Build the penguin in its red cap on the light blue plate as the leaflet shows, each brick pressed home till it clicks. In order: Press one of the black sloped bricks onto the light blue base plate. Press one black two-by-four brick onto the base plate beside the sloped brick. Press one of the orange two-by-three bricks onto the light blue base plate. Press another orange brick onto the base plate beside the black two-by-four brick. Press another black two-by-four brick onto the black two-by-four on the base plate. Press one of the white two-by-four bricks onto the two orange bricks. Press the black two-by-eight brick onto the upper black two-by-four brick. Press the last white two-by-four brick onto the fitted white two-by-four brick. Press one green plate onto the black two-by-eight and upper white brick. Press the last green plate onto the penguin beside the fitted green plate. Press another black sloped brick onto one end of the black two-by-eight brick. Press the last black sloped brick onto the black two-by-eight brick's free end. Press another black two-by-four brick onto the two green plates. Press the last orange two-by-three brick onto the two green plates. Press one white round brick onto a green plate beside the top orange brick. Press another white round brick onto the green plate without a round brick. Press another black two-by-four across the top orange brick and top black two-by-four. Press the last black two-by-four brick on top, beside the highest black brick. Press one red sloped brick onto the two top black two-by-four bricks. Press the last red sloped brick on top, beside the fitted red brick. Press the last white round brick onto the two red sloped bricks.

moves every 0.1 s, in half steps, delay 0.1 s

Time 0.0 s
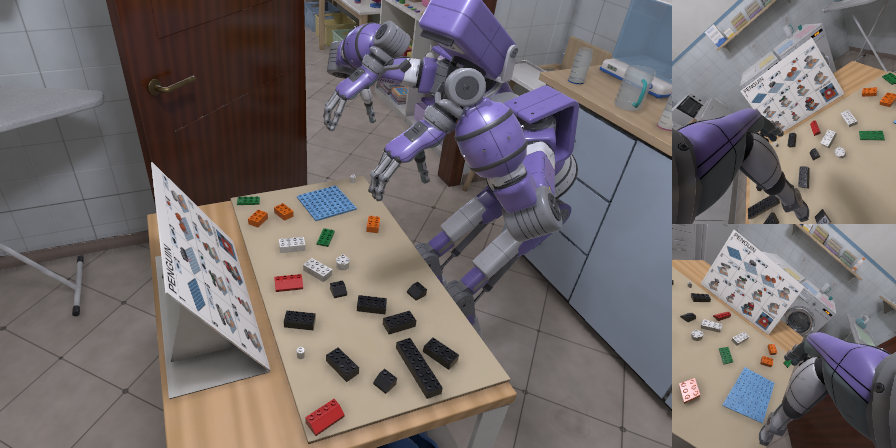C537 R512645551500600500408500462096t515488623i521606624m504606625r487607622e508630623 L534637467500600500592500538096t515512623i521394624m504394625r487393622e599646454

hold
R500494500 L500494500
R501478501e505472506 L501478501e501480501
R501460501e508450509 L501460501e503462503
R501448501499500501500e509440510 L503448500e501452504
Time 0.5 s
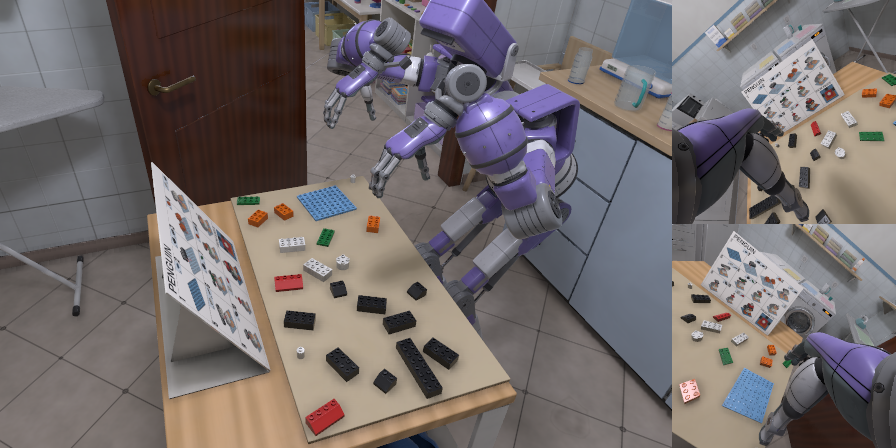C537 R512642552500600500408500462096t515488623i521606624m504606625r487607622e508628623 L534634467500600500592500538096t515512623i521394624m504394625r487393622e599645454

R500450500e508444506 L500450500e498454504
R499454499e508448506 L499454499e498456504
R499466499e505458506 L497468500e503464503
R499486499501500499500e504474504
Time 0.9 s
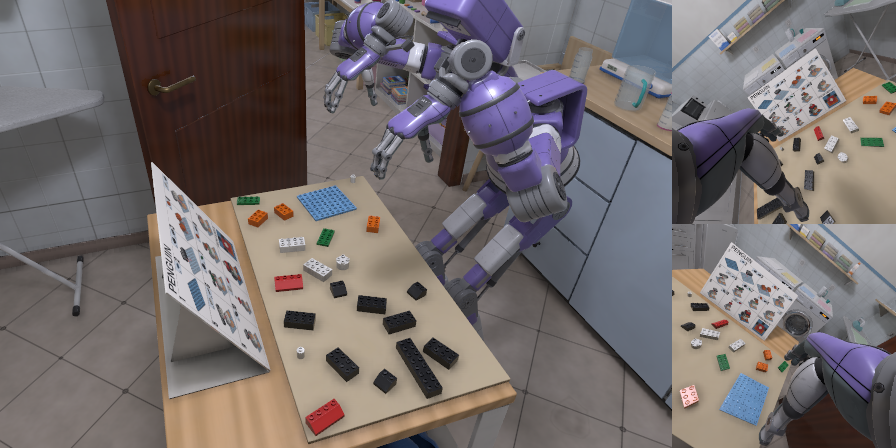C537 R512633552499600500408499462096t515488623i521606624m504606625r487607622e510616625 L534625467500600500593500538096t515512623i521394624m504394625r487393622e599635455

Re500496500
hold
hold
L500498500
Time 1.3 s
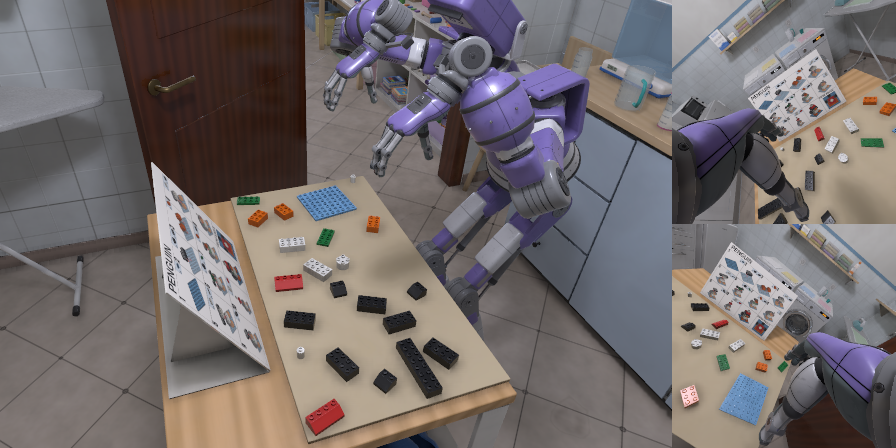C537 R512632551500600500408500462096t515488623i521606624m504606625r487607622e510614625 L534624467500600500592500538096t515512623i521394624m504394625r487393622e600633455

hold
R501500501499500499500
R504502499496502496500
R509506498493502490500e502496509
R516510494492504483500e501498513
R524514494490506477500e501502510
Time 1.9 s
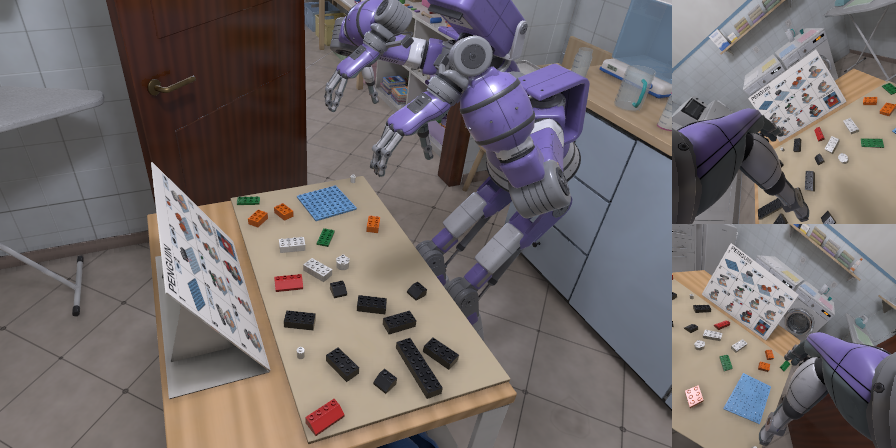C537 R513632551504600498407503463096t515488623i521606624m504606625r487607622e510614626 L534624467500600500592500538096t515512623i521394624m504394625r487393622e600632455

R531516493486510470500e501506513
R536516492482512462500e502506523
R543514491481516455500e502508526
R551510491480520448500e505506526
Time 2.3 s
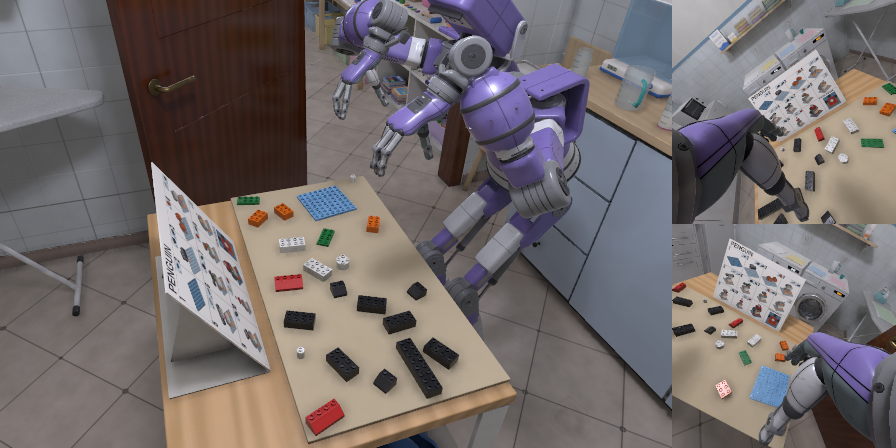C537 R520635549523596487407518468096t515488623i521606624m504606625r487607622e511615629 L534624467500600500593500538096t515512623i521394624m504394625r487393622e600632455

R558506490480524440500e504508529 Le501500499
R563498491482530433500e506508530
R565484492484536423500e504510534
R564472493487540414500e508510536 Le494504503
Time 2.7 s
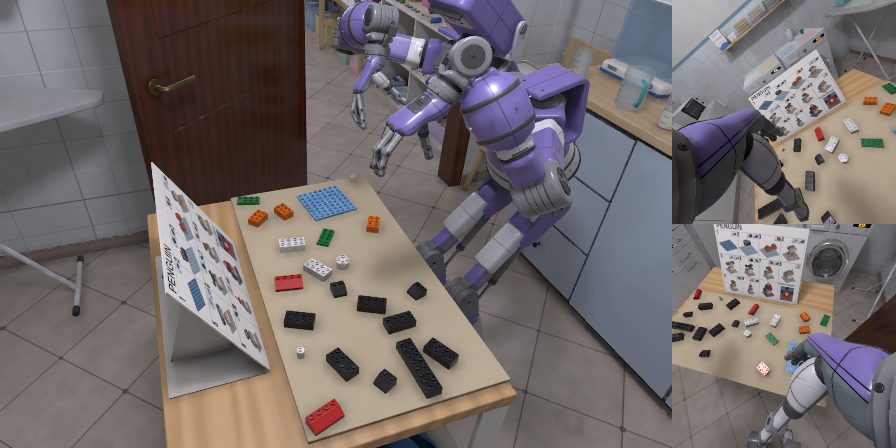C537 R533636546556576468417552478096t515488623i521606624m504606625r487607622e511616635 L534624467500600500592500538096t515512623i521394624m504394625r487393622e600632455

R561460493490546406500e508512539
R551446494495550399500e510514540
R543432493501554388500e512512543
R526422495508556381500e514514542
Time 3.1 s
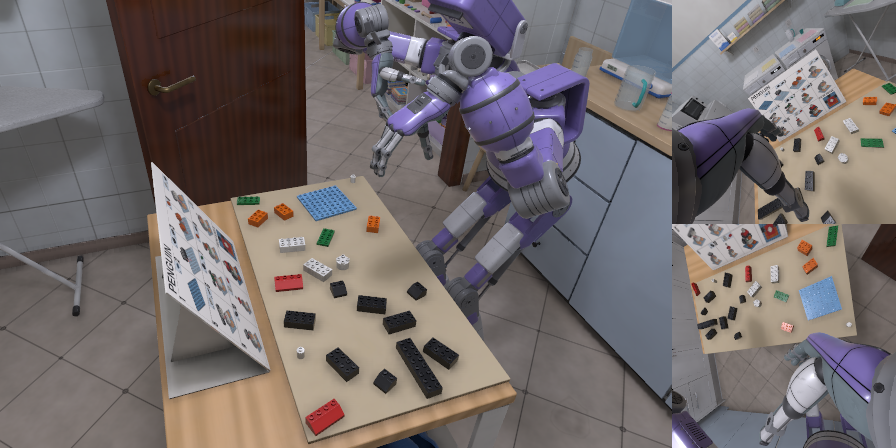C537 R546626544576528441461592493096t515488623i521606624m504606625r487607622e513618643 L534624467500600500592500538096t515512623i521394624m504394625r487393622e599633456

R506412495514554376500e515510543
R486406494516552372500e517510542
R465402491514548368500e517510539
R444404492510544369500e517508536
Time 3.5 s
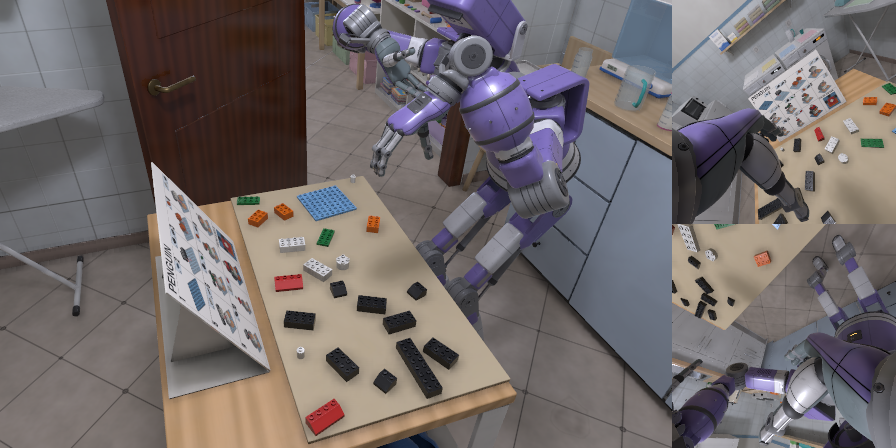C537 R548607541547477415545590501096t515488623i521606624m504606625r487607622e516620651 L534623467500600500593500538096t515512623i521394624m504394625r487393622e599633456

R418410491506542373500e516506532
R398426493503542378500e514504528
R380446496503544378500e514504528
R364474503507546377500e513506523
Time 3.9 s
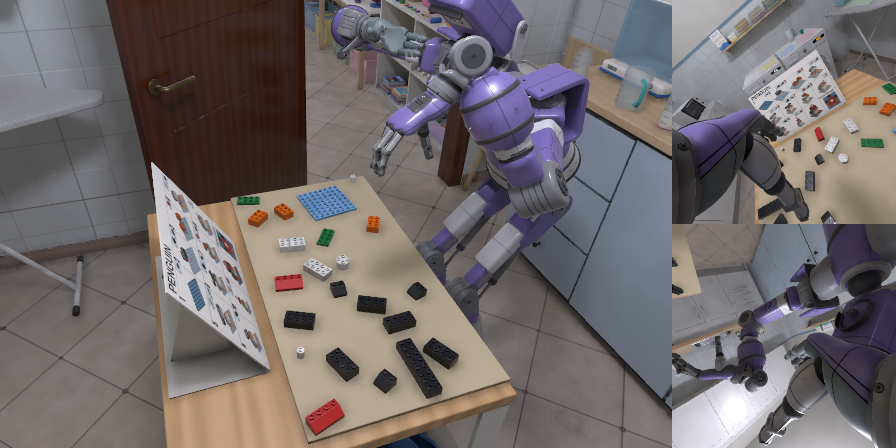C537 R531588539490465407596521481096t515488623i521606624m504606625r487607622e520621658 L534623467500600500592500538096t515512623i521394624m504394625r487393622e599633456

R361504511510544380500e512502522
R365536521511544382500
R380562529514544385500
R397584535518542389500e512502522
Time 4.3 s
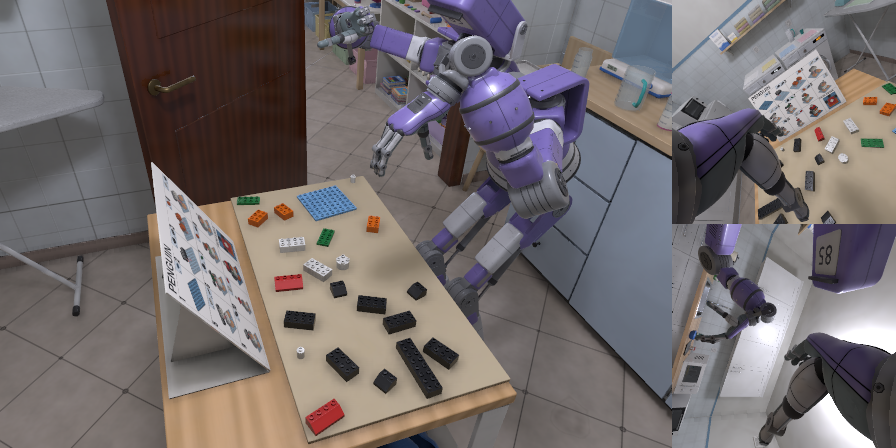C537 R501589541444503417569446452096t515488623i521606624m504606625r487607622e523621663 L534623467500600500592500538096t515512623i521394624m504394625r487393622e599633456

R416598542520540395500e511504517
R441606543527534408500e508500512
R464600547532532422500e508496509 Le504498499
R484588550535526438500e507492507 Le501500499
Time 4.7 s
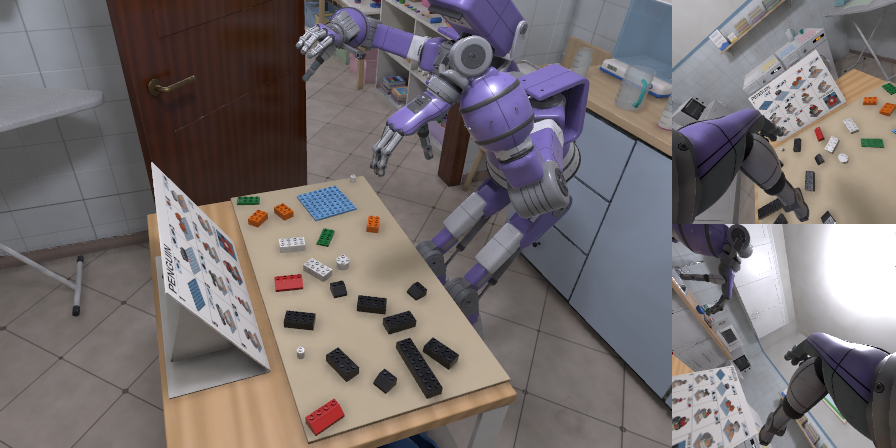C537 R483610550446557438501427432096t515488623i521606624m504606625r487607622e525621666 L534624467500600500593500538096t515512623i521394624m504394625r487393622e599633456

R498576557538520449500e507496507
R507558564537516458500
R512548570537512463500
R517538569534508469500
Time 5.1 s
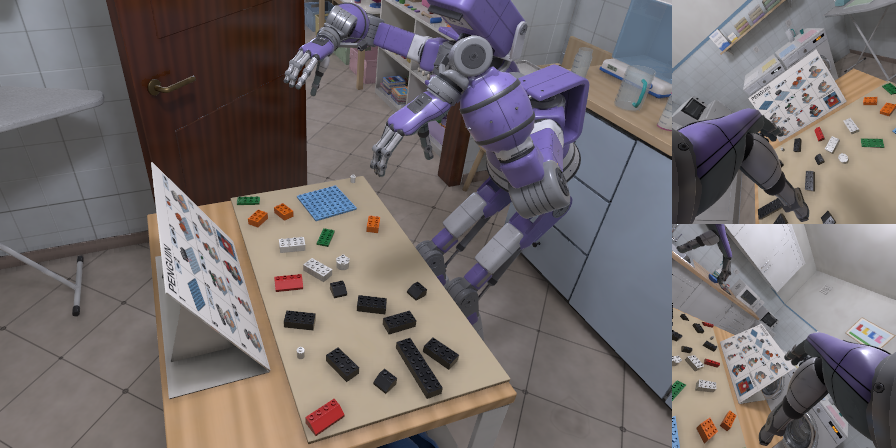C537 R482628562467587464465453419096t515488623i521606624m504606625r487607622e527620668 L534623467500600500592500538096t515512623i521394624m504394625r487393622e599633455

R523530563531506472500
R524522559527504476500
R526516552524502478500
R525514548521500481500
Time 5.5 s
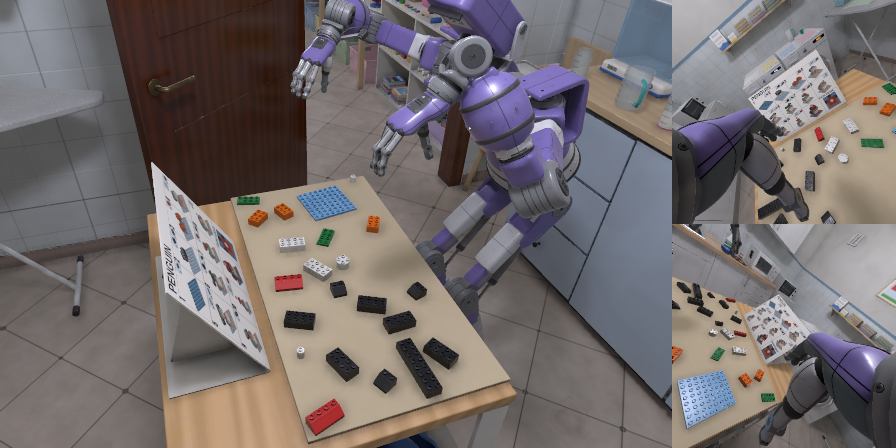C537 R487635575483597483455477414096t515488623i521606624m504606625r487607622e529619671 L534623467500600500592500538096t515512623i521394624m504394625r487393622e599633455

R522510539518498484500
R519506529512498486500
R515504522509498489500
R509502516507500493500
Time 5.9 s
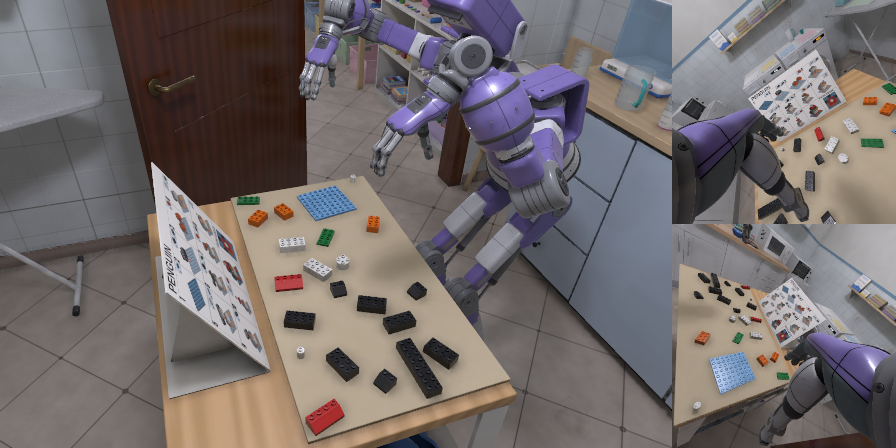C537 R493637586497600497453496412096t515488623i521606624m504606625r487607622e531618672 L534623467500600500592500538096t515512623i521394624m504394625r487393622e599633455

hold
R501500501
hold
hold
hold
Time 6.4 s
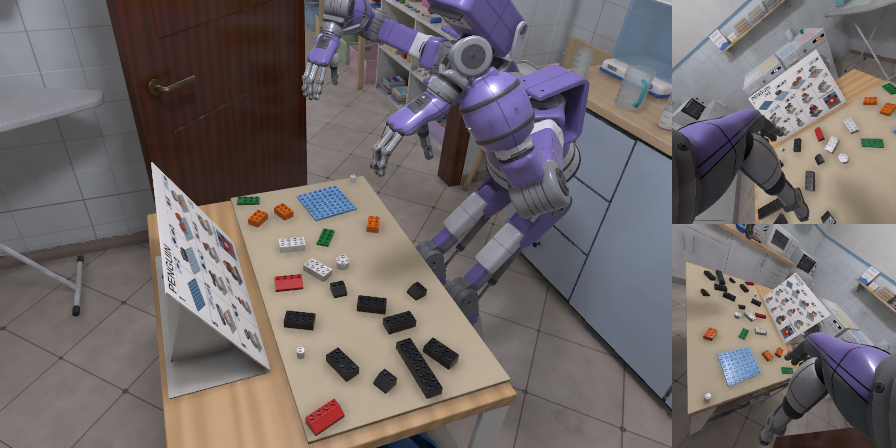C537 R494638588500600500453500412096t515488623i521606624m504606625r487607622e531618673 L534623467500600500592500538096t515512623i521394624m504394625r487393622e599633455

Li501500500r500508501
Li502500500m501500500r500538496
Li502500500m502500500r502562471
Lr502552451
Lr503525452
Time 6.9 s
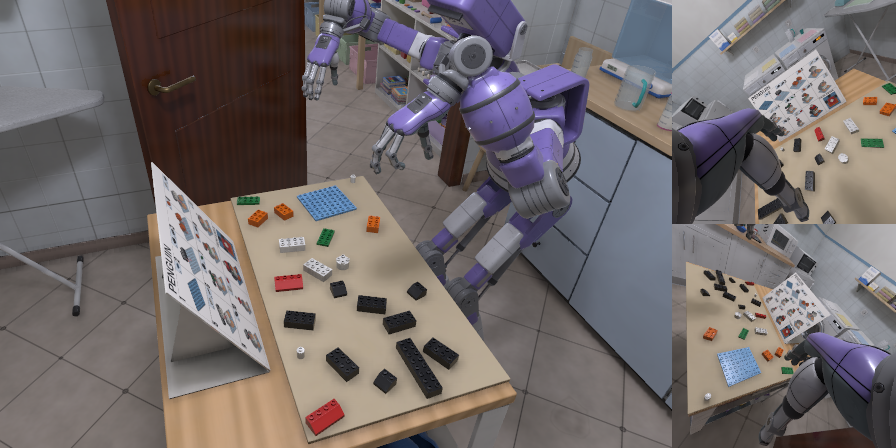C537 R494638588500600500453500412096t515488623i521606624m504606625r487607622e531618673 L534623467500600500592500538096t515512623i523395624m505394625r487435615e599633455

hold
Lr500500491
Lr500500497
L504514496500512500500t500495501i500509501m500506500e522504494
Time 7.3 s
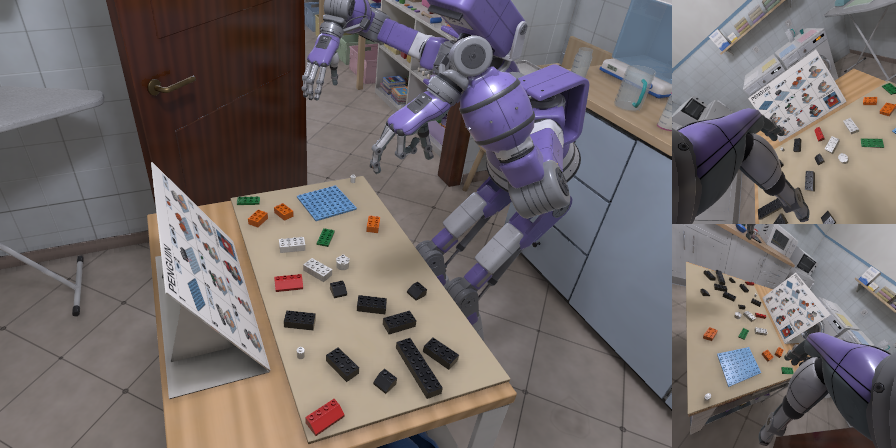C537 R494638588500600500453500412096t515488623i521606624m504606625r487607622e531618673 L534623467500600500592500538096t515512623i523394624m506394625r490460567e599633455

L512538489500532500500t500489501i500514501m500511500e562512484
L519574482500550500500t500489501i501514500m500512500e594524482
L526608481500564500500t500487500i501511500m500512500e612538487
L528628483500570500500t500488500i500512500m500512500
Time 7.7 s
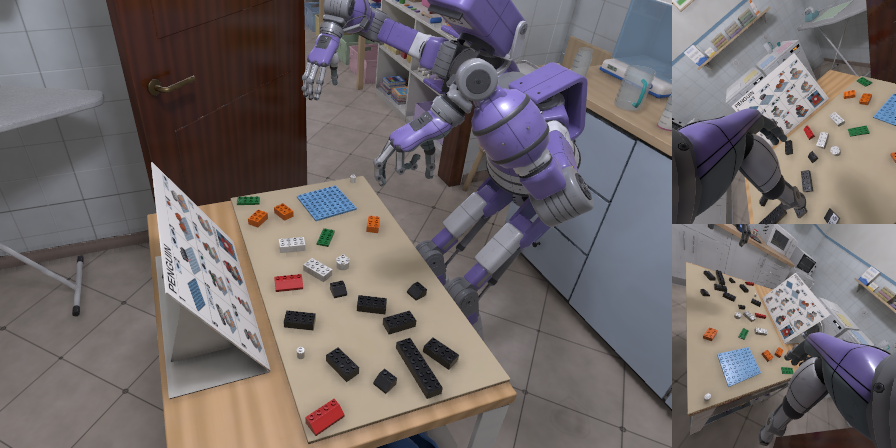C537 R494638588500600500453500412096t515488623i521606624m504606625r487607622e531618673 L536631465500600500598500519081t515502624i523408625m506404625r490460566e610635453

L529636481501574501500t500487500i500513500m500512500
L529634481503572500500t500488500i500506500m500512500
L531632480500572500500t500491500i500505500m500505500
L530628483500568500500t500497500m500505500
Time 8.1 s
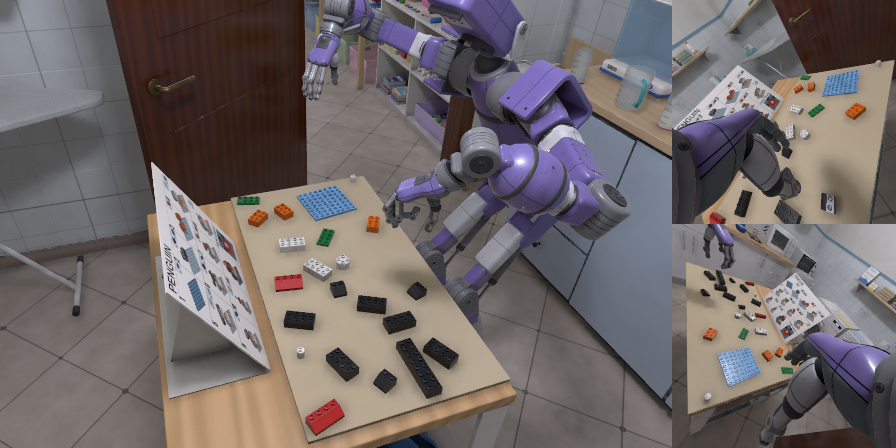C537 R494638588500600500453500412096t515488623i521606624m504606625r487607622e531618673 L542658461500600500595500469051t515487624i524422625m506419625r490460566e629642453

L529630484500568500500t500498500
L525624486500562500500t500495499i500503499m500504499
L519608488500550500500t500499500i500501500m500501500
L513576493500534500500t500496500i500502500m500503500
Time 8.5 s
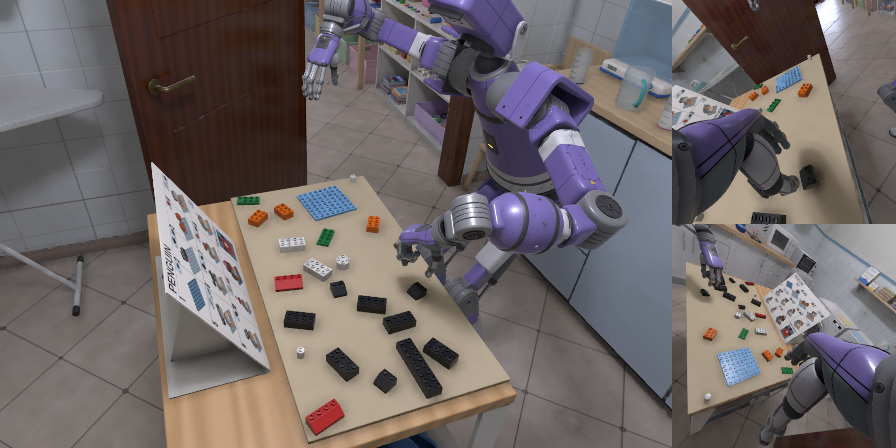C537 R494638588500600500453500412096t515488623i521606624m504606625r487607622e531618673 L548685458500600500570500429042t515482624i524425625m506424625r490460566e632650455

L506536497t500501500i500499500m501500500
Lt500501500i500499500
L500498500499500499500
Lm500499500
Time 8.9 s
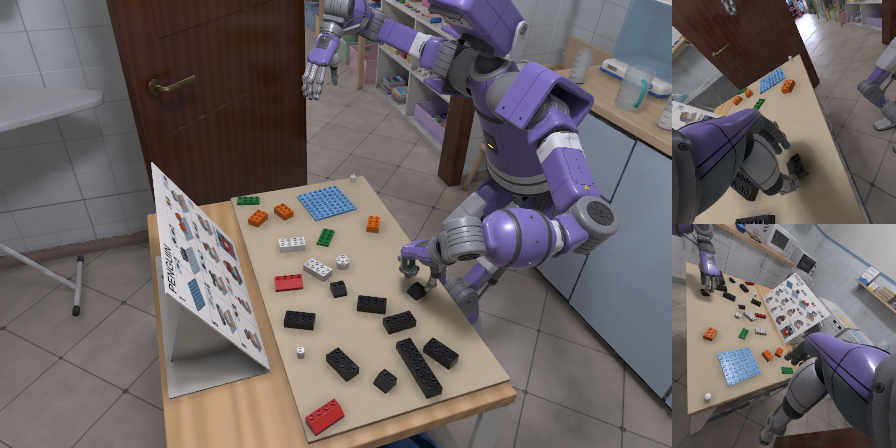C537 R494638588500600500453500412096t515488623i521606624m504606625r487607622e531618673 L549694457500600500559501419041t515481624i524425625m507425625r490460566e630654456

hold
L503504500
L506510503
L507520502
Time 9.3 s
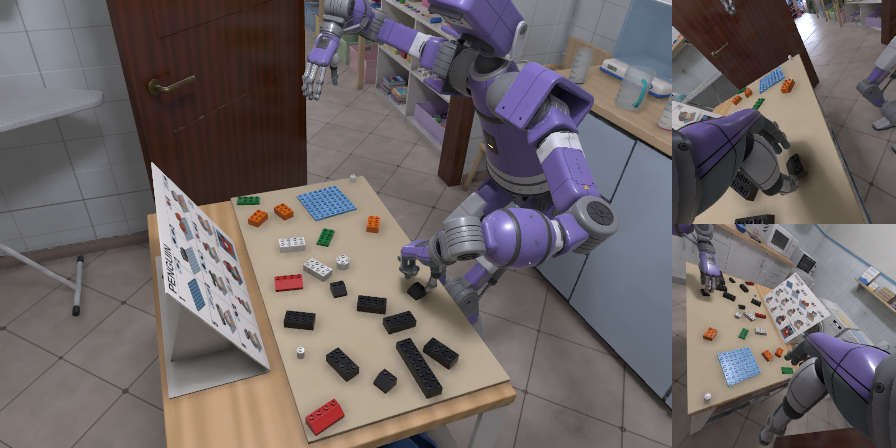C537 R494638588500600500453500412096t515488623i521606624m504606625r487607622e531618673 L549695457500600500559500419041t515481624i524425625m507425625r490460566e630654456

L506532500
L503536500
L501526501
L500514500
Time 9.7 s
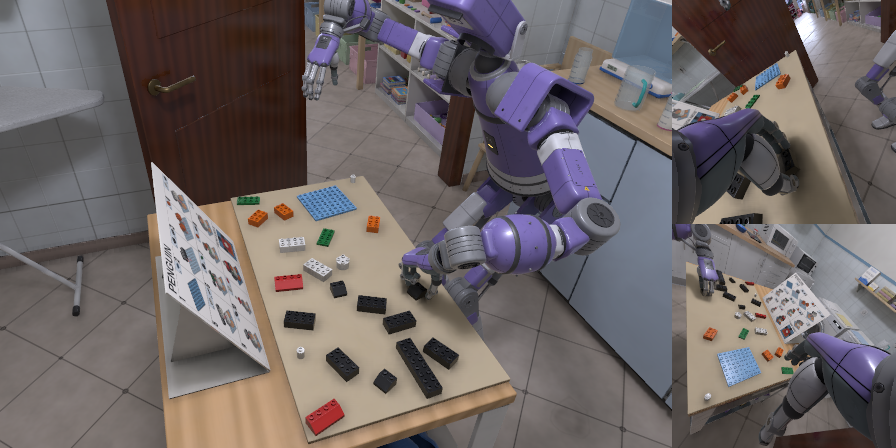C537 R494638588500600500453500412096t515488623i521606624m504606625r487607622e531618673 L551700457500600500559500419041t515481624i524425625m507425625r490460566e631656457

hold
hold
hold
Lt500495500i500505500m500505500
Lt500489500i500511500m500511500
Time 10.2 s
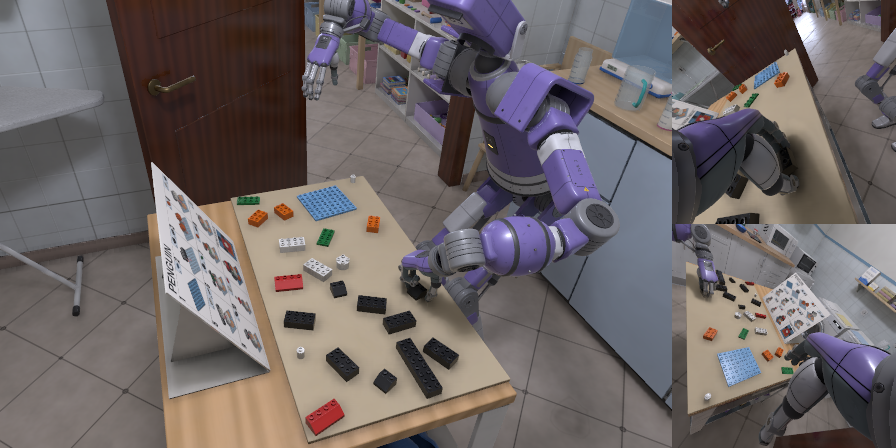C537 R494638588500600500453500412096t515488623i521606624m504606625r487607622e531618673 L551702457500600500559500419041t515481624i524425625m507425625r490460566e631656457

Lt500489500i500511500m500511500
Lt500490500i500511500m500511500
Lt500497499i500502499m500502499
Lt500495499i499503499m499502499r500499498
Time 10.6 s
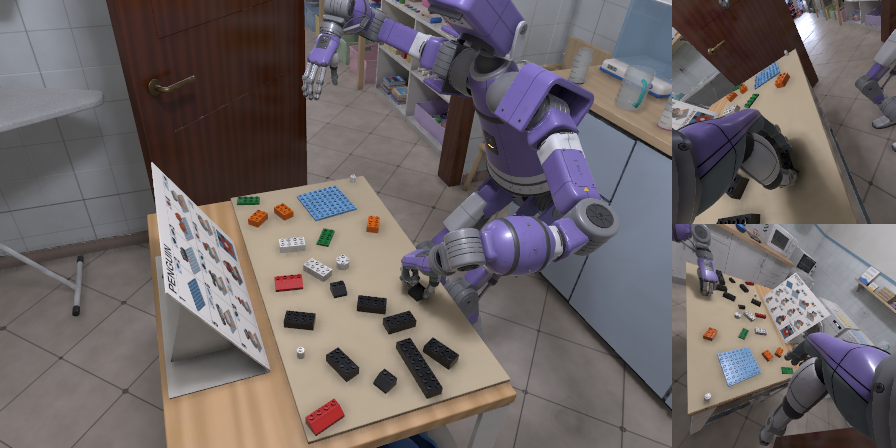C537 R494638588500600500453500412096t515488623i521606624m504606625r487607622e531618673 L550702457500600500559500419023t515473625i524436626m507435626r490460566e631656457

Lt500494499i499503499m499503499
Lr500500497
Lr500500498
hold
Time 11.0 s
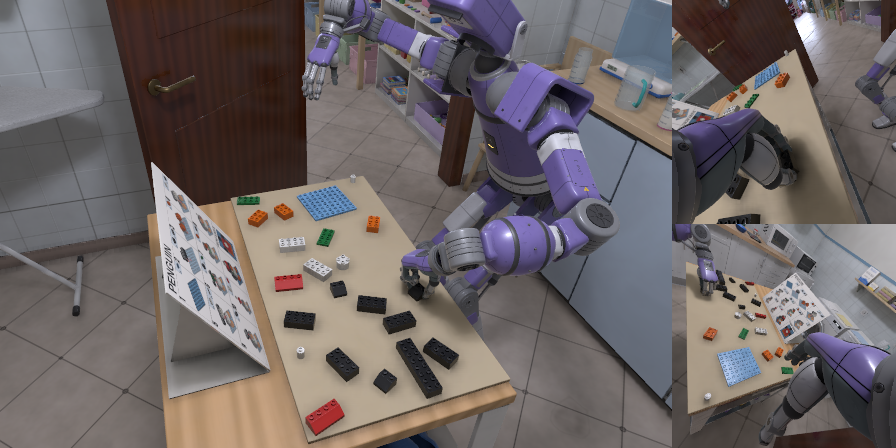C537 R494638588500600500453500412096t515488623i521606624m504606625r487607622e531618673 L550702457500600500559500419023t515473625i524435626m506435626r490460563e631656457

hold
L494476511r500500499
L482450528
L455446560499504501500
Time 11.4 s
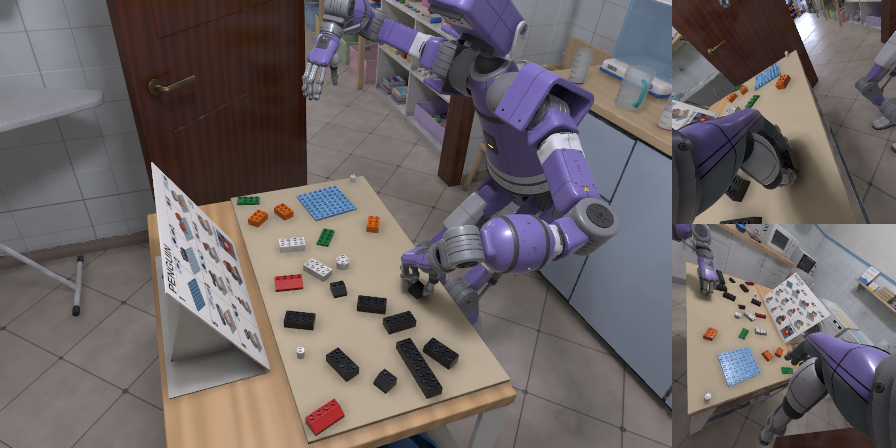C537 R494638588500600500453500412096t515488623i521606624m504606625r487607622e531618673 L550699459500600500559500419022t515473625i524436626m506435626r490459562e631656457

L432464592500506500500e437518506
L416480612500506500500
L416488612500506500500
L416494615501506501500
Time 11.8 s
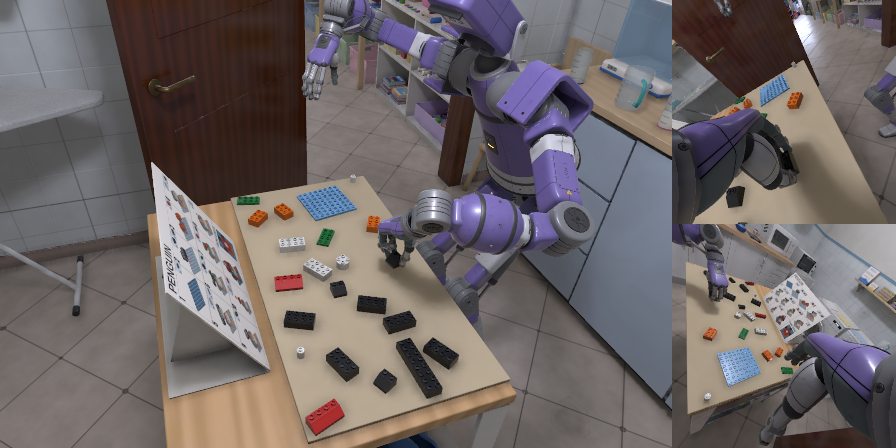C537 R494638588500600500453500412096t515488623i521606624m504606625r487607622e531618673 L536692477501600500556499417025t514475625i524435626m506435626r490459561e620659458

L416494610501506501500
L416494604501506501500
L412494605501506501500
L416496604499506501500
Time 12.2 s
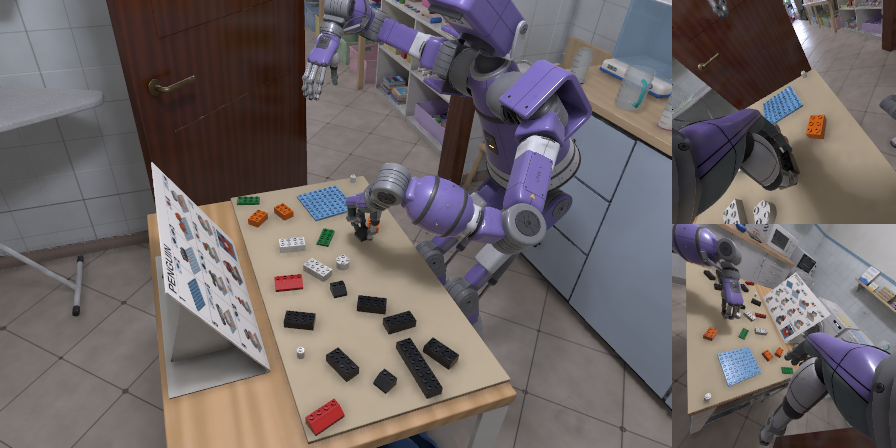C537 R494638588500600500453500412096t515488623i521606624m504606625r487607622e531618673 L520691497501600500552500415027t514476625i524435626m506434626r490459561e599665466

L417498608499506501500
L416504612501506501500
L414512614501506501500t502491498
L417516611
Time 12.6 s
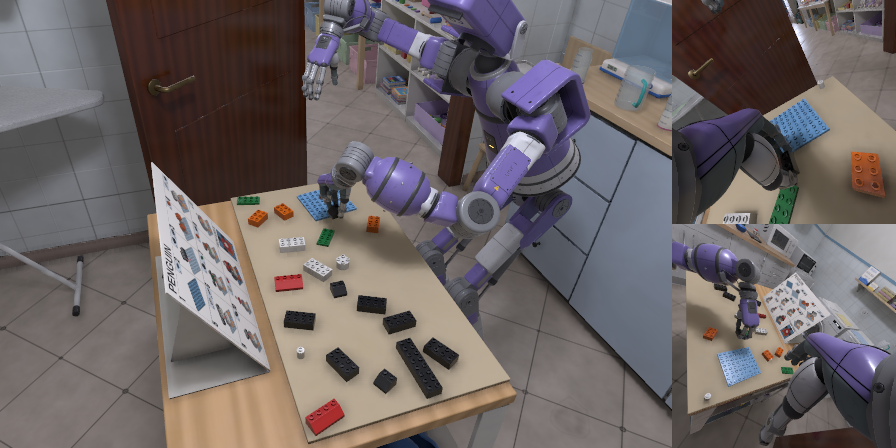C537 R494638588500600500453500412096t515488623i521606624m504606625r487607622e531618673 L501691523501600500548500412027t514477625i524434626m506434626r490459561e578665478

L429518595500504503500
L450528567500504503500
L471536537
L485528514
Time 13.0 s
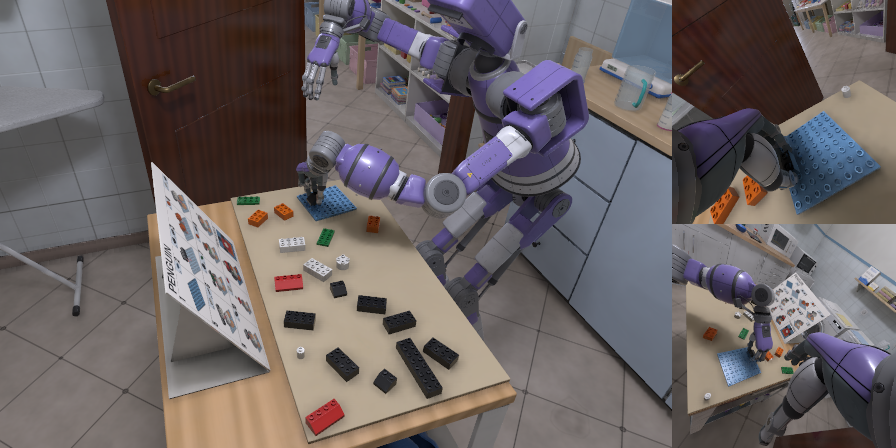C537 R494638588500600500453500412096t515488623i521606624m504606625r487607622e531618673 L488696540501600500545499411028t515477625i524434626m506434626r490459561e564664494

hold
hold
hold
L499504501500498500500
L498506504500496500500
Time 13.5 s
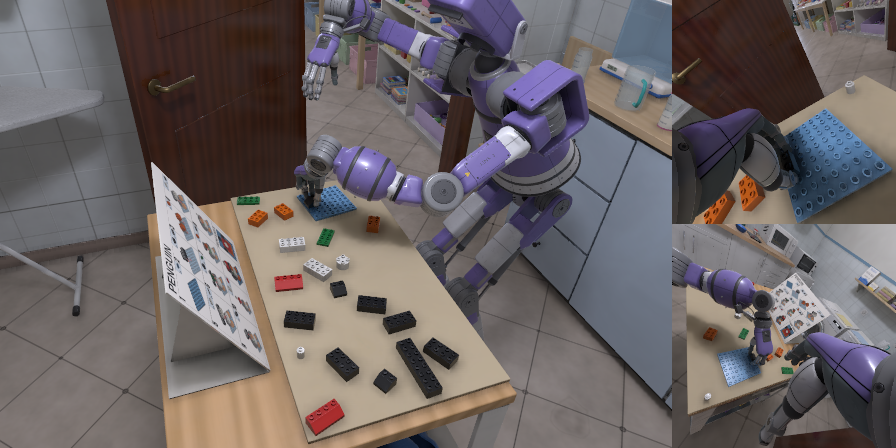C537 R494638588500600500453500412096t515488623i521606624m504606625r487607622e531618673 L487698541500600500545500411028t515477625i524434626m506434626r490459561e563664497

L498506504
hold
L500504500
Lt500493499
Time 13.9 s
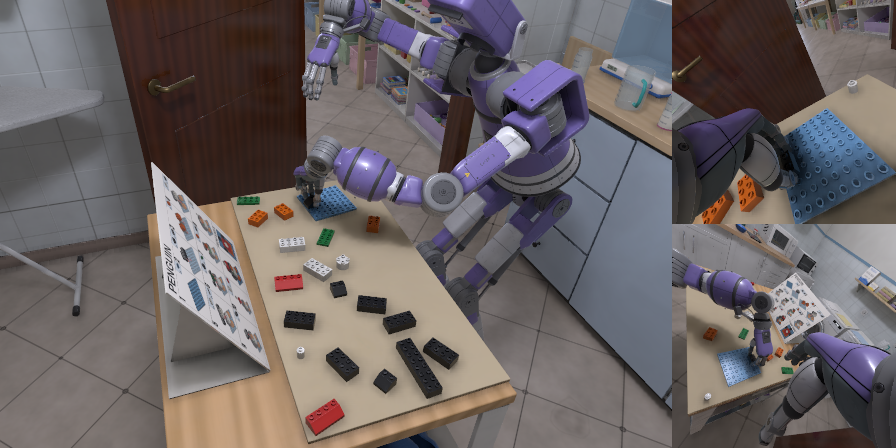C537 R494638588500600500453500412096t515488623i521606624m504606625r487607622e531618673 L486699542500600500547500412024t515474625i524436626m506435626r490459561e563665497

hold
L500502497
L500502494
L503502494
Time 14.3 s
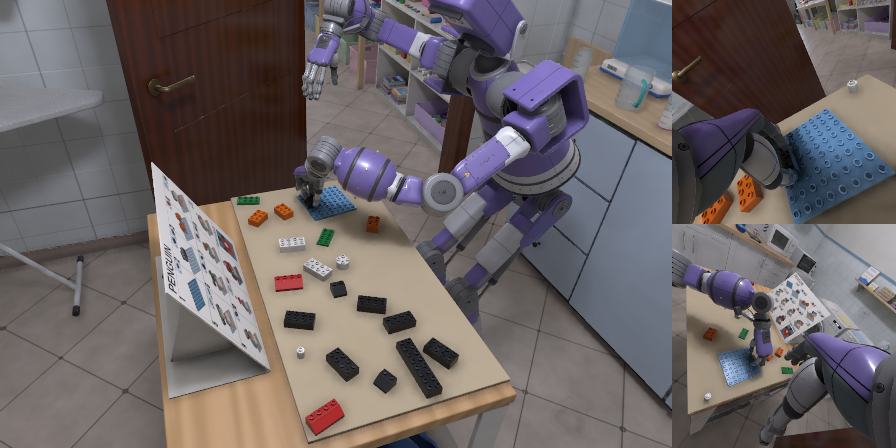C537 R494638588500600500453500412096t515488623i521606624m504606625r487607622e531618673 L486699542500600500547500412023t515473625i524435626m506435626r490459561e563665497

L506504497
L507506502
L503504503
L500504503
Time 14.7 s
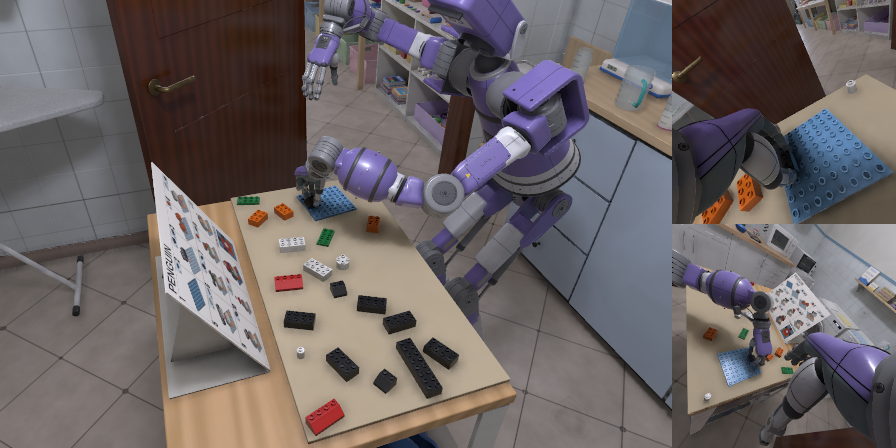C537 R494638588500600500453500412096t515488623i521606624m504606625r487607622e531618673 L487699542500600500547500412023t515473625i524435626m506434626r490459561e564665497

L497502500
L496502498
L497502497
L501504499
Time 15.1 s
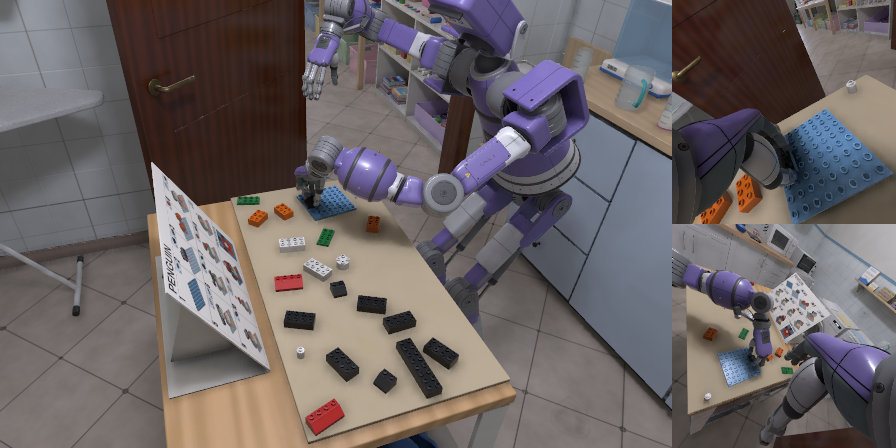C537 R494638588500600500453500412096t515488623i521606624m504606625r487607622e531618673 L487699542500600500547500412023t515473625i524435626m506435626r490459561e563665497

hold
L501504499
hold
hold
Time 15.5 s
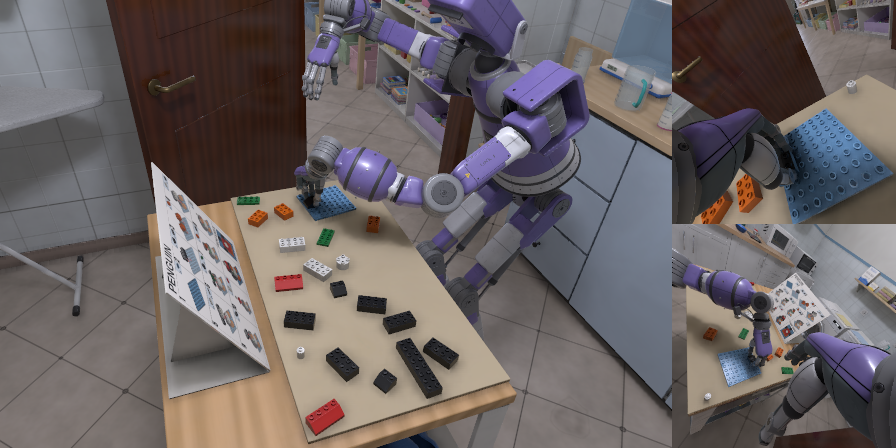C537 R494638588500600500453500412096t515488623i521606624m504606625r487607622e531618673 L487699542500600500547500412023t515473625i524435626m506434626r490459561e564665497

L497504497
L493504498
L494504497
hold
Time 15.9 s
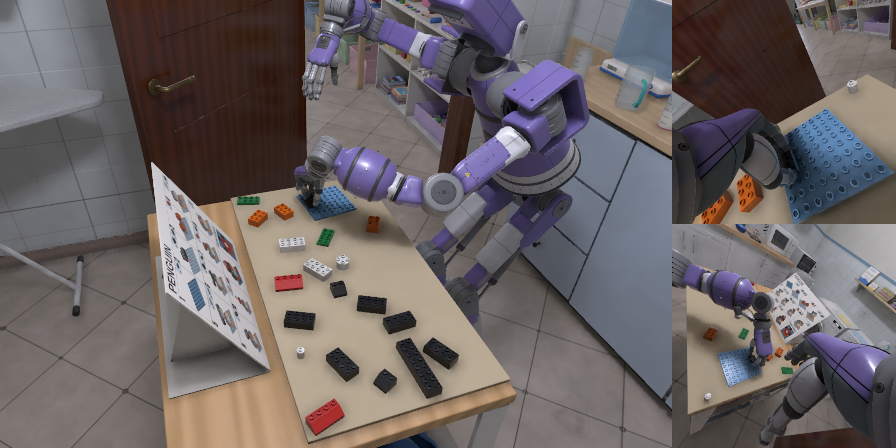C537 R494638588500600500453500412096t515488623i521606624m504606625r487607622e531618673 L486699542500600500547500412023t515473625i524435626m506434626r490459561e563665497

L501502499
L501504501
L500504503
L497504503
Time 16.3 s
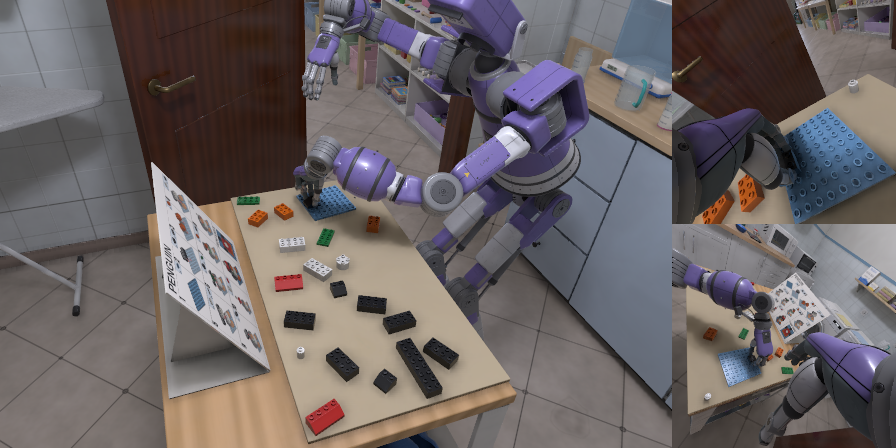C537 R494638588500600500453500412096t515488623i521606624m504606625r487607622e531618673 L486699542500600500547500412023t515473625i524435626m506434626r490459561e563665497

hold
L499502499
L501502499
hold
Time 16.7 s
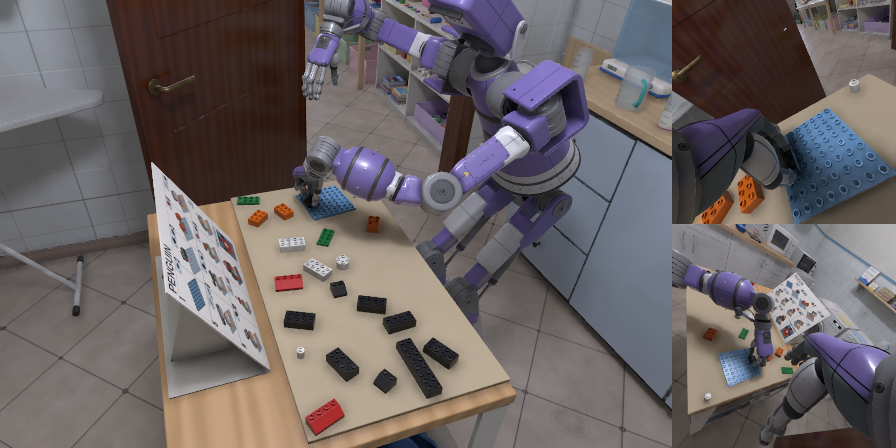C537 R494638588500600500453500412096t515488623i521606624m504606625r487607622e531618673 L486699542500600500547500412023t515473625i524435626m506434626r490459561e563665498

L503502500
hold
L501504499
hold
Lt500496499i500503499m500503499r500500501
Lt500498500i500501500m500502500r500500502
Lt500501500i500499500m500499500r500500502
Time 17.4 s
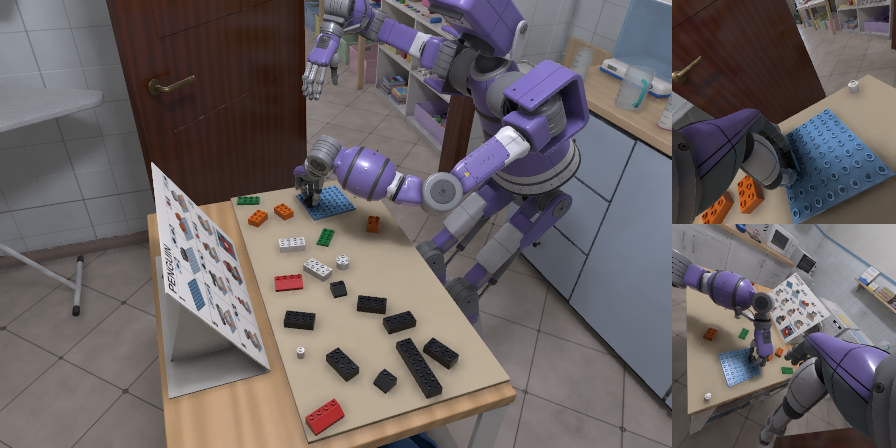C537 R494638588500600500453500412096t515488623i521606624m504606625r487607622e531618673 L486699542500600500547500412024t515473625i524435626m506434626r490459562e563665497

Lt500503500i500496500m500496500r500500502
Lt500508499i500492499m500492499r500500502
Li500493499m500493499
Li500495500r500500501
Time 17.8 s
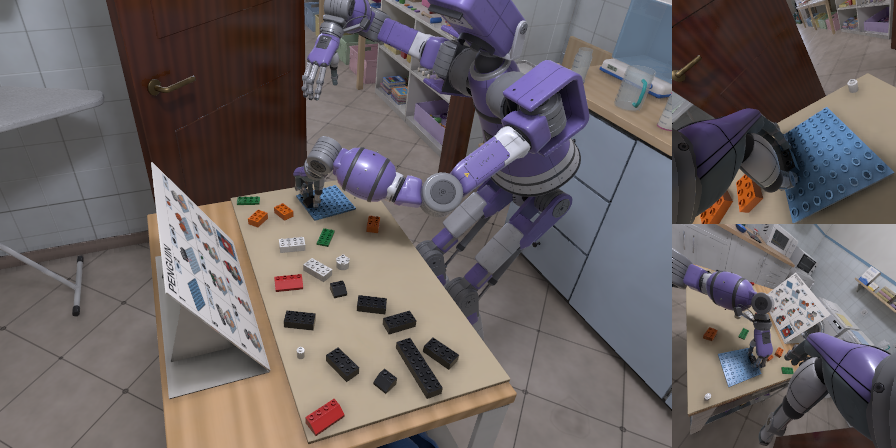C537 R494638588500600500453500412096t515488623i521606624m504606625r487607622e531618673 L486699542500600500547500412036t515478624i524428625m506428625r490460565e563665497

Lt500502500r500500501
L500496500
L500478500500504500500e493484493
L500462497500508500500
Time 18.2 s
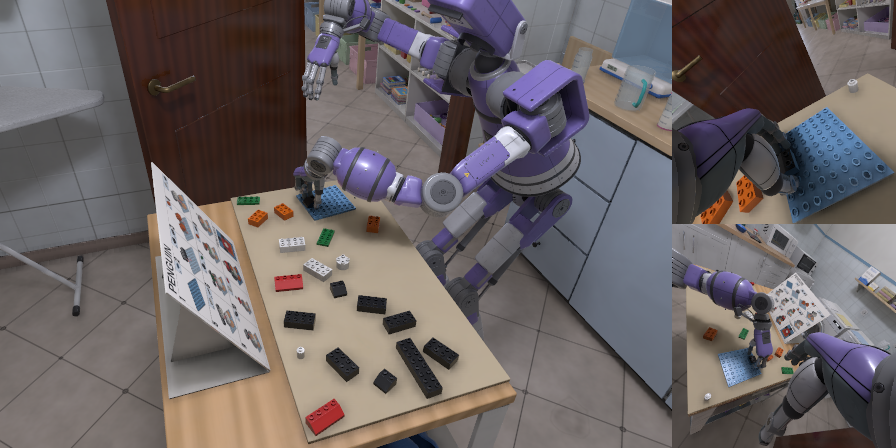C537 R494638588500600500453500412096t515488623i521606624m504606625r487607622e531618673 L486699542500600500547500412042t515482624i524425625m506424625r490460566e563665497

L501466483
L503482465
L502498458
L499508460
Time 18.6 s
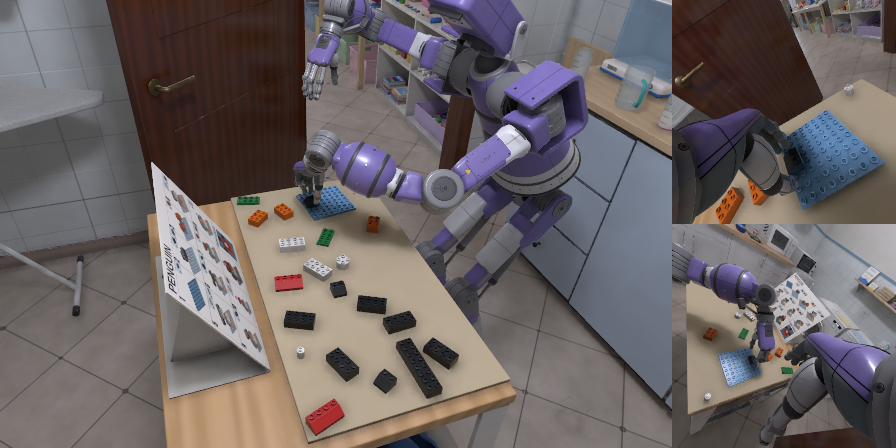C537 R494638588500600500453500412096t515488623i521606624m504606625r487607622e531618673 L487693537500600500544500410042t515482624i524425625m506424625r490460566e562661495

L498514477
L498516491
L500520500
L501520501
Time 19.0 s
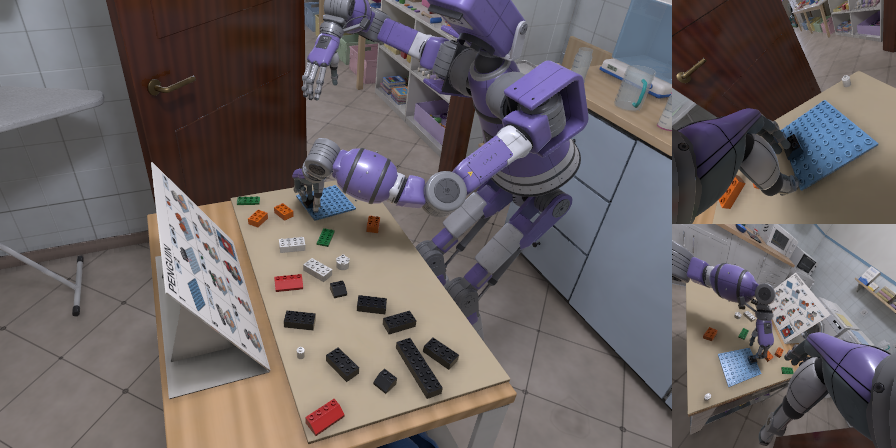C537 R494638588500600500453500412096t515488623i521606624m504606625r487607622e531618673 L486696533500600500544500410042t515482624i524425625m506424625r490460566e563662493

L501522499
L502526496
hold
hold
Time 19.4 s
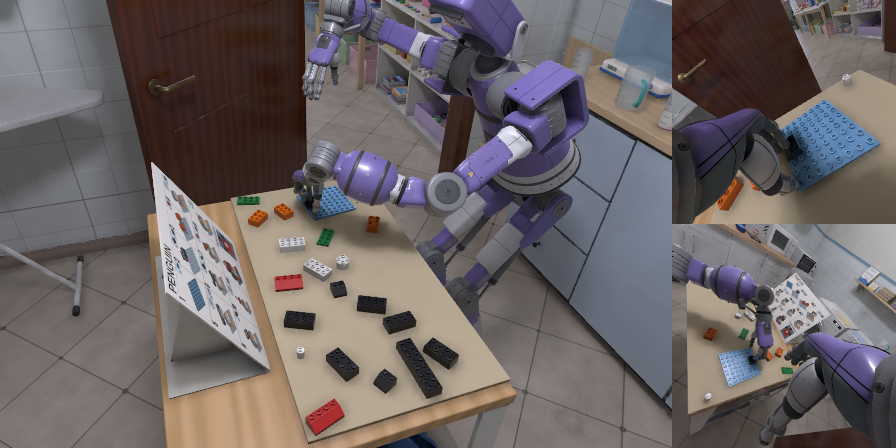C537 R495638588500600500453500412096t515488623i521606624m504606625r487607622e531618673 L486697534499600502544502410042t515482624i524425625m506424625r490460566e564663494

L503508497
L503494497
L501482499i500501501
L500472500
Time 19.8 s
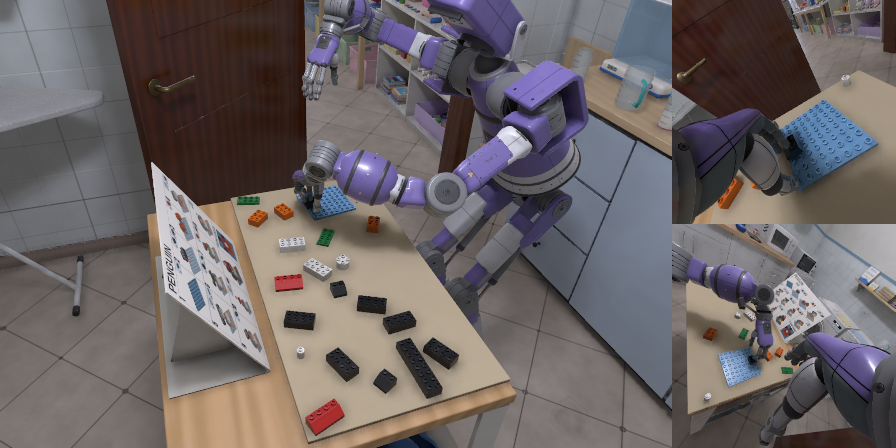C537 R494638588500600500453500412096t515488623i521606624m504606625r487607622e531618673 L486696533500600501544501410043t515482624i524424625m506424625r490460566e564663493

L499478501
L499490501i500500499
hold
hold
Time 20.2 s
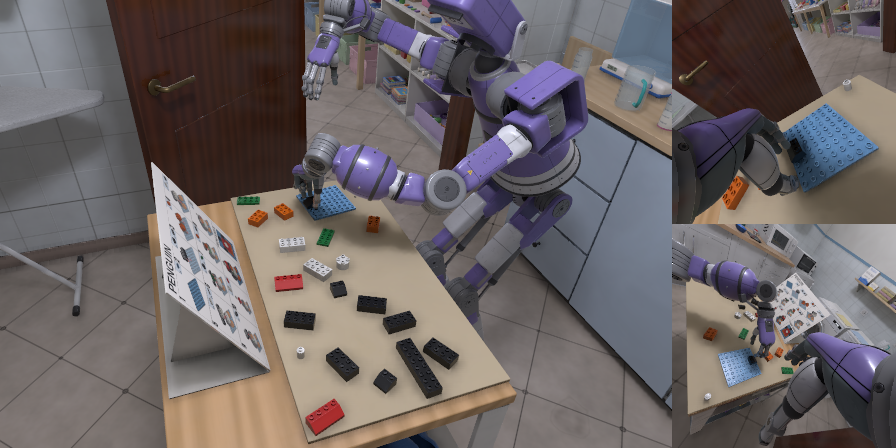C537 R494638588500600500453500412096t515488623i521606624m504606625r487607622e531618673 L486693533500600500544500410042t515482624i524425625m506424625r490460566e563661493

L520482468500488500500t500503500i500497500m500497500
L538468435500472500500t500508500i500491500m500492500
R501500499 L550474403500460500500t500514500i500486500m500487500
L554490388500454500500t500513500i500488500m500488500
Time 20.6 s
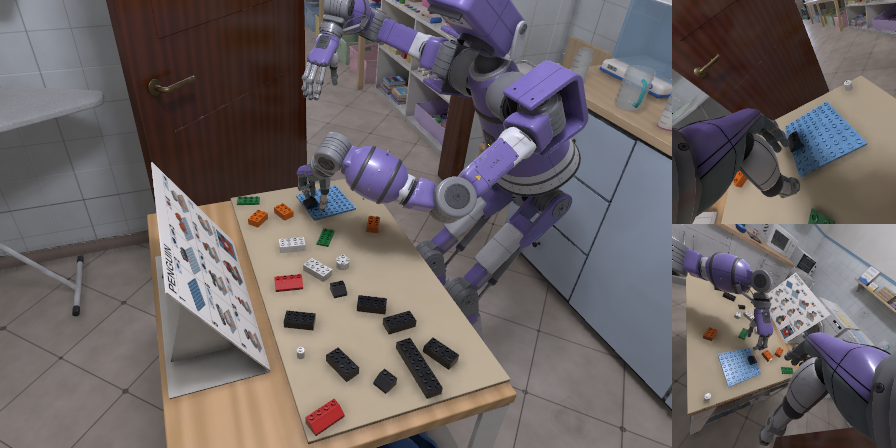C537 R494638588500600500453500412096t515488623i521606624m504606625r487607622e531618673 L491688525500600500555500416053t515487624i524419625m506419625r490460566e567662487

L559498381501450499500i500493500
L562500381501450499500e599506428
L563502382500450500500
L565502381500450500500
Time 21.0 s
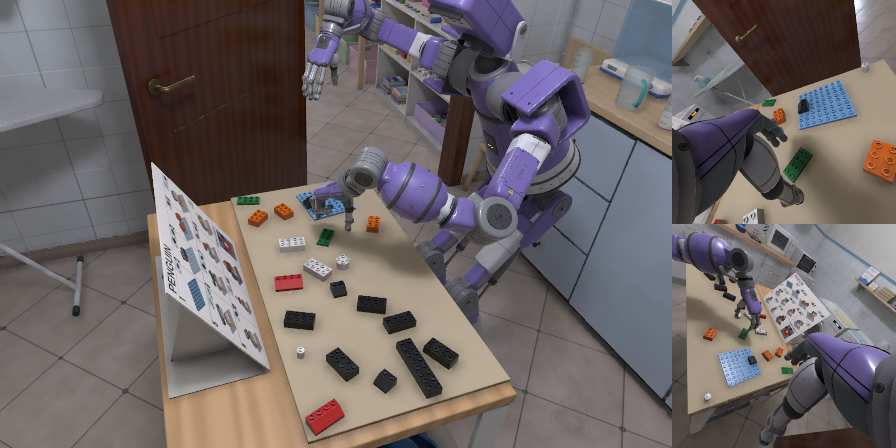C537 R494638588500600500453500412096t515488623i521606624m504606625r487607622e531618673 L503688501500600500580500440074t515498624i524409625m506409625r490460566e586665472

L562502384501450499500
L561502377500450497500
L558504382499452499500
L557506385499450499500
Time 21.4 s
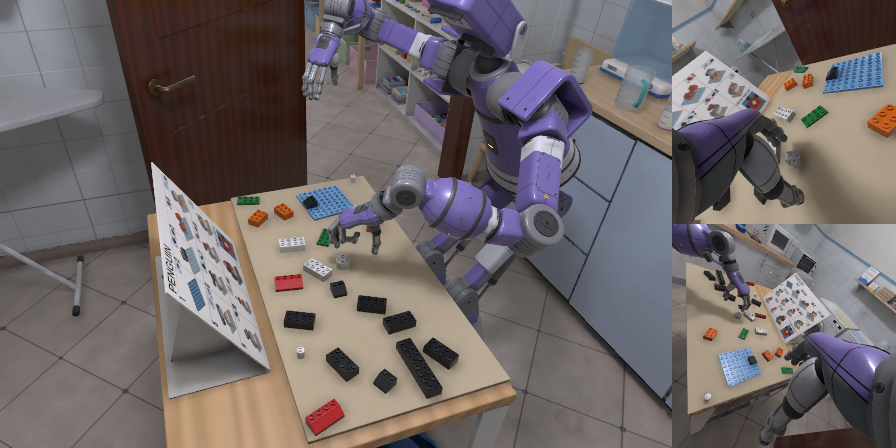C537 R494638588500600500453500412096t515488623i521606624m504606625r487607622e531618673 L514688479500600500595500468074t515498624i524409625m506409625r490460566e606663462

L559508384500450500500
L559508384500450500500
L558512382500450500500
L552518390499452499500
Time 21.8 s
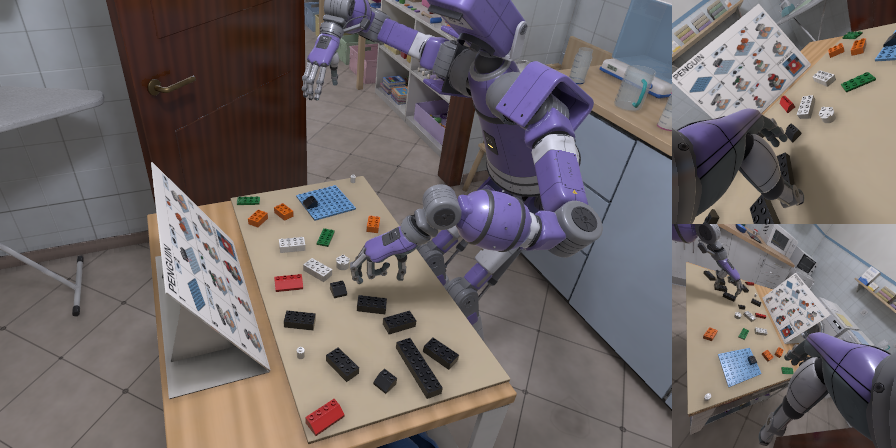C537 R494638588500600500453500412096t515488623i521606624m504606625r487607622e531618673 L528690452500600501600500508074t515498624i524409625m506409625r490460566e623658457

L547526406499460499500
L538528430499470499500e534478496
L524520461497482500500e523486498
L509508486
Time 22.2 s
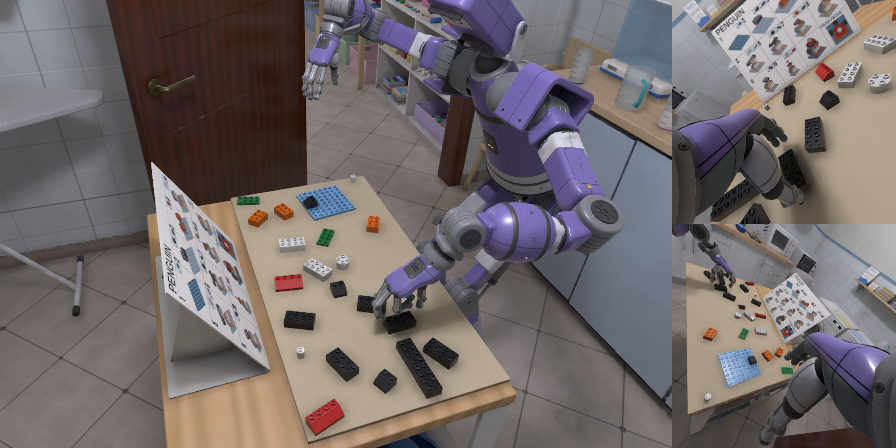C537 R494638588500600500453500412096t515488623i521606624m504606625r487607622e531618673 L536694435500600501595500532074t515498624i524409625m506409625r490460566e632654456

L500502500500500500500
hold
L500500500
hold
L499506501
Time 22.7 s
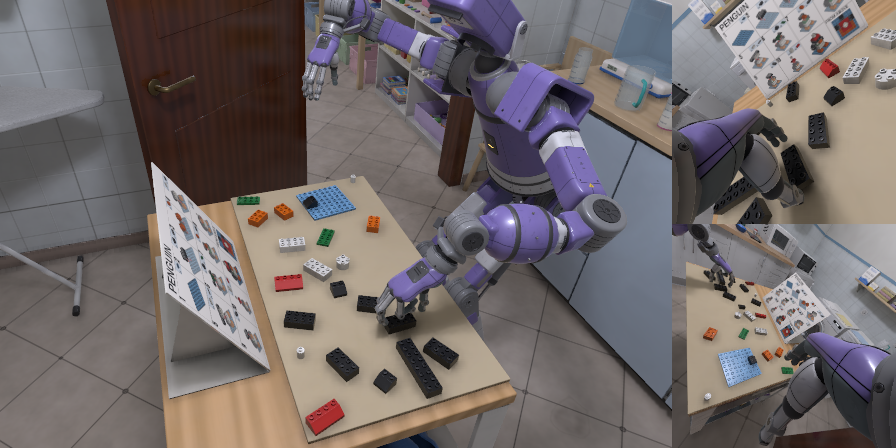C537 R494638588500600500453500412096t515488623i521606624m504606625r487607622e531618673 L537695433500600500594500535074t515498624i524409625m506409625r490460566e633653456

L496512501500498500500
L496524501
L499530501
L501530501
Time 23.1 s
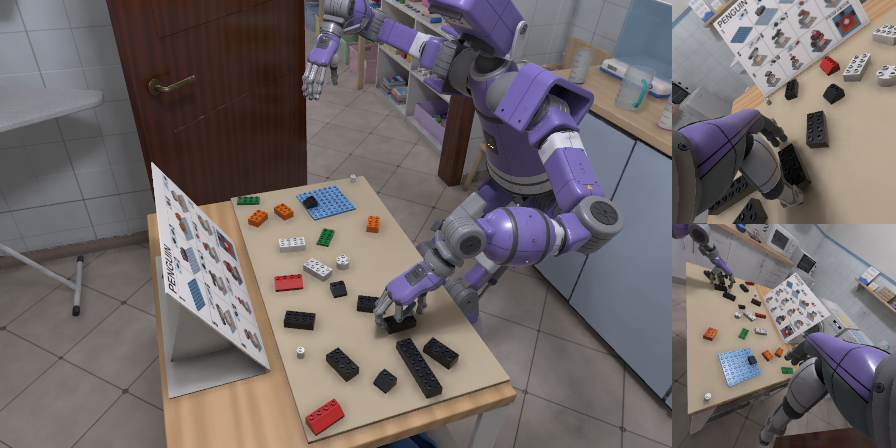C537 R494638588500600500453500412096t515488623i521606624m504606625r487607622e531618673 L537698434500600500593500536074t515498624i524409625m506409625r490460566e632654457

L500522500
hold
hold
L500500500
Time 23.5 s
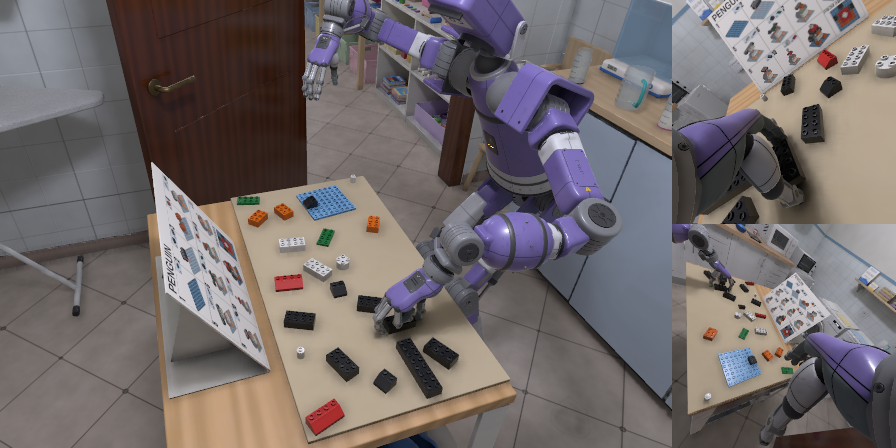C537 R494638588500600500453500412096t515488623i521606624m504606625r487607622e531618673 L537702434500600500593500536074t515498624i524409625m506409625r490460566e632656457

hold
Lt500497500i500503500m500503500
Lt500491500i500509500m500508500
Lt500487500i500513500m500512500
Lt500488500i500512500m500512500
Lt500498500i500501500m500501500
Lt501495500i499502500m500502500r500500498
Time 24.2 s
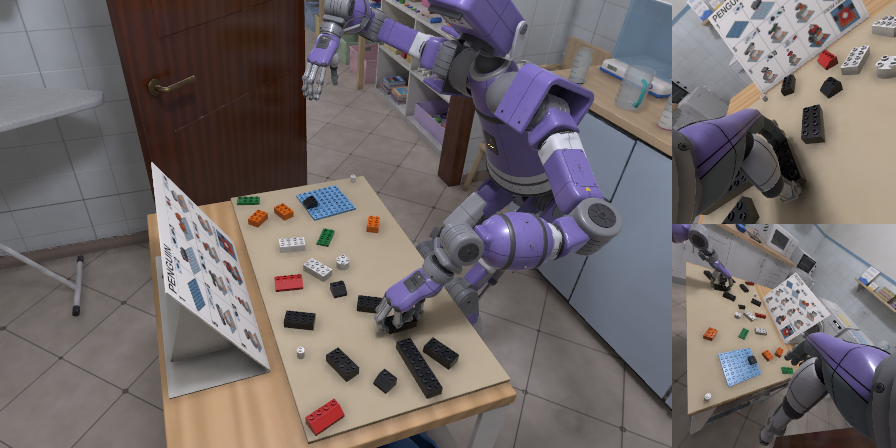C537 R494638588500600500453500412096t515488623i521606624m504606625r487607622e531618673 L537702434500600500593500536057t515490624i524418625m506417625r490460566e632656457

Lm500502499r500500497
Lr500500497
Lr500500497
hold
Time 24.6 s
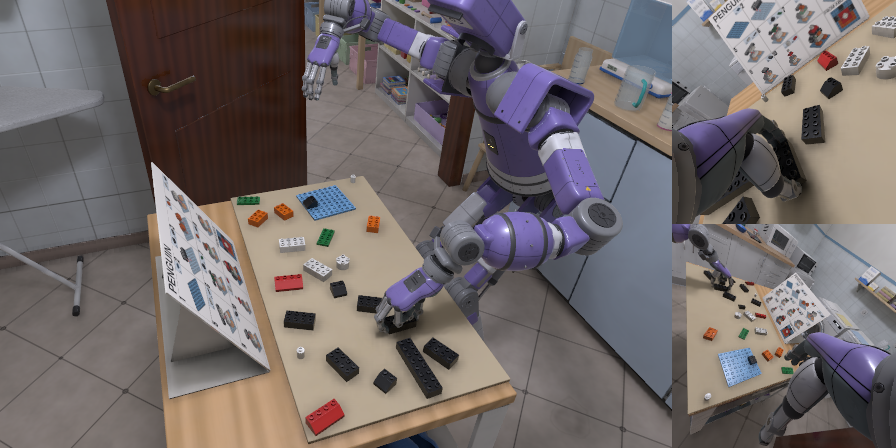C537 R494638588500600500453500412096t515488623i521606624m504606625r487607622e531618673 L537702434500600500593500536057t515489625i523418625m506417625r490459563e632656457

Lr500499498
L500498503
L498470510500504500500i500504500
L492442524500512500500
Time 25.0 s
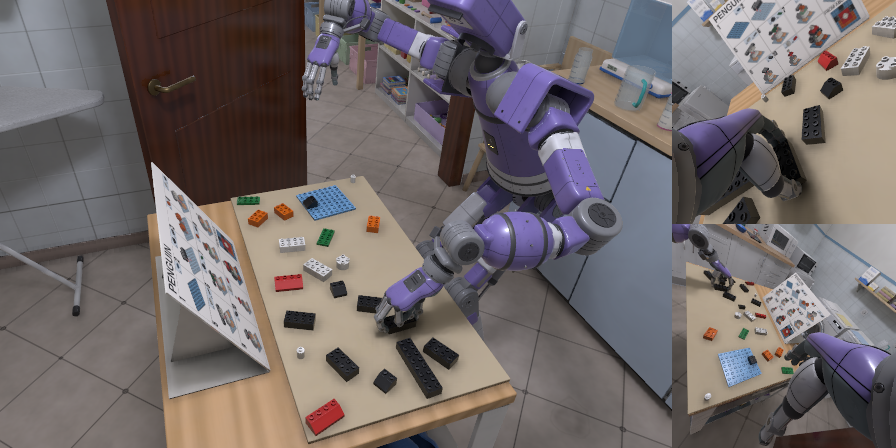C537 R494638588500600500453500412096t515488623i521606624m504606625r487607622e531618673 L537702434500600500593500536057t516489625i523417625m506417625r490459560e632656457

L476438557500524500500t500495500
L462458595500538500500
L451476615500546500500
L446482622500550500500
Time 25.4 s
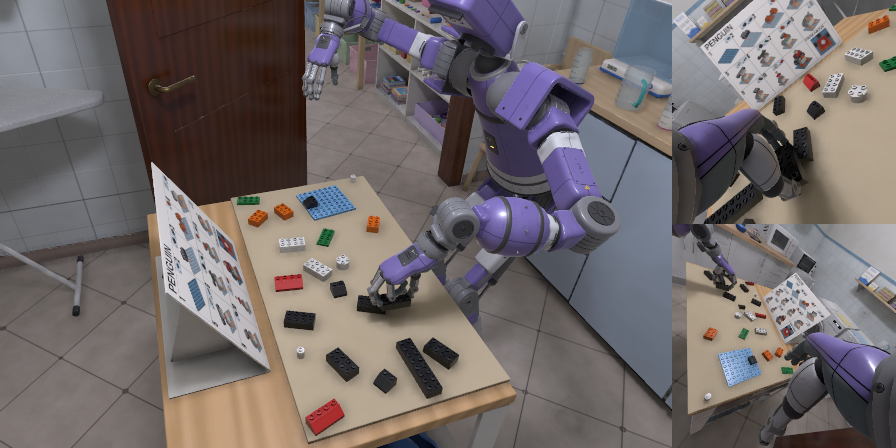C537 R494638588500600500453500412096t515488623i521606624m504606625r487607622e531618673 L533692445500600500598500521056t515490625i523418626m506418625r490458560e629655456

L451488624501548499500
L455492625501548499500
L452496628501550501500
L448500629501550501500
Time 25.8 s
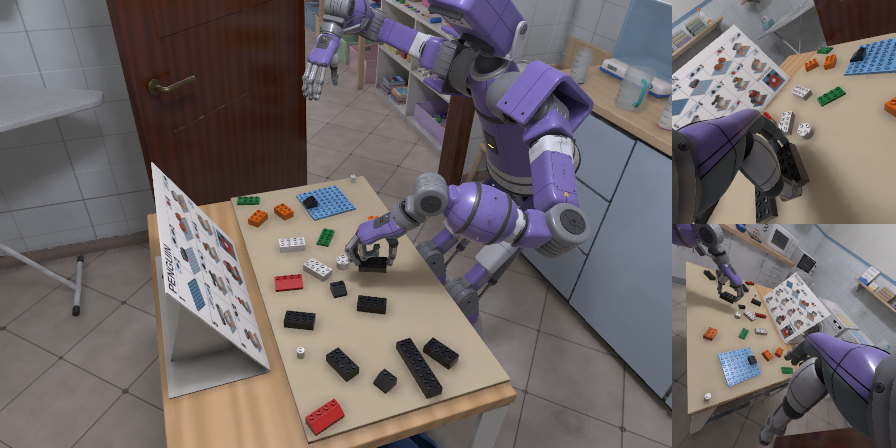C537 R494638588500600500453500412096t515488623i521606624m504606625r487607622e531618673 L524689467501600500600499490058t515490625i524417626m506418625r490458560e616661459

L447500632501550501500
L449500628500548500500
L449500634500550500500
L446500634500548500500
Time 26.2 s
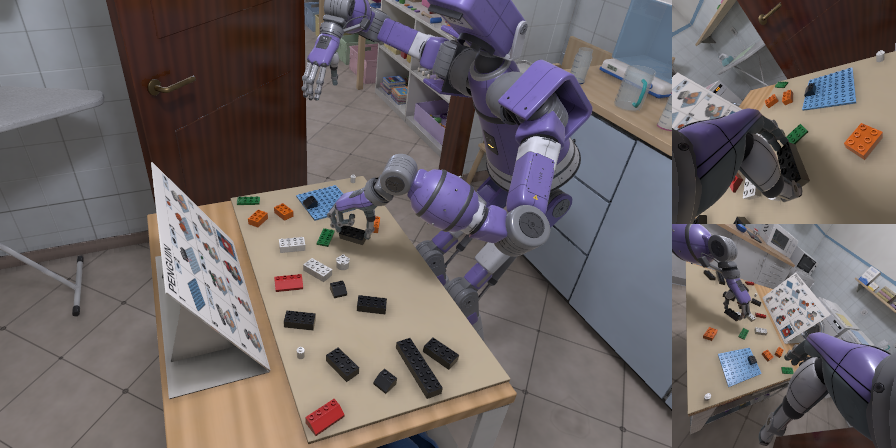C537 R494638588500600500453500412096t515488623i521606624m504606625r487607622e531618673 L512689498500600500588500452059t515491625i524416626m506418625r490458560e598666466

L445500629501548499500
L446500625503548500500
L452502617501546501500
L458506611500542503500
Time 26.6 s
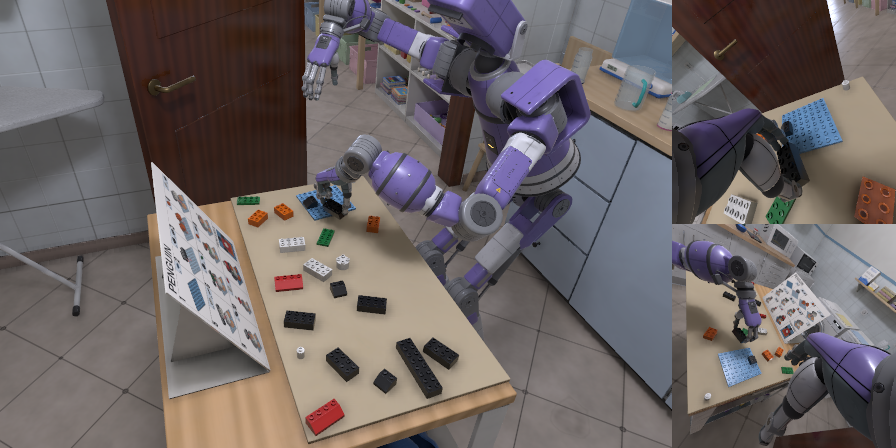C537 R494638588500600500453500412096t515488623i521606624m504606625r487607622e531618673 L501689524501600500566499425059t515491625i524416626m506418625r490458560e578666479

L469514585499532501500
L480520559500522500500
L490516528501512501500
L497506508501504501500
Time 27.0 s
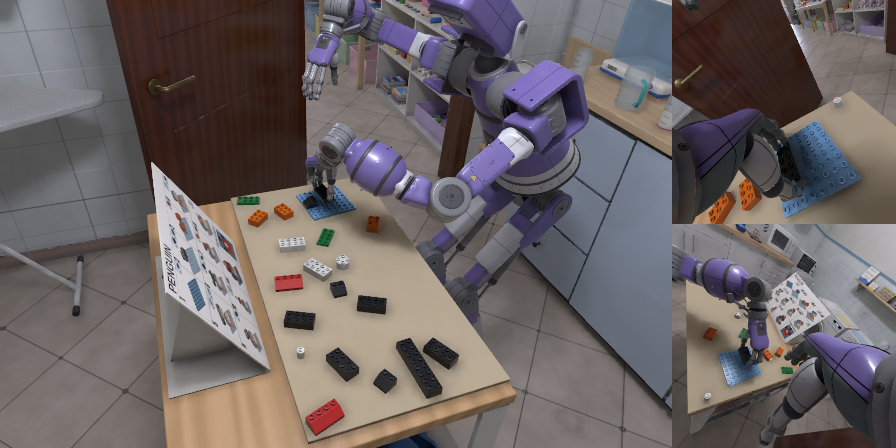C537 R494638588500600500453500412096t515488623i521606624m504606625r487607622e531618673 L494691543501600499545499411059t515491625i524416626m506418625r490458560e566665492

hold
L500500500
hold
L498500507500496500500t502493499
L498500513500494500500
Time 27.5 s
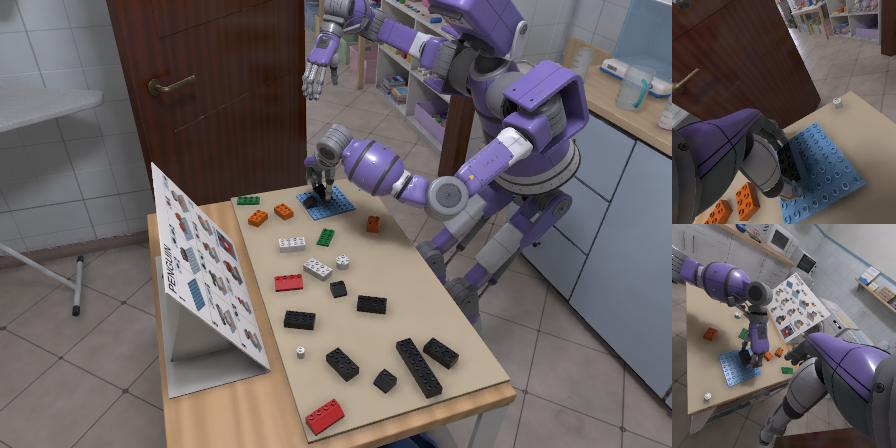C537 R494638588500600500453500412096t515488623i521606624m504606625r487607622e531618673 L493692544500600500544500410059t515491625i524416626m506418625r490458560e565665493

L498502510
L500508503
L500518500
L499526499e506506497
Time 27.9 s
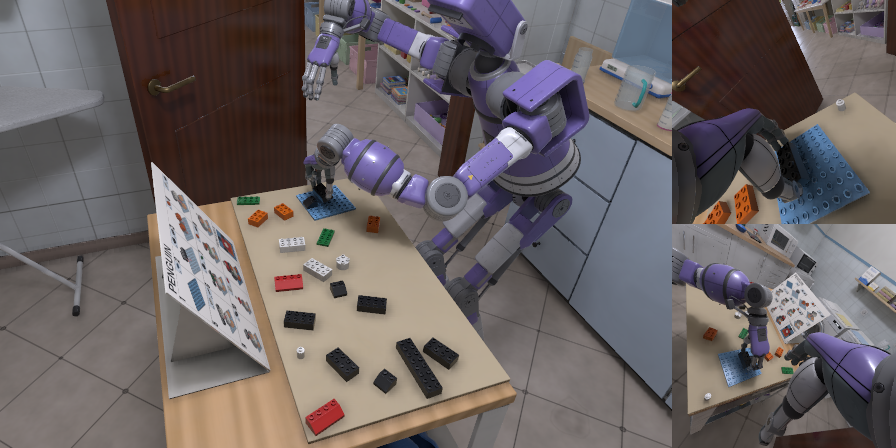C537 R494638588500600500453500412096t515488623i521606624m504606625r487607622e531618673 L493693546500600500546500411059t516491624i524416626m506418625r490458560e565665494

L499526499
L497518497t499493500
L497516497t498495500i500503500m500502500
L496516496t498496500i500503500m500503500
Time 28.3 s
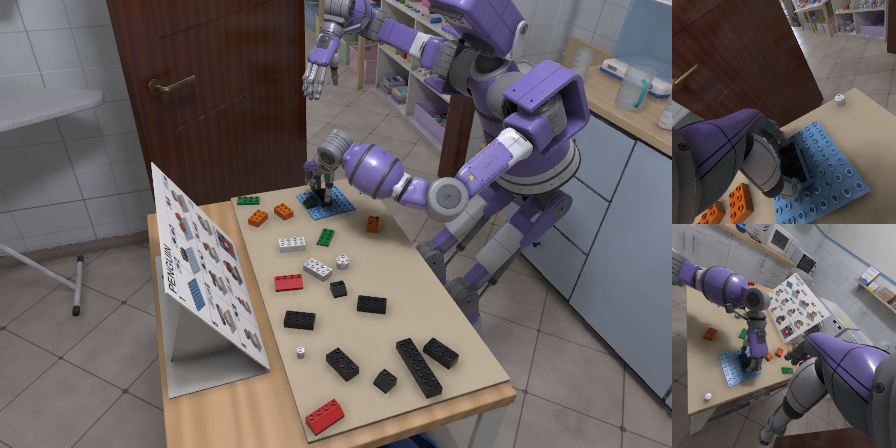C537 R495638588500600500453500412096t515488623i521606624m504606625r487607622e531618673 L493696546500600500546501411051t517486624i523420625m506419624r490458560e566666494

L497518497
L500520497i500503500
L502522496t499496500m500502501
hold
L500520494m500502500
Lt499496500i500503500m500503500
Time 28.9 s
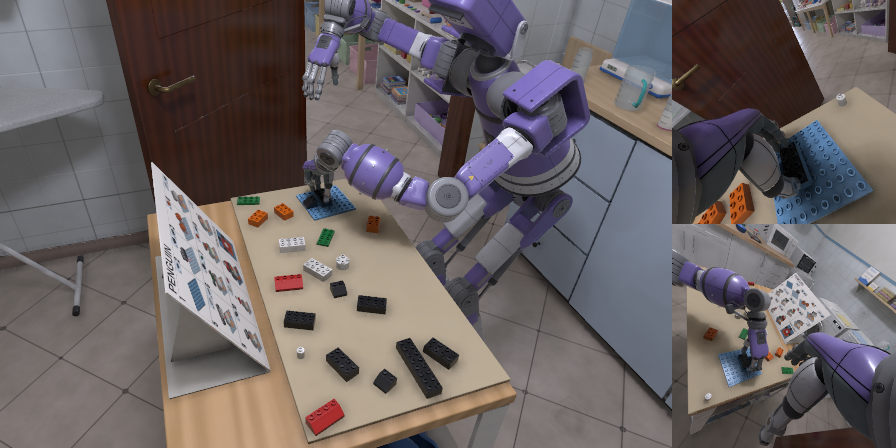C537 R495638588500600500453500412096t515488623i521606624m504606625r487607622e531618673 L492696546499600500546501411048t517485624i524422625m506421625r490458560e566666494

L499522499
L499522501
Lt498495500
hold
hold
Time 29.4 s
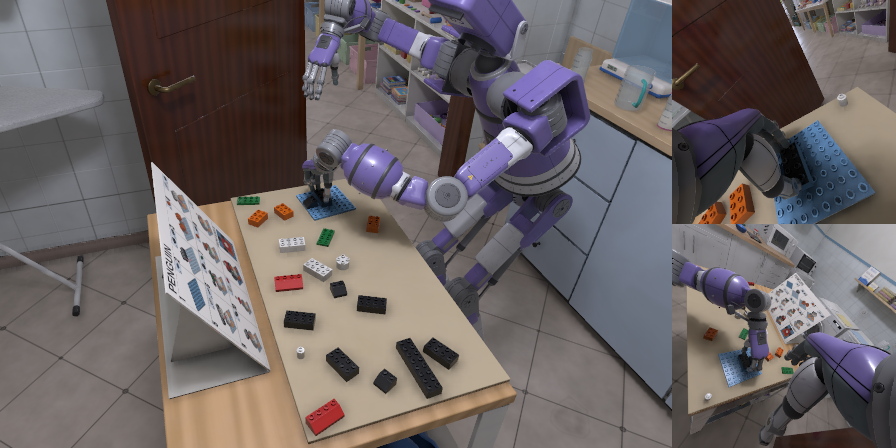C537 R495638588500600500453500412096t515488623i521606624m504606625r487607622e531618673 L492697546499600500546501411049t517486624i524423625m506423625r490458560e565666495

L500520494
hold
hold
L502520496
hold
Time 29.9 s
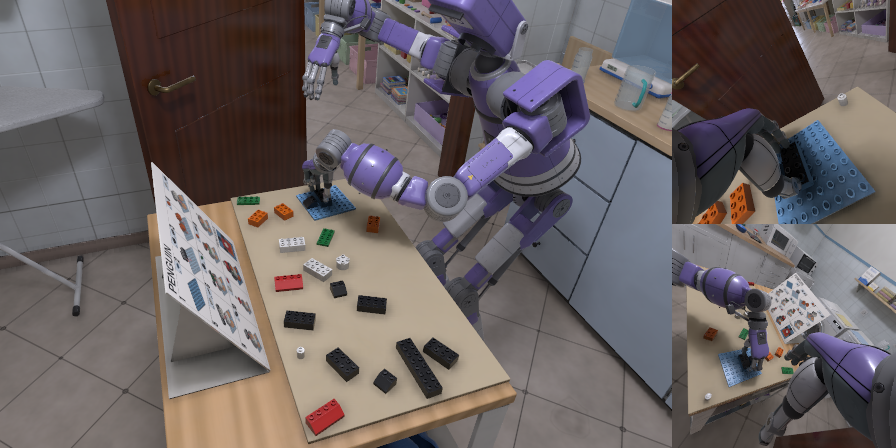C537 R495638588500600500453500412096t515488623i521606624m504606625r487607622e531618673 L492696546499600500546501411048t517486624i524423625m506423625r490458560e565666495

hold
L500512497
L500502497
L501494499t499495500
L503488497i499502500m500503500
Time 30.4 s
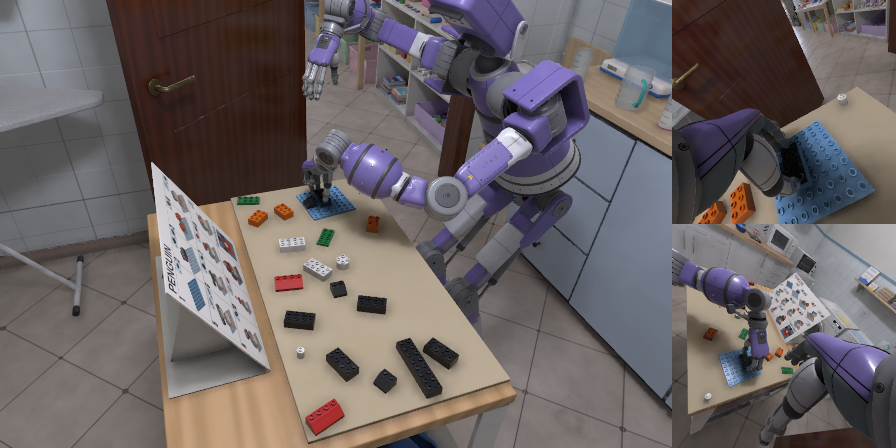C537 R494638588500600500453500412096t515488623i521606624m504606625r487607622e531618673 L492696546500600500546500411046t516484624i524424625m506421625r490458560e565666494

L501484499t500496500m500504499
L500482500t500497500i500503500m500504500
L501486501t499501500i500499500m500501500r500501505
hold
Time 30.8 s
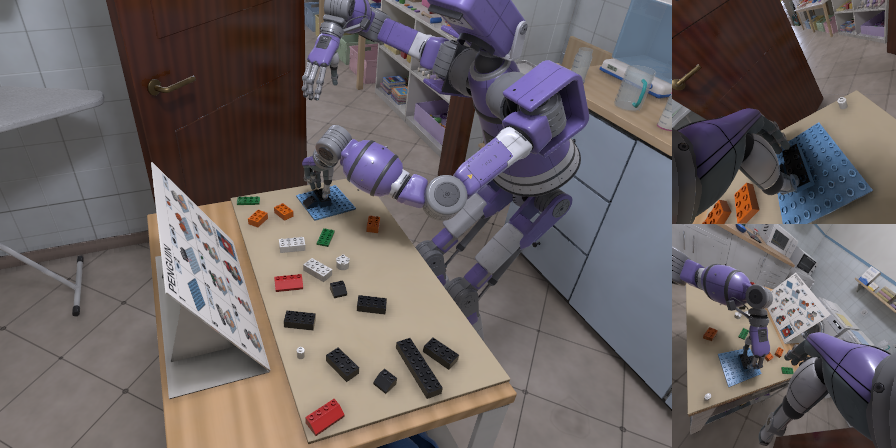C537 R494638588500600500453500412096t515488623i521606624m504606625r487607622e531618673 L492693546500600500546500411039t516480624i523426625m506425625r490458560e565665494

L500498500i500498500m500499500r500501505
Lt500501500
Lr500500501
hold
L506502489t500506500i500494500m500494500
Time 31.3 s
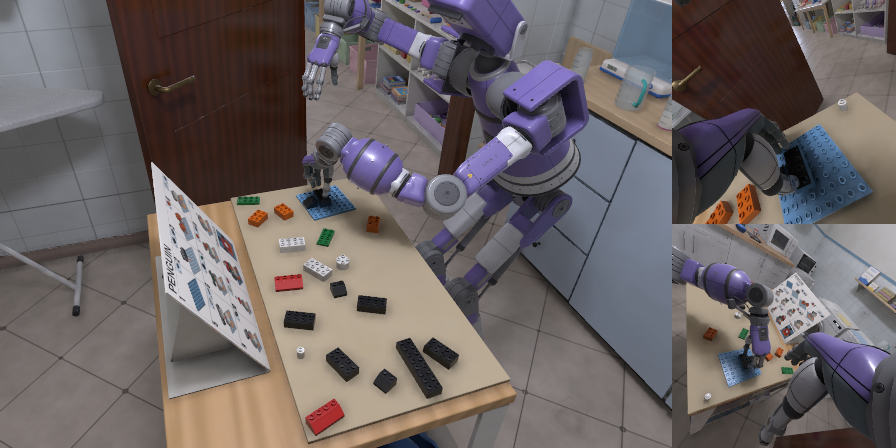C537 R494638588500600500453500412096t515488623i521606624m504606625r487607622e531618673 L492692546500600500546500411042t515482624i523425625m506425625r490460566e565664494

L513504469500502500500t500512500i500489500m500488500
L522508453500508500500t500515500i500486500m500485500
L528510447500514500500m500490500
L523514460500514500500i500495500
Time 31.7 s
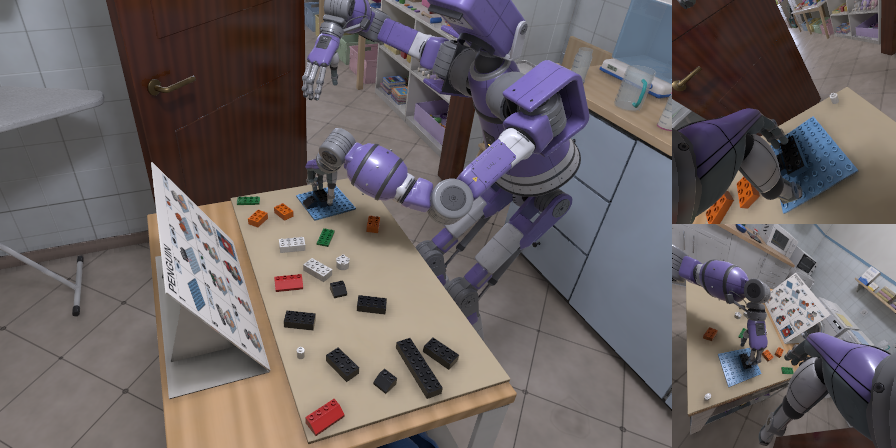C537 R494638588500600500453500412096t515488623i521606624m504606625r487607622e531618673 L495693540500600500544500410064t515492624i523414625m506413625r490460566e567665490

L509516481500508500500
L503516494
L500512500
L500510497499494499500
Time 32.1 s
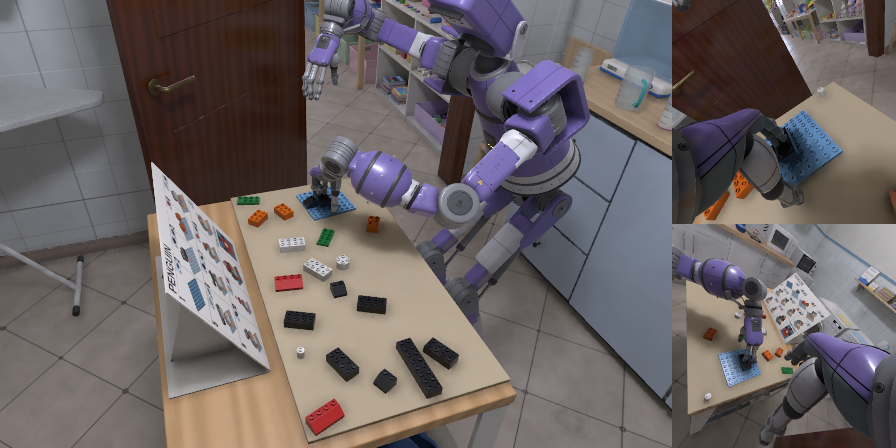C537 R494638588500600500453500412096t515488623i521606624m504606625r487607622e531618673 L497695535499600501538501407074t515498624i523408625m506408625r490460566e570666488

L496508493499486499500
L498508491499486499500
L500508494497494497500
hold
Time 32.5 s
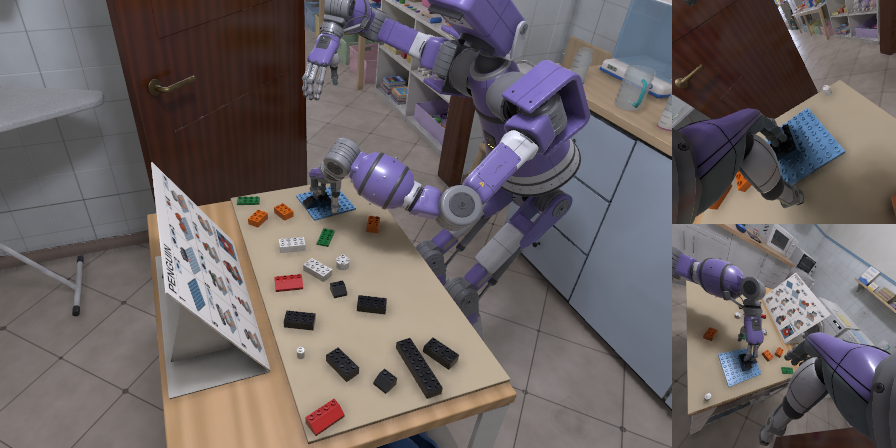C537 R494638588500600500453500412096t515488623i521606624m504606625r487607622e531618673 L497695534499600501544501410075t515498624i523408625m506408625r490460566e571667487

L506506503
L505506506
L500506506
L496506504
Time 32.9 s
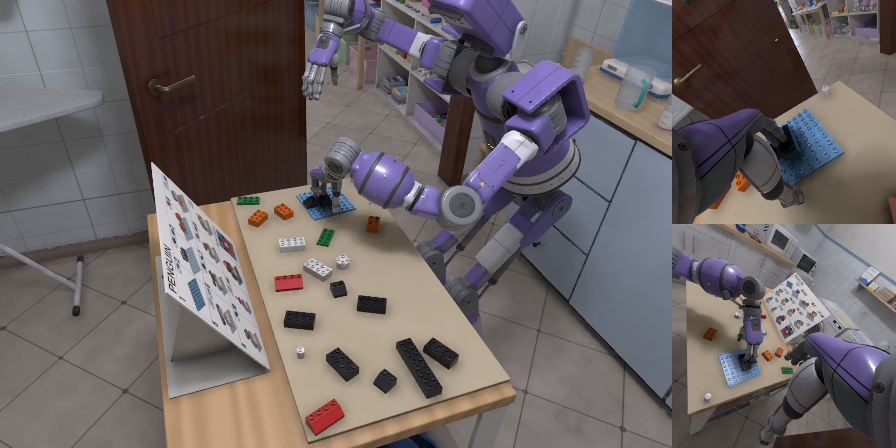C537 R494638588500600500453500412096t515488623i521606624m504606625r487607622e531618673 L497695534499600501544501410075t515498624i523408625m506408625r490460566e572667487

L496506501
L497506497
L500506494
hold
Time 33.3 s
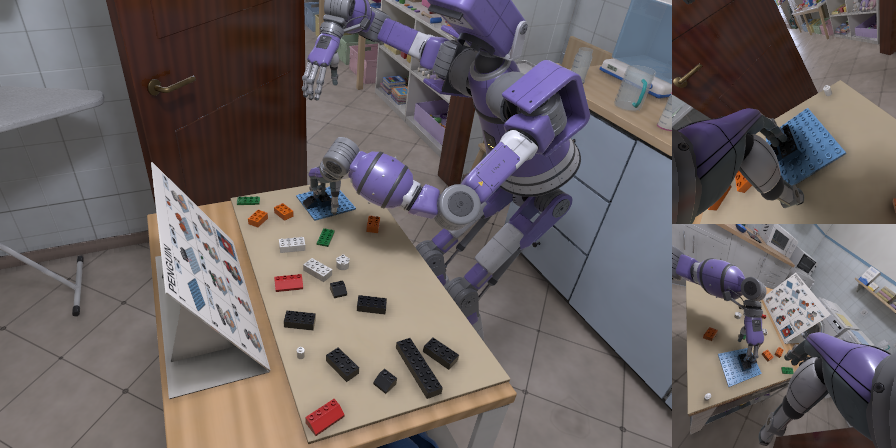C537 R494638588500600500453500412096t515488623i521606624m504606625r487607622e531618673 L497695535500600501544501410075t515498624i523409625m506408625r490460566e571667487

L504504499
L504508502
L503516500
L501522499
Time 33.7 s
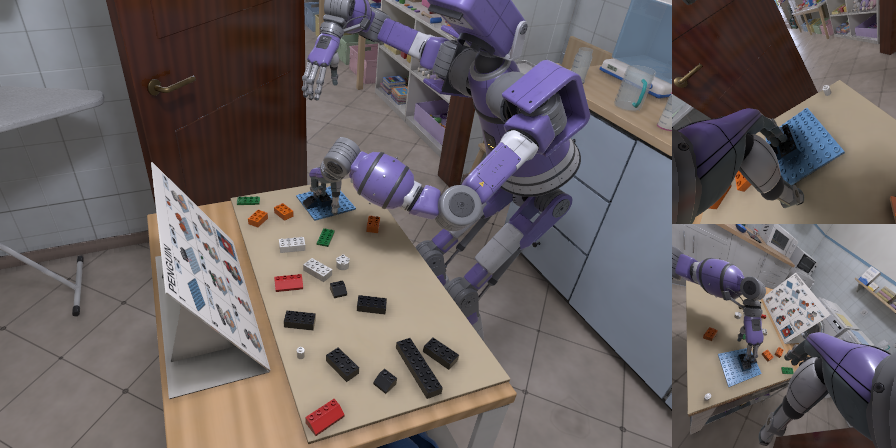C537 R494638588500600500453500412096t515488623i521606624m504606625r487607622e531618673 L497695534499600501544501410075t515498624i523409625m506408625r490460566e571667487

L501526499
L501532499
L501536499
L503538497
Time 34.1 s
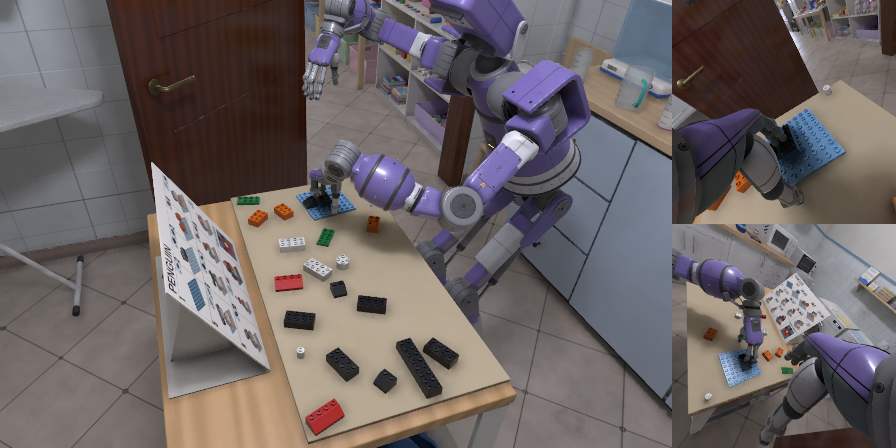C537 R495638588500600500453500412096t515488623i521606624m504606625r487607622e531618673 L497696535498600503544504410076t515498624i523408625m506407624r490460566e572668487

hold
L504526499
L504506499
L503490500
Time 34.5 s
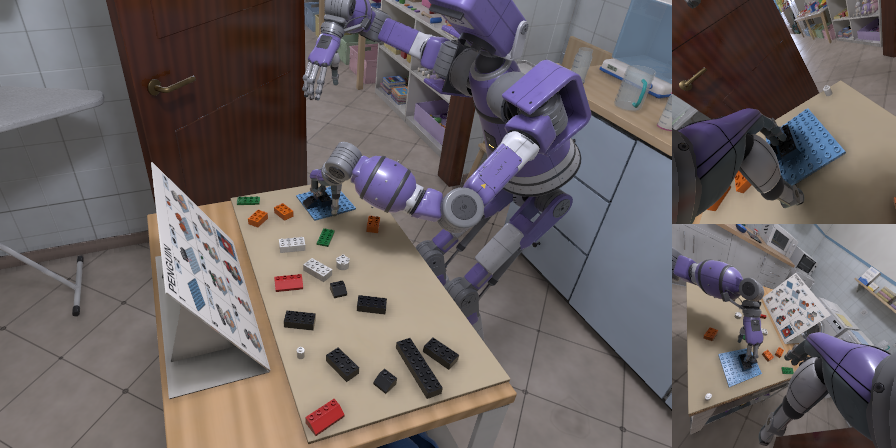C537 R495638588500600500453500412096t515488623i521606624m504606625r487607622e531618673 L497696535497600504544505410076t515498624i523407625m506406624r490460566e573668487

L503478500
L503474500
L500482500
hold
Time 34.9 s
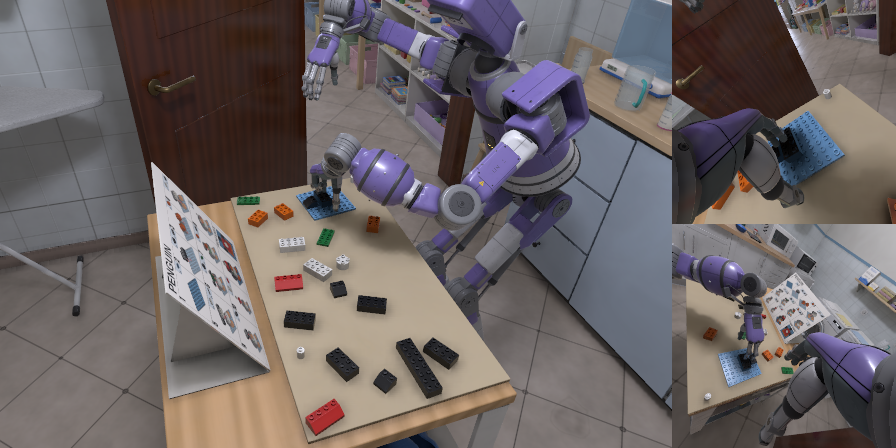C537 R494638588500600500453500412096t515488623i521606624m504606625r487607622e531618673 L498692534500600500544500410074t515498624i523409625m506409625r490460566e571666487

hold
hold
L493502522500502500500
L485502546500504500500
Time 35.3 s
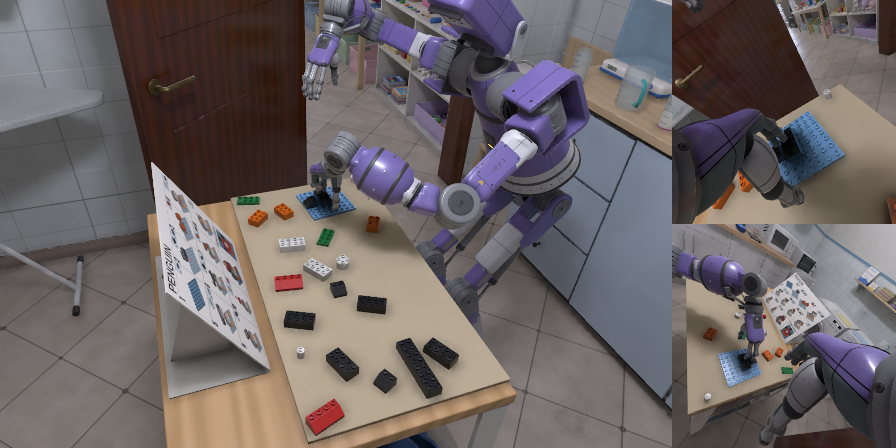C537 R494638588500600500453500412096t515488623i521606624m504606625r487607622e531618673 L497692534500600500544500410074t515498624i523409625m506409625r490460566e570666487

L482500557500506500500
L484498550
L489500532
hold
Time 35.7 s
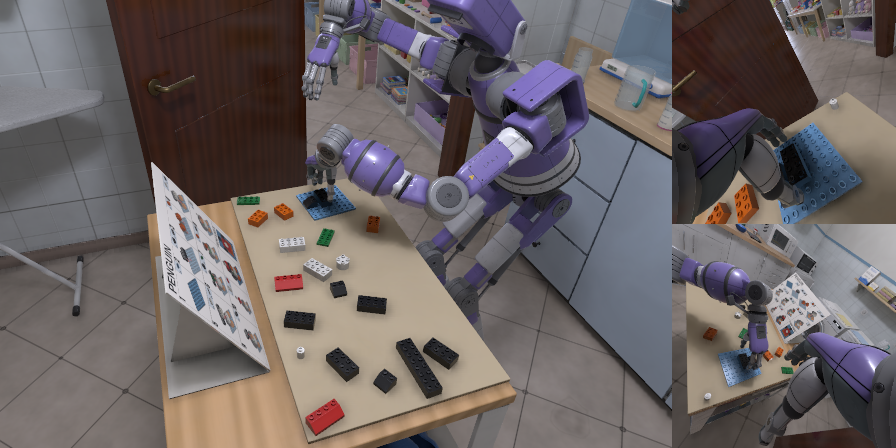C537 R494638588500600500453500412096t515488623i521606624m504606625r487607622e531618673 L494692544500600500541500409074t515498624i523409625m506409625r490460566e565665493

L499514499e503500497
L500528497e507506496
L501534499
L501530499
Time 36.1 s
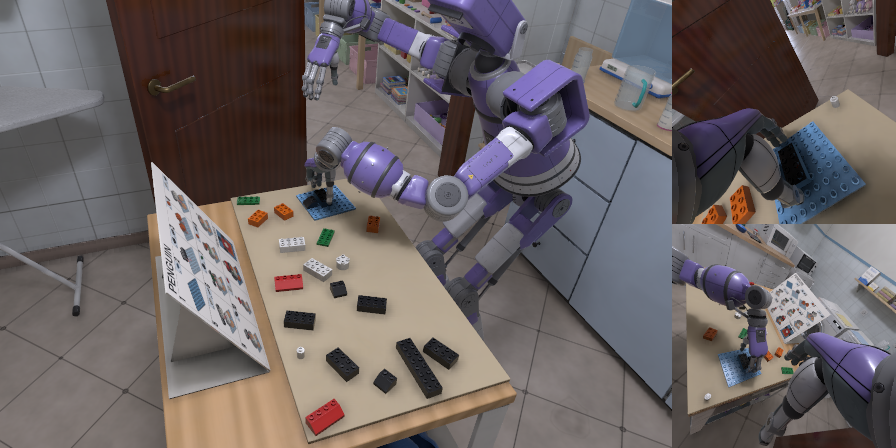C537 R494638588500600500453500412096t515488623i521606624m504606625r487607622e531618673 L494696545500600500541500409074t515498624i523409625m506409625r490460566e565665494

L501522499
L500514500
hold
hold
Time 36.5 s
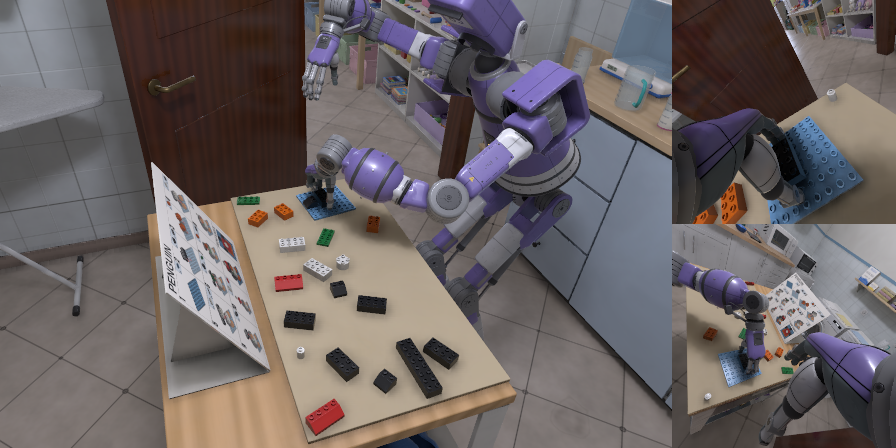C537 R494638588500600500453500412096t515488623i521606624m504606625r487607622e531618673 L494700545500600500541500409074t515498624i523409625m506409625r490460566e567667494

L500500500
hold
Lt500496500i500503500m500503500
Lt500490500i500509500m500508500
Lt500487500i500512500m500512500
Lt500488500i500512500m500512500
L500500500500502500500t500497500i500501500m500501500r500500499
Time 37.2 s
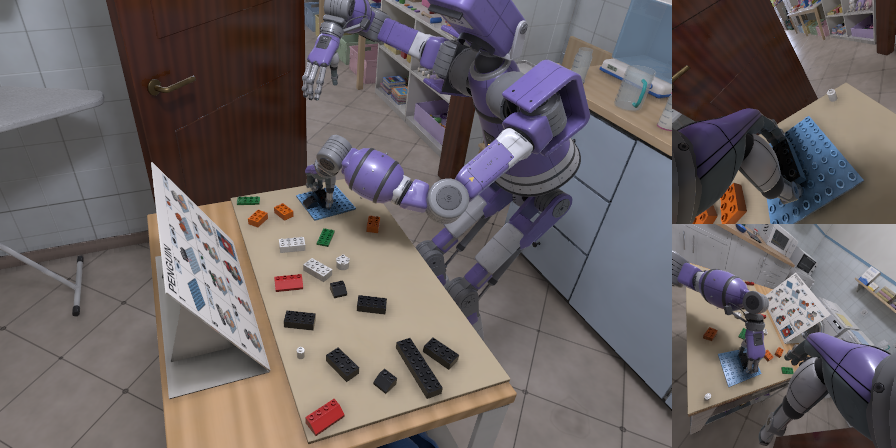C537 R494638588500600500453500412096t515488623i521606624m504606625r487607622e531618673 L494700545500600500541500409059t515490624i523416625m506416625r490460566e567667494

Lt500495500i500502500m500501500r500500497
Lt501494500
Lr500500497
Lr500500497
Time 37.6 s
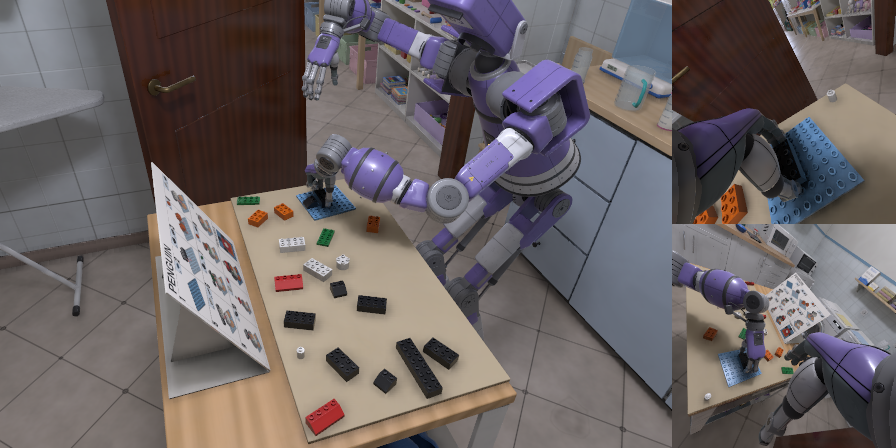C537 R494638588500600500453500412096t515488623i521606624m504606625r487607622e531618673 L494699545500600500540500409057t515489624i524417625m506416626r490460564e566667494

hold
Lr500499498
hold
L501500499
L500496497500498500500
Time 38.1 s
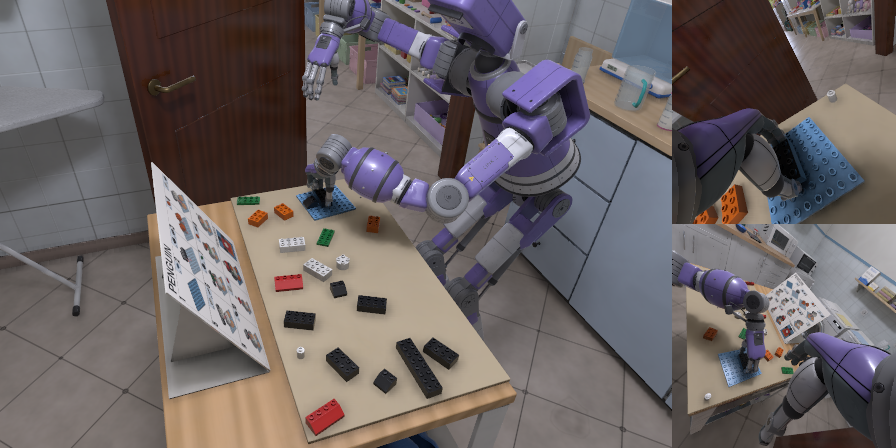C537 R494638588500600500453500412096t515488623i521606624m504606625r487607622e531618673 L494699546500600500540500409056t515488625i524417625m506416626r490459560e566667494

L496494496500496500500
L492492494500494500500
L493494495
hold
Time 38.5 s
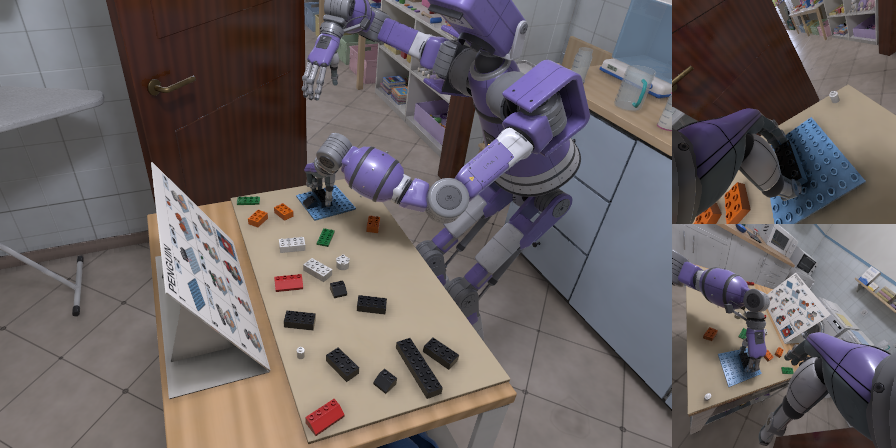C537 R494638588500600500453500412096t515488623i521606624m504606625r487607622e531618673 L493698545500600500543500410057t515489625i524418625m506416626r490459560e566667494

hold
hold
L499500499500494500500
L497502497503490500500t500496500
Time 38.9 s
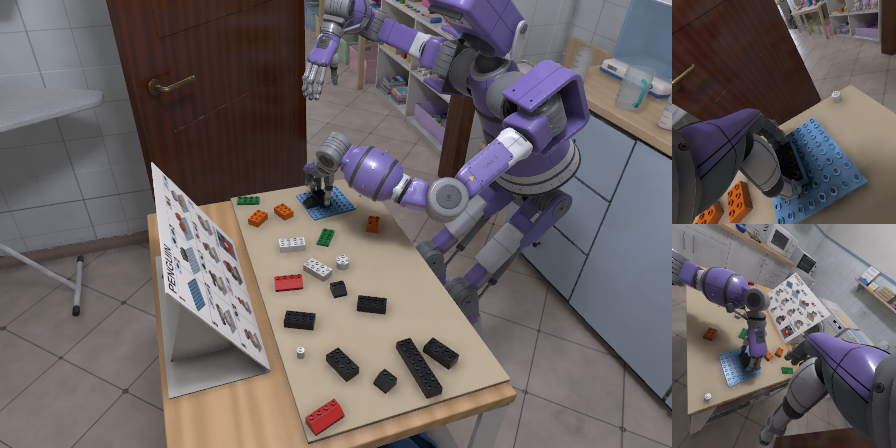C537 R494638588500600500453500412096t515488623i521606624m504606625r487607622e531618673 L493697545500600500543500410057t516489625i524418625m506416626r490459560e566666494

Li500502500
L500506497r500500501
Lt500497500
L500510494
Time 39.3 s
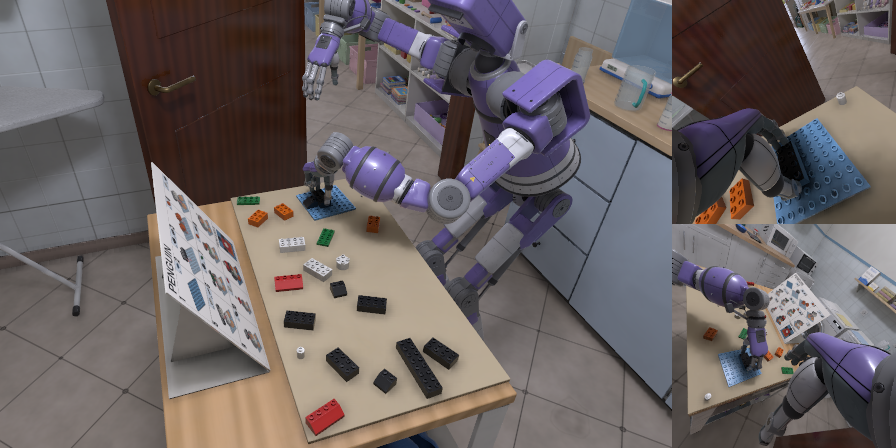C537 R494638588500600500453500412096t515488623i521606624m504606625r487607622e531618673 L492697545499600502547502412056t515488625i524417625m506416625r490459560e567667493

hold
Lt500498500i500502500
L501514501t499496500i500505500m500505500r500501505
L500512506
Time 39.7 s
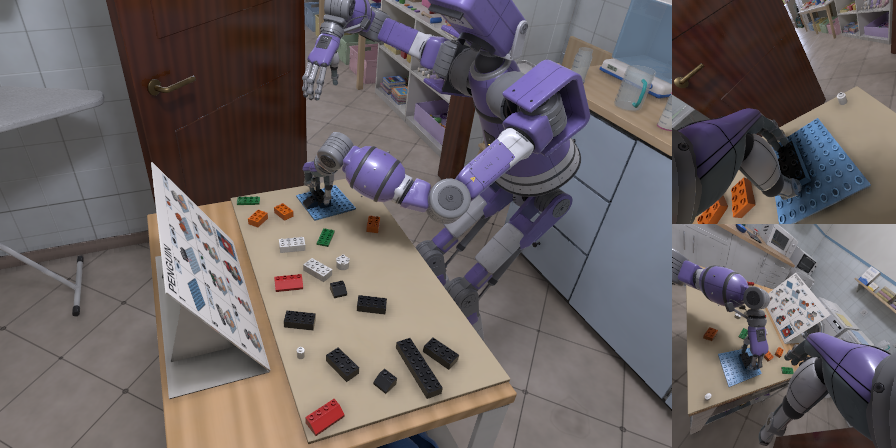C537 R494638588500600500453500412096t515488623i521606624m504606625r487607622e531618673 L492696544499600502547502412054t516487624i524418625m506418625r490459561e567667493

L498512504t500496500i500505500m500505500
L499514501499500499500t500498500i500501500m500501500
L503514497t500497500i500501500m500501500r500500498
L503512494
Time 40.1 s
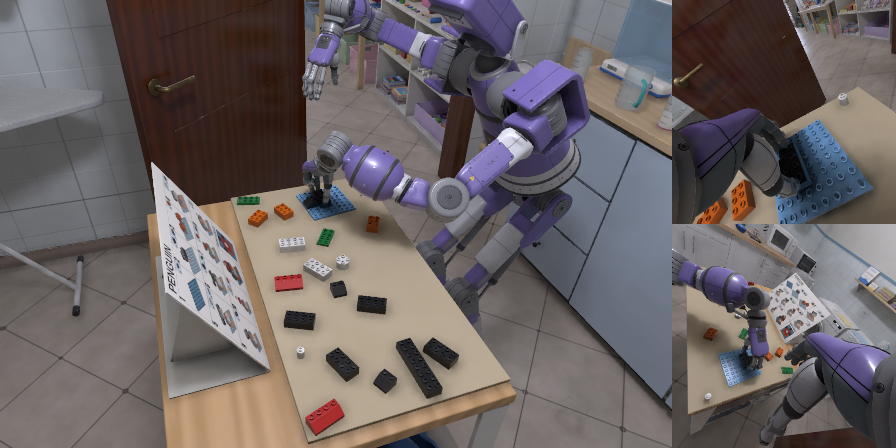C537 R494638588500600500453500412096t515488623i521606624m504606625r487607622e531618673 L492696545499600502547502412048t515485624i524422625m506421625r490460566e566666494

Lr500500497
L502512496
Li500502500
hold
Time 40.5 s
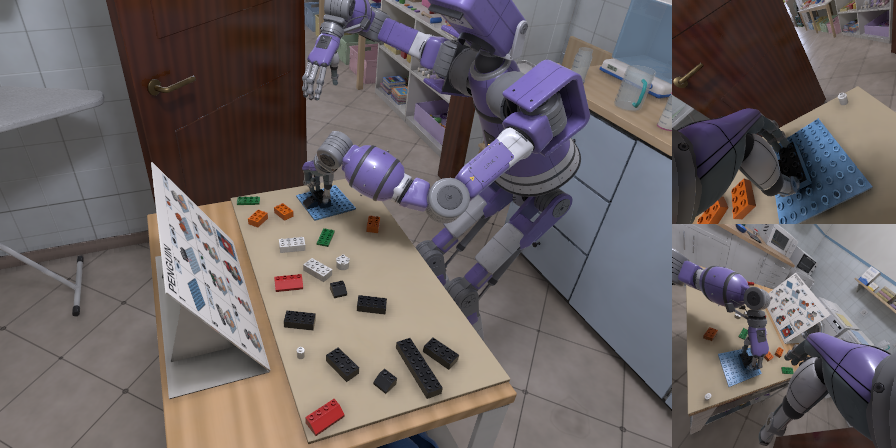C537 R494638588500600500453500412096t515488623i521606624m504606625r487607622e531618673 L492696545499600501547502412048t515483624i524422625m506420625r490460563e566666493

Lt500499500
L500504497m500503500
L500498497
hold
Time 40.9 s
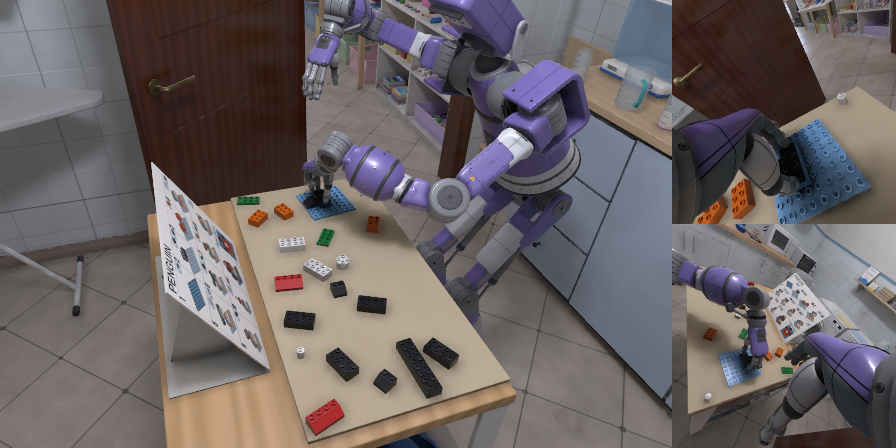C537 R494638588500600500453500412096t515488623i521606624m504606625r487607622e531618673 L492696544499600501547502412047t515483624i524422625m506420625r490460563e566666493

Lt500498500i500502500
L500504500
hold
hold
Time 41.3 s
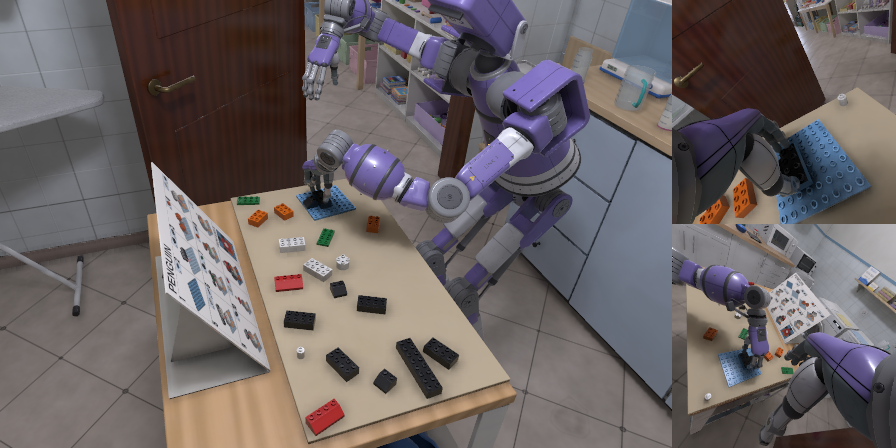C537 R494638588500600500453500412096t515488623i521606624m504606625r487607622e531618673 L492695544500600501547501412046t515483624i524423625m506421625r490460563e566666493

L501504499499502499500t500502500i500497500m500498500r500500501
L504502499497504500500t499510500i500490500m500491500r500500502
L504500499497506500500t499514500i500487500m500487500r500500503
L504496499500506500500t500512500i500489500m500489500
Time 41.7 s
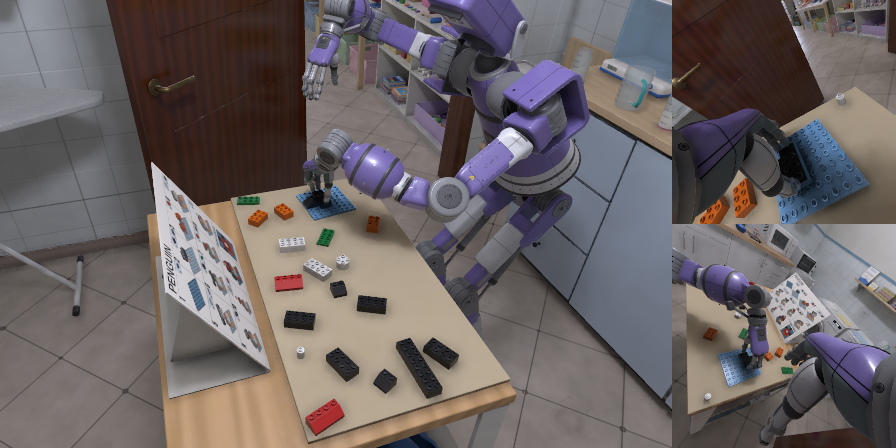C537 R494638588500600500453500412096t515488623i521606624m504606625r487607622e531618673 L493695544500600500546500411051t515486624i524420625m506419625r490460564e566666493

hold
L501500501500502500500
L501510501t500501500
L501518501
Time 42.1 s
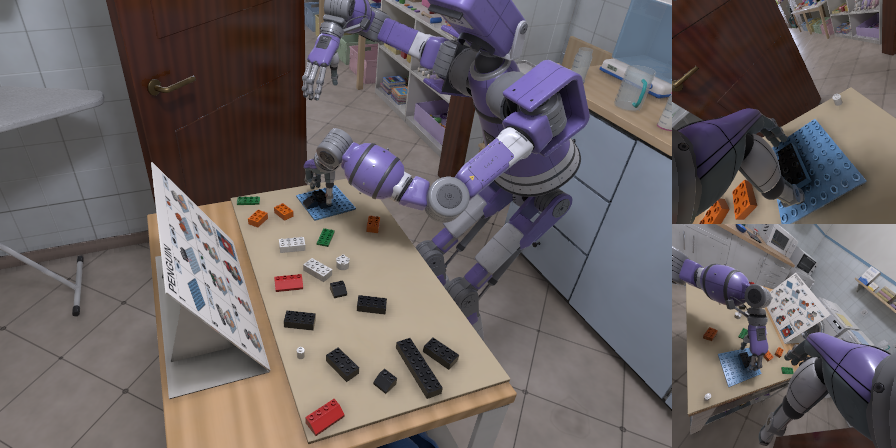C537 R494638588500600500453500412096t515488623i521606624m504606625r487607622e531618673 L493695544500600500544500410074t515498624i524409625m506408625r490460566e566665493

L500520500
L500518500
L500514500
L500510500
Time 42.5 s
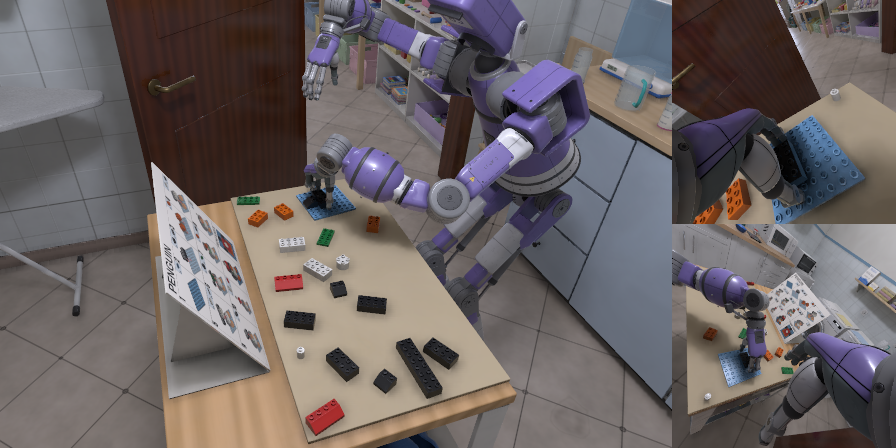C537 R494638588500600500453500412096t515488623i521606624m504606625r487607622e531618673 L493699544500600500544500410074t515498624i524409625m506408625r490460566e567667493

hold
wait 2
Lt500495500i500506500m500505500
L500502500
Lt500495500i500506500m500505500
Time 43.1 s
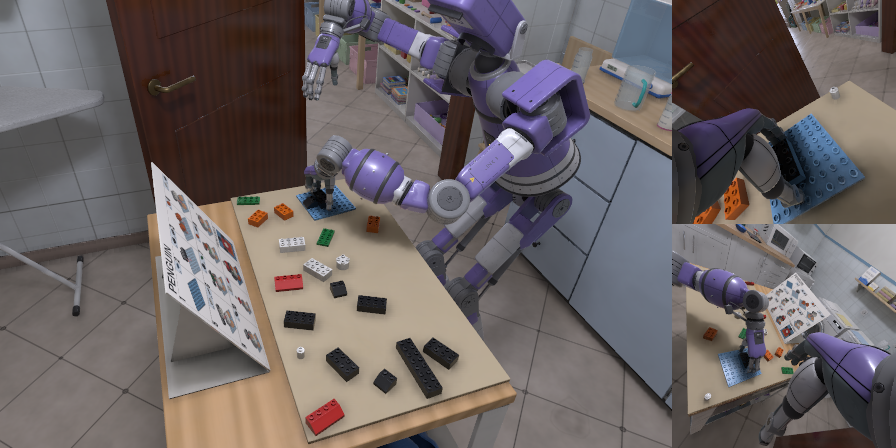C537 R494638588500600500453500412096t515488623i521606624m504606625r487607622e531618673 L493700544500600500544500410074t515498624i524409625m506409625r490460566e567667494

Lt500499500i500501500m500501500
Lt500495500i500503500m500502500r500500499
Lt500498500i500501500m500502500r500500501
Lt500498500i500502500r500500501
Lt500495500i500503500m500503500r500500498
Lt500498500i500501500m500501500r500500499
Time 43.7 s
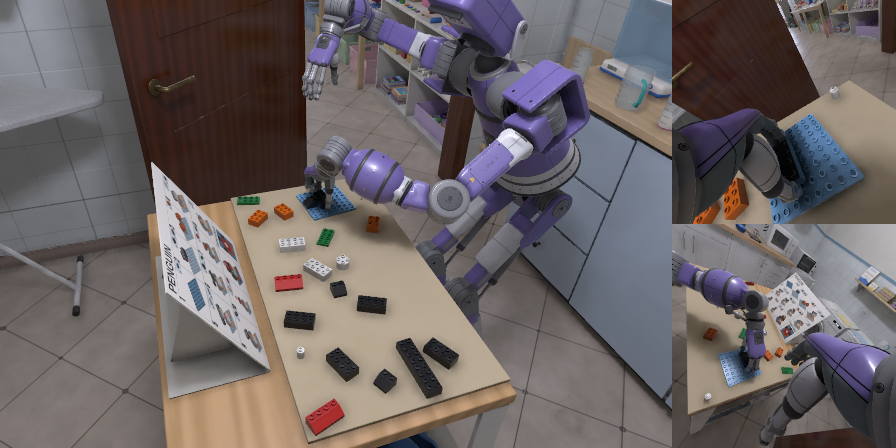C537 R494638588500600500453500412096t515488623i521606624m504606625r487607622e531618673 L493700544500600500544500410062t515492624i524416625m506415625r490460566e567667494

L500500500t500495500i500503500m500503500r500500498
Lt500495500r500500498
L500500500r500500497
L501496499i500502500
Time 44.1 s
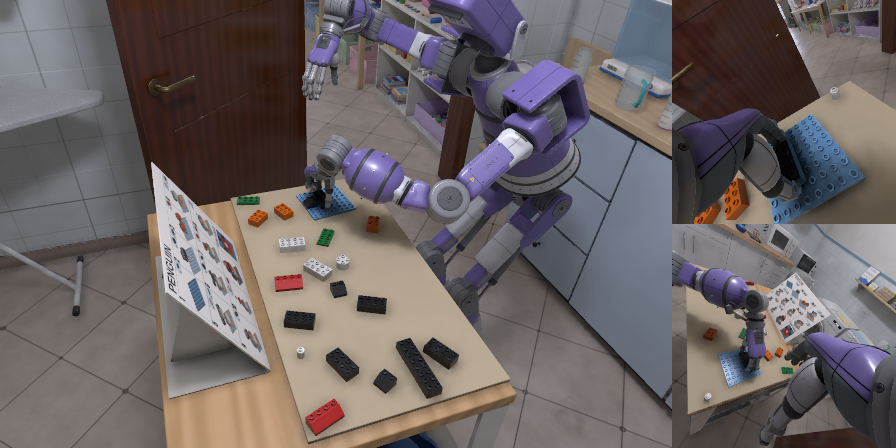C537 R494638588500600500453500412096t515488623i521606624m504606625r487607622e531618673 L493699544500600500544500410058t515490624i524417625m506416625r490460563e567667494

L500492500t500497500i500501500r500499499
L498488504t500498500m500501500
L498490507i500501500r500500501
Lt500498500
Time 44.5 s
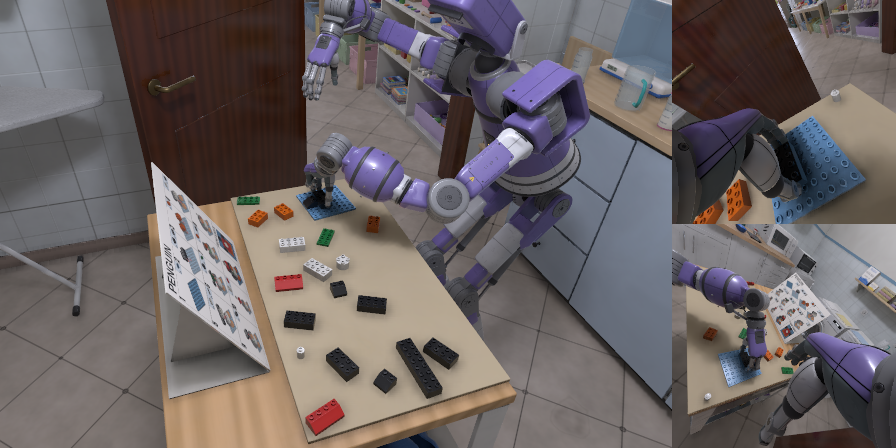C537 R494638588500600500453500412096t515488623i521606624m504606625r487607622e531618673 L493698544500600500544500410059t515490624i524417625m506416625r490459562e566667494

L501498501t500498500r500501502
Lm500501500
Lt500498500
Lt500499500i500499500m500500499r500500501
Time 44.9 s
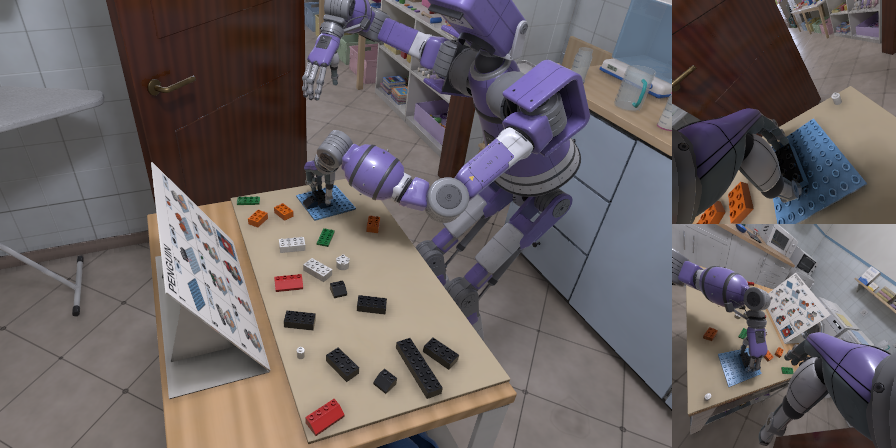C537 R494638588500600500453500412096t515488623i521606624m504606625r487607622e531618673 L493697545500600500544500410059t515490624i524417625m506416625r490460564e566666494

Lt500502500i500497500m500497500r500500501
Lt500505500i500495500m500495500r500500502
Lt500506500i500495500m500495500
Lt500504500
hold
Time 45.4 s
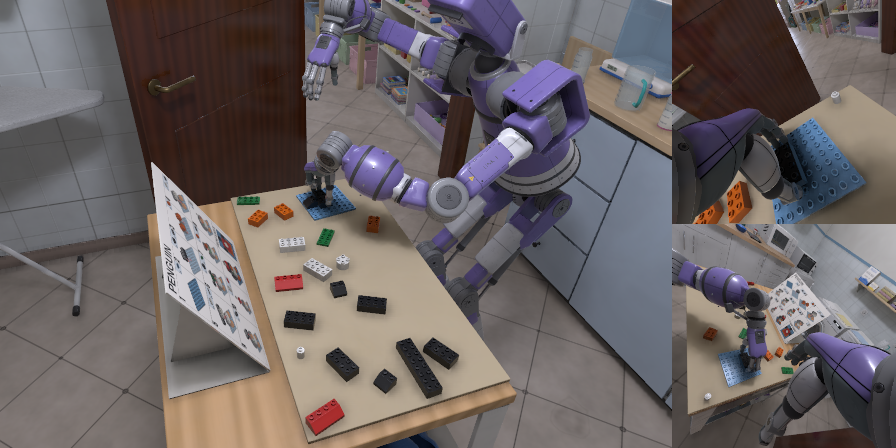C537 R494638588500600500453500412096t515488623i521606624m504606625r487607622e531618673 L493697545500600500544500410067t515494624i524412625m506412625r490460566e566667494

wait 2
L500502500500502500500
L499508499500504500500
L500512497500504500500
L500514497
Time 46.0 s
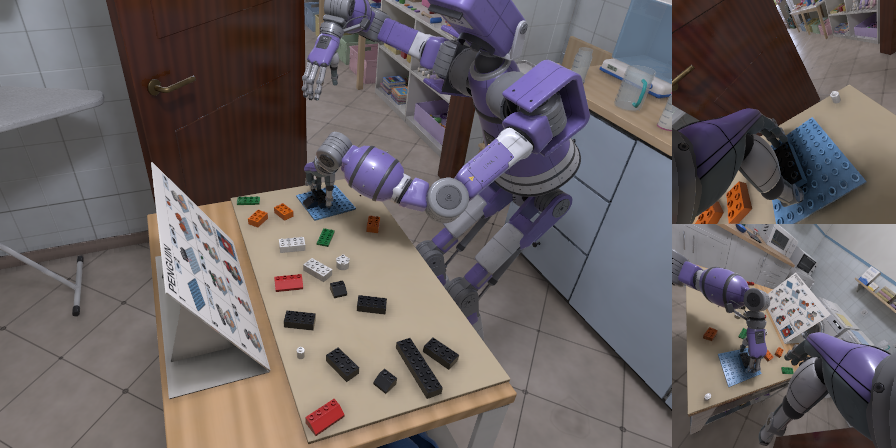C537 R494638588500600500453500412096t515488623i521606624m504606625r487607622e531618673 L493698545500600500542500409071t515496624i524411625m506411625r490460566e566667494

L502510496
L501506499
hold
hold
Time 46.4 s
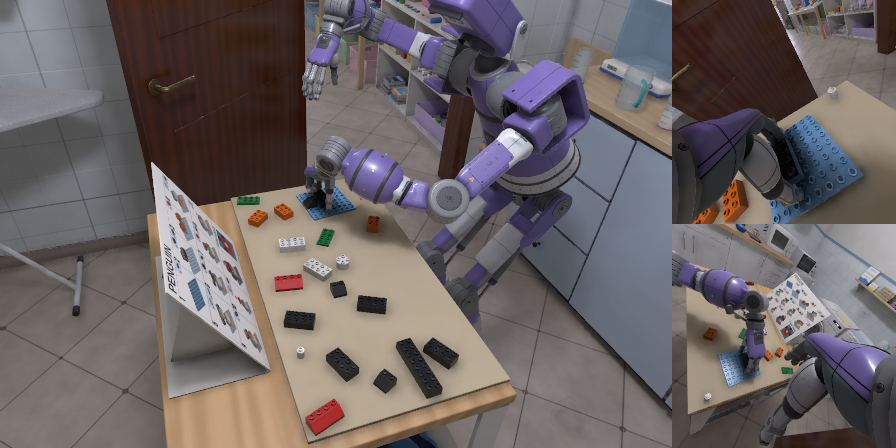C537 R494638588500600500453500412096t515488623i521606624m504606625r487607622e531618673 L493700544500600500542500409071t515496624i524411625m506411625r490460566e567667494

Lt500494500i500506500m500505500
hold
Lt500494500i500506500m500505500
Lt500499500i500501500m500501500
Lt500494500i499503500m500503500r500500499
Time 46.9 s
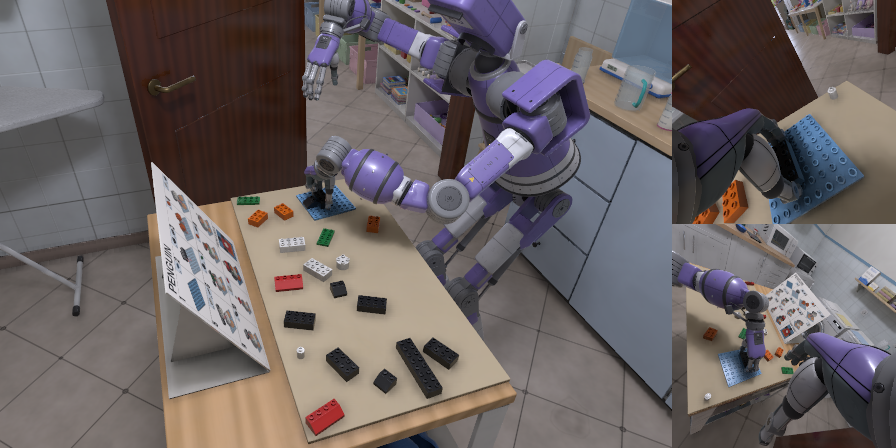C537 R494638588500600500453500412096t515488623i521606624m504606625r487607622e531618673 L493700544500600500542500409061t515491624i524416625m506415625r490460566e567667494

Lt500498500i500503500m500502500r500500501
Lt500496500i500502500r500500501
Lt500491500i500505500m500504500r500500498
Lt501484499i499508500m500507499
Lt501484499i499508500m500508499r500500497
Li499509499m500508499r500500497
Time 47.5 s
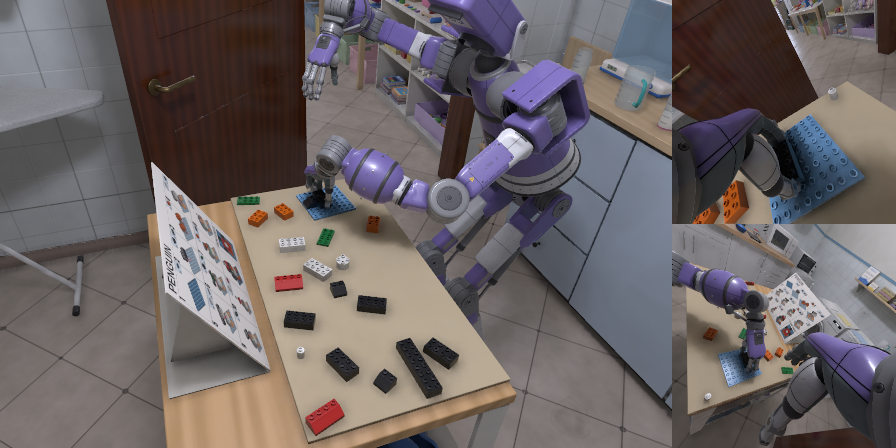C537 R494638588500600500453500412096t515488623i521606624m504606625r487607622e531618673 L493699544500600500542500409055t515487624i524418625m506417625r490460564e567667494

L500502497t500490499i500507500m500506500r500500497
L500498497t500493499i500506500m500505500r500500497
L500494500t500495500i500504500m500504500r500500497
L500490506500496500500t500496500m500503500r500499498
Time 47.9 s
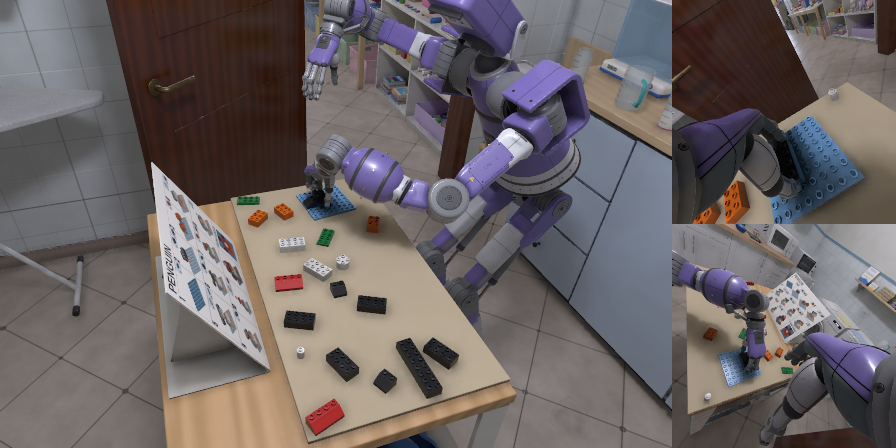C537 R494638588500600500453500412096t515488623i521606624m504606625r487607622e531618673 L493699544500600500542500409054t515487624i524419626m507418625r490460561e567667494

L500488508t500497500i500503500m500502500
L501492504500496500500i500502500m500501500r500499501
Lr500500503
L500500500t501491499i500504499m500503499r500500502
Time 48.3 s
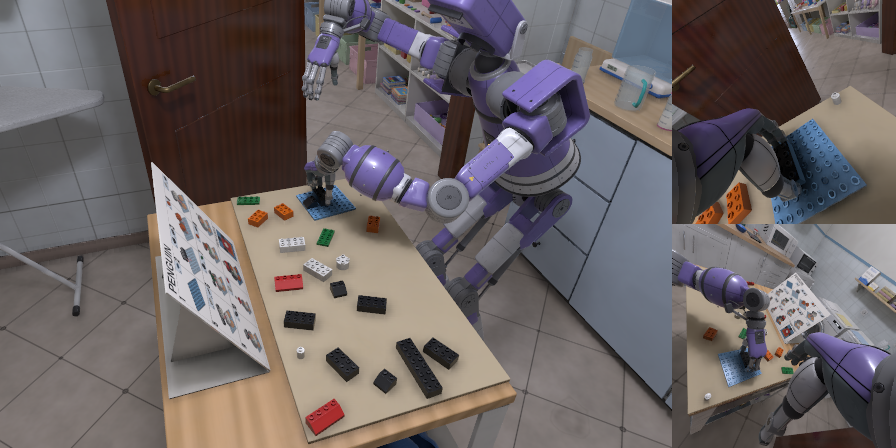C537 R494638588500600500453500412096t515488623i521606624m504606625r487607622e531618673 L494697545500600500544500410057t515490625i524418626m507418626r490459559e566667494

Lt501488499i499506500m500505499r500500499
Lt501485499i499507500m500507499r500499497
L501498501501496501500t501484499i499508500
Lt502482498i499509499m499508498r500499498
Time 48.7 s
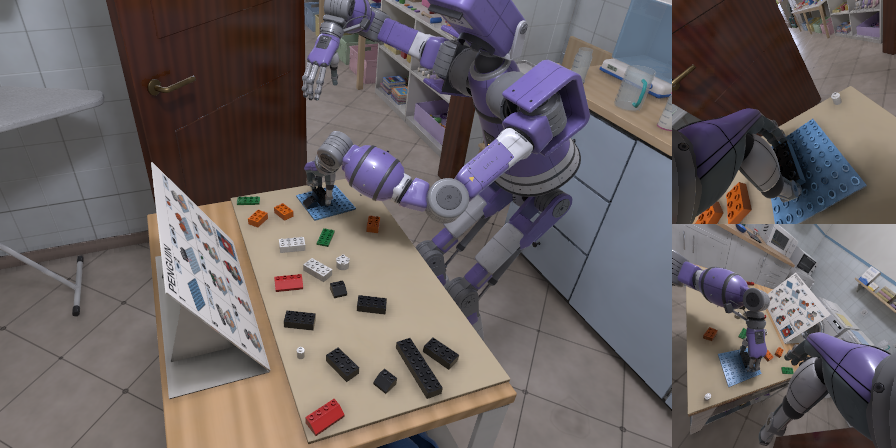C537 R494638588500600500453500412096t515488623i521606624m504606625r487607622e531618673 L493697545500600500544500410058t515490624i524417626m507417626r490458559e566667494

L500498500501496501500t502481498i499510499m499509498r500499498
L499502499
L497508497
L496510498r500500499
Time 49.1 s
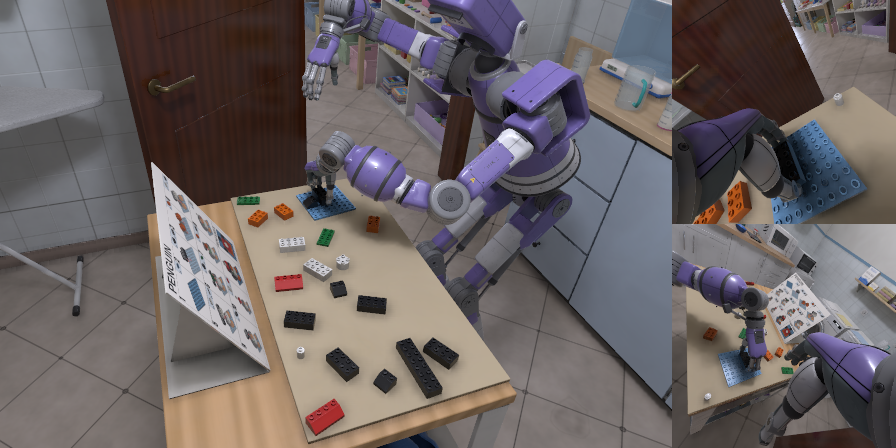C537 R494638588500600500453500412096t515488623i521606624m504606625r487607622e531618673 L493697545499600501546501411058t515491625i523417626m506417625r490457557e567668493

L496508498t501481498
L497506500
L499506499
L500506497
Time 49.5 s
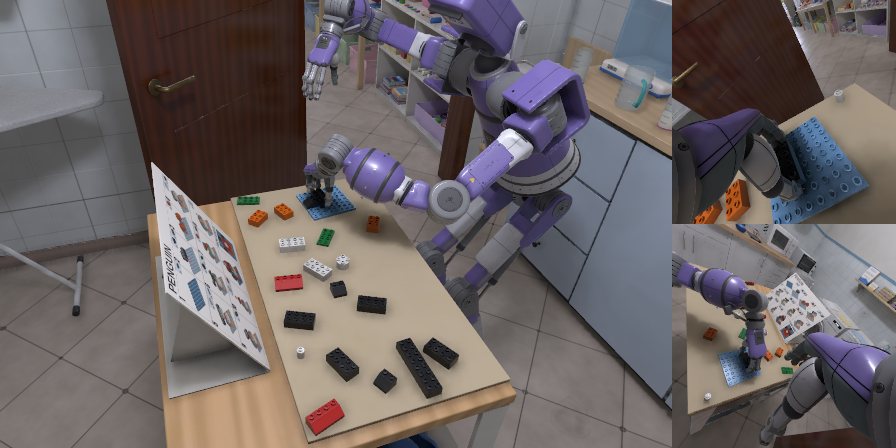C537 R494638588500600500453500412096t515488623i521606624m504606625r487607622e531618673 L493699545499600501546501411058t515491625i523417626m506417625r490457556e567668494

L502504496i500509499m500508499
L502502496t500489499i500506500m500506500
Lt500492500i500505500m500505500
L499504499t500495500i500504500m500504500r500500501
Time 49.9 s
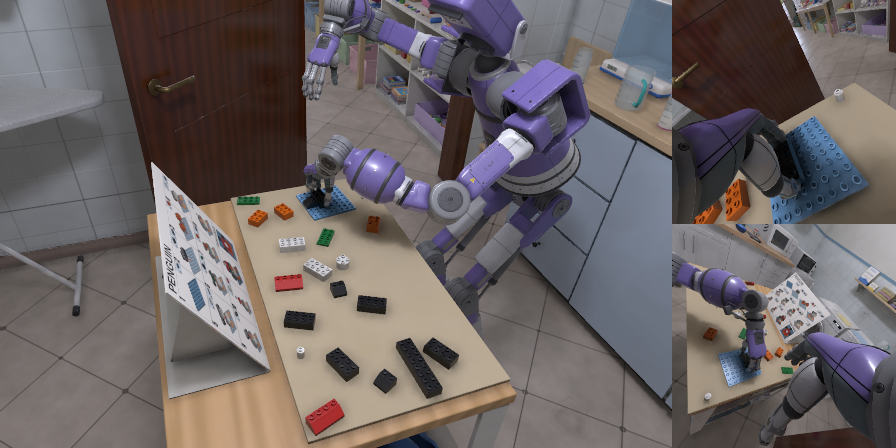C537 R494638588500600500453500412096t515488623i521606624m504606625r487607622e531618673 L493699545499600501546502411054t515487624i524418626m506417626r490457556e567668494

L499506501t500496500i500504500r500501502
L497506503i500503500r500501503
Lt500494499i499504499m500504499
Lt500492499m500504499
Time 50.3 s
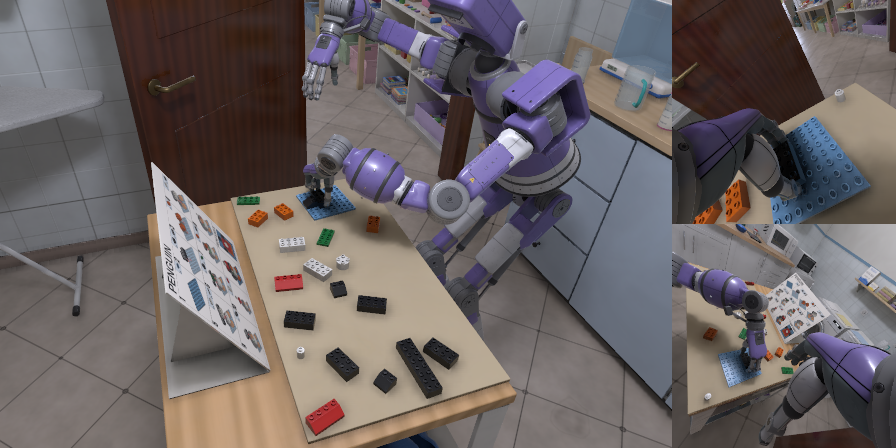C537 R494638588500600500453500412096t515488623i521606624m504606625r487607622e531618673 L492699545499600501546501411056t515489625i524418626m506418626r490458558e567668494

L503502497t500491499i499505499m500505499
Lr500500499
L502502496t501493500i500504501m500504500
Lt501494500
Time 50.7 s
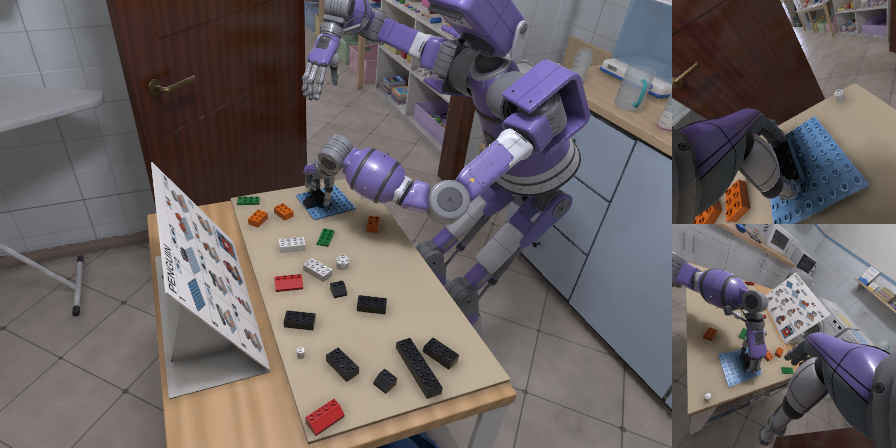C537 R494638588500600500453500412096t515488623i521606624m504606625r487607622e531618673 L493699545499600501546502411055t515487624i523418625m506417625r490458558e567668494

Lt501495500i500504500r500500501
Lt500495500
Lt500496500i500503500m500504500r500500502
Lt500502500i500499500m500499500r500501504
Lt500508500i500494500m500494500r500501505
Lt500509500i500493500m500493500r500501505
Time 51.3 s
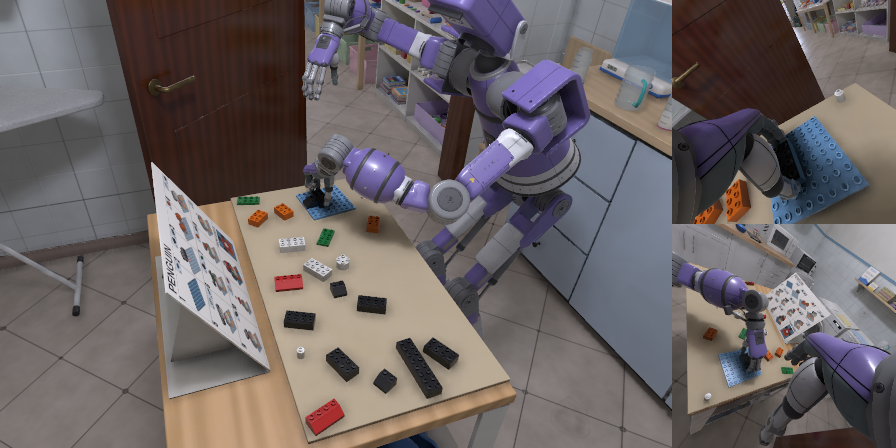C537 R494638588500600500453500412096t515488623i521606624m504606625r487607622e531618673 L493699545499600501546502411058t515488624i524416625m506416626r490459560e567668494

Lt500507500r500501504
hold
hold
hold
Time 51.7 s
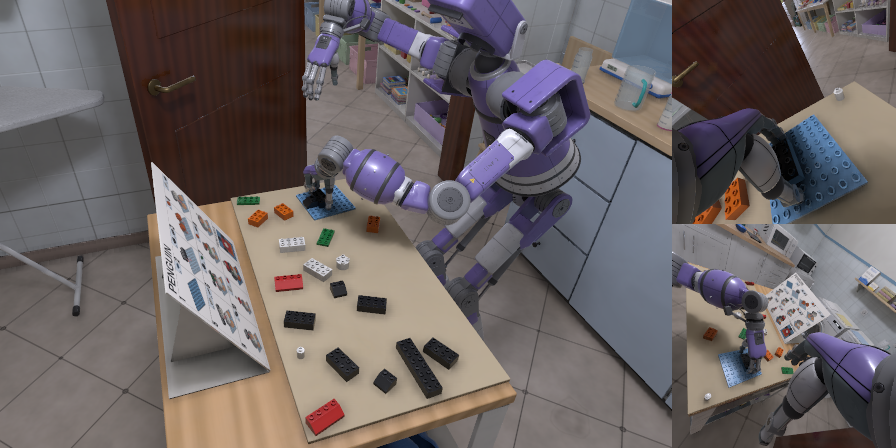C537 R494638588500600500453500412096t515488623i521606624m504606625r487607622e531618673 L493699545499600501546501411073t515497624i524409625m506409626r490460566e567668494

L500488500500502500500
L500468500499506499500
L505462487
L514474465499502499500
L522492450
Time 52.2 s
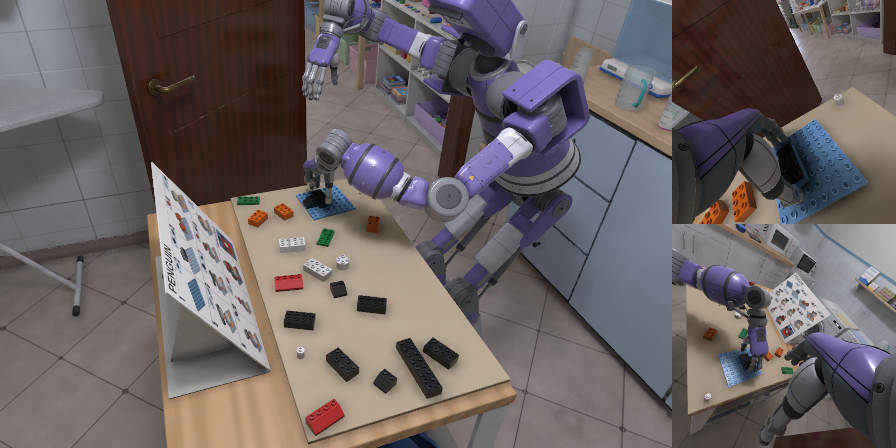C537 R494638588500600500453500412096t515488623i521606624m504606625r487607622e531618673 L493694544499600500544500410074t515497624i524409625m506409626r490460566e566666493

L523504451
L518510467
L509514486
L503518497
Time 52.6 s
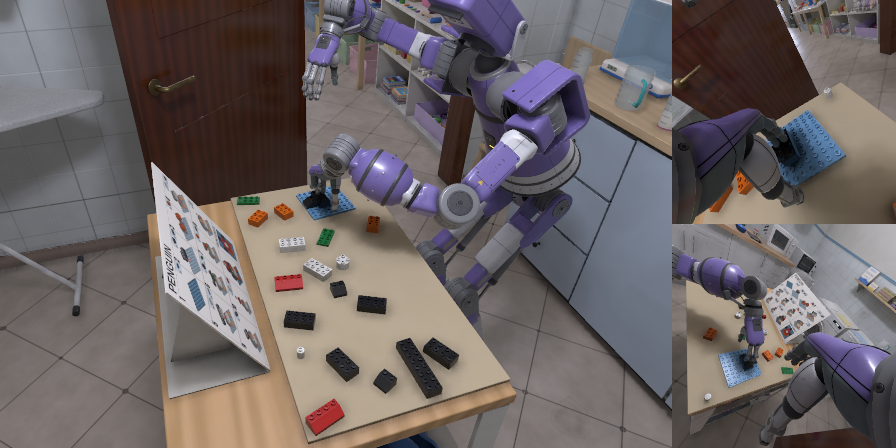C537 R494638588500600500453500412096t515488623i521606624m504606625r487607622e531618673 L497694535500600500544500410074t515497624i524409625m506409626r490460566e571666487

L500520500
L499522499
L499524499
L500528497
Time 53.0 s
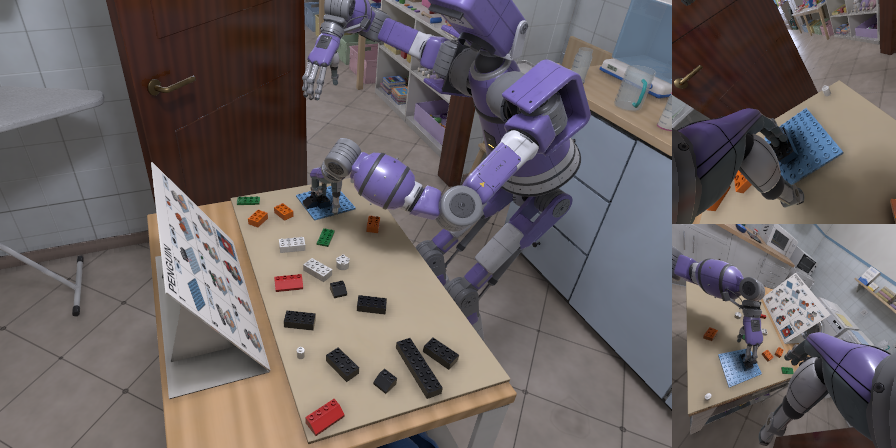C537 R495638588500600500453500412096t515488623i521606624m504606625r487607622e531618673 L497696535499600501544502410074t515497624i524408625m506408625r490460566e572668487

L501530499
L501528499
L501528499
L501516499
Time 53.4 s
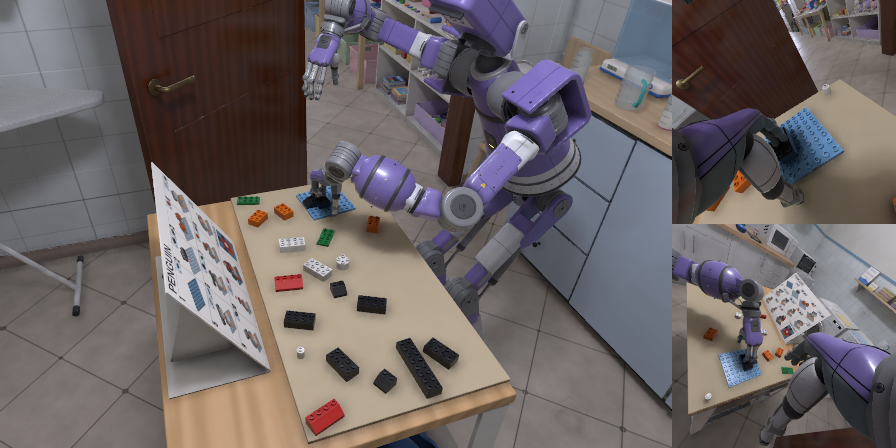C537 R495638588500600500453500412096t515488623i521606624m504606625r487607622e531618673 L497697535498600503544504410074t515497624i524409625m506408624r490460566e572668487

L501498499
L500482500e487478495
L499470499m500501501e486476494
L500470497
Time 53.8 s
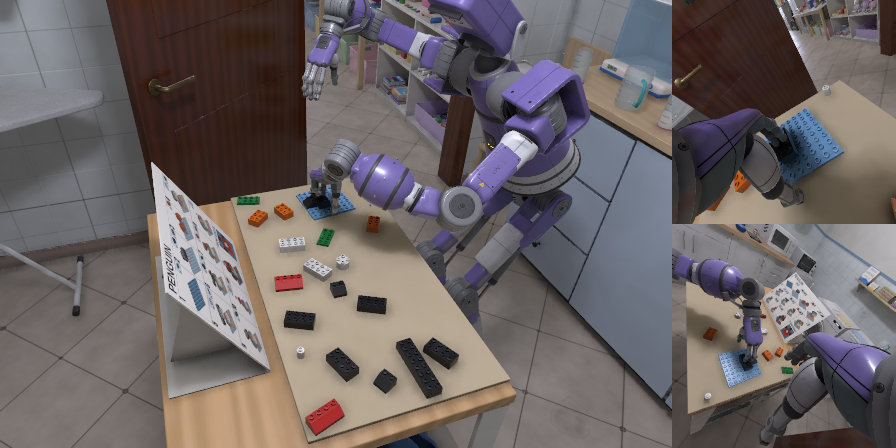C537 R494638588500600500453500412096t515488623i521606624m504606625r487607622e531618673 L497696535499600501544501410075t515497624i524408625m506408625r490460566e571667487

L500484500
Lm500500499
hold
hold
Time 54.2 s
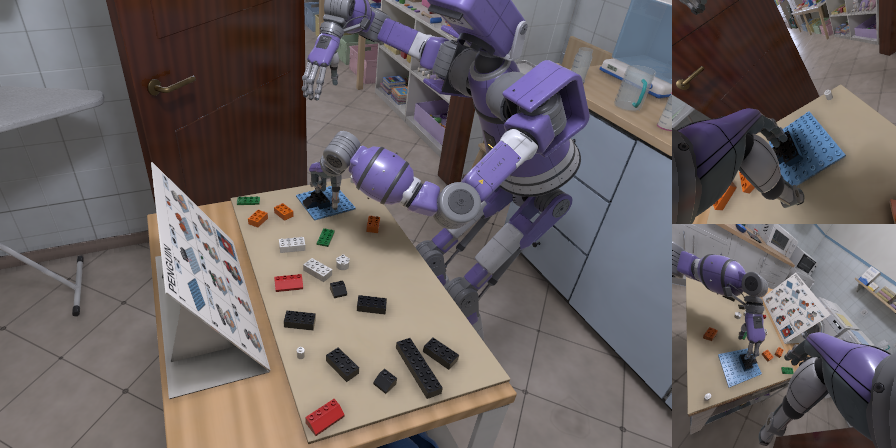C537 R494638588500600500453500412096t515488623i521606624m504606625r487607622e531618673 L497692534500600500544500410074t515498624i524409625m506409626r490460566e570665486

L527486488500478500500t500494500i500505500m500505500
L555474474500454500500t500488500i500511500m500511500
L577480459500438500500t500488500i500512500m500512500
L586496454500428500500t500495500i500507500
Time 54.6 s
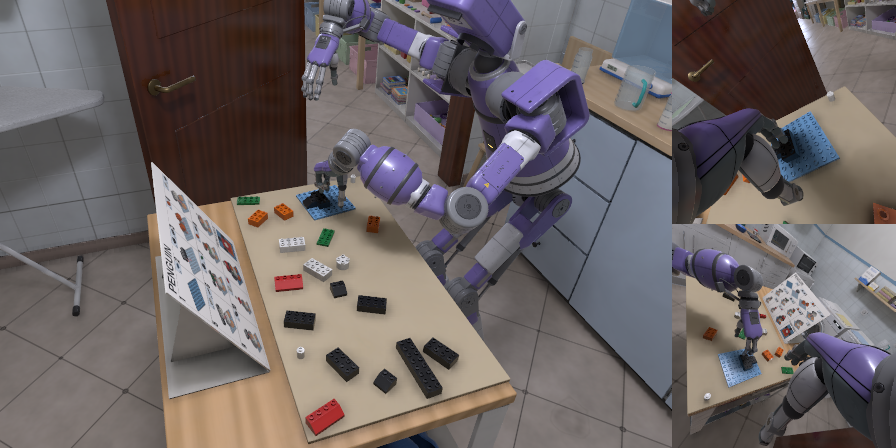C537 R494638588500600500453500412096t515488623i521606624m504606625r487607622e531618673 L502689532500600500557500418063t515492624i524414625m506414625r490460566e576666481

L584510456501424499500t500496500i500501500m500502500r500500499
L581518458501424499500t500501500i500502500m500501500r500499500
L574526465501432499500t500497500i500504500m500504500
L564528472500444500500t500499500i500501500m500501500
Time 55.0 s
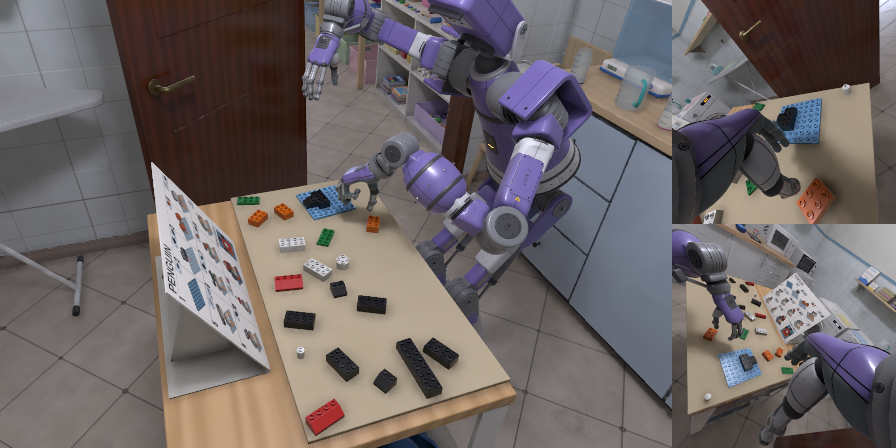C537 R494638588500600500453500412096t515488623i521606624m504606625r487607622e531618673 L520690523500600500591500458050t515485624i524421625m506421625r490460566e596672471

L539520483500466500500t500492499i500503499m500503499r500500498
L514508495t499500500i500501500m500500501r500501500
Lt500495500i500504500m500503500r500501499
Lt500501500i500500501m500501500r500500501
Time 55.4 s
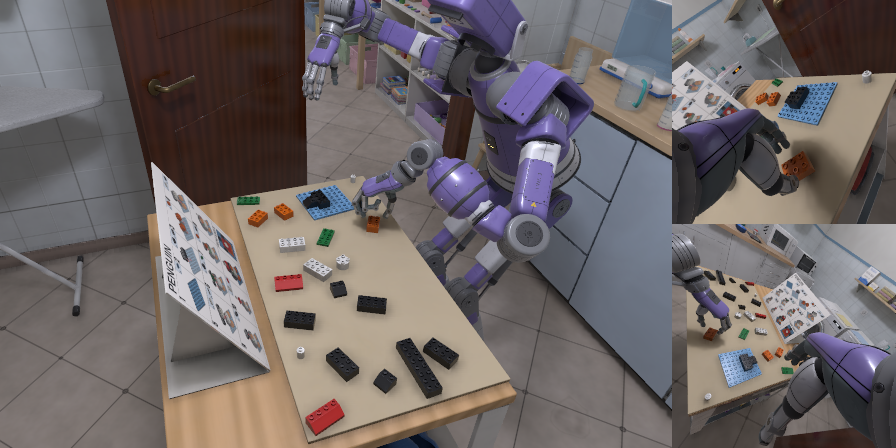C537 R494638588500600500453500412096t515488623i521606624m504606625r487607622e531618673 L528694519499600500599501484042t515481624i524424625m506424625r490460565e606674469

L499502501
L499510501i500499500m500499500
L497518503
L499528501
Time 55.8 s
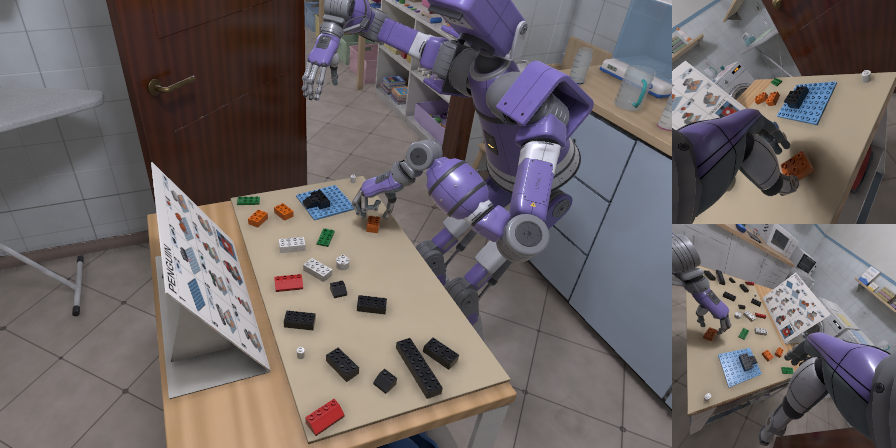C537 R494638588500600500453500412096t515488623i521606624m504606625r487607622e531618673 L528694519499600500599501483042t515482624i524425626m506425625r490460566e606675470

L500534500
L501532499
L503522500
L501510501499500499500
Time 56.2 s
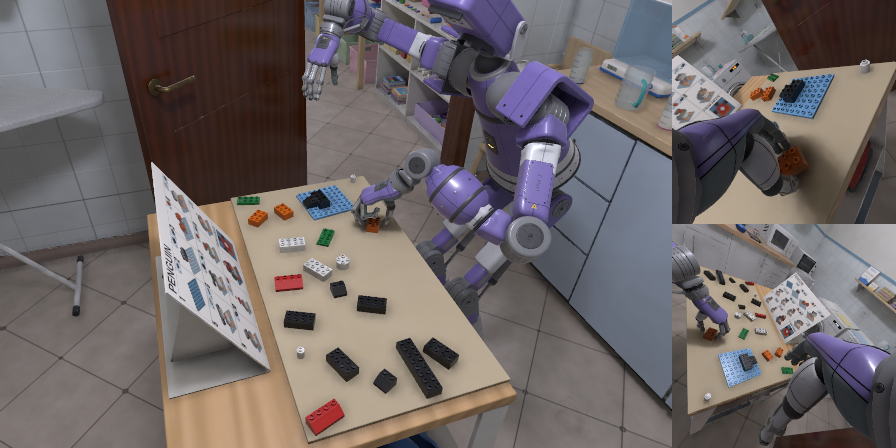C537 R494638588500600500453500412096t515488623i521606624m504606625r487607622e531618673 L528700519500600500599500483042t515482624i524425626m506425625r490460566e608677471

hold
hold
hold
Lt500495500i500505500m500505500
Lt500490500m500510500
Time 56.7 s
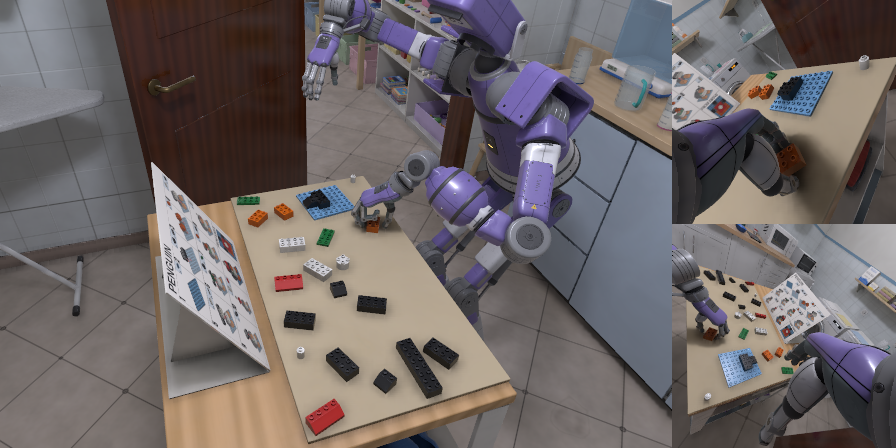C537 R494638588500600500453500412096t515488623i521606624m504606625r487607622e531618673 L528702519500600499599500483042t515482624i524425626m506425625r490460566e608677471

Li500505500m500504500
Lt500497500i500506500m500505500
Lt500497500
Li500502499m500503499
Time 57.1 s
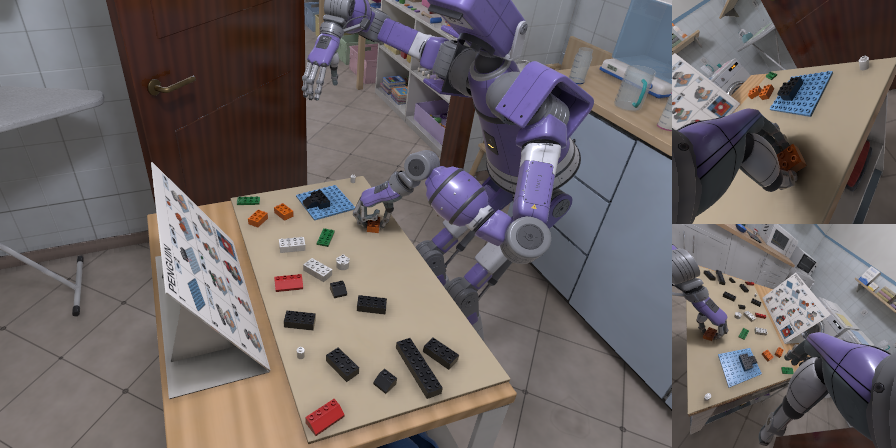C537 R494638588500600500453500412096t515488623i521606624m504606625r487607622e531618673 L528702519500600500599500483029t515475624i524431626m506431625r490460566e608677471

Lt500499500i500503500m500502500
Lt500498500i500503500
Lt501493498i499505499m500504499r500500498
Lt501487497i499508498m500506498r500500497
Lt500498500i500502500m500501500r500500501
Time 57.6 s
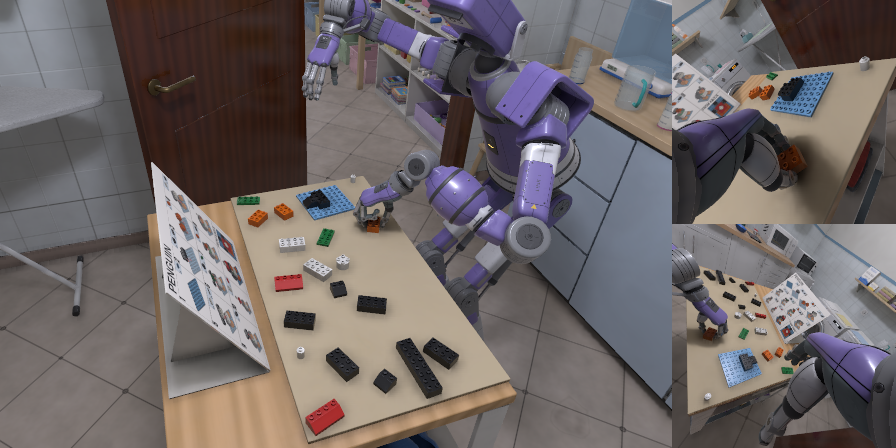C537 R494638588500600500453500412096t515488623i521606624m504606625r487607622e531618673 L528701519500600500599500483026t515474624i524434626m506433625r490460566e608677471

Lt500495499i500504499m500502499r500500501
Lt500490498i499506499m500505499r500500498
Lt501488497i499507498m500507498
Lr500500497
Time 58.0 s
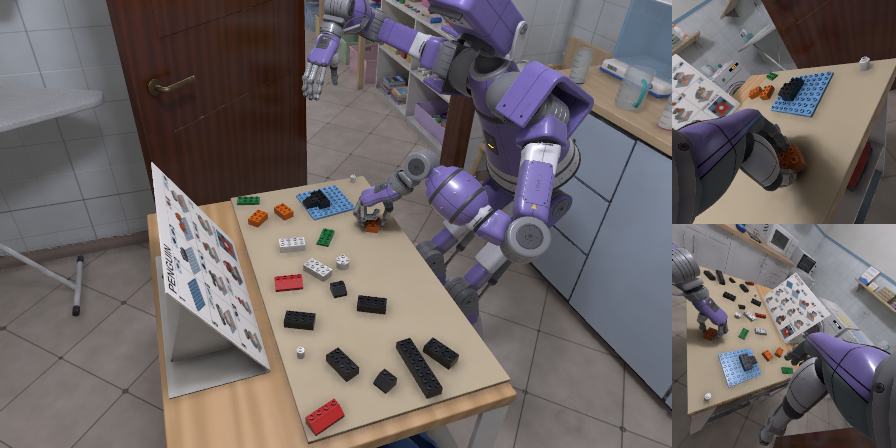C537 R494638588500600500453500412096t515488623i521606624m504606625r487607622e531618673 L528701519500600500599500483023t515472624i524435625m506433625r490459565e608677471

L497492503500504500500t501491498r500500497
L491470511500512500500t500492498m499504499
L475456526500530500500t500493498i500504499r500500497
L457458542500552500500t500494498m500503499r500499497
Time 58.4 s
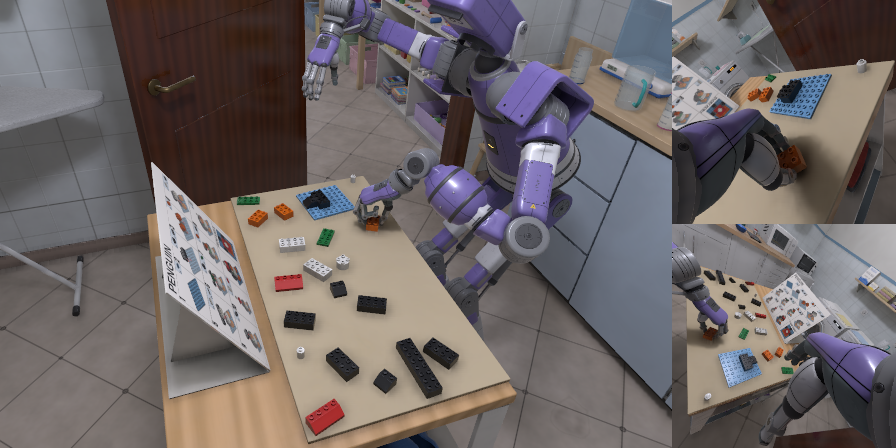C537 R494638588500600500453500412096t515488623i521606624m504606625r487607622e531618673 L528699520500600500598500479022t515472624i524436625m507435625r490459560e606676471

L445466553501566499500t501494499i500503500
L439468558503572500500t501492498m500503499r500499499
L439472561501572501500t501489498i499505499r500499499
L442482561501570501500t501490498
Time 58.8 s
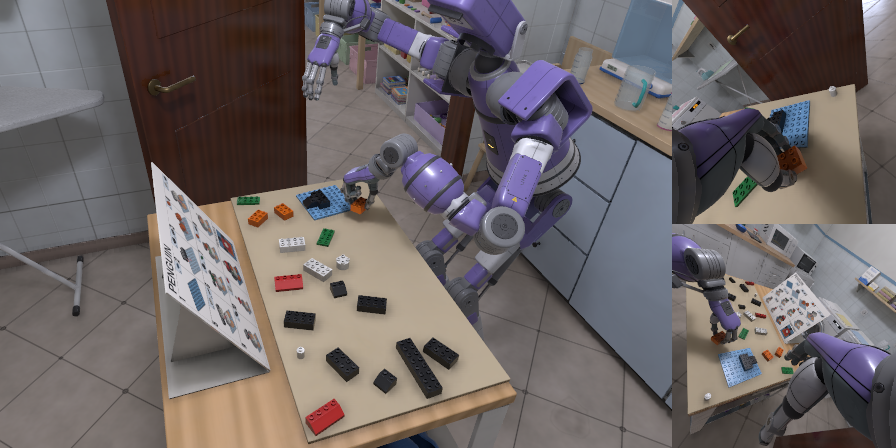C537 R494638588500600500453500412096t515488623i521606624m504606625r487607622e531618673 L517692530501600500581499441025t515474624i524435626m507434625r490458558e590671474

L449496554500560500500
L461516541500546500500t501491499i499505499
L478524523500528503500
L490516509501512501500t501490498m500504499
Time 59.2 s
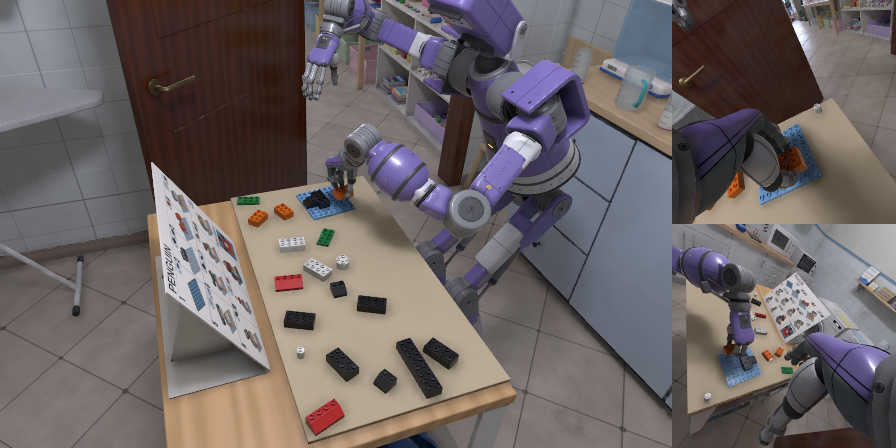C537 R494638588500600500453500412096t515488623i521606624m504606625r487607622e531618673 L507691541501600500549499413027t515476625i524434626m506433626r490458557e575667483

Lt501491498i500505499r500500501
Lt501492498i500504499m500503499r500500502
L501500499t501494499r500501503
L500500500499498501500
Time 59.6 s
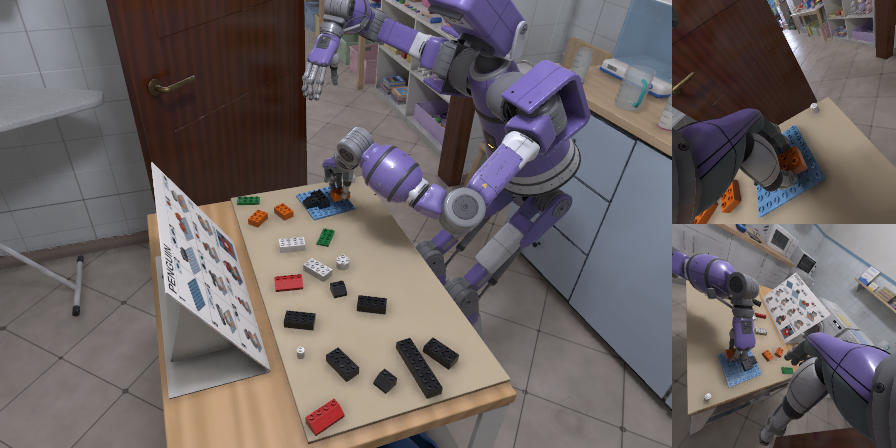C537 R494638588500600500453500412096t515488623i521606624m504606625r487607622e531618673 L506693543500600500544500410028t515476625i524434626m507433626r490458558e574668485

L497502503500494500500t501492499r500501502
L496510504500492500500t501491498
L497522503i499505499r500500499
L497526500
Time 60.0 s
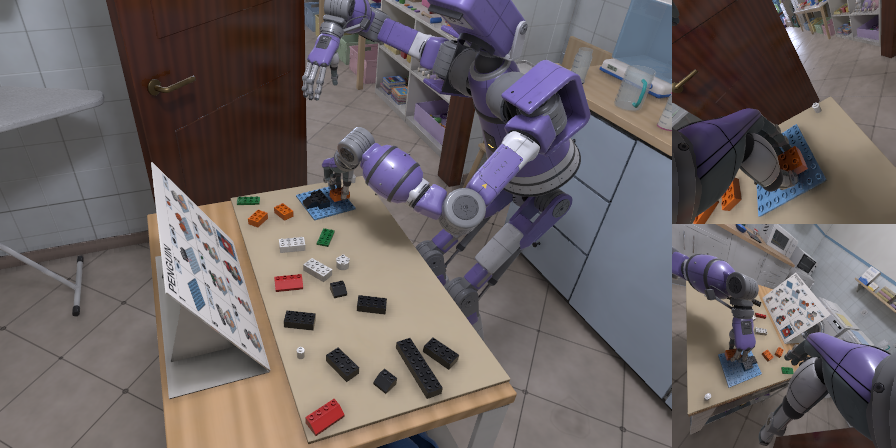C537 R494638588500600500453500412096t515488623i521606624m504606625r487607622e531618673 L505693543500600500547500412028t515476625i524434626m507433626r490459561e574668485

L496520498
L496512498t502490498m499504499r500499499
L497506497t502489498i499506498r500499499
L499506499r500499498
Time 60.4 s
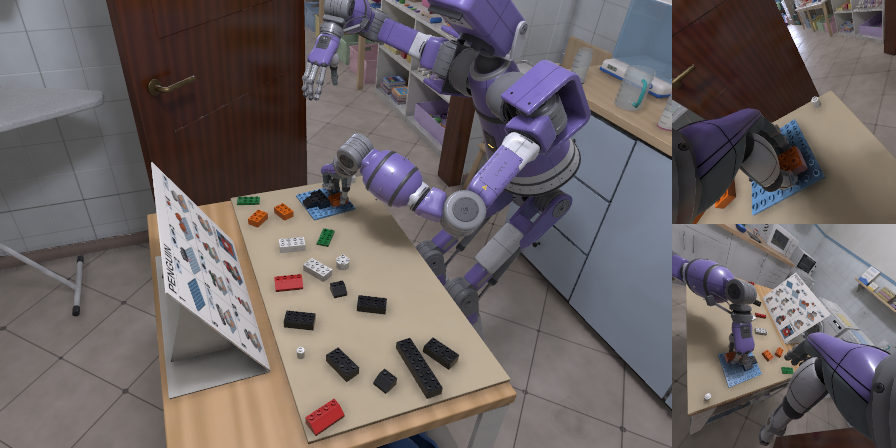C537 R494638588500600500453500412096t515488623i521606624m504606625r487607622e531618673 L505697543500600500547500412028t515476625i524434626m507433626r490459559e575670486

L499506499t501489498m500504499
L500506497t501488498
Lt501487497i499507498m500505498r500500499
L502502496t500490498m500505498
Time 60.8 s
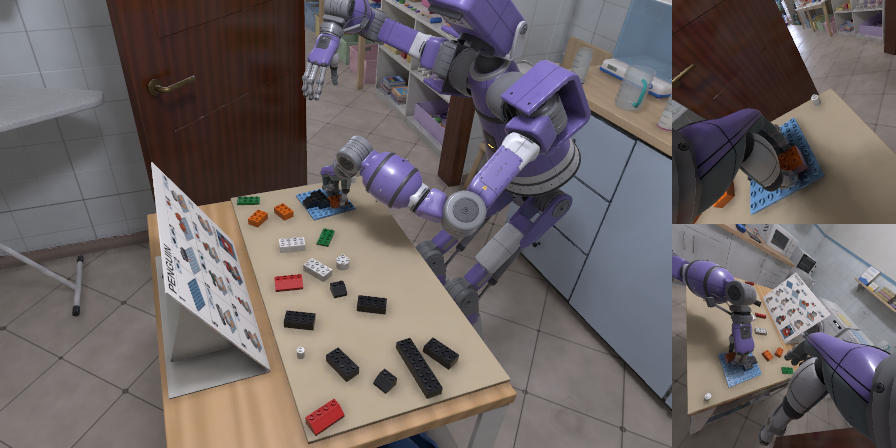C537 R494638588500600500453500412096t515488623i521606624m504606625r487607622e531618673 L504699543500600500547500412023t516473624i523435625m506434626r490457557e575670486

Lt499493498i500505499m500504499
L500504497
L499506501
L497508503t500494499
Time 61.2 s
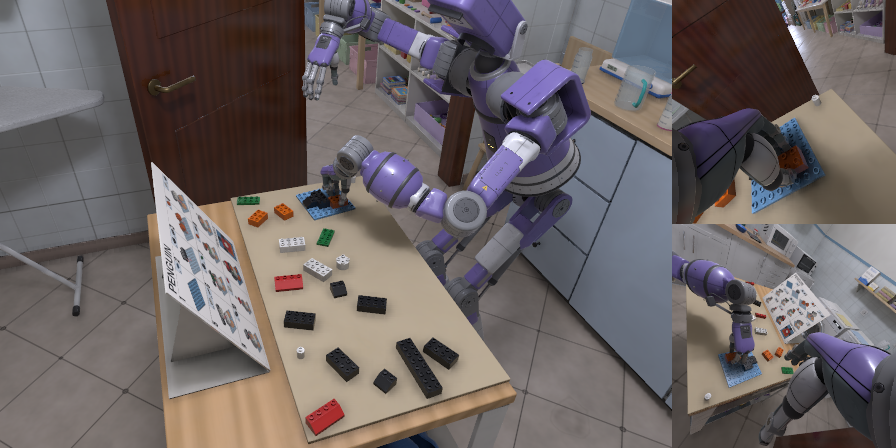C537 R494638588500600500453500412096t515488623i521606624m504606625r487607622e531618673 L504698542500600500547501412023t515472624i524435625m506434625r490458557e575670486

Lr500500501
hold
L503504497i499504499
Lt501494499i499503499m500503499r500500501
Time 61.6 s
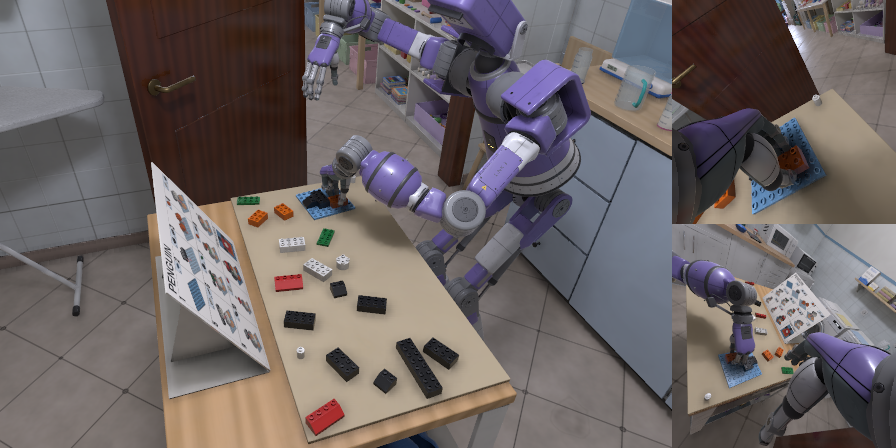C537 R494638588500600500453500412096t515488623i521606624m504606625r487607622e531618673 L504698543500600500547500412023t515473624i524436625m506435625r490458557e575670486

L502506496t501495499m500502499
L502508496r500501502
hold
Lt500492498i500505499m500505499
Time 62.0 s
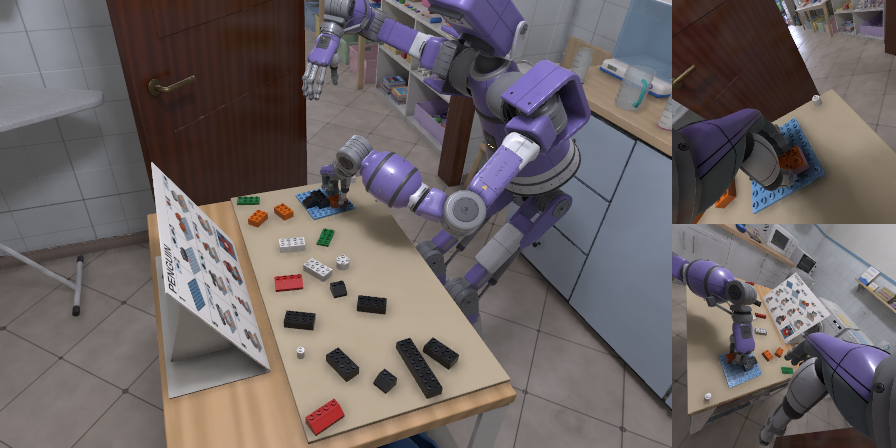C537 R494638588500600500453500412096t515488623i521606624m504606625r487607622e531618673 L504698543500600500547501412024t515473624i523435625m507434625r490458558e575670486

L501506499t500489498i500507499m500506499r500499499
L503504497r500499498
L503504497r500499497
Lt501494499i499505499
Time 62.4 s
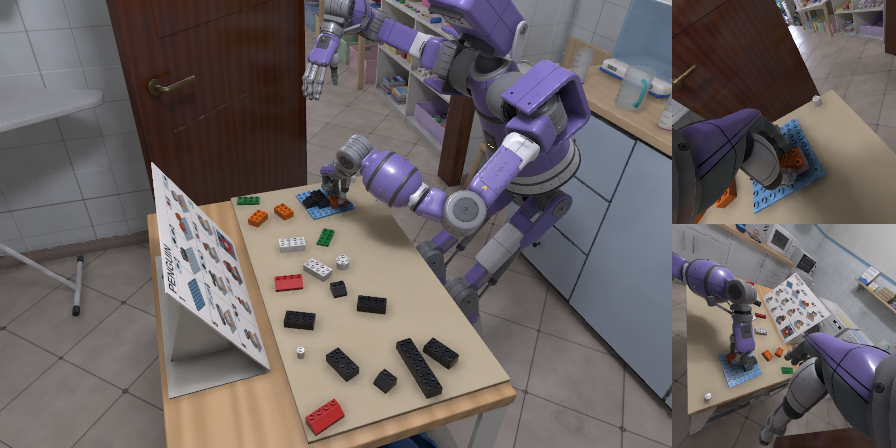C537 R494638588500600500453500412096t515488623i521606624m504606625r487607622e531618673 L504697543499600501547501412019t515470624i524436625m507435625r490458558e575670486

Lt501496499i499504499m499504499r500500499
Lt501499500m499503500r500501501
L501512499t501501500i500501500r500501503
Lt501502500i501500500m500502499r500501503
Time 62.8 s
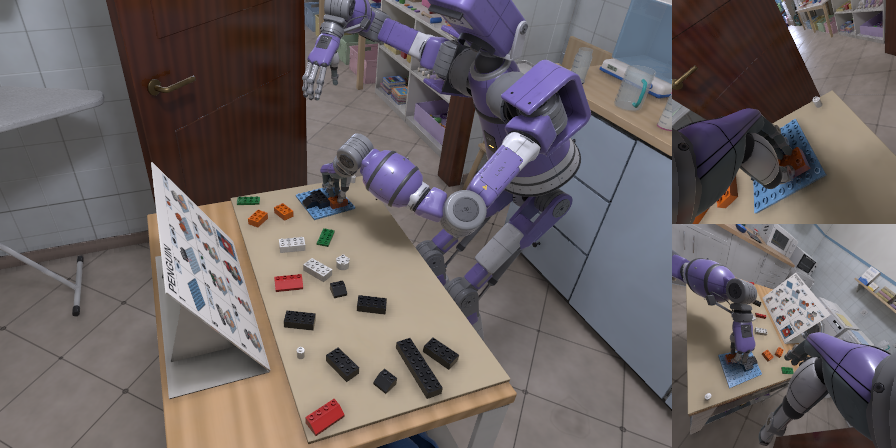C537 R494638588500600500453500412096t515488623i521606624m504606625r487607622e531618673 L504697543499600500547501412016t514467623i524438625m506435625r490457556e575670486

Lt500506501i500494501m500497500r500501504
Lt500511501i500489501m500491500r500501506
Lt500513501i500487500m500490500r500501506
Lt500510501i500486501m500491500
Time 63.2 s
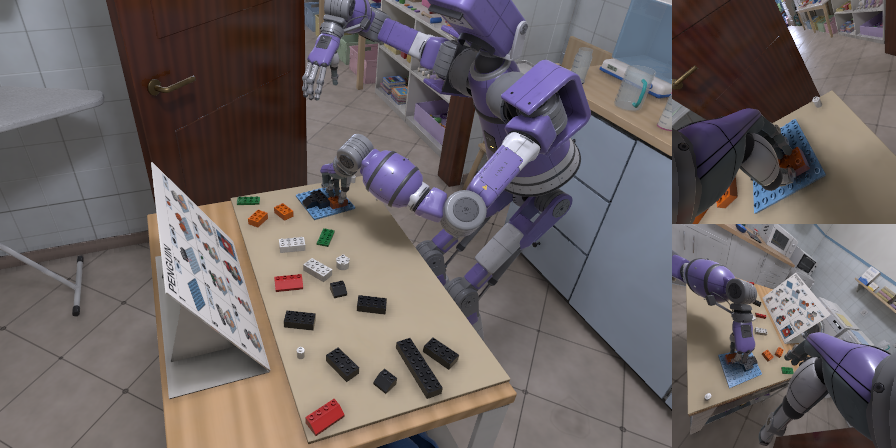C537 R494638588500600500453500412096t515488623i521606624m504606625r487607622e531618673 L504697543500600501547501412024t515473624i523437625m506432625r490459562e575670486

Lt500504500i501485501m500497500
hold
Li500501500
hold
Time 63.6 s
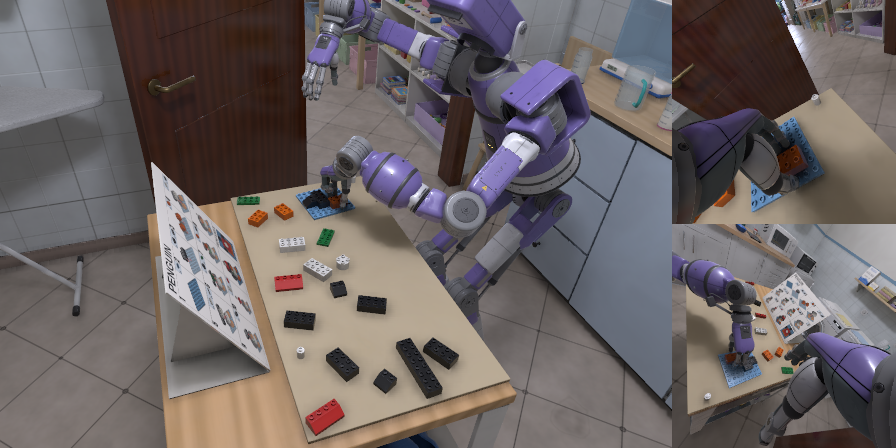C537 R494638588500600500453500412096t515488623i521606624m504606625r487607622e531618673 L504698542500600500547500412044t515482624i524421625m506424625r490460566e575670486

hold
L500490500500502500500
L499474501500506500500i500501500
L503468494
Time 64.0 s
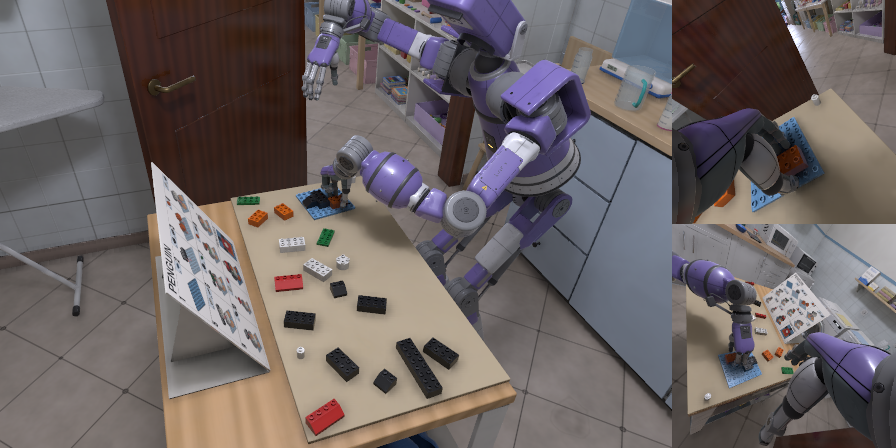C537 R494638588500600500453500412096t515488623i521606624m504606625r487607622e531618673 L504698542500600500547500412042t515482624i524424625m506424625r490460566e575670486

L511476479
L517490468
L517502468
L512512478
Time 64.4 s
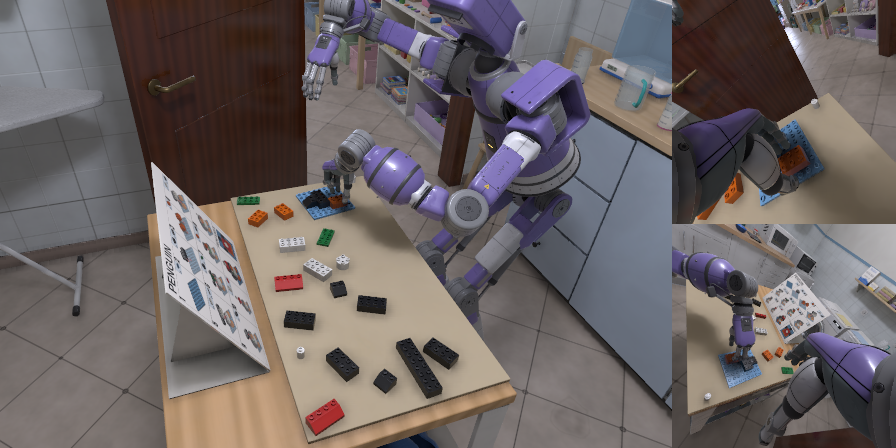C537 R494638588500600500453500412096t515488623i521606624m504606625r487607622e531618673 L506693539500600500545500411042t515482624i524425625m506424625r490460566e575668483

L507514490
L503516497
L500518497
L499518499
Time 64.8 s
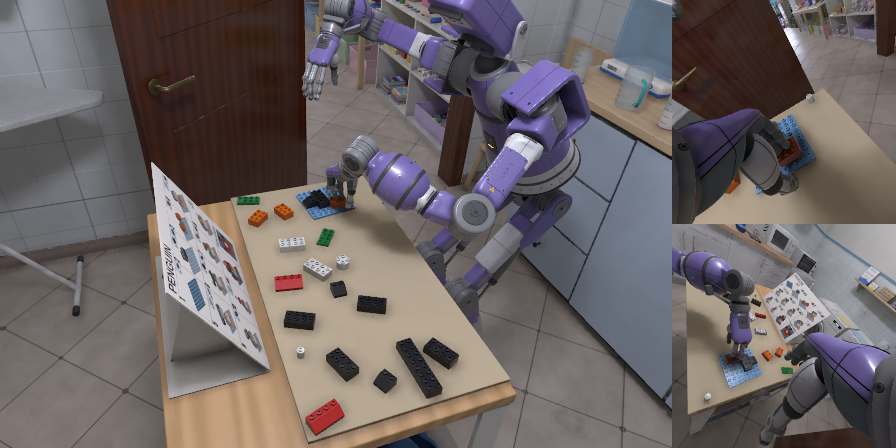C537 R494638588500600500453500412096t515488623i521606624m504606625r487607622e531618673 L508695536500600500545500411042t515482624i524425625m506424625r490460566e578669481

L499518499
L500522500
L501528499
L503530497i500498501m500498501
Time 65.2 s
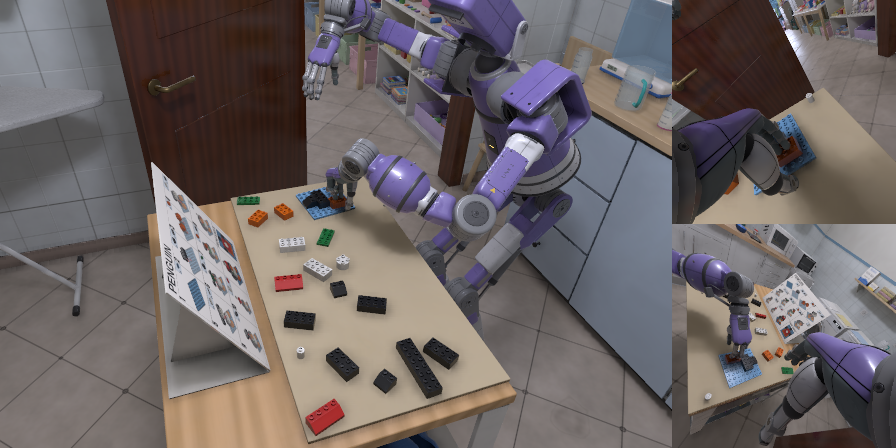C537 R495638588500600500453500412096t515488623i521606624m504606625r487607622e531618673 L508696536499600502545502411040t515482624i524426625m506426625r490460566e579670481

L502530496
L502520496i500496502m500496502
L502502496
L502486496m500496502
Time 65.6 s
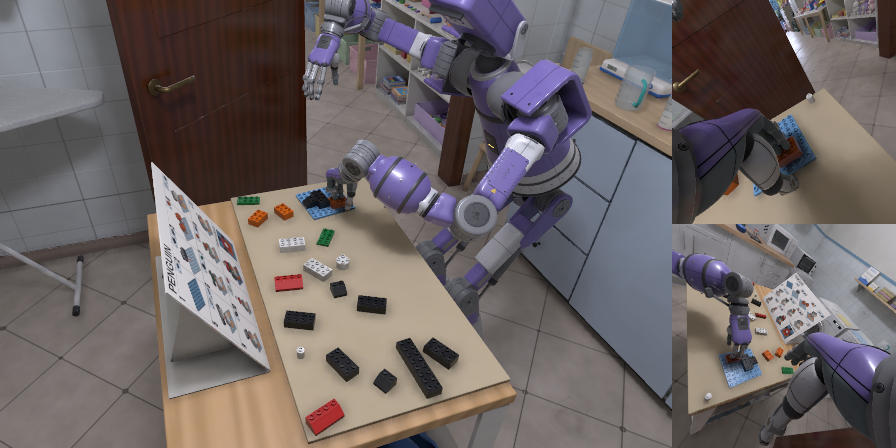C537 R495638588500600500453500412096t515488623i521606624m504606625r487607622e531618673 L508696536499600503545503411040t515482624i524427625m506426625r490460566e579670481

L501472499i500497501
L500470500i500500499
Li500501499m500501499
L500496500i500502499m500502499
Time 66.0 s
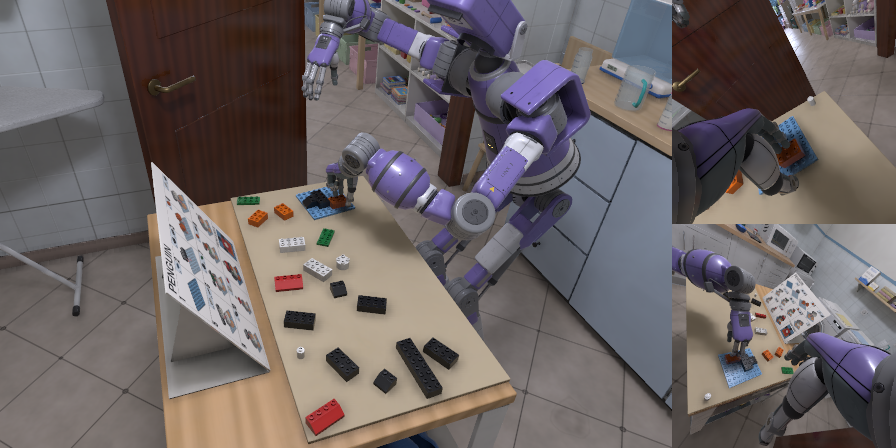C537 R494638588500600500453500412096t515488623i521606624m504606625r487607622e531618673 L508693536500600501545500411044t515482624i524423626m506423626r490460566e578668481

hold
hold
L500494500
L500490500
L500492500
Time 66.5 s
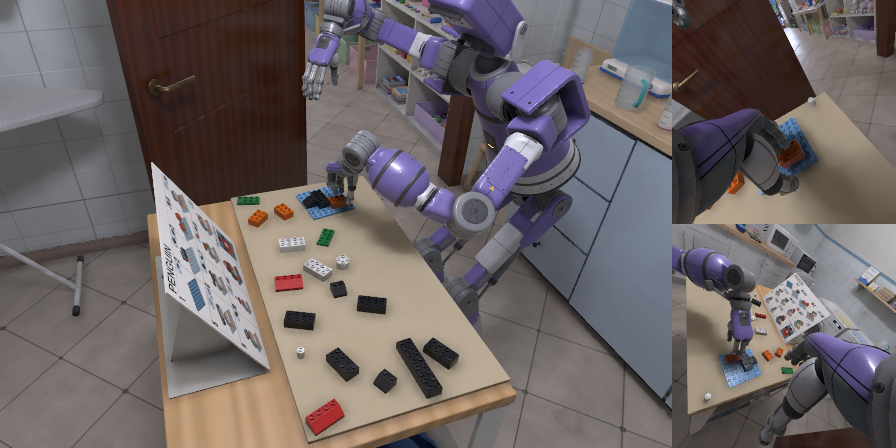C537 R494638588500600500453500412096t515488623i521606624m504606625r487607622e531618673 L508691536500600500545500411042t515482624i524425625m506424626r490460566e577667481

hold
hold
hold
B503504499
B508511496
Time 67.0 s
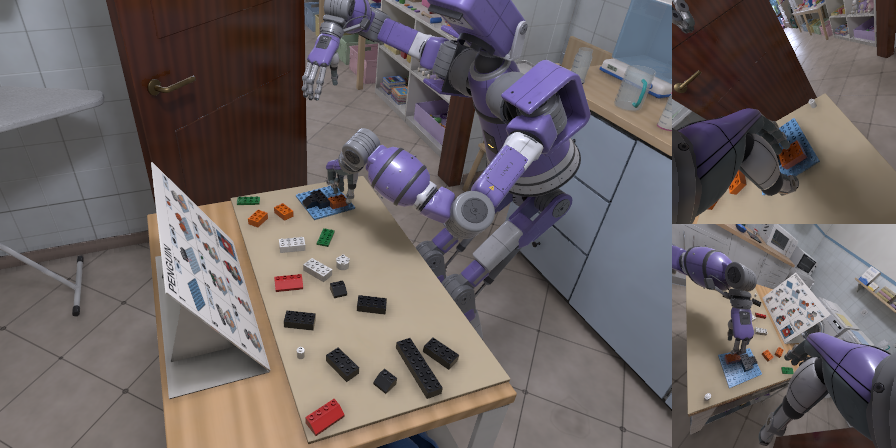C537 R494638588500600500453500412096t515488623i521606624m504606625r487607622e531618673 L508690536500600500545500411042t515482624i524425625m506424626r490460566e577667481

B515518494
L499502496 B520525492
B524530490
B526533488
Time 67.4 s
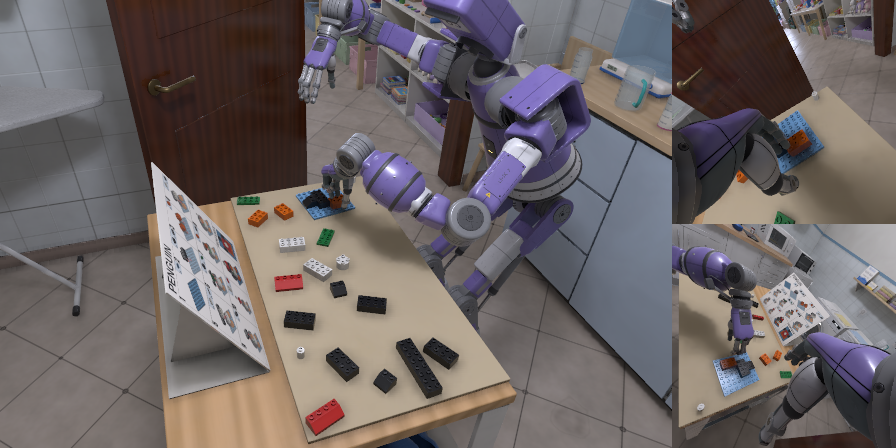C537 R492638582500600500452500412096t515488623i521606624m504606625r487607622e530618666 L505690530500600500544500410042t515482624i524425625m506424626r490460566e573667473

B527534488
B527533489
B524530490
B520525491
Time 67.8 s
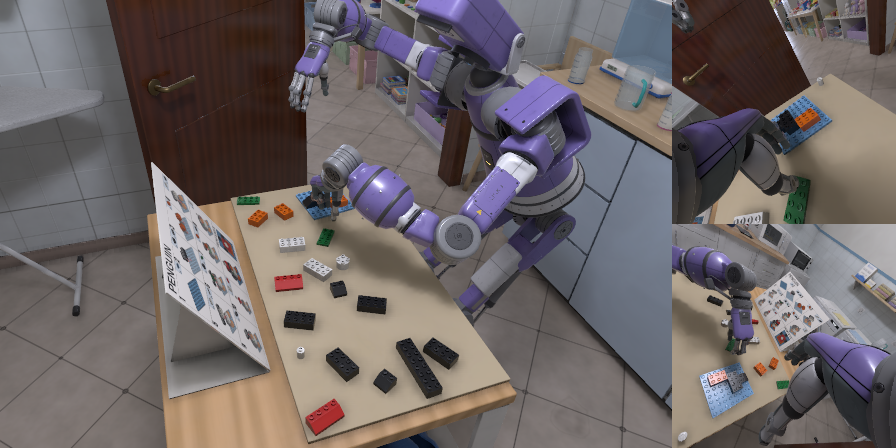C537 R486638567500600500449500414096t515488623i521606624m504606625r487607622e528618652 L498690515500600500540500408042t515482624i524425625m506424626r490460566e565667458

B515519493
B509512496
hold
hold
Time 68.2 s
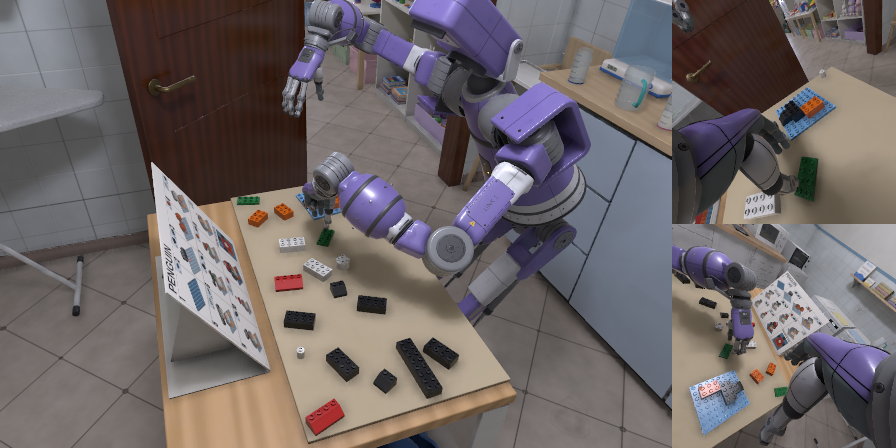C537 R484638561500600500447500415096t515488623i521606624m504606625r487607622e527618644 L494690508500600500539500408042t515482624i524425625m506424626r490460566e559667449

hold
hold
hold
hold
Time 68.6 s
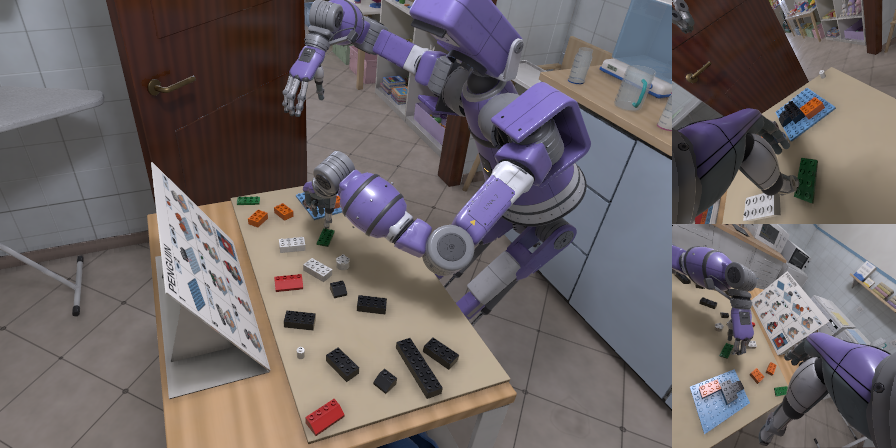C537 R484638562500600500447500415096t515488623i521606624m504606625r487607622e527618644 L494690509500600500539500408042t515482624i524425625m506424626r490460566e559667449

hold
R474514507500494500500 L467482514500484500500
R446532512500488500500 L429470527500466500500
R420562519500484500500 L393476541500452500500
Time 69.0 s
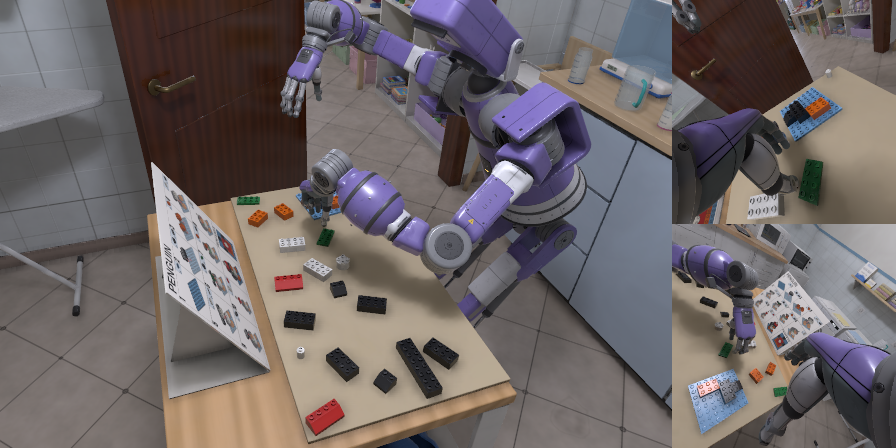C537 R483638562500600500449500414096t515488623i521606624m504606625r487607622e526619644 L492689509500600500542500409042t515482624i524425625m506424626r490460566e558667450

R411588522500482500500 L378496544500444500500
R414600522500482500500 L373512545499442501500
R417602522499482501500 L376520543500442503500
R418602520500484503500e473530470 L395530536500450503500
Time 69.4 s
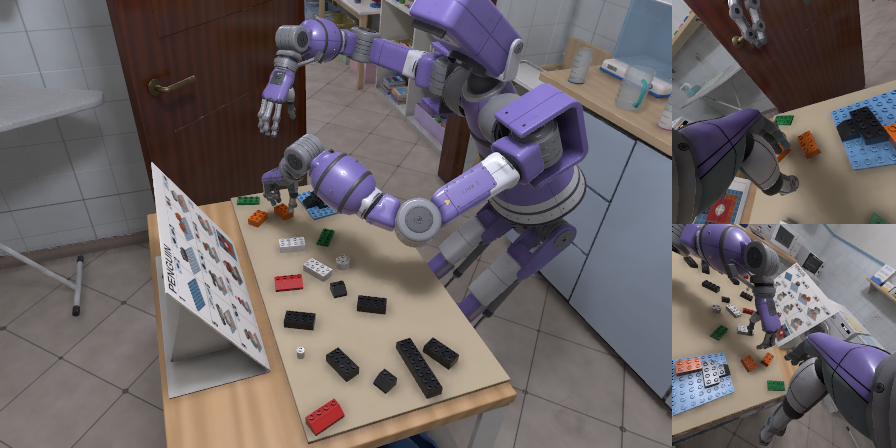C537 R466654566501600500460501409096t515488623i521606624m504606625r487607622e522624640 L469687518501600500572499431042t515482624i524425625m506424626r490460566e545661465

R424598518501484501500e468524462 L424534526498464504500
R443588512501488501500 L458522514498480504500
R463574507500492503500
R481546503
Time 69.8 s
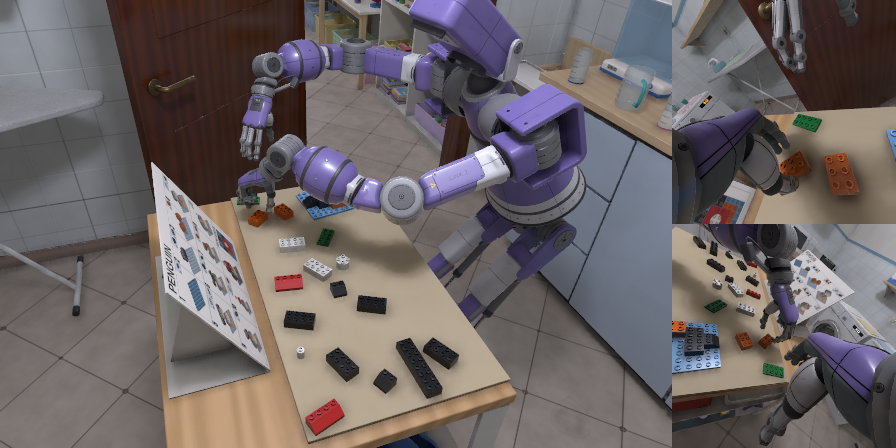C537 R450677570501600500471500404096t515488623i521606624m504606625r487607622e516630633 L452693524500600500588500453042t515482624i524425625m506424626r490460566e538657479

L500502500
R499500499500500500500
hold
R500500500
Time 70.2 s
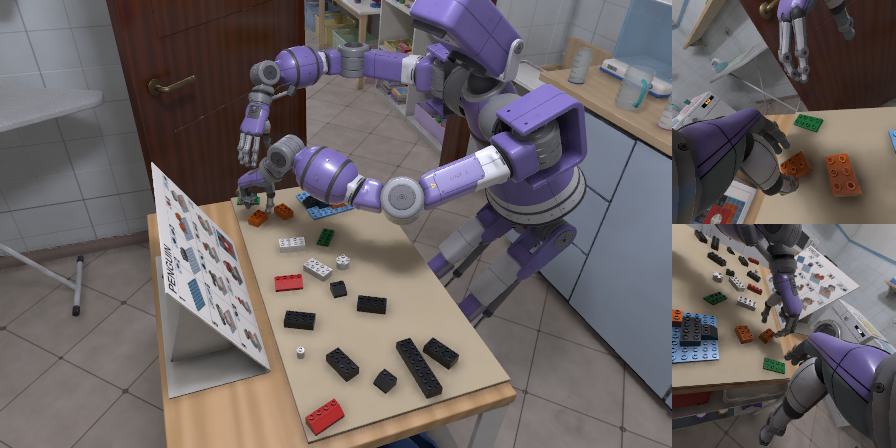C537 R448680570500600500472500404096t515488623i521606624m504606625r487607622e515633631 L452693524500600500588500453042t515482624i524425625m506424626r490460566e538657479

hold
Ri499500500m500493500r500498500
Ri497500500m500467494r500480501
Ri495500500m501445473r501448487
Rm502450457r502439457
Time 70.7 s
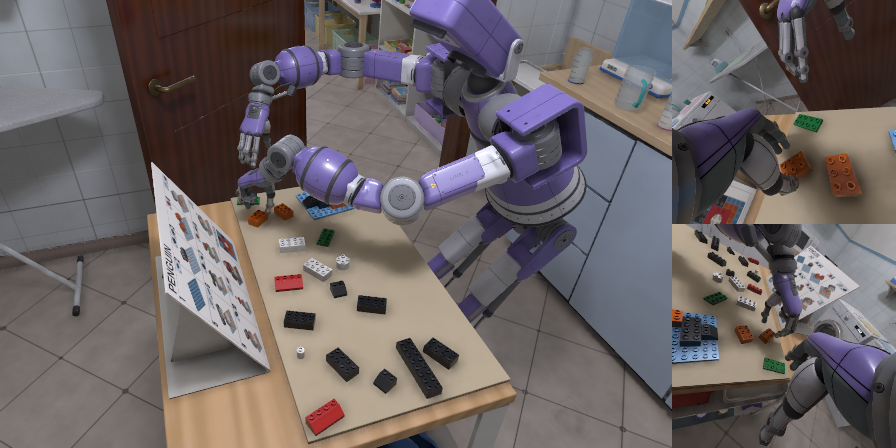C537 R448680570500600500472500404091t515488623i519606624m504582622r488593623e515633631 L452693524500600500588500453042t515482624i524425625m506424626r490460566e538657479

Ri497500500m502474462r502460448
Rm501492479r502487462
Rr501498488
Rm500500495r500500495
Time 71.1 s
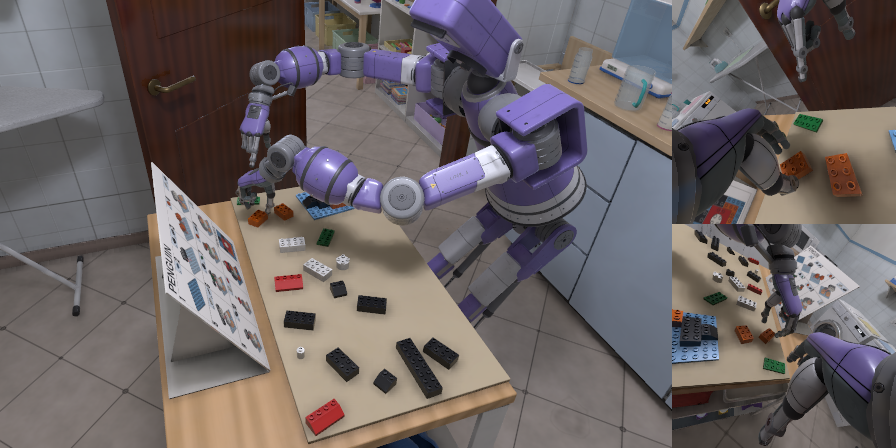C537 R448680570500600500472500404072t515488623i515605624m506544580r490540571e515633631 L452693524500600500588500453042t515482624i524425625m506424626r490460566e538657479

Rt500502501i500493502m500500496
Rt500508501i500488501 L499510499500498500500
Rt500512501i500485498 L496520498
Rt500513501i500489494 L496534498
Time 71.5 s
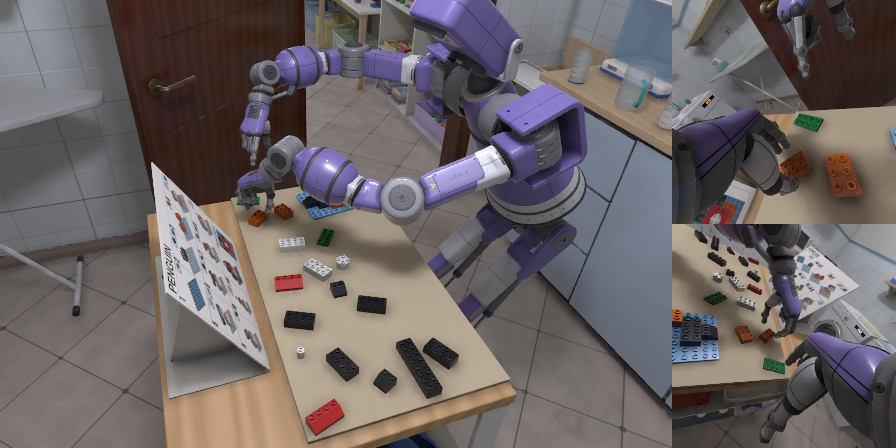C537 R448680570500600500472500404063t515492624i515595626m506543574r490540567e515633631 L452694524500600500588500453042t515482624i524425625m506424626r490460566e538657479

Ri500489487 L496538498e501502501
Ri501488485 L497532500e500498497
Rt500501497i501491489 L497520497e499496496
Rt500505493i500497495 L499512499
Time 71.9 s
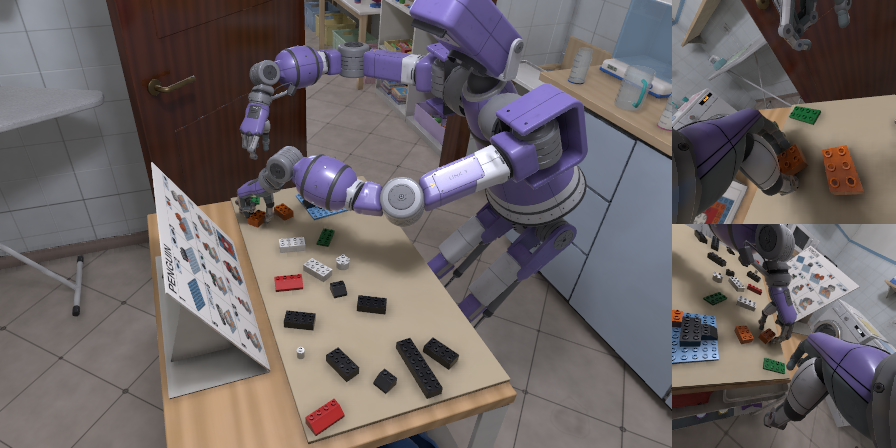C537 R448680570500600500472500404042t515503625i516577610m506543574r490540566e515633631 L451701524500600500588500453042t515482624i524425625m506424626r490460566e539658480

Rt500511485i500499499
Rt500511484
Rt500508492i500498500
Rt500504503i501493498m500500498r500500498
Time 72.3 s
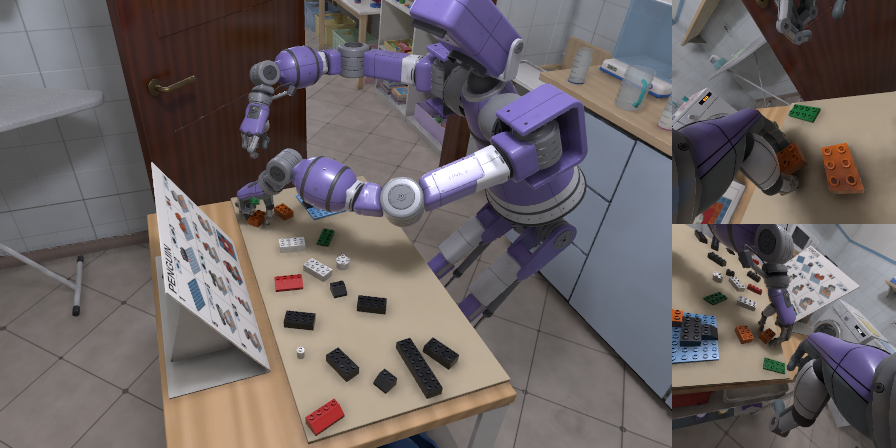C537 R448680570500600500472500404029t516516609i516575607m506543574r490540566e515633631 L451702523500600500588500453042t515482624i524425625m506424626r490460566e539658479

Rt500501498i500501500m500501500r500500499 Lt500498500i500502500m500503500
Rt500501498i500498500m500500499 Lt500492500i500508500m500505500
Rt501507495i501495499m500500498r500501498 Lt500494500i500507500m500505500
Rt500499498i499502501m500500501r500500501 Lt500496500m500505500
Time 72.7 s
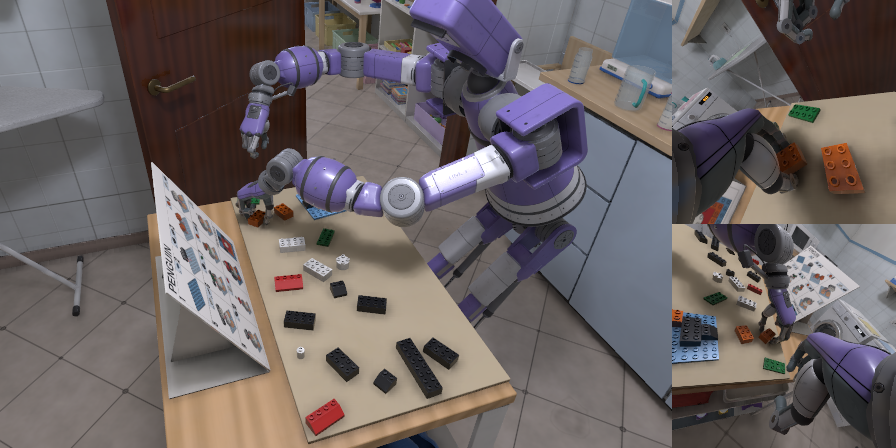C537 R448680570500600500472500404025t516519608i517572607m506544573r490540565e515633631 L451702523500600500588500453033t515477624i524430625m506428626r490460566e539658479

Rt500498499i499505501 Lt500496500i500504500m500505500
Rt500497499 Lm500504500
Lt500495499m500503499
Lt500498500
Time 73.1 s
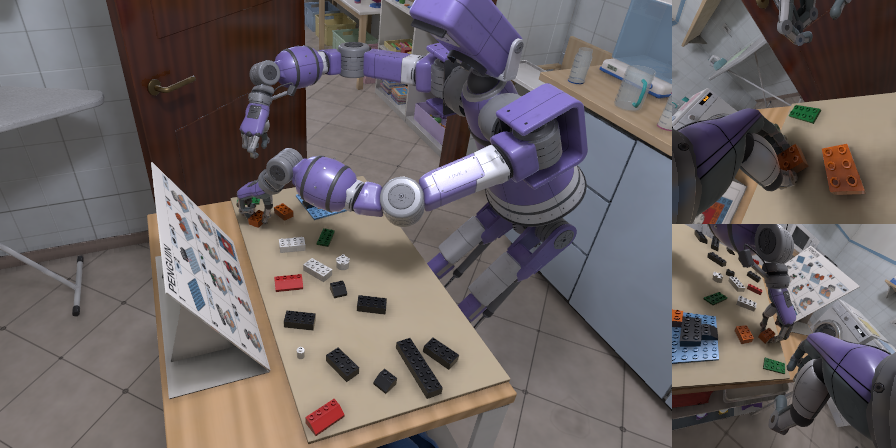C537 R448680570500600500472500404026t516518607i516575608m506544574r490540566e515633631 L451702523499600500588501453027t515475625i524433626m506432626r490460566e539658479

Lt500496499i500503499m500503499
Lt501491498i499505499m500505499r500500498
Lt501486496i499507498m500507498r500500497
Lt501487497r500500497
Lr500500497
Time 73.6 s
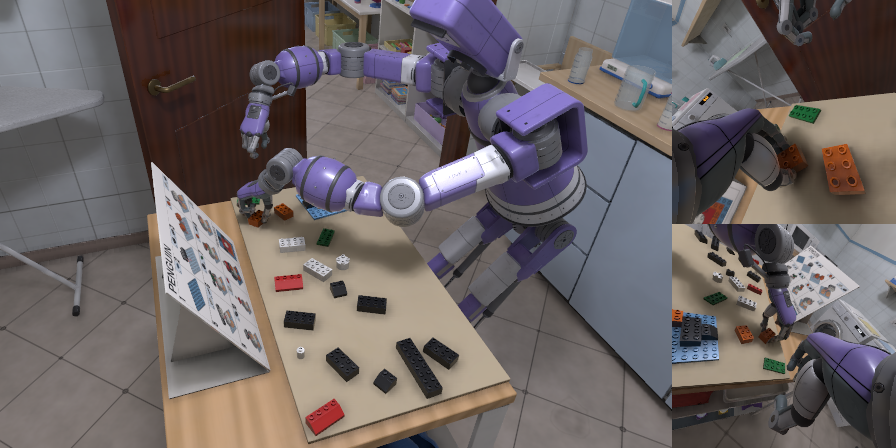C537 R448680570500600500472500404026t516519606i516576608m506544575r490540566e515633631 L451702524499600500589501453022t515471624i523434625m506434625r490460564e539658479

Lr500500497
Lr500500497
Lt501490497r500500497
Lr500499497
L503498500t500492498i500505499
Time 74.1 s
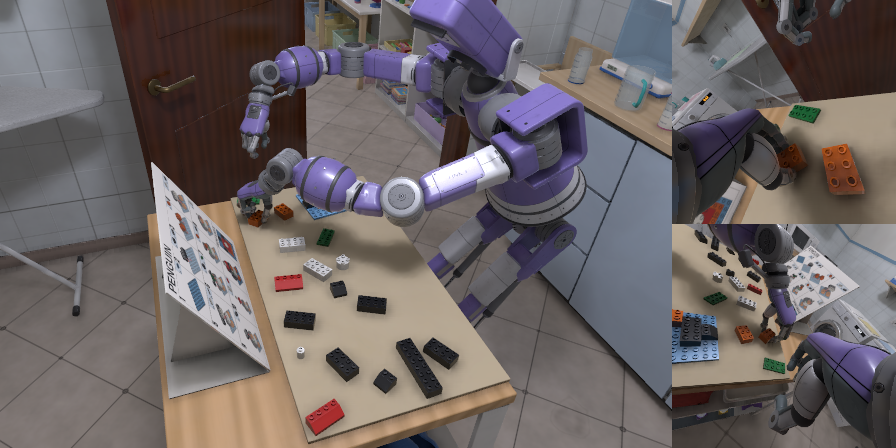C537 R448680570500600500472500404026t516519606i516576608m506544575r490540566e515633631 L451702524499600500588501453022t515471624i523434625m507434625r490460559e539658480

L508472506499502499500t500491498r500499498
L516446515500508500500t500490498i499505499r500499499
L542436537500518500500r500499499
L573448556500528500500t501491498r500499499
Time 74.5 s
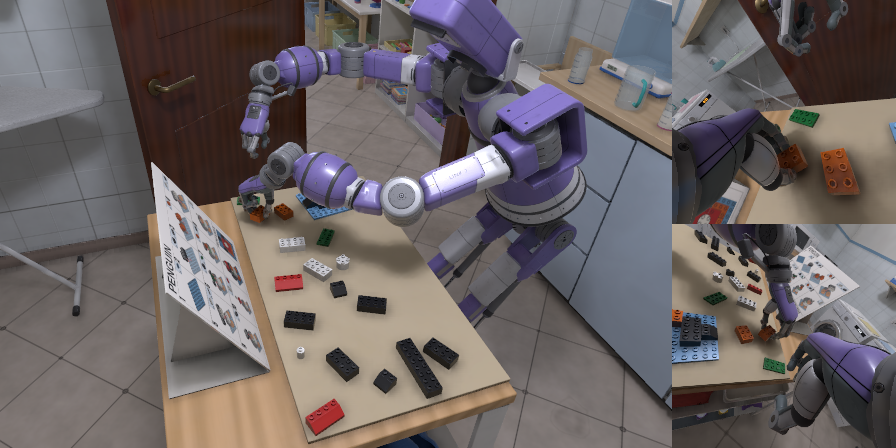C537 R448680570500600500472500404026t516519606i516576608m506544575r490540566e515633631 L452696525500600500587500451022t515472624i524435625m506435625r490458557e538657478

L595466571500536500500t501491498i500504499m500504499
L604482573501540499500t501492498e514520479
L607490575500542497500t501492498i500503499m500503499
L608496577500542497500r500500501
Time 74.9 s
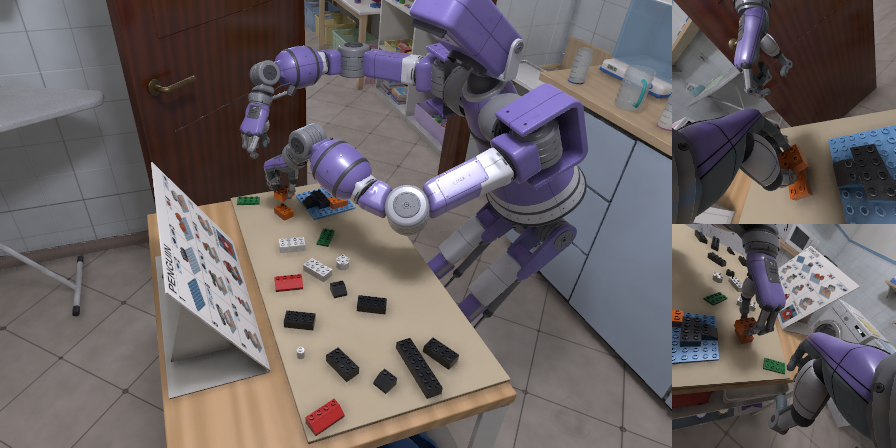C537 R448680570500600500472500404026t516519606i516576608m506544575r490540566e515633631 L470689538499600500574501433025t515474625i524434625m507434625r490457556e541660473

L607502578500542497500
L595508571501538499500t501488497i499506499m499506498
L573518556501528499500t501485497i499507499m499507498
L549526539501518499500t501484496i499508498r500500499
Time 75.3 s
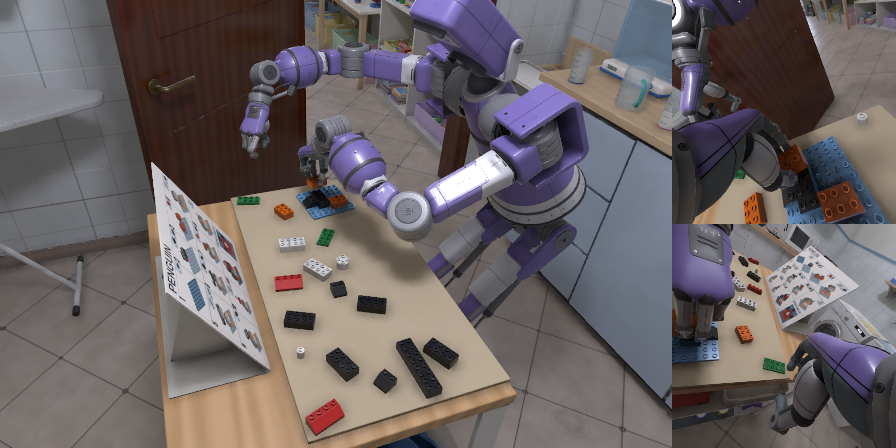C537 R448680570500600500472500404026t516519606i516576608m506544575r490540566e515633631 L491689552499600500552500415027t516475625i524433625m507433626r490457557e543664474

L526520520500510500500i499508498m500508497
L508508506500504500500t501486496
hold
Lt501486497i499507499m499507498
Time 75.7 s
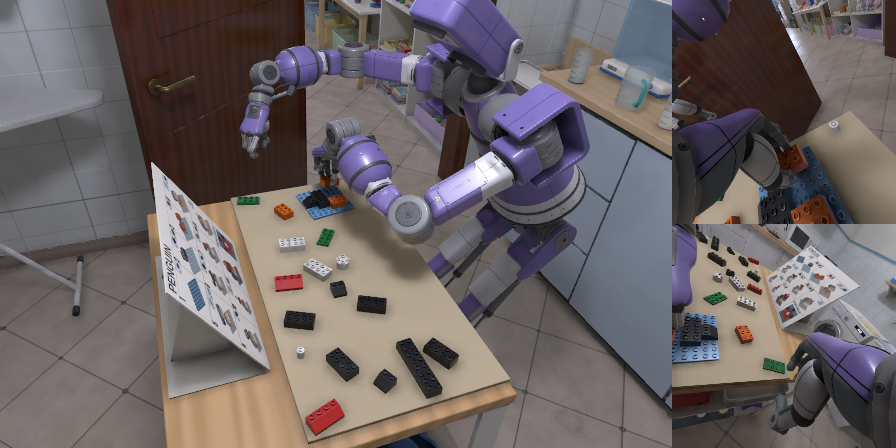C537 R448680570500600500472500404026t516519606i516576608m506544575r490540566e515633631 L498692558499600500544500410027t515475625i524433626m507433625r490457556e544667476

hold
L499502499t501485496i499507498
L496506498500502500500
L496518498t501487497m500506498
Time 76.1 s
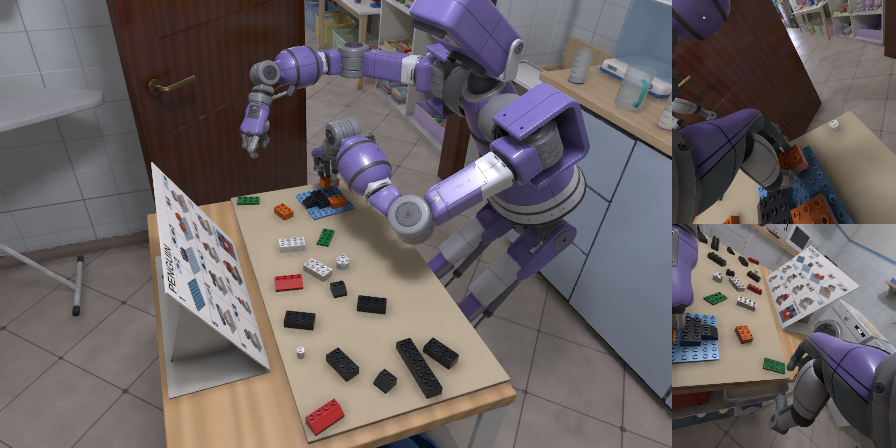C537 R448680570500600500472500404026t516519606i516576608m506544575r490540566e515633631 L498693558500600500545500410027t515475625i524433626m506433626r490457556e544667476

L500526500
L499524499t501485496m500507497
L496514498
L496510498
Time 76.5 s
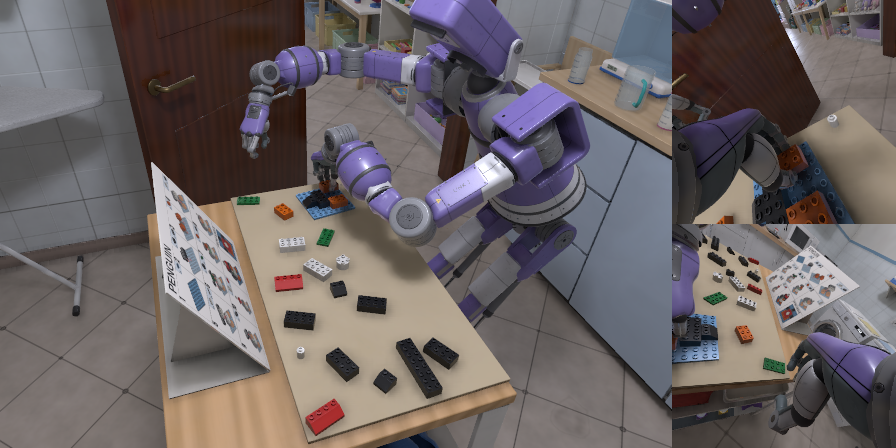C537 R448680570500600500472500404026t516519606i516576608m506544575r490540566e515633631 L497697557500600500544500410027t515475624i524433625m506433626r490457556e545669476

Lm500507498
L500506500
L499506499
L499504496
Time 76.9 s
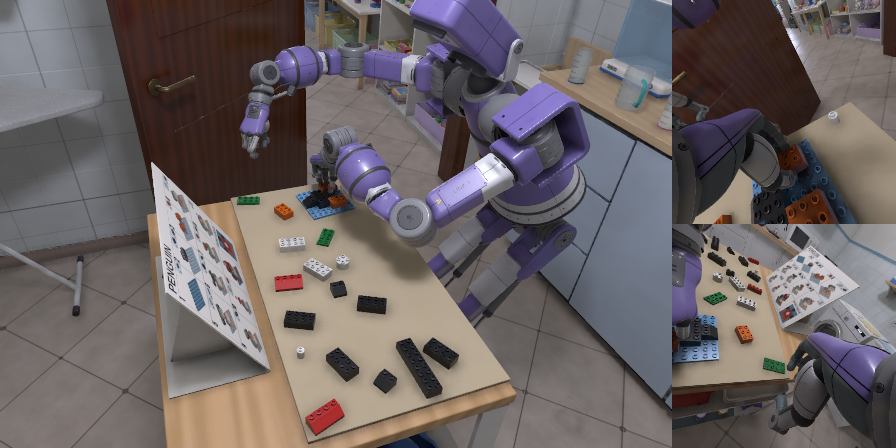C537 R448680570500600500472500404026t516519606i516576608m506544575r490540566e515633631 L497698557500600500544500410027t515475624i524433625m506433626r490457556e546670476

L500500494
L502500496
hold
L498500504
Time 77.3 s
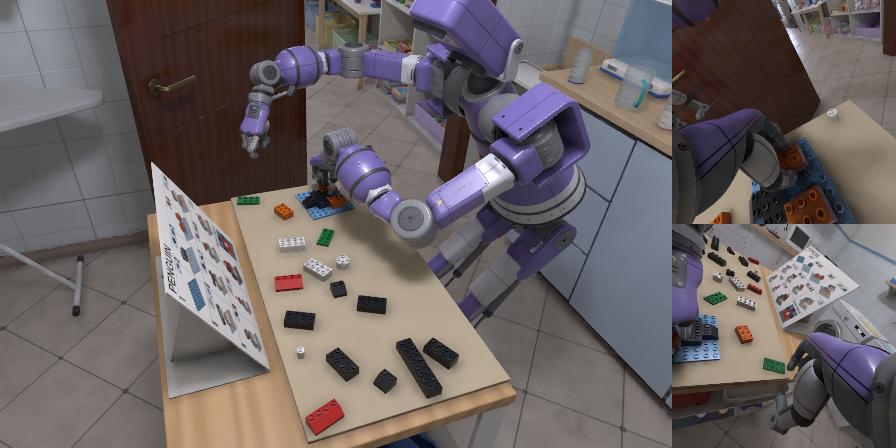C537 R448680570500600500472500404026t516519606i516576608m506544575r490540566e515633631 L497699556500600500544500410027t515475624i524433626m507433626r490457556e546670475

L495500507i499507499
Lt500490498m500506498
Li499506499
L501500499t500490498i500505498m500505498
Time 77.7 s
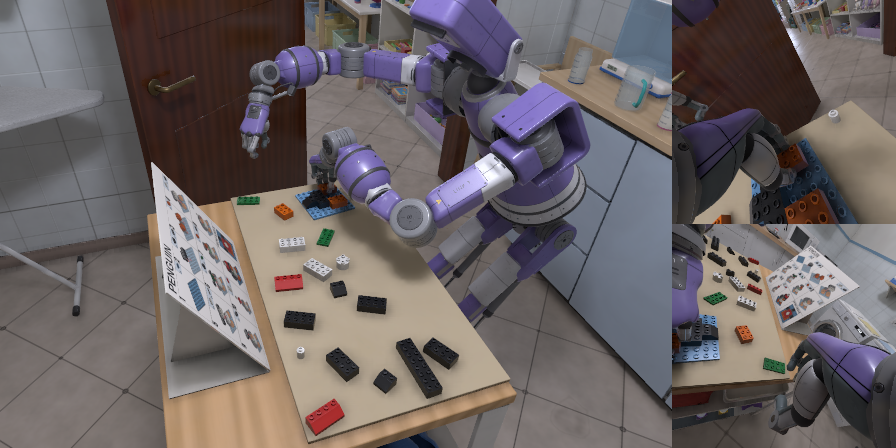C537 R448680570500600500472500404026t516519606i516576608m506544575r490540566e515633631 L496699557500600500544500410021t516471624i523435626m507435625r490457556e546670476

L503500497t500491498i500504499m499504499
Lt500493498i500503499m499503499
Lt500495499i500503500m500502500r500500502
Lt500496499i500503499r500501503
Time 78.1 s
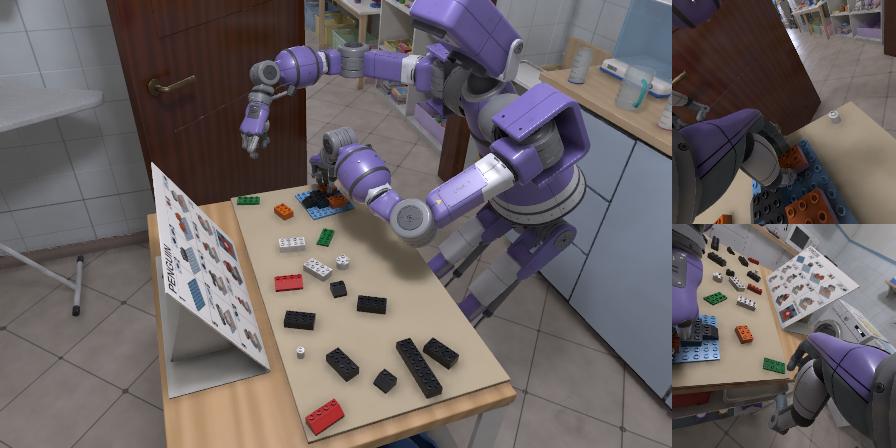C537 R448680570500600500472500404026t516519606i516576608m506544575r490540566e515633631 L496698557499600500544501410023t515472624i524434626m506434625r490457556e546670476

Lt500494499m500503499r500501503
Lt500494499
L503504500t501493499i499504499m500504499
Lt501491498i499505499m500505499r500500499
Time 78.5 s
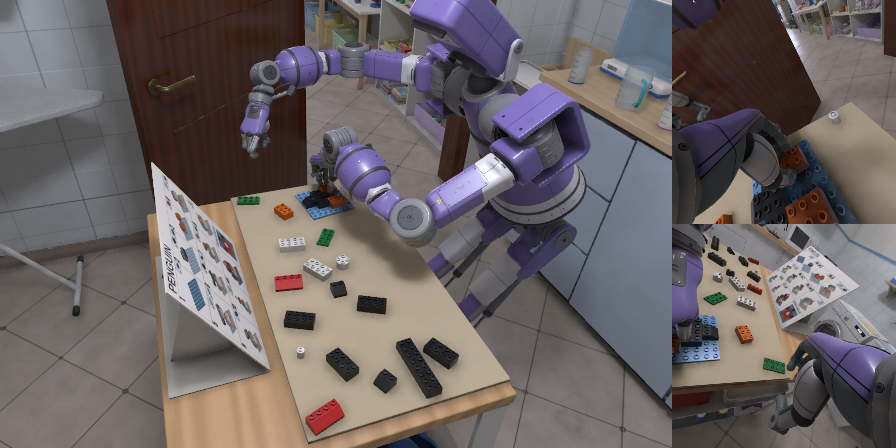C537 R448680570500600500472500404026t516519606i516576608m506544575r490540566e515633631 L496698557499600500544501410024t515472624i524434625m506434625r490458559e546670476

L503504500r500499498
Lt501494499m500503499
Lt501496499i500502499
Lt501499500i500501500m500502499r500500501
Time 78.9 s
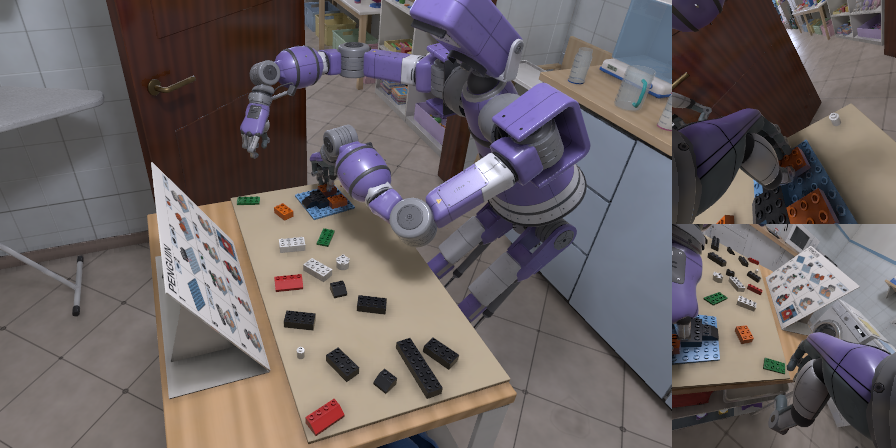C537 R448680570500600500472500404026t516519606i516576608m506544575r490540566e515633631 L496697557499600501544501410018t515468623i523436625m507435625r490458558e545669476

Lm500503499r500501501
Lt500503501i500498501m500499500r500501503
Lt500509501i500492501m500494501r500501505
Lt500513501i500488501m500490501r500501506
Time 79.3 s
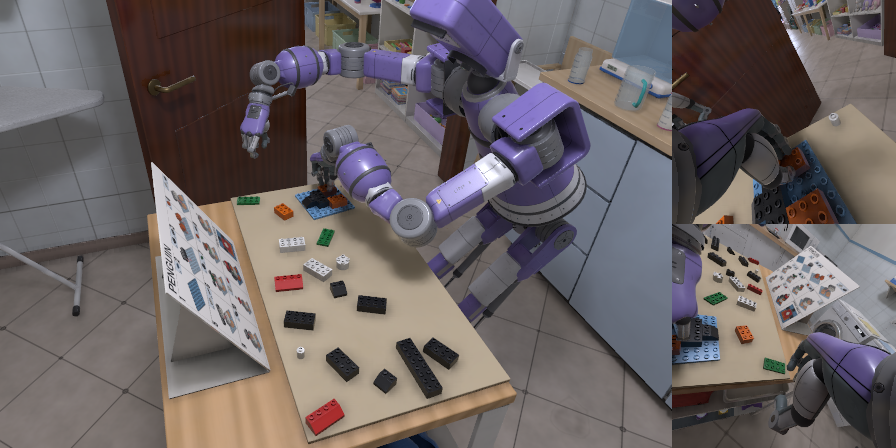C537 R448680570500600500472500404026t516519606i516576608m506544575r490540566e515633631 L497697557499600501544501410018t515468624i523437625m507435625r490458559e546669476

Lt500513501i501487501m500490501r500501505
Li501487501m500494500r500501503
Lt500502500m500498500
Li500499500r500500501
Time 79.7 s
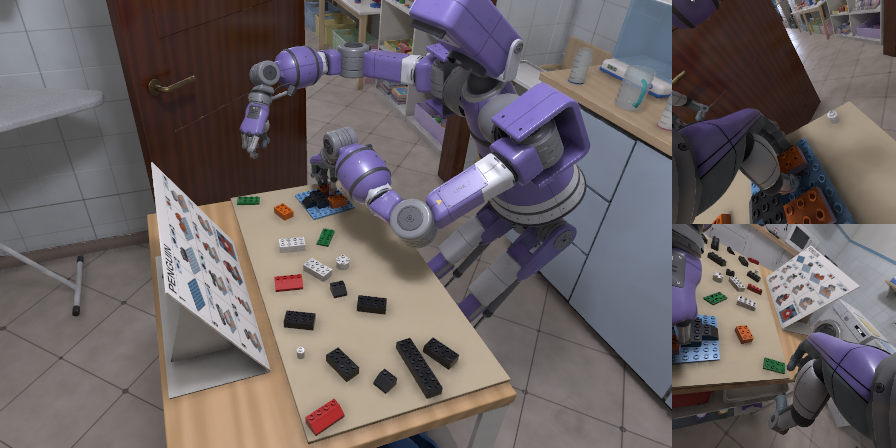C537 R448680570500600500472500404026t516519606i516576608m506544575r490540566e515633631 L497698557500600500544500410044t515482625i524423625m507424626r490460565e546670476

Li500502501m500501500
Li500502500
L500496500
L500482500
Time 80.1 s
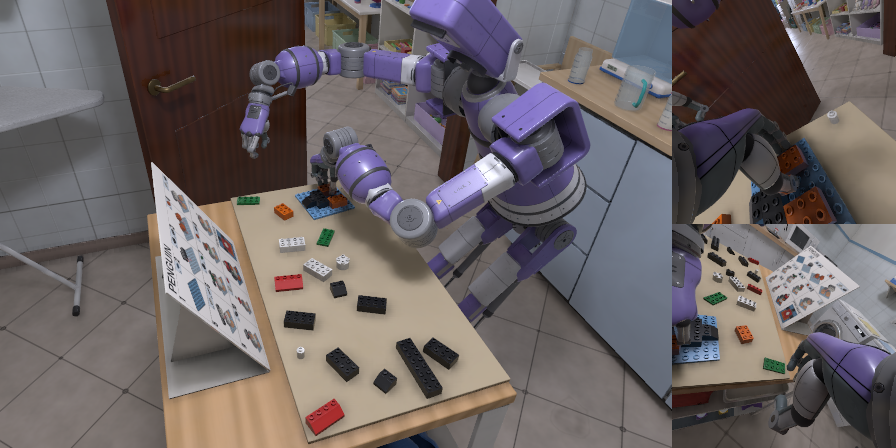C537 R448680570500600500472500404026t516519606i516576608m506544575r490540566e515633631 L497698557500600500544500410042t515482625i524424626m507425626r490460566e546670476

L501468499500498500500
L508470488
L514482474500498500500
L518498467
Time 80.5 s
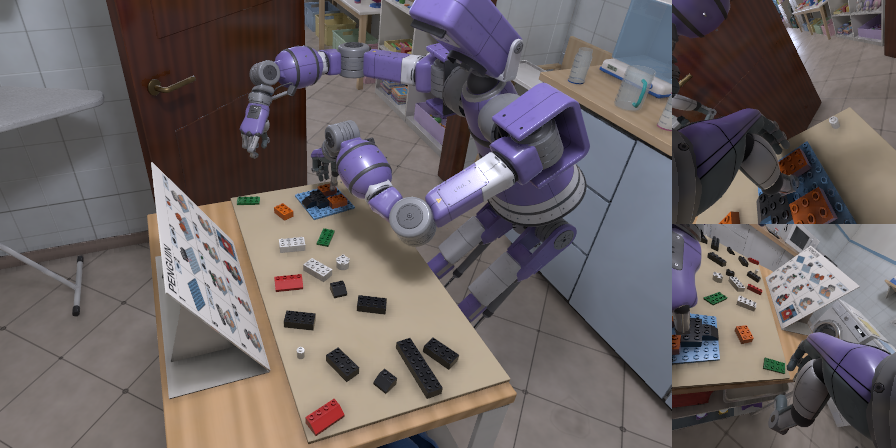C537 R448680570500600500472500404026t516519606i516576608m506544575r490540566e515633631 L498693555499600500545500411042t515482625i524424625m507425626r490460566e545668475

L520508471e514504468
L514514482
L505516493
L500516500
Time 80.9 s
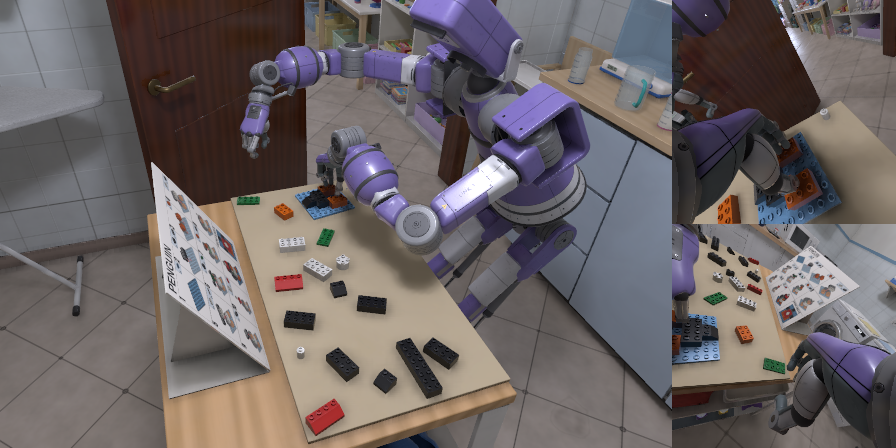C537 R448680570500600500472500404026t516519606i516576608m506544575r490540566e515633631 L501695550499600500545500411042t515482625i524424625m507425626r490460566e548669469

L499518501
L499522501
L499526499m500498501
L499532496
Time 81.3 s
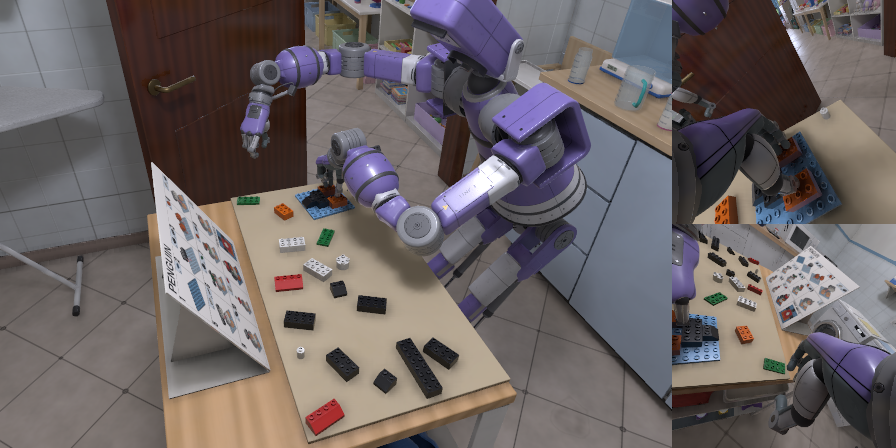C537 R448680570500600500472500404026t516519606i516576608m506544575r490540566e515633631 L501696551499600501545502411042t515483624i524424625m507427624r490460566e548670469

L499536496m499496502
L499536496
L499534496m499495503
L499518493t501498500
L498498491m500494504
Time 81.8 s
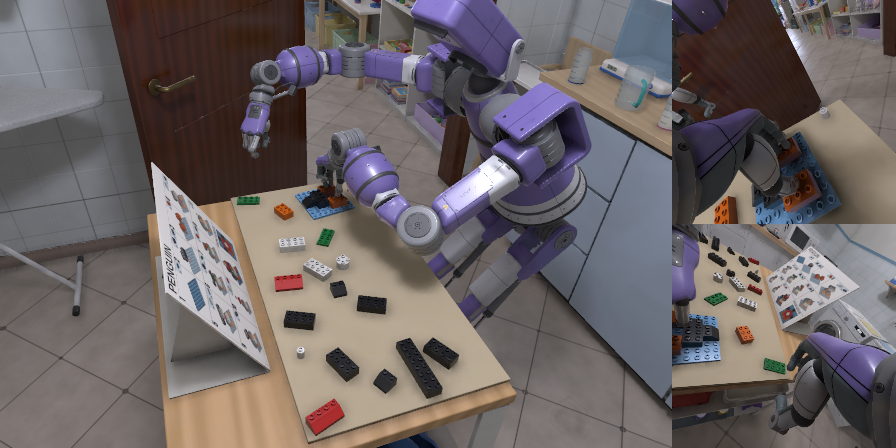C537 R449680570500600500472500404026t516519606i516576608m506544575r490540566e515633631 L501696551498600501545501411042t514483624i524425625m506427623r490460566e548670469

L496484493t501498501
L497476497t500500501
L501480501m500501499
L500490503m500503498
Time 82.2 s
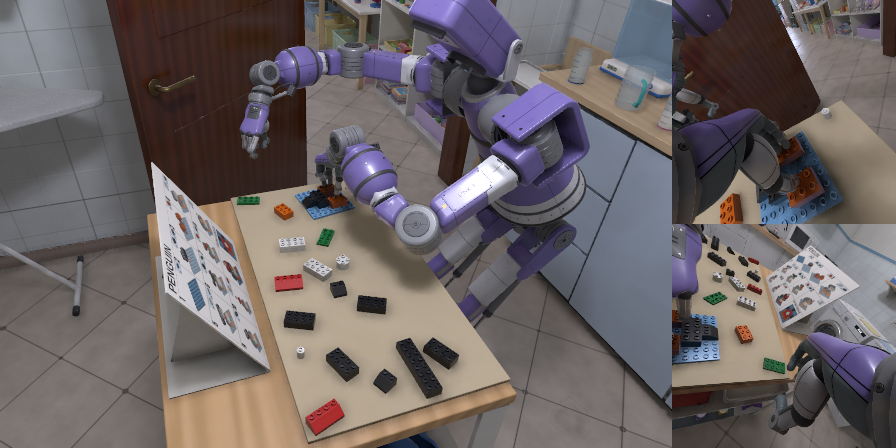C537 R448680570500600500472500404026t516519606i516576608m506544575r490540566e515633631 L500693550500600500545500411043t515481625i524424625m506421627r490460566e547668469

Lt500500499
hold
L499498493500498500500t500503500i500498500m500498500
R500500500 L496486463500490500500t500509500i500492500m500493500
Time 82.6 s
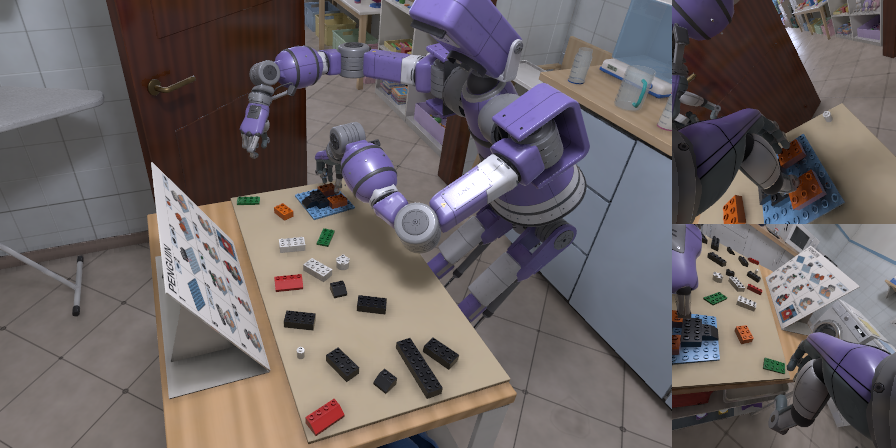C537 R448680570500600500472500404026t516519606i516576608m506544575r490540566e515633631 L500692550500600500545500411042t515481624i524424625m506424625r490460566e547668469

L492476429500482500500t500514500i500487500m500487500
L486480396500474500500t500513500i500487500m500487500
L482490373500470500500
L482498362500468497500
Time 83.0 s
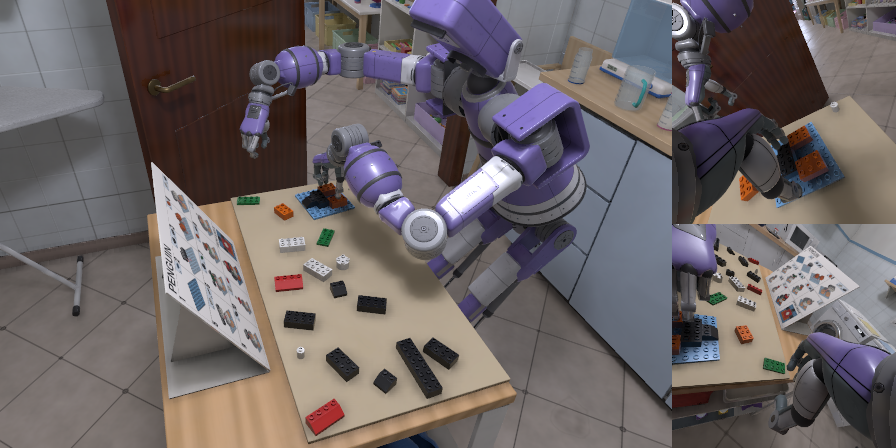C537 R448680570500600500472500404026t516519606i516576608m506544575r490540566e515633631 L499688538499600500555500416067t515494624i524412625m506412625r490460566e551667460

L482498362499468499500
L479500362499466499500
L478502366500468500500e554484440
L476504362500466500500e555480444
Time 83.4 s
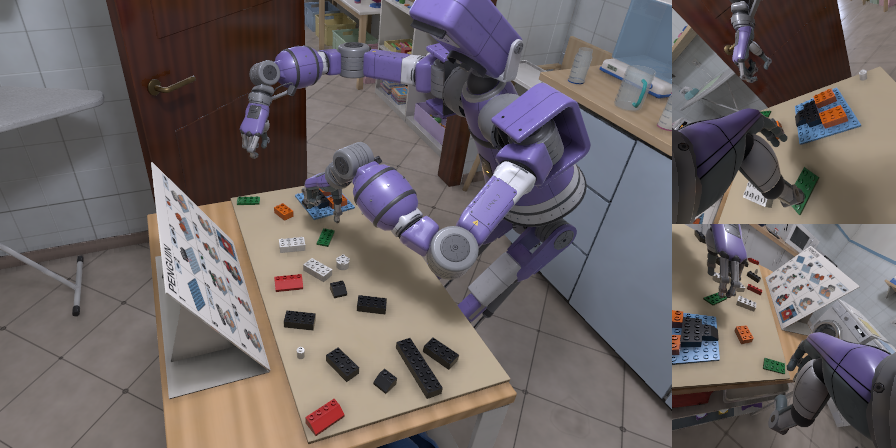C537 R448680570500600500472500404026t516519606i516576608m506544575r490540566e515633631 L495687509500600500573500431074t515498624i524409625m506409625r490460566e562666445

L479504359500468500500
L482506356500466500500
L483508361500468500500
L482508365497468500500
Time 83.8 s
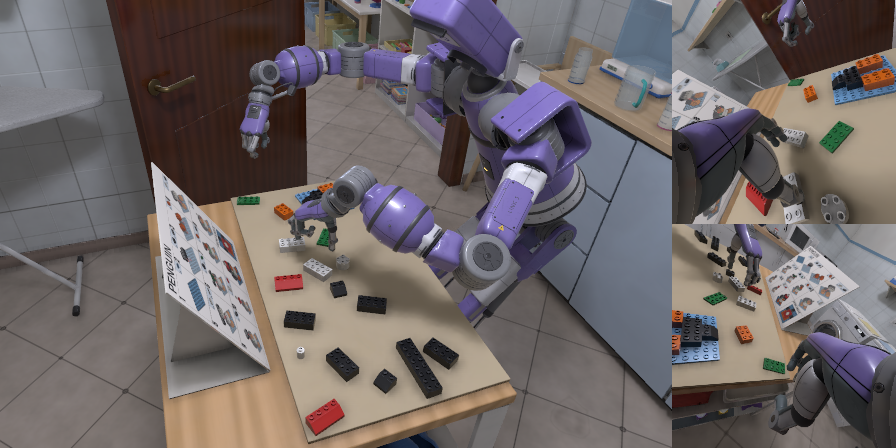C537 R448680570500600500472500404026t516519606i516576608m506544575r490540566e515633631 L490688480500600501587500450074t515498624i524409625m506409625r490460566e573662434

L480508366497468500500
L480508369500466500500
L482510370500468500500
L485518392499474501500
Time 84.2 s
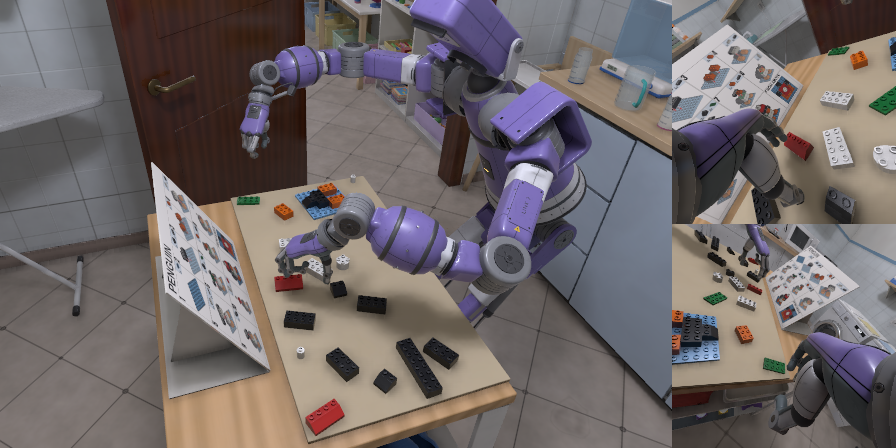C537 R448680570500600500472500404026t516519606i516576608m506544575r490540566e515633631 L486690452500600501596500472074t515498624i524409625m506409625r490460566e579659430

L490524412497478500500
L495520450
L497508481
L499500499499500501500
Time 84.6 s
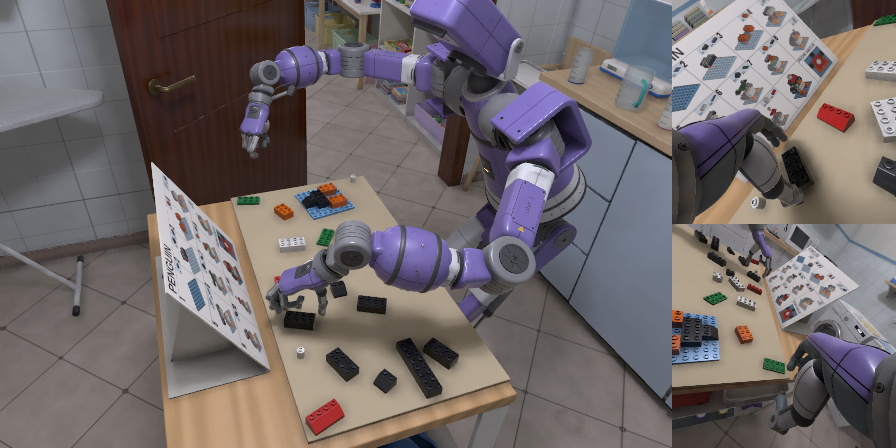C537 R448680570500600500472500404026t516519606i516576608m506544575r490540566e515633631 L484694433501600500599499487074t515498624i524409625m506409625r490460566e580659429

hold
L501502501
L499508501
L497516503
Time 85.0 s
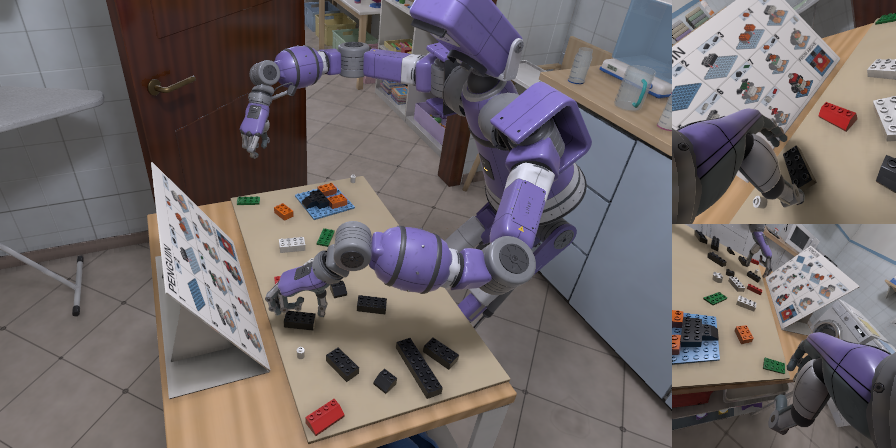C537 R448680570500600500472500404026t516519606i516576608m506544575r490540566e515633631 L484694433500600500599500487074t515498624i524409625m506409625r490460566e580659429

L498528504
L500536503
L501532501
L499522501
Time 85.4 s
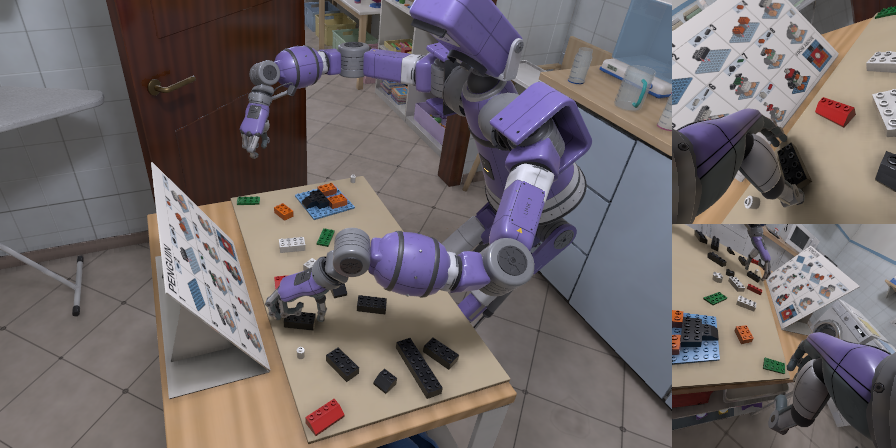C537 R448680570500600500472500404026t516519606i516576608m506544575r490540566e515633631 L484699434500600500599500487074t515498624i524409625m506409625r490460566e580661430

L499510501
hold
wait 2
Lt500495500i500506500m500506500
Lt500490500m500510500
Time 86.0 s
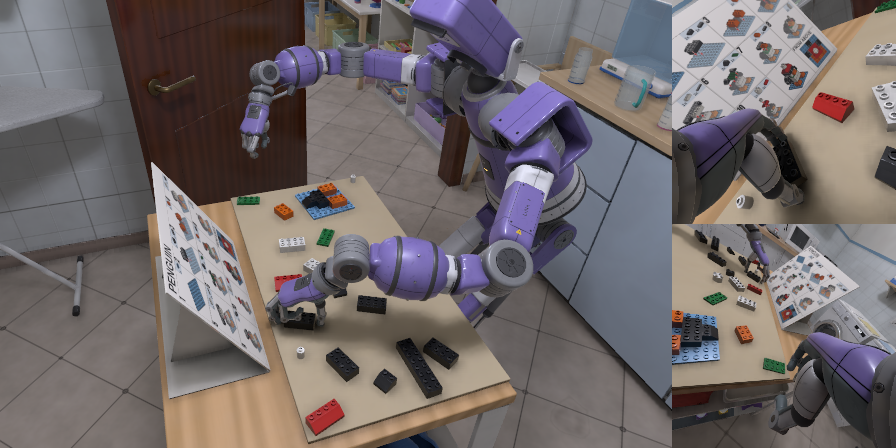C537 R448680570500600500472500404026t516519606i516576608m506544575r490540566e515633631 L484702434500600500599500487074t515498624i524409625m506409625r490460566e581662430

Lt500495500i500506500m500505500
Lt500496500i500505500m500505500
L500502500t500499500i500501500m500501500
Lt500494500i500503500m500504499r500500499
Lt500498500m500502500r500501500
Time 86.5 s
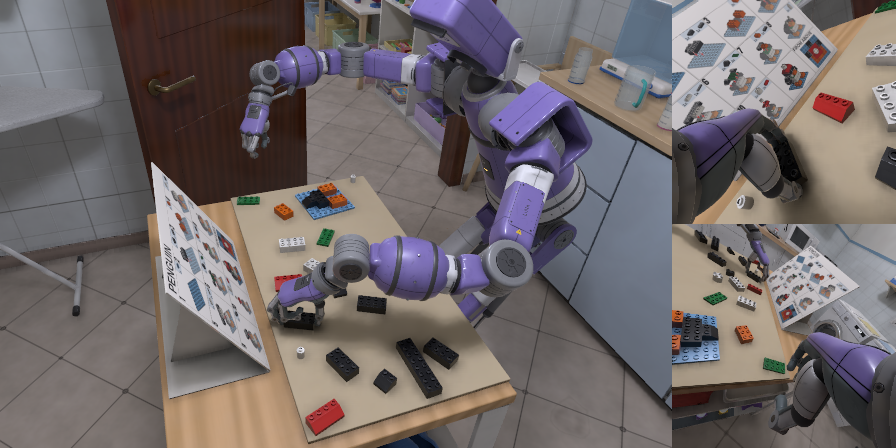C537 R448680570500600500472500404026t516519606i516576608m506544575r490540566e515633631 L483702434500600500599500487059t515490625i524416625m506417625r490460566e581662430

Lt500498500i500502500
Lt500492500i499505500m500505500r500500499
Lt501485499i499507500m500507499r500500497
Lt501484499i499508500m500508499
Li500507500m500507499r500500497
Lt500491499i500506499m500506499r500500497
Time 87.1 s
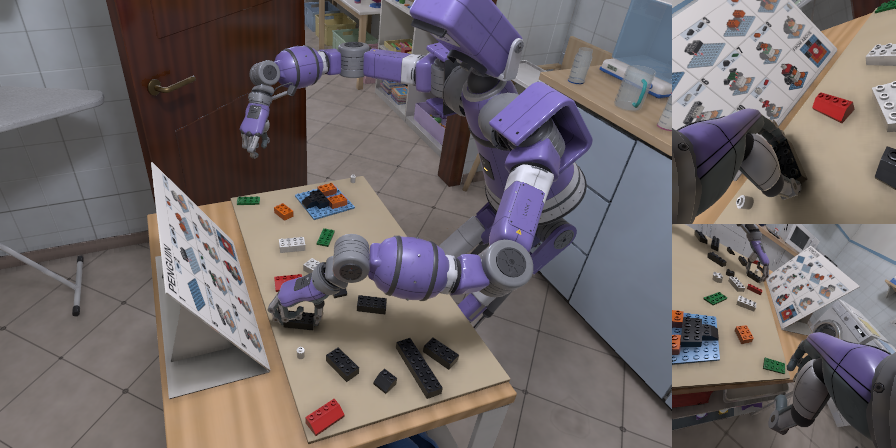C537 R448680570500600500472500404026t516519606i516576608m506544575r490540566e515633631 L483702434500600500599500487053t515487625i523419625m506419625r490460564e581662430

Lt500494499i500505499m500505499r500500497
Lt500495500i500504500m500504500r500500497
L501486504t500497500i500503500m500503500r500499499e502490493
L501458513500502500500t500497500i500502500m500502500r500498500
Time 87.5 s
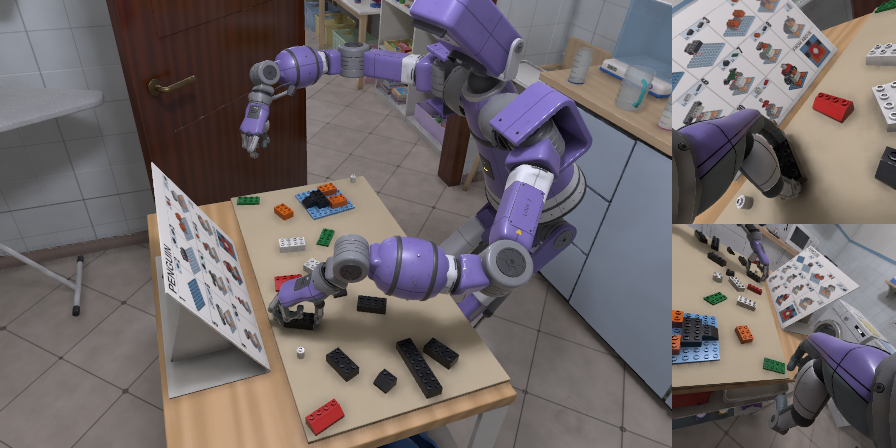C537 R448680570500600500472500404026t516519606i516576608m506544575r490540566e515633631 L483702434500600500599500487054t515488624i524419625m506419625r490460560e581662430

L501434540500510500500t500497500r500499502
L505430579500520500500t500497500i500501500r500500503
L508444612500528500500
L510468626500530500500t501492499i500503500m500503499
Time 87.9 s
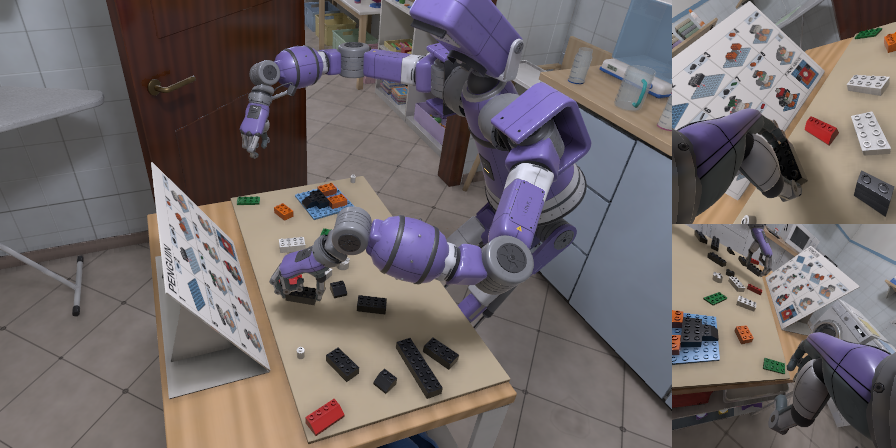C537 R448680570500600500472500404026t516519606i516576608m506544575r490540566e515633631 L484690445500600499598500478057t515490625i524419625m506419625r490459562e579658429

L510484635501534499500t501488499i499505500m500505499r500500499
L507492635501534499500t501485499i499506500m500506499r500500497
L505492633501534499500m500507499e456508529
L507496632500534500500i500508499r500500497e455506533
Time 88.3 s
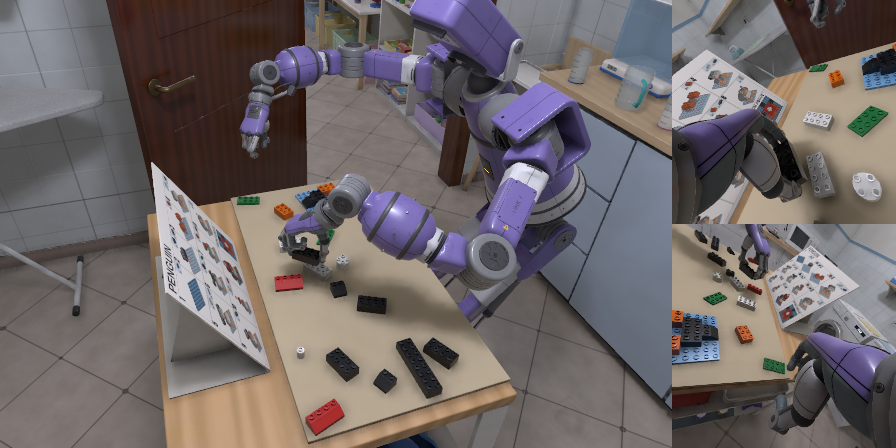C537 R448680570500600500472500404026t516519606i516576608m506544575r490540566e515633631 L486686472500600499590500456058t515491624i524418626m507418625r490459560e573660433

L507496635501534501500t501483498m500509498r500499497
L507498635503534500500t501481498i499509499
L507500635501534499500
L508502636500534500500r500499499
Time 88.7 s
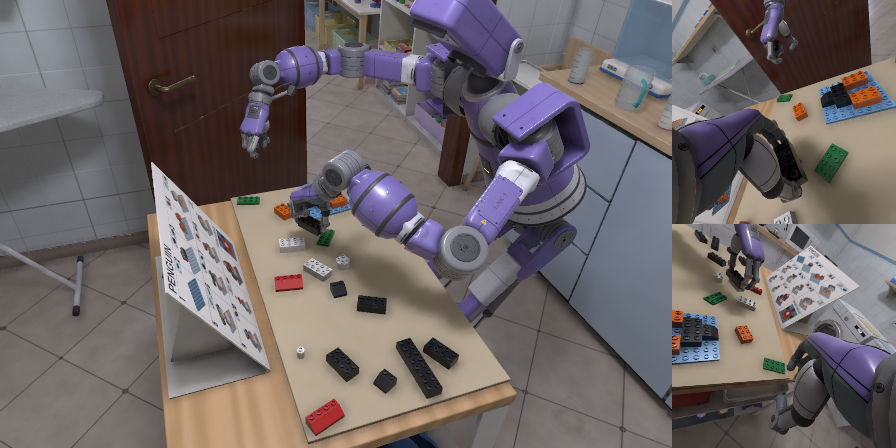C537 R448680570500600500472500404026t516519606i516576608m506544575r490540566e515633631 L488686497500600500578500438059t515491624i524418625m507418625r490458557e563662442

L512506641500534500500
L514506637500532500500
L514504634500532500500
L510506621501530501500
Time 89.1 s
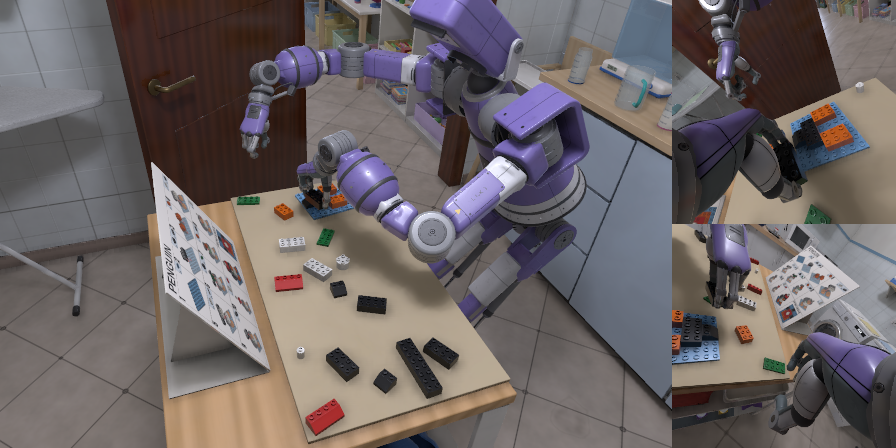C537 R448680570500600500472500404026t516519606i516576608m506544575r490540566e515633631 L490687526500600499561499421059t515491624i524418625m507418625r490457556e551664456

L510516600503524500500
L505532558501514499500
L502532528500508500500
L500518508
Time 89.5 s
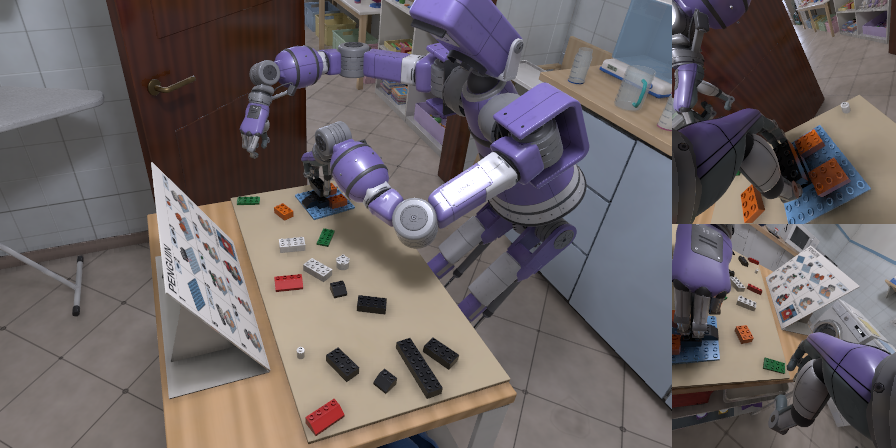C537 R448680570500600500472500404026t516519606i516576608m506544575r490540566e515633631 L492691546501600499546499411059t515491624i524418625m507418625r490457556e545665469

hold
hold
hold
L499506496501500499500
L496510493
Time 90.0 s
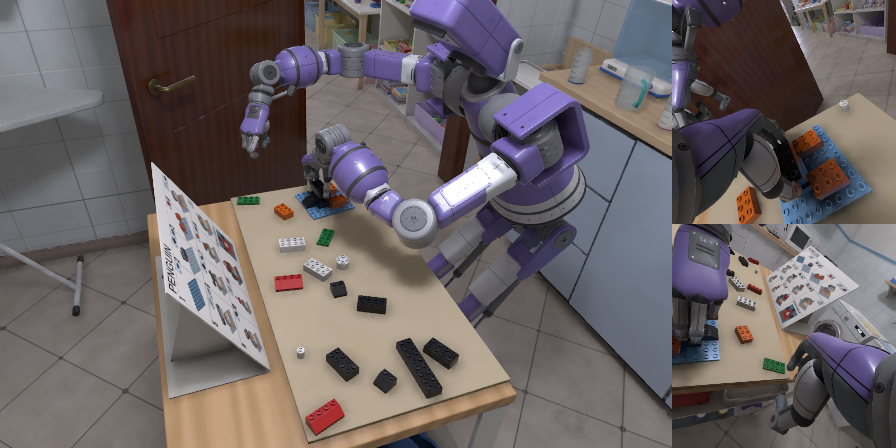C537 R448680570500600500472500404026t516519606i516576608m506544575r490540566e515633631 L492692547500600500546500411059t515491624i524418625m507418625r490457556e545666470

L497510494
hold
L500502500
L500504500
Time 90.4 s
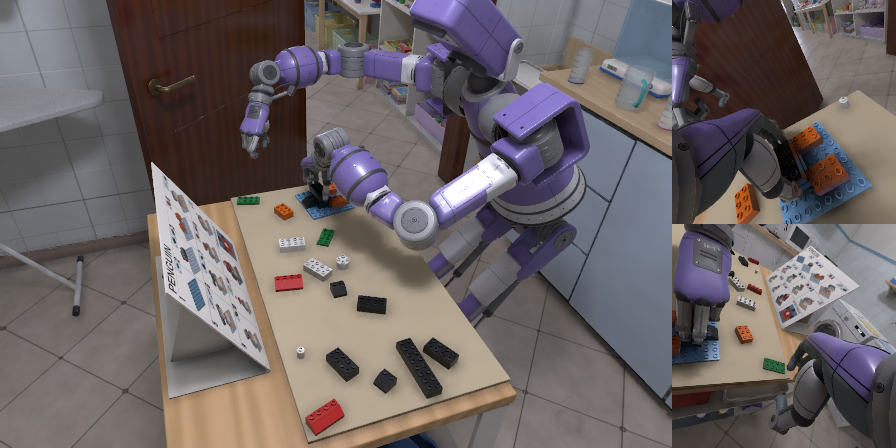C537 R448680570500600500472500404026t516519606i516576608m506544575r490540566e515633631 L491694546501600500546500411059t515491624i524418625m507418625r490457556e546667470

L499504499
L497502497
L499500496
L503500494
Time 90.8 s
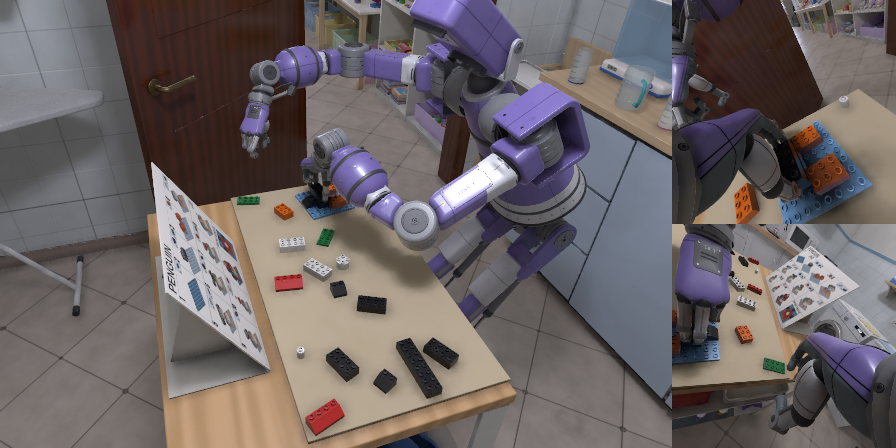C537 R448680570500600500472500404026t516519606i516576608m506544575r490540566e515633631 L491694545501600500545500411059t515491624i524418625m507418625r490457556e546667470

L506500497
L504500502
L501500504
L497500506
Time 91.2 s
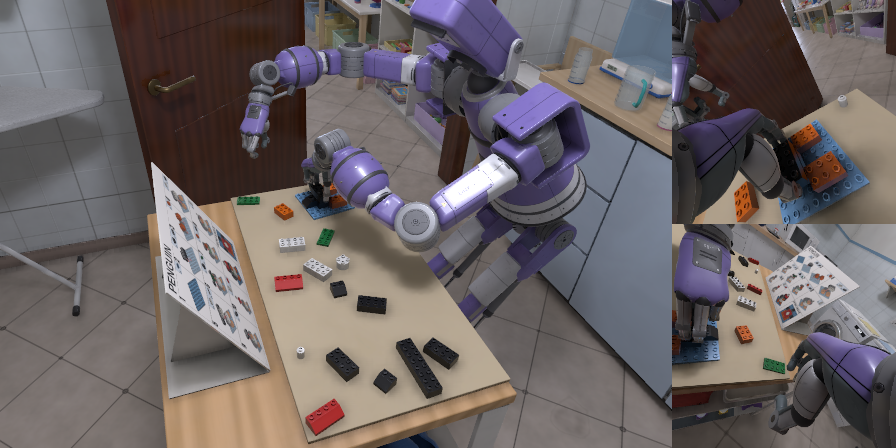C537 R448680570500600500472500404026t516519606i516576608m506544575r490540566e515633631 L492694545500600500545500411059t515491624i524418625m507418625r490457556e547667469

L494502503
L494502500
L499502499
L503502497
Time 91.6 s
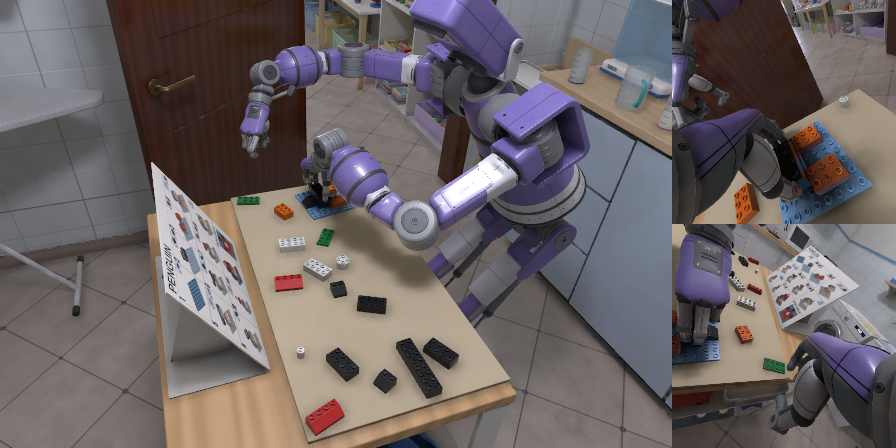C537 R448680570500600500472500404026t516519606i516576608m506544575r490540566e515633631 L491694546501600500545500411059t515491624i524418625m507418625r490457556e546667470

hold
hold
hold
L500502503499498499500
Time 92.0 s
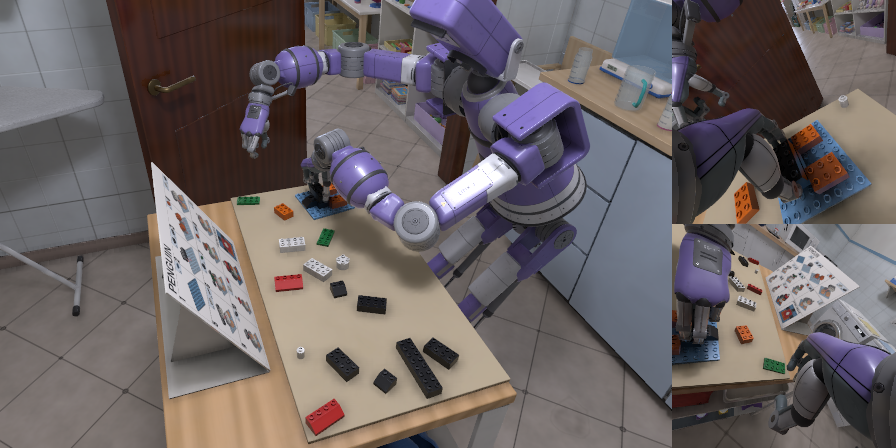C537 R448680570500600500472500404026t516519606i516576608m506544575r490540566e515633631 L491694545500600500545500411059t515491624i524418625m507418625r490457556e546667469

L500502506
L498502504e496494498
L499502499
L500502497
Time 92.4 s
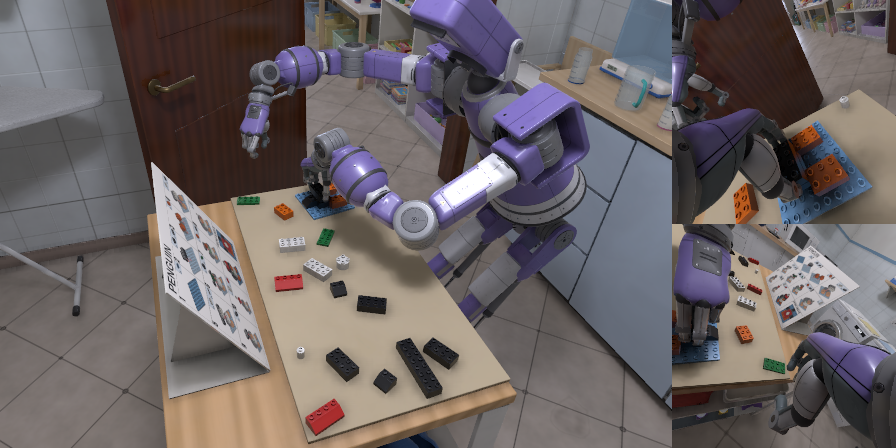C537 R448680570500600500472500404026t516519606i516576608m506544575r490540566e515633631 L491694546501600500546499411058t515491624i524418625m507418625r490457556e546667470

L501502499
L501502501
L503502503
L500502503
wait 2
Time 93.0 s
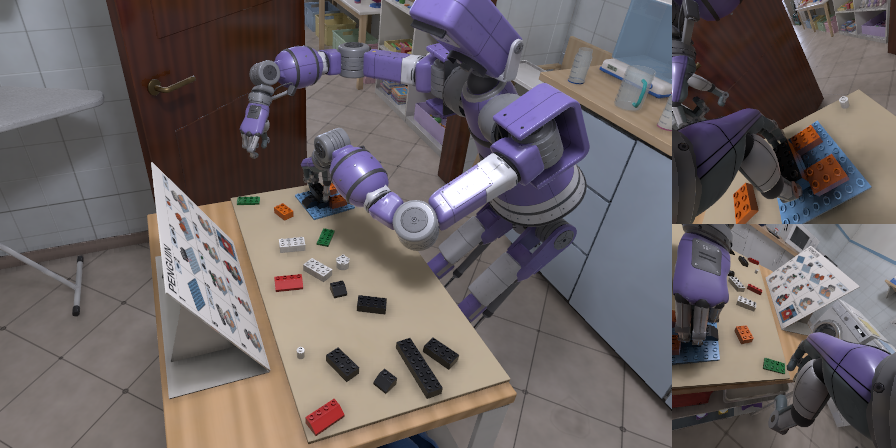C537 R448680570500600500472500404026t516519606i516576608m506544575r490540566e515633631 L491694546501600500546499411059t515491624i523418625m507418625r490457556e546666469

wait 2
Lt501491500i500504500m499504500
Lt499500500i500501500m500501500
L500502500t500501500i500499500m500499500
Lt500501500i500498500m500498500
Lt500501500i500497500m500498500
Lt500502500i500497500m500497500
Lt500506500i500493500m500493500r500501504
Lt500504500r500502506
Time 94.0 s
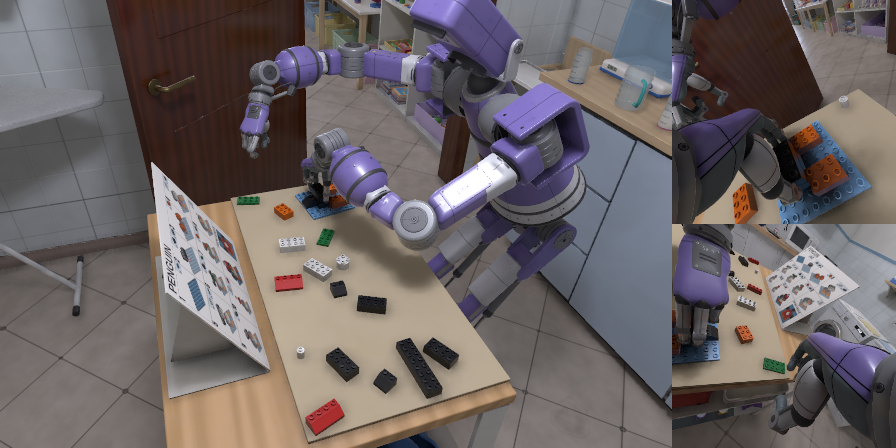C537 R448680570500600500472500404026t516519606i516576608m506544575r490540566e515633631 L491695546501600500546499411065t514494624i524415625m506415625r490457556e546666469

Lr500502506
Lr500501505
L499486501r500500504
L499466501501502501500
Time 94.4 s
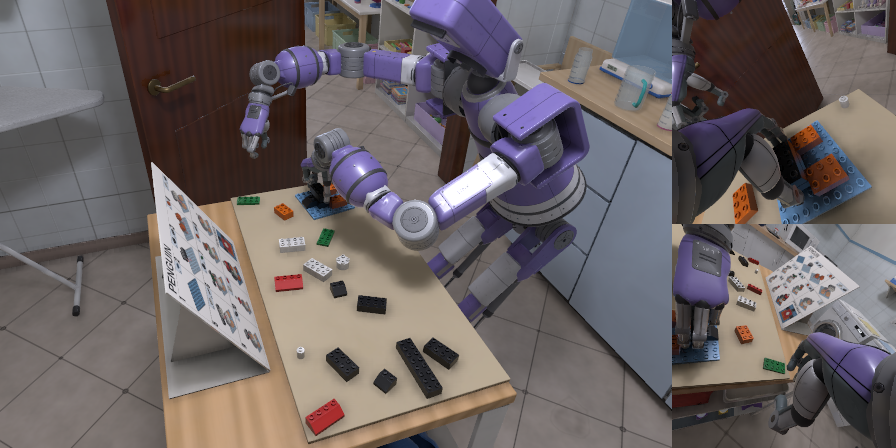C537 R448680570500600500472500404026t516519606i516576608m506544575r490540566e515633631 L491695546501600500546499411074t514498624i524409625m506409625r490460563e546666469

L503460489t501499500
L516472464
L525488447
L525502447
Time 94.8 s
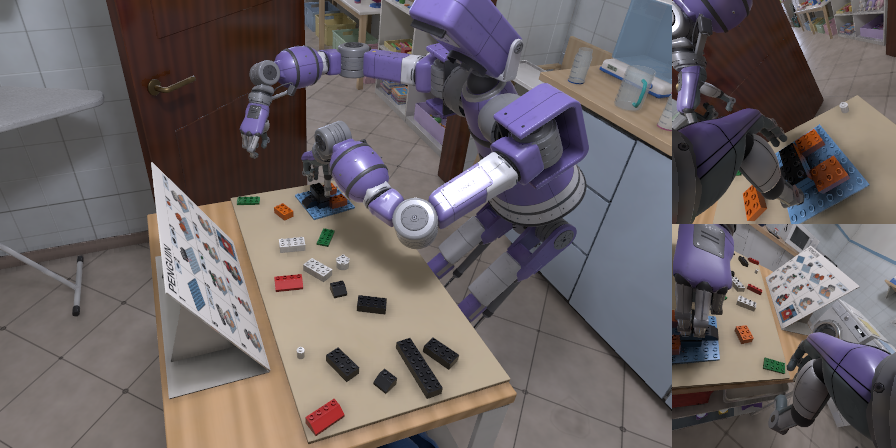C537 R448680570500600500472500404026t516519606i516576608m506544575r490540566e515633631 L492689544500600500545500411074t515498624i524409625m506409625r490459566e546664467

L520512463
L511514482
L503516494
L500518500
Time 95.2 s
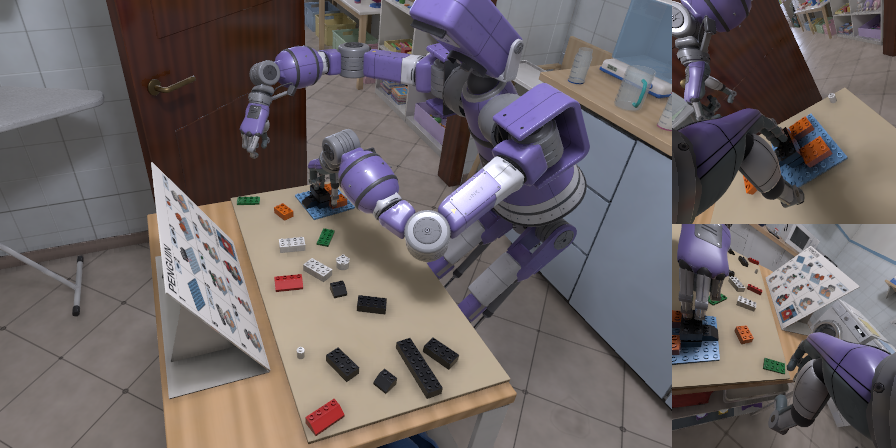C537 R448680570500600500472500404026t516519606i516576608m506544575r490540566e515633631 L496690535500600500545500411074t515498624i524409625m506409625r490459566e550666460

L501520499
L501524499497500500500
L500528500
L501534501
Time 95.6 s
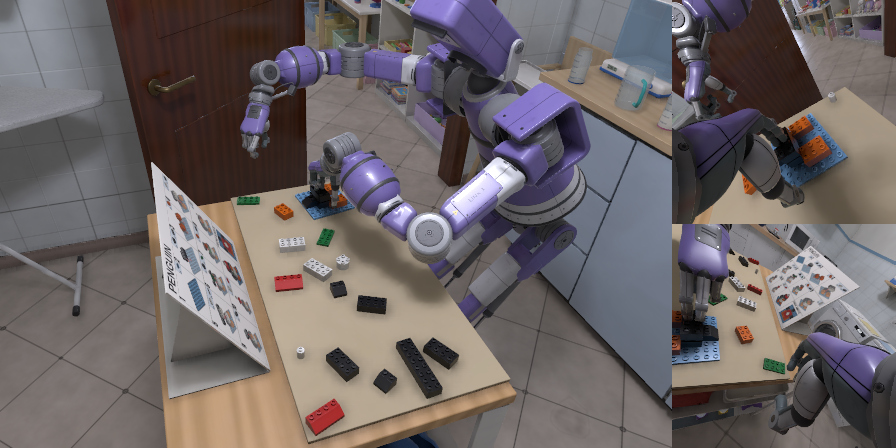C537 R448680570500600500472500404026t516519606i516576608m506544575r490540566e515633631 L496691535499600502545502411074t515498624i523409625m506409625r490459566e551667459

L501536499m500499501
hold
L501524499i501498501m500498502
L503506500
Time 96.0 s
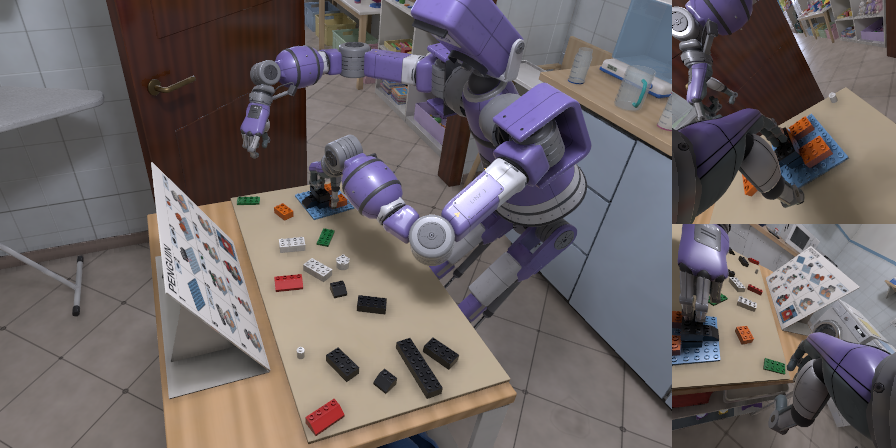C537 R448680570500600500472500404026t516519606i516576608m506544575r490540566e515633631 L496691535497600504545505411073t515497624i523410625m506410624r490459566e552668459

L501488501i501498501
L501478501m500499501
L501474501
Li500501500m500501499
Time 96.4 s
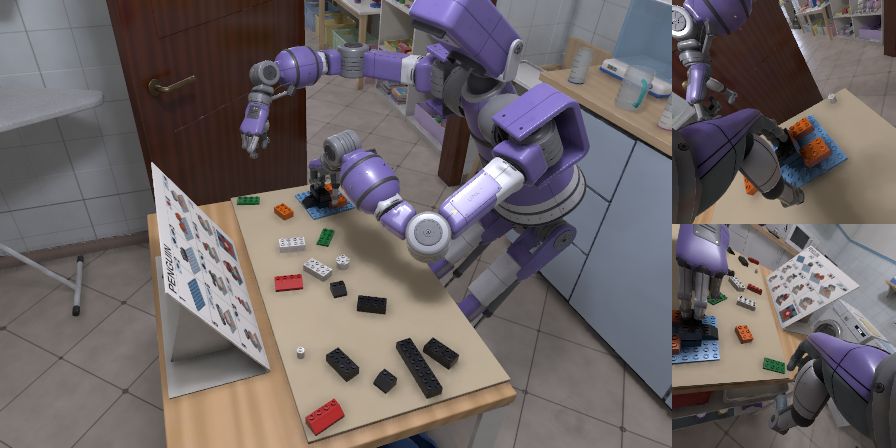C537 R448680570500600500472500404026t516519606i516576608m506544575r490540566e515633631 L497689535499600501545501411075t515497624i524407626m506408626r490459566e551666459

hold
hold
hold
L503508500
L503514500500502500500
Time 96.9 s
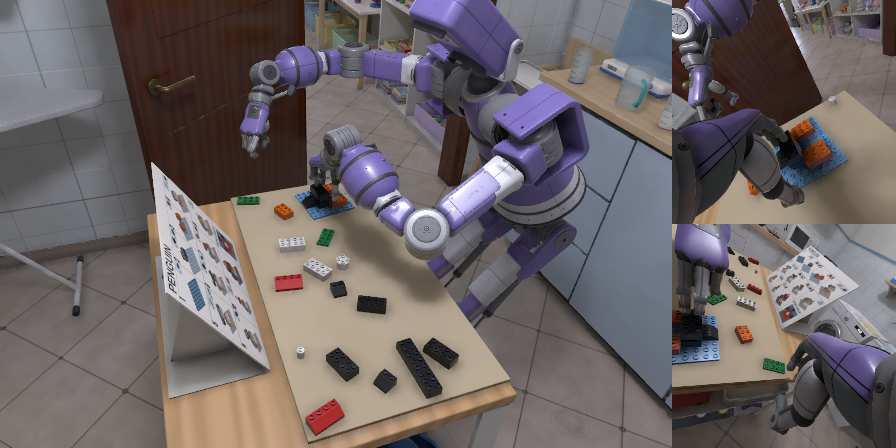C537 R448680570500600500472500404026t516519606i516576608m506544575r490540566e515633631 L497687535500600500545500411074t515497624i524408626m506409625r490459566e550665460

L503520500
L501520499
L501514499
hold
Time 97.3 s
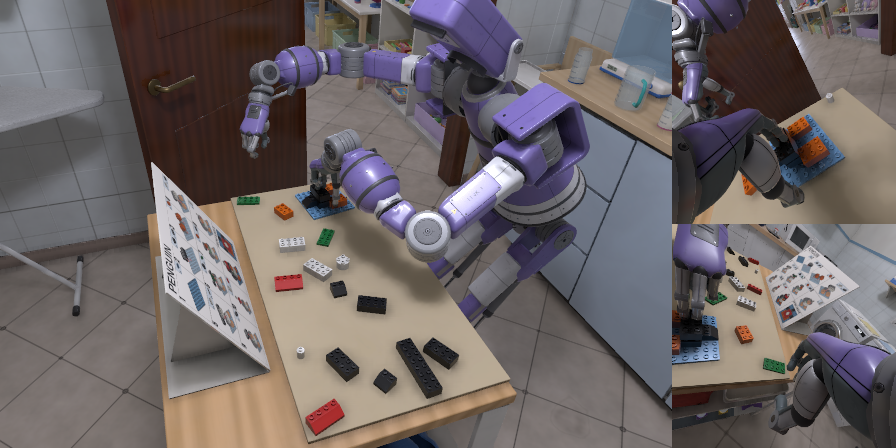C537 R448680570500600500472500404026t516519606i516576608m506544575r490540566e515633631 L497690535499600500545500410074t515497624i524408626m506409625r490459566e551667460

L496506498499498499500i499501499
L492506500
L493506498499498499500
L497506497
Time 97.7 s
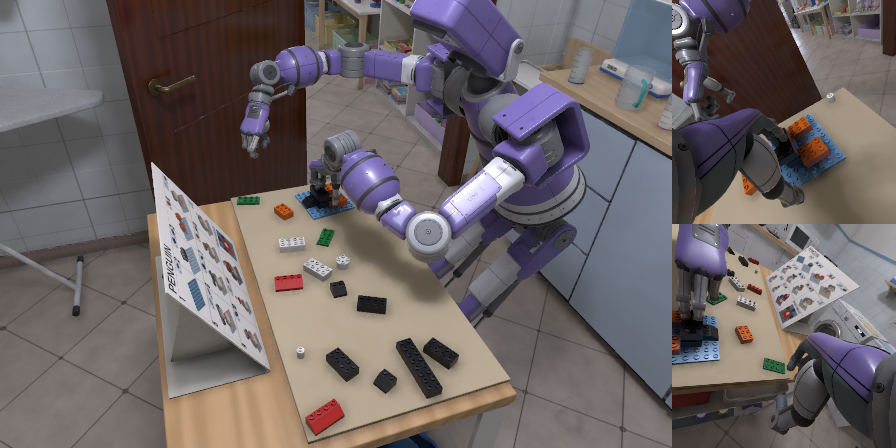C537 R448680570500600500472500404026t516519606i516576608m506544575r490540566e515633631 L497690535499600501545501411074t515497624i524409625m506409625r490459566e551667460

L502504496
L504504496i500501501
L506504497
L504504502
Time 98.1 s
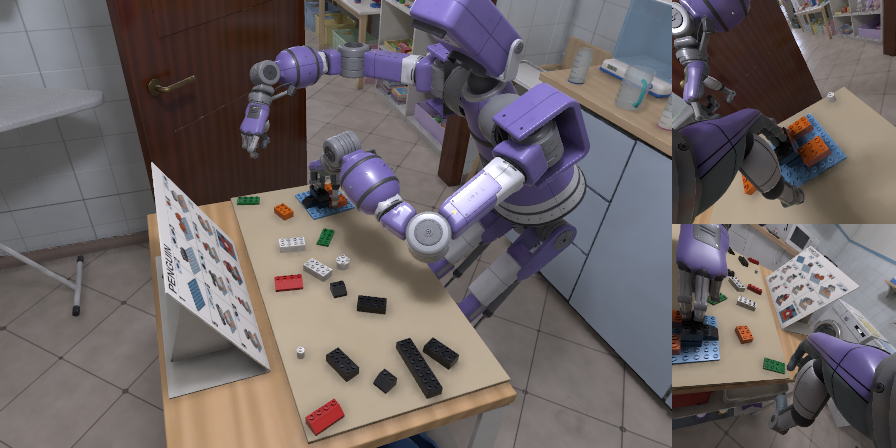C537 R448680570500600500472500404026t516519606i516576608m506544575r490540566e515633631 L497690535499600501545501411075t515497624i524408625m506407625r490459566e551667460

L501504504
L498504504m501502501
L496504501i500502500m501502501
L496504498
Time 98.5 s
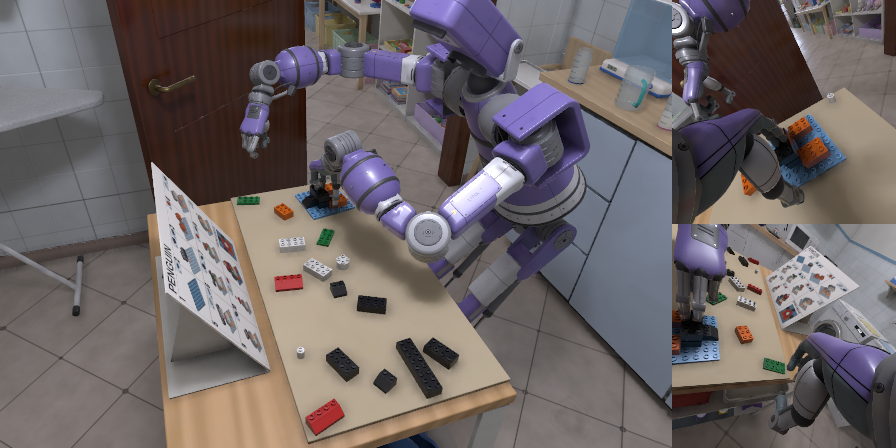C537 R448680570500600500472500404026t516519606i516576608m506544575r490540566e515633631 L497690536499600501546501411074t515497624i523409626m506409625r490459566e551667460

L499506496
L502506496
L502512496i500499500
L500518497
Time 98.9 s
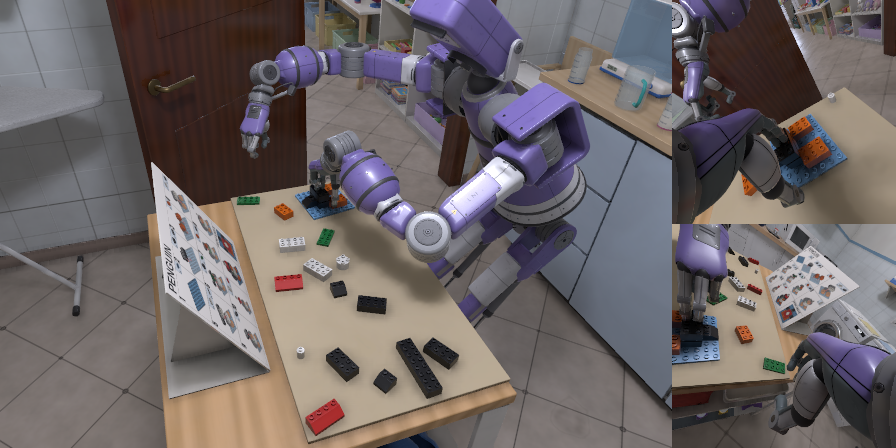C537 R448680570500600500472500404026t516519606i516576608m506544575r490540566e515633631 L497690536499600501545501411073t515497624i524409625m507409626r490459566e551667460

L500524497
L500530497m499500500
L500534497
L500538494
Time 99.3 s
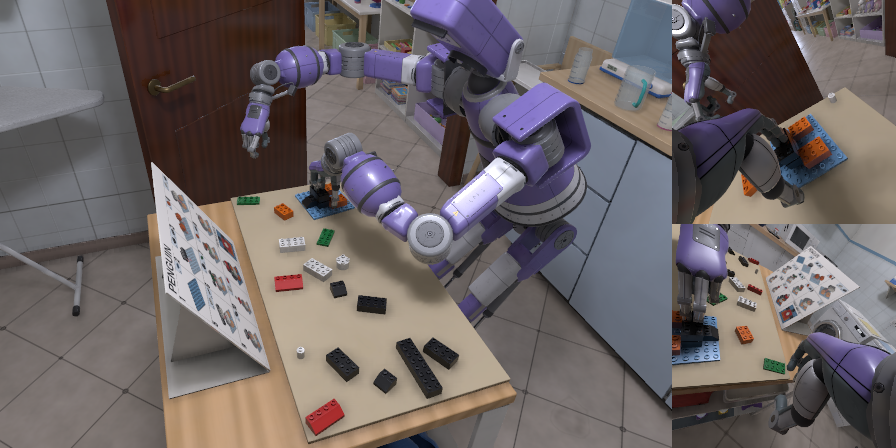C537 R448680570500600500472500404026t516519606i516576608m506544575r490540566e515633631 L497691536498600503545504411073t515497624i524410625m507409625r490459566e552668460

hold
L499528496m499499501
L500510497
L502492496
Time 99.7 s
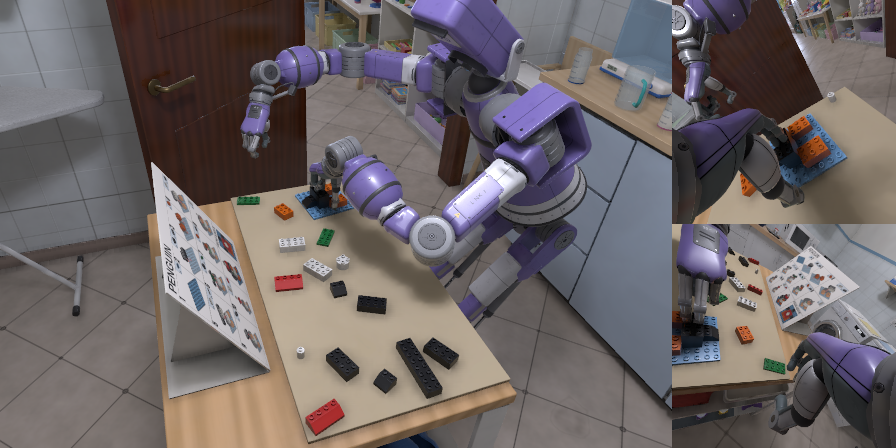C537 R448680570500600500472500404026t516519606i516576608m506544575r490540566e515633631 L497692536497600504545505411073t515497624i524409625m507409624r490459566e553669459

L500478497
L501472499i500501501m500501501
L503480500m500501500
L501492501
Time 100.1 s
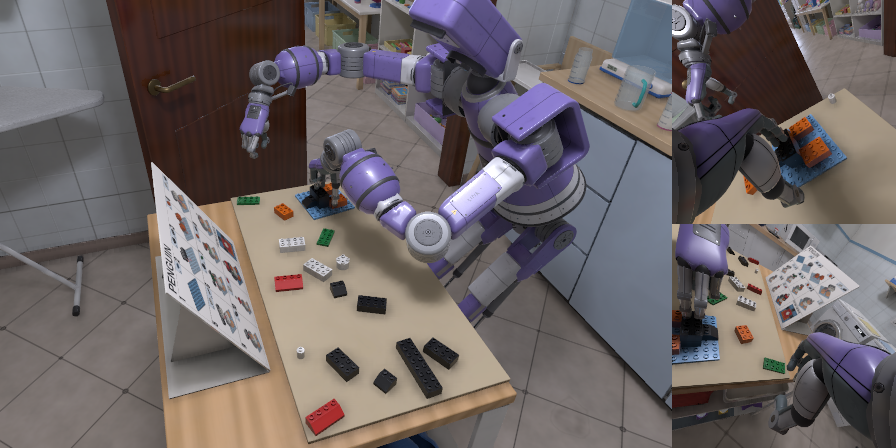C537 R448680570500600500472500404026t516519606i516576608m506544575r490540566e515633631 L497688535499600501546501411074t515497624i524408626m506408626r490459566e551666460

Li500500499
hold
L499498493
L496486460500492500500
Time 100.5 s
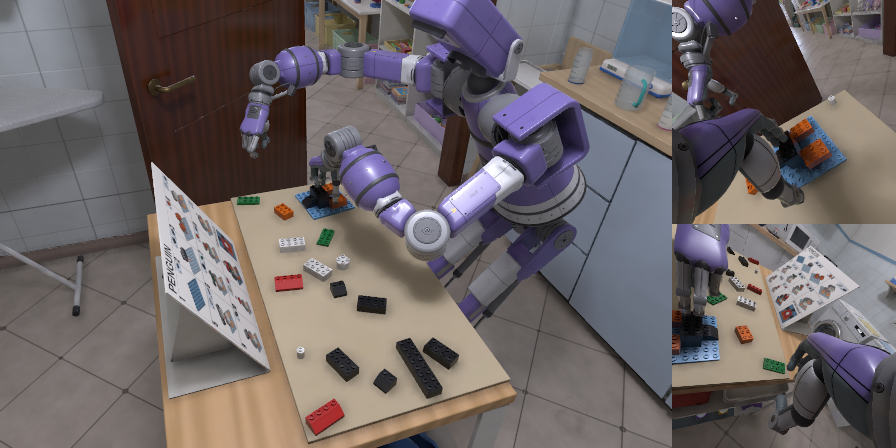C537 R448680570500600500472500404026t516519606i516576608m506544575r490540566e515633631 L497687535500600500546500411074t515497624i524409625m506409626r490459566e550666460

L495476421500484500500m501500500e525482447
L489482385500478500500
L486498366500474500500
L488510359500472500500
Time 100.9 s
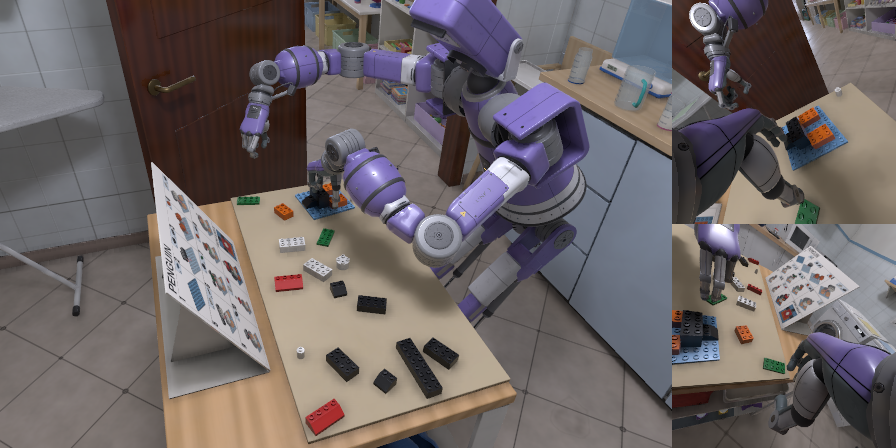C537 R448680570500600500472500404026t516519606i516576608m506544575r490540566e515633631 L496684524500600500552500415074t515497624i524408625m506409626r490459566e555663451

L492516355499472499500
L492524361499474499500
L490530368500474500500
L489536391500478500500
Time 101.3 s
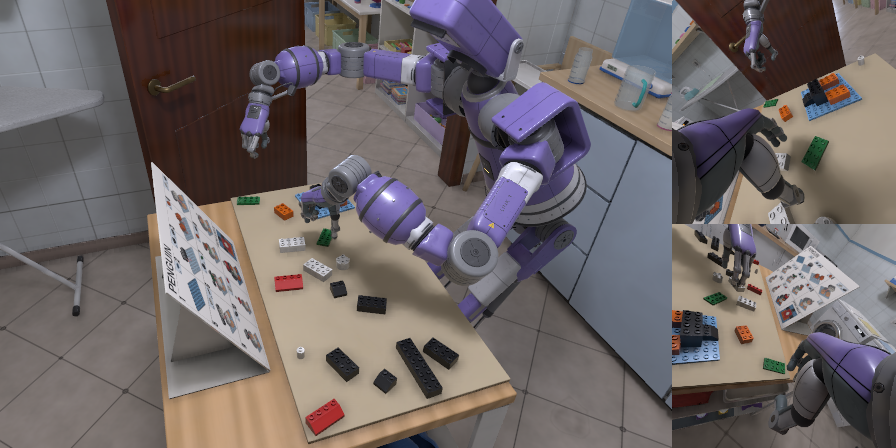C537 R448680570500600500472500404026t516519606i516576608m506544575r490540566e515633631 L494687492500600500569500428074t515497624i524408625m507409626r490459566e569663437

L492540415500484500500
L495528450499490499500
hold
L499500499
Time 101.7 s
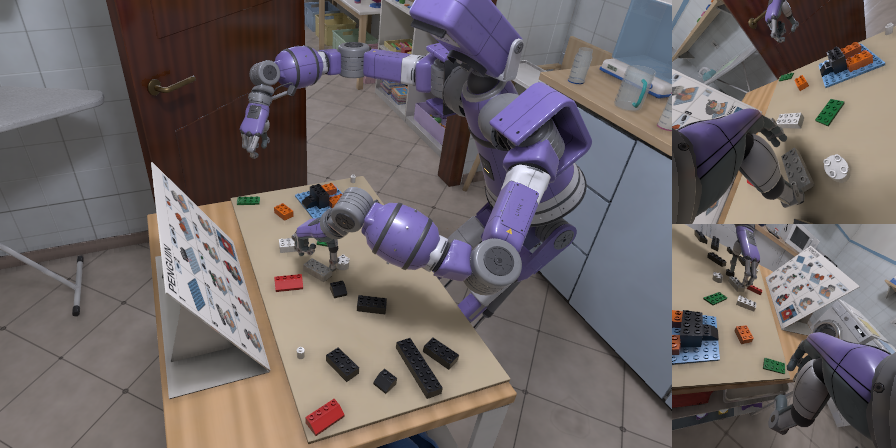C537 R448680570500600500472500404026t516519606i516576608m506544575r490540566e515633631 L492694473500600501578500437074t515497624i524408625m507409626r490459566e577663433

L501502501499500501500
hold
L500500500
L499500501
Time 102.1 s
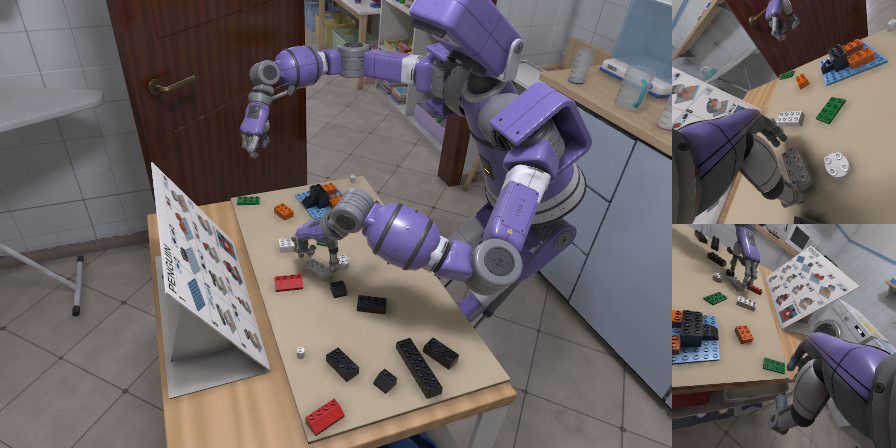C537 R448680570500600500472500404026t516519606i516576608m506544575r490540566e515633631 L492694473500600500578500437074t515497624i524408625m507409626r490459566e577663433

L500508503
L501518501
L501528501
L500532500
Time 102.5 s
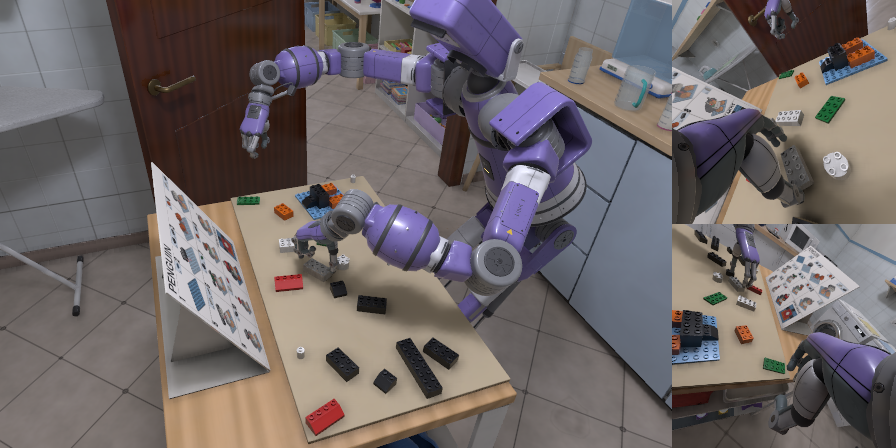C537 R448680570500600500472500404026t516519606i516576608m506544575r490540566e515633631 L492696473500600500578500437074t515497624i524408625m507409626r490459566e577664433

L501530499
L501522499
hold
hold
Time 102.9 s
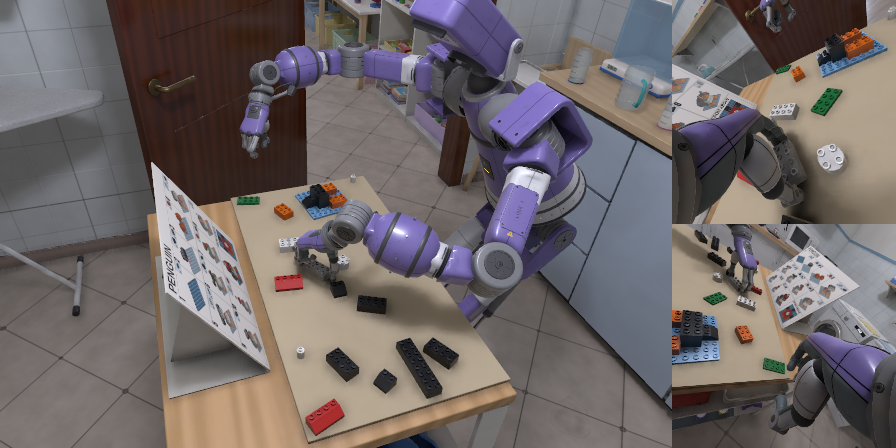C537 R448680570500600500472500404026t516519606i516576608m506544575r490540566e515633631 L492702473500600500578500437074t515497624i524408625m507409626r490459566e578666434

L501500501
hold
Lt500497500i500504500m500503500
Lt500495500i500506500m500505500
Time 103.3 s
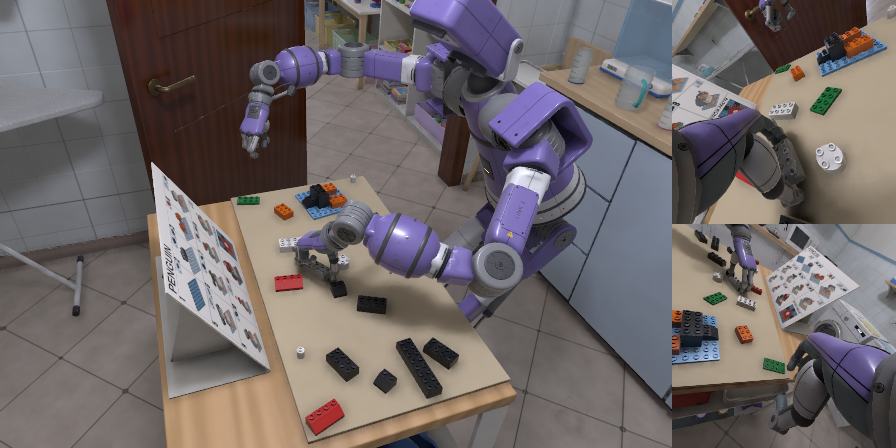C537 R448680570500600500472500404026t516519606i516576608m506544575r490540566e515633631 L492702473500600500578500437074t515497624i524408625m507409626r490459566e579666434

Lt500495500i500507500
Lt500495500i500506500m500505500
Lt500495500i500505500m500505500
Lt500499500i500501500m500501500
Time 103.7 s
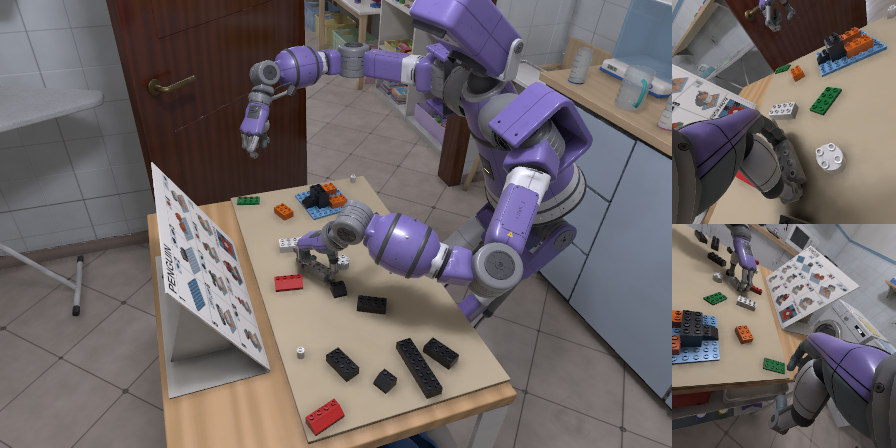C537 R448680570500600500472500404026t516519606i516576608m506544575r490540566e515633631 L492702473500600500578500437062t515492624i524416625m507415626r490459566e579666434

Lt500494500i500503500m500502499r500500499
Lt500487500i500505500m500504499r500500497
Lt501484499i499507500m499506499
Li499508500r500500497
Lt501485499i499509500m500508499r500500497
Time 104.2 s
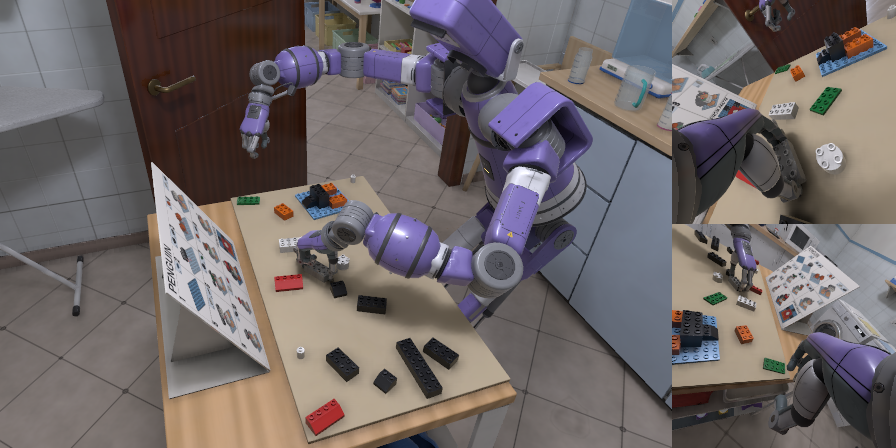C537 R448680570500600500472500404026t516519606i516576608m506544575r490540566e515633631 L492702473500600500578500437060t515491625i524416625m507416625r490459564e579666434

hold
Lr500500497
L500496503
L501472516500502500500r500499497
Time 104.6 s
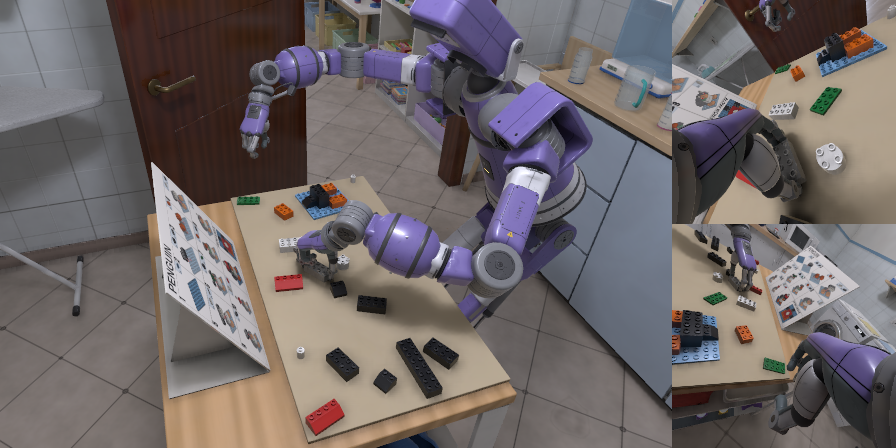C537 R448680570500600500472500404026t516519606i516576608m506544575r490540566e515633631 L492702473500600500578500437059t515490625i523417625m507416625r490459560e579666434

L503444536500506500500e479478498
L505434571500512500500
L510444605500516500500r500499499
L510456629500520500500
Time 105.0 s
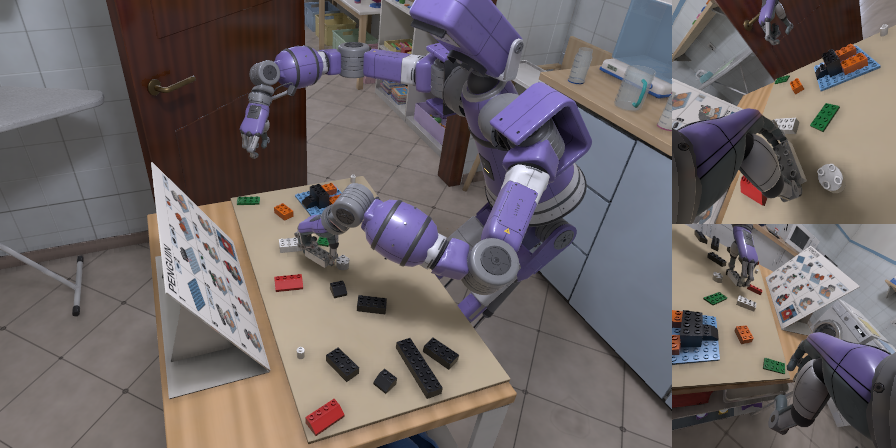C537 R448680570500600500472500404026t516519606i516576608m506544575r490540566e515633631 L493693481500600500575500434059t515490625i524417625m507416625r490458557e575663434

L508470633500520500500
L510476635501522499500
L514480637501522499500
L513482632500522500500
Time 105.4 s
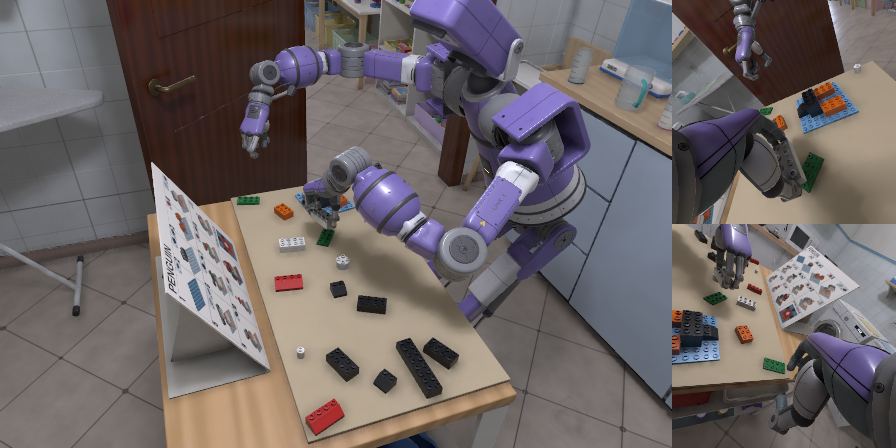C537 R448680570500600500472500404026t516519606i516576608m506544575r490540566e515633631 L495686508500600500565500424059t515490625i524417625m507416625r490458556e561664444

L510484632500522500500
L510490626501520501500
L512498619501518501500
L512516590500514500500
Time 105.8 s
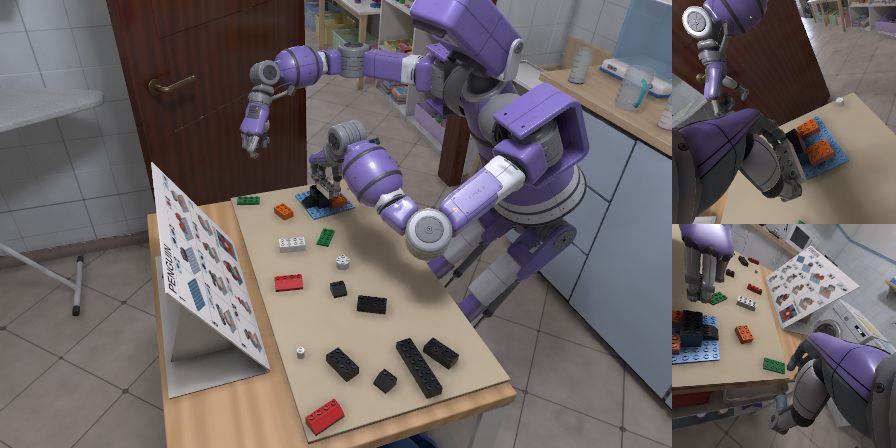C537 R448680570500600500472500404026t516519606i516576608m506544575r490540566e515633631 L497682536500600500552500415059t515490625i523417625m507416625r490457556e549664460

L507528561500510500500
L503522530
L501508510503502500500
hold
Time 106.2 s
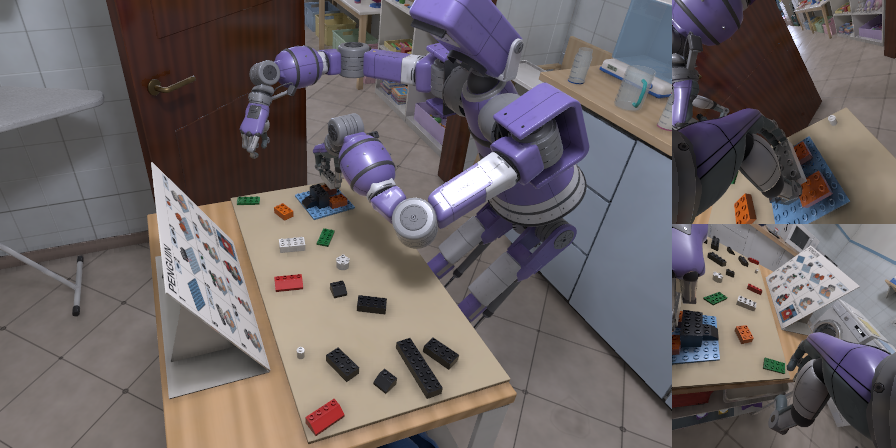C537 R448680570500600500472500404026t516519606i516576608m506544575r490540566e515633631 L499686550500600499546499411059t515490625i523417625m507416625r490457556e545665470

hold
L500508500e500498494
L500516500501498499500
L499524499
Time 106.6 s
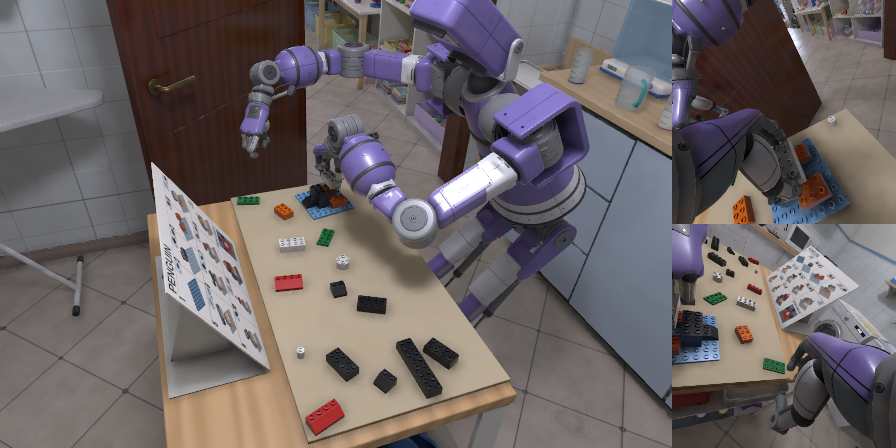C537 R448680570500600500472500404026t516519606i516576608m506544575r490540566e515633631 L499687550500600500545500411059t515490625i523417625m507416625r490457556e545665469

L500528497
L499526499
L497520500
L496514498
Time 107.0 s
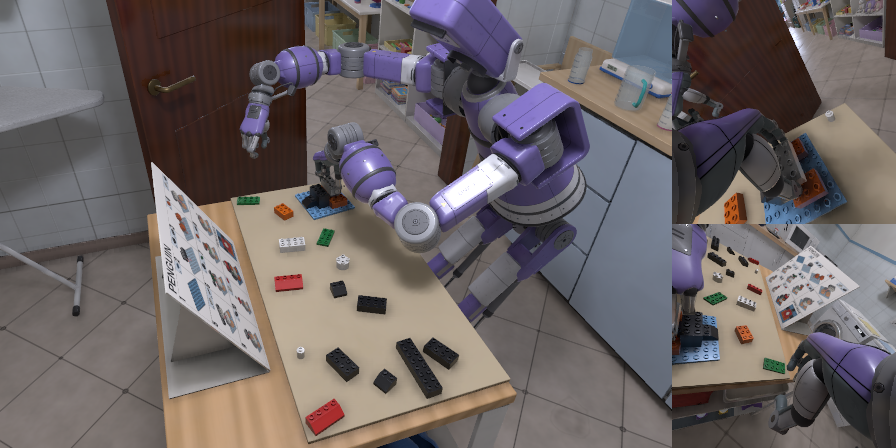C537 R448680570500600500472500404026t516519606i516576608m506544575r490540566e515633631 L499692550501600501546500411059t515490625i523417625m507416625r490457556e547668469

L497508497
L500506497
L501506499
L501504499
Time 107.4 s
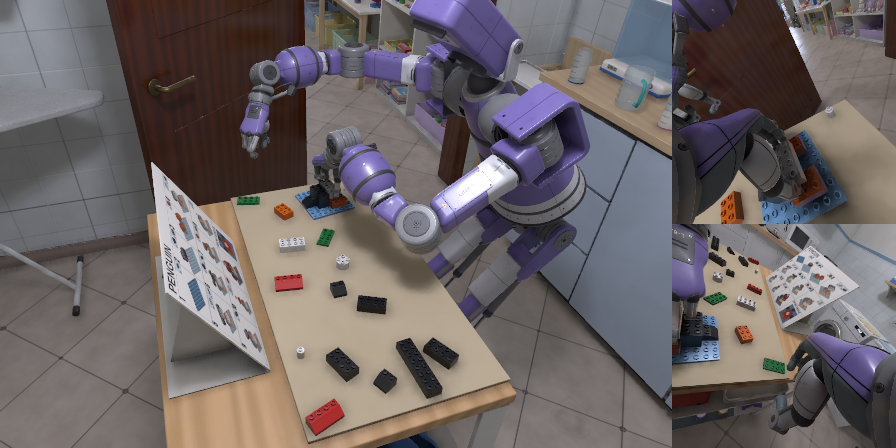C537 R448680570500600500472500404026t516519606i516576608m506544575r490540566e515633631 L499694549501600501546500411059t515490625i523417625m507416625r490457556e548669469

L500500497
hold
hold
L497502503
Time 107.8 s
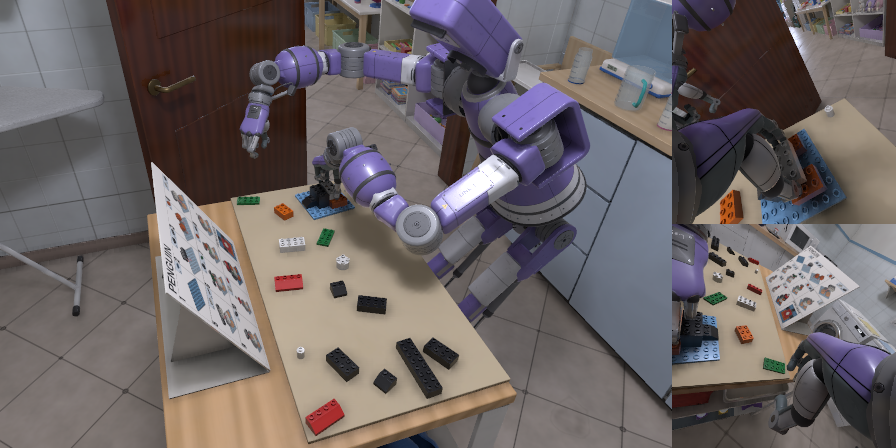C537 R448680570500600500472500404026t516519606i516576608m506544575r490540566e515633631 L499694549501600501546500411059t515490625i524417625m507416625r490457556e548669468

L497502506
L497500506
hold
L500500500
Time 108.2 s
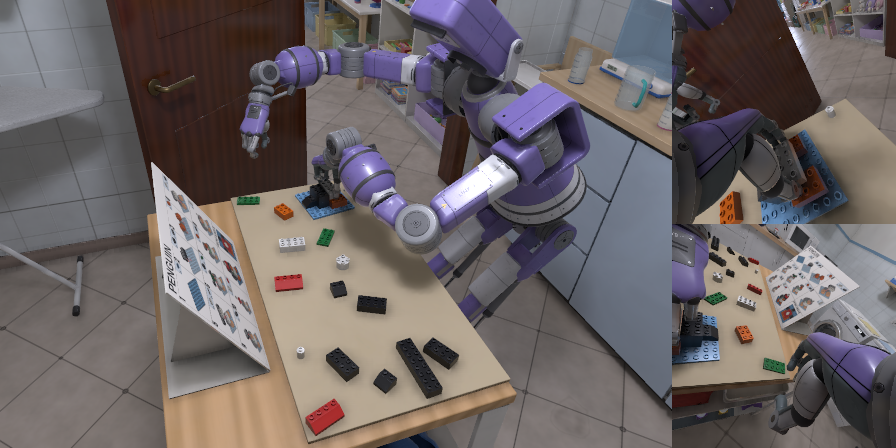C537 R448680570500600500472500404026t516519606i516576608m506544575r490540566e515633631 L498695550501600501546500411059t515491625i523417626m507417625r490457556e547669469

L500500497
hold
L501500499
L501500499
hold
Lt501488499i500506499m499505499
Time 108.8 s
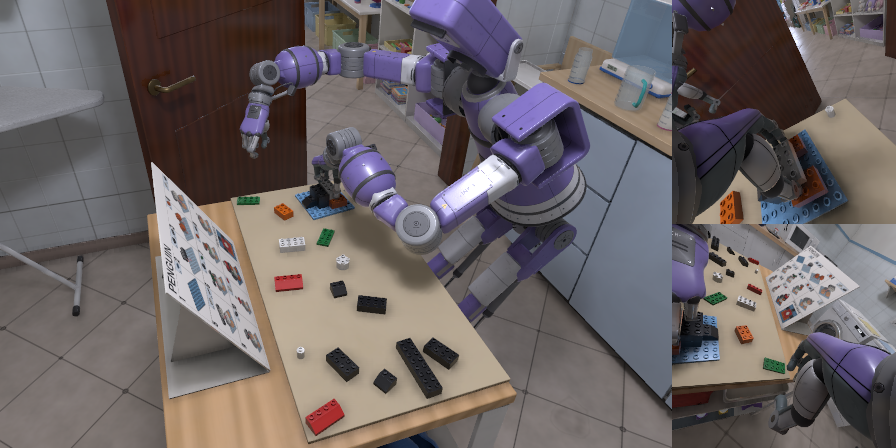C537 R448680570500600500472500404026t516519606i516576608m506544575r490540566e515633631 L498695549501600501546500411059t515491625i523417626m507417625r490457556e548669469

Lt500496500i500502500m500502500
Lt500501500i500499500m500499500
Lt500501500i500499500m500499500
Lt500502500i500498500m500498500
Lt500502500i500498500m500498500
Lt500505500i500495500m500495500r500501501
Li500495500m500495500r500501505
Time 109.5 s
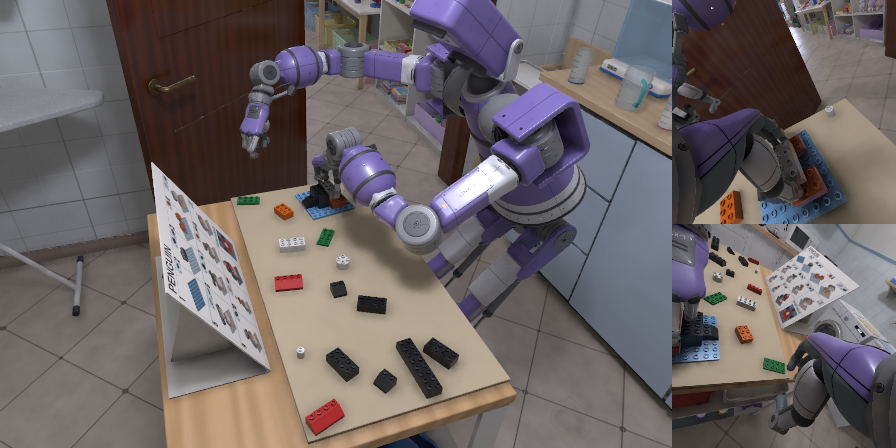C537 R448680570500600500472500404026t516519606i516576608m506544575r490540566e515633631 L499695549501600501546500411064t515493625i524414625m507414625r490457556e548669469

Li500496500r500502506
Lr500501506
L500496500r500501505
L500478503499502501500
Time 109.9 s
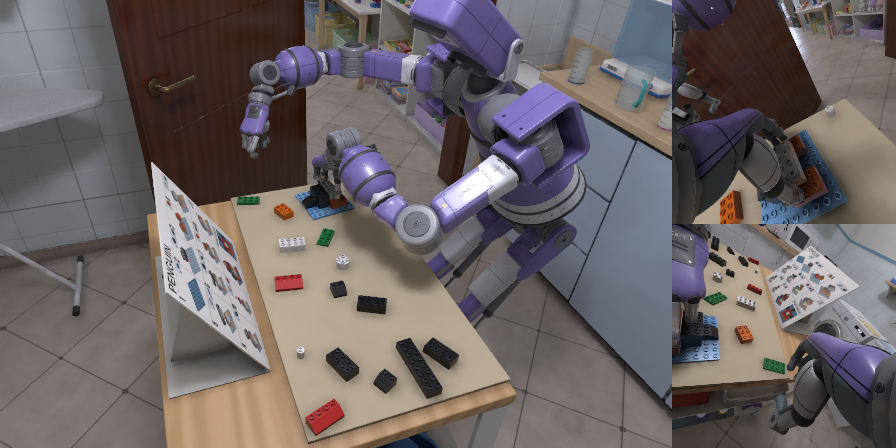C537 R448680570500600500472500404026t516519606i516576608m506544575r490540566e515633631 L499695549501600501546500411073t515497625i524409625m507409625r490459562e548669469

L503458500
L514462479499502501500
L522480456
L526498446
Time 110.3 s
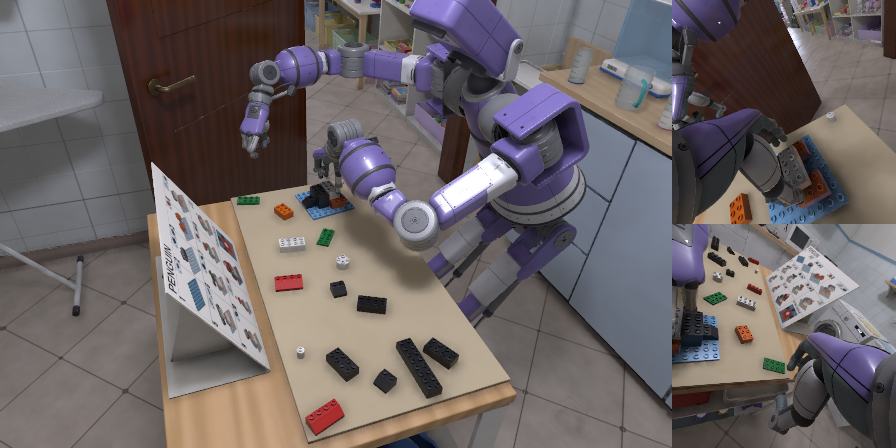C537 R448680570500600500472500404026t516519606i516576608m506544575r490540566e515633631 L500688548500600500545500411074t515498625i524409625m507409625r490460566e546666468

L523508454
L514516474
L503518492
L499518499
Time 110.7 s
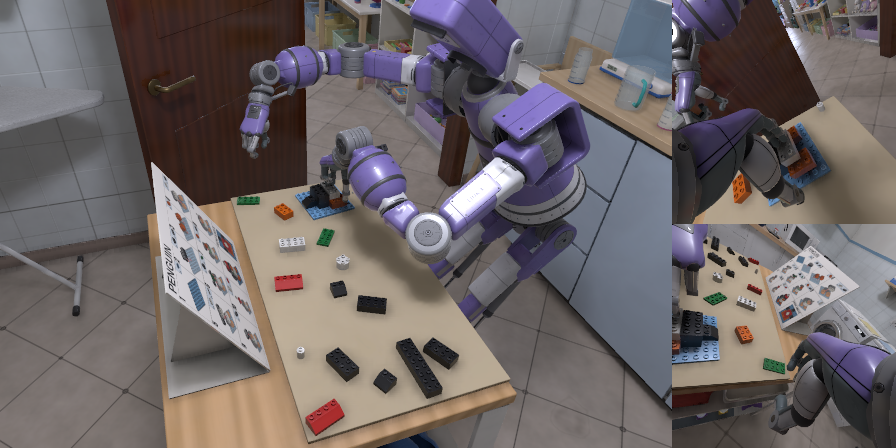C537 R448680570500600500472500404026t516519606i516576608m506544575r490540566e515633631 L504689539500600500545500411074t515498625i524409625m507409625r490460566e552668460

L500518500
L501522499
L500524497m500499501
L500526497i500499500
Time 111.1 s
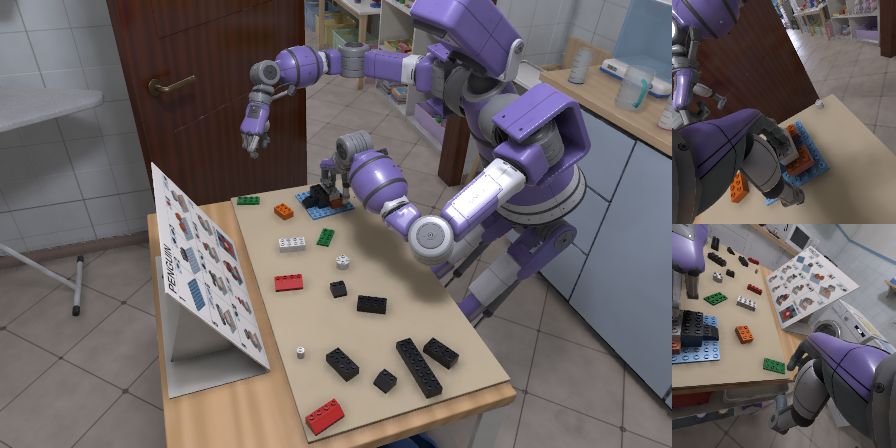C537 R448680570500600500472500404026t516519606i516576608m506544575r490540566e515633631 L504691539499600501545502411073t515498625i524409625m507409625r490460566e553669459

L499530499
hold
L500526497m499498501
L499510499i500498500
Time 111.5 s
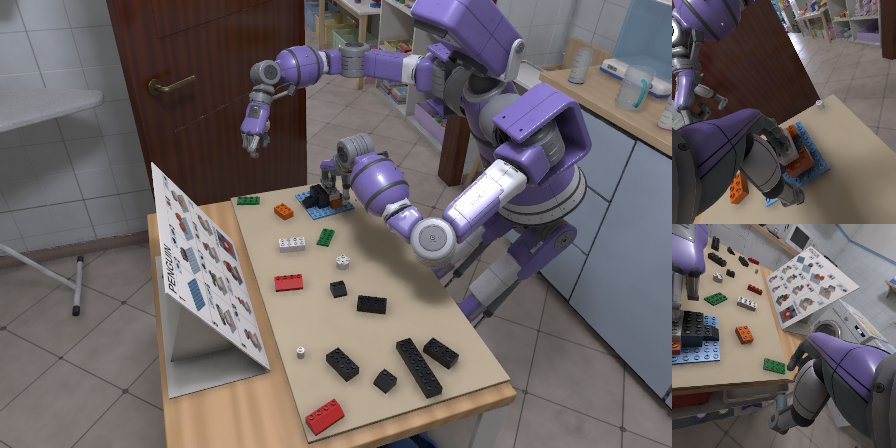C537 R448680570500600500472500404026t516519606i516576608m506544575r490540566e515633631 L504692539498600503545504411073t515498625i524410625m507410625r490460566e554670459

L499492499i500497501
L497478497m500498501
L499472499
L500480500i500501500m500501500
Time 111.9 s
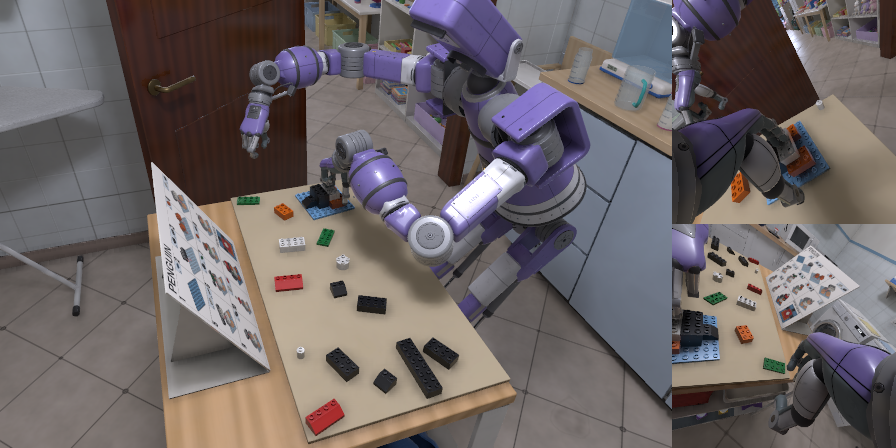C537 R448680570500600500472500404026t516519606i516576608m506544575r490540566e515633631 L504691539499600501545502411075t515498625i524408626m506408626r490460566e552668459

hold
hold
Li500501500
L500498494t500498500m500502500
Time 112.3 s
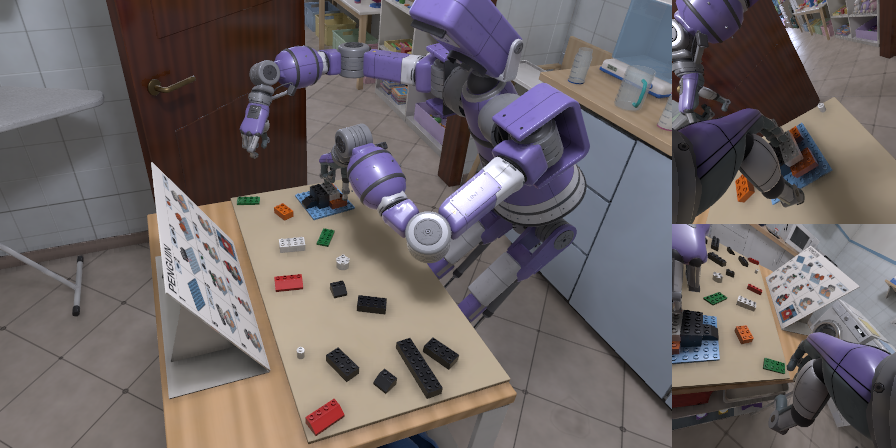C537 R448680570500600500472500404026t516519606i516576608m506544575r490540566e515633631 L504687539500600500545500411075t515498625i524408626m506408626r490460566e551667460

L507488466500490500500t500492500i500506500m500508500
L514478433500478500500t500489500i500510500m500512500
L526480401500468500500t500489500i500510500m500512500
L534490380500462500500t500491500i500510500m500505500
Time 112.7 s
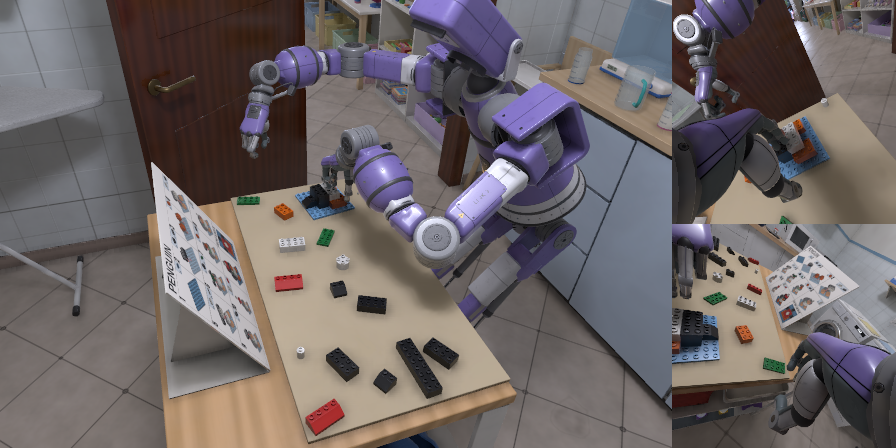C537 R448680570500600500472500404026t516519606i516576608m506544575r490540566e515633631 L505684530500600500554500416057t515489625i524416626m506418626r490460566e554666454

L538500370500460500500t500498500i500504500m500505500
L540504374500460500500t500498500i500504500e601486415
L538504376499460499500i500503499m500502499e605476423
L537502374500460497500t500493499i500506499m500504499r500500499
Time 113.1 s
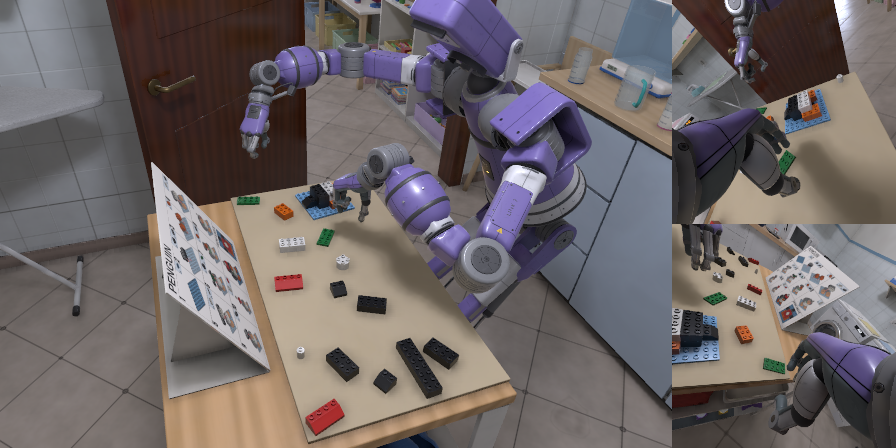C537 R448680570500600500472500404026t516519606i516576608m506544575r490540566e515633631 L513684503499600500576501434045t515484625i524423626m506424626r490460566e573665436

L540506372500460497500t500499500i500501500m500501500r500500501
L541508373499460499500m501500500r500500501
L543508369499460499500t500502500
L541504370500460500500m500499500
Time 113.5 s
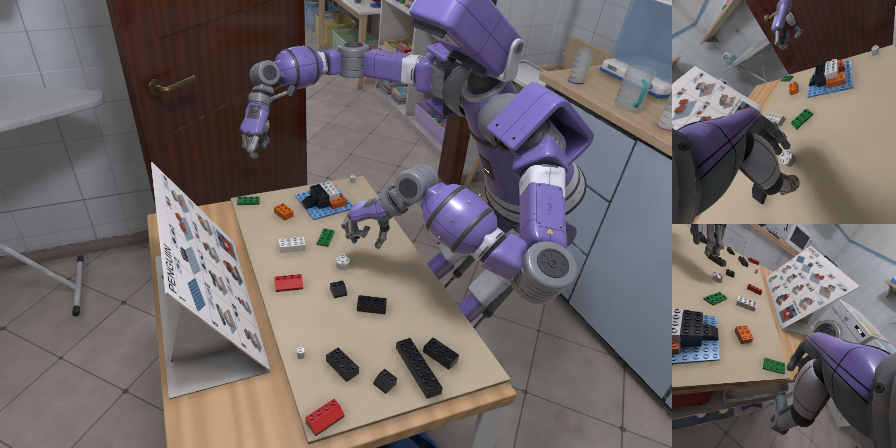C537 R448680570500600500472500404026t516519606i516576608m506544575r490540566e515633631 L522685477500600500591500459041t515482625i524425626m506425625r490460566e597658423

L537502371500460500500
L535504373500460500500
L534510374499460499500
L537514374499460499500
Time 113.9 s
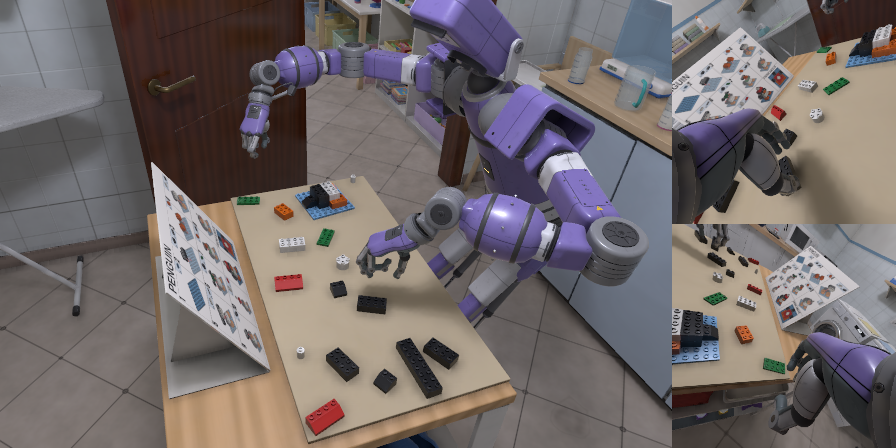C537 R448680570500600500472500404026t516519606i516576608m506544575r490540566e515633631 L529686451500600501599500486042t515482624i524425626m506425625r490460566e620640418

L538516373500460500500
L538514370499458501500e540420515
L538514376499460501500
L535514384500462500500
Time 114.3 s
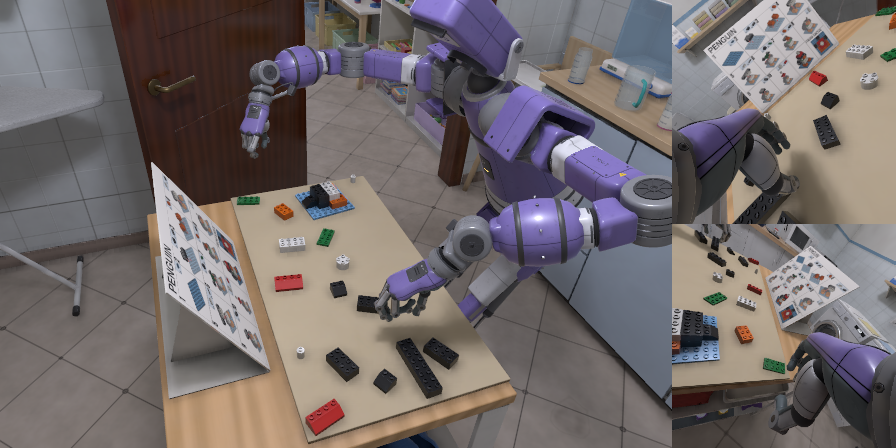C537 R448680570500600500472500404026t516519606i516576608m506544575r490540566e515633631 L537689424500600500599500515042t515482624i524425626m506425625r490460566e631619420

L531522401499466499500
L523526422499474499500
L512520454499486499500
hold
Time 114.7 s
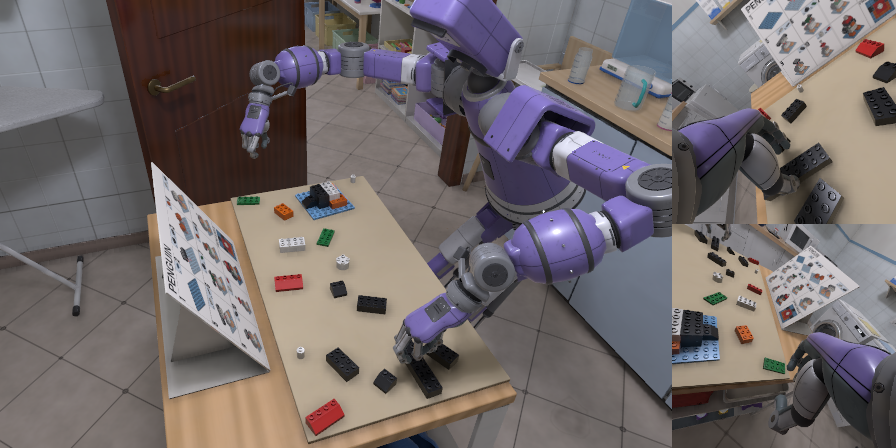C537 R448680570500600500472500404026t516519606i516576608m506544575r490540566e515633631 L543693405500600500593500536042t515482624i524425626m506425625r490460566e633615421

hold
hold
hold
hold
L503508503
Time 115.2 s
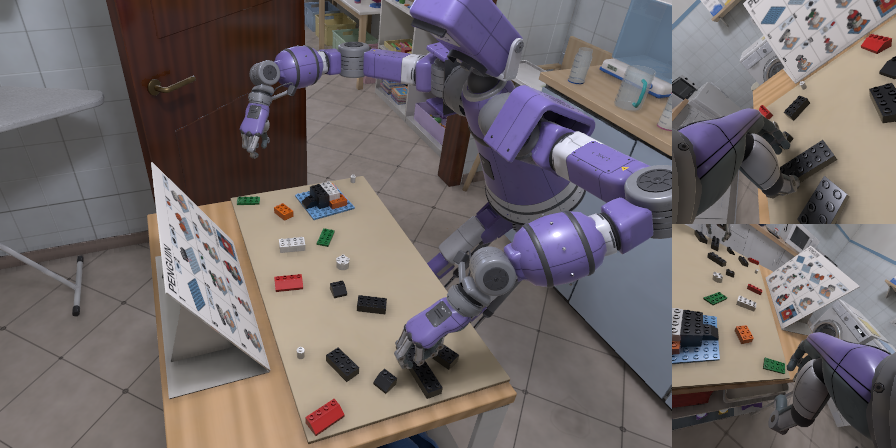C537 R448680570500600500472500404026t516519606i516576608m506544575r490540566e515632631 L543694405500600500593500537042t515482624i524425626m506425625r490460566e633615421

L503518506
L503530503
L501536501
L500532500
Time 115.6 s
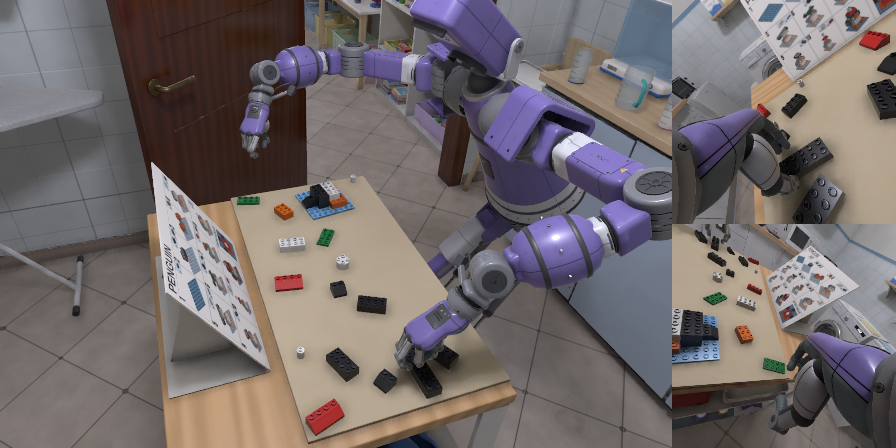C537 R448680570500600500472500404026t516519606i516576608m506544575r490540566e515632631 L543696405500600500593500536042t515482624i524425626m506425625r490460566e633617421

L499522499
L499512499
hold
hold
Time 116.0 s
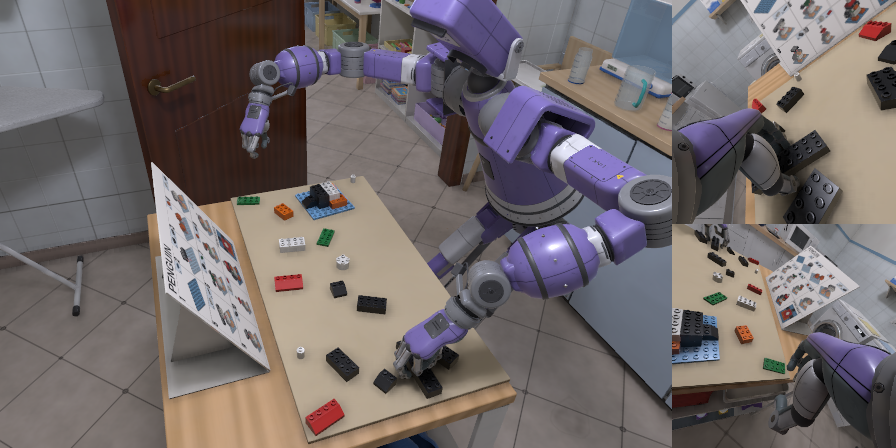C537 R448680570500600500472500404026t516519606i516576608m506544575r490540566e515632631 L543702405500600500593500536042t515482624i524425626m506425625r490460566e632620420

hold
Lt500494500i500506500m500505500
Lt500490500
Lt500495500i500506500m500505500
Lt500496500i500505500m500505500
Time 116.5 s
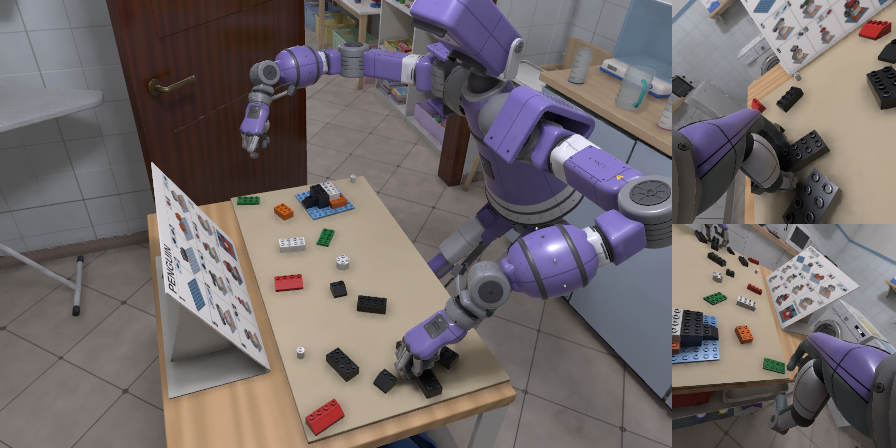C537 R448680570500600500472500404026t516519606i516576608m506544575r490540566e515632631 L543702405500600500593500537031t515475624i524430626m506429625r490460566e632620420

Lt500502500i500501500m500505500
Lt500492498i499504499m500502499r500500499
Lt501483496i499507498m500505498r500500497
Lt502477494i499511497m500507497
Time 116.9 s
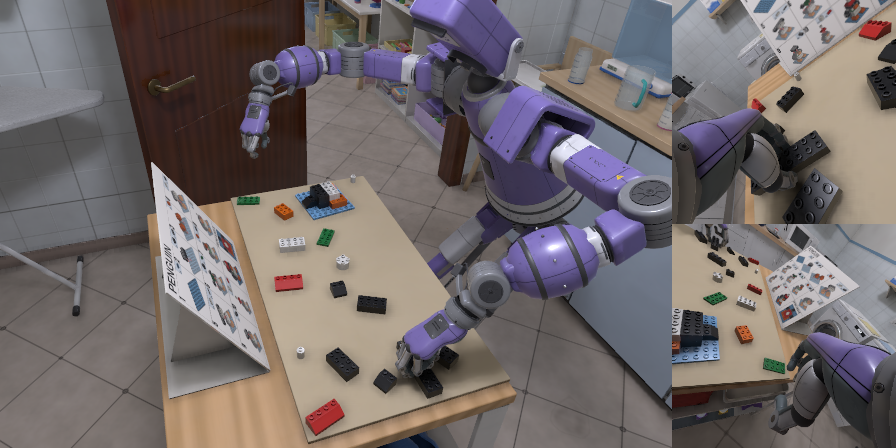C537 R448680570500600500472500404026t516519606i516576608m506544575r490540566e515632631 L543702405500600500593500537028t515475624i524432626m506432625r490460566e632620420

Lt502479494m500508497r500500497
Lt502479493i498513496m500510496r500500497
Lt502479494r500500497
Lr500500497
hold
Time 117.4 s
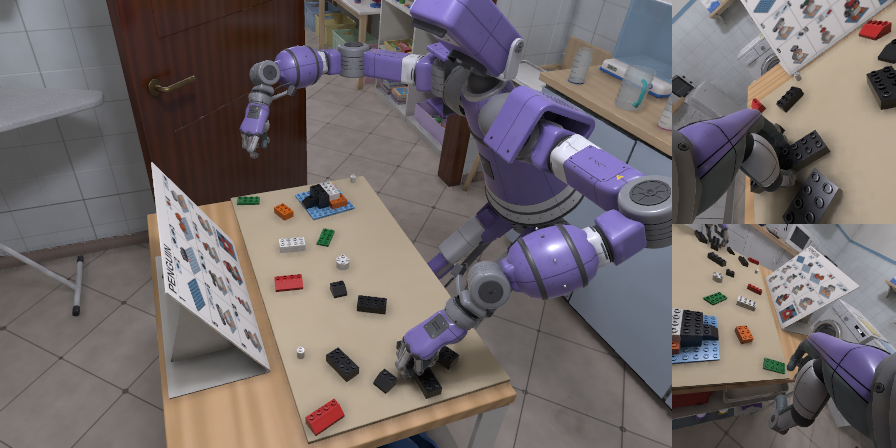C537 R448680570500600500472500404026t516519606i516576608m506544575r490540566e515632631 L543702405500600500593500537026t515473624i524433625m507432625r490460562e632620420

L497484508i499512497m499509497r500499497
L492458524
L481444553500498500500
L468450592t502480494i498511497r500499498
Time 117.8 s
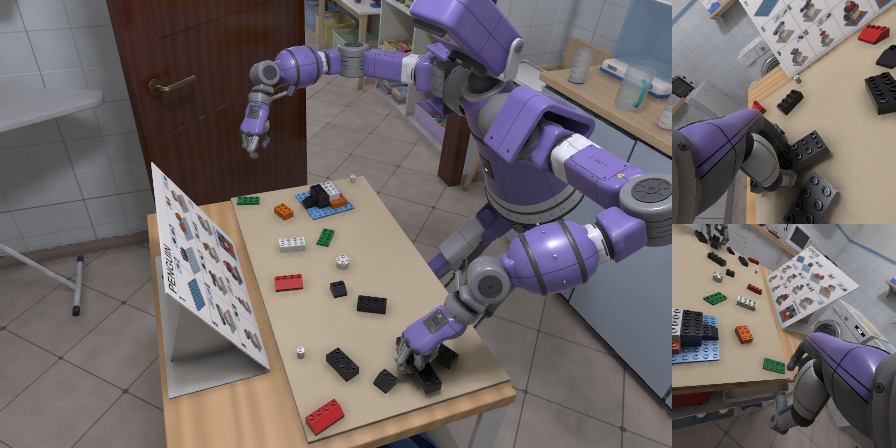C537 R448680570500600500472500404026t516519606i516576608m506544575r490540566e515632631 L542699407500600500593500537026t515474624i524433625m506432625r490459558e632618420

L455464617500498500500
L445472626500498500500t502481494m500508497r500499499
L444480625i499511497r499499499
L443484628500498500500
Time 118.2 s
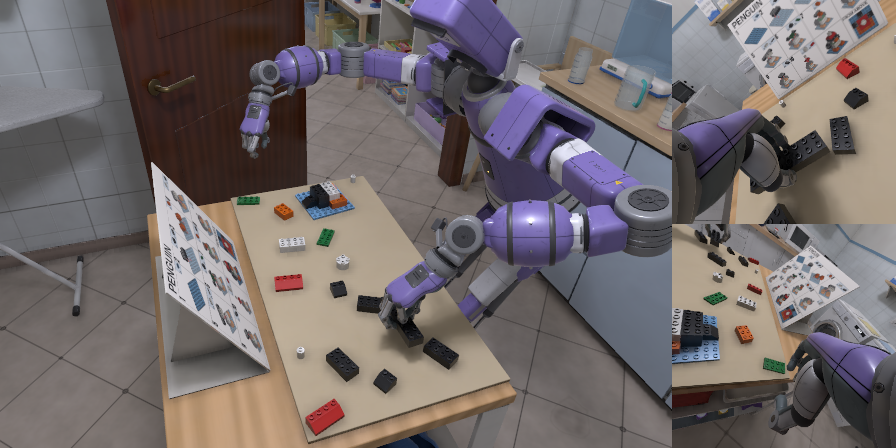C537 R448680570500600500472500404026t516519606i516576608m506544575r490540566e515632631 L535691425500600500593500538026t515474624i523433626m506432625r490458556e628627419

L444488625500498500500e383632512
L438490622500498500500t503480494i499512497m499509497e364616527
L439492620500498500500e356594545
L446494628e353580561
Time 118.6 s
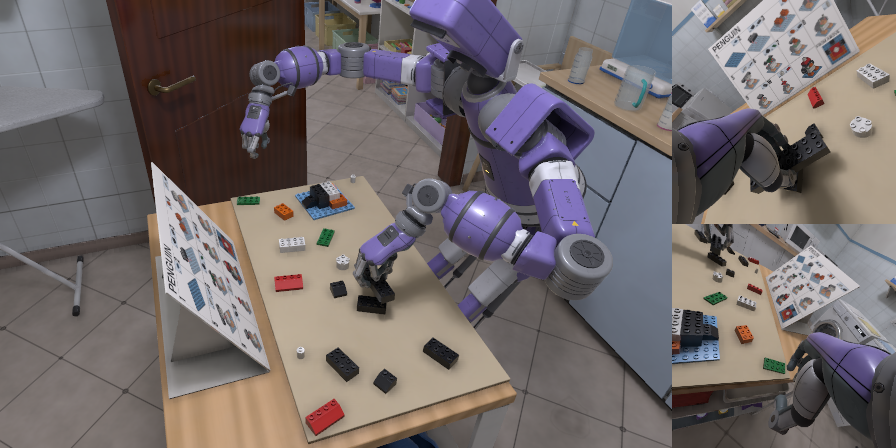C537 R448680570500600500472500404026t516519606i516576608m506544575r490540566e515633631 L522687454500600500592500540026t515474624i524433626m506432625r489457555e606653420

L459498630500498500500e365562572
L470500633500498500500e375548579
L473498633500498500500e379520581
L466496634e375482577
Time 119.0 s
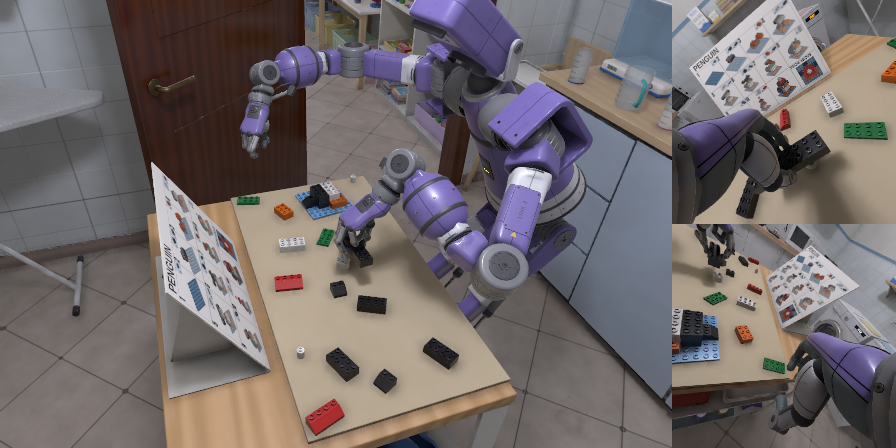C537 R448680570500600500472500404026t516519606i516576608m506544575r490540566e515633631 L513686481499600500591500541026t516474624i524433626m506432625r489457555e578667434

L454492634500498500500e372448576
L450492635e377428582
L453492632501498499500e391420589
L456492630501498499500e407414596
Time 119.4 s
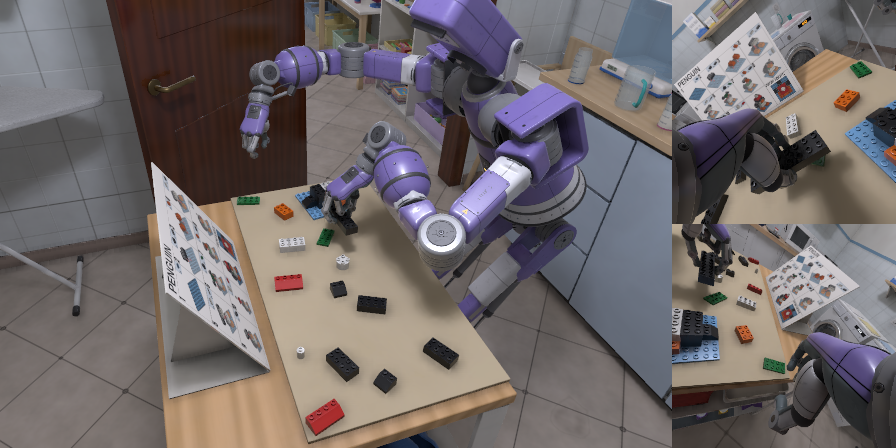C537 R448680570500600500472500404026t516519606i516576608m506544575r490540566e515633631 L504685508500600500590501543026t516474624i524433626m506432625r489457555e552659451

L459498621e426418597
L459504619501498501500e442424602
L464512600e461442590
L473518577t502481495i498511497m500508498e477468573
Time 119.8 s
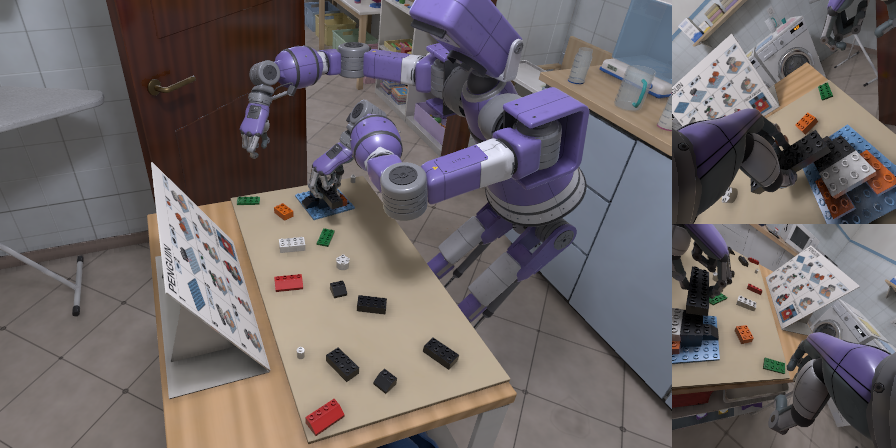C537 R448680570500600500472500404026t516519606i516576608m506544575r490540566e515633631 L496685534500600499590500544026t516474624i524433626m506432625r489457555e536642472

L484518547e490492545
L493510520
hold
hold
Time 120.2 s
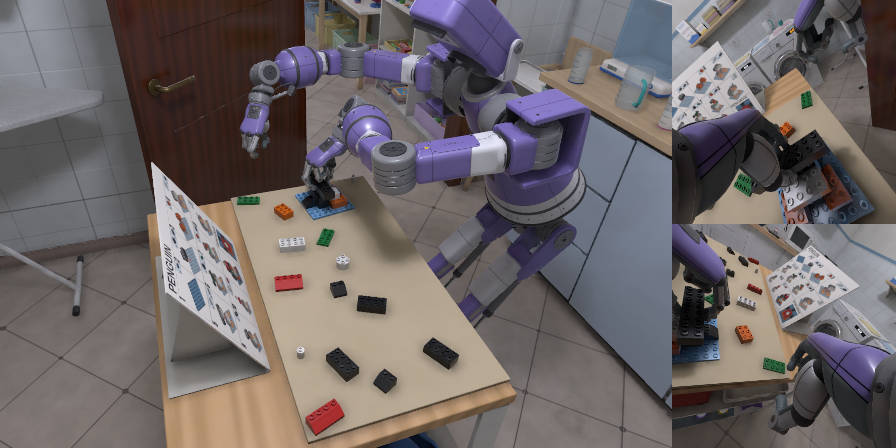C537 R448680570500600500472500404026t516519606i516576608m506544575r490540566e515633631 L492688545500600499590500544026t516474624i524433626m506432625r489457555e532638483

Lt502482495i499510497
L500502500t502483495m500507497
L499506501500498500500
L500508503
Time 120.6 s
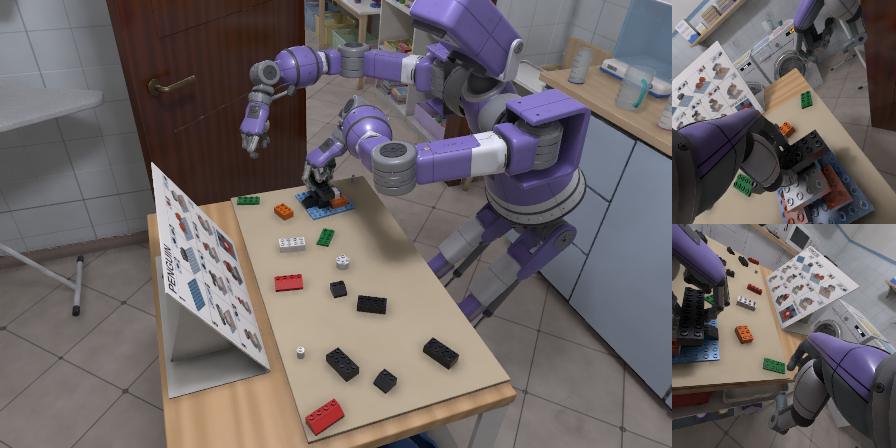C537 R448680570500600500472500404026t516519606i516576608m506544575r490540566e515633631 L492688545500600500590500544026t516474624i524433625m506432625r489457555e532638483

L500506503t502481495m499508498
Lt502480494i498511497m499508497
L500504500
L499506499
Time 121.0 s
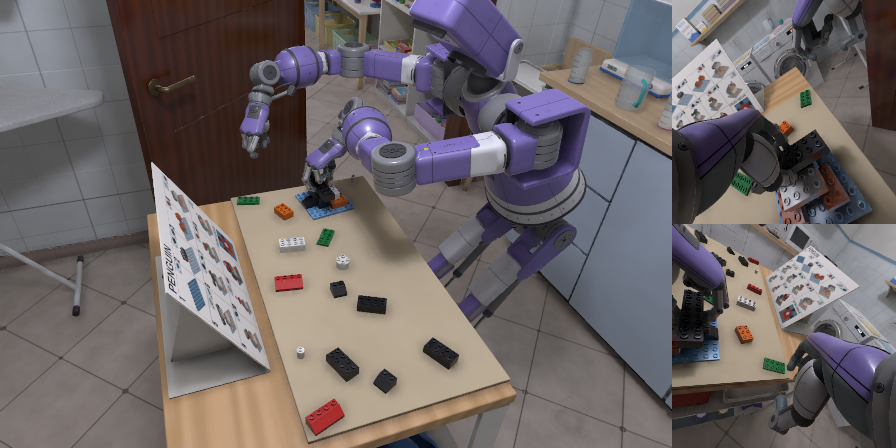C537 R448680570500600500472500404026t516519606i516576608m506544575r490540566e515633631 L492689546500600500589500545026t516474624i524433625m506432625r489457555e532639483

L496504498
L497500497
L502500496
L504500499
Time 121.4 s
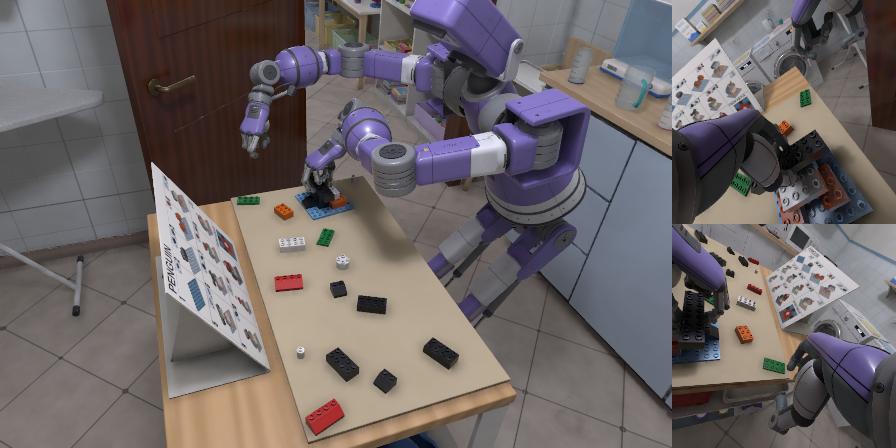C537 R448680570500600500472500404026t516519606i516576608m506544575r490540566e515633631 L491690545500600500589500545026t515474624i523433625m506432625r489457555e533639483

L506500503
L504500507
L498498507
L496498504t502479494i499512497m500509497
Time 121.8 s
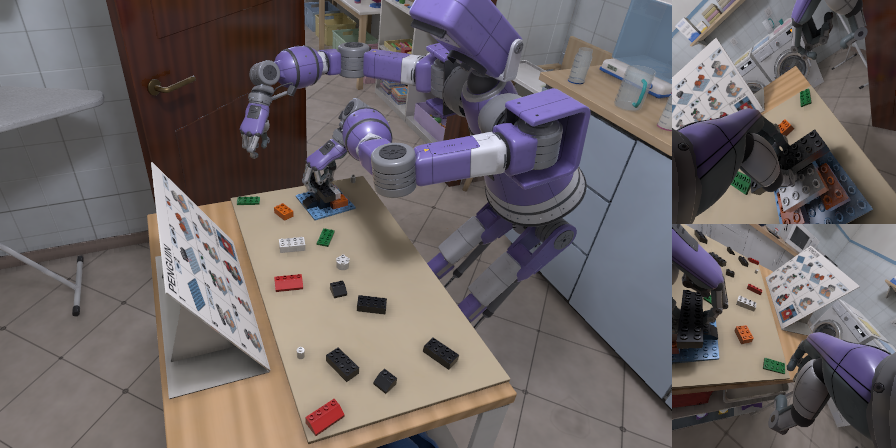C537 R448680570500600500472500404026t516519606i516576608m506544575r490540566e515633631 L492690545500600500589500545026t516474624i523433625m506432625r489457555e533640483

L494498500
L496500498
L500500497
hold
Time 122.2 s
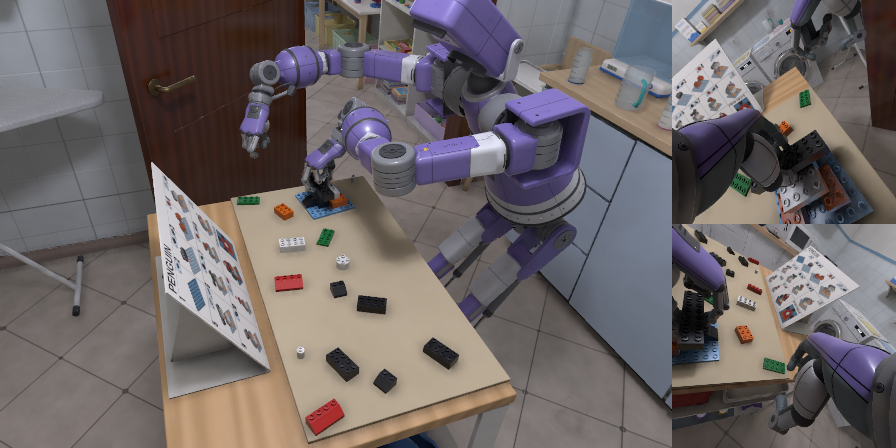C537 R448680570500600500472500404026t516519606i516576608m506544575r490540566e515633631 L491690546500600500589500545026t516474624i524433626m506432625r489457555e532640484

Lt501480494i499511497m500508497
hold
hold
L501502501500498500500
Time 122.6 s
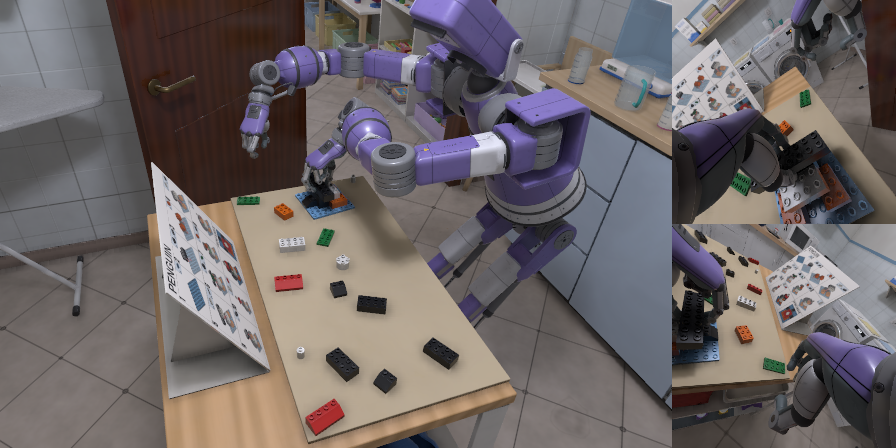C537 R448680570500600500472500404026t516519606i516576608m506544575r490540566e515633631 L491690546500600500589500545026t515474624i524433626m507432625r489457555e532640483

L503502503500496500500t502481494
hold
L499500501
L500500500
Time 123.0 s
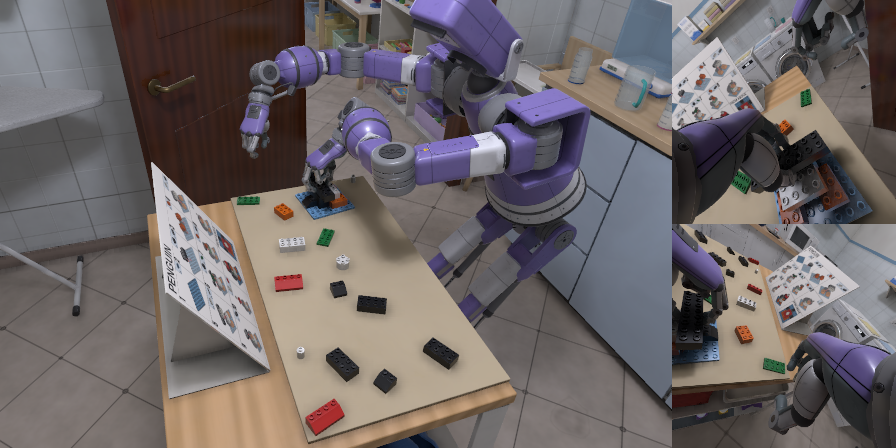C537 R448680570500600500472500404026t516519606i516576608m506544575r490540566e515633631 L492690546500600500588500547026t515474624i524433626m507432625r489457555e532640484

L503500500
Lt502480494m499509497
L504500502
L501500501
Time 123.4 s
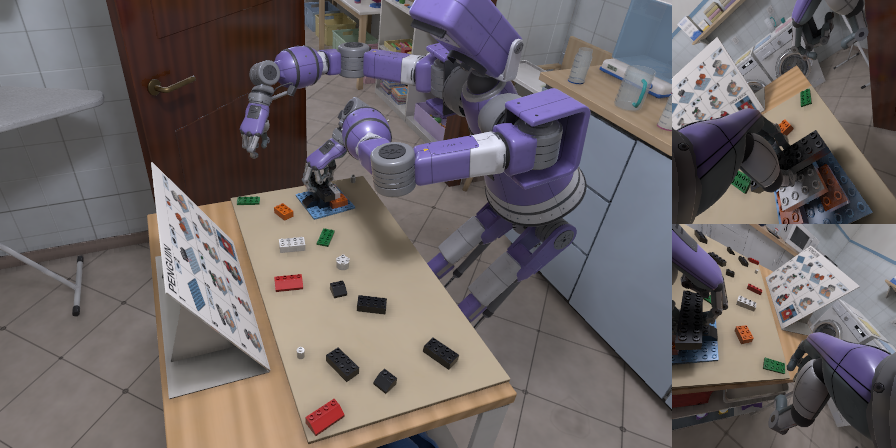C537 R448680570500600500472500404026t516519606i516576608m506544575r490540566e515633631 L492690546500600500588500547026t515474624i524433626m506432625r489457555e532640484

L500500503
hold
L497500500
hold
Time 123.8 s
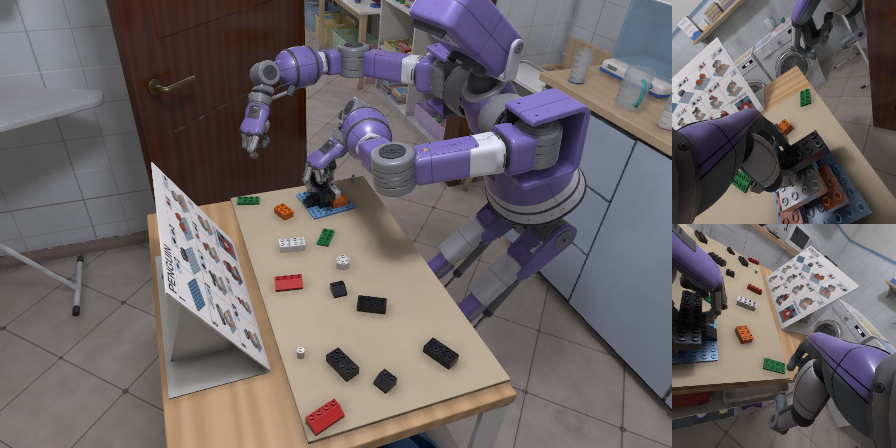C537 R448680570500600500472500404026t516519606i516576608m506544575r490540566e515633631 L492690546500600500588500547026t515474624i524433626m506432625r489457555e532640484

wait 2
Lt502489498i499506499m500505499
Lt499500500i500501500m500501500
Lt500501500i500499500m500499500
Lt500501500i500498500m500498500
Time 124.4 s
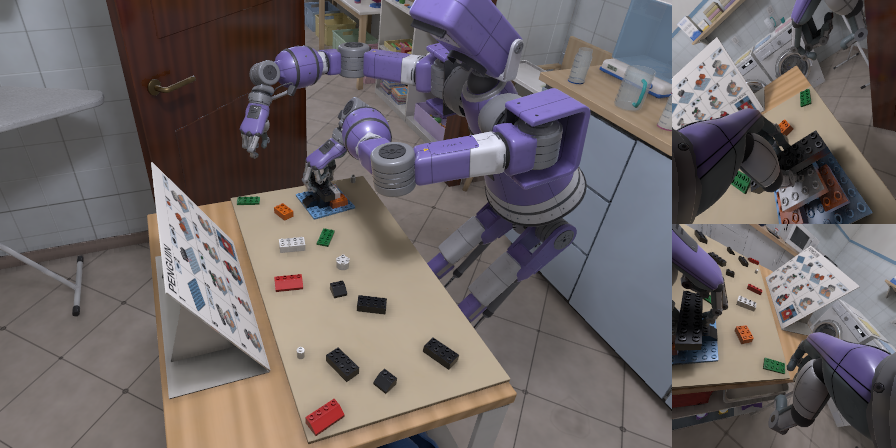C537 R448680570500600500472500404026t516519606i516576608m506544575r490540566e515633631 L492690546500600500588500547029t515475624i524432626m506432625r489457555e532640484

Lt500501500i500498500m500497500
Lt500502500i500497500m500497500
Lt500506500i500494500m500495500r500501504
Lt500505500r500501505
Li499497500r501501505
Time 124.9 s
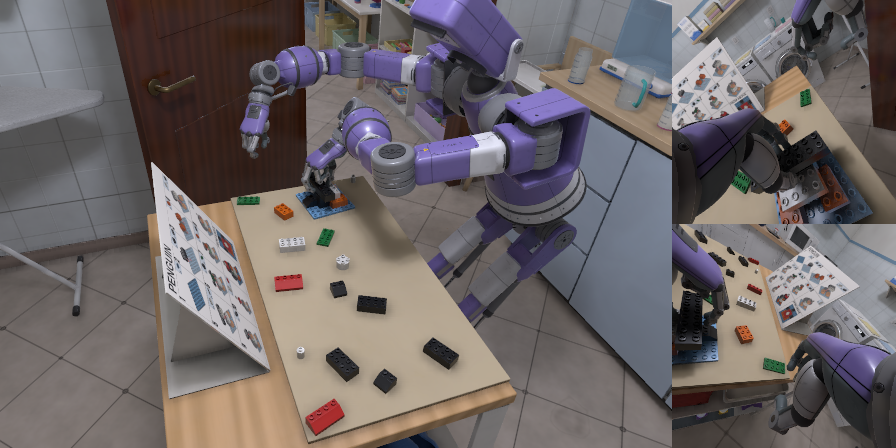C537 R448680570500600500472500404026t516519606i516576608m506544575r490540566e515633631 L492690546500600500588500547036t515479624i524428626m506427625r489458556e532640484

Lr501501506
L500486500
L501466499500504500500r500501504
L508458503500506500500
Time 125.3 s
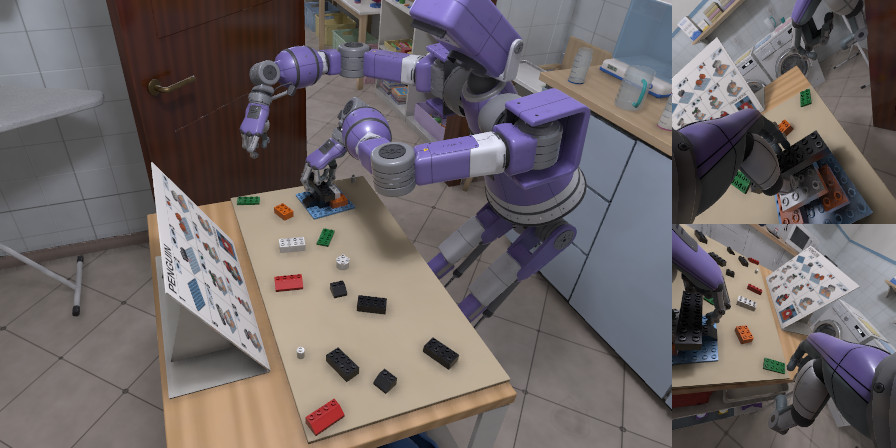C537 R448680570500600500472500404026t516519606i516576608m506544575r490540566e515633631 L492689546500600500588500547042t515482624i524425626m506425625r490459564e532640484

L521470511e497474503
L530490518e495470510
L530502518e497478511
L523510514e498494510
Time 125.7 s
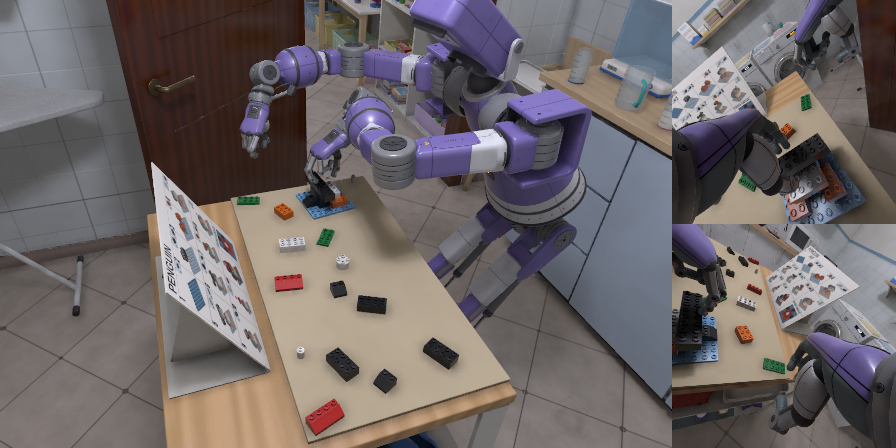C537 R448680570500600500472500404026t516519606i516576608m506544575r490540566e515633631 L495683547500600500590500544042t515482624i523425626m506425625r490460566e532634485

L511514506
L503518503
L500518500
L501520501
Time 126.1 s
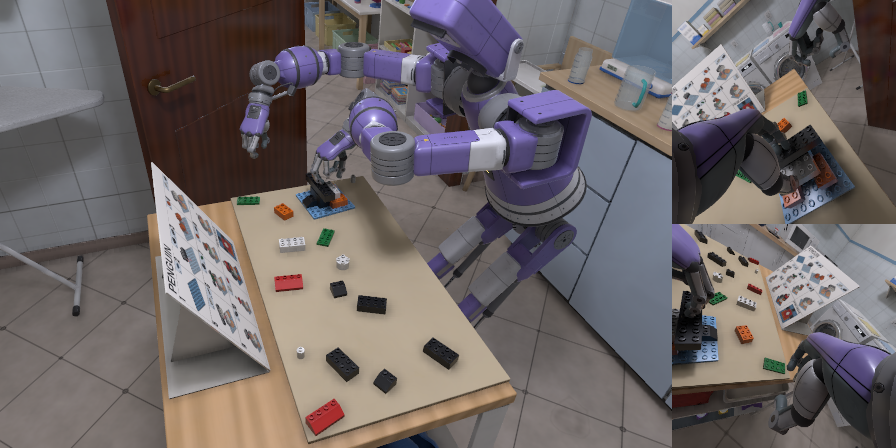C537 R448680570500600500472500404026t516519606i516576608m506544575r490540566e515633631 L498685550499600500590501545042t515482624i523425626m506425625r490460566e532634486

L503524500
L500528500i501498500
L500532500i501497500m501498502
L501532501i501496500m501497503
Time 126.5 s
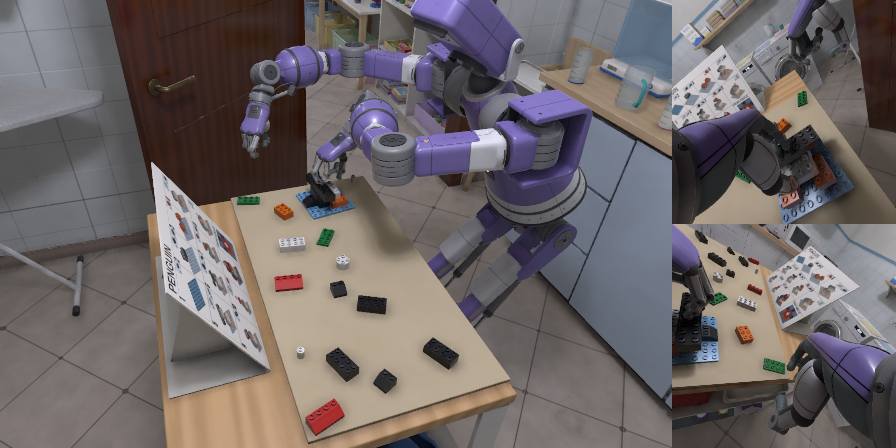C537 R448680570500600500472500404026t516519606i516576608m506544575r490540566e515633631 L498686550498600500589502545040t515482624i523427625m506426624r490460566e532635486

hold
L504518502i501495501
L504498502m501496504
L503484500
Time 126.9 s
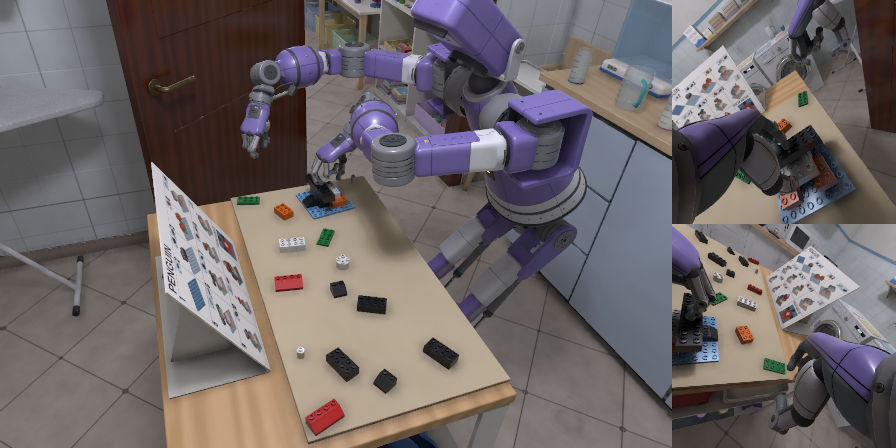C537 R448680570500600500472500404026t516519606i516576608m506544575r490540566e515633631 L498687550497600499589503545041t515482624i524426625m506425624r490460566e532635487

L500474500m500498503e499480496
L500472497i499501500m499501500e499480496
Li499502500m499502498
Lm500502498
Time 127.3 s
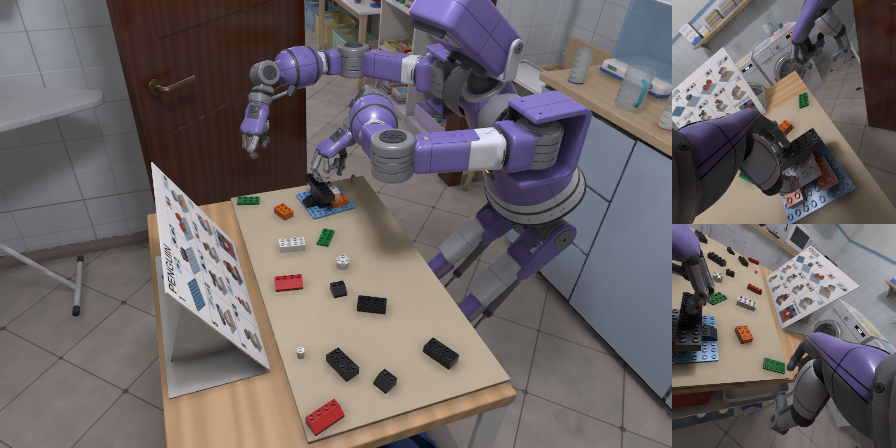C537 R448680570500600500472500404026t516519606i516576608m506544575r490540566e515633631 L499682550499600500590501544045t515482624i524422625m507422628r490460566e531632486

hold
Li500501500
R495506483500492500500 L492492483500504500500t500506500i500495500m500494500
R485516454500480500500 L478480449500508500500t500511500i500489500m500489500
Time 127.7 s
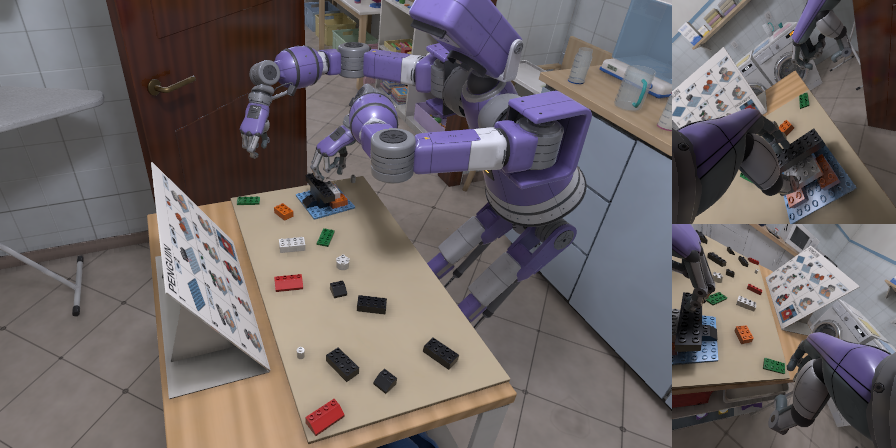C537 R448680570500600500472500404026t516519606i516576608m506544575r490540566e515633631 L499682549500600500590500544043t515482624i523424625m507424626r490460566e531632486

R474538424500468500500 L463478415500512500500t500515500i500485500m500486500
R467562405500460500500 L454492390501516499500
R470578408500460500500 L447512380501520499500e539498388
R476582430501470501500 L442526374500520500500e549506390
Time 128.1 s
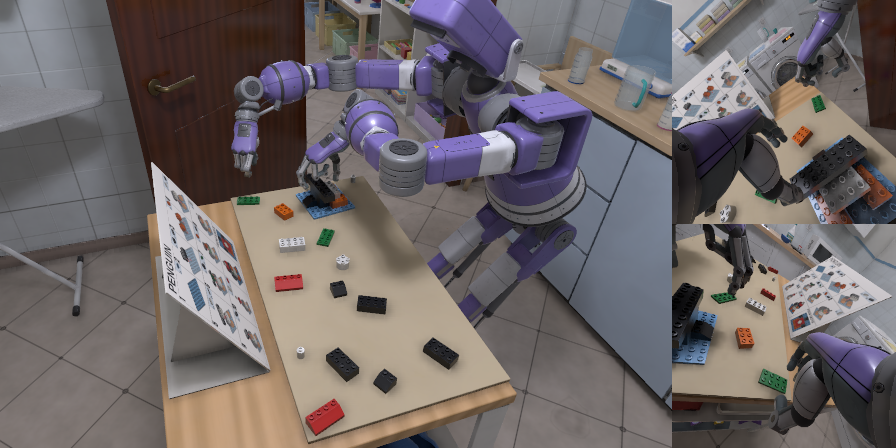C537 R443687557500600500491500400026t516519606i516576608m506544575r490540566e507637615 L492679535500600500593500537071t515496624i524410626m507410626r490460566e535630470

R483562458501482501500 L442536374499520501500e551508405
R494530484 L450544380500518500500
L457552393500516500500
L465554418501514501500
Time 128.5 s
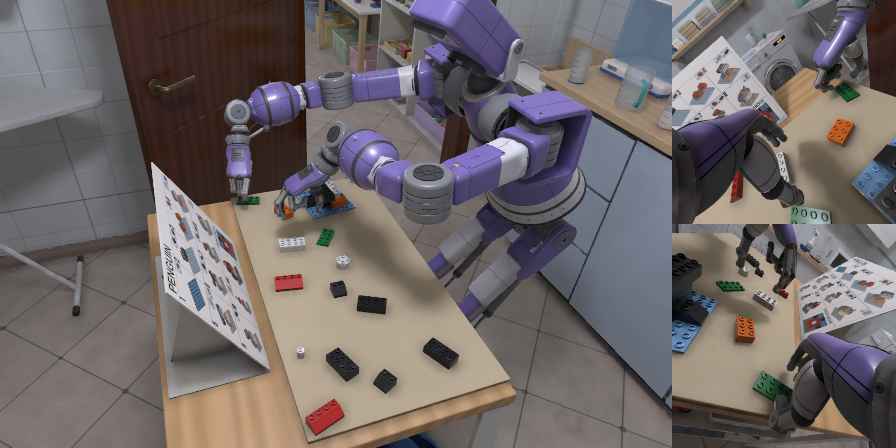C537 R440700547500600500507500400026t516519606i516576608m506544575r490540566e502642595 L479687506501600500598499522074t515498624i524409625m507409626r490460566e545632450

R499500501 L477546448
L490524477
L497504494499502501500
hold
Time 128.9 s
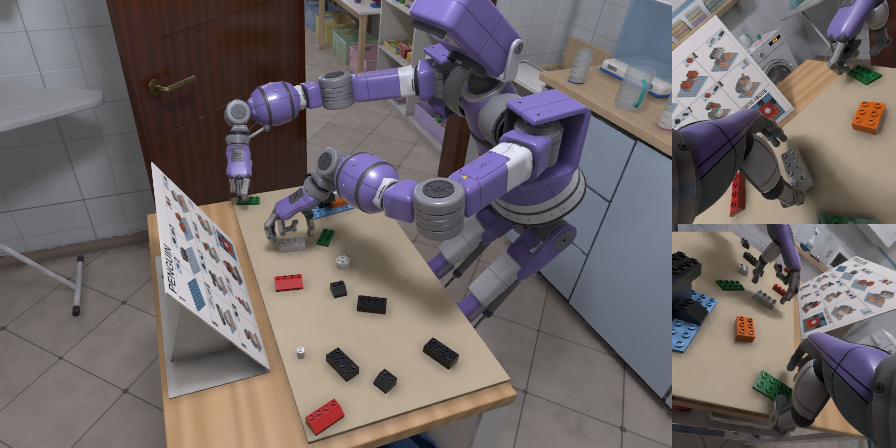C537 R440700547500600500507500400026t516519606i516576608m506544575r490540566e502642596 L475694497500600500599500517074t515498624i524409625m507409626r490460566e550637444

L500500500500500500500
hold
L500504503
L498510504
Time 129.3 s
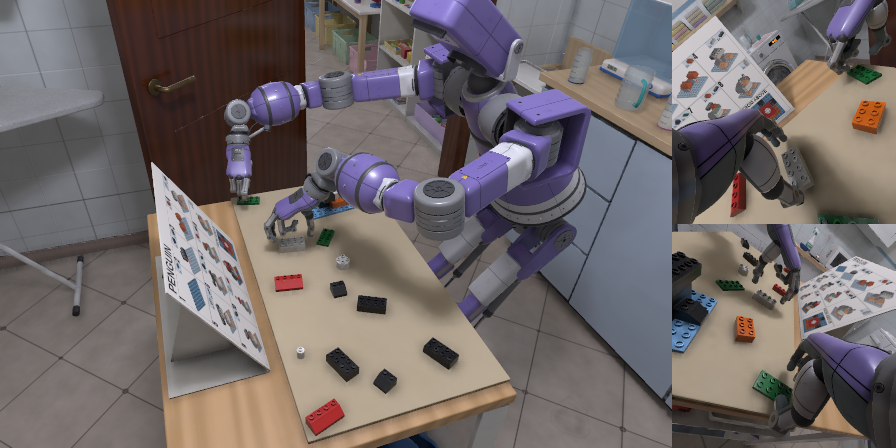C537 R440700547500600500507500400026t516519606i516576608m506544575r490540566e502642596 L475694497500600500599500516074t515498624i524409625m507409626r490460566e550637444

L498520504
L500530506
L501532504e498512504
L501526499e500510503
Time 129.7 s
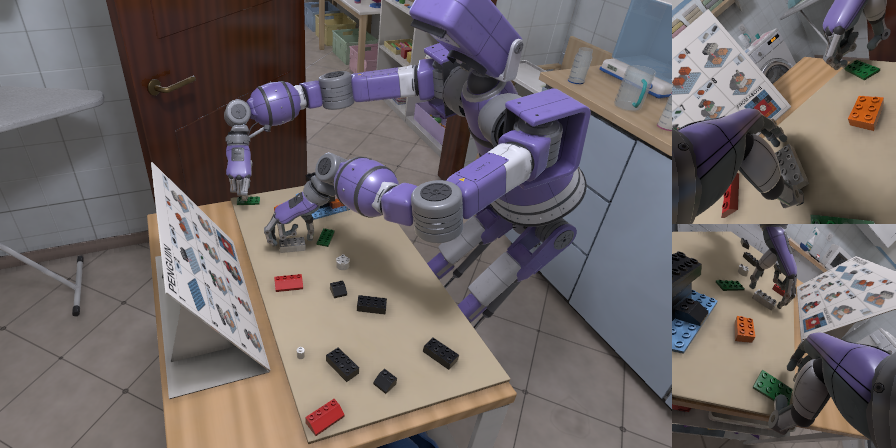C537 R440700547500600500507500400026t516519606i516576608m506544575r490540566e502642596 L475699498500600500599500516074t515498624i524409625m507409626r490460566e550639445

L502518496e503504497
hold
hold
hold
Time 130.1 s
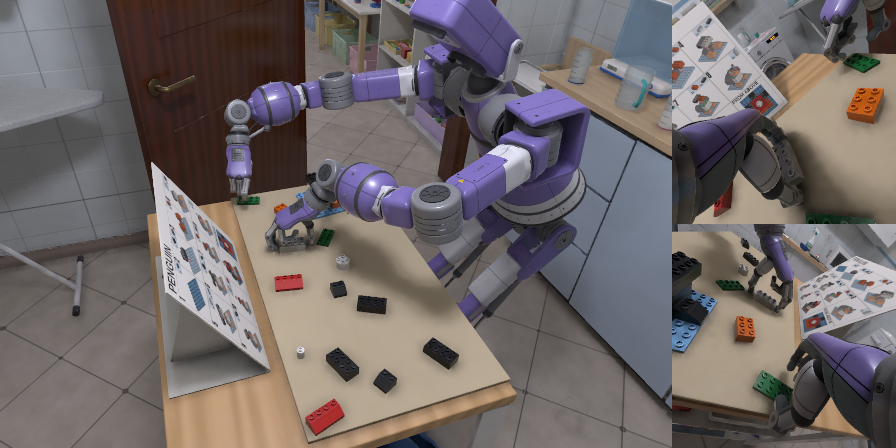C537 R440700547500600500507500400026t516519606i516576608m506544575r490540566e502642596 L475702497500600500599500516074t515498624i524409625m507409626r490460566e550640445

hold
Lt500494500i500505500m500505500
Lt500490500i500510500
Lt500495500i500504500m500505500
Lt500496500i500504500m500505500
Lt500499500i500501500m500501500
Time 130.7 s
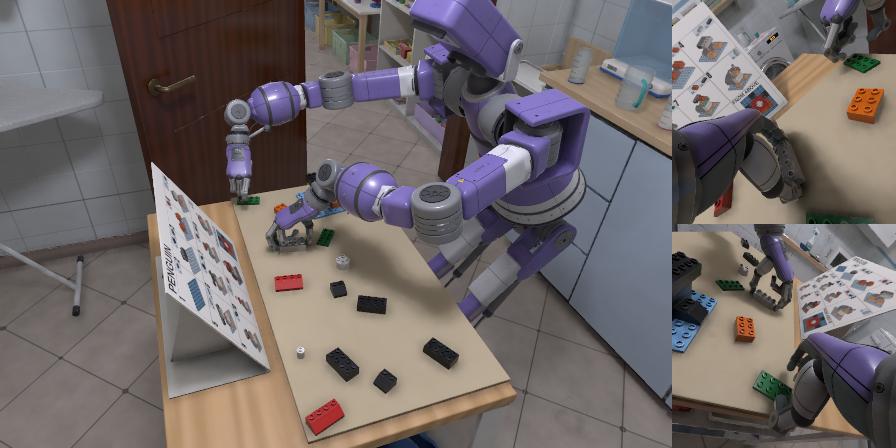C537 R440700547500600500507500400026t516519606i516576608m506544575r490540566e502642596 L475702497500600500599500516062t515492624i524415626m507414626r490460566e550640445

Lt501493500i500504500m500502499r500500499
Lt501487500i500506500m500505499r500500497
Lt501484499i499507500m500507499
Lt501486499r500500497
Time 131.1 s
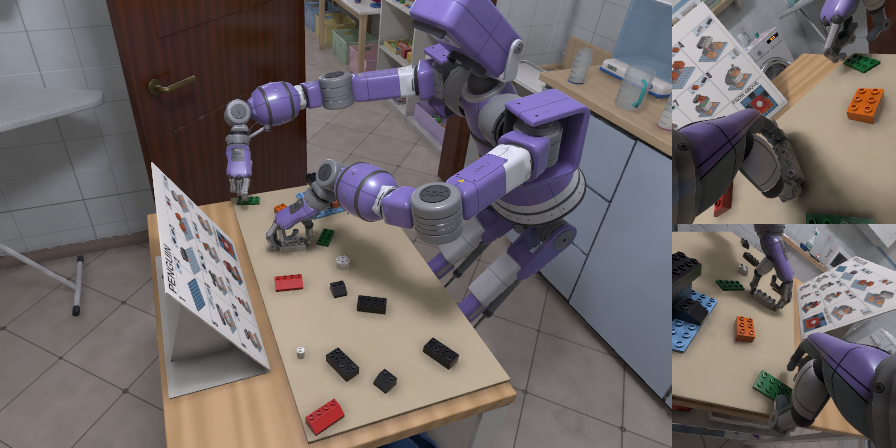C537 R440700547500600500507500400026t516519606i516576608m506544575r490540566e502642596 L475702497500600500599500516060t515490624i524416626m507415625r490460564e550640445

Lt501485499i499509500m499508499r500500497
hold
Li500509499r500500497
Lm500507499
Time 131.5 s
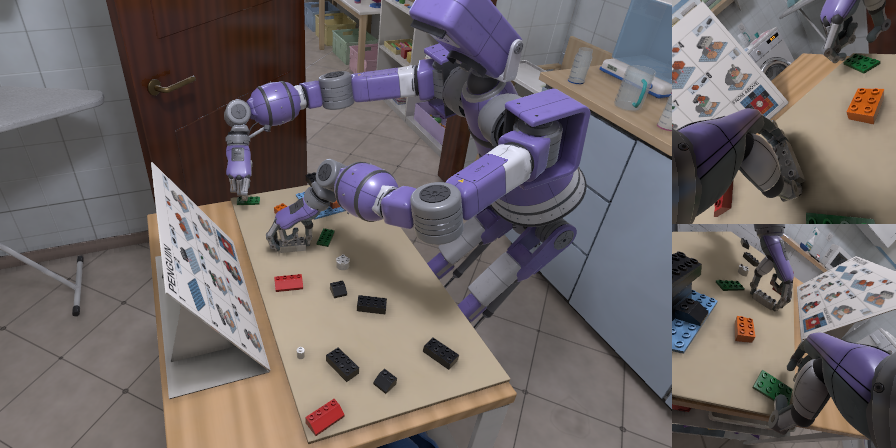C537 R440700547500600500507500400026t516519606i516576608m506544575r490540566e502642596 L475702497500600500599500516059t515490625i523416626m506416625r490460561e550640445

L502486509500506500500t500485498r500499497
L510458523500516500500
L521436546500532500500
L532430574500552500500r500499499
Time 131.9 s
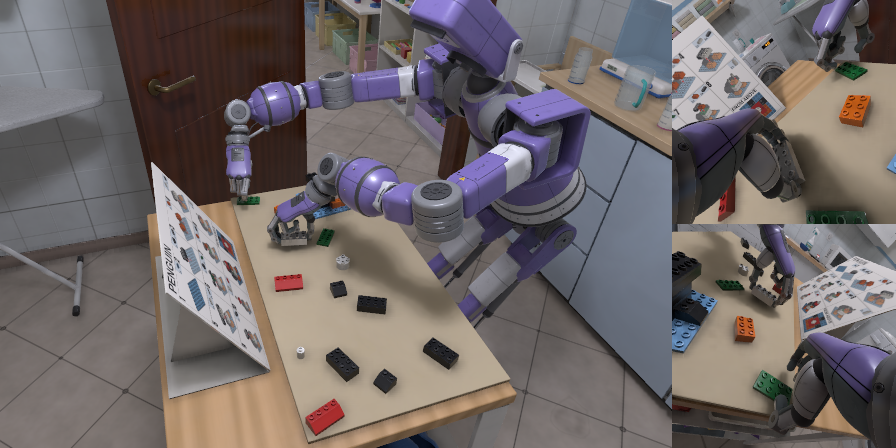C537 R440700547500600500507500400026t516519606i516576608m506544575r490540566e502642596 L477697500500600500600500509059t514490624i524417625m506416625r490459557e550638445

L542432597500568500500e493460504
L546436607500574500500e487458512
L550444611500576500500r500499499e481466523
L554456616501578499500e474478534
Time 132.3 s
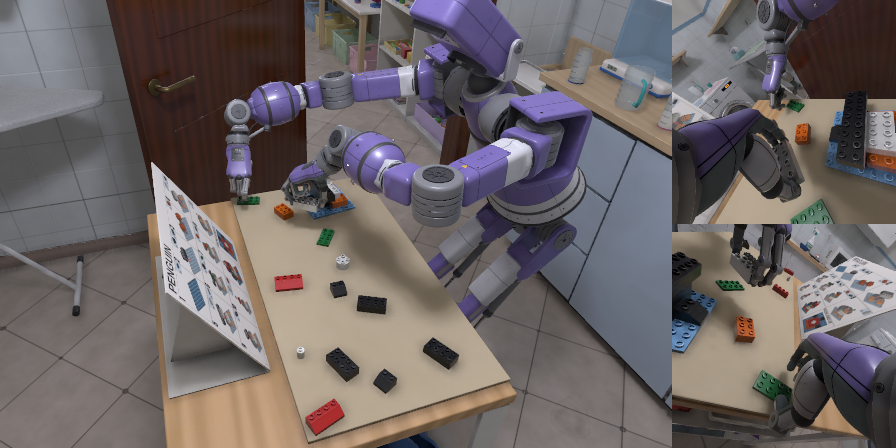C537 R440700547500600500507500400026t516519606i516576608m506544575r490540566e502642596 L486683520499600499593500462059t514490624i524417625m506416625r490458556e548630446

L556472617501578499500e471488540
L554492613501576499500e467500549
L547508595501566499500
L531522569501548499500
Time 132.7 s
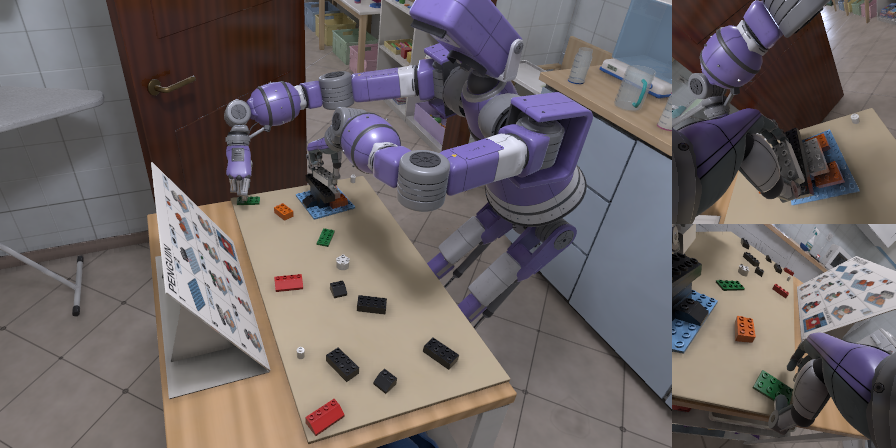C537 R440700547500600500507500400026t516519606i516576608m506544575r490540566e502642596 L496678541500600499564500423059t514490624i524417625m506416625r490457556e542627454

L519524542501530499500
L508514517
hold
hold
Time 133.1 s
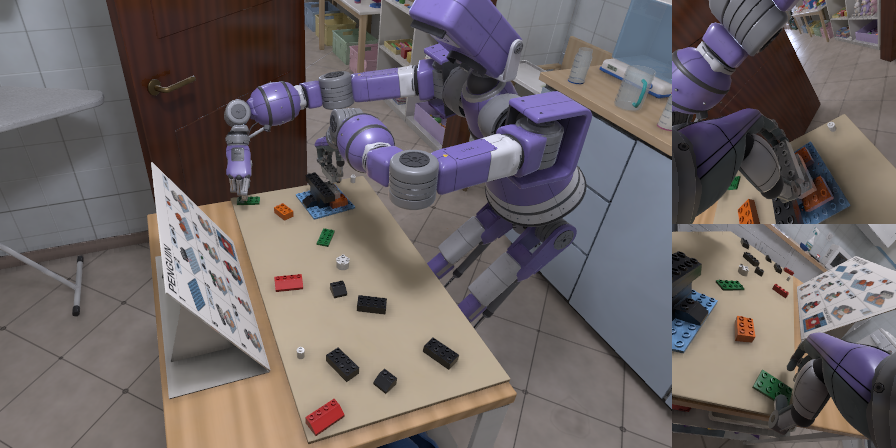C537 R440700547500600500507500400026t516519606i516576608m506544575r490540566e502642596 L500682550500600500544500410059t514490624i524417625m506416625r490457556e539631460

L499508499
L497514500500498500500
L497524500
L500528500
L500526500
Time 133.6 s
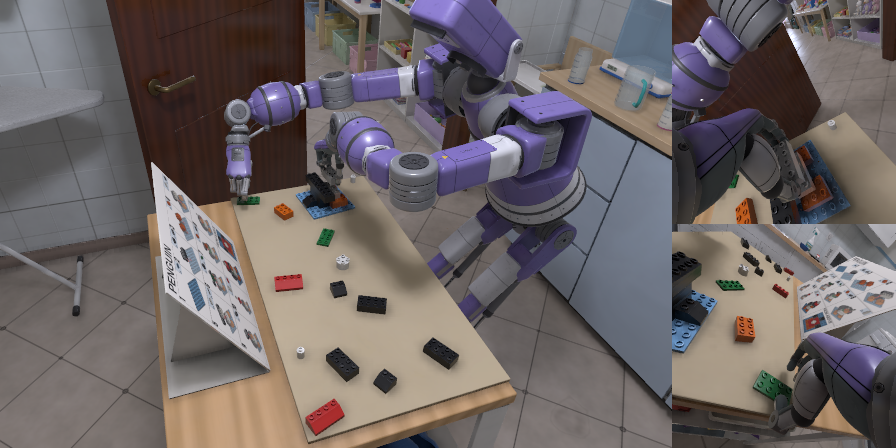C537 R440700547500600500507500400026t516519606i516576608m506544575r490540566e502642596 L500685550500600500545500411059t514490624i524417625m506416625r490457556e539633460

L499520499
L499512499t502484499i499508500
L499508499
L499506499
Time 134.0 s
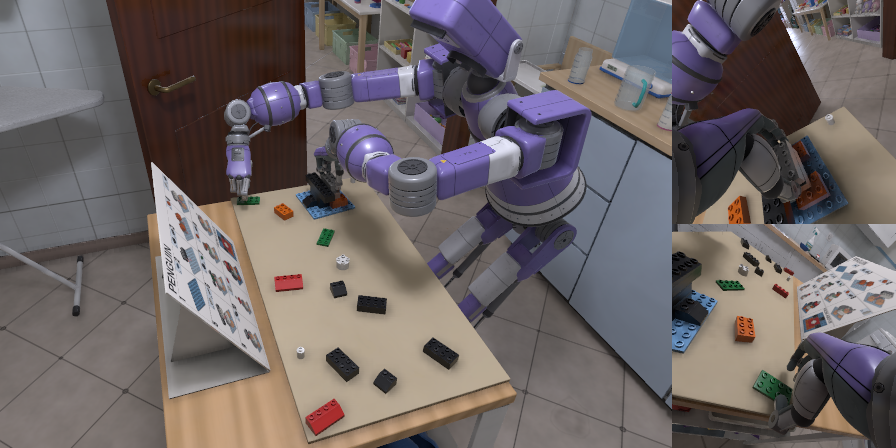C537 R440700547500600500507500400026t516519606i516576608m506544575r490540566e502642596 L500689550500600500545500411059t514490624i524417625m506416625r490457556e539635460

L501506499
L500504497
L502502496
hold
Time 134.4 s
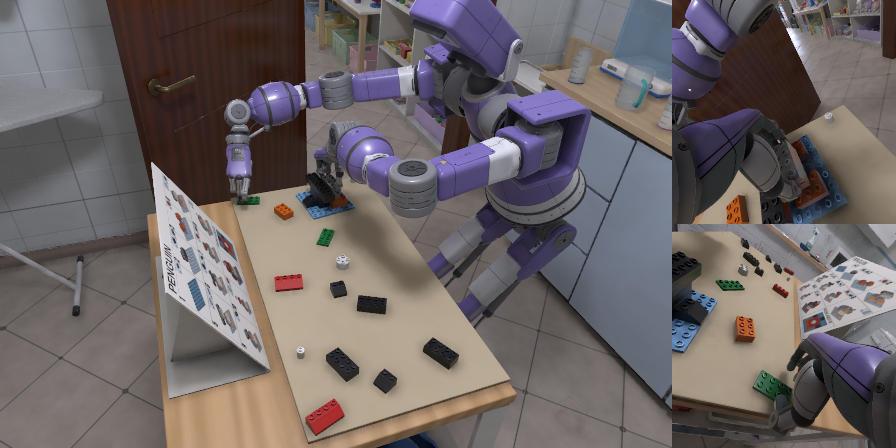C537 R440700547500600500507500400026t516519606i516576608m506544575r490540566e502642596 L500690550500600500545500411059t515490624i523416626m506416625r490457556e539636460

hold
L499502501
L497502506
hold
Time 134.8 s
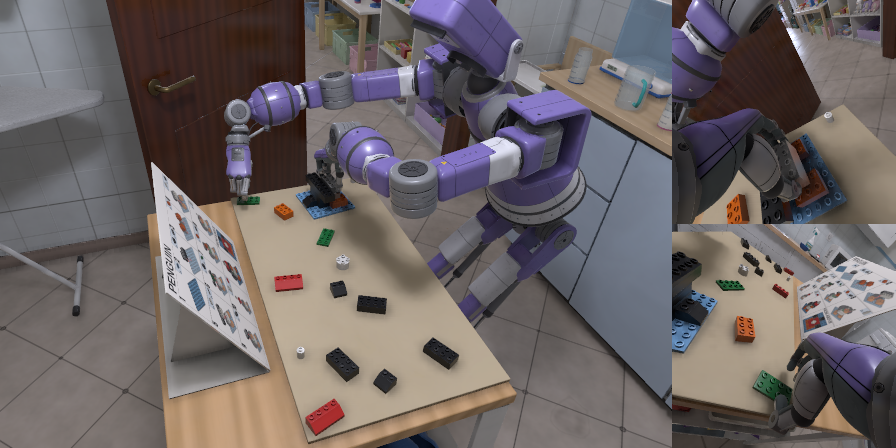C537 R440700547500600500507500400026t516519606i516576608m506544575r490540566e502642596 L500690550500600500545500411059t515490624i523416626m506416625r490457556e539636460

hold
L500502500
L501502499
Lt500485498
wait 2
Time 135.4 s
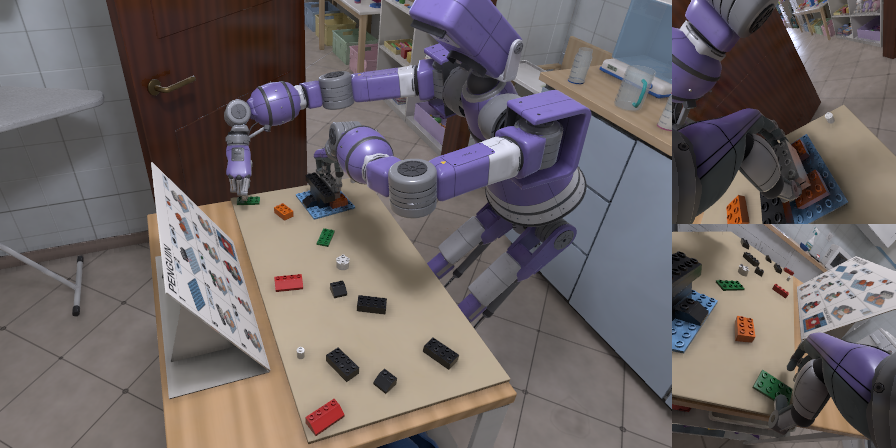C537 R440700547500600500507500400026t516519606i516576608m506544575r490540566e502642596 L500690550500600500545500411059t515490624i523416626m506416625r490457556e539636460

Lt500492500i500504500m500503500
Lt501500500i500501500m500501500
Lt501501500i500499500m500499500
Lt501502500i500498500m500499500
Lt500502500i500498500m500498500
Lt500503500i500497500m500497500
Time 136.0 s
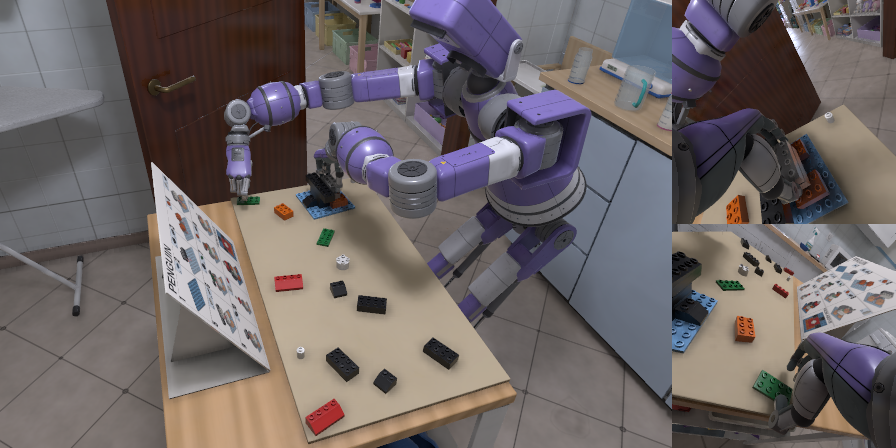C537 R440700547500600500507500400026t516519606i516576608m506544575r490540566e502642596 L500690550500600500545500411063t515492624i524414626m506414625r490457556e539636460

Lt500506500i500494500m500494500r500501504
Li500496500m500496500r500501505
Lr500501506
L500500500t500501500r500501505
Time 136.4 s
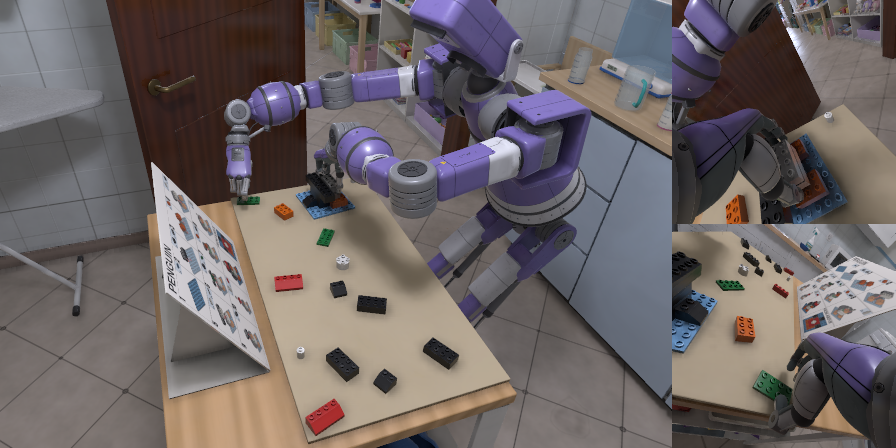C537 R440700547500600500507500400026t516519606i516576608m506544575r490540566e502642596 L500690550500600500545500411073t515497624i524409626m506409625r490458559e539636460

L500488500r500501505
L501466499e499474499
L506456486500502500500
L514470465
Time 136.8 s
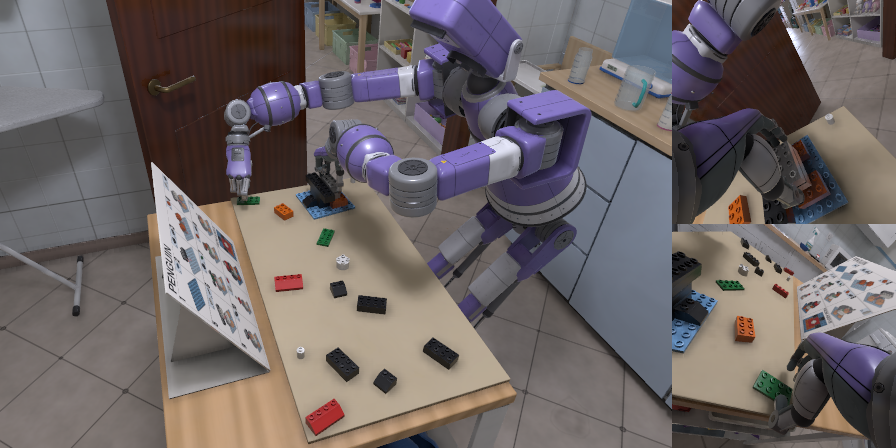C537 R440700547500600500507500400026t516519606i516576608m506544575r490540566e502642596 L500689550500600500545500411074t515498624i524409626m506409625r490459565e539634460

L521490451
L522502450
L517510463
L508514482
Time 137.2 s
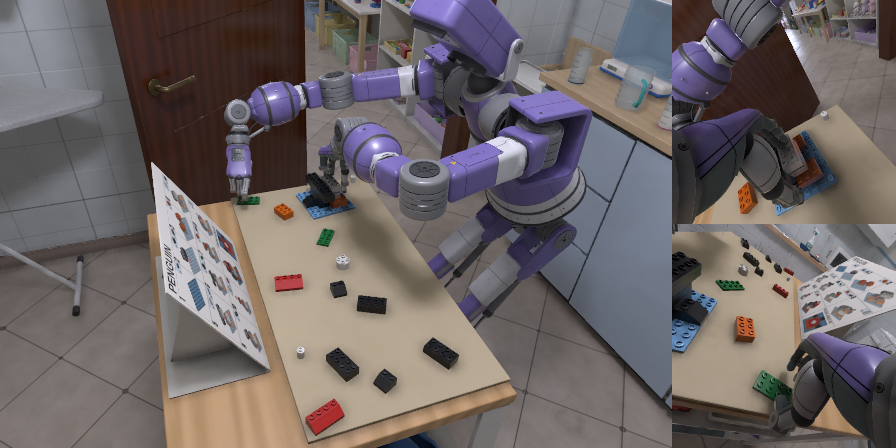C537 R440700547500600500507500400026t516519606i516576608m506544575r490540566e502642596 L504684542500600500544500410074t515498624i524409626m506409625r490459565e544632452

L502516496
L499518501
L499524501
L500528500m500498501
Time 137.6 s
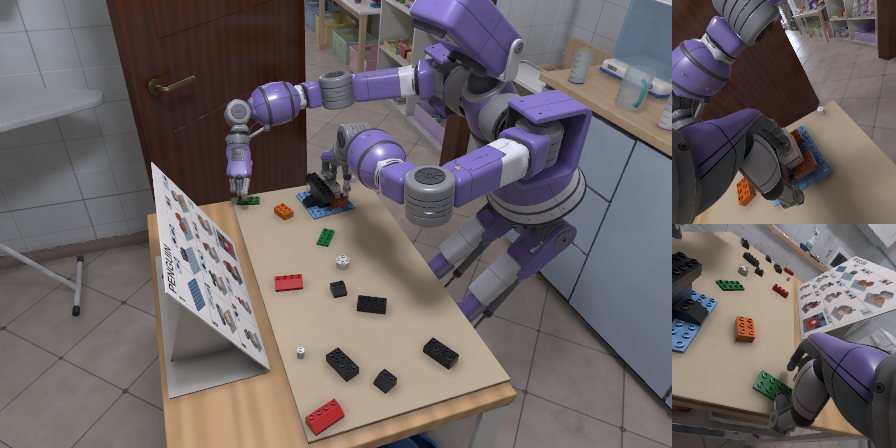C537 R440700547500600500507500400026t516519606i516576608m506544575r490540566e502642596 L504685539499600501544501410074t515498624i524409626m506410624r490459565e545634450

L500530497i500499500
L500532497
L500532497m500496502
Li500498500m500495503
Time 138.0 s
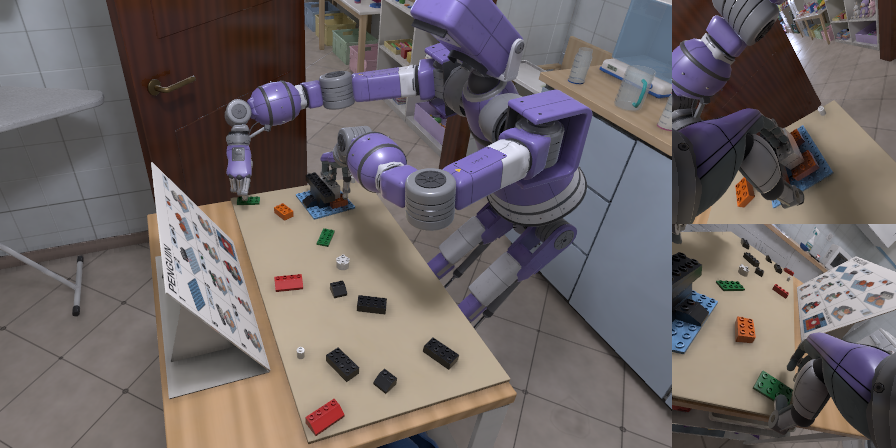C537 R440700547500600500507500400026t516519606i516576608m506544575r490540566e502642596 L504687540498600503544504410073t515498624i524410625m506411623r490459565e546635449

L500520497
L500504500i500497499e490484512
L501488501m500494503
L500476503m500495502
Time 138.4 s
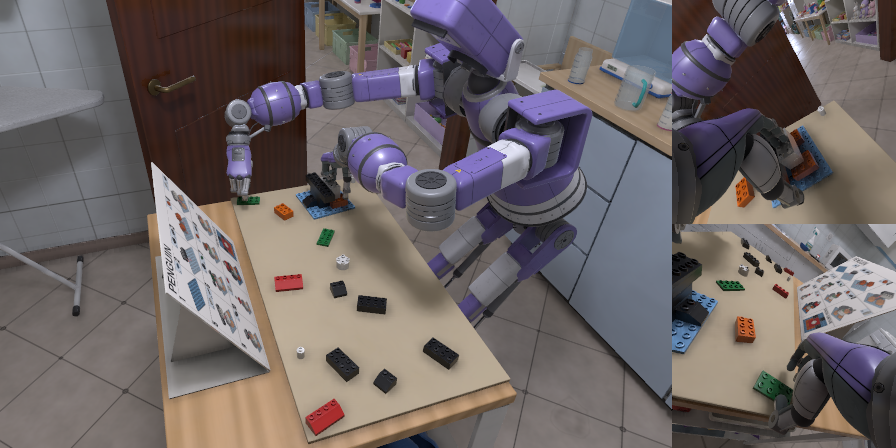C537 R440700547500600500507500400026t516519606i516576608m506544575r490540566e502642596 L504686540498600503544504410073t515498624i524409625m506410624r490459565e546634449

L501474501i500500501m500498501
Li500501501m500502499
Lm500504498
L499500501
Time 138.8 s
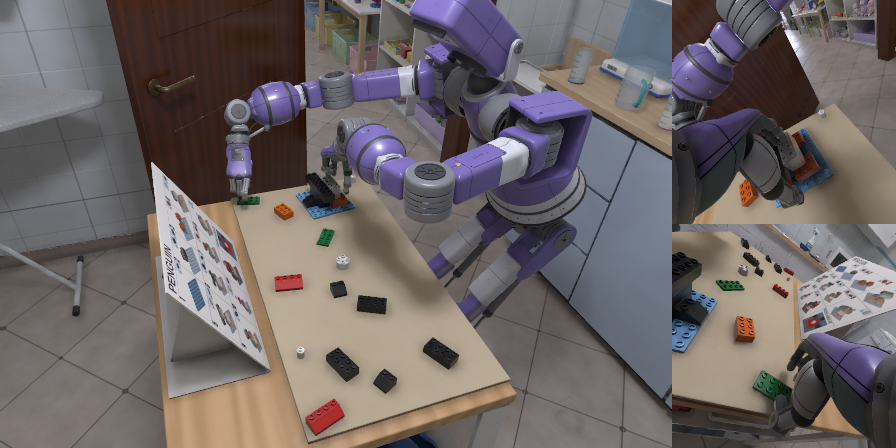C537 R440700547500600500507500400026t516519606i516576608m506544575r490540566e502642596 L505683540500600500544500410077t515498624i524407625m506405627r490459565e545631450

hold
R500508500
R503524500
R501534499
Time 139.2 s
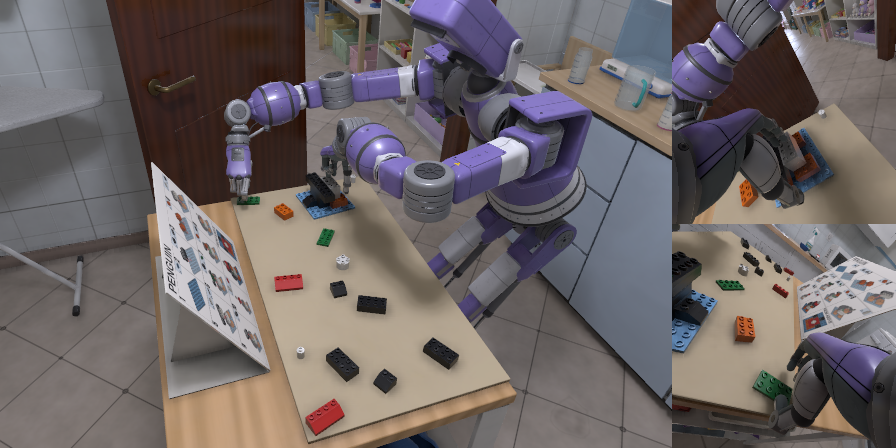C537 R440700547500600500507500400026t516519606i516576608m506544575r490540566e502642596 L504682540500600500544500410075t515498624i524408626m506409625r490459565e545631450

R501532499
R499524499
R500516500
R500508500
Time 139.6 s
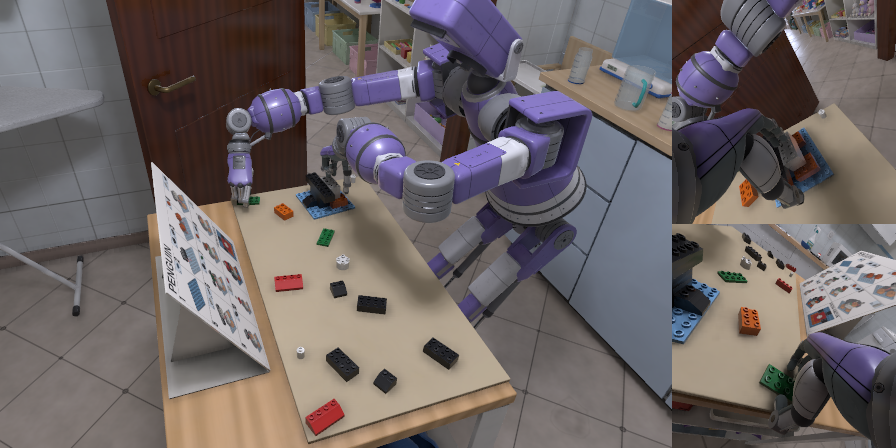C537 R440706547500600500507500400026t516519606i516576608m506544575r490540566e503646594 L504682540500600500544500410075t515498624i524408626m506409625r490459565e545631450

hold
hold
Rt500502500i500497500
Rt500504500i500495500
Ri501495500
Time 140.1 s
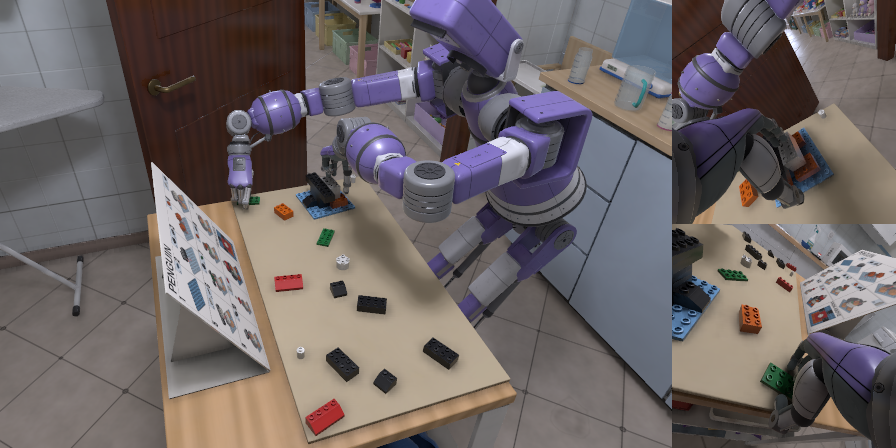C537 R440707547500600500507500400025t516520606i516575607m506544575r490540566e503646593 L504682540500600500544500410075t515498624i524408626m506409625r490459565e545631450

Rt501503500i501495500
Ri501495500
Ri500495500
Rt500503500
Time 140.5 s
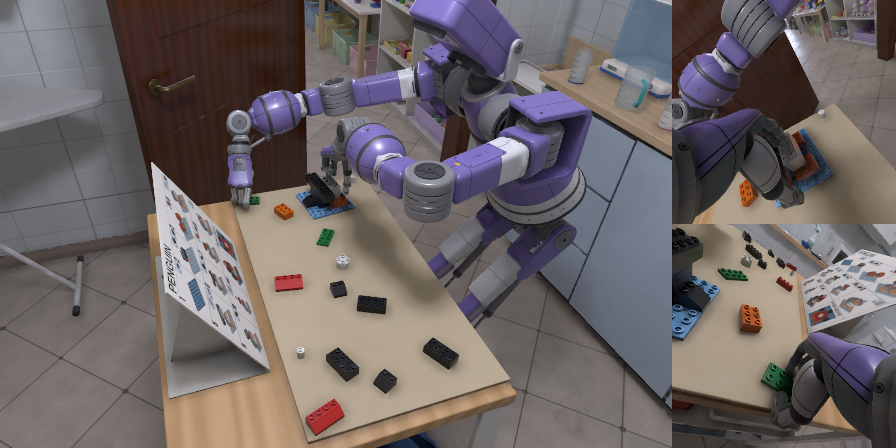C537 R440707547500600500507500400018t517523606i517569607m506544575r490540566e503646593 L504682540500600500544500410075t515498624i524408626m506409625r490459565e545631450

Ri500500501
Rt500500499i500499500m500500499
Rt500502499i501496499m500500497r500500497
hold
Rt500503500i500496499m500500497r500500497
Ri500496499m500500497r500500497
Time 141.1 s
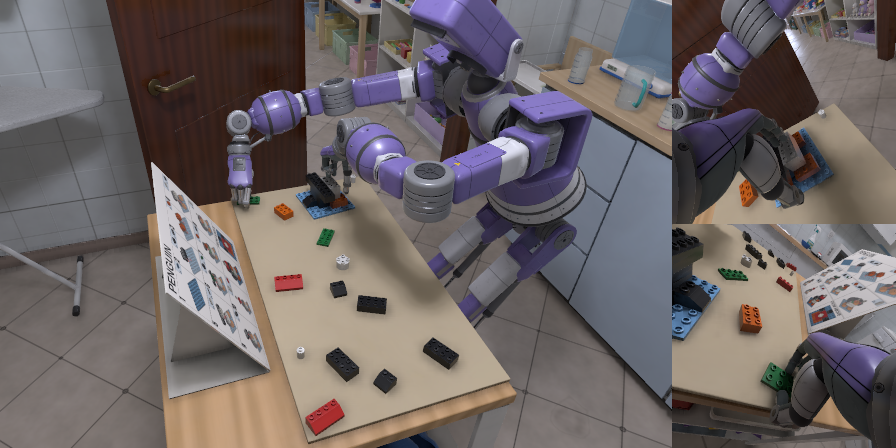C537 R440707547500600500507500400016t517525606i518567607m506544572r490540564e503646593 L504682540500600500544500410075t515498624i524408626m506409625r490459565e545631450

Rt500503499m500500497
Rm500500497r500500497
L497498494500496500500
R501498499m500500497r500501498 L492488467500476500500
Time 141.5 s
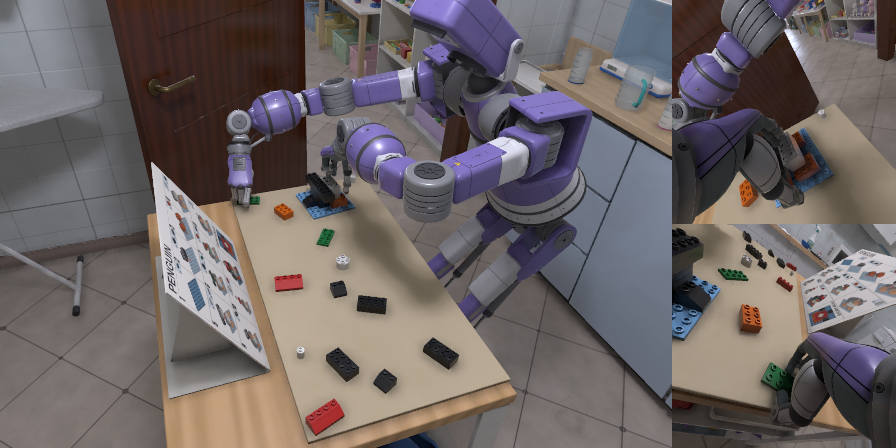C537 R440707547500600500507500400016t517525606i517567608m506544568r490540561e503646593 L504682540500600500544500410075t515498624i524408626m506409625r490459565e545631450

R501492499 L483482437500454500500
R510474496500498500500 L476492411500436500500
R523454495500496500500i501495498m500501499r500501498 L472514398500426500500
R553442495500490500500e509472581 L472546398500426500500e543520458
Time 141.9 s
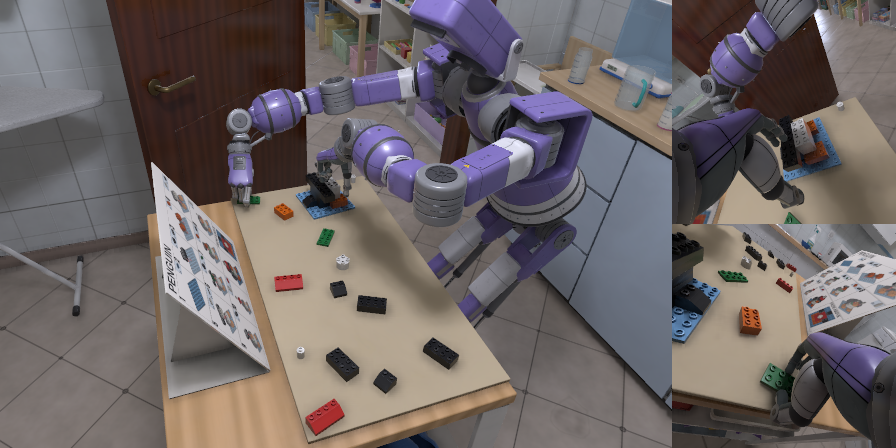C537 R441705546500600500507500400016t517525607i517567608m506544566r490541559e503645595 L501680529500600500567500426075t515498624i524408626m506409625r490459565e550629443

R581442496500484500500e518470594 L474570407499432501500e532534470
R603440497499480499500e524472592 L482582427499446501500e523544481
R612438495499476499500e525474578 L491578449500462500500
R621444495499474499500 L497554470499480499500
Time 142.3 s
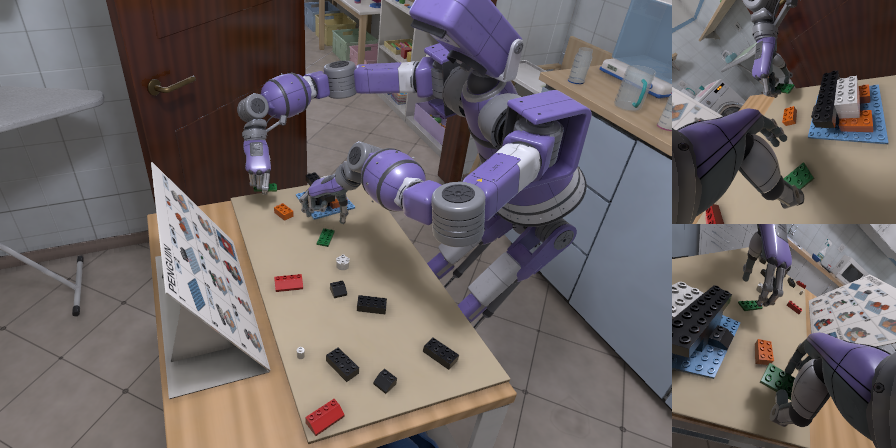C537 R453695546499600501515501401016t517525607i517567608m506545565r490542557e506640613 L496690512500600500592500462075t515498624i524408626m506409625r490459565e557636436

R628456497500474497500 L499524487
R628474497500474497500 L500504500499500501500
R622494494500476497500
R595516494500480497500e515504522
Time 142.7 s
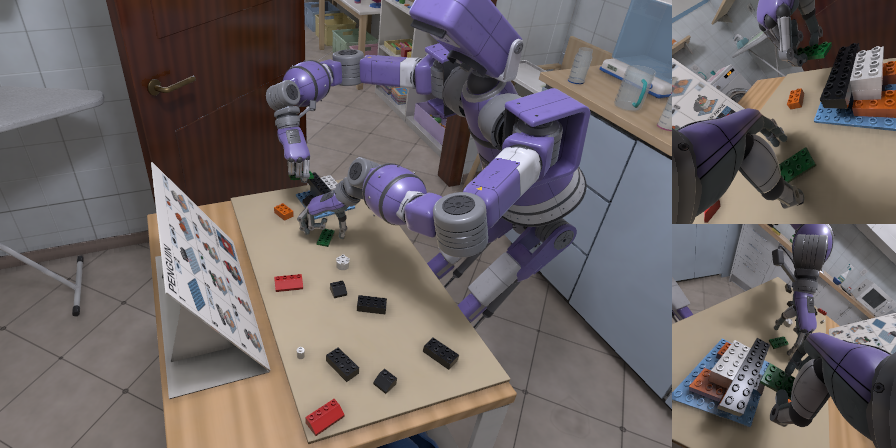C537 R481684545499600501535501406016t517525607i517567608m506545565r490542557e512636626 L496699506500600500596500474075t515498624i524408626m506409625r490459565e559640436

R570528493500486497500e511506515 L499500501500500500500
R536522497497492497500e505506506
R514512498 L500500500
hold
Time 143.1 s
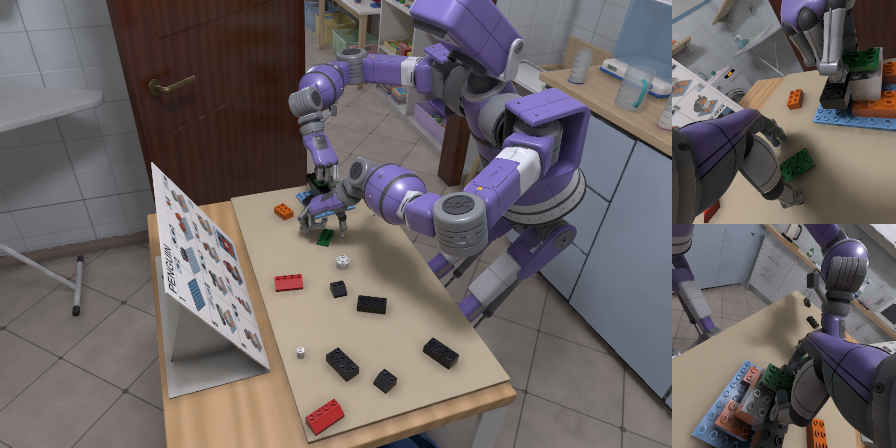C537 R497687544499600500544500410016t517525607i517567608m506545565r490542557e515637630 L496699506500600500596500474075t515498624i524408626m506409625r490459565e559640436

hold
hold
Lt500501500i499499500m500503500
Lt500505500i497494500m499517494
Lt500510500i494490499m499541475
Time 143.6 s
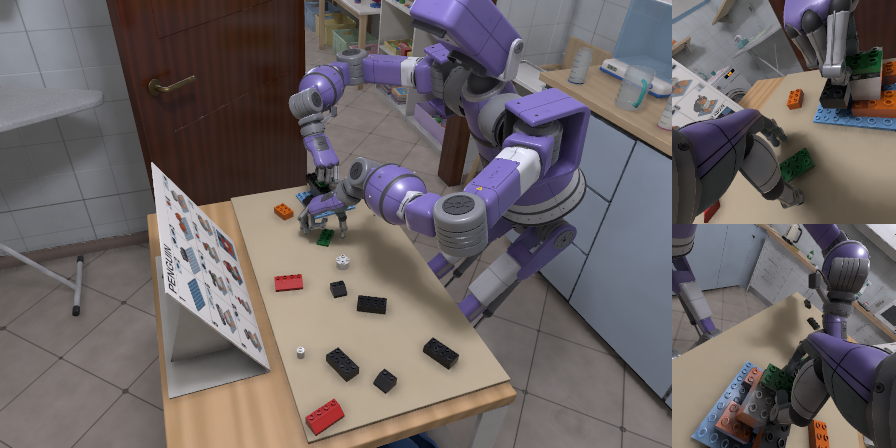C537 R497688543500600500544500410016t517525607i517567608m506545565r490542557e515638630 L496699506500600500596500474075t515498624i523408626m506409625r490459565e559640436

Lt500511499i493489498m500541458
Lt500509499i496493499m498525460
Li496495499m500506478
Li498499500m501502491
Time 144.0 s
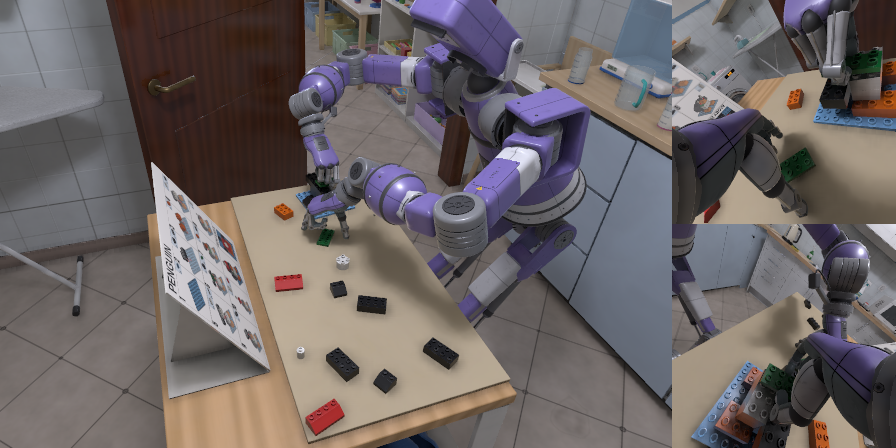C537 R497688543500600500544500410016t517525607i517567608m506545565r490542557e515638630 L496699506500600500596500474070t515510623i517395624m505455584r490459565e559640436

Lm501501496
Lt500494501i499501500
R500504503501500499500 Lt500488502i500506502
R498508504503500494500 Lt500486501i500512502
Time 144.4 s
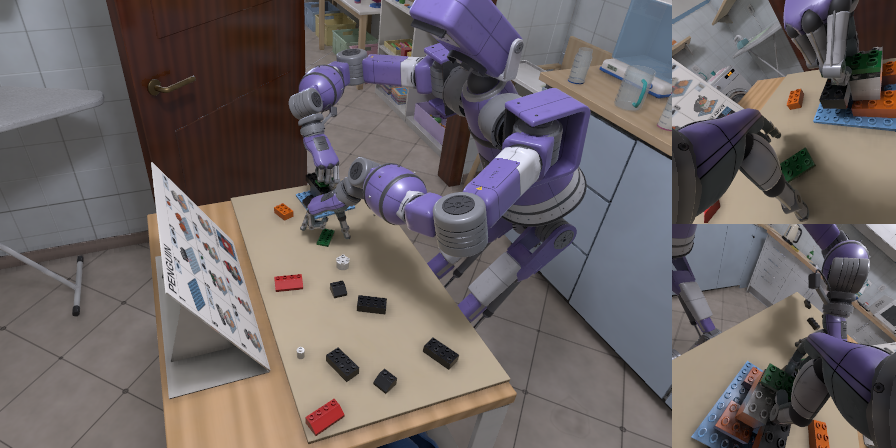C537 R497688543500600500544500410016t517525607i517567608m506545565r490542557e515638630 L496699506500600500596500474070t515511623i515395624m506456575r490459565e559640436

R498510504 Lt500488496i500515498
Lt500490491i500511496
R499504501 Lt501489484i500509489
R499504501 Lt501491486i501510484
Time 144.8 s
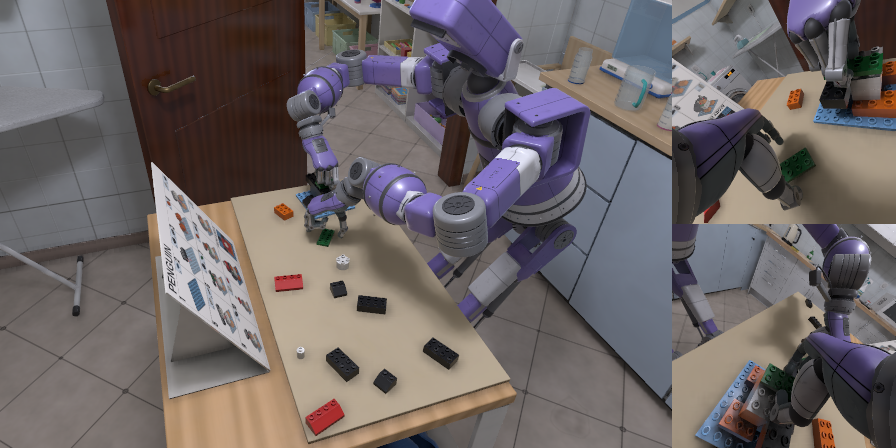C537 R497689544503600501544500410016t517525607i517567608m506545565r490542557e514638629 L496699506500600500596500474046t515495623i515411624m506456574r490459565e559640436

R497504500 Li501510487
R496504498 Lt500496496i500503493
R497502497 Lt500499500i500499500
R502502496 Lt500496499i500503499m500500499
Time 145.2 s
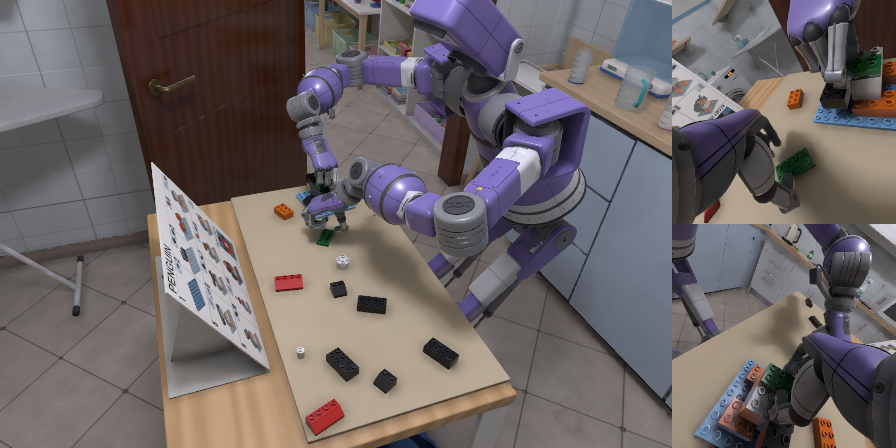C537 R497690544503600501544500410016t518525606i517567608m506545565r490542557e514638629 L496699506500600500596500474029t516484607i516423608m506456574r490459565e559640436

R504502499 Lt500499500i500501500m500500499
R506502500 Lt500496499i500504499m500500499
R503502503 Lt500501500i500500501m500500501
R501502504 Lt500501500i500500501m500500501
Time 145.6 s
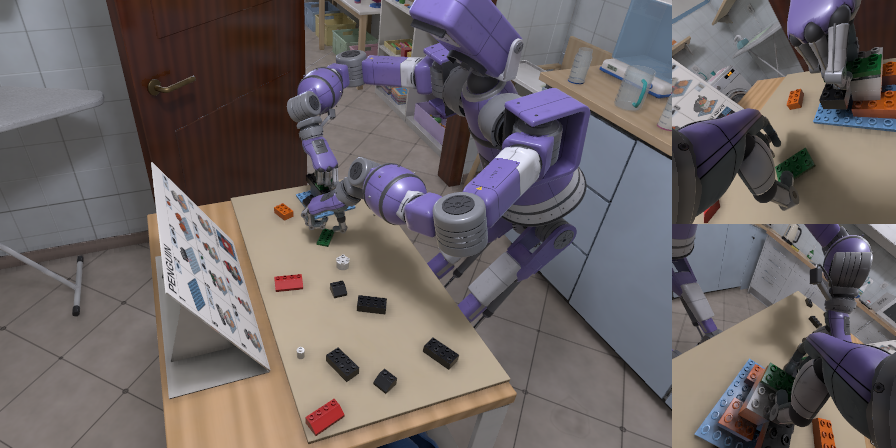C537 R497690544502600501544500410016t517525606i517567608m506545565r490542557e514639629 L496699506500600500596500474026t516481606i516425607m506456574r490459565e559640436

R498502504 Li500499500
R496502501
R496502498
R500502497
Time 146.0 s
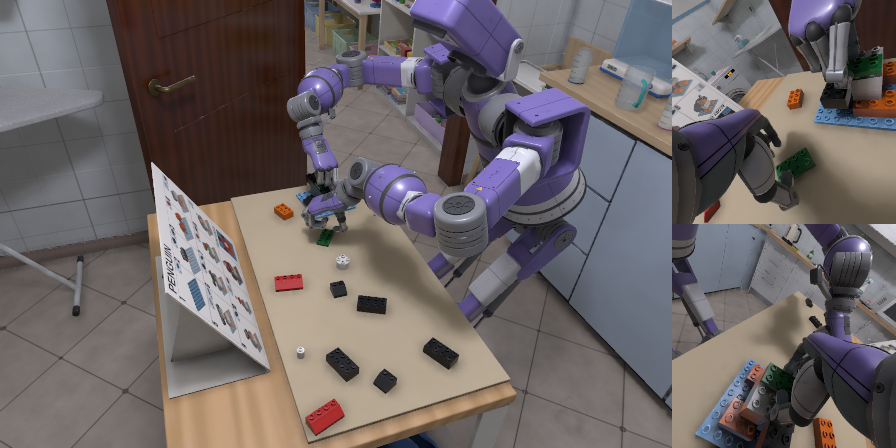C537 R497690544503600501544500410016t517525606i517568608m506545565r490542557e514639629 L496699506500600500596500474026t516482606i516425608m506456574r490459565e559640436

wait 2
Rt500501499i500497499
Rt500501500i500499500
Rt500499500i500501500
Rt500498500i500502500
Rt500497500i500503500
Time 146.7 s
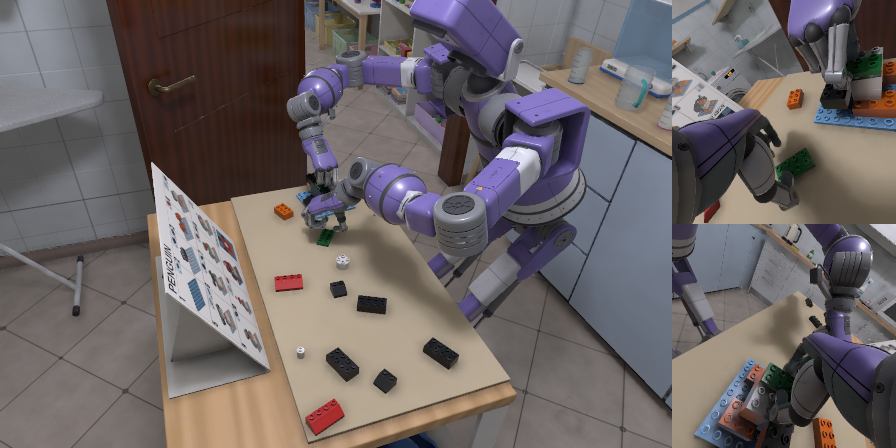C537 R497690544503600501544500410017t518525606i517568608m506545565r490542557e514639629 L496699506500600500596500474026t516482606i516425608m506456574r490459565e559640436

Rt500497500i500503500
Rt499495500i499505500m500499503r500499503
Rt498495501m500499505r500499505
Rt498496501m500499507r500499506
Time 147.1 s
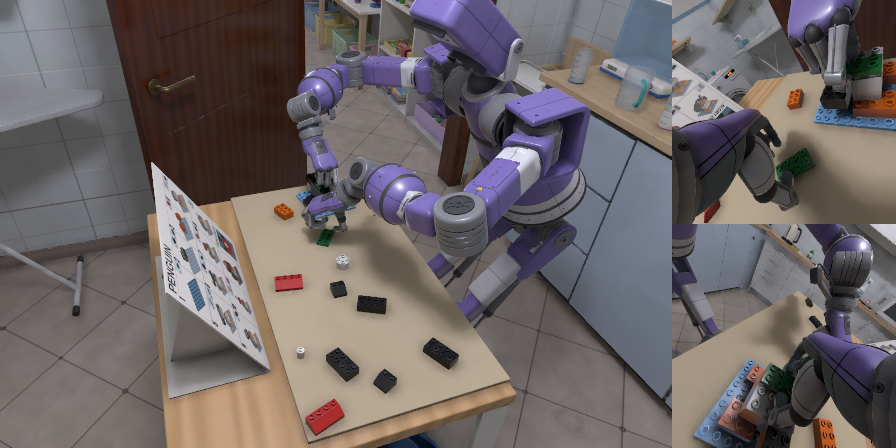C537 R497690544503600501544500410024t517520606i517573607m506544567r490541559e514639629 L496699506500600500596500474026t516482606i516425608m506456574r490459565e559640436

Rt500497500r500499505
Rt500498500m500500504r500499504
R499498501
R499492501t501499500r500500501
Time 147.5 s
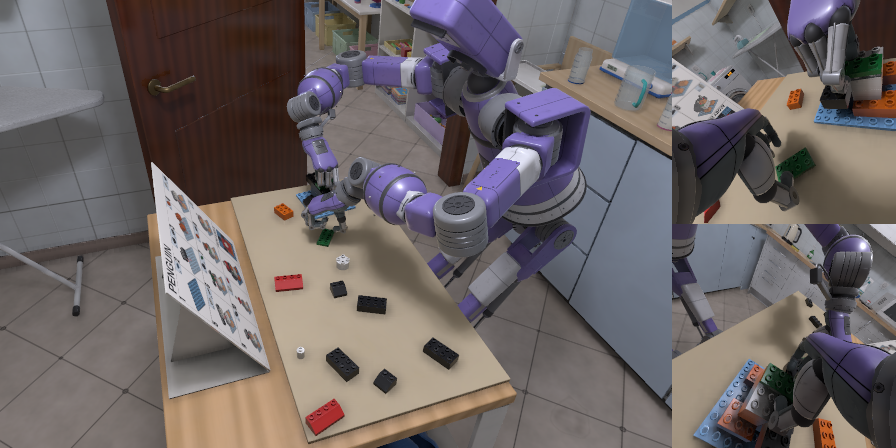C537 R497690544502600501544500410027t516518606i516575608m506544573r490540565e514639629 L496699506500600500596500474026t516482606i516425608m506456574r490459565e559640436

R499478499t501500500
R497466503t501502500
R492458515498500504500
R489462524t500502500
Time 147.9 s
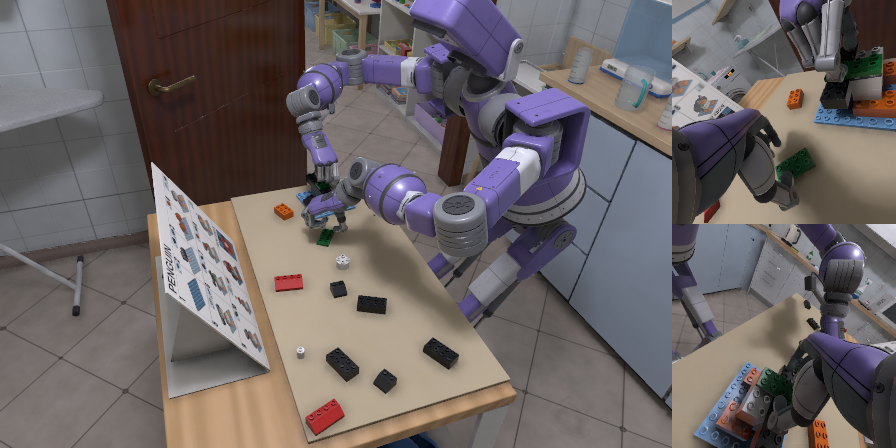C537 R496685544502600501544500410026t517518607i516575608m506544574r490540566e514637629 L496699506500600500596500474026t516482606i516425608m506456574r490459565e559640436

R492476515498500504500t499501500
hold
hold
hold
Ri500500501
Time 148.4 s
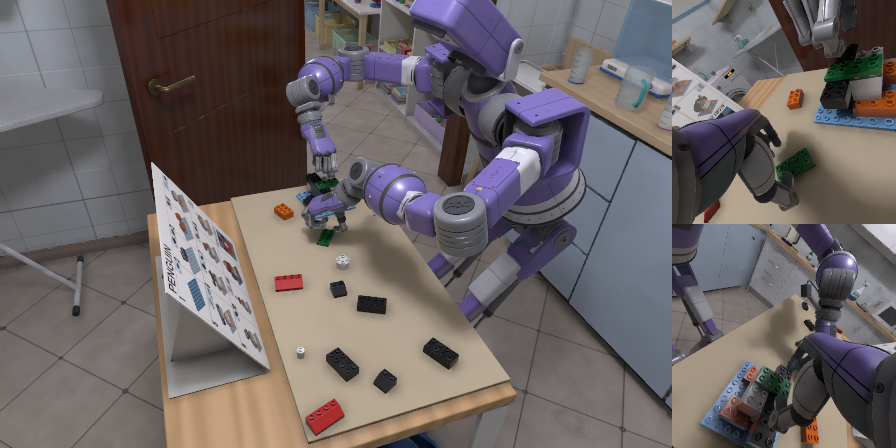C537 R495681547500600500544500410025t516519607i516575608m506544574r490540566e516635632 L496699506500600500596500474026t516482606i516425608m506456574r490459565e559640436

Rt501497506i500505508m500500508
Rt501488515i501517516m499509530
Rt500477516i503525514m499537546
Rt497474509i507523506m501559539
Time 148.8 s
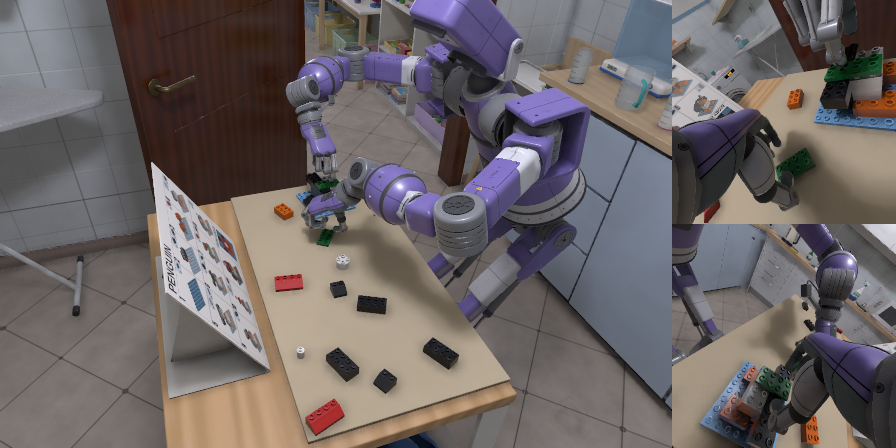C537 R495681547500600500544500410041t517511618i516588621m505547596r490540566e516635632 L496699506500600500596500474026t516482606i516425608m506456574r490459565e559640436

Rt500482502i505510502m501552519
Rt499492500i504504500m501525503
Rt500497499i502501500m500509499
hold
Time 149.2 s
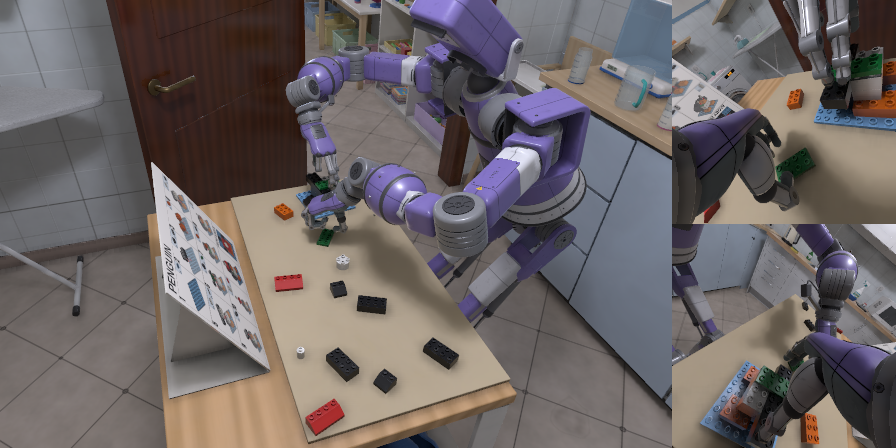C537 R495681547500600500544500410096t516489623i523605625m506603625r490540566e516635632 L496699506500600500596500474026t516482606i516425608m506456574r490459565e559640436

R497500508t500502501i500498501m500499500
R490500528i500498501m500498500
R484502545
R479506551e519490526
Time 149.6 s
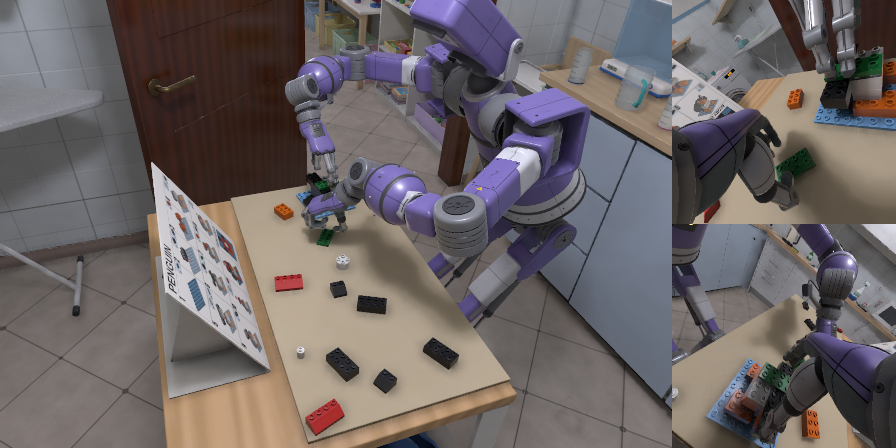C537 R494681549500600500545500410096t515490624i524604625m506604625r490540566e516635633 L496699506500600500596500474026t516482606i516425608m506456574r490459565e559640436

R483512543e515494519
R489516524
R497518508
R500520500
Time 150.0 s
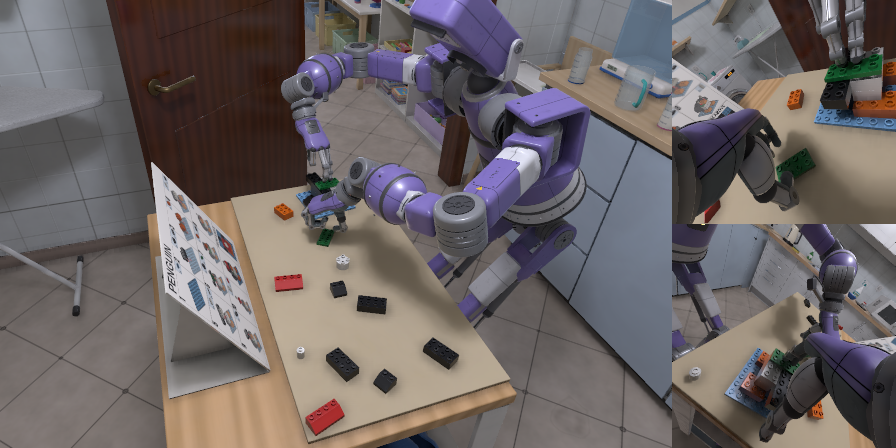C537 R491684558500600500544500410096t515490624i524603625m506603625r490540566e520635637 L496699506500600500596500474026t516482606i516425608m506456574r490459565e559640436

R501520501
R500524500
R500528500
R500530500i500498501m501499502
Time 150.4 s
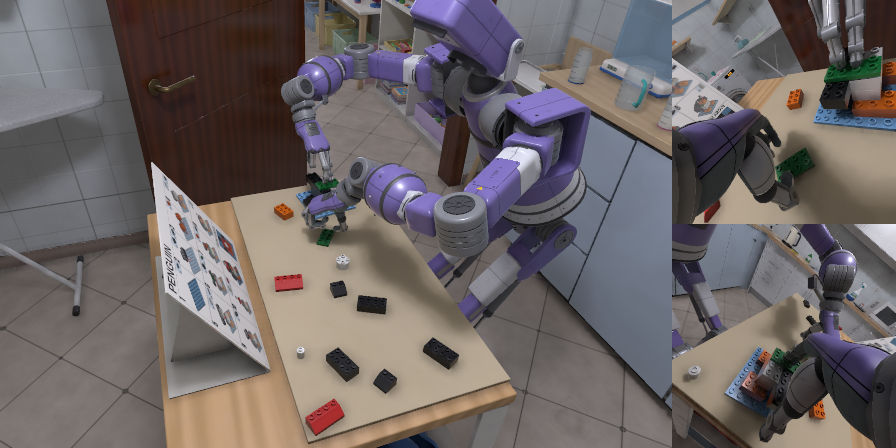C537 R491685557500600498544498410096t515490624i524604625m506604624r490540566e520636637 L496699506500600500596500474026t516482606i516425608m506456574r490459565e559640436

R500530503
R501530501
R501522501i499496501m500498501
R500502500
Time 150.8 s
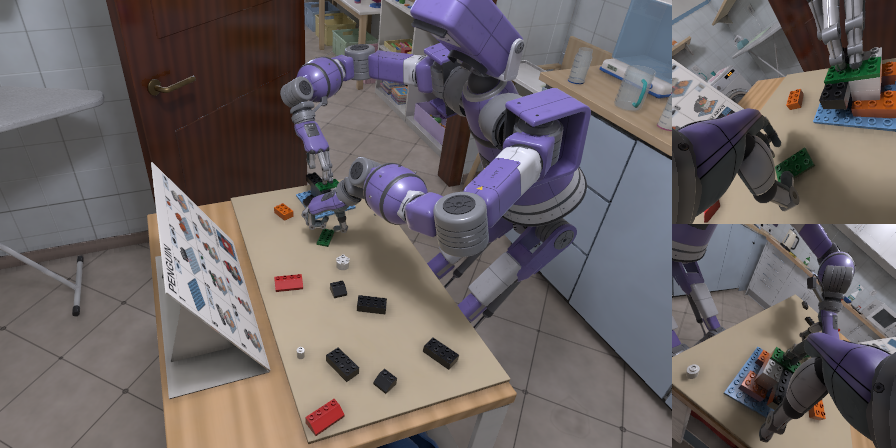C537 R490686557501600495544495410096t515491624i524605624m507605625r490540566e520636638 L496699507500600500596500474026t516482606i516425608m506456574r490459565e559640436

R500484500
R500472500i499496501m500497501
R500470500m500498501
R501482499i500501500m500501500
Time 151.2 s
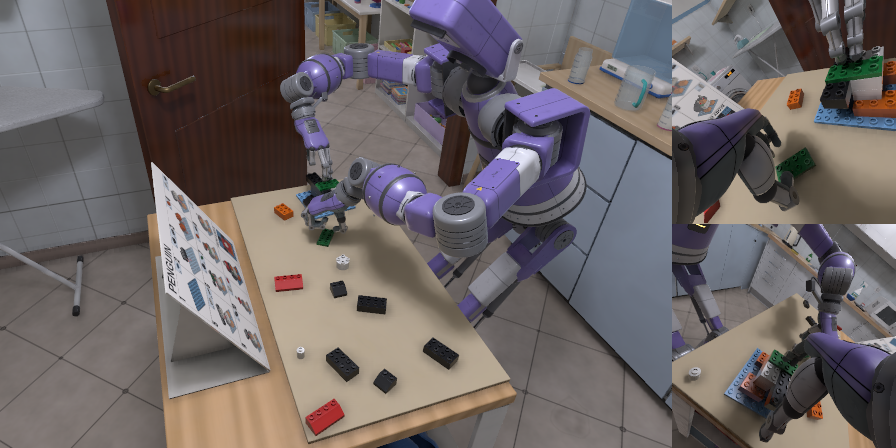C537 R490683558500600499544499410096t515491624i523602625m506603626r490540566e520635637 L496699506500600500596500474026t516482606i516425608m506456574r490459565e559640436

hold
Ri501502500m500501499
hold
Rt500506500i500496500m500497499 L500506500
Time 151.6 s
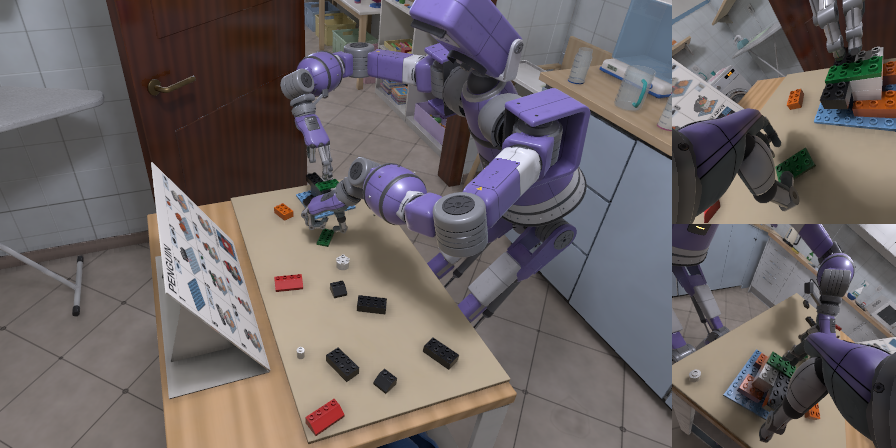C537 R491681558500600500544500410096t515490624i524603625m506603625r490540566e520635637 L496699506500600500596500474026t516482606i516425608m506456574r490459565e559640436

Rt500511501i500491500m500491500 L500520500
Rt499513500i500492499m500487500 L503532500
Rt499512500i500494499m500487501 L503534500
Rt500511500i500493499m500488500 L501530499
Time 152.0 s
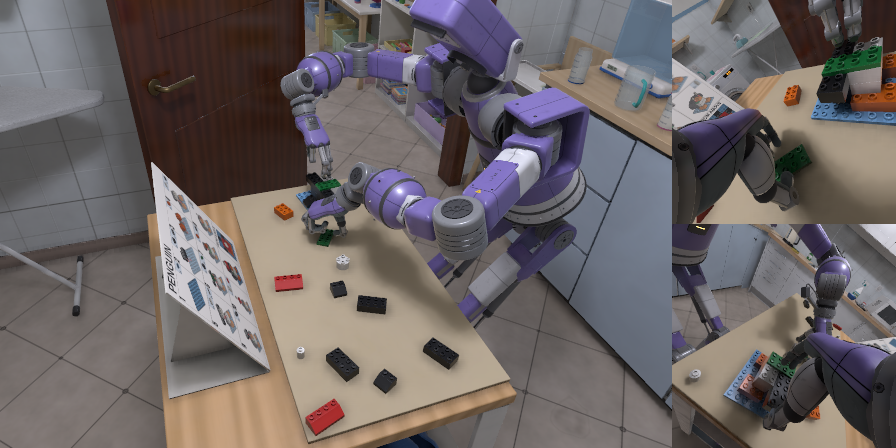C537 R491681558500600500544500410074t515503625i524592626m506592625r490540566e520635637 L496704506500600500596500474026t516482606i516425608m506456574r490459565e559642436

Rt500512500i500489500m500488500 L501520499
Rt500510500i500489500m500489500 L501510499
Rt500503500i500490500m500495500 L500504500
Rt500502500i500495500m500496500
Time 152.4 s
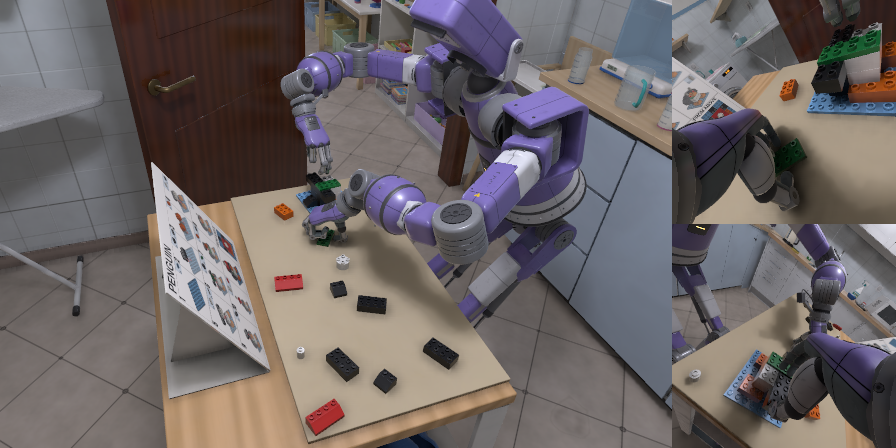C537 R491681558500600500544500410051t515515625i524582626m506579625r490540566e520635637 L496707506500600500596500474026t516482606i516424607m506456574r490459565e559644436

Rt500499500i500499500m500499500
Rt500505499i500499499m500496499r500500499
Rt500502500i500498500m500499500r500500501 Lt501496500i501504501
Rt500504500i500497500m500498500r500501500 Lt501495500
Rt500499500i500499500m500501500r500500501 Li500505500
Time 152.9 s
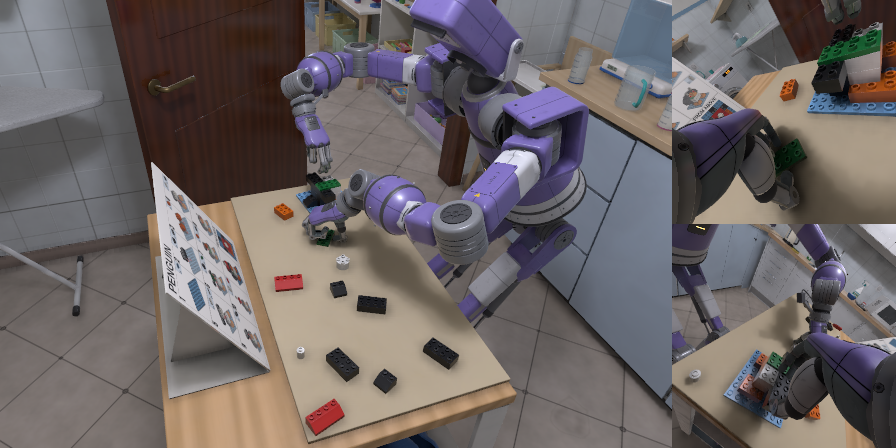C537 R491681558500600500544500410042t515519624i524576625m506574625r490540565e520635637 L496707506500600500596500474026t516481606i516425607m506456574r490459565e559645436

Rt500499500m500501500 Li500505500
Lt500499500i500505500
Li500504500
Lt500497500
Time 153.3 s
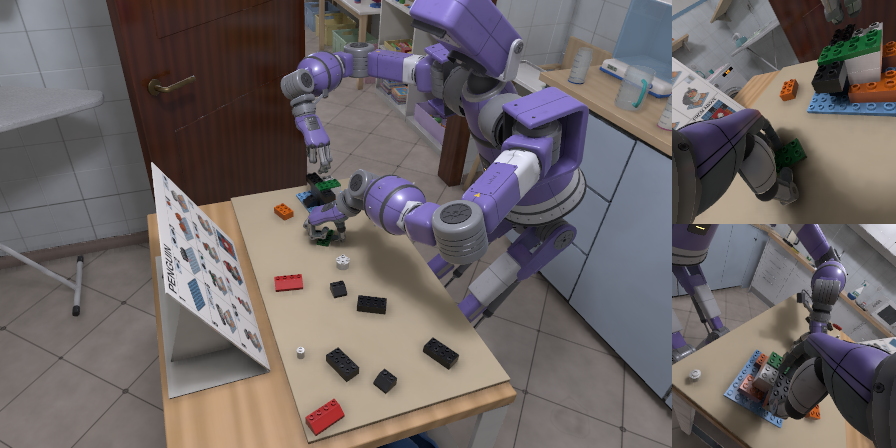C537 R491681558500600500544500410042t515518624i524575625m506575625r490540566e520635637 L496707506500600500596500474018t517477606i517431607m506456574r490459565e559645437

Lt500496500
Lt500499500m500500499
Lt500498499i500504499m500500497r500500498
Lr500500497
Lt501497499i501505499m500500497
Lm500500497r500500497
Lm500500497r500500497
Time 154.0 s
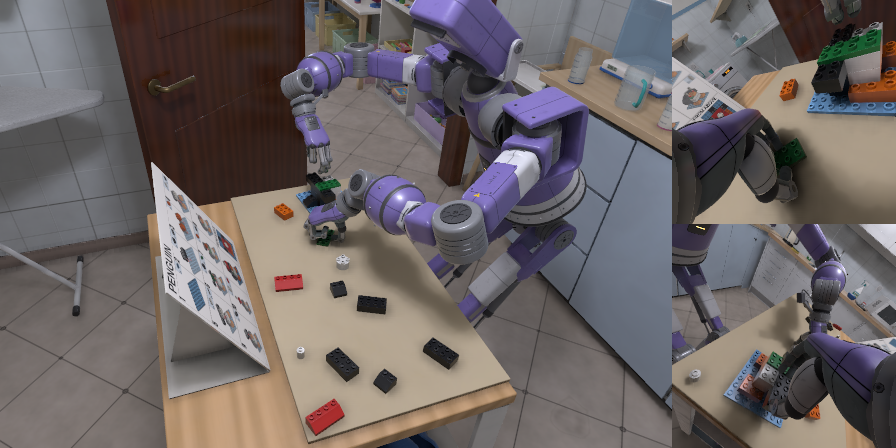C537 R491681558500600500544500410042t515518624i524575625m506575625r490540566e520635637 L496707506500600500596500474016t517475606i517432607m506456572r490459563e559645437

Lt500497499m500500497
Lm500500497r500499497
R489494500500506500500 L500500500
R460478498500522500500 L501496499m500500497
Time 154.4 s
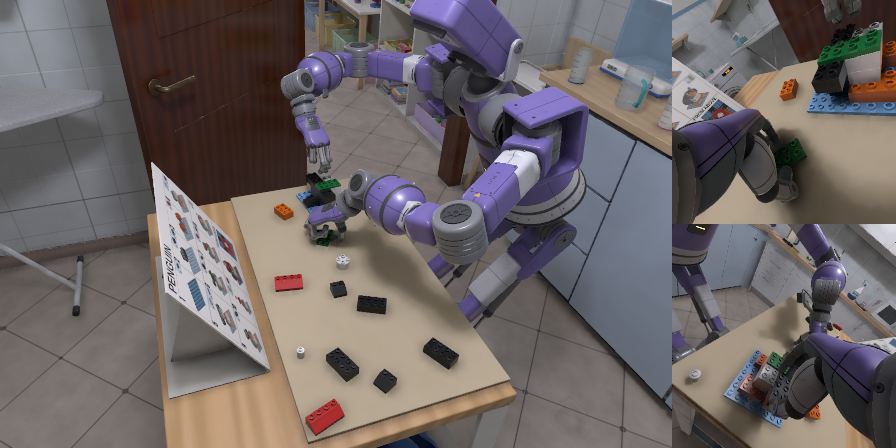C537 R491681558500600500544500410042t515518624i524575625m506575625r490540566e520635637 L496707506500600500596500474016t517475606i517432607m506456568r490459560e559644436

R429470497500540500500e489486488 L501486501
R403478494500556500500e485484484 L498466507500504500500
R387492492500566500500e481492477 L498444521500510500500
R378502495500568500500e480498472 L498424540500522500500
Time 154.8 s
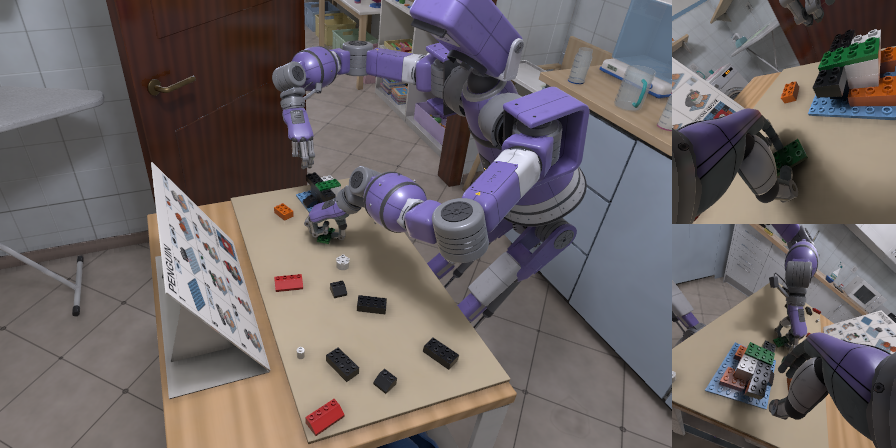C537 R478676557500600500520500402042t515518624i524575625m506575625r490540566e518632635 L496704507500600500596500473016t517475607i517432608m506456564r490458558e559643436

R390510498499562501500e479498471 L496412561500532500500
R418526502500548503500 L495414578500542500500
R449532503500532503500 L494428595500550500500
R477522502 L492456613500558500500e442470567
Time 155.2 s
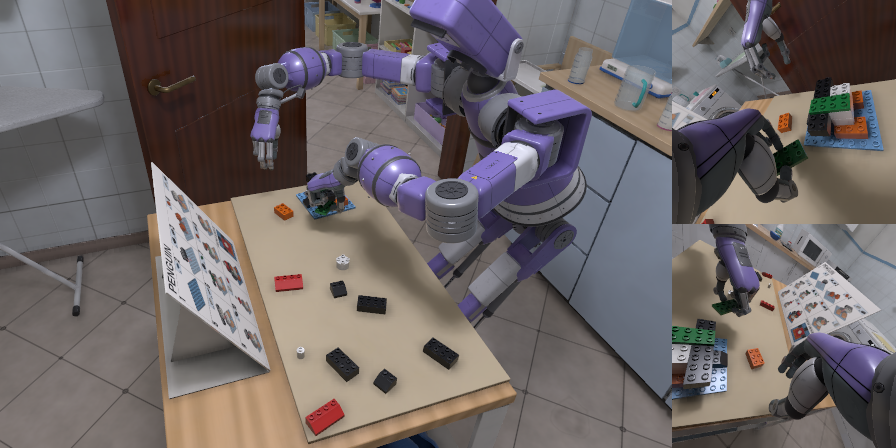C537 R456678556501600500478500402042t515518624i524575625m506575625r490540566e513632629 L496688518500600500588500453015t517475607i517433608m506456564r490458558e553633440

R496508501501504501500 L492484619500562500500e440486579
L492498619501560499500
L493508599501550499500
L495522572501538501500
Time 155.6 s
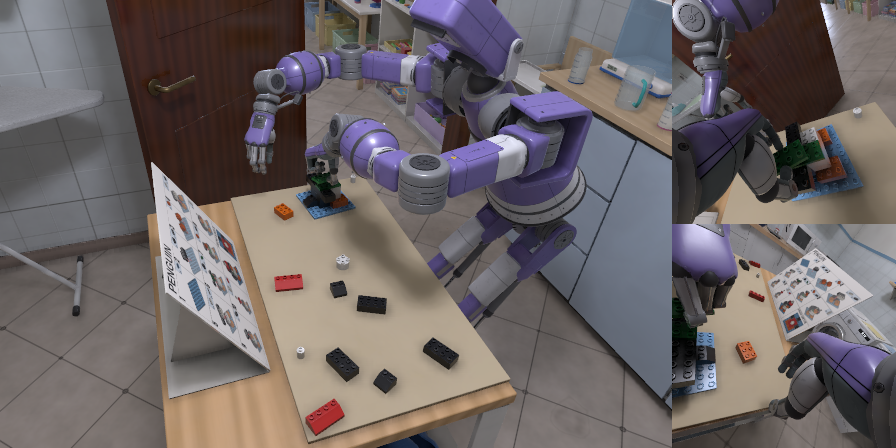C537 R453681557500600500471500404042t515518624i524575625m506575625r490540566e513633628 L494682542500600499561499421015t517475607i517433608m506456564r490458558e541629456

L497528547501526501500
L498520518
hold
hold
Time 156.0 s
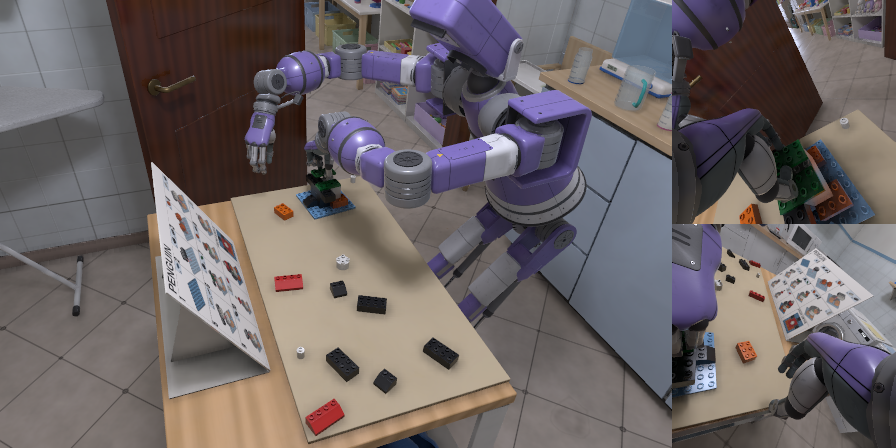C537 R453681557500600500472500404042t515518624i524575625m506575625r490540566e513633628 L493686553500600500544500410015t517475607i517433608m506456564r490458558e537634465

L497504497497500494500
L494508497495500488500
L496512498495500491500
L500512500
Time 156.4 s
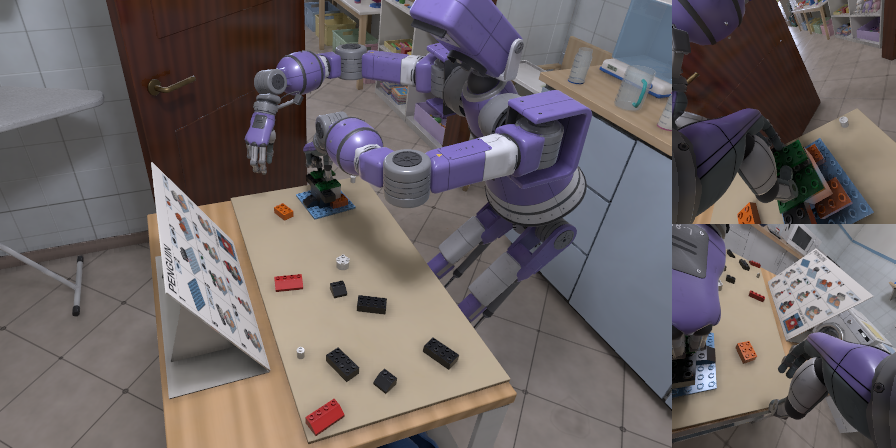C537 R453681557500600500472500404042t515518624i524575625m506575625r490540566e513633628 L493686552503600499544498410015t517475607i517433608m506456564r490458558e536634466

L501512499
L503508497
L500506497
L500506497
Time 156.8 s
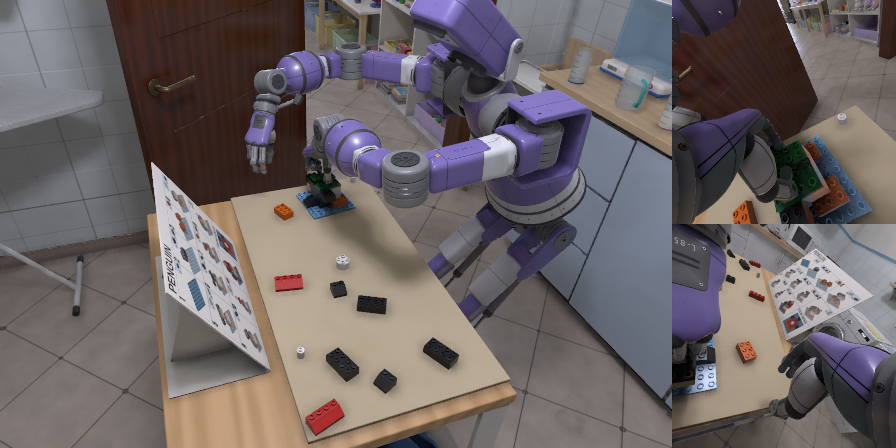C537 R453681557500600500472500404042t515518624i524575625m506575625r490540566e513633628 L493689552505600497544495410015t517475606i517432608m506456564r490458558e536635467

hold
hold
Lt500499500i500503499
Lt500500501i500501500
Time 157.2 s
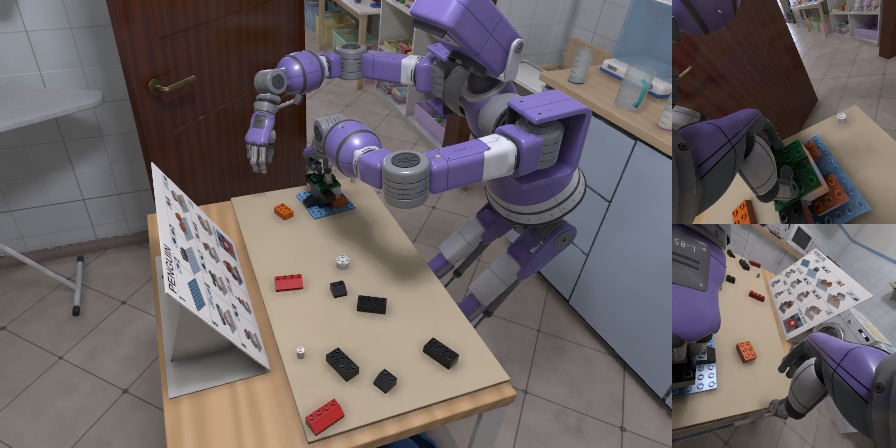C537 R453681557500600500472500404042t515518624i524575625m506575625r490540566e513633628 L493689552505600497544495410015t518475606i517432608m506456564r490458558e536635467

Lt500501500i500499500
Lt499502500i500498500
Lt500504501i500497500
Lt499505501i500497500
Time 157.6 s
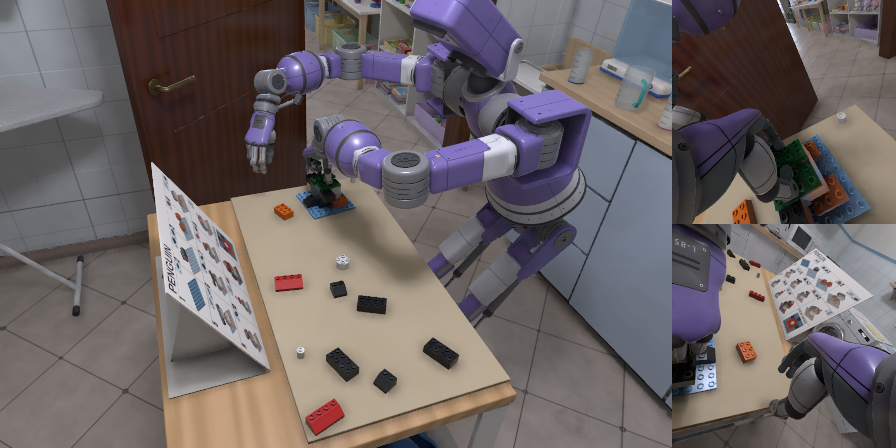C537 R453681557500600500472500404042t515518624i524575625m506575625r490540566e513633628 L493689552505600497544495410016t518475606i517432608m506456564r490458558e536635467

Lt498508501i499495499m500500504r500501503
Lt498508501m500500506r500501505
Lt498507501m500500506r500501506
Lt499505501m500500505
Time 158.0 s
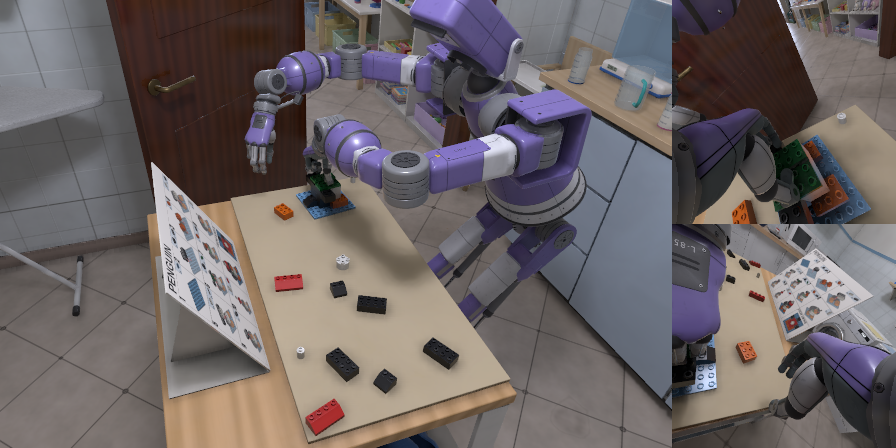C537 R453681557500600500472500404042t515518624i524575625m506575625r490540566e513633628 L493689552505600497544495410024t517480606i516426607m506456568r490459561e536635467

Lm500500504r500500503
L500500497
L500492497
L500480497e499484499
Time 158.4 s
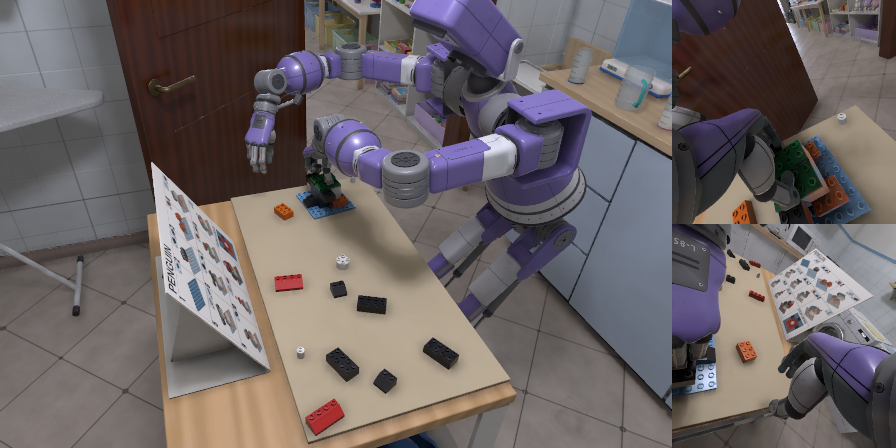C537 R453681557500600500472500404042t515518624i524575625m506575625r490540566e513633628 L493689552505600497544495411026t517482607i516425607m506456573r490460565e536635467

L503468492503500503500t499500499e503476486
L512458478505500509500t501497499
L517464474507500510500t501497499
L509478483t501498500
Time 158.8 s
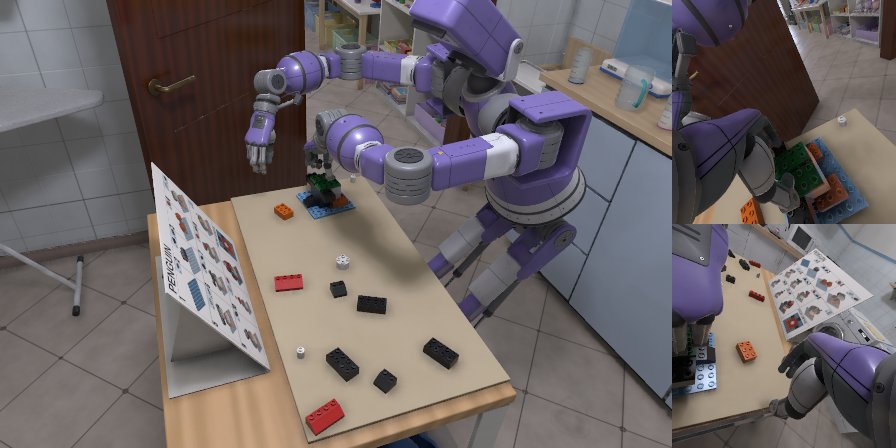C537 R453681557500600500472500404042t515518624i524575625m506575625r490540566e513633628 L494683550503600499544497410028t516483607i516425607m506456574r490459566e538631463

Lt500499500
L499500501
Lt499499500
Lt500500501i500499502m500500501
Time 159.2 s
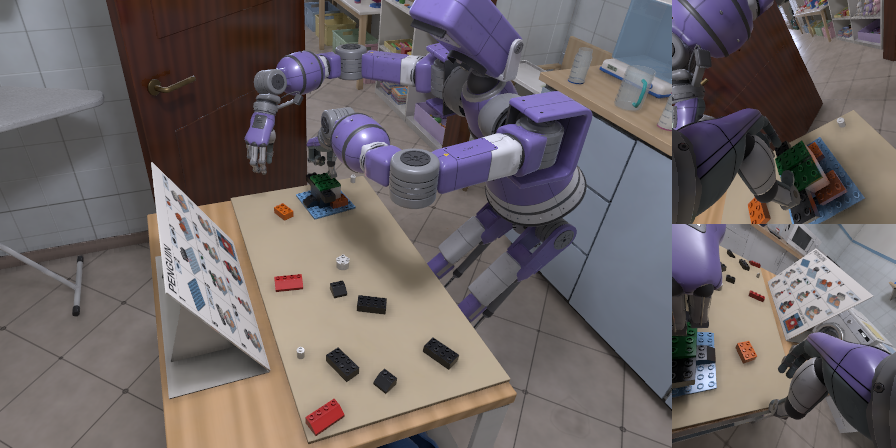C537 R453681557500600500472500404042t515518624i524575625m506575625r490540566e513633628 L495681548500600500544500410026t517481606i516425607m506456574r490459566e539630460

Lt501504509i500493511m499499512
Lt501514516i503481517m498491532
Lt498525515i503474513m499462546
Lt498526507i505480505m501441536
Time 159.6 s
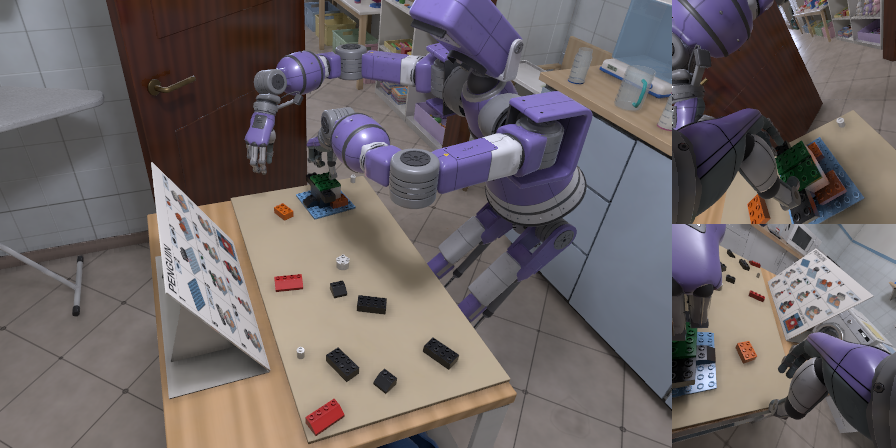C537 R453681557500600500472500404042t515518624i524575625m506575625r490540566e513633628 L495681548500600500544500410045t518490620i517409623m505452599r490459566e539630460

Lt499515501i506491500m502457518
Lt499506499i504497499m502476501
Lt499502499m500489499
hold
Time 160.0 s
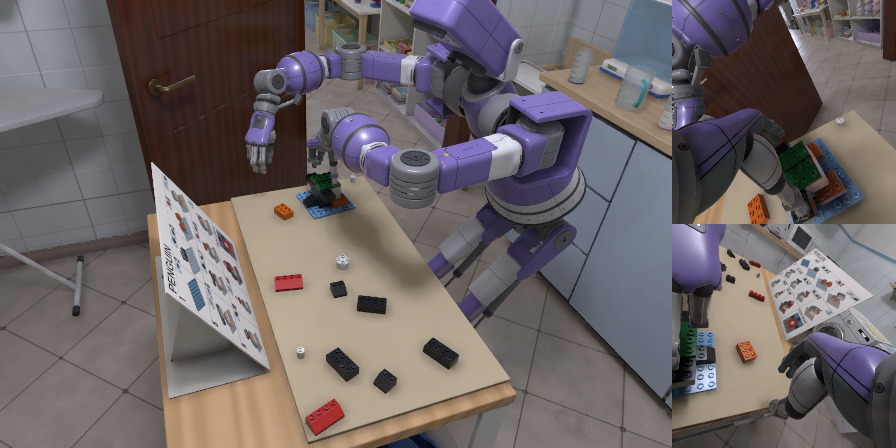C537 R453681557500600500472500404042t515518624i524575625m506575625r490540566e513633628 L495681548500600500544500410096t515511623i523395624m506400625r490459566e539630460

Lm500496500
Lt500501500
hold
hold
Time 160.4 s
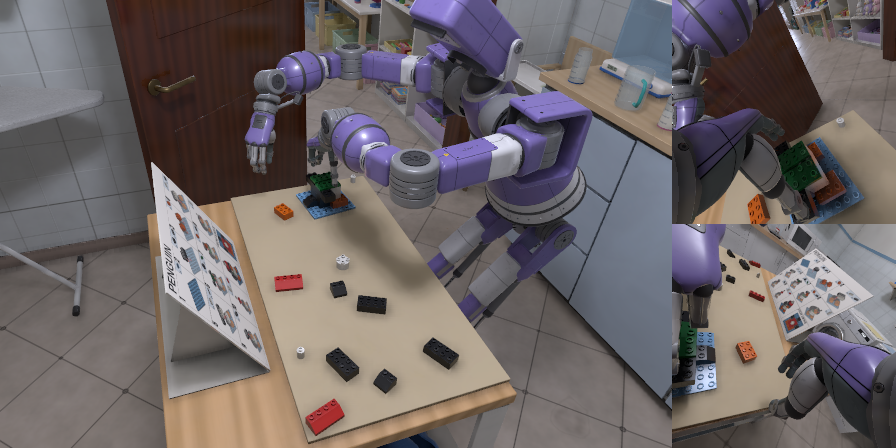C537 R453681557500600500472500404042t515518624i524575625m506575625r490540566e513633628 L495681548500600500544500410096t515513623i523394624m506394625r490459566e539630460

hold
L511502482t500498500i500503501m500502500
L520502465t500497501i500504502
L526504457500496500500t500491502i500506502m500506500r500500499
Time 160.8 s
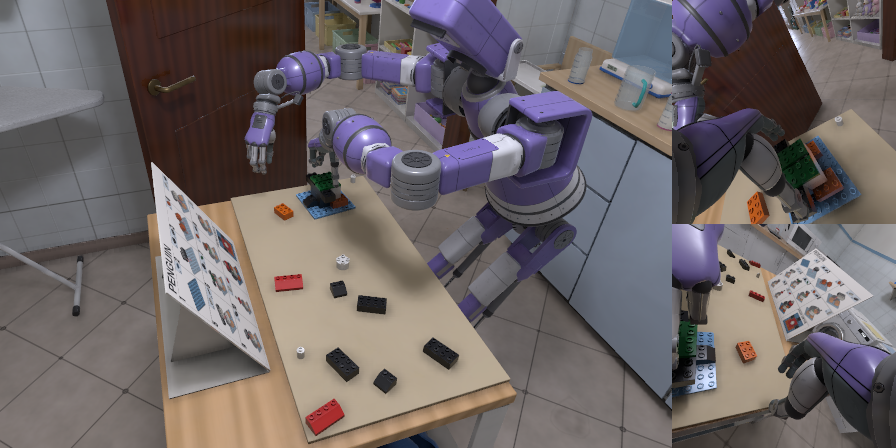C537 R453681557500600500472500404042t515518624i524575625m506575625r490540566e513633628 L497681546500600500544500410096t515511623i523395624m506395625r490459566e540630459

L526506460t500499500i500501500m500502500r500500501
L518514475500496500500t500501500r500500501
L507520490
Lm500499500
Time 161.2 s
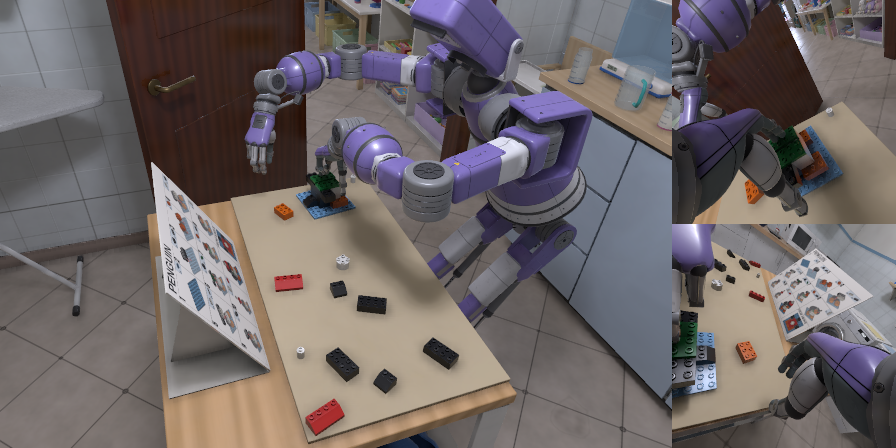C537 R453681557500600500472500404042t515518624i524575625m506575625r490540566e513633628 L501683539500600501547501412096t515509624i523398625m506398625r490459566e544631451

L500506500
L499506496499504499500
L498504491499506499500i500503501
L499504493m500499501
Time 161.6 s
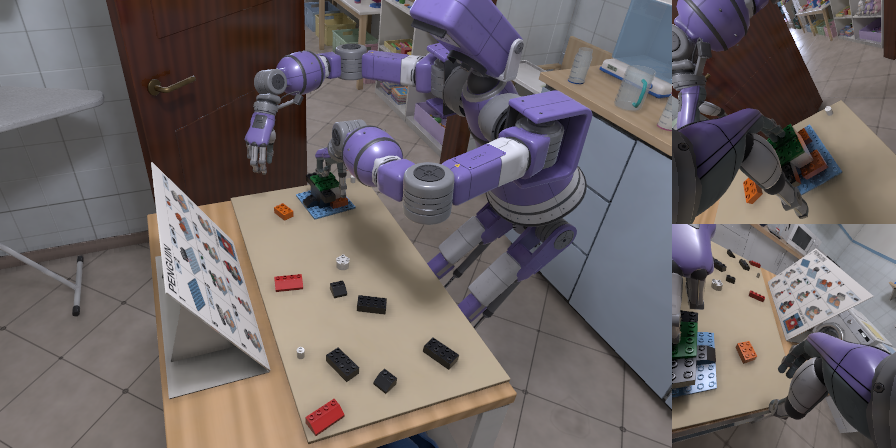C537 R453681557500600500472500404042t515518624i524575625m506575625r490540566e513633628 L501683539499600501545501411096t515510624i523397625m506396625r490459566e545632450

L502506496
L503506500i500501501
L501506504m500502501
Li501499500
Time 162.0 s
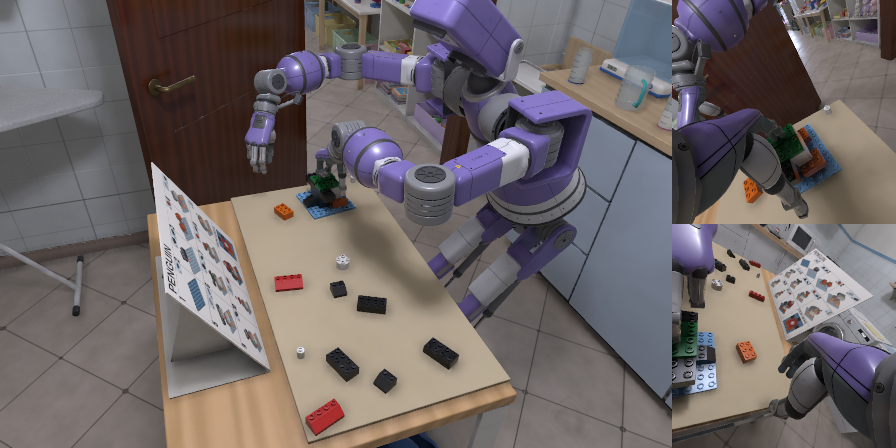C537 R453681557500600500472500404042t515518624i524575625m506575625r490540566e513633628 L501683538499600501545501411096t515510624i523398626m506395625r490459566e545633450

L497504503
L496506501i501498499
L496506498i500498499m500501500
L497506494
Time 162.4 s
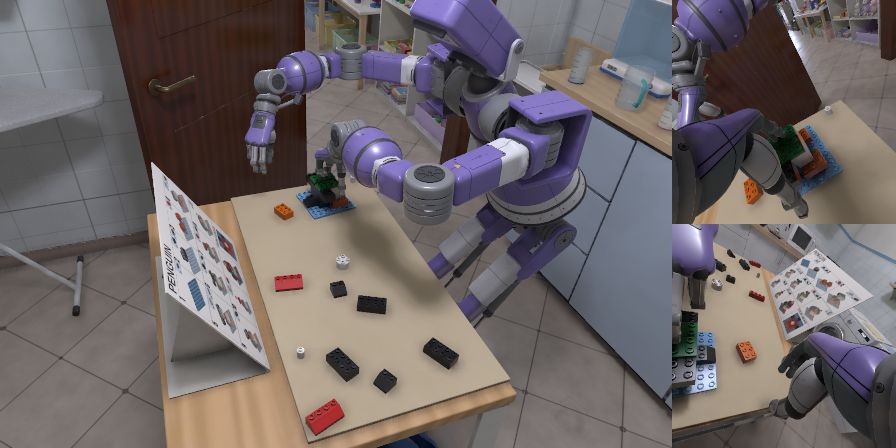C537 R453681557500600500472500404042t515518624i524575625m506575625r490540566e513633628 L501683538499600501545502411096t515510624i524398626m507397626r490459566e545633450

L500506494i500495498
Li500496499m499501500e499490501
L503506500i500496499
L501512501i500496499
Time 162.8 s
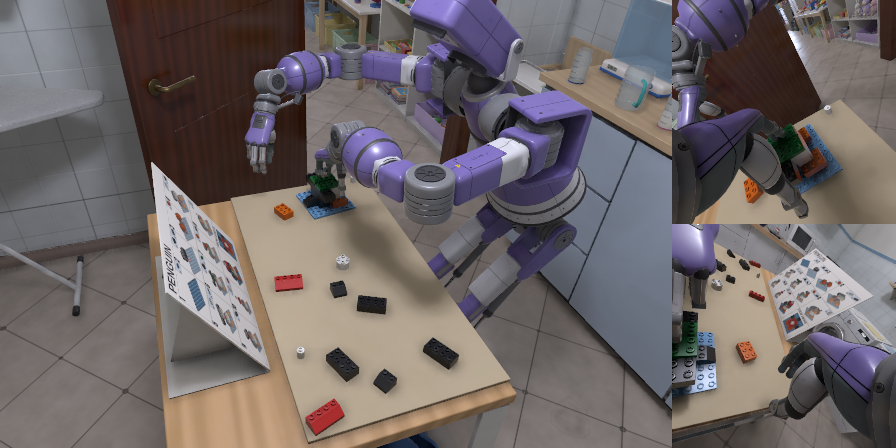C537 R453681557500600500472500404042t515518624i524575625m506575625r490540566e513633628 L501684538499600501544502410096t515510624i524397625m507396625r490459566e545632450

L500520500i500498499m499502501
L501524499m499502501
L503528497
L501534499
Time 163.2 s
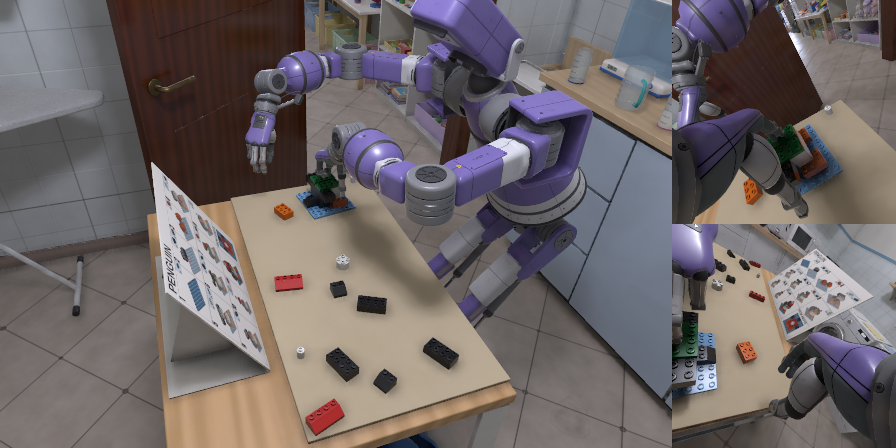C537 R453681557500600500472500404042t515518624i524575625m506575625r490540566e513633628 L501684538498600503544503410096t515509624i524396625m506396624r490459566e545632449

L500538497m500501502
Lm500501503
L502532496
L502514496
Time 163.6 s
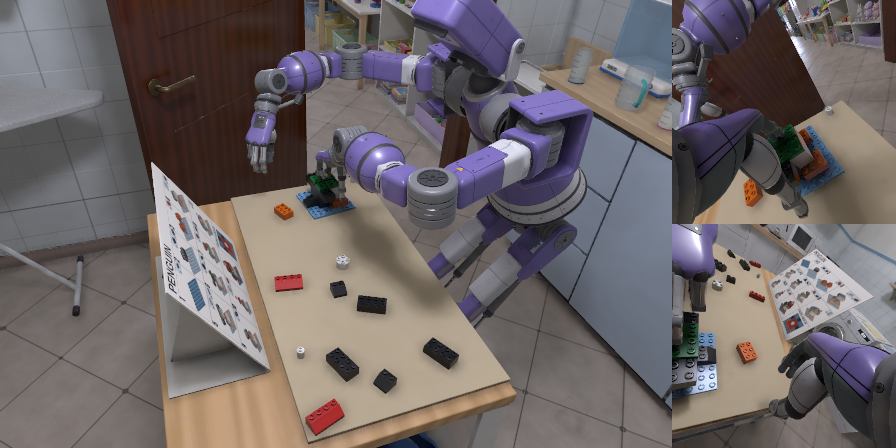C537 R454681557500600500472500404042t515518624i524575625m506575625r490540566e513633628 L501685539496600506544507411096t515509624i524396625m506397624r490459566e546634449

L504494496i500499499
L503482497m500501503
L503476500m500502502
L500480500i500498499m500500499
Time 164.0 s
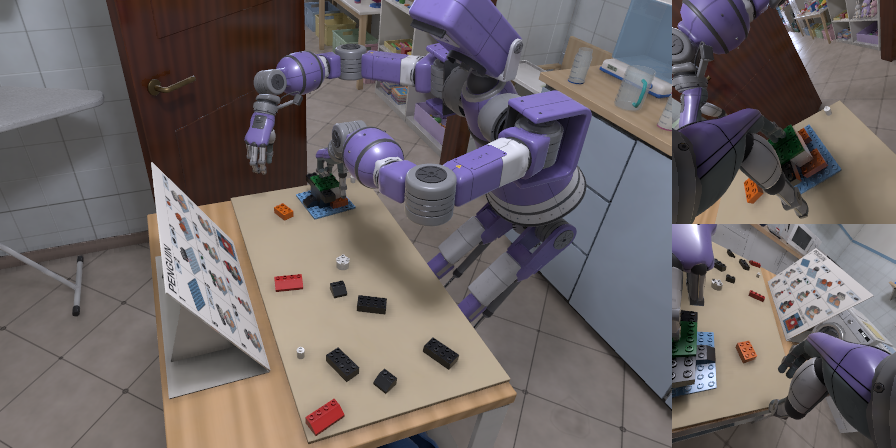C537 R453681557500600500472500404042t515518624i524575625m506575625r490540566e513633628 L501682538499600502545502410096t515509624i524399626m506397627r490459566e546632449

hold
L499498501i500497499
hold
hold
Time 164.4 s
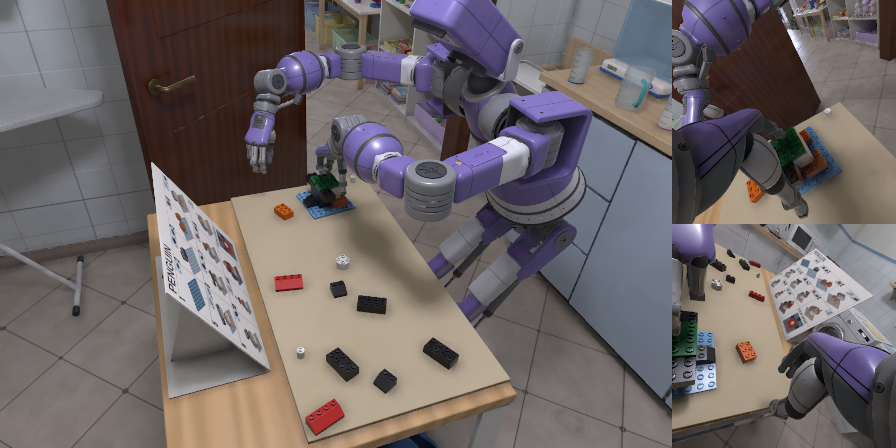C537 R453681557500600500472500404042t515518624i524575625m506575625r490540566e513633628 L501680538500600501545500410096t515509624i523401626m506397626r490459566e545630450

hold
L500508500
L499516501
L497520500
L499518499
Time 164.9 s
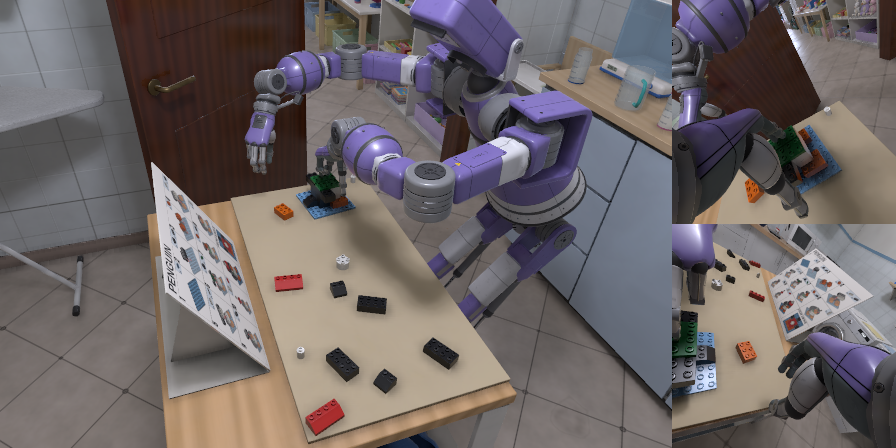C537 R453681557500600500472500404042t515518624i524575625m506575625r490540566e513633628 L501682538500600500545500410096t515509624i523400626m506397626r490459566e545631450

L499518499
L501520499i500496499
L500526500
L500530500
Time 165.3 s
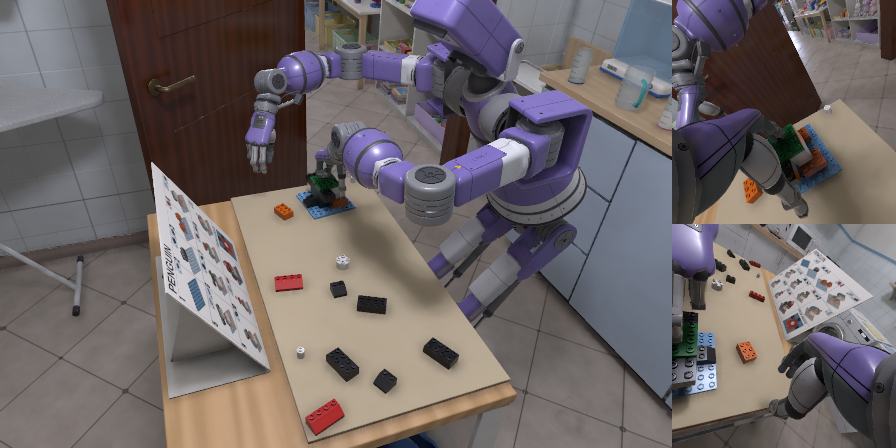C537 R453681557500600500472500404042t515518624i524575625m506575625r490540566e513633628 L501684538499600502545502410096t515509624i523399626m506397625r490459566e545633450

L500532500i501496499m501498501e495504507
L500534500
hold
R496502501 L501528499i500496498
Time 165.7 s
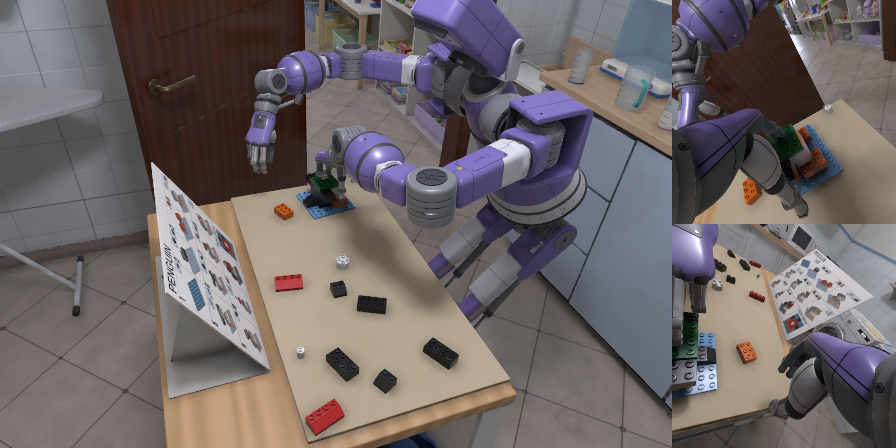C537 R454681556500600500472500404042t515518624i524575625m506575625r490540566e513633628 L500685538497600504544505411096t515509624i524398626m507398624r490459566e546634449

L500510500m500497502
L500490503
L498476504i500494498
L500470503i500495498m499498501
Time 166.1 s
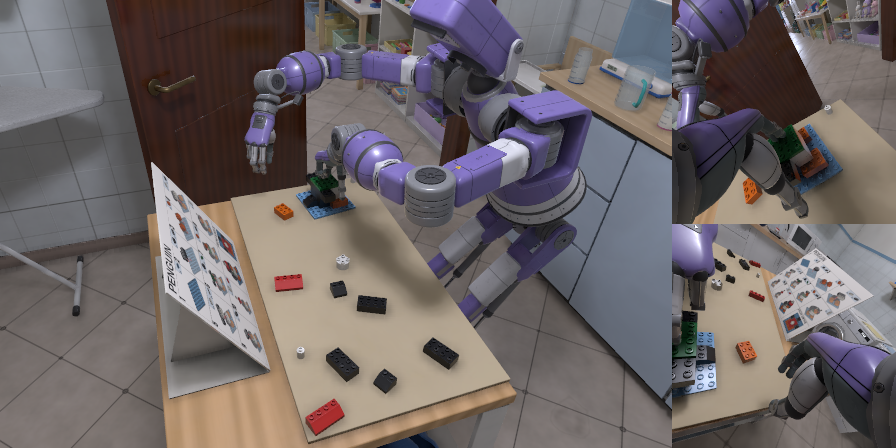C537 R453681557500600500472500404042t515518624i524575625m506575625r490540566e513633628 L501684538499600502544503410096t515510624i524398626m507395626r490459566e545633449

L501478499i500499500m499501500
Lm500502499
Li500502501
hold
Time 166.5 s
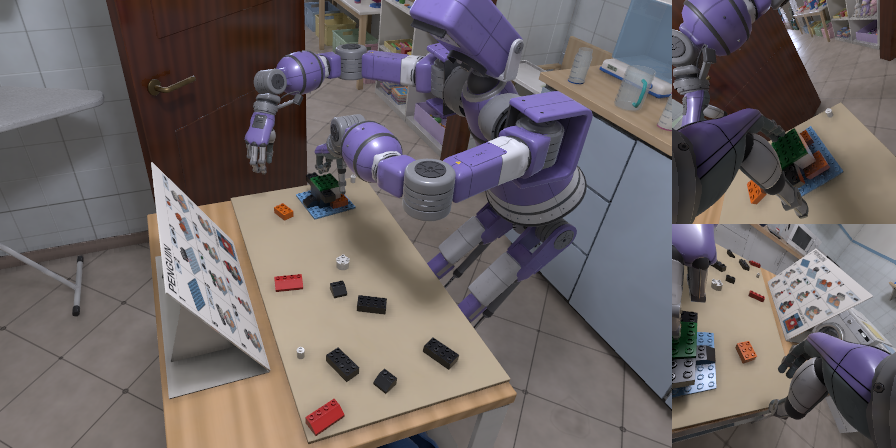C537 R453681557500600500472500404042t515518624i524575625m506575625r490540566e513633628 L501680538500600500545500410096t515509624i524396625m506397625r490459566e545630450

L500498494500502500500t500496501i500504501m500502500
L503490465497520500500t500490500i500509500m500508500
L504482431499542499500t500487500i500511500m500512500
L504490404500560500500t500490499i500510499m500512500
L502504387501572499500t500490500i500511500m500512500
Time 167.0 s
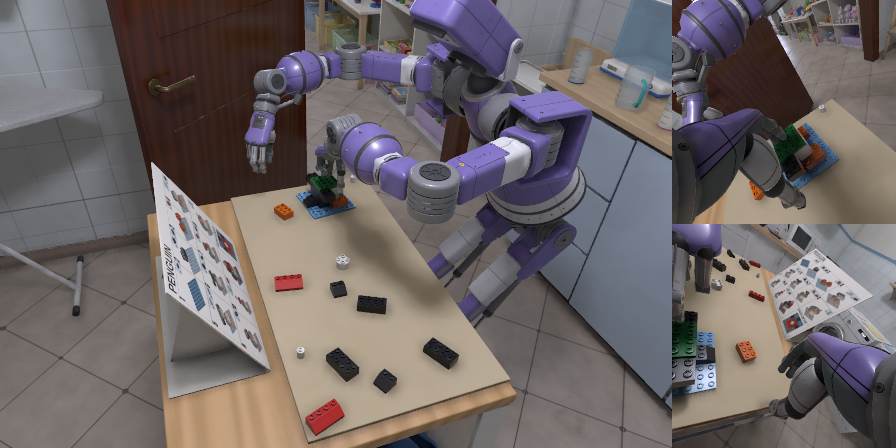C537 R453681557500600500472500404042t515518624i524575625m506575625r490540566e513633628 L501679534500600499536499407084t515502625i524404626m506402625r490459566e547631447

L505514378500578500500t500487500i500512500m500512500e522524477
L508518376500578500500t500488500i500512500m500512500e518516484
L510518372500578500500t500497500i500501500m500501500r500500499e507508493
L509520367499578499500t500494500i500502500m500503500r500500498e499504501
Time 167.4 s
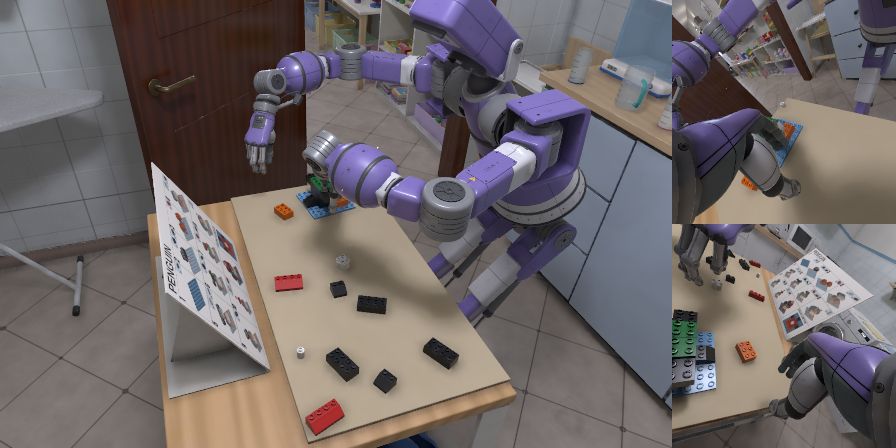C537 R453681557500600500472500404042t515518624i524575625m506575625r490540566e513633628 L502680508499600500480500402050t515486624i524420625m506420625r490459566e553636441

L507526374499578499500t500498500i500503500m500504500r500501500e490502509
L505532378499578499500t500499500i500503500m500502500e487500515
L505534376496578498500t500494499i500505499m500504499r500500499e485492516
L507532377496574498500t500499500i500501500m500501500r500499500e487476512
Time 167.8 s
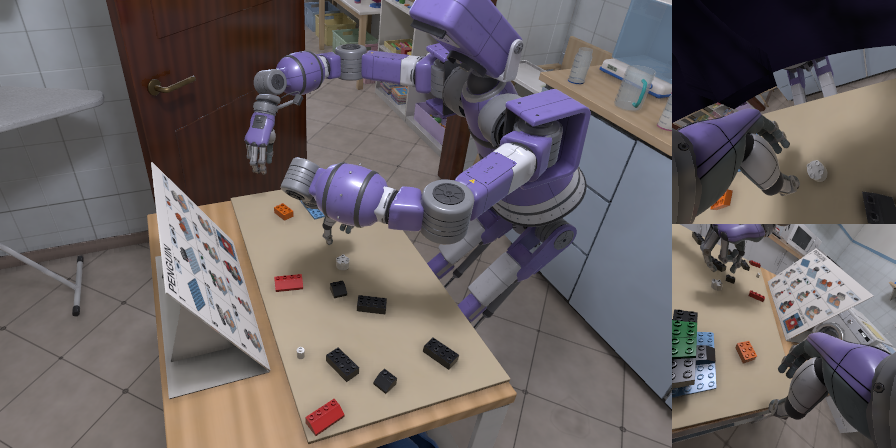C537 R453681557500600500472500404042t515518624i524575625m506575625r490540566e513633628 L503685482499600502432501427044t515482624i524423625m506423625r490460566e552637442

L507536396497562500500t500495500i500502500m500503500r500499499e488476508
L506538418497548500500t500502500i500499500m500500501r500500501e494490505
L503526453497528500500t500502500
L502512482497512500500m500499500
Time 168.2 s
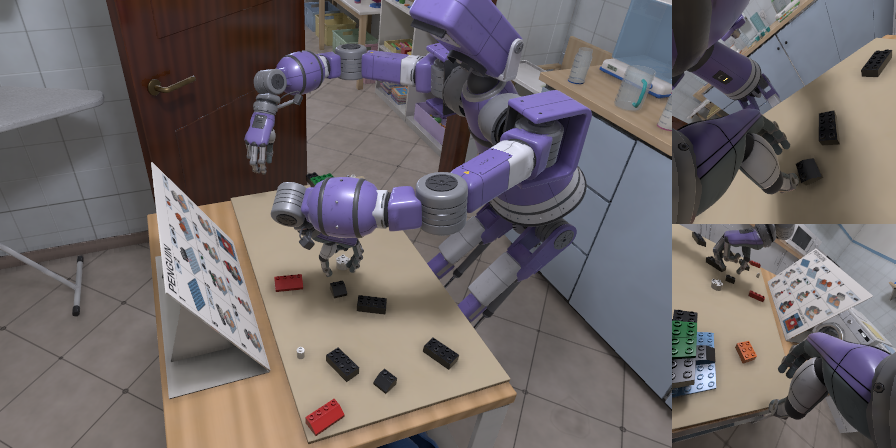C537 R453681557500600500472500404042t515518624i524575625m506575625r490540566e513633628 L505692460500600501407500463038t515479624i524425625m506426625r490459565e550633443

hold
hold
L497494500497476500500
L497488500500450500500
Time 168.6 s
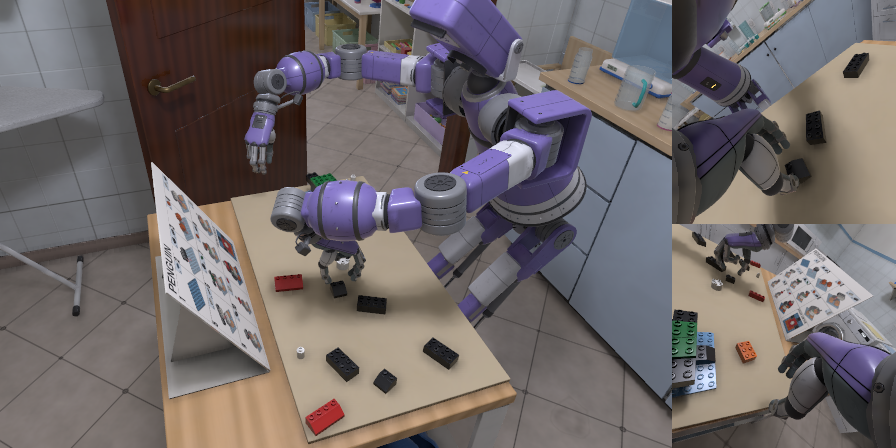C537 R453681557500600500472500404042t515518624i524575625m506575625r490540566e513633628 L505694458500600501405500468042t515481624i524424625m506425625r490460566e550634444

L500490497500432500500
L501498499500424500500e538502462
L503502500500422500500
L501502501500422500500
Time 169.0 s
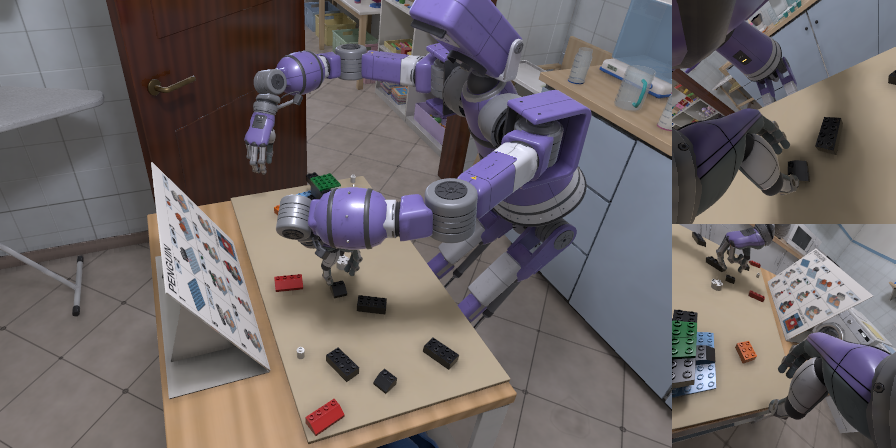C537 R453681557500600500472500404042t515518624i524575625m506575625r490540566e513633628 L505692458500600500427500431042t515481624i524424625m506425625r490460566e555634438

L501500499501422501500
L501500499501422501500e564500455
L501500499501422501500
L503502500501422501500
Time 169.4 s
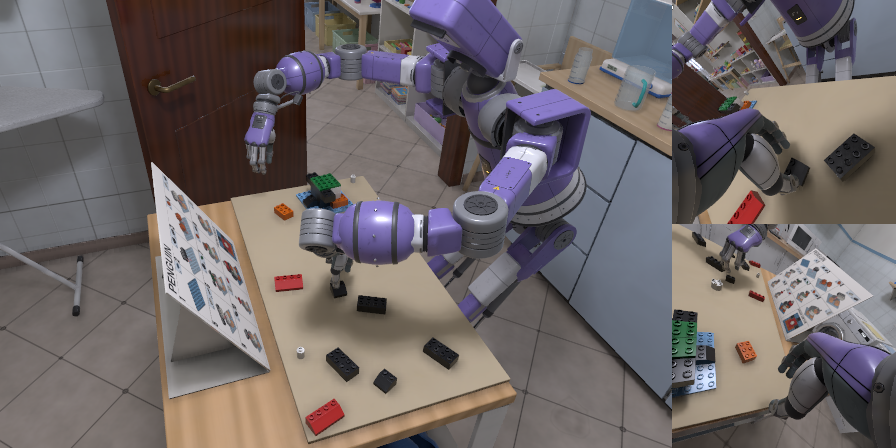C537 R453681557500600500472500404042t515518624i524575625m506575625r490540566e513633628 L505692458500600499476499403042t515481624i524424625m506425625r490460566e567635429

L504506499501424501500e568496465
L504508499501434501500
L503506500501460501500
L501504501
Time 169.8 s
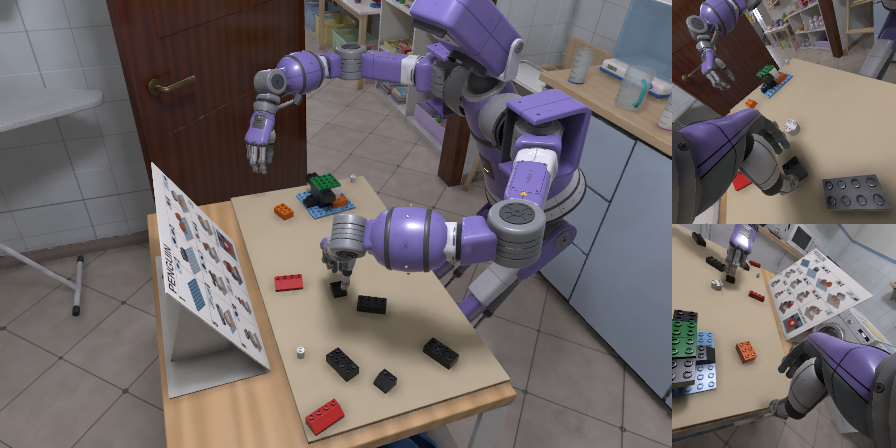C537 R453681557500600500472500404042t515518624i524575625m506575625r490540566e513633628 L506693458500600499527499404042t515481624i524424625m506425625r490460566e580634422

hold
hold
L499494499500524500500
L499488499500550500500
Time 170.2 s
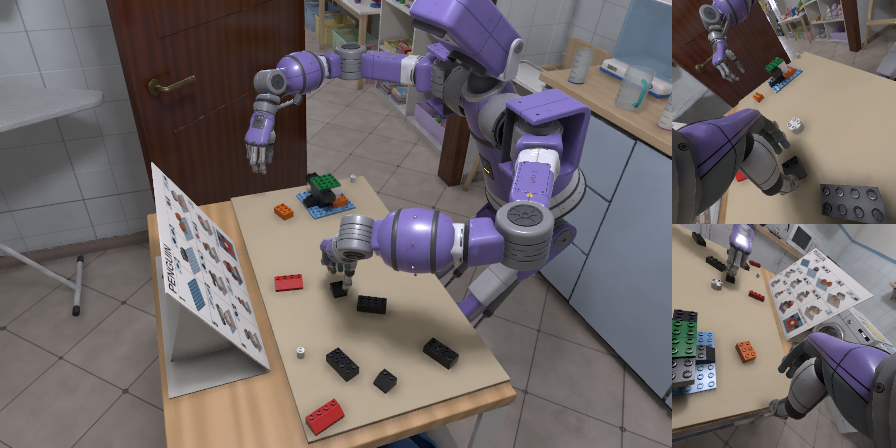C537 R453681557500600500472500404042t515518624i524575625m506575625r490540566e513633628 L506694458500600500534500406042t515481624i524424625m506425625r490460566e582634422

L496490501500568500500e441500527
L497498503500574500500e431498534
L497500503499578499500
L497500500499578499500
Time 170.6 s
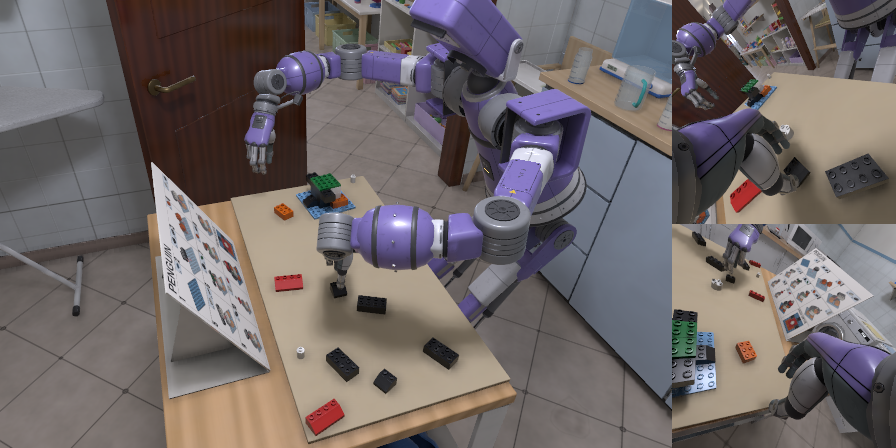C537 R453681557500600501472500404042t515518624i524575625m506575625r490540566e513633628 L505692458499600500492500400042t515481624i524424625m506425625r490460566e571635426

L497502500499578499500
L499502501499578499500e438496548
L497502503497578500500
L496502501499578501500
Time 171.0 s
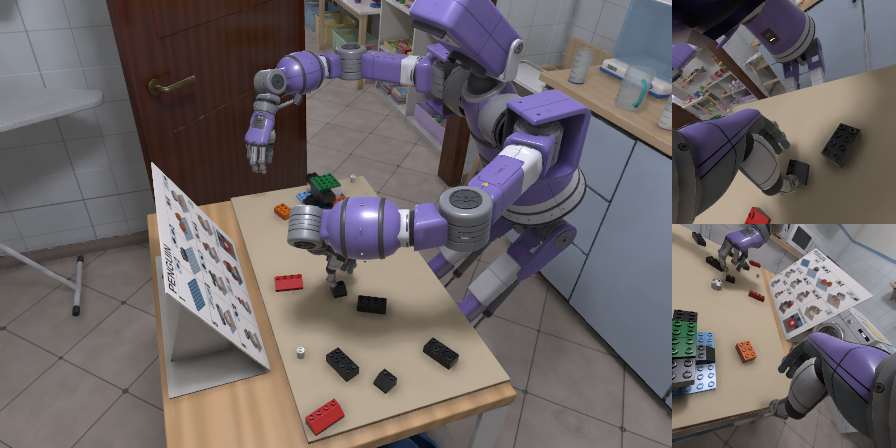C537 R453681557500600501472500404042t515518624i524575625m506575625r490540566e513633628 L505693458500600501440501420042t515481624i524424625m506425625r490460566e558635436

L499506501500574500500
L499508501499566499500e470494533
L499506501497540500500
hold
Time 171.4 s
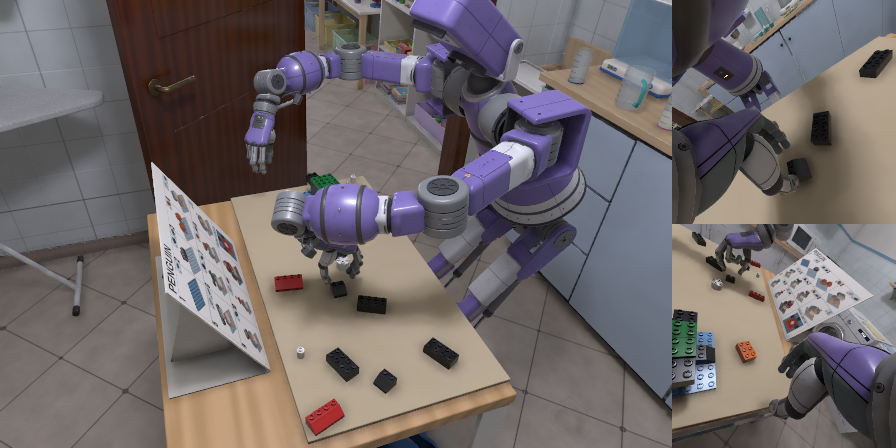C537 R453681557500600500472500404042t515518624i524575625m506575625r490540566e513633628 L504694458500600501408500460042t515481624i524424625m506425625r490460566e550634443

L500502500
hold
hold
hold
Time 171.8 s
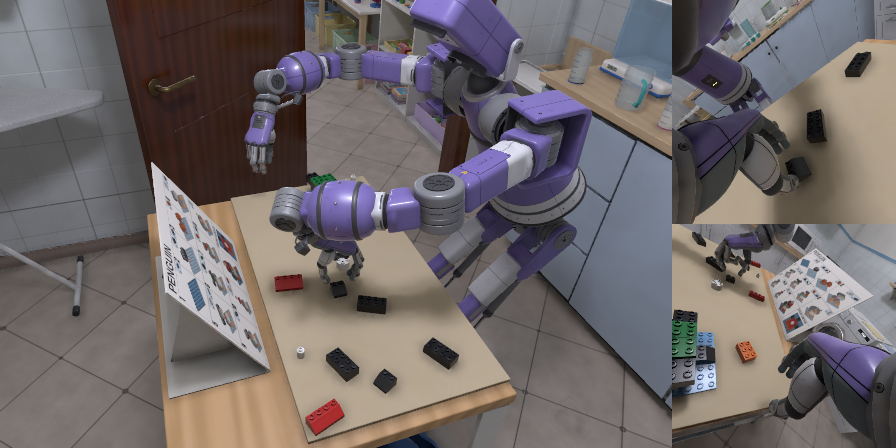C537 R453681557500600500472500404042t515518624i524575625m506575625r490540566e513633628 L504694458500600500406500467042t515481624i524424625m506425625r490460566e549634444

L500506500500490500500
L501516501500482500500
L503530500500484500500
L503536500
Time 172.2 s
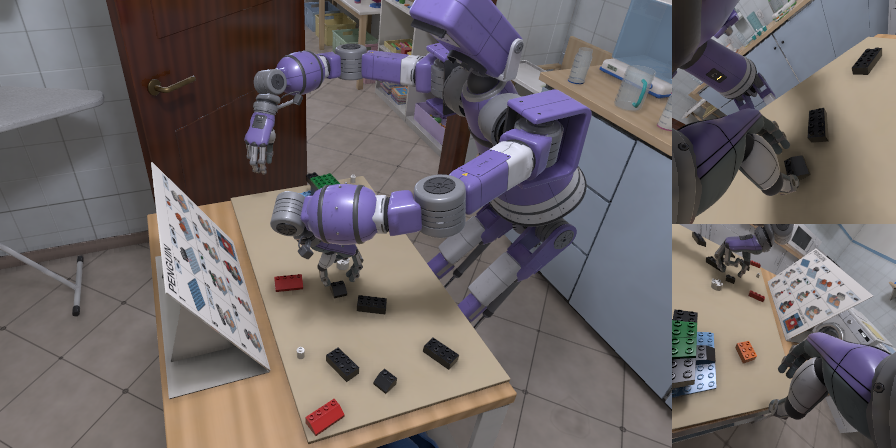C537 R453681557500600500472500404042t515518624i524575625m506575625r490540566e513633628 L504696459500600500409500460042t515481624i524424625m506425625r490460566e550635444

L500532500
L499520499
L499510499
hold
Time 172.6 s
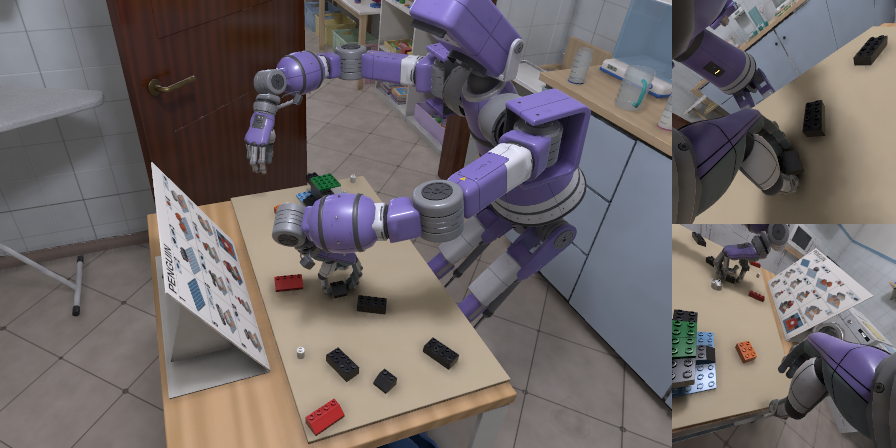C537 R453681557500600500472500404042t515518624i524575625m506575625r490540566e513633628 L504702458500600500409500458042t515481624i524424625m506425625r490460566e550638445

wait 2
Lt500495500i500505500m500505500
Li500510500
Lm500505500
Lt500497500i500504500m500505500
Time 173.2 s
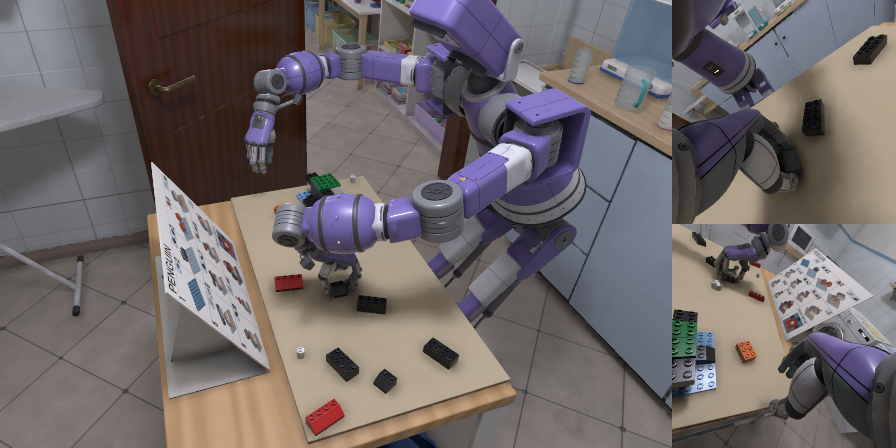C537 R453681557500600500472500404042t515518624i524575625m506575625r490540566e513633628 L504702458500600500409500459034t515478624i524429625m506428625r490460566e550639445

Lt500501500i500499500m500505500
Lt500497500i500501500m500501500
Lt501492498i499503499m500502498r500500497
Lt501489498i499505499m500502498
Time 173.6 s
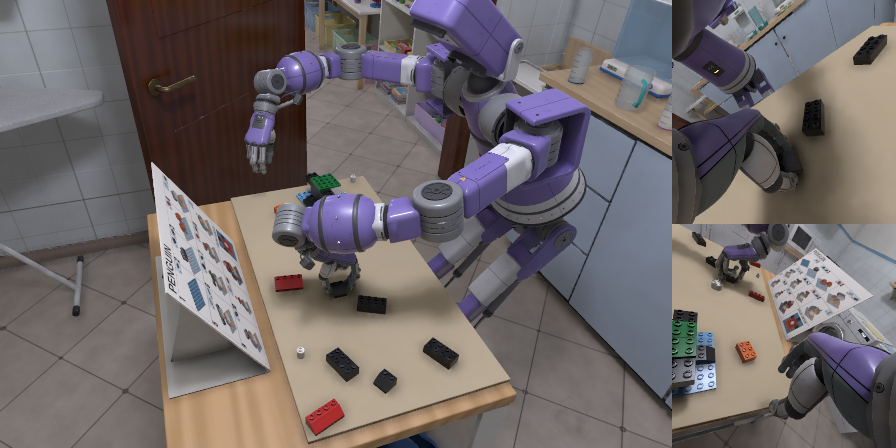C537 R453681557500600500472500404042t515518624i524575625m506575625r490540566e513633628 L504702458500600500409500459030t515478624i524432625m506432626r490460566e550639445

Lt500491498r500500497
Lt500491498i500506499m500505499r500500497
Lr500500497
Lr500500497
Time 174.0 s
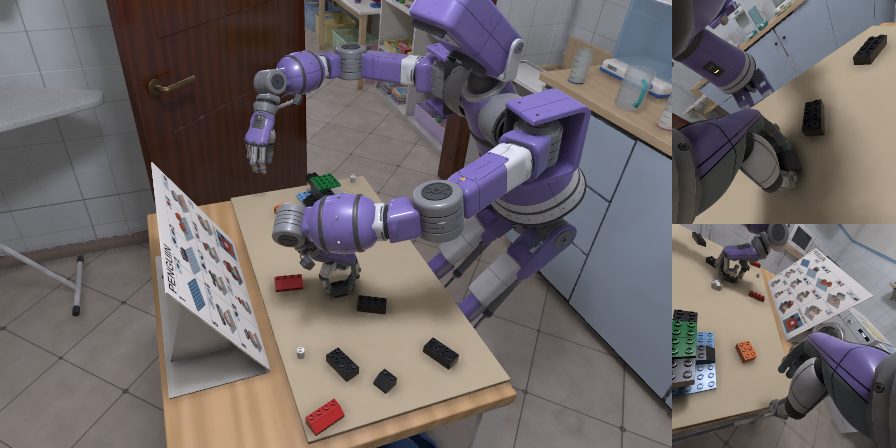C537 R453681557500600500472500404042t515518624i524575625m506575625r490540566e513633628 L504702458500600500409500458028t515475624i524433625m507431625r490460562e550639445

hold
L498486507500494500500r500499497
L496460520500482500500
L491442541500462500500e509472486
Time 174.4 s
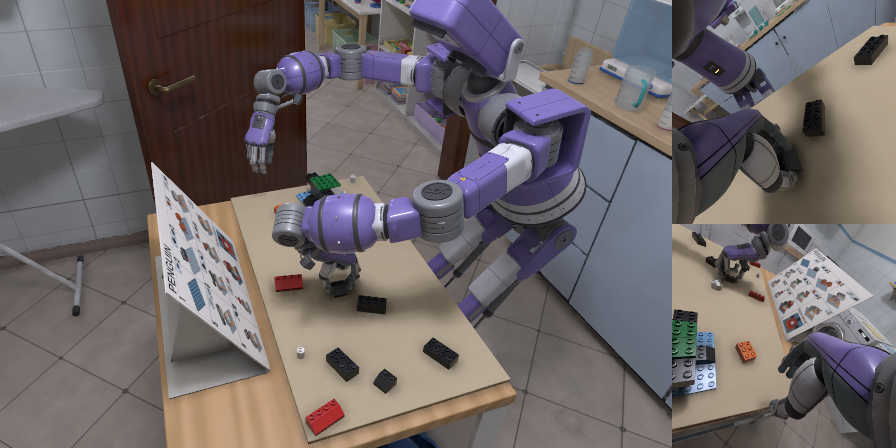C537 R453681557500600500472500404042t515518624i524575625m506575625r490540566e513633628 L504701459500600500410500457028t515475624i524434625m507432625r490459559e550638445

L484440563500438500500i499505499r500499499e512474484
L482450578500424500500e516482479
L482458587501418499500e524492476
L483470586503420500500t501491498r500499499e527492473
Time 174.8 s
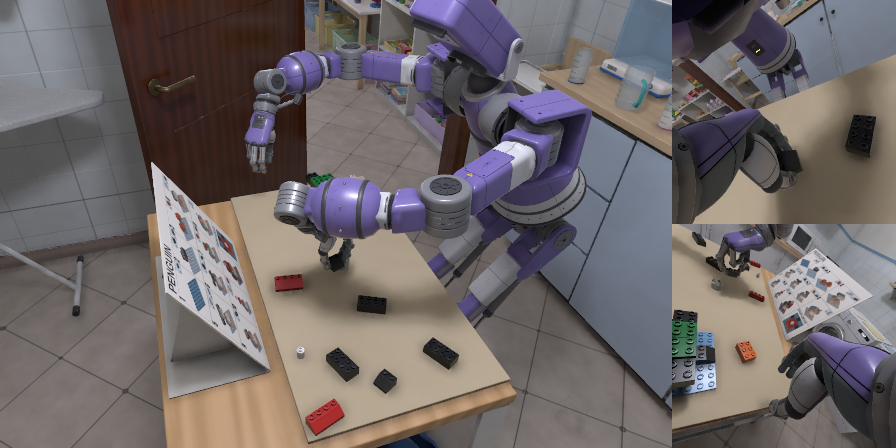C537 R453681557500600500472500404042t515518624i524575625m506575625r490540566e513633628 L502691468500600499428499431028t515475624i524434625m507432625r490458557e552633441

L483476586503418500500e527492473
L485478584503418500500e524488476
L485478587503418500500e522484480
L483478588501418501500e513474488
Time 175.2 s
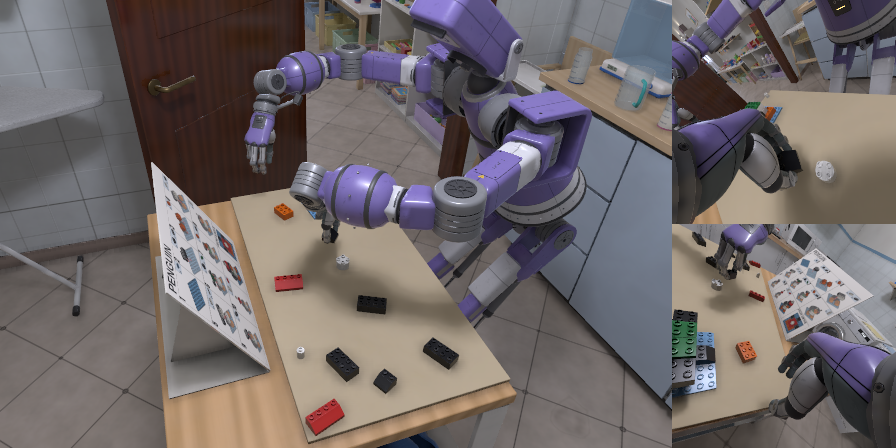C537 R453681557500600500472500404042t515518624i524575625m506575625r490540566e513633628 L499685486500600499477499403028t515475624i524434625m507432625r490457556e557631436

L483482588501418501500e503464497
L486482589503420503500
L486482583503426503500
L487484577501430501500
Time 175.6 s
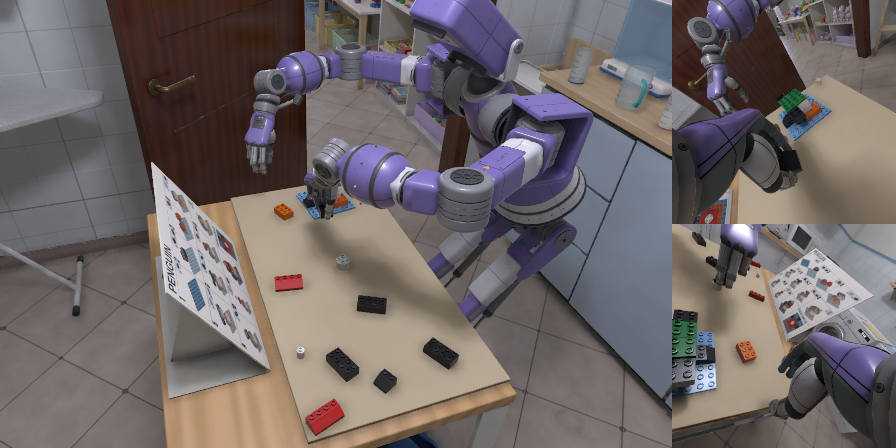C537 R453681557500600500472500404042t515518624i524575625m506575625r490540566e513633628 L495680506501600499540499409028t515475624i524434625m507432625r490457556e558624436

L488486573501432501500e464462541
Re500500500 L490486572501434501500e460496545
L488488576501428501500e449516560
L485492581500422503500e437506585
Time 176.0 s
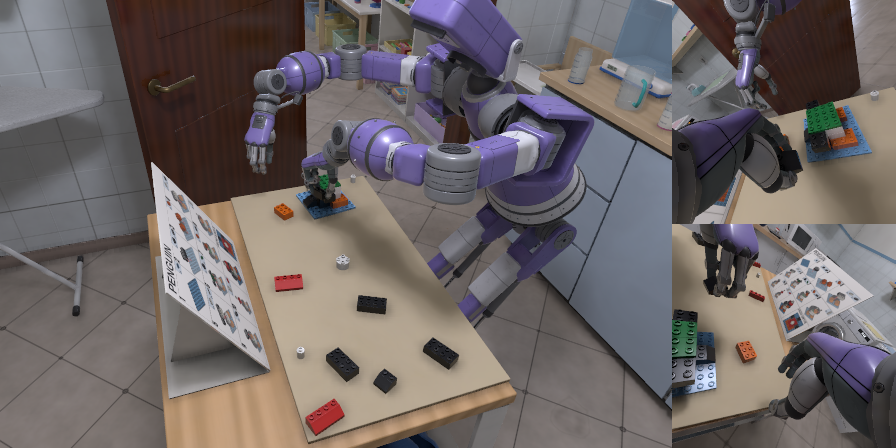C537 R453681557500600500472500404042t515518624i524575625m506575625r490540566e513633628 L493677521501600500578499438028t515475624i524434625m507432625r490457556e551617443

L483500588500418503500e431494612
L482502593499418501500e433490634
L482508595500418500500e439506653
L483512594499418501500e452542655
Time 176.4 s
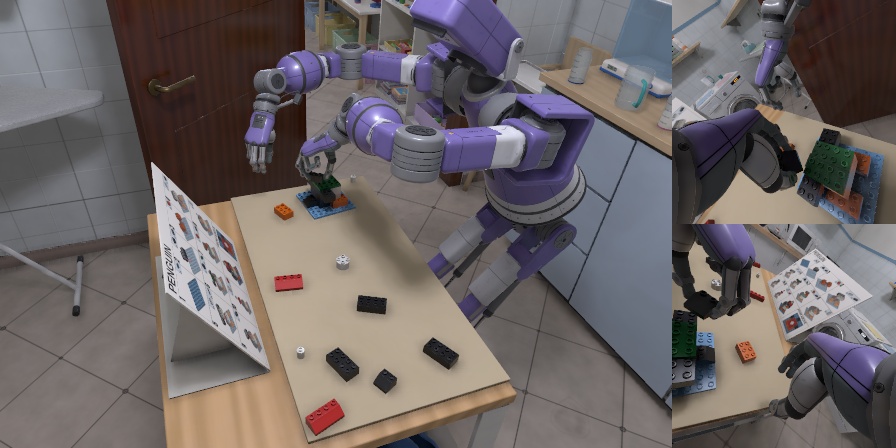C537 R453681557500600500472500404042t515518624i524575625m506575625r490540566e513633628 L490676539500600500599500489028t515475624i524434625m507432625r490457556e538617464

L487518580499428501500e470566636
L490526560499444501500e487558613
L494524538499466501500
L498512518499486501500
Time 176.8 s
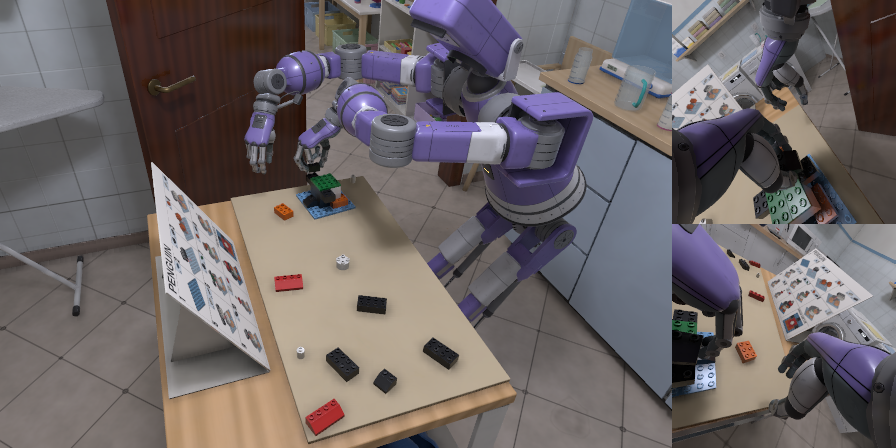C537 R453681557500600500472500404042t515518624i524575625m506575625r490540566e513633628 L487680555500600500592500539028t515475624i524434625m507432625r490457556e531627492

L500504503
hold
hold
hold
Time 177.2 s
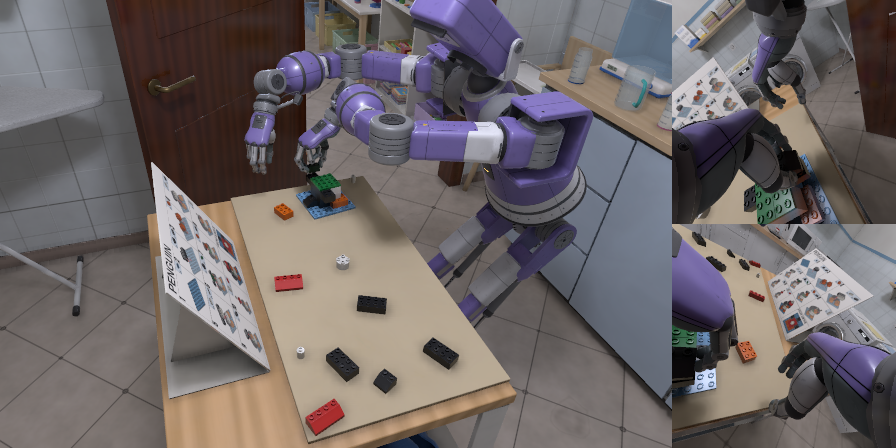C537 R453681557500600500472500404042t515518624i524575625m506575625r490540566e513633628 L486681558500600500590500545028t515475624i524434625m507432625r490457556e531628496

L500506497504498502500
L502512496507496505500
L500516494
L502514493
L503510494
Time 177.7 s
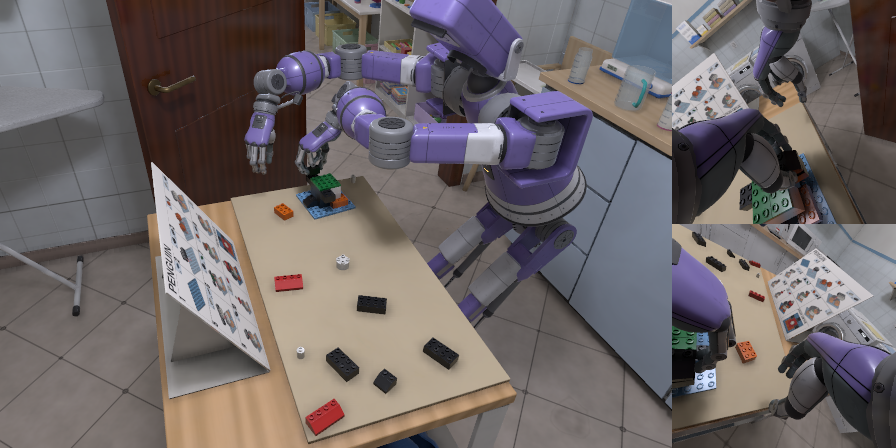C537 R453681557500600500472500404042t515518624i524575625m506575625r490540566e513633628 L486683557498600503589501546028t515475624i524434625m507432625r490457556e531630494

L504508496
L501506499
L500508500e502516496
L503506500e502520496
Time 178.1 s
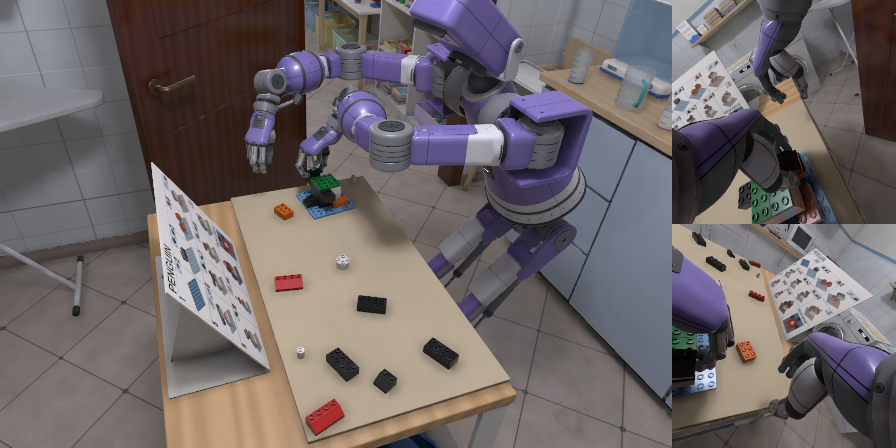C537 R453681557500600500472500404042t515518624i524575625m506575625r490540566e513633628 L487685556497600503589501546028t515475624i524434625m507432625r490457556e531631494

Le502518496
L503506500
hold
L499504499
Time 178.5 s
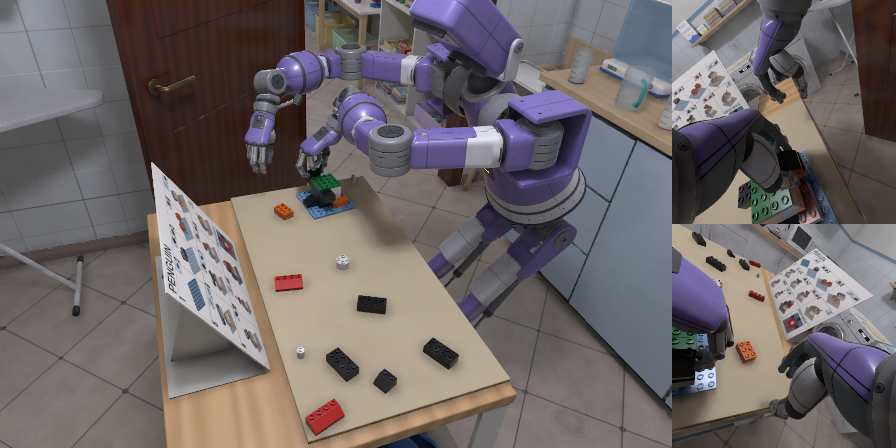C537 R453681557500600500472500404042t515518624i524575625m506575625r490540566e513633628 L487685556497600503589501546027t515475624i524434625m507432625r490457556e531633493

L497502497
L496502496
L497504497m499503500
L500504500
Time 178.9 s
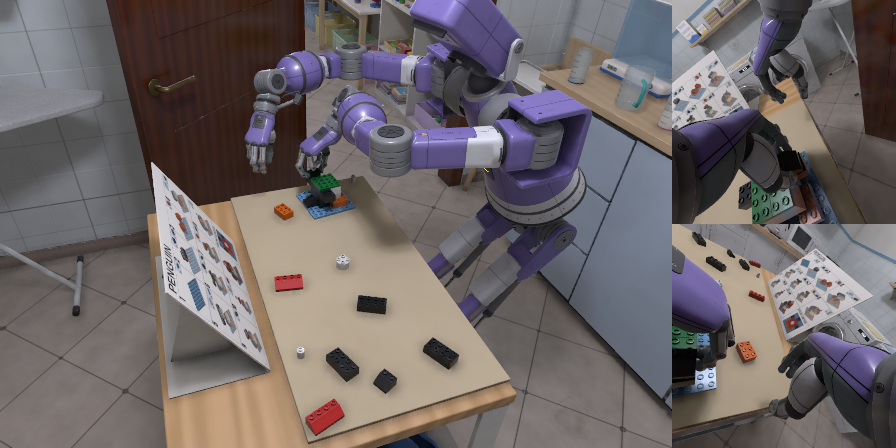C537 R453681557500600500472500404042t515518624i524575625m506575625r490540566e513633628 L487685556498600503589501546028t515476624i524434625m507432625r490457556e531633493

hold
L503504500
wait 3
L501504504
L501504507
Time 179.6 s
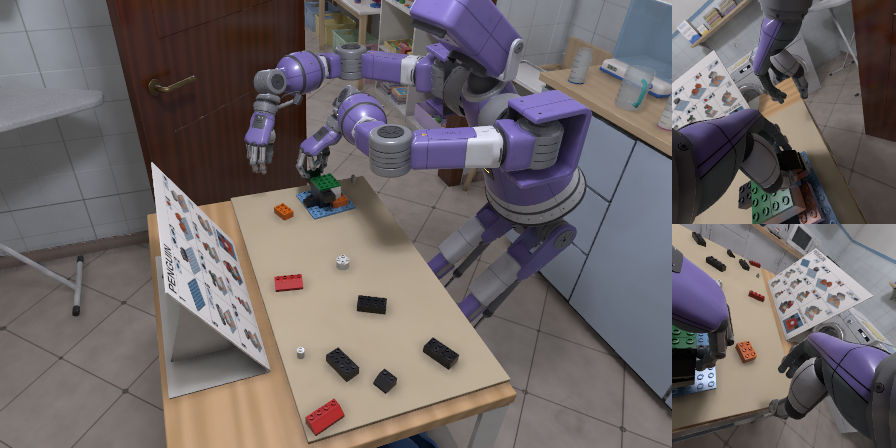C537 R453681557500600500472500404042t515518624i524575625m506575625r490540566e513633628 L487685556497600503589501546028t515475624i524433625m506432625r490457556e531634493

L498504504
L497504500
L499506499
L503506500
hold
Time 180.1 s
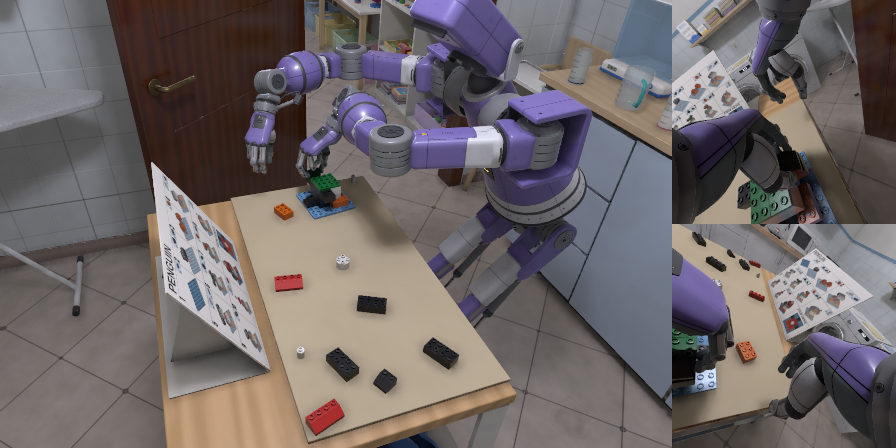C537 R453681557500600500472500404042t515518624i524575625m506575625r490540566e513633628 L487685556498600503589501546028t515476624i524434625m506432625r490457556e531634494

L501506504
hold
L500506503
hold
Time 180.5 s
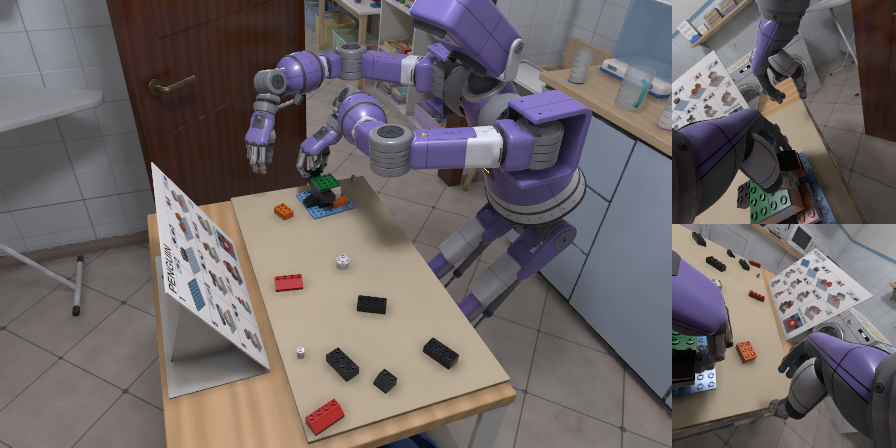C537 R453681557500600500472500404042t515518624i524575625m506575625r490540566e513633628 L487685557497600503589501546028t515475624i524434625m506432625r490457556e531634494

L500506500
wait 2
Lt500496499i500503499m500502499
Lt499500500i500501500m500501500
Lt500501500i500499500m500499500
Lt500501500i500498500m500498500
Lt500502500i500497500m500497500
Lt500503500i500497500m500497500
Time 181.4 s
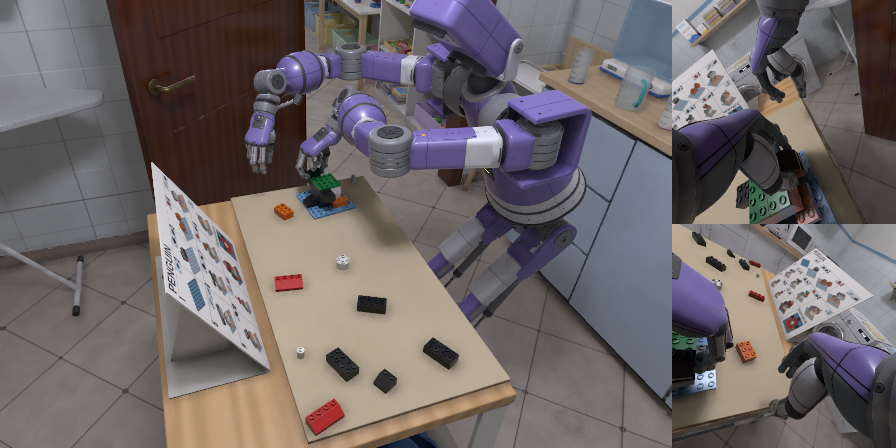C537 R453681557500600500472500404042t515518624i524575625m506575625r490540566e513633628 L487686557498600503589501546031t514477624i524432625m506431625r490457556e531634494

Lt501505500i500493500m500495500r500501504
Lt501503501r500503506
Lr500503507
Lr500501505
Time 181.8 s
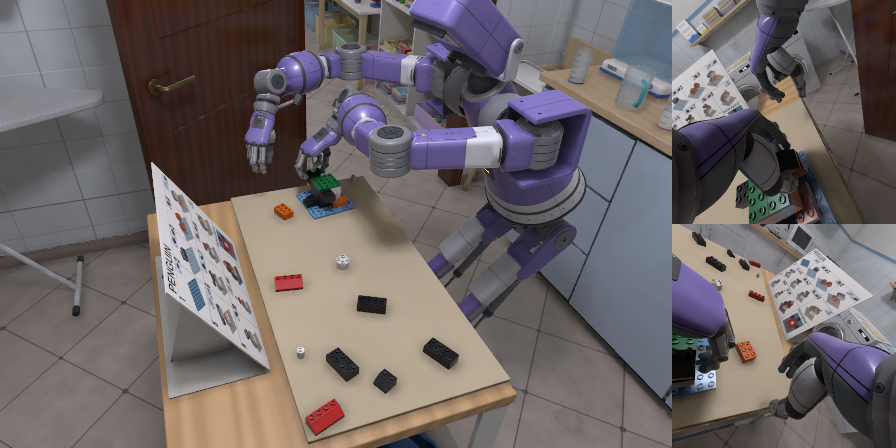C537 R453681557500600500472500404042t515518624i524575625m506575625r490540566e513633628 L487686557498600503589501546039t515481624i524427625m506426625r490458558e531634494

L500486500499500499500r500500504
L500462500496502496500
L507456507494504497500
L518472519
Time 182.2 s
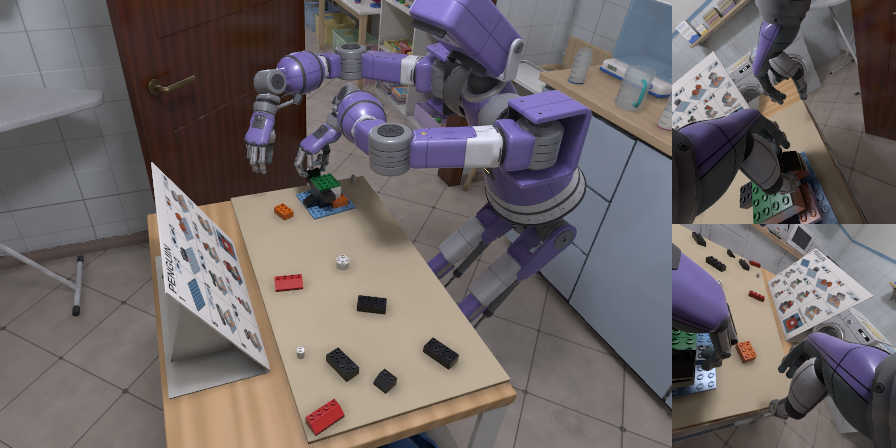C537 R453681557500600500472500404042t515518624i524575625m506575625r490540566e513633628 L487682556499600502589500546042t515482625i524424625m506425625r490460565e531632494

L524492527
L524506527
L519514521
L509518510
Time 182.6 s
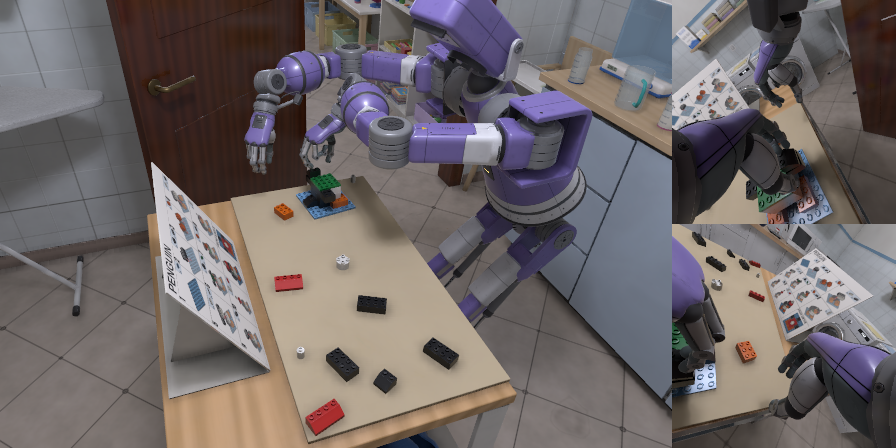C537 R453681557500600500472500404042t515518624i524575625m506575625r490540566e513633628 L491679560499600500590500544042t515482625i524424625m506425625r490460566e531631498

L503518503
L500522500500500497500
L500526500m501498502
L503530500e500508500
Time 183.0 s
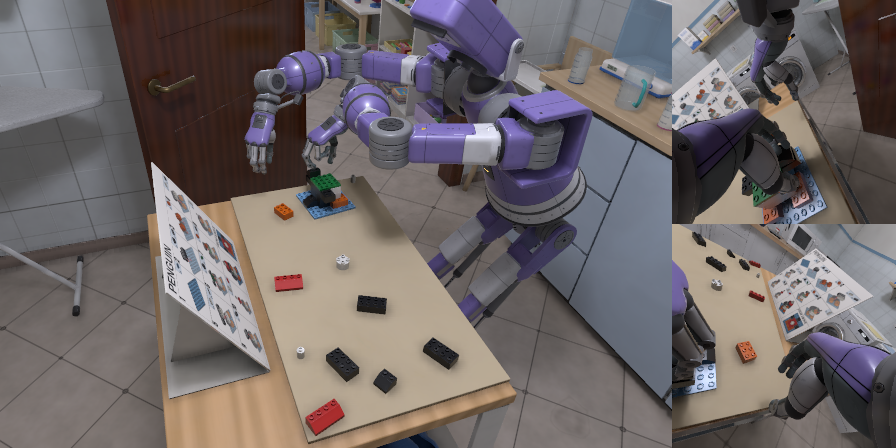C537 R453681557500600500472500404042t515518624i524575625m506575625r490540566e513633628 L492681562498600499590502545041t515482625i524424625m506427623r490460566e531632500

L504532502m501496504
hold
L503520503m500495507
L503506503m500494507
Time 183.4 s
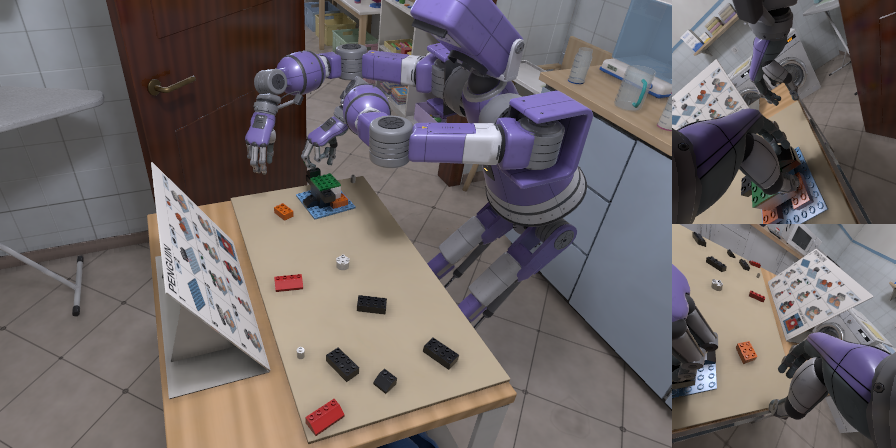C537 R453681557500600500472500404042t515518624i524575625m506575625r490540566e513633628 L492682562497600498589503545041t515482625i524424625m506427621r490460566e531632500

L501494504m500494507
L500484503m501493506
L499482501
Lm500500499
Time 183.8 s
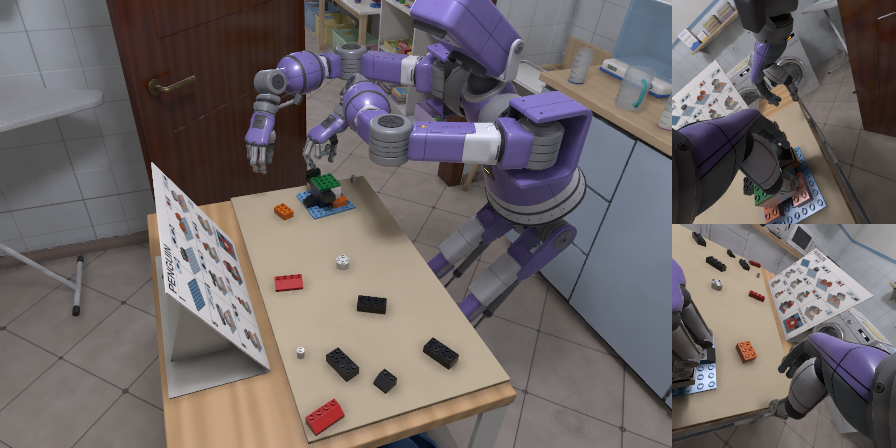C537 R453681557500600500472500404042t515518624i524575625m506575625r490540566e513633628 L492680563499600499590501544042t515482625i524424625m506424627r490460566e531631500

Lm500504497
Lm500504497
Lm500502498
L499504499
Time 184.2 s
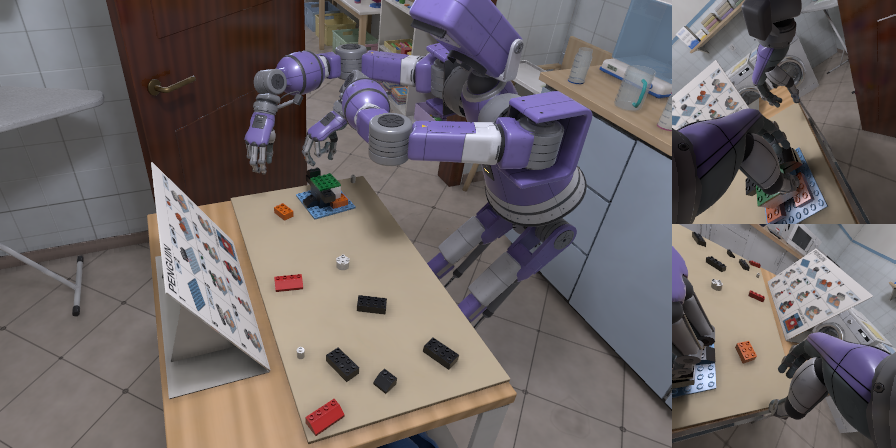C537 R453681557500600500472500404042t515518624i524575625m506575625r490540566e513633628 L492678563500600500590500544042t515482625i524424625m507424626r490460566e531630500

L499508496
L500514494
L499520496
L499518499
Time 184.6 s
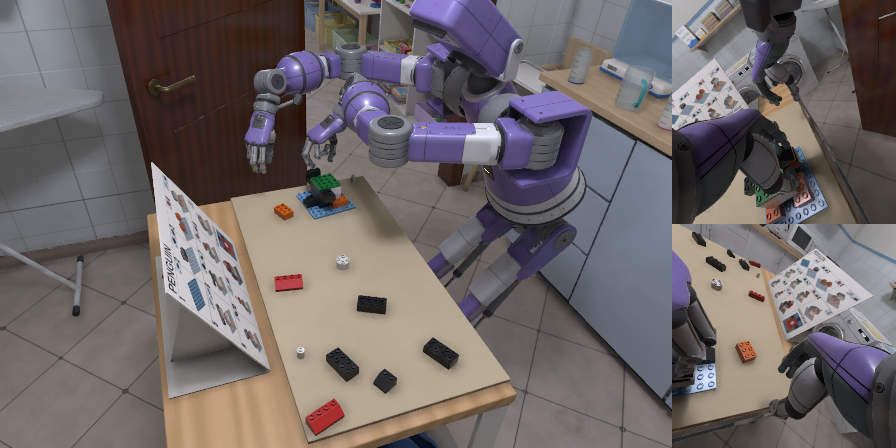C537 R453681557500600500472500404042t515518624i524575625m506575625r490540566e513633628 L492680562500600500590500545042t515482625i524424625m507425625r490460566e531631499

hold
L500510503
L501508507m499497502
L502506509m500496503
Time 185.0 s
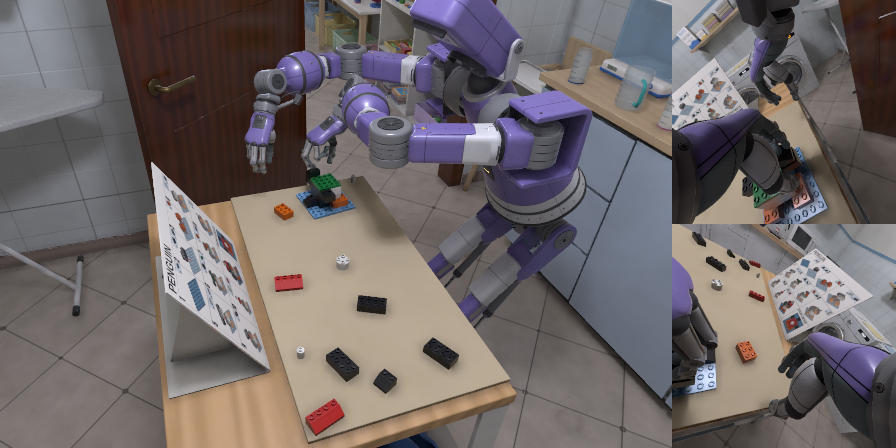C537 R453681557500600500472500404042t515518624i524575625m506575625r490540566e513633628 L492681562499600499590501545041t515482625i524424625m506427624r490460566e531632499

L501506504
L499508499m501497503
L499508496
L500508494m501496502
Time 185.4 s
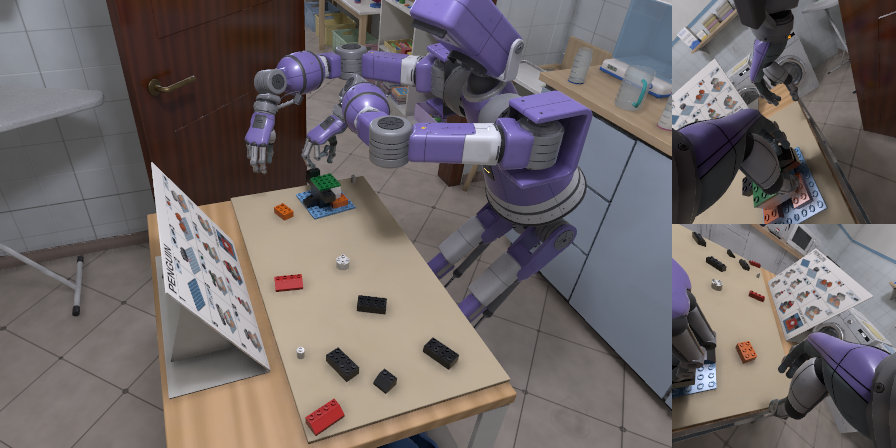C537 R453681557500600500472500404042t515518624i524575625m506575625r490540566e513633628 L492681562499600499590501545041t515482625i524424625m506427625r490460566e531632500

L503510494m500495502
L506510497m500494503
L506510500
L504510504m499494503
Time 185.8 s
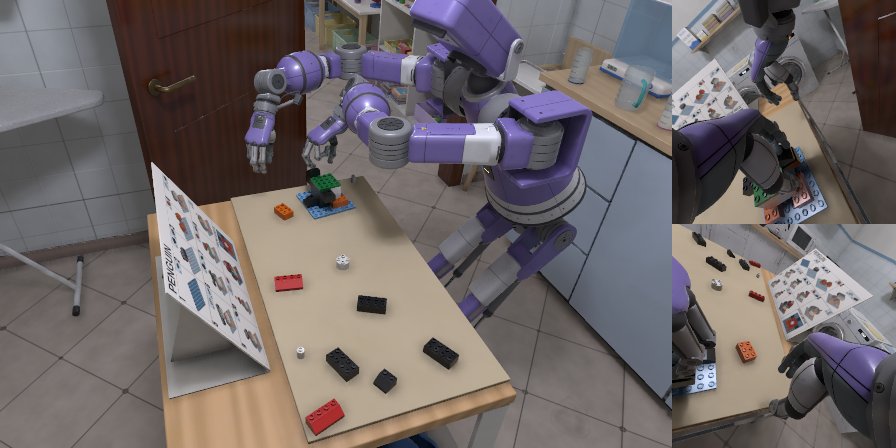C537 R453681557500600500472500404042t515518624i524575625m506575625r490540566e513633628 L492680562499600499590501544042t515482625i524424625m507426625r490460566e531632499

L501510504
L499510501
L499510499
L499514496
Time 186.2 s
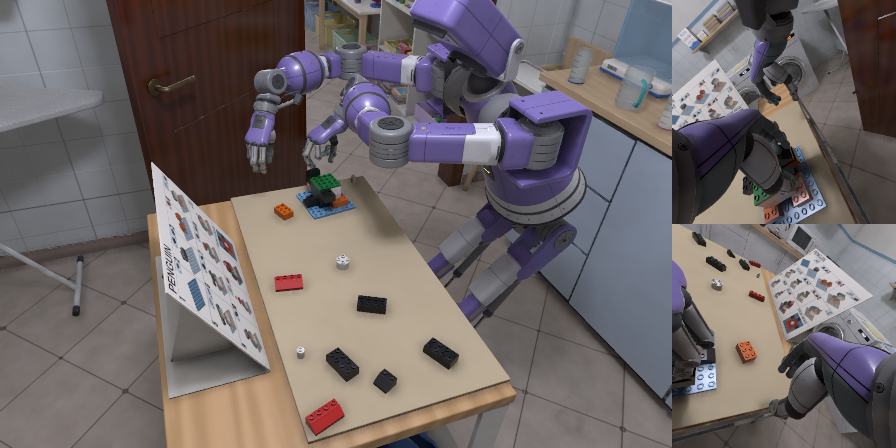C537 R453681557500600500472500404042t515518624i524575625m506575625r490540566e513633628 L492680563499600499590501544042t515482625i524424625m506425625r490460566e531632500

L499522496
L500530497e500508497
L501536499
L504536499m500493504
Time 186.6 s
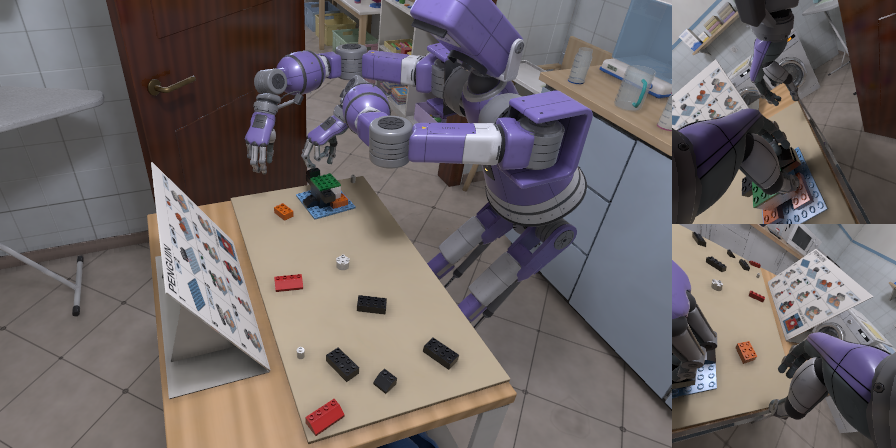C537 R453681557500600500472500404042t515518624i524575625m506575625r490540566e513633628 L492681562498600499590503544041t515482625i524424625m506427623r490460566e531632500

L504534499m500492506
L504524499m500491507
L503510500
L503496500m500490507
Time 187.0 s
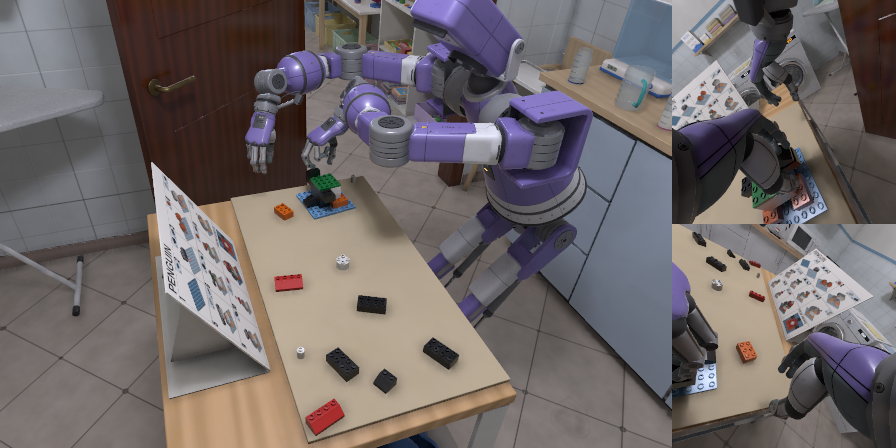C537 R453681557500600500472500404042t515518624i524575625m506575625r490540566e513633628 L492681562497600498590503544041t515482625i524424625m506426623r490460566e531632500

L503486500
L500484500m501491504
Lm501497501
Lm500506497
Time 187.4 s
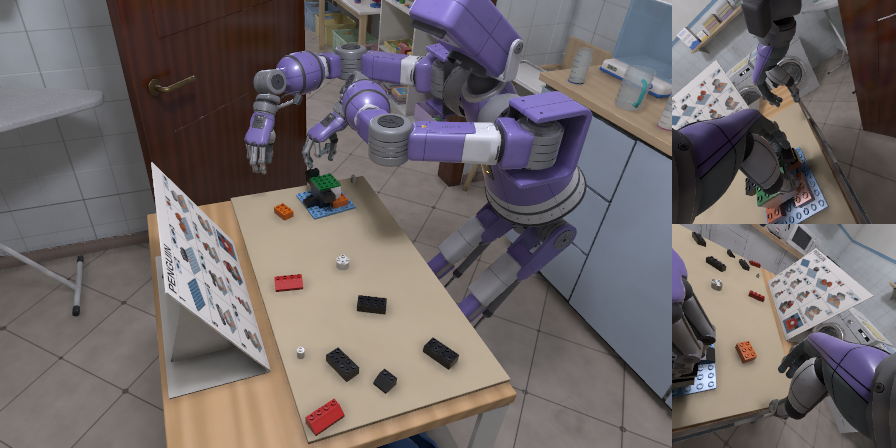C537 R453681557500600500472500404042t515518624i524575625m506575625r490540566e513633628 L492679562500600499590501544046t515482625i524424625m506417629r490460566e531630500

Lm500508496
hold
L495500491
L484498477
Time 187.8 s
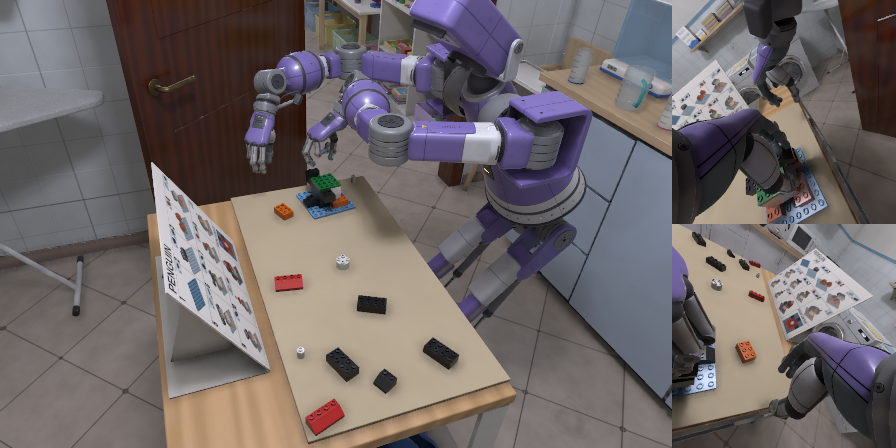C537 R453681557500600500472500404042t515518624i524575625m506575625r490540566e513633628 L492678562500600500590500544042t515482625i524424625m507424626r490460566e531630500

L476498465500502500500
L473498462
L479500471
hold
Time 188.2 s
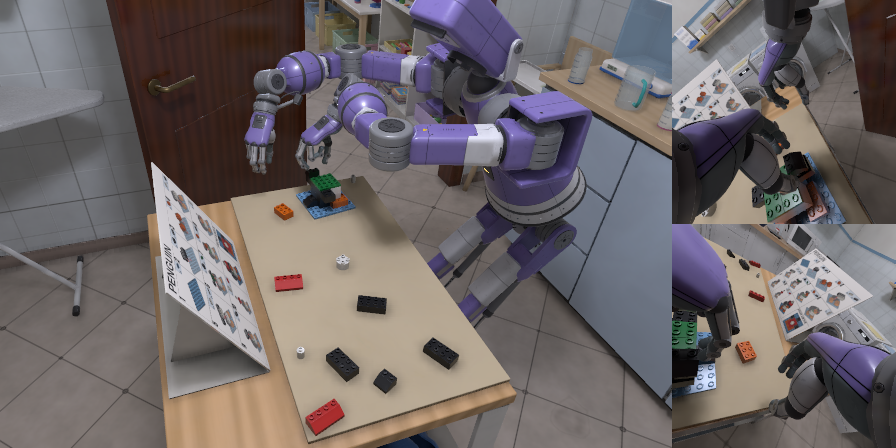C537 R453681557500600500472500404042t515518624i524575625m506575625r490540566e513633628 L487678555500600500590500544042t515482625i524424625m507424626r490460566e531630494

L497508497
L499520501e500504503
L497530500
L499530501
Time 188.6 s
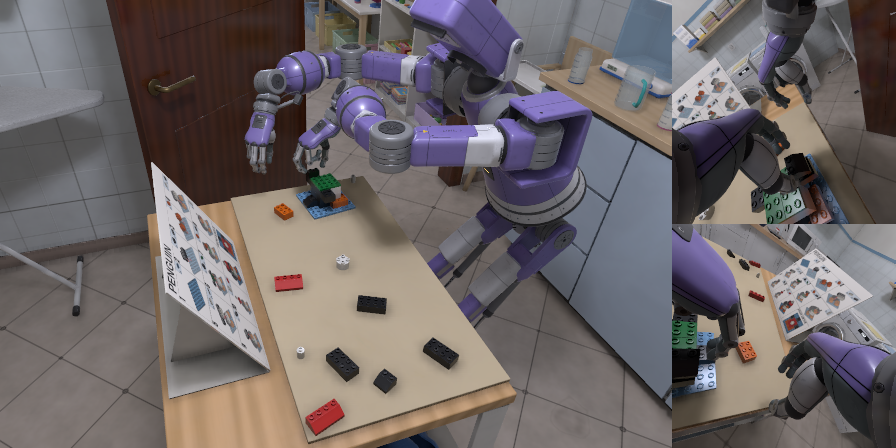C537 R453681557500600500472500404042t515518624i524575625m506575625r490540566e513633628 L487681555500600500590500544042t515482625i524424625m507424626r490460566e531631493

L499524501
L499518501
L499512499
hold
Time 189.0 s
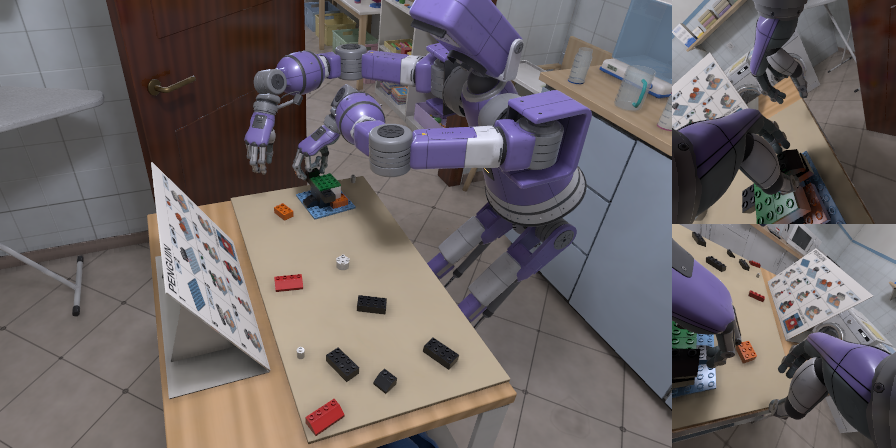C537 R453681557500600500472500404042t515518624i524575625m506575625r490540566e513633628 L486685555500600500590500544042t515482625i524424625m507424626r490460566e531633493

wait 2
Lt500495500i500506500m500506500
Li500510500
Lt500495500i500505500m500506500
Lt500495500i500505500m500506500
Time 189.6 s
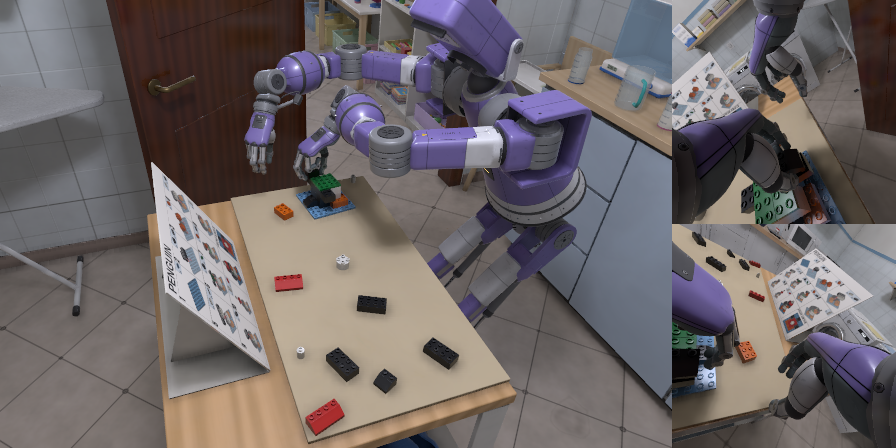C537 R453681557500600500472500404042t515518624i524575625m506575625r490540566e513633628 L486685555500600500590500544034t515478625i524430625m507429626r490460566e531634493

Lt500495500
Lt500497499i500502500m499502499
Lt500492498i499503499m499503498r500500499
Lt500489497i499504499m499504498r500500497
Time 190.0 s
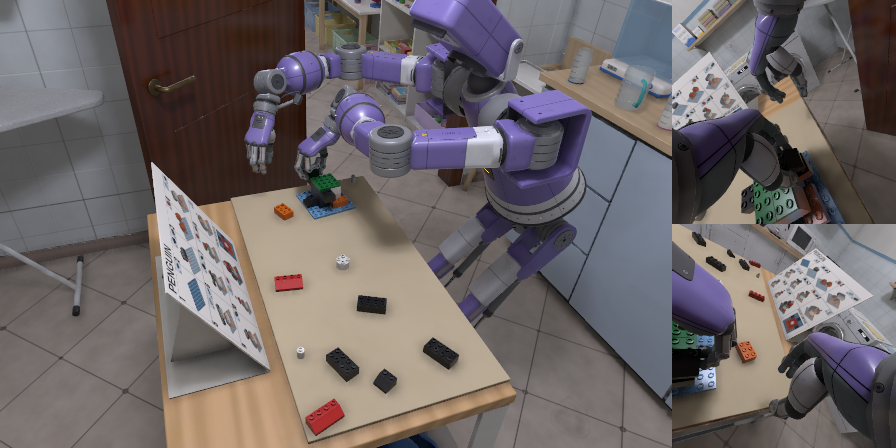C537 R453681557500600500472500404042t515518624i524575625m506575625r490540566e513633628 L486685555500600500590500544029t515476625i524433626m507432626r490460566e531634493

hold
Lt501489497i499506498m500506498r500500497
Lt501489498r500500497
hold
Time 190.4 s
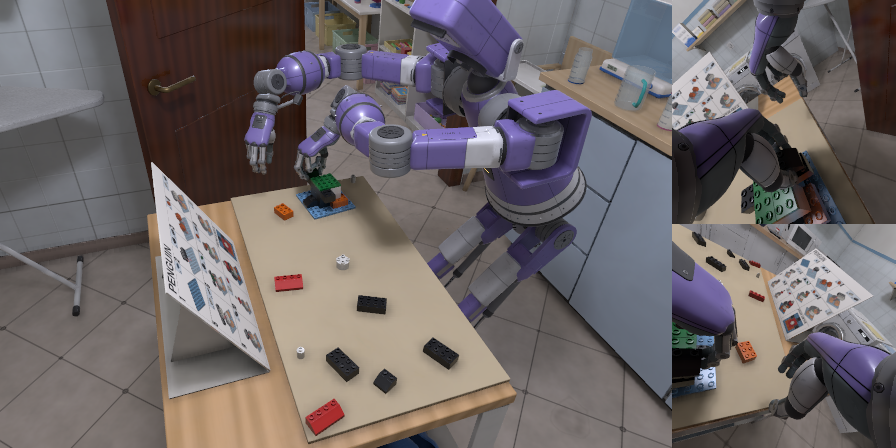C537 R453681557500600500472500404042t515518624i524575625m506575625r490540566e513633628 L486685555500600500590500544028t515475624i524433626m506432625r490460563e531634493

Lr500500497
L500498500
L501494501i500505499r500499497
L500490503
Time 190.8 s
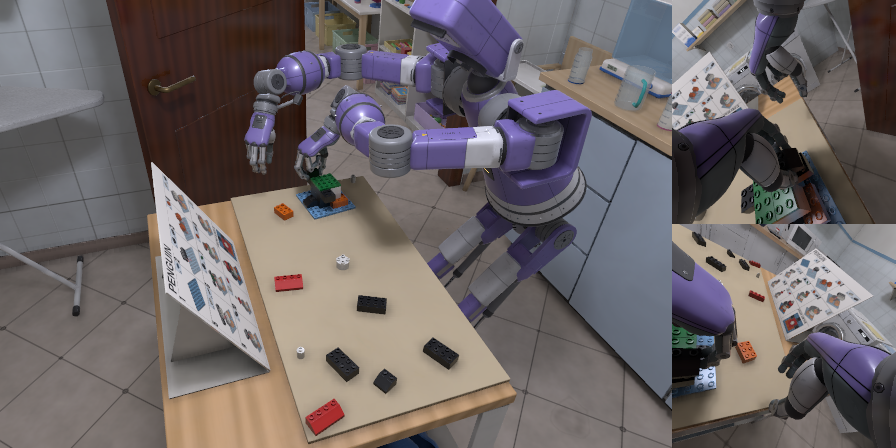C537 R453681557500600500472500404042t515518624i524575625m506575625r490540566e513633628 L486685555500600500590500544027t515475625i523433625m506433625r490460559e531634493

L501492504
L503492506r500499499
L502488509500498500500
L502488509
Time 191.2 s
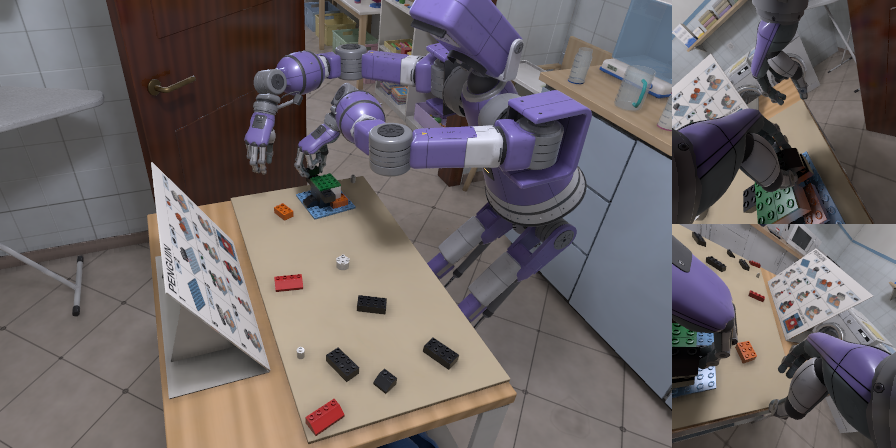C537 R453681557500600500472500404042t515518624i524575625m506575625r490540566e513633628 L486684555500600500590500544027t515475625i524433625m506433625r490459557e531633494

Lr499499499
hold
hold
L501504499503498503500
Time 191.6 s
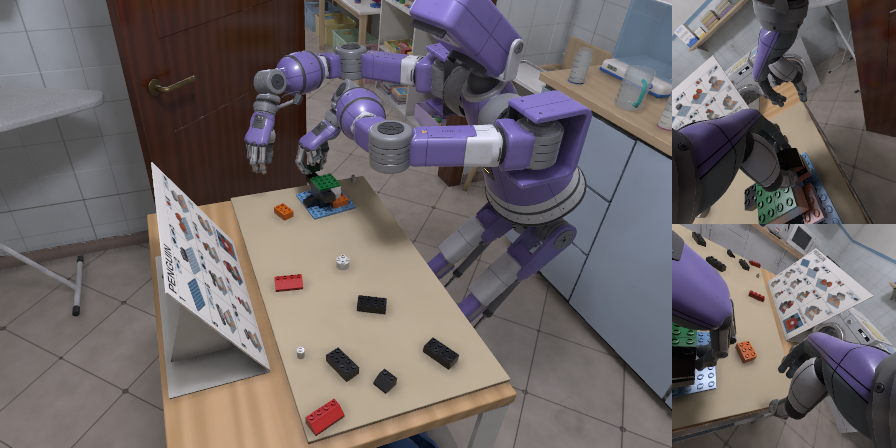C537 R453681557500600500472500404042t515518624i524575625m506575625r490540566e513633628 L487682557500600500590500545027t515475625i524433625m506433625r489457556e531632495

L503510497507498505500
L503514497506498503500
L502514496
L502510496
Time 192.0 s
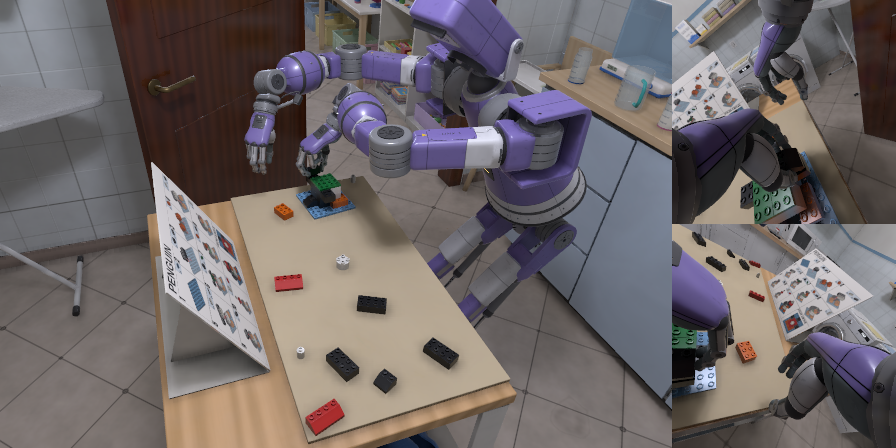C537 R453681557500600500472500404042t515518624i524575625m506575625r490540566e513633628 L487684556498600503589500546027t515475625i524433625m506433625r489457555e531634493

L503506497
L503506497
L501506499
L503504500
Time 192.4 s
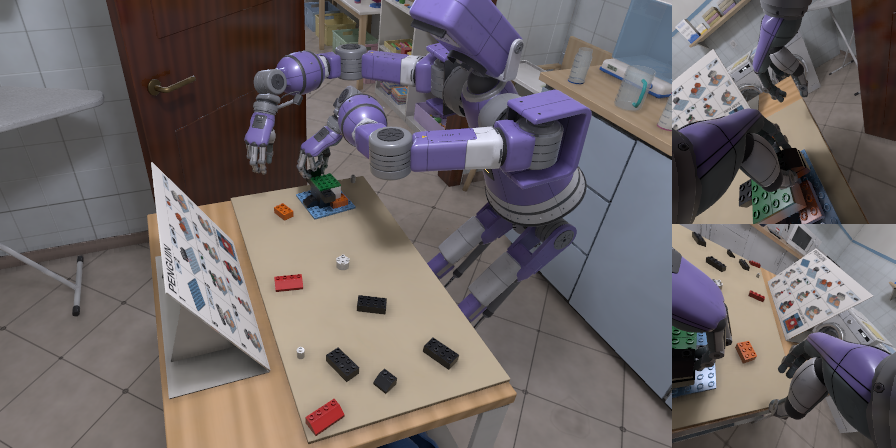C537 R453681557500600500472500404042t515518624i524575625m506575625r490540566e513633628 L488685556498600503589501546027t515475625i524433625m506433625r489457555e531635493

L504504502
hold
hold
L499502499
L494502497
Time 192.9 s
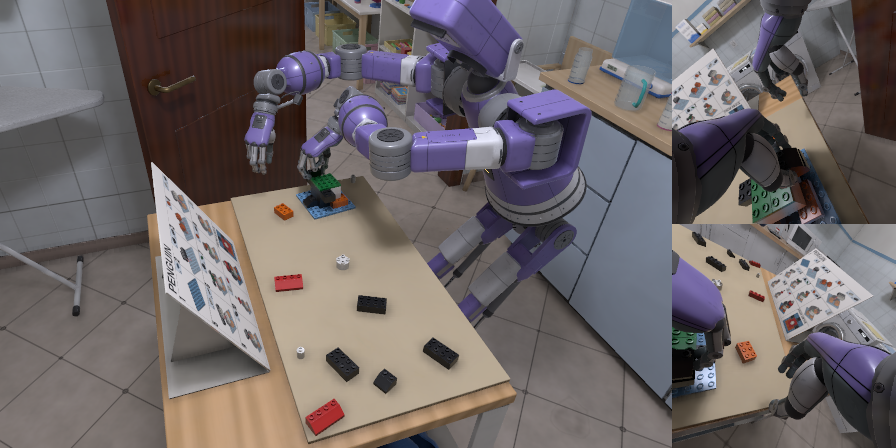C537 R453681557500600500472500404042t515518624i524575625m506575625r490540566e513633628 L488686556498600503589501546027t515475625i524433625m506432625r489457555e531635492

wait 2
L500504500
L501504501
hold
Lt500489498i499506499
hold
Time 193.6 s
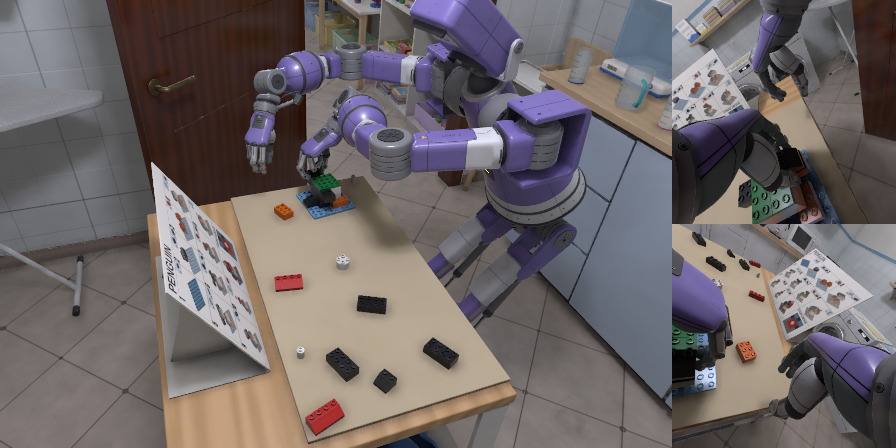C537 R453681557500600500472500404042t515518624i524575625m506575625r490540566e513633628 L487686555498600503589501546027t515475625i524433625m506432625r489457555e531635492

hold
L504504504e500494500
hold
L503502503500500500500
L500502500
hold
L503502500
hold
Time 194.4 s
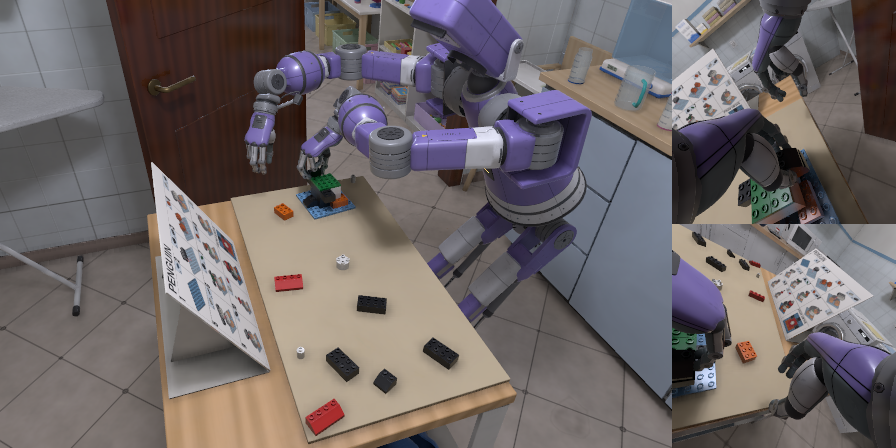C537 R453681557500600500472500404042t515518624i524575625m506575625r490540566e513633628 L488686556498600503589501546027t515475625i524433626m506432625r489457555e531634493

L503502503
L501502504
L500502506
L499500501
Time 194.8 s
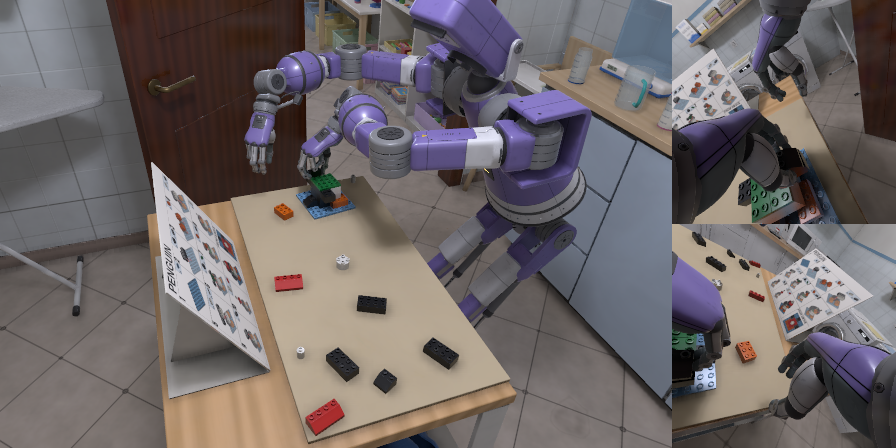C537 R453681557500600500472500404042t515518624i524575625m506575625r490540566e513633628 L488686556498600503589501546027t514475625i524433626m506432625r489457555e531634493

hold
L499500499
hold
hold
Lt501494499i500503500m500503500
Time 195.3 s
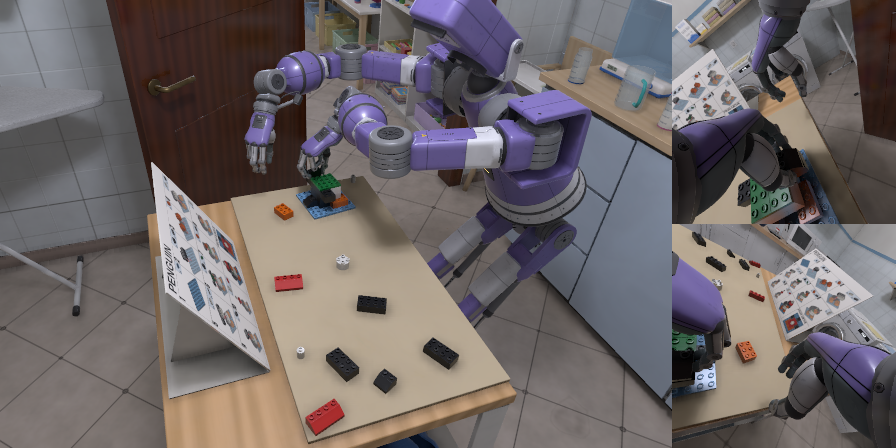C537 R453681557500600500472500404042t515518624i524575625m506575625r490540566e513633628 L488686556498600503589501546027t514475625i524433626m506432625r489457555e531634493

Lt500499500i500499500m500500501
Lt500501500m500499500
Lt500502500i500498500m500498499
Lt500502500i500498500m500498499
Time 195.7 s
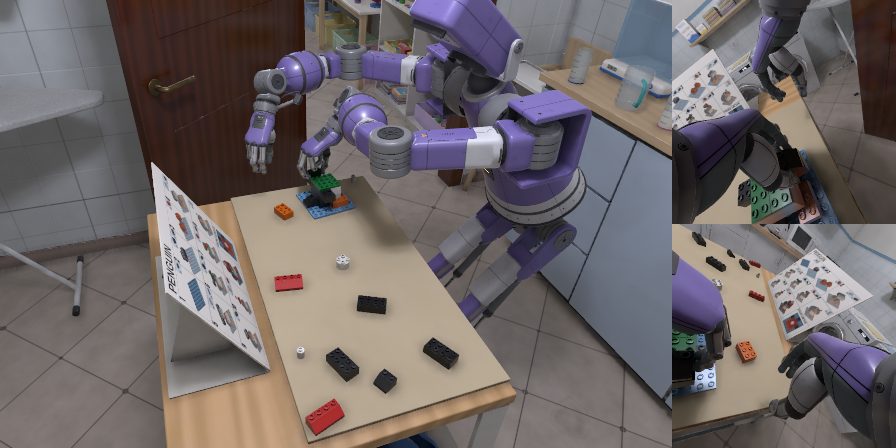C537 R453681557500600500472500404042t515518624i524575625m506575625r490540566e513633628 L488685556498600503589501546030t514476625i524432626m506431626r489457555e531634493

Lt500503500i500497500m500497500
Lt500506500i500493500m500494500r500501504
Lt501504500m500496500r500501505
Li500497500r500501506
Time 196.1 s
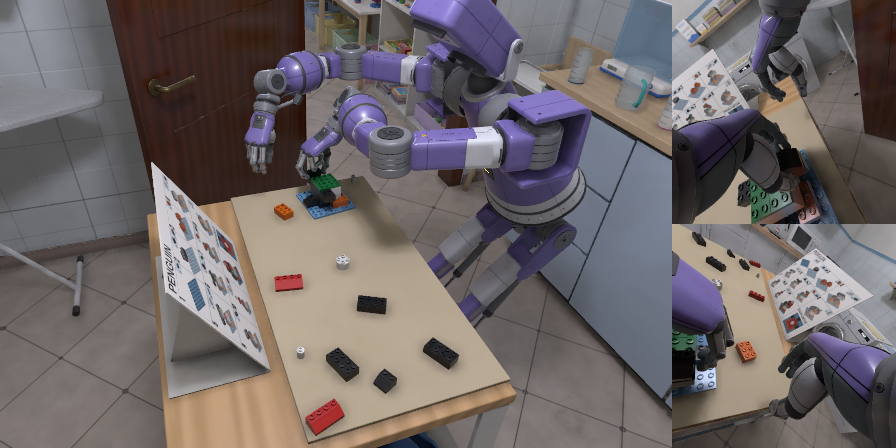C537 R453681557500600500472500404042t515518624i524575625m506575625r490540566e513633628 L488686556498600503589501546037t514480625i524428626m506427625r489458556e531634493

Lr501501505
Lr501501505
hold
L500486500499500499500
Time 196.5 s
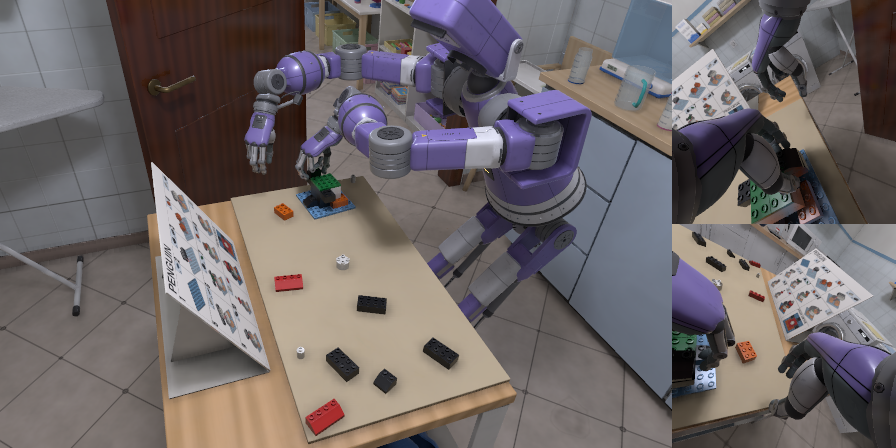C537 R453681557500600500472500404042t515518624i524575625m506575625r490540566e513633628 L488686556498600503589501546042t515482625i524425626m506425625r490459565e531634493

L499462501494502497500
L504454510494504497500
L516470523
L523490531
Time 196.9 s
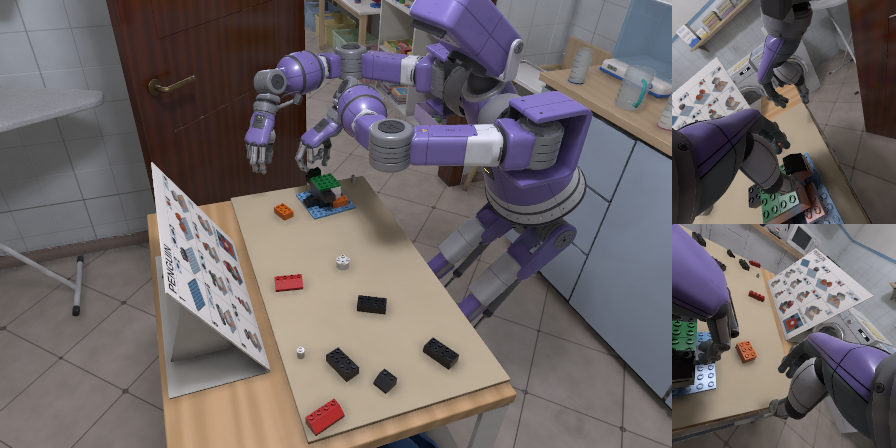C537 R453681557500600500472500404042t515518624i524575625m506575625r490540566e513633628 L488679557499600500590500544042t515482625i524425626m506425625r490459565e531631494

L521506532
L514514525
L507518510
L501518501
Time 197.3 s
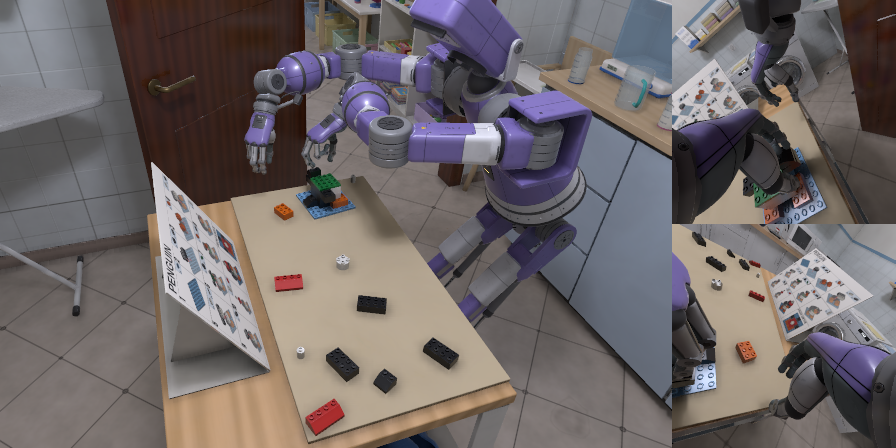C537 R453681557500600500472500404042t515518624i524575625m506575625r490540566e513633628 L492680563500600500590500544042t515482625i524425626m506425625r490459565e531631500

L501518499
L501524499m500498501e500504500
L504530499500500497500
L504530499m500497504
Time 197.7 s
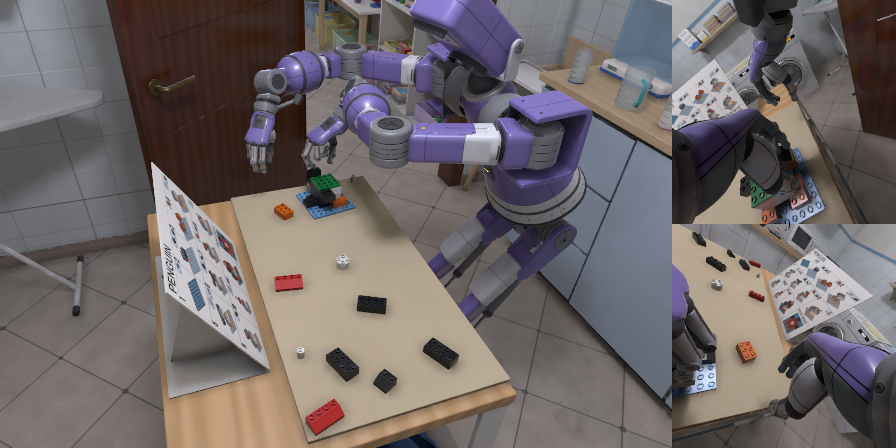C537 R453681557500600500472500404042t515518624i524575625m506575625r490540566e513633628 L492681563498600500590502544041t515482625i524425626m507427622r490459565e531632500

hold
L504518499
L506504497m499496506
L506490497m499495507
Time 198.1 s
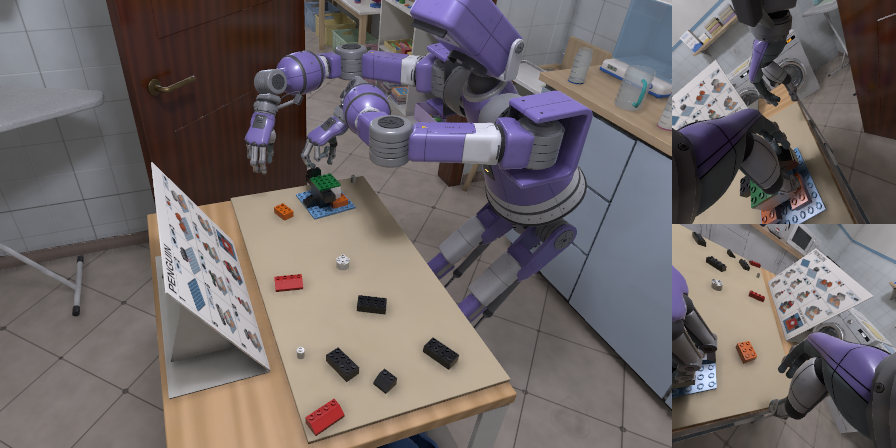C537 R453681557500600500472500404042t515518624i524575625m506575625r490540566e513633628 L492682563497600499590503544041t515482625i524425626m507427622r490459565e531632500

L503480497m499495506
L500478497m500498502
Lm500502498
L500496500m500503497
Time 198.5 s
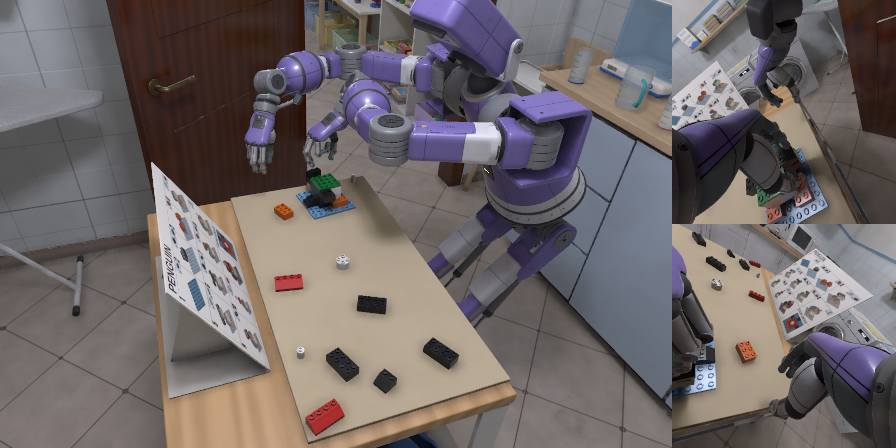C537 R453681557500600500472500404042t515518624i524575625m506575625r490540566e513633628 L492678562499600500590501544044t515482625i524425626m506422629r490459565e531630499

hold
Lm500501499
L495500494
L487502482
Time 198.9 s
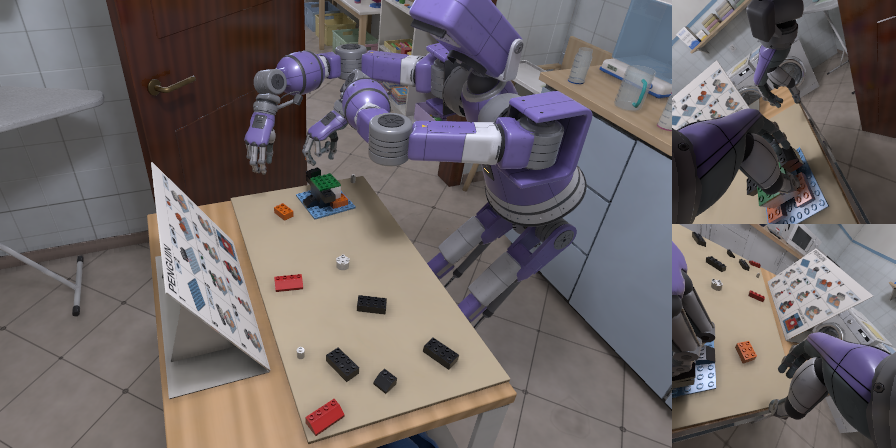C537 R453681557500600500472500404042t515518624i524575625m506575625r490540566e513633628 L492677562500600500590500544042t515482625i524425626m506425626r490459565e531630499

L480502472500494500500
L477502469500482500500
L481508477500480500500
L492522488
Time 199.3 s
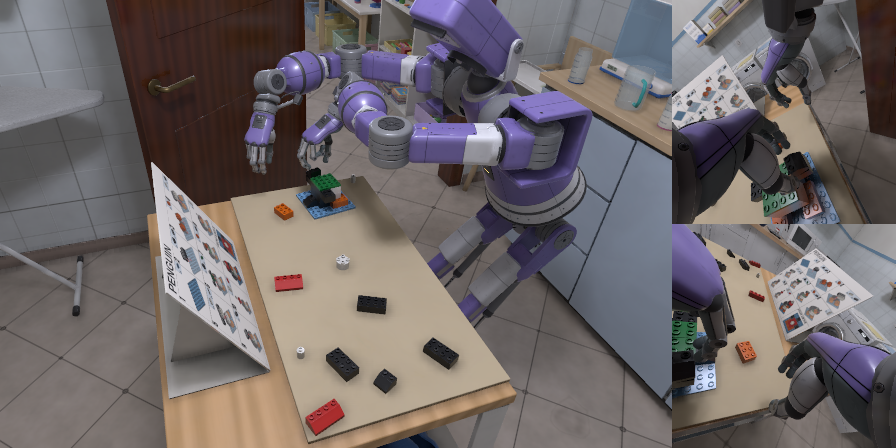C537 R453681557500600500472500404042t515518624i524575625m506575625r490540566e513633628 L489678558500600500587500549042t515482625i524425626m506425626r490459565e531630497

L499530496500496500500
L500530500e501510499
L500526500
L499516501
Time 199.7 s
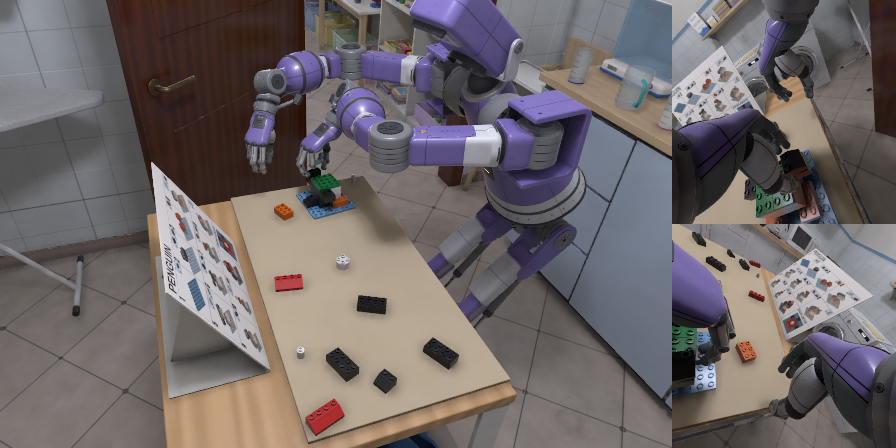C537 R453681557500600500472500404042t515518624i524575625m506575625r490540566e513633628 L488684556500600500584500554042t515482625i524425626m506425626r490459565e531633497

L500510500
hold
hold
hold
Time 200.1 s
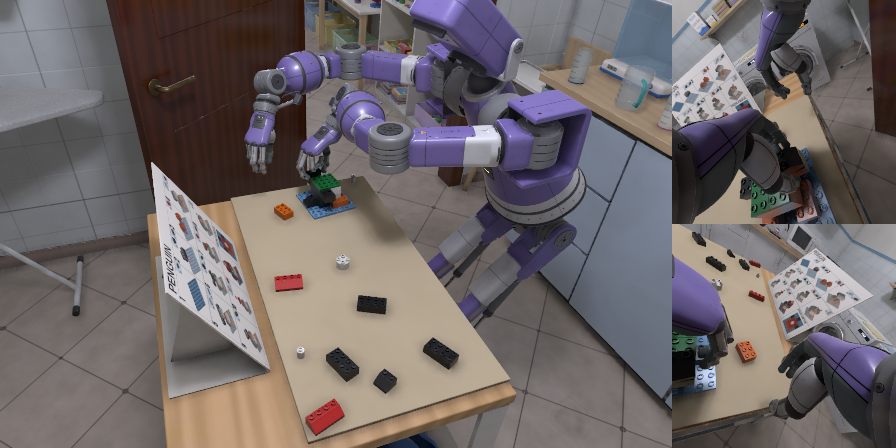C537 R453681557500600500472500404042t515518624i524575625m506575625r490540566e513633628 L488685556500600500584500554042t515482625i524425626m506425626r490459565e531634497

Lt500494500i500507500m500506500
hold
Lt500494500i500507500m500506500
Lt500494500i500505500m500505500
Lt500496499i500503499m500502499
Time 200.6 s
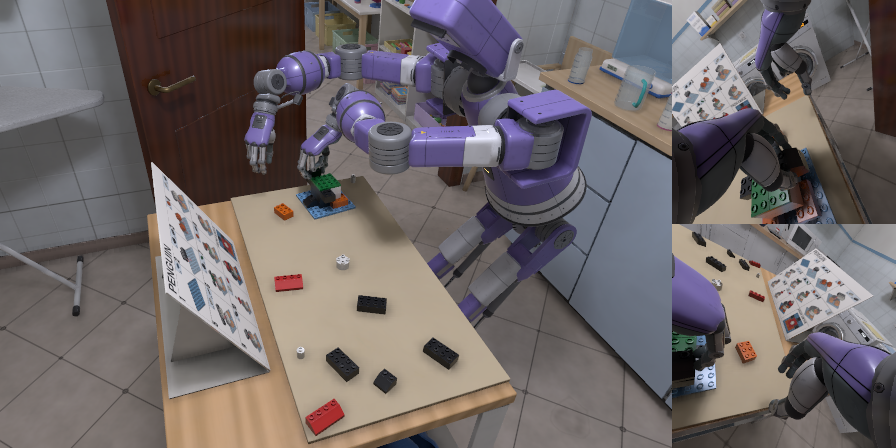C537 R453681557500600500472500404042t515518624i524575625m506575625r490540566e513633628 L488685556500600500584500554031t515477625i524431626m506430626r490459565e531634497

Lt501493498i499504498m500503498r500500499
Lt501491497i499505498m500504498r500500497
Lt501489498i499507499m500506499
Lt501489498r500500497
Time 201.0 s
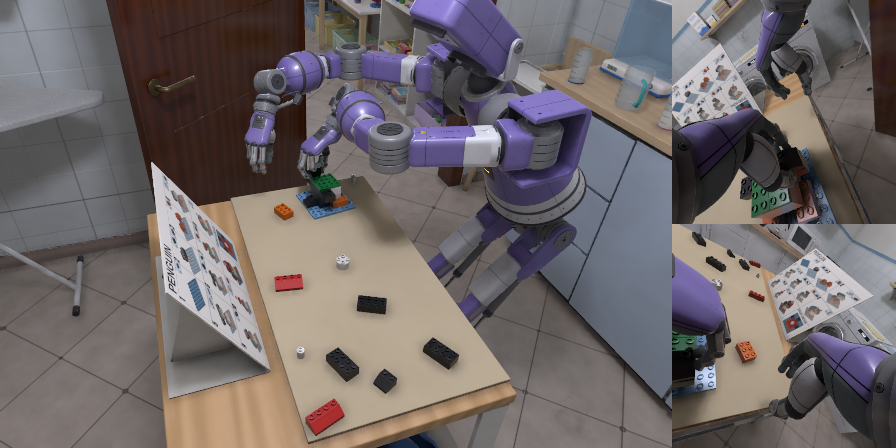C537 R453681557500600500472500404042t515518624i524575625m506575625r490540566e513633628 L488685556500600500584500554028t515475624i524432625m506431625r490459564e531634497

Lr500500497
Li499507498m500506498
L500502500500504500500r500500497
L499502496500512500500
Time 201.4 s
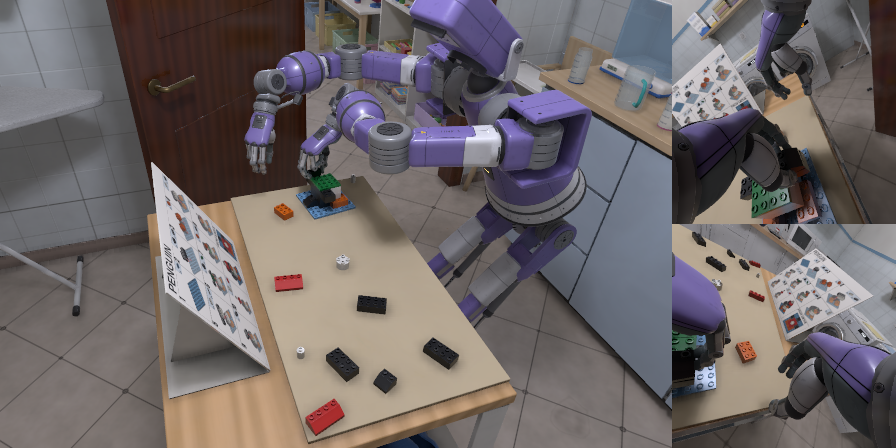C537 R453681557500600500472500404042t515518624i524575625m506575625r490540566e513633628 L488685556500600500584500554027t515475624i524433626m506432626r490459560e531634497

L499502493500512500500r500499497
L497504494
L497504497500502500500
Lm500504499r499499499
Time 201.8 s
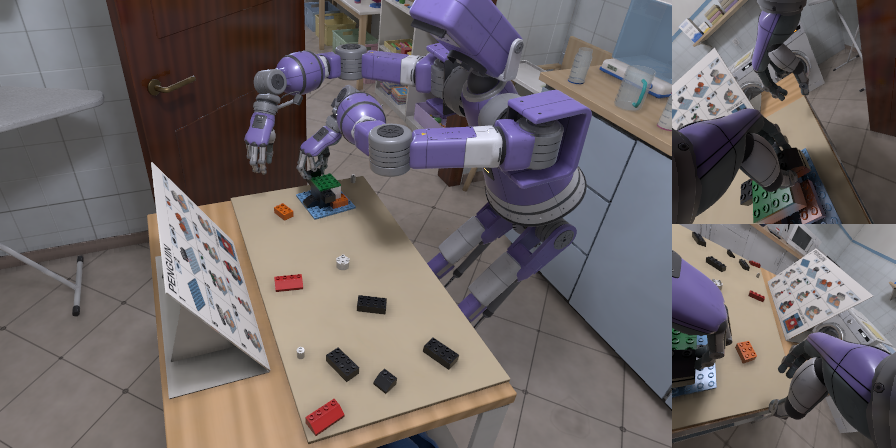C537 R453681557500600500472500404042t515518624i524575625m506575625r490540566e513633628 L488686555500600500588500548027t515475625i524433625m506433625r490458557e531634495

L500502500
L503502500
L504502502
L501502501
hold
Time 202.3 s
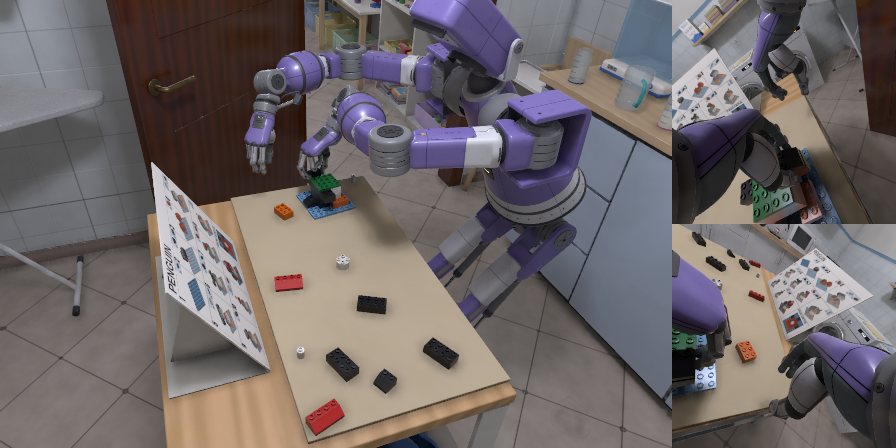C537 R453681557500600500472500404042t515518624i524575625m506575625r490540566e513633628 L488686555500600500588500548027t515475625i524433625m506432625r489457556e531634495

hold
L499502499
L497502497
L496502498
L496502498
L496502498
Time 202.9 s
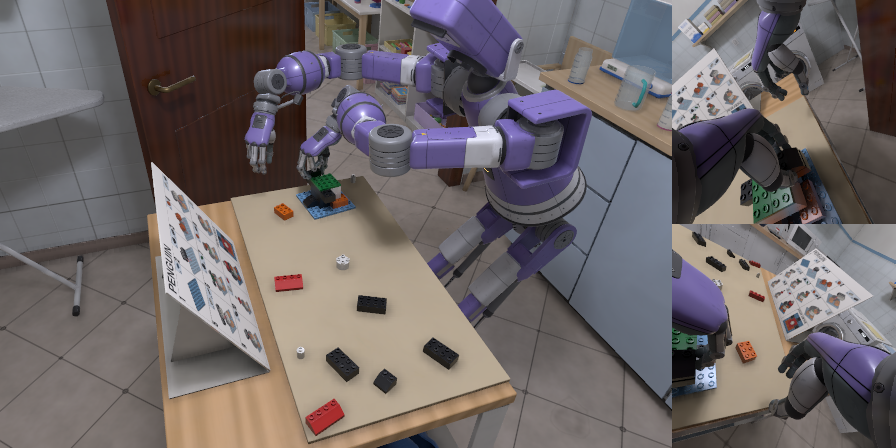C537 R453681557500600500472500404042t515518624i524575625m506575625r490540566e513633628 L487686555500600500588500548027t515475625i524433625m506432625r489457556e531634495

hold
hold
hold
L499504501
L499508501
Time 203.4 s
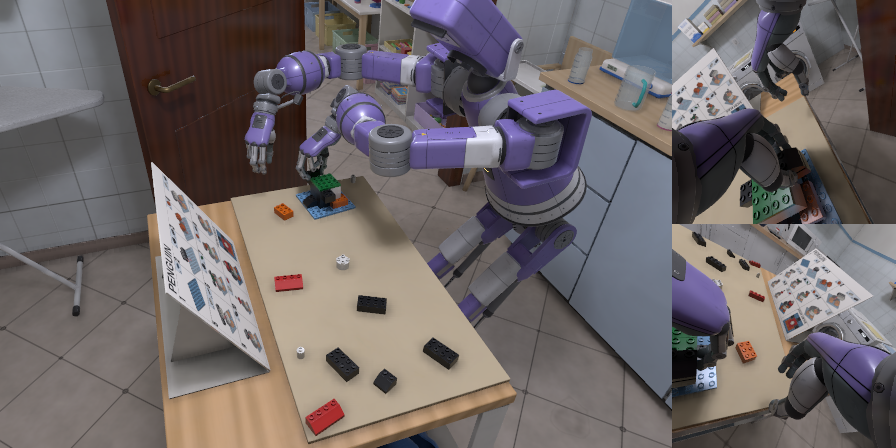C537 R453681557500600500472500404042t515518624i524575625m506575625r490540566e513633628 L487686555500600500588500548027t515475625i524433625m506433625r489457556e531634495

hold
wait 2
Lt501494499i500503500m500502500
Lt501500500i500500501m500501500
Lt500501500i500499500m500499500
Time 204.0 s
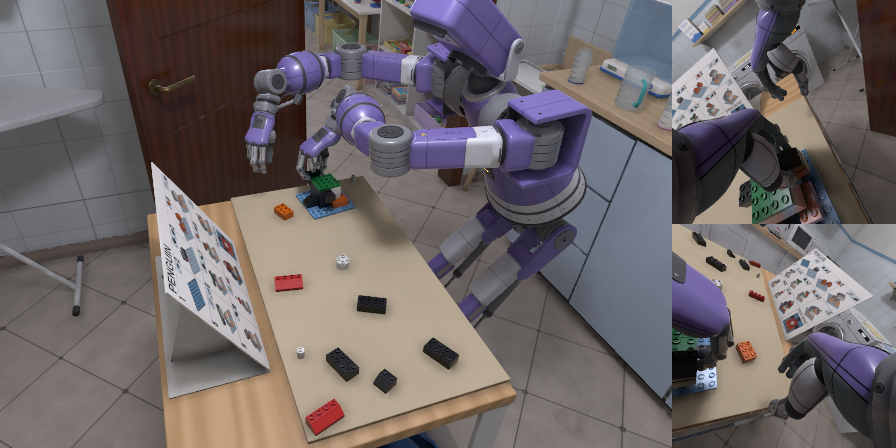C537 R453681557500600500472500404042t515518624i524575625m506575625r490540566e513633628 L487686555500600500588500548028t515476625i524433626m506432626r489457556e531634495

Lt500501500i500498500m500498500
Lt500502500i500498499m500497500
Lt500502500i500497500m500497500
Lt500506500i500493500m500494500r500501504
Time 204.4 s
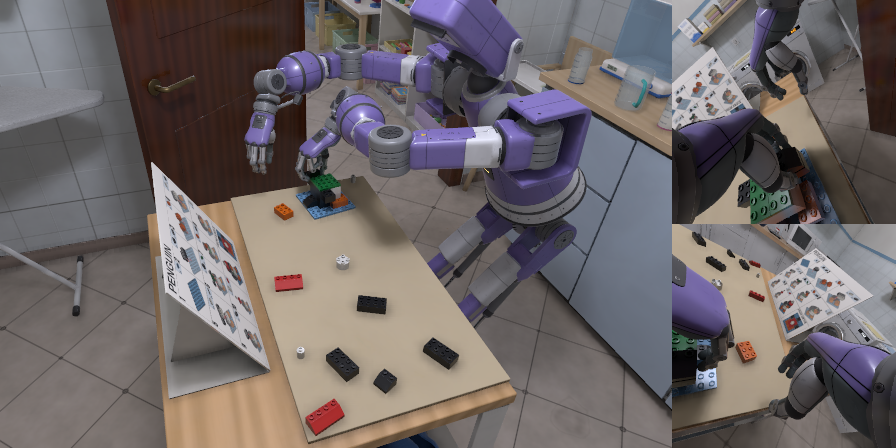C537 R453681557500600500472500404042t515518624i524575625m506575625r490540566e513633628 L487687555500600500588500548033t515478625i524431625m506430626r489457556e531635495

Lt500504500i500494500r500501505
Lt500502500r501501505
Lr501501505
L500484500500502500500r500501505
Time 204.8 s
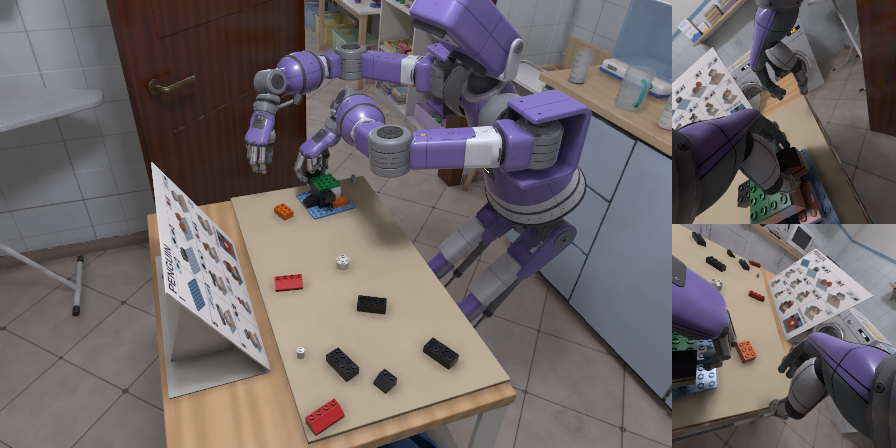C537 R453681557500600500472500404042t515518624i524575625m506575625r490540566e513633628 L487687555500600500588500548042t515482625i524425625m506425626r490459561e531635495

L500458497500504500500
L507448505500504500500r500500502
L518466519e500476511
L525488534
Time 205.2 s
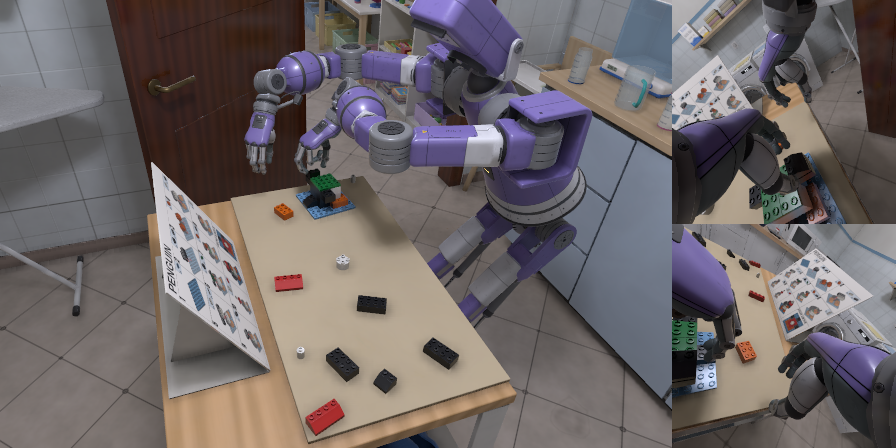C537 R453681557500600500472500404042t515518624i524575625m506575625r490540566e513633628 L488679556500600500589500546042t515482625i524425625m506425626r490460566e531632494

L524504535
L519514529
L509516513
L503518503
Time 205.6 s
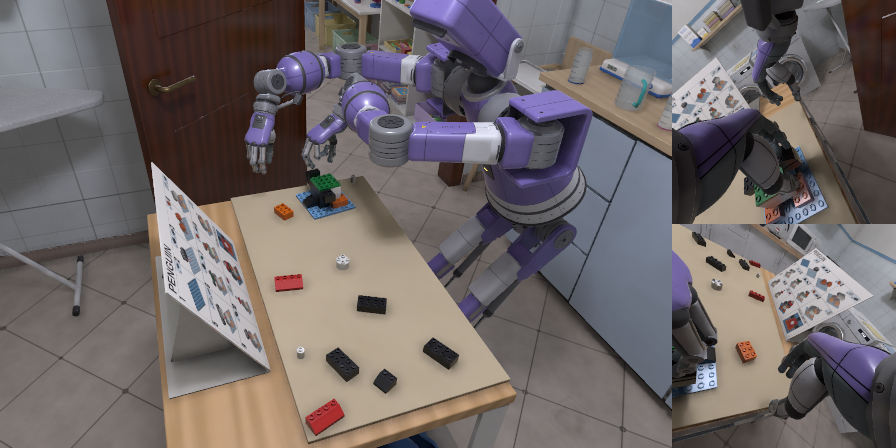C537 R453681557500600500472500404042t515518624i524575625m506575625r490540566e513633628 L492680562500600500589500546042t515482625i524425625m506425626r490460566e531631499

L499520499
L500522500
L500524500
L500526500m500497503
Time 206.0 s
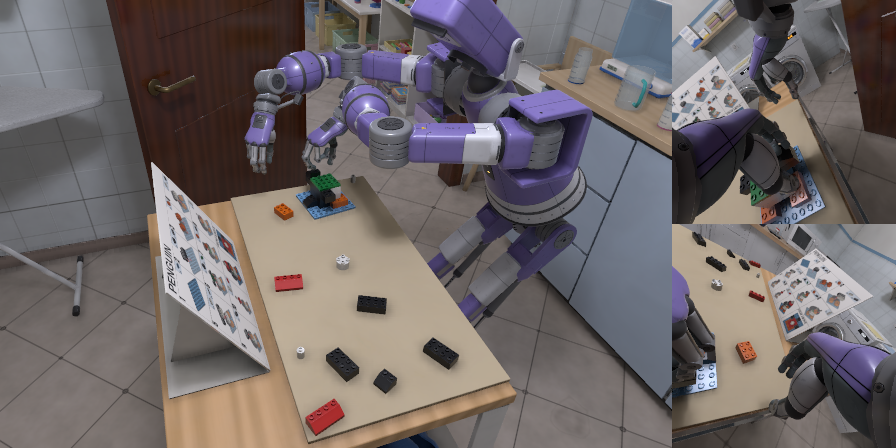C537 R453681557500600500472500404042t515518624i524575625m506575625r490540566e513633628 L492682562499600500589501546041t515482625i524425625m506427623r490460566e531632500

Lm500496504
L504514502m500496504
L504500504m500495505
L503486503m500495505
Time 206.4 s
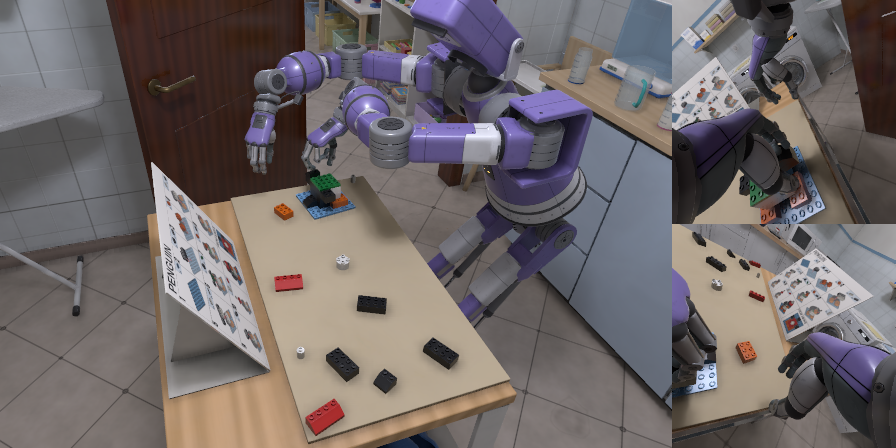C537 R453681557500600500472500404042t515518624i524575625m506575625r490540566e513633628 L492682562498600499589502546042t515482625i524425625m506426623r490460566e531633500

L500474503m501495504
L500474500m501499501
L501486501m500502498
L500496500
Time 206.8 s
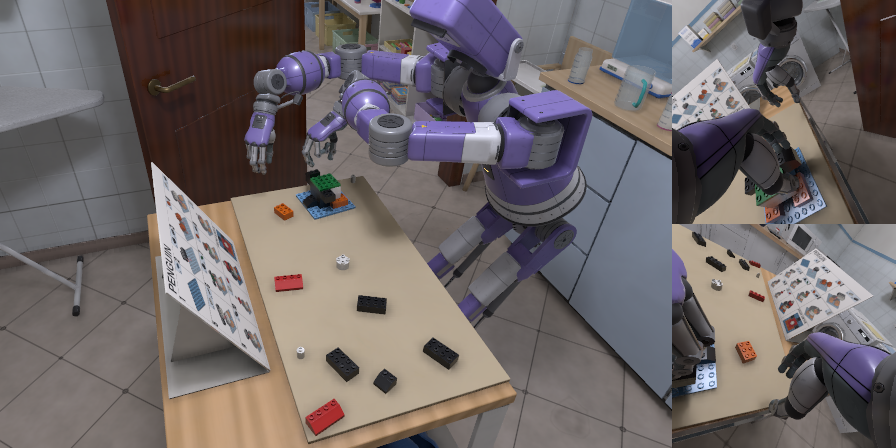C537 R453681557500600500472500404042t515518624i524575625m506575625r490540566e513633628 L492678563500600500589500546044t515482625i524425625m507422628r490460566e531631501

Lm500502498
Lm500501499
L504494480500506500500e498486472
L511484444500512500500e499460428
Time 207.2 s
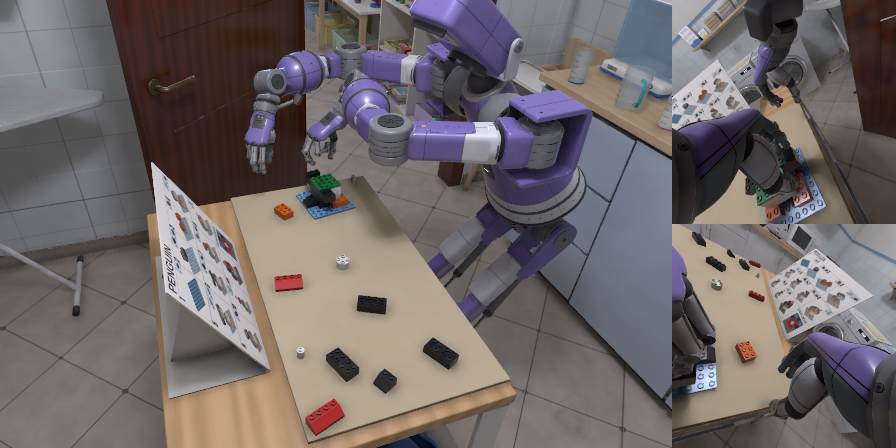C537 R453681557500600500472500404042t515518624i524575625m506575625r490540566e513633628 L492678563500600500589500546042t515482625i524425625m506425625r490460566e531631501

L520482406500518500500e504462388
L529492384501524499500e516478363
L531504377500528497500e532494351
L525506374499528499500e548498353
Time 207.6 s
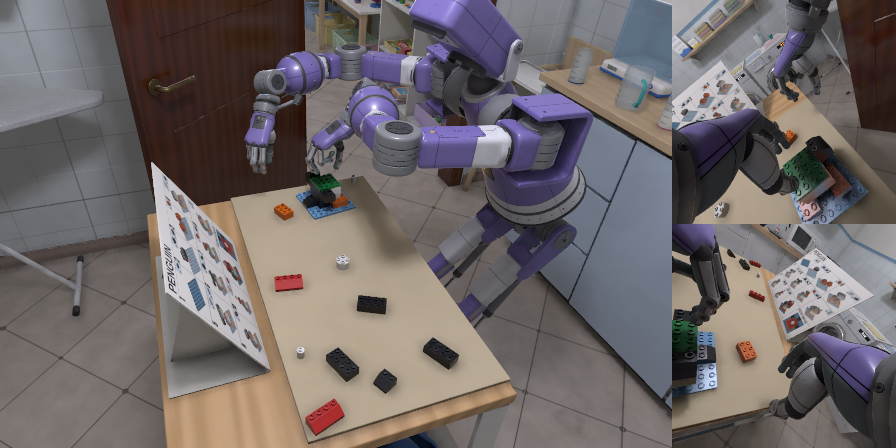C537 R453681557500600500472500404042t515518624i524575625m506575625r490540566e513634628 L497676543499600500595501532042t515482625i524425625m506425625r490460566e532625480

L524510372499528499500e563510356
L524510369499528499500e581520355
L524508369501528499500e601516361
L526512368501528499500e616510375
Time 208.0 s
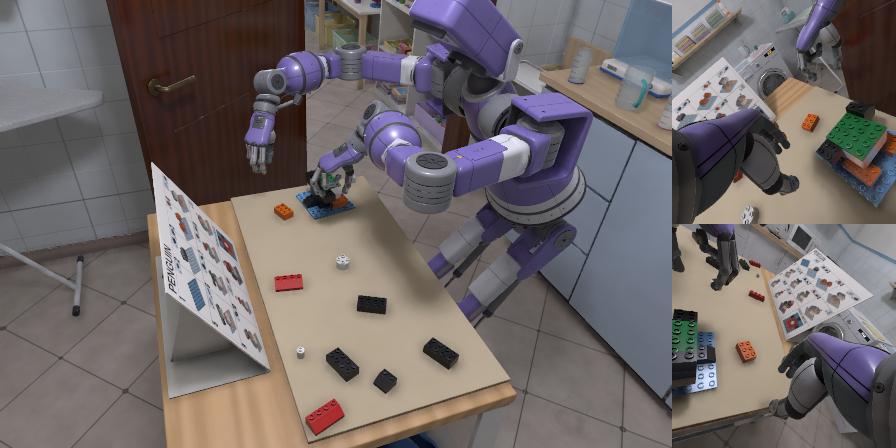C537 R453681557500600500472500404042t515518624i524575625m506575625r490540566e513633628 L501677517499600500599501512042t515482625i524425625m506425625r490460566e545626450

L528510368500528500500e630504387
L528508368499528499500e636502405
L530502370499528499500e642500421
L532506363500528500500e650500439
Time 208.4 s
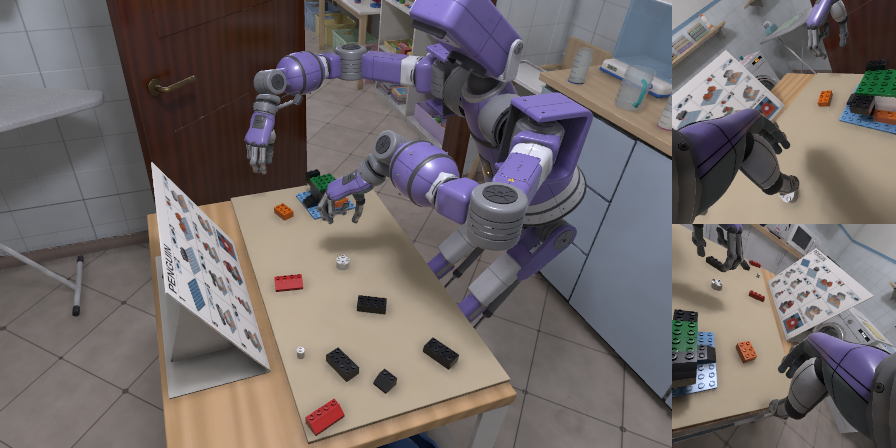C537 R453681557500600500472500404042t515518624i524575625m506575625r490540566e513633628 L507679490500600500600500492042t515482625i524425625m506425625r490460566e570628427

L533512364500528500500
L530510361500528500500
L530514367499528499500
L527514367500528500500
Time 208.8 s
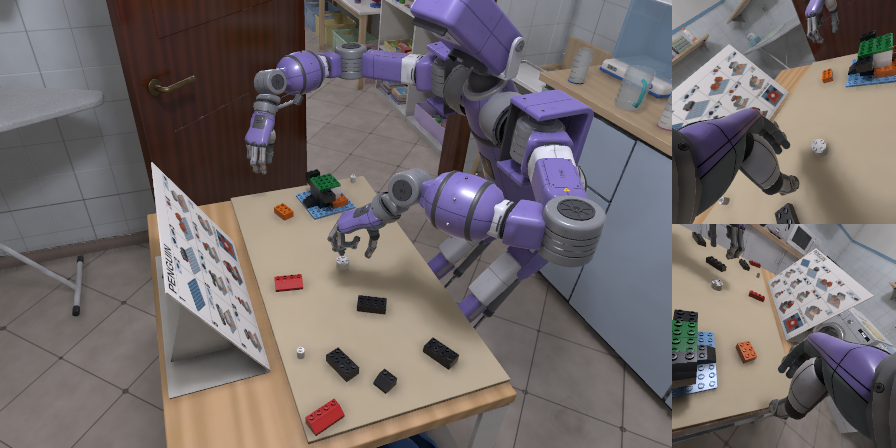C537 R453681557500600500472500404042t515518624i524575625m506575625r490540566e513633628 L514681462500600500596500472042t515482625i524425625m506425625r490460566e599628417

L526518371500530500500
L524522372499530499500
L523524371497528500500
L524526369499528499500
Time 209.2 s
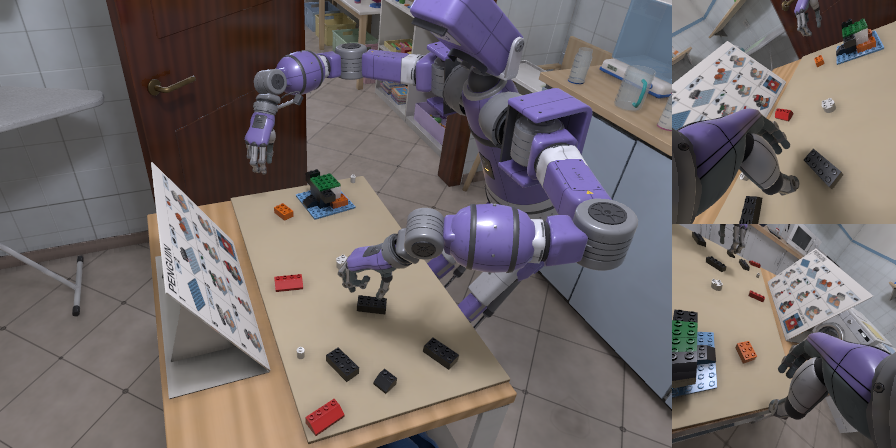C537 R453681557500600500472500404042t515518624i524575625m506575625r490540566e513633628 L518684439500600501590500456042t515482625i524425625m506425625r490460566e612629416

L526524371500530500500
L527522378500530500500
L525526388499526501500e459508500
L518532405497520500500e449508501
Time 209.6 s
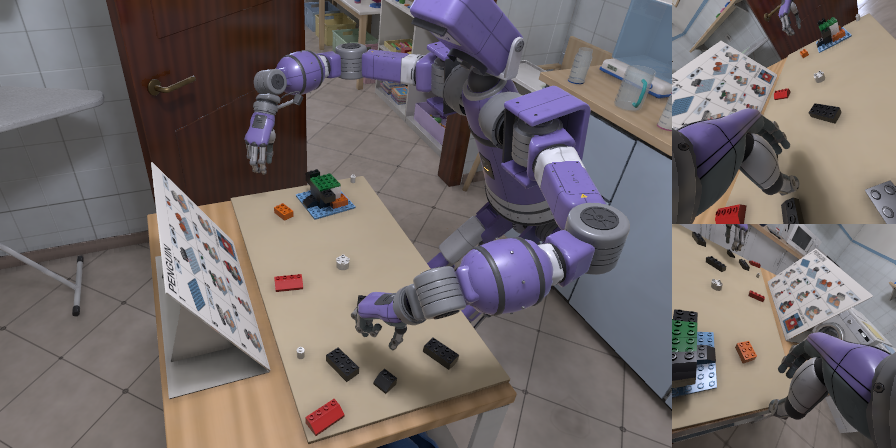C537 R453681557500600500472500404042t515518624i524575625m506575625r490540566e513633628 L524689409500600501577501437042t515482625i524425625m506425625r490460566e609631416

L511528433497514500500
L507516469
hold
hold
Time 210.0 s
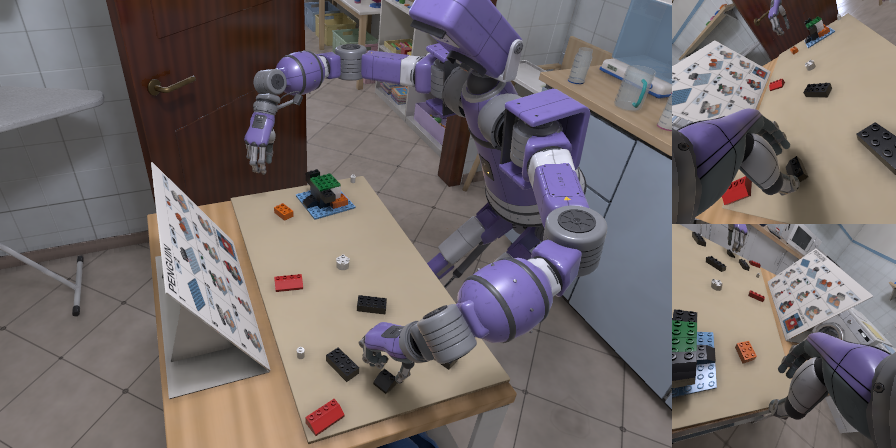C537 R453681557500600500472500404042t515518624i524575625m506575625r490540566e513633628 L527694398500600501572501431042t515482625i524425625m506425625r490460566e602633417

L500500500
L500504500
L503512500500494500500
L506524500
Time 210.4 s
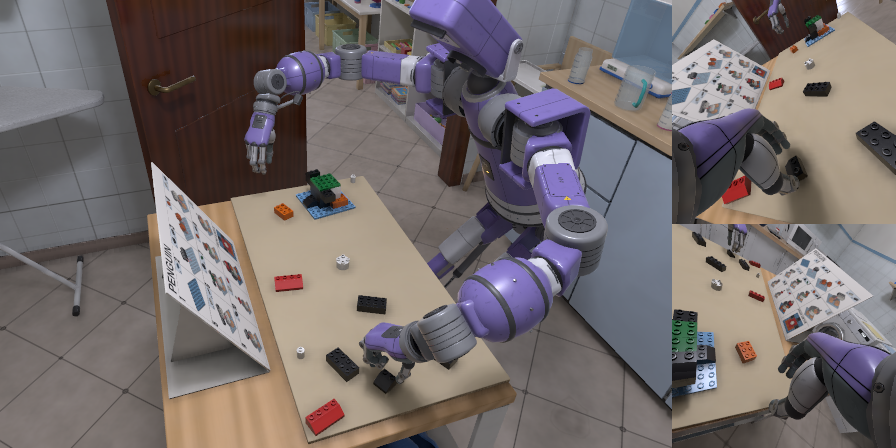C537 R453681557500600500472500404042t515518624i524575625m506575625r490540566e513633628 L527695398500600500572500431042t515482625i524425625m506425625r490460566e602633417

L503532500500496500500
L499532501
L499524501
L501514501
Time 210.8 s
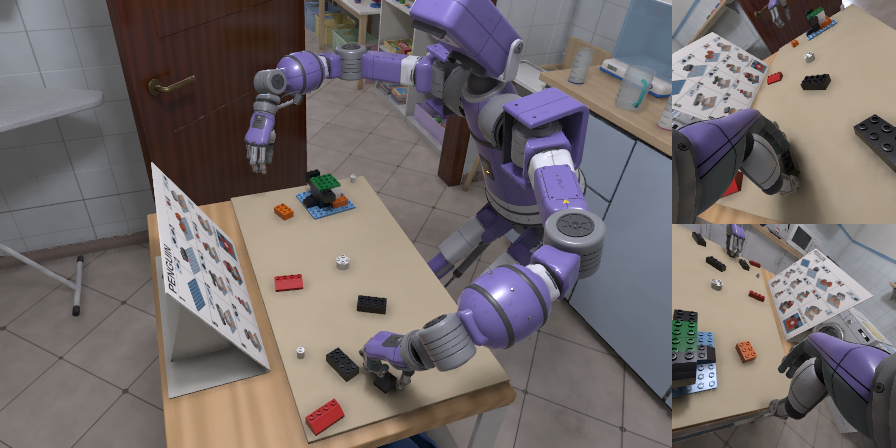C537 R453681557500600500472500404042t515518624i524575625m506575625r490540566e513633628 L527701398500600500574500433042t515482625i524425625m506425625r490460566e602635417

hold
hold
hold
Lt500494500i500505500m500505500
Lm500510500
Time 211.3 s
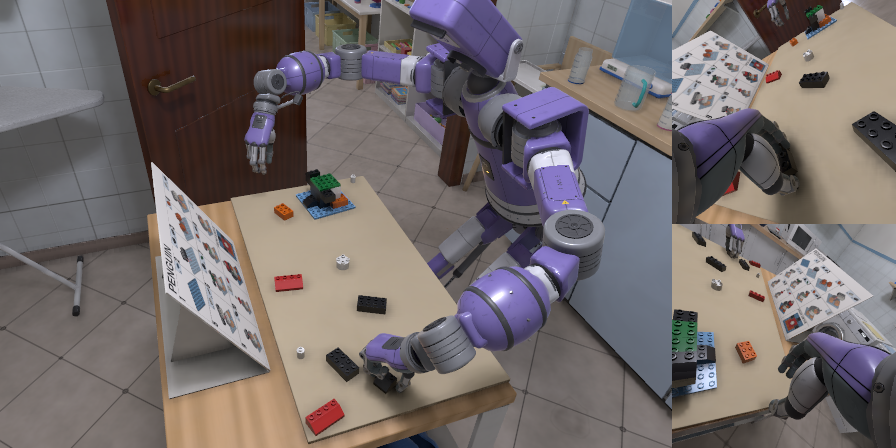C537 R453681557500600500472500404042t515518624i524575625m506575625r490540566e513633628 L527702398500600500574500433042t515482625i524425625m506425625r490460566e602635417

Lt500494500i500505500m500505500
Lt500495500i500505500m500505500
Lt500499500i500502500m500501500
Lt500496499m500503499r500500499
Lt501491497i499503499m500505498r500500497
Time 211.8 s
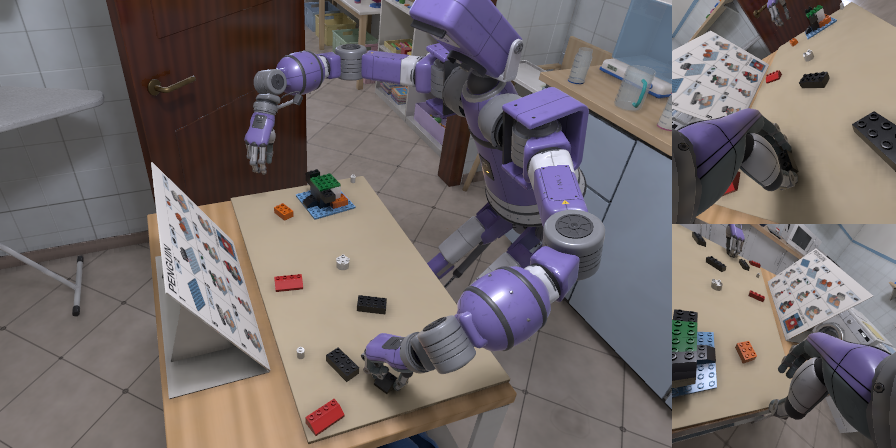C537 R453681557500600500472500404042t515518624i524575625m506575625r490540566e513633628 L527702398500600500574500433029t515476625i524431626m506432626r490460566e602635417

Lt501489497
Lt500489498i499505499m500506498r500500497
Lt500490498r500500497
Lm499507498
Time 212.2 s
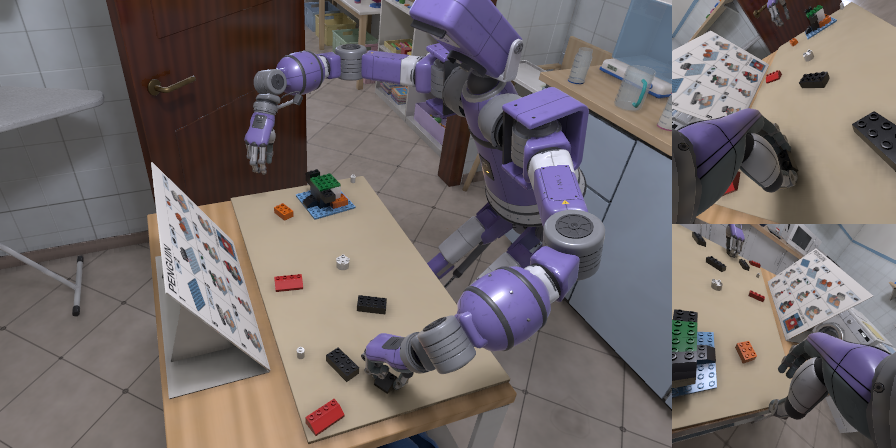C537 R453681557500600500472500404042t515518624i524575625m506575625r490540566e513633628 L527702398500600500574500433028t515474624i523432625m507432625r490459563e602635417

Lr500500497
hold
L498486504500498500500m500506498r500499497
L494460511500496500500
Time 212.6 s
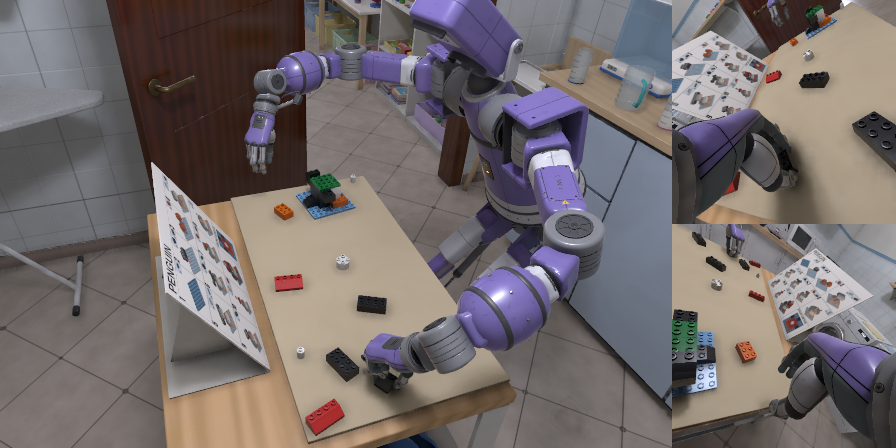C537 R453681557500600500472500404042t515518624i524575625m506575625r490540566e513633628 L527702398500600500574500433027t515475624i523432625m506433625r490459559e602635417

L488446538500490500500
L480452578500480500500t500490498r500499498
L475462612500472500500
L473468628500468500500
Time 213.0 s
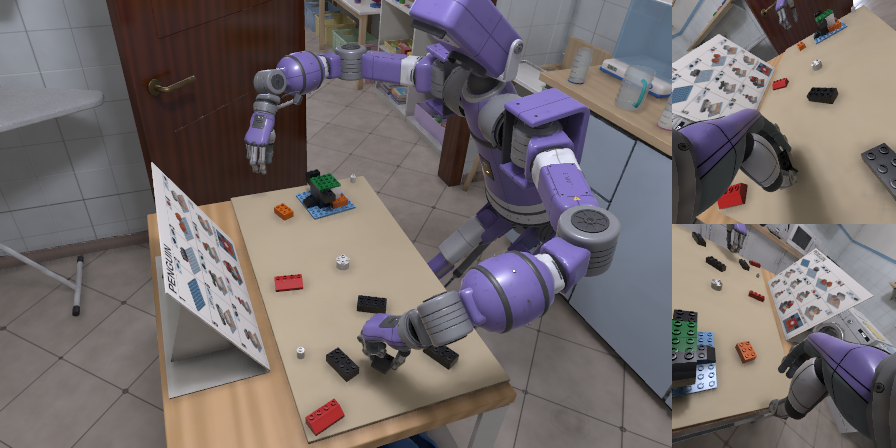C537 R453681557500600500472500404042t515518624i524575625m506575625r490540566e513633628 L525693406500600500579500439027t515475624i523432625m506433625r490458557e608632416

L474474632501468501500
L474476632501468501500e504486499
L473478630503468500500
L469476632503466500500
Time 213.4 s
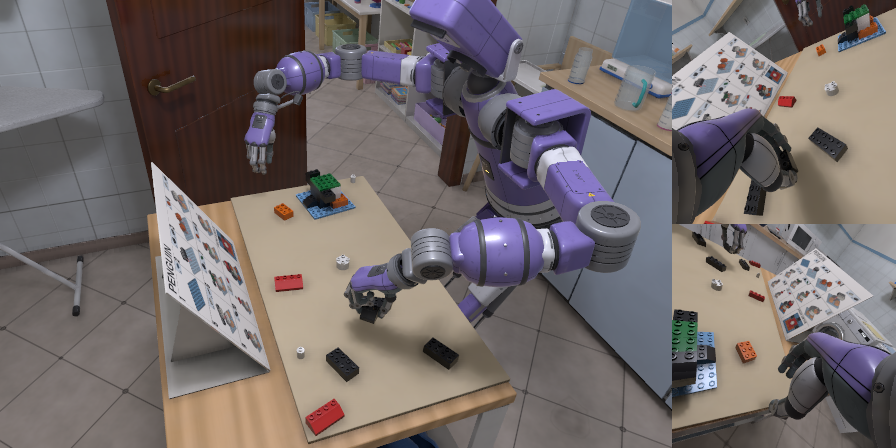C537 R453681557500600500472500404042t515518624i524575625m506575625r490540566e513633628 L520688429500600499590500455027t515475624i523432625m506433625r490458556e613630416

L470480630503466500500
L472480629501468501500
L472480632501468501500e402494511
L473482630500466500500e382494522
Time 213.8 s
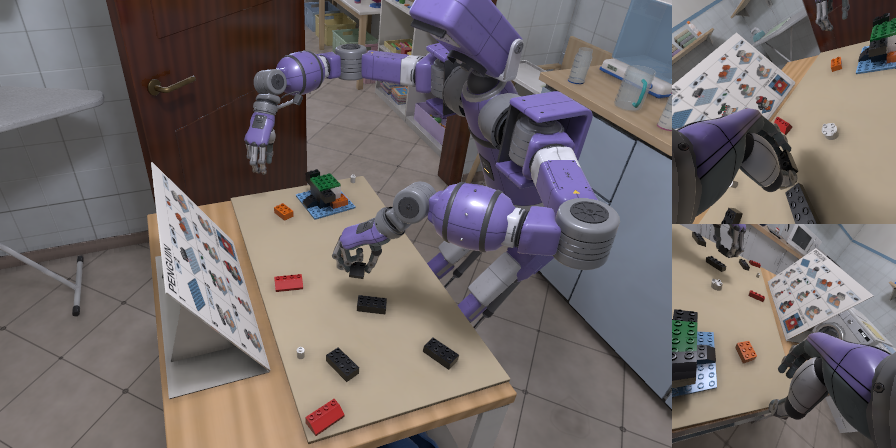C537 R453681557500600500472500404042t515518624i524575625m506575625r490540566e513633628 L514683459500600500598500480027t515475624i523432625m506433625r490458556e602629417

L474482632500466500500e364492538
L477486632503466500500e357494555
L477486629503468500500
L475482626500468500500
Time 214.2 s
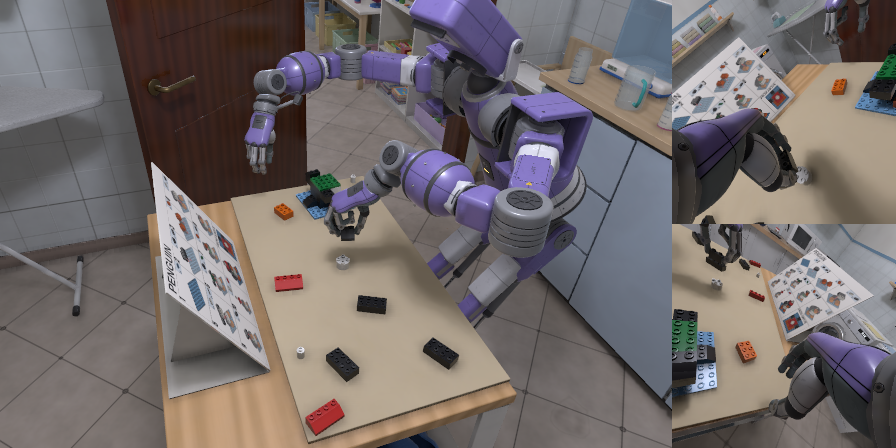C537 R453681557500600501472501404042t515518624i524575625m506575625r490540566e513633628 L508680486500600500600500503027t515475624i523432625m506433625r490458556e575627424

L472482626500466500500
L469486629500466500500e377488629
L470490625500470500500t499490498i500504499r500499500e398488637
L472490618500472500500e419492634
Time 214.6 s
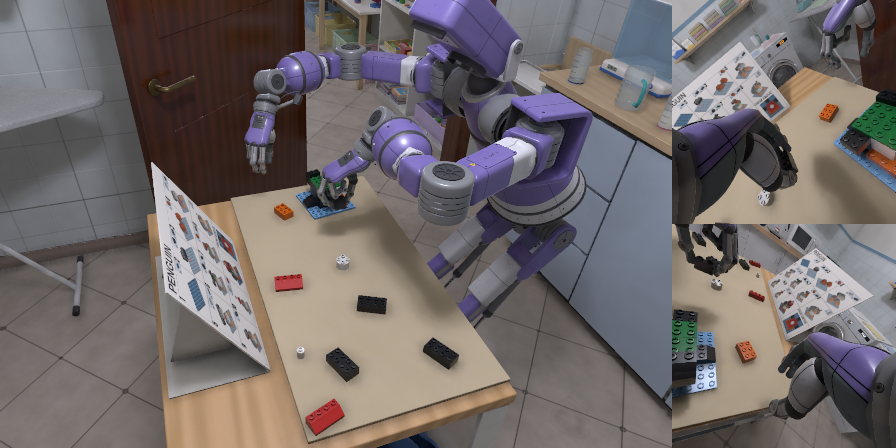C537 R453681557500600501472501404042t515518624i524575625m506575625r490540566e513633628 L503676512500600500596500527027t515475624i523432625m506433625r490458556e548626446

L479500598500476500500e443504615
L484512571500482500500e464510588
L491516543501490501500
L495508518501496501500
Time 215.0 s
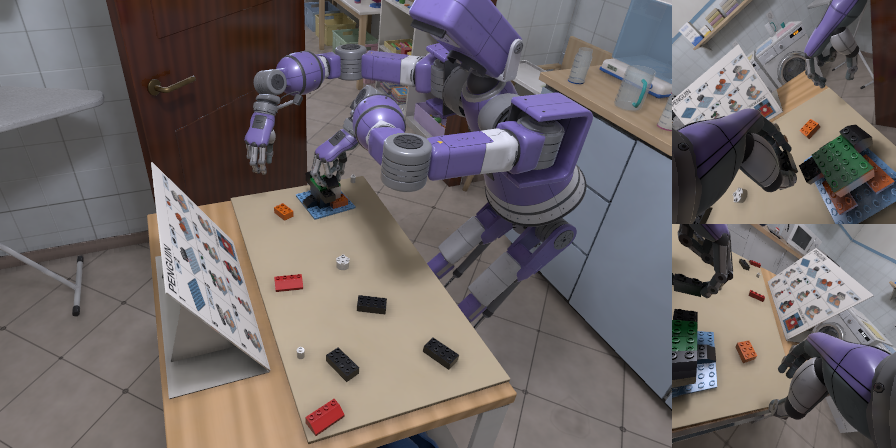C537 R453681557500600500472501404042t515518624i524575625m506575625r490540566e513633628 L498676533501600500590500543027t514475624i524433625m506433625r490457556e535626469

hold
hold
hold
L497498503499502501500
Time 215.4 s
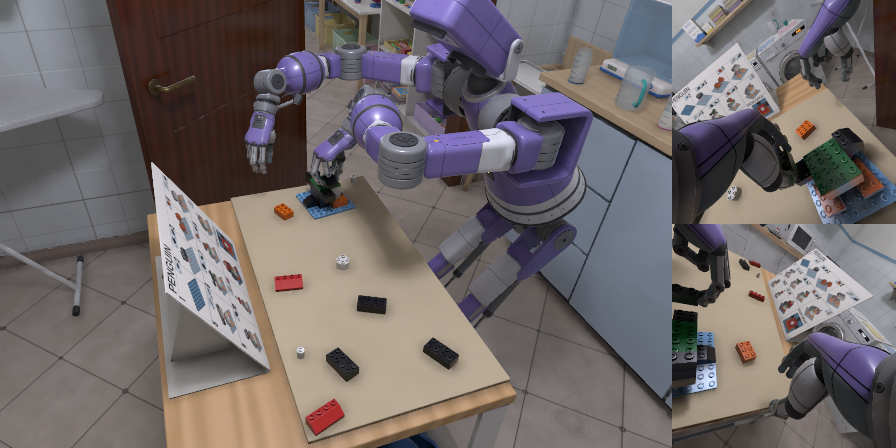C537 R453681557500600500472500404042t515518624i524575625m506575625r490540566e513633628 L497677535500600500589500545027t514475624i524433625m506433625r490457556e534627472

L495500507499504501500
L495520507
L497540503
L499538501
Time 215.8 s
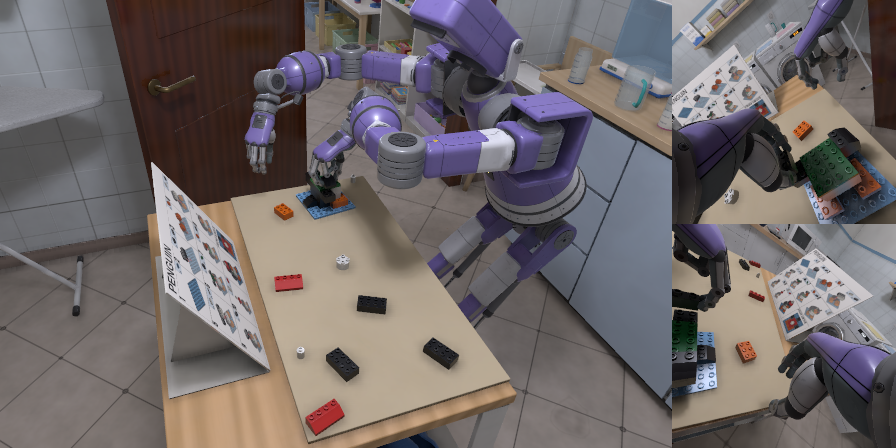C537 R453681557500600500472500404042t515518624i524575625m506575625r490540566e513633628 L497680536499600500590501543027t514475624i524433625m506433625r490457556e534628473

L500526503
L498514504
L497510503
L499508501
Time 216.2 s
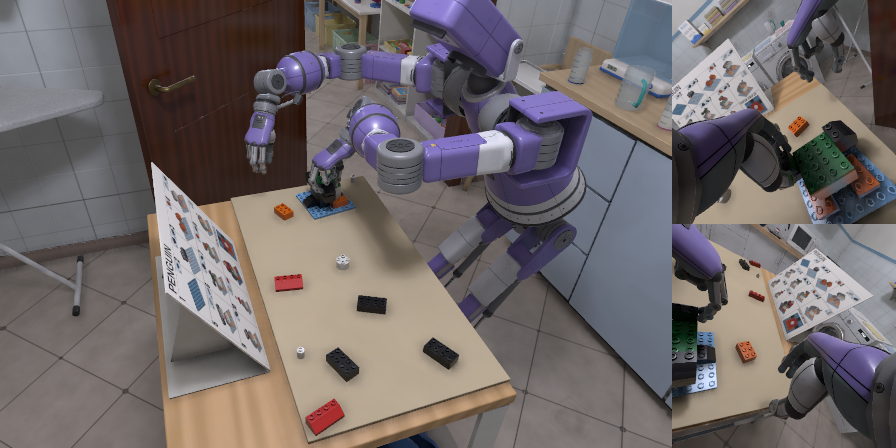C537 R453681557500600500472500404042t515518624i524575625m506575625r490540566e513633628 L496685537499600500590501544027t514475624i524433625m506433625r490457556e534631474

L500508500
L497506500t502490498
hold
hold
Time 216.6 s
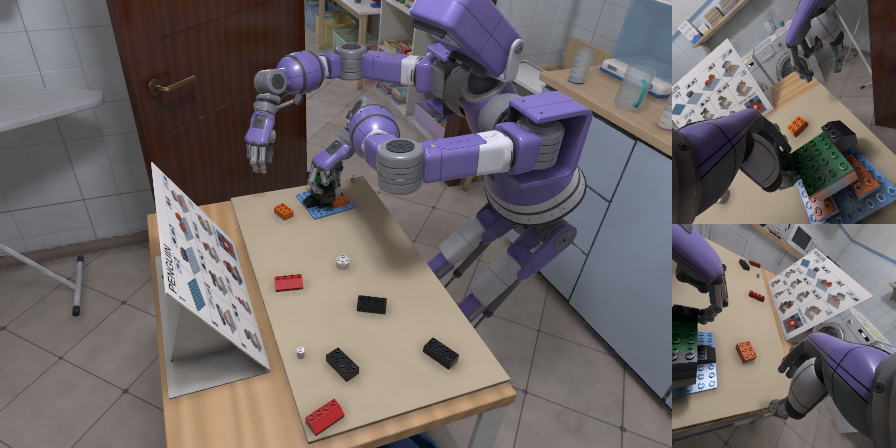C537 R453681557500600500472500404042t515518624i524575625m506575625r490540566e513633628 L496685537499600500590501543027t514475624i524433625m506433625r490457556e534632474

hold
L501502501
L506502503
hold
hold
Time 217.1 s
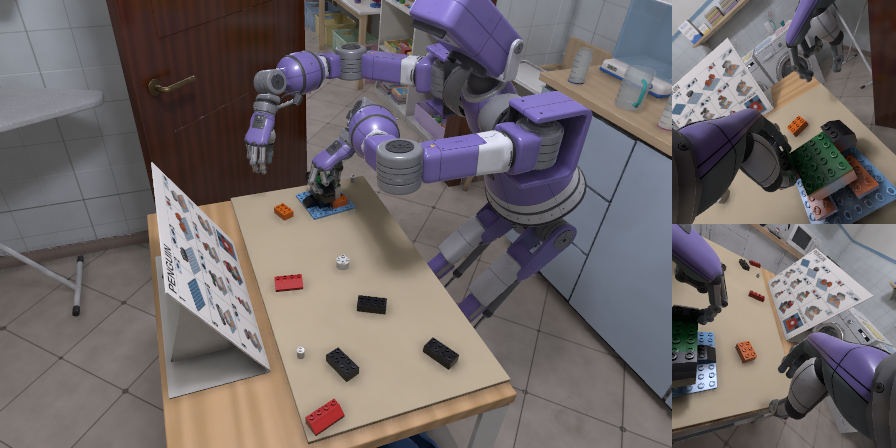C537 R453681557500600500472500404042t515518624i524575625m506575625r490540566e513633628 L496685537499600500590501544027t515475624i524432625m506433625r490457556e534632474

L501502501
hold
L500502500
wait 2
Lt500495499i500502499m500503499
Lt499500500i500501500m500501500
Lt500501500i500499500m500499500
Lt500501500i500498500m500498500
Lt500502500i500497500m500497500
Lt500503500i500497500m500497500
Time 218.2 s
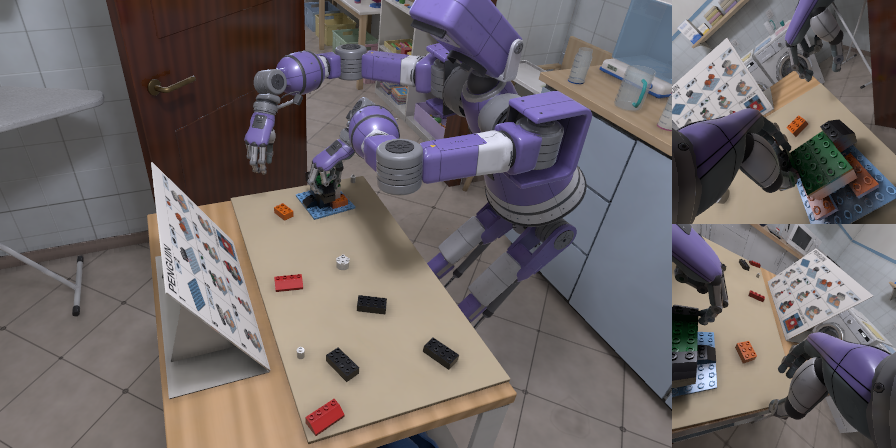C537 R453681557500600500472500404042t515518624i524575625m506575625r490540566e513633628 L496686537499600500590501544031t515477624i524430625m506431625r490457556e534632474

Lt500505500i500495500m500495500r500502504
Lr500501505
Lm500497500r500501505
Lr500501505
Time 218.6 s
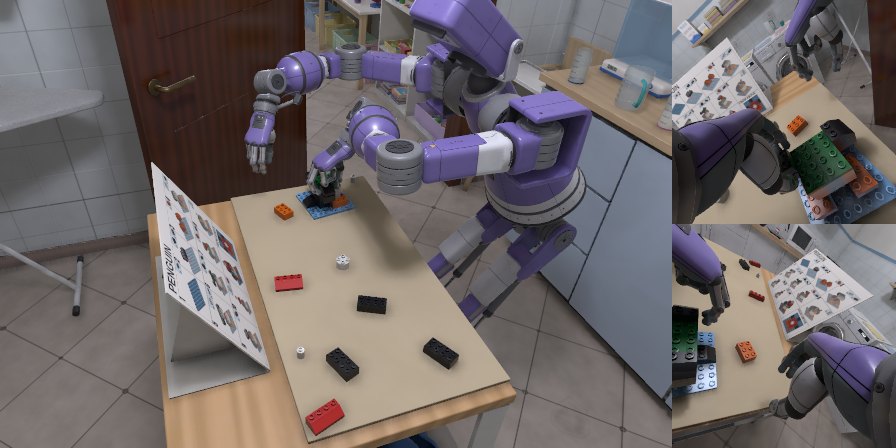C537 R453681557500600500472500404042t515518624i524575625m506575625r490540566e513633628 L496686537499600500590501543041t514481624i524425625m506426625r490458560e534632474

L500486500r500501505e498486504
L497462500501498499500r500501504e498474504
L507456499501496499500
L529470496e502476493
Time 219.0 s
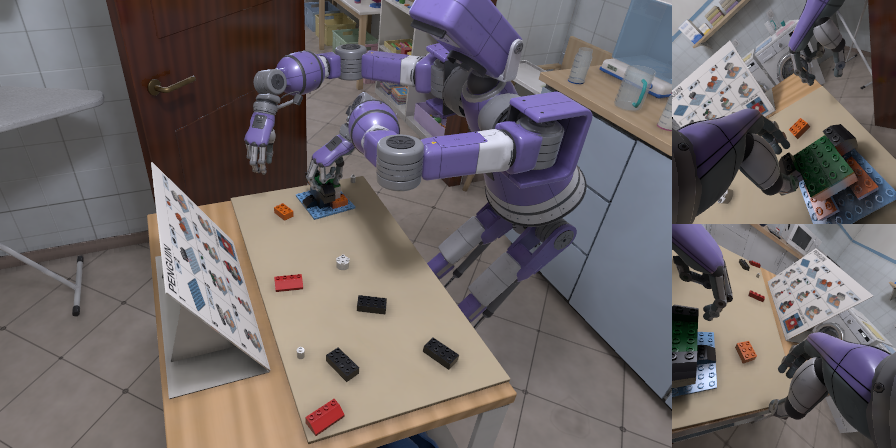C537 R453681557500600500472500404042t515518624i524575625m506575625r490540566e513633628 L496681537500600500590500544042t514482624i524425625m506425625r490459566e534630474

L543492493e503474489
L543506493e503478489
L533512494
L517516498
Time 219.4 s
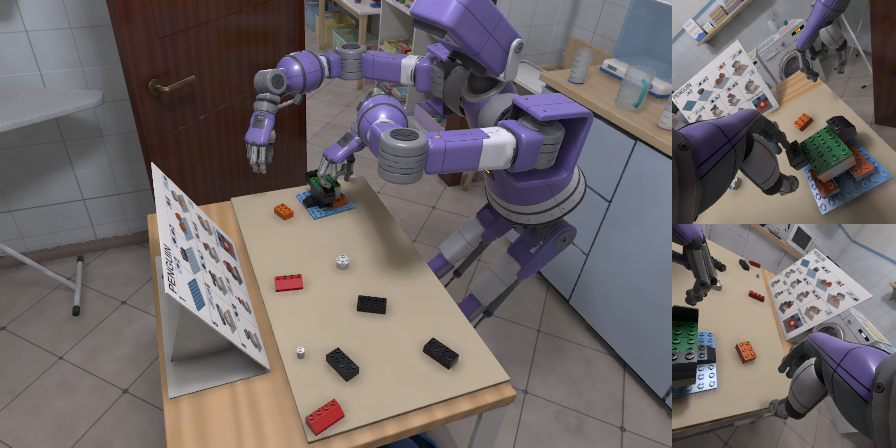C537 R453681557500600500472500404042t515518624i524575625m506575625r490540566e513633628 L504680536500600500589500545042t514482624i524425625m506425625r490460566e534625472

L506518500
L499518501
L499518501
L499522501
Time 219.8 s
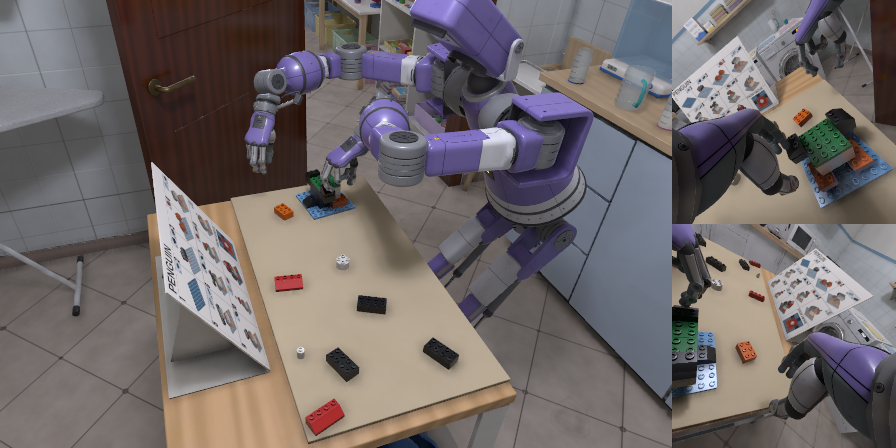C537 R453681557500600500472500404042t515518624i524575625m506575625r490540566e513633628 L505682536499600500589500545041t514482624i523426625m506425625r490460566e534626472

L500522503i501498501
L501518504500502497500
L501510504i502496502
L500494506
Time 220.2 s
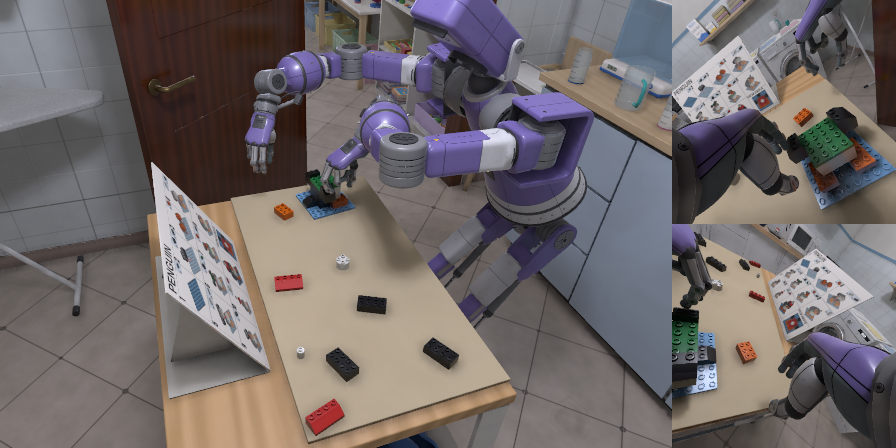C537 R453681556500600500472500404042t515518624i524575625m506575625r490540566e513633628 L505683535498600500589502546041t514482624i522427624m506425625r490460566e534627472

L497480506i503496502
L496470504e501468499
L499472499i500500499e501466501
Li499502499e501478501
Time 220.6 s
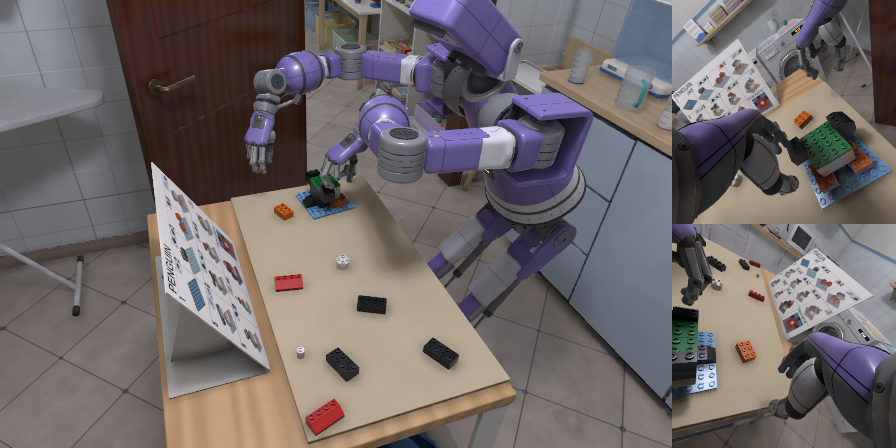C537 R453681557500600500472500404042t515518624i524575625m506575625r490540566e513633628 L505679536500600500589500545043t514482624i525423627m506425625r490460566e534624472

hold
hold
hold
hold
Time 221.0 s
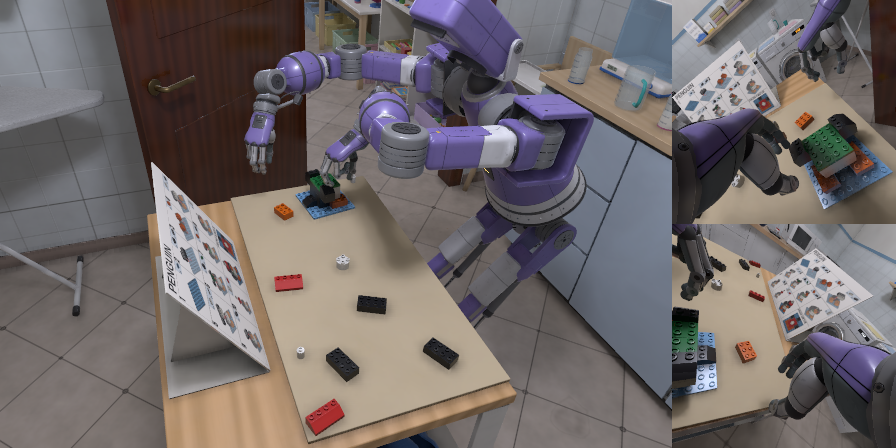C537 R453681557500600500472500404042t515518624i524575625m506575625r490540566e513633628 L505678536500600500589500545042t514482624i524425626m506425625r490460566e534621472

L500488462500498500500
L501478421500496500500
L499484384500494500500
L500498370500494500500e561492389
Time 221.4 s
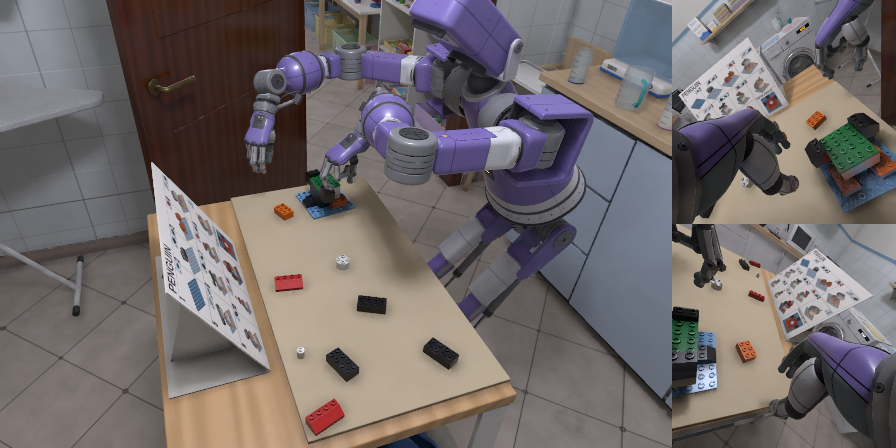C537 R453681557500600500472500404042t515518624i524575625m506575625r490540566e513633628 L505676528500600500589500546042t514482624i524425626m506425625r490460566e537620465

L502508366500494500500
L506510370500494500500
L504514369499492499500
L500512364499492499500e596506412
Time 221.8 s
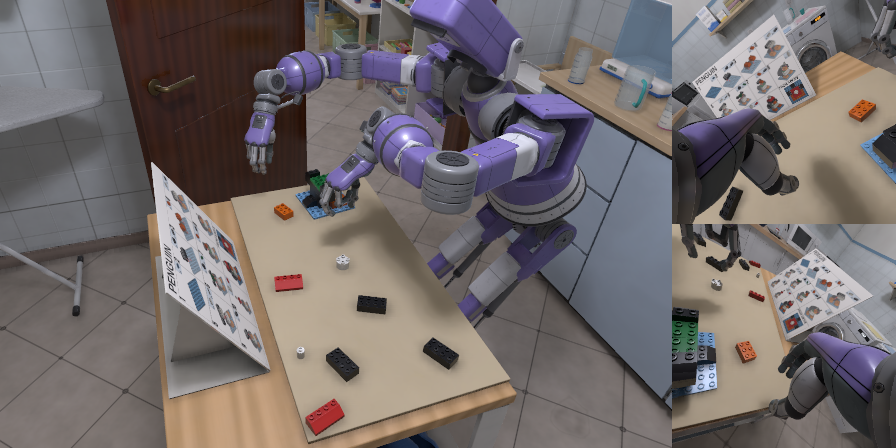C537 R453681557500600500472500404042t515518624i524575625m506575625r490540566e513633628 L506677498500600500586500550042t514482624i524425626m506425625r490460566e551621442

L499516365500492500500e597504428
L497518367500494500500
L497518364500494500500
L500520361500492500500
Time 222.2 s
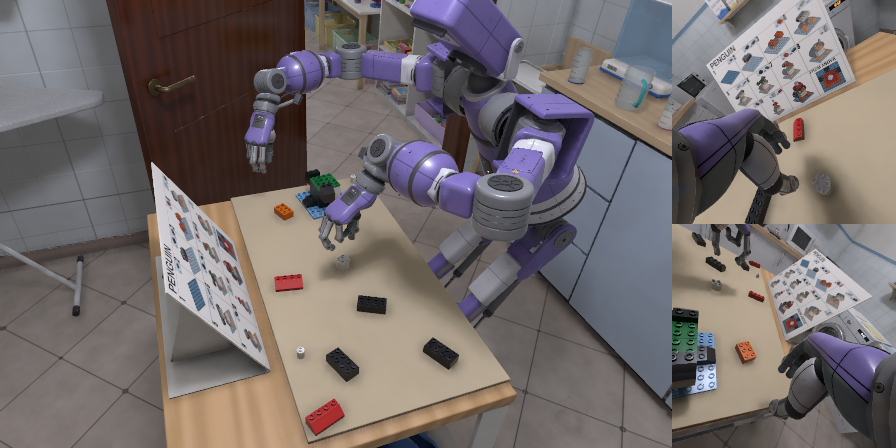C537 R453680557500600500472500404042t515518624i524575625m506575625r490540566e513633628 L505679474500600500584500554042t514482624i524425626m506425625r490460566e571623426

L502522363499492501500e586512467
L500524367499494501500e572510478
L500524370499494501500e563506483
L504526371500492500500
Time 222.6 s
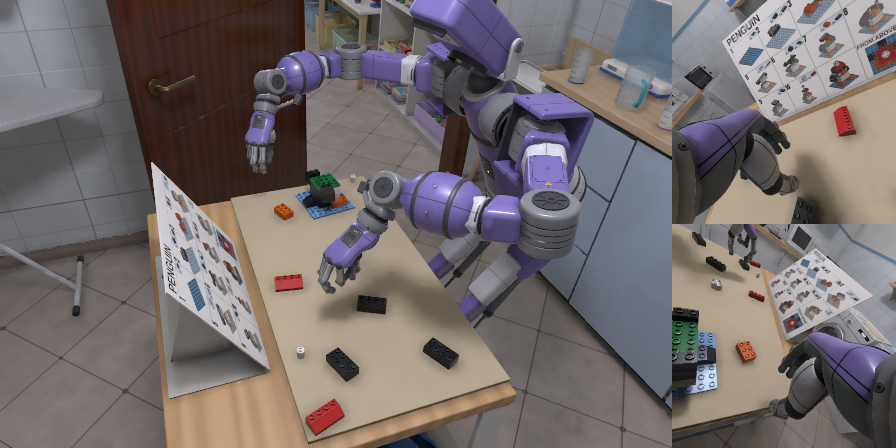C537 R453681557500600500472500404042t515518624i524575625m506575625r490540566e513633628 L505685441500600500581500558042t514482624i524425626m506425625r490460566e589626419

L504526371500492500500
L504530371500492500500
L503530391
L505530414499496501500
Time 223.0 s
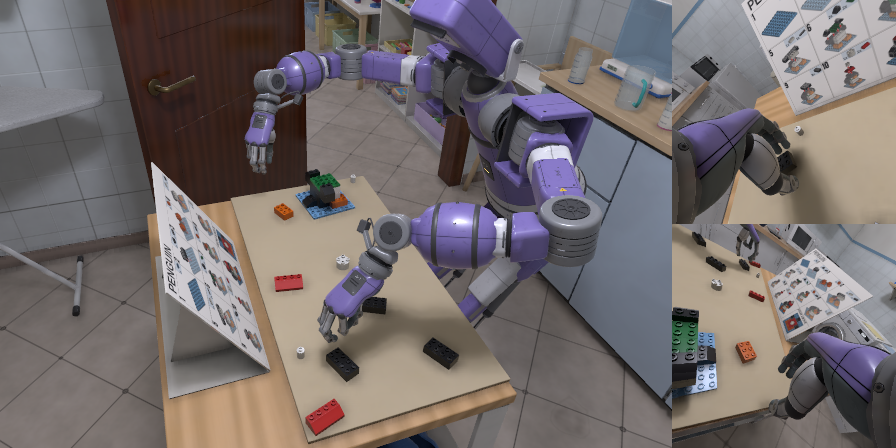C537 R453681557500600500472500404042t515518624i524575625m506575625r490540566e513633628 L506690415501600501578499563042t514482624i524425626m506425625r490460566e598628417

L502520452
hold
hold
L500500503
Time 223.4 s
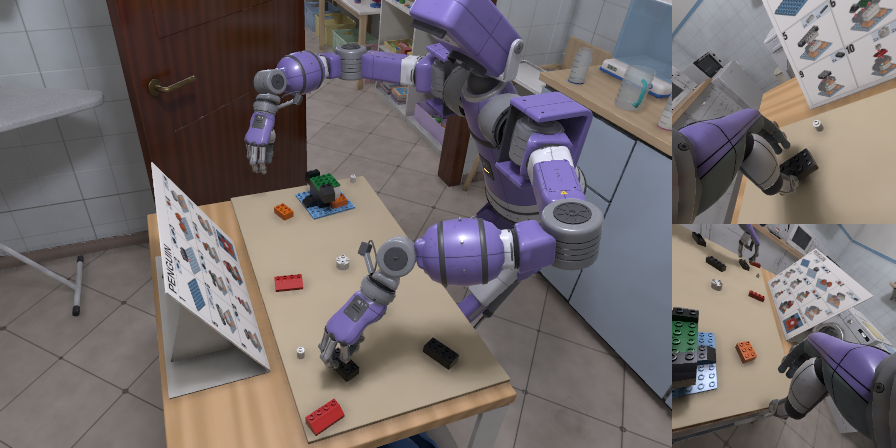C537 R453681557500600500472500404042t515518624i524575625m506575625r490540566e513633628 L506694406500600500577500563042t514482624i524425626m506425625r490460566e599630417

hold
hold
L499510499
L497520497e493498501
L497530497
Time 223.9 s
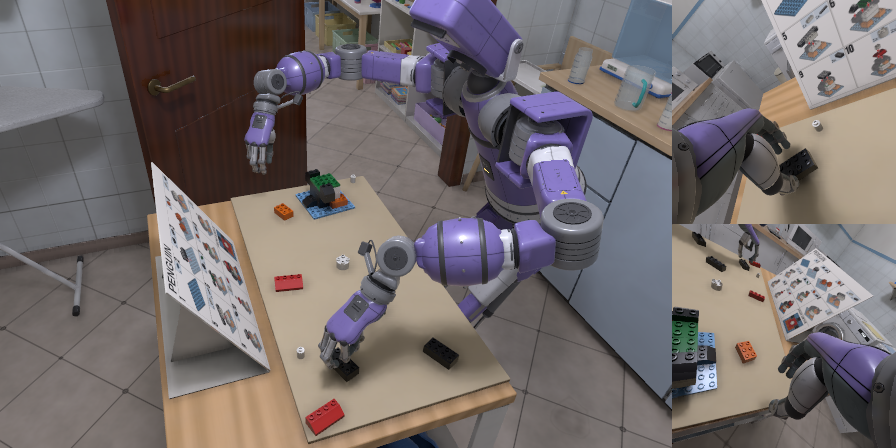C537 R453681557500600500472500404042t515518624i524575625m506575625r490540566e513633628 L506694406500600500577500563042t514482624i524425626m506425625r490460566e599630417

L497534500
L500534500
L499520501
L500510500
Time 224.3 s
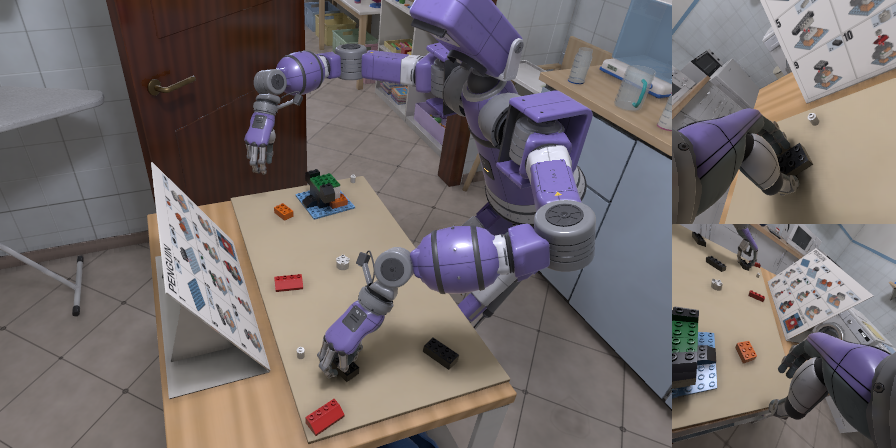C537 R453681557500600500472500404042t515518624i524575625m506575625r490540566e513633628 L506701406500600500577500563042t514482624i524425626m506425625r490460566e597631417

hold
hold
hold
Lt501495500i500505500m500505500
hold
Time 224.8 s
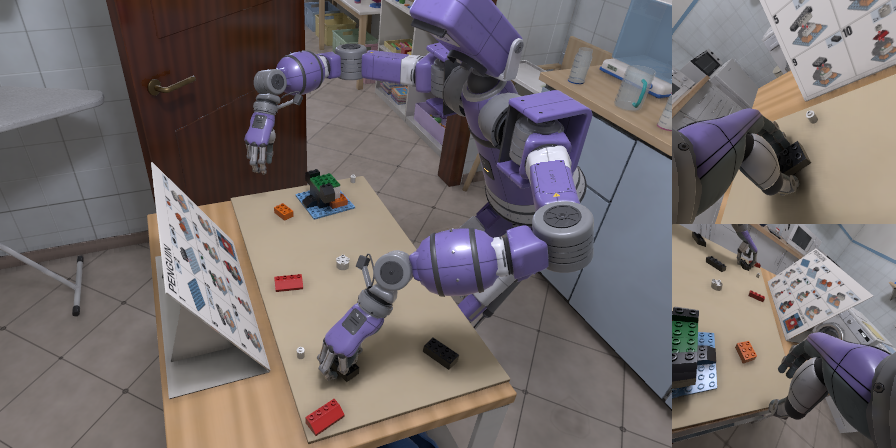C537 R453681557500600500472500404042t515518624i524575625m506575625r490540566e513633628 L506702406500600500577500563042t514482624i524425626m506425625r490460566e597631417

Lt500495500i500506500m500505500
Lt500496500i500506500m500505500
Lt500496500m500505500
Lt500499500i500501500m500501500
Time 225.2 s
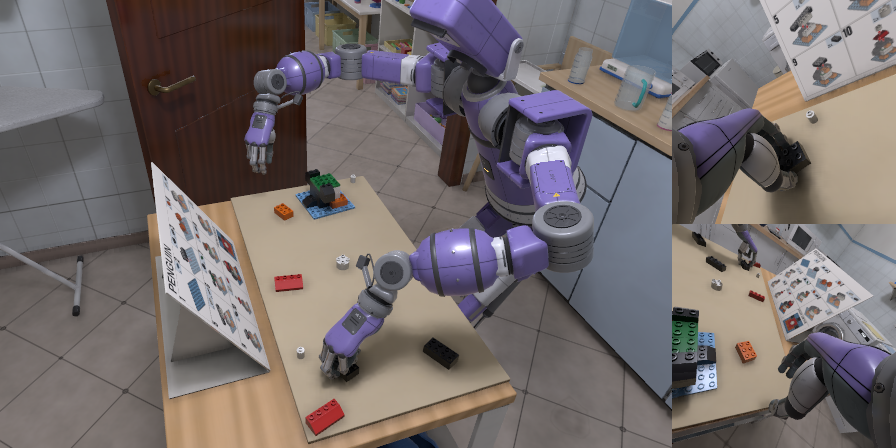C537 R453681557500600500472500404042t515518624i524575625m506575625r490540566e513633628 L506702406500600500577500563030t515476625i524432626m506432625r490460566e597631417

Lt500494498i499503499m500501499r500500499
Lt501488497i499505498m500504498r500500497
Lt501485496i499507498m500506498
Lr500500497
Li499508498m499507498r500500497
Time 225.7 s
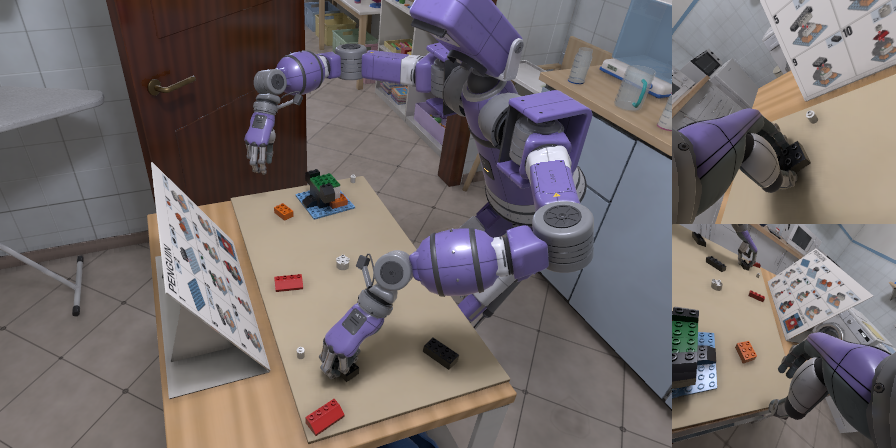C537 R453681557500600500472500404042t515518624i524575625m506575625r490540566e513633628 L506702406500600500577500563027t515474624i524433625m507432625r490460563e597631417

hold
Lr500500497
hold
Lr500499497
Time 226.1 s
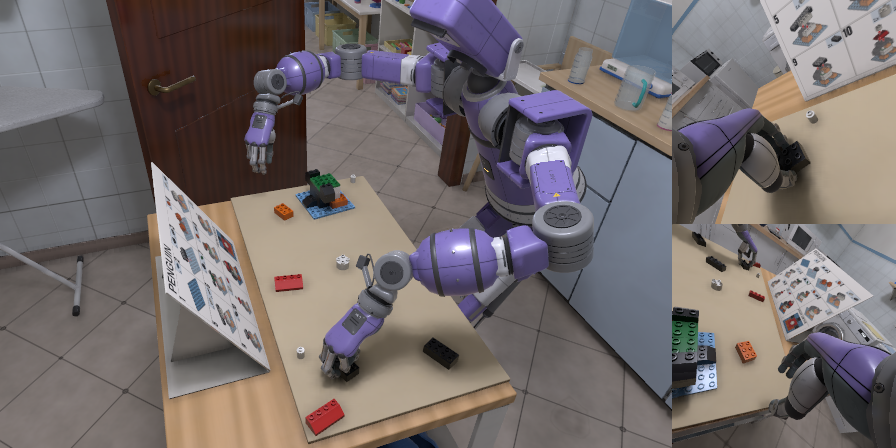C537 R453681557500600500472500404042t515518624i524575625m506575625r490540566e513633628 L506702406500600500577500563027t515475624i524433625m506432625r490459560e597631417

L498488510
L497468527
L495458556500502500500r500499498
L488460590500504500500
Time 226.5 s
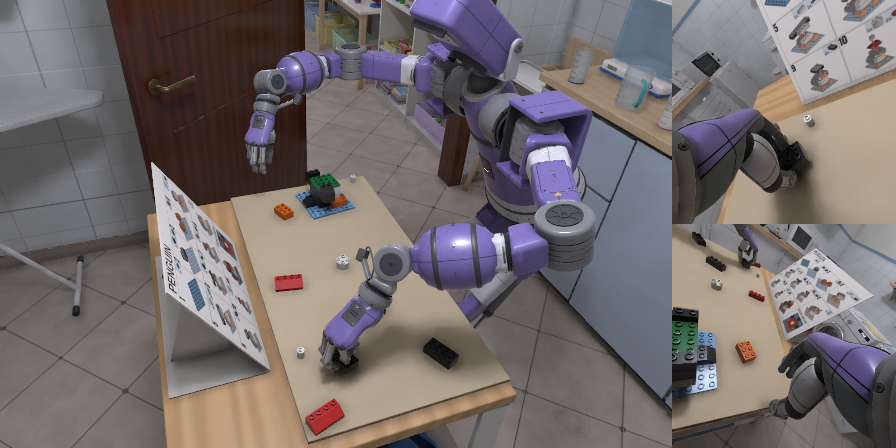C537 R453681557500600500472500404042t515518624i524575625m506575625r490540566e513633628 L505698410500600500577500563027t515475624i524433625m506433625r490458557e597631417

L484464613500506500500e471488504
L483464621500506500500e459486508
L485466625500506500500e449486512
L485472625501506499500e437486517
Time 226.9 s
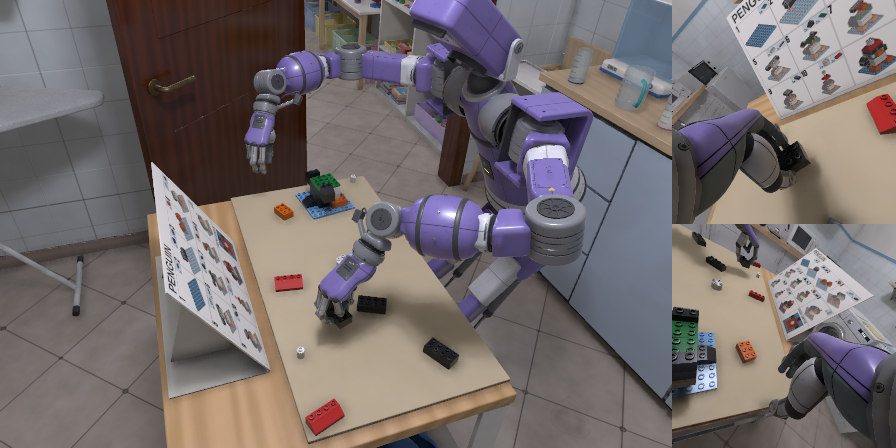C537 R453681557500600500472500404042t515518624i524575625m506575625r490540566e513633628 L503691430499600500579501561027t515475624i524433625m506433625r490458556e593628418

L483476629501506499500
L483474632501506499500
L484472637500508500500
L484474631e412486546
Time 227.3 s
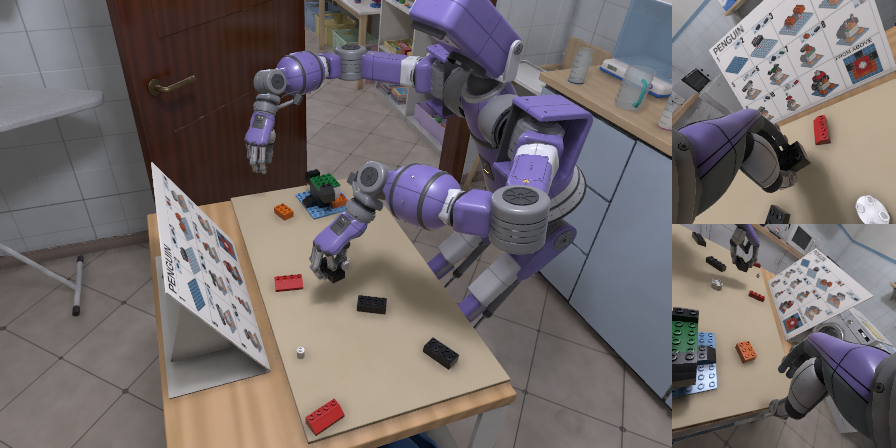C537 R453681557500600500472500404042t515518624i524575625m506575625r490540566e513634628 L500686456500600500582500558027t515475624i524433625m506433625r490458556e578626423

L484476631500506500500e408482557
L487476628500506500500e412480564
L489478630501508499500e415486573
L486482624501506499500e419492580
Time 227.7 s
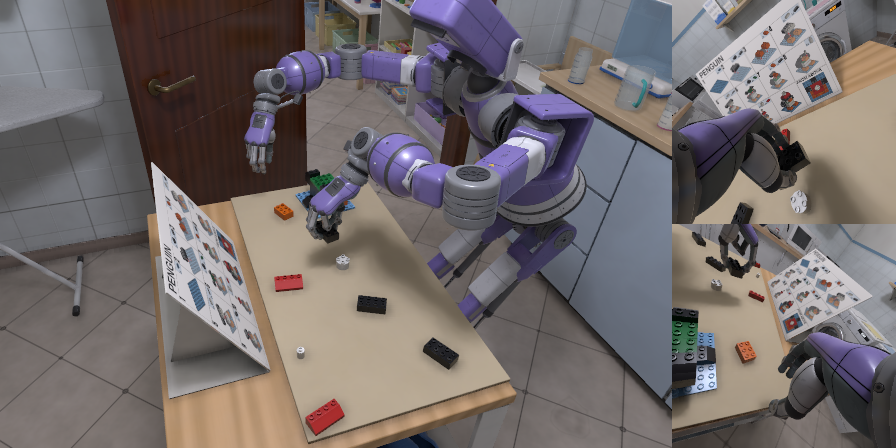C537 R453681557500600500472500404042t515518624i524575625m506575625r490540566e513633628 L497680487499600500584501553027t515475624i524433625m506433625r490458556e560623434

L485482625501506499500e422490590
L487480628500506500500
L490482628500506500500
L494492627500508500500e444500605
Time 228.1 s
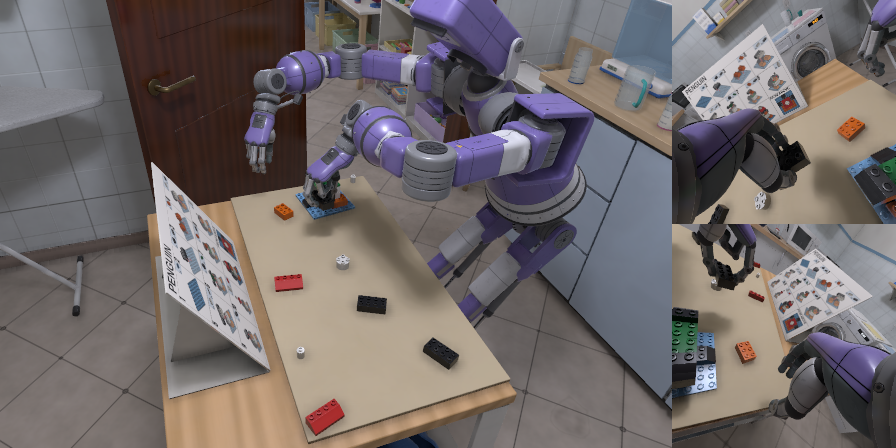C537 R453681557500600500472500404042t515518624i524575625m506575625r490540566e513633628 L494676513500600500587500550027t515475624i524433625m506433625r490458556e544621452

L493498626e454498604
L489502621501506501500e463502607
L490508604e473510595
L494520573500504500500e484514569
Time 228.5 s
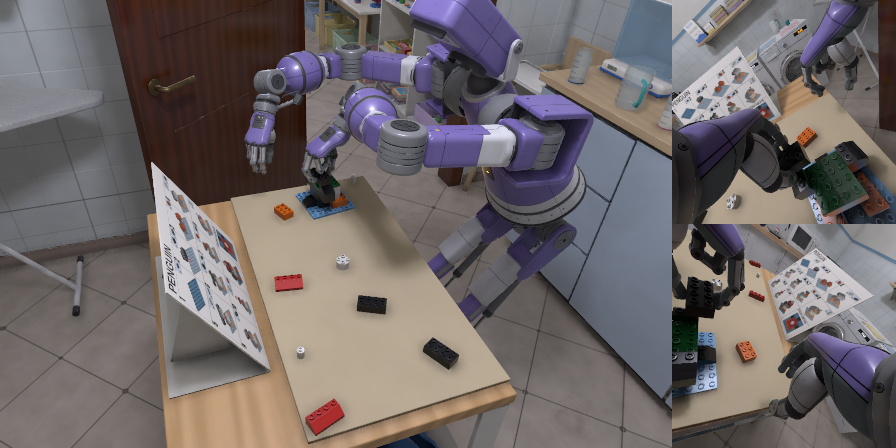C537 R453681557500600500472500404042t515518624i524575625m506575625r490540566e513633628 L492676539500600500589500546027t515475624i524433625m506433625r490458556e534621474

L498520540
L499512517501502501500
hold
hold
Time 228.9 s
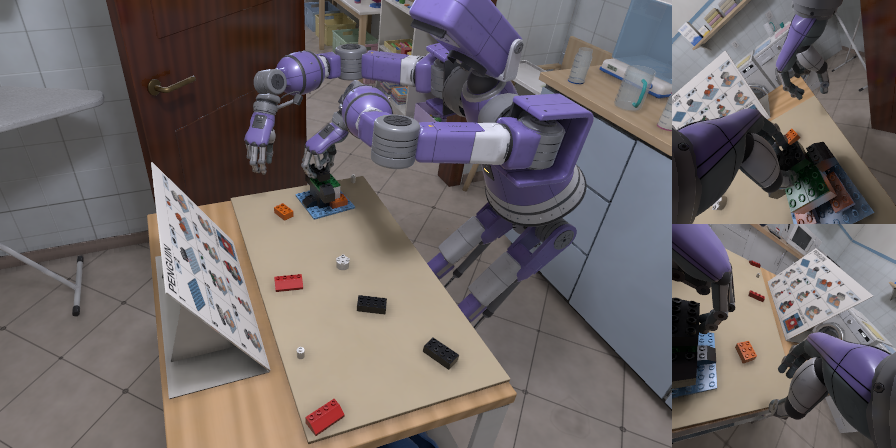C537 R453681557500600500472500404042t515518624i524575625m506575625r490540566e513633628 L492679546500600500589500545027t515475624i524433625m506433625r490458556e532623484

hold
L500504497507500505500
L501508499511500506500
L501512499510500505500
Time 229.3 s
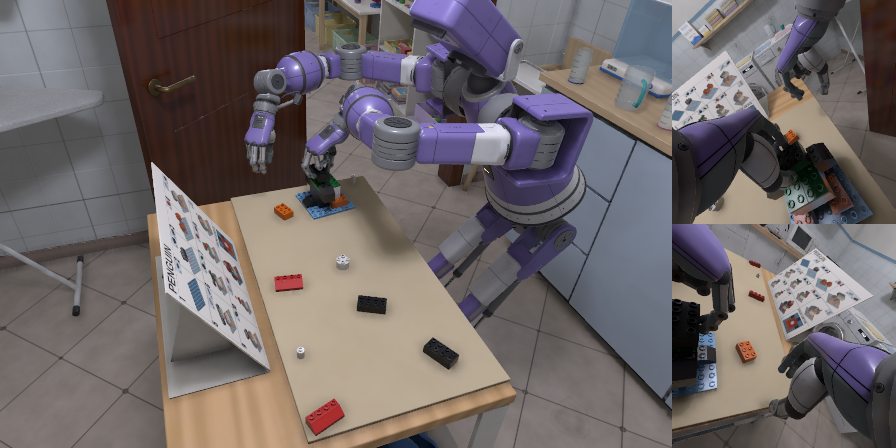C537 R453681557500600500472500404042t515518624i524575625m506575625r490540566e513633628 L492679546498600503590500545027t515475624i524433625m506433625r490458556e532624483

L500512500e500520494
L500510500e500524497
L500508500e500524500
L500504497
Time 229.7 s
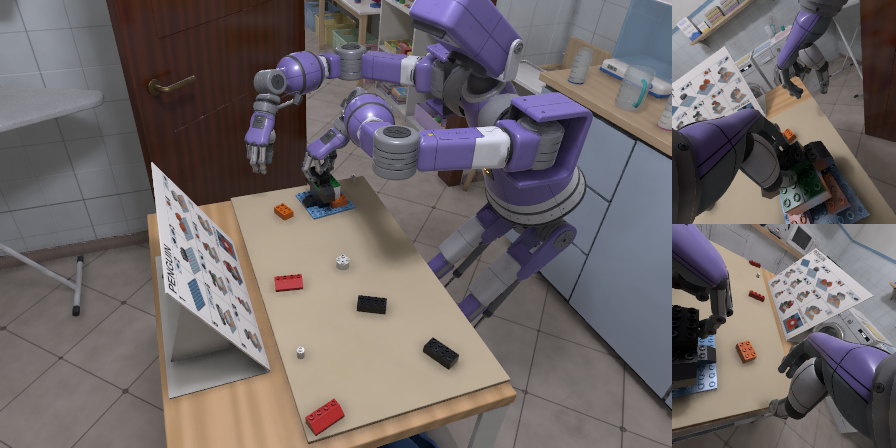C537 R453681557500600500472500404042t515518624i524575625m506575625r490540566e513633628 L492681546497600506589500545027t515475624i524433625m506433625r490458556e532628481

L502502496
hold
L501500499
L501500499497500497500
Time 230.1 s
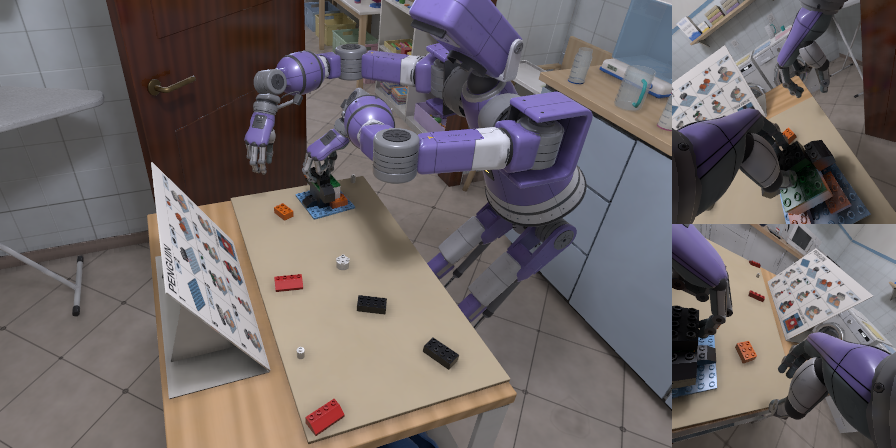C537 R453681557500600500472500404042t515518624i524575625m506575625r490540566e513633628 L492682546497600506589500545027t515475624i524433625m506433625r490458556e532629480

L500502500494500497500
L500502503492500497500
L500504503490500495500
L500506503
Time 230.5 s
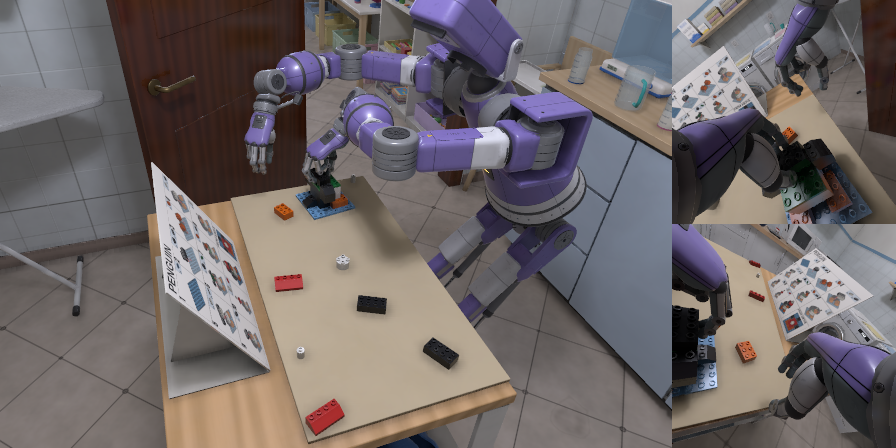C537 R453681557500600500472500404042t515518624i524575625m506575625r490540566e513633628 L492682546499600502589500545027t515475624i524433625m506433625r490458556e532629482

L499508501
L499508501
L499506501
L501504501
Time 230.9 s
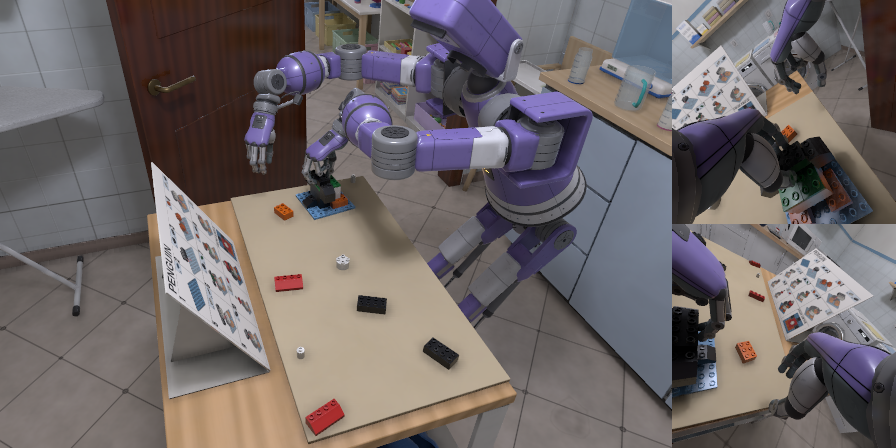C537 R453681557500600500472500404042t515518624i524575625m506575625r490540566e513633628 L492684546500600500589500545027t515475624i524433625m506433625r490458556e532629484

hold
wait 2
L499500499
L497500497
hold
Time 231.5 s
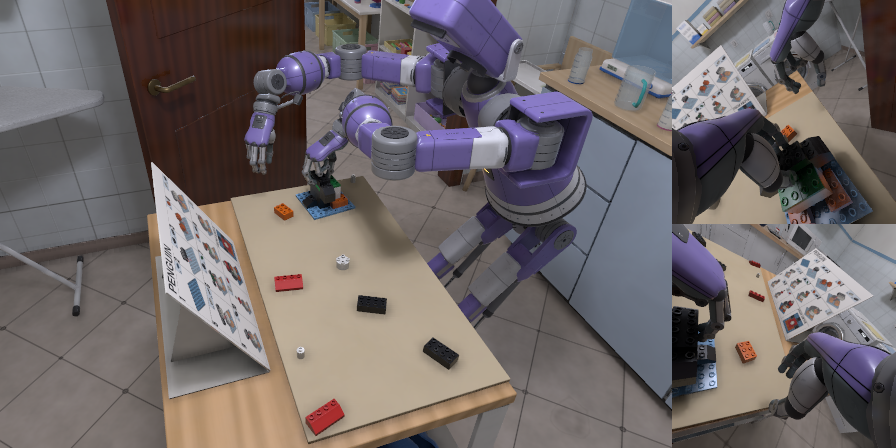C537 R453681557500600500472500404042t515518624i524575625m506575625r490540566e513633628 L492684546500600500589500545027t515474624i524433625m506433625r490458556e532630484

hold
hold
L499500501
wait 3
Lt500493499i500504499m500503499
Lt500501500i500501500m500501500
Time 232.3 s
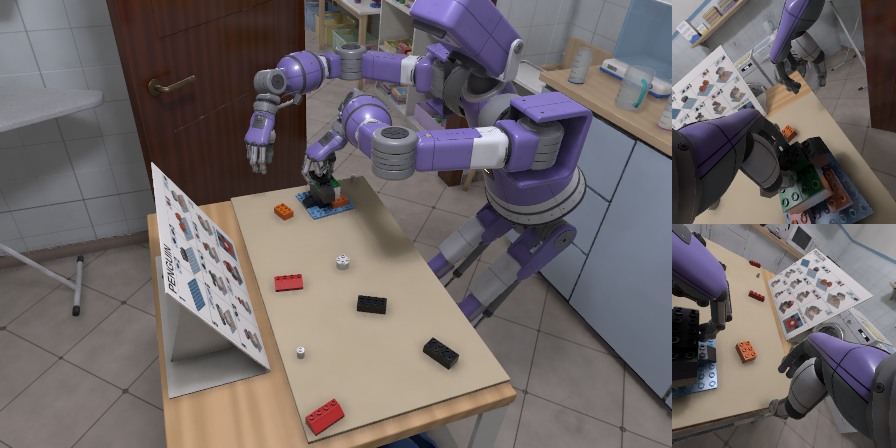C537 R453681557500600500472500404042t515518624i524575625m506575625r490540566e513633628 L491684546500600500589500545027t515475624i524433625m506433625r490458556e532630484

Li500499500m500499500
L501500501t500501500i500498500m500498500
Lt500501500i500497500m500497500
Lt500502500i500497500m500497500
Lt500504500i500495500m500495500r500501504
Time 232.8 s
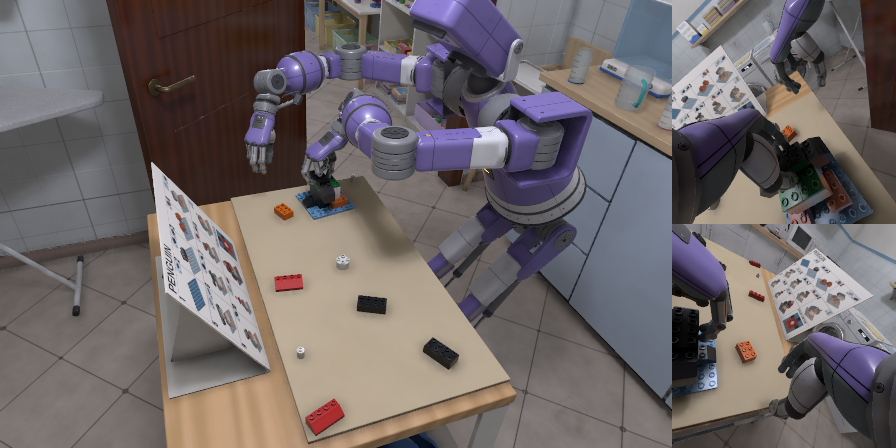C537 R453681557500600500472500404042t515518624i524575625m506575625r490540566e513633628 L492684546500600500589500545032t515477624i524431625m506430625r490458556e532630484

Li500495500m500495500r500502506
Lr500502506
Lr500501506
L500488500t501501500
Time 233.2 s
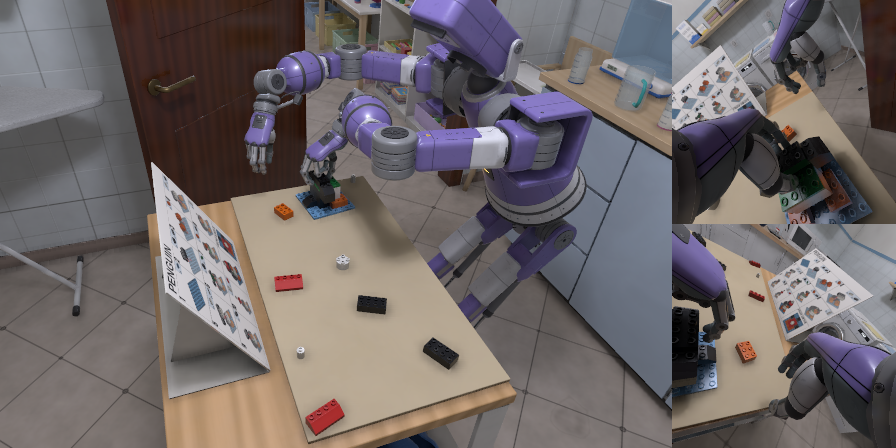C537 R453681557500600500472500404042t515518624i524575625m506575625r490540566e513633628 L492684546500600500589500545041t514481624i524425625m506425625r490460561e532630484

L501464499r500500503
L510456502
L524470508
L533490513
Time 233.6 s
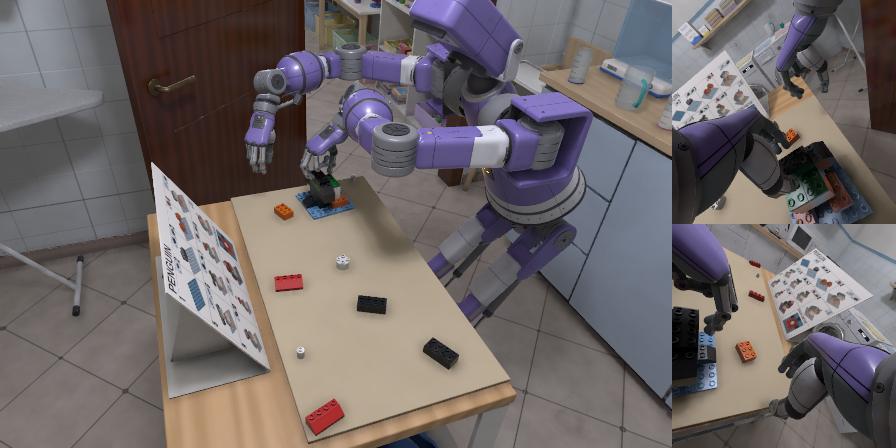C537 R453681557500600500472500404042t515518624i524575625m506575625r490540566e513633628 L492679546500600500589500545042t515481624i524425625m506425625r490460565e532627483

L535500514e498496513
L524508511
L511514506
L501518501
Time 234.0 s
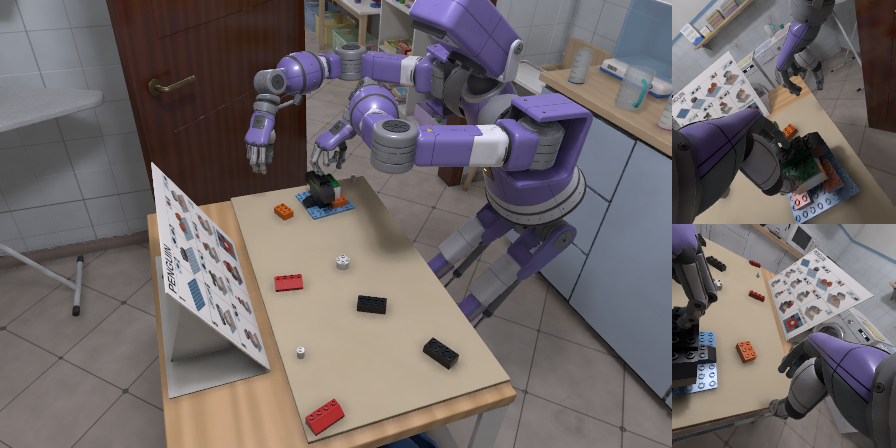C537 R453681557500600500472500404042t515518624i524575625m506575625r490540566e513634628 L498677549500600500589500545042t515481624i524425625m506425625r490460566e531626485

L497520500m501500500
L499524501m501499501
L499526501m501497502
L500530503m501496503
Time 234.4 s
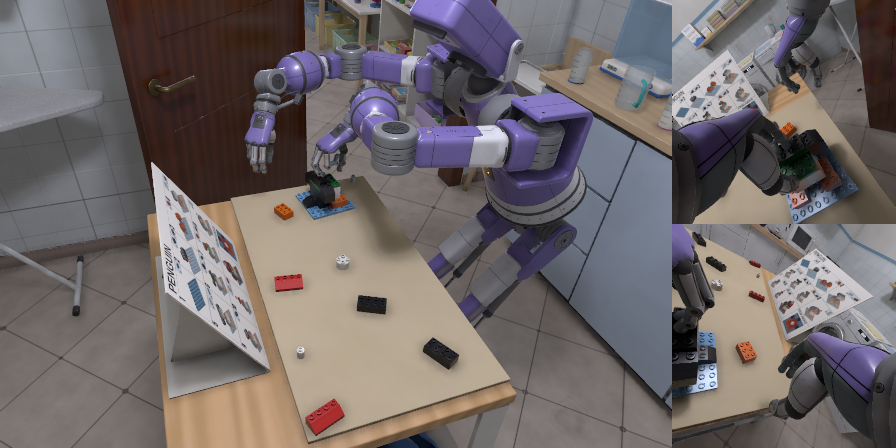C537 R453681557500600500472500404042t515518624i524575625m506575625r490540566e513633628 L499679549499600500589501545039t515481624i524427625m506428623r490460566e531628485

L500534503i500496501m501495504
L503536503m501494505
Li500495501m501494506
L504524504i500495501m501494506
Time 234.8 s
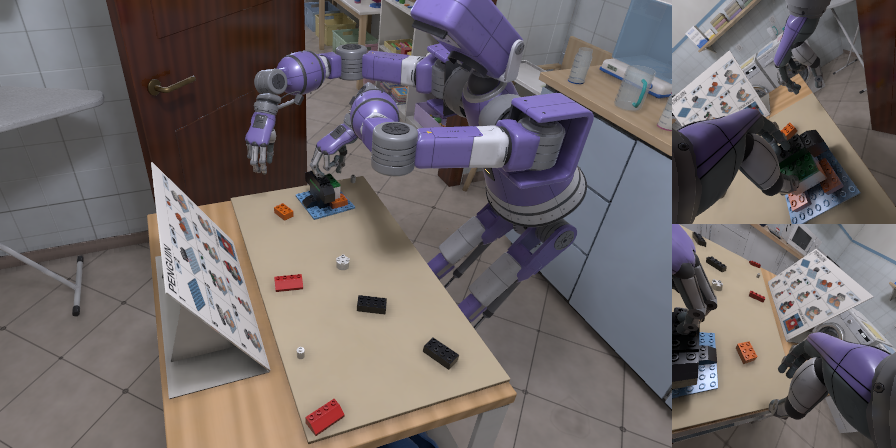C537 R453681557500600500472500404042t515518624i524575625m506575625r490540566e513633628 L498680549497600499589503545039t515481624i523427625m506427622r490460566e531628486

L503504503i501495501m501494507
L501490504m501493507
L499480501i500499500
L497478500i500502499m501496501e502484493
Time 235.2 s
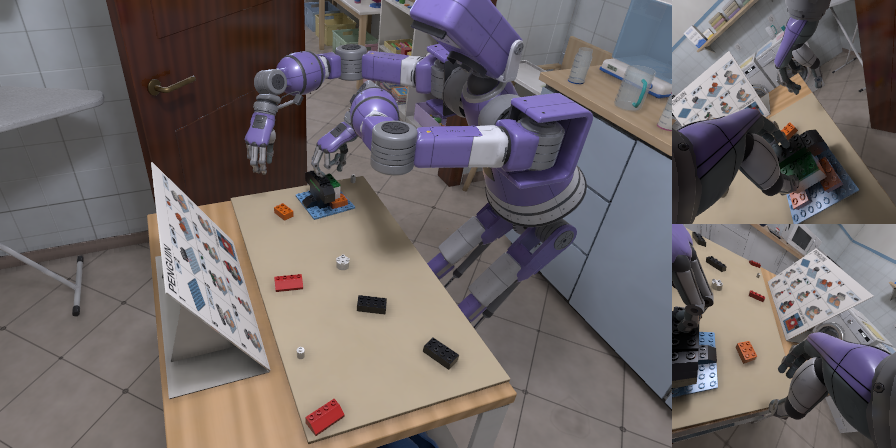C537 R453681557500600500472500404042t515518624i524575625m506575625r490540566e513634628 L499679549499600499589502545044t515481624i524422626m506424627r490460566e531628486

Lm500503497
Li500502500m499504497
hold
Lm500502499
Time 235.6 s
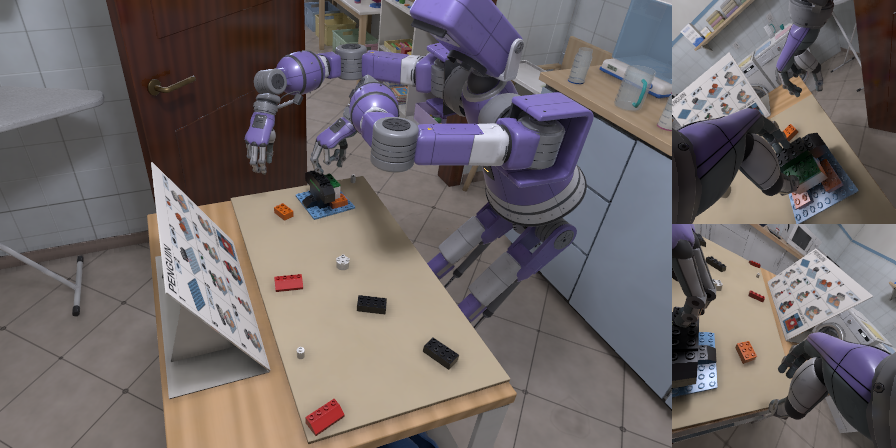C537 R453681557500600500472500404042t515518624i524575625m506575625r490540566e513633628 L498676549500600500589500545043t515482624i524424625m507423626r490460566e531626485

L499494482t500495500i500505500m500506499
L500482446500502500500t500490500i500506499e509472451
R509502483500512500500 L496480409i500506500m500505500e521458413
R526504454500532500500 L489486385500504500500t500497500i500505500m500505500e533468391
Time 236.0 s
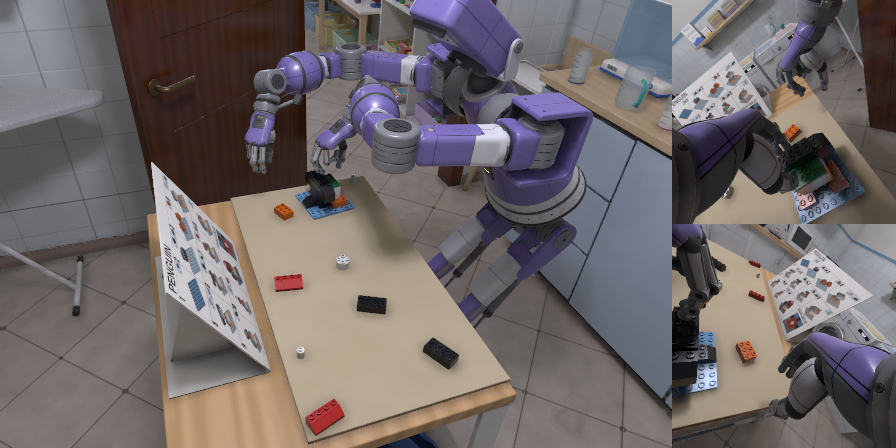C537 R453681557500600500472500404042t515518624i524575625m506575625r490540566e513633628 L498675545500600500590500544034t515477624i524429625m506428625r490460566e532624481

R540516428500548500500 L486498378t500498500i500504500m500505500e542490386
R551538413500558500500 L483508375500504500500i500501500m500501500e550500389
R551554413500556500500e482528465 L484512379t500501500i500501500m500501500
R540556422499550501500 L483510377500504500500t500499500i500502500m500501500
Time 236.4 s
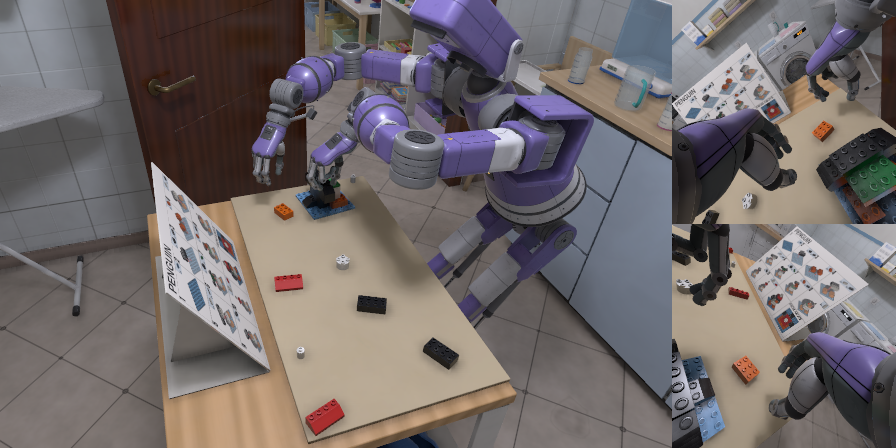C537 R460685544500600501444501417042t515518624i524575625m506575625r490540566e512632627 L496674520500600500591500542024t515472624i524434625m506433625r490460566e540620458

R528554442497538500500 L484514373499504499500t500493499i499504499m500504499r500499499
R511526468499522501500 L490512371t499500500i500501500m500501500r500500501
R505512490 L495516367500504500500t500501500i500499500r500500501
L492516367500504500500
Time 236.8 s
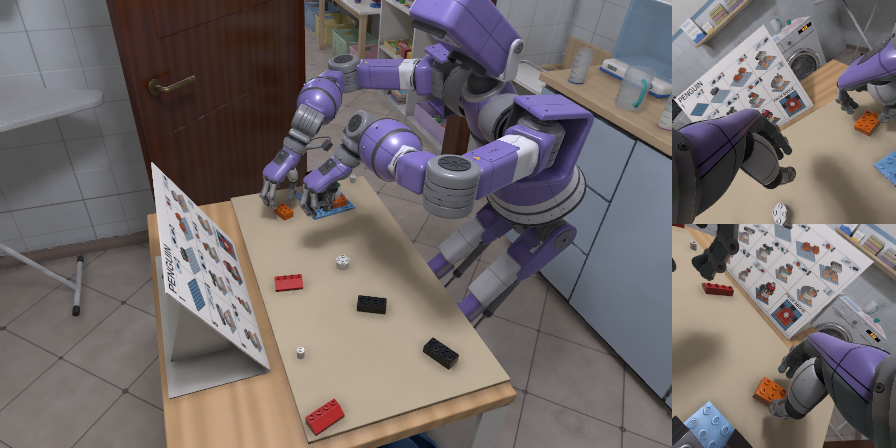C537 R467694532500600500424500435042t515518624i524575625m506575625r490540566e509639619 L493676494500600500592500540018t515469624i523436625m506436625r490460565e554623439

L488516365500504500500
L489518369
L489520366500502500500e567508463
L488522365499504501500e562504470
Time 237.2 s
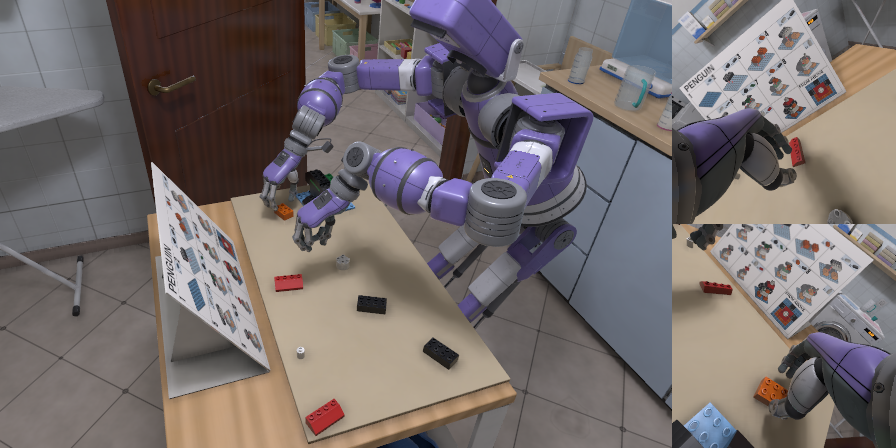C537 R467695532500600500424500435042t515518624i524575625m506575625r490540566e509639619 L491679470500600500593500537022t515472624i524435625m506435625r490460566e571626426

L484522370499504501500e545506481
L483522372500504500500e532510487
L484524370500504500500e522512491
L489522375e519510494
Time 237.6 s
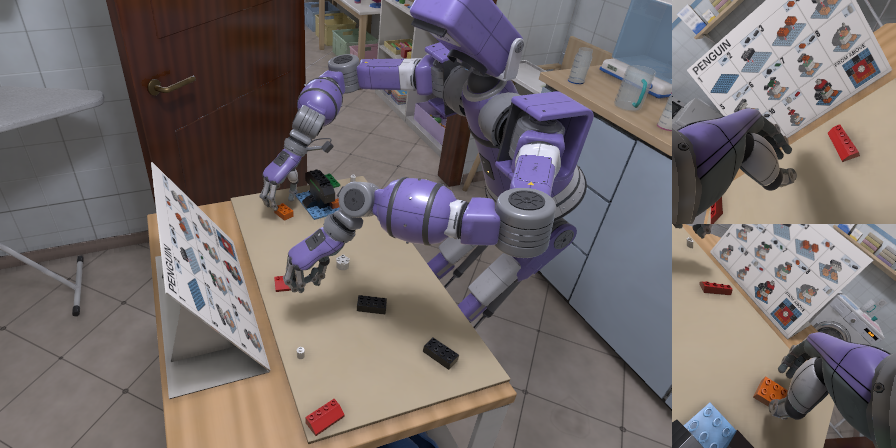C537 R467695532500600500424500435042t515518624i524575625m506575625r490540566e509639619 L488684443500600500594500535022t515472624i524435625m506435625r490460566e581628422

L493528379499502501500e509512498
L494536408
L496540436499502501500
L497526473
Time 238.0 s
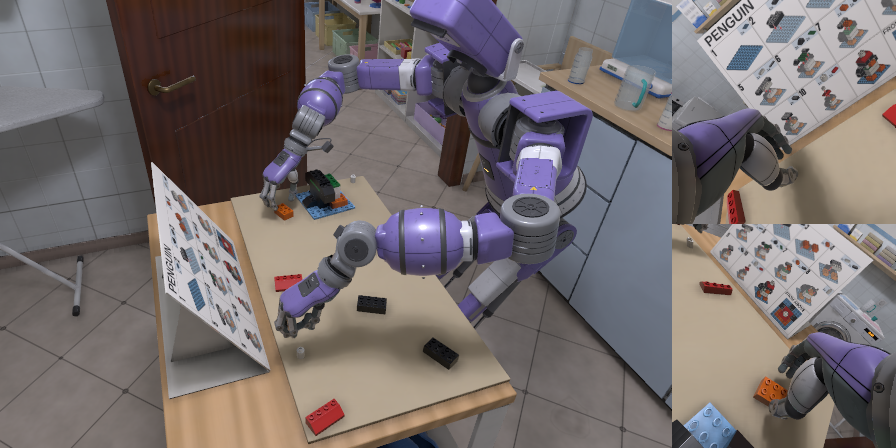C537 R467695532500600500424500435042t515518624i524575625m506575625r490540566e509639619 L486689417500600500594500533022t515472624i524435625m506435625r490460566e583630421

hold
hold
hold
hold
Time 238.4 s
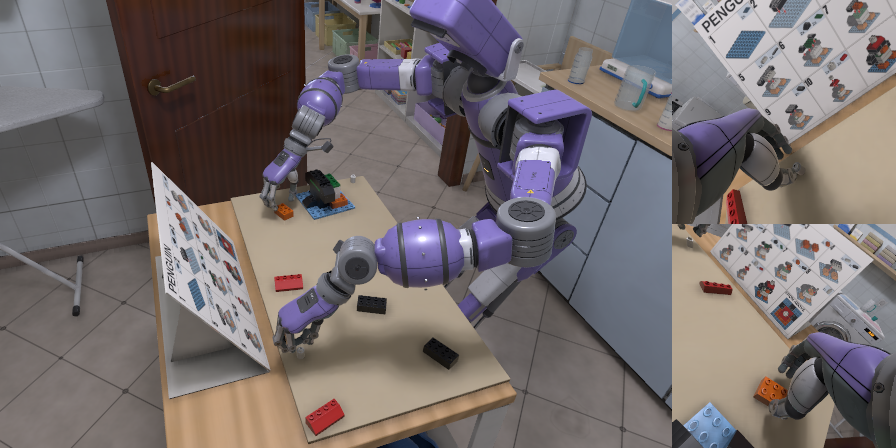C537 R467695532500600500424500435042t515518624i524575625m506575625r490540566e509639619 L485693412500600500595500532022t515472624i524435625m506435625r490460566e582632421

R500506500
R503514500
R504526502
R503532500
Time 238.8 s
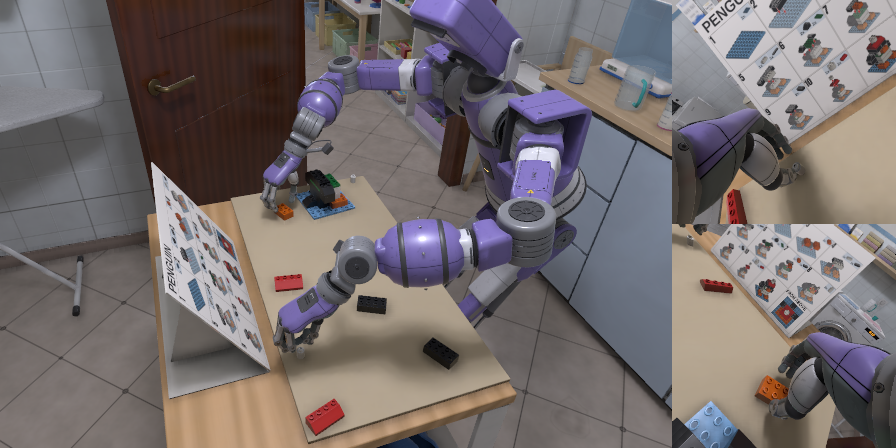C537 R467696532500600500424500435042t515518624i524575625m506575625r490540566e509640619 L485693412500600500595500532022t515472624i524435625m506435625r490460566e582632421

R501530501
R500518503
R500510503
hold
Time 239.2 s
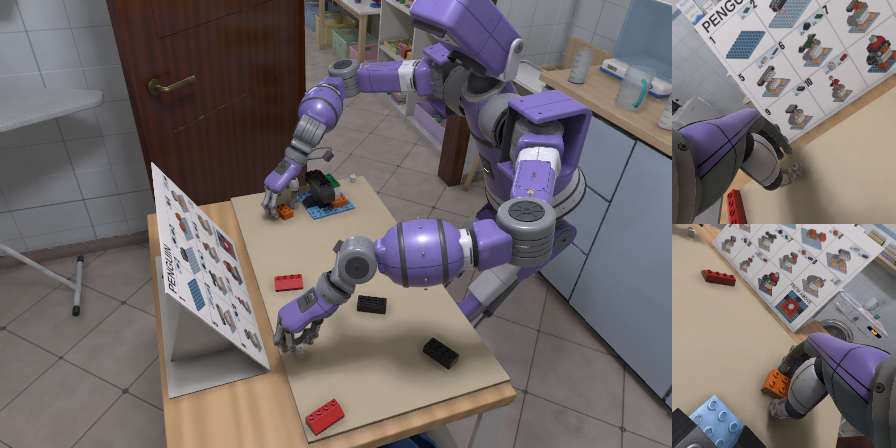C537 R467701532500600500424500435042t515518624i524575625m506575625r490540566e509642619 L485693412500600500595500532022t515472624i524435625m506435625r490460566e582632421

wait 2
Rt500505500i500495500m500495500
Ri500490500m500490500
Rt500505500i500496500m500495500
Rt500504500i500496500m500495500
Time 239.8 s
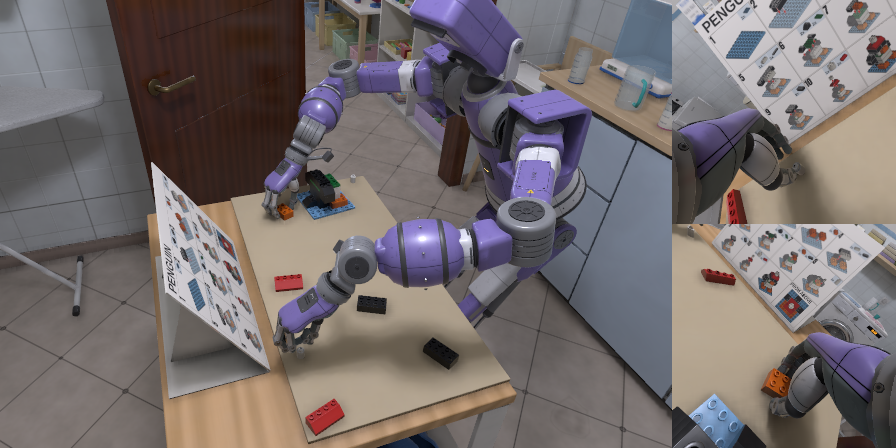C537 R467702532500600500424500435037t515521624i524572625m506572625r490540566e509643619 L485693412500600500595500532022t515472624i524435625m506435625r490460566e582632421

Rt500501500i500500501m500499500
Rt500505499i500497500m500497499r500500499
Rt501510498i499495499m500495498r500500497
Rt501512497i499494498m500494498
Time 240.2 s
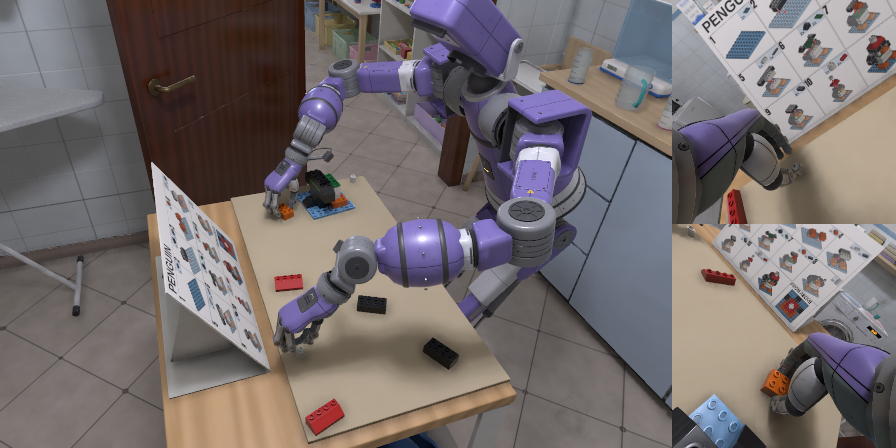C537 R467702532500600500424500435029t515524624i524568626m506567625r490540566e509643619 L485693412500600500595500532022t515472624i524435625m506435625r490460566e582632421

Rr500500497
Rt501513497i500493498m500493498r500500497
hold
Rr500500497
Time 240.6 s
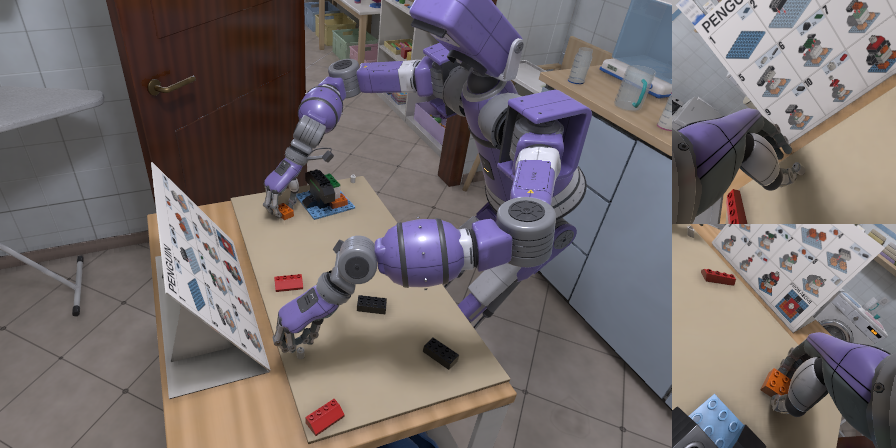C537 R467702532500600500424500435027t515525624i524567625m507567625r490540562e509643619 L485693412500600500595500532022t515472624i524435625m506435625r490460566e582632421

hold
R506484503500494500500m499493498r500501497
R517454506500486500500
R529422514500470500500
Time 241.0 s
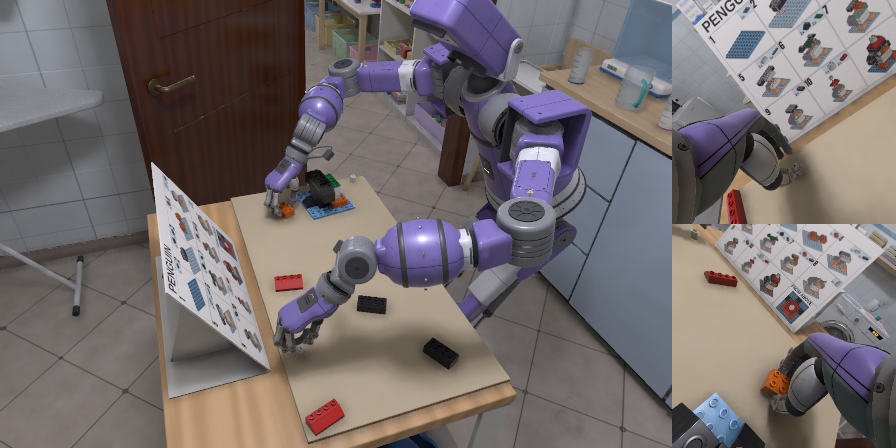C537 R468700533500600500426500433027t515525624i524567625m506566625r490541558e509642620 L485694412500600500595500532022t515472624i524435625m506435625r490460566e582632421

R544402525500450500500i499494499r500501498
R555398531499436499500
R559404532499428499500
R564430534501424499500r500502499
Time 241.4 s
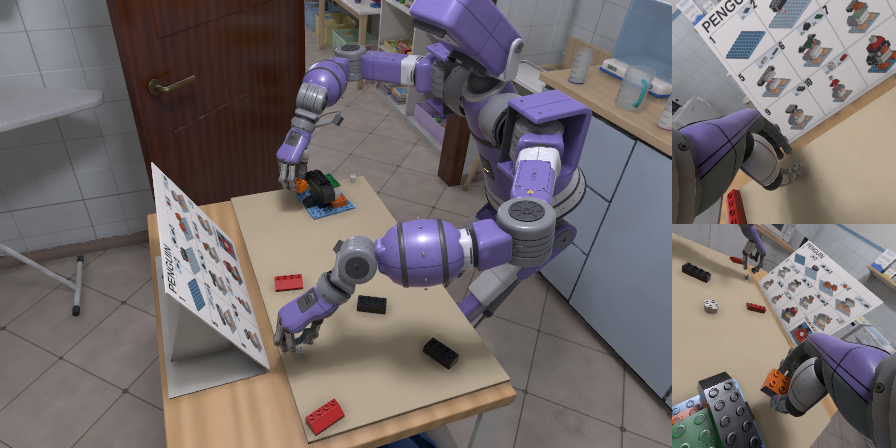C537 R477680538499600500454500411027t515525624i524567625m506566625r490542556e513634628 L485693412500600500595500532022t515472624i524435625m506435625r490460566e582632421

R568464538501420499500e523486534
R572490543500418497500e519496523
R568500541500420497500
R562508535500428497500
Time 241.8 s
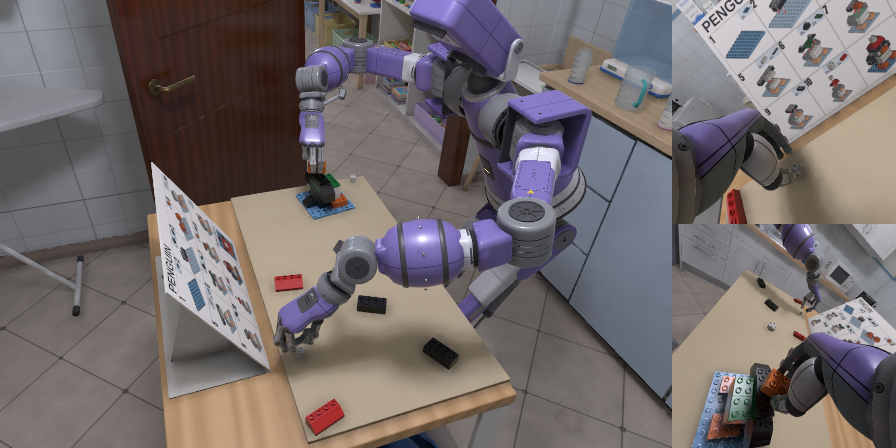C537 R491673545499600500508500400027t515525624i524567625m506566625r490544555e518631635 L485693412500600500595500532022t515472624i524435625m506435625r490460566e582632421

R553524528500438497500
R536526519500458497500
R517516509501480499500
R506504503501494499500
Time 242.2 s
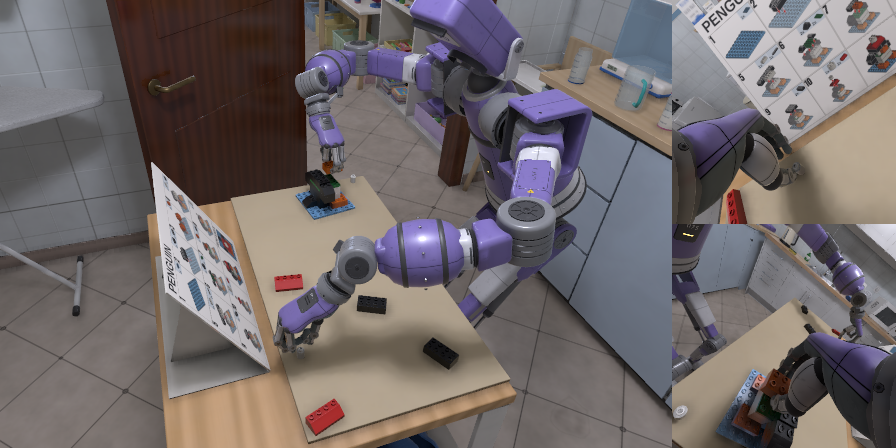C537 R500677550500600499544500410027t515525624i524567625m506566625r490544555e519633637 L485694412500600500595500532022t515472624i524435625m506435625r490460566e582632421

hold
hold
R501504499500498500500
R503508500500496500500
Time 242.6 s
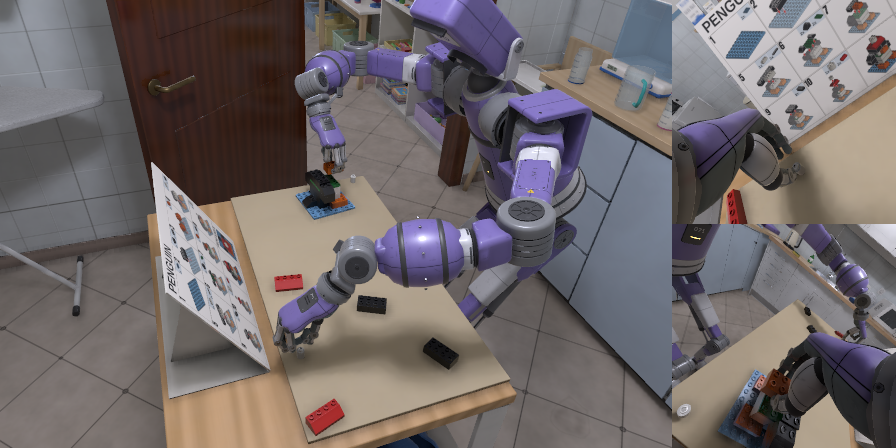C537 R501677551500600500545500411027t515525624i524567625m506566625r490544555e519633636 L485693412500600500595500532022t515472624i524435625m506435625r490460566e582632421

R503518500
R500528500
R499526499
R497518497
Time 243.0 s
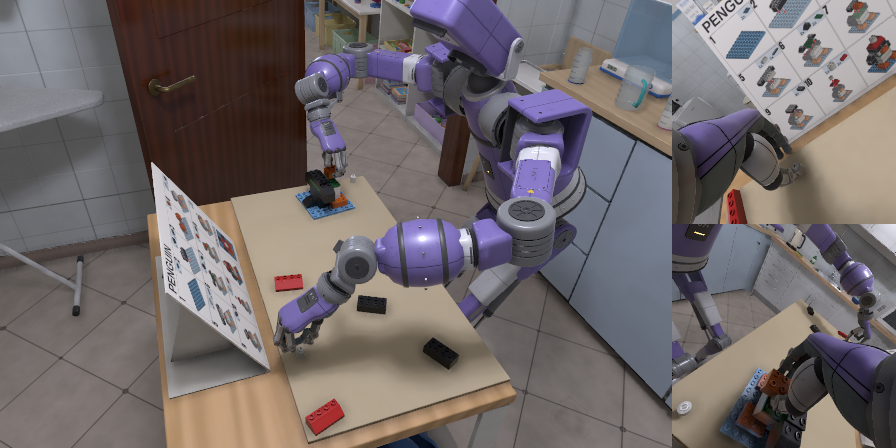C537 R501681551500600500547500412027t515525624i524567625m506566625r490544555e519635636 L485693412500600500595500532022t515472624i524435625m506435625r490460566e582632421

R496508496
R496506496
R497504497
R499506499
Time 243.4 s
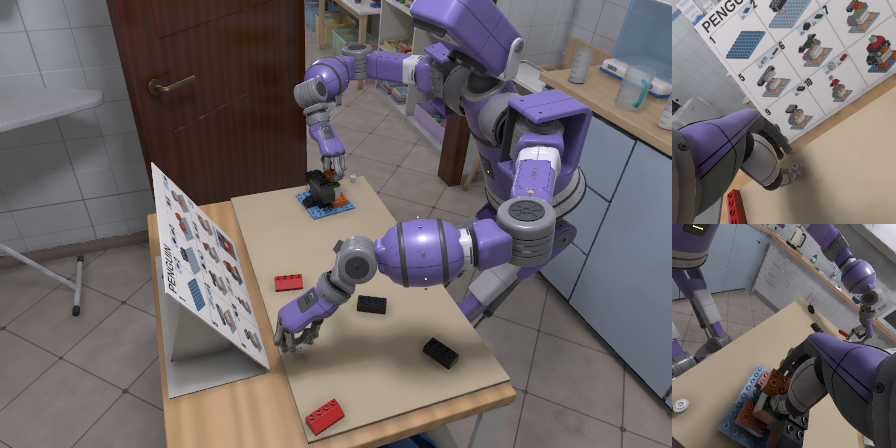C537 R501683550500600500547500412027t515525624i524567625m506566625r490544555e519636635 L485693412500600500595500532022t515472624i524435625m506435625r490460566e582632421

R500504497t499513497
hold
R500502497
hold
R497502500
R497502503
hold
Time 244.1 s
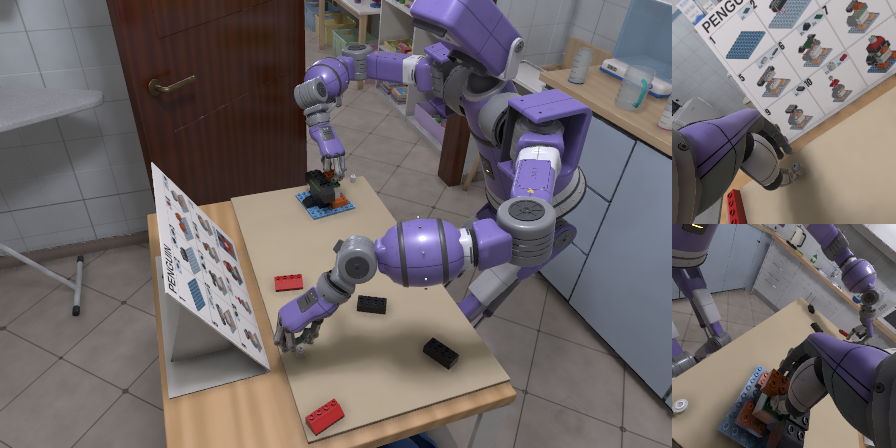C537 R501683550500600500547500412027t515524624i524566625m506566625r490544555e518636635 L485693412500600500595500532022t515472624i524435625m506435625r490460566e582632421

R497502503
R497502500
R499502499
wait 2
Rt500506499i499497499m500496499
Rt500501500i500500501m500499500
Rt500499500i500501500m500501500
Rt500499500i500502500m500502500
Rt500498500i500502500m500503500
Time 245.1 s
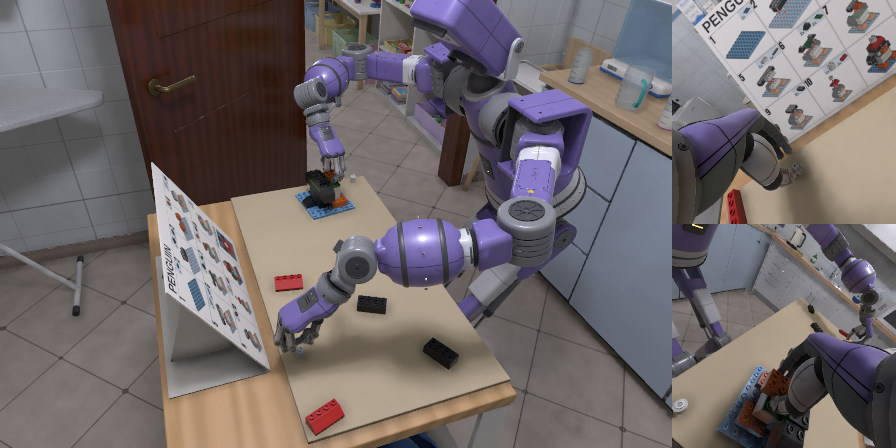C537 R500683550500600500547500412030t515523624i524567626m506567626r490544555e518636635 L485693412500600500595500532022t515472624i524435625m506435625r490460566e582632421

Rt500498500i500503500m500503500
Rt500494500i500507500m500507500r500498504
Rt500496500r500499505
Rt500498500r500499505
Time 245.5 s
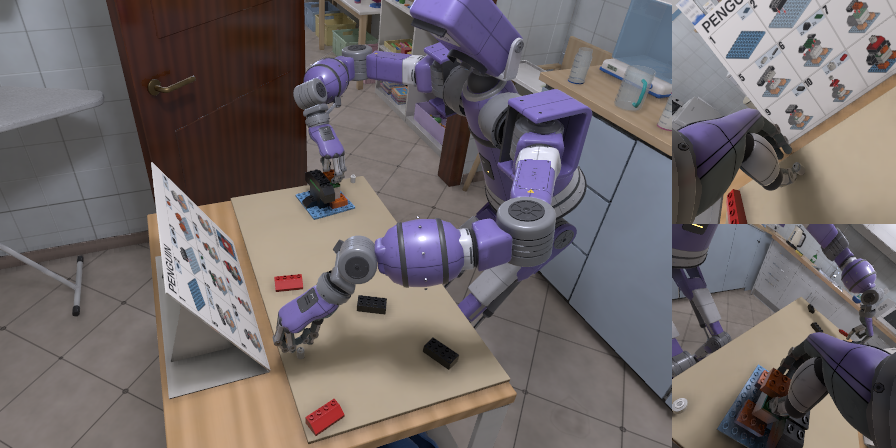C537 R500684550500600500547500412037t515520624i524572626m506571625r490543556e518636635 L485693412500600500595500532022t515472624i524435625m506435625r490460566e582632421

Rr500499505
R500486500r500499505e499488501
R503464500500504500500r500499504
R497456508
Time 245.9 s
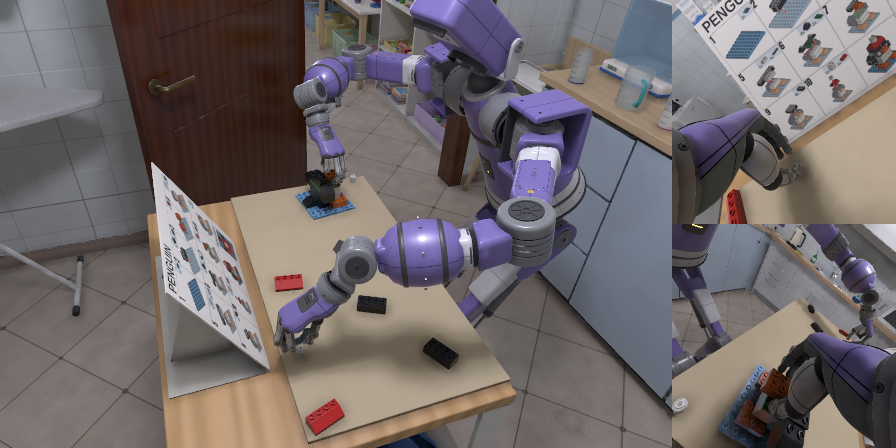C537 R500683550500600500547500412043t515518624i524576626m506575625r490541563e518635635 L485693412500600500595500532022t515472624i524435625m506435625r490460566e582632421

R486470521r500499501
R477490532
R476506530
R482512522
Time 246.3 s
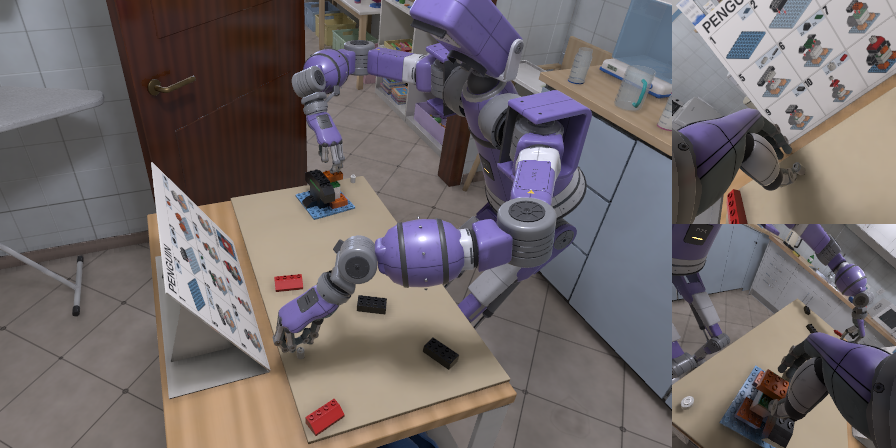C537 R499677552500600500545500411043t515518624i524576626m506575625r490540566e520633637 L485693412500600500595500532022t515472624i524435625m506435625r490460566e582632421

R491516511
R497516503
R499518501
R500522503
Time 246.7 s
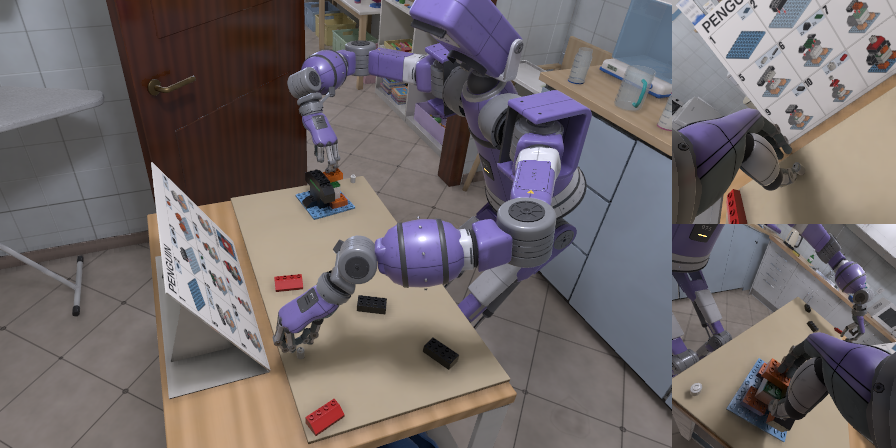C537 R496679556500600500545500411043t515518624i524576626m506575625r490540566e521634638 L485693412500600500595500532022t515472624i524435625m506435625r490460566e582632421

R501524501i500501500
R501524501i500501500
hold
R500512503m500502502
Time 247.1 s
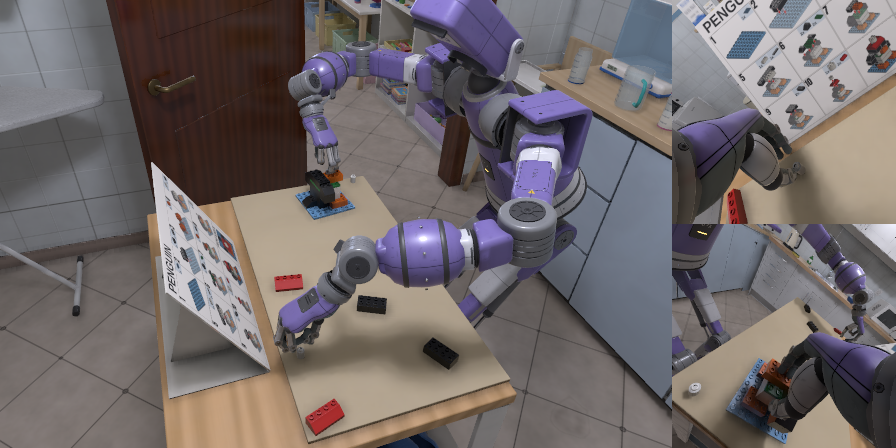C537 R496680556500600498545498411041t515518624i524573625m506574624r490540566e521634638 L485693412500600500595500532022t515472624i524435625m506435625r490460566e582632421

R499498501i500503500
R497484500 L499500499
R497472500m500502502
R500472500m501500500
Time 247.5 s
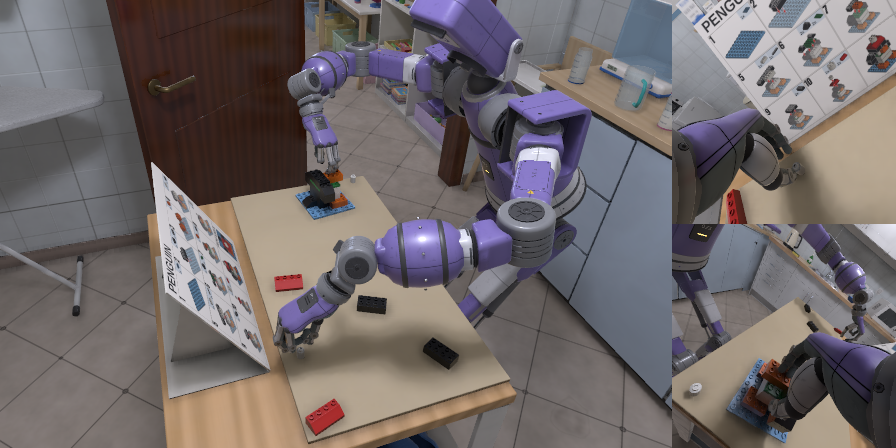C537 R496679556500600499545499411043t515518624i524576625m506576626r490540566e521634638 L485694412500600500595500532022t515472624i524435625m506435625r490460566e582632421

R501486501i500499500m500499499
hold
hold
hold
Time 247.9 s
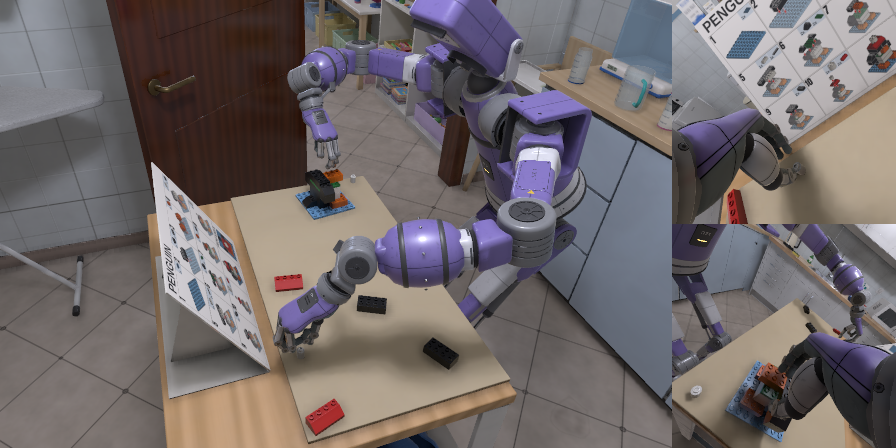C537 R496676556500600500545500411043t515518624i524575625m506575625r490540566e520633638 L485693412500600500595500532022t515472624i524435625m506435625r490460566e582632421

R518494516500482500500t500506500i500496500m500494500e504492504
R538492536500464500500t500510500i500490500m500490500e511492512
R553512549500450500500t500504499i500499500m500499499e518498519
R561540552500442500500t499500500i500501500m500499500
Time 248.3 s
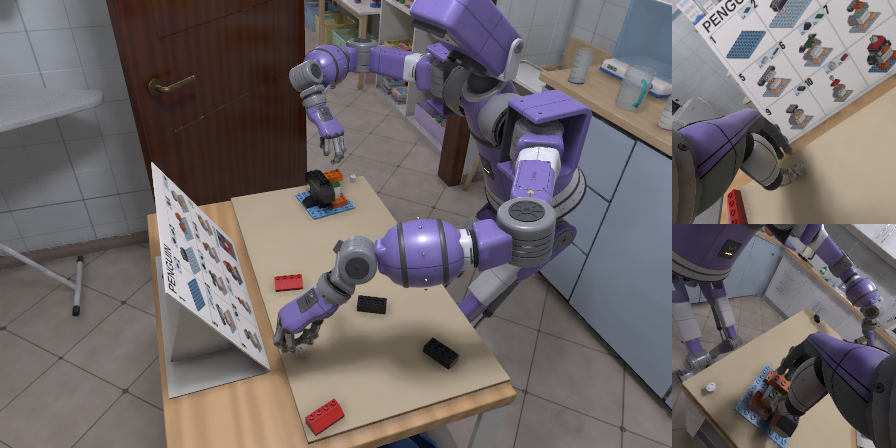C537 R501675561500600500559500419029t515525624i524569625m506568625r490540566e522632639 L485694412500600500595500532022t515472624i524435625m506435625r490460566e582632421

R561560552501442499500t500503500i500497500m500497500
R555570548501448499500t500503500i500496500m500496500
R541570539501458499500t500504500i500496500m500497500
R530564530500468500500i500501500
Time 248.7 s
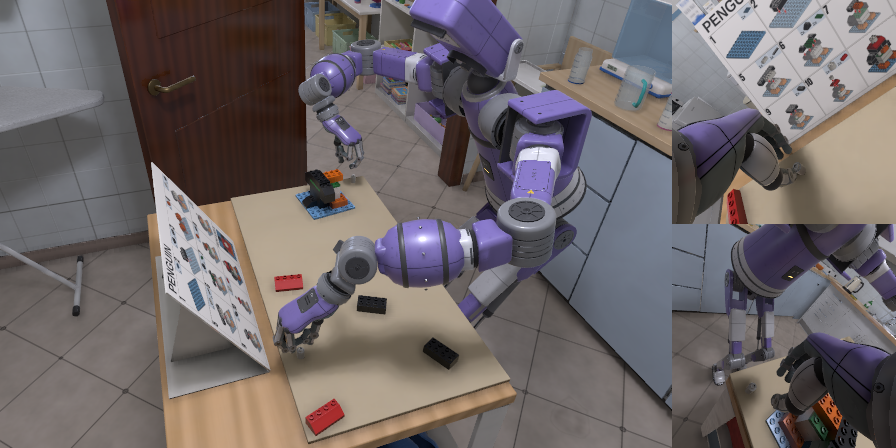C537 R512687571500600500585500448026t515527624i524567625m506567625r490540566e526635643 L485693412500600500595500532022t515472624i524435625m506435625r490460566e582632421

R514536515500484500500t500506498i500498499m500497499r500500499
R505514506t500499500i500501500m500500501r500500501
Rt500503499i500498500m500498499r500500499
Rt501507499i499496500m500497499r500500497
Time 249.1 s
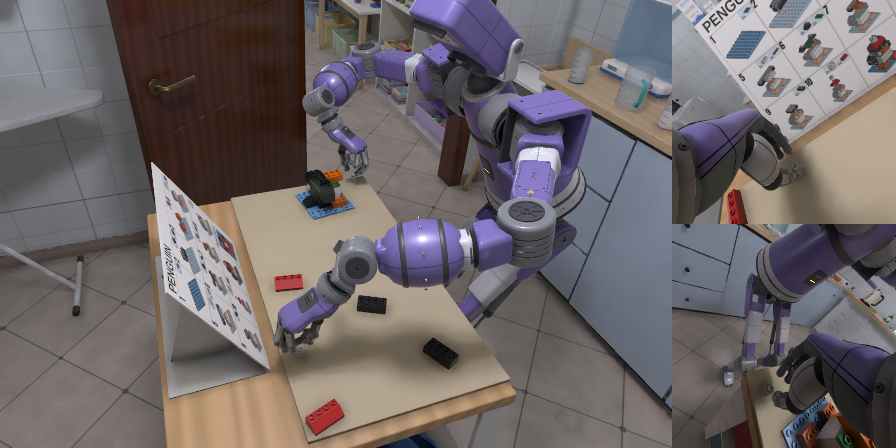C537 R515694574500600500590500457022t515529623i524567625m506565625r490540566e527637644 L485693412500600500595500532022t515472624i524435625m506435625r490460566e582632421

R500500500t500499501i500500501m500501500r500500501
R501506501t500498501i500501501m500500501r500500502
R501514504t499495501i501501500m500502501
R500528503
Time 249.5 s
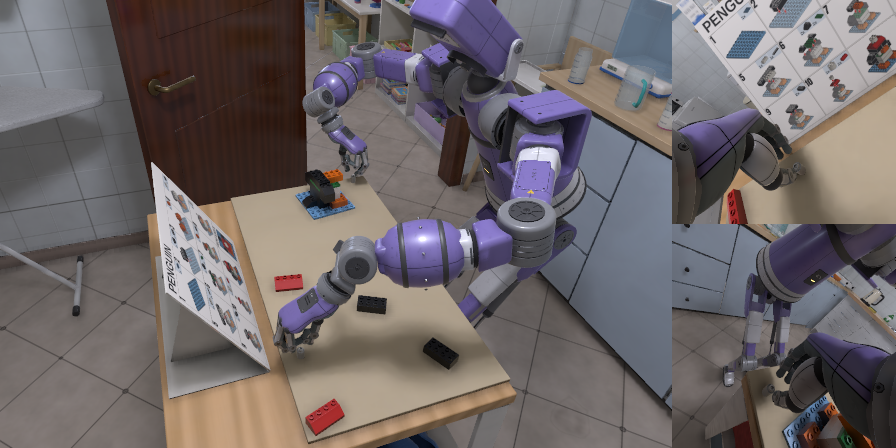C537 R515695574500600500590500457020t515530624i523566626m506564625r490540566e527637644 L485693412500600500595500532022t515472624i524435625m506435625r490460566e582632421

R499536501i500499500
R499532501
R499520501
R501510501
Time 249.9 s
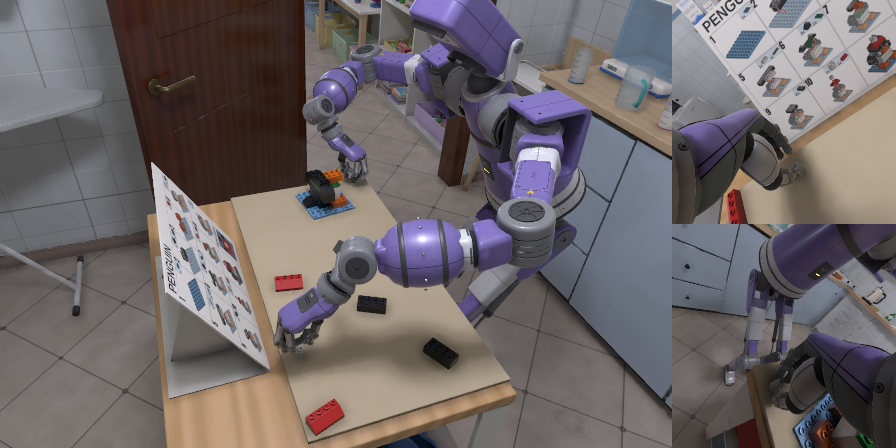C537 R515701575500600500590500457022t515529624i524565625m506565625r490540566e527639644 L485693412500600500595500532022t515472624i524435625m506435625r490460566e582632421

hold
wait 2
Rt500504500i500495500m500495500
hold
Rt500504500i500494500m500495500
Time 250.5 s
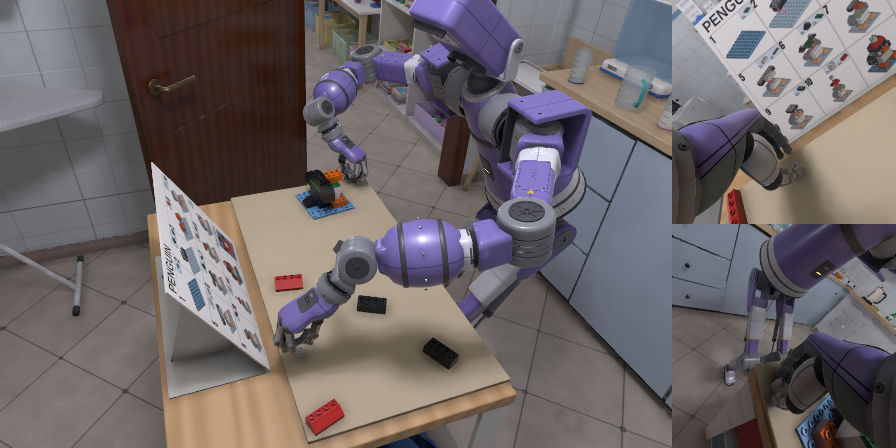C537 R515702575500600500590500457020t515529624i524564626m506564625r490540566e527640644 L485693412500600500595500532022t515472624i524435625m506435625r490460566e582632421

Rt500504500i500494500m500495500
Ri500494500m500495500
Rt500499500i500499499m500495500
Rm500495500
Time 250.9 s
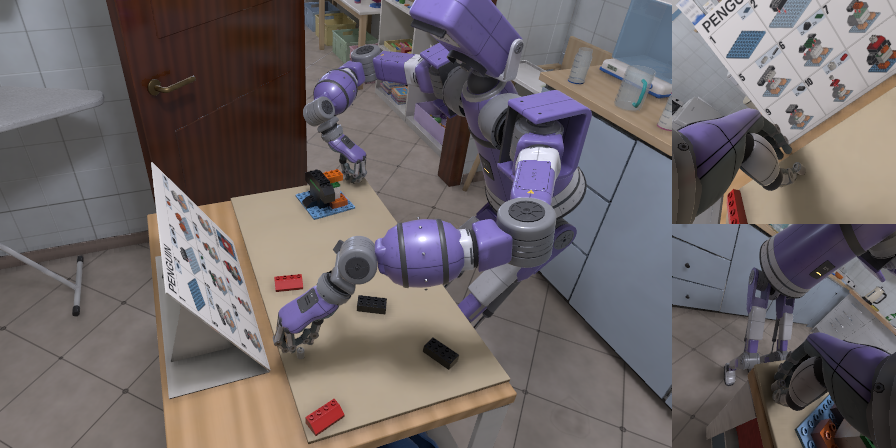C537 R515702575500600500590500457010t515533625i524559626m506557625r490540566e527640644 L485693412500600500595500532022t515472624i524435625m506435625r490460566e582632421

Rm500495500
Rt501504499i499496499m500500499r500500499
Rr500500498
Ri500496500
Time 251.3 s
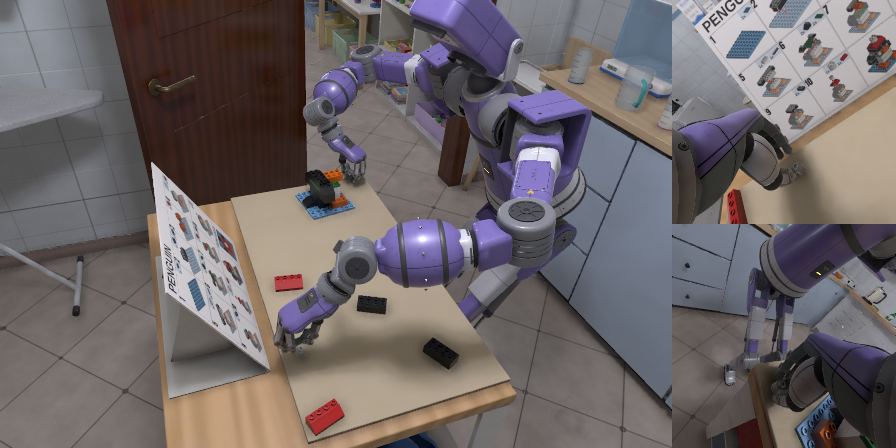C537 R515702575500600500590500457009t515531624i524558625m506553625r490540566e527640644 L485693412500600500595500532022t515472624i524435625m506435625r490460566e582632421

Ri500497500r500500498
hold
hold
hold
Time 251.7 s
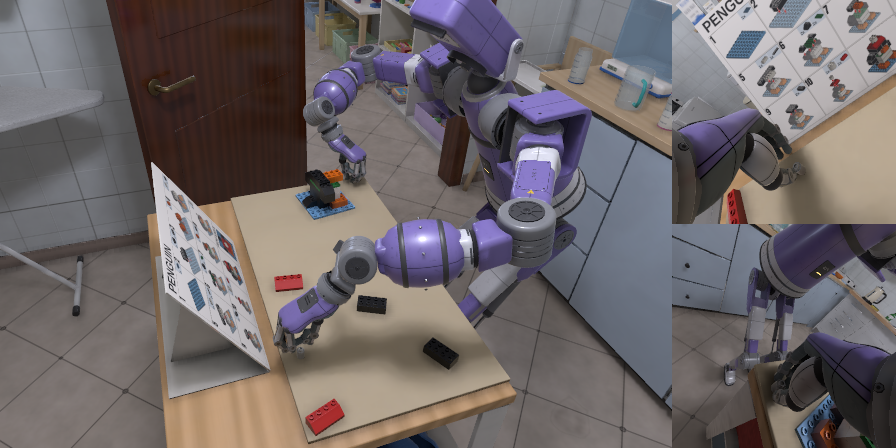C537 R515702575500600500590500457009t515532624i525558626m506554625r490540564e527640644 L485693412500600500595500532022t515472624i524435625m506435625r490460566e582632421

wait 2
R500496500
R500488500500498500500
R497470494500496500500e492488494
R494450484500492500500e484482488
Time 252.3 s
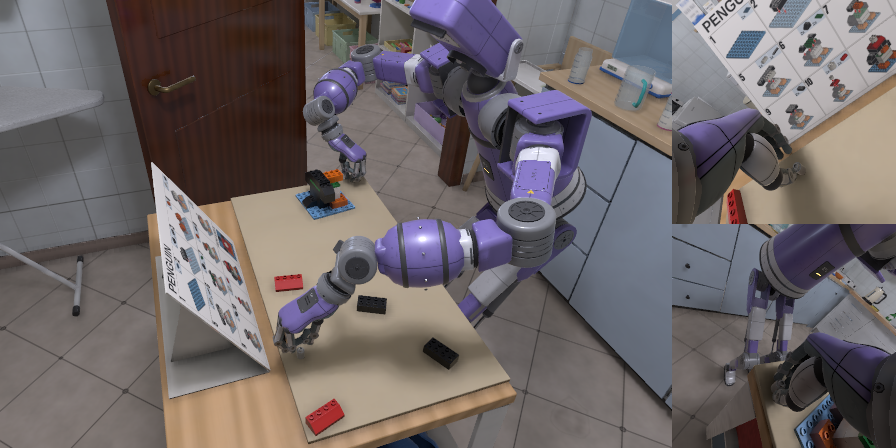C537 R515701575500600500590500457009t515532624i525558626m506554625r490540563e527639644 L485693412500600500595500532022t515472624i524435625m506435625r490460566e582632421

R487426463500484500500
R481412444500474500500
R475404431500468500500
R472406422500464500500
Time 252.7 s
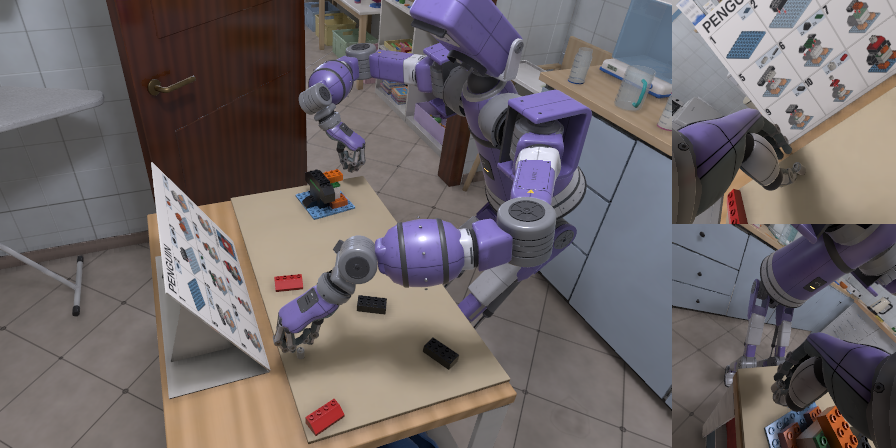C537 R513687568500600500595500468009t515532624i525558626m506554625r490540563e520636637 L485693412500600500595500532022t515472624i524435625m506435625r490460566e582632421

R471438415501460499500e431480389
R471478410501456499500e440490381
R476512427500464500500e460502403
R484522447499474501500
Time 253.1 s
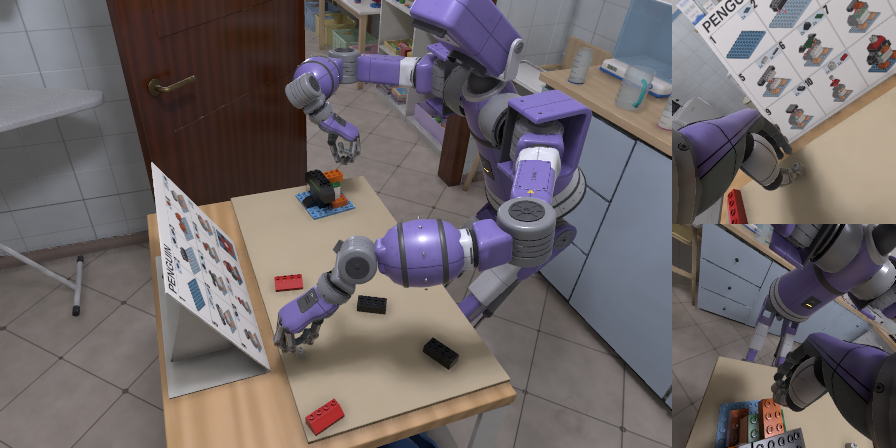C537 R507674551500600500600500495009t515532624i525558626m506554625r490540563e507633616 L485693412500600500595500532022t515472624i524435625m506435625r490460566e582632421

R491518476
R498508491500496500500
hold
hold
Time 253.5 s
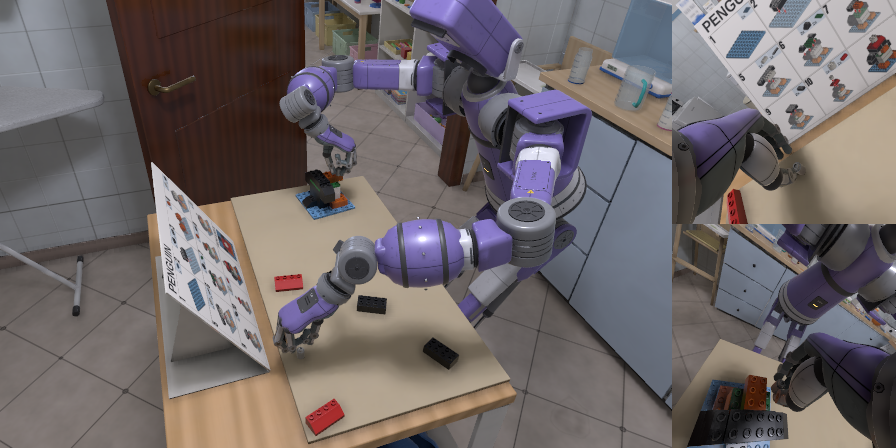C537 R505677544500600500600500507009t515532624i525558626m506554625r490540563e503634606 L485693412500600500595500532022t515472624i524435625m506435625r490460566e582632421

R499504499504500504500
R497508497508500506500
R499518499508500503500
R499526501
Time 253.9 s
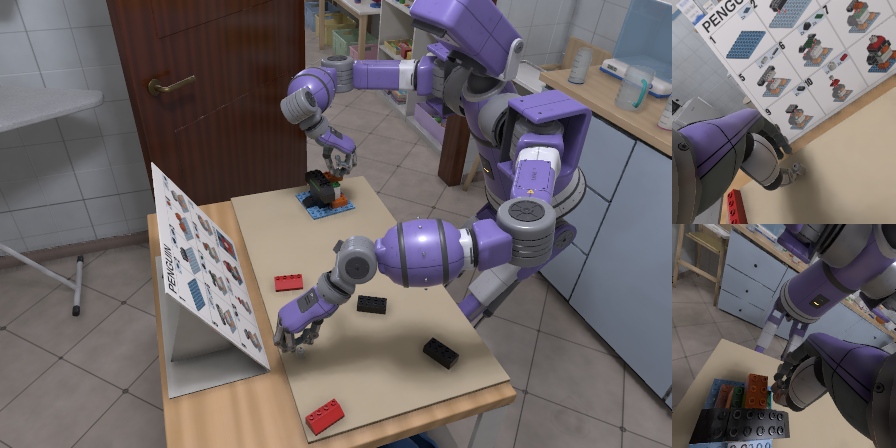C537 R505677544499600502600501507009t515532624i525558626m506554625r490540563e503634605 L485693412500600500595500532022t515472624i524435625m506435625r490460566e582632421

R497526503
R498518504
R498510504
R498506504
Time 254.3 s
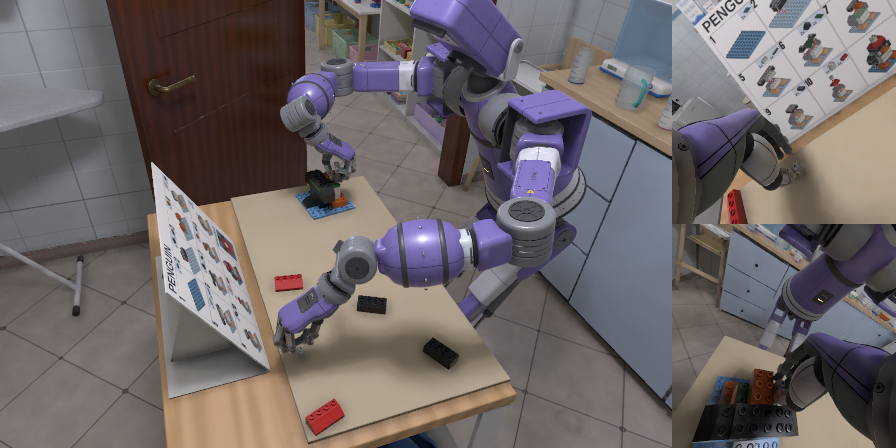C537 R504682544498600505600501507009t514532624i525558626m506554625r490540563e503636605 L485693412500600500595500532022t515472624i524435625m506435625r490460566e582632421

R497506503
R499508501
hold
hold
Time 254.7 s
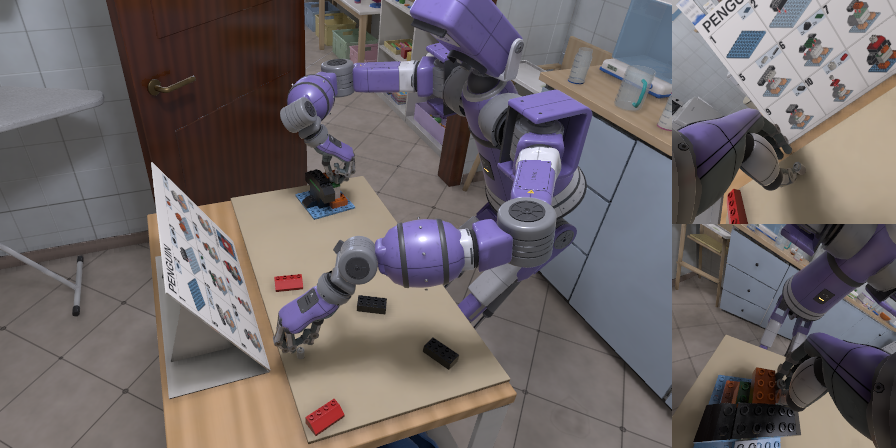C537 R504683545498600505600501507008t513533624i525558626m506554625r490540563e503637605 L485693412500600500595500532022t515472624i524435625m506435625r490460566e582632421

hold
R500502500i499496499
R499500499
R497500497
R496502496
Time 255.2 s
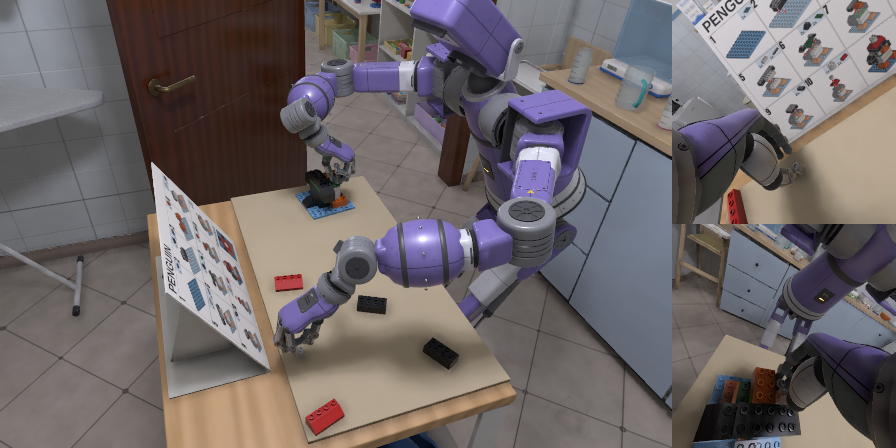C537 R504683545498600505600501507008t513533624i524558626m506554625r490540563e503637605 L485693412500600500595500532022t515472624i524435625m506435625r490460566e582632421

R497504497
R499504499
hold
hold
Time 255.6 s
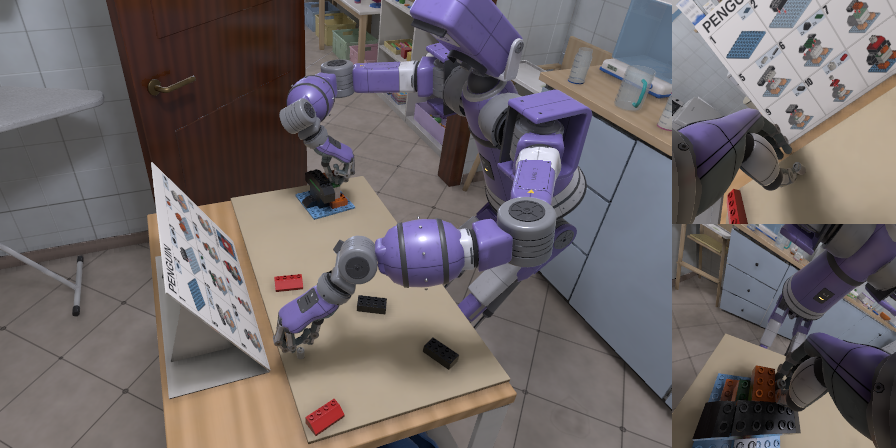C537 R504683544498600505600501507008t514533624i525558626m506554625r490540563e503637604 L485693412500600500595500532022t515472624i524435625m506435625r490460566e582632421

Rt501501500i499498499
Rt499500500i500499500
Rt500499500i500501500m500501500
Rt500498500i500502500m500502500
Rt500497500i500502500m500503500
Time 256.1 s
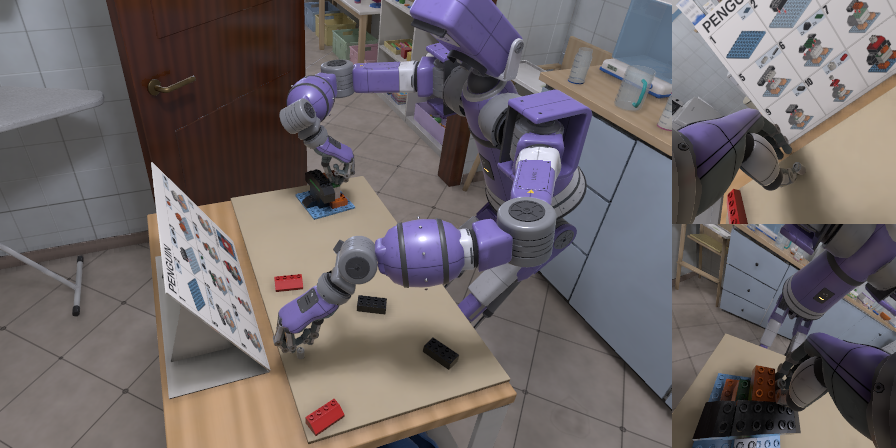C537 R504683544498600505600501507009t514533624i525559627m506554625r490540563e503637604 L485693412500600500595500532022t515472624i524435625m506435625r490460566e582632421

Rt500496500
Ri500501500
Rt500495501
R500500500t500494501
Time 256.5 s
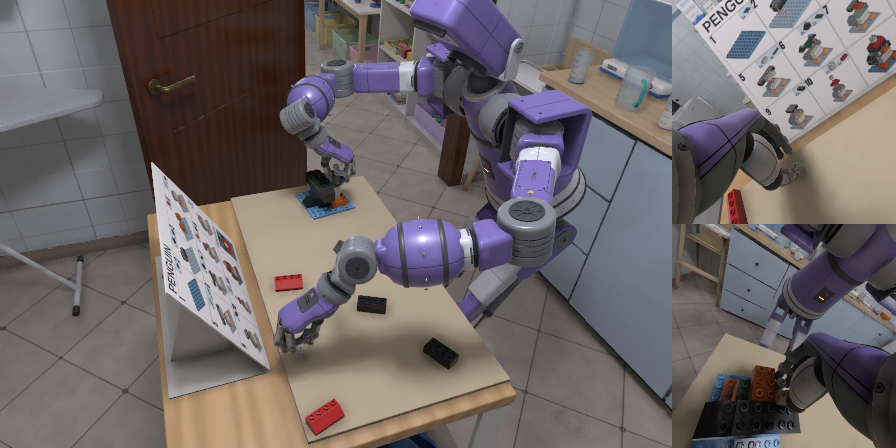C537 R504684544498600505600502507011t514533623i525561627m506557625r490540563e503637604 L485693412500600500595500532022t515472624i524435625m506435625r490460566e582632421

R500494500
R501484499t500494501
R503472497t500495501
R496466496497500506500
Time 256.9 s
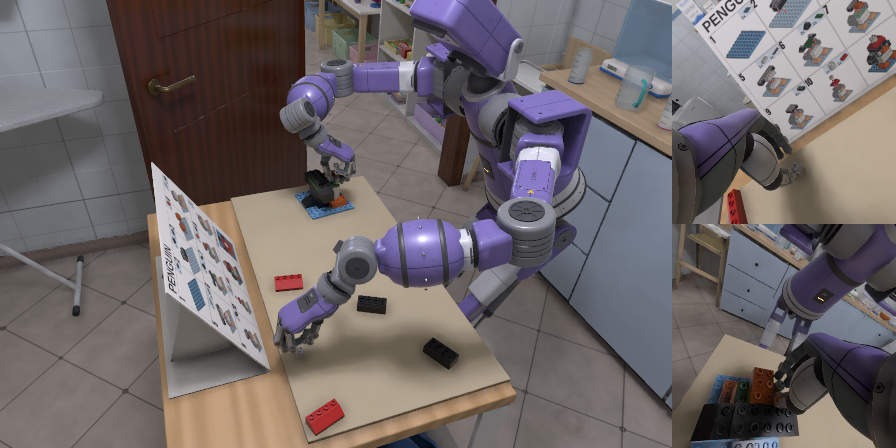C537 R504682544498600505600501507016t514529624i525562627m506558625r490540563e503637604 L485693412500600500595500532022t515472624i524435625m506435625r490460566e582632421

R483468494491498511500t500503500i499502499m500503500r500500501
R479478495490498512500t501506500i499501499m500504500r500500502e498478504
R486488497
Ri500499500
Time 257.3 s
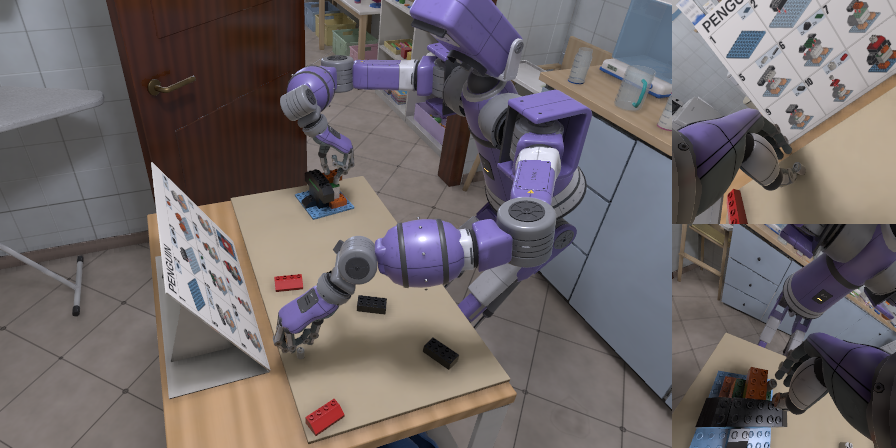C537 R502676543493600501599507508018t514528624i524562626m506559625r490540564e503633605 L485693412500600500595500532022t515472624i524435625m506435625r490460566e582632421

Rr500500501
Rm500500501
R501504499500502500500
R501512499
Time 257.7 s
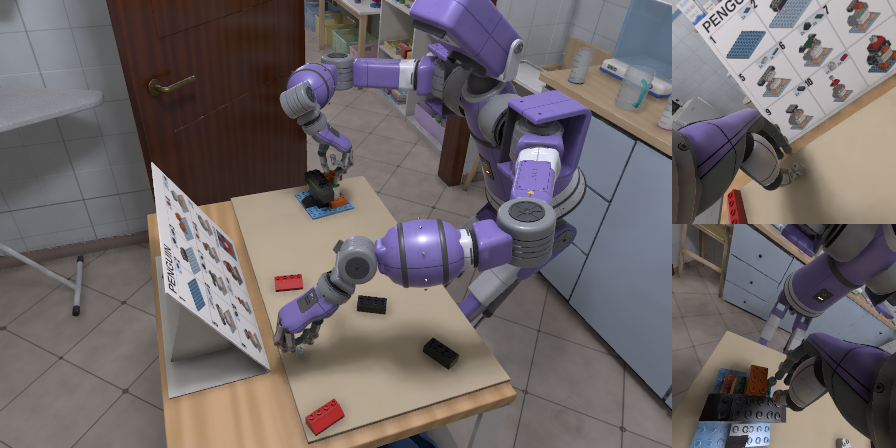C537 R501676543491600499599509508015t515532624i524562626m506562625r490540566e503632605 L485693412500600500595500532022t515472624i524435625m506435625r490460566e582632421

R501516499
R500516500
R499512499
R497508500
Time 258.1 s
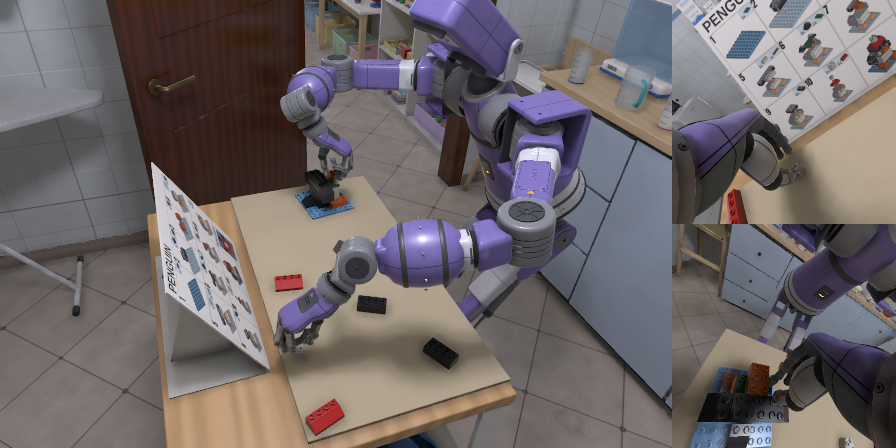C537 R501678542491600499599509507015t515532624i524561626m506561626r490540566e503633605 L485693412500600500595500532022t515472624i524435625m506435625r490460566e582632421

R496508501
R494508503i500501500
R494508503
R496512501
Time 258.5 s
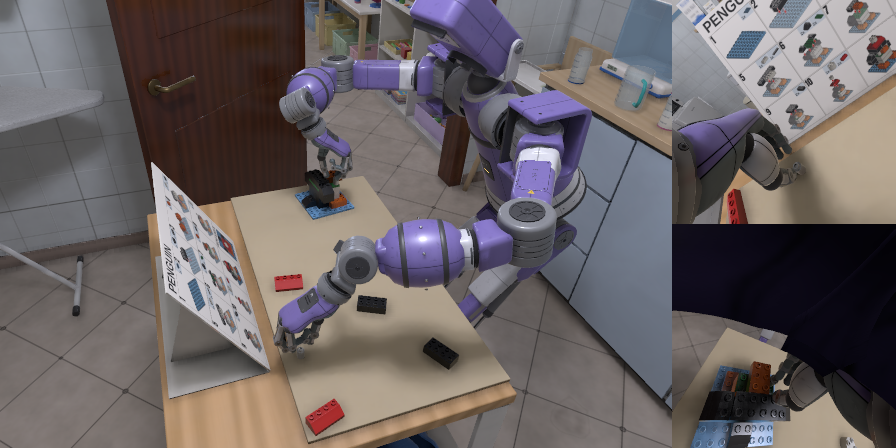C537 R500679542491600499599509507014t515532624i524561625m506561626r490540566e503634605 L485693412500600500595500532022t515472624i524435625m506435625r490460566e582632421

R497514503i500501500
hold
R496508501
R496498501
R497488503i500501501
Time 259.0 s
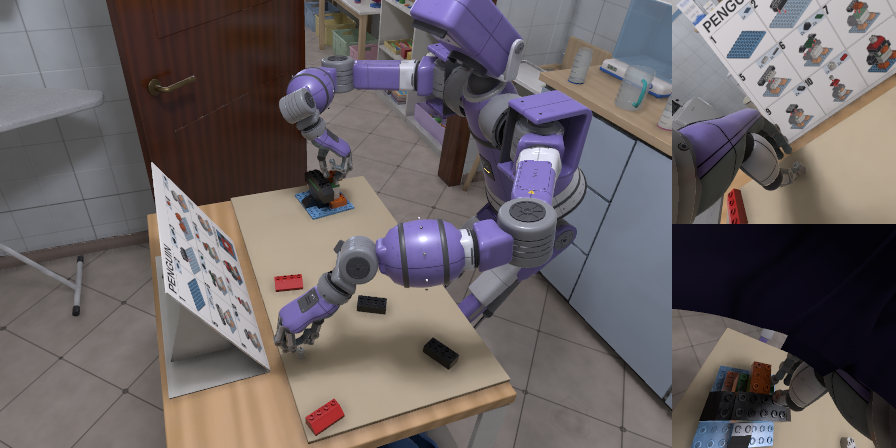C537 R500679543492600499599508507015t515532624i523561624m506561626r490540566e503634605 L485693412500600500595500532022t515472624i524435625m506435625r490460566e582632421

R499480501
R500480500i500499500
R501488499
R500496500
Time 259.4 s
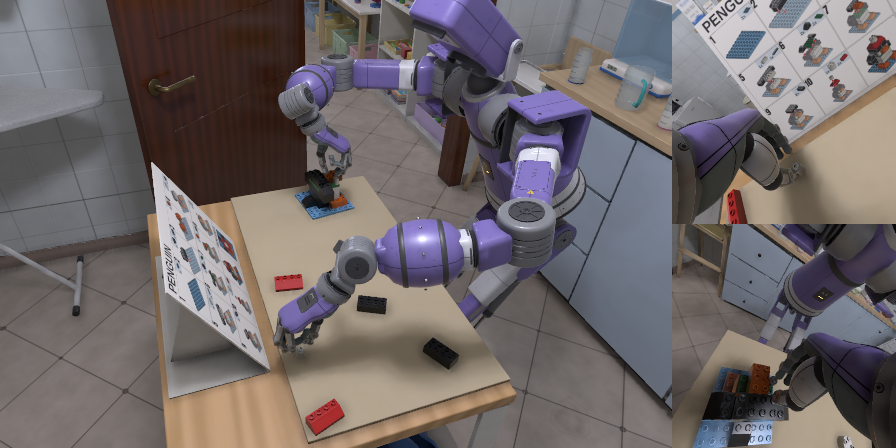C537 R500676543491600499599509507015t515532624i523562626m506561626r490540566e503633605 L485693412500600500595500532022t515472624i524435625m506435625r490460566e582632421

hold
hold
Rt500495500i500505500m500506500 L501508501
Rt500489500i500511500m500511500 L501516501
Rt500487500i500513500m500513500 L501528501
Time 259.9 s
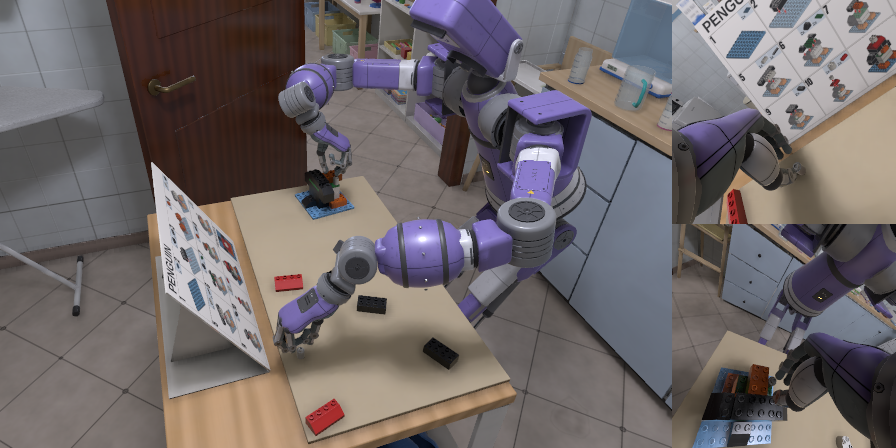C537 R500675543491600499599509507017t515531624i524563625m506563626r490540566e503633605 L485694412500600500595500532022t515472624i524435625m506435625r490460566e582632421

Rt500491500 L500534500
L501532499
Ri500501500 L500524500
hold
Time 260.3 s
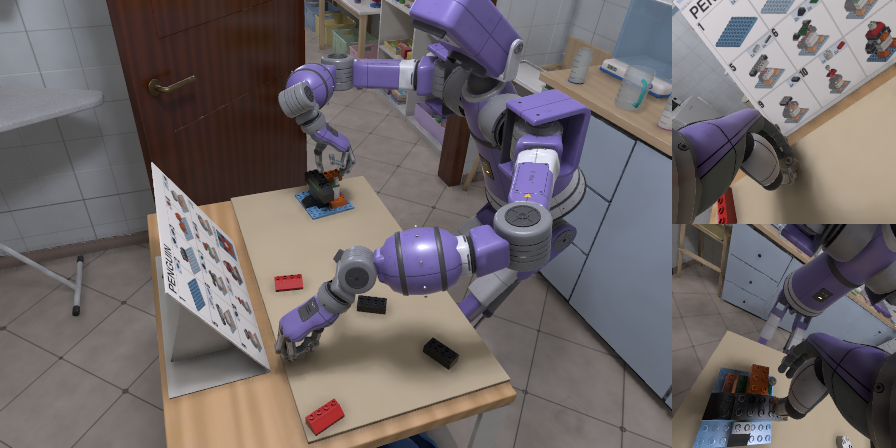C537 R500675543491600499599509507041t515519624i524575625m506575626r490540566e503633605 L486699412500600500595500532022t515472624i524435625m506435625r490460566e582635422

hold
hold
Lt500498500i500502500m500503500
Lt500496500i500504500m500505500
Li500504500m500505500
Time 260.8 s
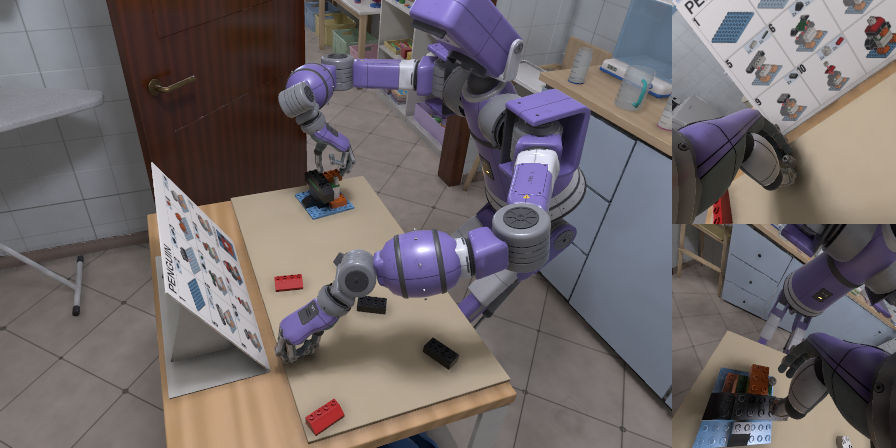C537 R500675543491600499599509507043t515518624i524575625m506576626r490540566e503633605 L485701412500600500595500532022t515472624i524435625m506435625r490460566e581636422

Lt500496500i500505500m500505500
Lt500497500i500505500m500505500
Lt500497500i500505500m500505500
Lt500501500i500499500m500505500
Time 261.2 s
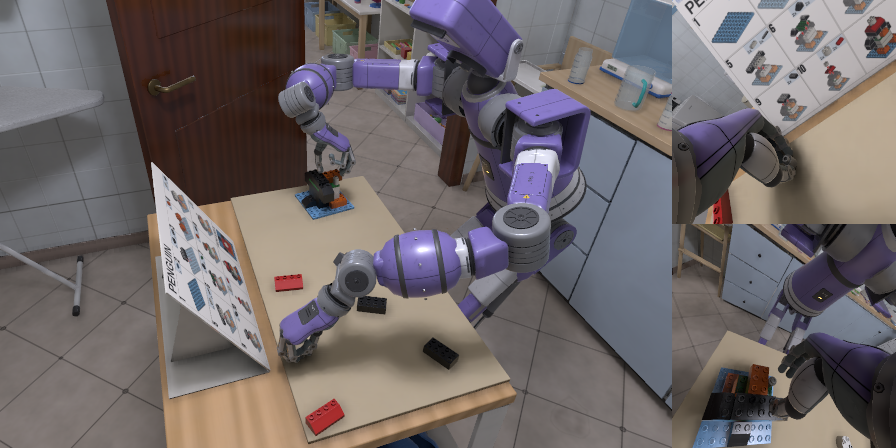C537 R500675543491600499599509507043t515518624i524575625m506576626r490540566e503633605 L485701412500600500595500532011t515467624i524440626m506442625r490460566e582636422

Li500499500m500505500
Lt500498499i499503499m500500499
Lt500496499m500499499r500500498
hold
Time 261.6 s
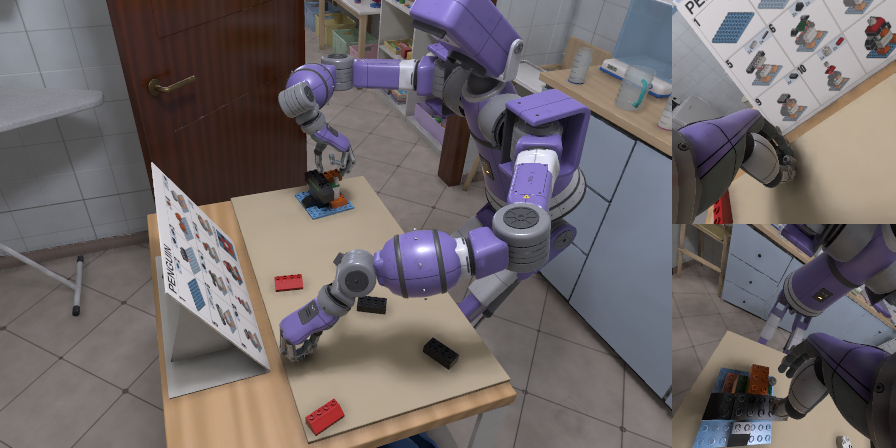C537 R500675543491600499599509507043t515518624i524575625m506576626r490540566e503633605 L485701412500600500595500532010t515468624i524440626m506447626r490460566e582636422

Lr500500498
hold
hold
Lr500500499
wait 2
R476484506499524490500 L500498500
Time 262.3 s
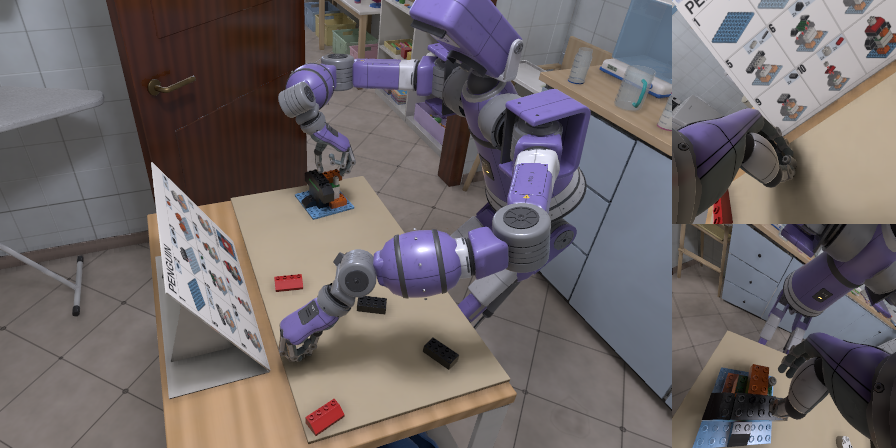C537 R500675543491600499599509507043t515518624i524575625m506576626r490540566e503633605 L486701412500600500595500532009t515467624i524441626m506446625r490460563e582636422

R453470513499548482500 L501492501500502500500
R437474520499568484500e509490530 L502474514500508500500
R435488521500574494500e511490539 L503462533500518500500
R431496522500578500500e515494543 L504460567500536500500e513480493
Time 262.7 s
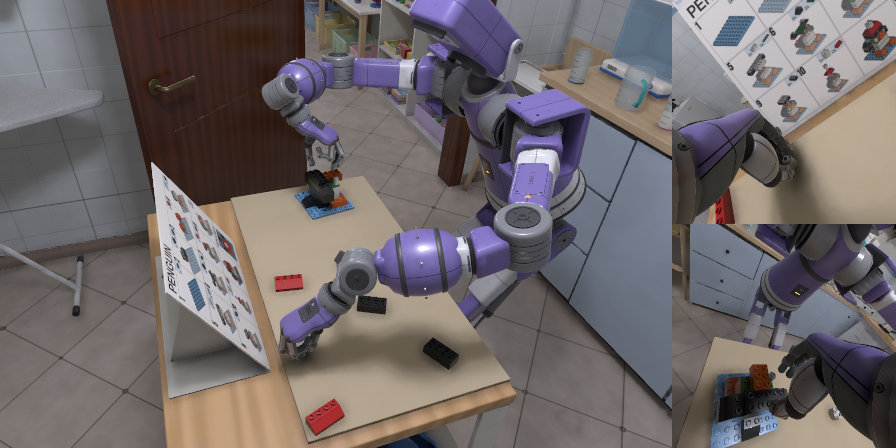C537 R492671545500600500598500478043t515518624i524575625m506576626r490540566e504632608 L486699413500600500595500530009t515467624i524441626m506446625r490460563e582635421

R428500522499578501500e515498540 L506468598501552499500e509484495
R424504521499578501500e515500537 L507472623501564499500e501488499
R424508521501578501500e514500533 L508472636501570499500e491494502
R427510521501578501500e514500533 L511470639500574500500e484496506
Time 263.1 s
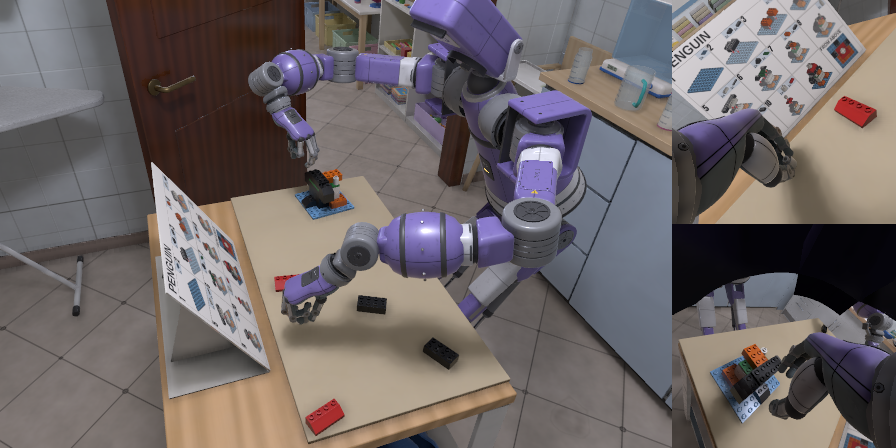C537 R477671549501600500571500430043t515518624i524575625m506576626r490540566e506631616 L487692431500600500600500497009t515467624i524441626m506445625r490460563e584631421

R427510521500578503500e516500532 L515470638500574500500e473496509
R427514521499578501500e517504530 L515468638501574499500
R428522519499578501500e514504528 L514472639501574499500
R441536516500566503500 L511476639501574499500
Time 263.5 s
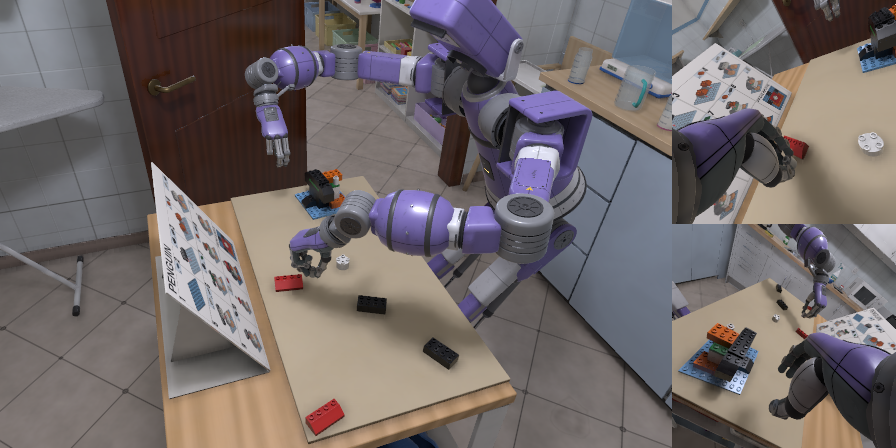C537 R462673554501600500523500403043t515518624i524575625m506576626r490540566e509631622 L490686459500600499586500448009t515467624i524441626m506445625r490460563e579630422

R458544511501548501500 L510480632501572499500
R477530505500526503500 L507478632501572499500
L505480636501574499500e414502560
R500502500499502501500 L507480638501572499500e415498570
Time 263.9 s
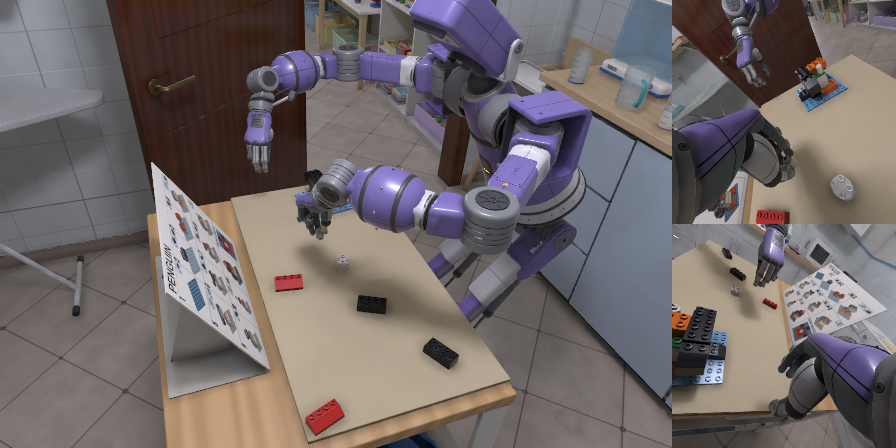C537 R453680556501600500487500401043t515518624i524575625m506576626r490540566e511633625 L492681487500600499548499412009t515467624i524441626m506445625r490460563e566632430

R501500501500500500500 L508478639501572499500e411498584
R500500500 L508482639501572499500e411498598
L508486636500572500500
L510486638501572501500
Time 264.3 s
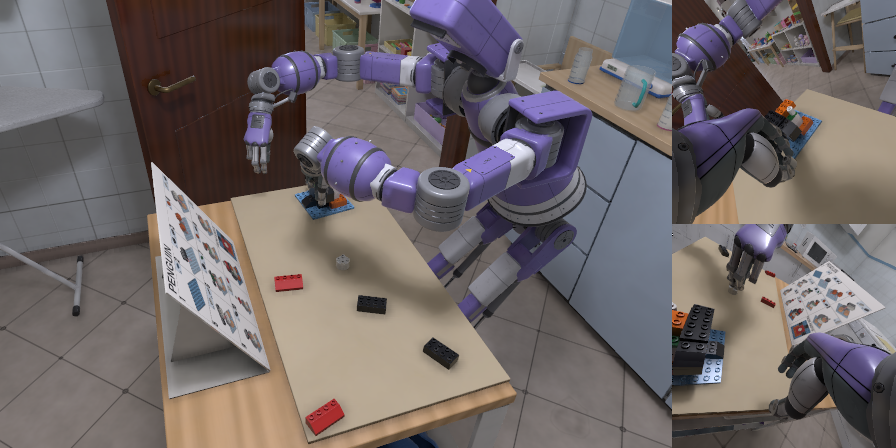C537 R453681556500600500486500401043t515518624i524575625m506576626r490540566e511633625 L494677515501600500498500400009t515467624i524441626m506445625r490460563e547631447

L511488639500570500500
L511498631500566500500e447494649
L509504622500562500500
L506514592500548503500
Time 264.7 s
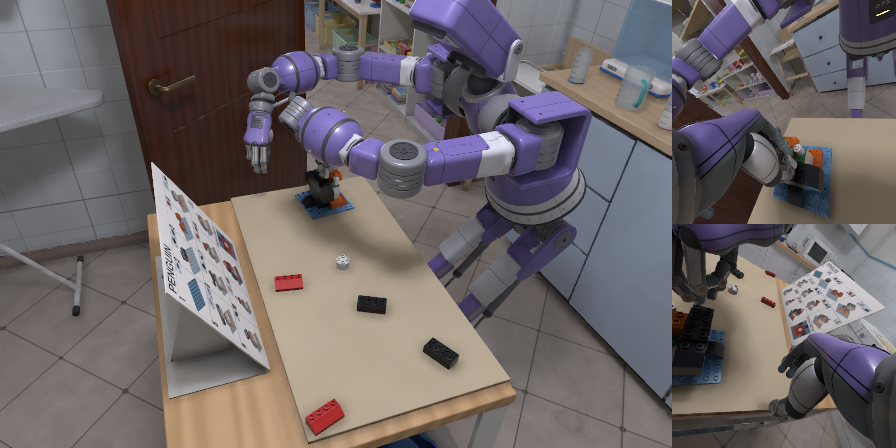C537 R452680556500600500486500401043t515518624i524575625m506576626r490540566e511633625 L496675543501600500450500414008t515466624i524441626m506445625r490460563e533631475

L506520563500534503500t501499500i500503499
L503514530500518500500
L501506510500506500500
Lt501498500i500501500
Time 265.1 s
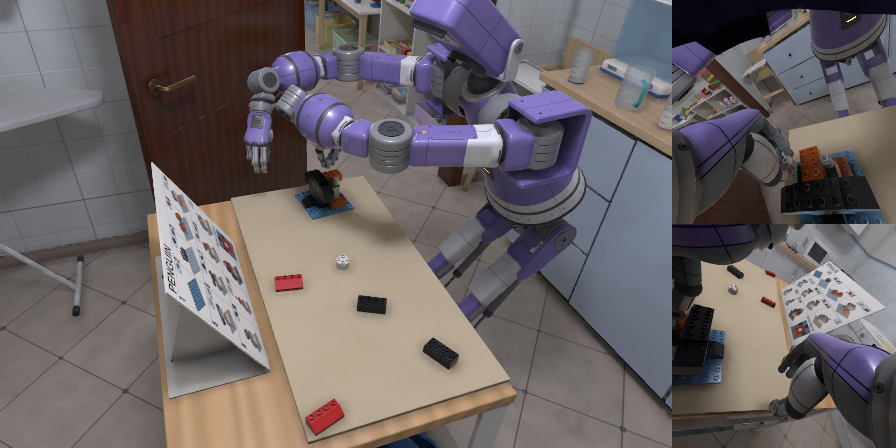C537 R453680556500600500486500401043t515518624i524575625m506576626r490540566e511633625 L497678557500600500429500430007t515466624i524443625m506445625r490460563e531632496

hold
hold
L500502500i499502499m500501500
L503504500499500501500
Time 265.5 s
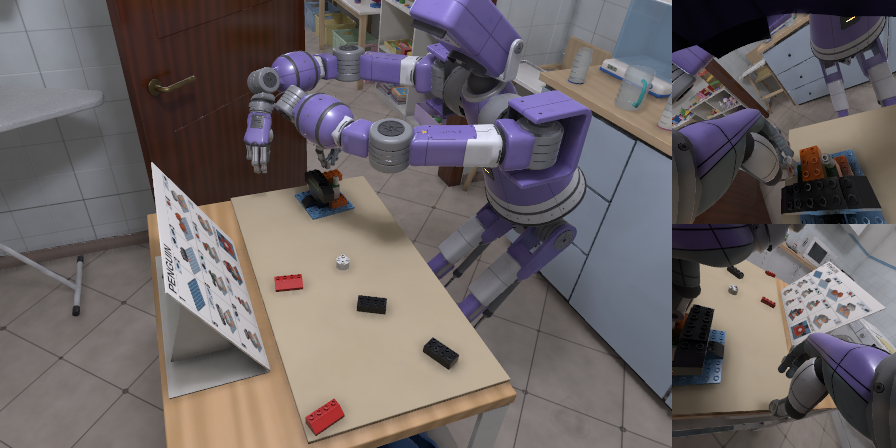C537 R453680556500600500486500401043t515518624i524575625m506576626r490540566e511633625 L497678557500600500429500430007t515466624i524442626m506445625r490460563e531632495

L504512499
L501518499i500502500
L500518497
L500514497
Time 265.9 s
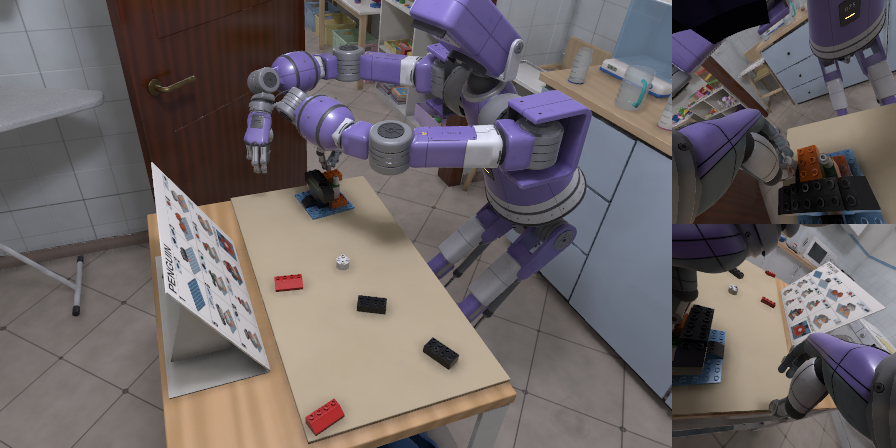C537 R453680556500600500486500401043t515518624i524575625m506576626r490540566e511633625 L497680557499600499429499430007t515466624i524443625m506446625r490460563e531633495

L502508496
L501506499
L500506500
L500508500
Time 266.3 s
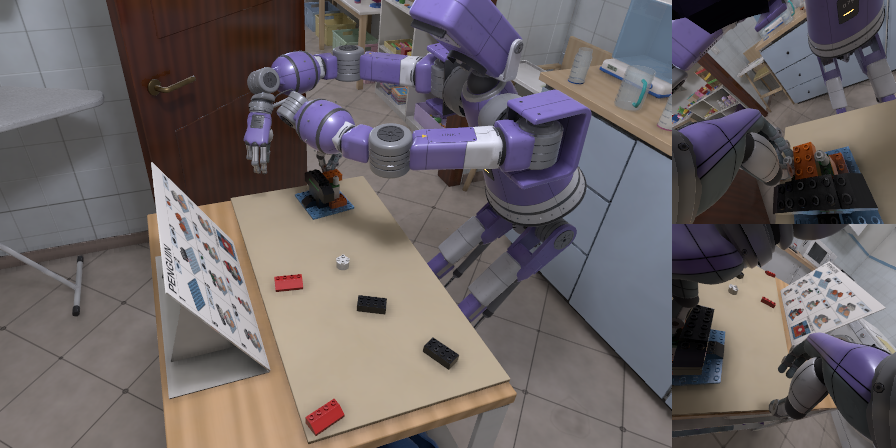C537 R453680556500600500486500401043t515518624i524575625m506576626r490540566e511633625 L497682557499600500429499430006t515466624i524443626m506446625r490460563e531634494

hold
hold
hold
Lt500499500i500501500
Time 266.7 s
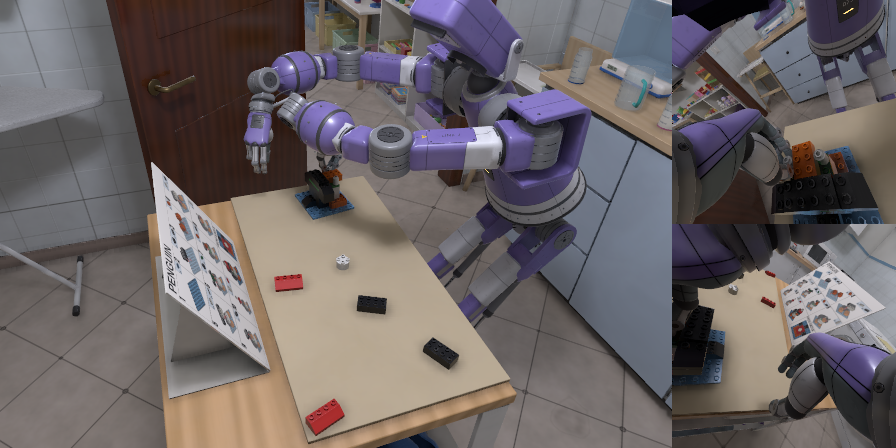C537 R453680556500600500486500401043t515518624i524575625m506576626r490540566e511633625 L497683557499600500429499430007t515466624i524443626m506446625r490460563e531635494

Lt500499500i500501500
Lt500501500i500499500m500499500
Lt501501500i500498500m500498500
Lt501502500i500498500m500497500
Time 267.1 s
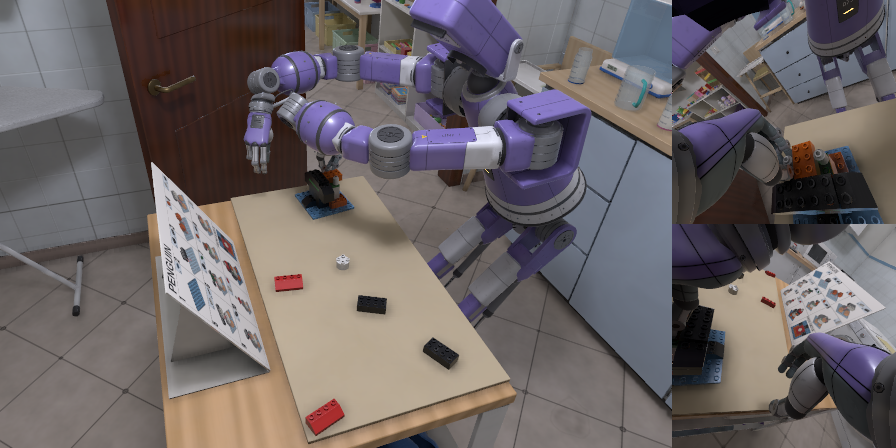C537 R453680556500600500486500401043t515518624i524575625m506576626r490540566e511633625 L497683557499600499429499430009t514467625i524442626m506446625r490460563e531635494

Lt501502500i500497500m500497500
Lt501502500
Lt501502500
Lt501502500
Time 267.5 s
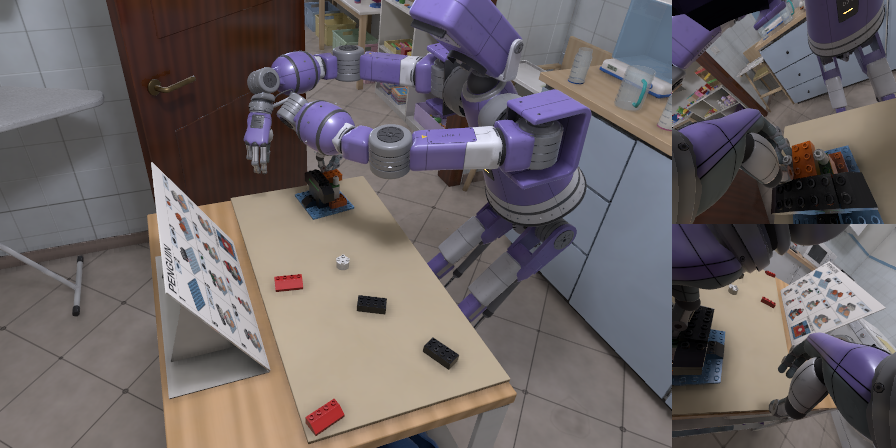C537 R453680556500600500486500401043t515518624i524575625m506576626r490540566e511633625 L497683557499600499429499430013t514469625i524439626m506443625r490460563e531635494

hold
L500498500t502502500
L500492500
L500482500t502502500
L501472499
L495470494497500503500m500499500e499472499
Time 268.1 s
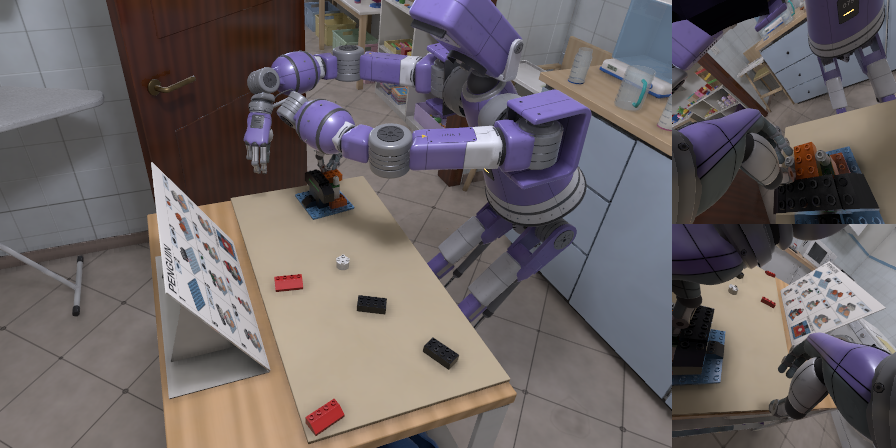C537 R452680556500600500486500401043t515518624i524575625m506576626r490540566e511633625 L497681557499600499429499430016t516471624i524438626m506443625r490460563e531634494

L481472488491500508500t499497500m500496500r500500501
L476480489488500511500r500500502
Lr500500502
Li500500499
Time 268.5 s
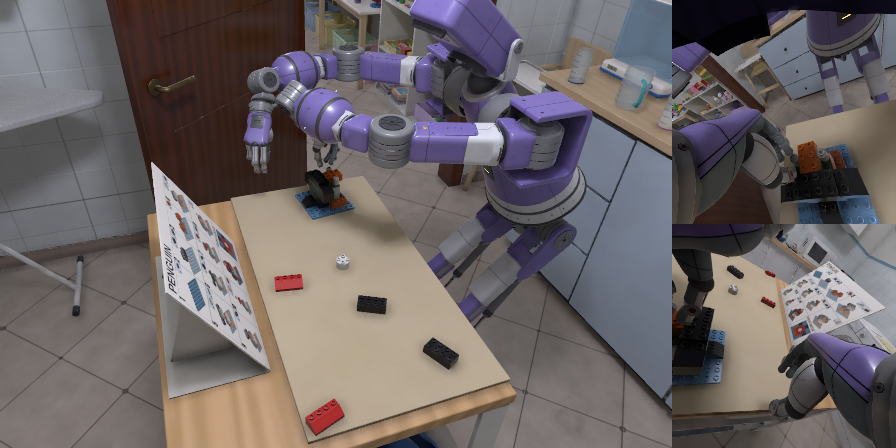C537 R453680556500600500486500401043t515518624i524575625m506576626r490540566e511633625 L494676555495600495429492430016t516470624i524438626m506439625r490460564e531628495

Lr500500501
Lm500500501
L500502500
L500510500
L500514500
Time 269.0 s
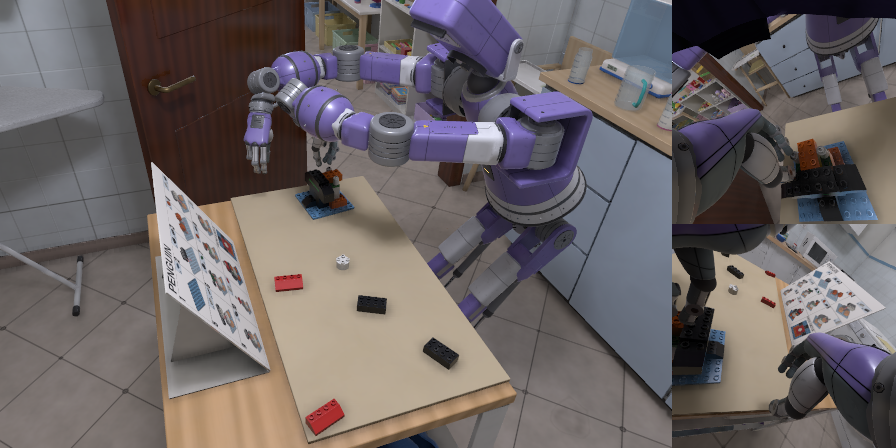C537 R453680556500600500486500401043t515518624i524575625m506576626r490540566e511633625 L494676555494600494429491430015t515469624i524438625m506438625r490460566e531628496

L500514500
L500510500
L500508500
L500510500
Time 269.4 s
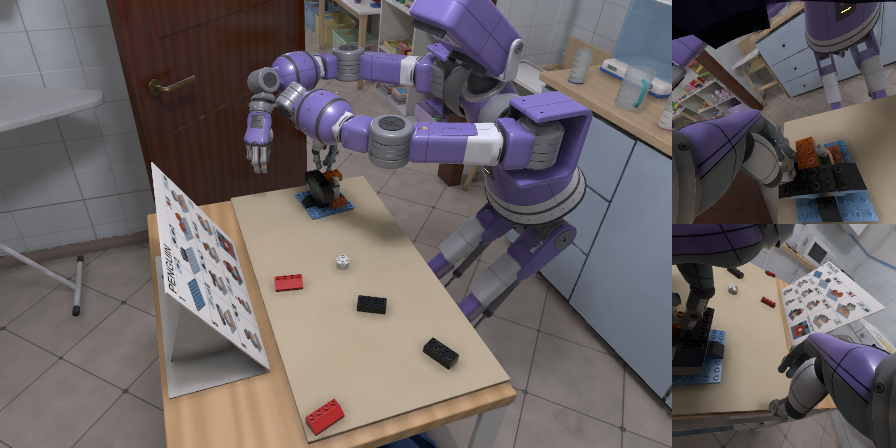C537 R453680556500600500486500401043t515518624i524575625m506576626r490540566e511633625 L494678555494600494429491430015t515469624i524439625m506439626r490460566e531629496

R500500500 L499510499i500499501
L499508499
L499512499
hold
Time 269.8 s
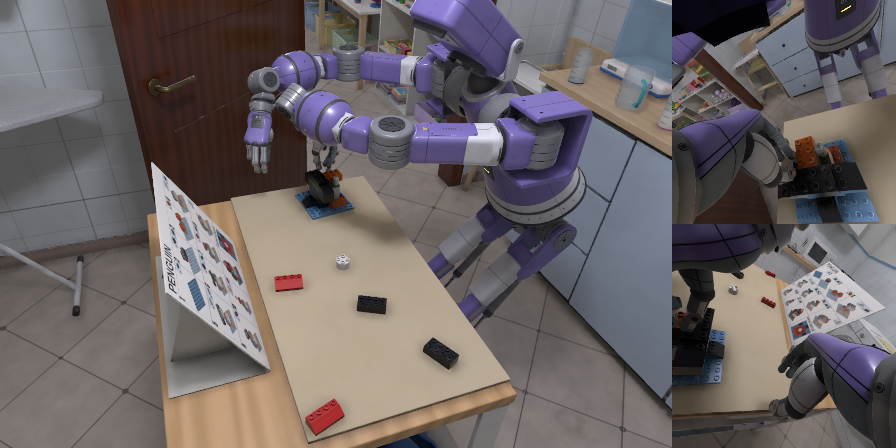C537 R453680556500600500486500401043t515518624i524575625m506576626r490540566e511633625 L494679555494600494429492430014t515469624i524440625m506439626r490460566e531630496

Li500496502
L496508498
L496498498i500495502
L497488500i501495501
L500478500i501496501
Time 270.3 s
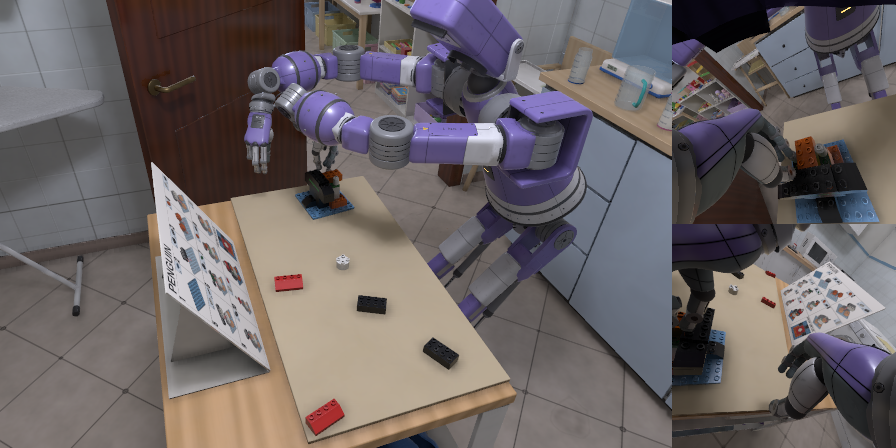C537 R453680556500600500486500401043t515518624i524575625m506576626r490540566e511633625 L494679555494600494429492430014t515469624i523441625m506439626r490460566e531630496

L503476500i500500499
Li500502499
hold
L499500499500502500500
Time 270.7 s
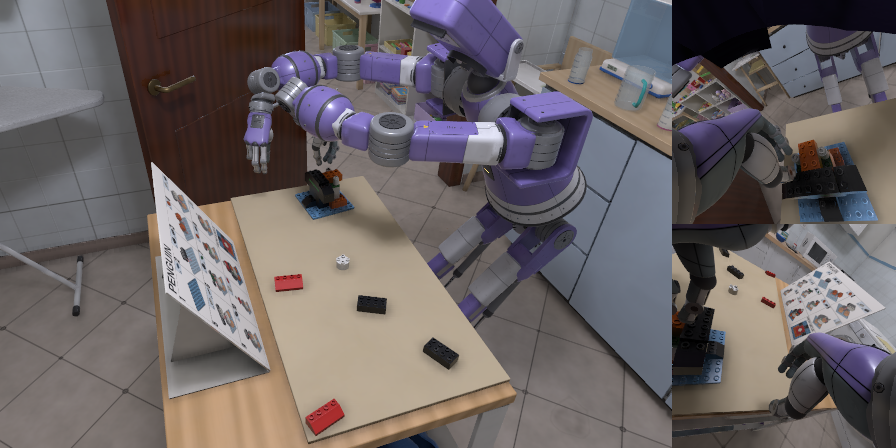C537 R453680556500600500486500401043t515518624i524575625m506576626r490540566e511633625 L494675555494600494429491430016t515469624i524437626m506439626r490460566e531628496

hold
L500500500
hold
L506494483504494496500t500505500i500494500m500494500
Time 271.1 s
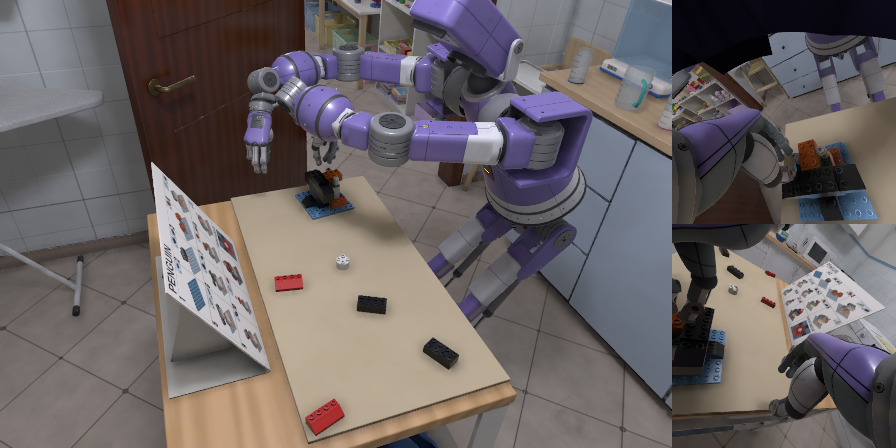C537 R453680556500600500486500401043t515518624i524575625m506576626r490540566e511633625 L494675555494600494428491431015t515469624i524438625m506439626r490460566e531628496

L519482447510482491500t500511500i500489500m500488500e504504412
R512492481 L531482412512472489500t500516500i500484500m500484500e519502361
R531480448 L543496393509464495500t500518500i500483500m500483500e535502337
R549478420 L549508385503462497500t500518500i500483500m500483500e555506338
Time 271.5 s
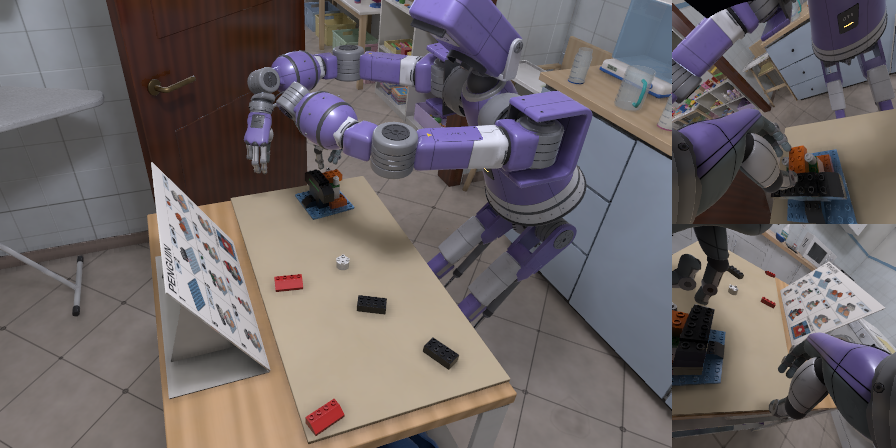C537 R453680555500600500486500401043t515518624i524575625m506576626r490540566e511633625 L497672545499600499436498423036t515479624i524427625m506427626r490460566e532628480

R561488401 L551510378501460499500t500513500i500487500m500487500e570510349
R570502390 L554510378501460499500e585508359
R575512383 L558512377501458499500t500503500e602508369
R576514384 L561514377500460497500e613506383
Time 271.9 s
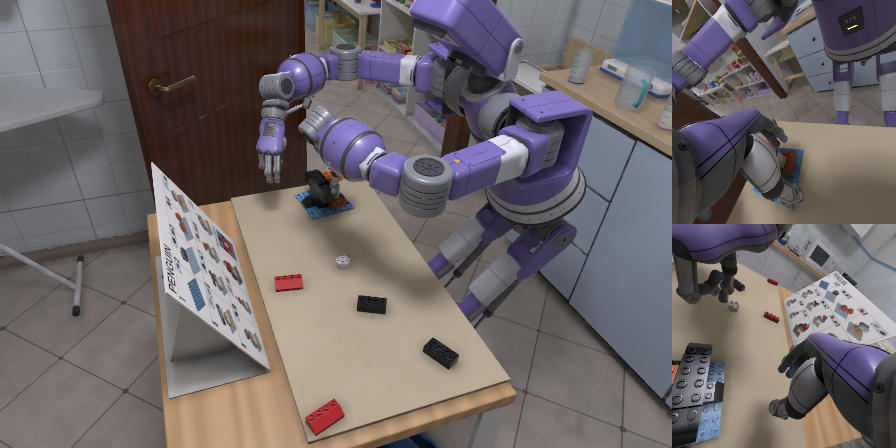C537 R465677536500600500486500401043t515518624i524575625m506576626r490540566e508631620 L508674521499600500460499408072t515496624i524409626m507409626r490460566e546630448

R576508382 L558510371500460497500e622500396
R571514388 L554512375500462497500e627504414
R569512386 L548510375500460500500e631502429
R570514384 L548514375500460500500e631498445
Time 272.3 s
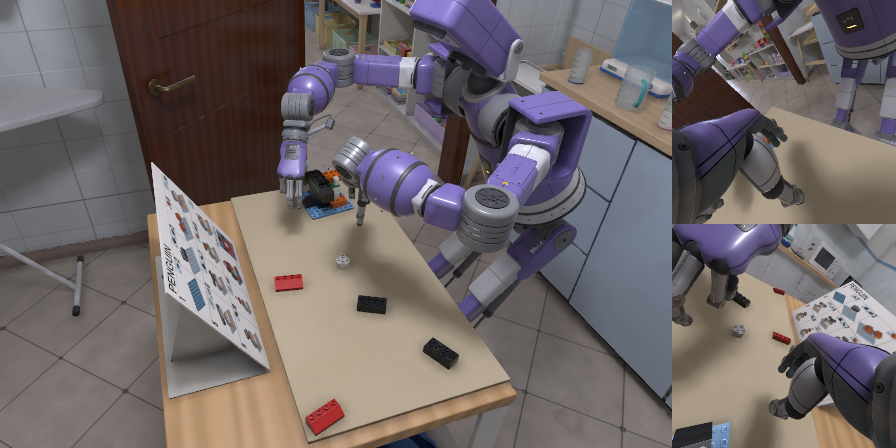C537 R478680515500600500486500401043t515518624i524575625m506576626r490540566e503631607 L518677499500600500484500401074t515498624i524409625m507409626r490460566e570631427

R573514381 L552520373500460497500e632496458
R575514380 L555518374500460497500
R573516379e502504384 L556518378499460499500
R576522379e512506380 L556520378499460499500
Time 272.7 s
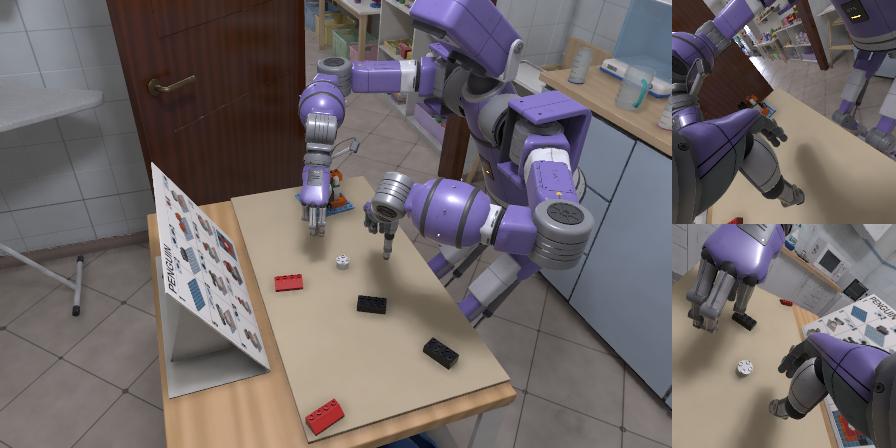C537 R493682491500600500486500401043t515518624i524575625m506576626r490540566e500631586 L529680473500600500513500401074t515498624i524409625m507409626r490460566e598630417

R573522384e521508383 L553520381500462500500
R573522387e531514385 L553518381500460500500
R571522388 L554516378499460499500
R564524398e547536400 L555516379499460499500
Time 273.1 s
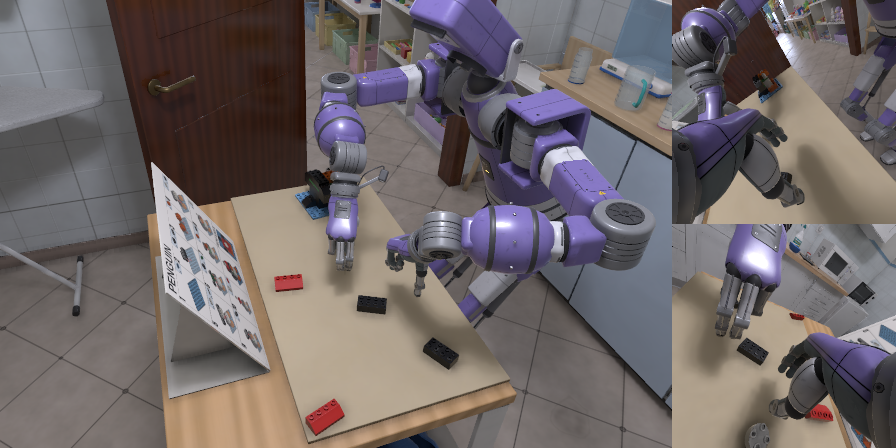C537 R510687463500600501486501401043t515518624i524575625m506576626r490540566e504633562 L541684444500600501544501410074t515498624i524409625m507409626r490460566e622629417

R553532416e547542419 L555518379499462499500
R535528446 L549528393500466500500
R515514475 L536542415499474501500
R500506494 L522540447497484500500
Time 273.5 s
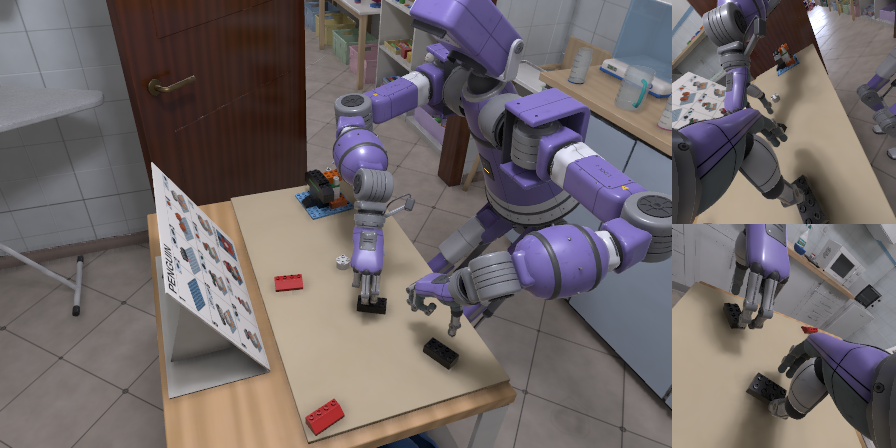C537 R521692447500600501486501401043t515518624i524575625m506576626r490540566e514639544 L551687423500600501564500424074t515498624i524409625m507409626r490460566e634627421

L509522478
hold
L500500500
L500500500
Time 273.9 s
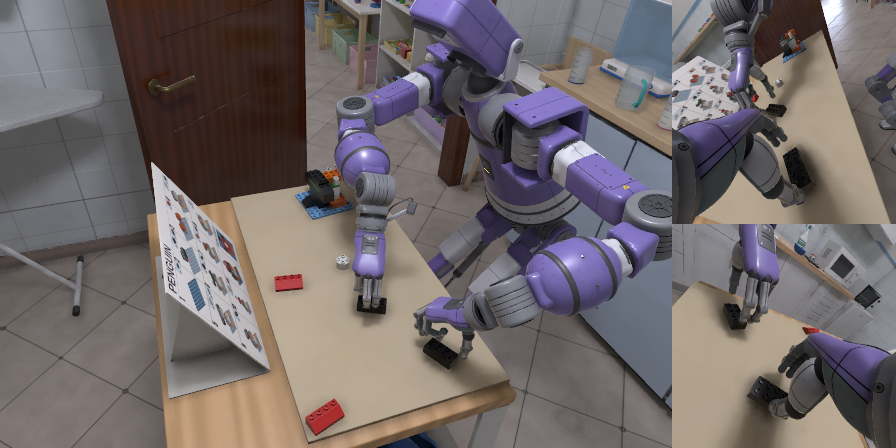C537 R522693445500600500486500401043t515518624i524575625m506576626r490540566e514639543 L555693413500600500572500430074t515498624i524409625m507409626r490460566e636627421

R500506500
R501516501
R501526504
R500534506
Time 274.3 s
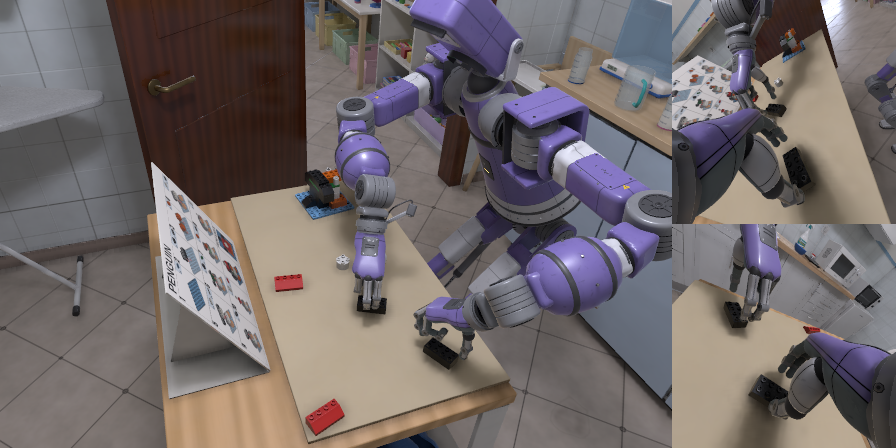C537 R522695445500600500486500401043t515518624i524575625m506576626r490540566e514640543 L555693413500600500572500430074t515498624i524409625m507409626r490460566e636627421

R498534504e506532503
R499528501e507532502
R500518500e506524500
hold
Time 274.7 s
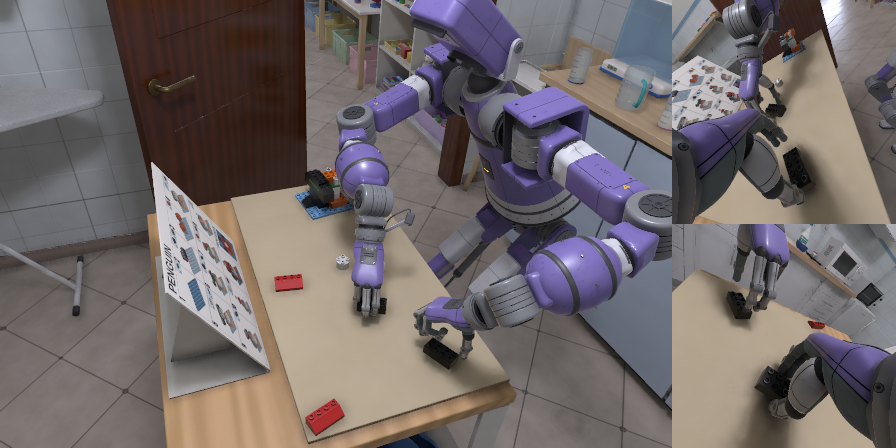C537 R522701446500600500486500401043t515518624i524575625m506576626r490540566e515646544 L555693413500600500572500430074t515498624i524409625m507409626r490460566e636627421

hold
hold
Rt500506500i500495500m500494500
Ri500490500
Rt500505500i500495500m500494500
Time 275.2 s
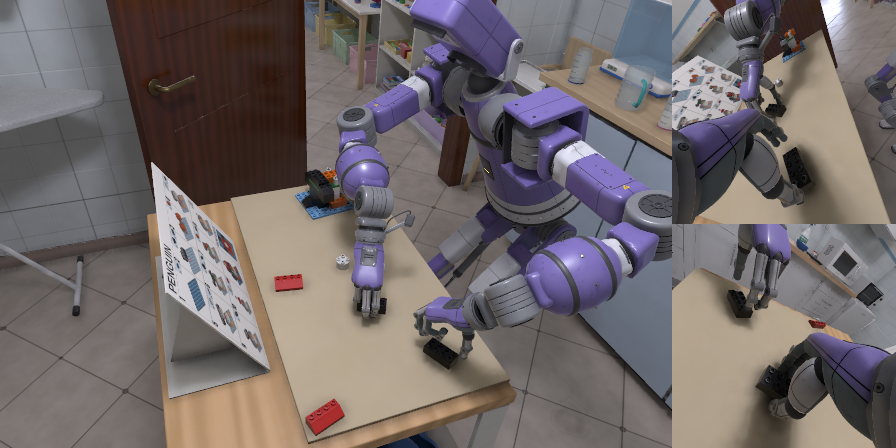C537 R522702446500600500486500401040t515519625i524574625m506574626r490540566e515647544 L555693413500600500572500430074t515498624i524409625m507409626r490460566e636627421

Rt500505500i500495500m500494500
Rt500501500i500499500m500499500
Rt501506498i500496499m500498498r500500499
Rt501512497i499494498m500495497r500500497
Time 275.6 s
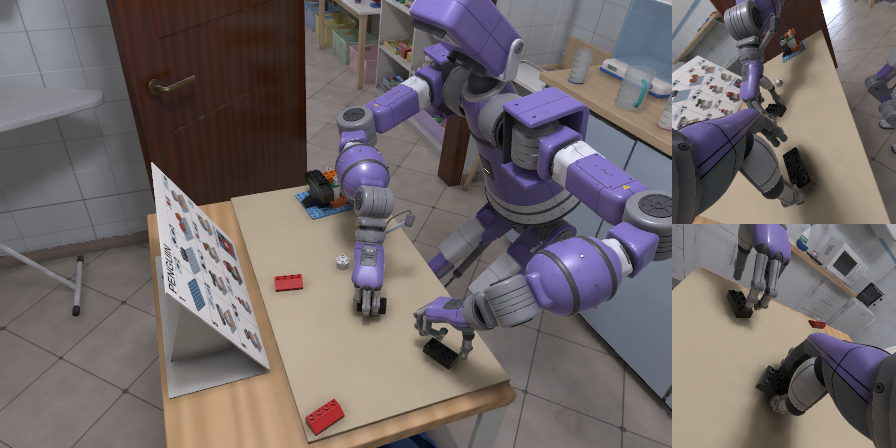C537 R522702446500600500486500401030t515524625i524568626m506568626r490540566e515647544 L555693413500600500572500430074t515498624i524409625m507409626r490460566e636627421

Rt501514496i499493498m500493497
Rr500500497
Rt501514497i499493498r500500497
hold
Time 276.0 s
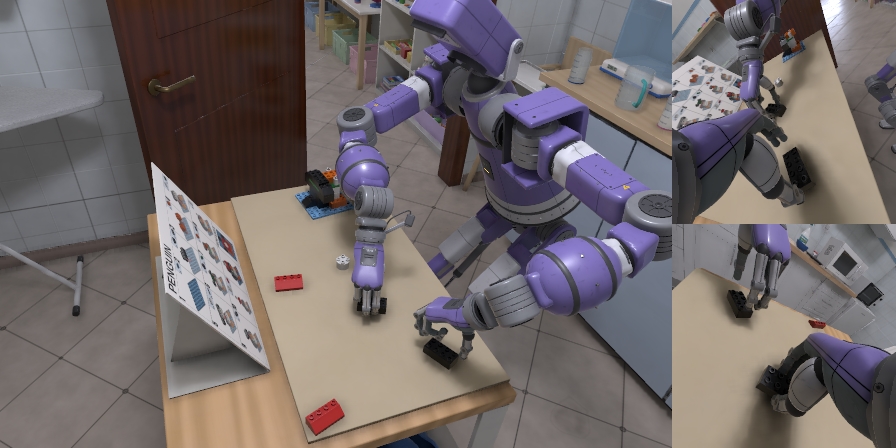C537 R522702446500600500486500401027t515525624i524567625m507568625r490540563e515647544 L555693413500600500572500430074t515498624i524409625m507409626r490460566e636627421

Rr500500497
hold
R498490510500498500500r500501497
R495470524500496500500
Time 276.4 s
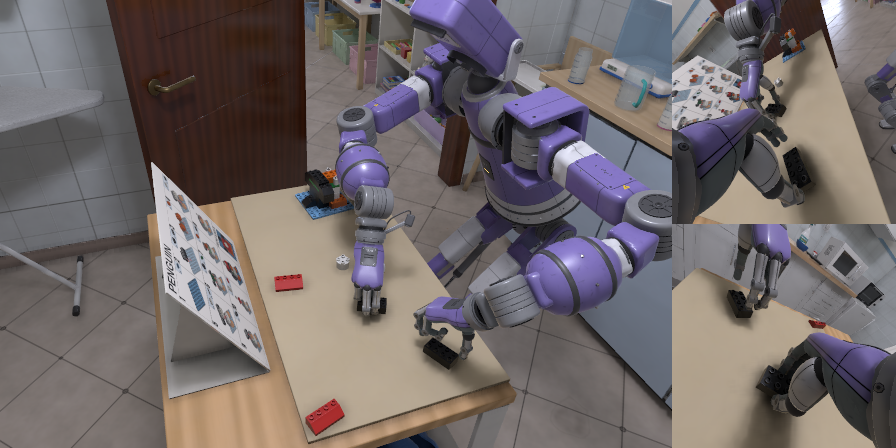C537 R522702446500600500486500401027t515525624i524567625m507568625r490540559e515647544 L555693413500600500572500430074t515498624i524409625m507409626r490460566e636627421

R486456550500492500500
R475452582500486500500r500501499
R470460606501482499500e450478603
R469462615501482499500e457476613
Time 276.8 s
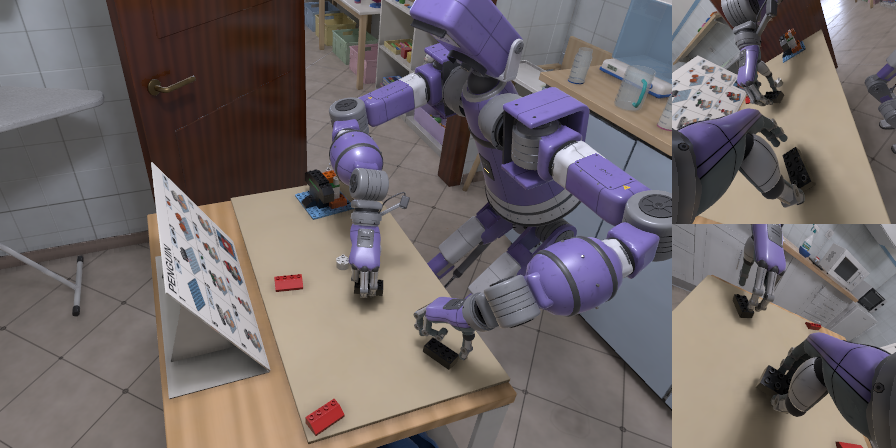C537 R520695456500600500492500400027t515525624i524567625m507568625r490541557e509644554 L555693413500600500572500430074t515498624i524409625m507409626r490460566e636627421

R471464616501482499500t502513497m499494499r500501499e467478615
R471464619501480499500e476482616
R471466619501480499500e486484615
R471466622501480499500e496482617
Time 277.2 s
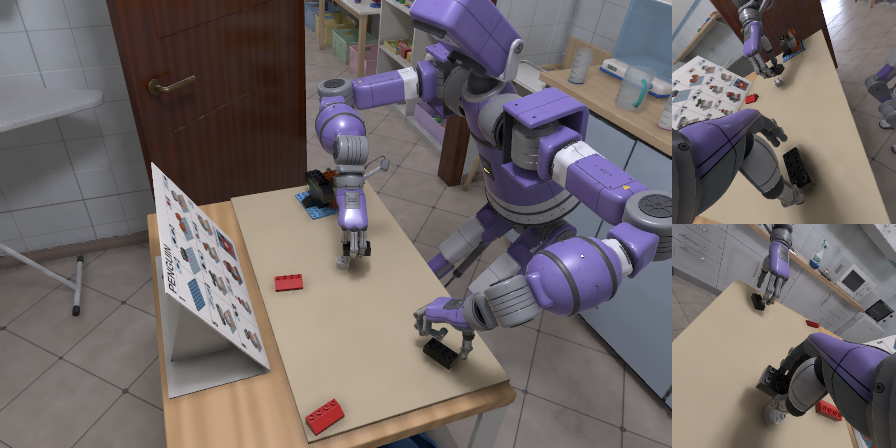C537 R513687480500600500505500400027t515525624i523567625m506567625r490543556e502640578 L555693413500600500572500430074t515498624i524409625m507409626r490460566e636627421

R467466627501480499500
R463468626501480499500
R463470623501480499500
R462472621501478499500
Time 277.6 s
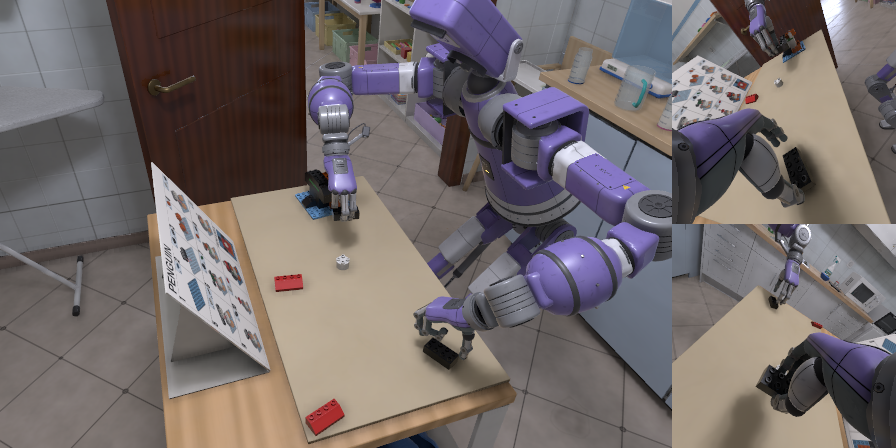C537 R507680505499600499519500402027t515525624i523567625m506567625r490543556e503637602 L555693413500600500572500430074t515498624i524409625m507409626r490460566e636627421

R461478620501478499500e533488589
R458482623501480499500e537488585
R462486616501482499500e538490574
R467494612501482499500
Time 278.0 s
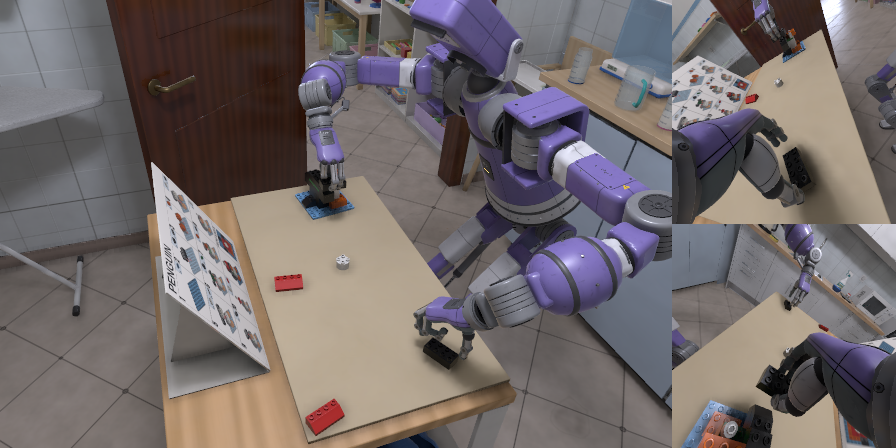C537 R499675530499600499533500406027t515525624i523567625m506567625r490543556e510635622 L555693413500600500572500430074t515498624i524409625m507409626r490460566e636627421

R473506595501484499500
R480518570501488499500
R488518541501492499500t500514497
R496510517
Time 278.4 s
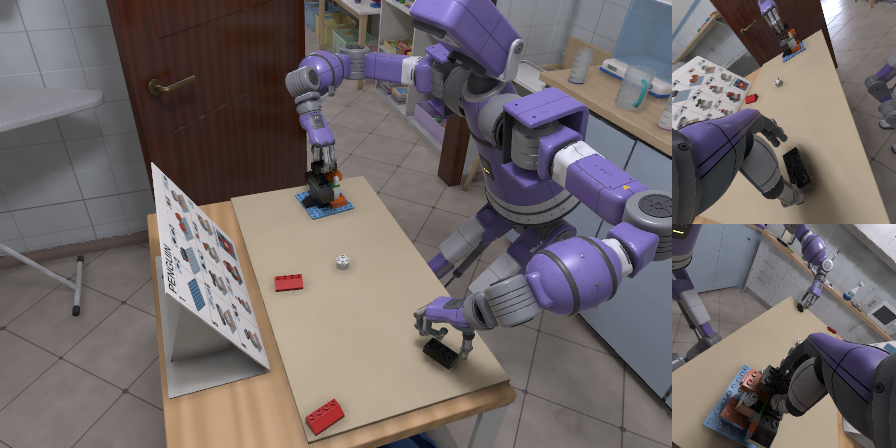C537 R494675549500600499543499410027t515525624i523567625m506567625r490543556e517635633 L555693413500600500572500430074t515498624i524409625m507409626r490460566e636627421

hold
hold
hold
R497506500503500500500
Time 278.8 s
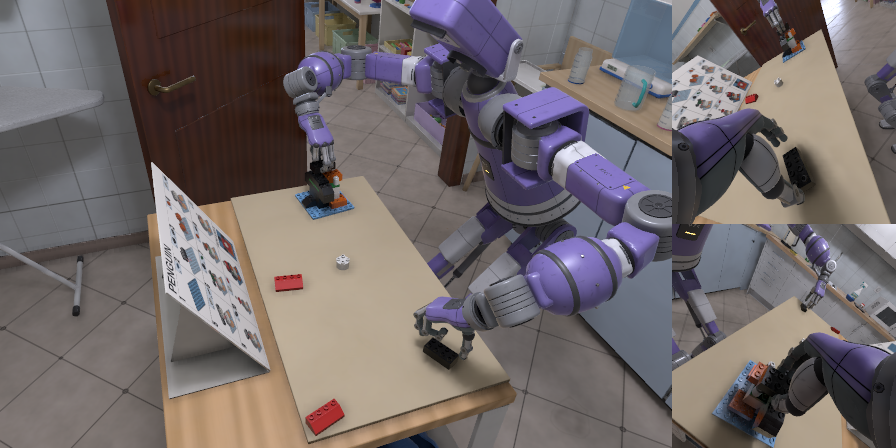C537 R493677551500600500544500410027t514525624i523567625m506567625r490543556e517636634 L555693413500600500572500430074t515498624i524409625m507409626r490460566e636627421

R496510498
R499510499
R500508500500502500500
R500506500
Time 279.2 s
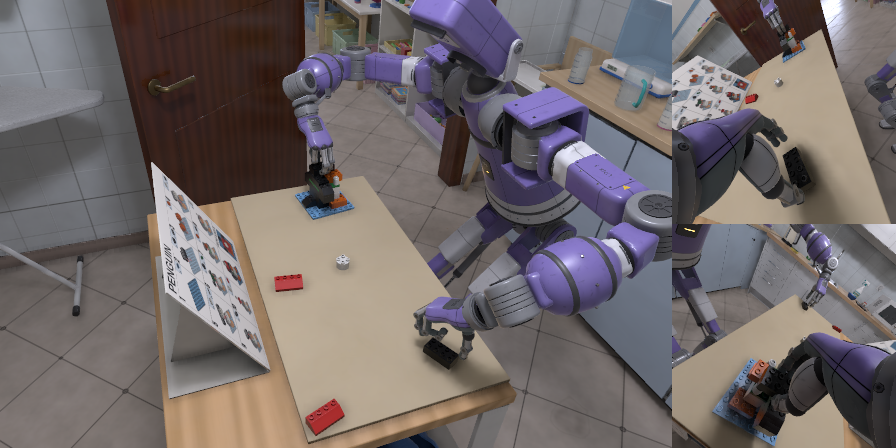C537 R493678551500600501544501410027t514525624i523567625m506568625r490543556e517636633 L555693413500600500572500430074t515498624i524409625m507409626r490460566e636627421

R499506499
hold
R497504497
R499504496
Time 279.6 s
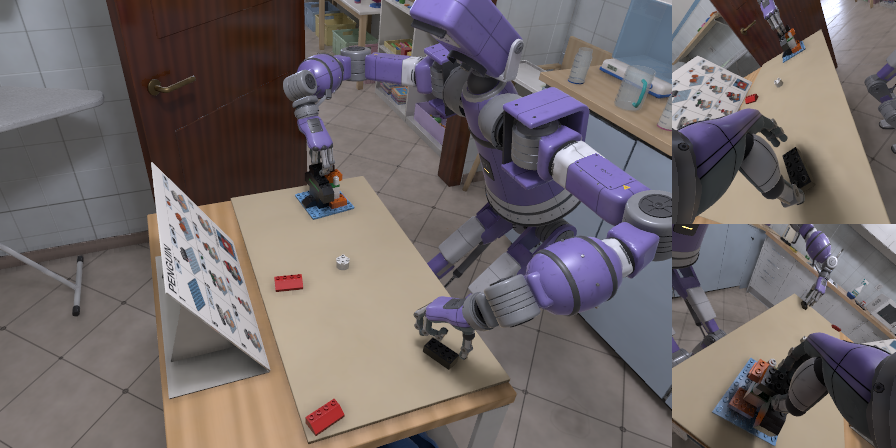C537 R493679551500600501543501410027t514525624i523567625m506567625r490543556e517636633 L555693413500600500572500430074t515498624i524409625m507409626r490460566e636627421

R502504496
R504504499
R504504502
R503502503
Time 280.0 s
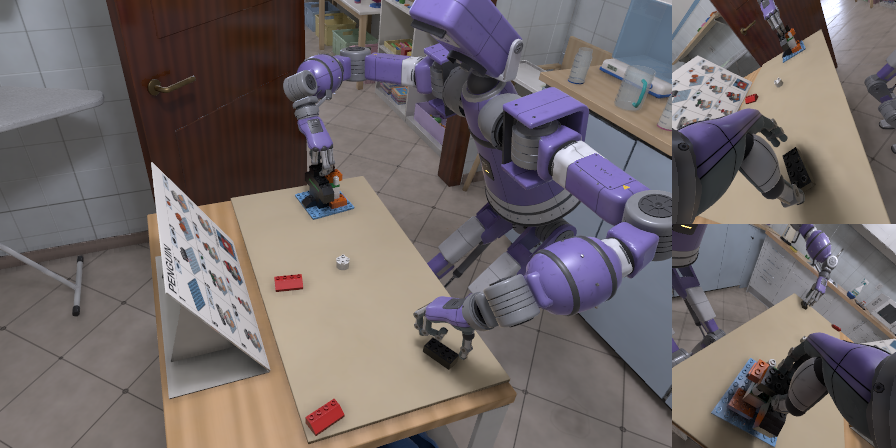C537 R493679551500600501543501410027t514525624i523567625m506567625r490543556e517636633 L555693413500600500572500430074t515498624i524409625m507409626r490460566e636627421

R500502506
R497502503
R496502501
hold
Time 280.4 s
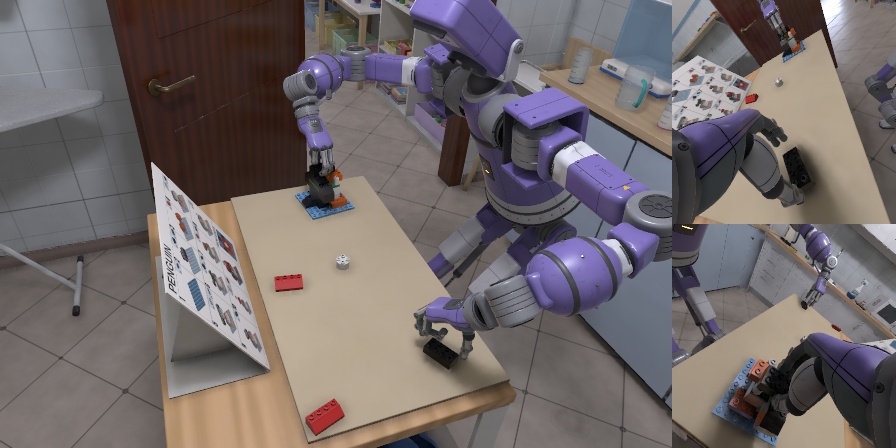C537 R493679551500600501543501410027t514526624i523567625m506568625r490543556e517636633 L555693413500600500572500430074t515498624i524409625m507409626r490460566e636627421

R500502500
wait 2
Rt501510497i500494499m500495498
Rt500503500i500498500m500498500
Rt500499500i500501500m500501500
Rt500499500i500501500m500501500
Rt500499500i500502500m500502500
Rt500498500i500502500m500503500
Rt500494500i500506500m500507500r500499502
Ri500508500m500508500r500499505
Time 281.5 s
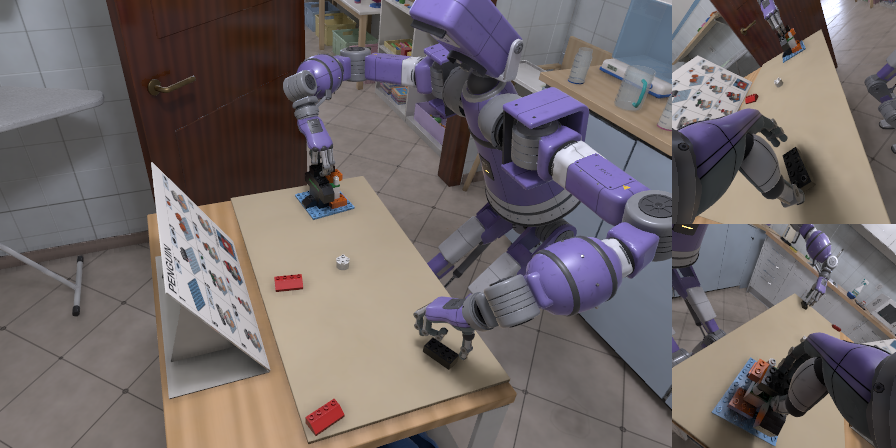C537 R493679551500600501543501410032t514523624i524570625m506570625r490543556e517637633 L555693413500600500572500430074t515498624i524409625m507409626r490460566e636627421

Rt501497500i500508500m500507500r500499505
Ri500506500r500499506
R500496500i500499500r500499505
R499476501500498500500i500497500m500500501r500499504
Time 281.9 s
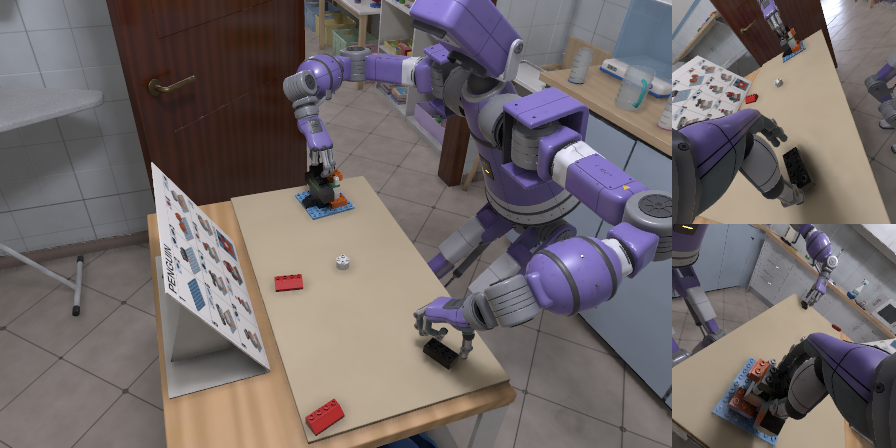C537 R493679551500600501543501410045t515518624i524579625m506577625r490541562e517637633 L555693413500600500572500430074t515498624i524409625m507409626r490460566e636627421

R498456504499498501500m500498500
R494460517m500497500
R489478529e509486513
R487496533e512490516
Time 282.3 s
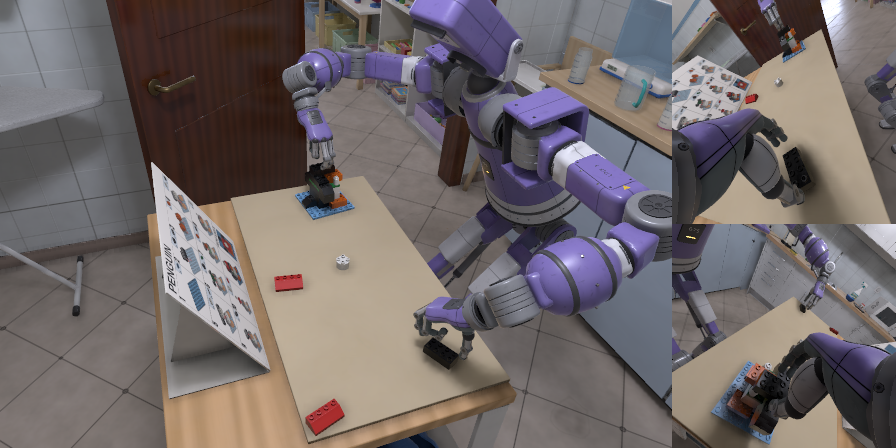C537 R492673552500600500544500410043t515519624i524576625m506576625r490540566e517635634 L555693413500600500572500430074t515498624i524409625m507409626r490460566e636627421

R489506529
R494514517
R498516504
R501518499
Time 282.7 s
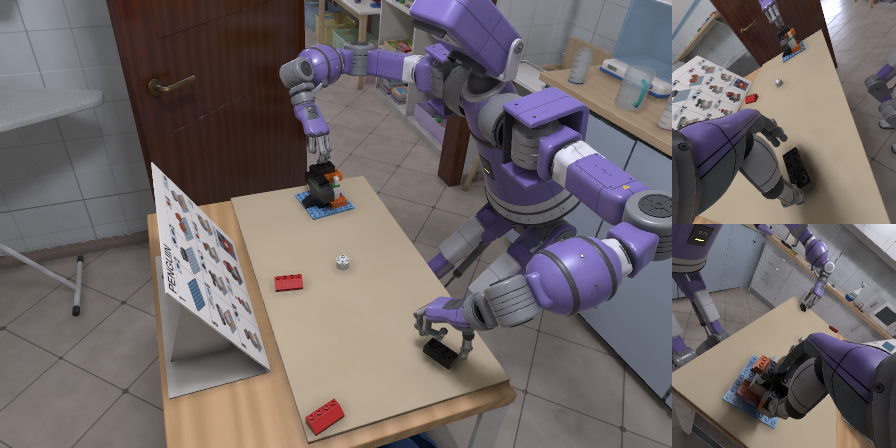C537 R490673558500600500544500410042t515519624i524576625m506575625r490540566e519634637 L555693413500600500572500430074t515498624i524409625m507409626r490460566e635627421

R500518500
R499522501
R499526501
R499530501m501502502
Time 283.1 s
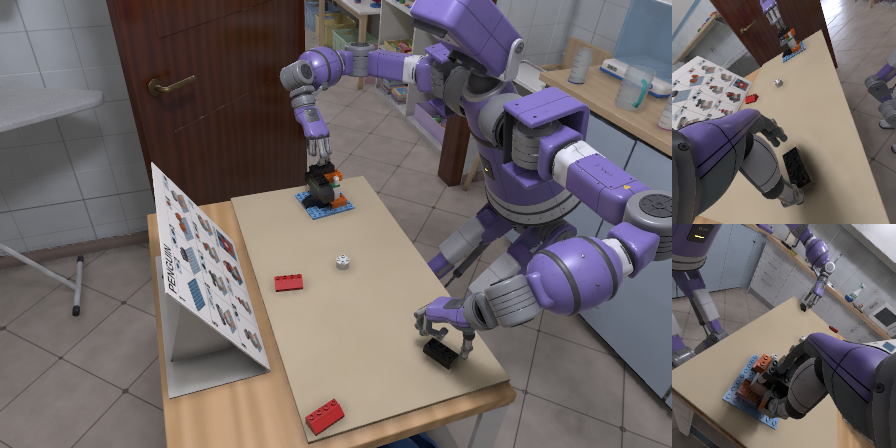C537 R490675558500600499544499410040t515519624i524573625m506574624r490540566e519634637 L556693413500600500572500430074t515498624i524409625m507409626r490460566e636627421

R499532501i500503501
Rm500503503
R497528503i500505502m500504503
R498512504
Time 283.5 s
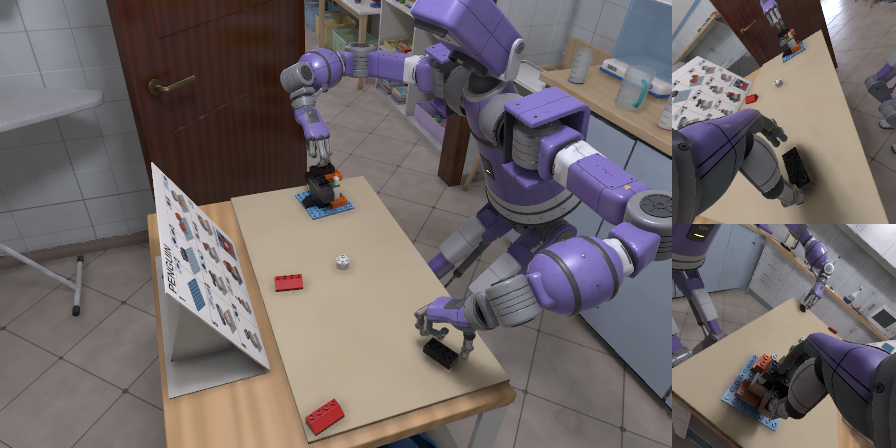C537 R490676557500600497544498410039t515519624i524572624m506573623r490540566e520635637 L556693413500600500572500430074t515498624i524409625m507409626r490460566e636627421

R498494504i500506502m500505504
R499480501i500506501
R501472499m500503502
R501478499i500499499m500499499
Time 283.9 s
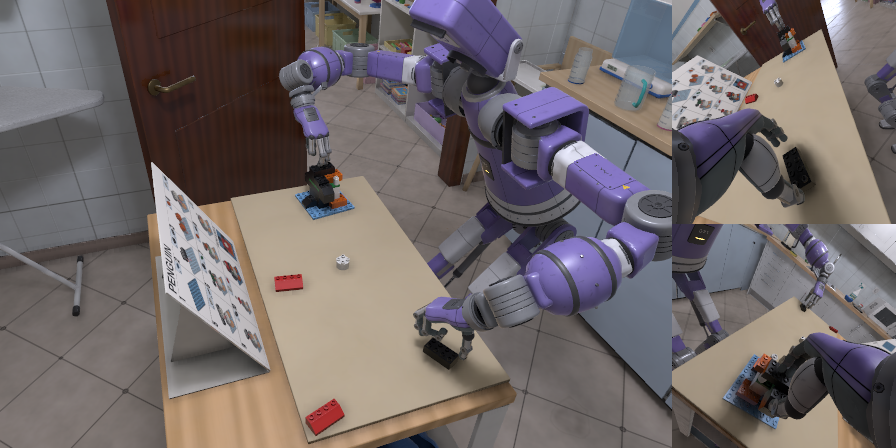C537 R490675558500600499544499410044t515519624i524577626m506577627r490540566e519634637 L555693413500600500572500430074t515498624i524409625m507409626r490460566e635627421

Ri500497499m500497498
Ri500497499
Rm500499499
Rt500497500i500502500m500503499 L500502500
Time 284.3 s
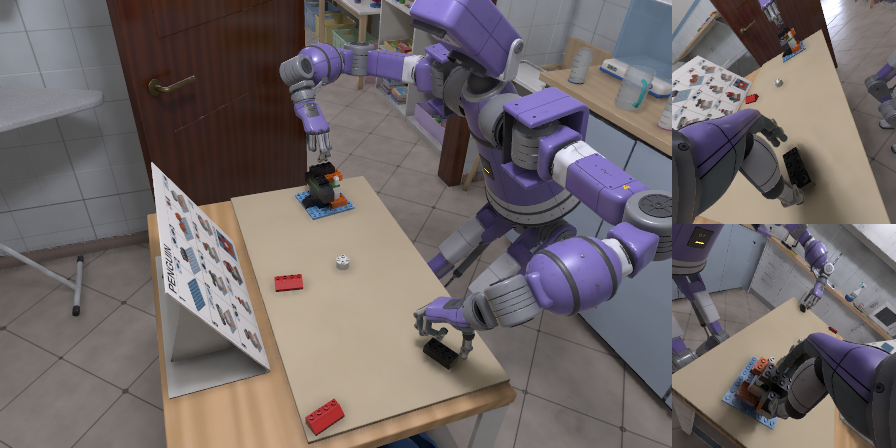C537 R490671558500600500544500410042t515518624i524576625m506576626r490540566e519634636 L555693413500600500572500430074t515498624i524409625m507409626r490460566e636627421

Rt500491500i500508500m500508500 L501510501
Rt500486500i500513500m500513500 L500520503
Rt500487500i500513500m500512500 L499530501
Ri500508500m500508500 L499536501
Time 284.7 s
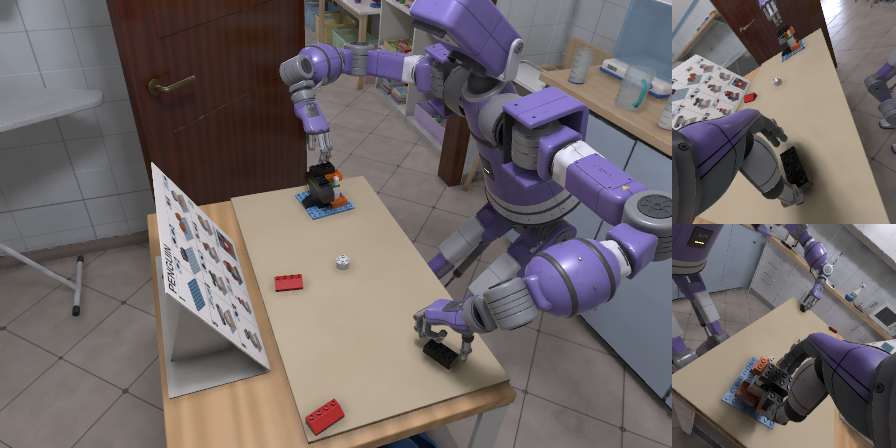C537 R490671558500600500544500410058t515510625i524584625m506583626r490540566e519634636 L555695414500600500572500430074t515498624i524409625m507409626r490460566e635627421

L500530500
L500522500
L500512500
hold
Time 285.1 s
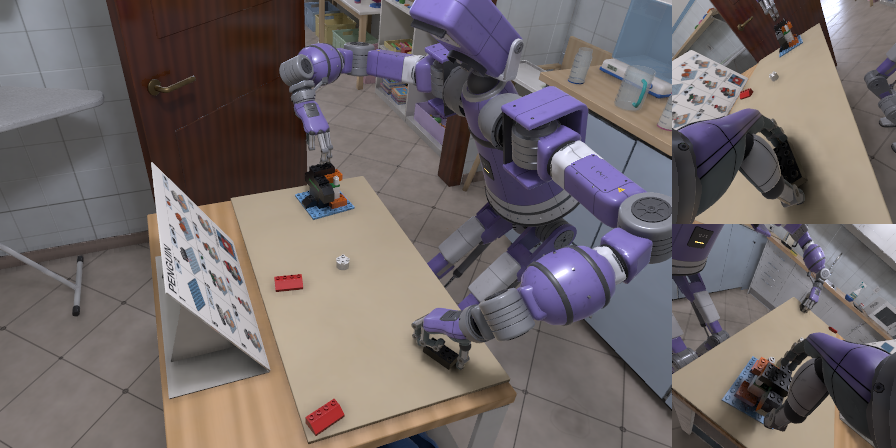C537 R490671558500600500544500410074t515502624i524591625m506591625r490540566e519634636 L555702414500600500572500430074t515498624i524409625m507409626r490460566e634628420

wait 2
Lt500495500i500505500m500505500
Lt500490500i500510500m500510500
Lt500496500i500502500m500502499
Li500501500m500501500
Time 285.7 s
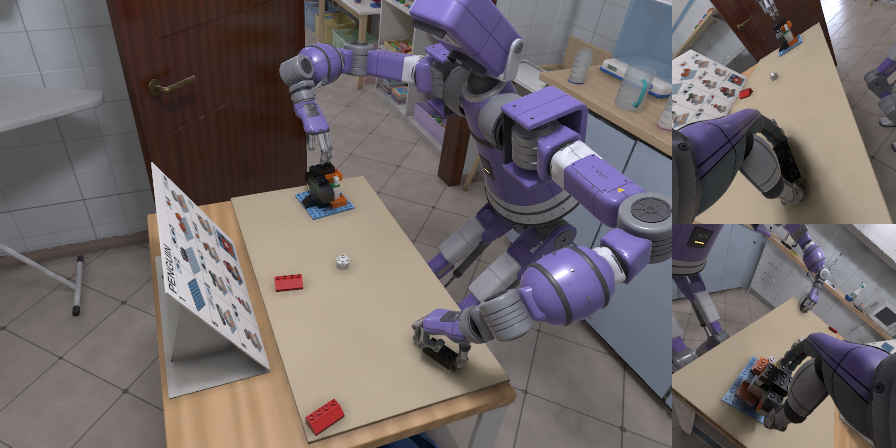C537 R490671558500600500544500410074t515502624i524591625m506591625r490540566e519634636 L555702414500600500572500430064t515493625i524414626m506414626r490460566e633628420

Lt500497500i500502500m500502500
Lt500491500i499506500m500507500r500500498
Lt500485499i499508500m500508499r500500497
Lr500500497
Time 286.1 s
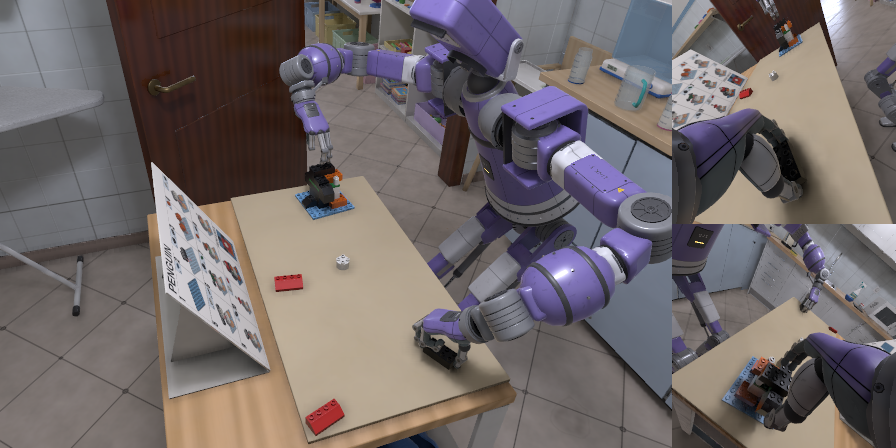C537 R490671558500600500544500410074t515502624i524591625m506591625r490540566e519634636 L555702414500600500572500430061t515491625i524416626m507416626r490460565e633628420

Lt501485498i500508499m500508498r500500497
Lr500500497
Lt501485499r500500497
Lt501484499r500500497
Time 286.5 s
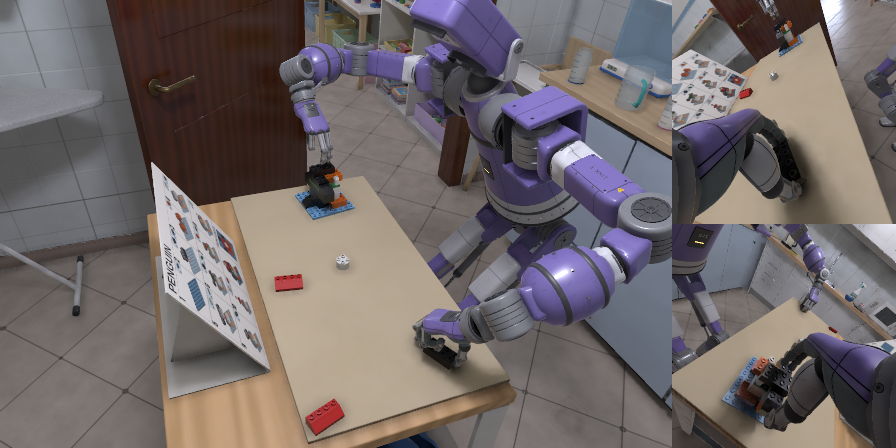C537 R490671558500600500544500410074t515502624i524591625m506591625r490540566e519634636 L555702414500600500572500430059t515491624i524417625m507417625r490460561e633628420

hold
R483494499500510500500 L495488510500496500500i499506500r500499498
R452486498500528500500 L489468524500492500500
R418488496500546500500e489488488 L475452553500486500500
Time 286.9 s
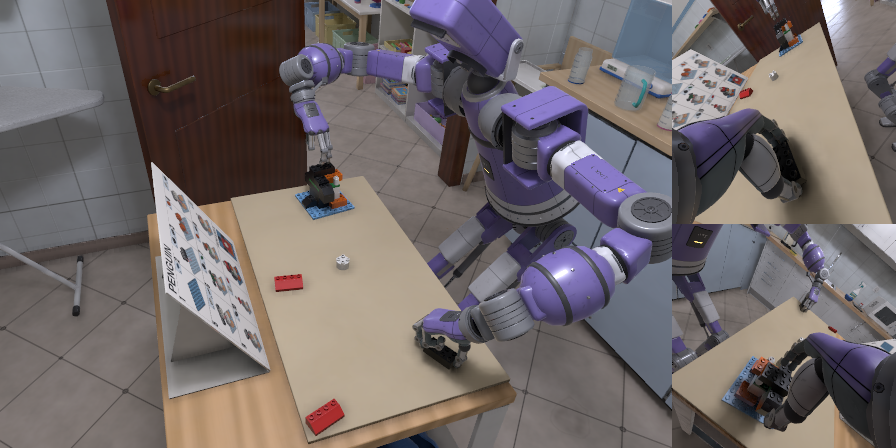C537 R490671558500600500544500410074t515502624i524591625m506591625r490540566e519633636 L555702414500600500572500430059t515491624i524417625m507417625r490460558e634628420

R397502494500560500500e487494482 L459450586500478500500i499507500r500499499
R384518495500568500500e484498479 L448454612500470500500e507498499
R383532496499568501500 L446462622501468501500
R400542497500558503500 L448468624501466501500m499508499r499499499
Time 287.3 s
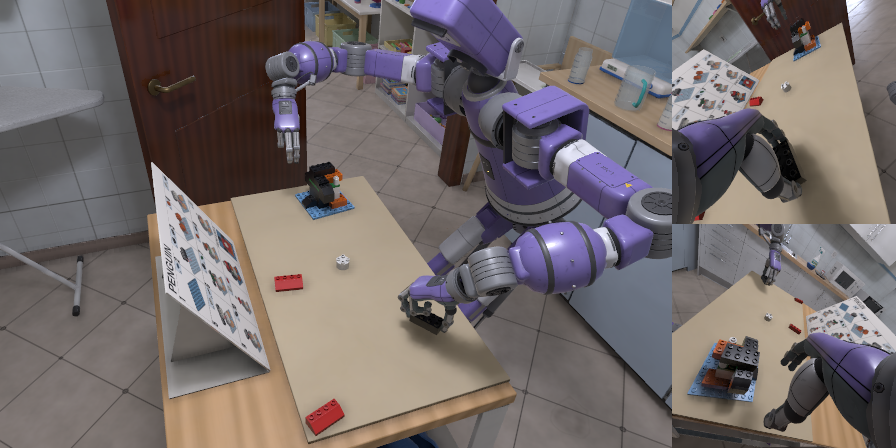C537 R470671557501600500504500400074t515502624i524591625m506591625r490540566e516632632 L548691430500600499582499442059t515490624i523417625m507417625r490458557e636627421

R427550494500542503500 L451468624503466500500
R458544495500524503500 L443470612503466500500
R483526499 L423470603501466501500
L411470601501468501500e359520482
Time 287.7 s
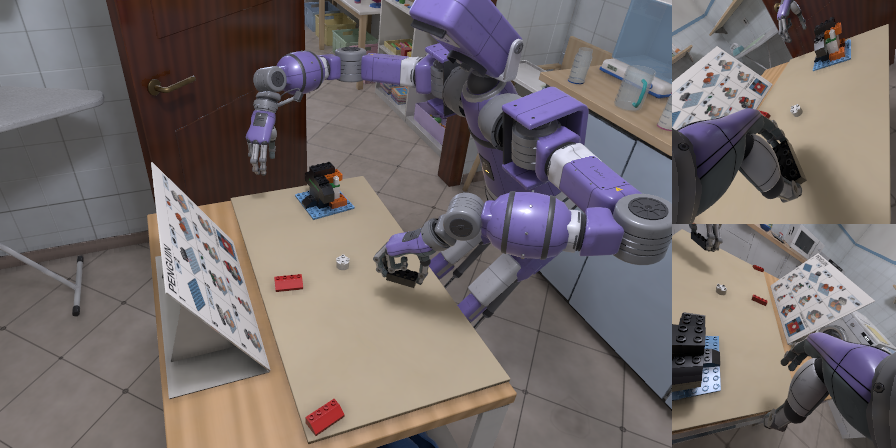C537 R454680556501600500473500404074t515502624i524591625m506591625r490540566e513635628 L537685455501600499593499463059t515490624i523417626m506417625r489457556e627629418

R500502500 L412474602501468501500e344518496
R500502500500500500500 L425476607500470500500e337512514
L437478615500470500500e331512535
L452478620500470500500e336504552
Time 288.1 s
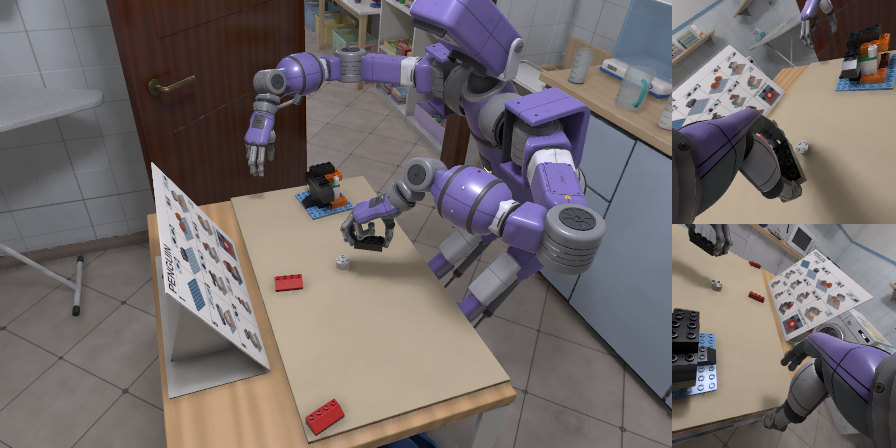C537 R453681556500600500472500404074t515502624i524591625m506591625r490540566e513635628 L519679477500600500599500484059t515490624i523417626m506417625r489457556e596632418

L467476627501468501500e337500576
L479478628501466501500e347496591
L483480624500466500500e358492611
L475482623500466500500e370488633
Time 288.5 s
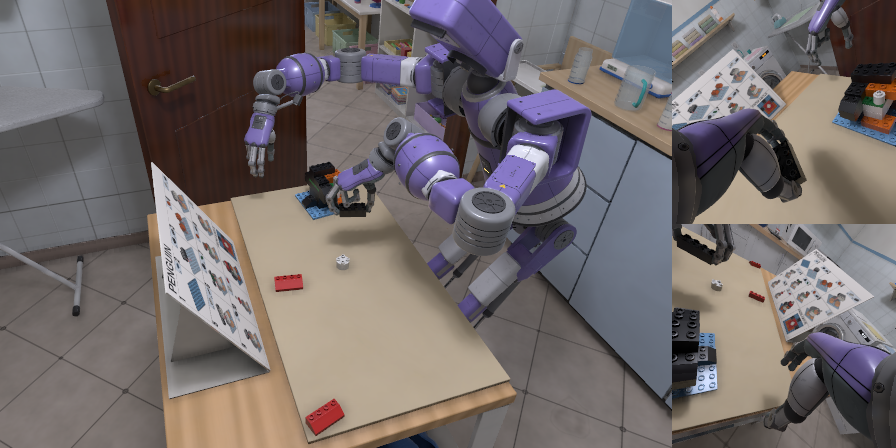C537 R453681556500600500472500404074t515502624i524591625m506591625r490540566e513636628 L512675502500600500600500507059t515490624i523417626m506417625r489457556e562633432

L463480629500466500500e385460646
L455480623500468500500e413426642
L455484614499470501500e439416637
L462494595500476503500e461452614
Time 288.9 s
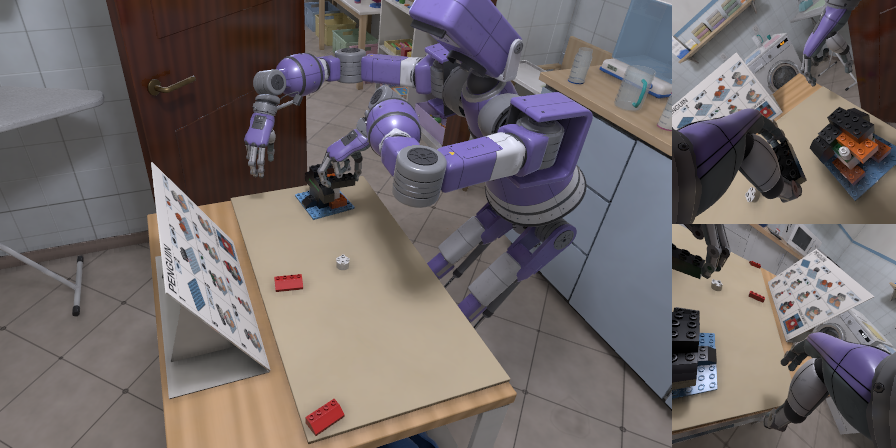C537 R453681556500600500472500404074t515502624i524591625m506591625r490540566e513636628 L505671528501600500595499531059t515490624i523417626m506417625r489457556e539624460

L470512571501482501500e475488588
L481518542503490500500e486510550
hold
L498500504501500501500
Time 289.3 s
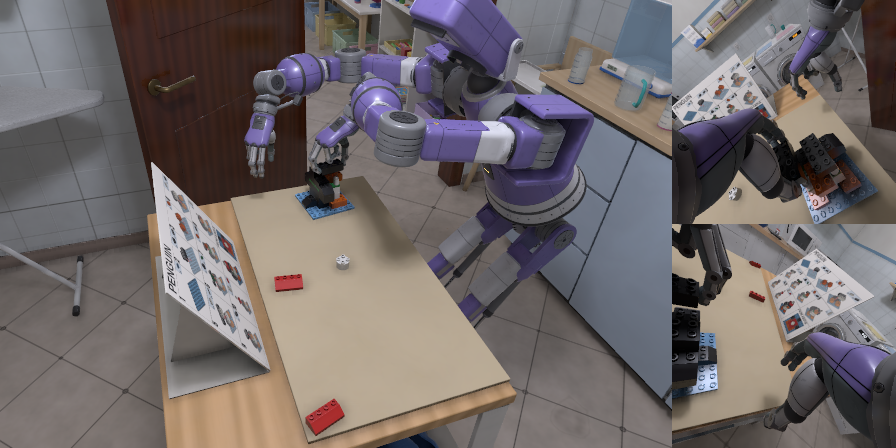C537 R453681556500600500472500404074t515502624i524591625m506591625r490540566e513636628 L499672542500600500590500544059t515490624i523417626m506417625r489457556e533619479

hold
R500500500 L500502500
L497504500
L494506500
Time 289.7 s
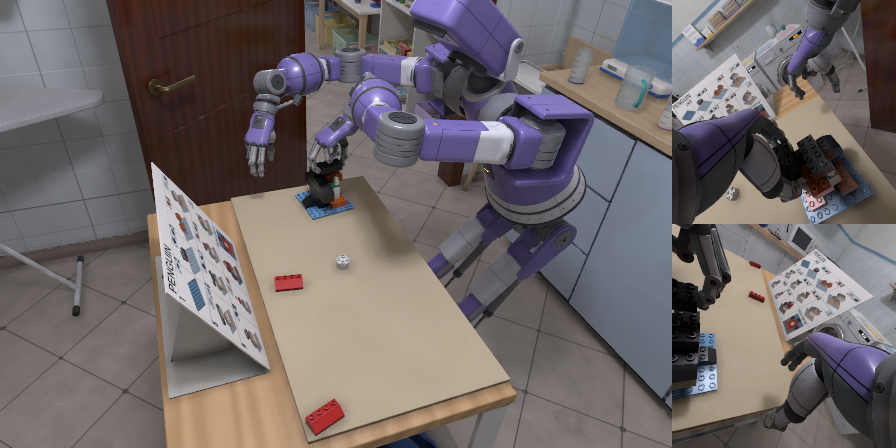C537 R453681556500600500472500404074t515502624i524591625m506591625r490540566e513635628 L498672543500600500590500544059t515490624i523417626m506417625r489457556e533619480

L494512500501502501500
L494522500t500485499i500508499
L496526498
L497522503
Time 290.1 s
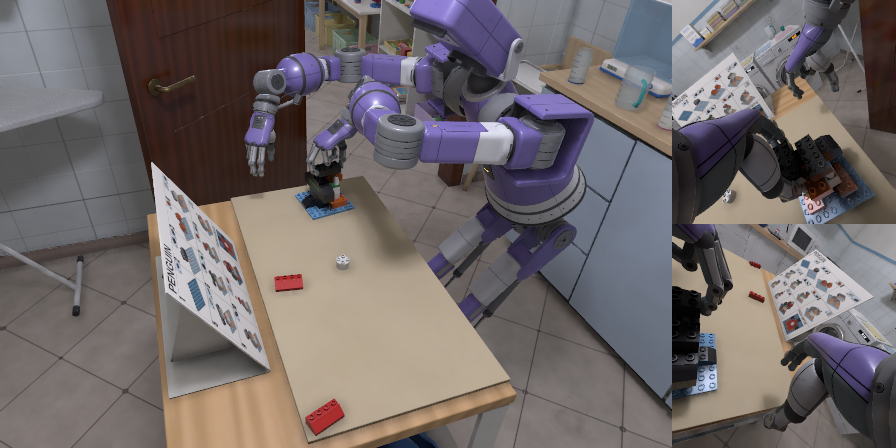C537 R453681556500600500472500404074t515502624i524591625m506591625r490540566e513635628 L497674543499600501590500543059t515490624i523417626m506417625r489457556e533621479

L498514504
L498508504
L500506503
L500504500
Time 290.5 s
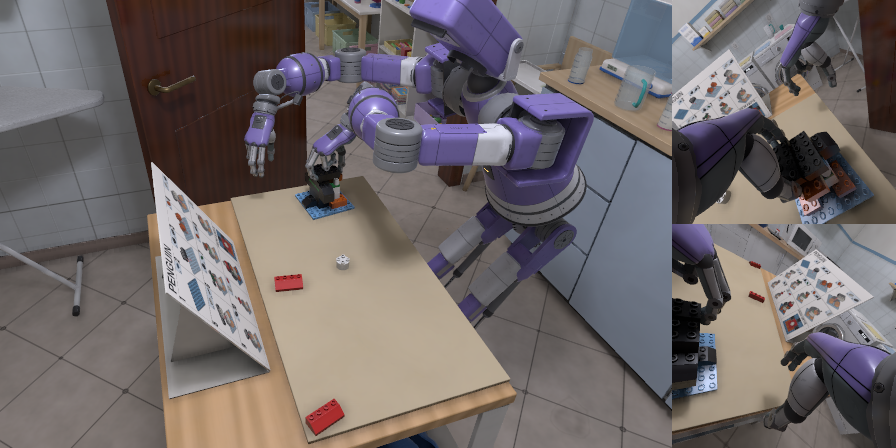C537 R453681556500600500472500404074t515502624i524591625m506591625r490540566e513635628 L496678544499600501590500543059t515491624i524417625m506417625r489457556e532623480

L499504499
L497502500
L497502500
L497502500
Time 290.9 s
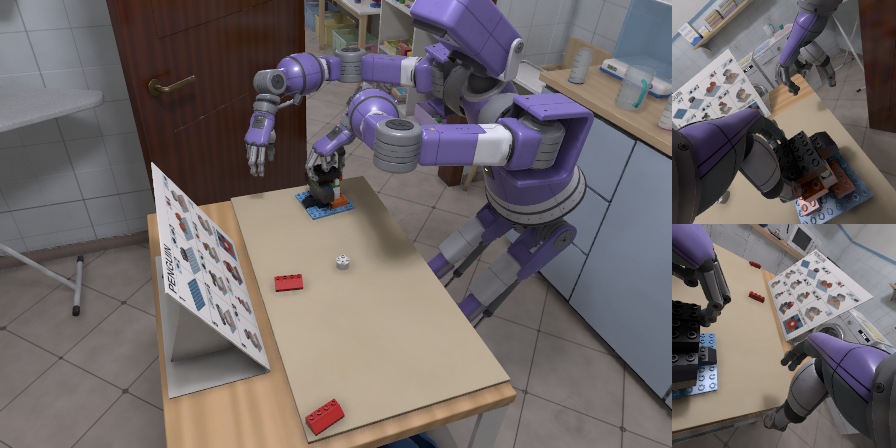C537 R453681556500600500472500404074t515502624i524591625m506591625r490540566e513635628 L496679544499600501590500544059t515491624i523417625m506417625r489457556e532623480

L500502500
L504500502t500484499i500506500m500506499
L506500503
hold
hold
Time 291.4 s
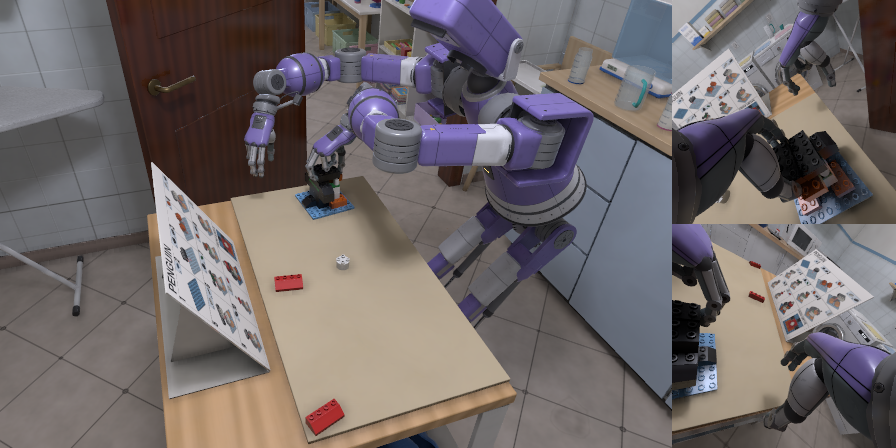C537 R453681556500600500472500404074t515502624i524591625m506591625r490540566e513635628 L497679544499600501590500544059t515490624i524416625m506417625r489457556e532624480

L499502499
hold
hold
Lt500489499i500506500m500506499
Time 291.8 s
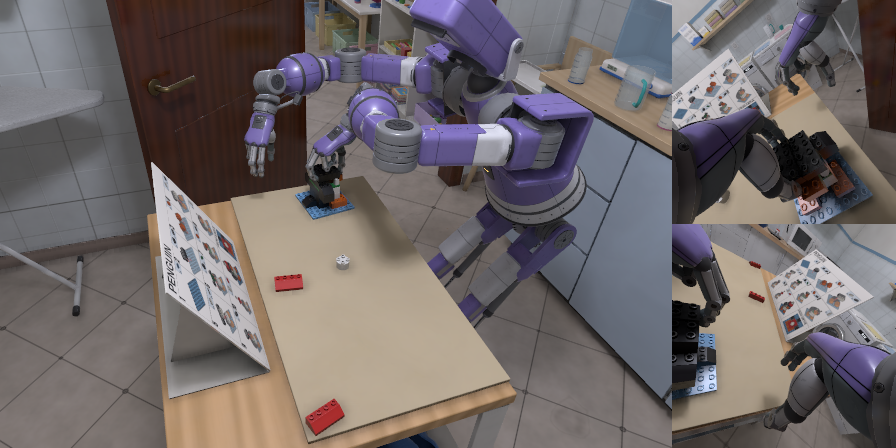C537 R453681556500600500472500404074t515502624i524591625m506591625r490540566e513635628 L497679544499600501590500543059t515490624i524416625m506416625r489457556e532624480

Lt500496500i500502500m500502500
Lt500501500i500499500m500499500
Lt500501500i500498500
Lt500501500i500498500m500498500
Lt500502500i500497500m500497500
Lt500505500i500495500m500494500r500501502
Lt500505500i500495500r500501505
Lr501501505
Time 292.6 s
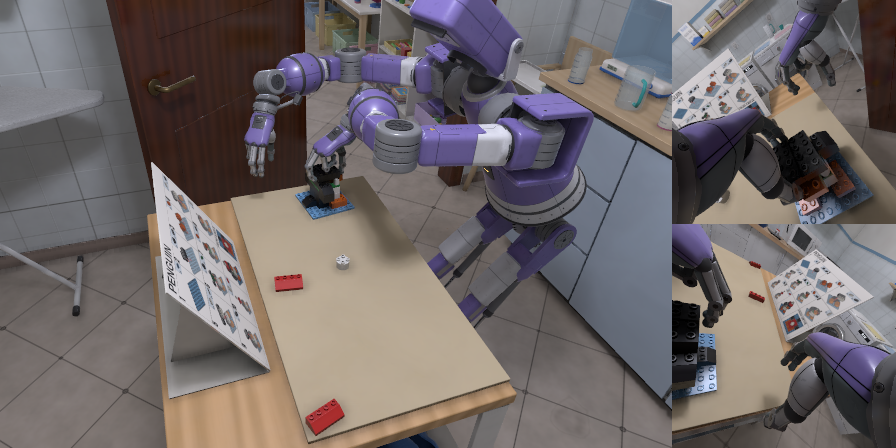C537 R453681556500600500472500404074t515502624i524591625m506591625r490540566e513635628 L497679544499600501590500543070t515496624i524411625m506411625r489458557e532624480

Lr501501506
L500496500r500501505
L500476500499500499500r500501504
L504460502
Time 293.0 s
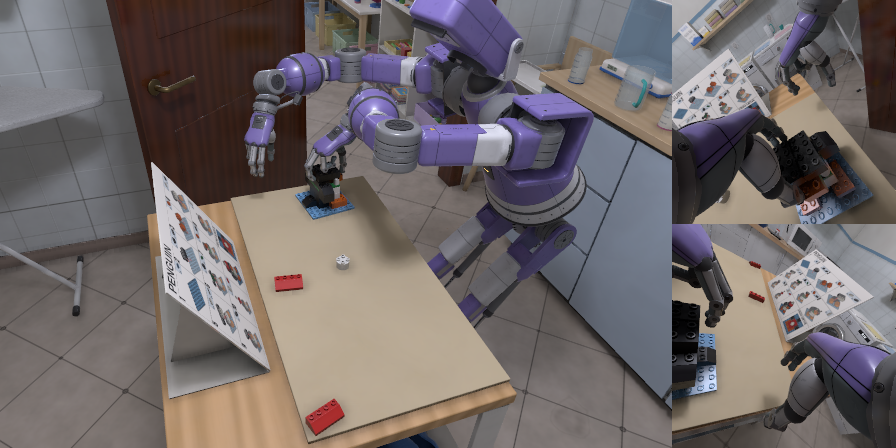C537 R453681556500600500472500404074t515502624i524591625m506591625r490540566e513635628 L497679544499600501590500543074t515498624i524409625m506409625r490459564e532624480

L522462509499498499500e500476511
Re500498500 L542478519e496482517
L551496523e498492521
L547506522e496504520
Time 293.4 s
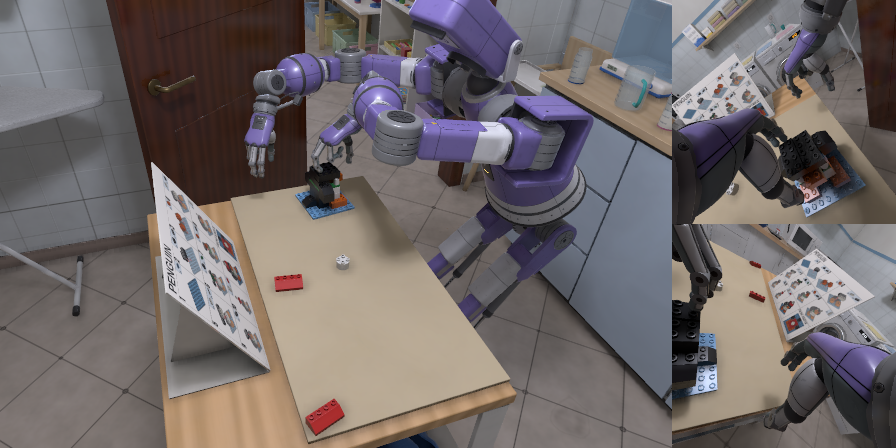C537 R453681556500600500472500404074t515502624i524591625m506591625r490540566e513636628 L502672547500600500590500544074t515498624i524409625m506409625r490460566e532620482

L531516513e497512514
L511516506e498510507
L500516500
L499520499
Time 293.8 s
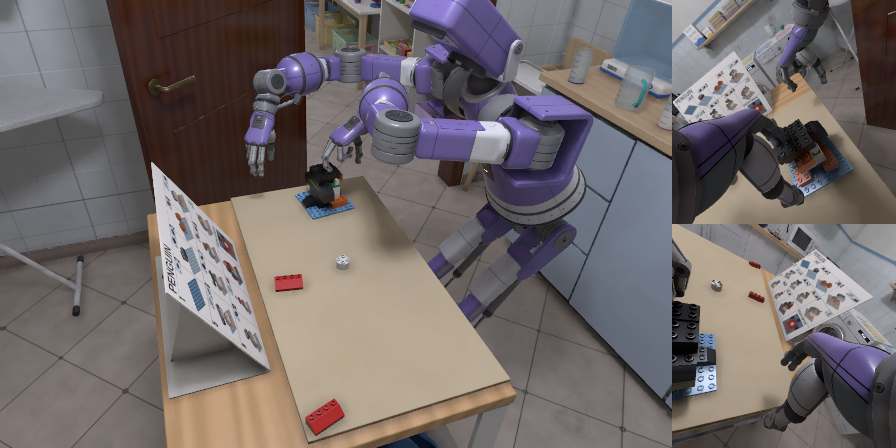C537 R453680556500600500472500404074t515502624i524591625m506591625r490540566e513635628 L507674549500600500590500544074t515498624i524409625m506409625r490460566e532621485

L500524500
L500526500
L500528500m501498501
L500530500
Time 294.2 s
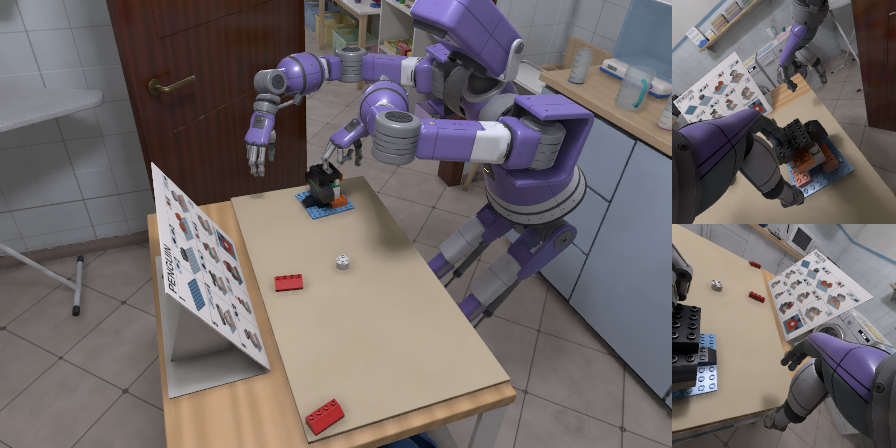C537 R453681556500600500472500404074t515502624i524591625m506591625r490540566e513635628 L507676549497600500590502544074t515498624i524409625m506409624r490460566e532622485

L501530499m501499502
L501526499m501499502
L501510499502502490500i500500501
L500492497
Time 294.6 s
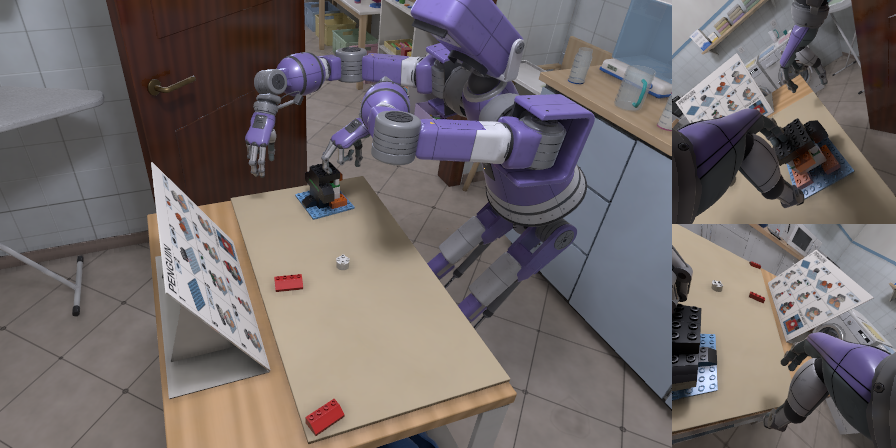C537 R453681556500600500472500404074t515502624i524591625m506591625r490540566e513635628 L507676549496600499589504545074t515498624i524409625m506409624r490460566e532622486

L500480497m500499502
L499474499e503474494
L500480500m500501500e504468499
Lm500501499e501486499
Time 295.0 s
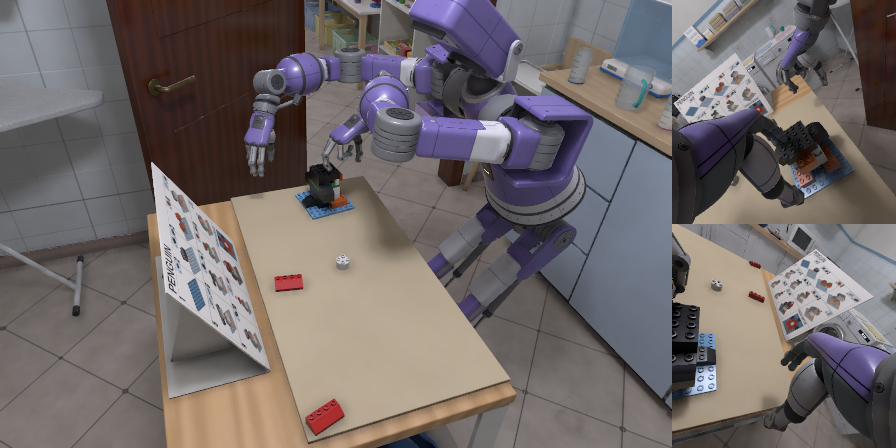C537 R453681556500600500472500404074t515502624i524591625m506591625r490540566e513636628 L507673549499600500590501544075t515498624i524409626m507407627r490460566e532619485

hold
hold
L494484464500498500500
L492478423e522460429
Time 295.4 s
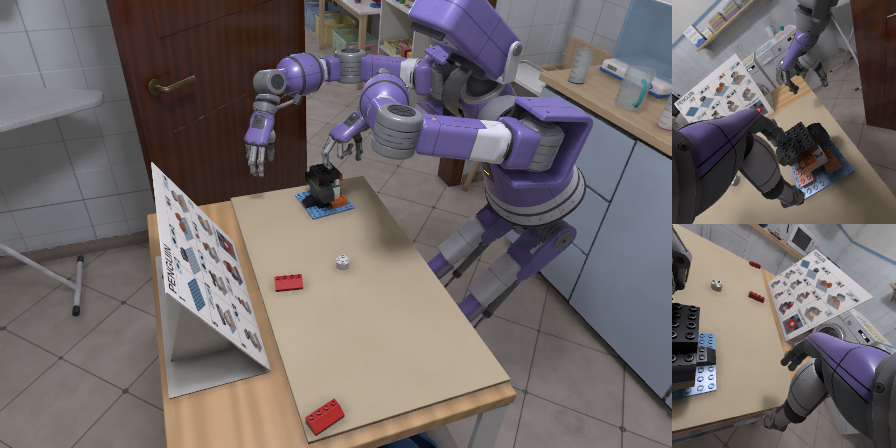C537 R453680556500600500472500404074t515502624i524591625m506591625r490540566e513636628 L507671548500600500590500544075t515498624i524409626m507408626r490460566e532617484

L491484384500496500500e534462393
L492500367500496500500e545484377
L493510362500496500500e555502376
R500498494500502500500 L493510362499494499500
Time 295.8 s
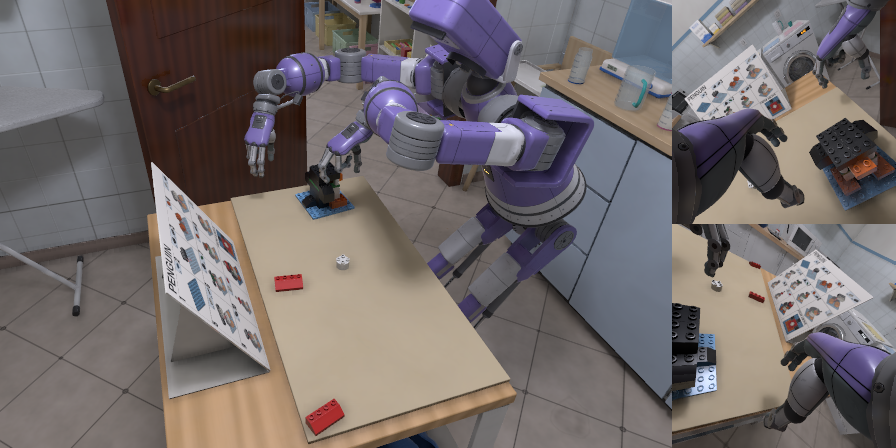C537 R453681556500600500472500404074t515502624i524591625m506591625r490540566e513636628 L505669524500600500589500546075t515498624i524409626m507408626r490460566e538612465

R507486466500512500500 L496508365
R516476431500524500500 L496510365500496500500
R523486398500534500500 L495514364500494500500
R527502378500540500500 L493518365500494500500
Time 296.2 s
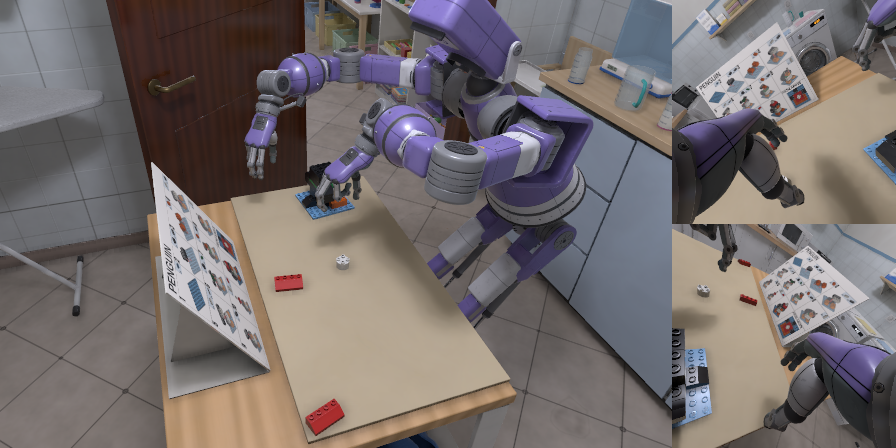C537 R455678547500600500461500408074t515502624i524591625m506591625r490540566e511635626 L504671497500600500587500549075t515498624i524409626m507408626r490460566e553615441

R531514374500544500500e466492431 L493520362500494500500
R531516380500544500500e467490419 L493520362
R531518380500544500500 L490520362499496501500
R531520380499544501500 L488520365499494501500
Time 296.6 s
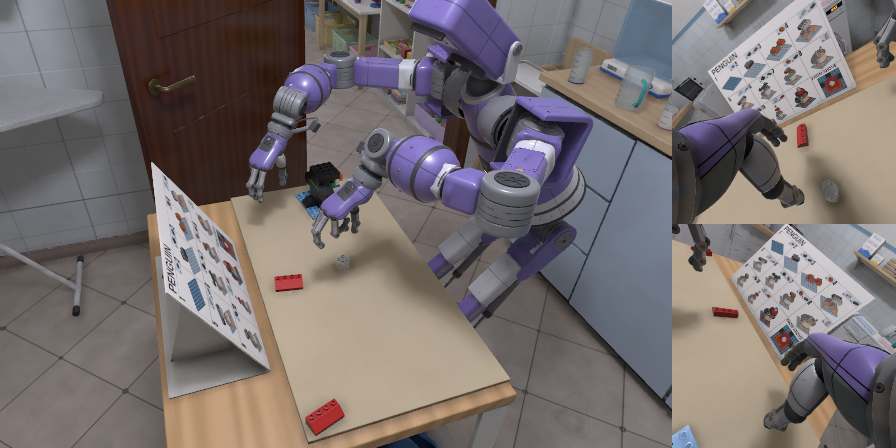C537 R461680521500600501435501424074t515502624i524591625m506591625r490540566e505633612 L503675468500600501586500552075t515498624i524409626m507408626r490460566e573620426

R534524377499544501500 L488522362e572514472
R537524374499544501500 L491522359500496500500
R537524374500544500500 L492518361500494500500
R537526377500544500500e514512352 L490518365500494500500
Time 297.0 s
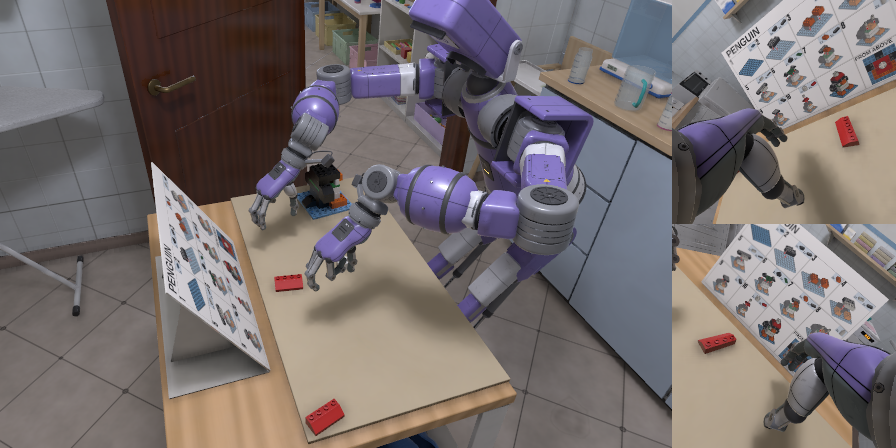C537 R468685496500600500415500447074t515502624i524591625m506591625r490540566e501635588 L501680440500600500584499555075t515498624i524409626m507408626r490460566e588624419

R532526381500542500500e529508351 L491520372499496501500e526508495
R531528382500540500500e548508348 L496524371499496501500e519506494
R527534396499536501500 L495524367499494501500e507506499
R520536424500526503500 L495526367499494501500
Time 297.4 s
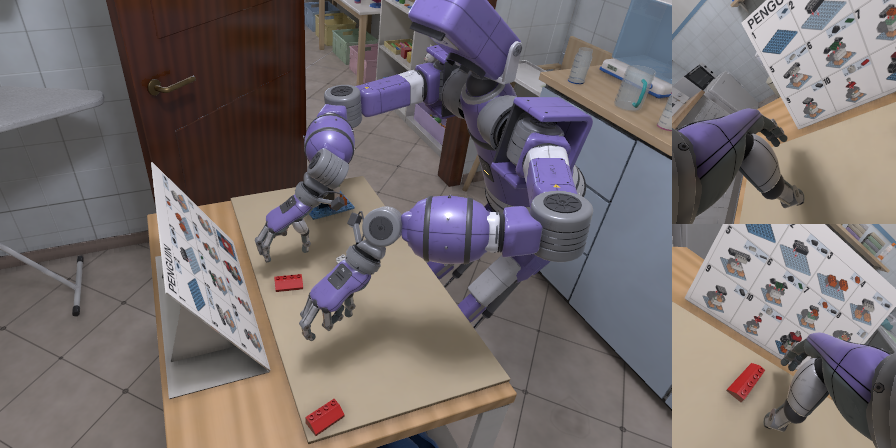C537 R475690471501600500403501474074t515502624i524591625m506591625r490540566e506637556 L499684412501600500582499557075t515498624i524409626m507408626r490460566e594626418

R509526459500514500500 L491522372499496501500
R503512486500506500500 L491522378499496501500
L492532402499496501500
L490542427
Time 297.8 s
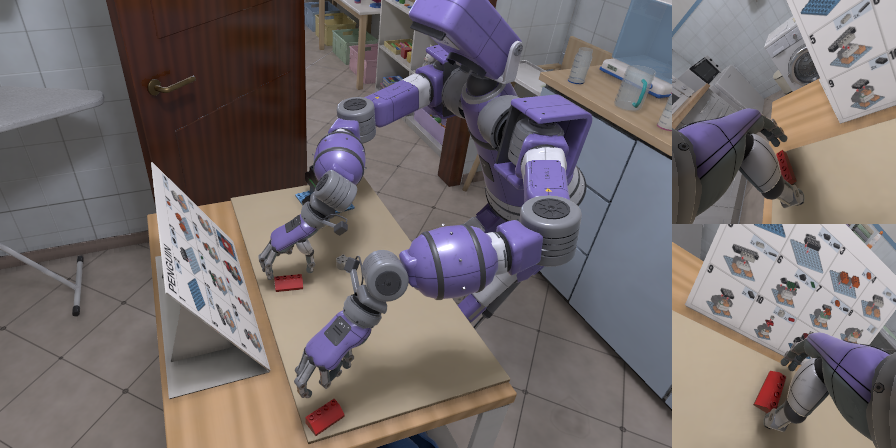C537 R476694463500600500401500483074t515502624i524591625m506591625r490540566e515640542 L498689386500600500580500560075t515498624i524409626m507408626r490460566e590629418

R499500501 L492530464
L495512488
hold
hold
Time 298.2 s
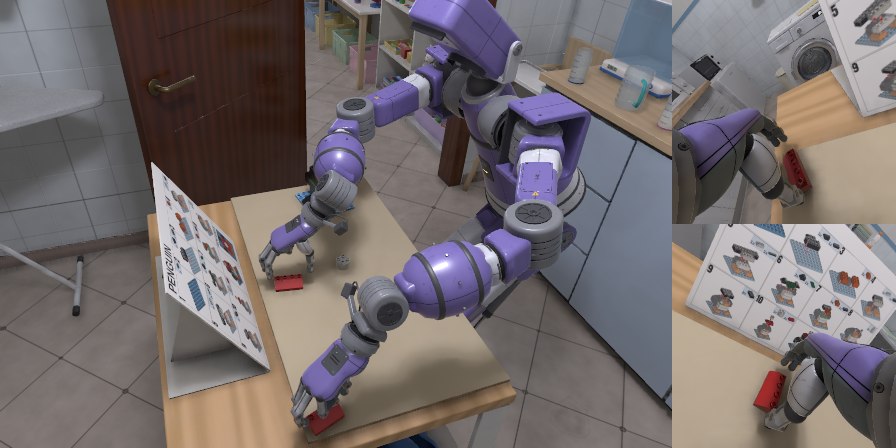C537 R476695463500600500401500483074t515502624i524591625m506591625r490540566e514640542 L497694379500600500580500560075t515498624i524409626m507408626r490460566e585632420

L499500501500498500500
hold
R497504500 L500500500
R494512500
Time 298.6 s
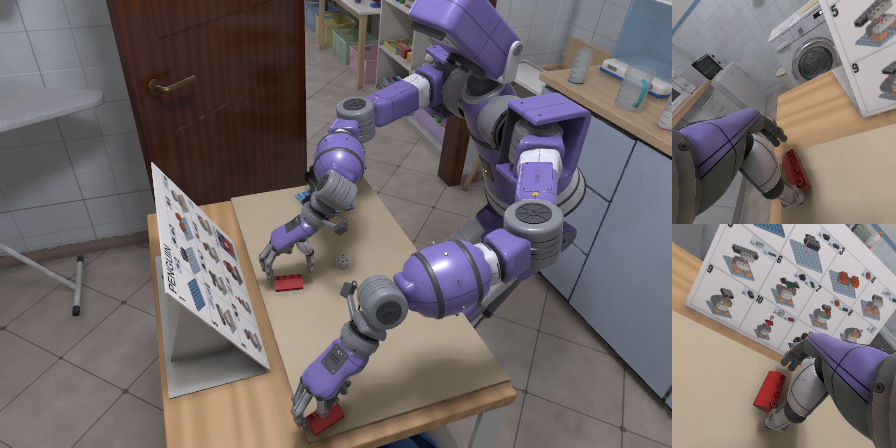C537 R476695463500600500401500483074t515502624i524591625m506591625r490540566e514640542 L497694379500600500579500561075t515498624i524409626m507408626r490460566e585632420

R494524500
R496532498
R497534500
R500526500
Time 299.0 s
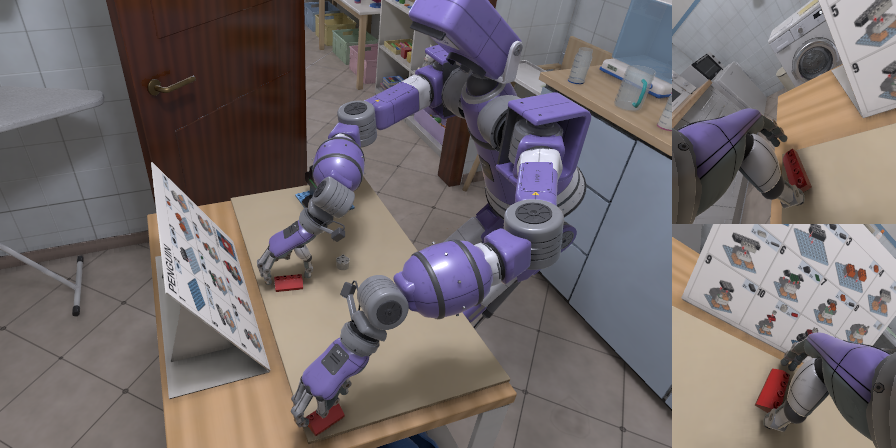C537 R475700463500600500401500483074t515502624i524591625m506591625r490540566e515642542 L497694379500600500579500561075t515498624i524409626m507408626r490460566e585632420

R500516500
hold
hold
hold
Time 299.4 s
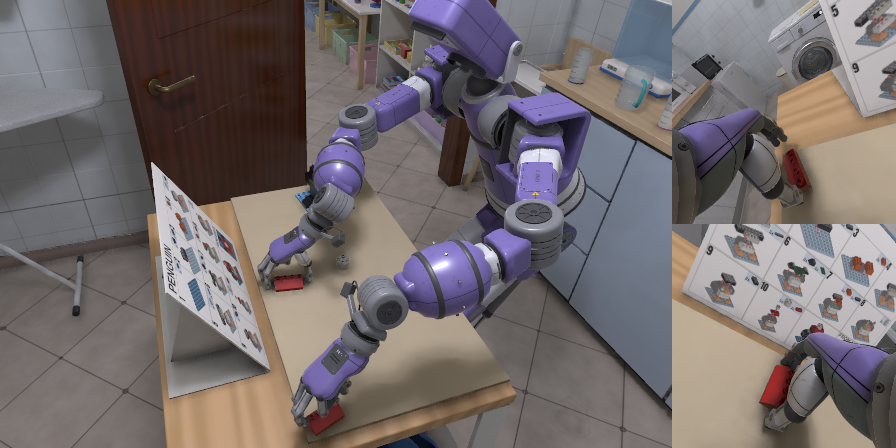C537 R475702463500600500401500483074t515502624i524591625m506591625r490540566e516644541 L497694379500600500579500561075t515498624i524409626m507408626r490460566e585632420

Rt500506500i500494500m500494500
Rt500507500i500495500
Rt500505500i500498500m500497500
Rt500510500i500495500m500495499r500500498
Rt501515499i499492500m500492499r500500497
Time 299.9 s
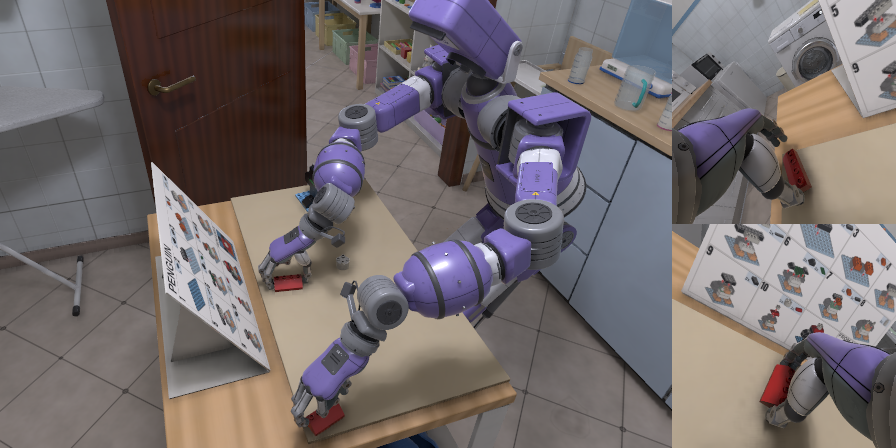C537 R475702463500600500401500483064t515508624i524587625m506587625r490540566e516644541 L497694379500600500579500561075t515498624i524409626m507408626r490460566e585632420

Rr500500497
Rt501514499i499492500m500492500r500500497
Rm500492499r500500497
hold
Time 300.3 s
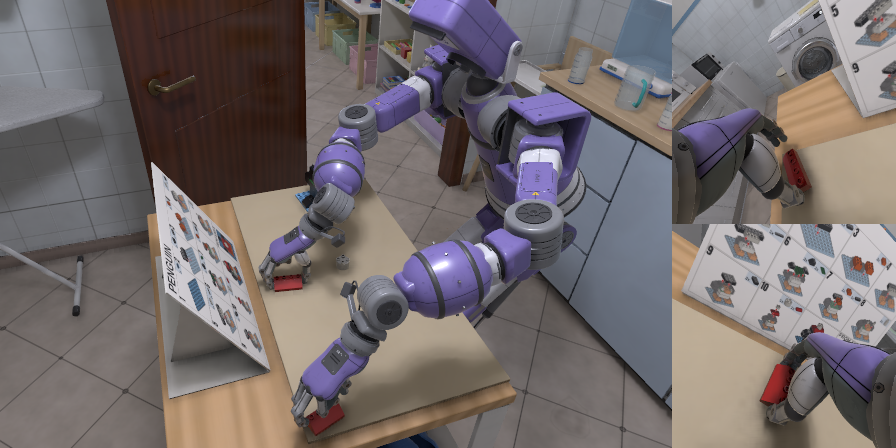C537 R475702463500600500401500483059t515511625i523585626m506585625r490540562e516644541 L497694379500600500579500561075t515498624i524409626m507408626r490460566e585632420

Rr500501497
hold
R502488509500494500500
R505464526500484500500r500501498
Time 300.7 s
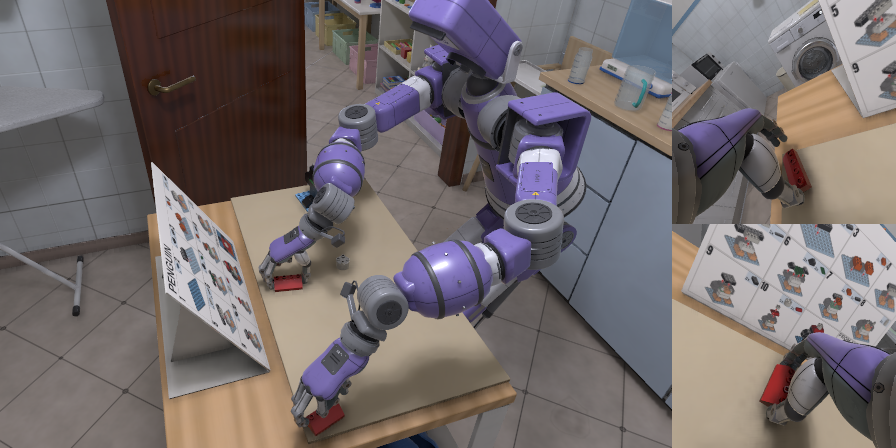C537 R475703463500600500401500483059t515511625i523585626m506585625r490541558e516644541 L497694379500600500579500561075t515498624i524409626m507408626r490460566e585632420

R510444553500468500500
R519440580499450499500e433466629
R527440603500436497500t500514498r500501499
R529440615501428499500
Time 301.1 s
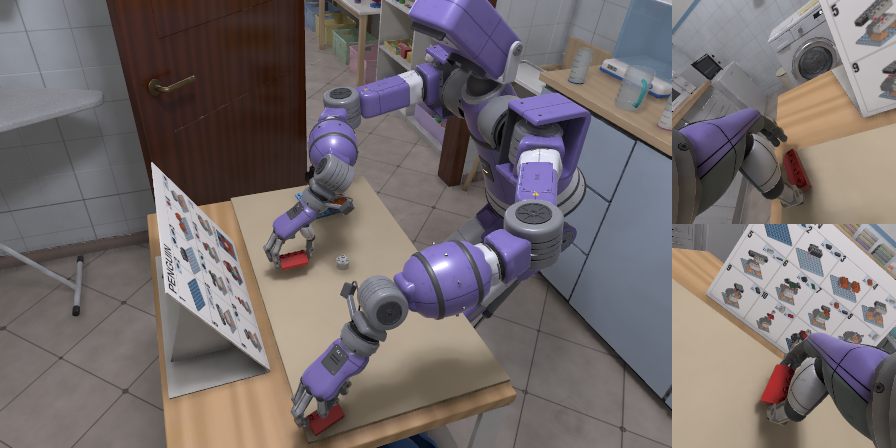C537 R478693473499600500407499462059t515511625i523585626m506584625r490542557e506640559 L497694379500600500579500561075t515498624i524409626m507408626r490460566e585632420

R529440620501424499500
R531442626500424497500
R534440632500422497500e516468662
R534442629500420497500e529470644
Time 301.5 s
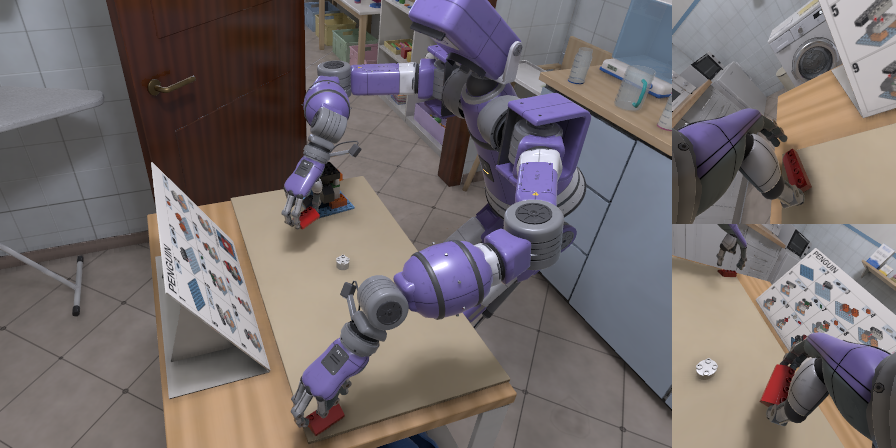C537 R485680501499600500444500417059t515511624i523585626m506584625r490543556e501634593 L497694379500600500579500561075t515498624i524409626m507408626r490460566e585632420

R536446625500420497500
R537452626500418497500
R537468623501420499500
R533486622501424499500
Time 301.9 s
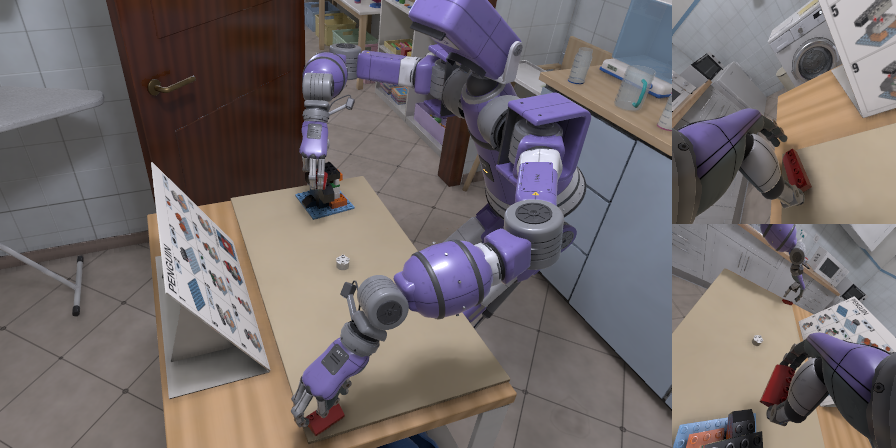C537 R492669527499600500497500400059t515511624i523585626m506584625r490543556e508630620 L497694379500600500579500561075t515498624i524409626m507408626r490460566e585632420

R528504607500432497500
R520518584500446497500
R512524554500464497500
R505514526
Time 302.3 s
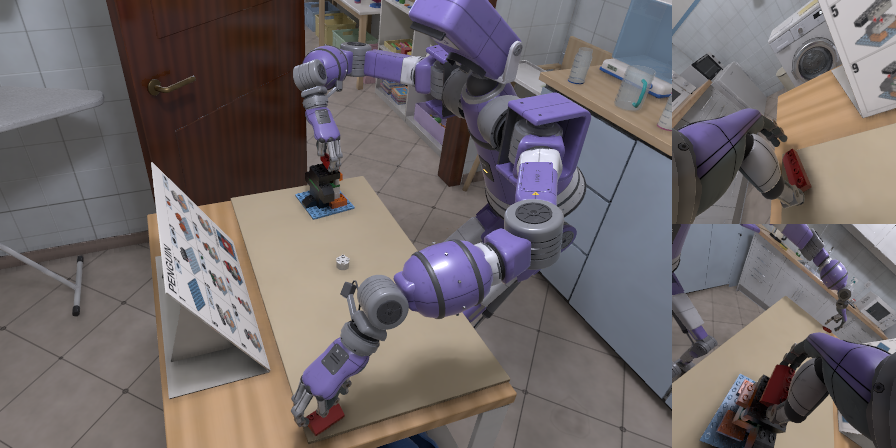C537 R497670546499600499537500407059t515511624i523585626m506584625r490543556e516633633 L497694379500600500579500561075t515498624i524409626m507408626r490460566e585632420

R501504507501494499500
hold
hold
R499506501502500496500
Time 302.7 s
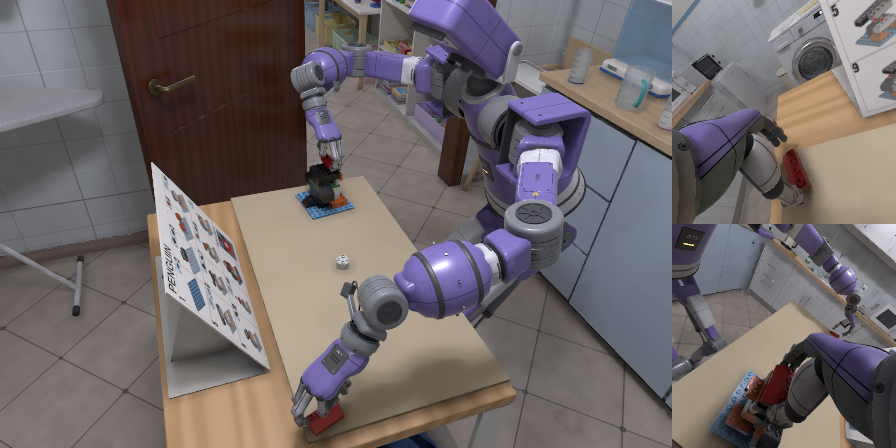C537 R498672549500600500544500410059t515511624i523585626m506584625r490543556e517634634 L497694379500600500579500561075t515498624i524409626m507408626r490460566e585632420

R497512503503498492500
R496512501502498493500e496496496
Re497496497
R499504499
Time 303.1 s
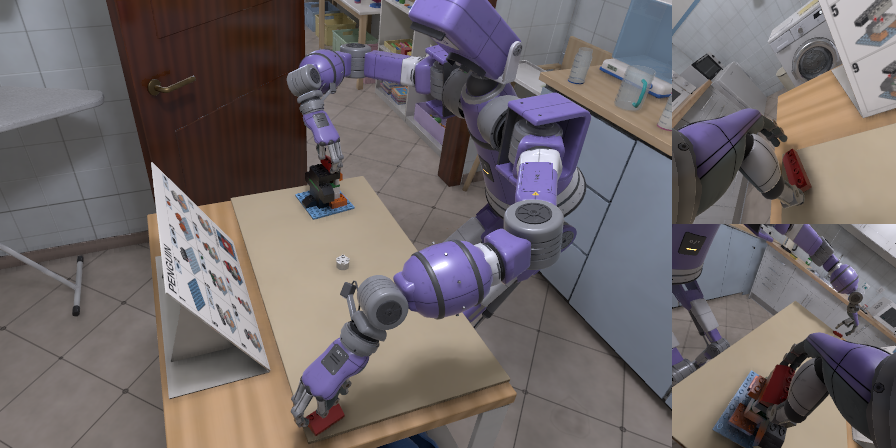C537 R498674550504600501545499411059t515511624i523585626m506584625r490543556e516634633 L497694379500600500579500561075t515498624i524409626m507408626r490460566e585632420

R500508497
R497506497
R496506498
R499504496
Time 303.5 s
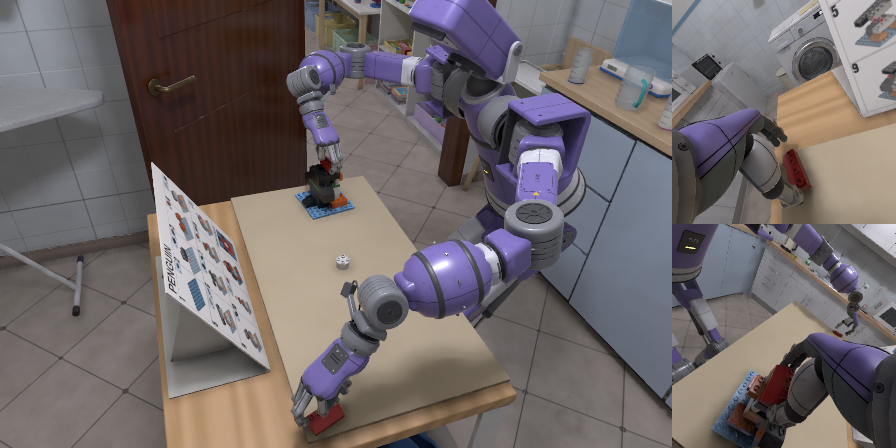C537 R497675549504600501545499411059t515510624i523584626m506584625r490543556e516634633 L497694379500600500579500561075t515498624i524409626m507408626r490460566e585632420

R502504496
R503504497
R503502500t499515499i501494499m499495499
R501502504
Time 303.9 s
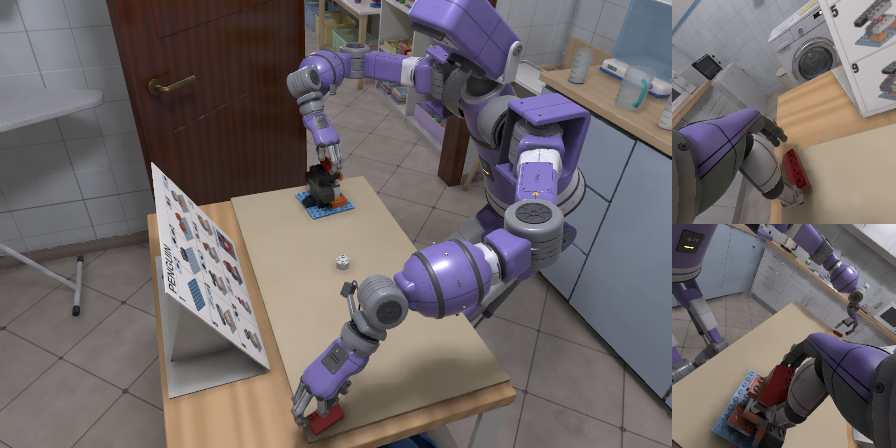C537 R498675549504600501545499411059t515509624i523583626m506583625r490543556e516634633 L497694379500600500579500561075t515498624i524409626m507408626r490460566e585632420

R498502504
R496502501
R496504498
hold
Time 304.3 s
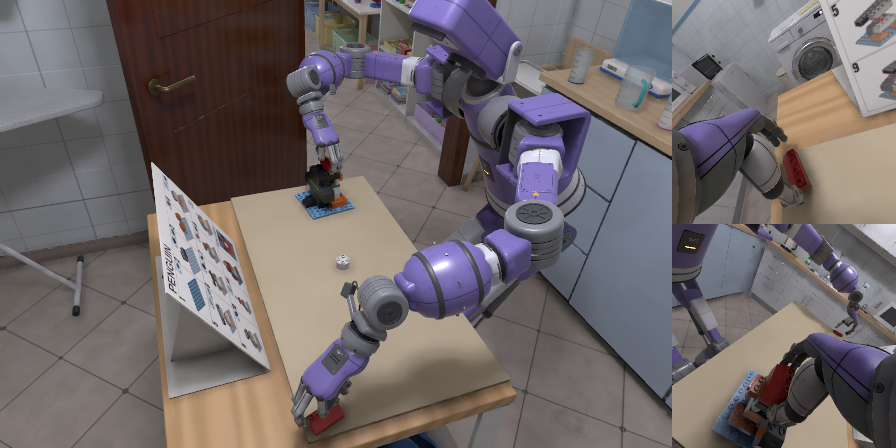C537 R497675549504600501545499411059t515511624i524585625m506585625r490543556e516634633 L497694379500600500579500561075t515498624i524409626m507408626r490460566e585632420

R500502497
R501502499
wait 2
Rt500507500i500497500m500497500
Rt501500500i500500501m500499500
Rt500499500i500501500m500501500
Rt500499500i500502500m500502500
Rt500499500i500502499m500503500
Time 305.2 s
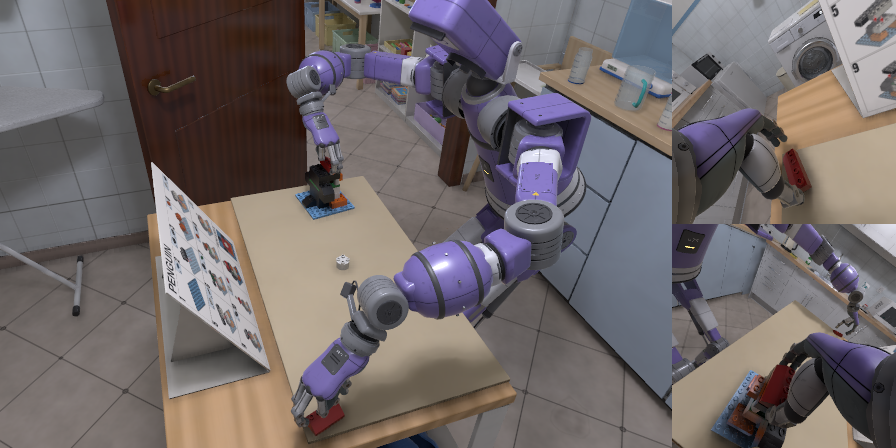C537 R498675549504600501545499411062t515508624i524585625m506585625r490543556e516634633 L497694379500600500579500561075t515498624i524409626m507408626r490460566e585632420

Rt500498500i500503500m500503500
Rt500493500i500506500m500506500r500499504
Rt500494500i499504500m500504500r500499505
Rt500497500i499502500r500499505
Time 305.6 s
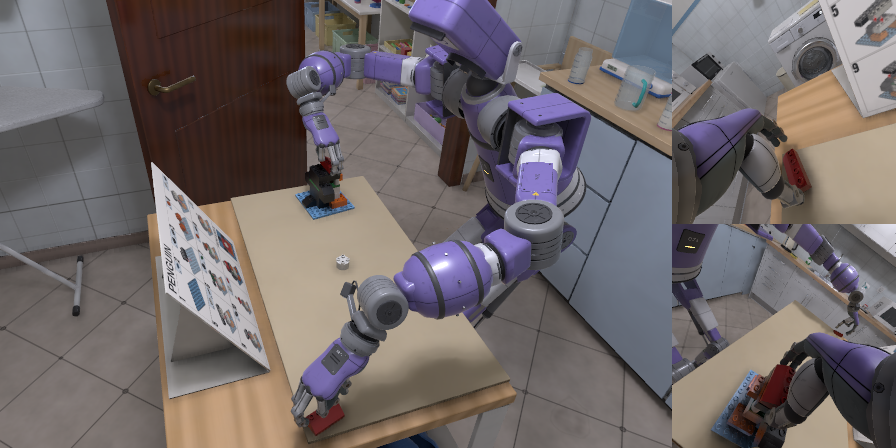C537 R498675549504600501545499411069t515505624i525589625m506589625r490543557e516634633 L497694379500600500579500561075t515498624i524409626m507408626r490460566e585632420

Rr500499505
R500486500500500503500r500499505
R503462500498502507500r500499504
R501454513498502507500
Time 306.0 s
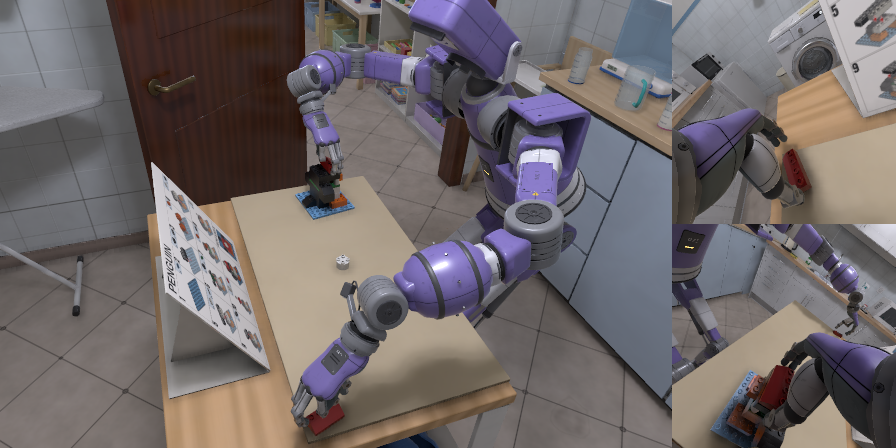C537 R498673549503600501545500411074t515502624i524591625m506591625r490541565e516634633 L497694379500600500579500561075t515498624i524409626m507408626r490460566e585632420

R494470538
R491492552
R492504556
R497510541
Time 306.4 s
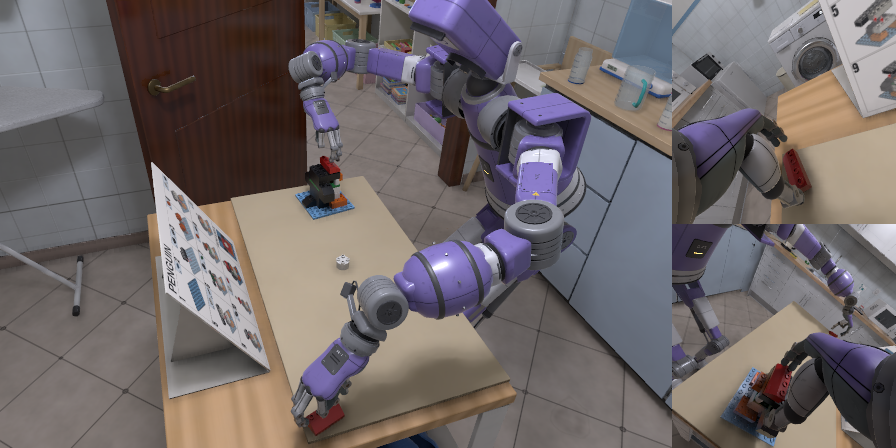C537 R496668557500600500544500410074t515502624i524591625m506591625r490540566e520632637 L497694379500600500579500561075t515498624i524409626m507408626r490460566e585632420

R499514520
R501516504
R500516500
R500520500m500501501e501498501
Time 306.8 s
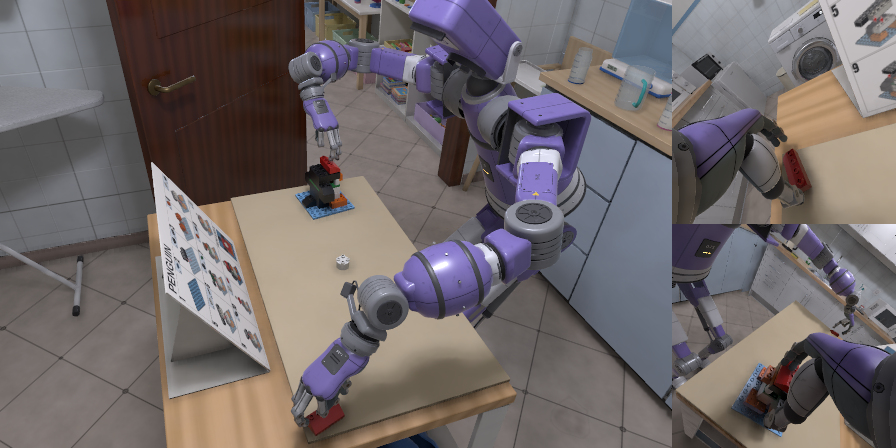C537 R496670560500600499544499410074t515502624i524591625m506591624r490540566e523633641 L497694379500600500579500561075t515498624i524409626m507408626r490460566e585632420

R501526501m500501502
R501530501
R500532503m500501503
R497530503m500503504
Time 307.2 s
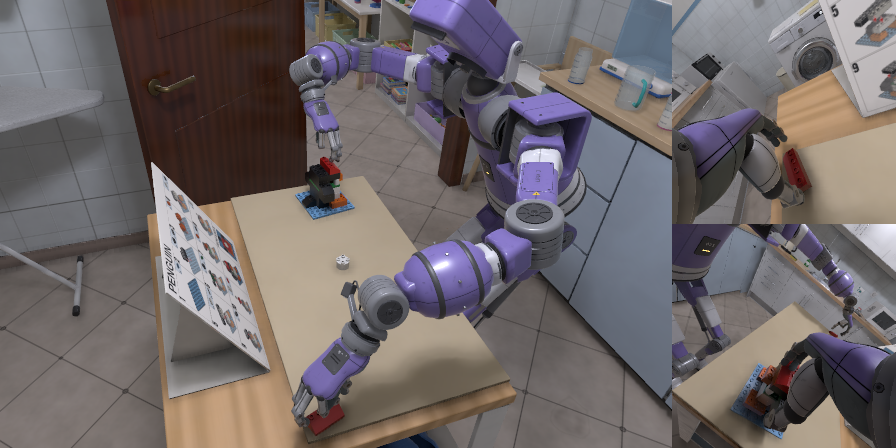C537 R497672560500600497544497410073t515502624i524591625m506590623r490540566e523632641 L497694379500600500579500561075t515498624i524409626m507408626r490460566e585632420

R497530503
R498518504m500504505
R498498504
R498484504
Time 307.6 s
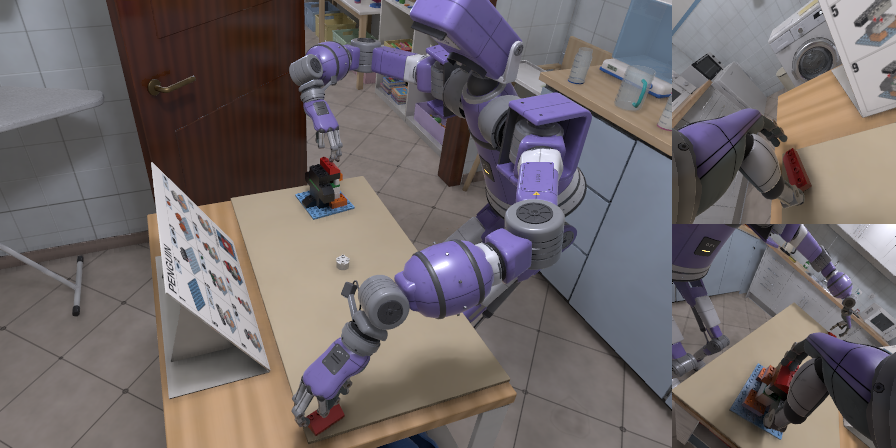C537 R496671560500600496544496410074t515502624i524591625m506590625r490540566e524633642 L497694379500600500579500561075t515498624i524409626m507408626r490460566e585632420

R500474500m501504502
R501472499m500500499
Rm500498498
R500496500
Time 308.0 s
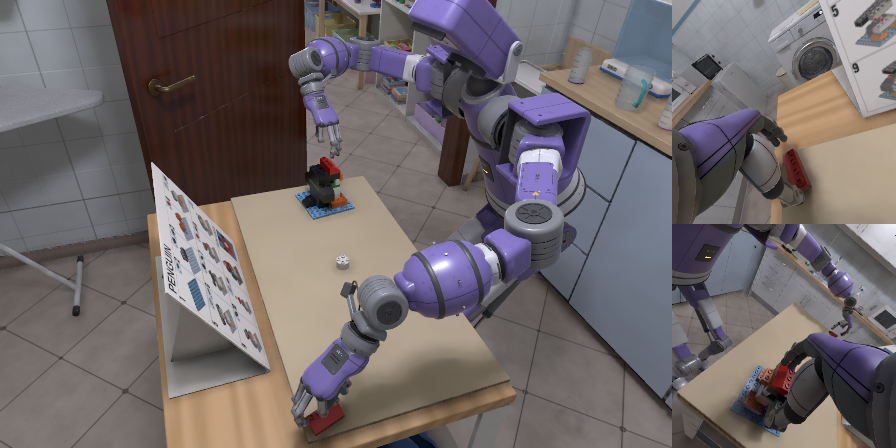C537 R496667561500600500544499410076t515502624i524591625m507594627r490540566e523631641 L497694379500600500579500561075t515498624i524409626m507408626r490460566e585632420

Rm500499499
hold
Rt500507500i500493500m500495499 L500506500500502500500
Rt500512500i500487500m500489499 L501512499
Rt500513500i500487500m500488500 L503522497500502500500
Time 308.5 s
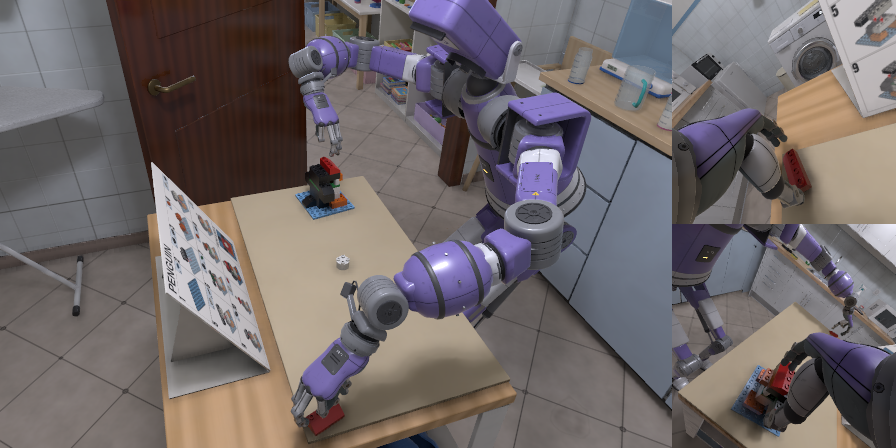C537 R496666561500600500544500410071t515504624i524589625m506590625r490540566e522631641 L497694379500600500579500561075t515498624i524409626m507408626r490460566e585632420

Rt500510500i500495500m500489500 L501534499
Rt500503500i500496500m500496500 L500536500e493508504
Rt500502500m500497500 L500528500
Ri500498500 L501516499
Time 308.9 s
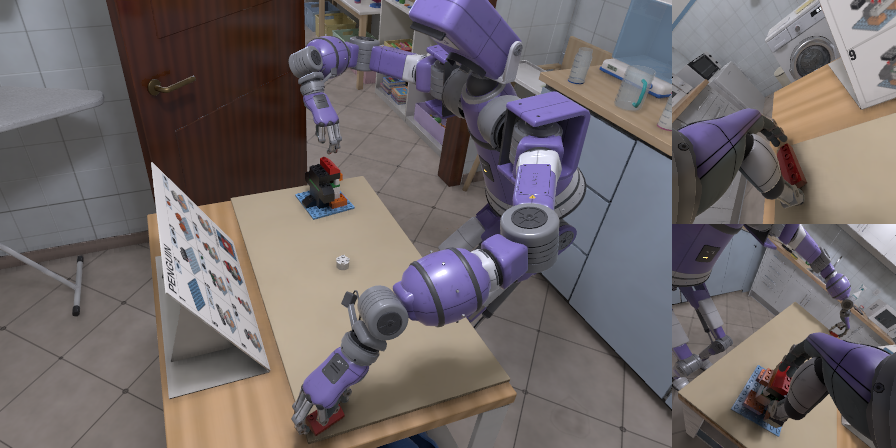C537 R496666561500600500544500410046t515517624i524578625m506577625r490540566e522631641 L497699379500600500580500560075t515498624i524409626m507408626r490460566e584635420

Rt500507500i500496500m500496500r500500498
Rt500501500i500499500m500499500r500499500
Rt500505500i500497500m500497500r500500499
Rt500498500i500501500m500501500r500500501
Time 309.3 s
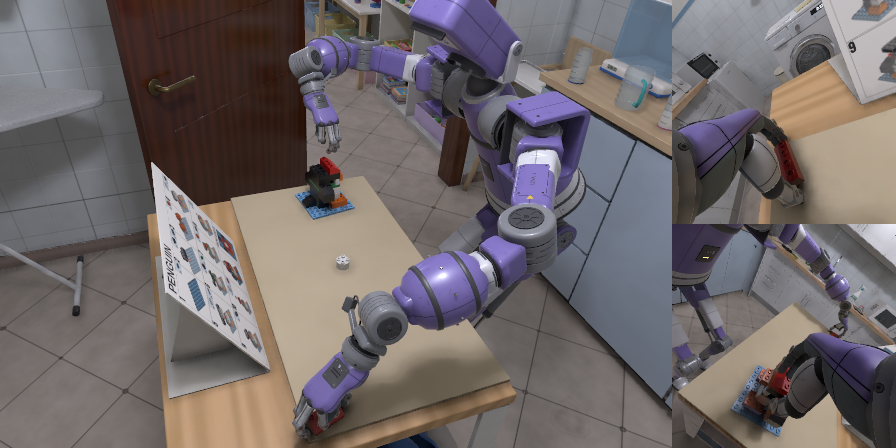C537 R496666561500600500544500410038t515521624i524573625m506573625r490540565e522631641 L497702378500600500580500560075t515498624i524409626m507408626r490460566e584635421

Lt500494500i500504500m500505500
Lt500490500i500509500m500510500
Lt500497501i500500499m500501500
Lt500492500i500503500m500503499r500500498
Lt501487499i500505500m499506499r500500497
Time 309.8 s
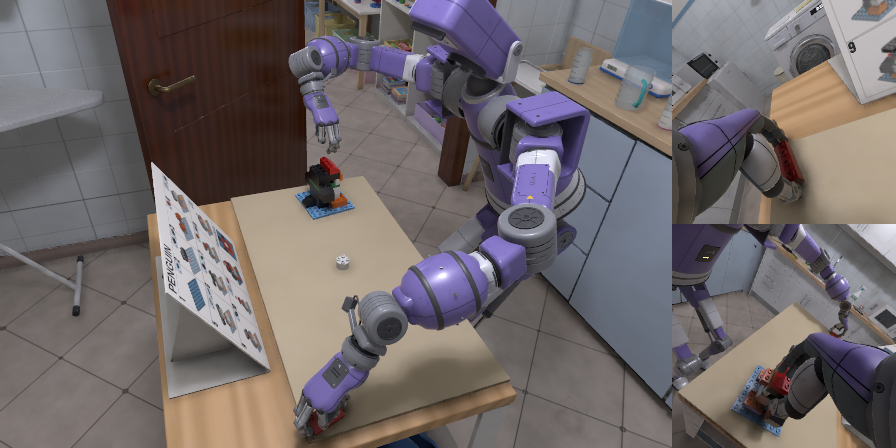C537 R496666561500600500544500410041t515519624i524575625m506575625r490540566e523631641 L497702379500600500580500560063t515492625i524414626m507414626r490460566e584635421

Lt501485498i499507500r500500497
Li499507500m500508499r500500497
Lt500486499i499508500m500509499r500500497
hold
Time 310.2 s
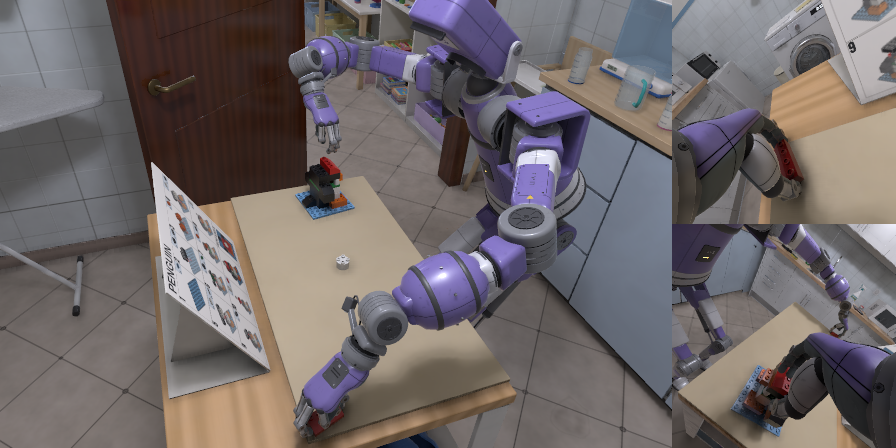C537 R496666561500600500544500410042t515519624i524575625m506575625r490540566e523631641 L497702378500600500580500560059t515489624i523414626m506415625r490460562e584635421

Lr500499497
hold
hold
R463492496500520500500 L499480517500506500500r500499498
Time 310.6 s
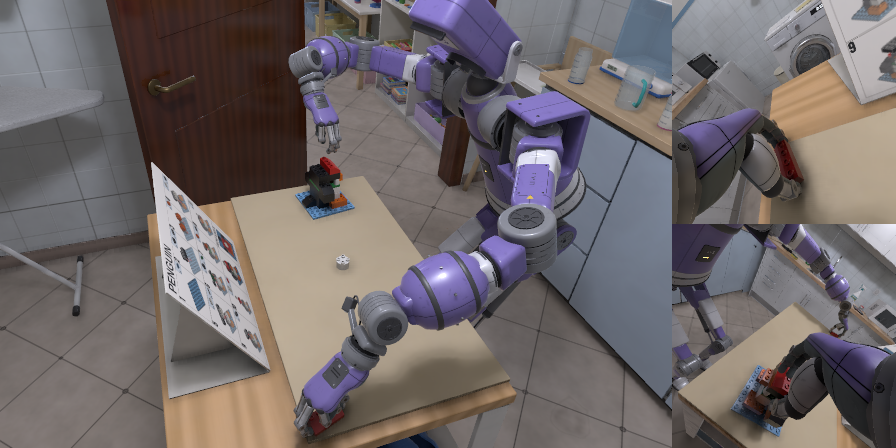C537 R496666561500600500544500410042t515519624i524575625m506575625r490540566e523631641 L497702378500600500580500560059t515489625i523415626m506415625r490459558e584635421

R424486491500540500500 L498458540500512500500
R392498488500554500500e480494478 L494452573500522500500
R375520487500562500500e476500471 L493460604501532499500i500507500r500499499
R365540488501566501500e470504465 L495468622501538499500
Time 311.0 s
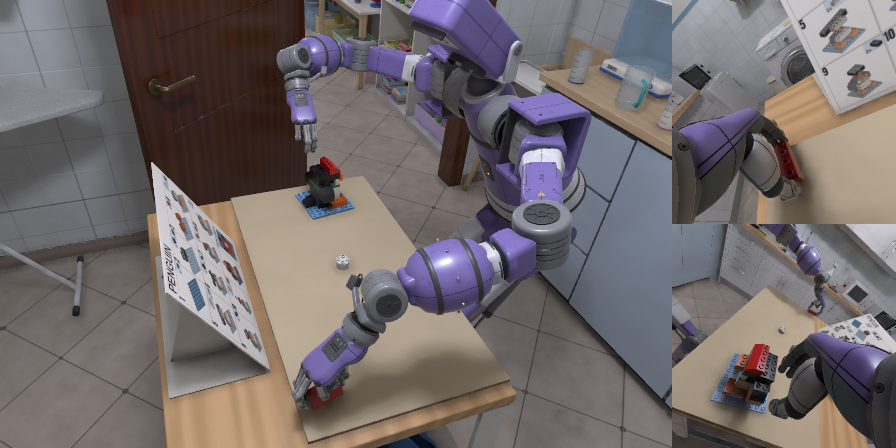C537 R483665559501600500522500402042t515519624i524575625m506575625r490540566e520630638 L497696387500600499585500553059t515489625i523415626m506415625r490458557e588632419

R366552487500564503500 L496472626501538499500e524490494
R396560490500550503500 L497476627503540500500e516490496
R428558493500536503500 L496470626501540501500e507486499
R465542497500520503500 L500476630501540499500e500490500
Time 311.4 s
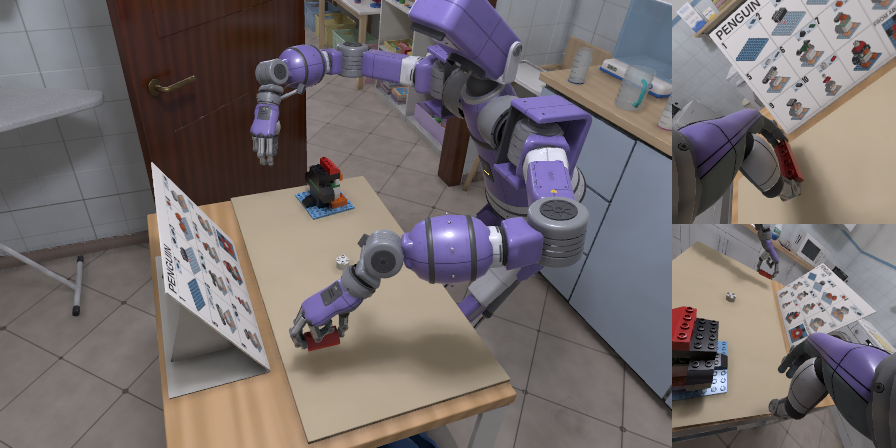C537 R458674557501600500480500402042t515519624i524575625m506575625r490540566e514632630 L496689412500600499596500528059t515489625i524415626m506416625r490457556e593629418

R487518498 L500474636501540499500e489490502
L497472636501540499500e480488505
L493470634501540499500e463488510
L493470629501540499500e463488510
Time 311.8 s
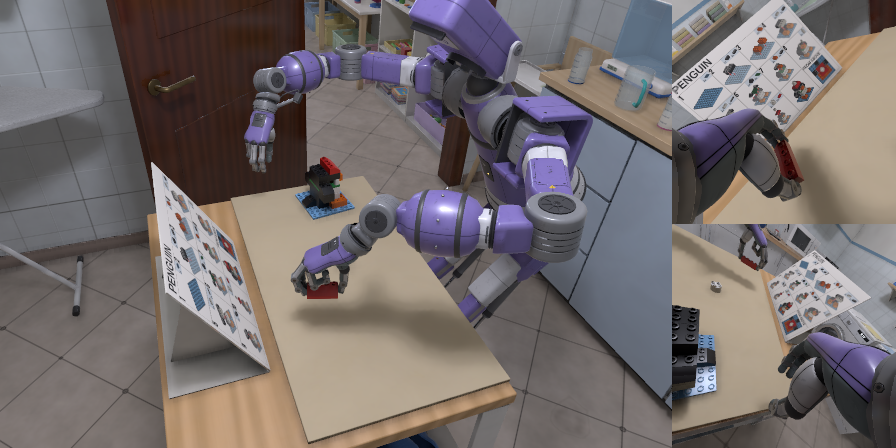C537 R453680556500600500472500404042t515519624i524575625m506575625r490540566e513633628 L496684439500600499600500501059t515489625i524415626m506416625r490457556e592627418

L495470622501538499500e456488514
L493470626503540500500e448488518
L492474627501538501500e438488524
L493476634500538500500e429486532
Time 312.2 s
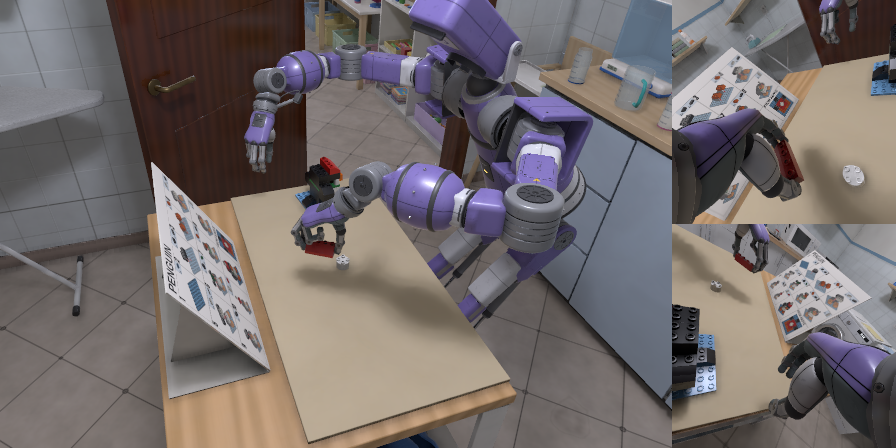C537 R453680556500600500472500404042t515519624i524575625m506575625r490540566e513633628 L494677469500600500595500469059t515489625i524415626m506416625r490457556e582624421

L494474638500540500500e425484539
L494472636501540499500e426480543
L494474627501538499500
L496470629503540500500
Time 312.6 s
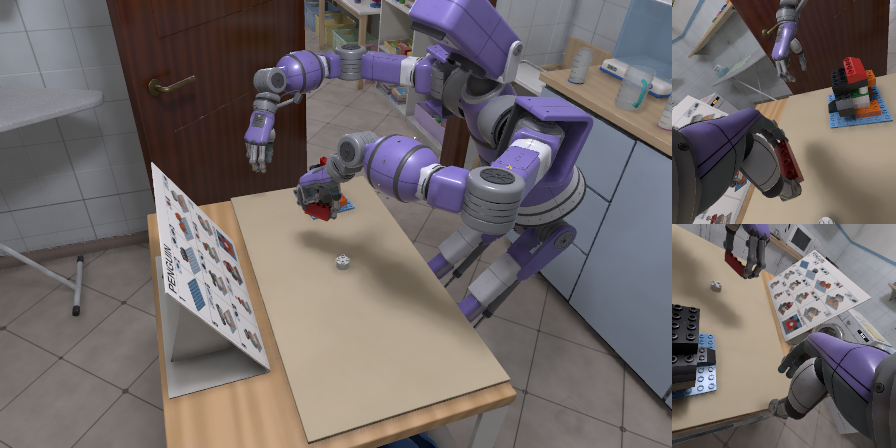C537 R453680556500600500472500404042t515519624i524575625m506575625r490540566e513633628 L493672496500600499583499444059t515489625i524415626m506416625r490457556e567621429

L497474627501540501500
L497478630500540500500e428488569
L497482627500538500500e432492576
L496486623500536500500e437494579
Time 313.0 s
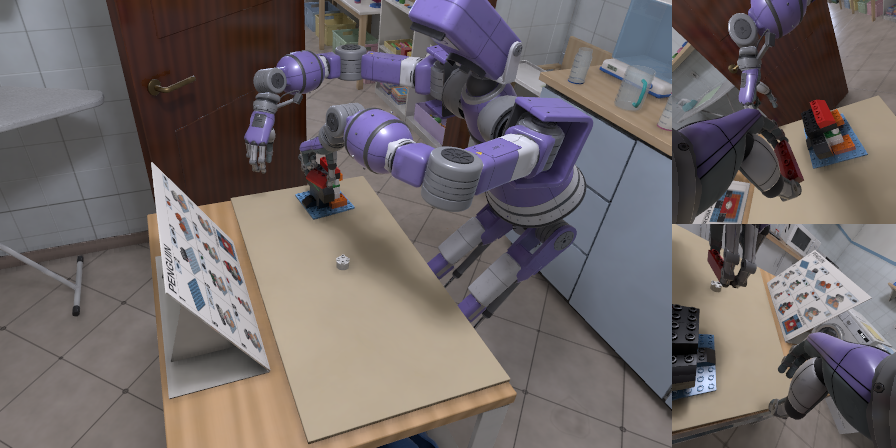C537 R453680556500600500472500404042t515519624i524575625m506575625r490540566e513634628 L492667520500600499566500425059t515489625i524415626m506416625r490457556e552619442

L495490613501534501500e444504581
L496506588501526501500e457512566
L499518555503516500500e474514543
L502518526501508499500e489512518
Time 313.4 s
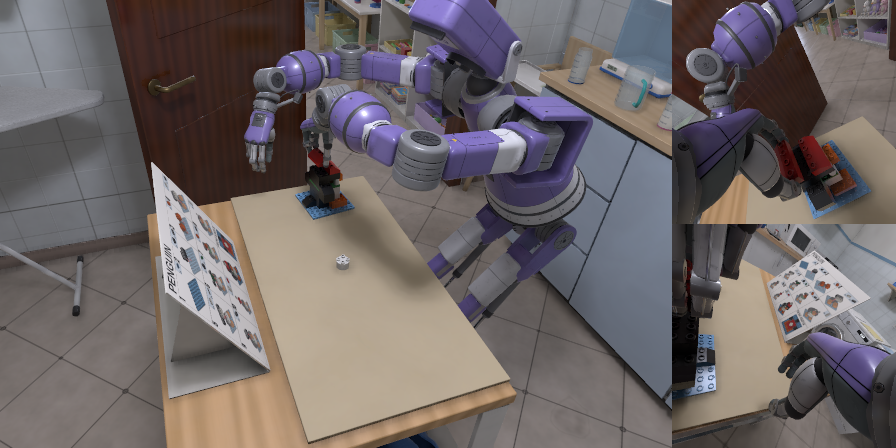C537 R453680556500600500472500404042t515519624i524575625m506575625r490540566e513633628 L492666544500600499546499411059t515489625i524415626m506416625r490457556e541619458

hold
hold
L500502500501500501500
hold
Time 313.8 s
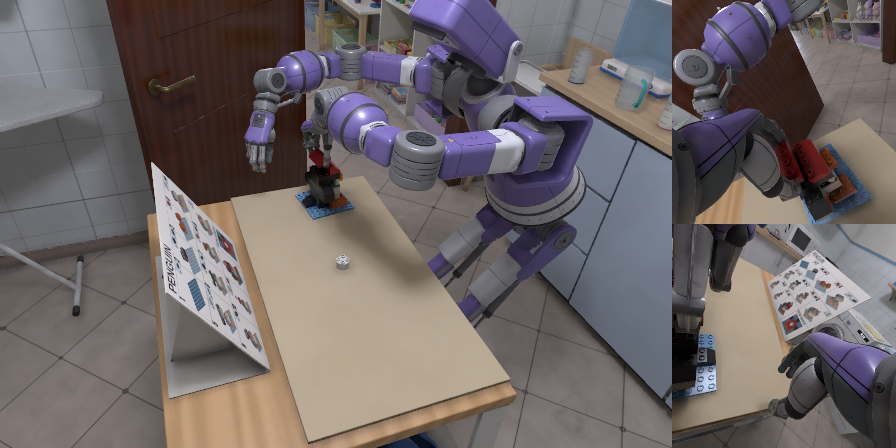C537 R453680556500600500472500404042t515519624i524575625m506575625r490540566e513633628 L492667546500600500544500410059t515489625i524415626m506416625r490457556e539620460

hold
L497504497503502497500
L494508497503502494500
L496520498
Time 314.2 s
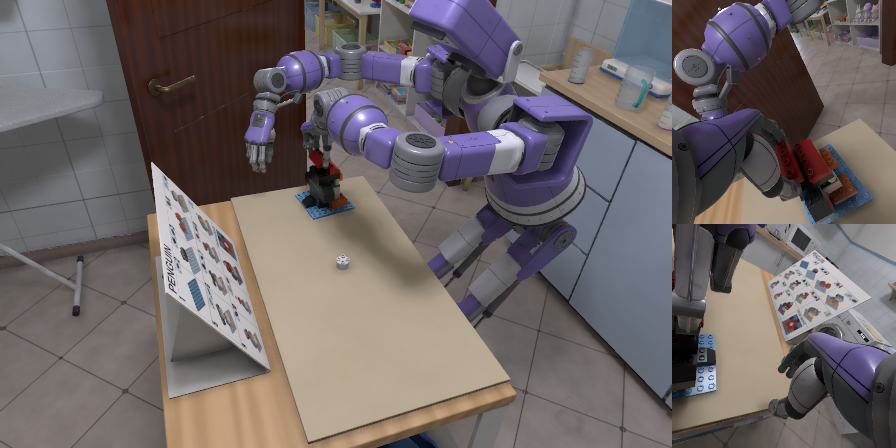C537 R453680556500600500472500404042t515519624i524575625m506575625r490540566e513633628 L492668546500600501543501410059t515489625i524415626m506416625r490457556e539621460

L499528501501500499500
L503528503
L506518503
L506510503
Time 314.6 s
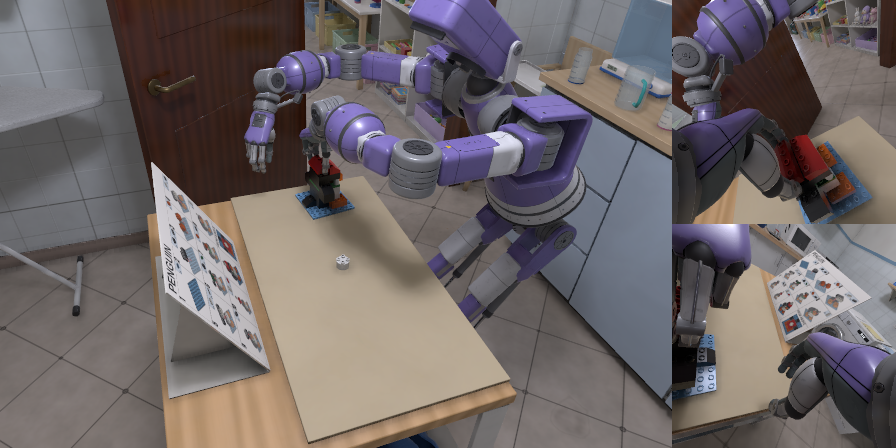C537 R453680556500600500472500404042t515519624i524575625m506575625r490540566e513633628 L491673546502600502543501410059t515489625i524415626m506416625r490457556e539625460

L504506502
L503504500
L500506500
L500504503
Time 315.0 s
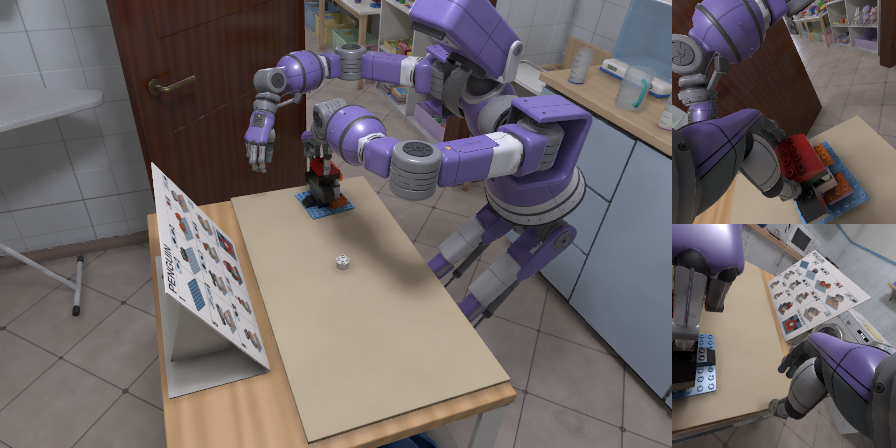C537 R453680556500600500472500404042t515519624i524575625m506575625r490540566e513633628 L492674546502600502543501410059t515489625i524415626m506416625r490457556e539625460

L501504504
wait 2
L503502500
L504504496
hold
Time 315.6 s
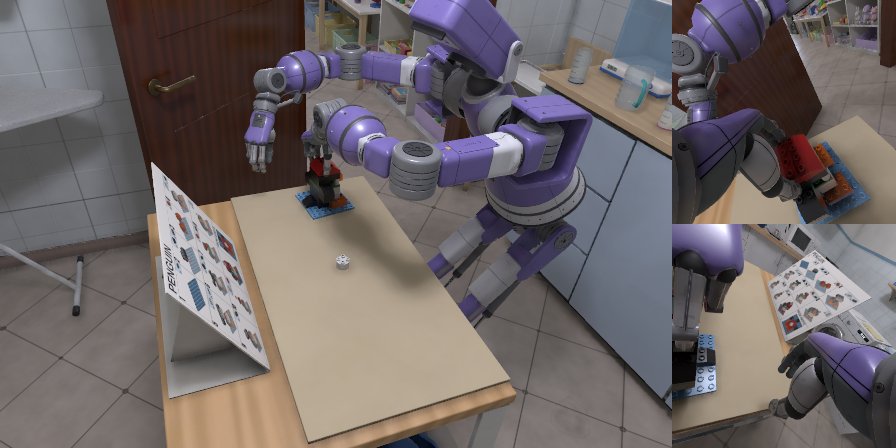C537 R453680556500600500472500404042t515519624i524575625m506575625r490540566e513633628 L492674546502600502543501410059t514490625i523416626m506416625r490457556e539625460

hold
R500500500 L501502499
L500502500
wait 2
Lt500493500i500503500m500504500
Lt499500500i500501500m500501500
Lt500501500i500499500m500499500
Lt500501500i500498500m500498500
Lt500502500i500498500m500498500
Lt500503500i500497500m500497500
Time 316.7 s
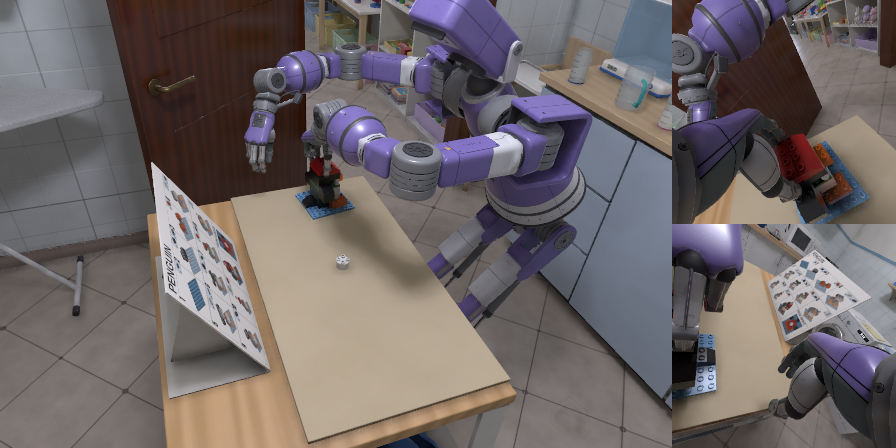C537 R453680556500600500472500404042t515519624i524575625m506575625r490540566e513633628 L492675546502600502543501410063t514491625i523413626m506414625r490457556e539626460

Lt500506500i500495500m500495500r500501504
Lt501505500i500496500m500496500r500501505
Li500499500m500498500r500501505
Lr500501505
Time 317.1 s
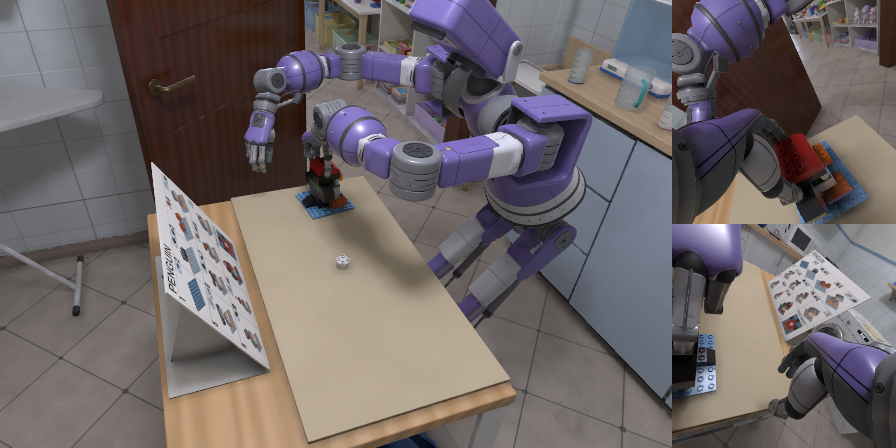C537 R453680556500600500472500404042t515519624i524575625m506575625r490540566e513633628 L492675546502600502543501410072t514496625i524409626m506409625r490458559e539626460

L501486501499500501500r500501504
L501460501496498504500t500501500r500501504
L503450489496498504500e506462495
Re499506499 L506466465497498503500e517474474
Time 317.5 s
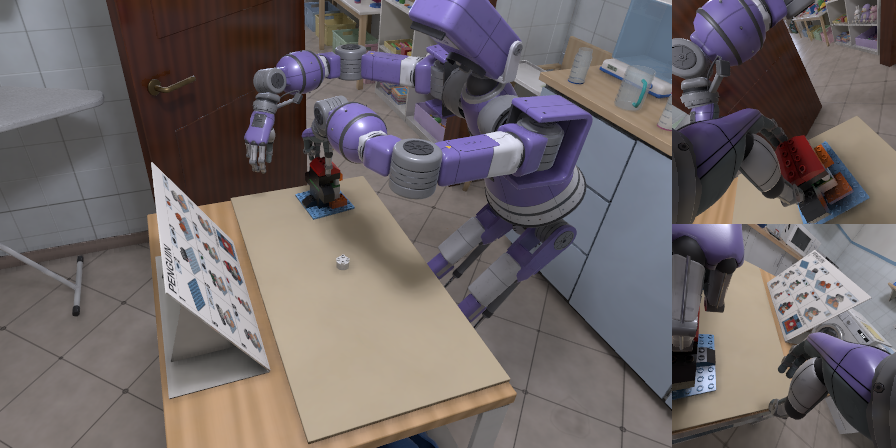C537 R453680556500600500472500404042t515519624i524575625m506575625r490540566e513633628 L493671546501600501543501410074t515497625i524409626m506409625r490459565e539623460

L508490447e523492460
L508508444
L505514458
L501520480
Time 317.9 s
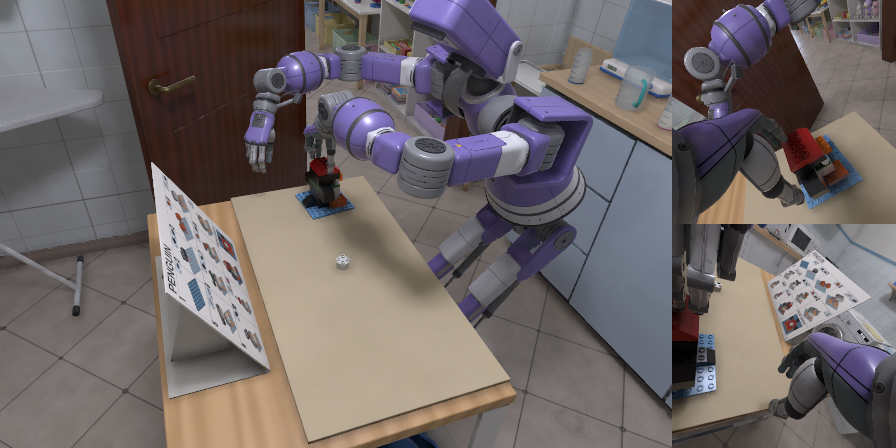C537 R453680556500600500472500404042t515519624i524575625m506575625r490540566e513634628 L494667537500600500544500410074t515498625i524409626m506409625r490460566e543621453

L500518497
L501520501
L501524501i500499500
L500528500
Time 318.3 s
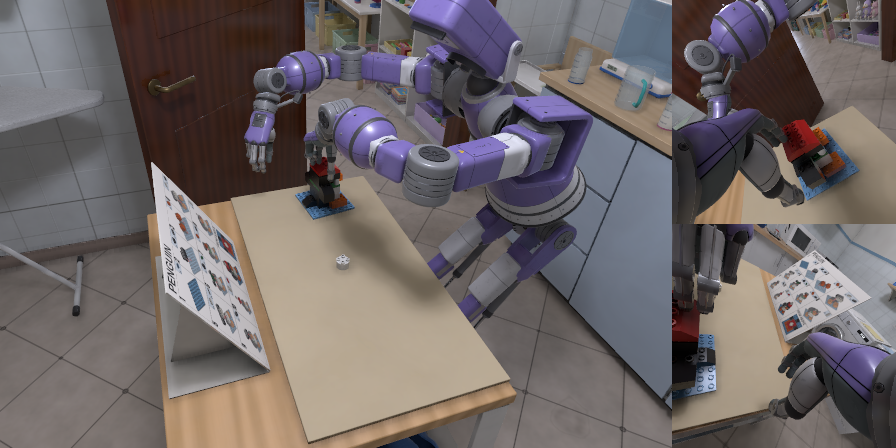C537 R453680556500600500472500404042t515519624i524575625m506575625r490540566e513634628 L494670535499600501544501410074t515498625i523410626m506409625r490460566e544623451

L500534500
L501536499
L503538497i501498500
L501536499
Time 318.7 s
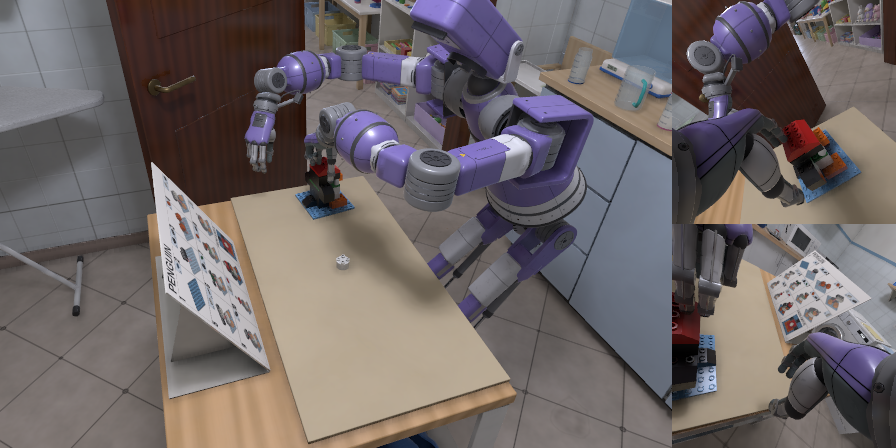C537 R453680556500600500472500404042t515519624i524575625m506575625r490540566e513634628 L494671535498600504544504410074t515498625i523410625m506409625r490460566e545625450

L503524500i501498500
L504504502
L504486504
L503472506e495470510
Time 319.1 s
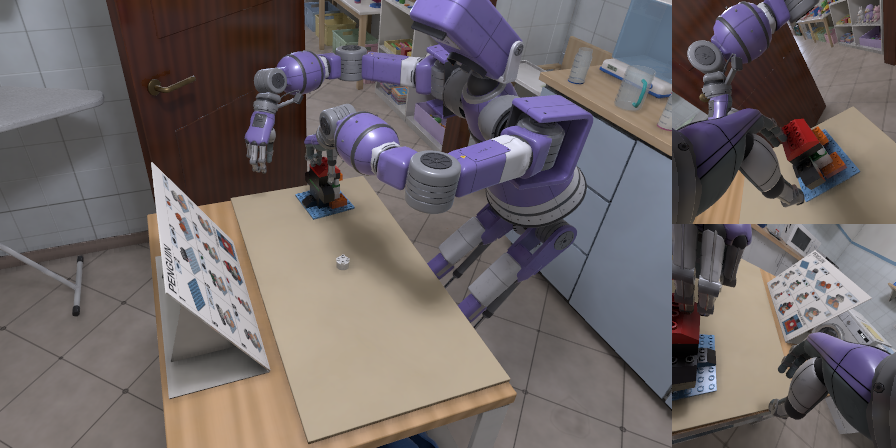C537 R453680556500600500472500404042t515519624i524575625m506575625r490540566e513634628 L494671534499600503544504410075t515498625i523408625m506409625r490460566e545625449

L501470501e497472508
L501484499i499501500
hold
hold
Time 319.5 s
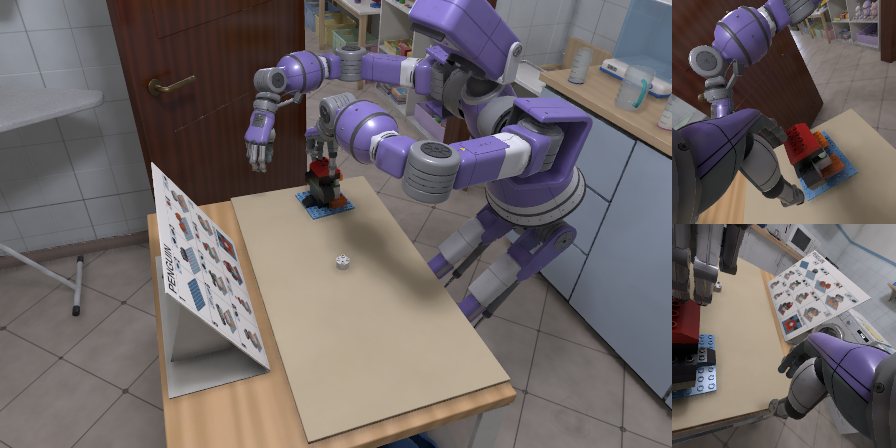C537 R453679556500600500472500404042t515519624i524575625m506575625r490540566e513634628 L495666535500600500544500410075t515498625i524408625m506409625r490460566e545621451

hold
L508492471500496500500t500496500i500507500m500505500
L516488437500492500500t500490500i500512500m500511500
L521504407500488500500t500490500i500513500m500512500
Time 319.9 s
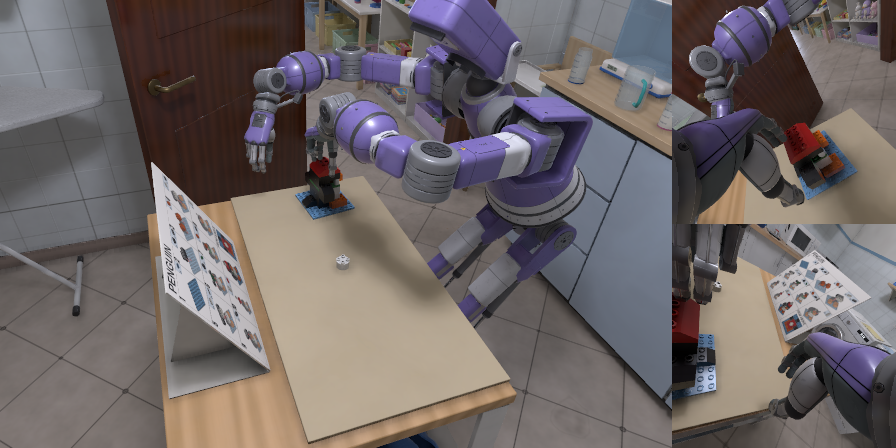C537 R453680556500600500472500404042t515519624i524575625m506575625r490540566e513634628 L495666533500600500545500411072t515497625i523410625m506410625r490460566e546620449

L524528396500484500500t500490500i500506500m500511500e565512429
L523546395500484500500t500492500i500505501m500505500e571518432
L523554398500486500500t500498500i500503500m500503500
L523562398500486497500t500497500
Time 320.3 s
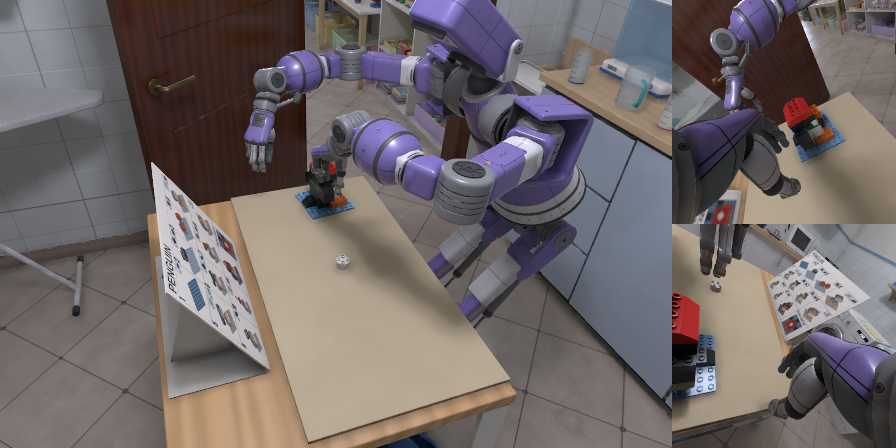C537 R453680556500600500472500404042t515519624i524575625m506575625r490540566e513633628 L499669516499600500553500415049t515486625i523422625m506423626r490460566e559623435

L521560399499486499500t500498499i500502499m500503499
L521564402500486500500t500492499i500504500m500504499r500500498
L522566409500486500500t500499500i501500500m501500500r500501500e571524465
L517564424500488500500i500499500m500498500
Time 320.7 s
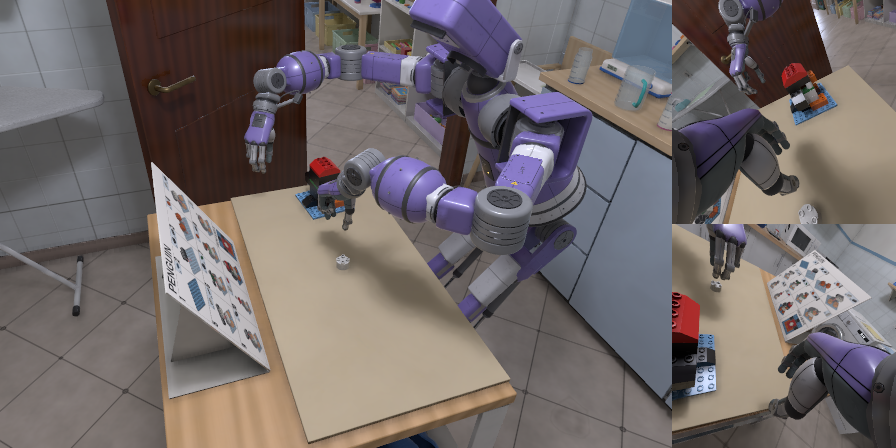C537 R453680556500600500472500404042t515519624i524575625m506575625r490540566e513634628 L504681495500600500561500421041t515482624i523425625m506426625r490460566e574630425

L512556445499492499500i500498500r500500501
L507538469m500499500
L503514492500498500500
L500502500
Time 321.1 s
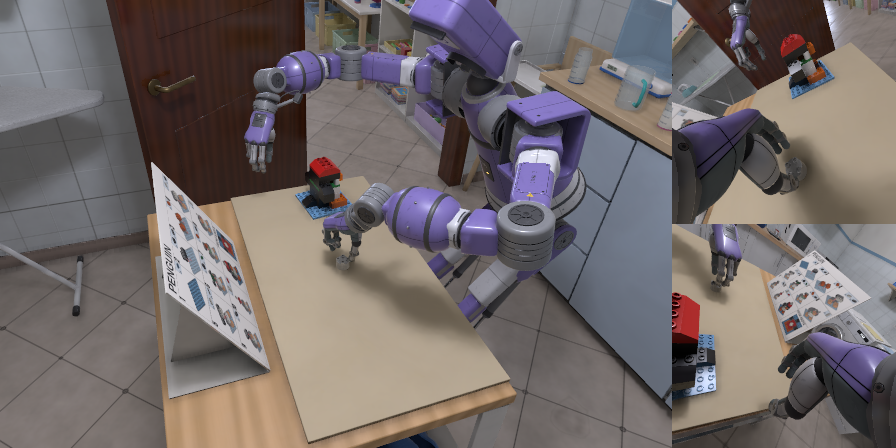C537 R453680556500600500472500404042t515519624i524575625m506575625r490540566e513634628 L507694480500600500567500425041t515481625i524425625m506425625r490460566e583634421

hold
hold
L499506501
L499514501
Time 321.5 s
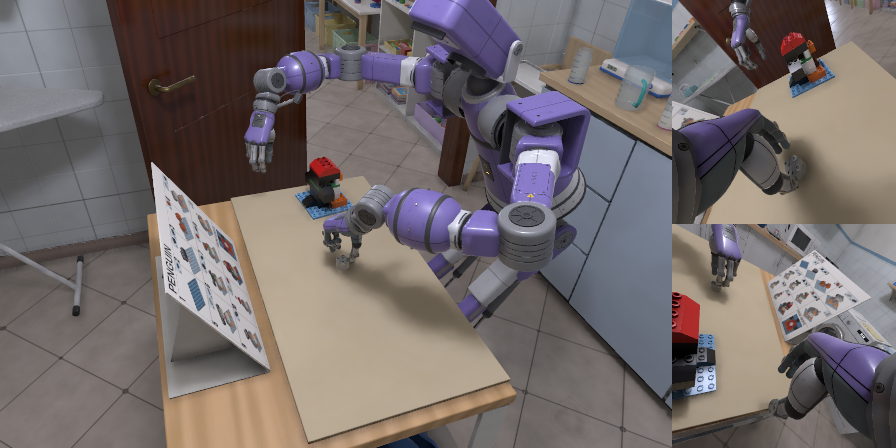C537 R453680556500600500472500404042t515519624i524575625m506575625r490540566e513634628 L507695480500600500567500426042t515481625i524425625m507424625r490460566e583634421

L501526501
L503534500
L503532497
L500520497
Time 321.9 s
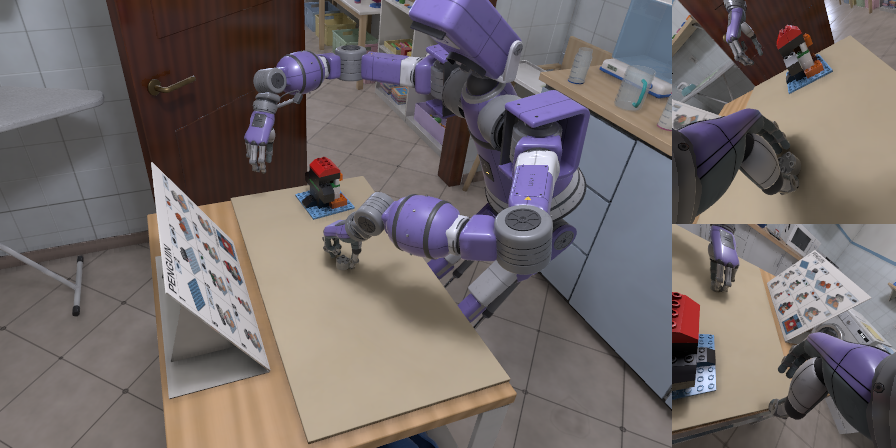C537 R453680556500600500472500404042t515519624i524575625m506575625r490540566e513634628 L507699480500600500567500426042t515481625i524425625m507424625r490460566e582636421

L499508499
hold
L500502500
hold
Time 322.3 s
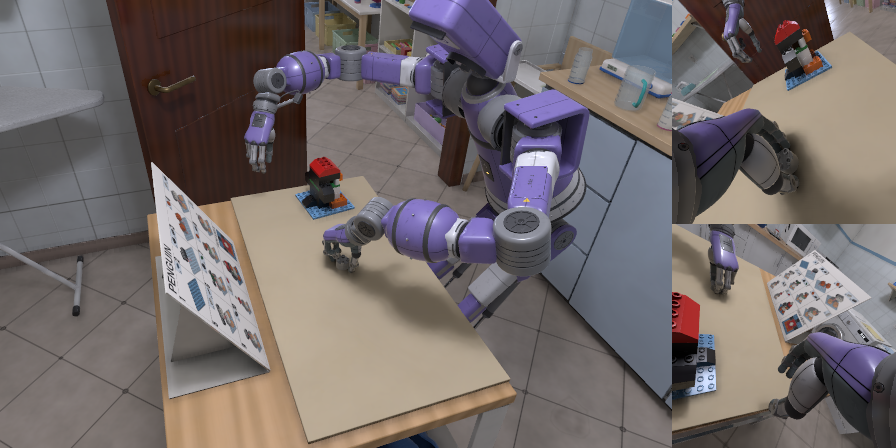C537 R453680556500600500472500404042t515519624i524575625m506575625r490540566e513634628 L507702480500600500567500426042t515481625i524425625m507424625r490460566e582637421

Lt500496500i500502500m500502500
Lt500494500i500508500m500508500
Li500509500m500510500
Lt500495500i500504500m500505500
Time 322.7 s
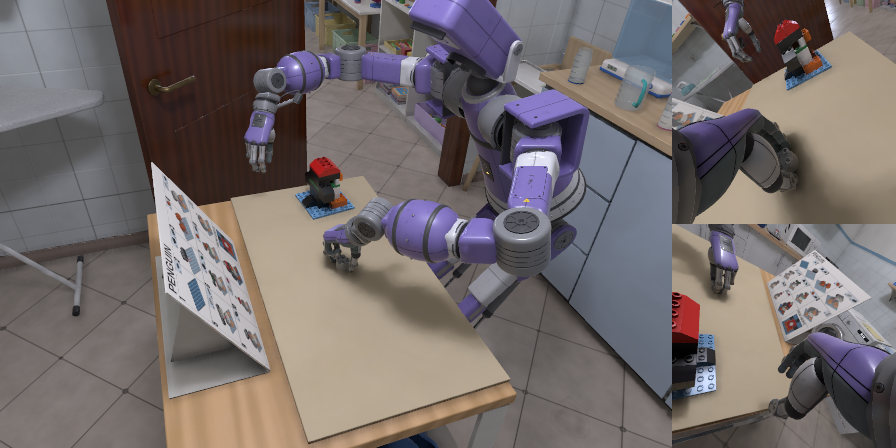C537 R453680556500600500472500404042t515519624i524575625m506575625r490540566e513634628 L507702480500600500567500426032t515477625i524430625m507429625r490460566e582638421

Lt500496500i500503500m500503500
Lt500496499i500501500m500501500
Lt501492498i500503499m500503499r500500497
Lt501490497i499504499m499504498
Lt501491498r500500497
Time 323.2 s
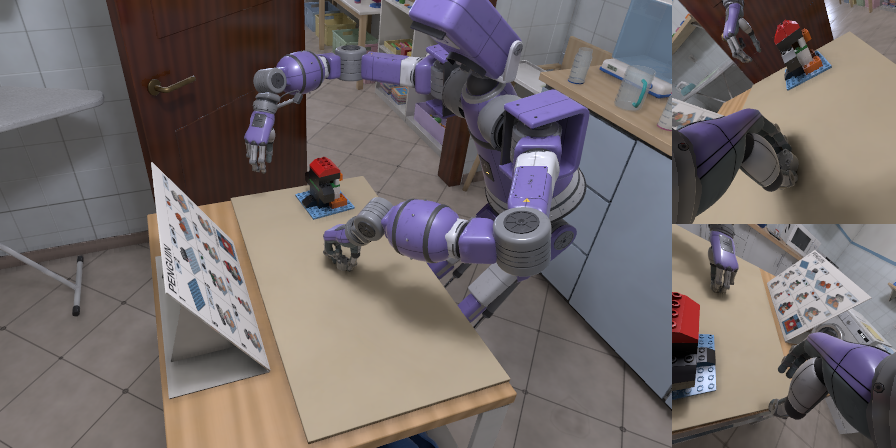C537 R453680556500600500472500404042t515519624i524575625m506575625r490540566e513634628 L507702480500600500567500426027t515474624i524433625m507432625r490460565e582638421

Lt500491498i499506499m500506498r500500497
hold
Lr500500497
hold
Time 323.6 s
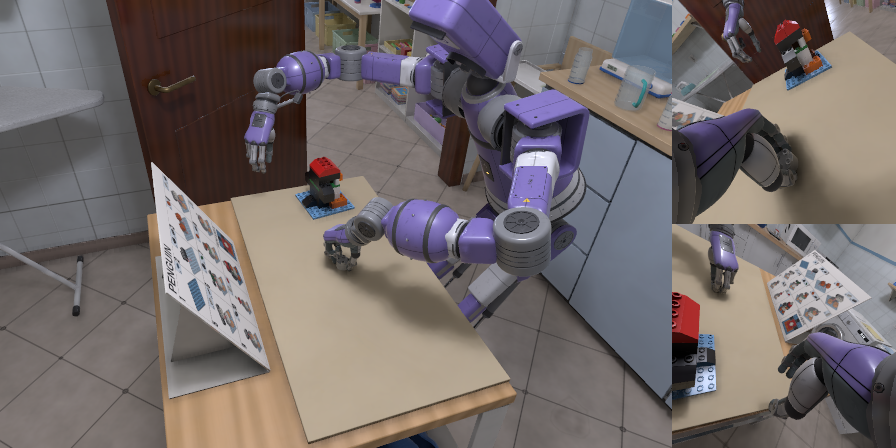C537 R453680556500600500472500404042t515519624i524575625m506575625r490540566e513634628 L507702480500600500567500426026t515474624i523433625m506433625r490460561e582638421

L500494503t501490498r500499497
L499470514500502500500
L496442534500504500500e481472503
L490426566500508500500r500499498
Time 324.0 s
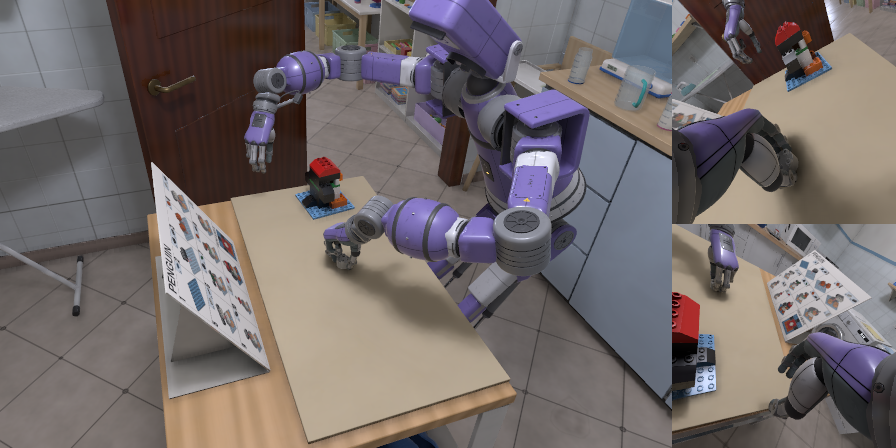C537 R453680556500600500472500404042t515519624i524575625m506575625r490540566e513634628 L507700481500600500567500425026t515474624i524434625m507433625r490459558e582637421

L483424594500512500500
L478424609500512500500
L477424614500514500500e414460551
L479426614500514500500
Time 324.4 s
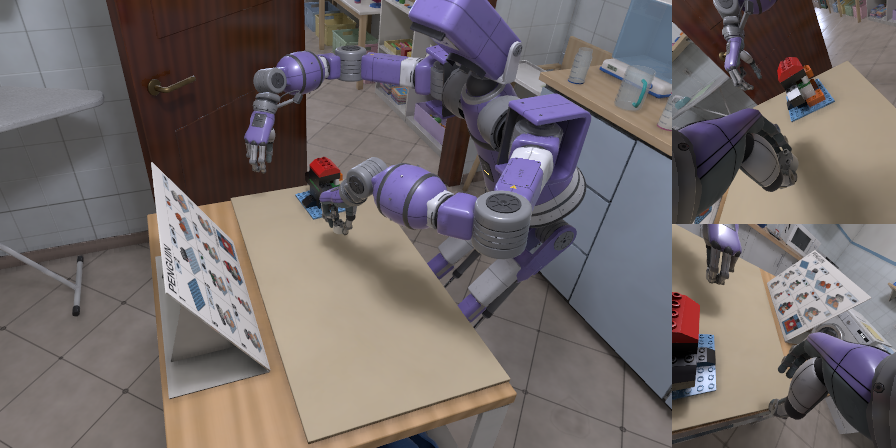C537 R453680556500600500472500404042t515519624i524575625m506575625r490540566e513634628 L504685498500600500561500421025t515474624i524434625m507434625r490458556e570631426

L481430615500514500500
L481436615500512500500
L478440615501514501500e427460580
L475458615501514501500
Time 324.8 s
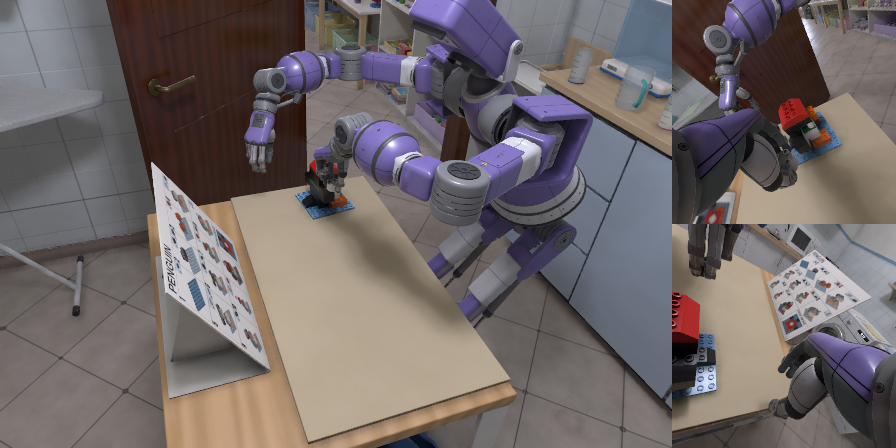C537 R453680556500600500472500404042t515519624i524575625m506575625r490540566e513634628 L500670522500600500553500415025t515474624i524434625m507434625r490458556e553623440

L477484608500512500500
L483508588500510500500
L492524562501508501500
L497520530
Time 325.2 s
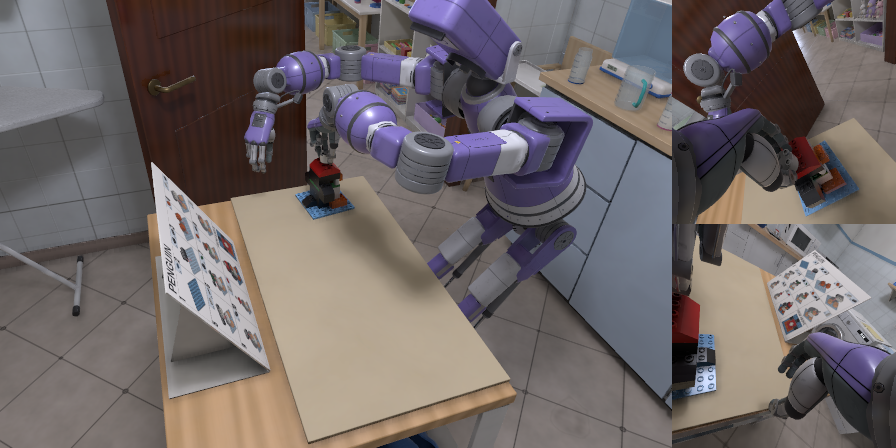C537 R453680556500600500472500404042t515519624i524575625m506575625r490540566e513634628 L496665544501600499545499411025t515474624i524434625m507434625r490458556e541619457

L500508508
hold
L500500500
hold
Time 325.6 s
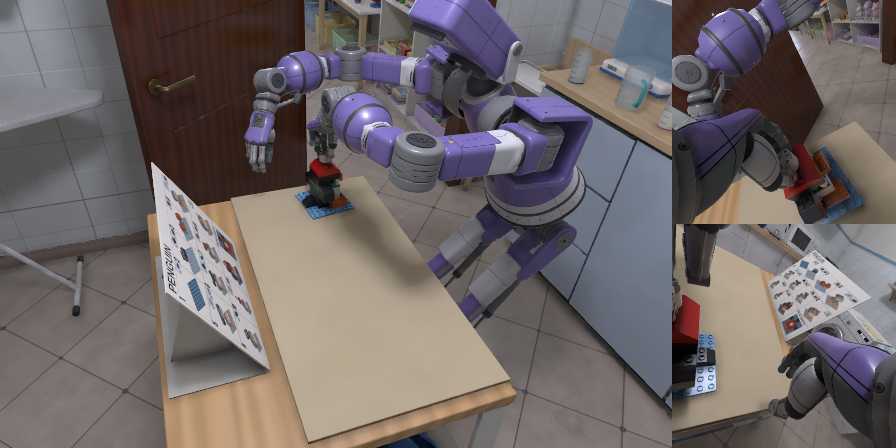C537 R453680556500600500472500404042t515519624i524575625m506575625r490540566e513634628 L495668548500600500544500410025t515474624i524434625m507434625r490458556e539621460

L499504501
L499508501
L499508501
hold
L500504500
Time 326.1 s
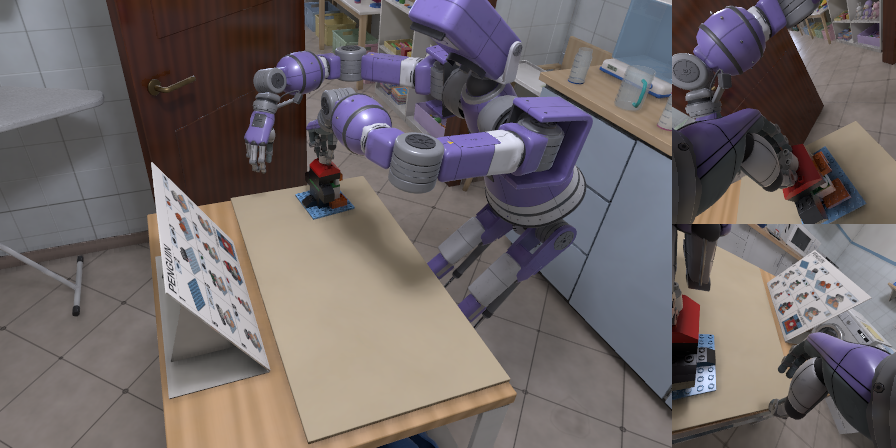C537 R453680556500600500472500404042t515519624i524575625m506575625r490540566e513634628 L495669548500600500544500410025t515474624i524434625m507434625r490458556e539622460

hold
L499504499
L497502497t499490498m500504499r500499500
L500502497
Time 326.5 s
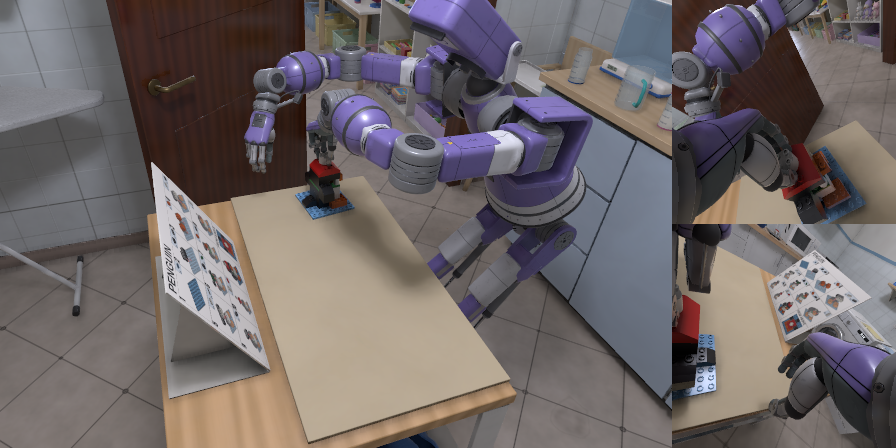C537 R453680556500600500472500404042t515519624i524575625m506575625r490540566e513634628 L495669548500600500544500410025t516474624i524434625m507434625r490458556e539622460

L503502497
L504502499
L504502502
L503502503
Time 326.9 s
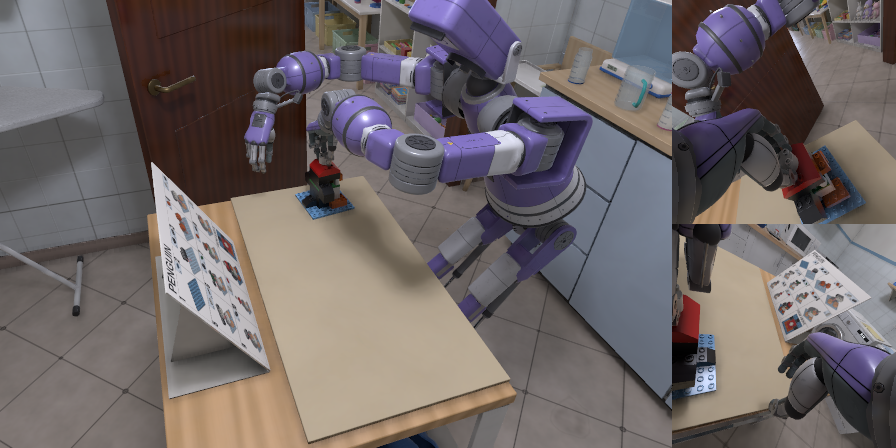C537 R453680556500600500472500404042t515519624i524575625m506575625r490540566e513634628 L495669548500600500544501410025t516474624i524433625m506433625r490457556e539622460

L498502504
L497502503
L496502501
L497502500
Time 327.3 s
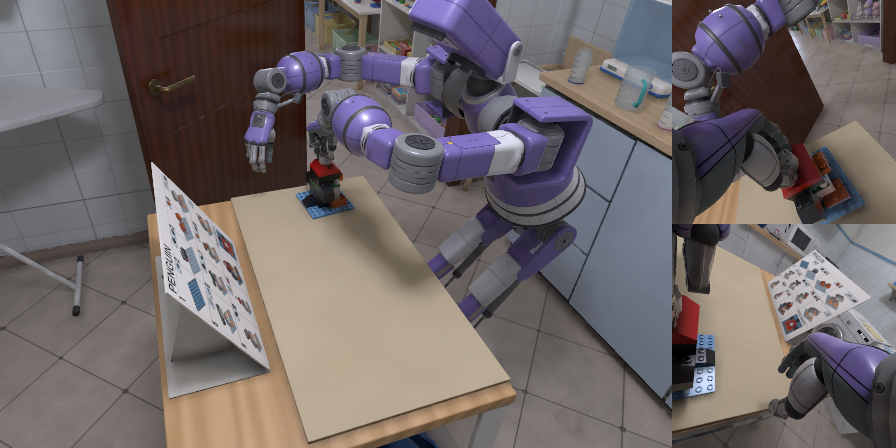C537 R453680556500600500472500404042t515519624i524575625m506575625r490540566e513634628 L495669548500600500544500410026t516474625i523434625m506434625r490457556e539622460

L499502499
Lt497490498
L500502500
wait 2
Lt498492498i500504499m500503499
Lt499497500i500501500m500501500
Lt500501500i500499500m500499500
Lt500501500i500499500m500499500
Lt500502500i500498500m500498500
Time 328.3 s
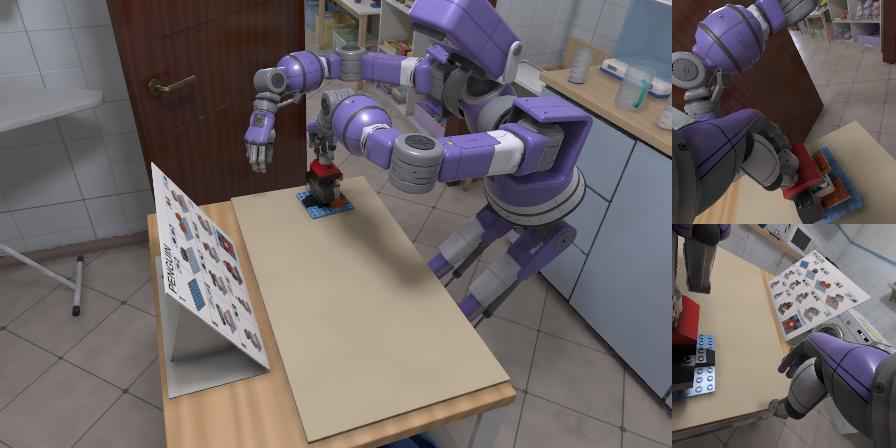C537 R453680556500600500472500404042t515519624i524575625m506575625r490540566e513634628 L495669548500600500544500410028t516475625i524433626m506433625r490457556e539622460

Lt500503500i500497500m500497500
Lt499506500i500494500m500494500r500501502
Lt499508500i500494500m500494500r500501505
Lr500501505
Lt499502500i500496500r500501506
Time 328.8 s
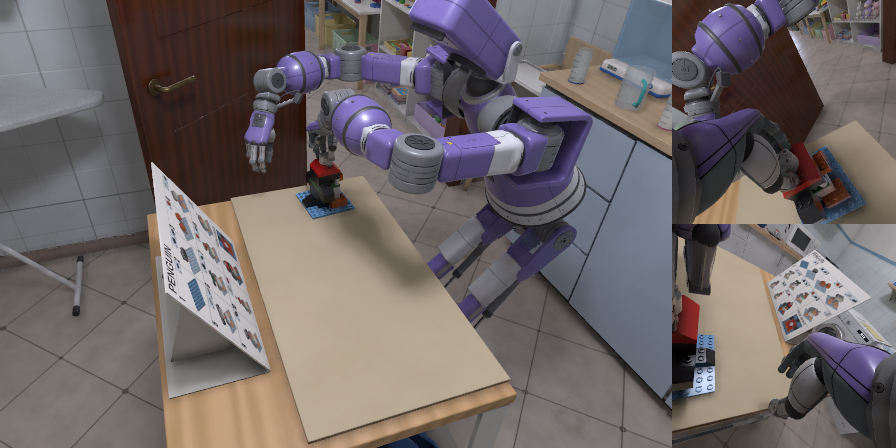C537 R453680556500600500472500404042t515519624i524575625m506575625r490540566e513634628 L495669548500600500544500410036t516479625i524429625m507428625r490458557e539622460

L500500500i500497500m500499500r500501505
Lt500499500m500499500r500501504
L500496500t500499500i500501500m500498500
L500476500500502500500i500501500e501480501
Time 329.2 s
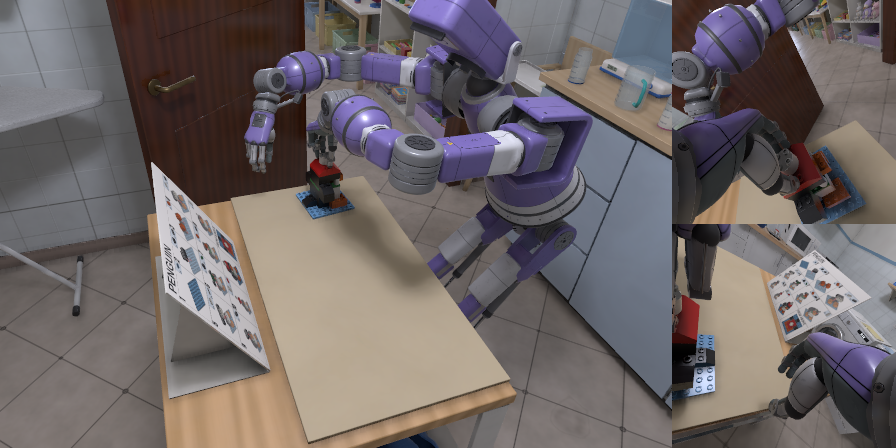C537 R453680556500600500472500404042t515519624i524575625m506575625r490540566e513634628 L495669548500600500544500410043t515483625i524424625m506425625r490459565e539622460

L501456499m499500500
L509460486500502500500m500501500
L515482472
L517498465
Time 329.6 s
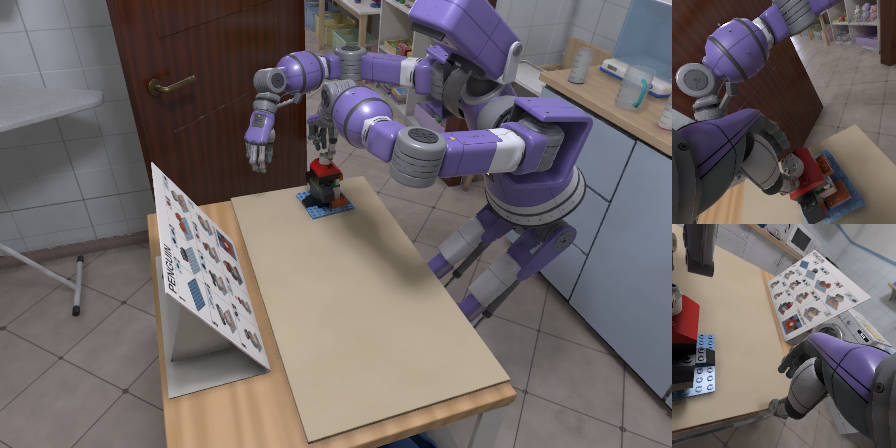C537 R453680556500600500472500404042t515519624i524575625m506575625r490540566e513634628 L496663547500600500543500410042t515482625i524425625m506424625r490460566e540618459

L514508468
L508514482
L502518493
L499518499
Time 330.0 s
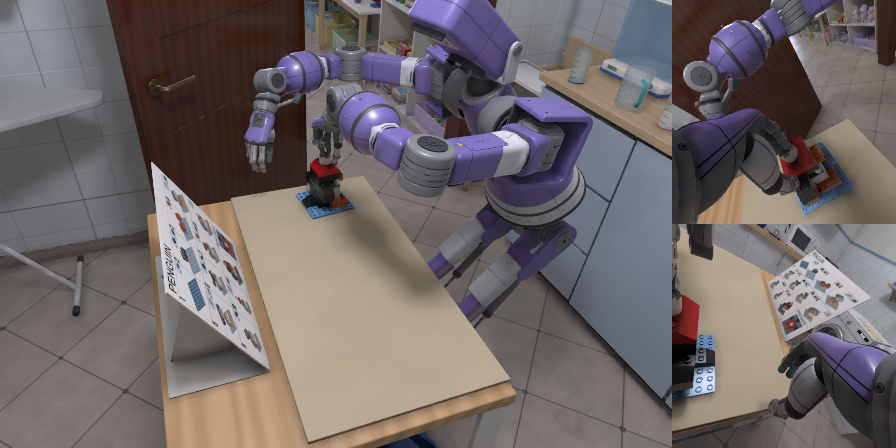C537 R453680556500600500472500404042t515519624i524575625m506575625r490540566e513634628 L499664541500600501543501410042t515482625i524425625m506425625r490460566e543619453

L501522499m500498501
L501524499
L501530499m500496503
Li500498500
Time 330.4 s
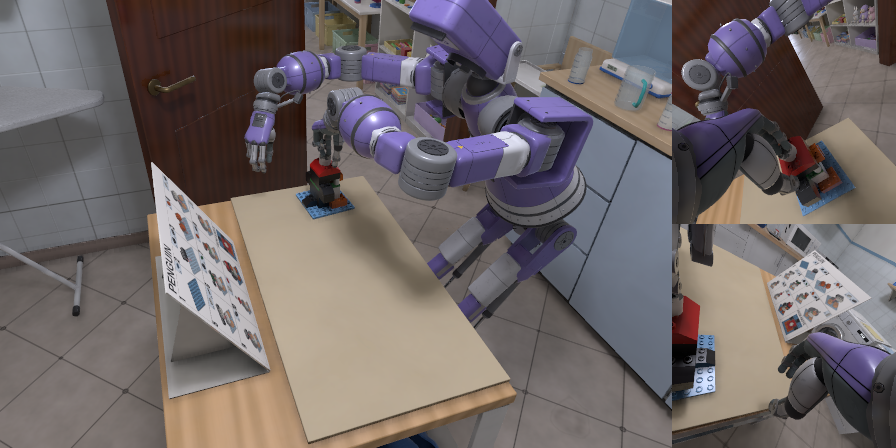C537 R453680556500600500472500404042t515519624i524575625m506575625r490540566e513634628 L499665541498600502543502410040t515482625i524426625m506427623r490460566e543621453

L502524496m500495504
L502512496i500497501m500494505
L503496497
L500486497m500494505e498480507
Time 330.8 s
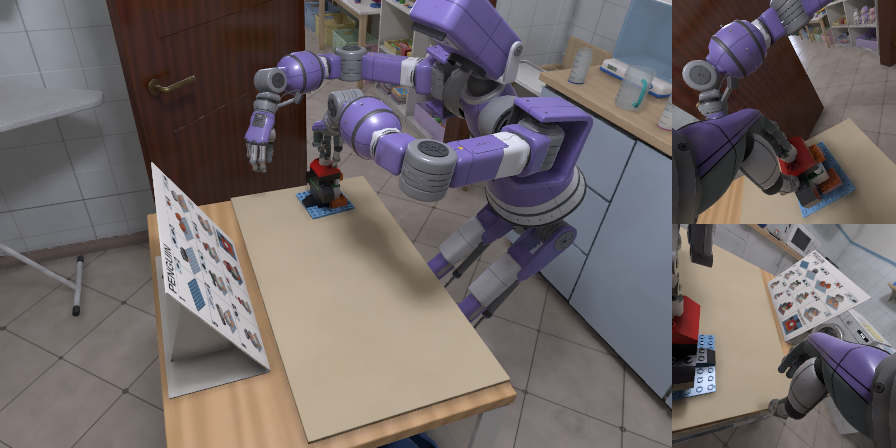C537 R453680556500600500472500404042t515519624i524575625m506575625r490540566e513634628 L499665542498600502543503410041t515482625i524425625m506427623r490460566e543621453

L497478500i500501500
L497482500m500501499
L500492500m500504497
hold
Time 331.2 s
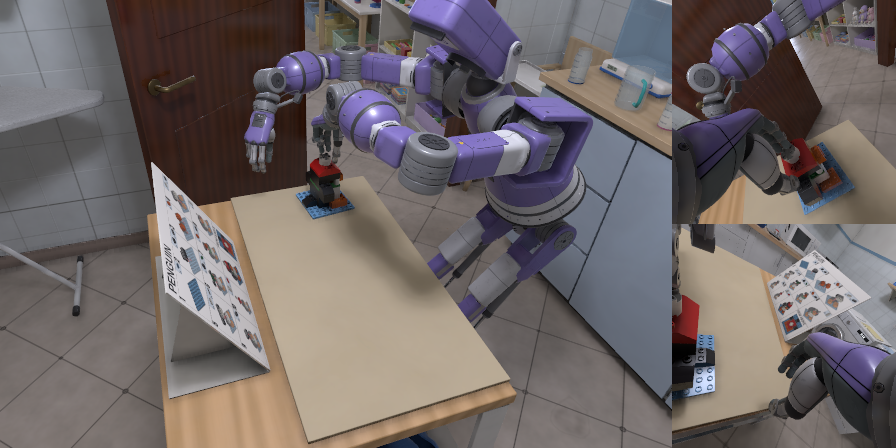C537 R453680556500600500472500404042t515519624i524575625m506575625r490540566e513634628 L499662541500600500543501410045t515482625i524424626m506421628r490460566e543618453

hold
L498506504
L497514508
L497518506500502500500
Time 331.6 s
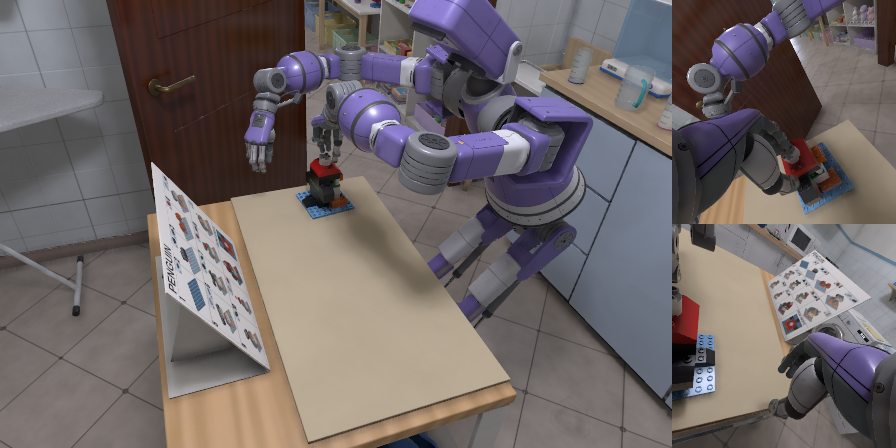C537 R453680556500600500472500404042t515519624i524575625m506575625r490540566e513634628 L499662541500600500543500410043t515482625i524424626m506425625r490460566e543618454

L499516501
L501516499
L501520499
L501526499
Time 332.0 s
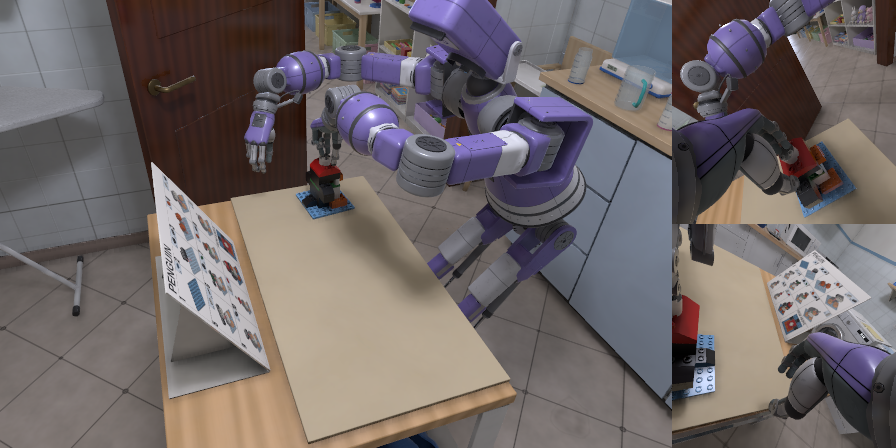C537 R453680556500600500472500404042t515519624i524575625m506575625r490540566e513634628 L498665542499600501542501409043t515482625i524424626m506425625r490460566e542620454

L500530497i500501500
L500530497
hold
L503514497
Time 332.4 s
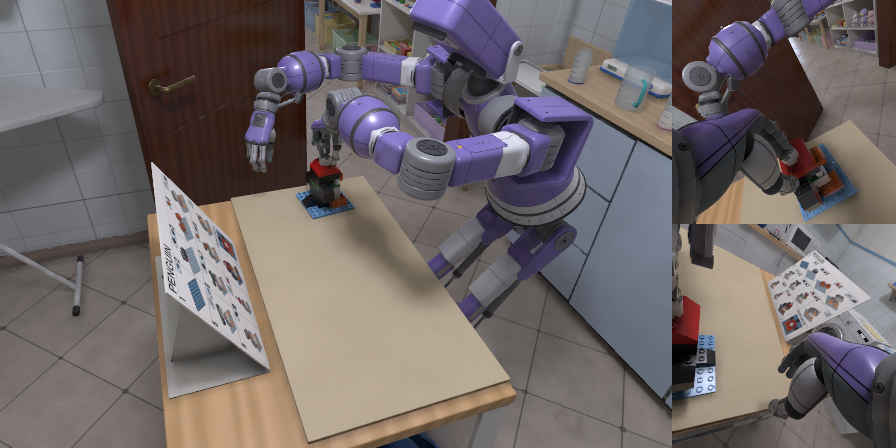C537 R453680556500600500472500404042t515519624i524575625m506575625r490540566e513634628 L498665543498600503542504409042t515482625i524425625m506425625r490460566e543621454

L503498497i500499501
L501484499
L501474499
L503478500
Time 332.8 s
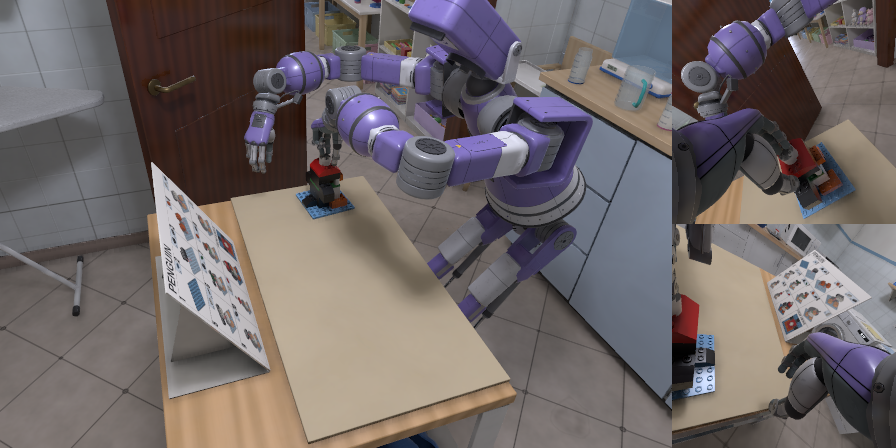C537 R453680556500600500472500404042t515519624i524575625m506575625r490540566e513634628 L498664542500600501542501409042t515482625i524425626m506425625r490460566e542620454

hold
hold
hold
R514470512 L511470485
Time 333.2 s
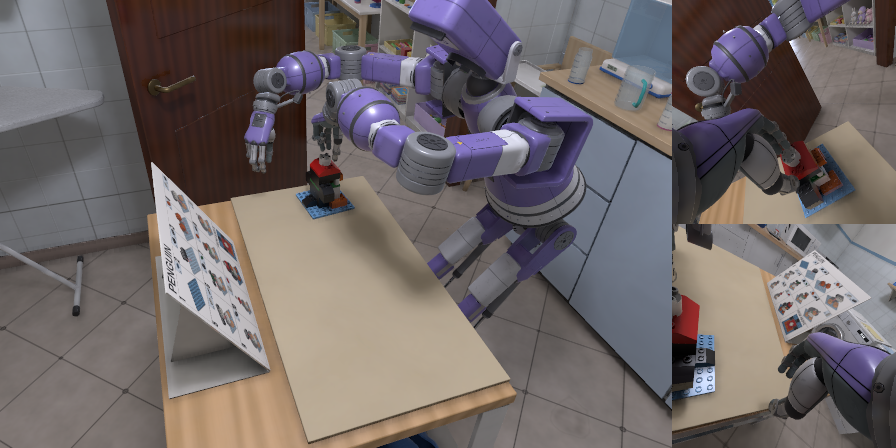C537 R453680556500600500472500404042t515519624i524575625m506575625r490540566e513634628 L499661542500600500542500409042t515482625i524425626m506425625r490460566e542618454

R533444527 L527444467e527466470
R562438547 L549446438e546470444
R587456559 L567468417e567488419
R600468568 L578488402e583502410
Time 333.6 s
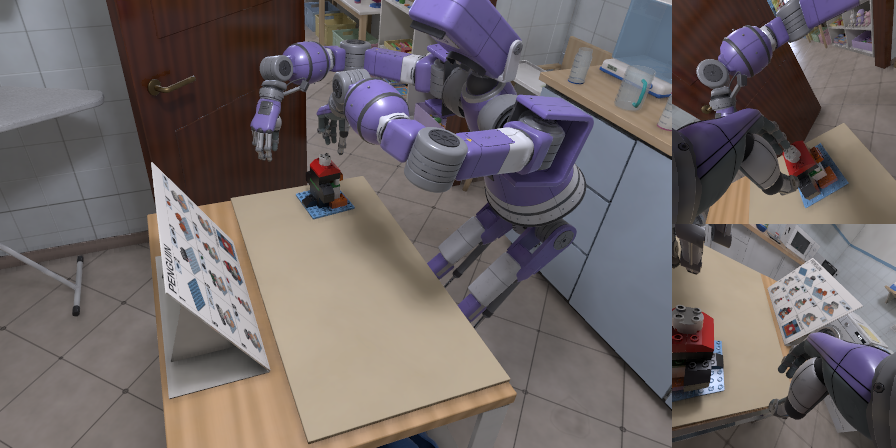C537 R457672560499600500472500404042t515519624i524575625m506575625r490540566e518631635 L502654538499600500542501409042t515482625i524425626m506425625r490460566e548614448

R605468570 L581494404
R606476571 L579508411
R604478573 L570518422
R603480568 L543516452
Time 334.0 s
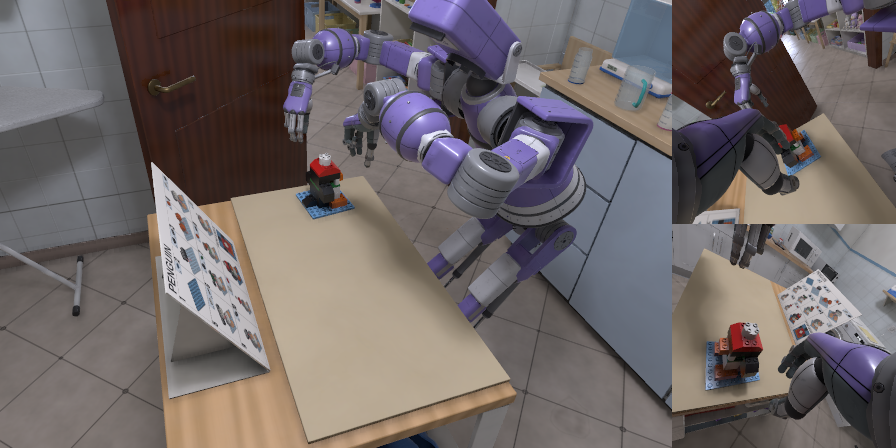C537 R478665574499600500471499404042t515519624i524575625m506575625r490540566e536629652 L518651519499600501542501409042t515482625i524425626m506425625r490460566e566616431

R602480567
R598490562 L501502499
R590500556e608500526
R555504534
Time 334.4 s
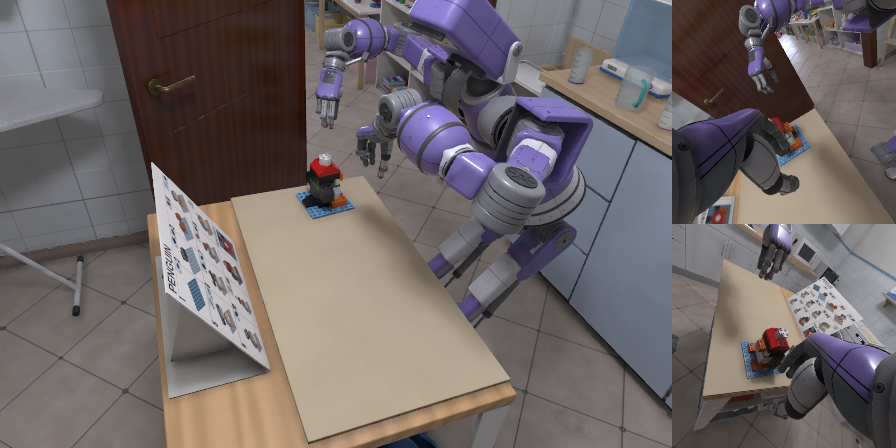C537 R501661589499600500471499404042t515519624i524575625m506575625r490540566e560626662 L525654510499600501542501409042t515482625i524425626m506425625r490460566e573618426

R522502512
hold
hold
hold
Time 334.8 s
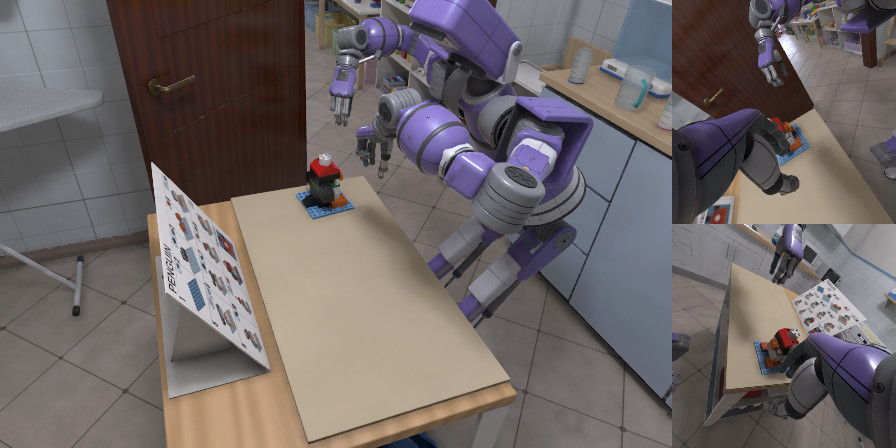C537 R509662593500600500472500404042t515519624i524575625m506575625r490540566e569627664 L525654510500600500542500409042t515482625i524425626m506425625r490460566e573618426

hold
hold
hold
hold
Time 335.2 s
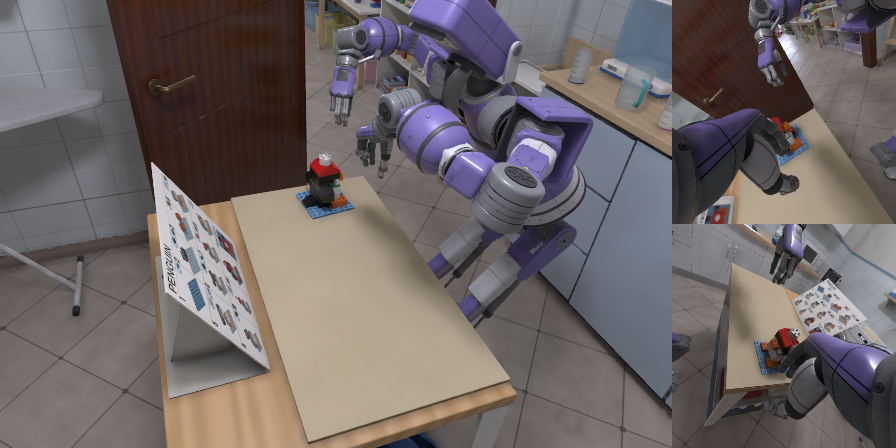C537 R509662593500600500472500404042t515519624i524575625m506575625r490540566e569627664 L525654510500600500542500409042t515482625i524425626m506425625r490460566e573618426

hold
hold
hold
hold
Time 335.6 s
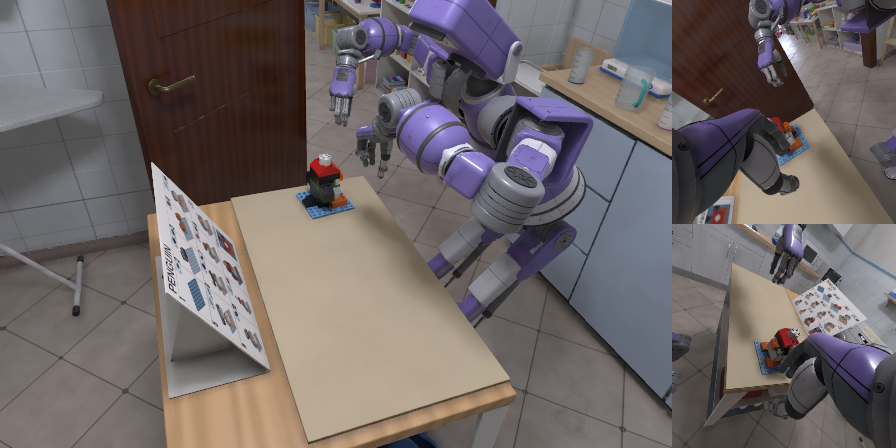C537 R509662593500600500472500404042t515519624i524575625m506575625r490540566e569627664 L525654510500600500542500409042t515482625i524425626m506425625r490460566e573618426

hold
hold
hold
hold
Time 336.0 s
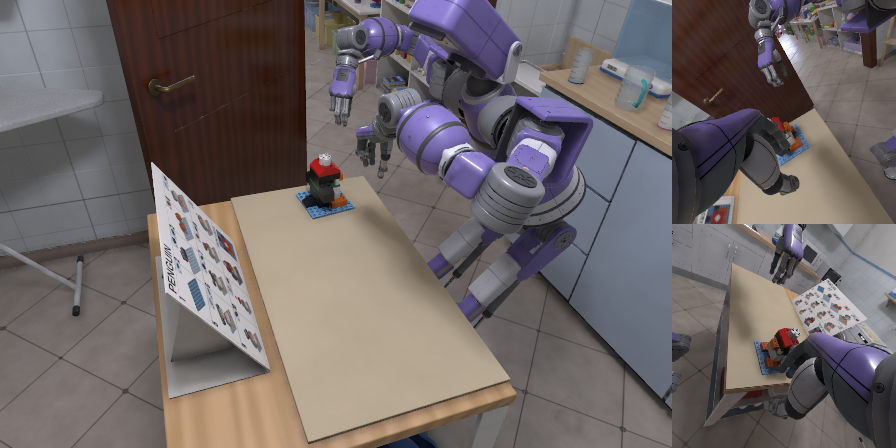C537 R509662593500600500472500404042t515519624i524575625m506575625r490540566e569627664 L525654510500600500542500409042t515482625i524425626m506425625r490460566e573618426

done
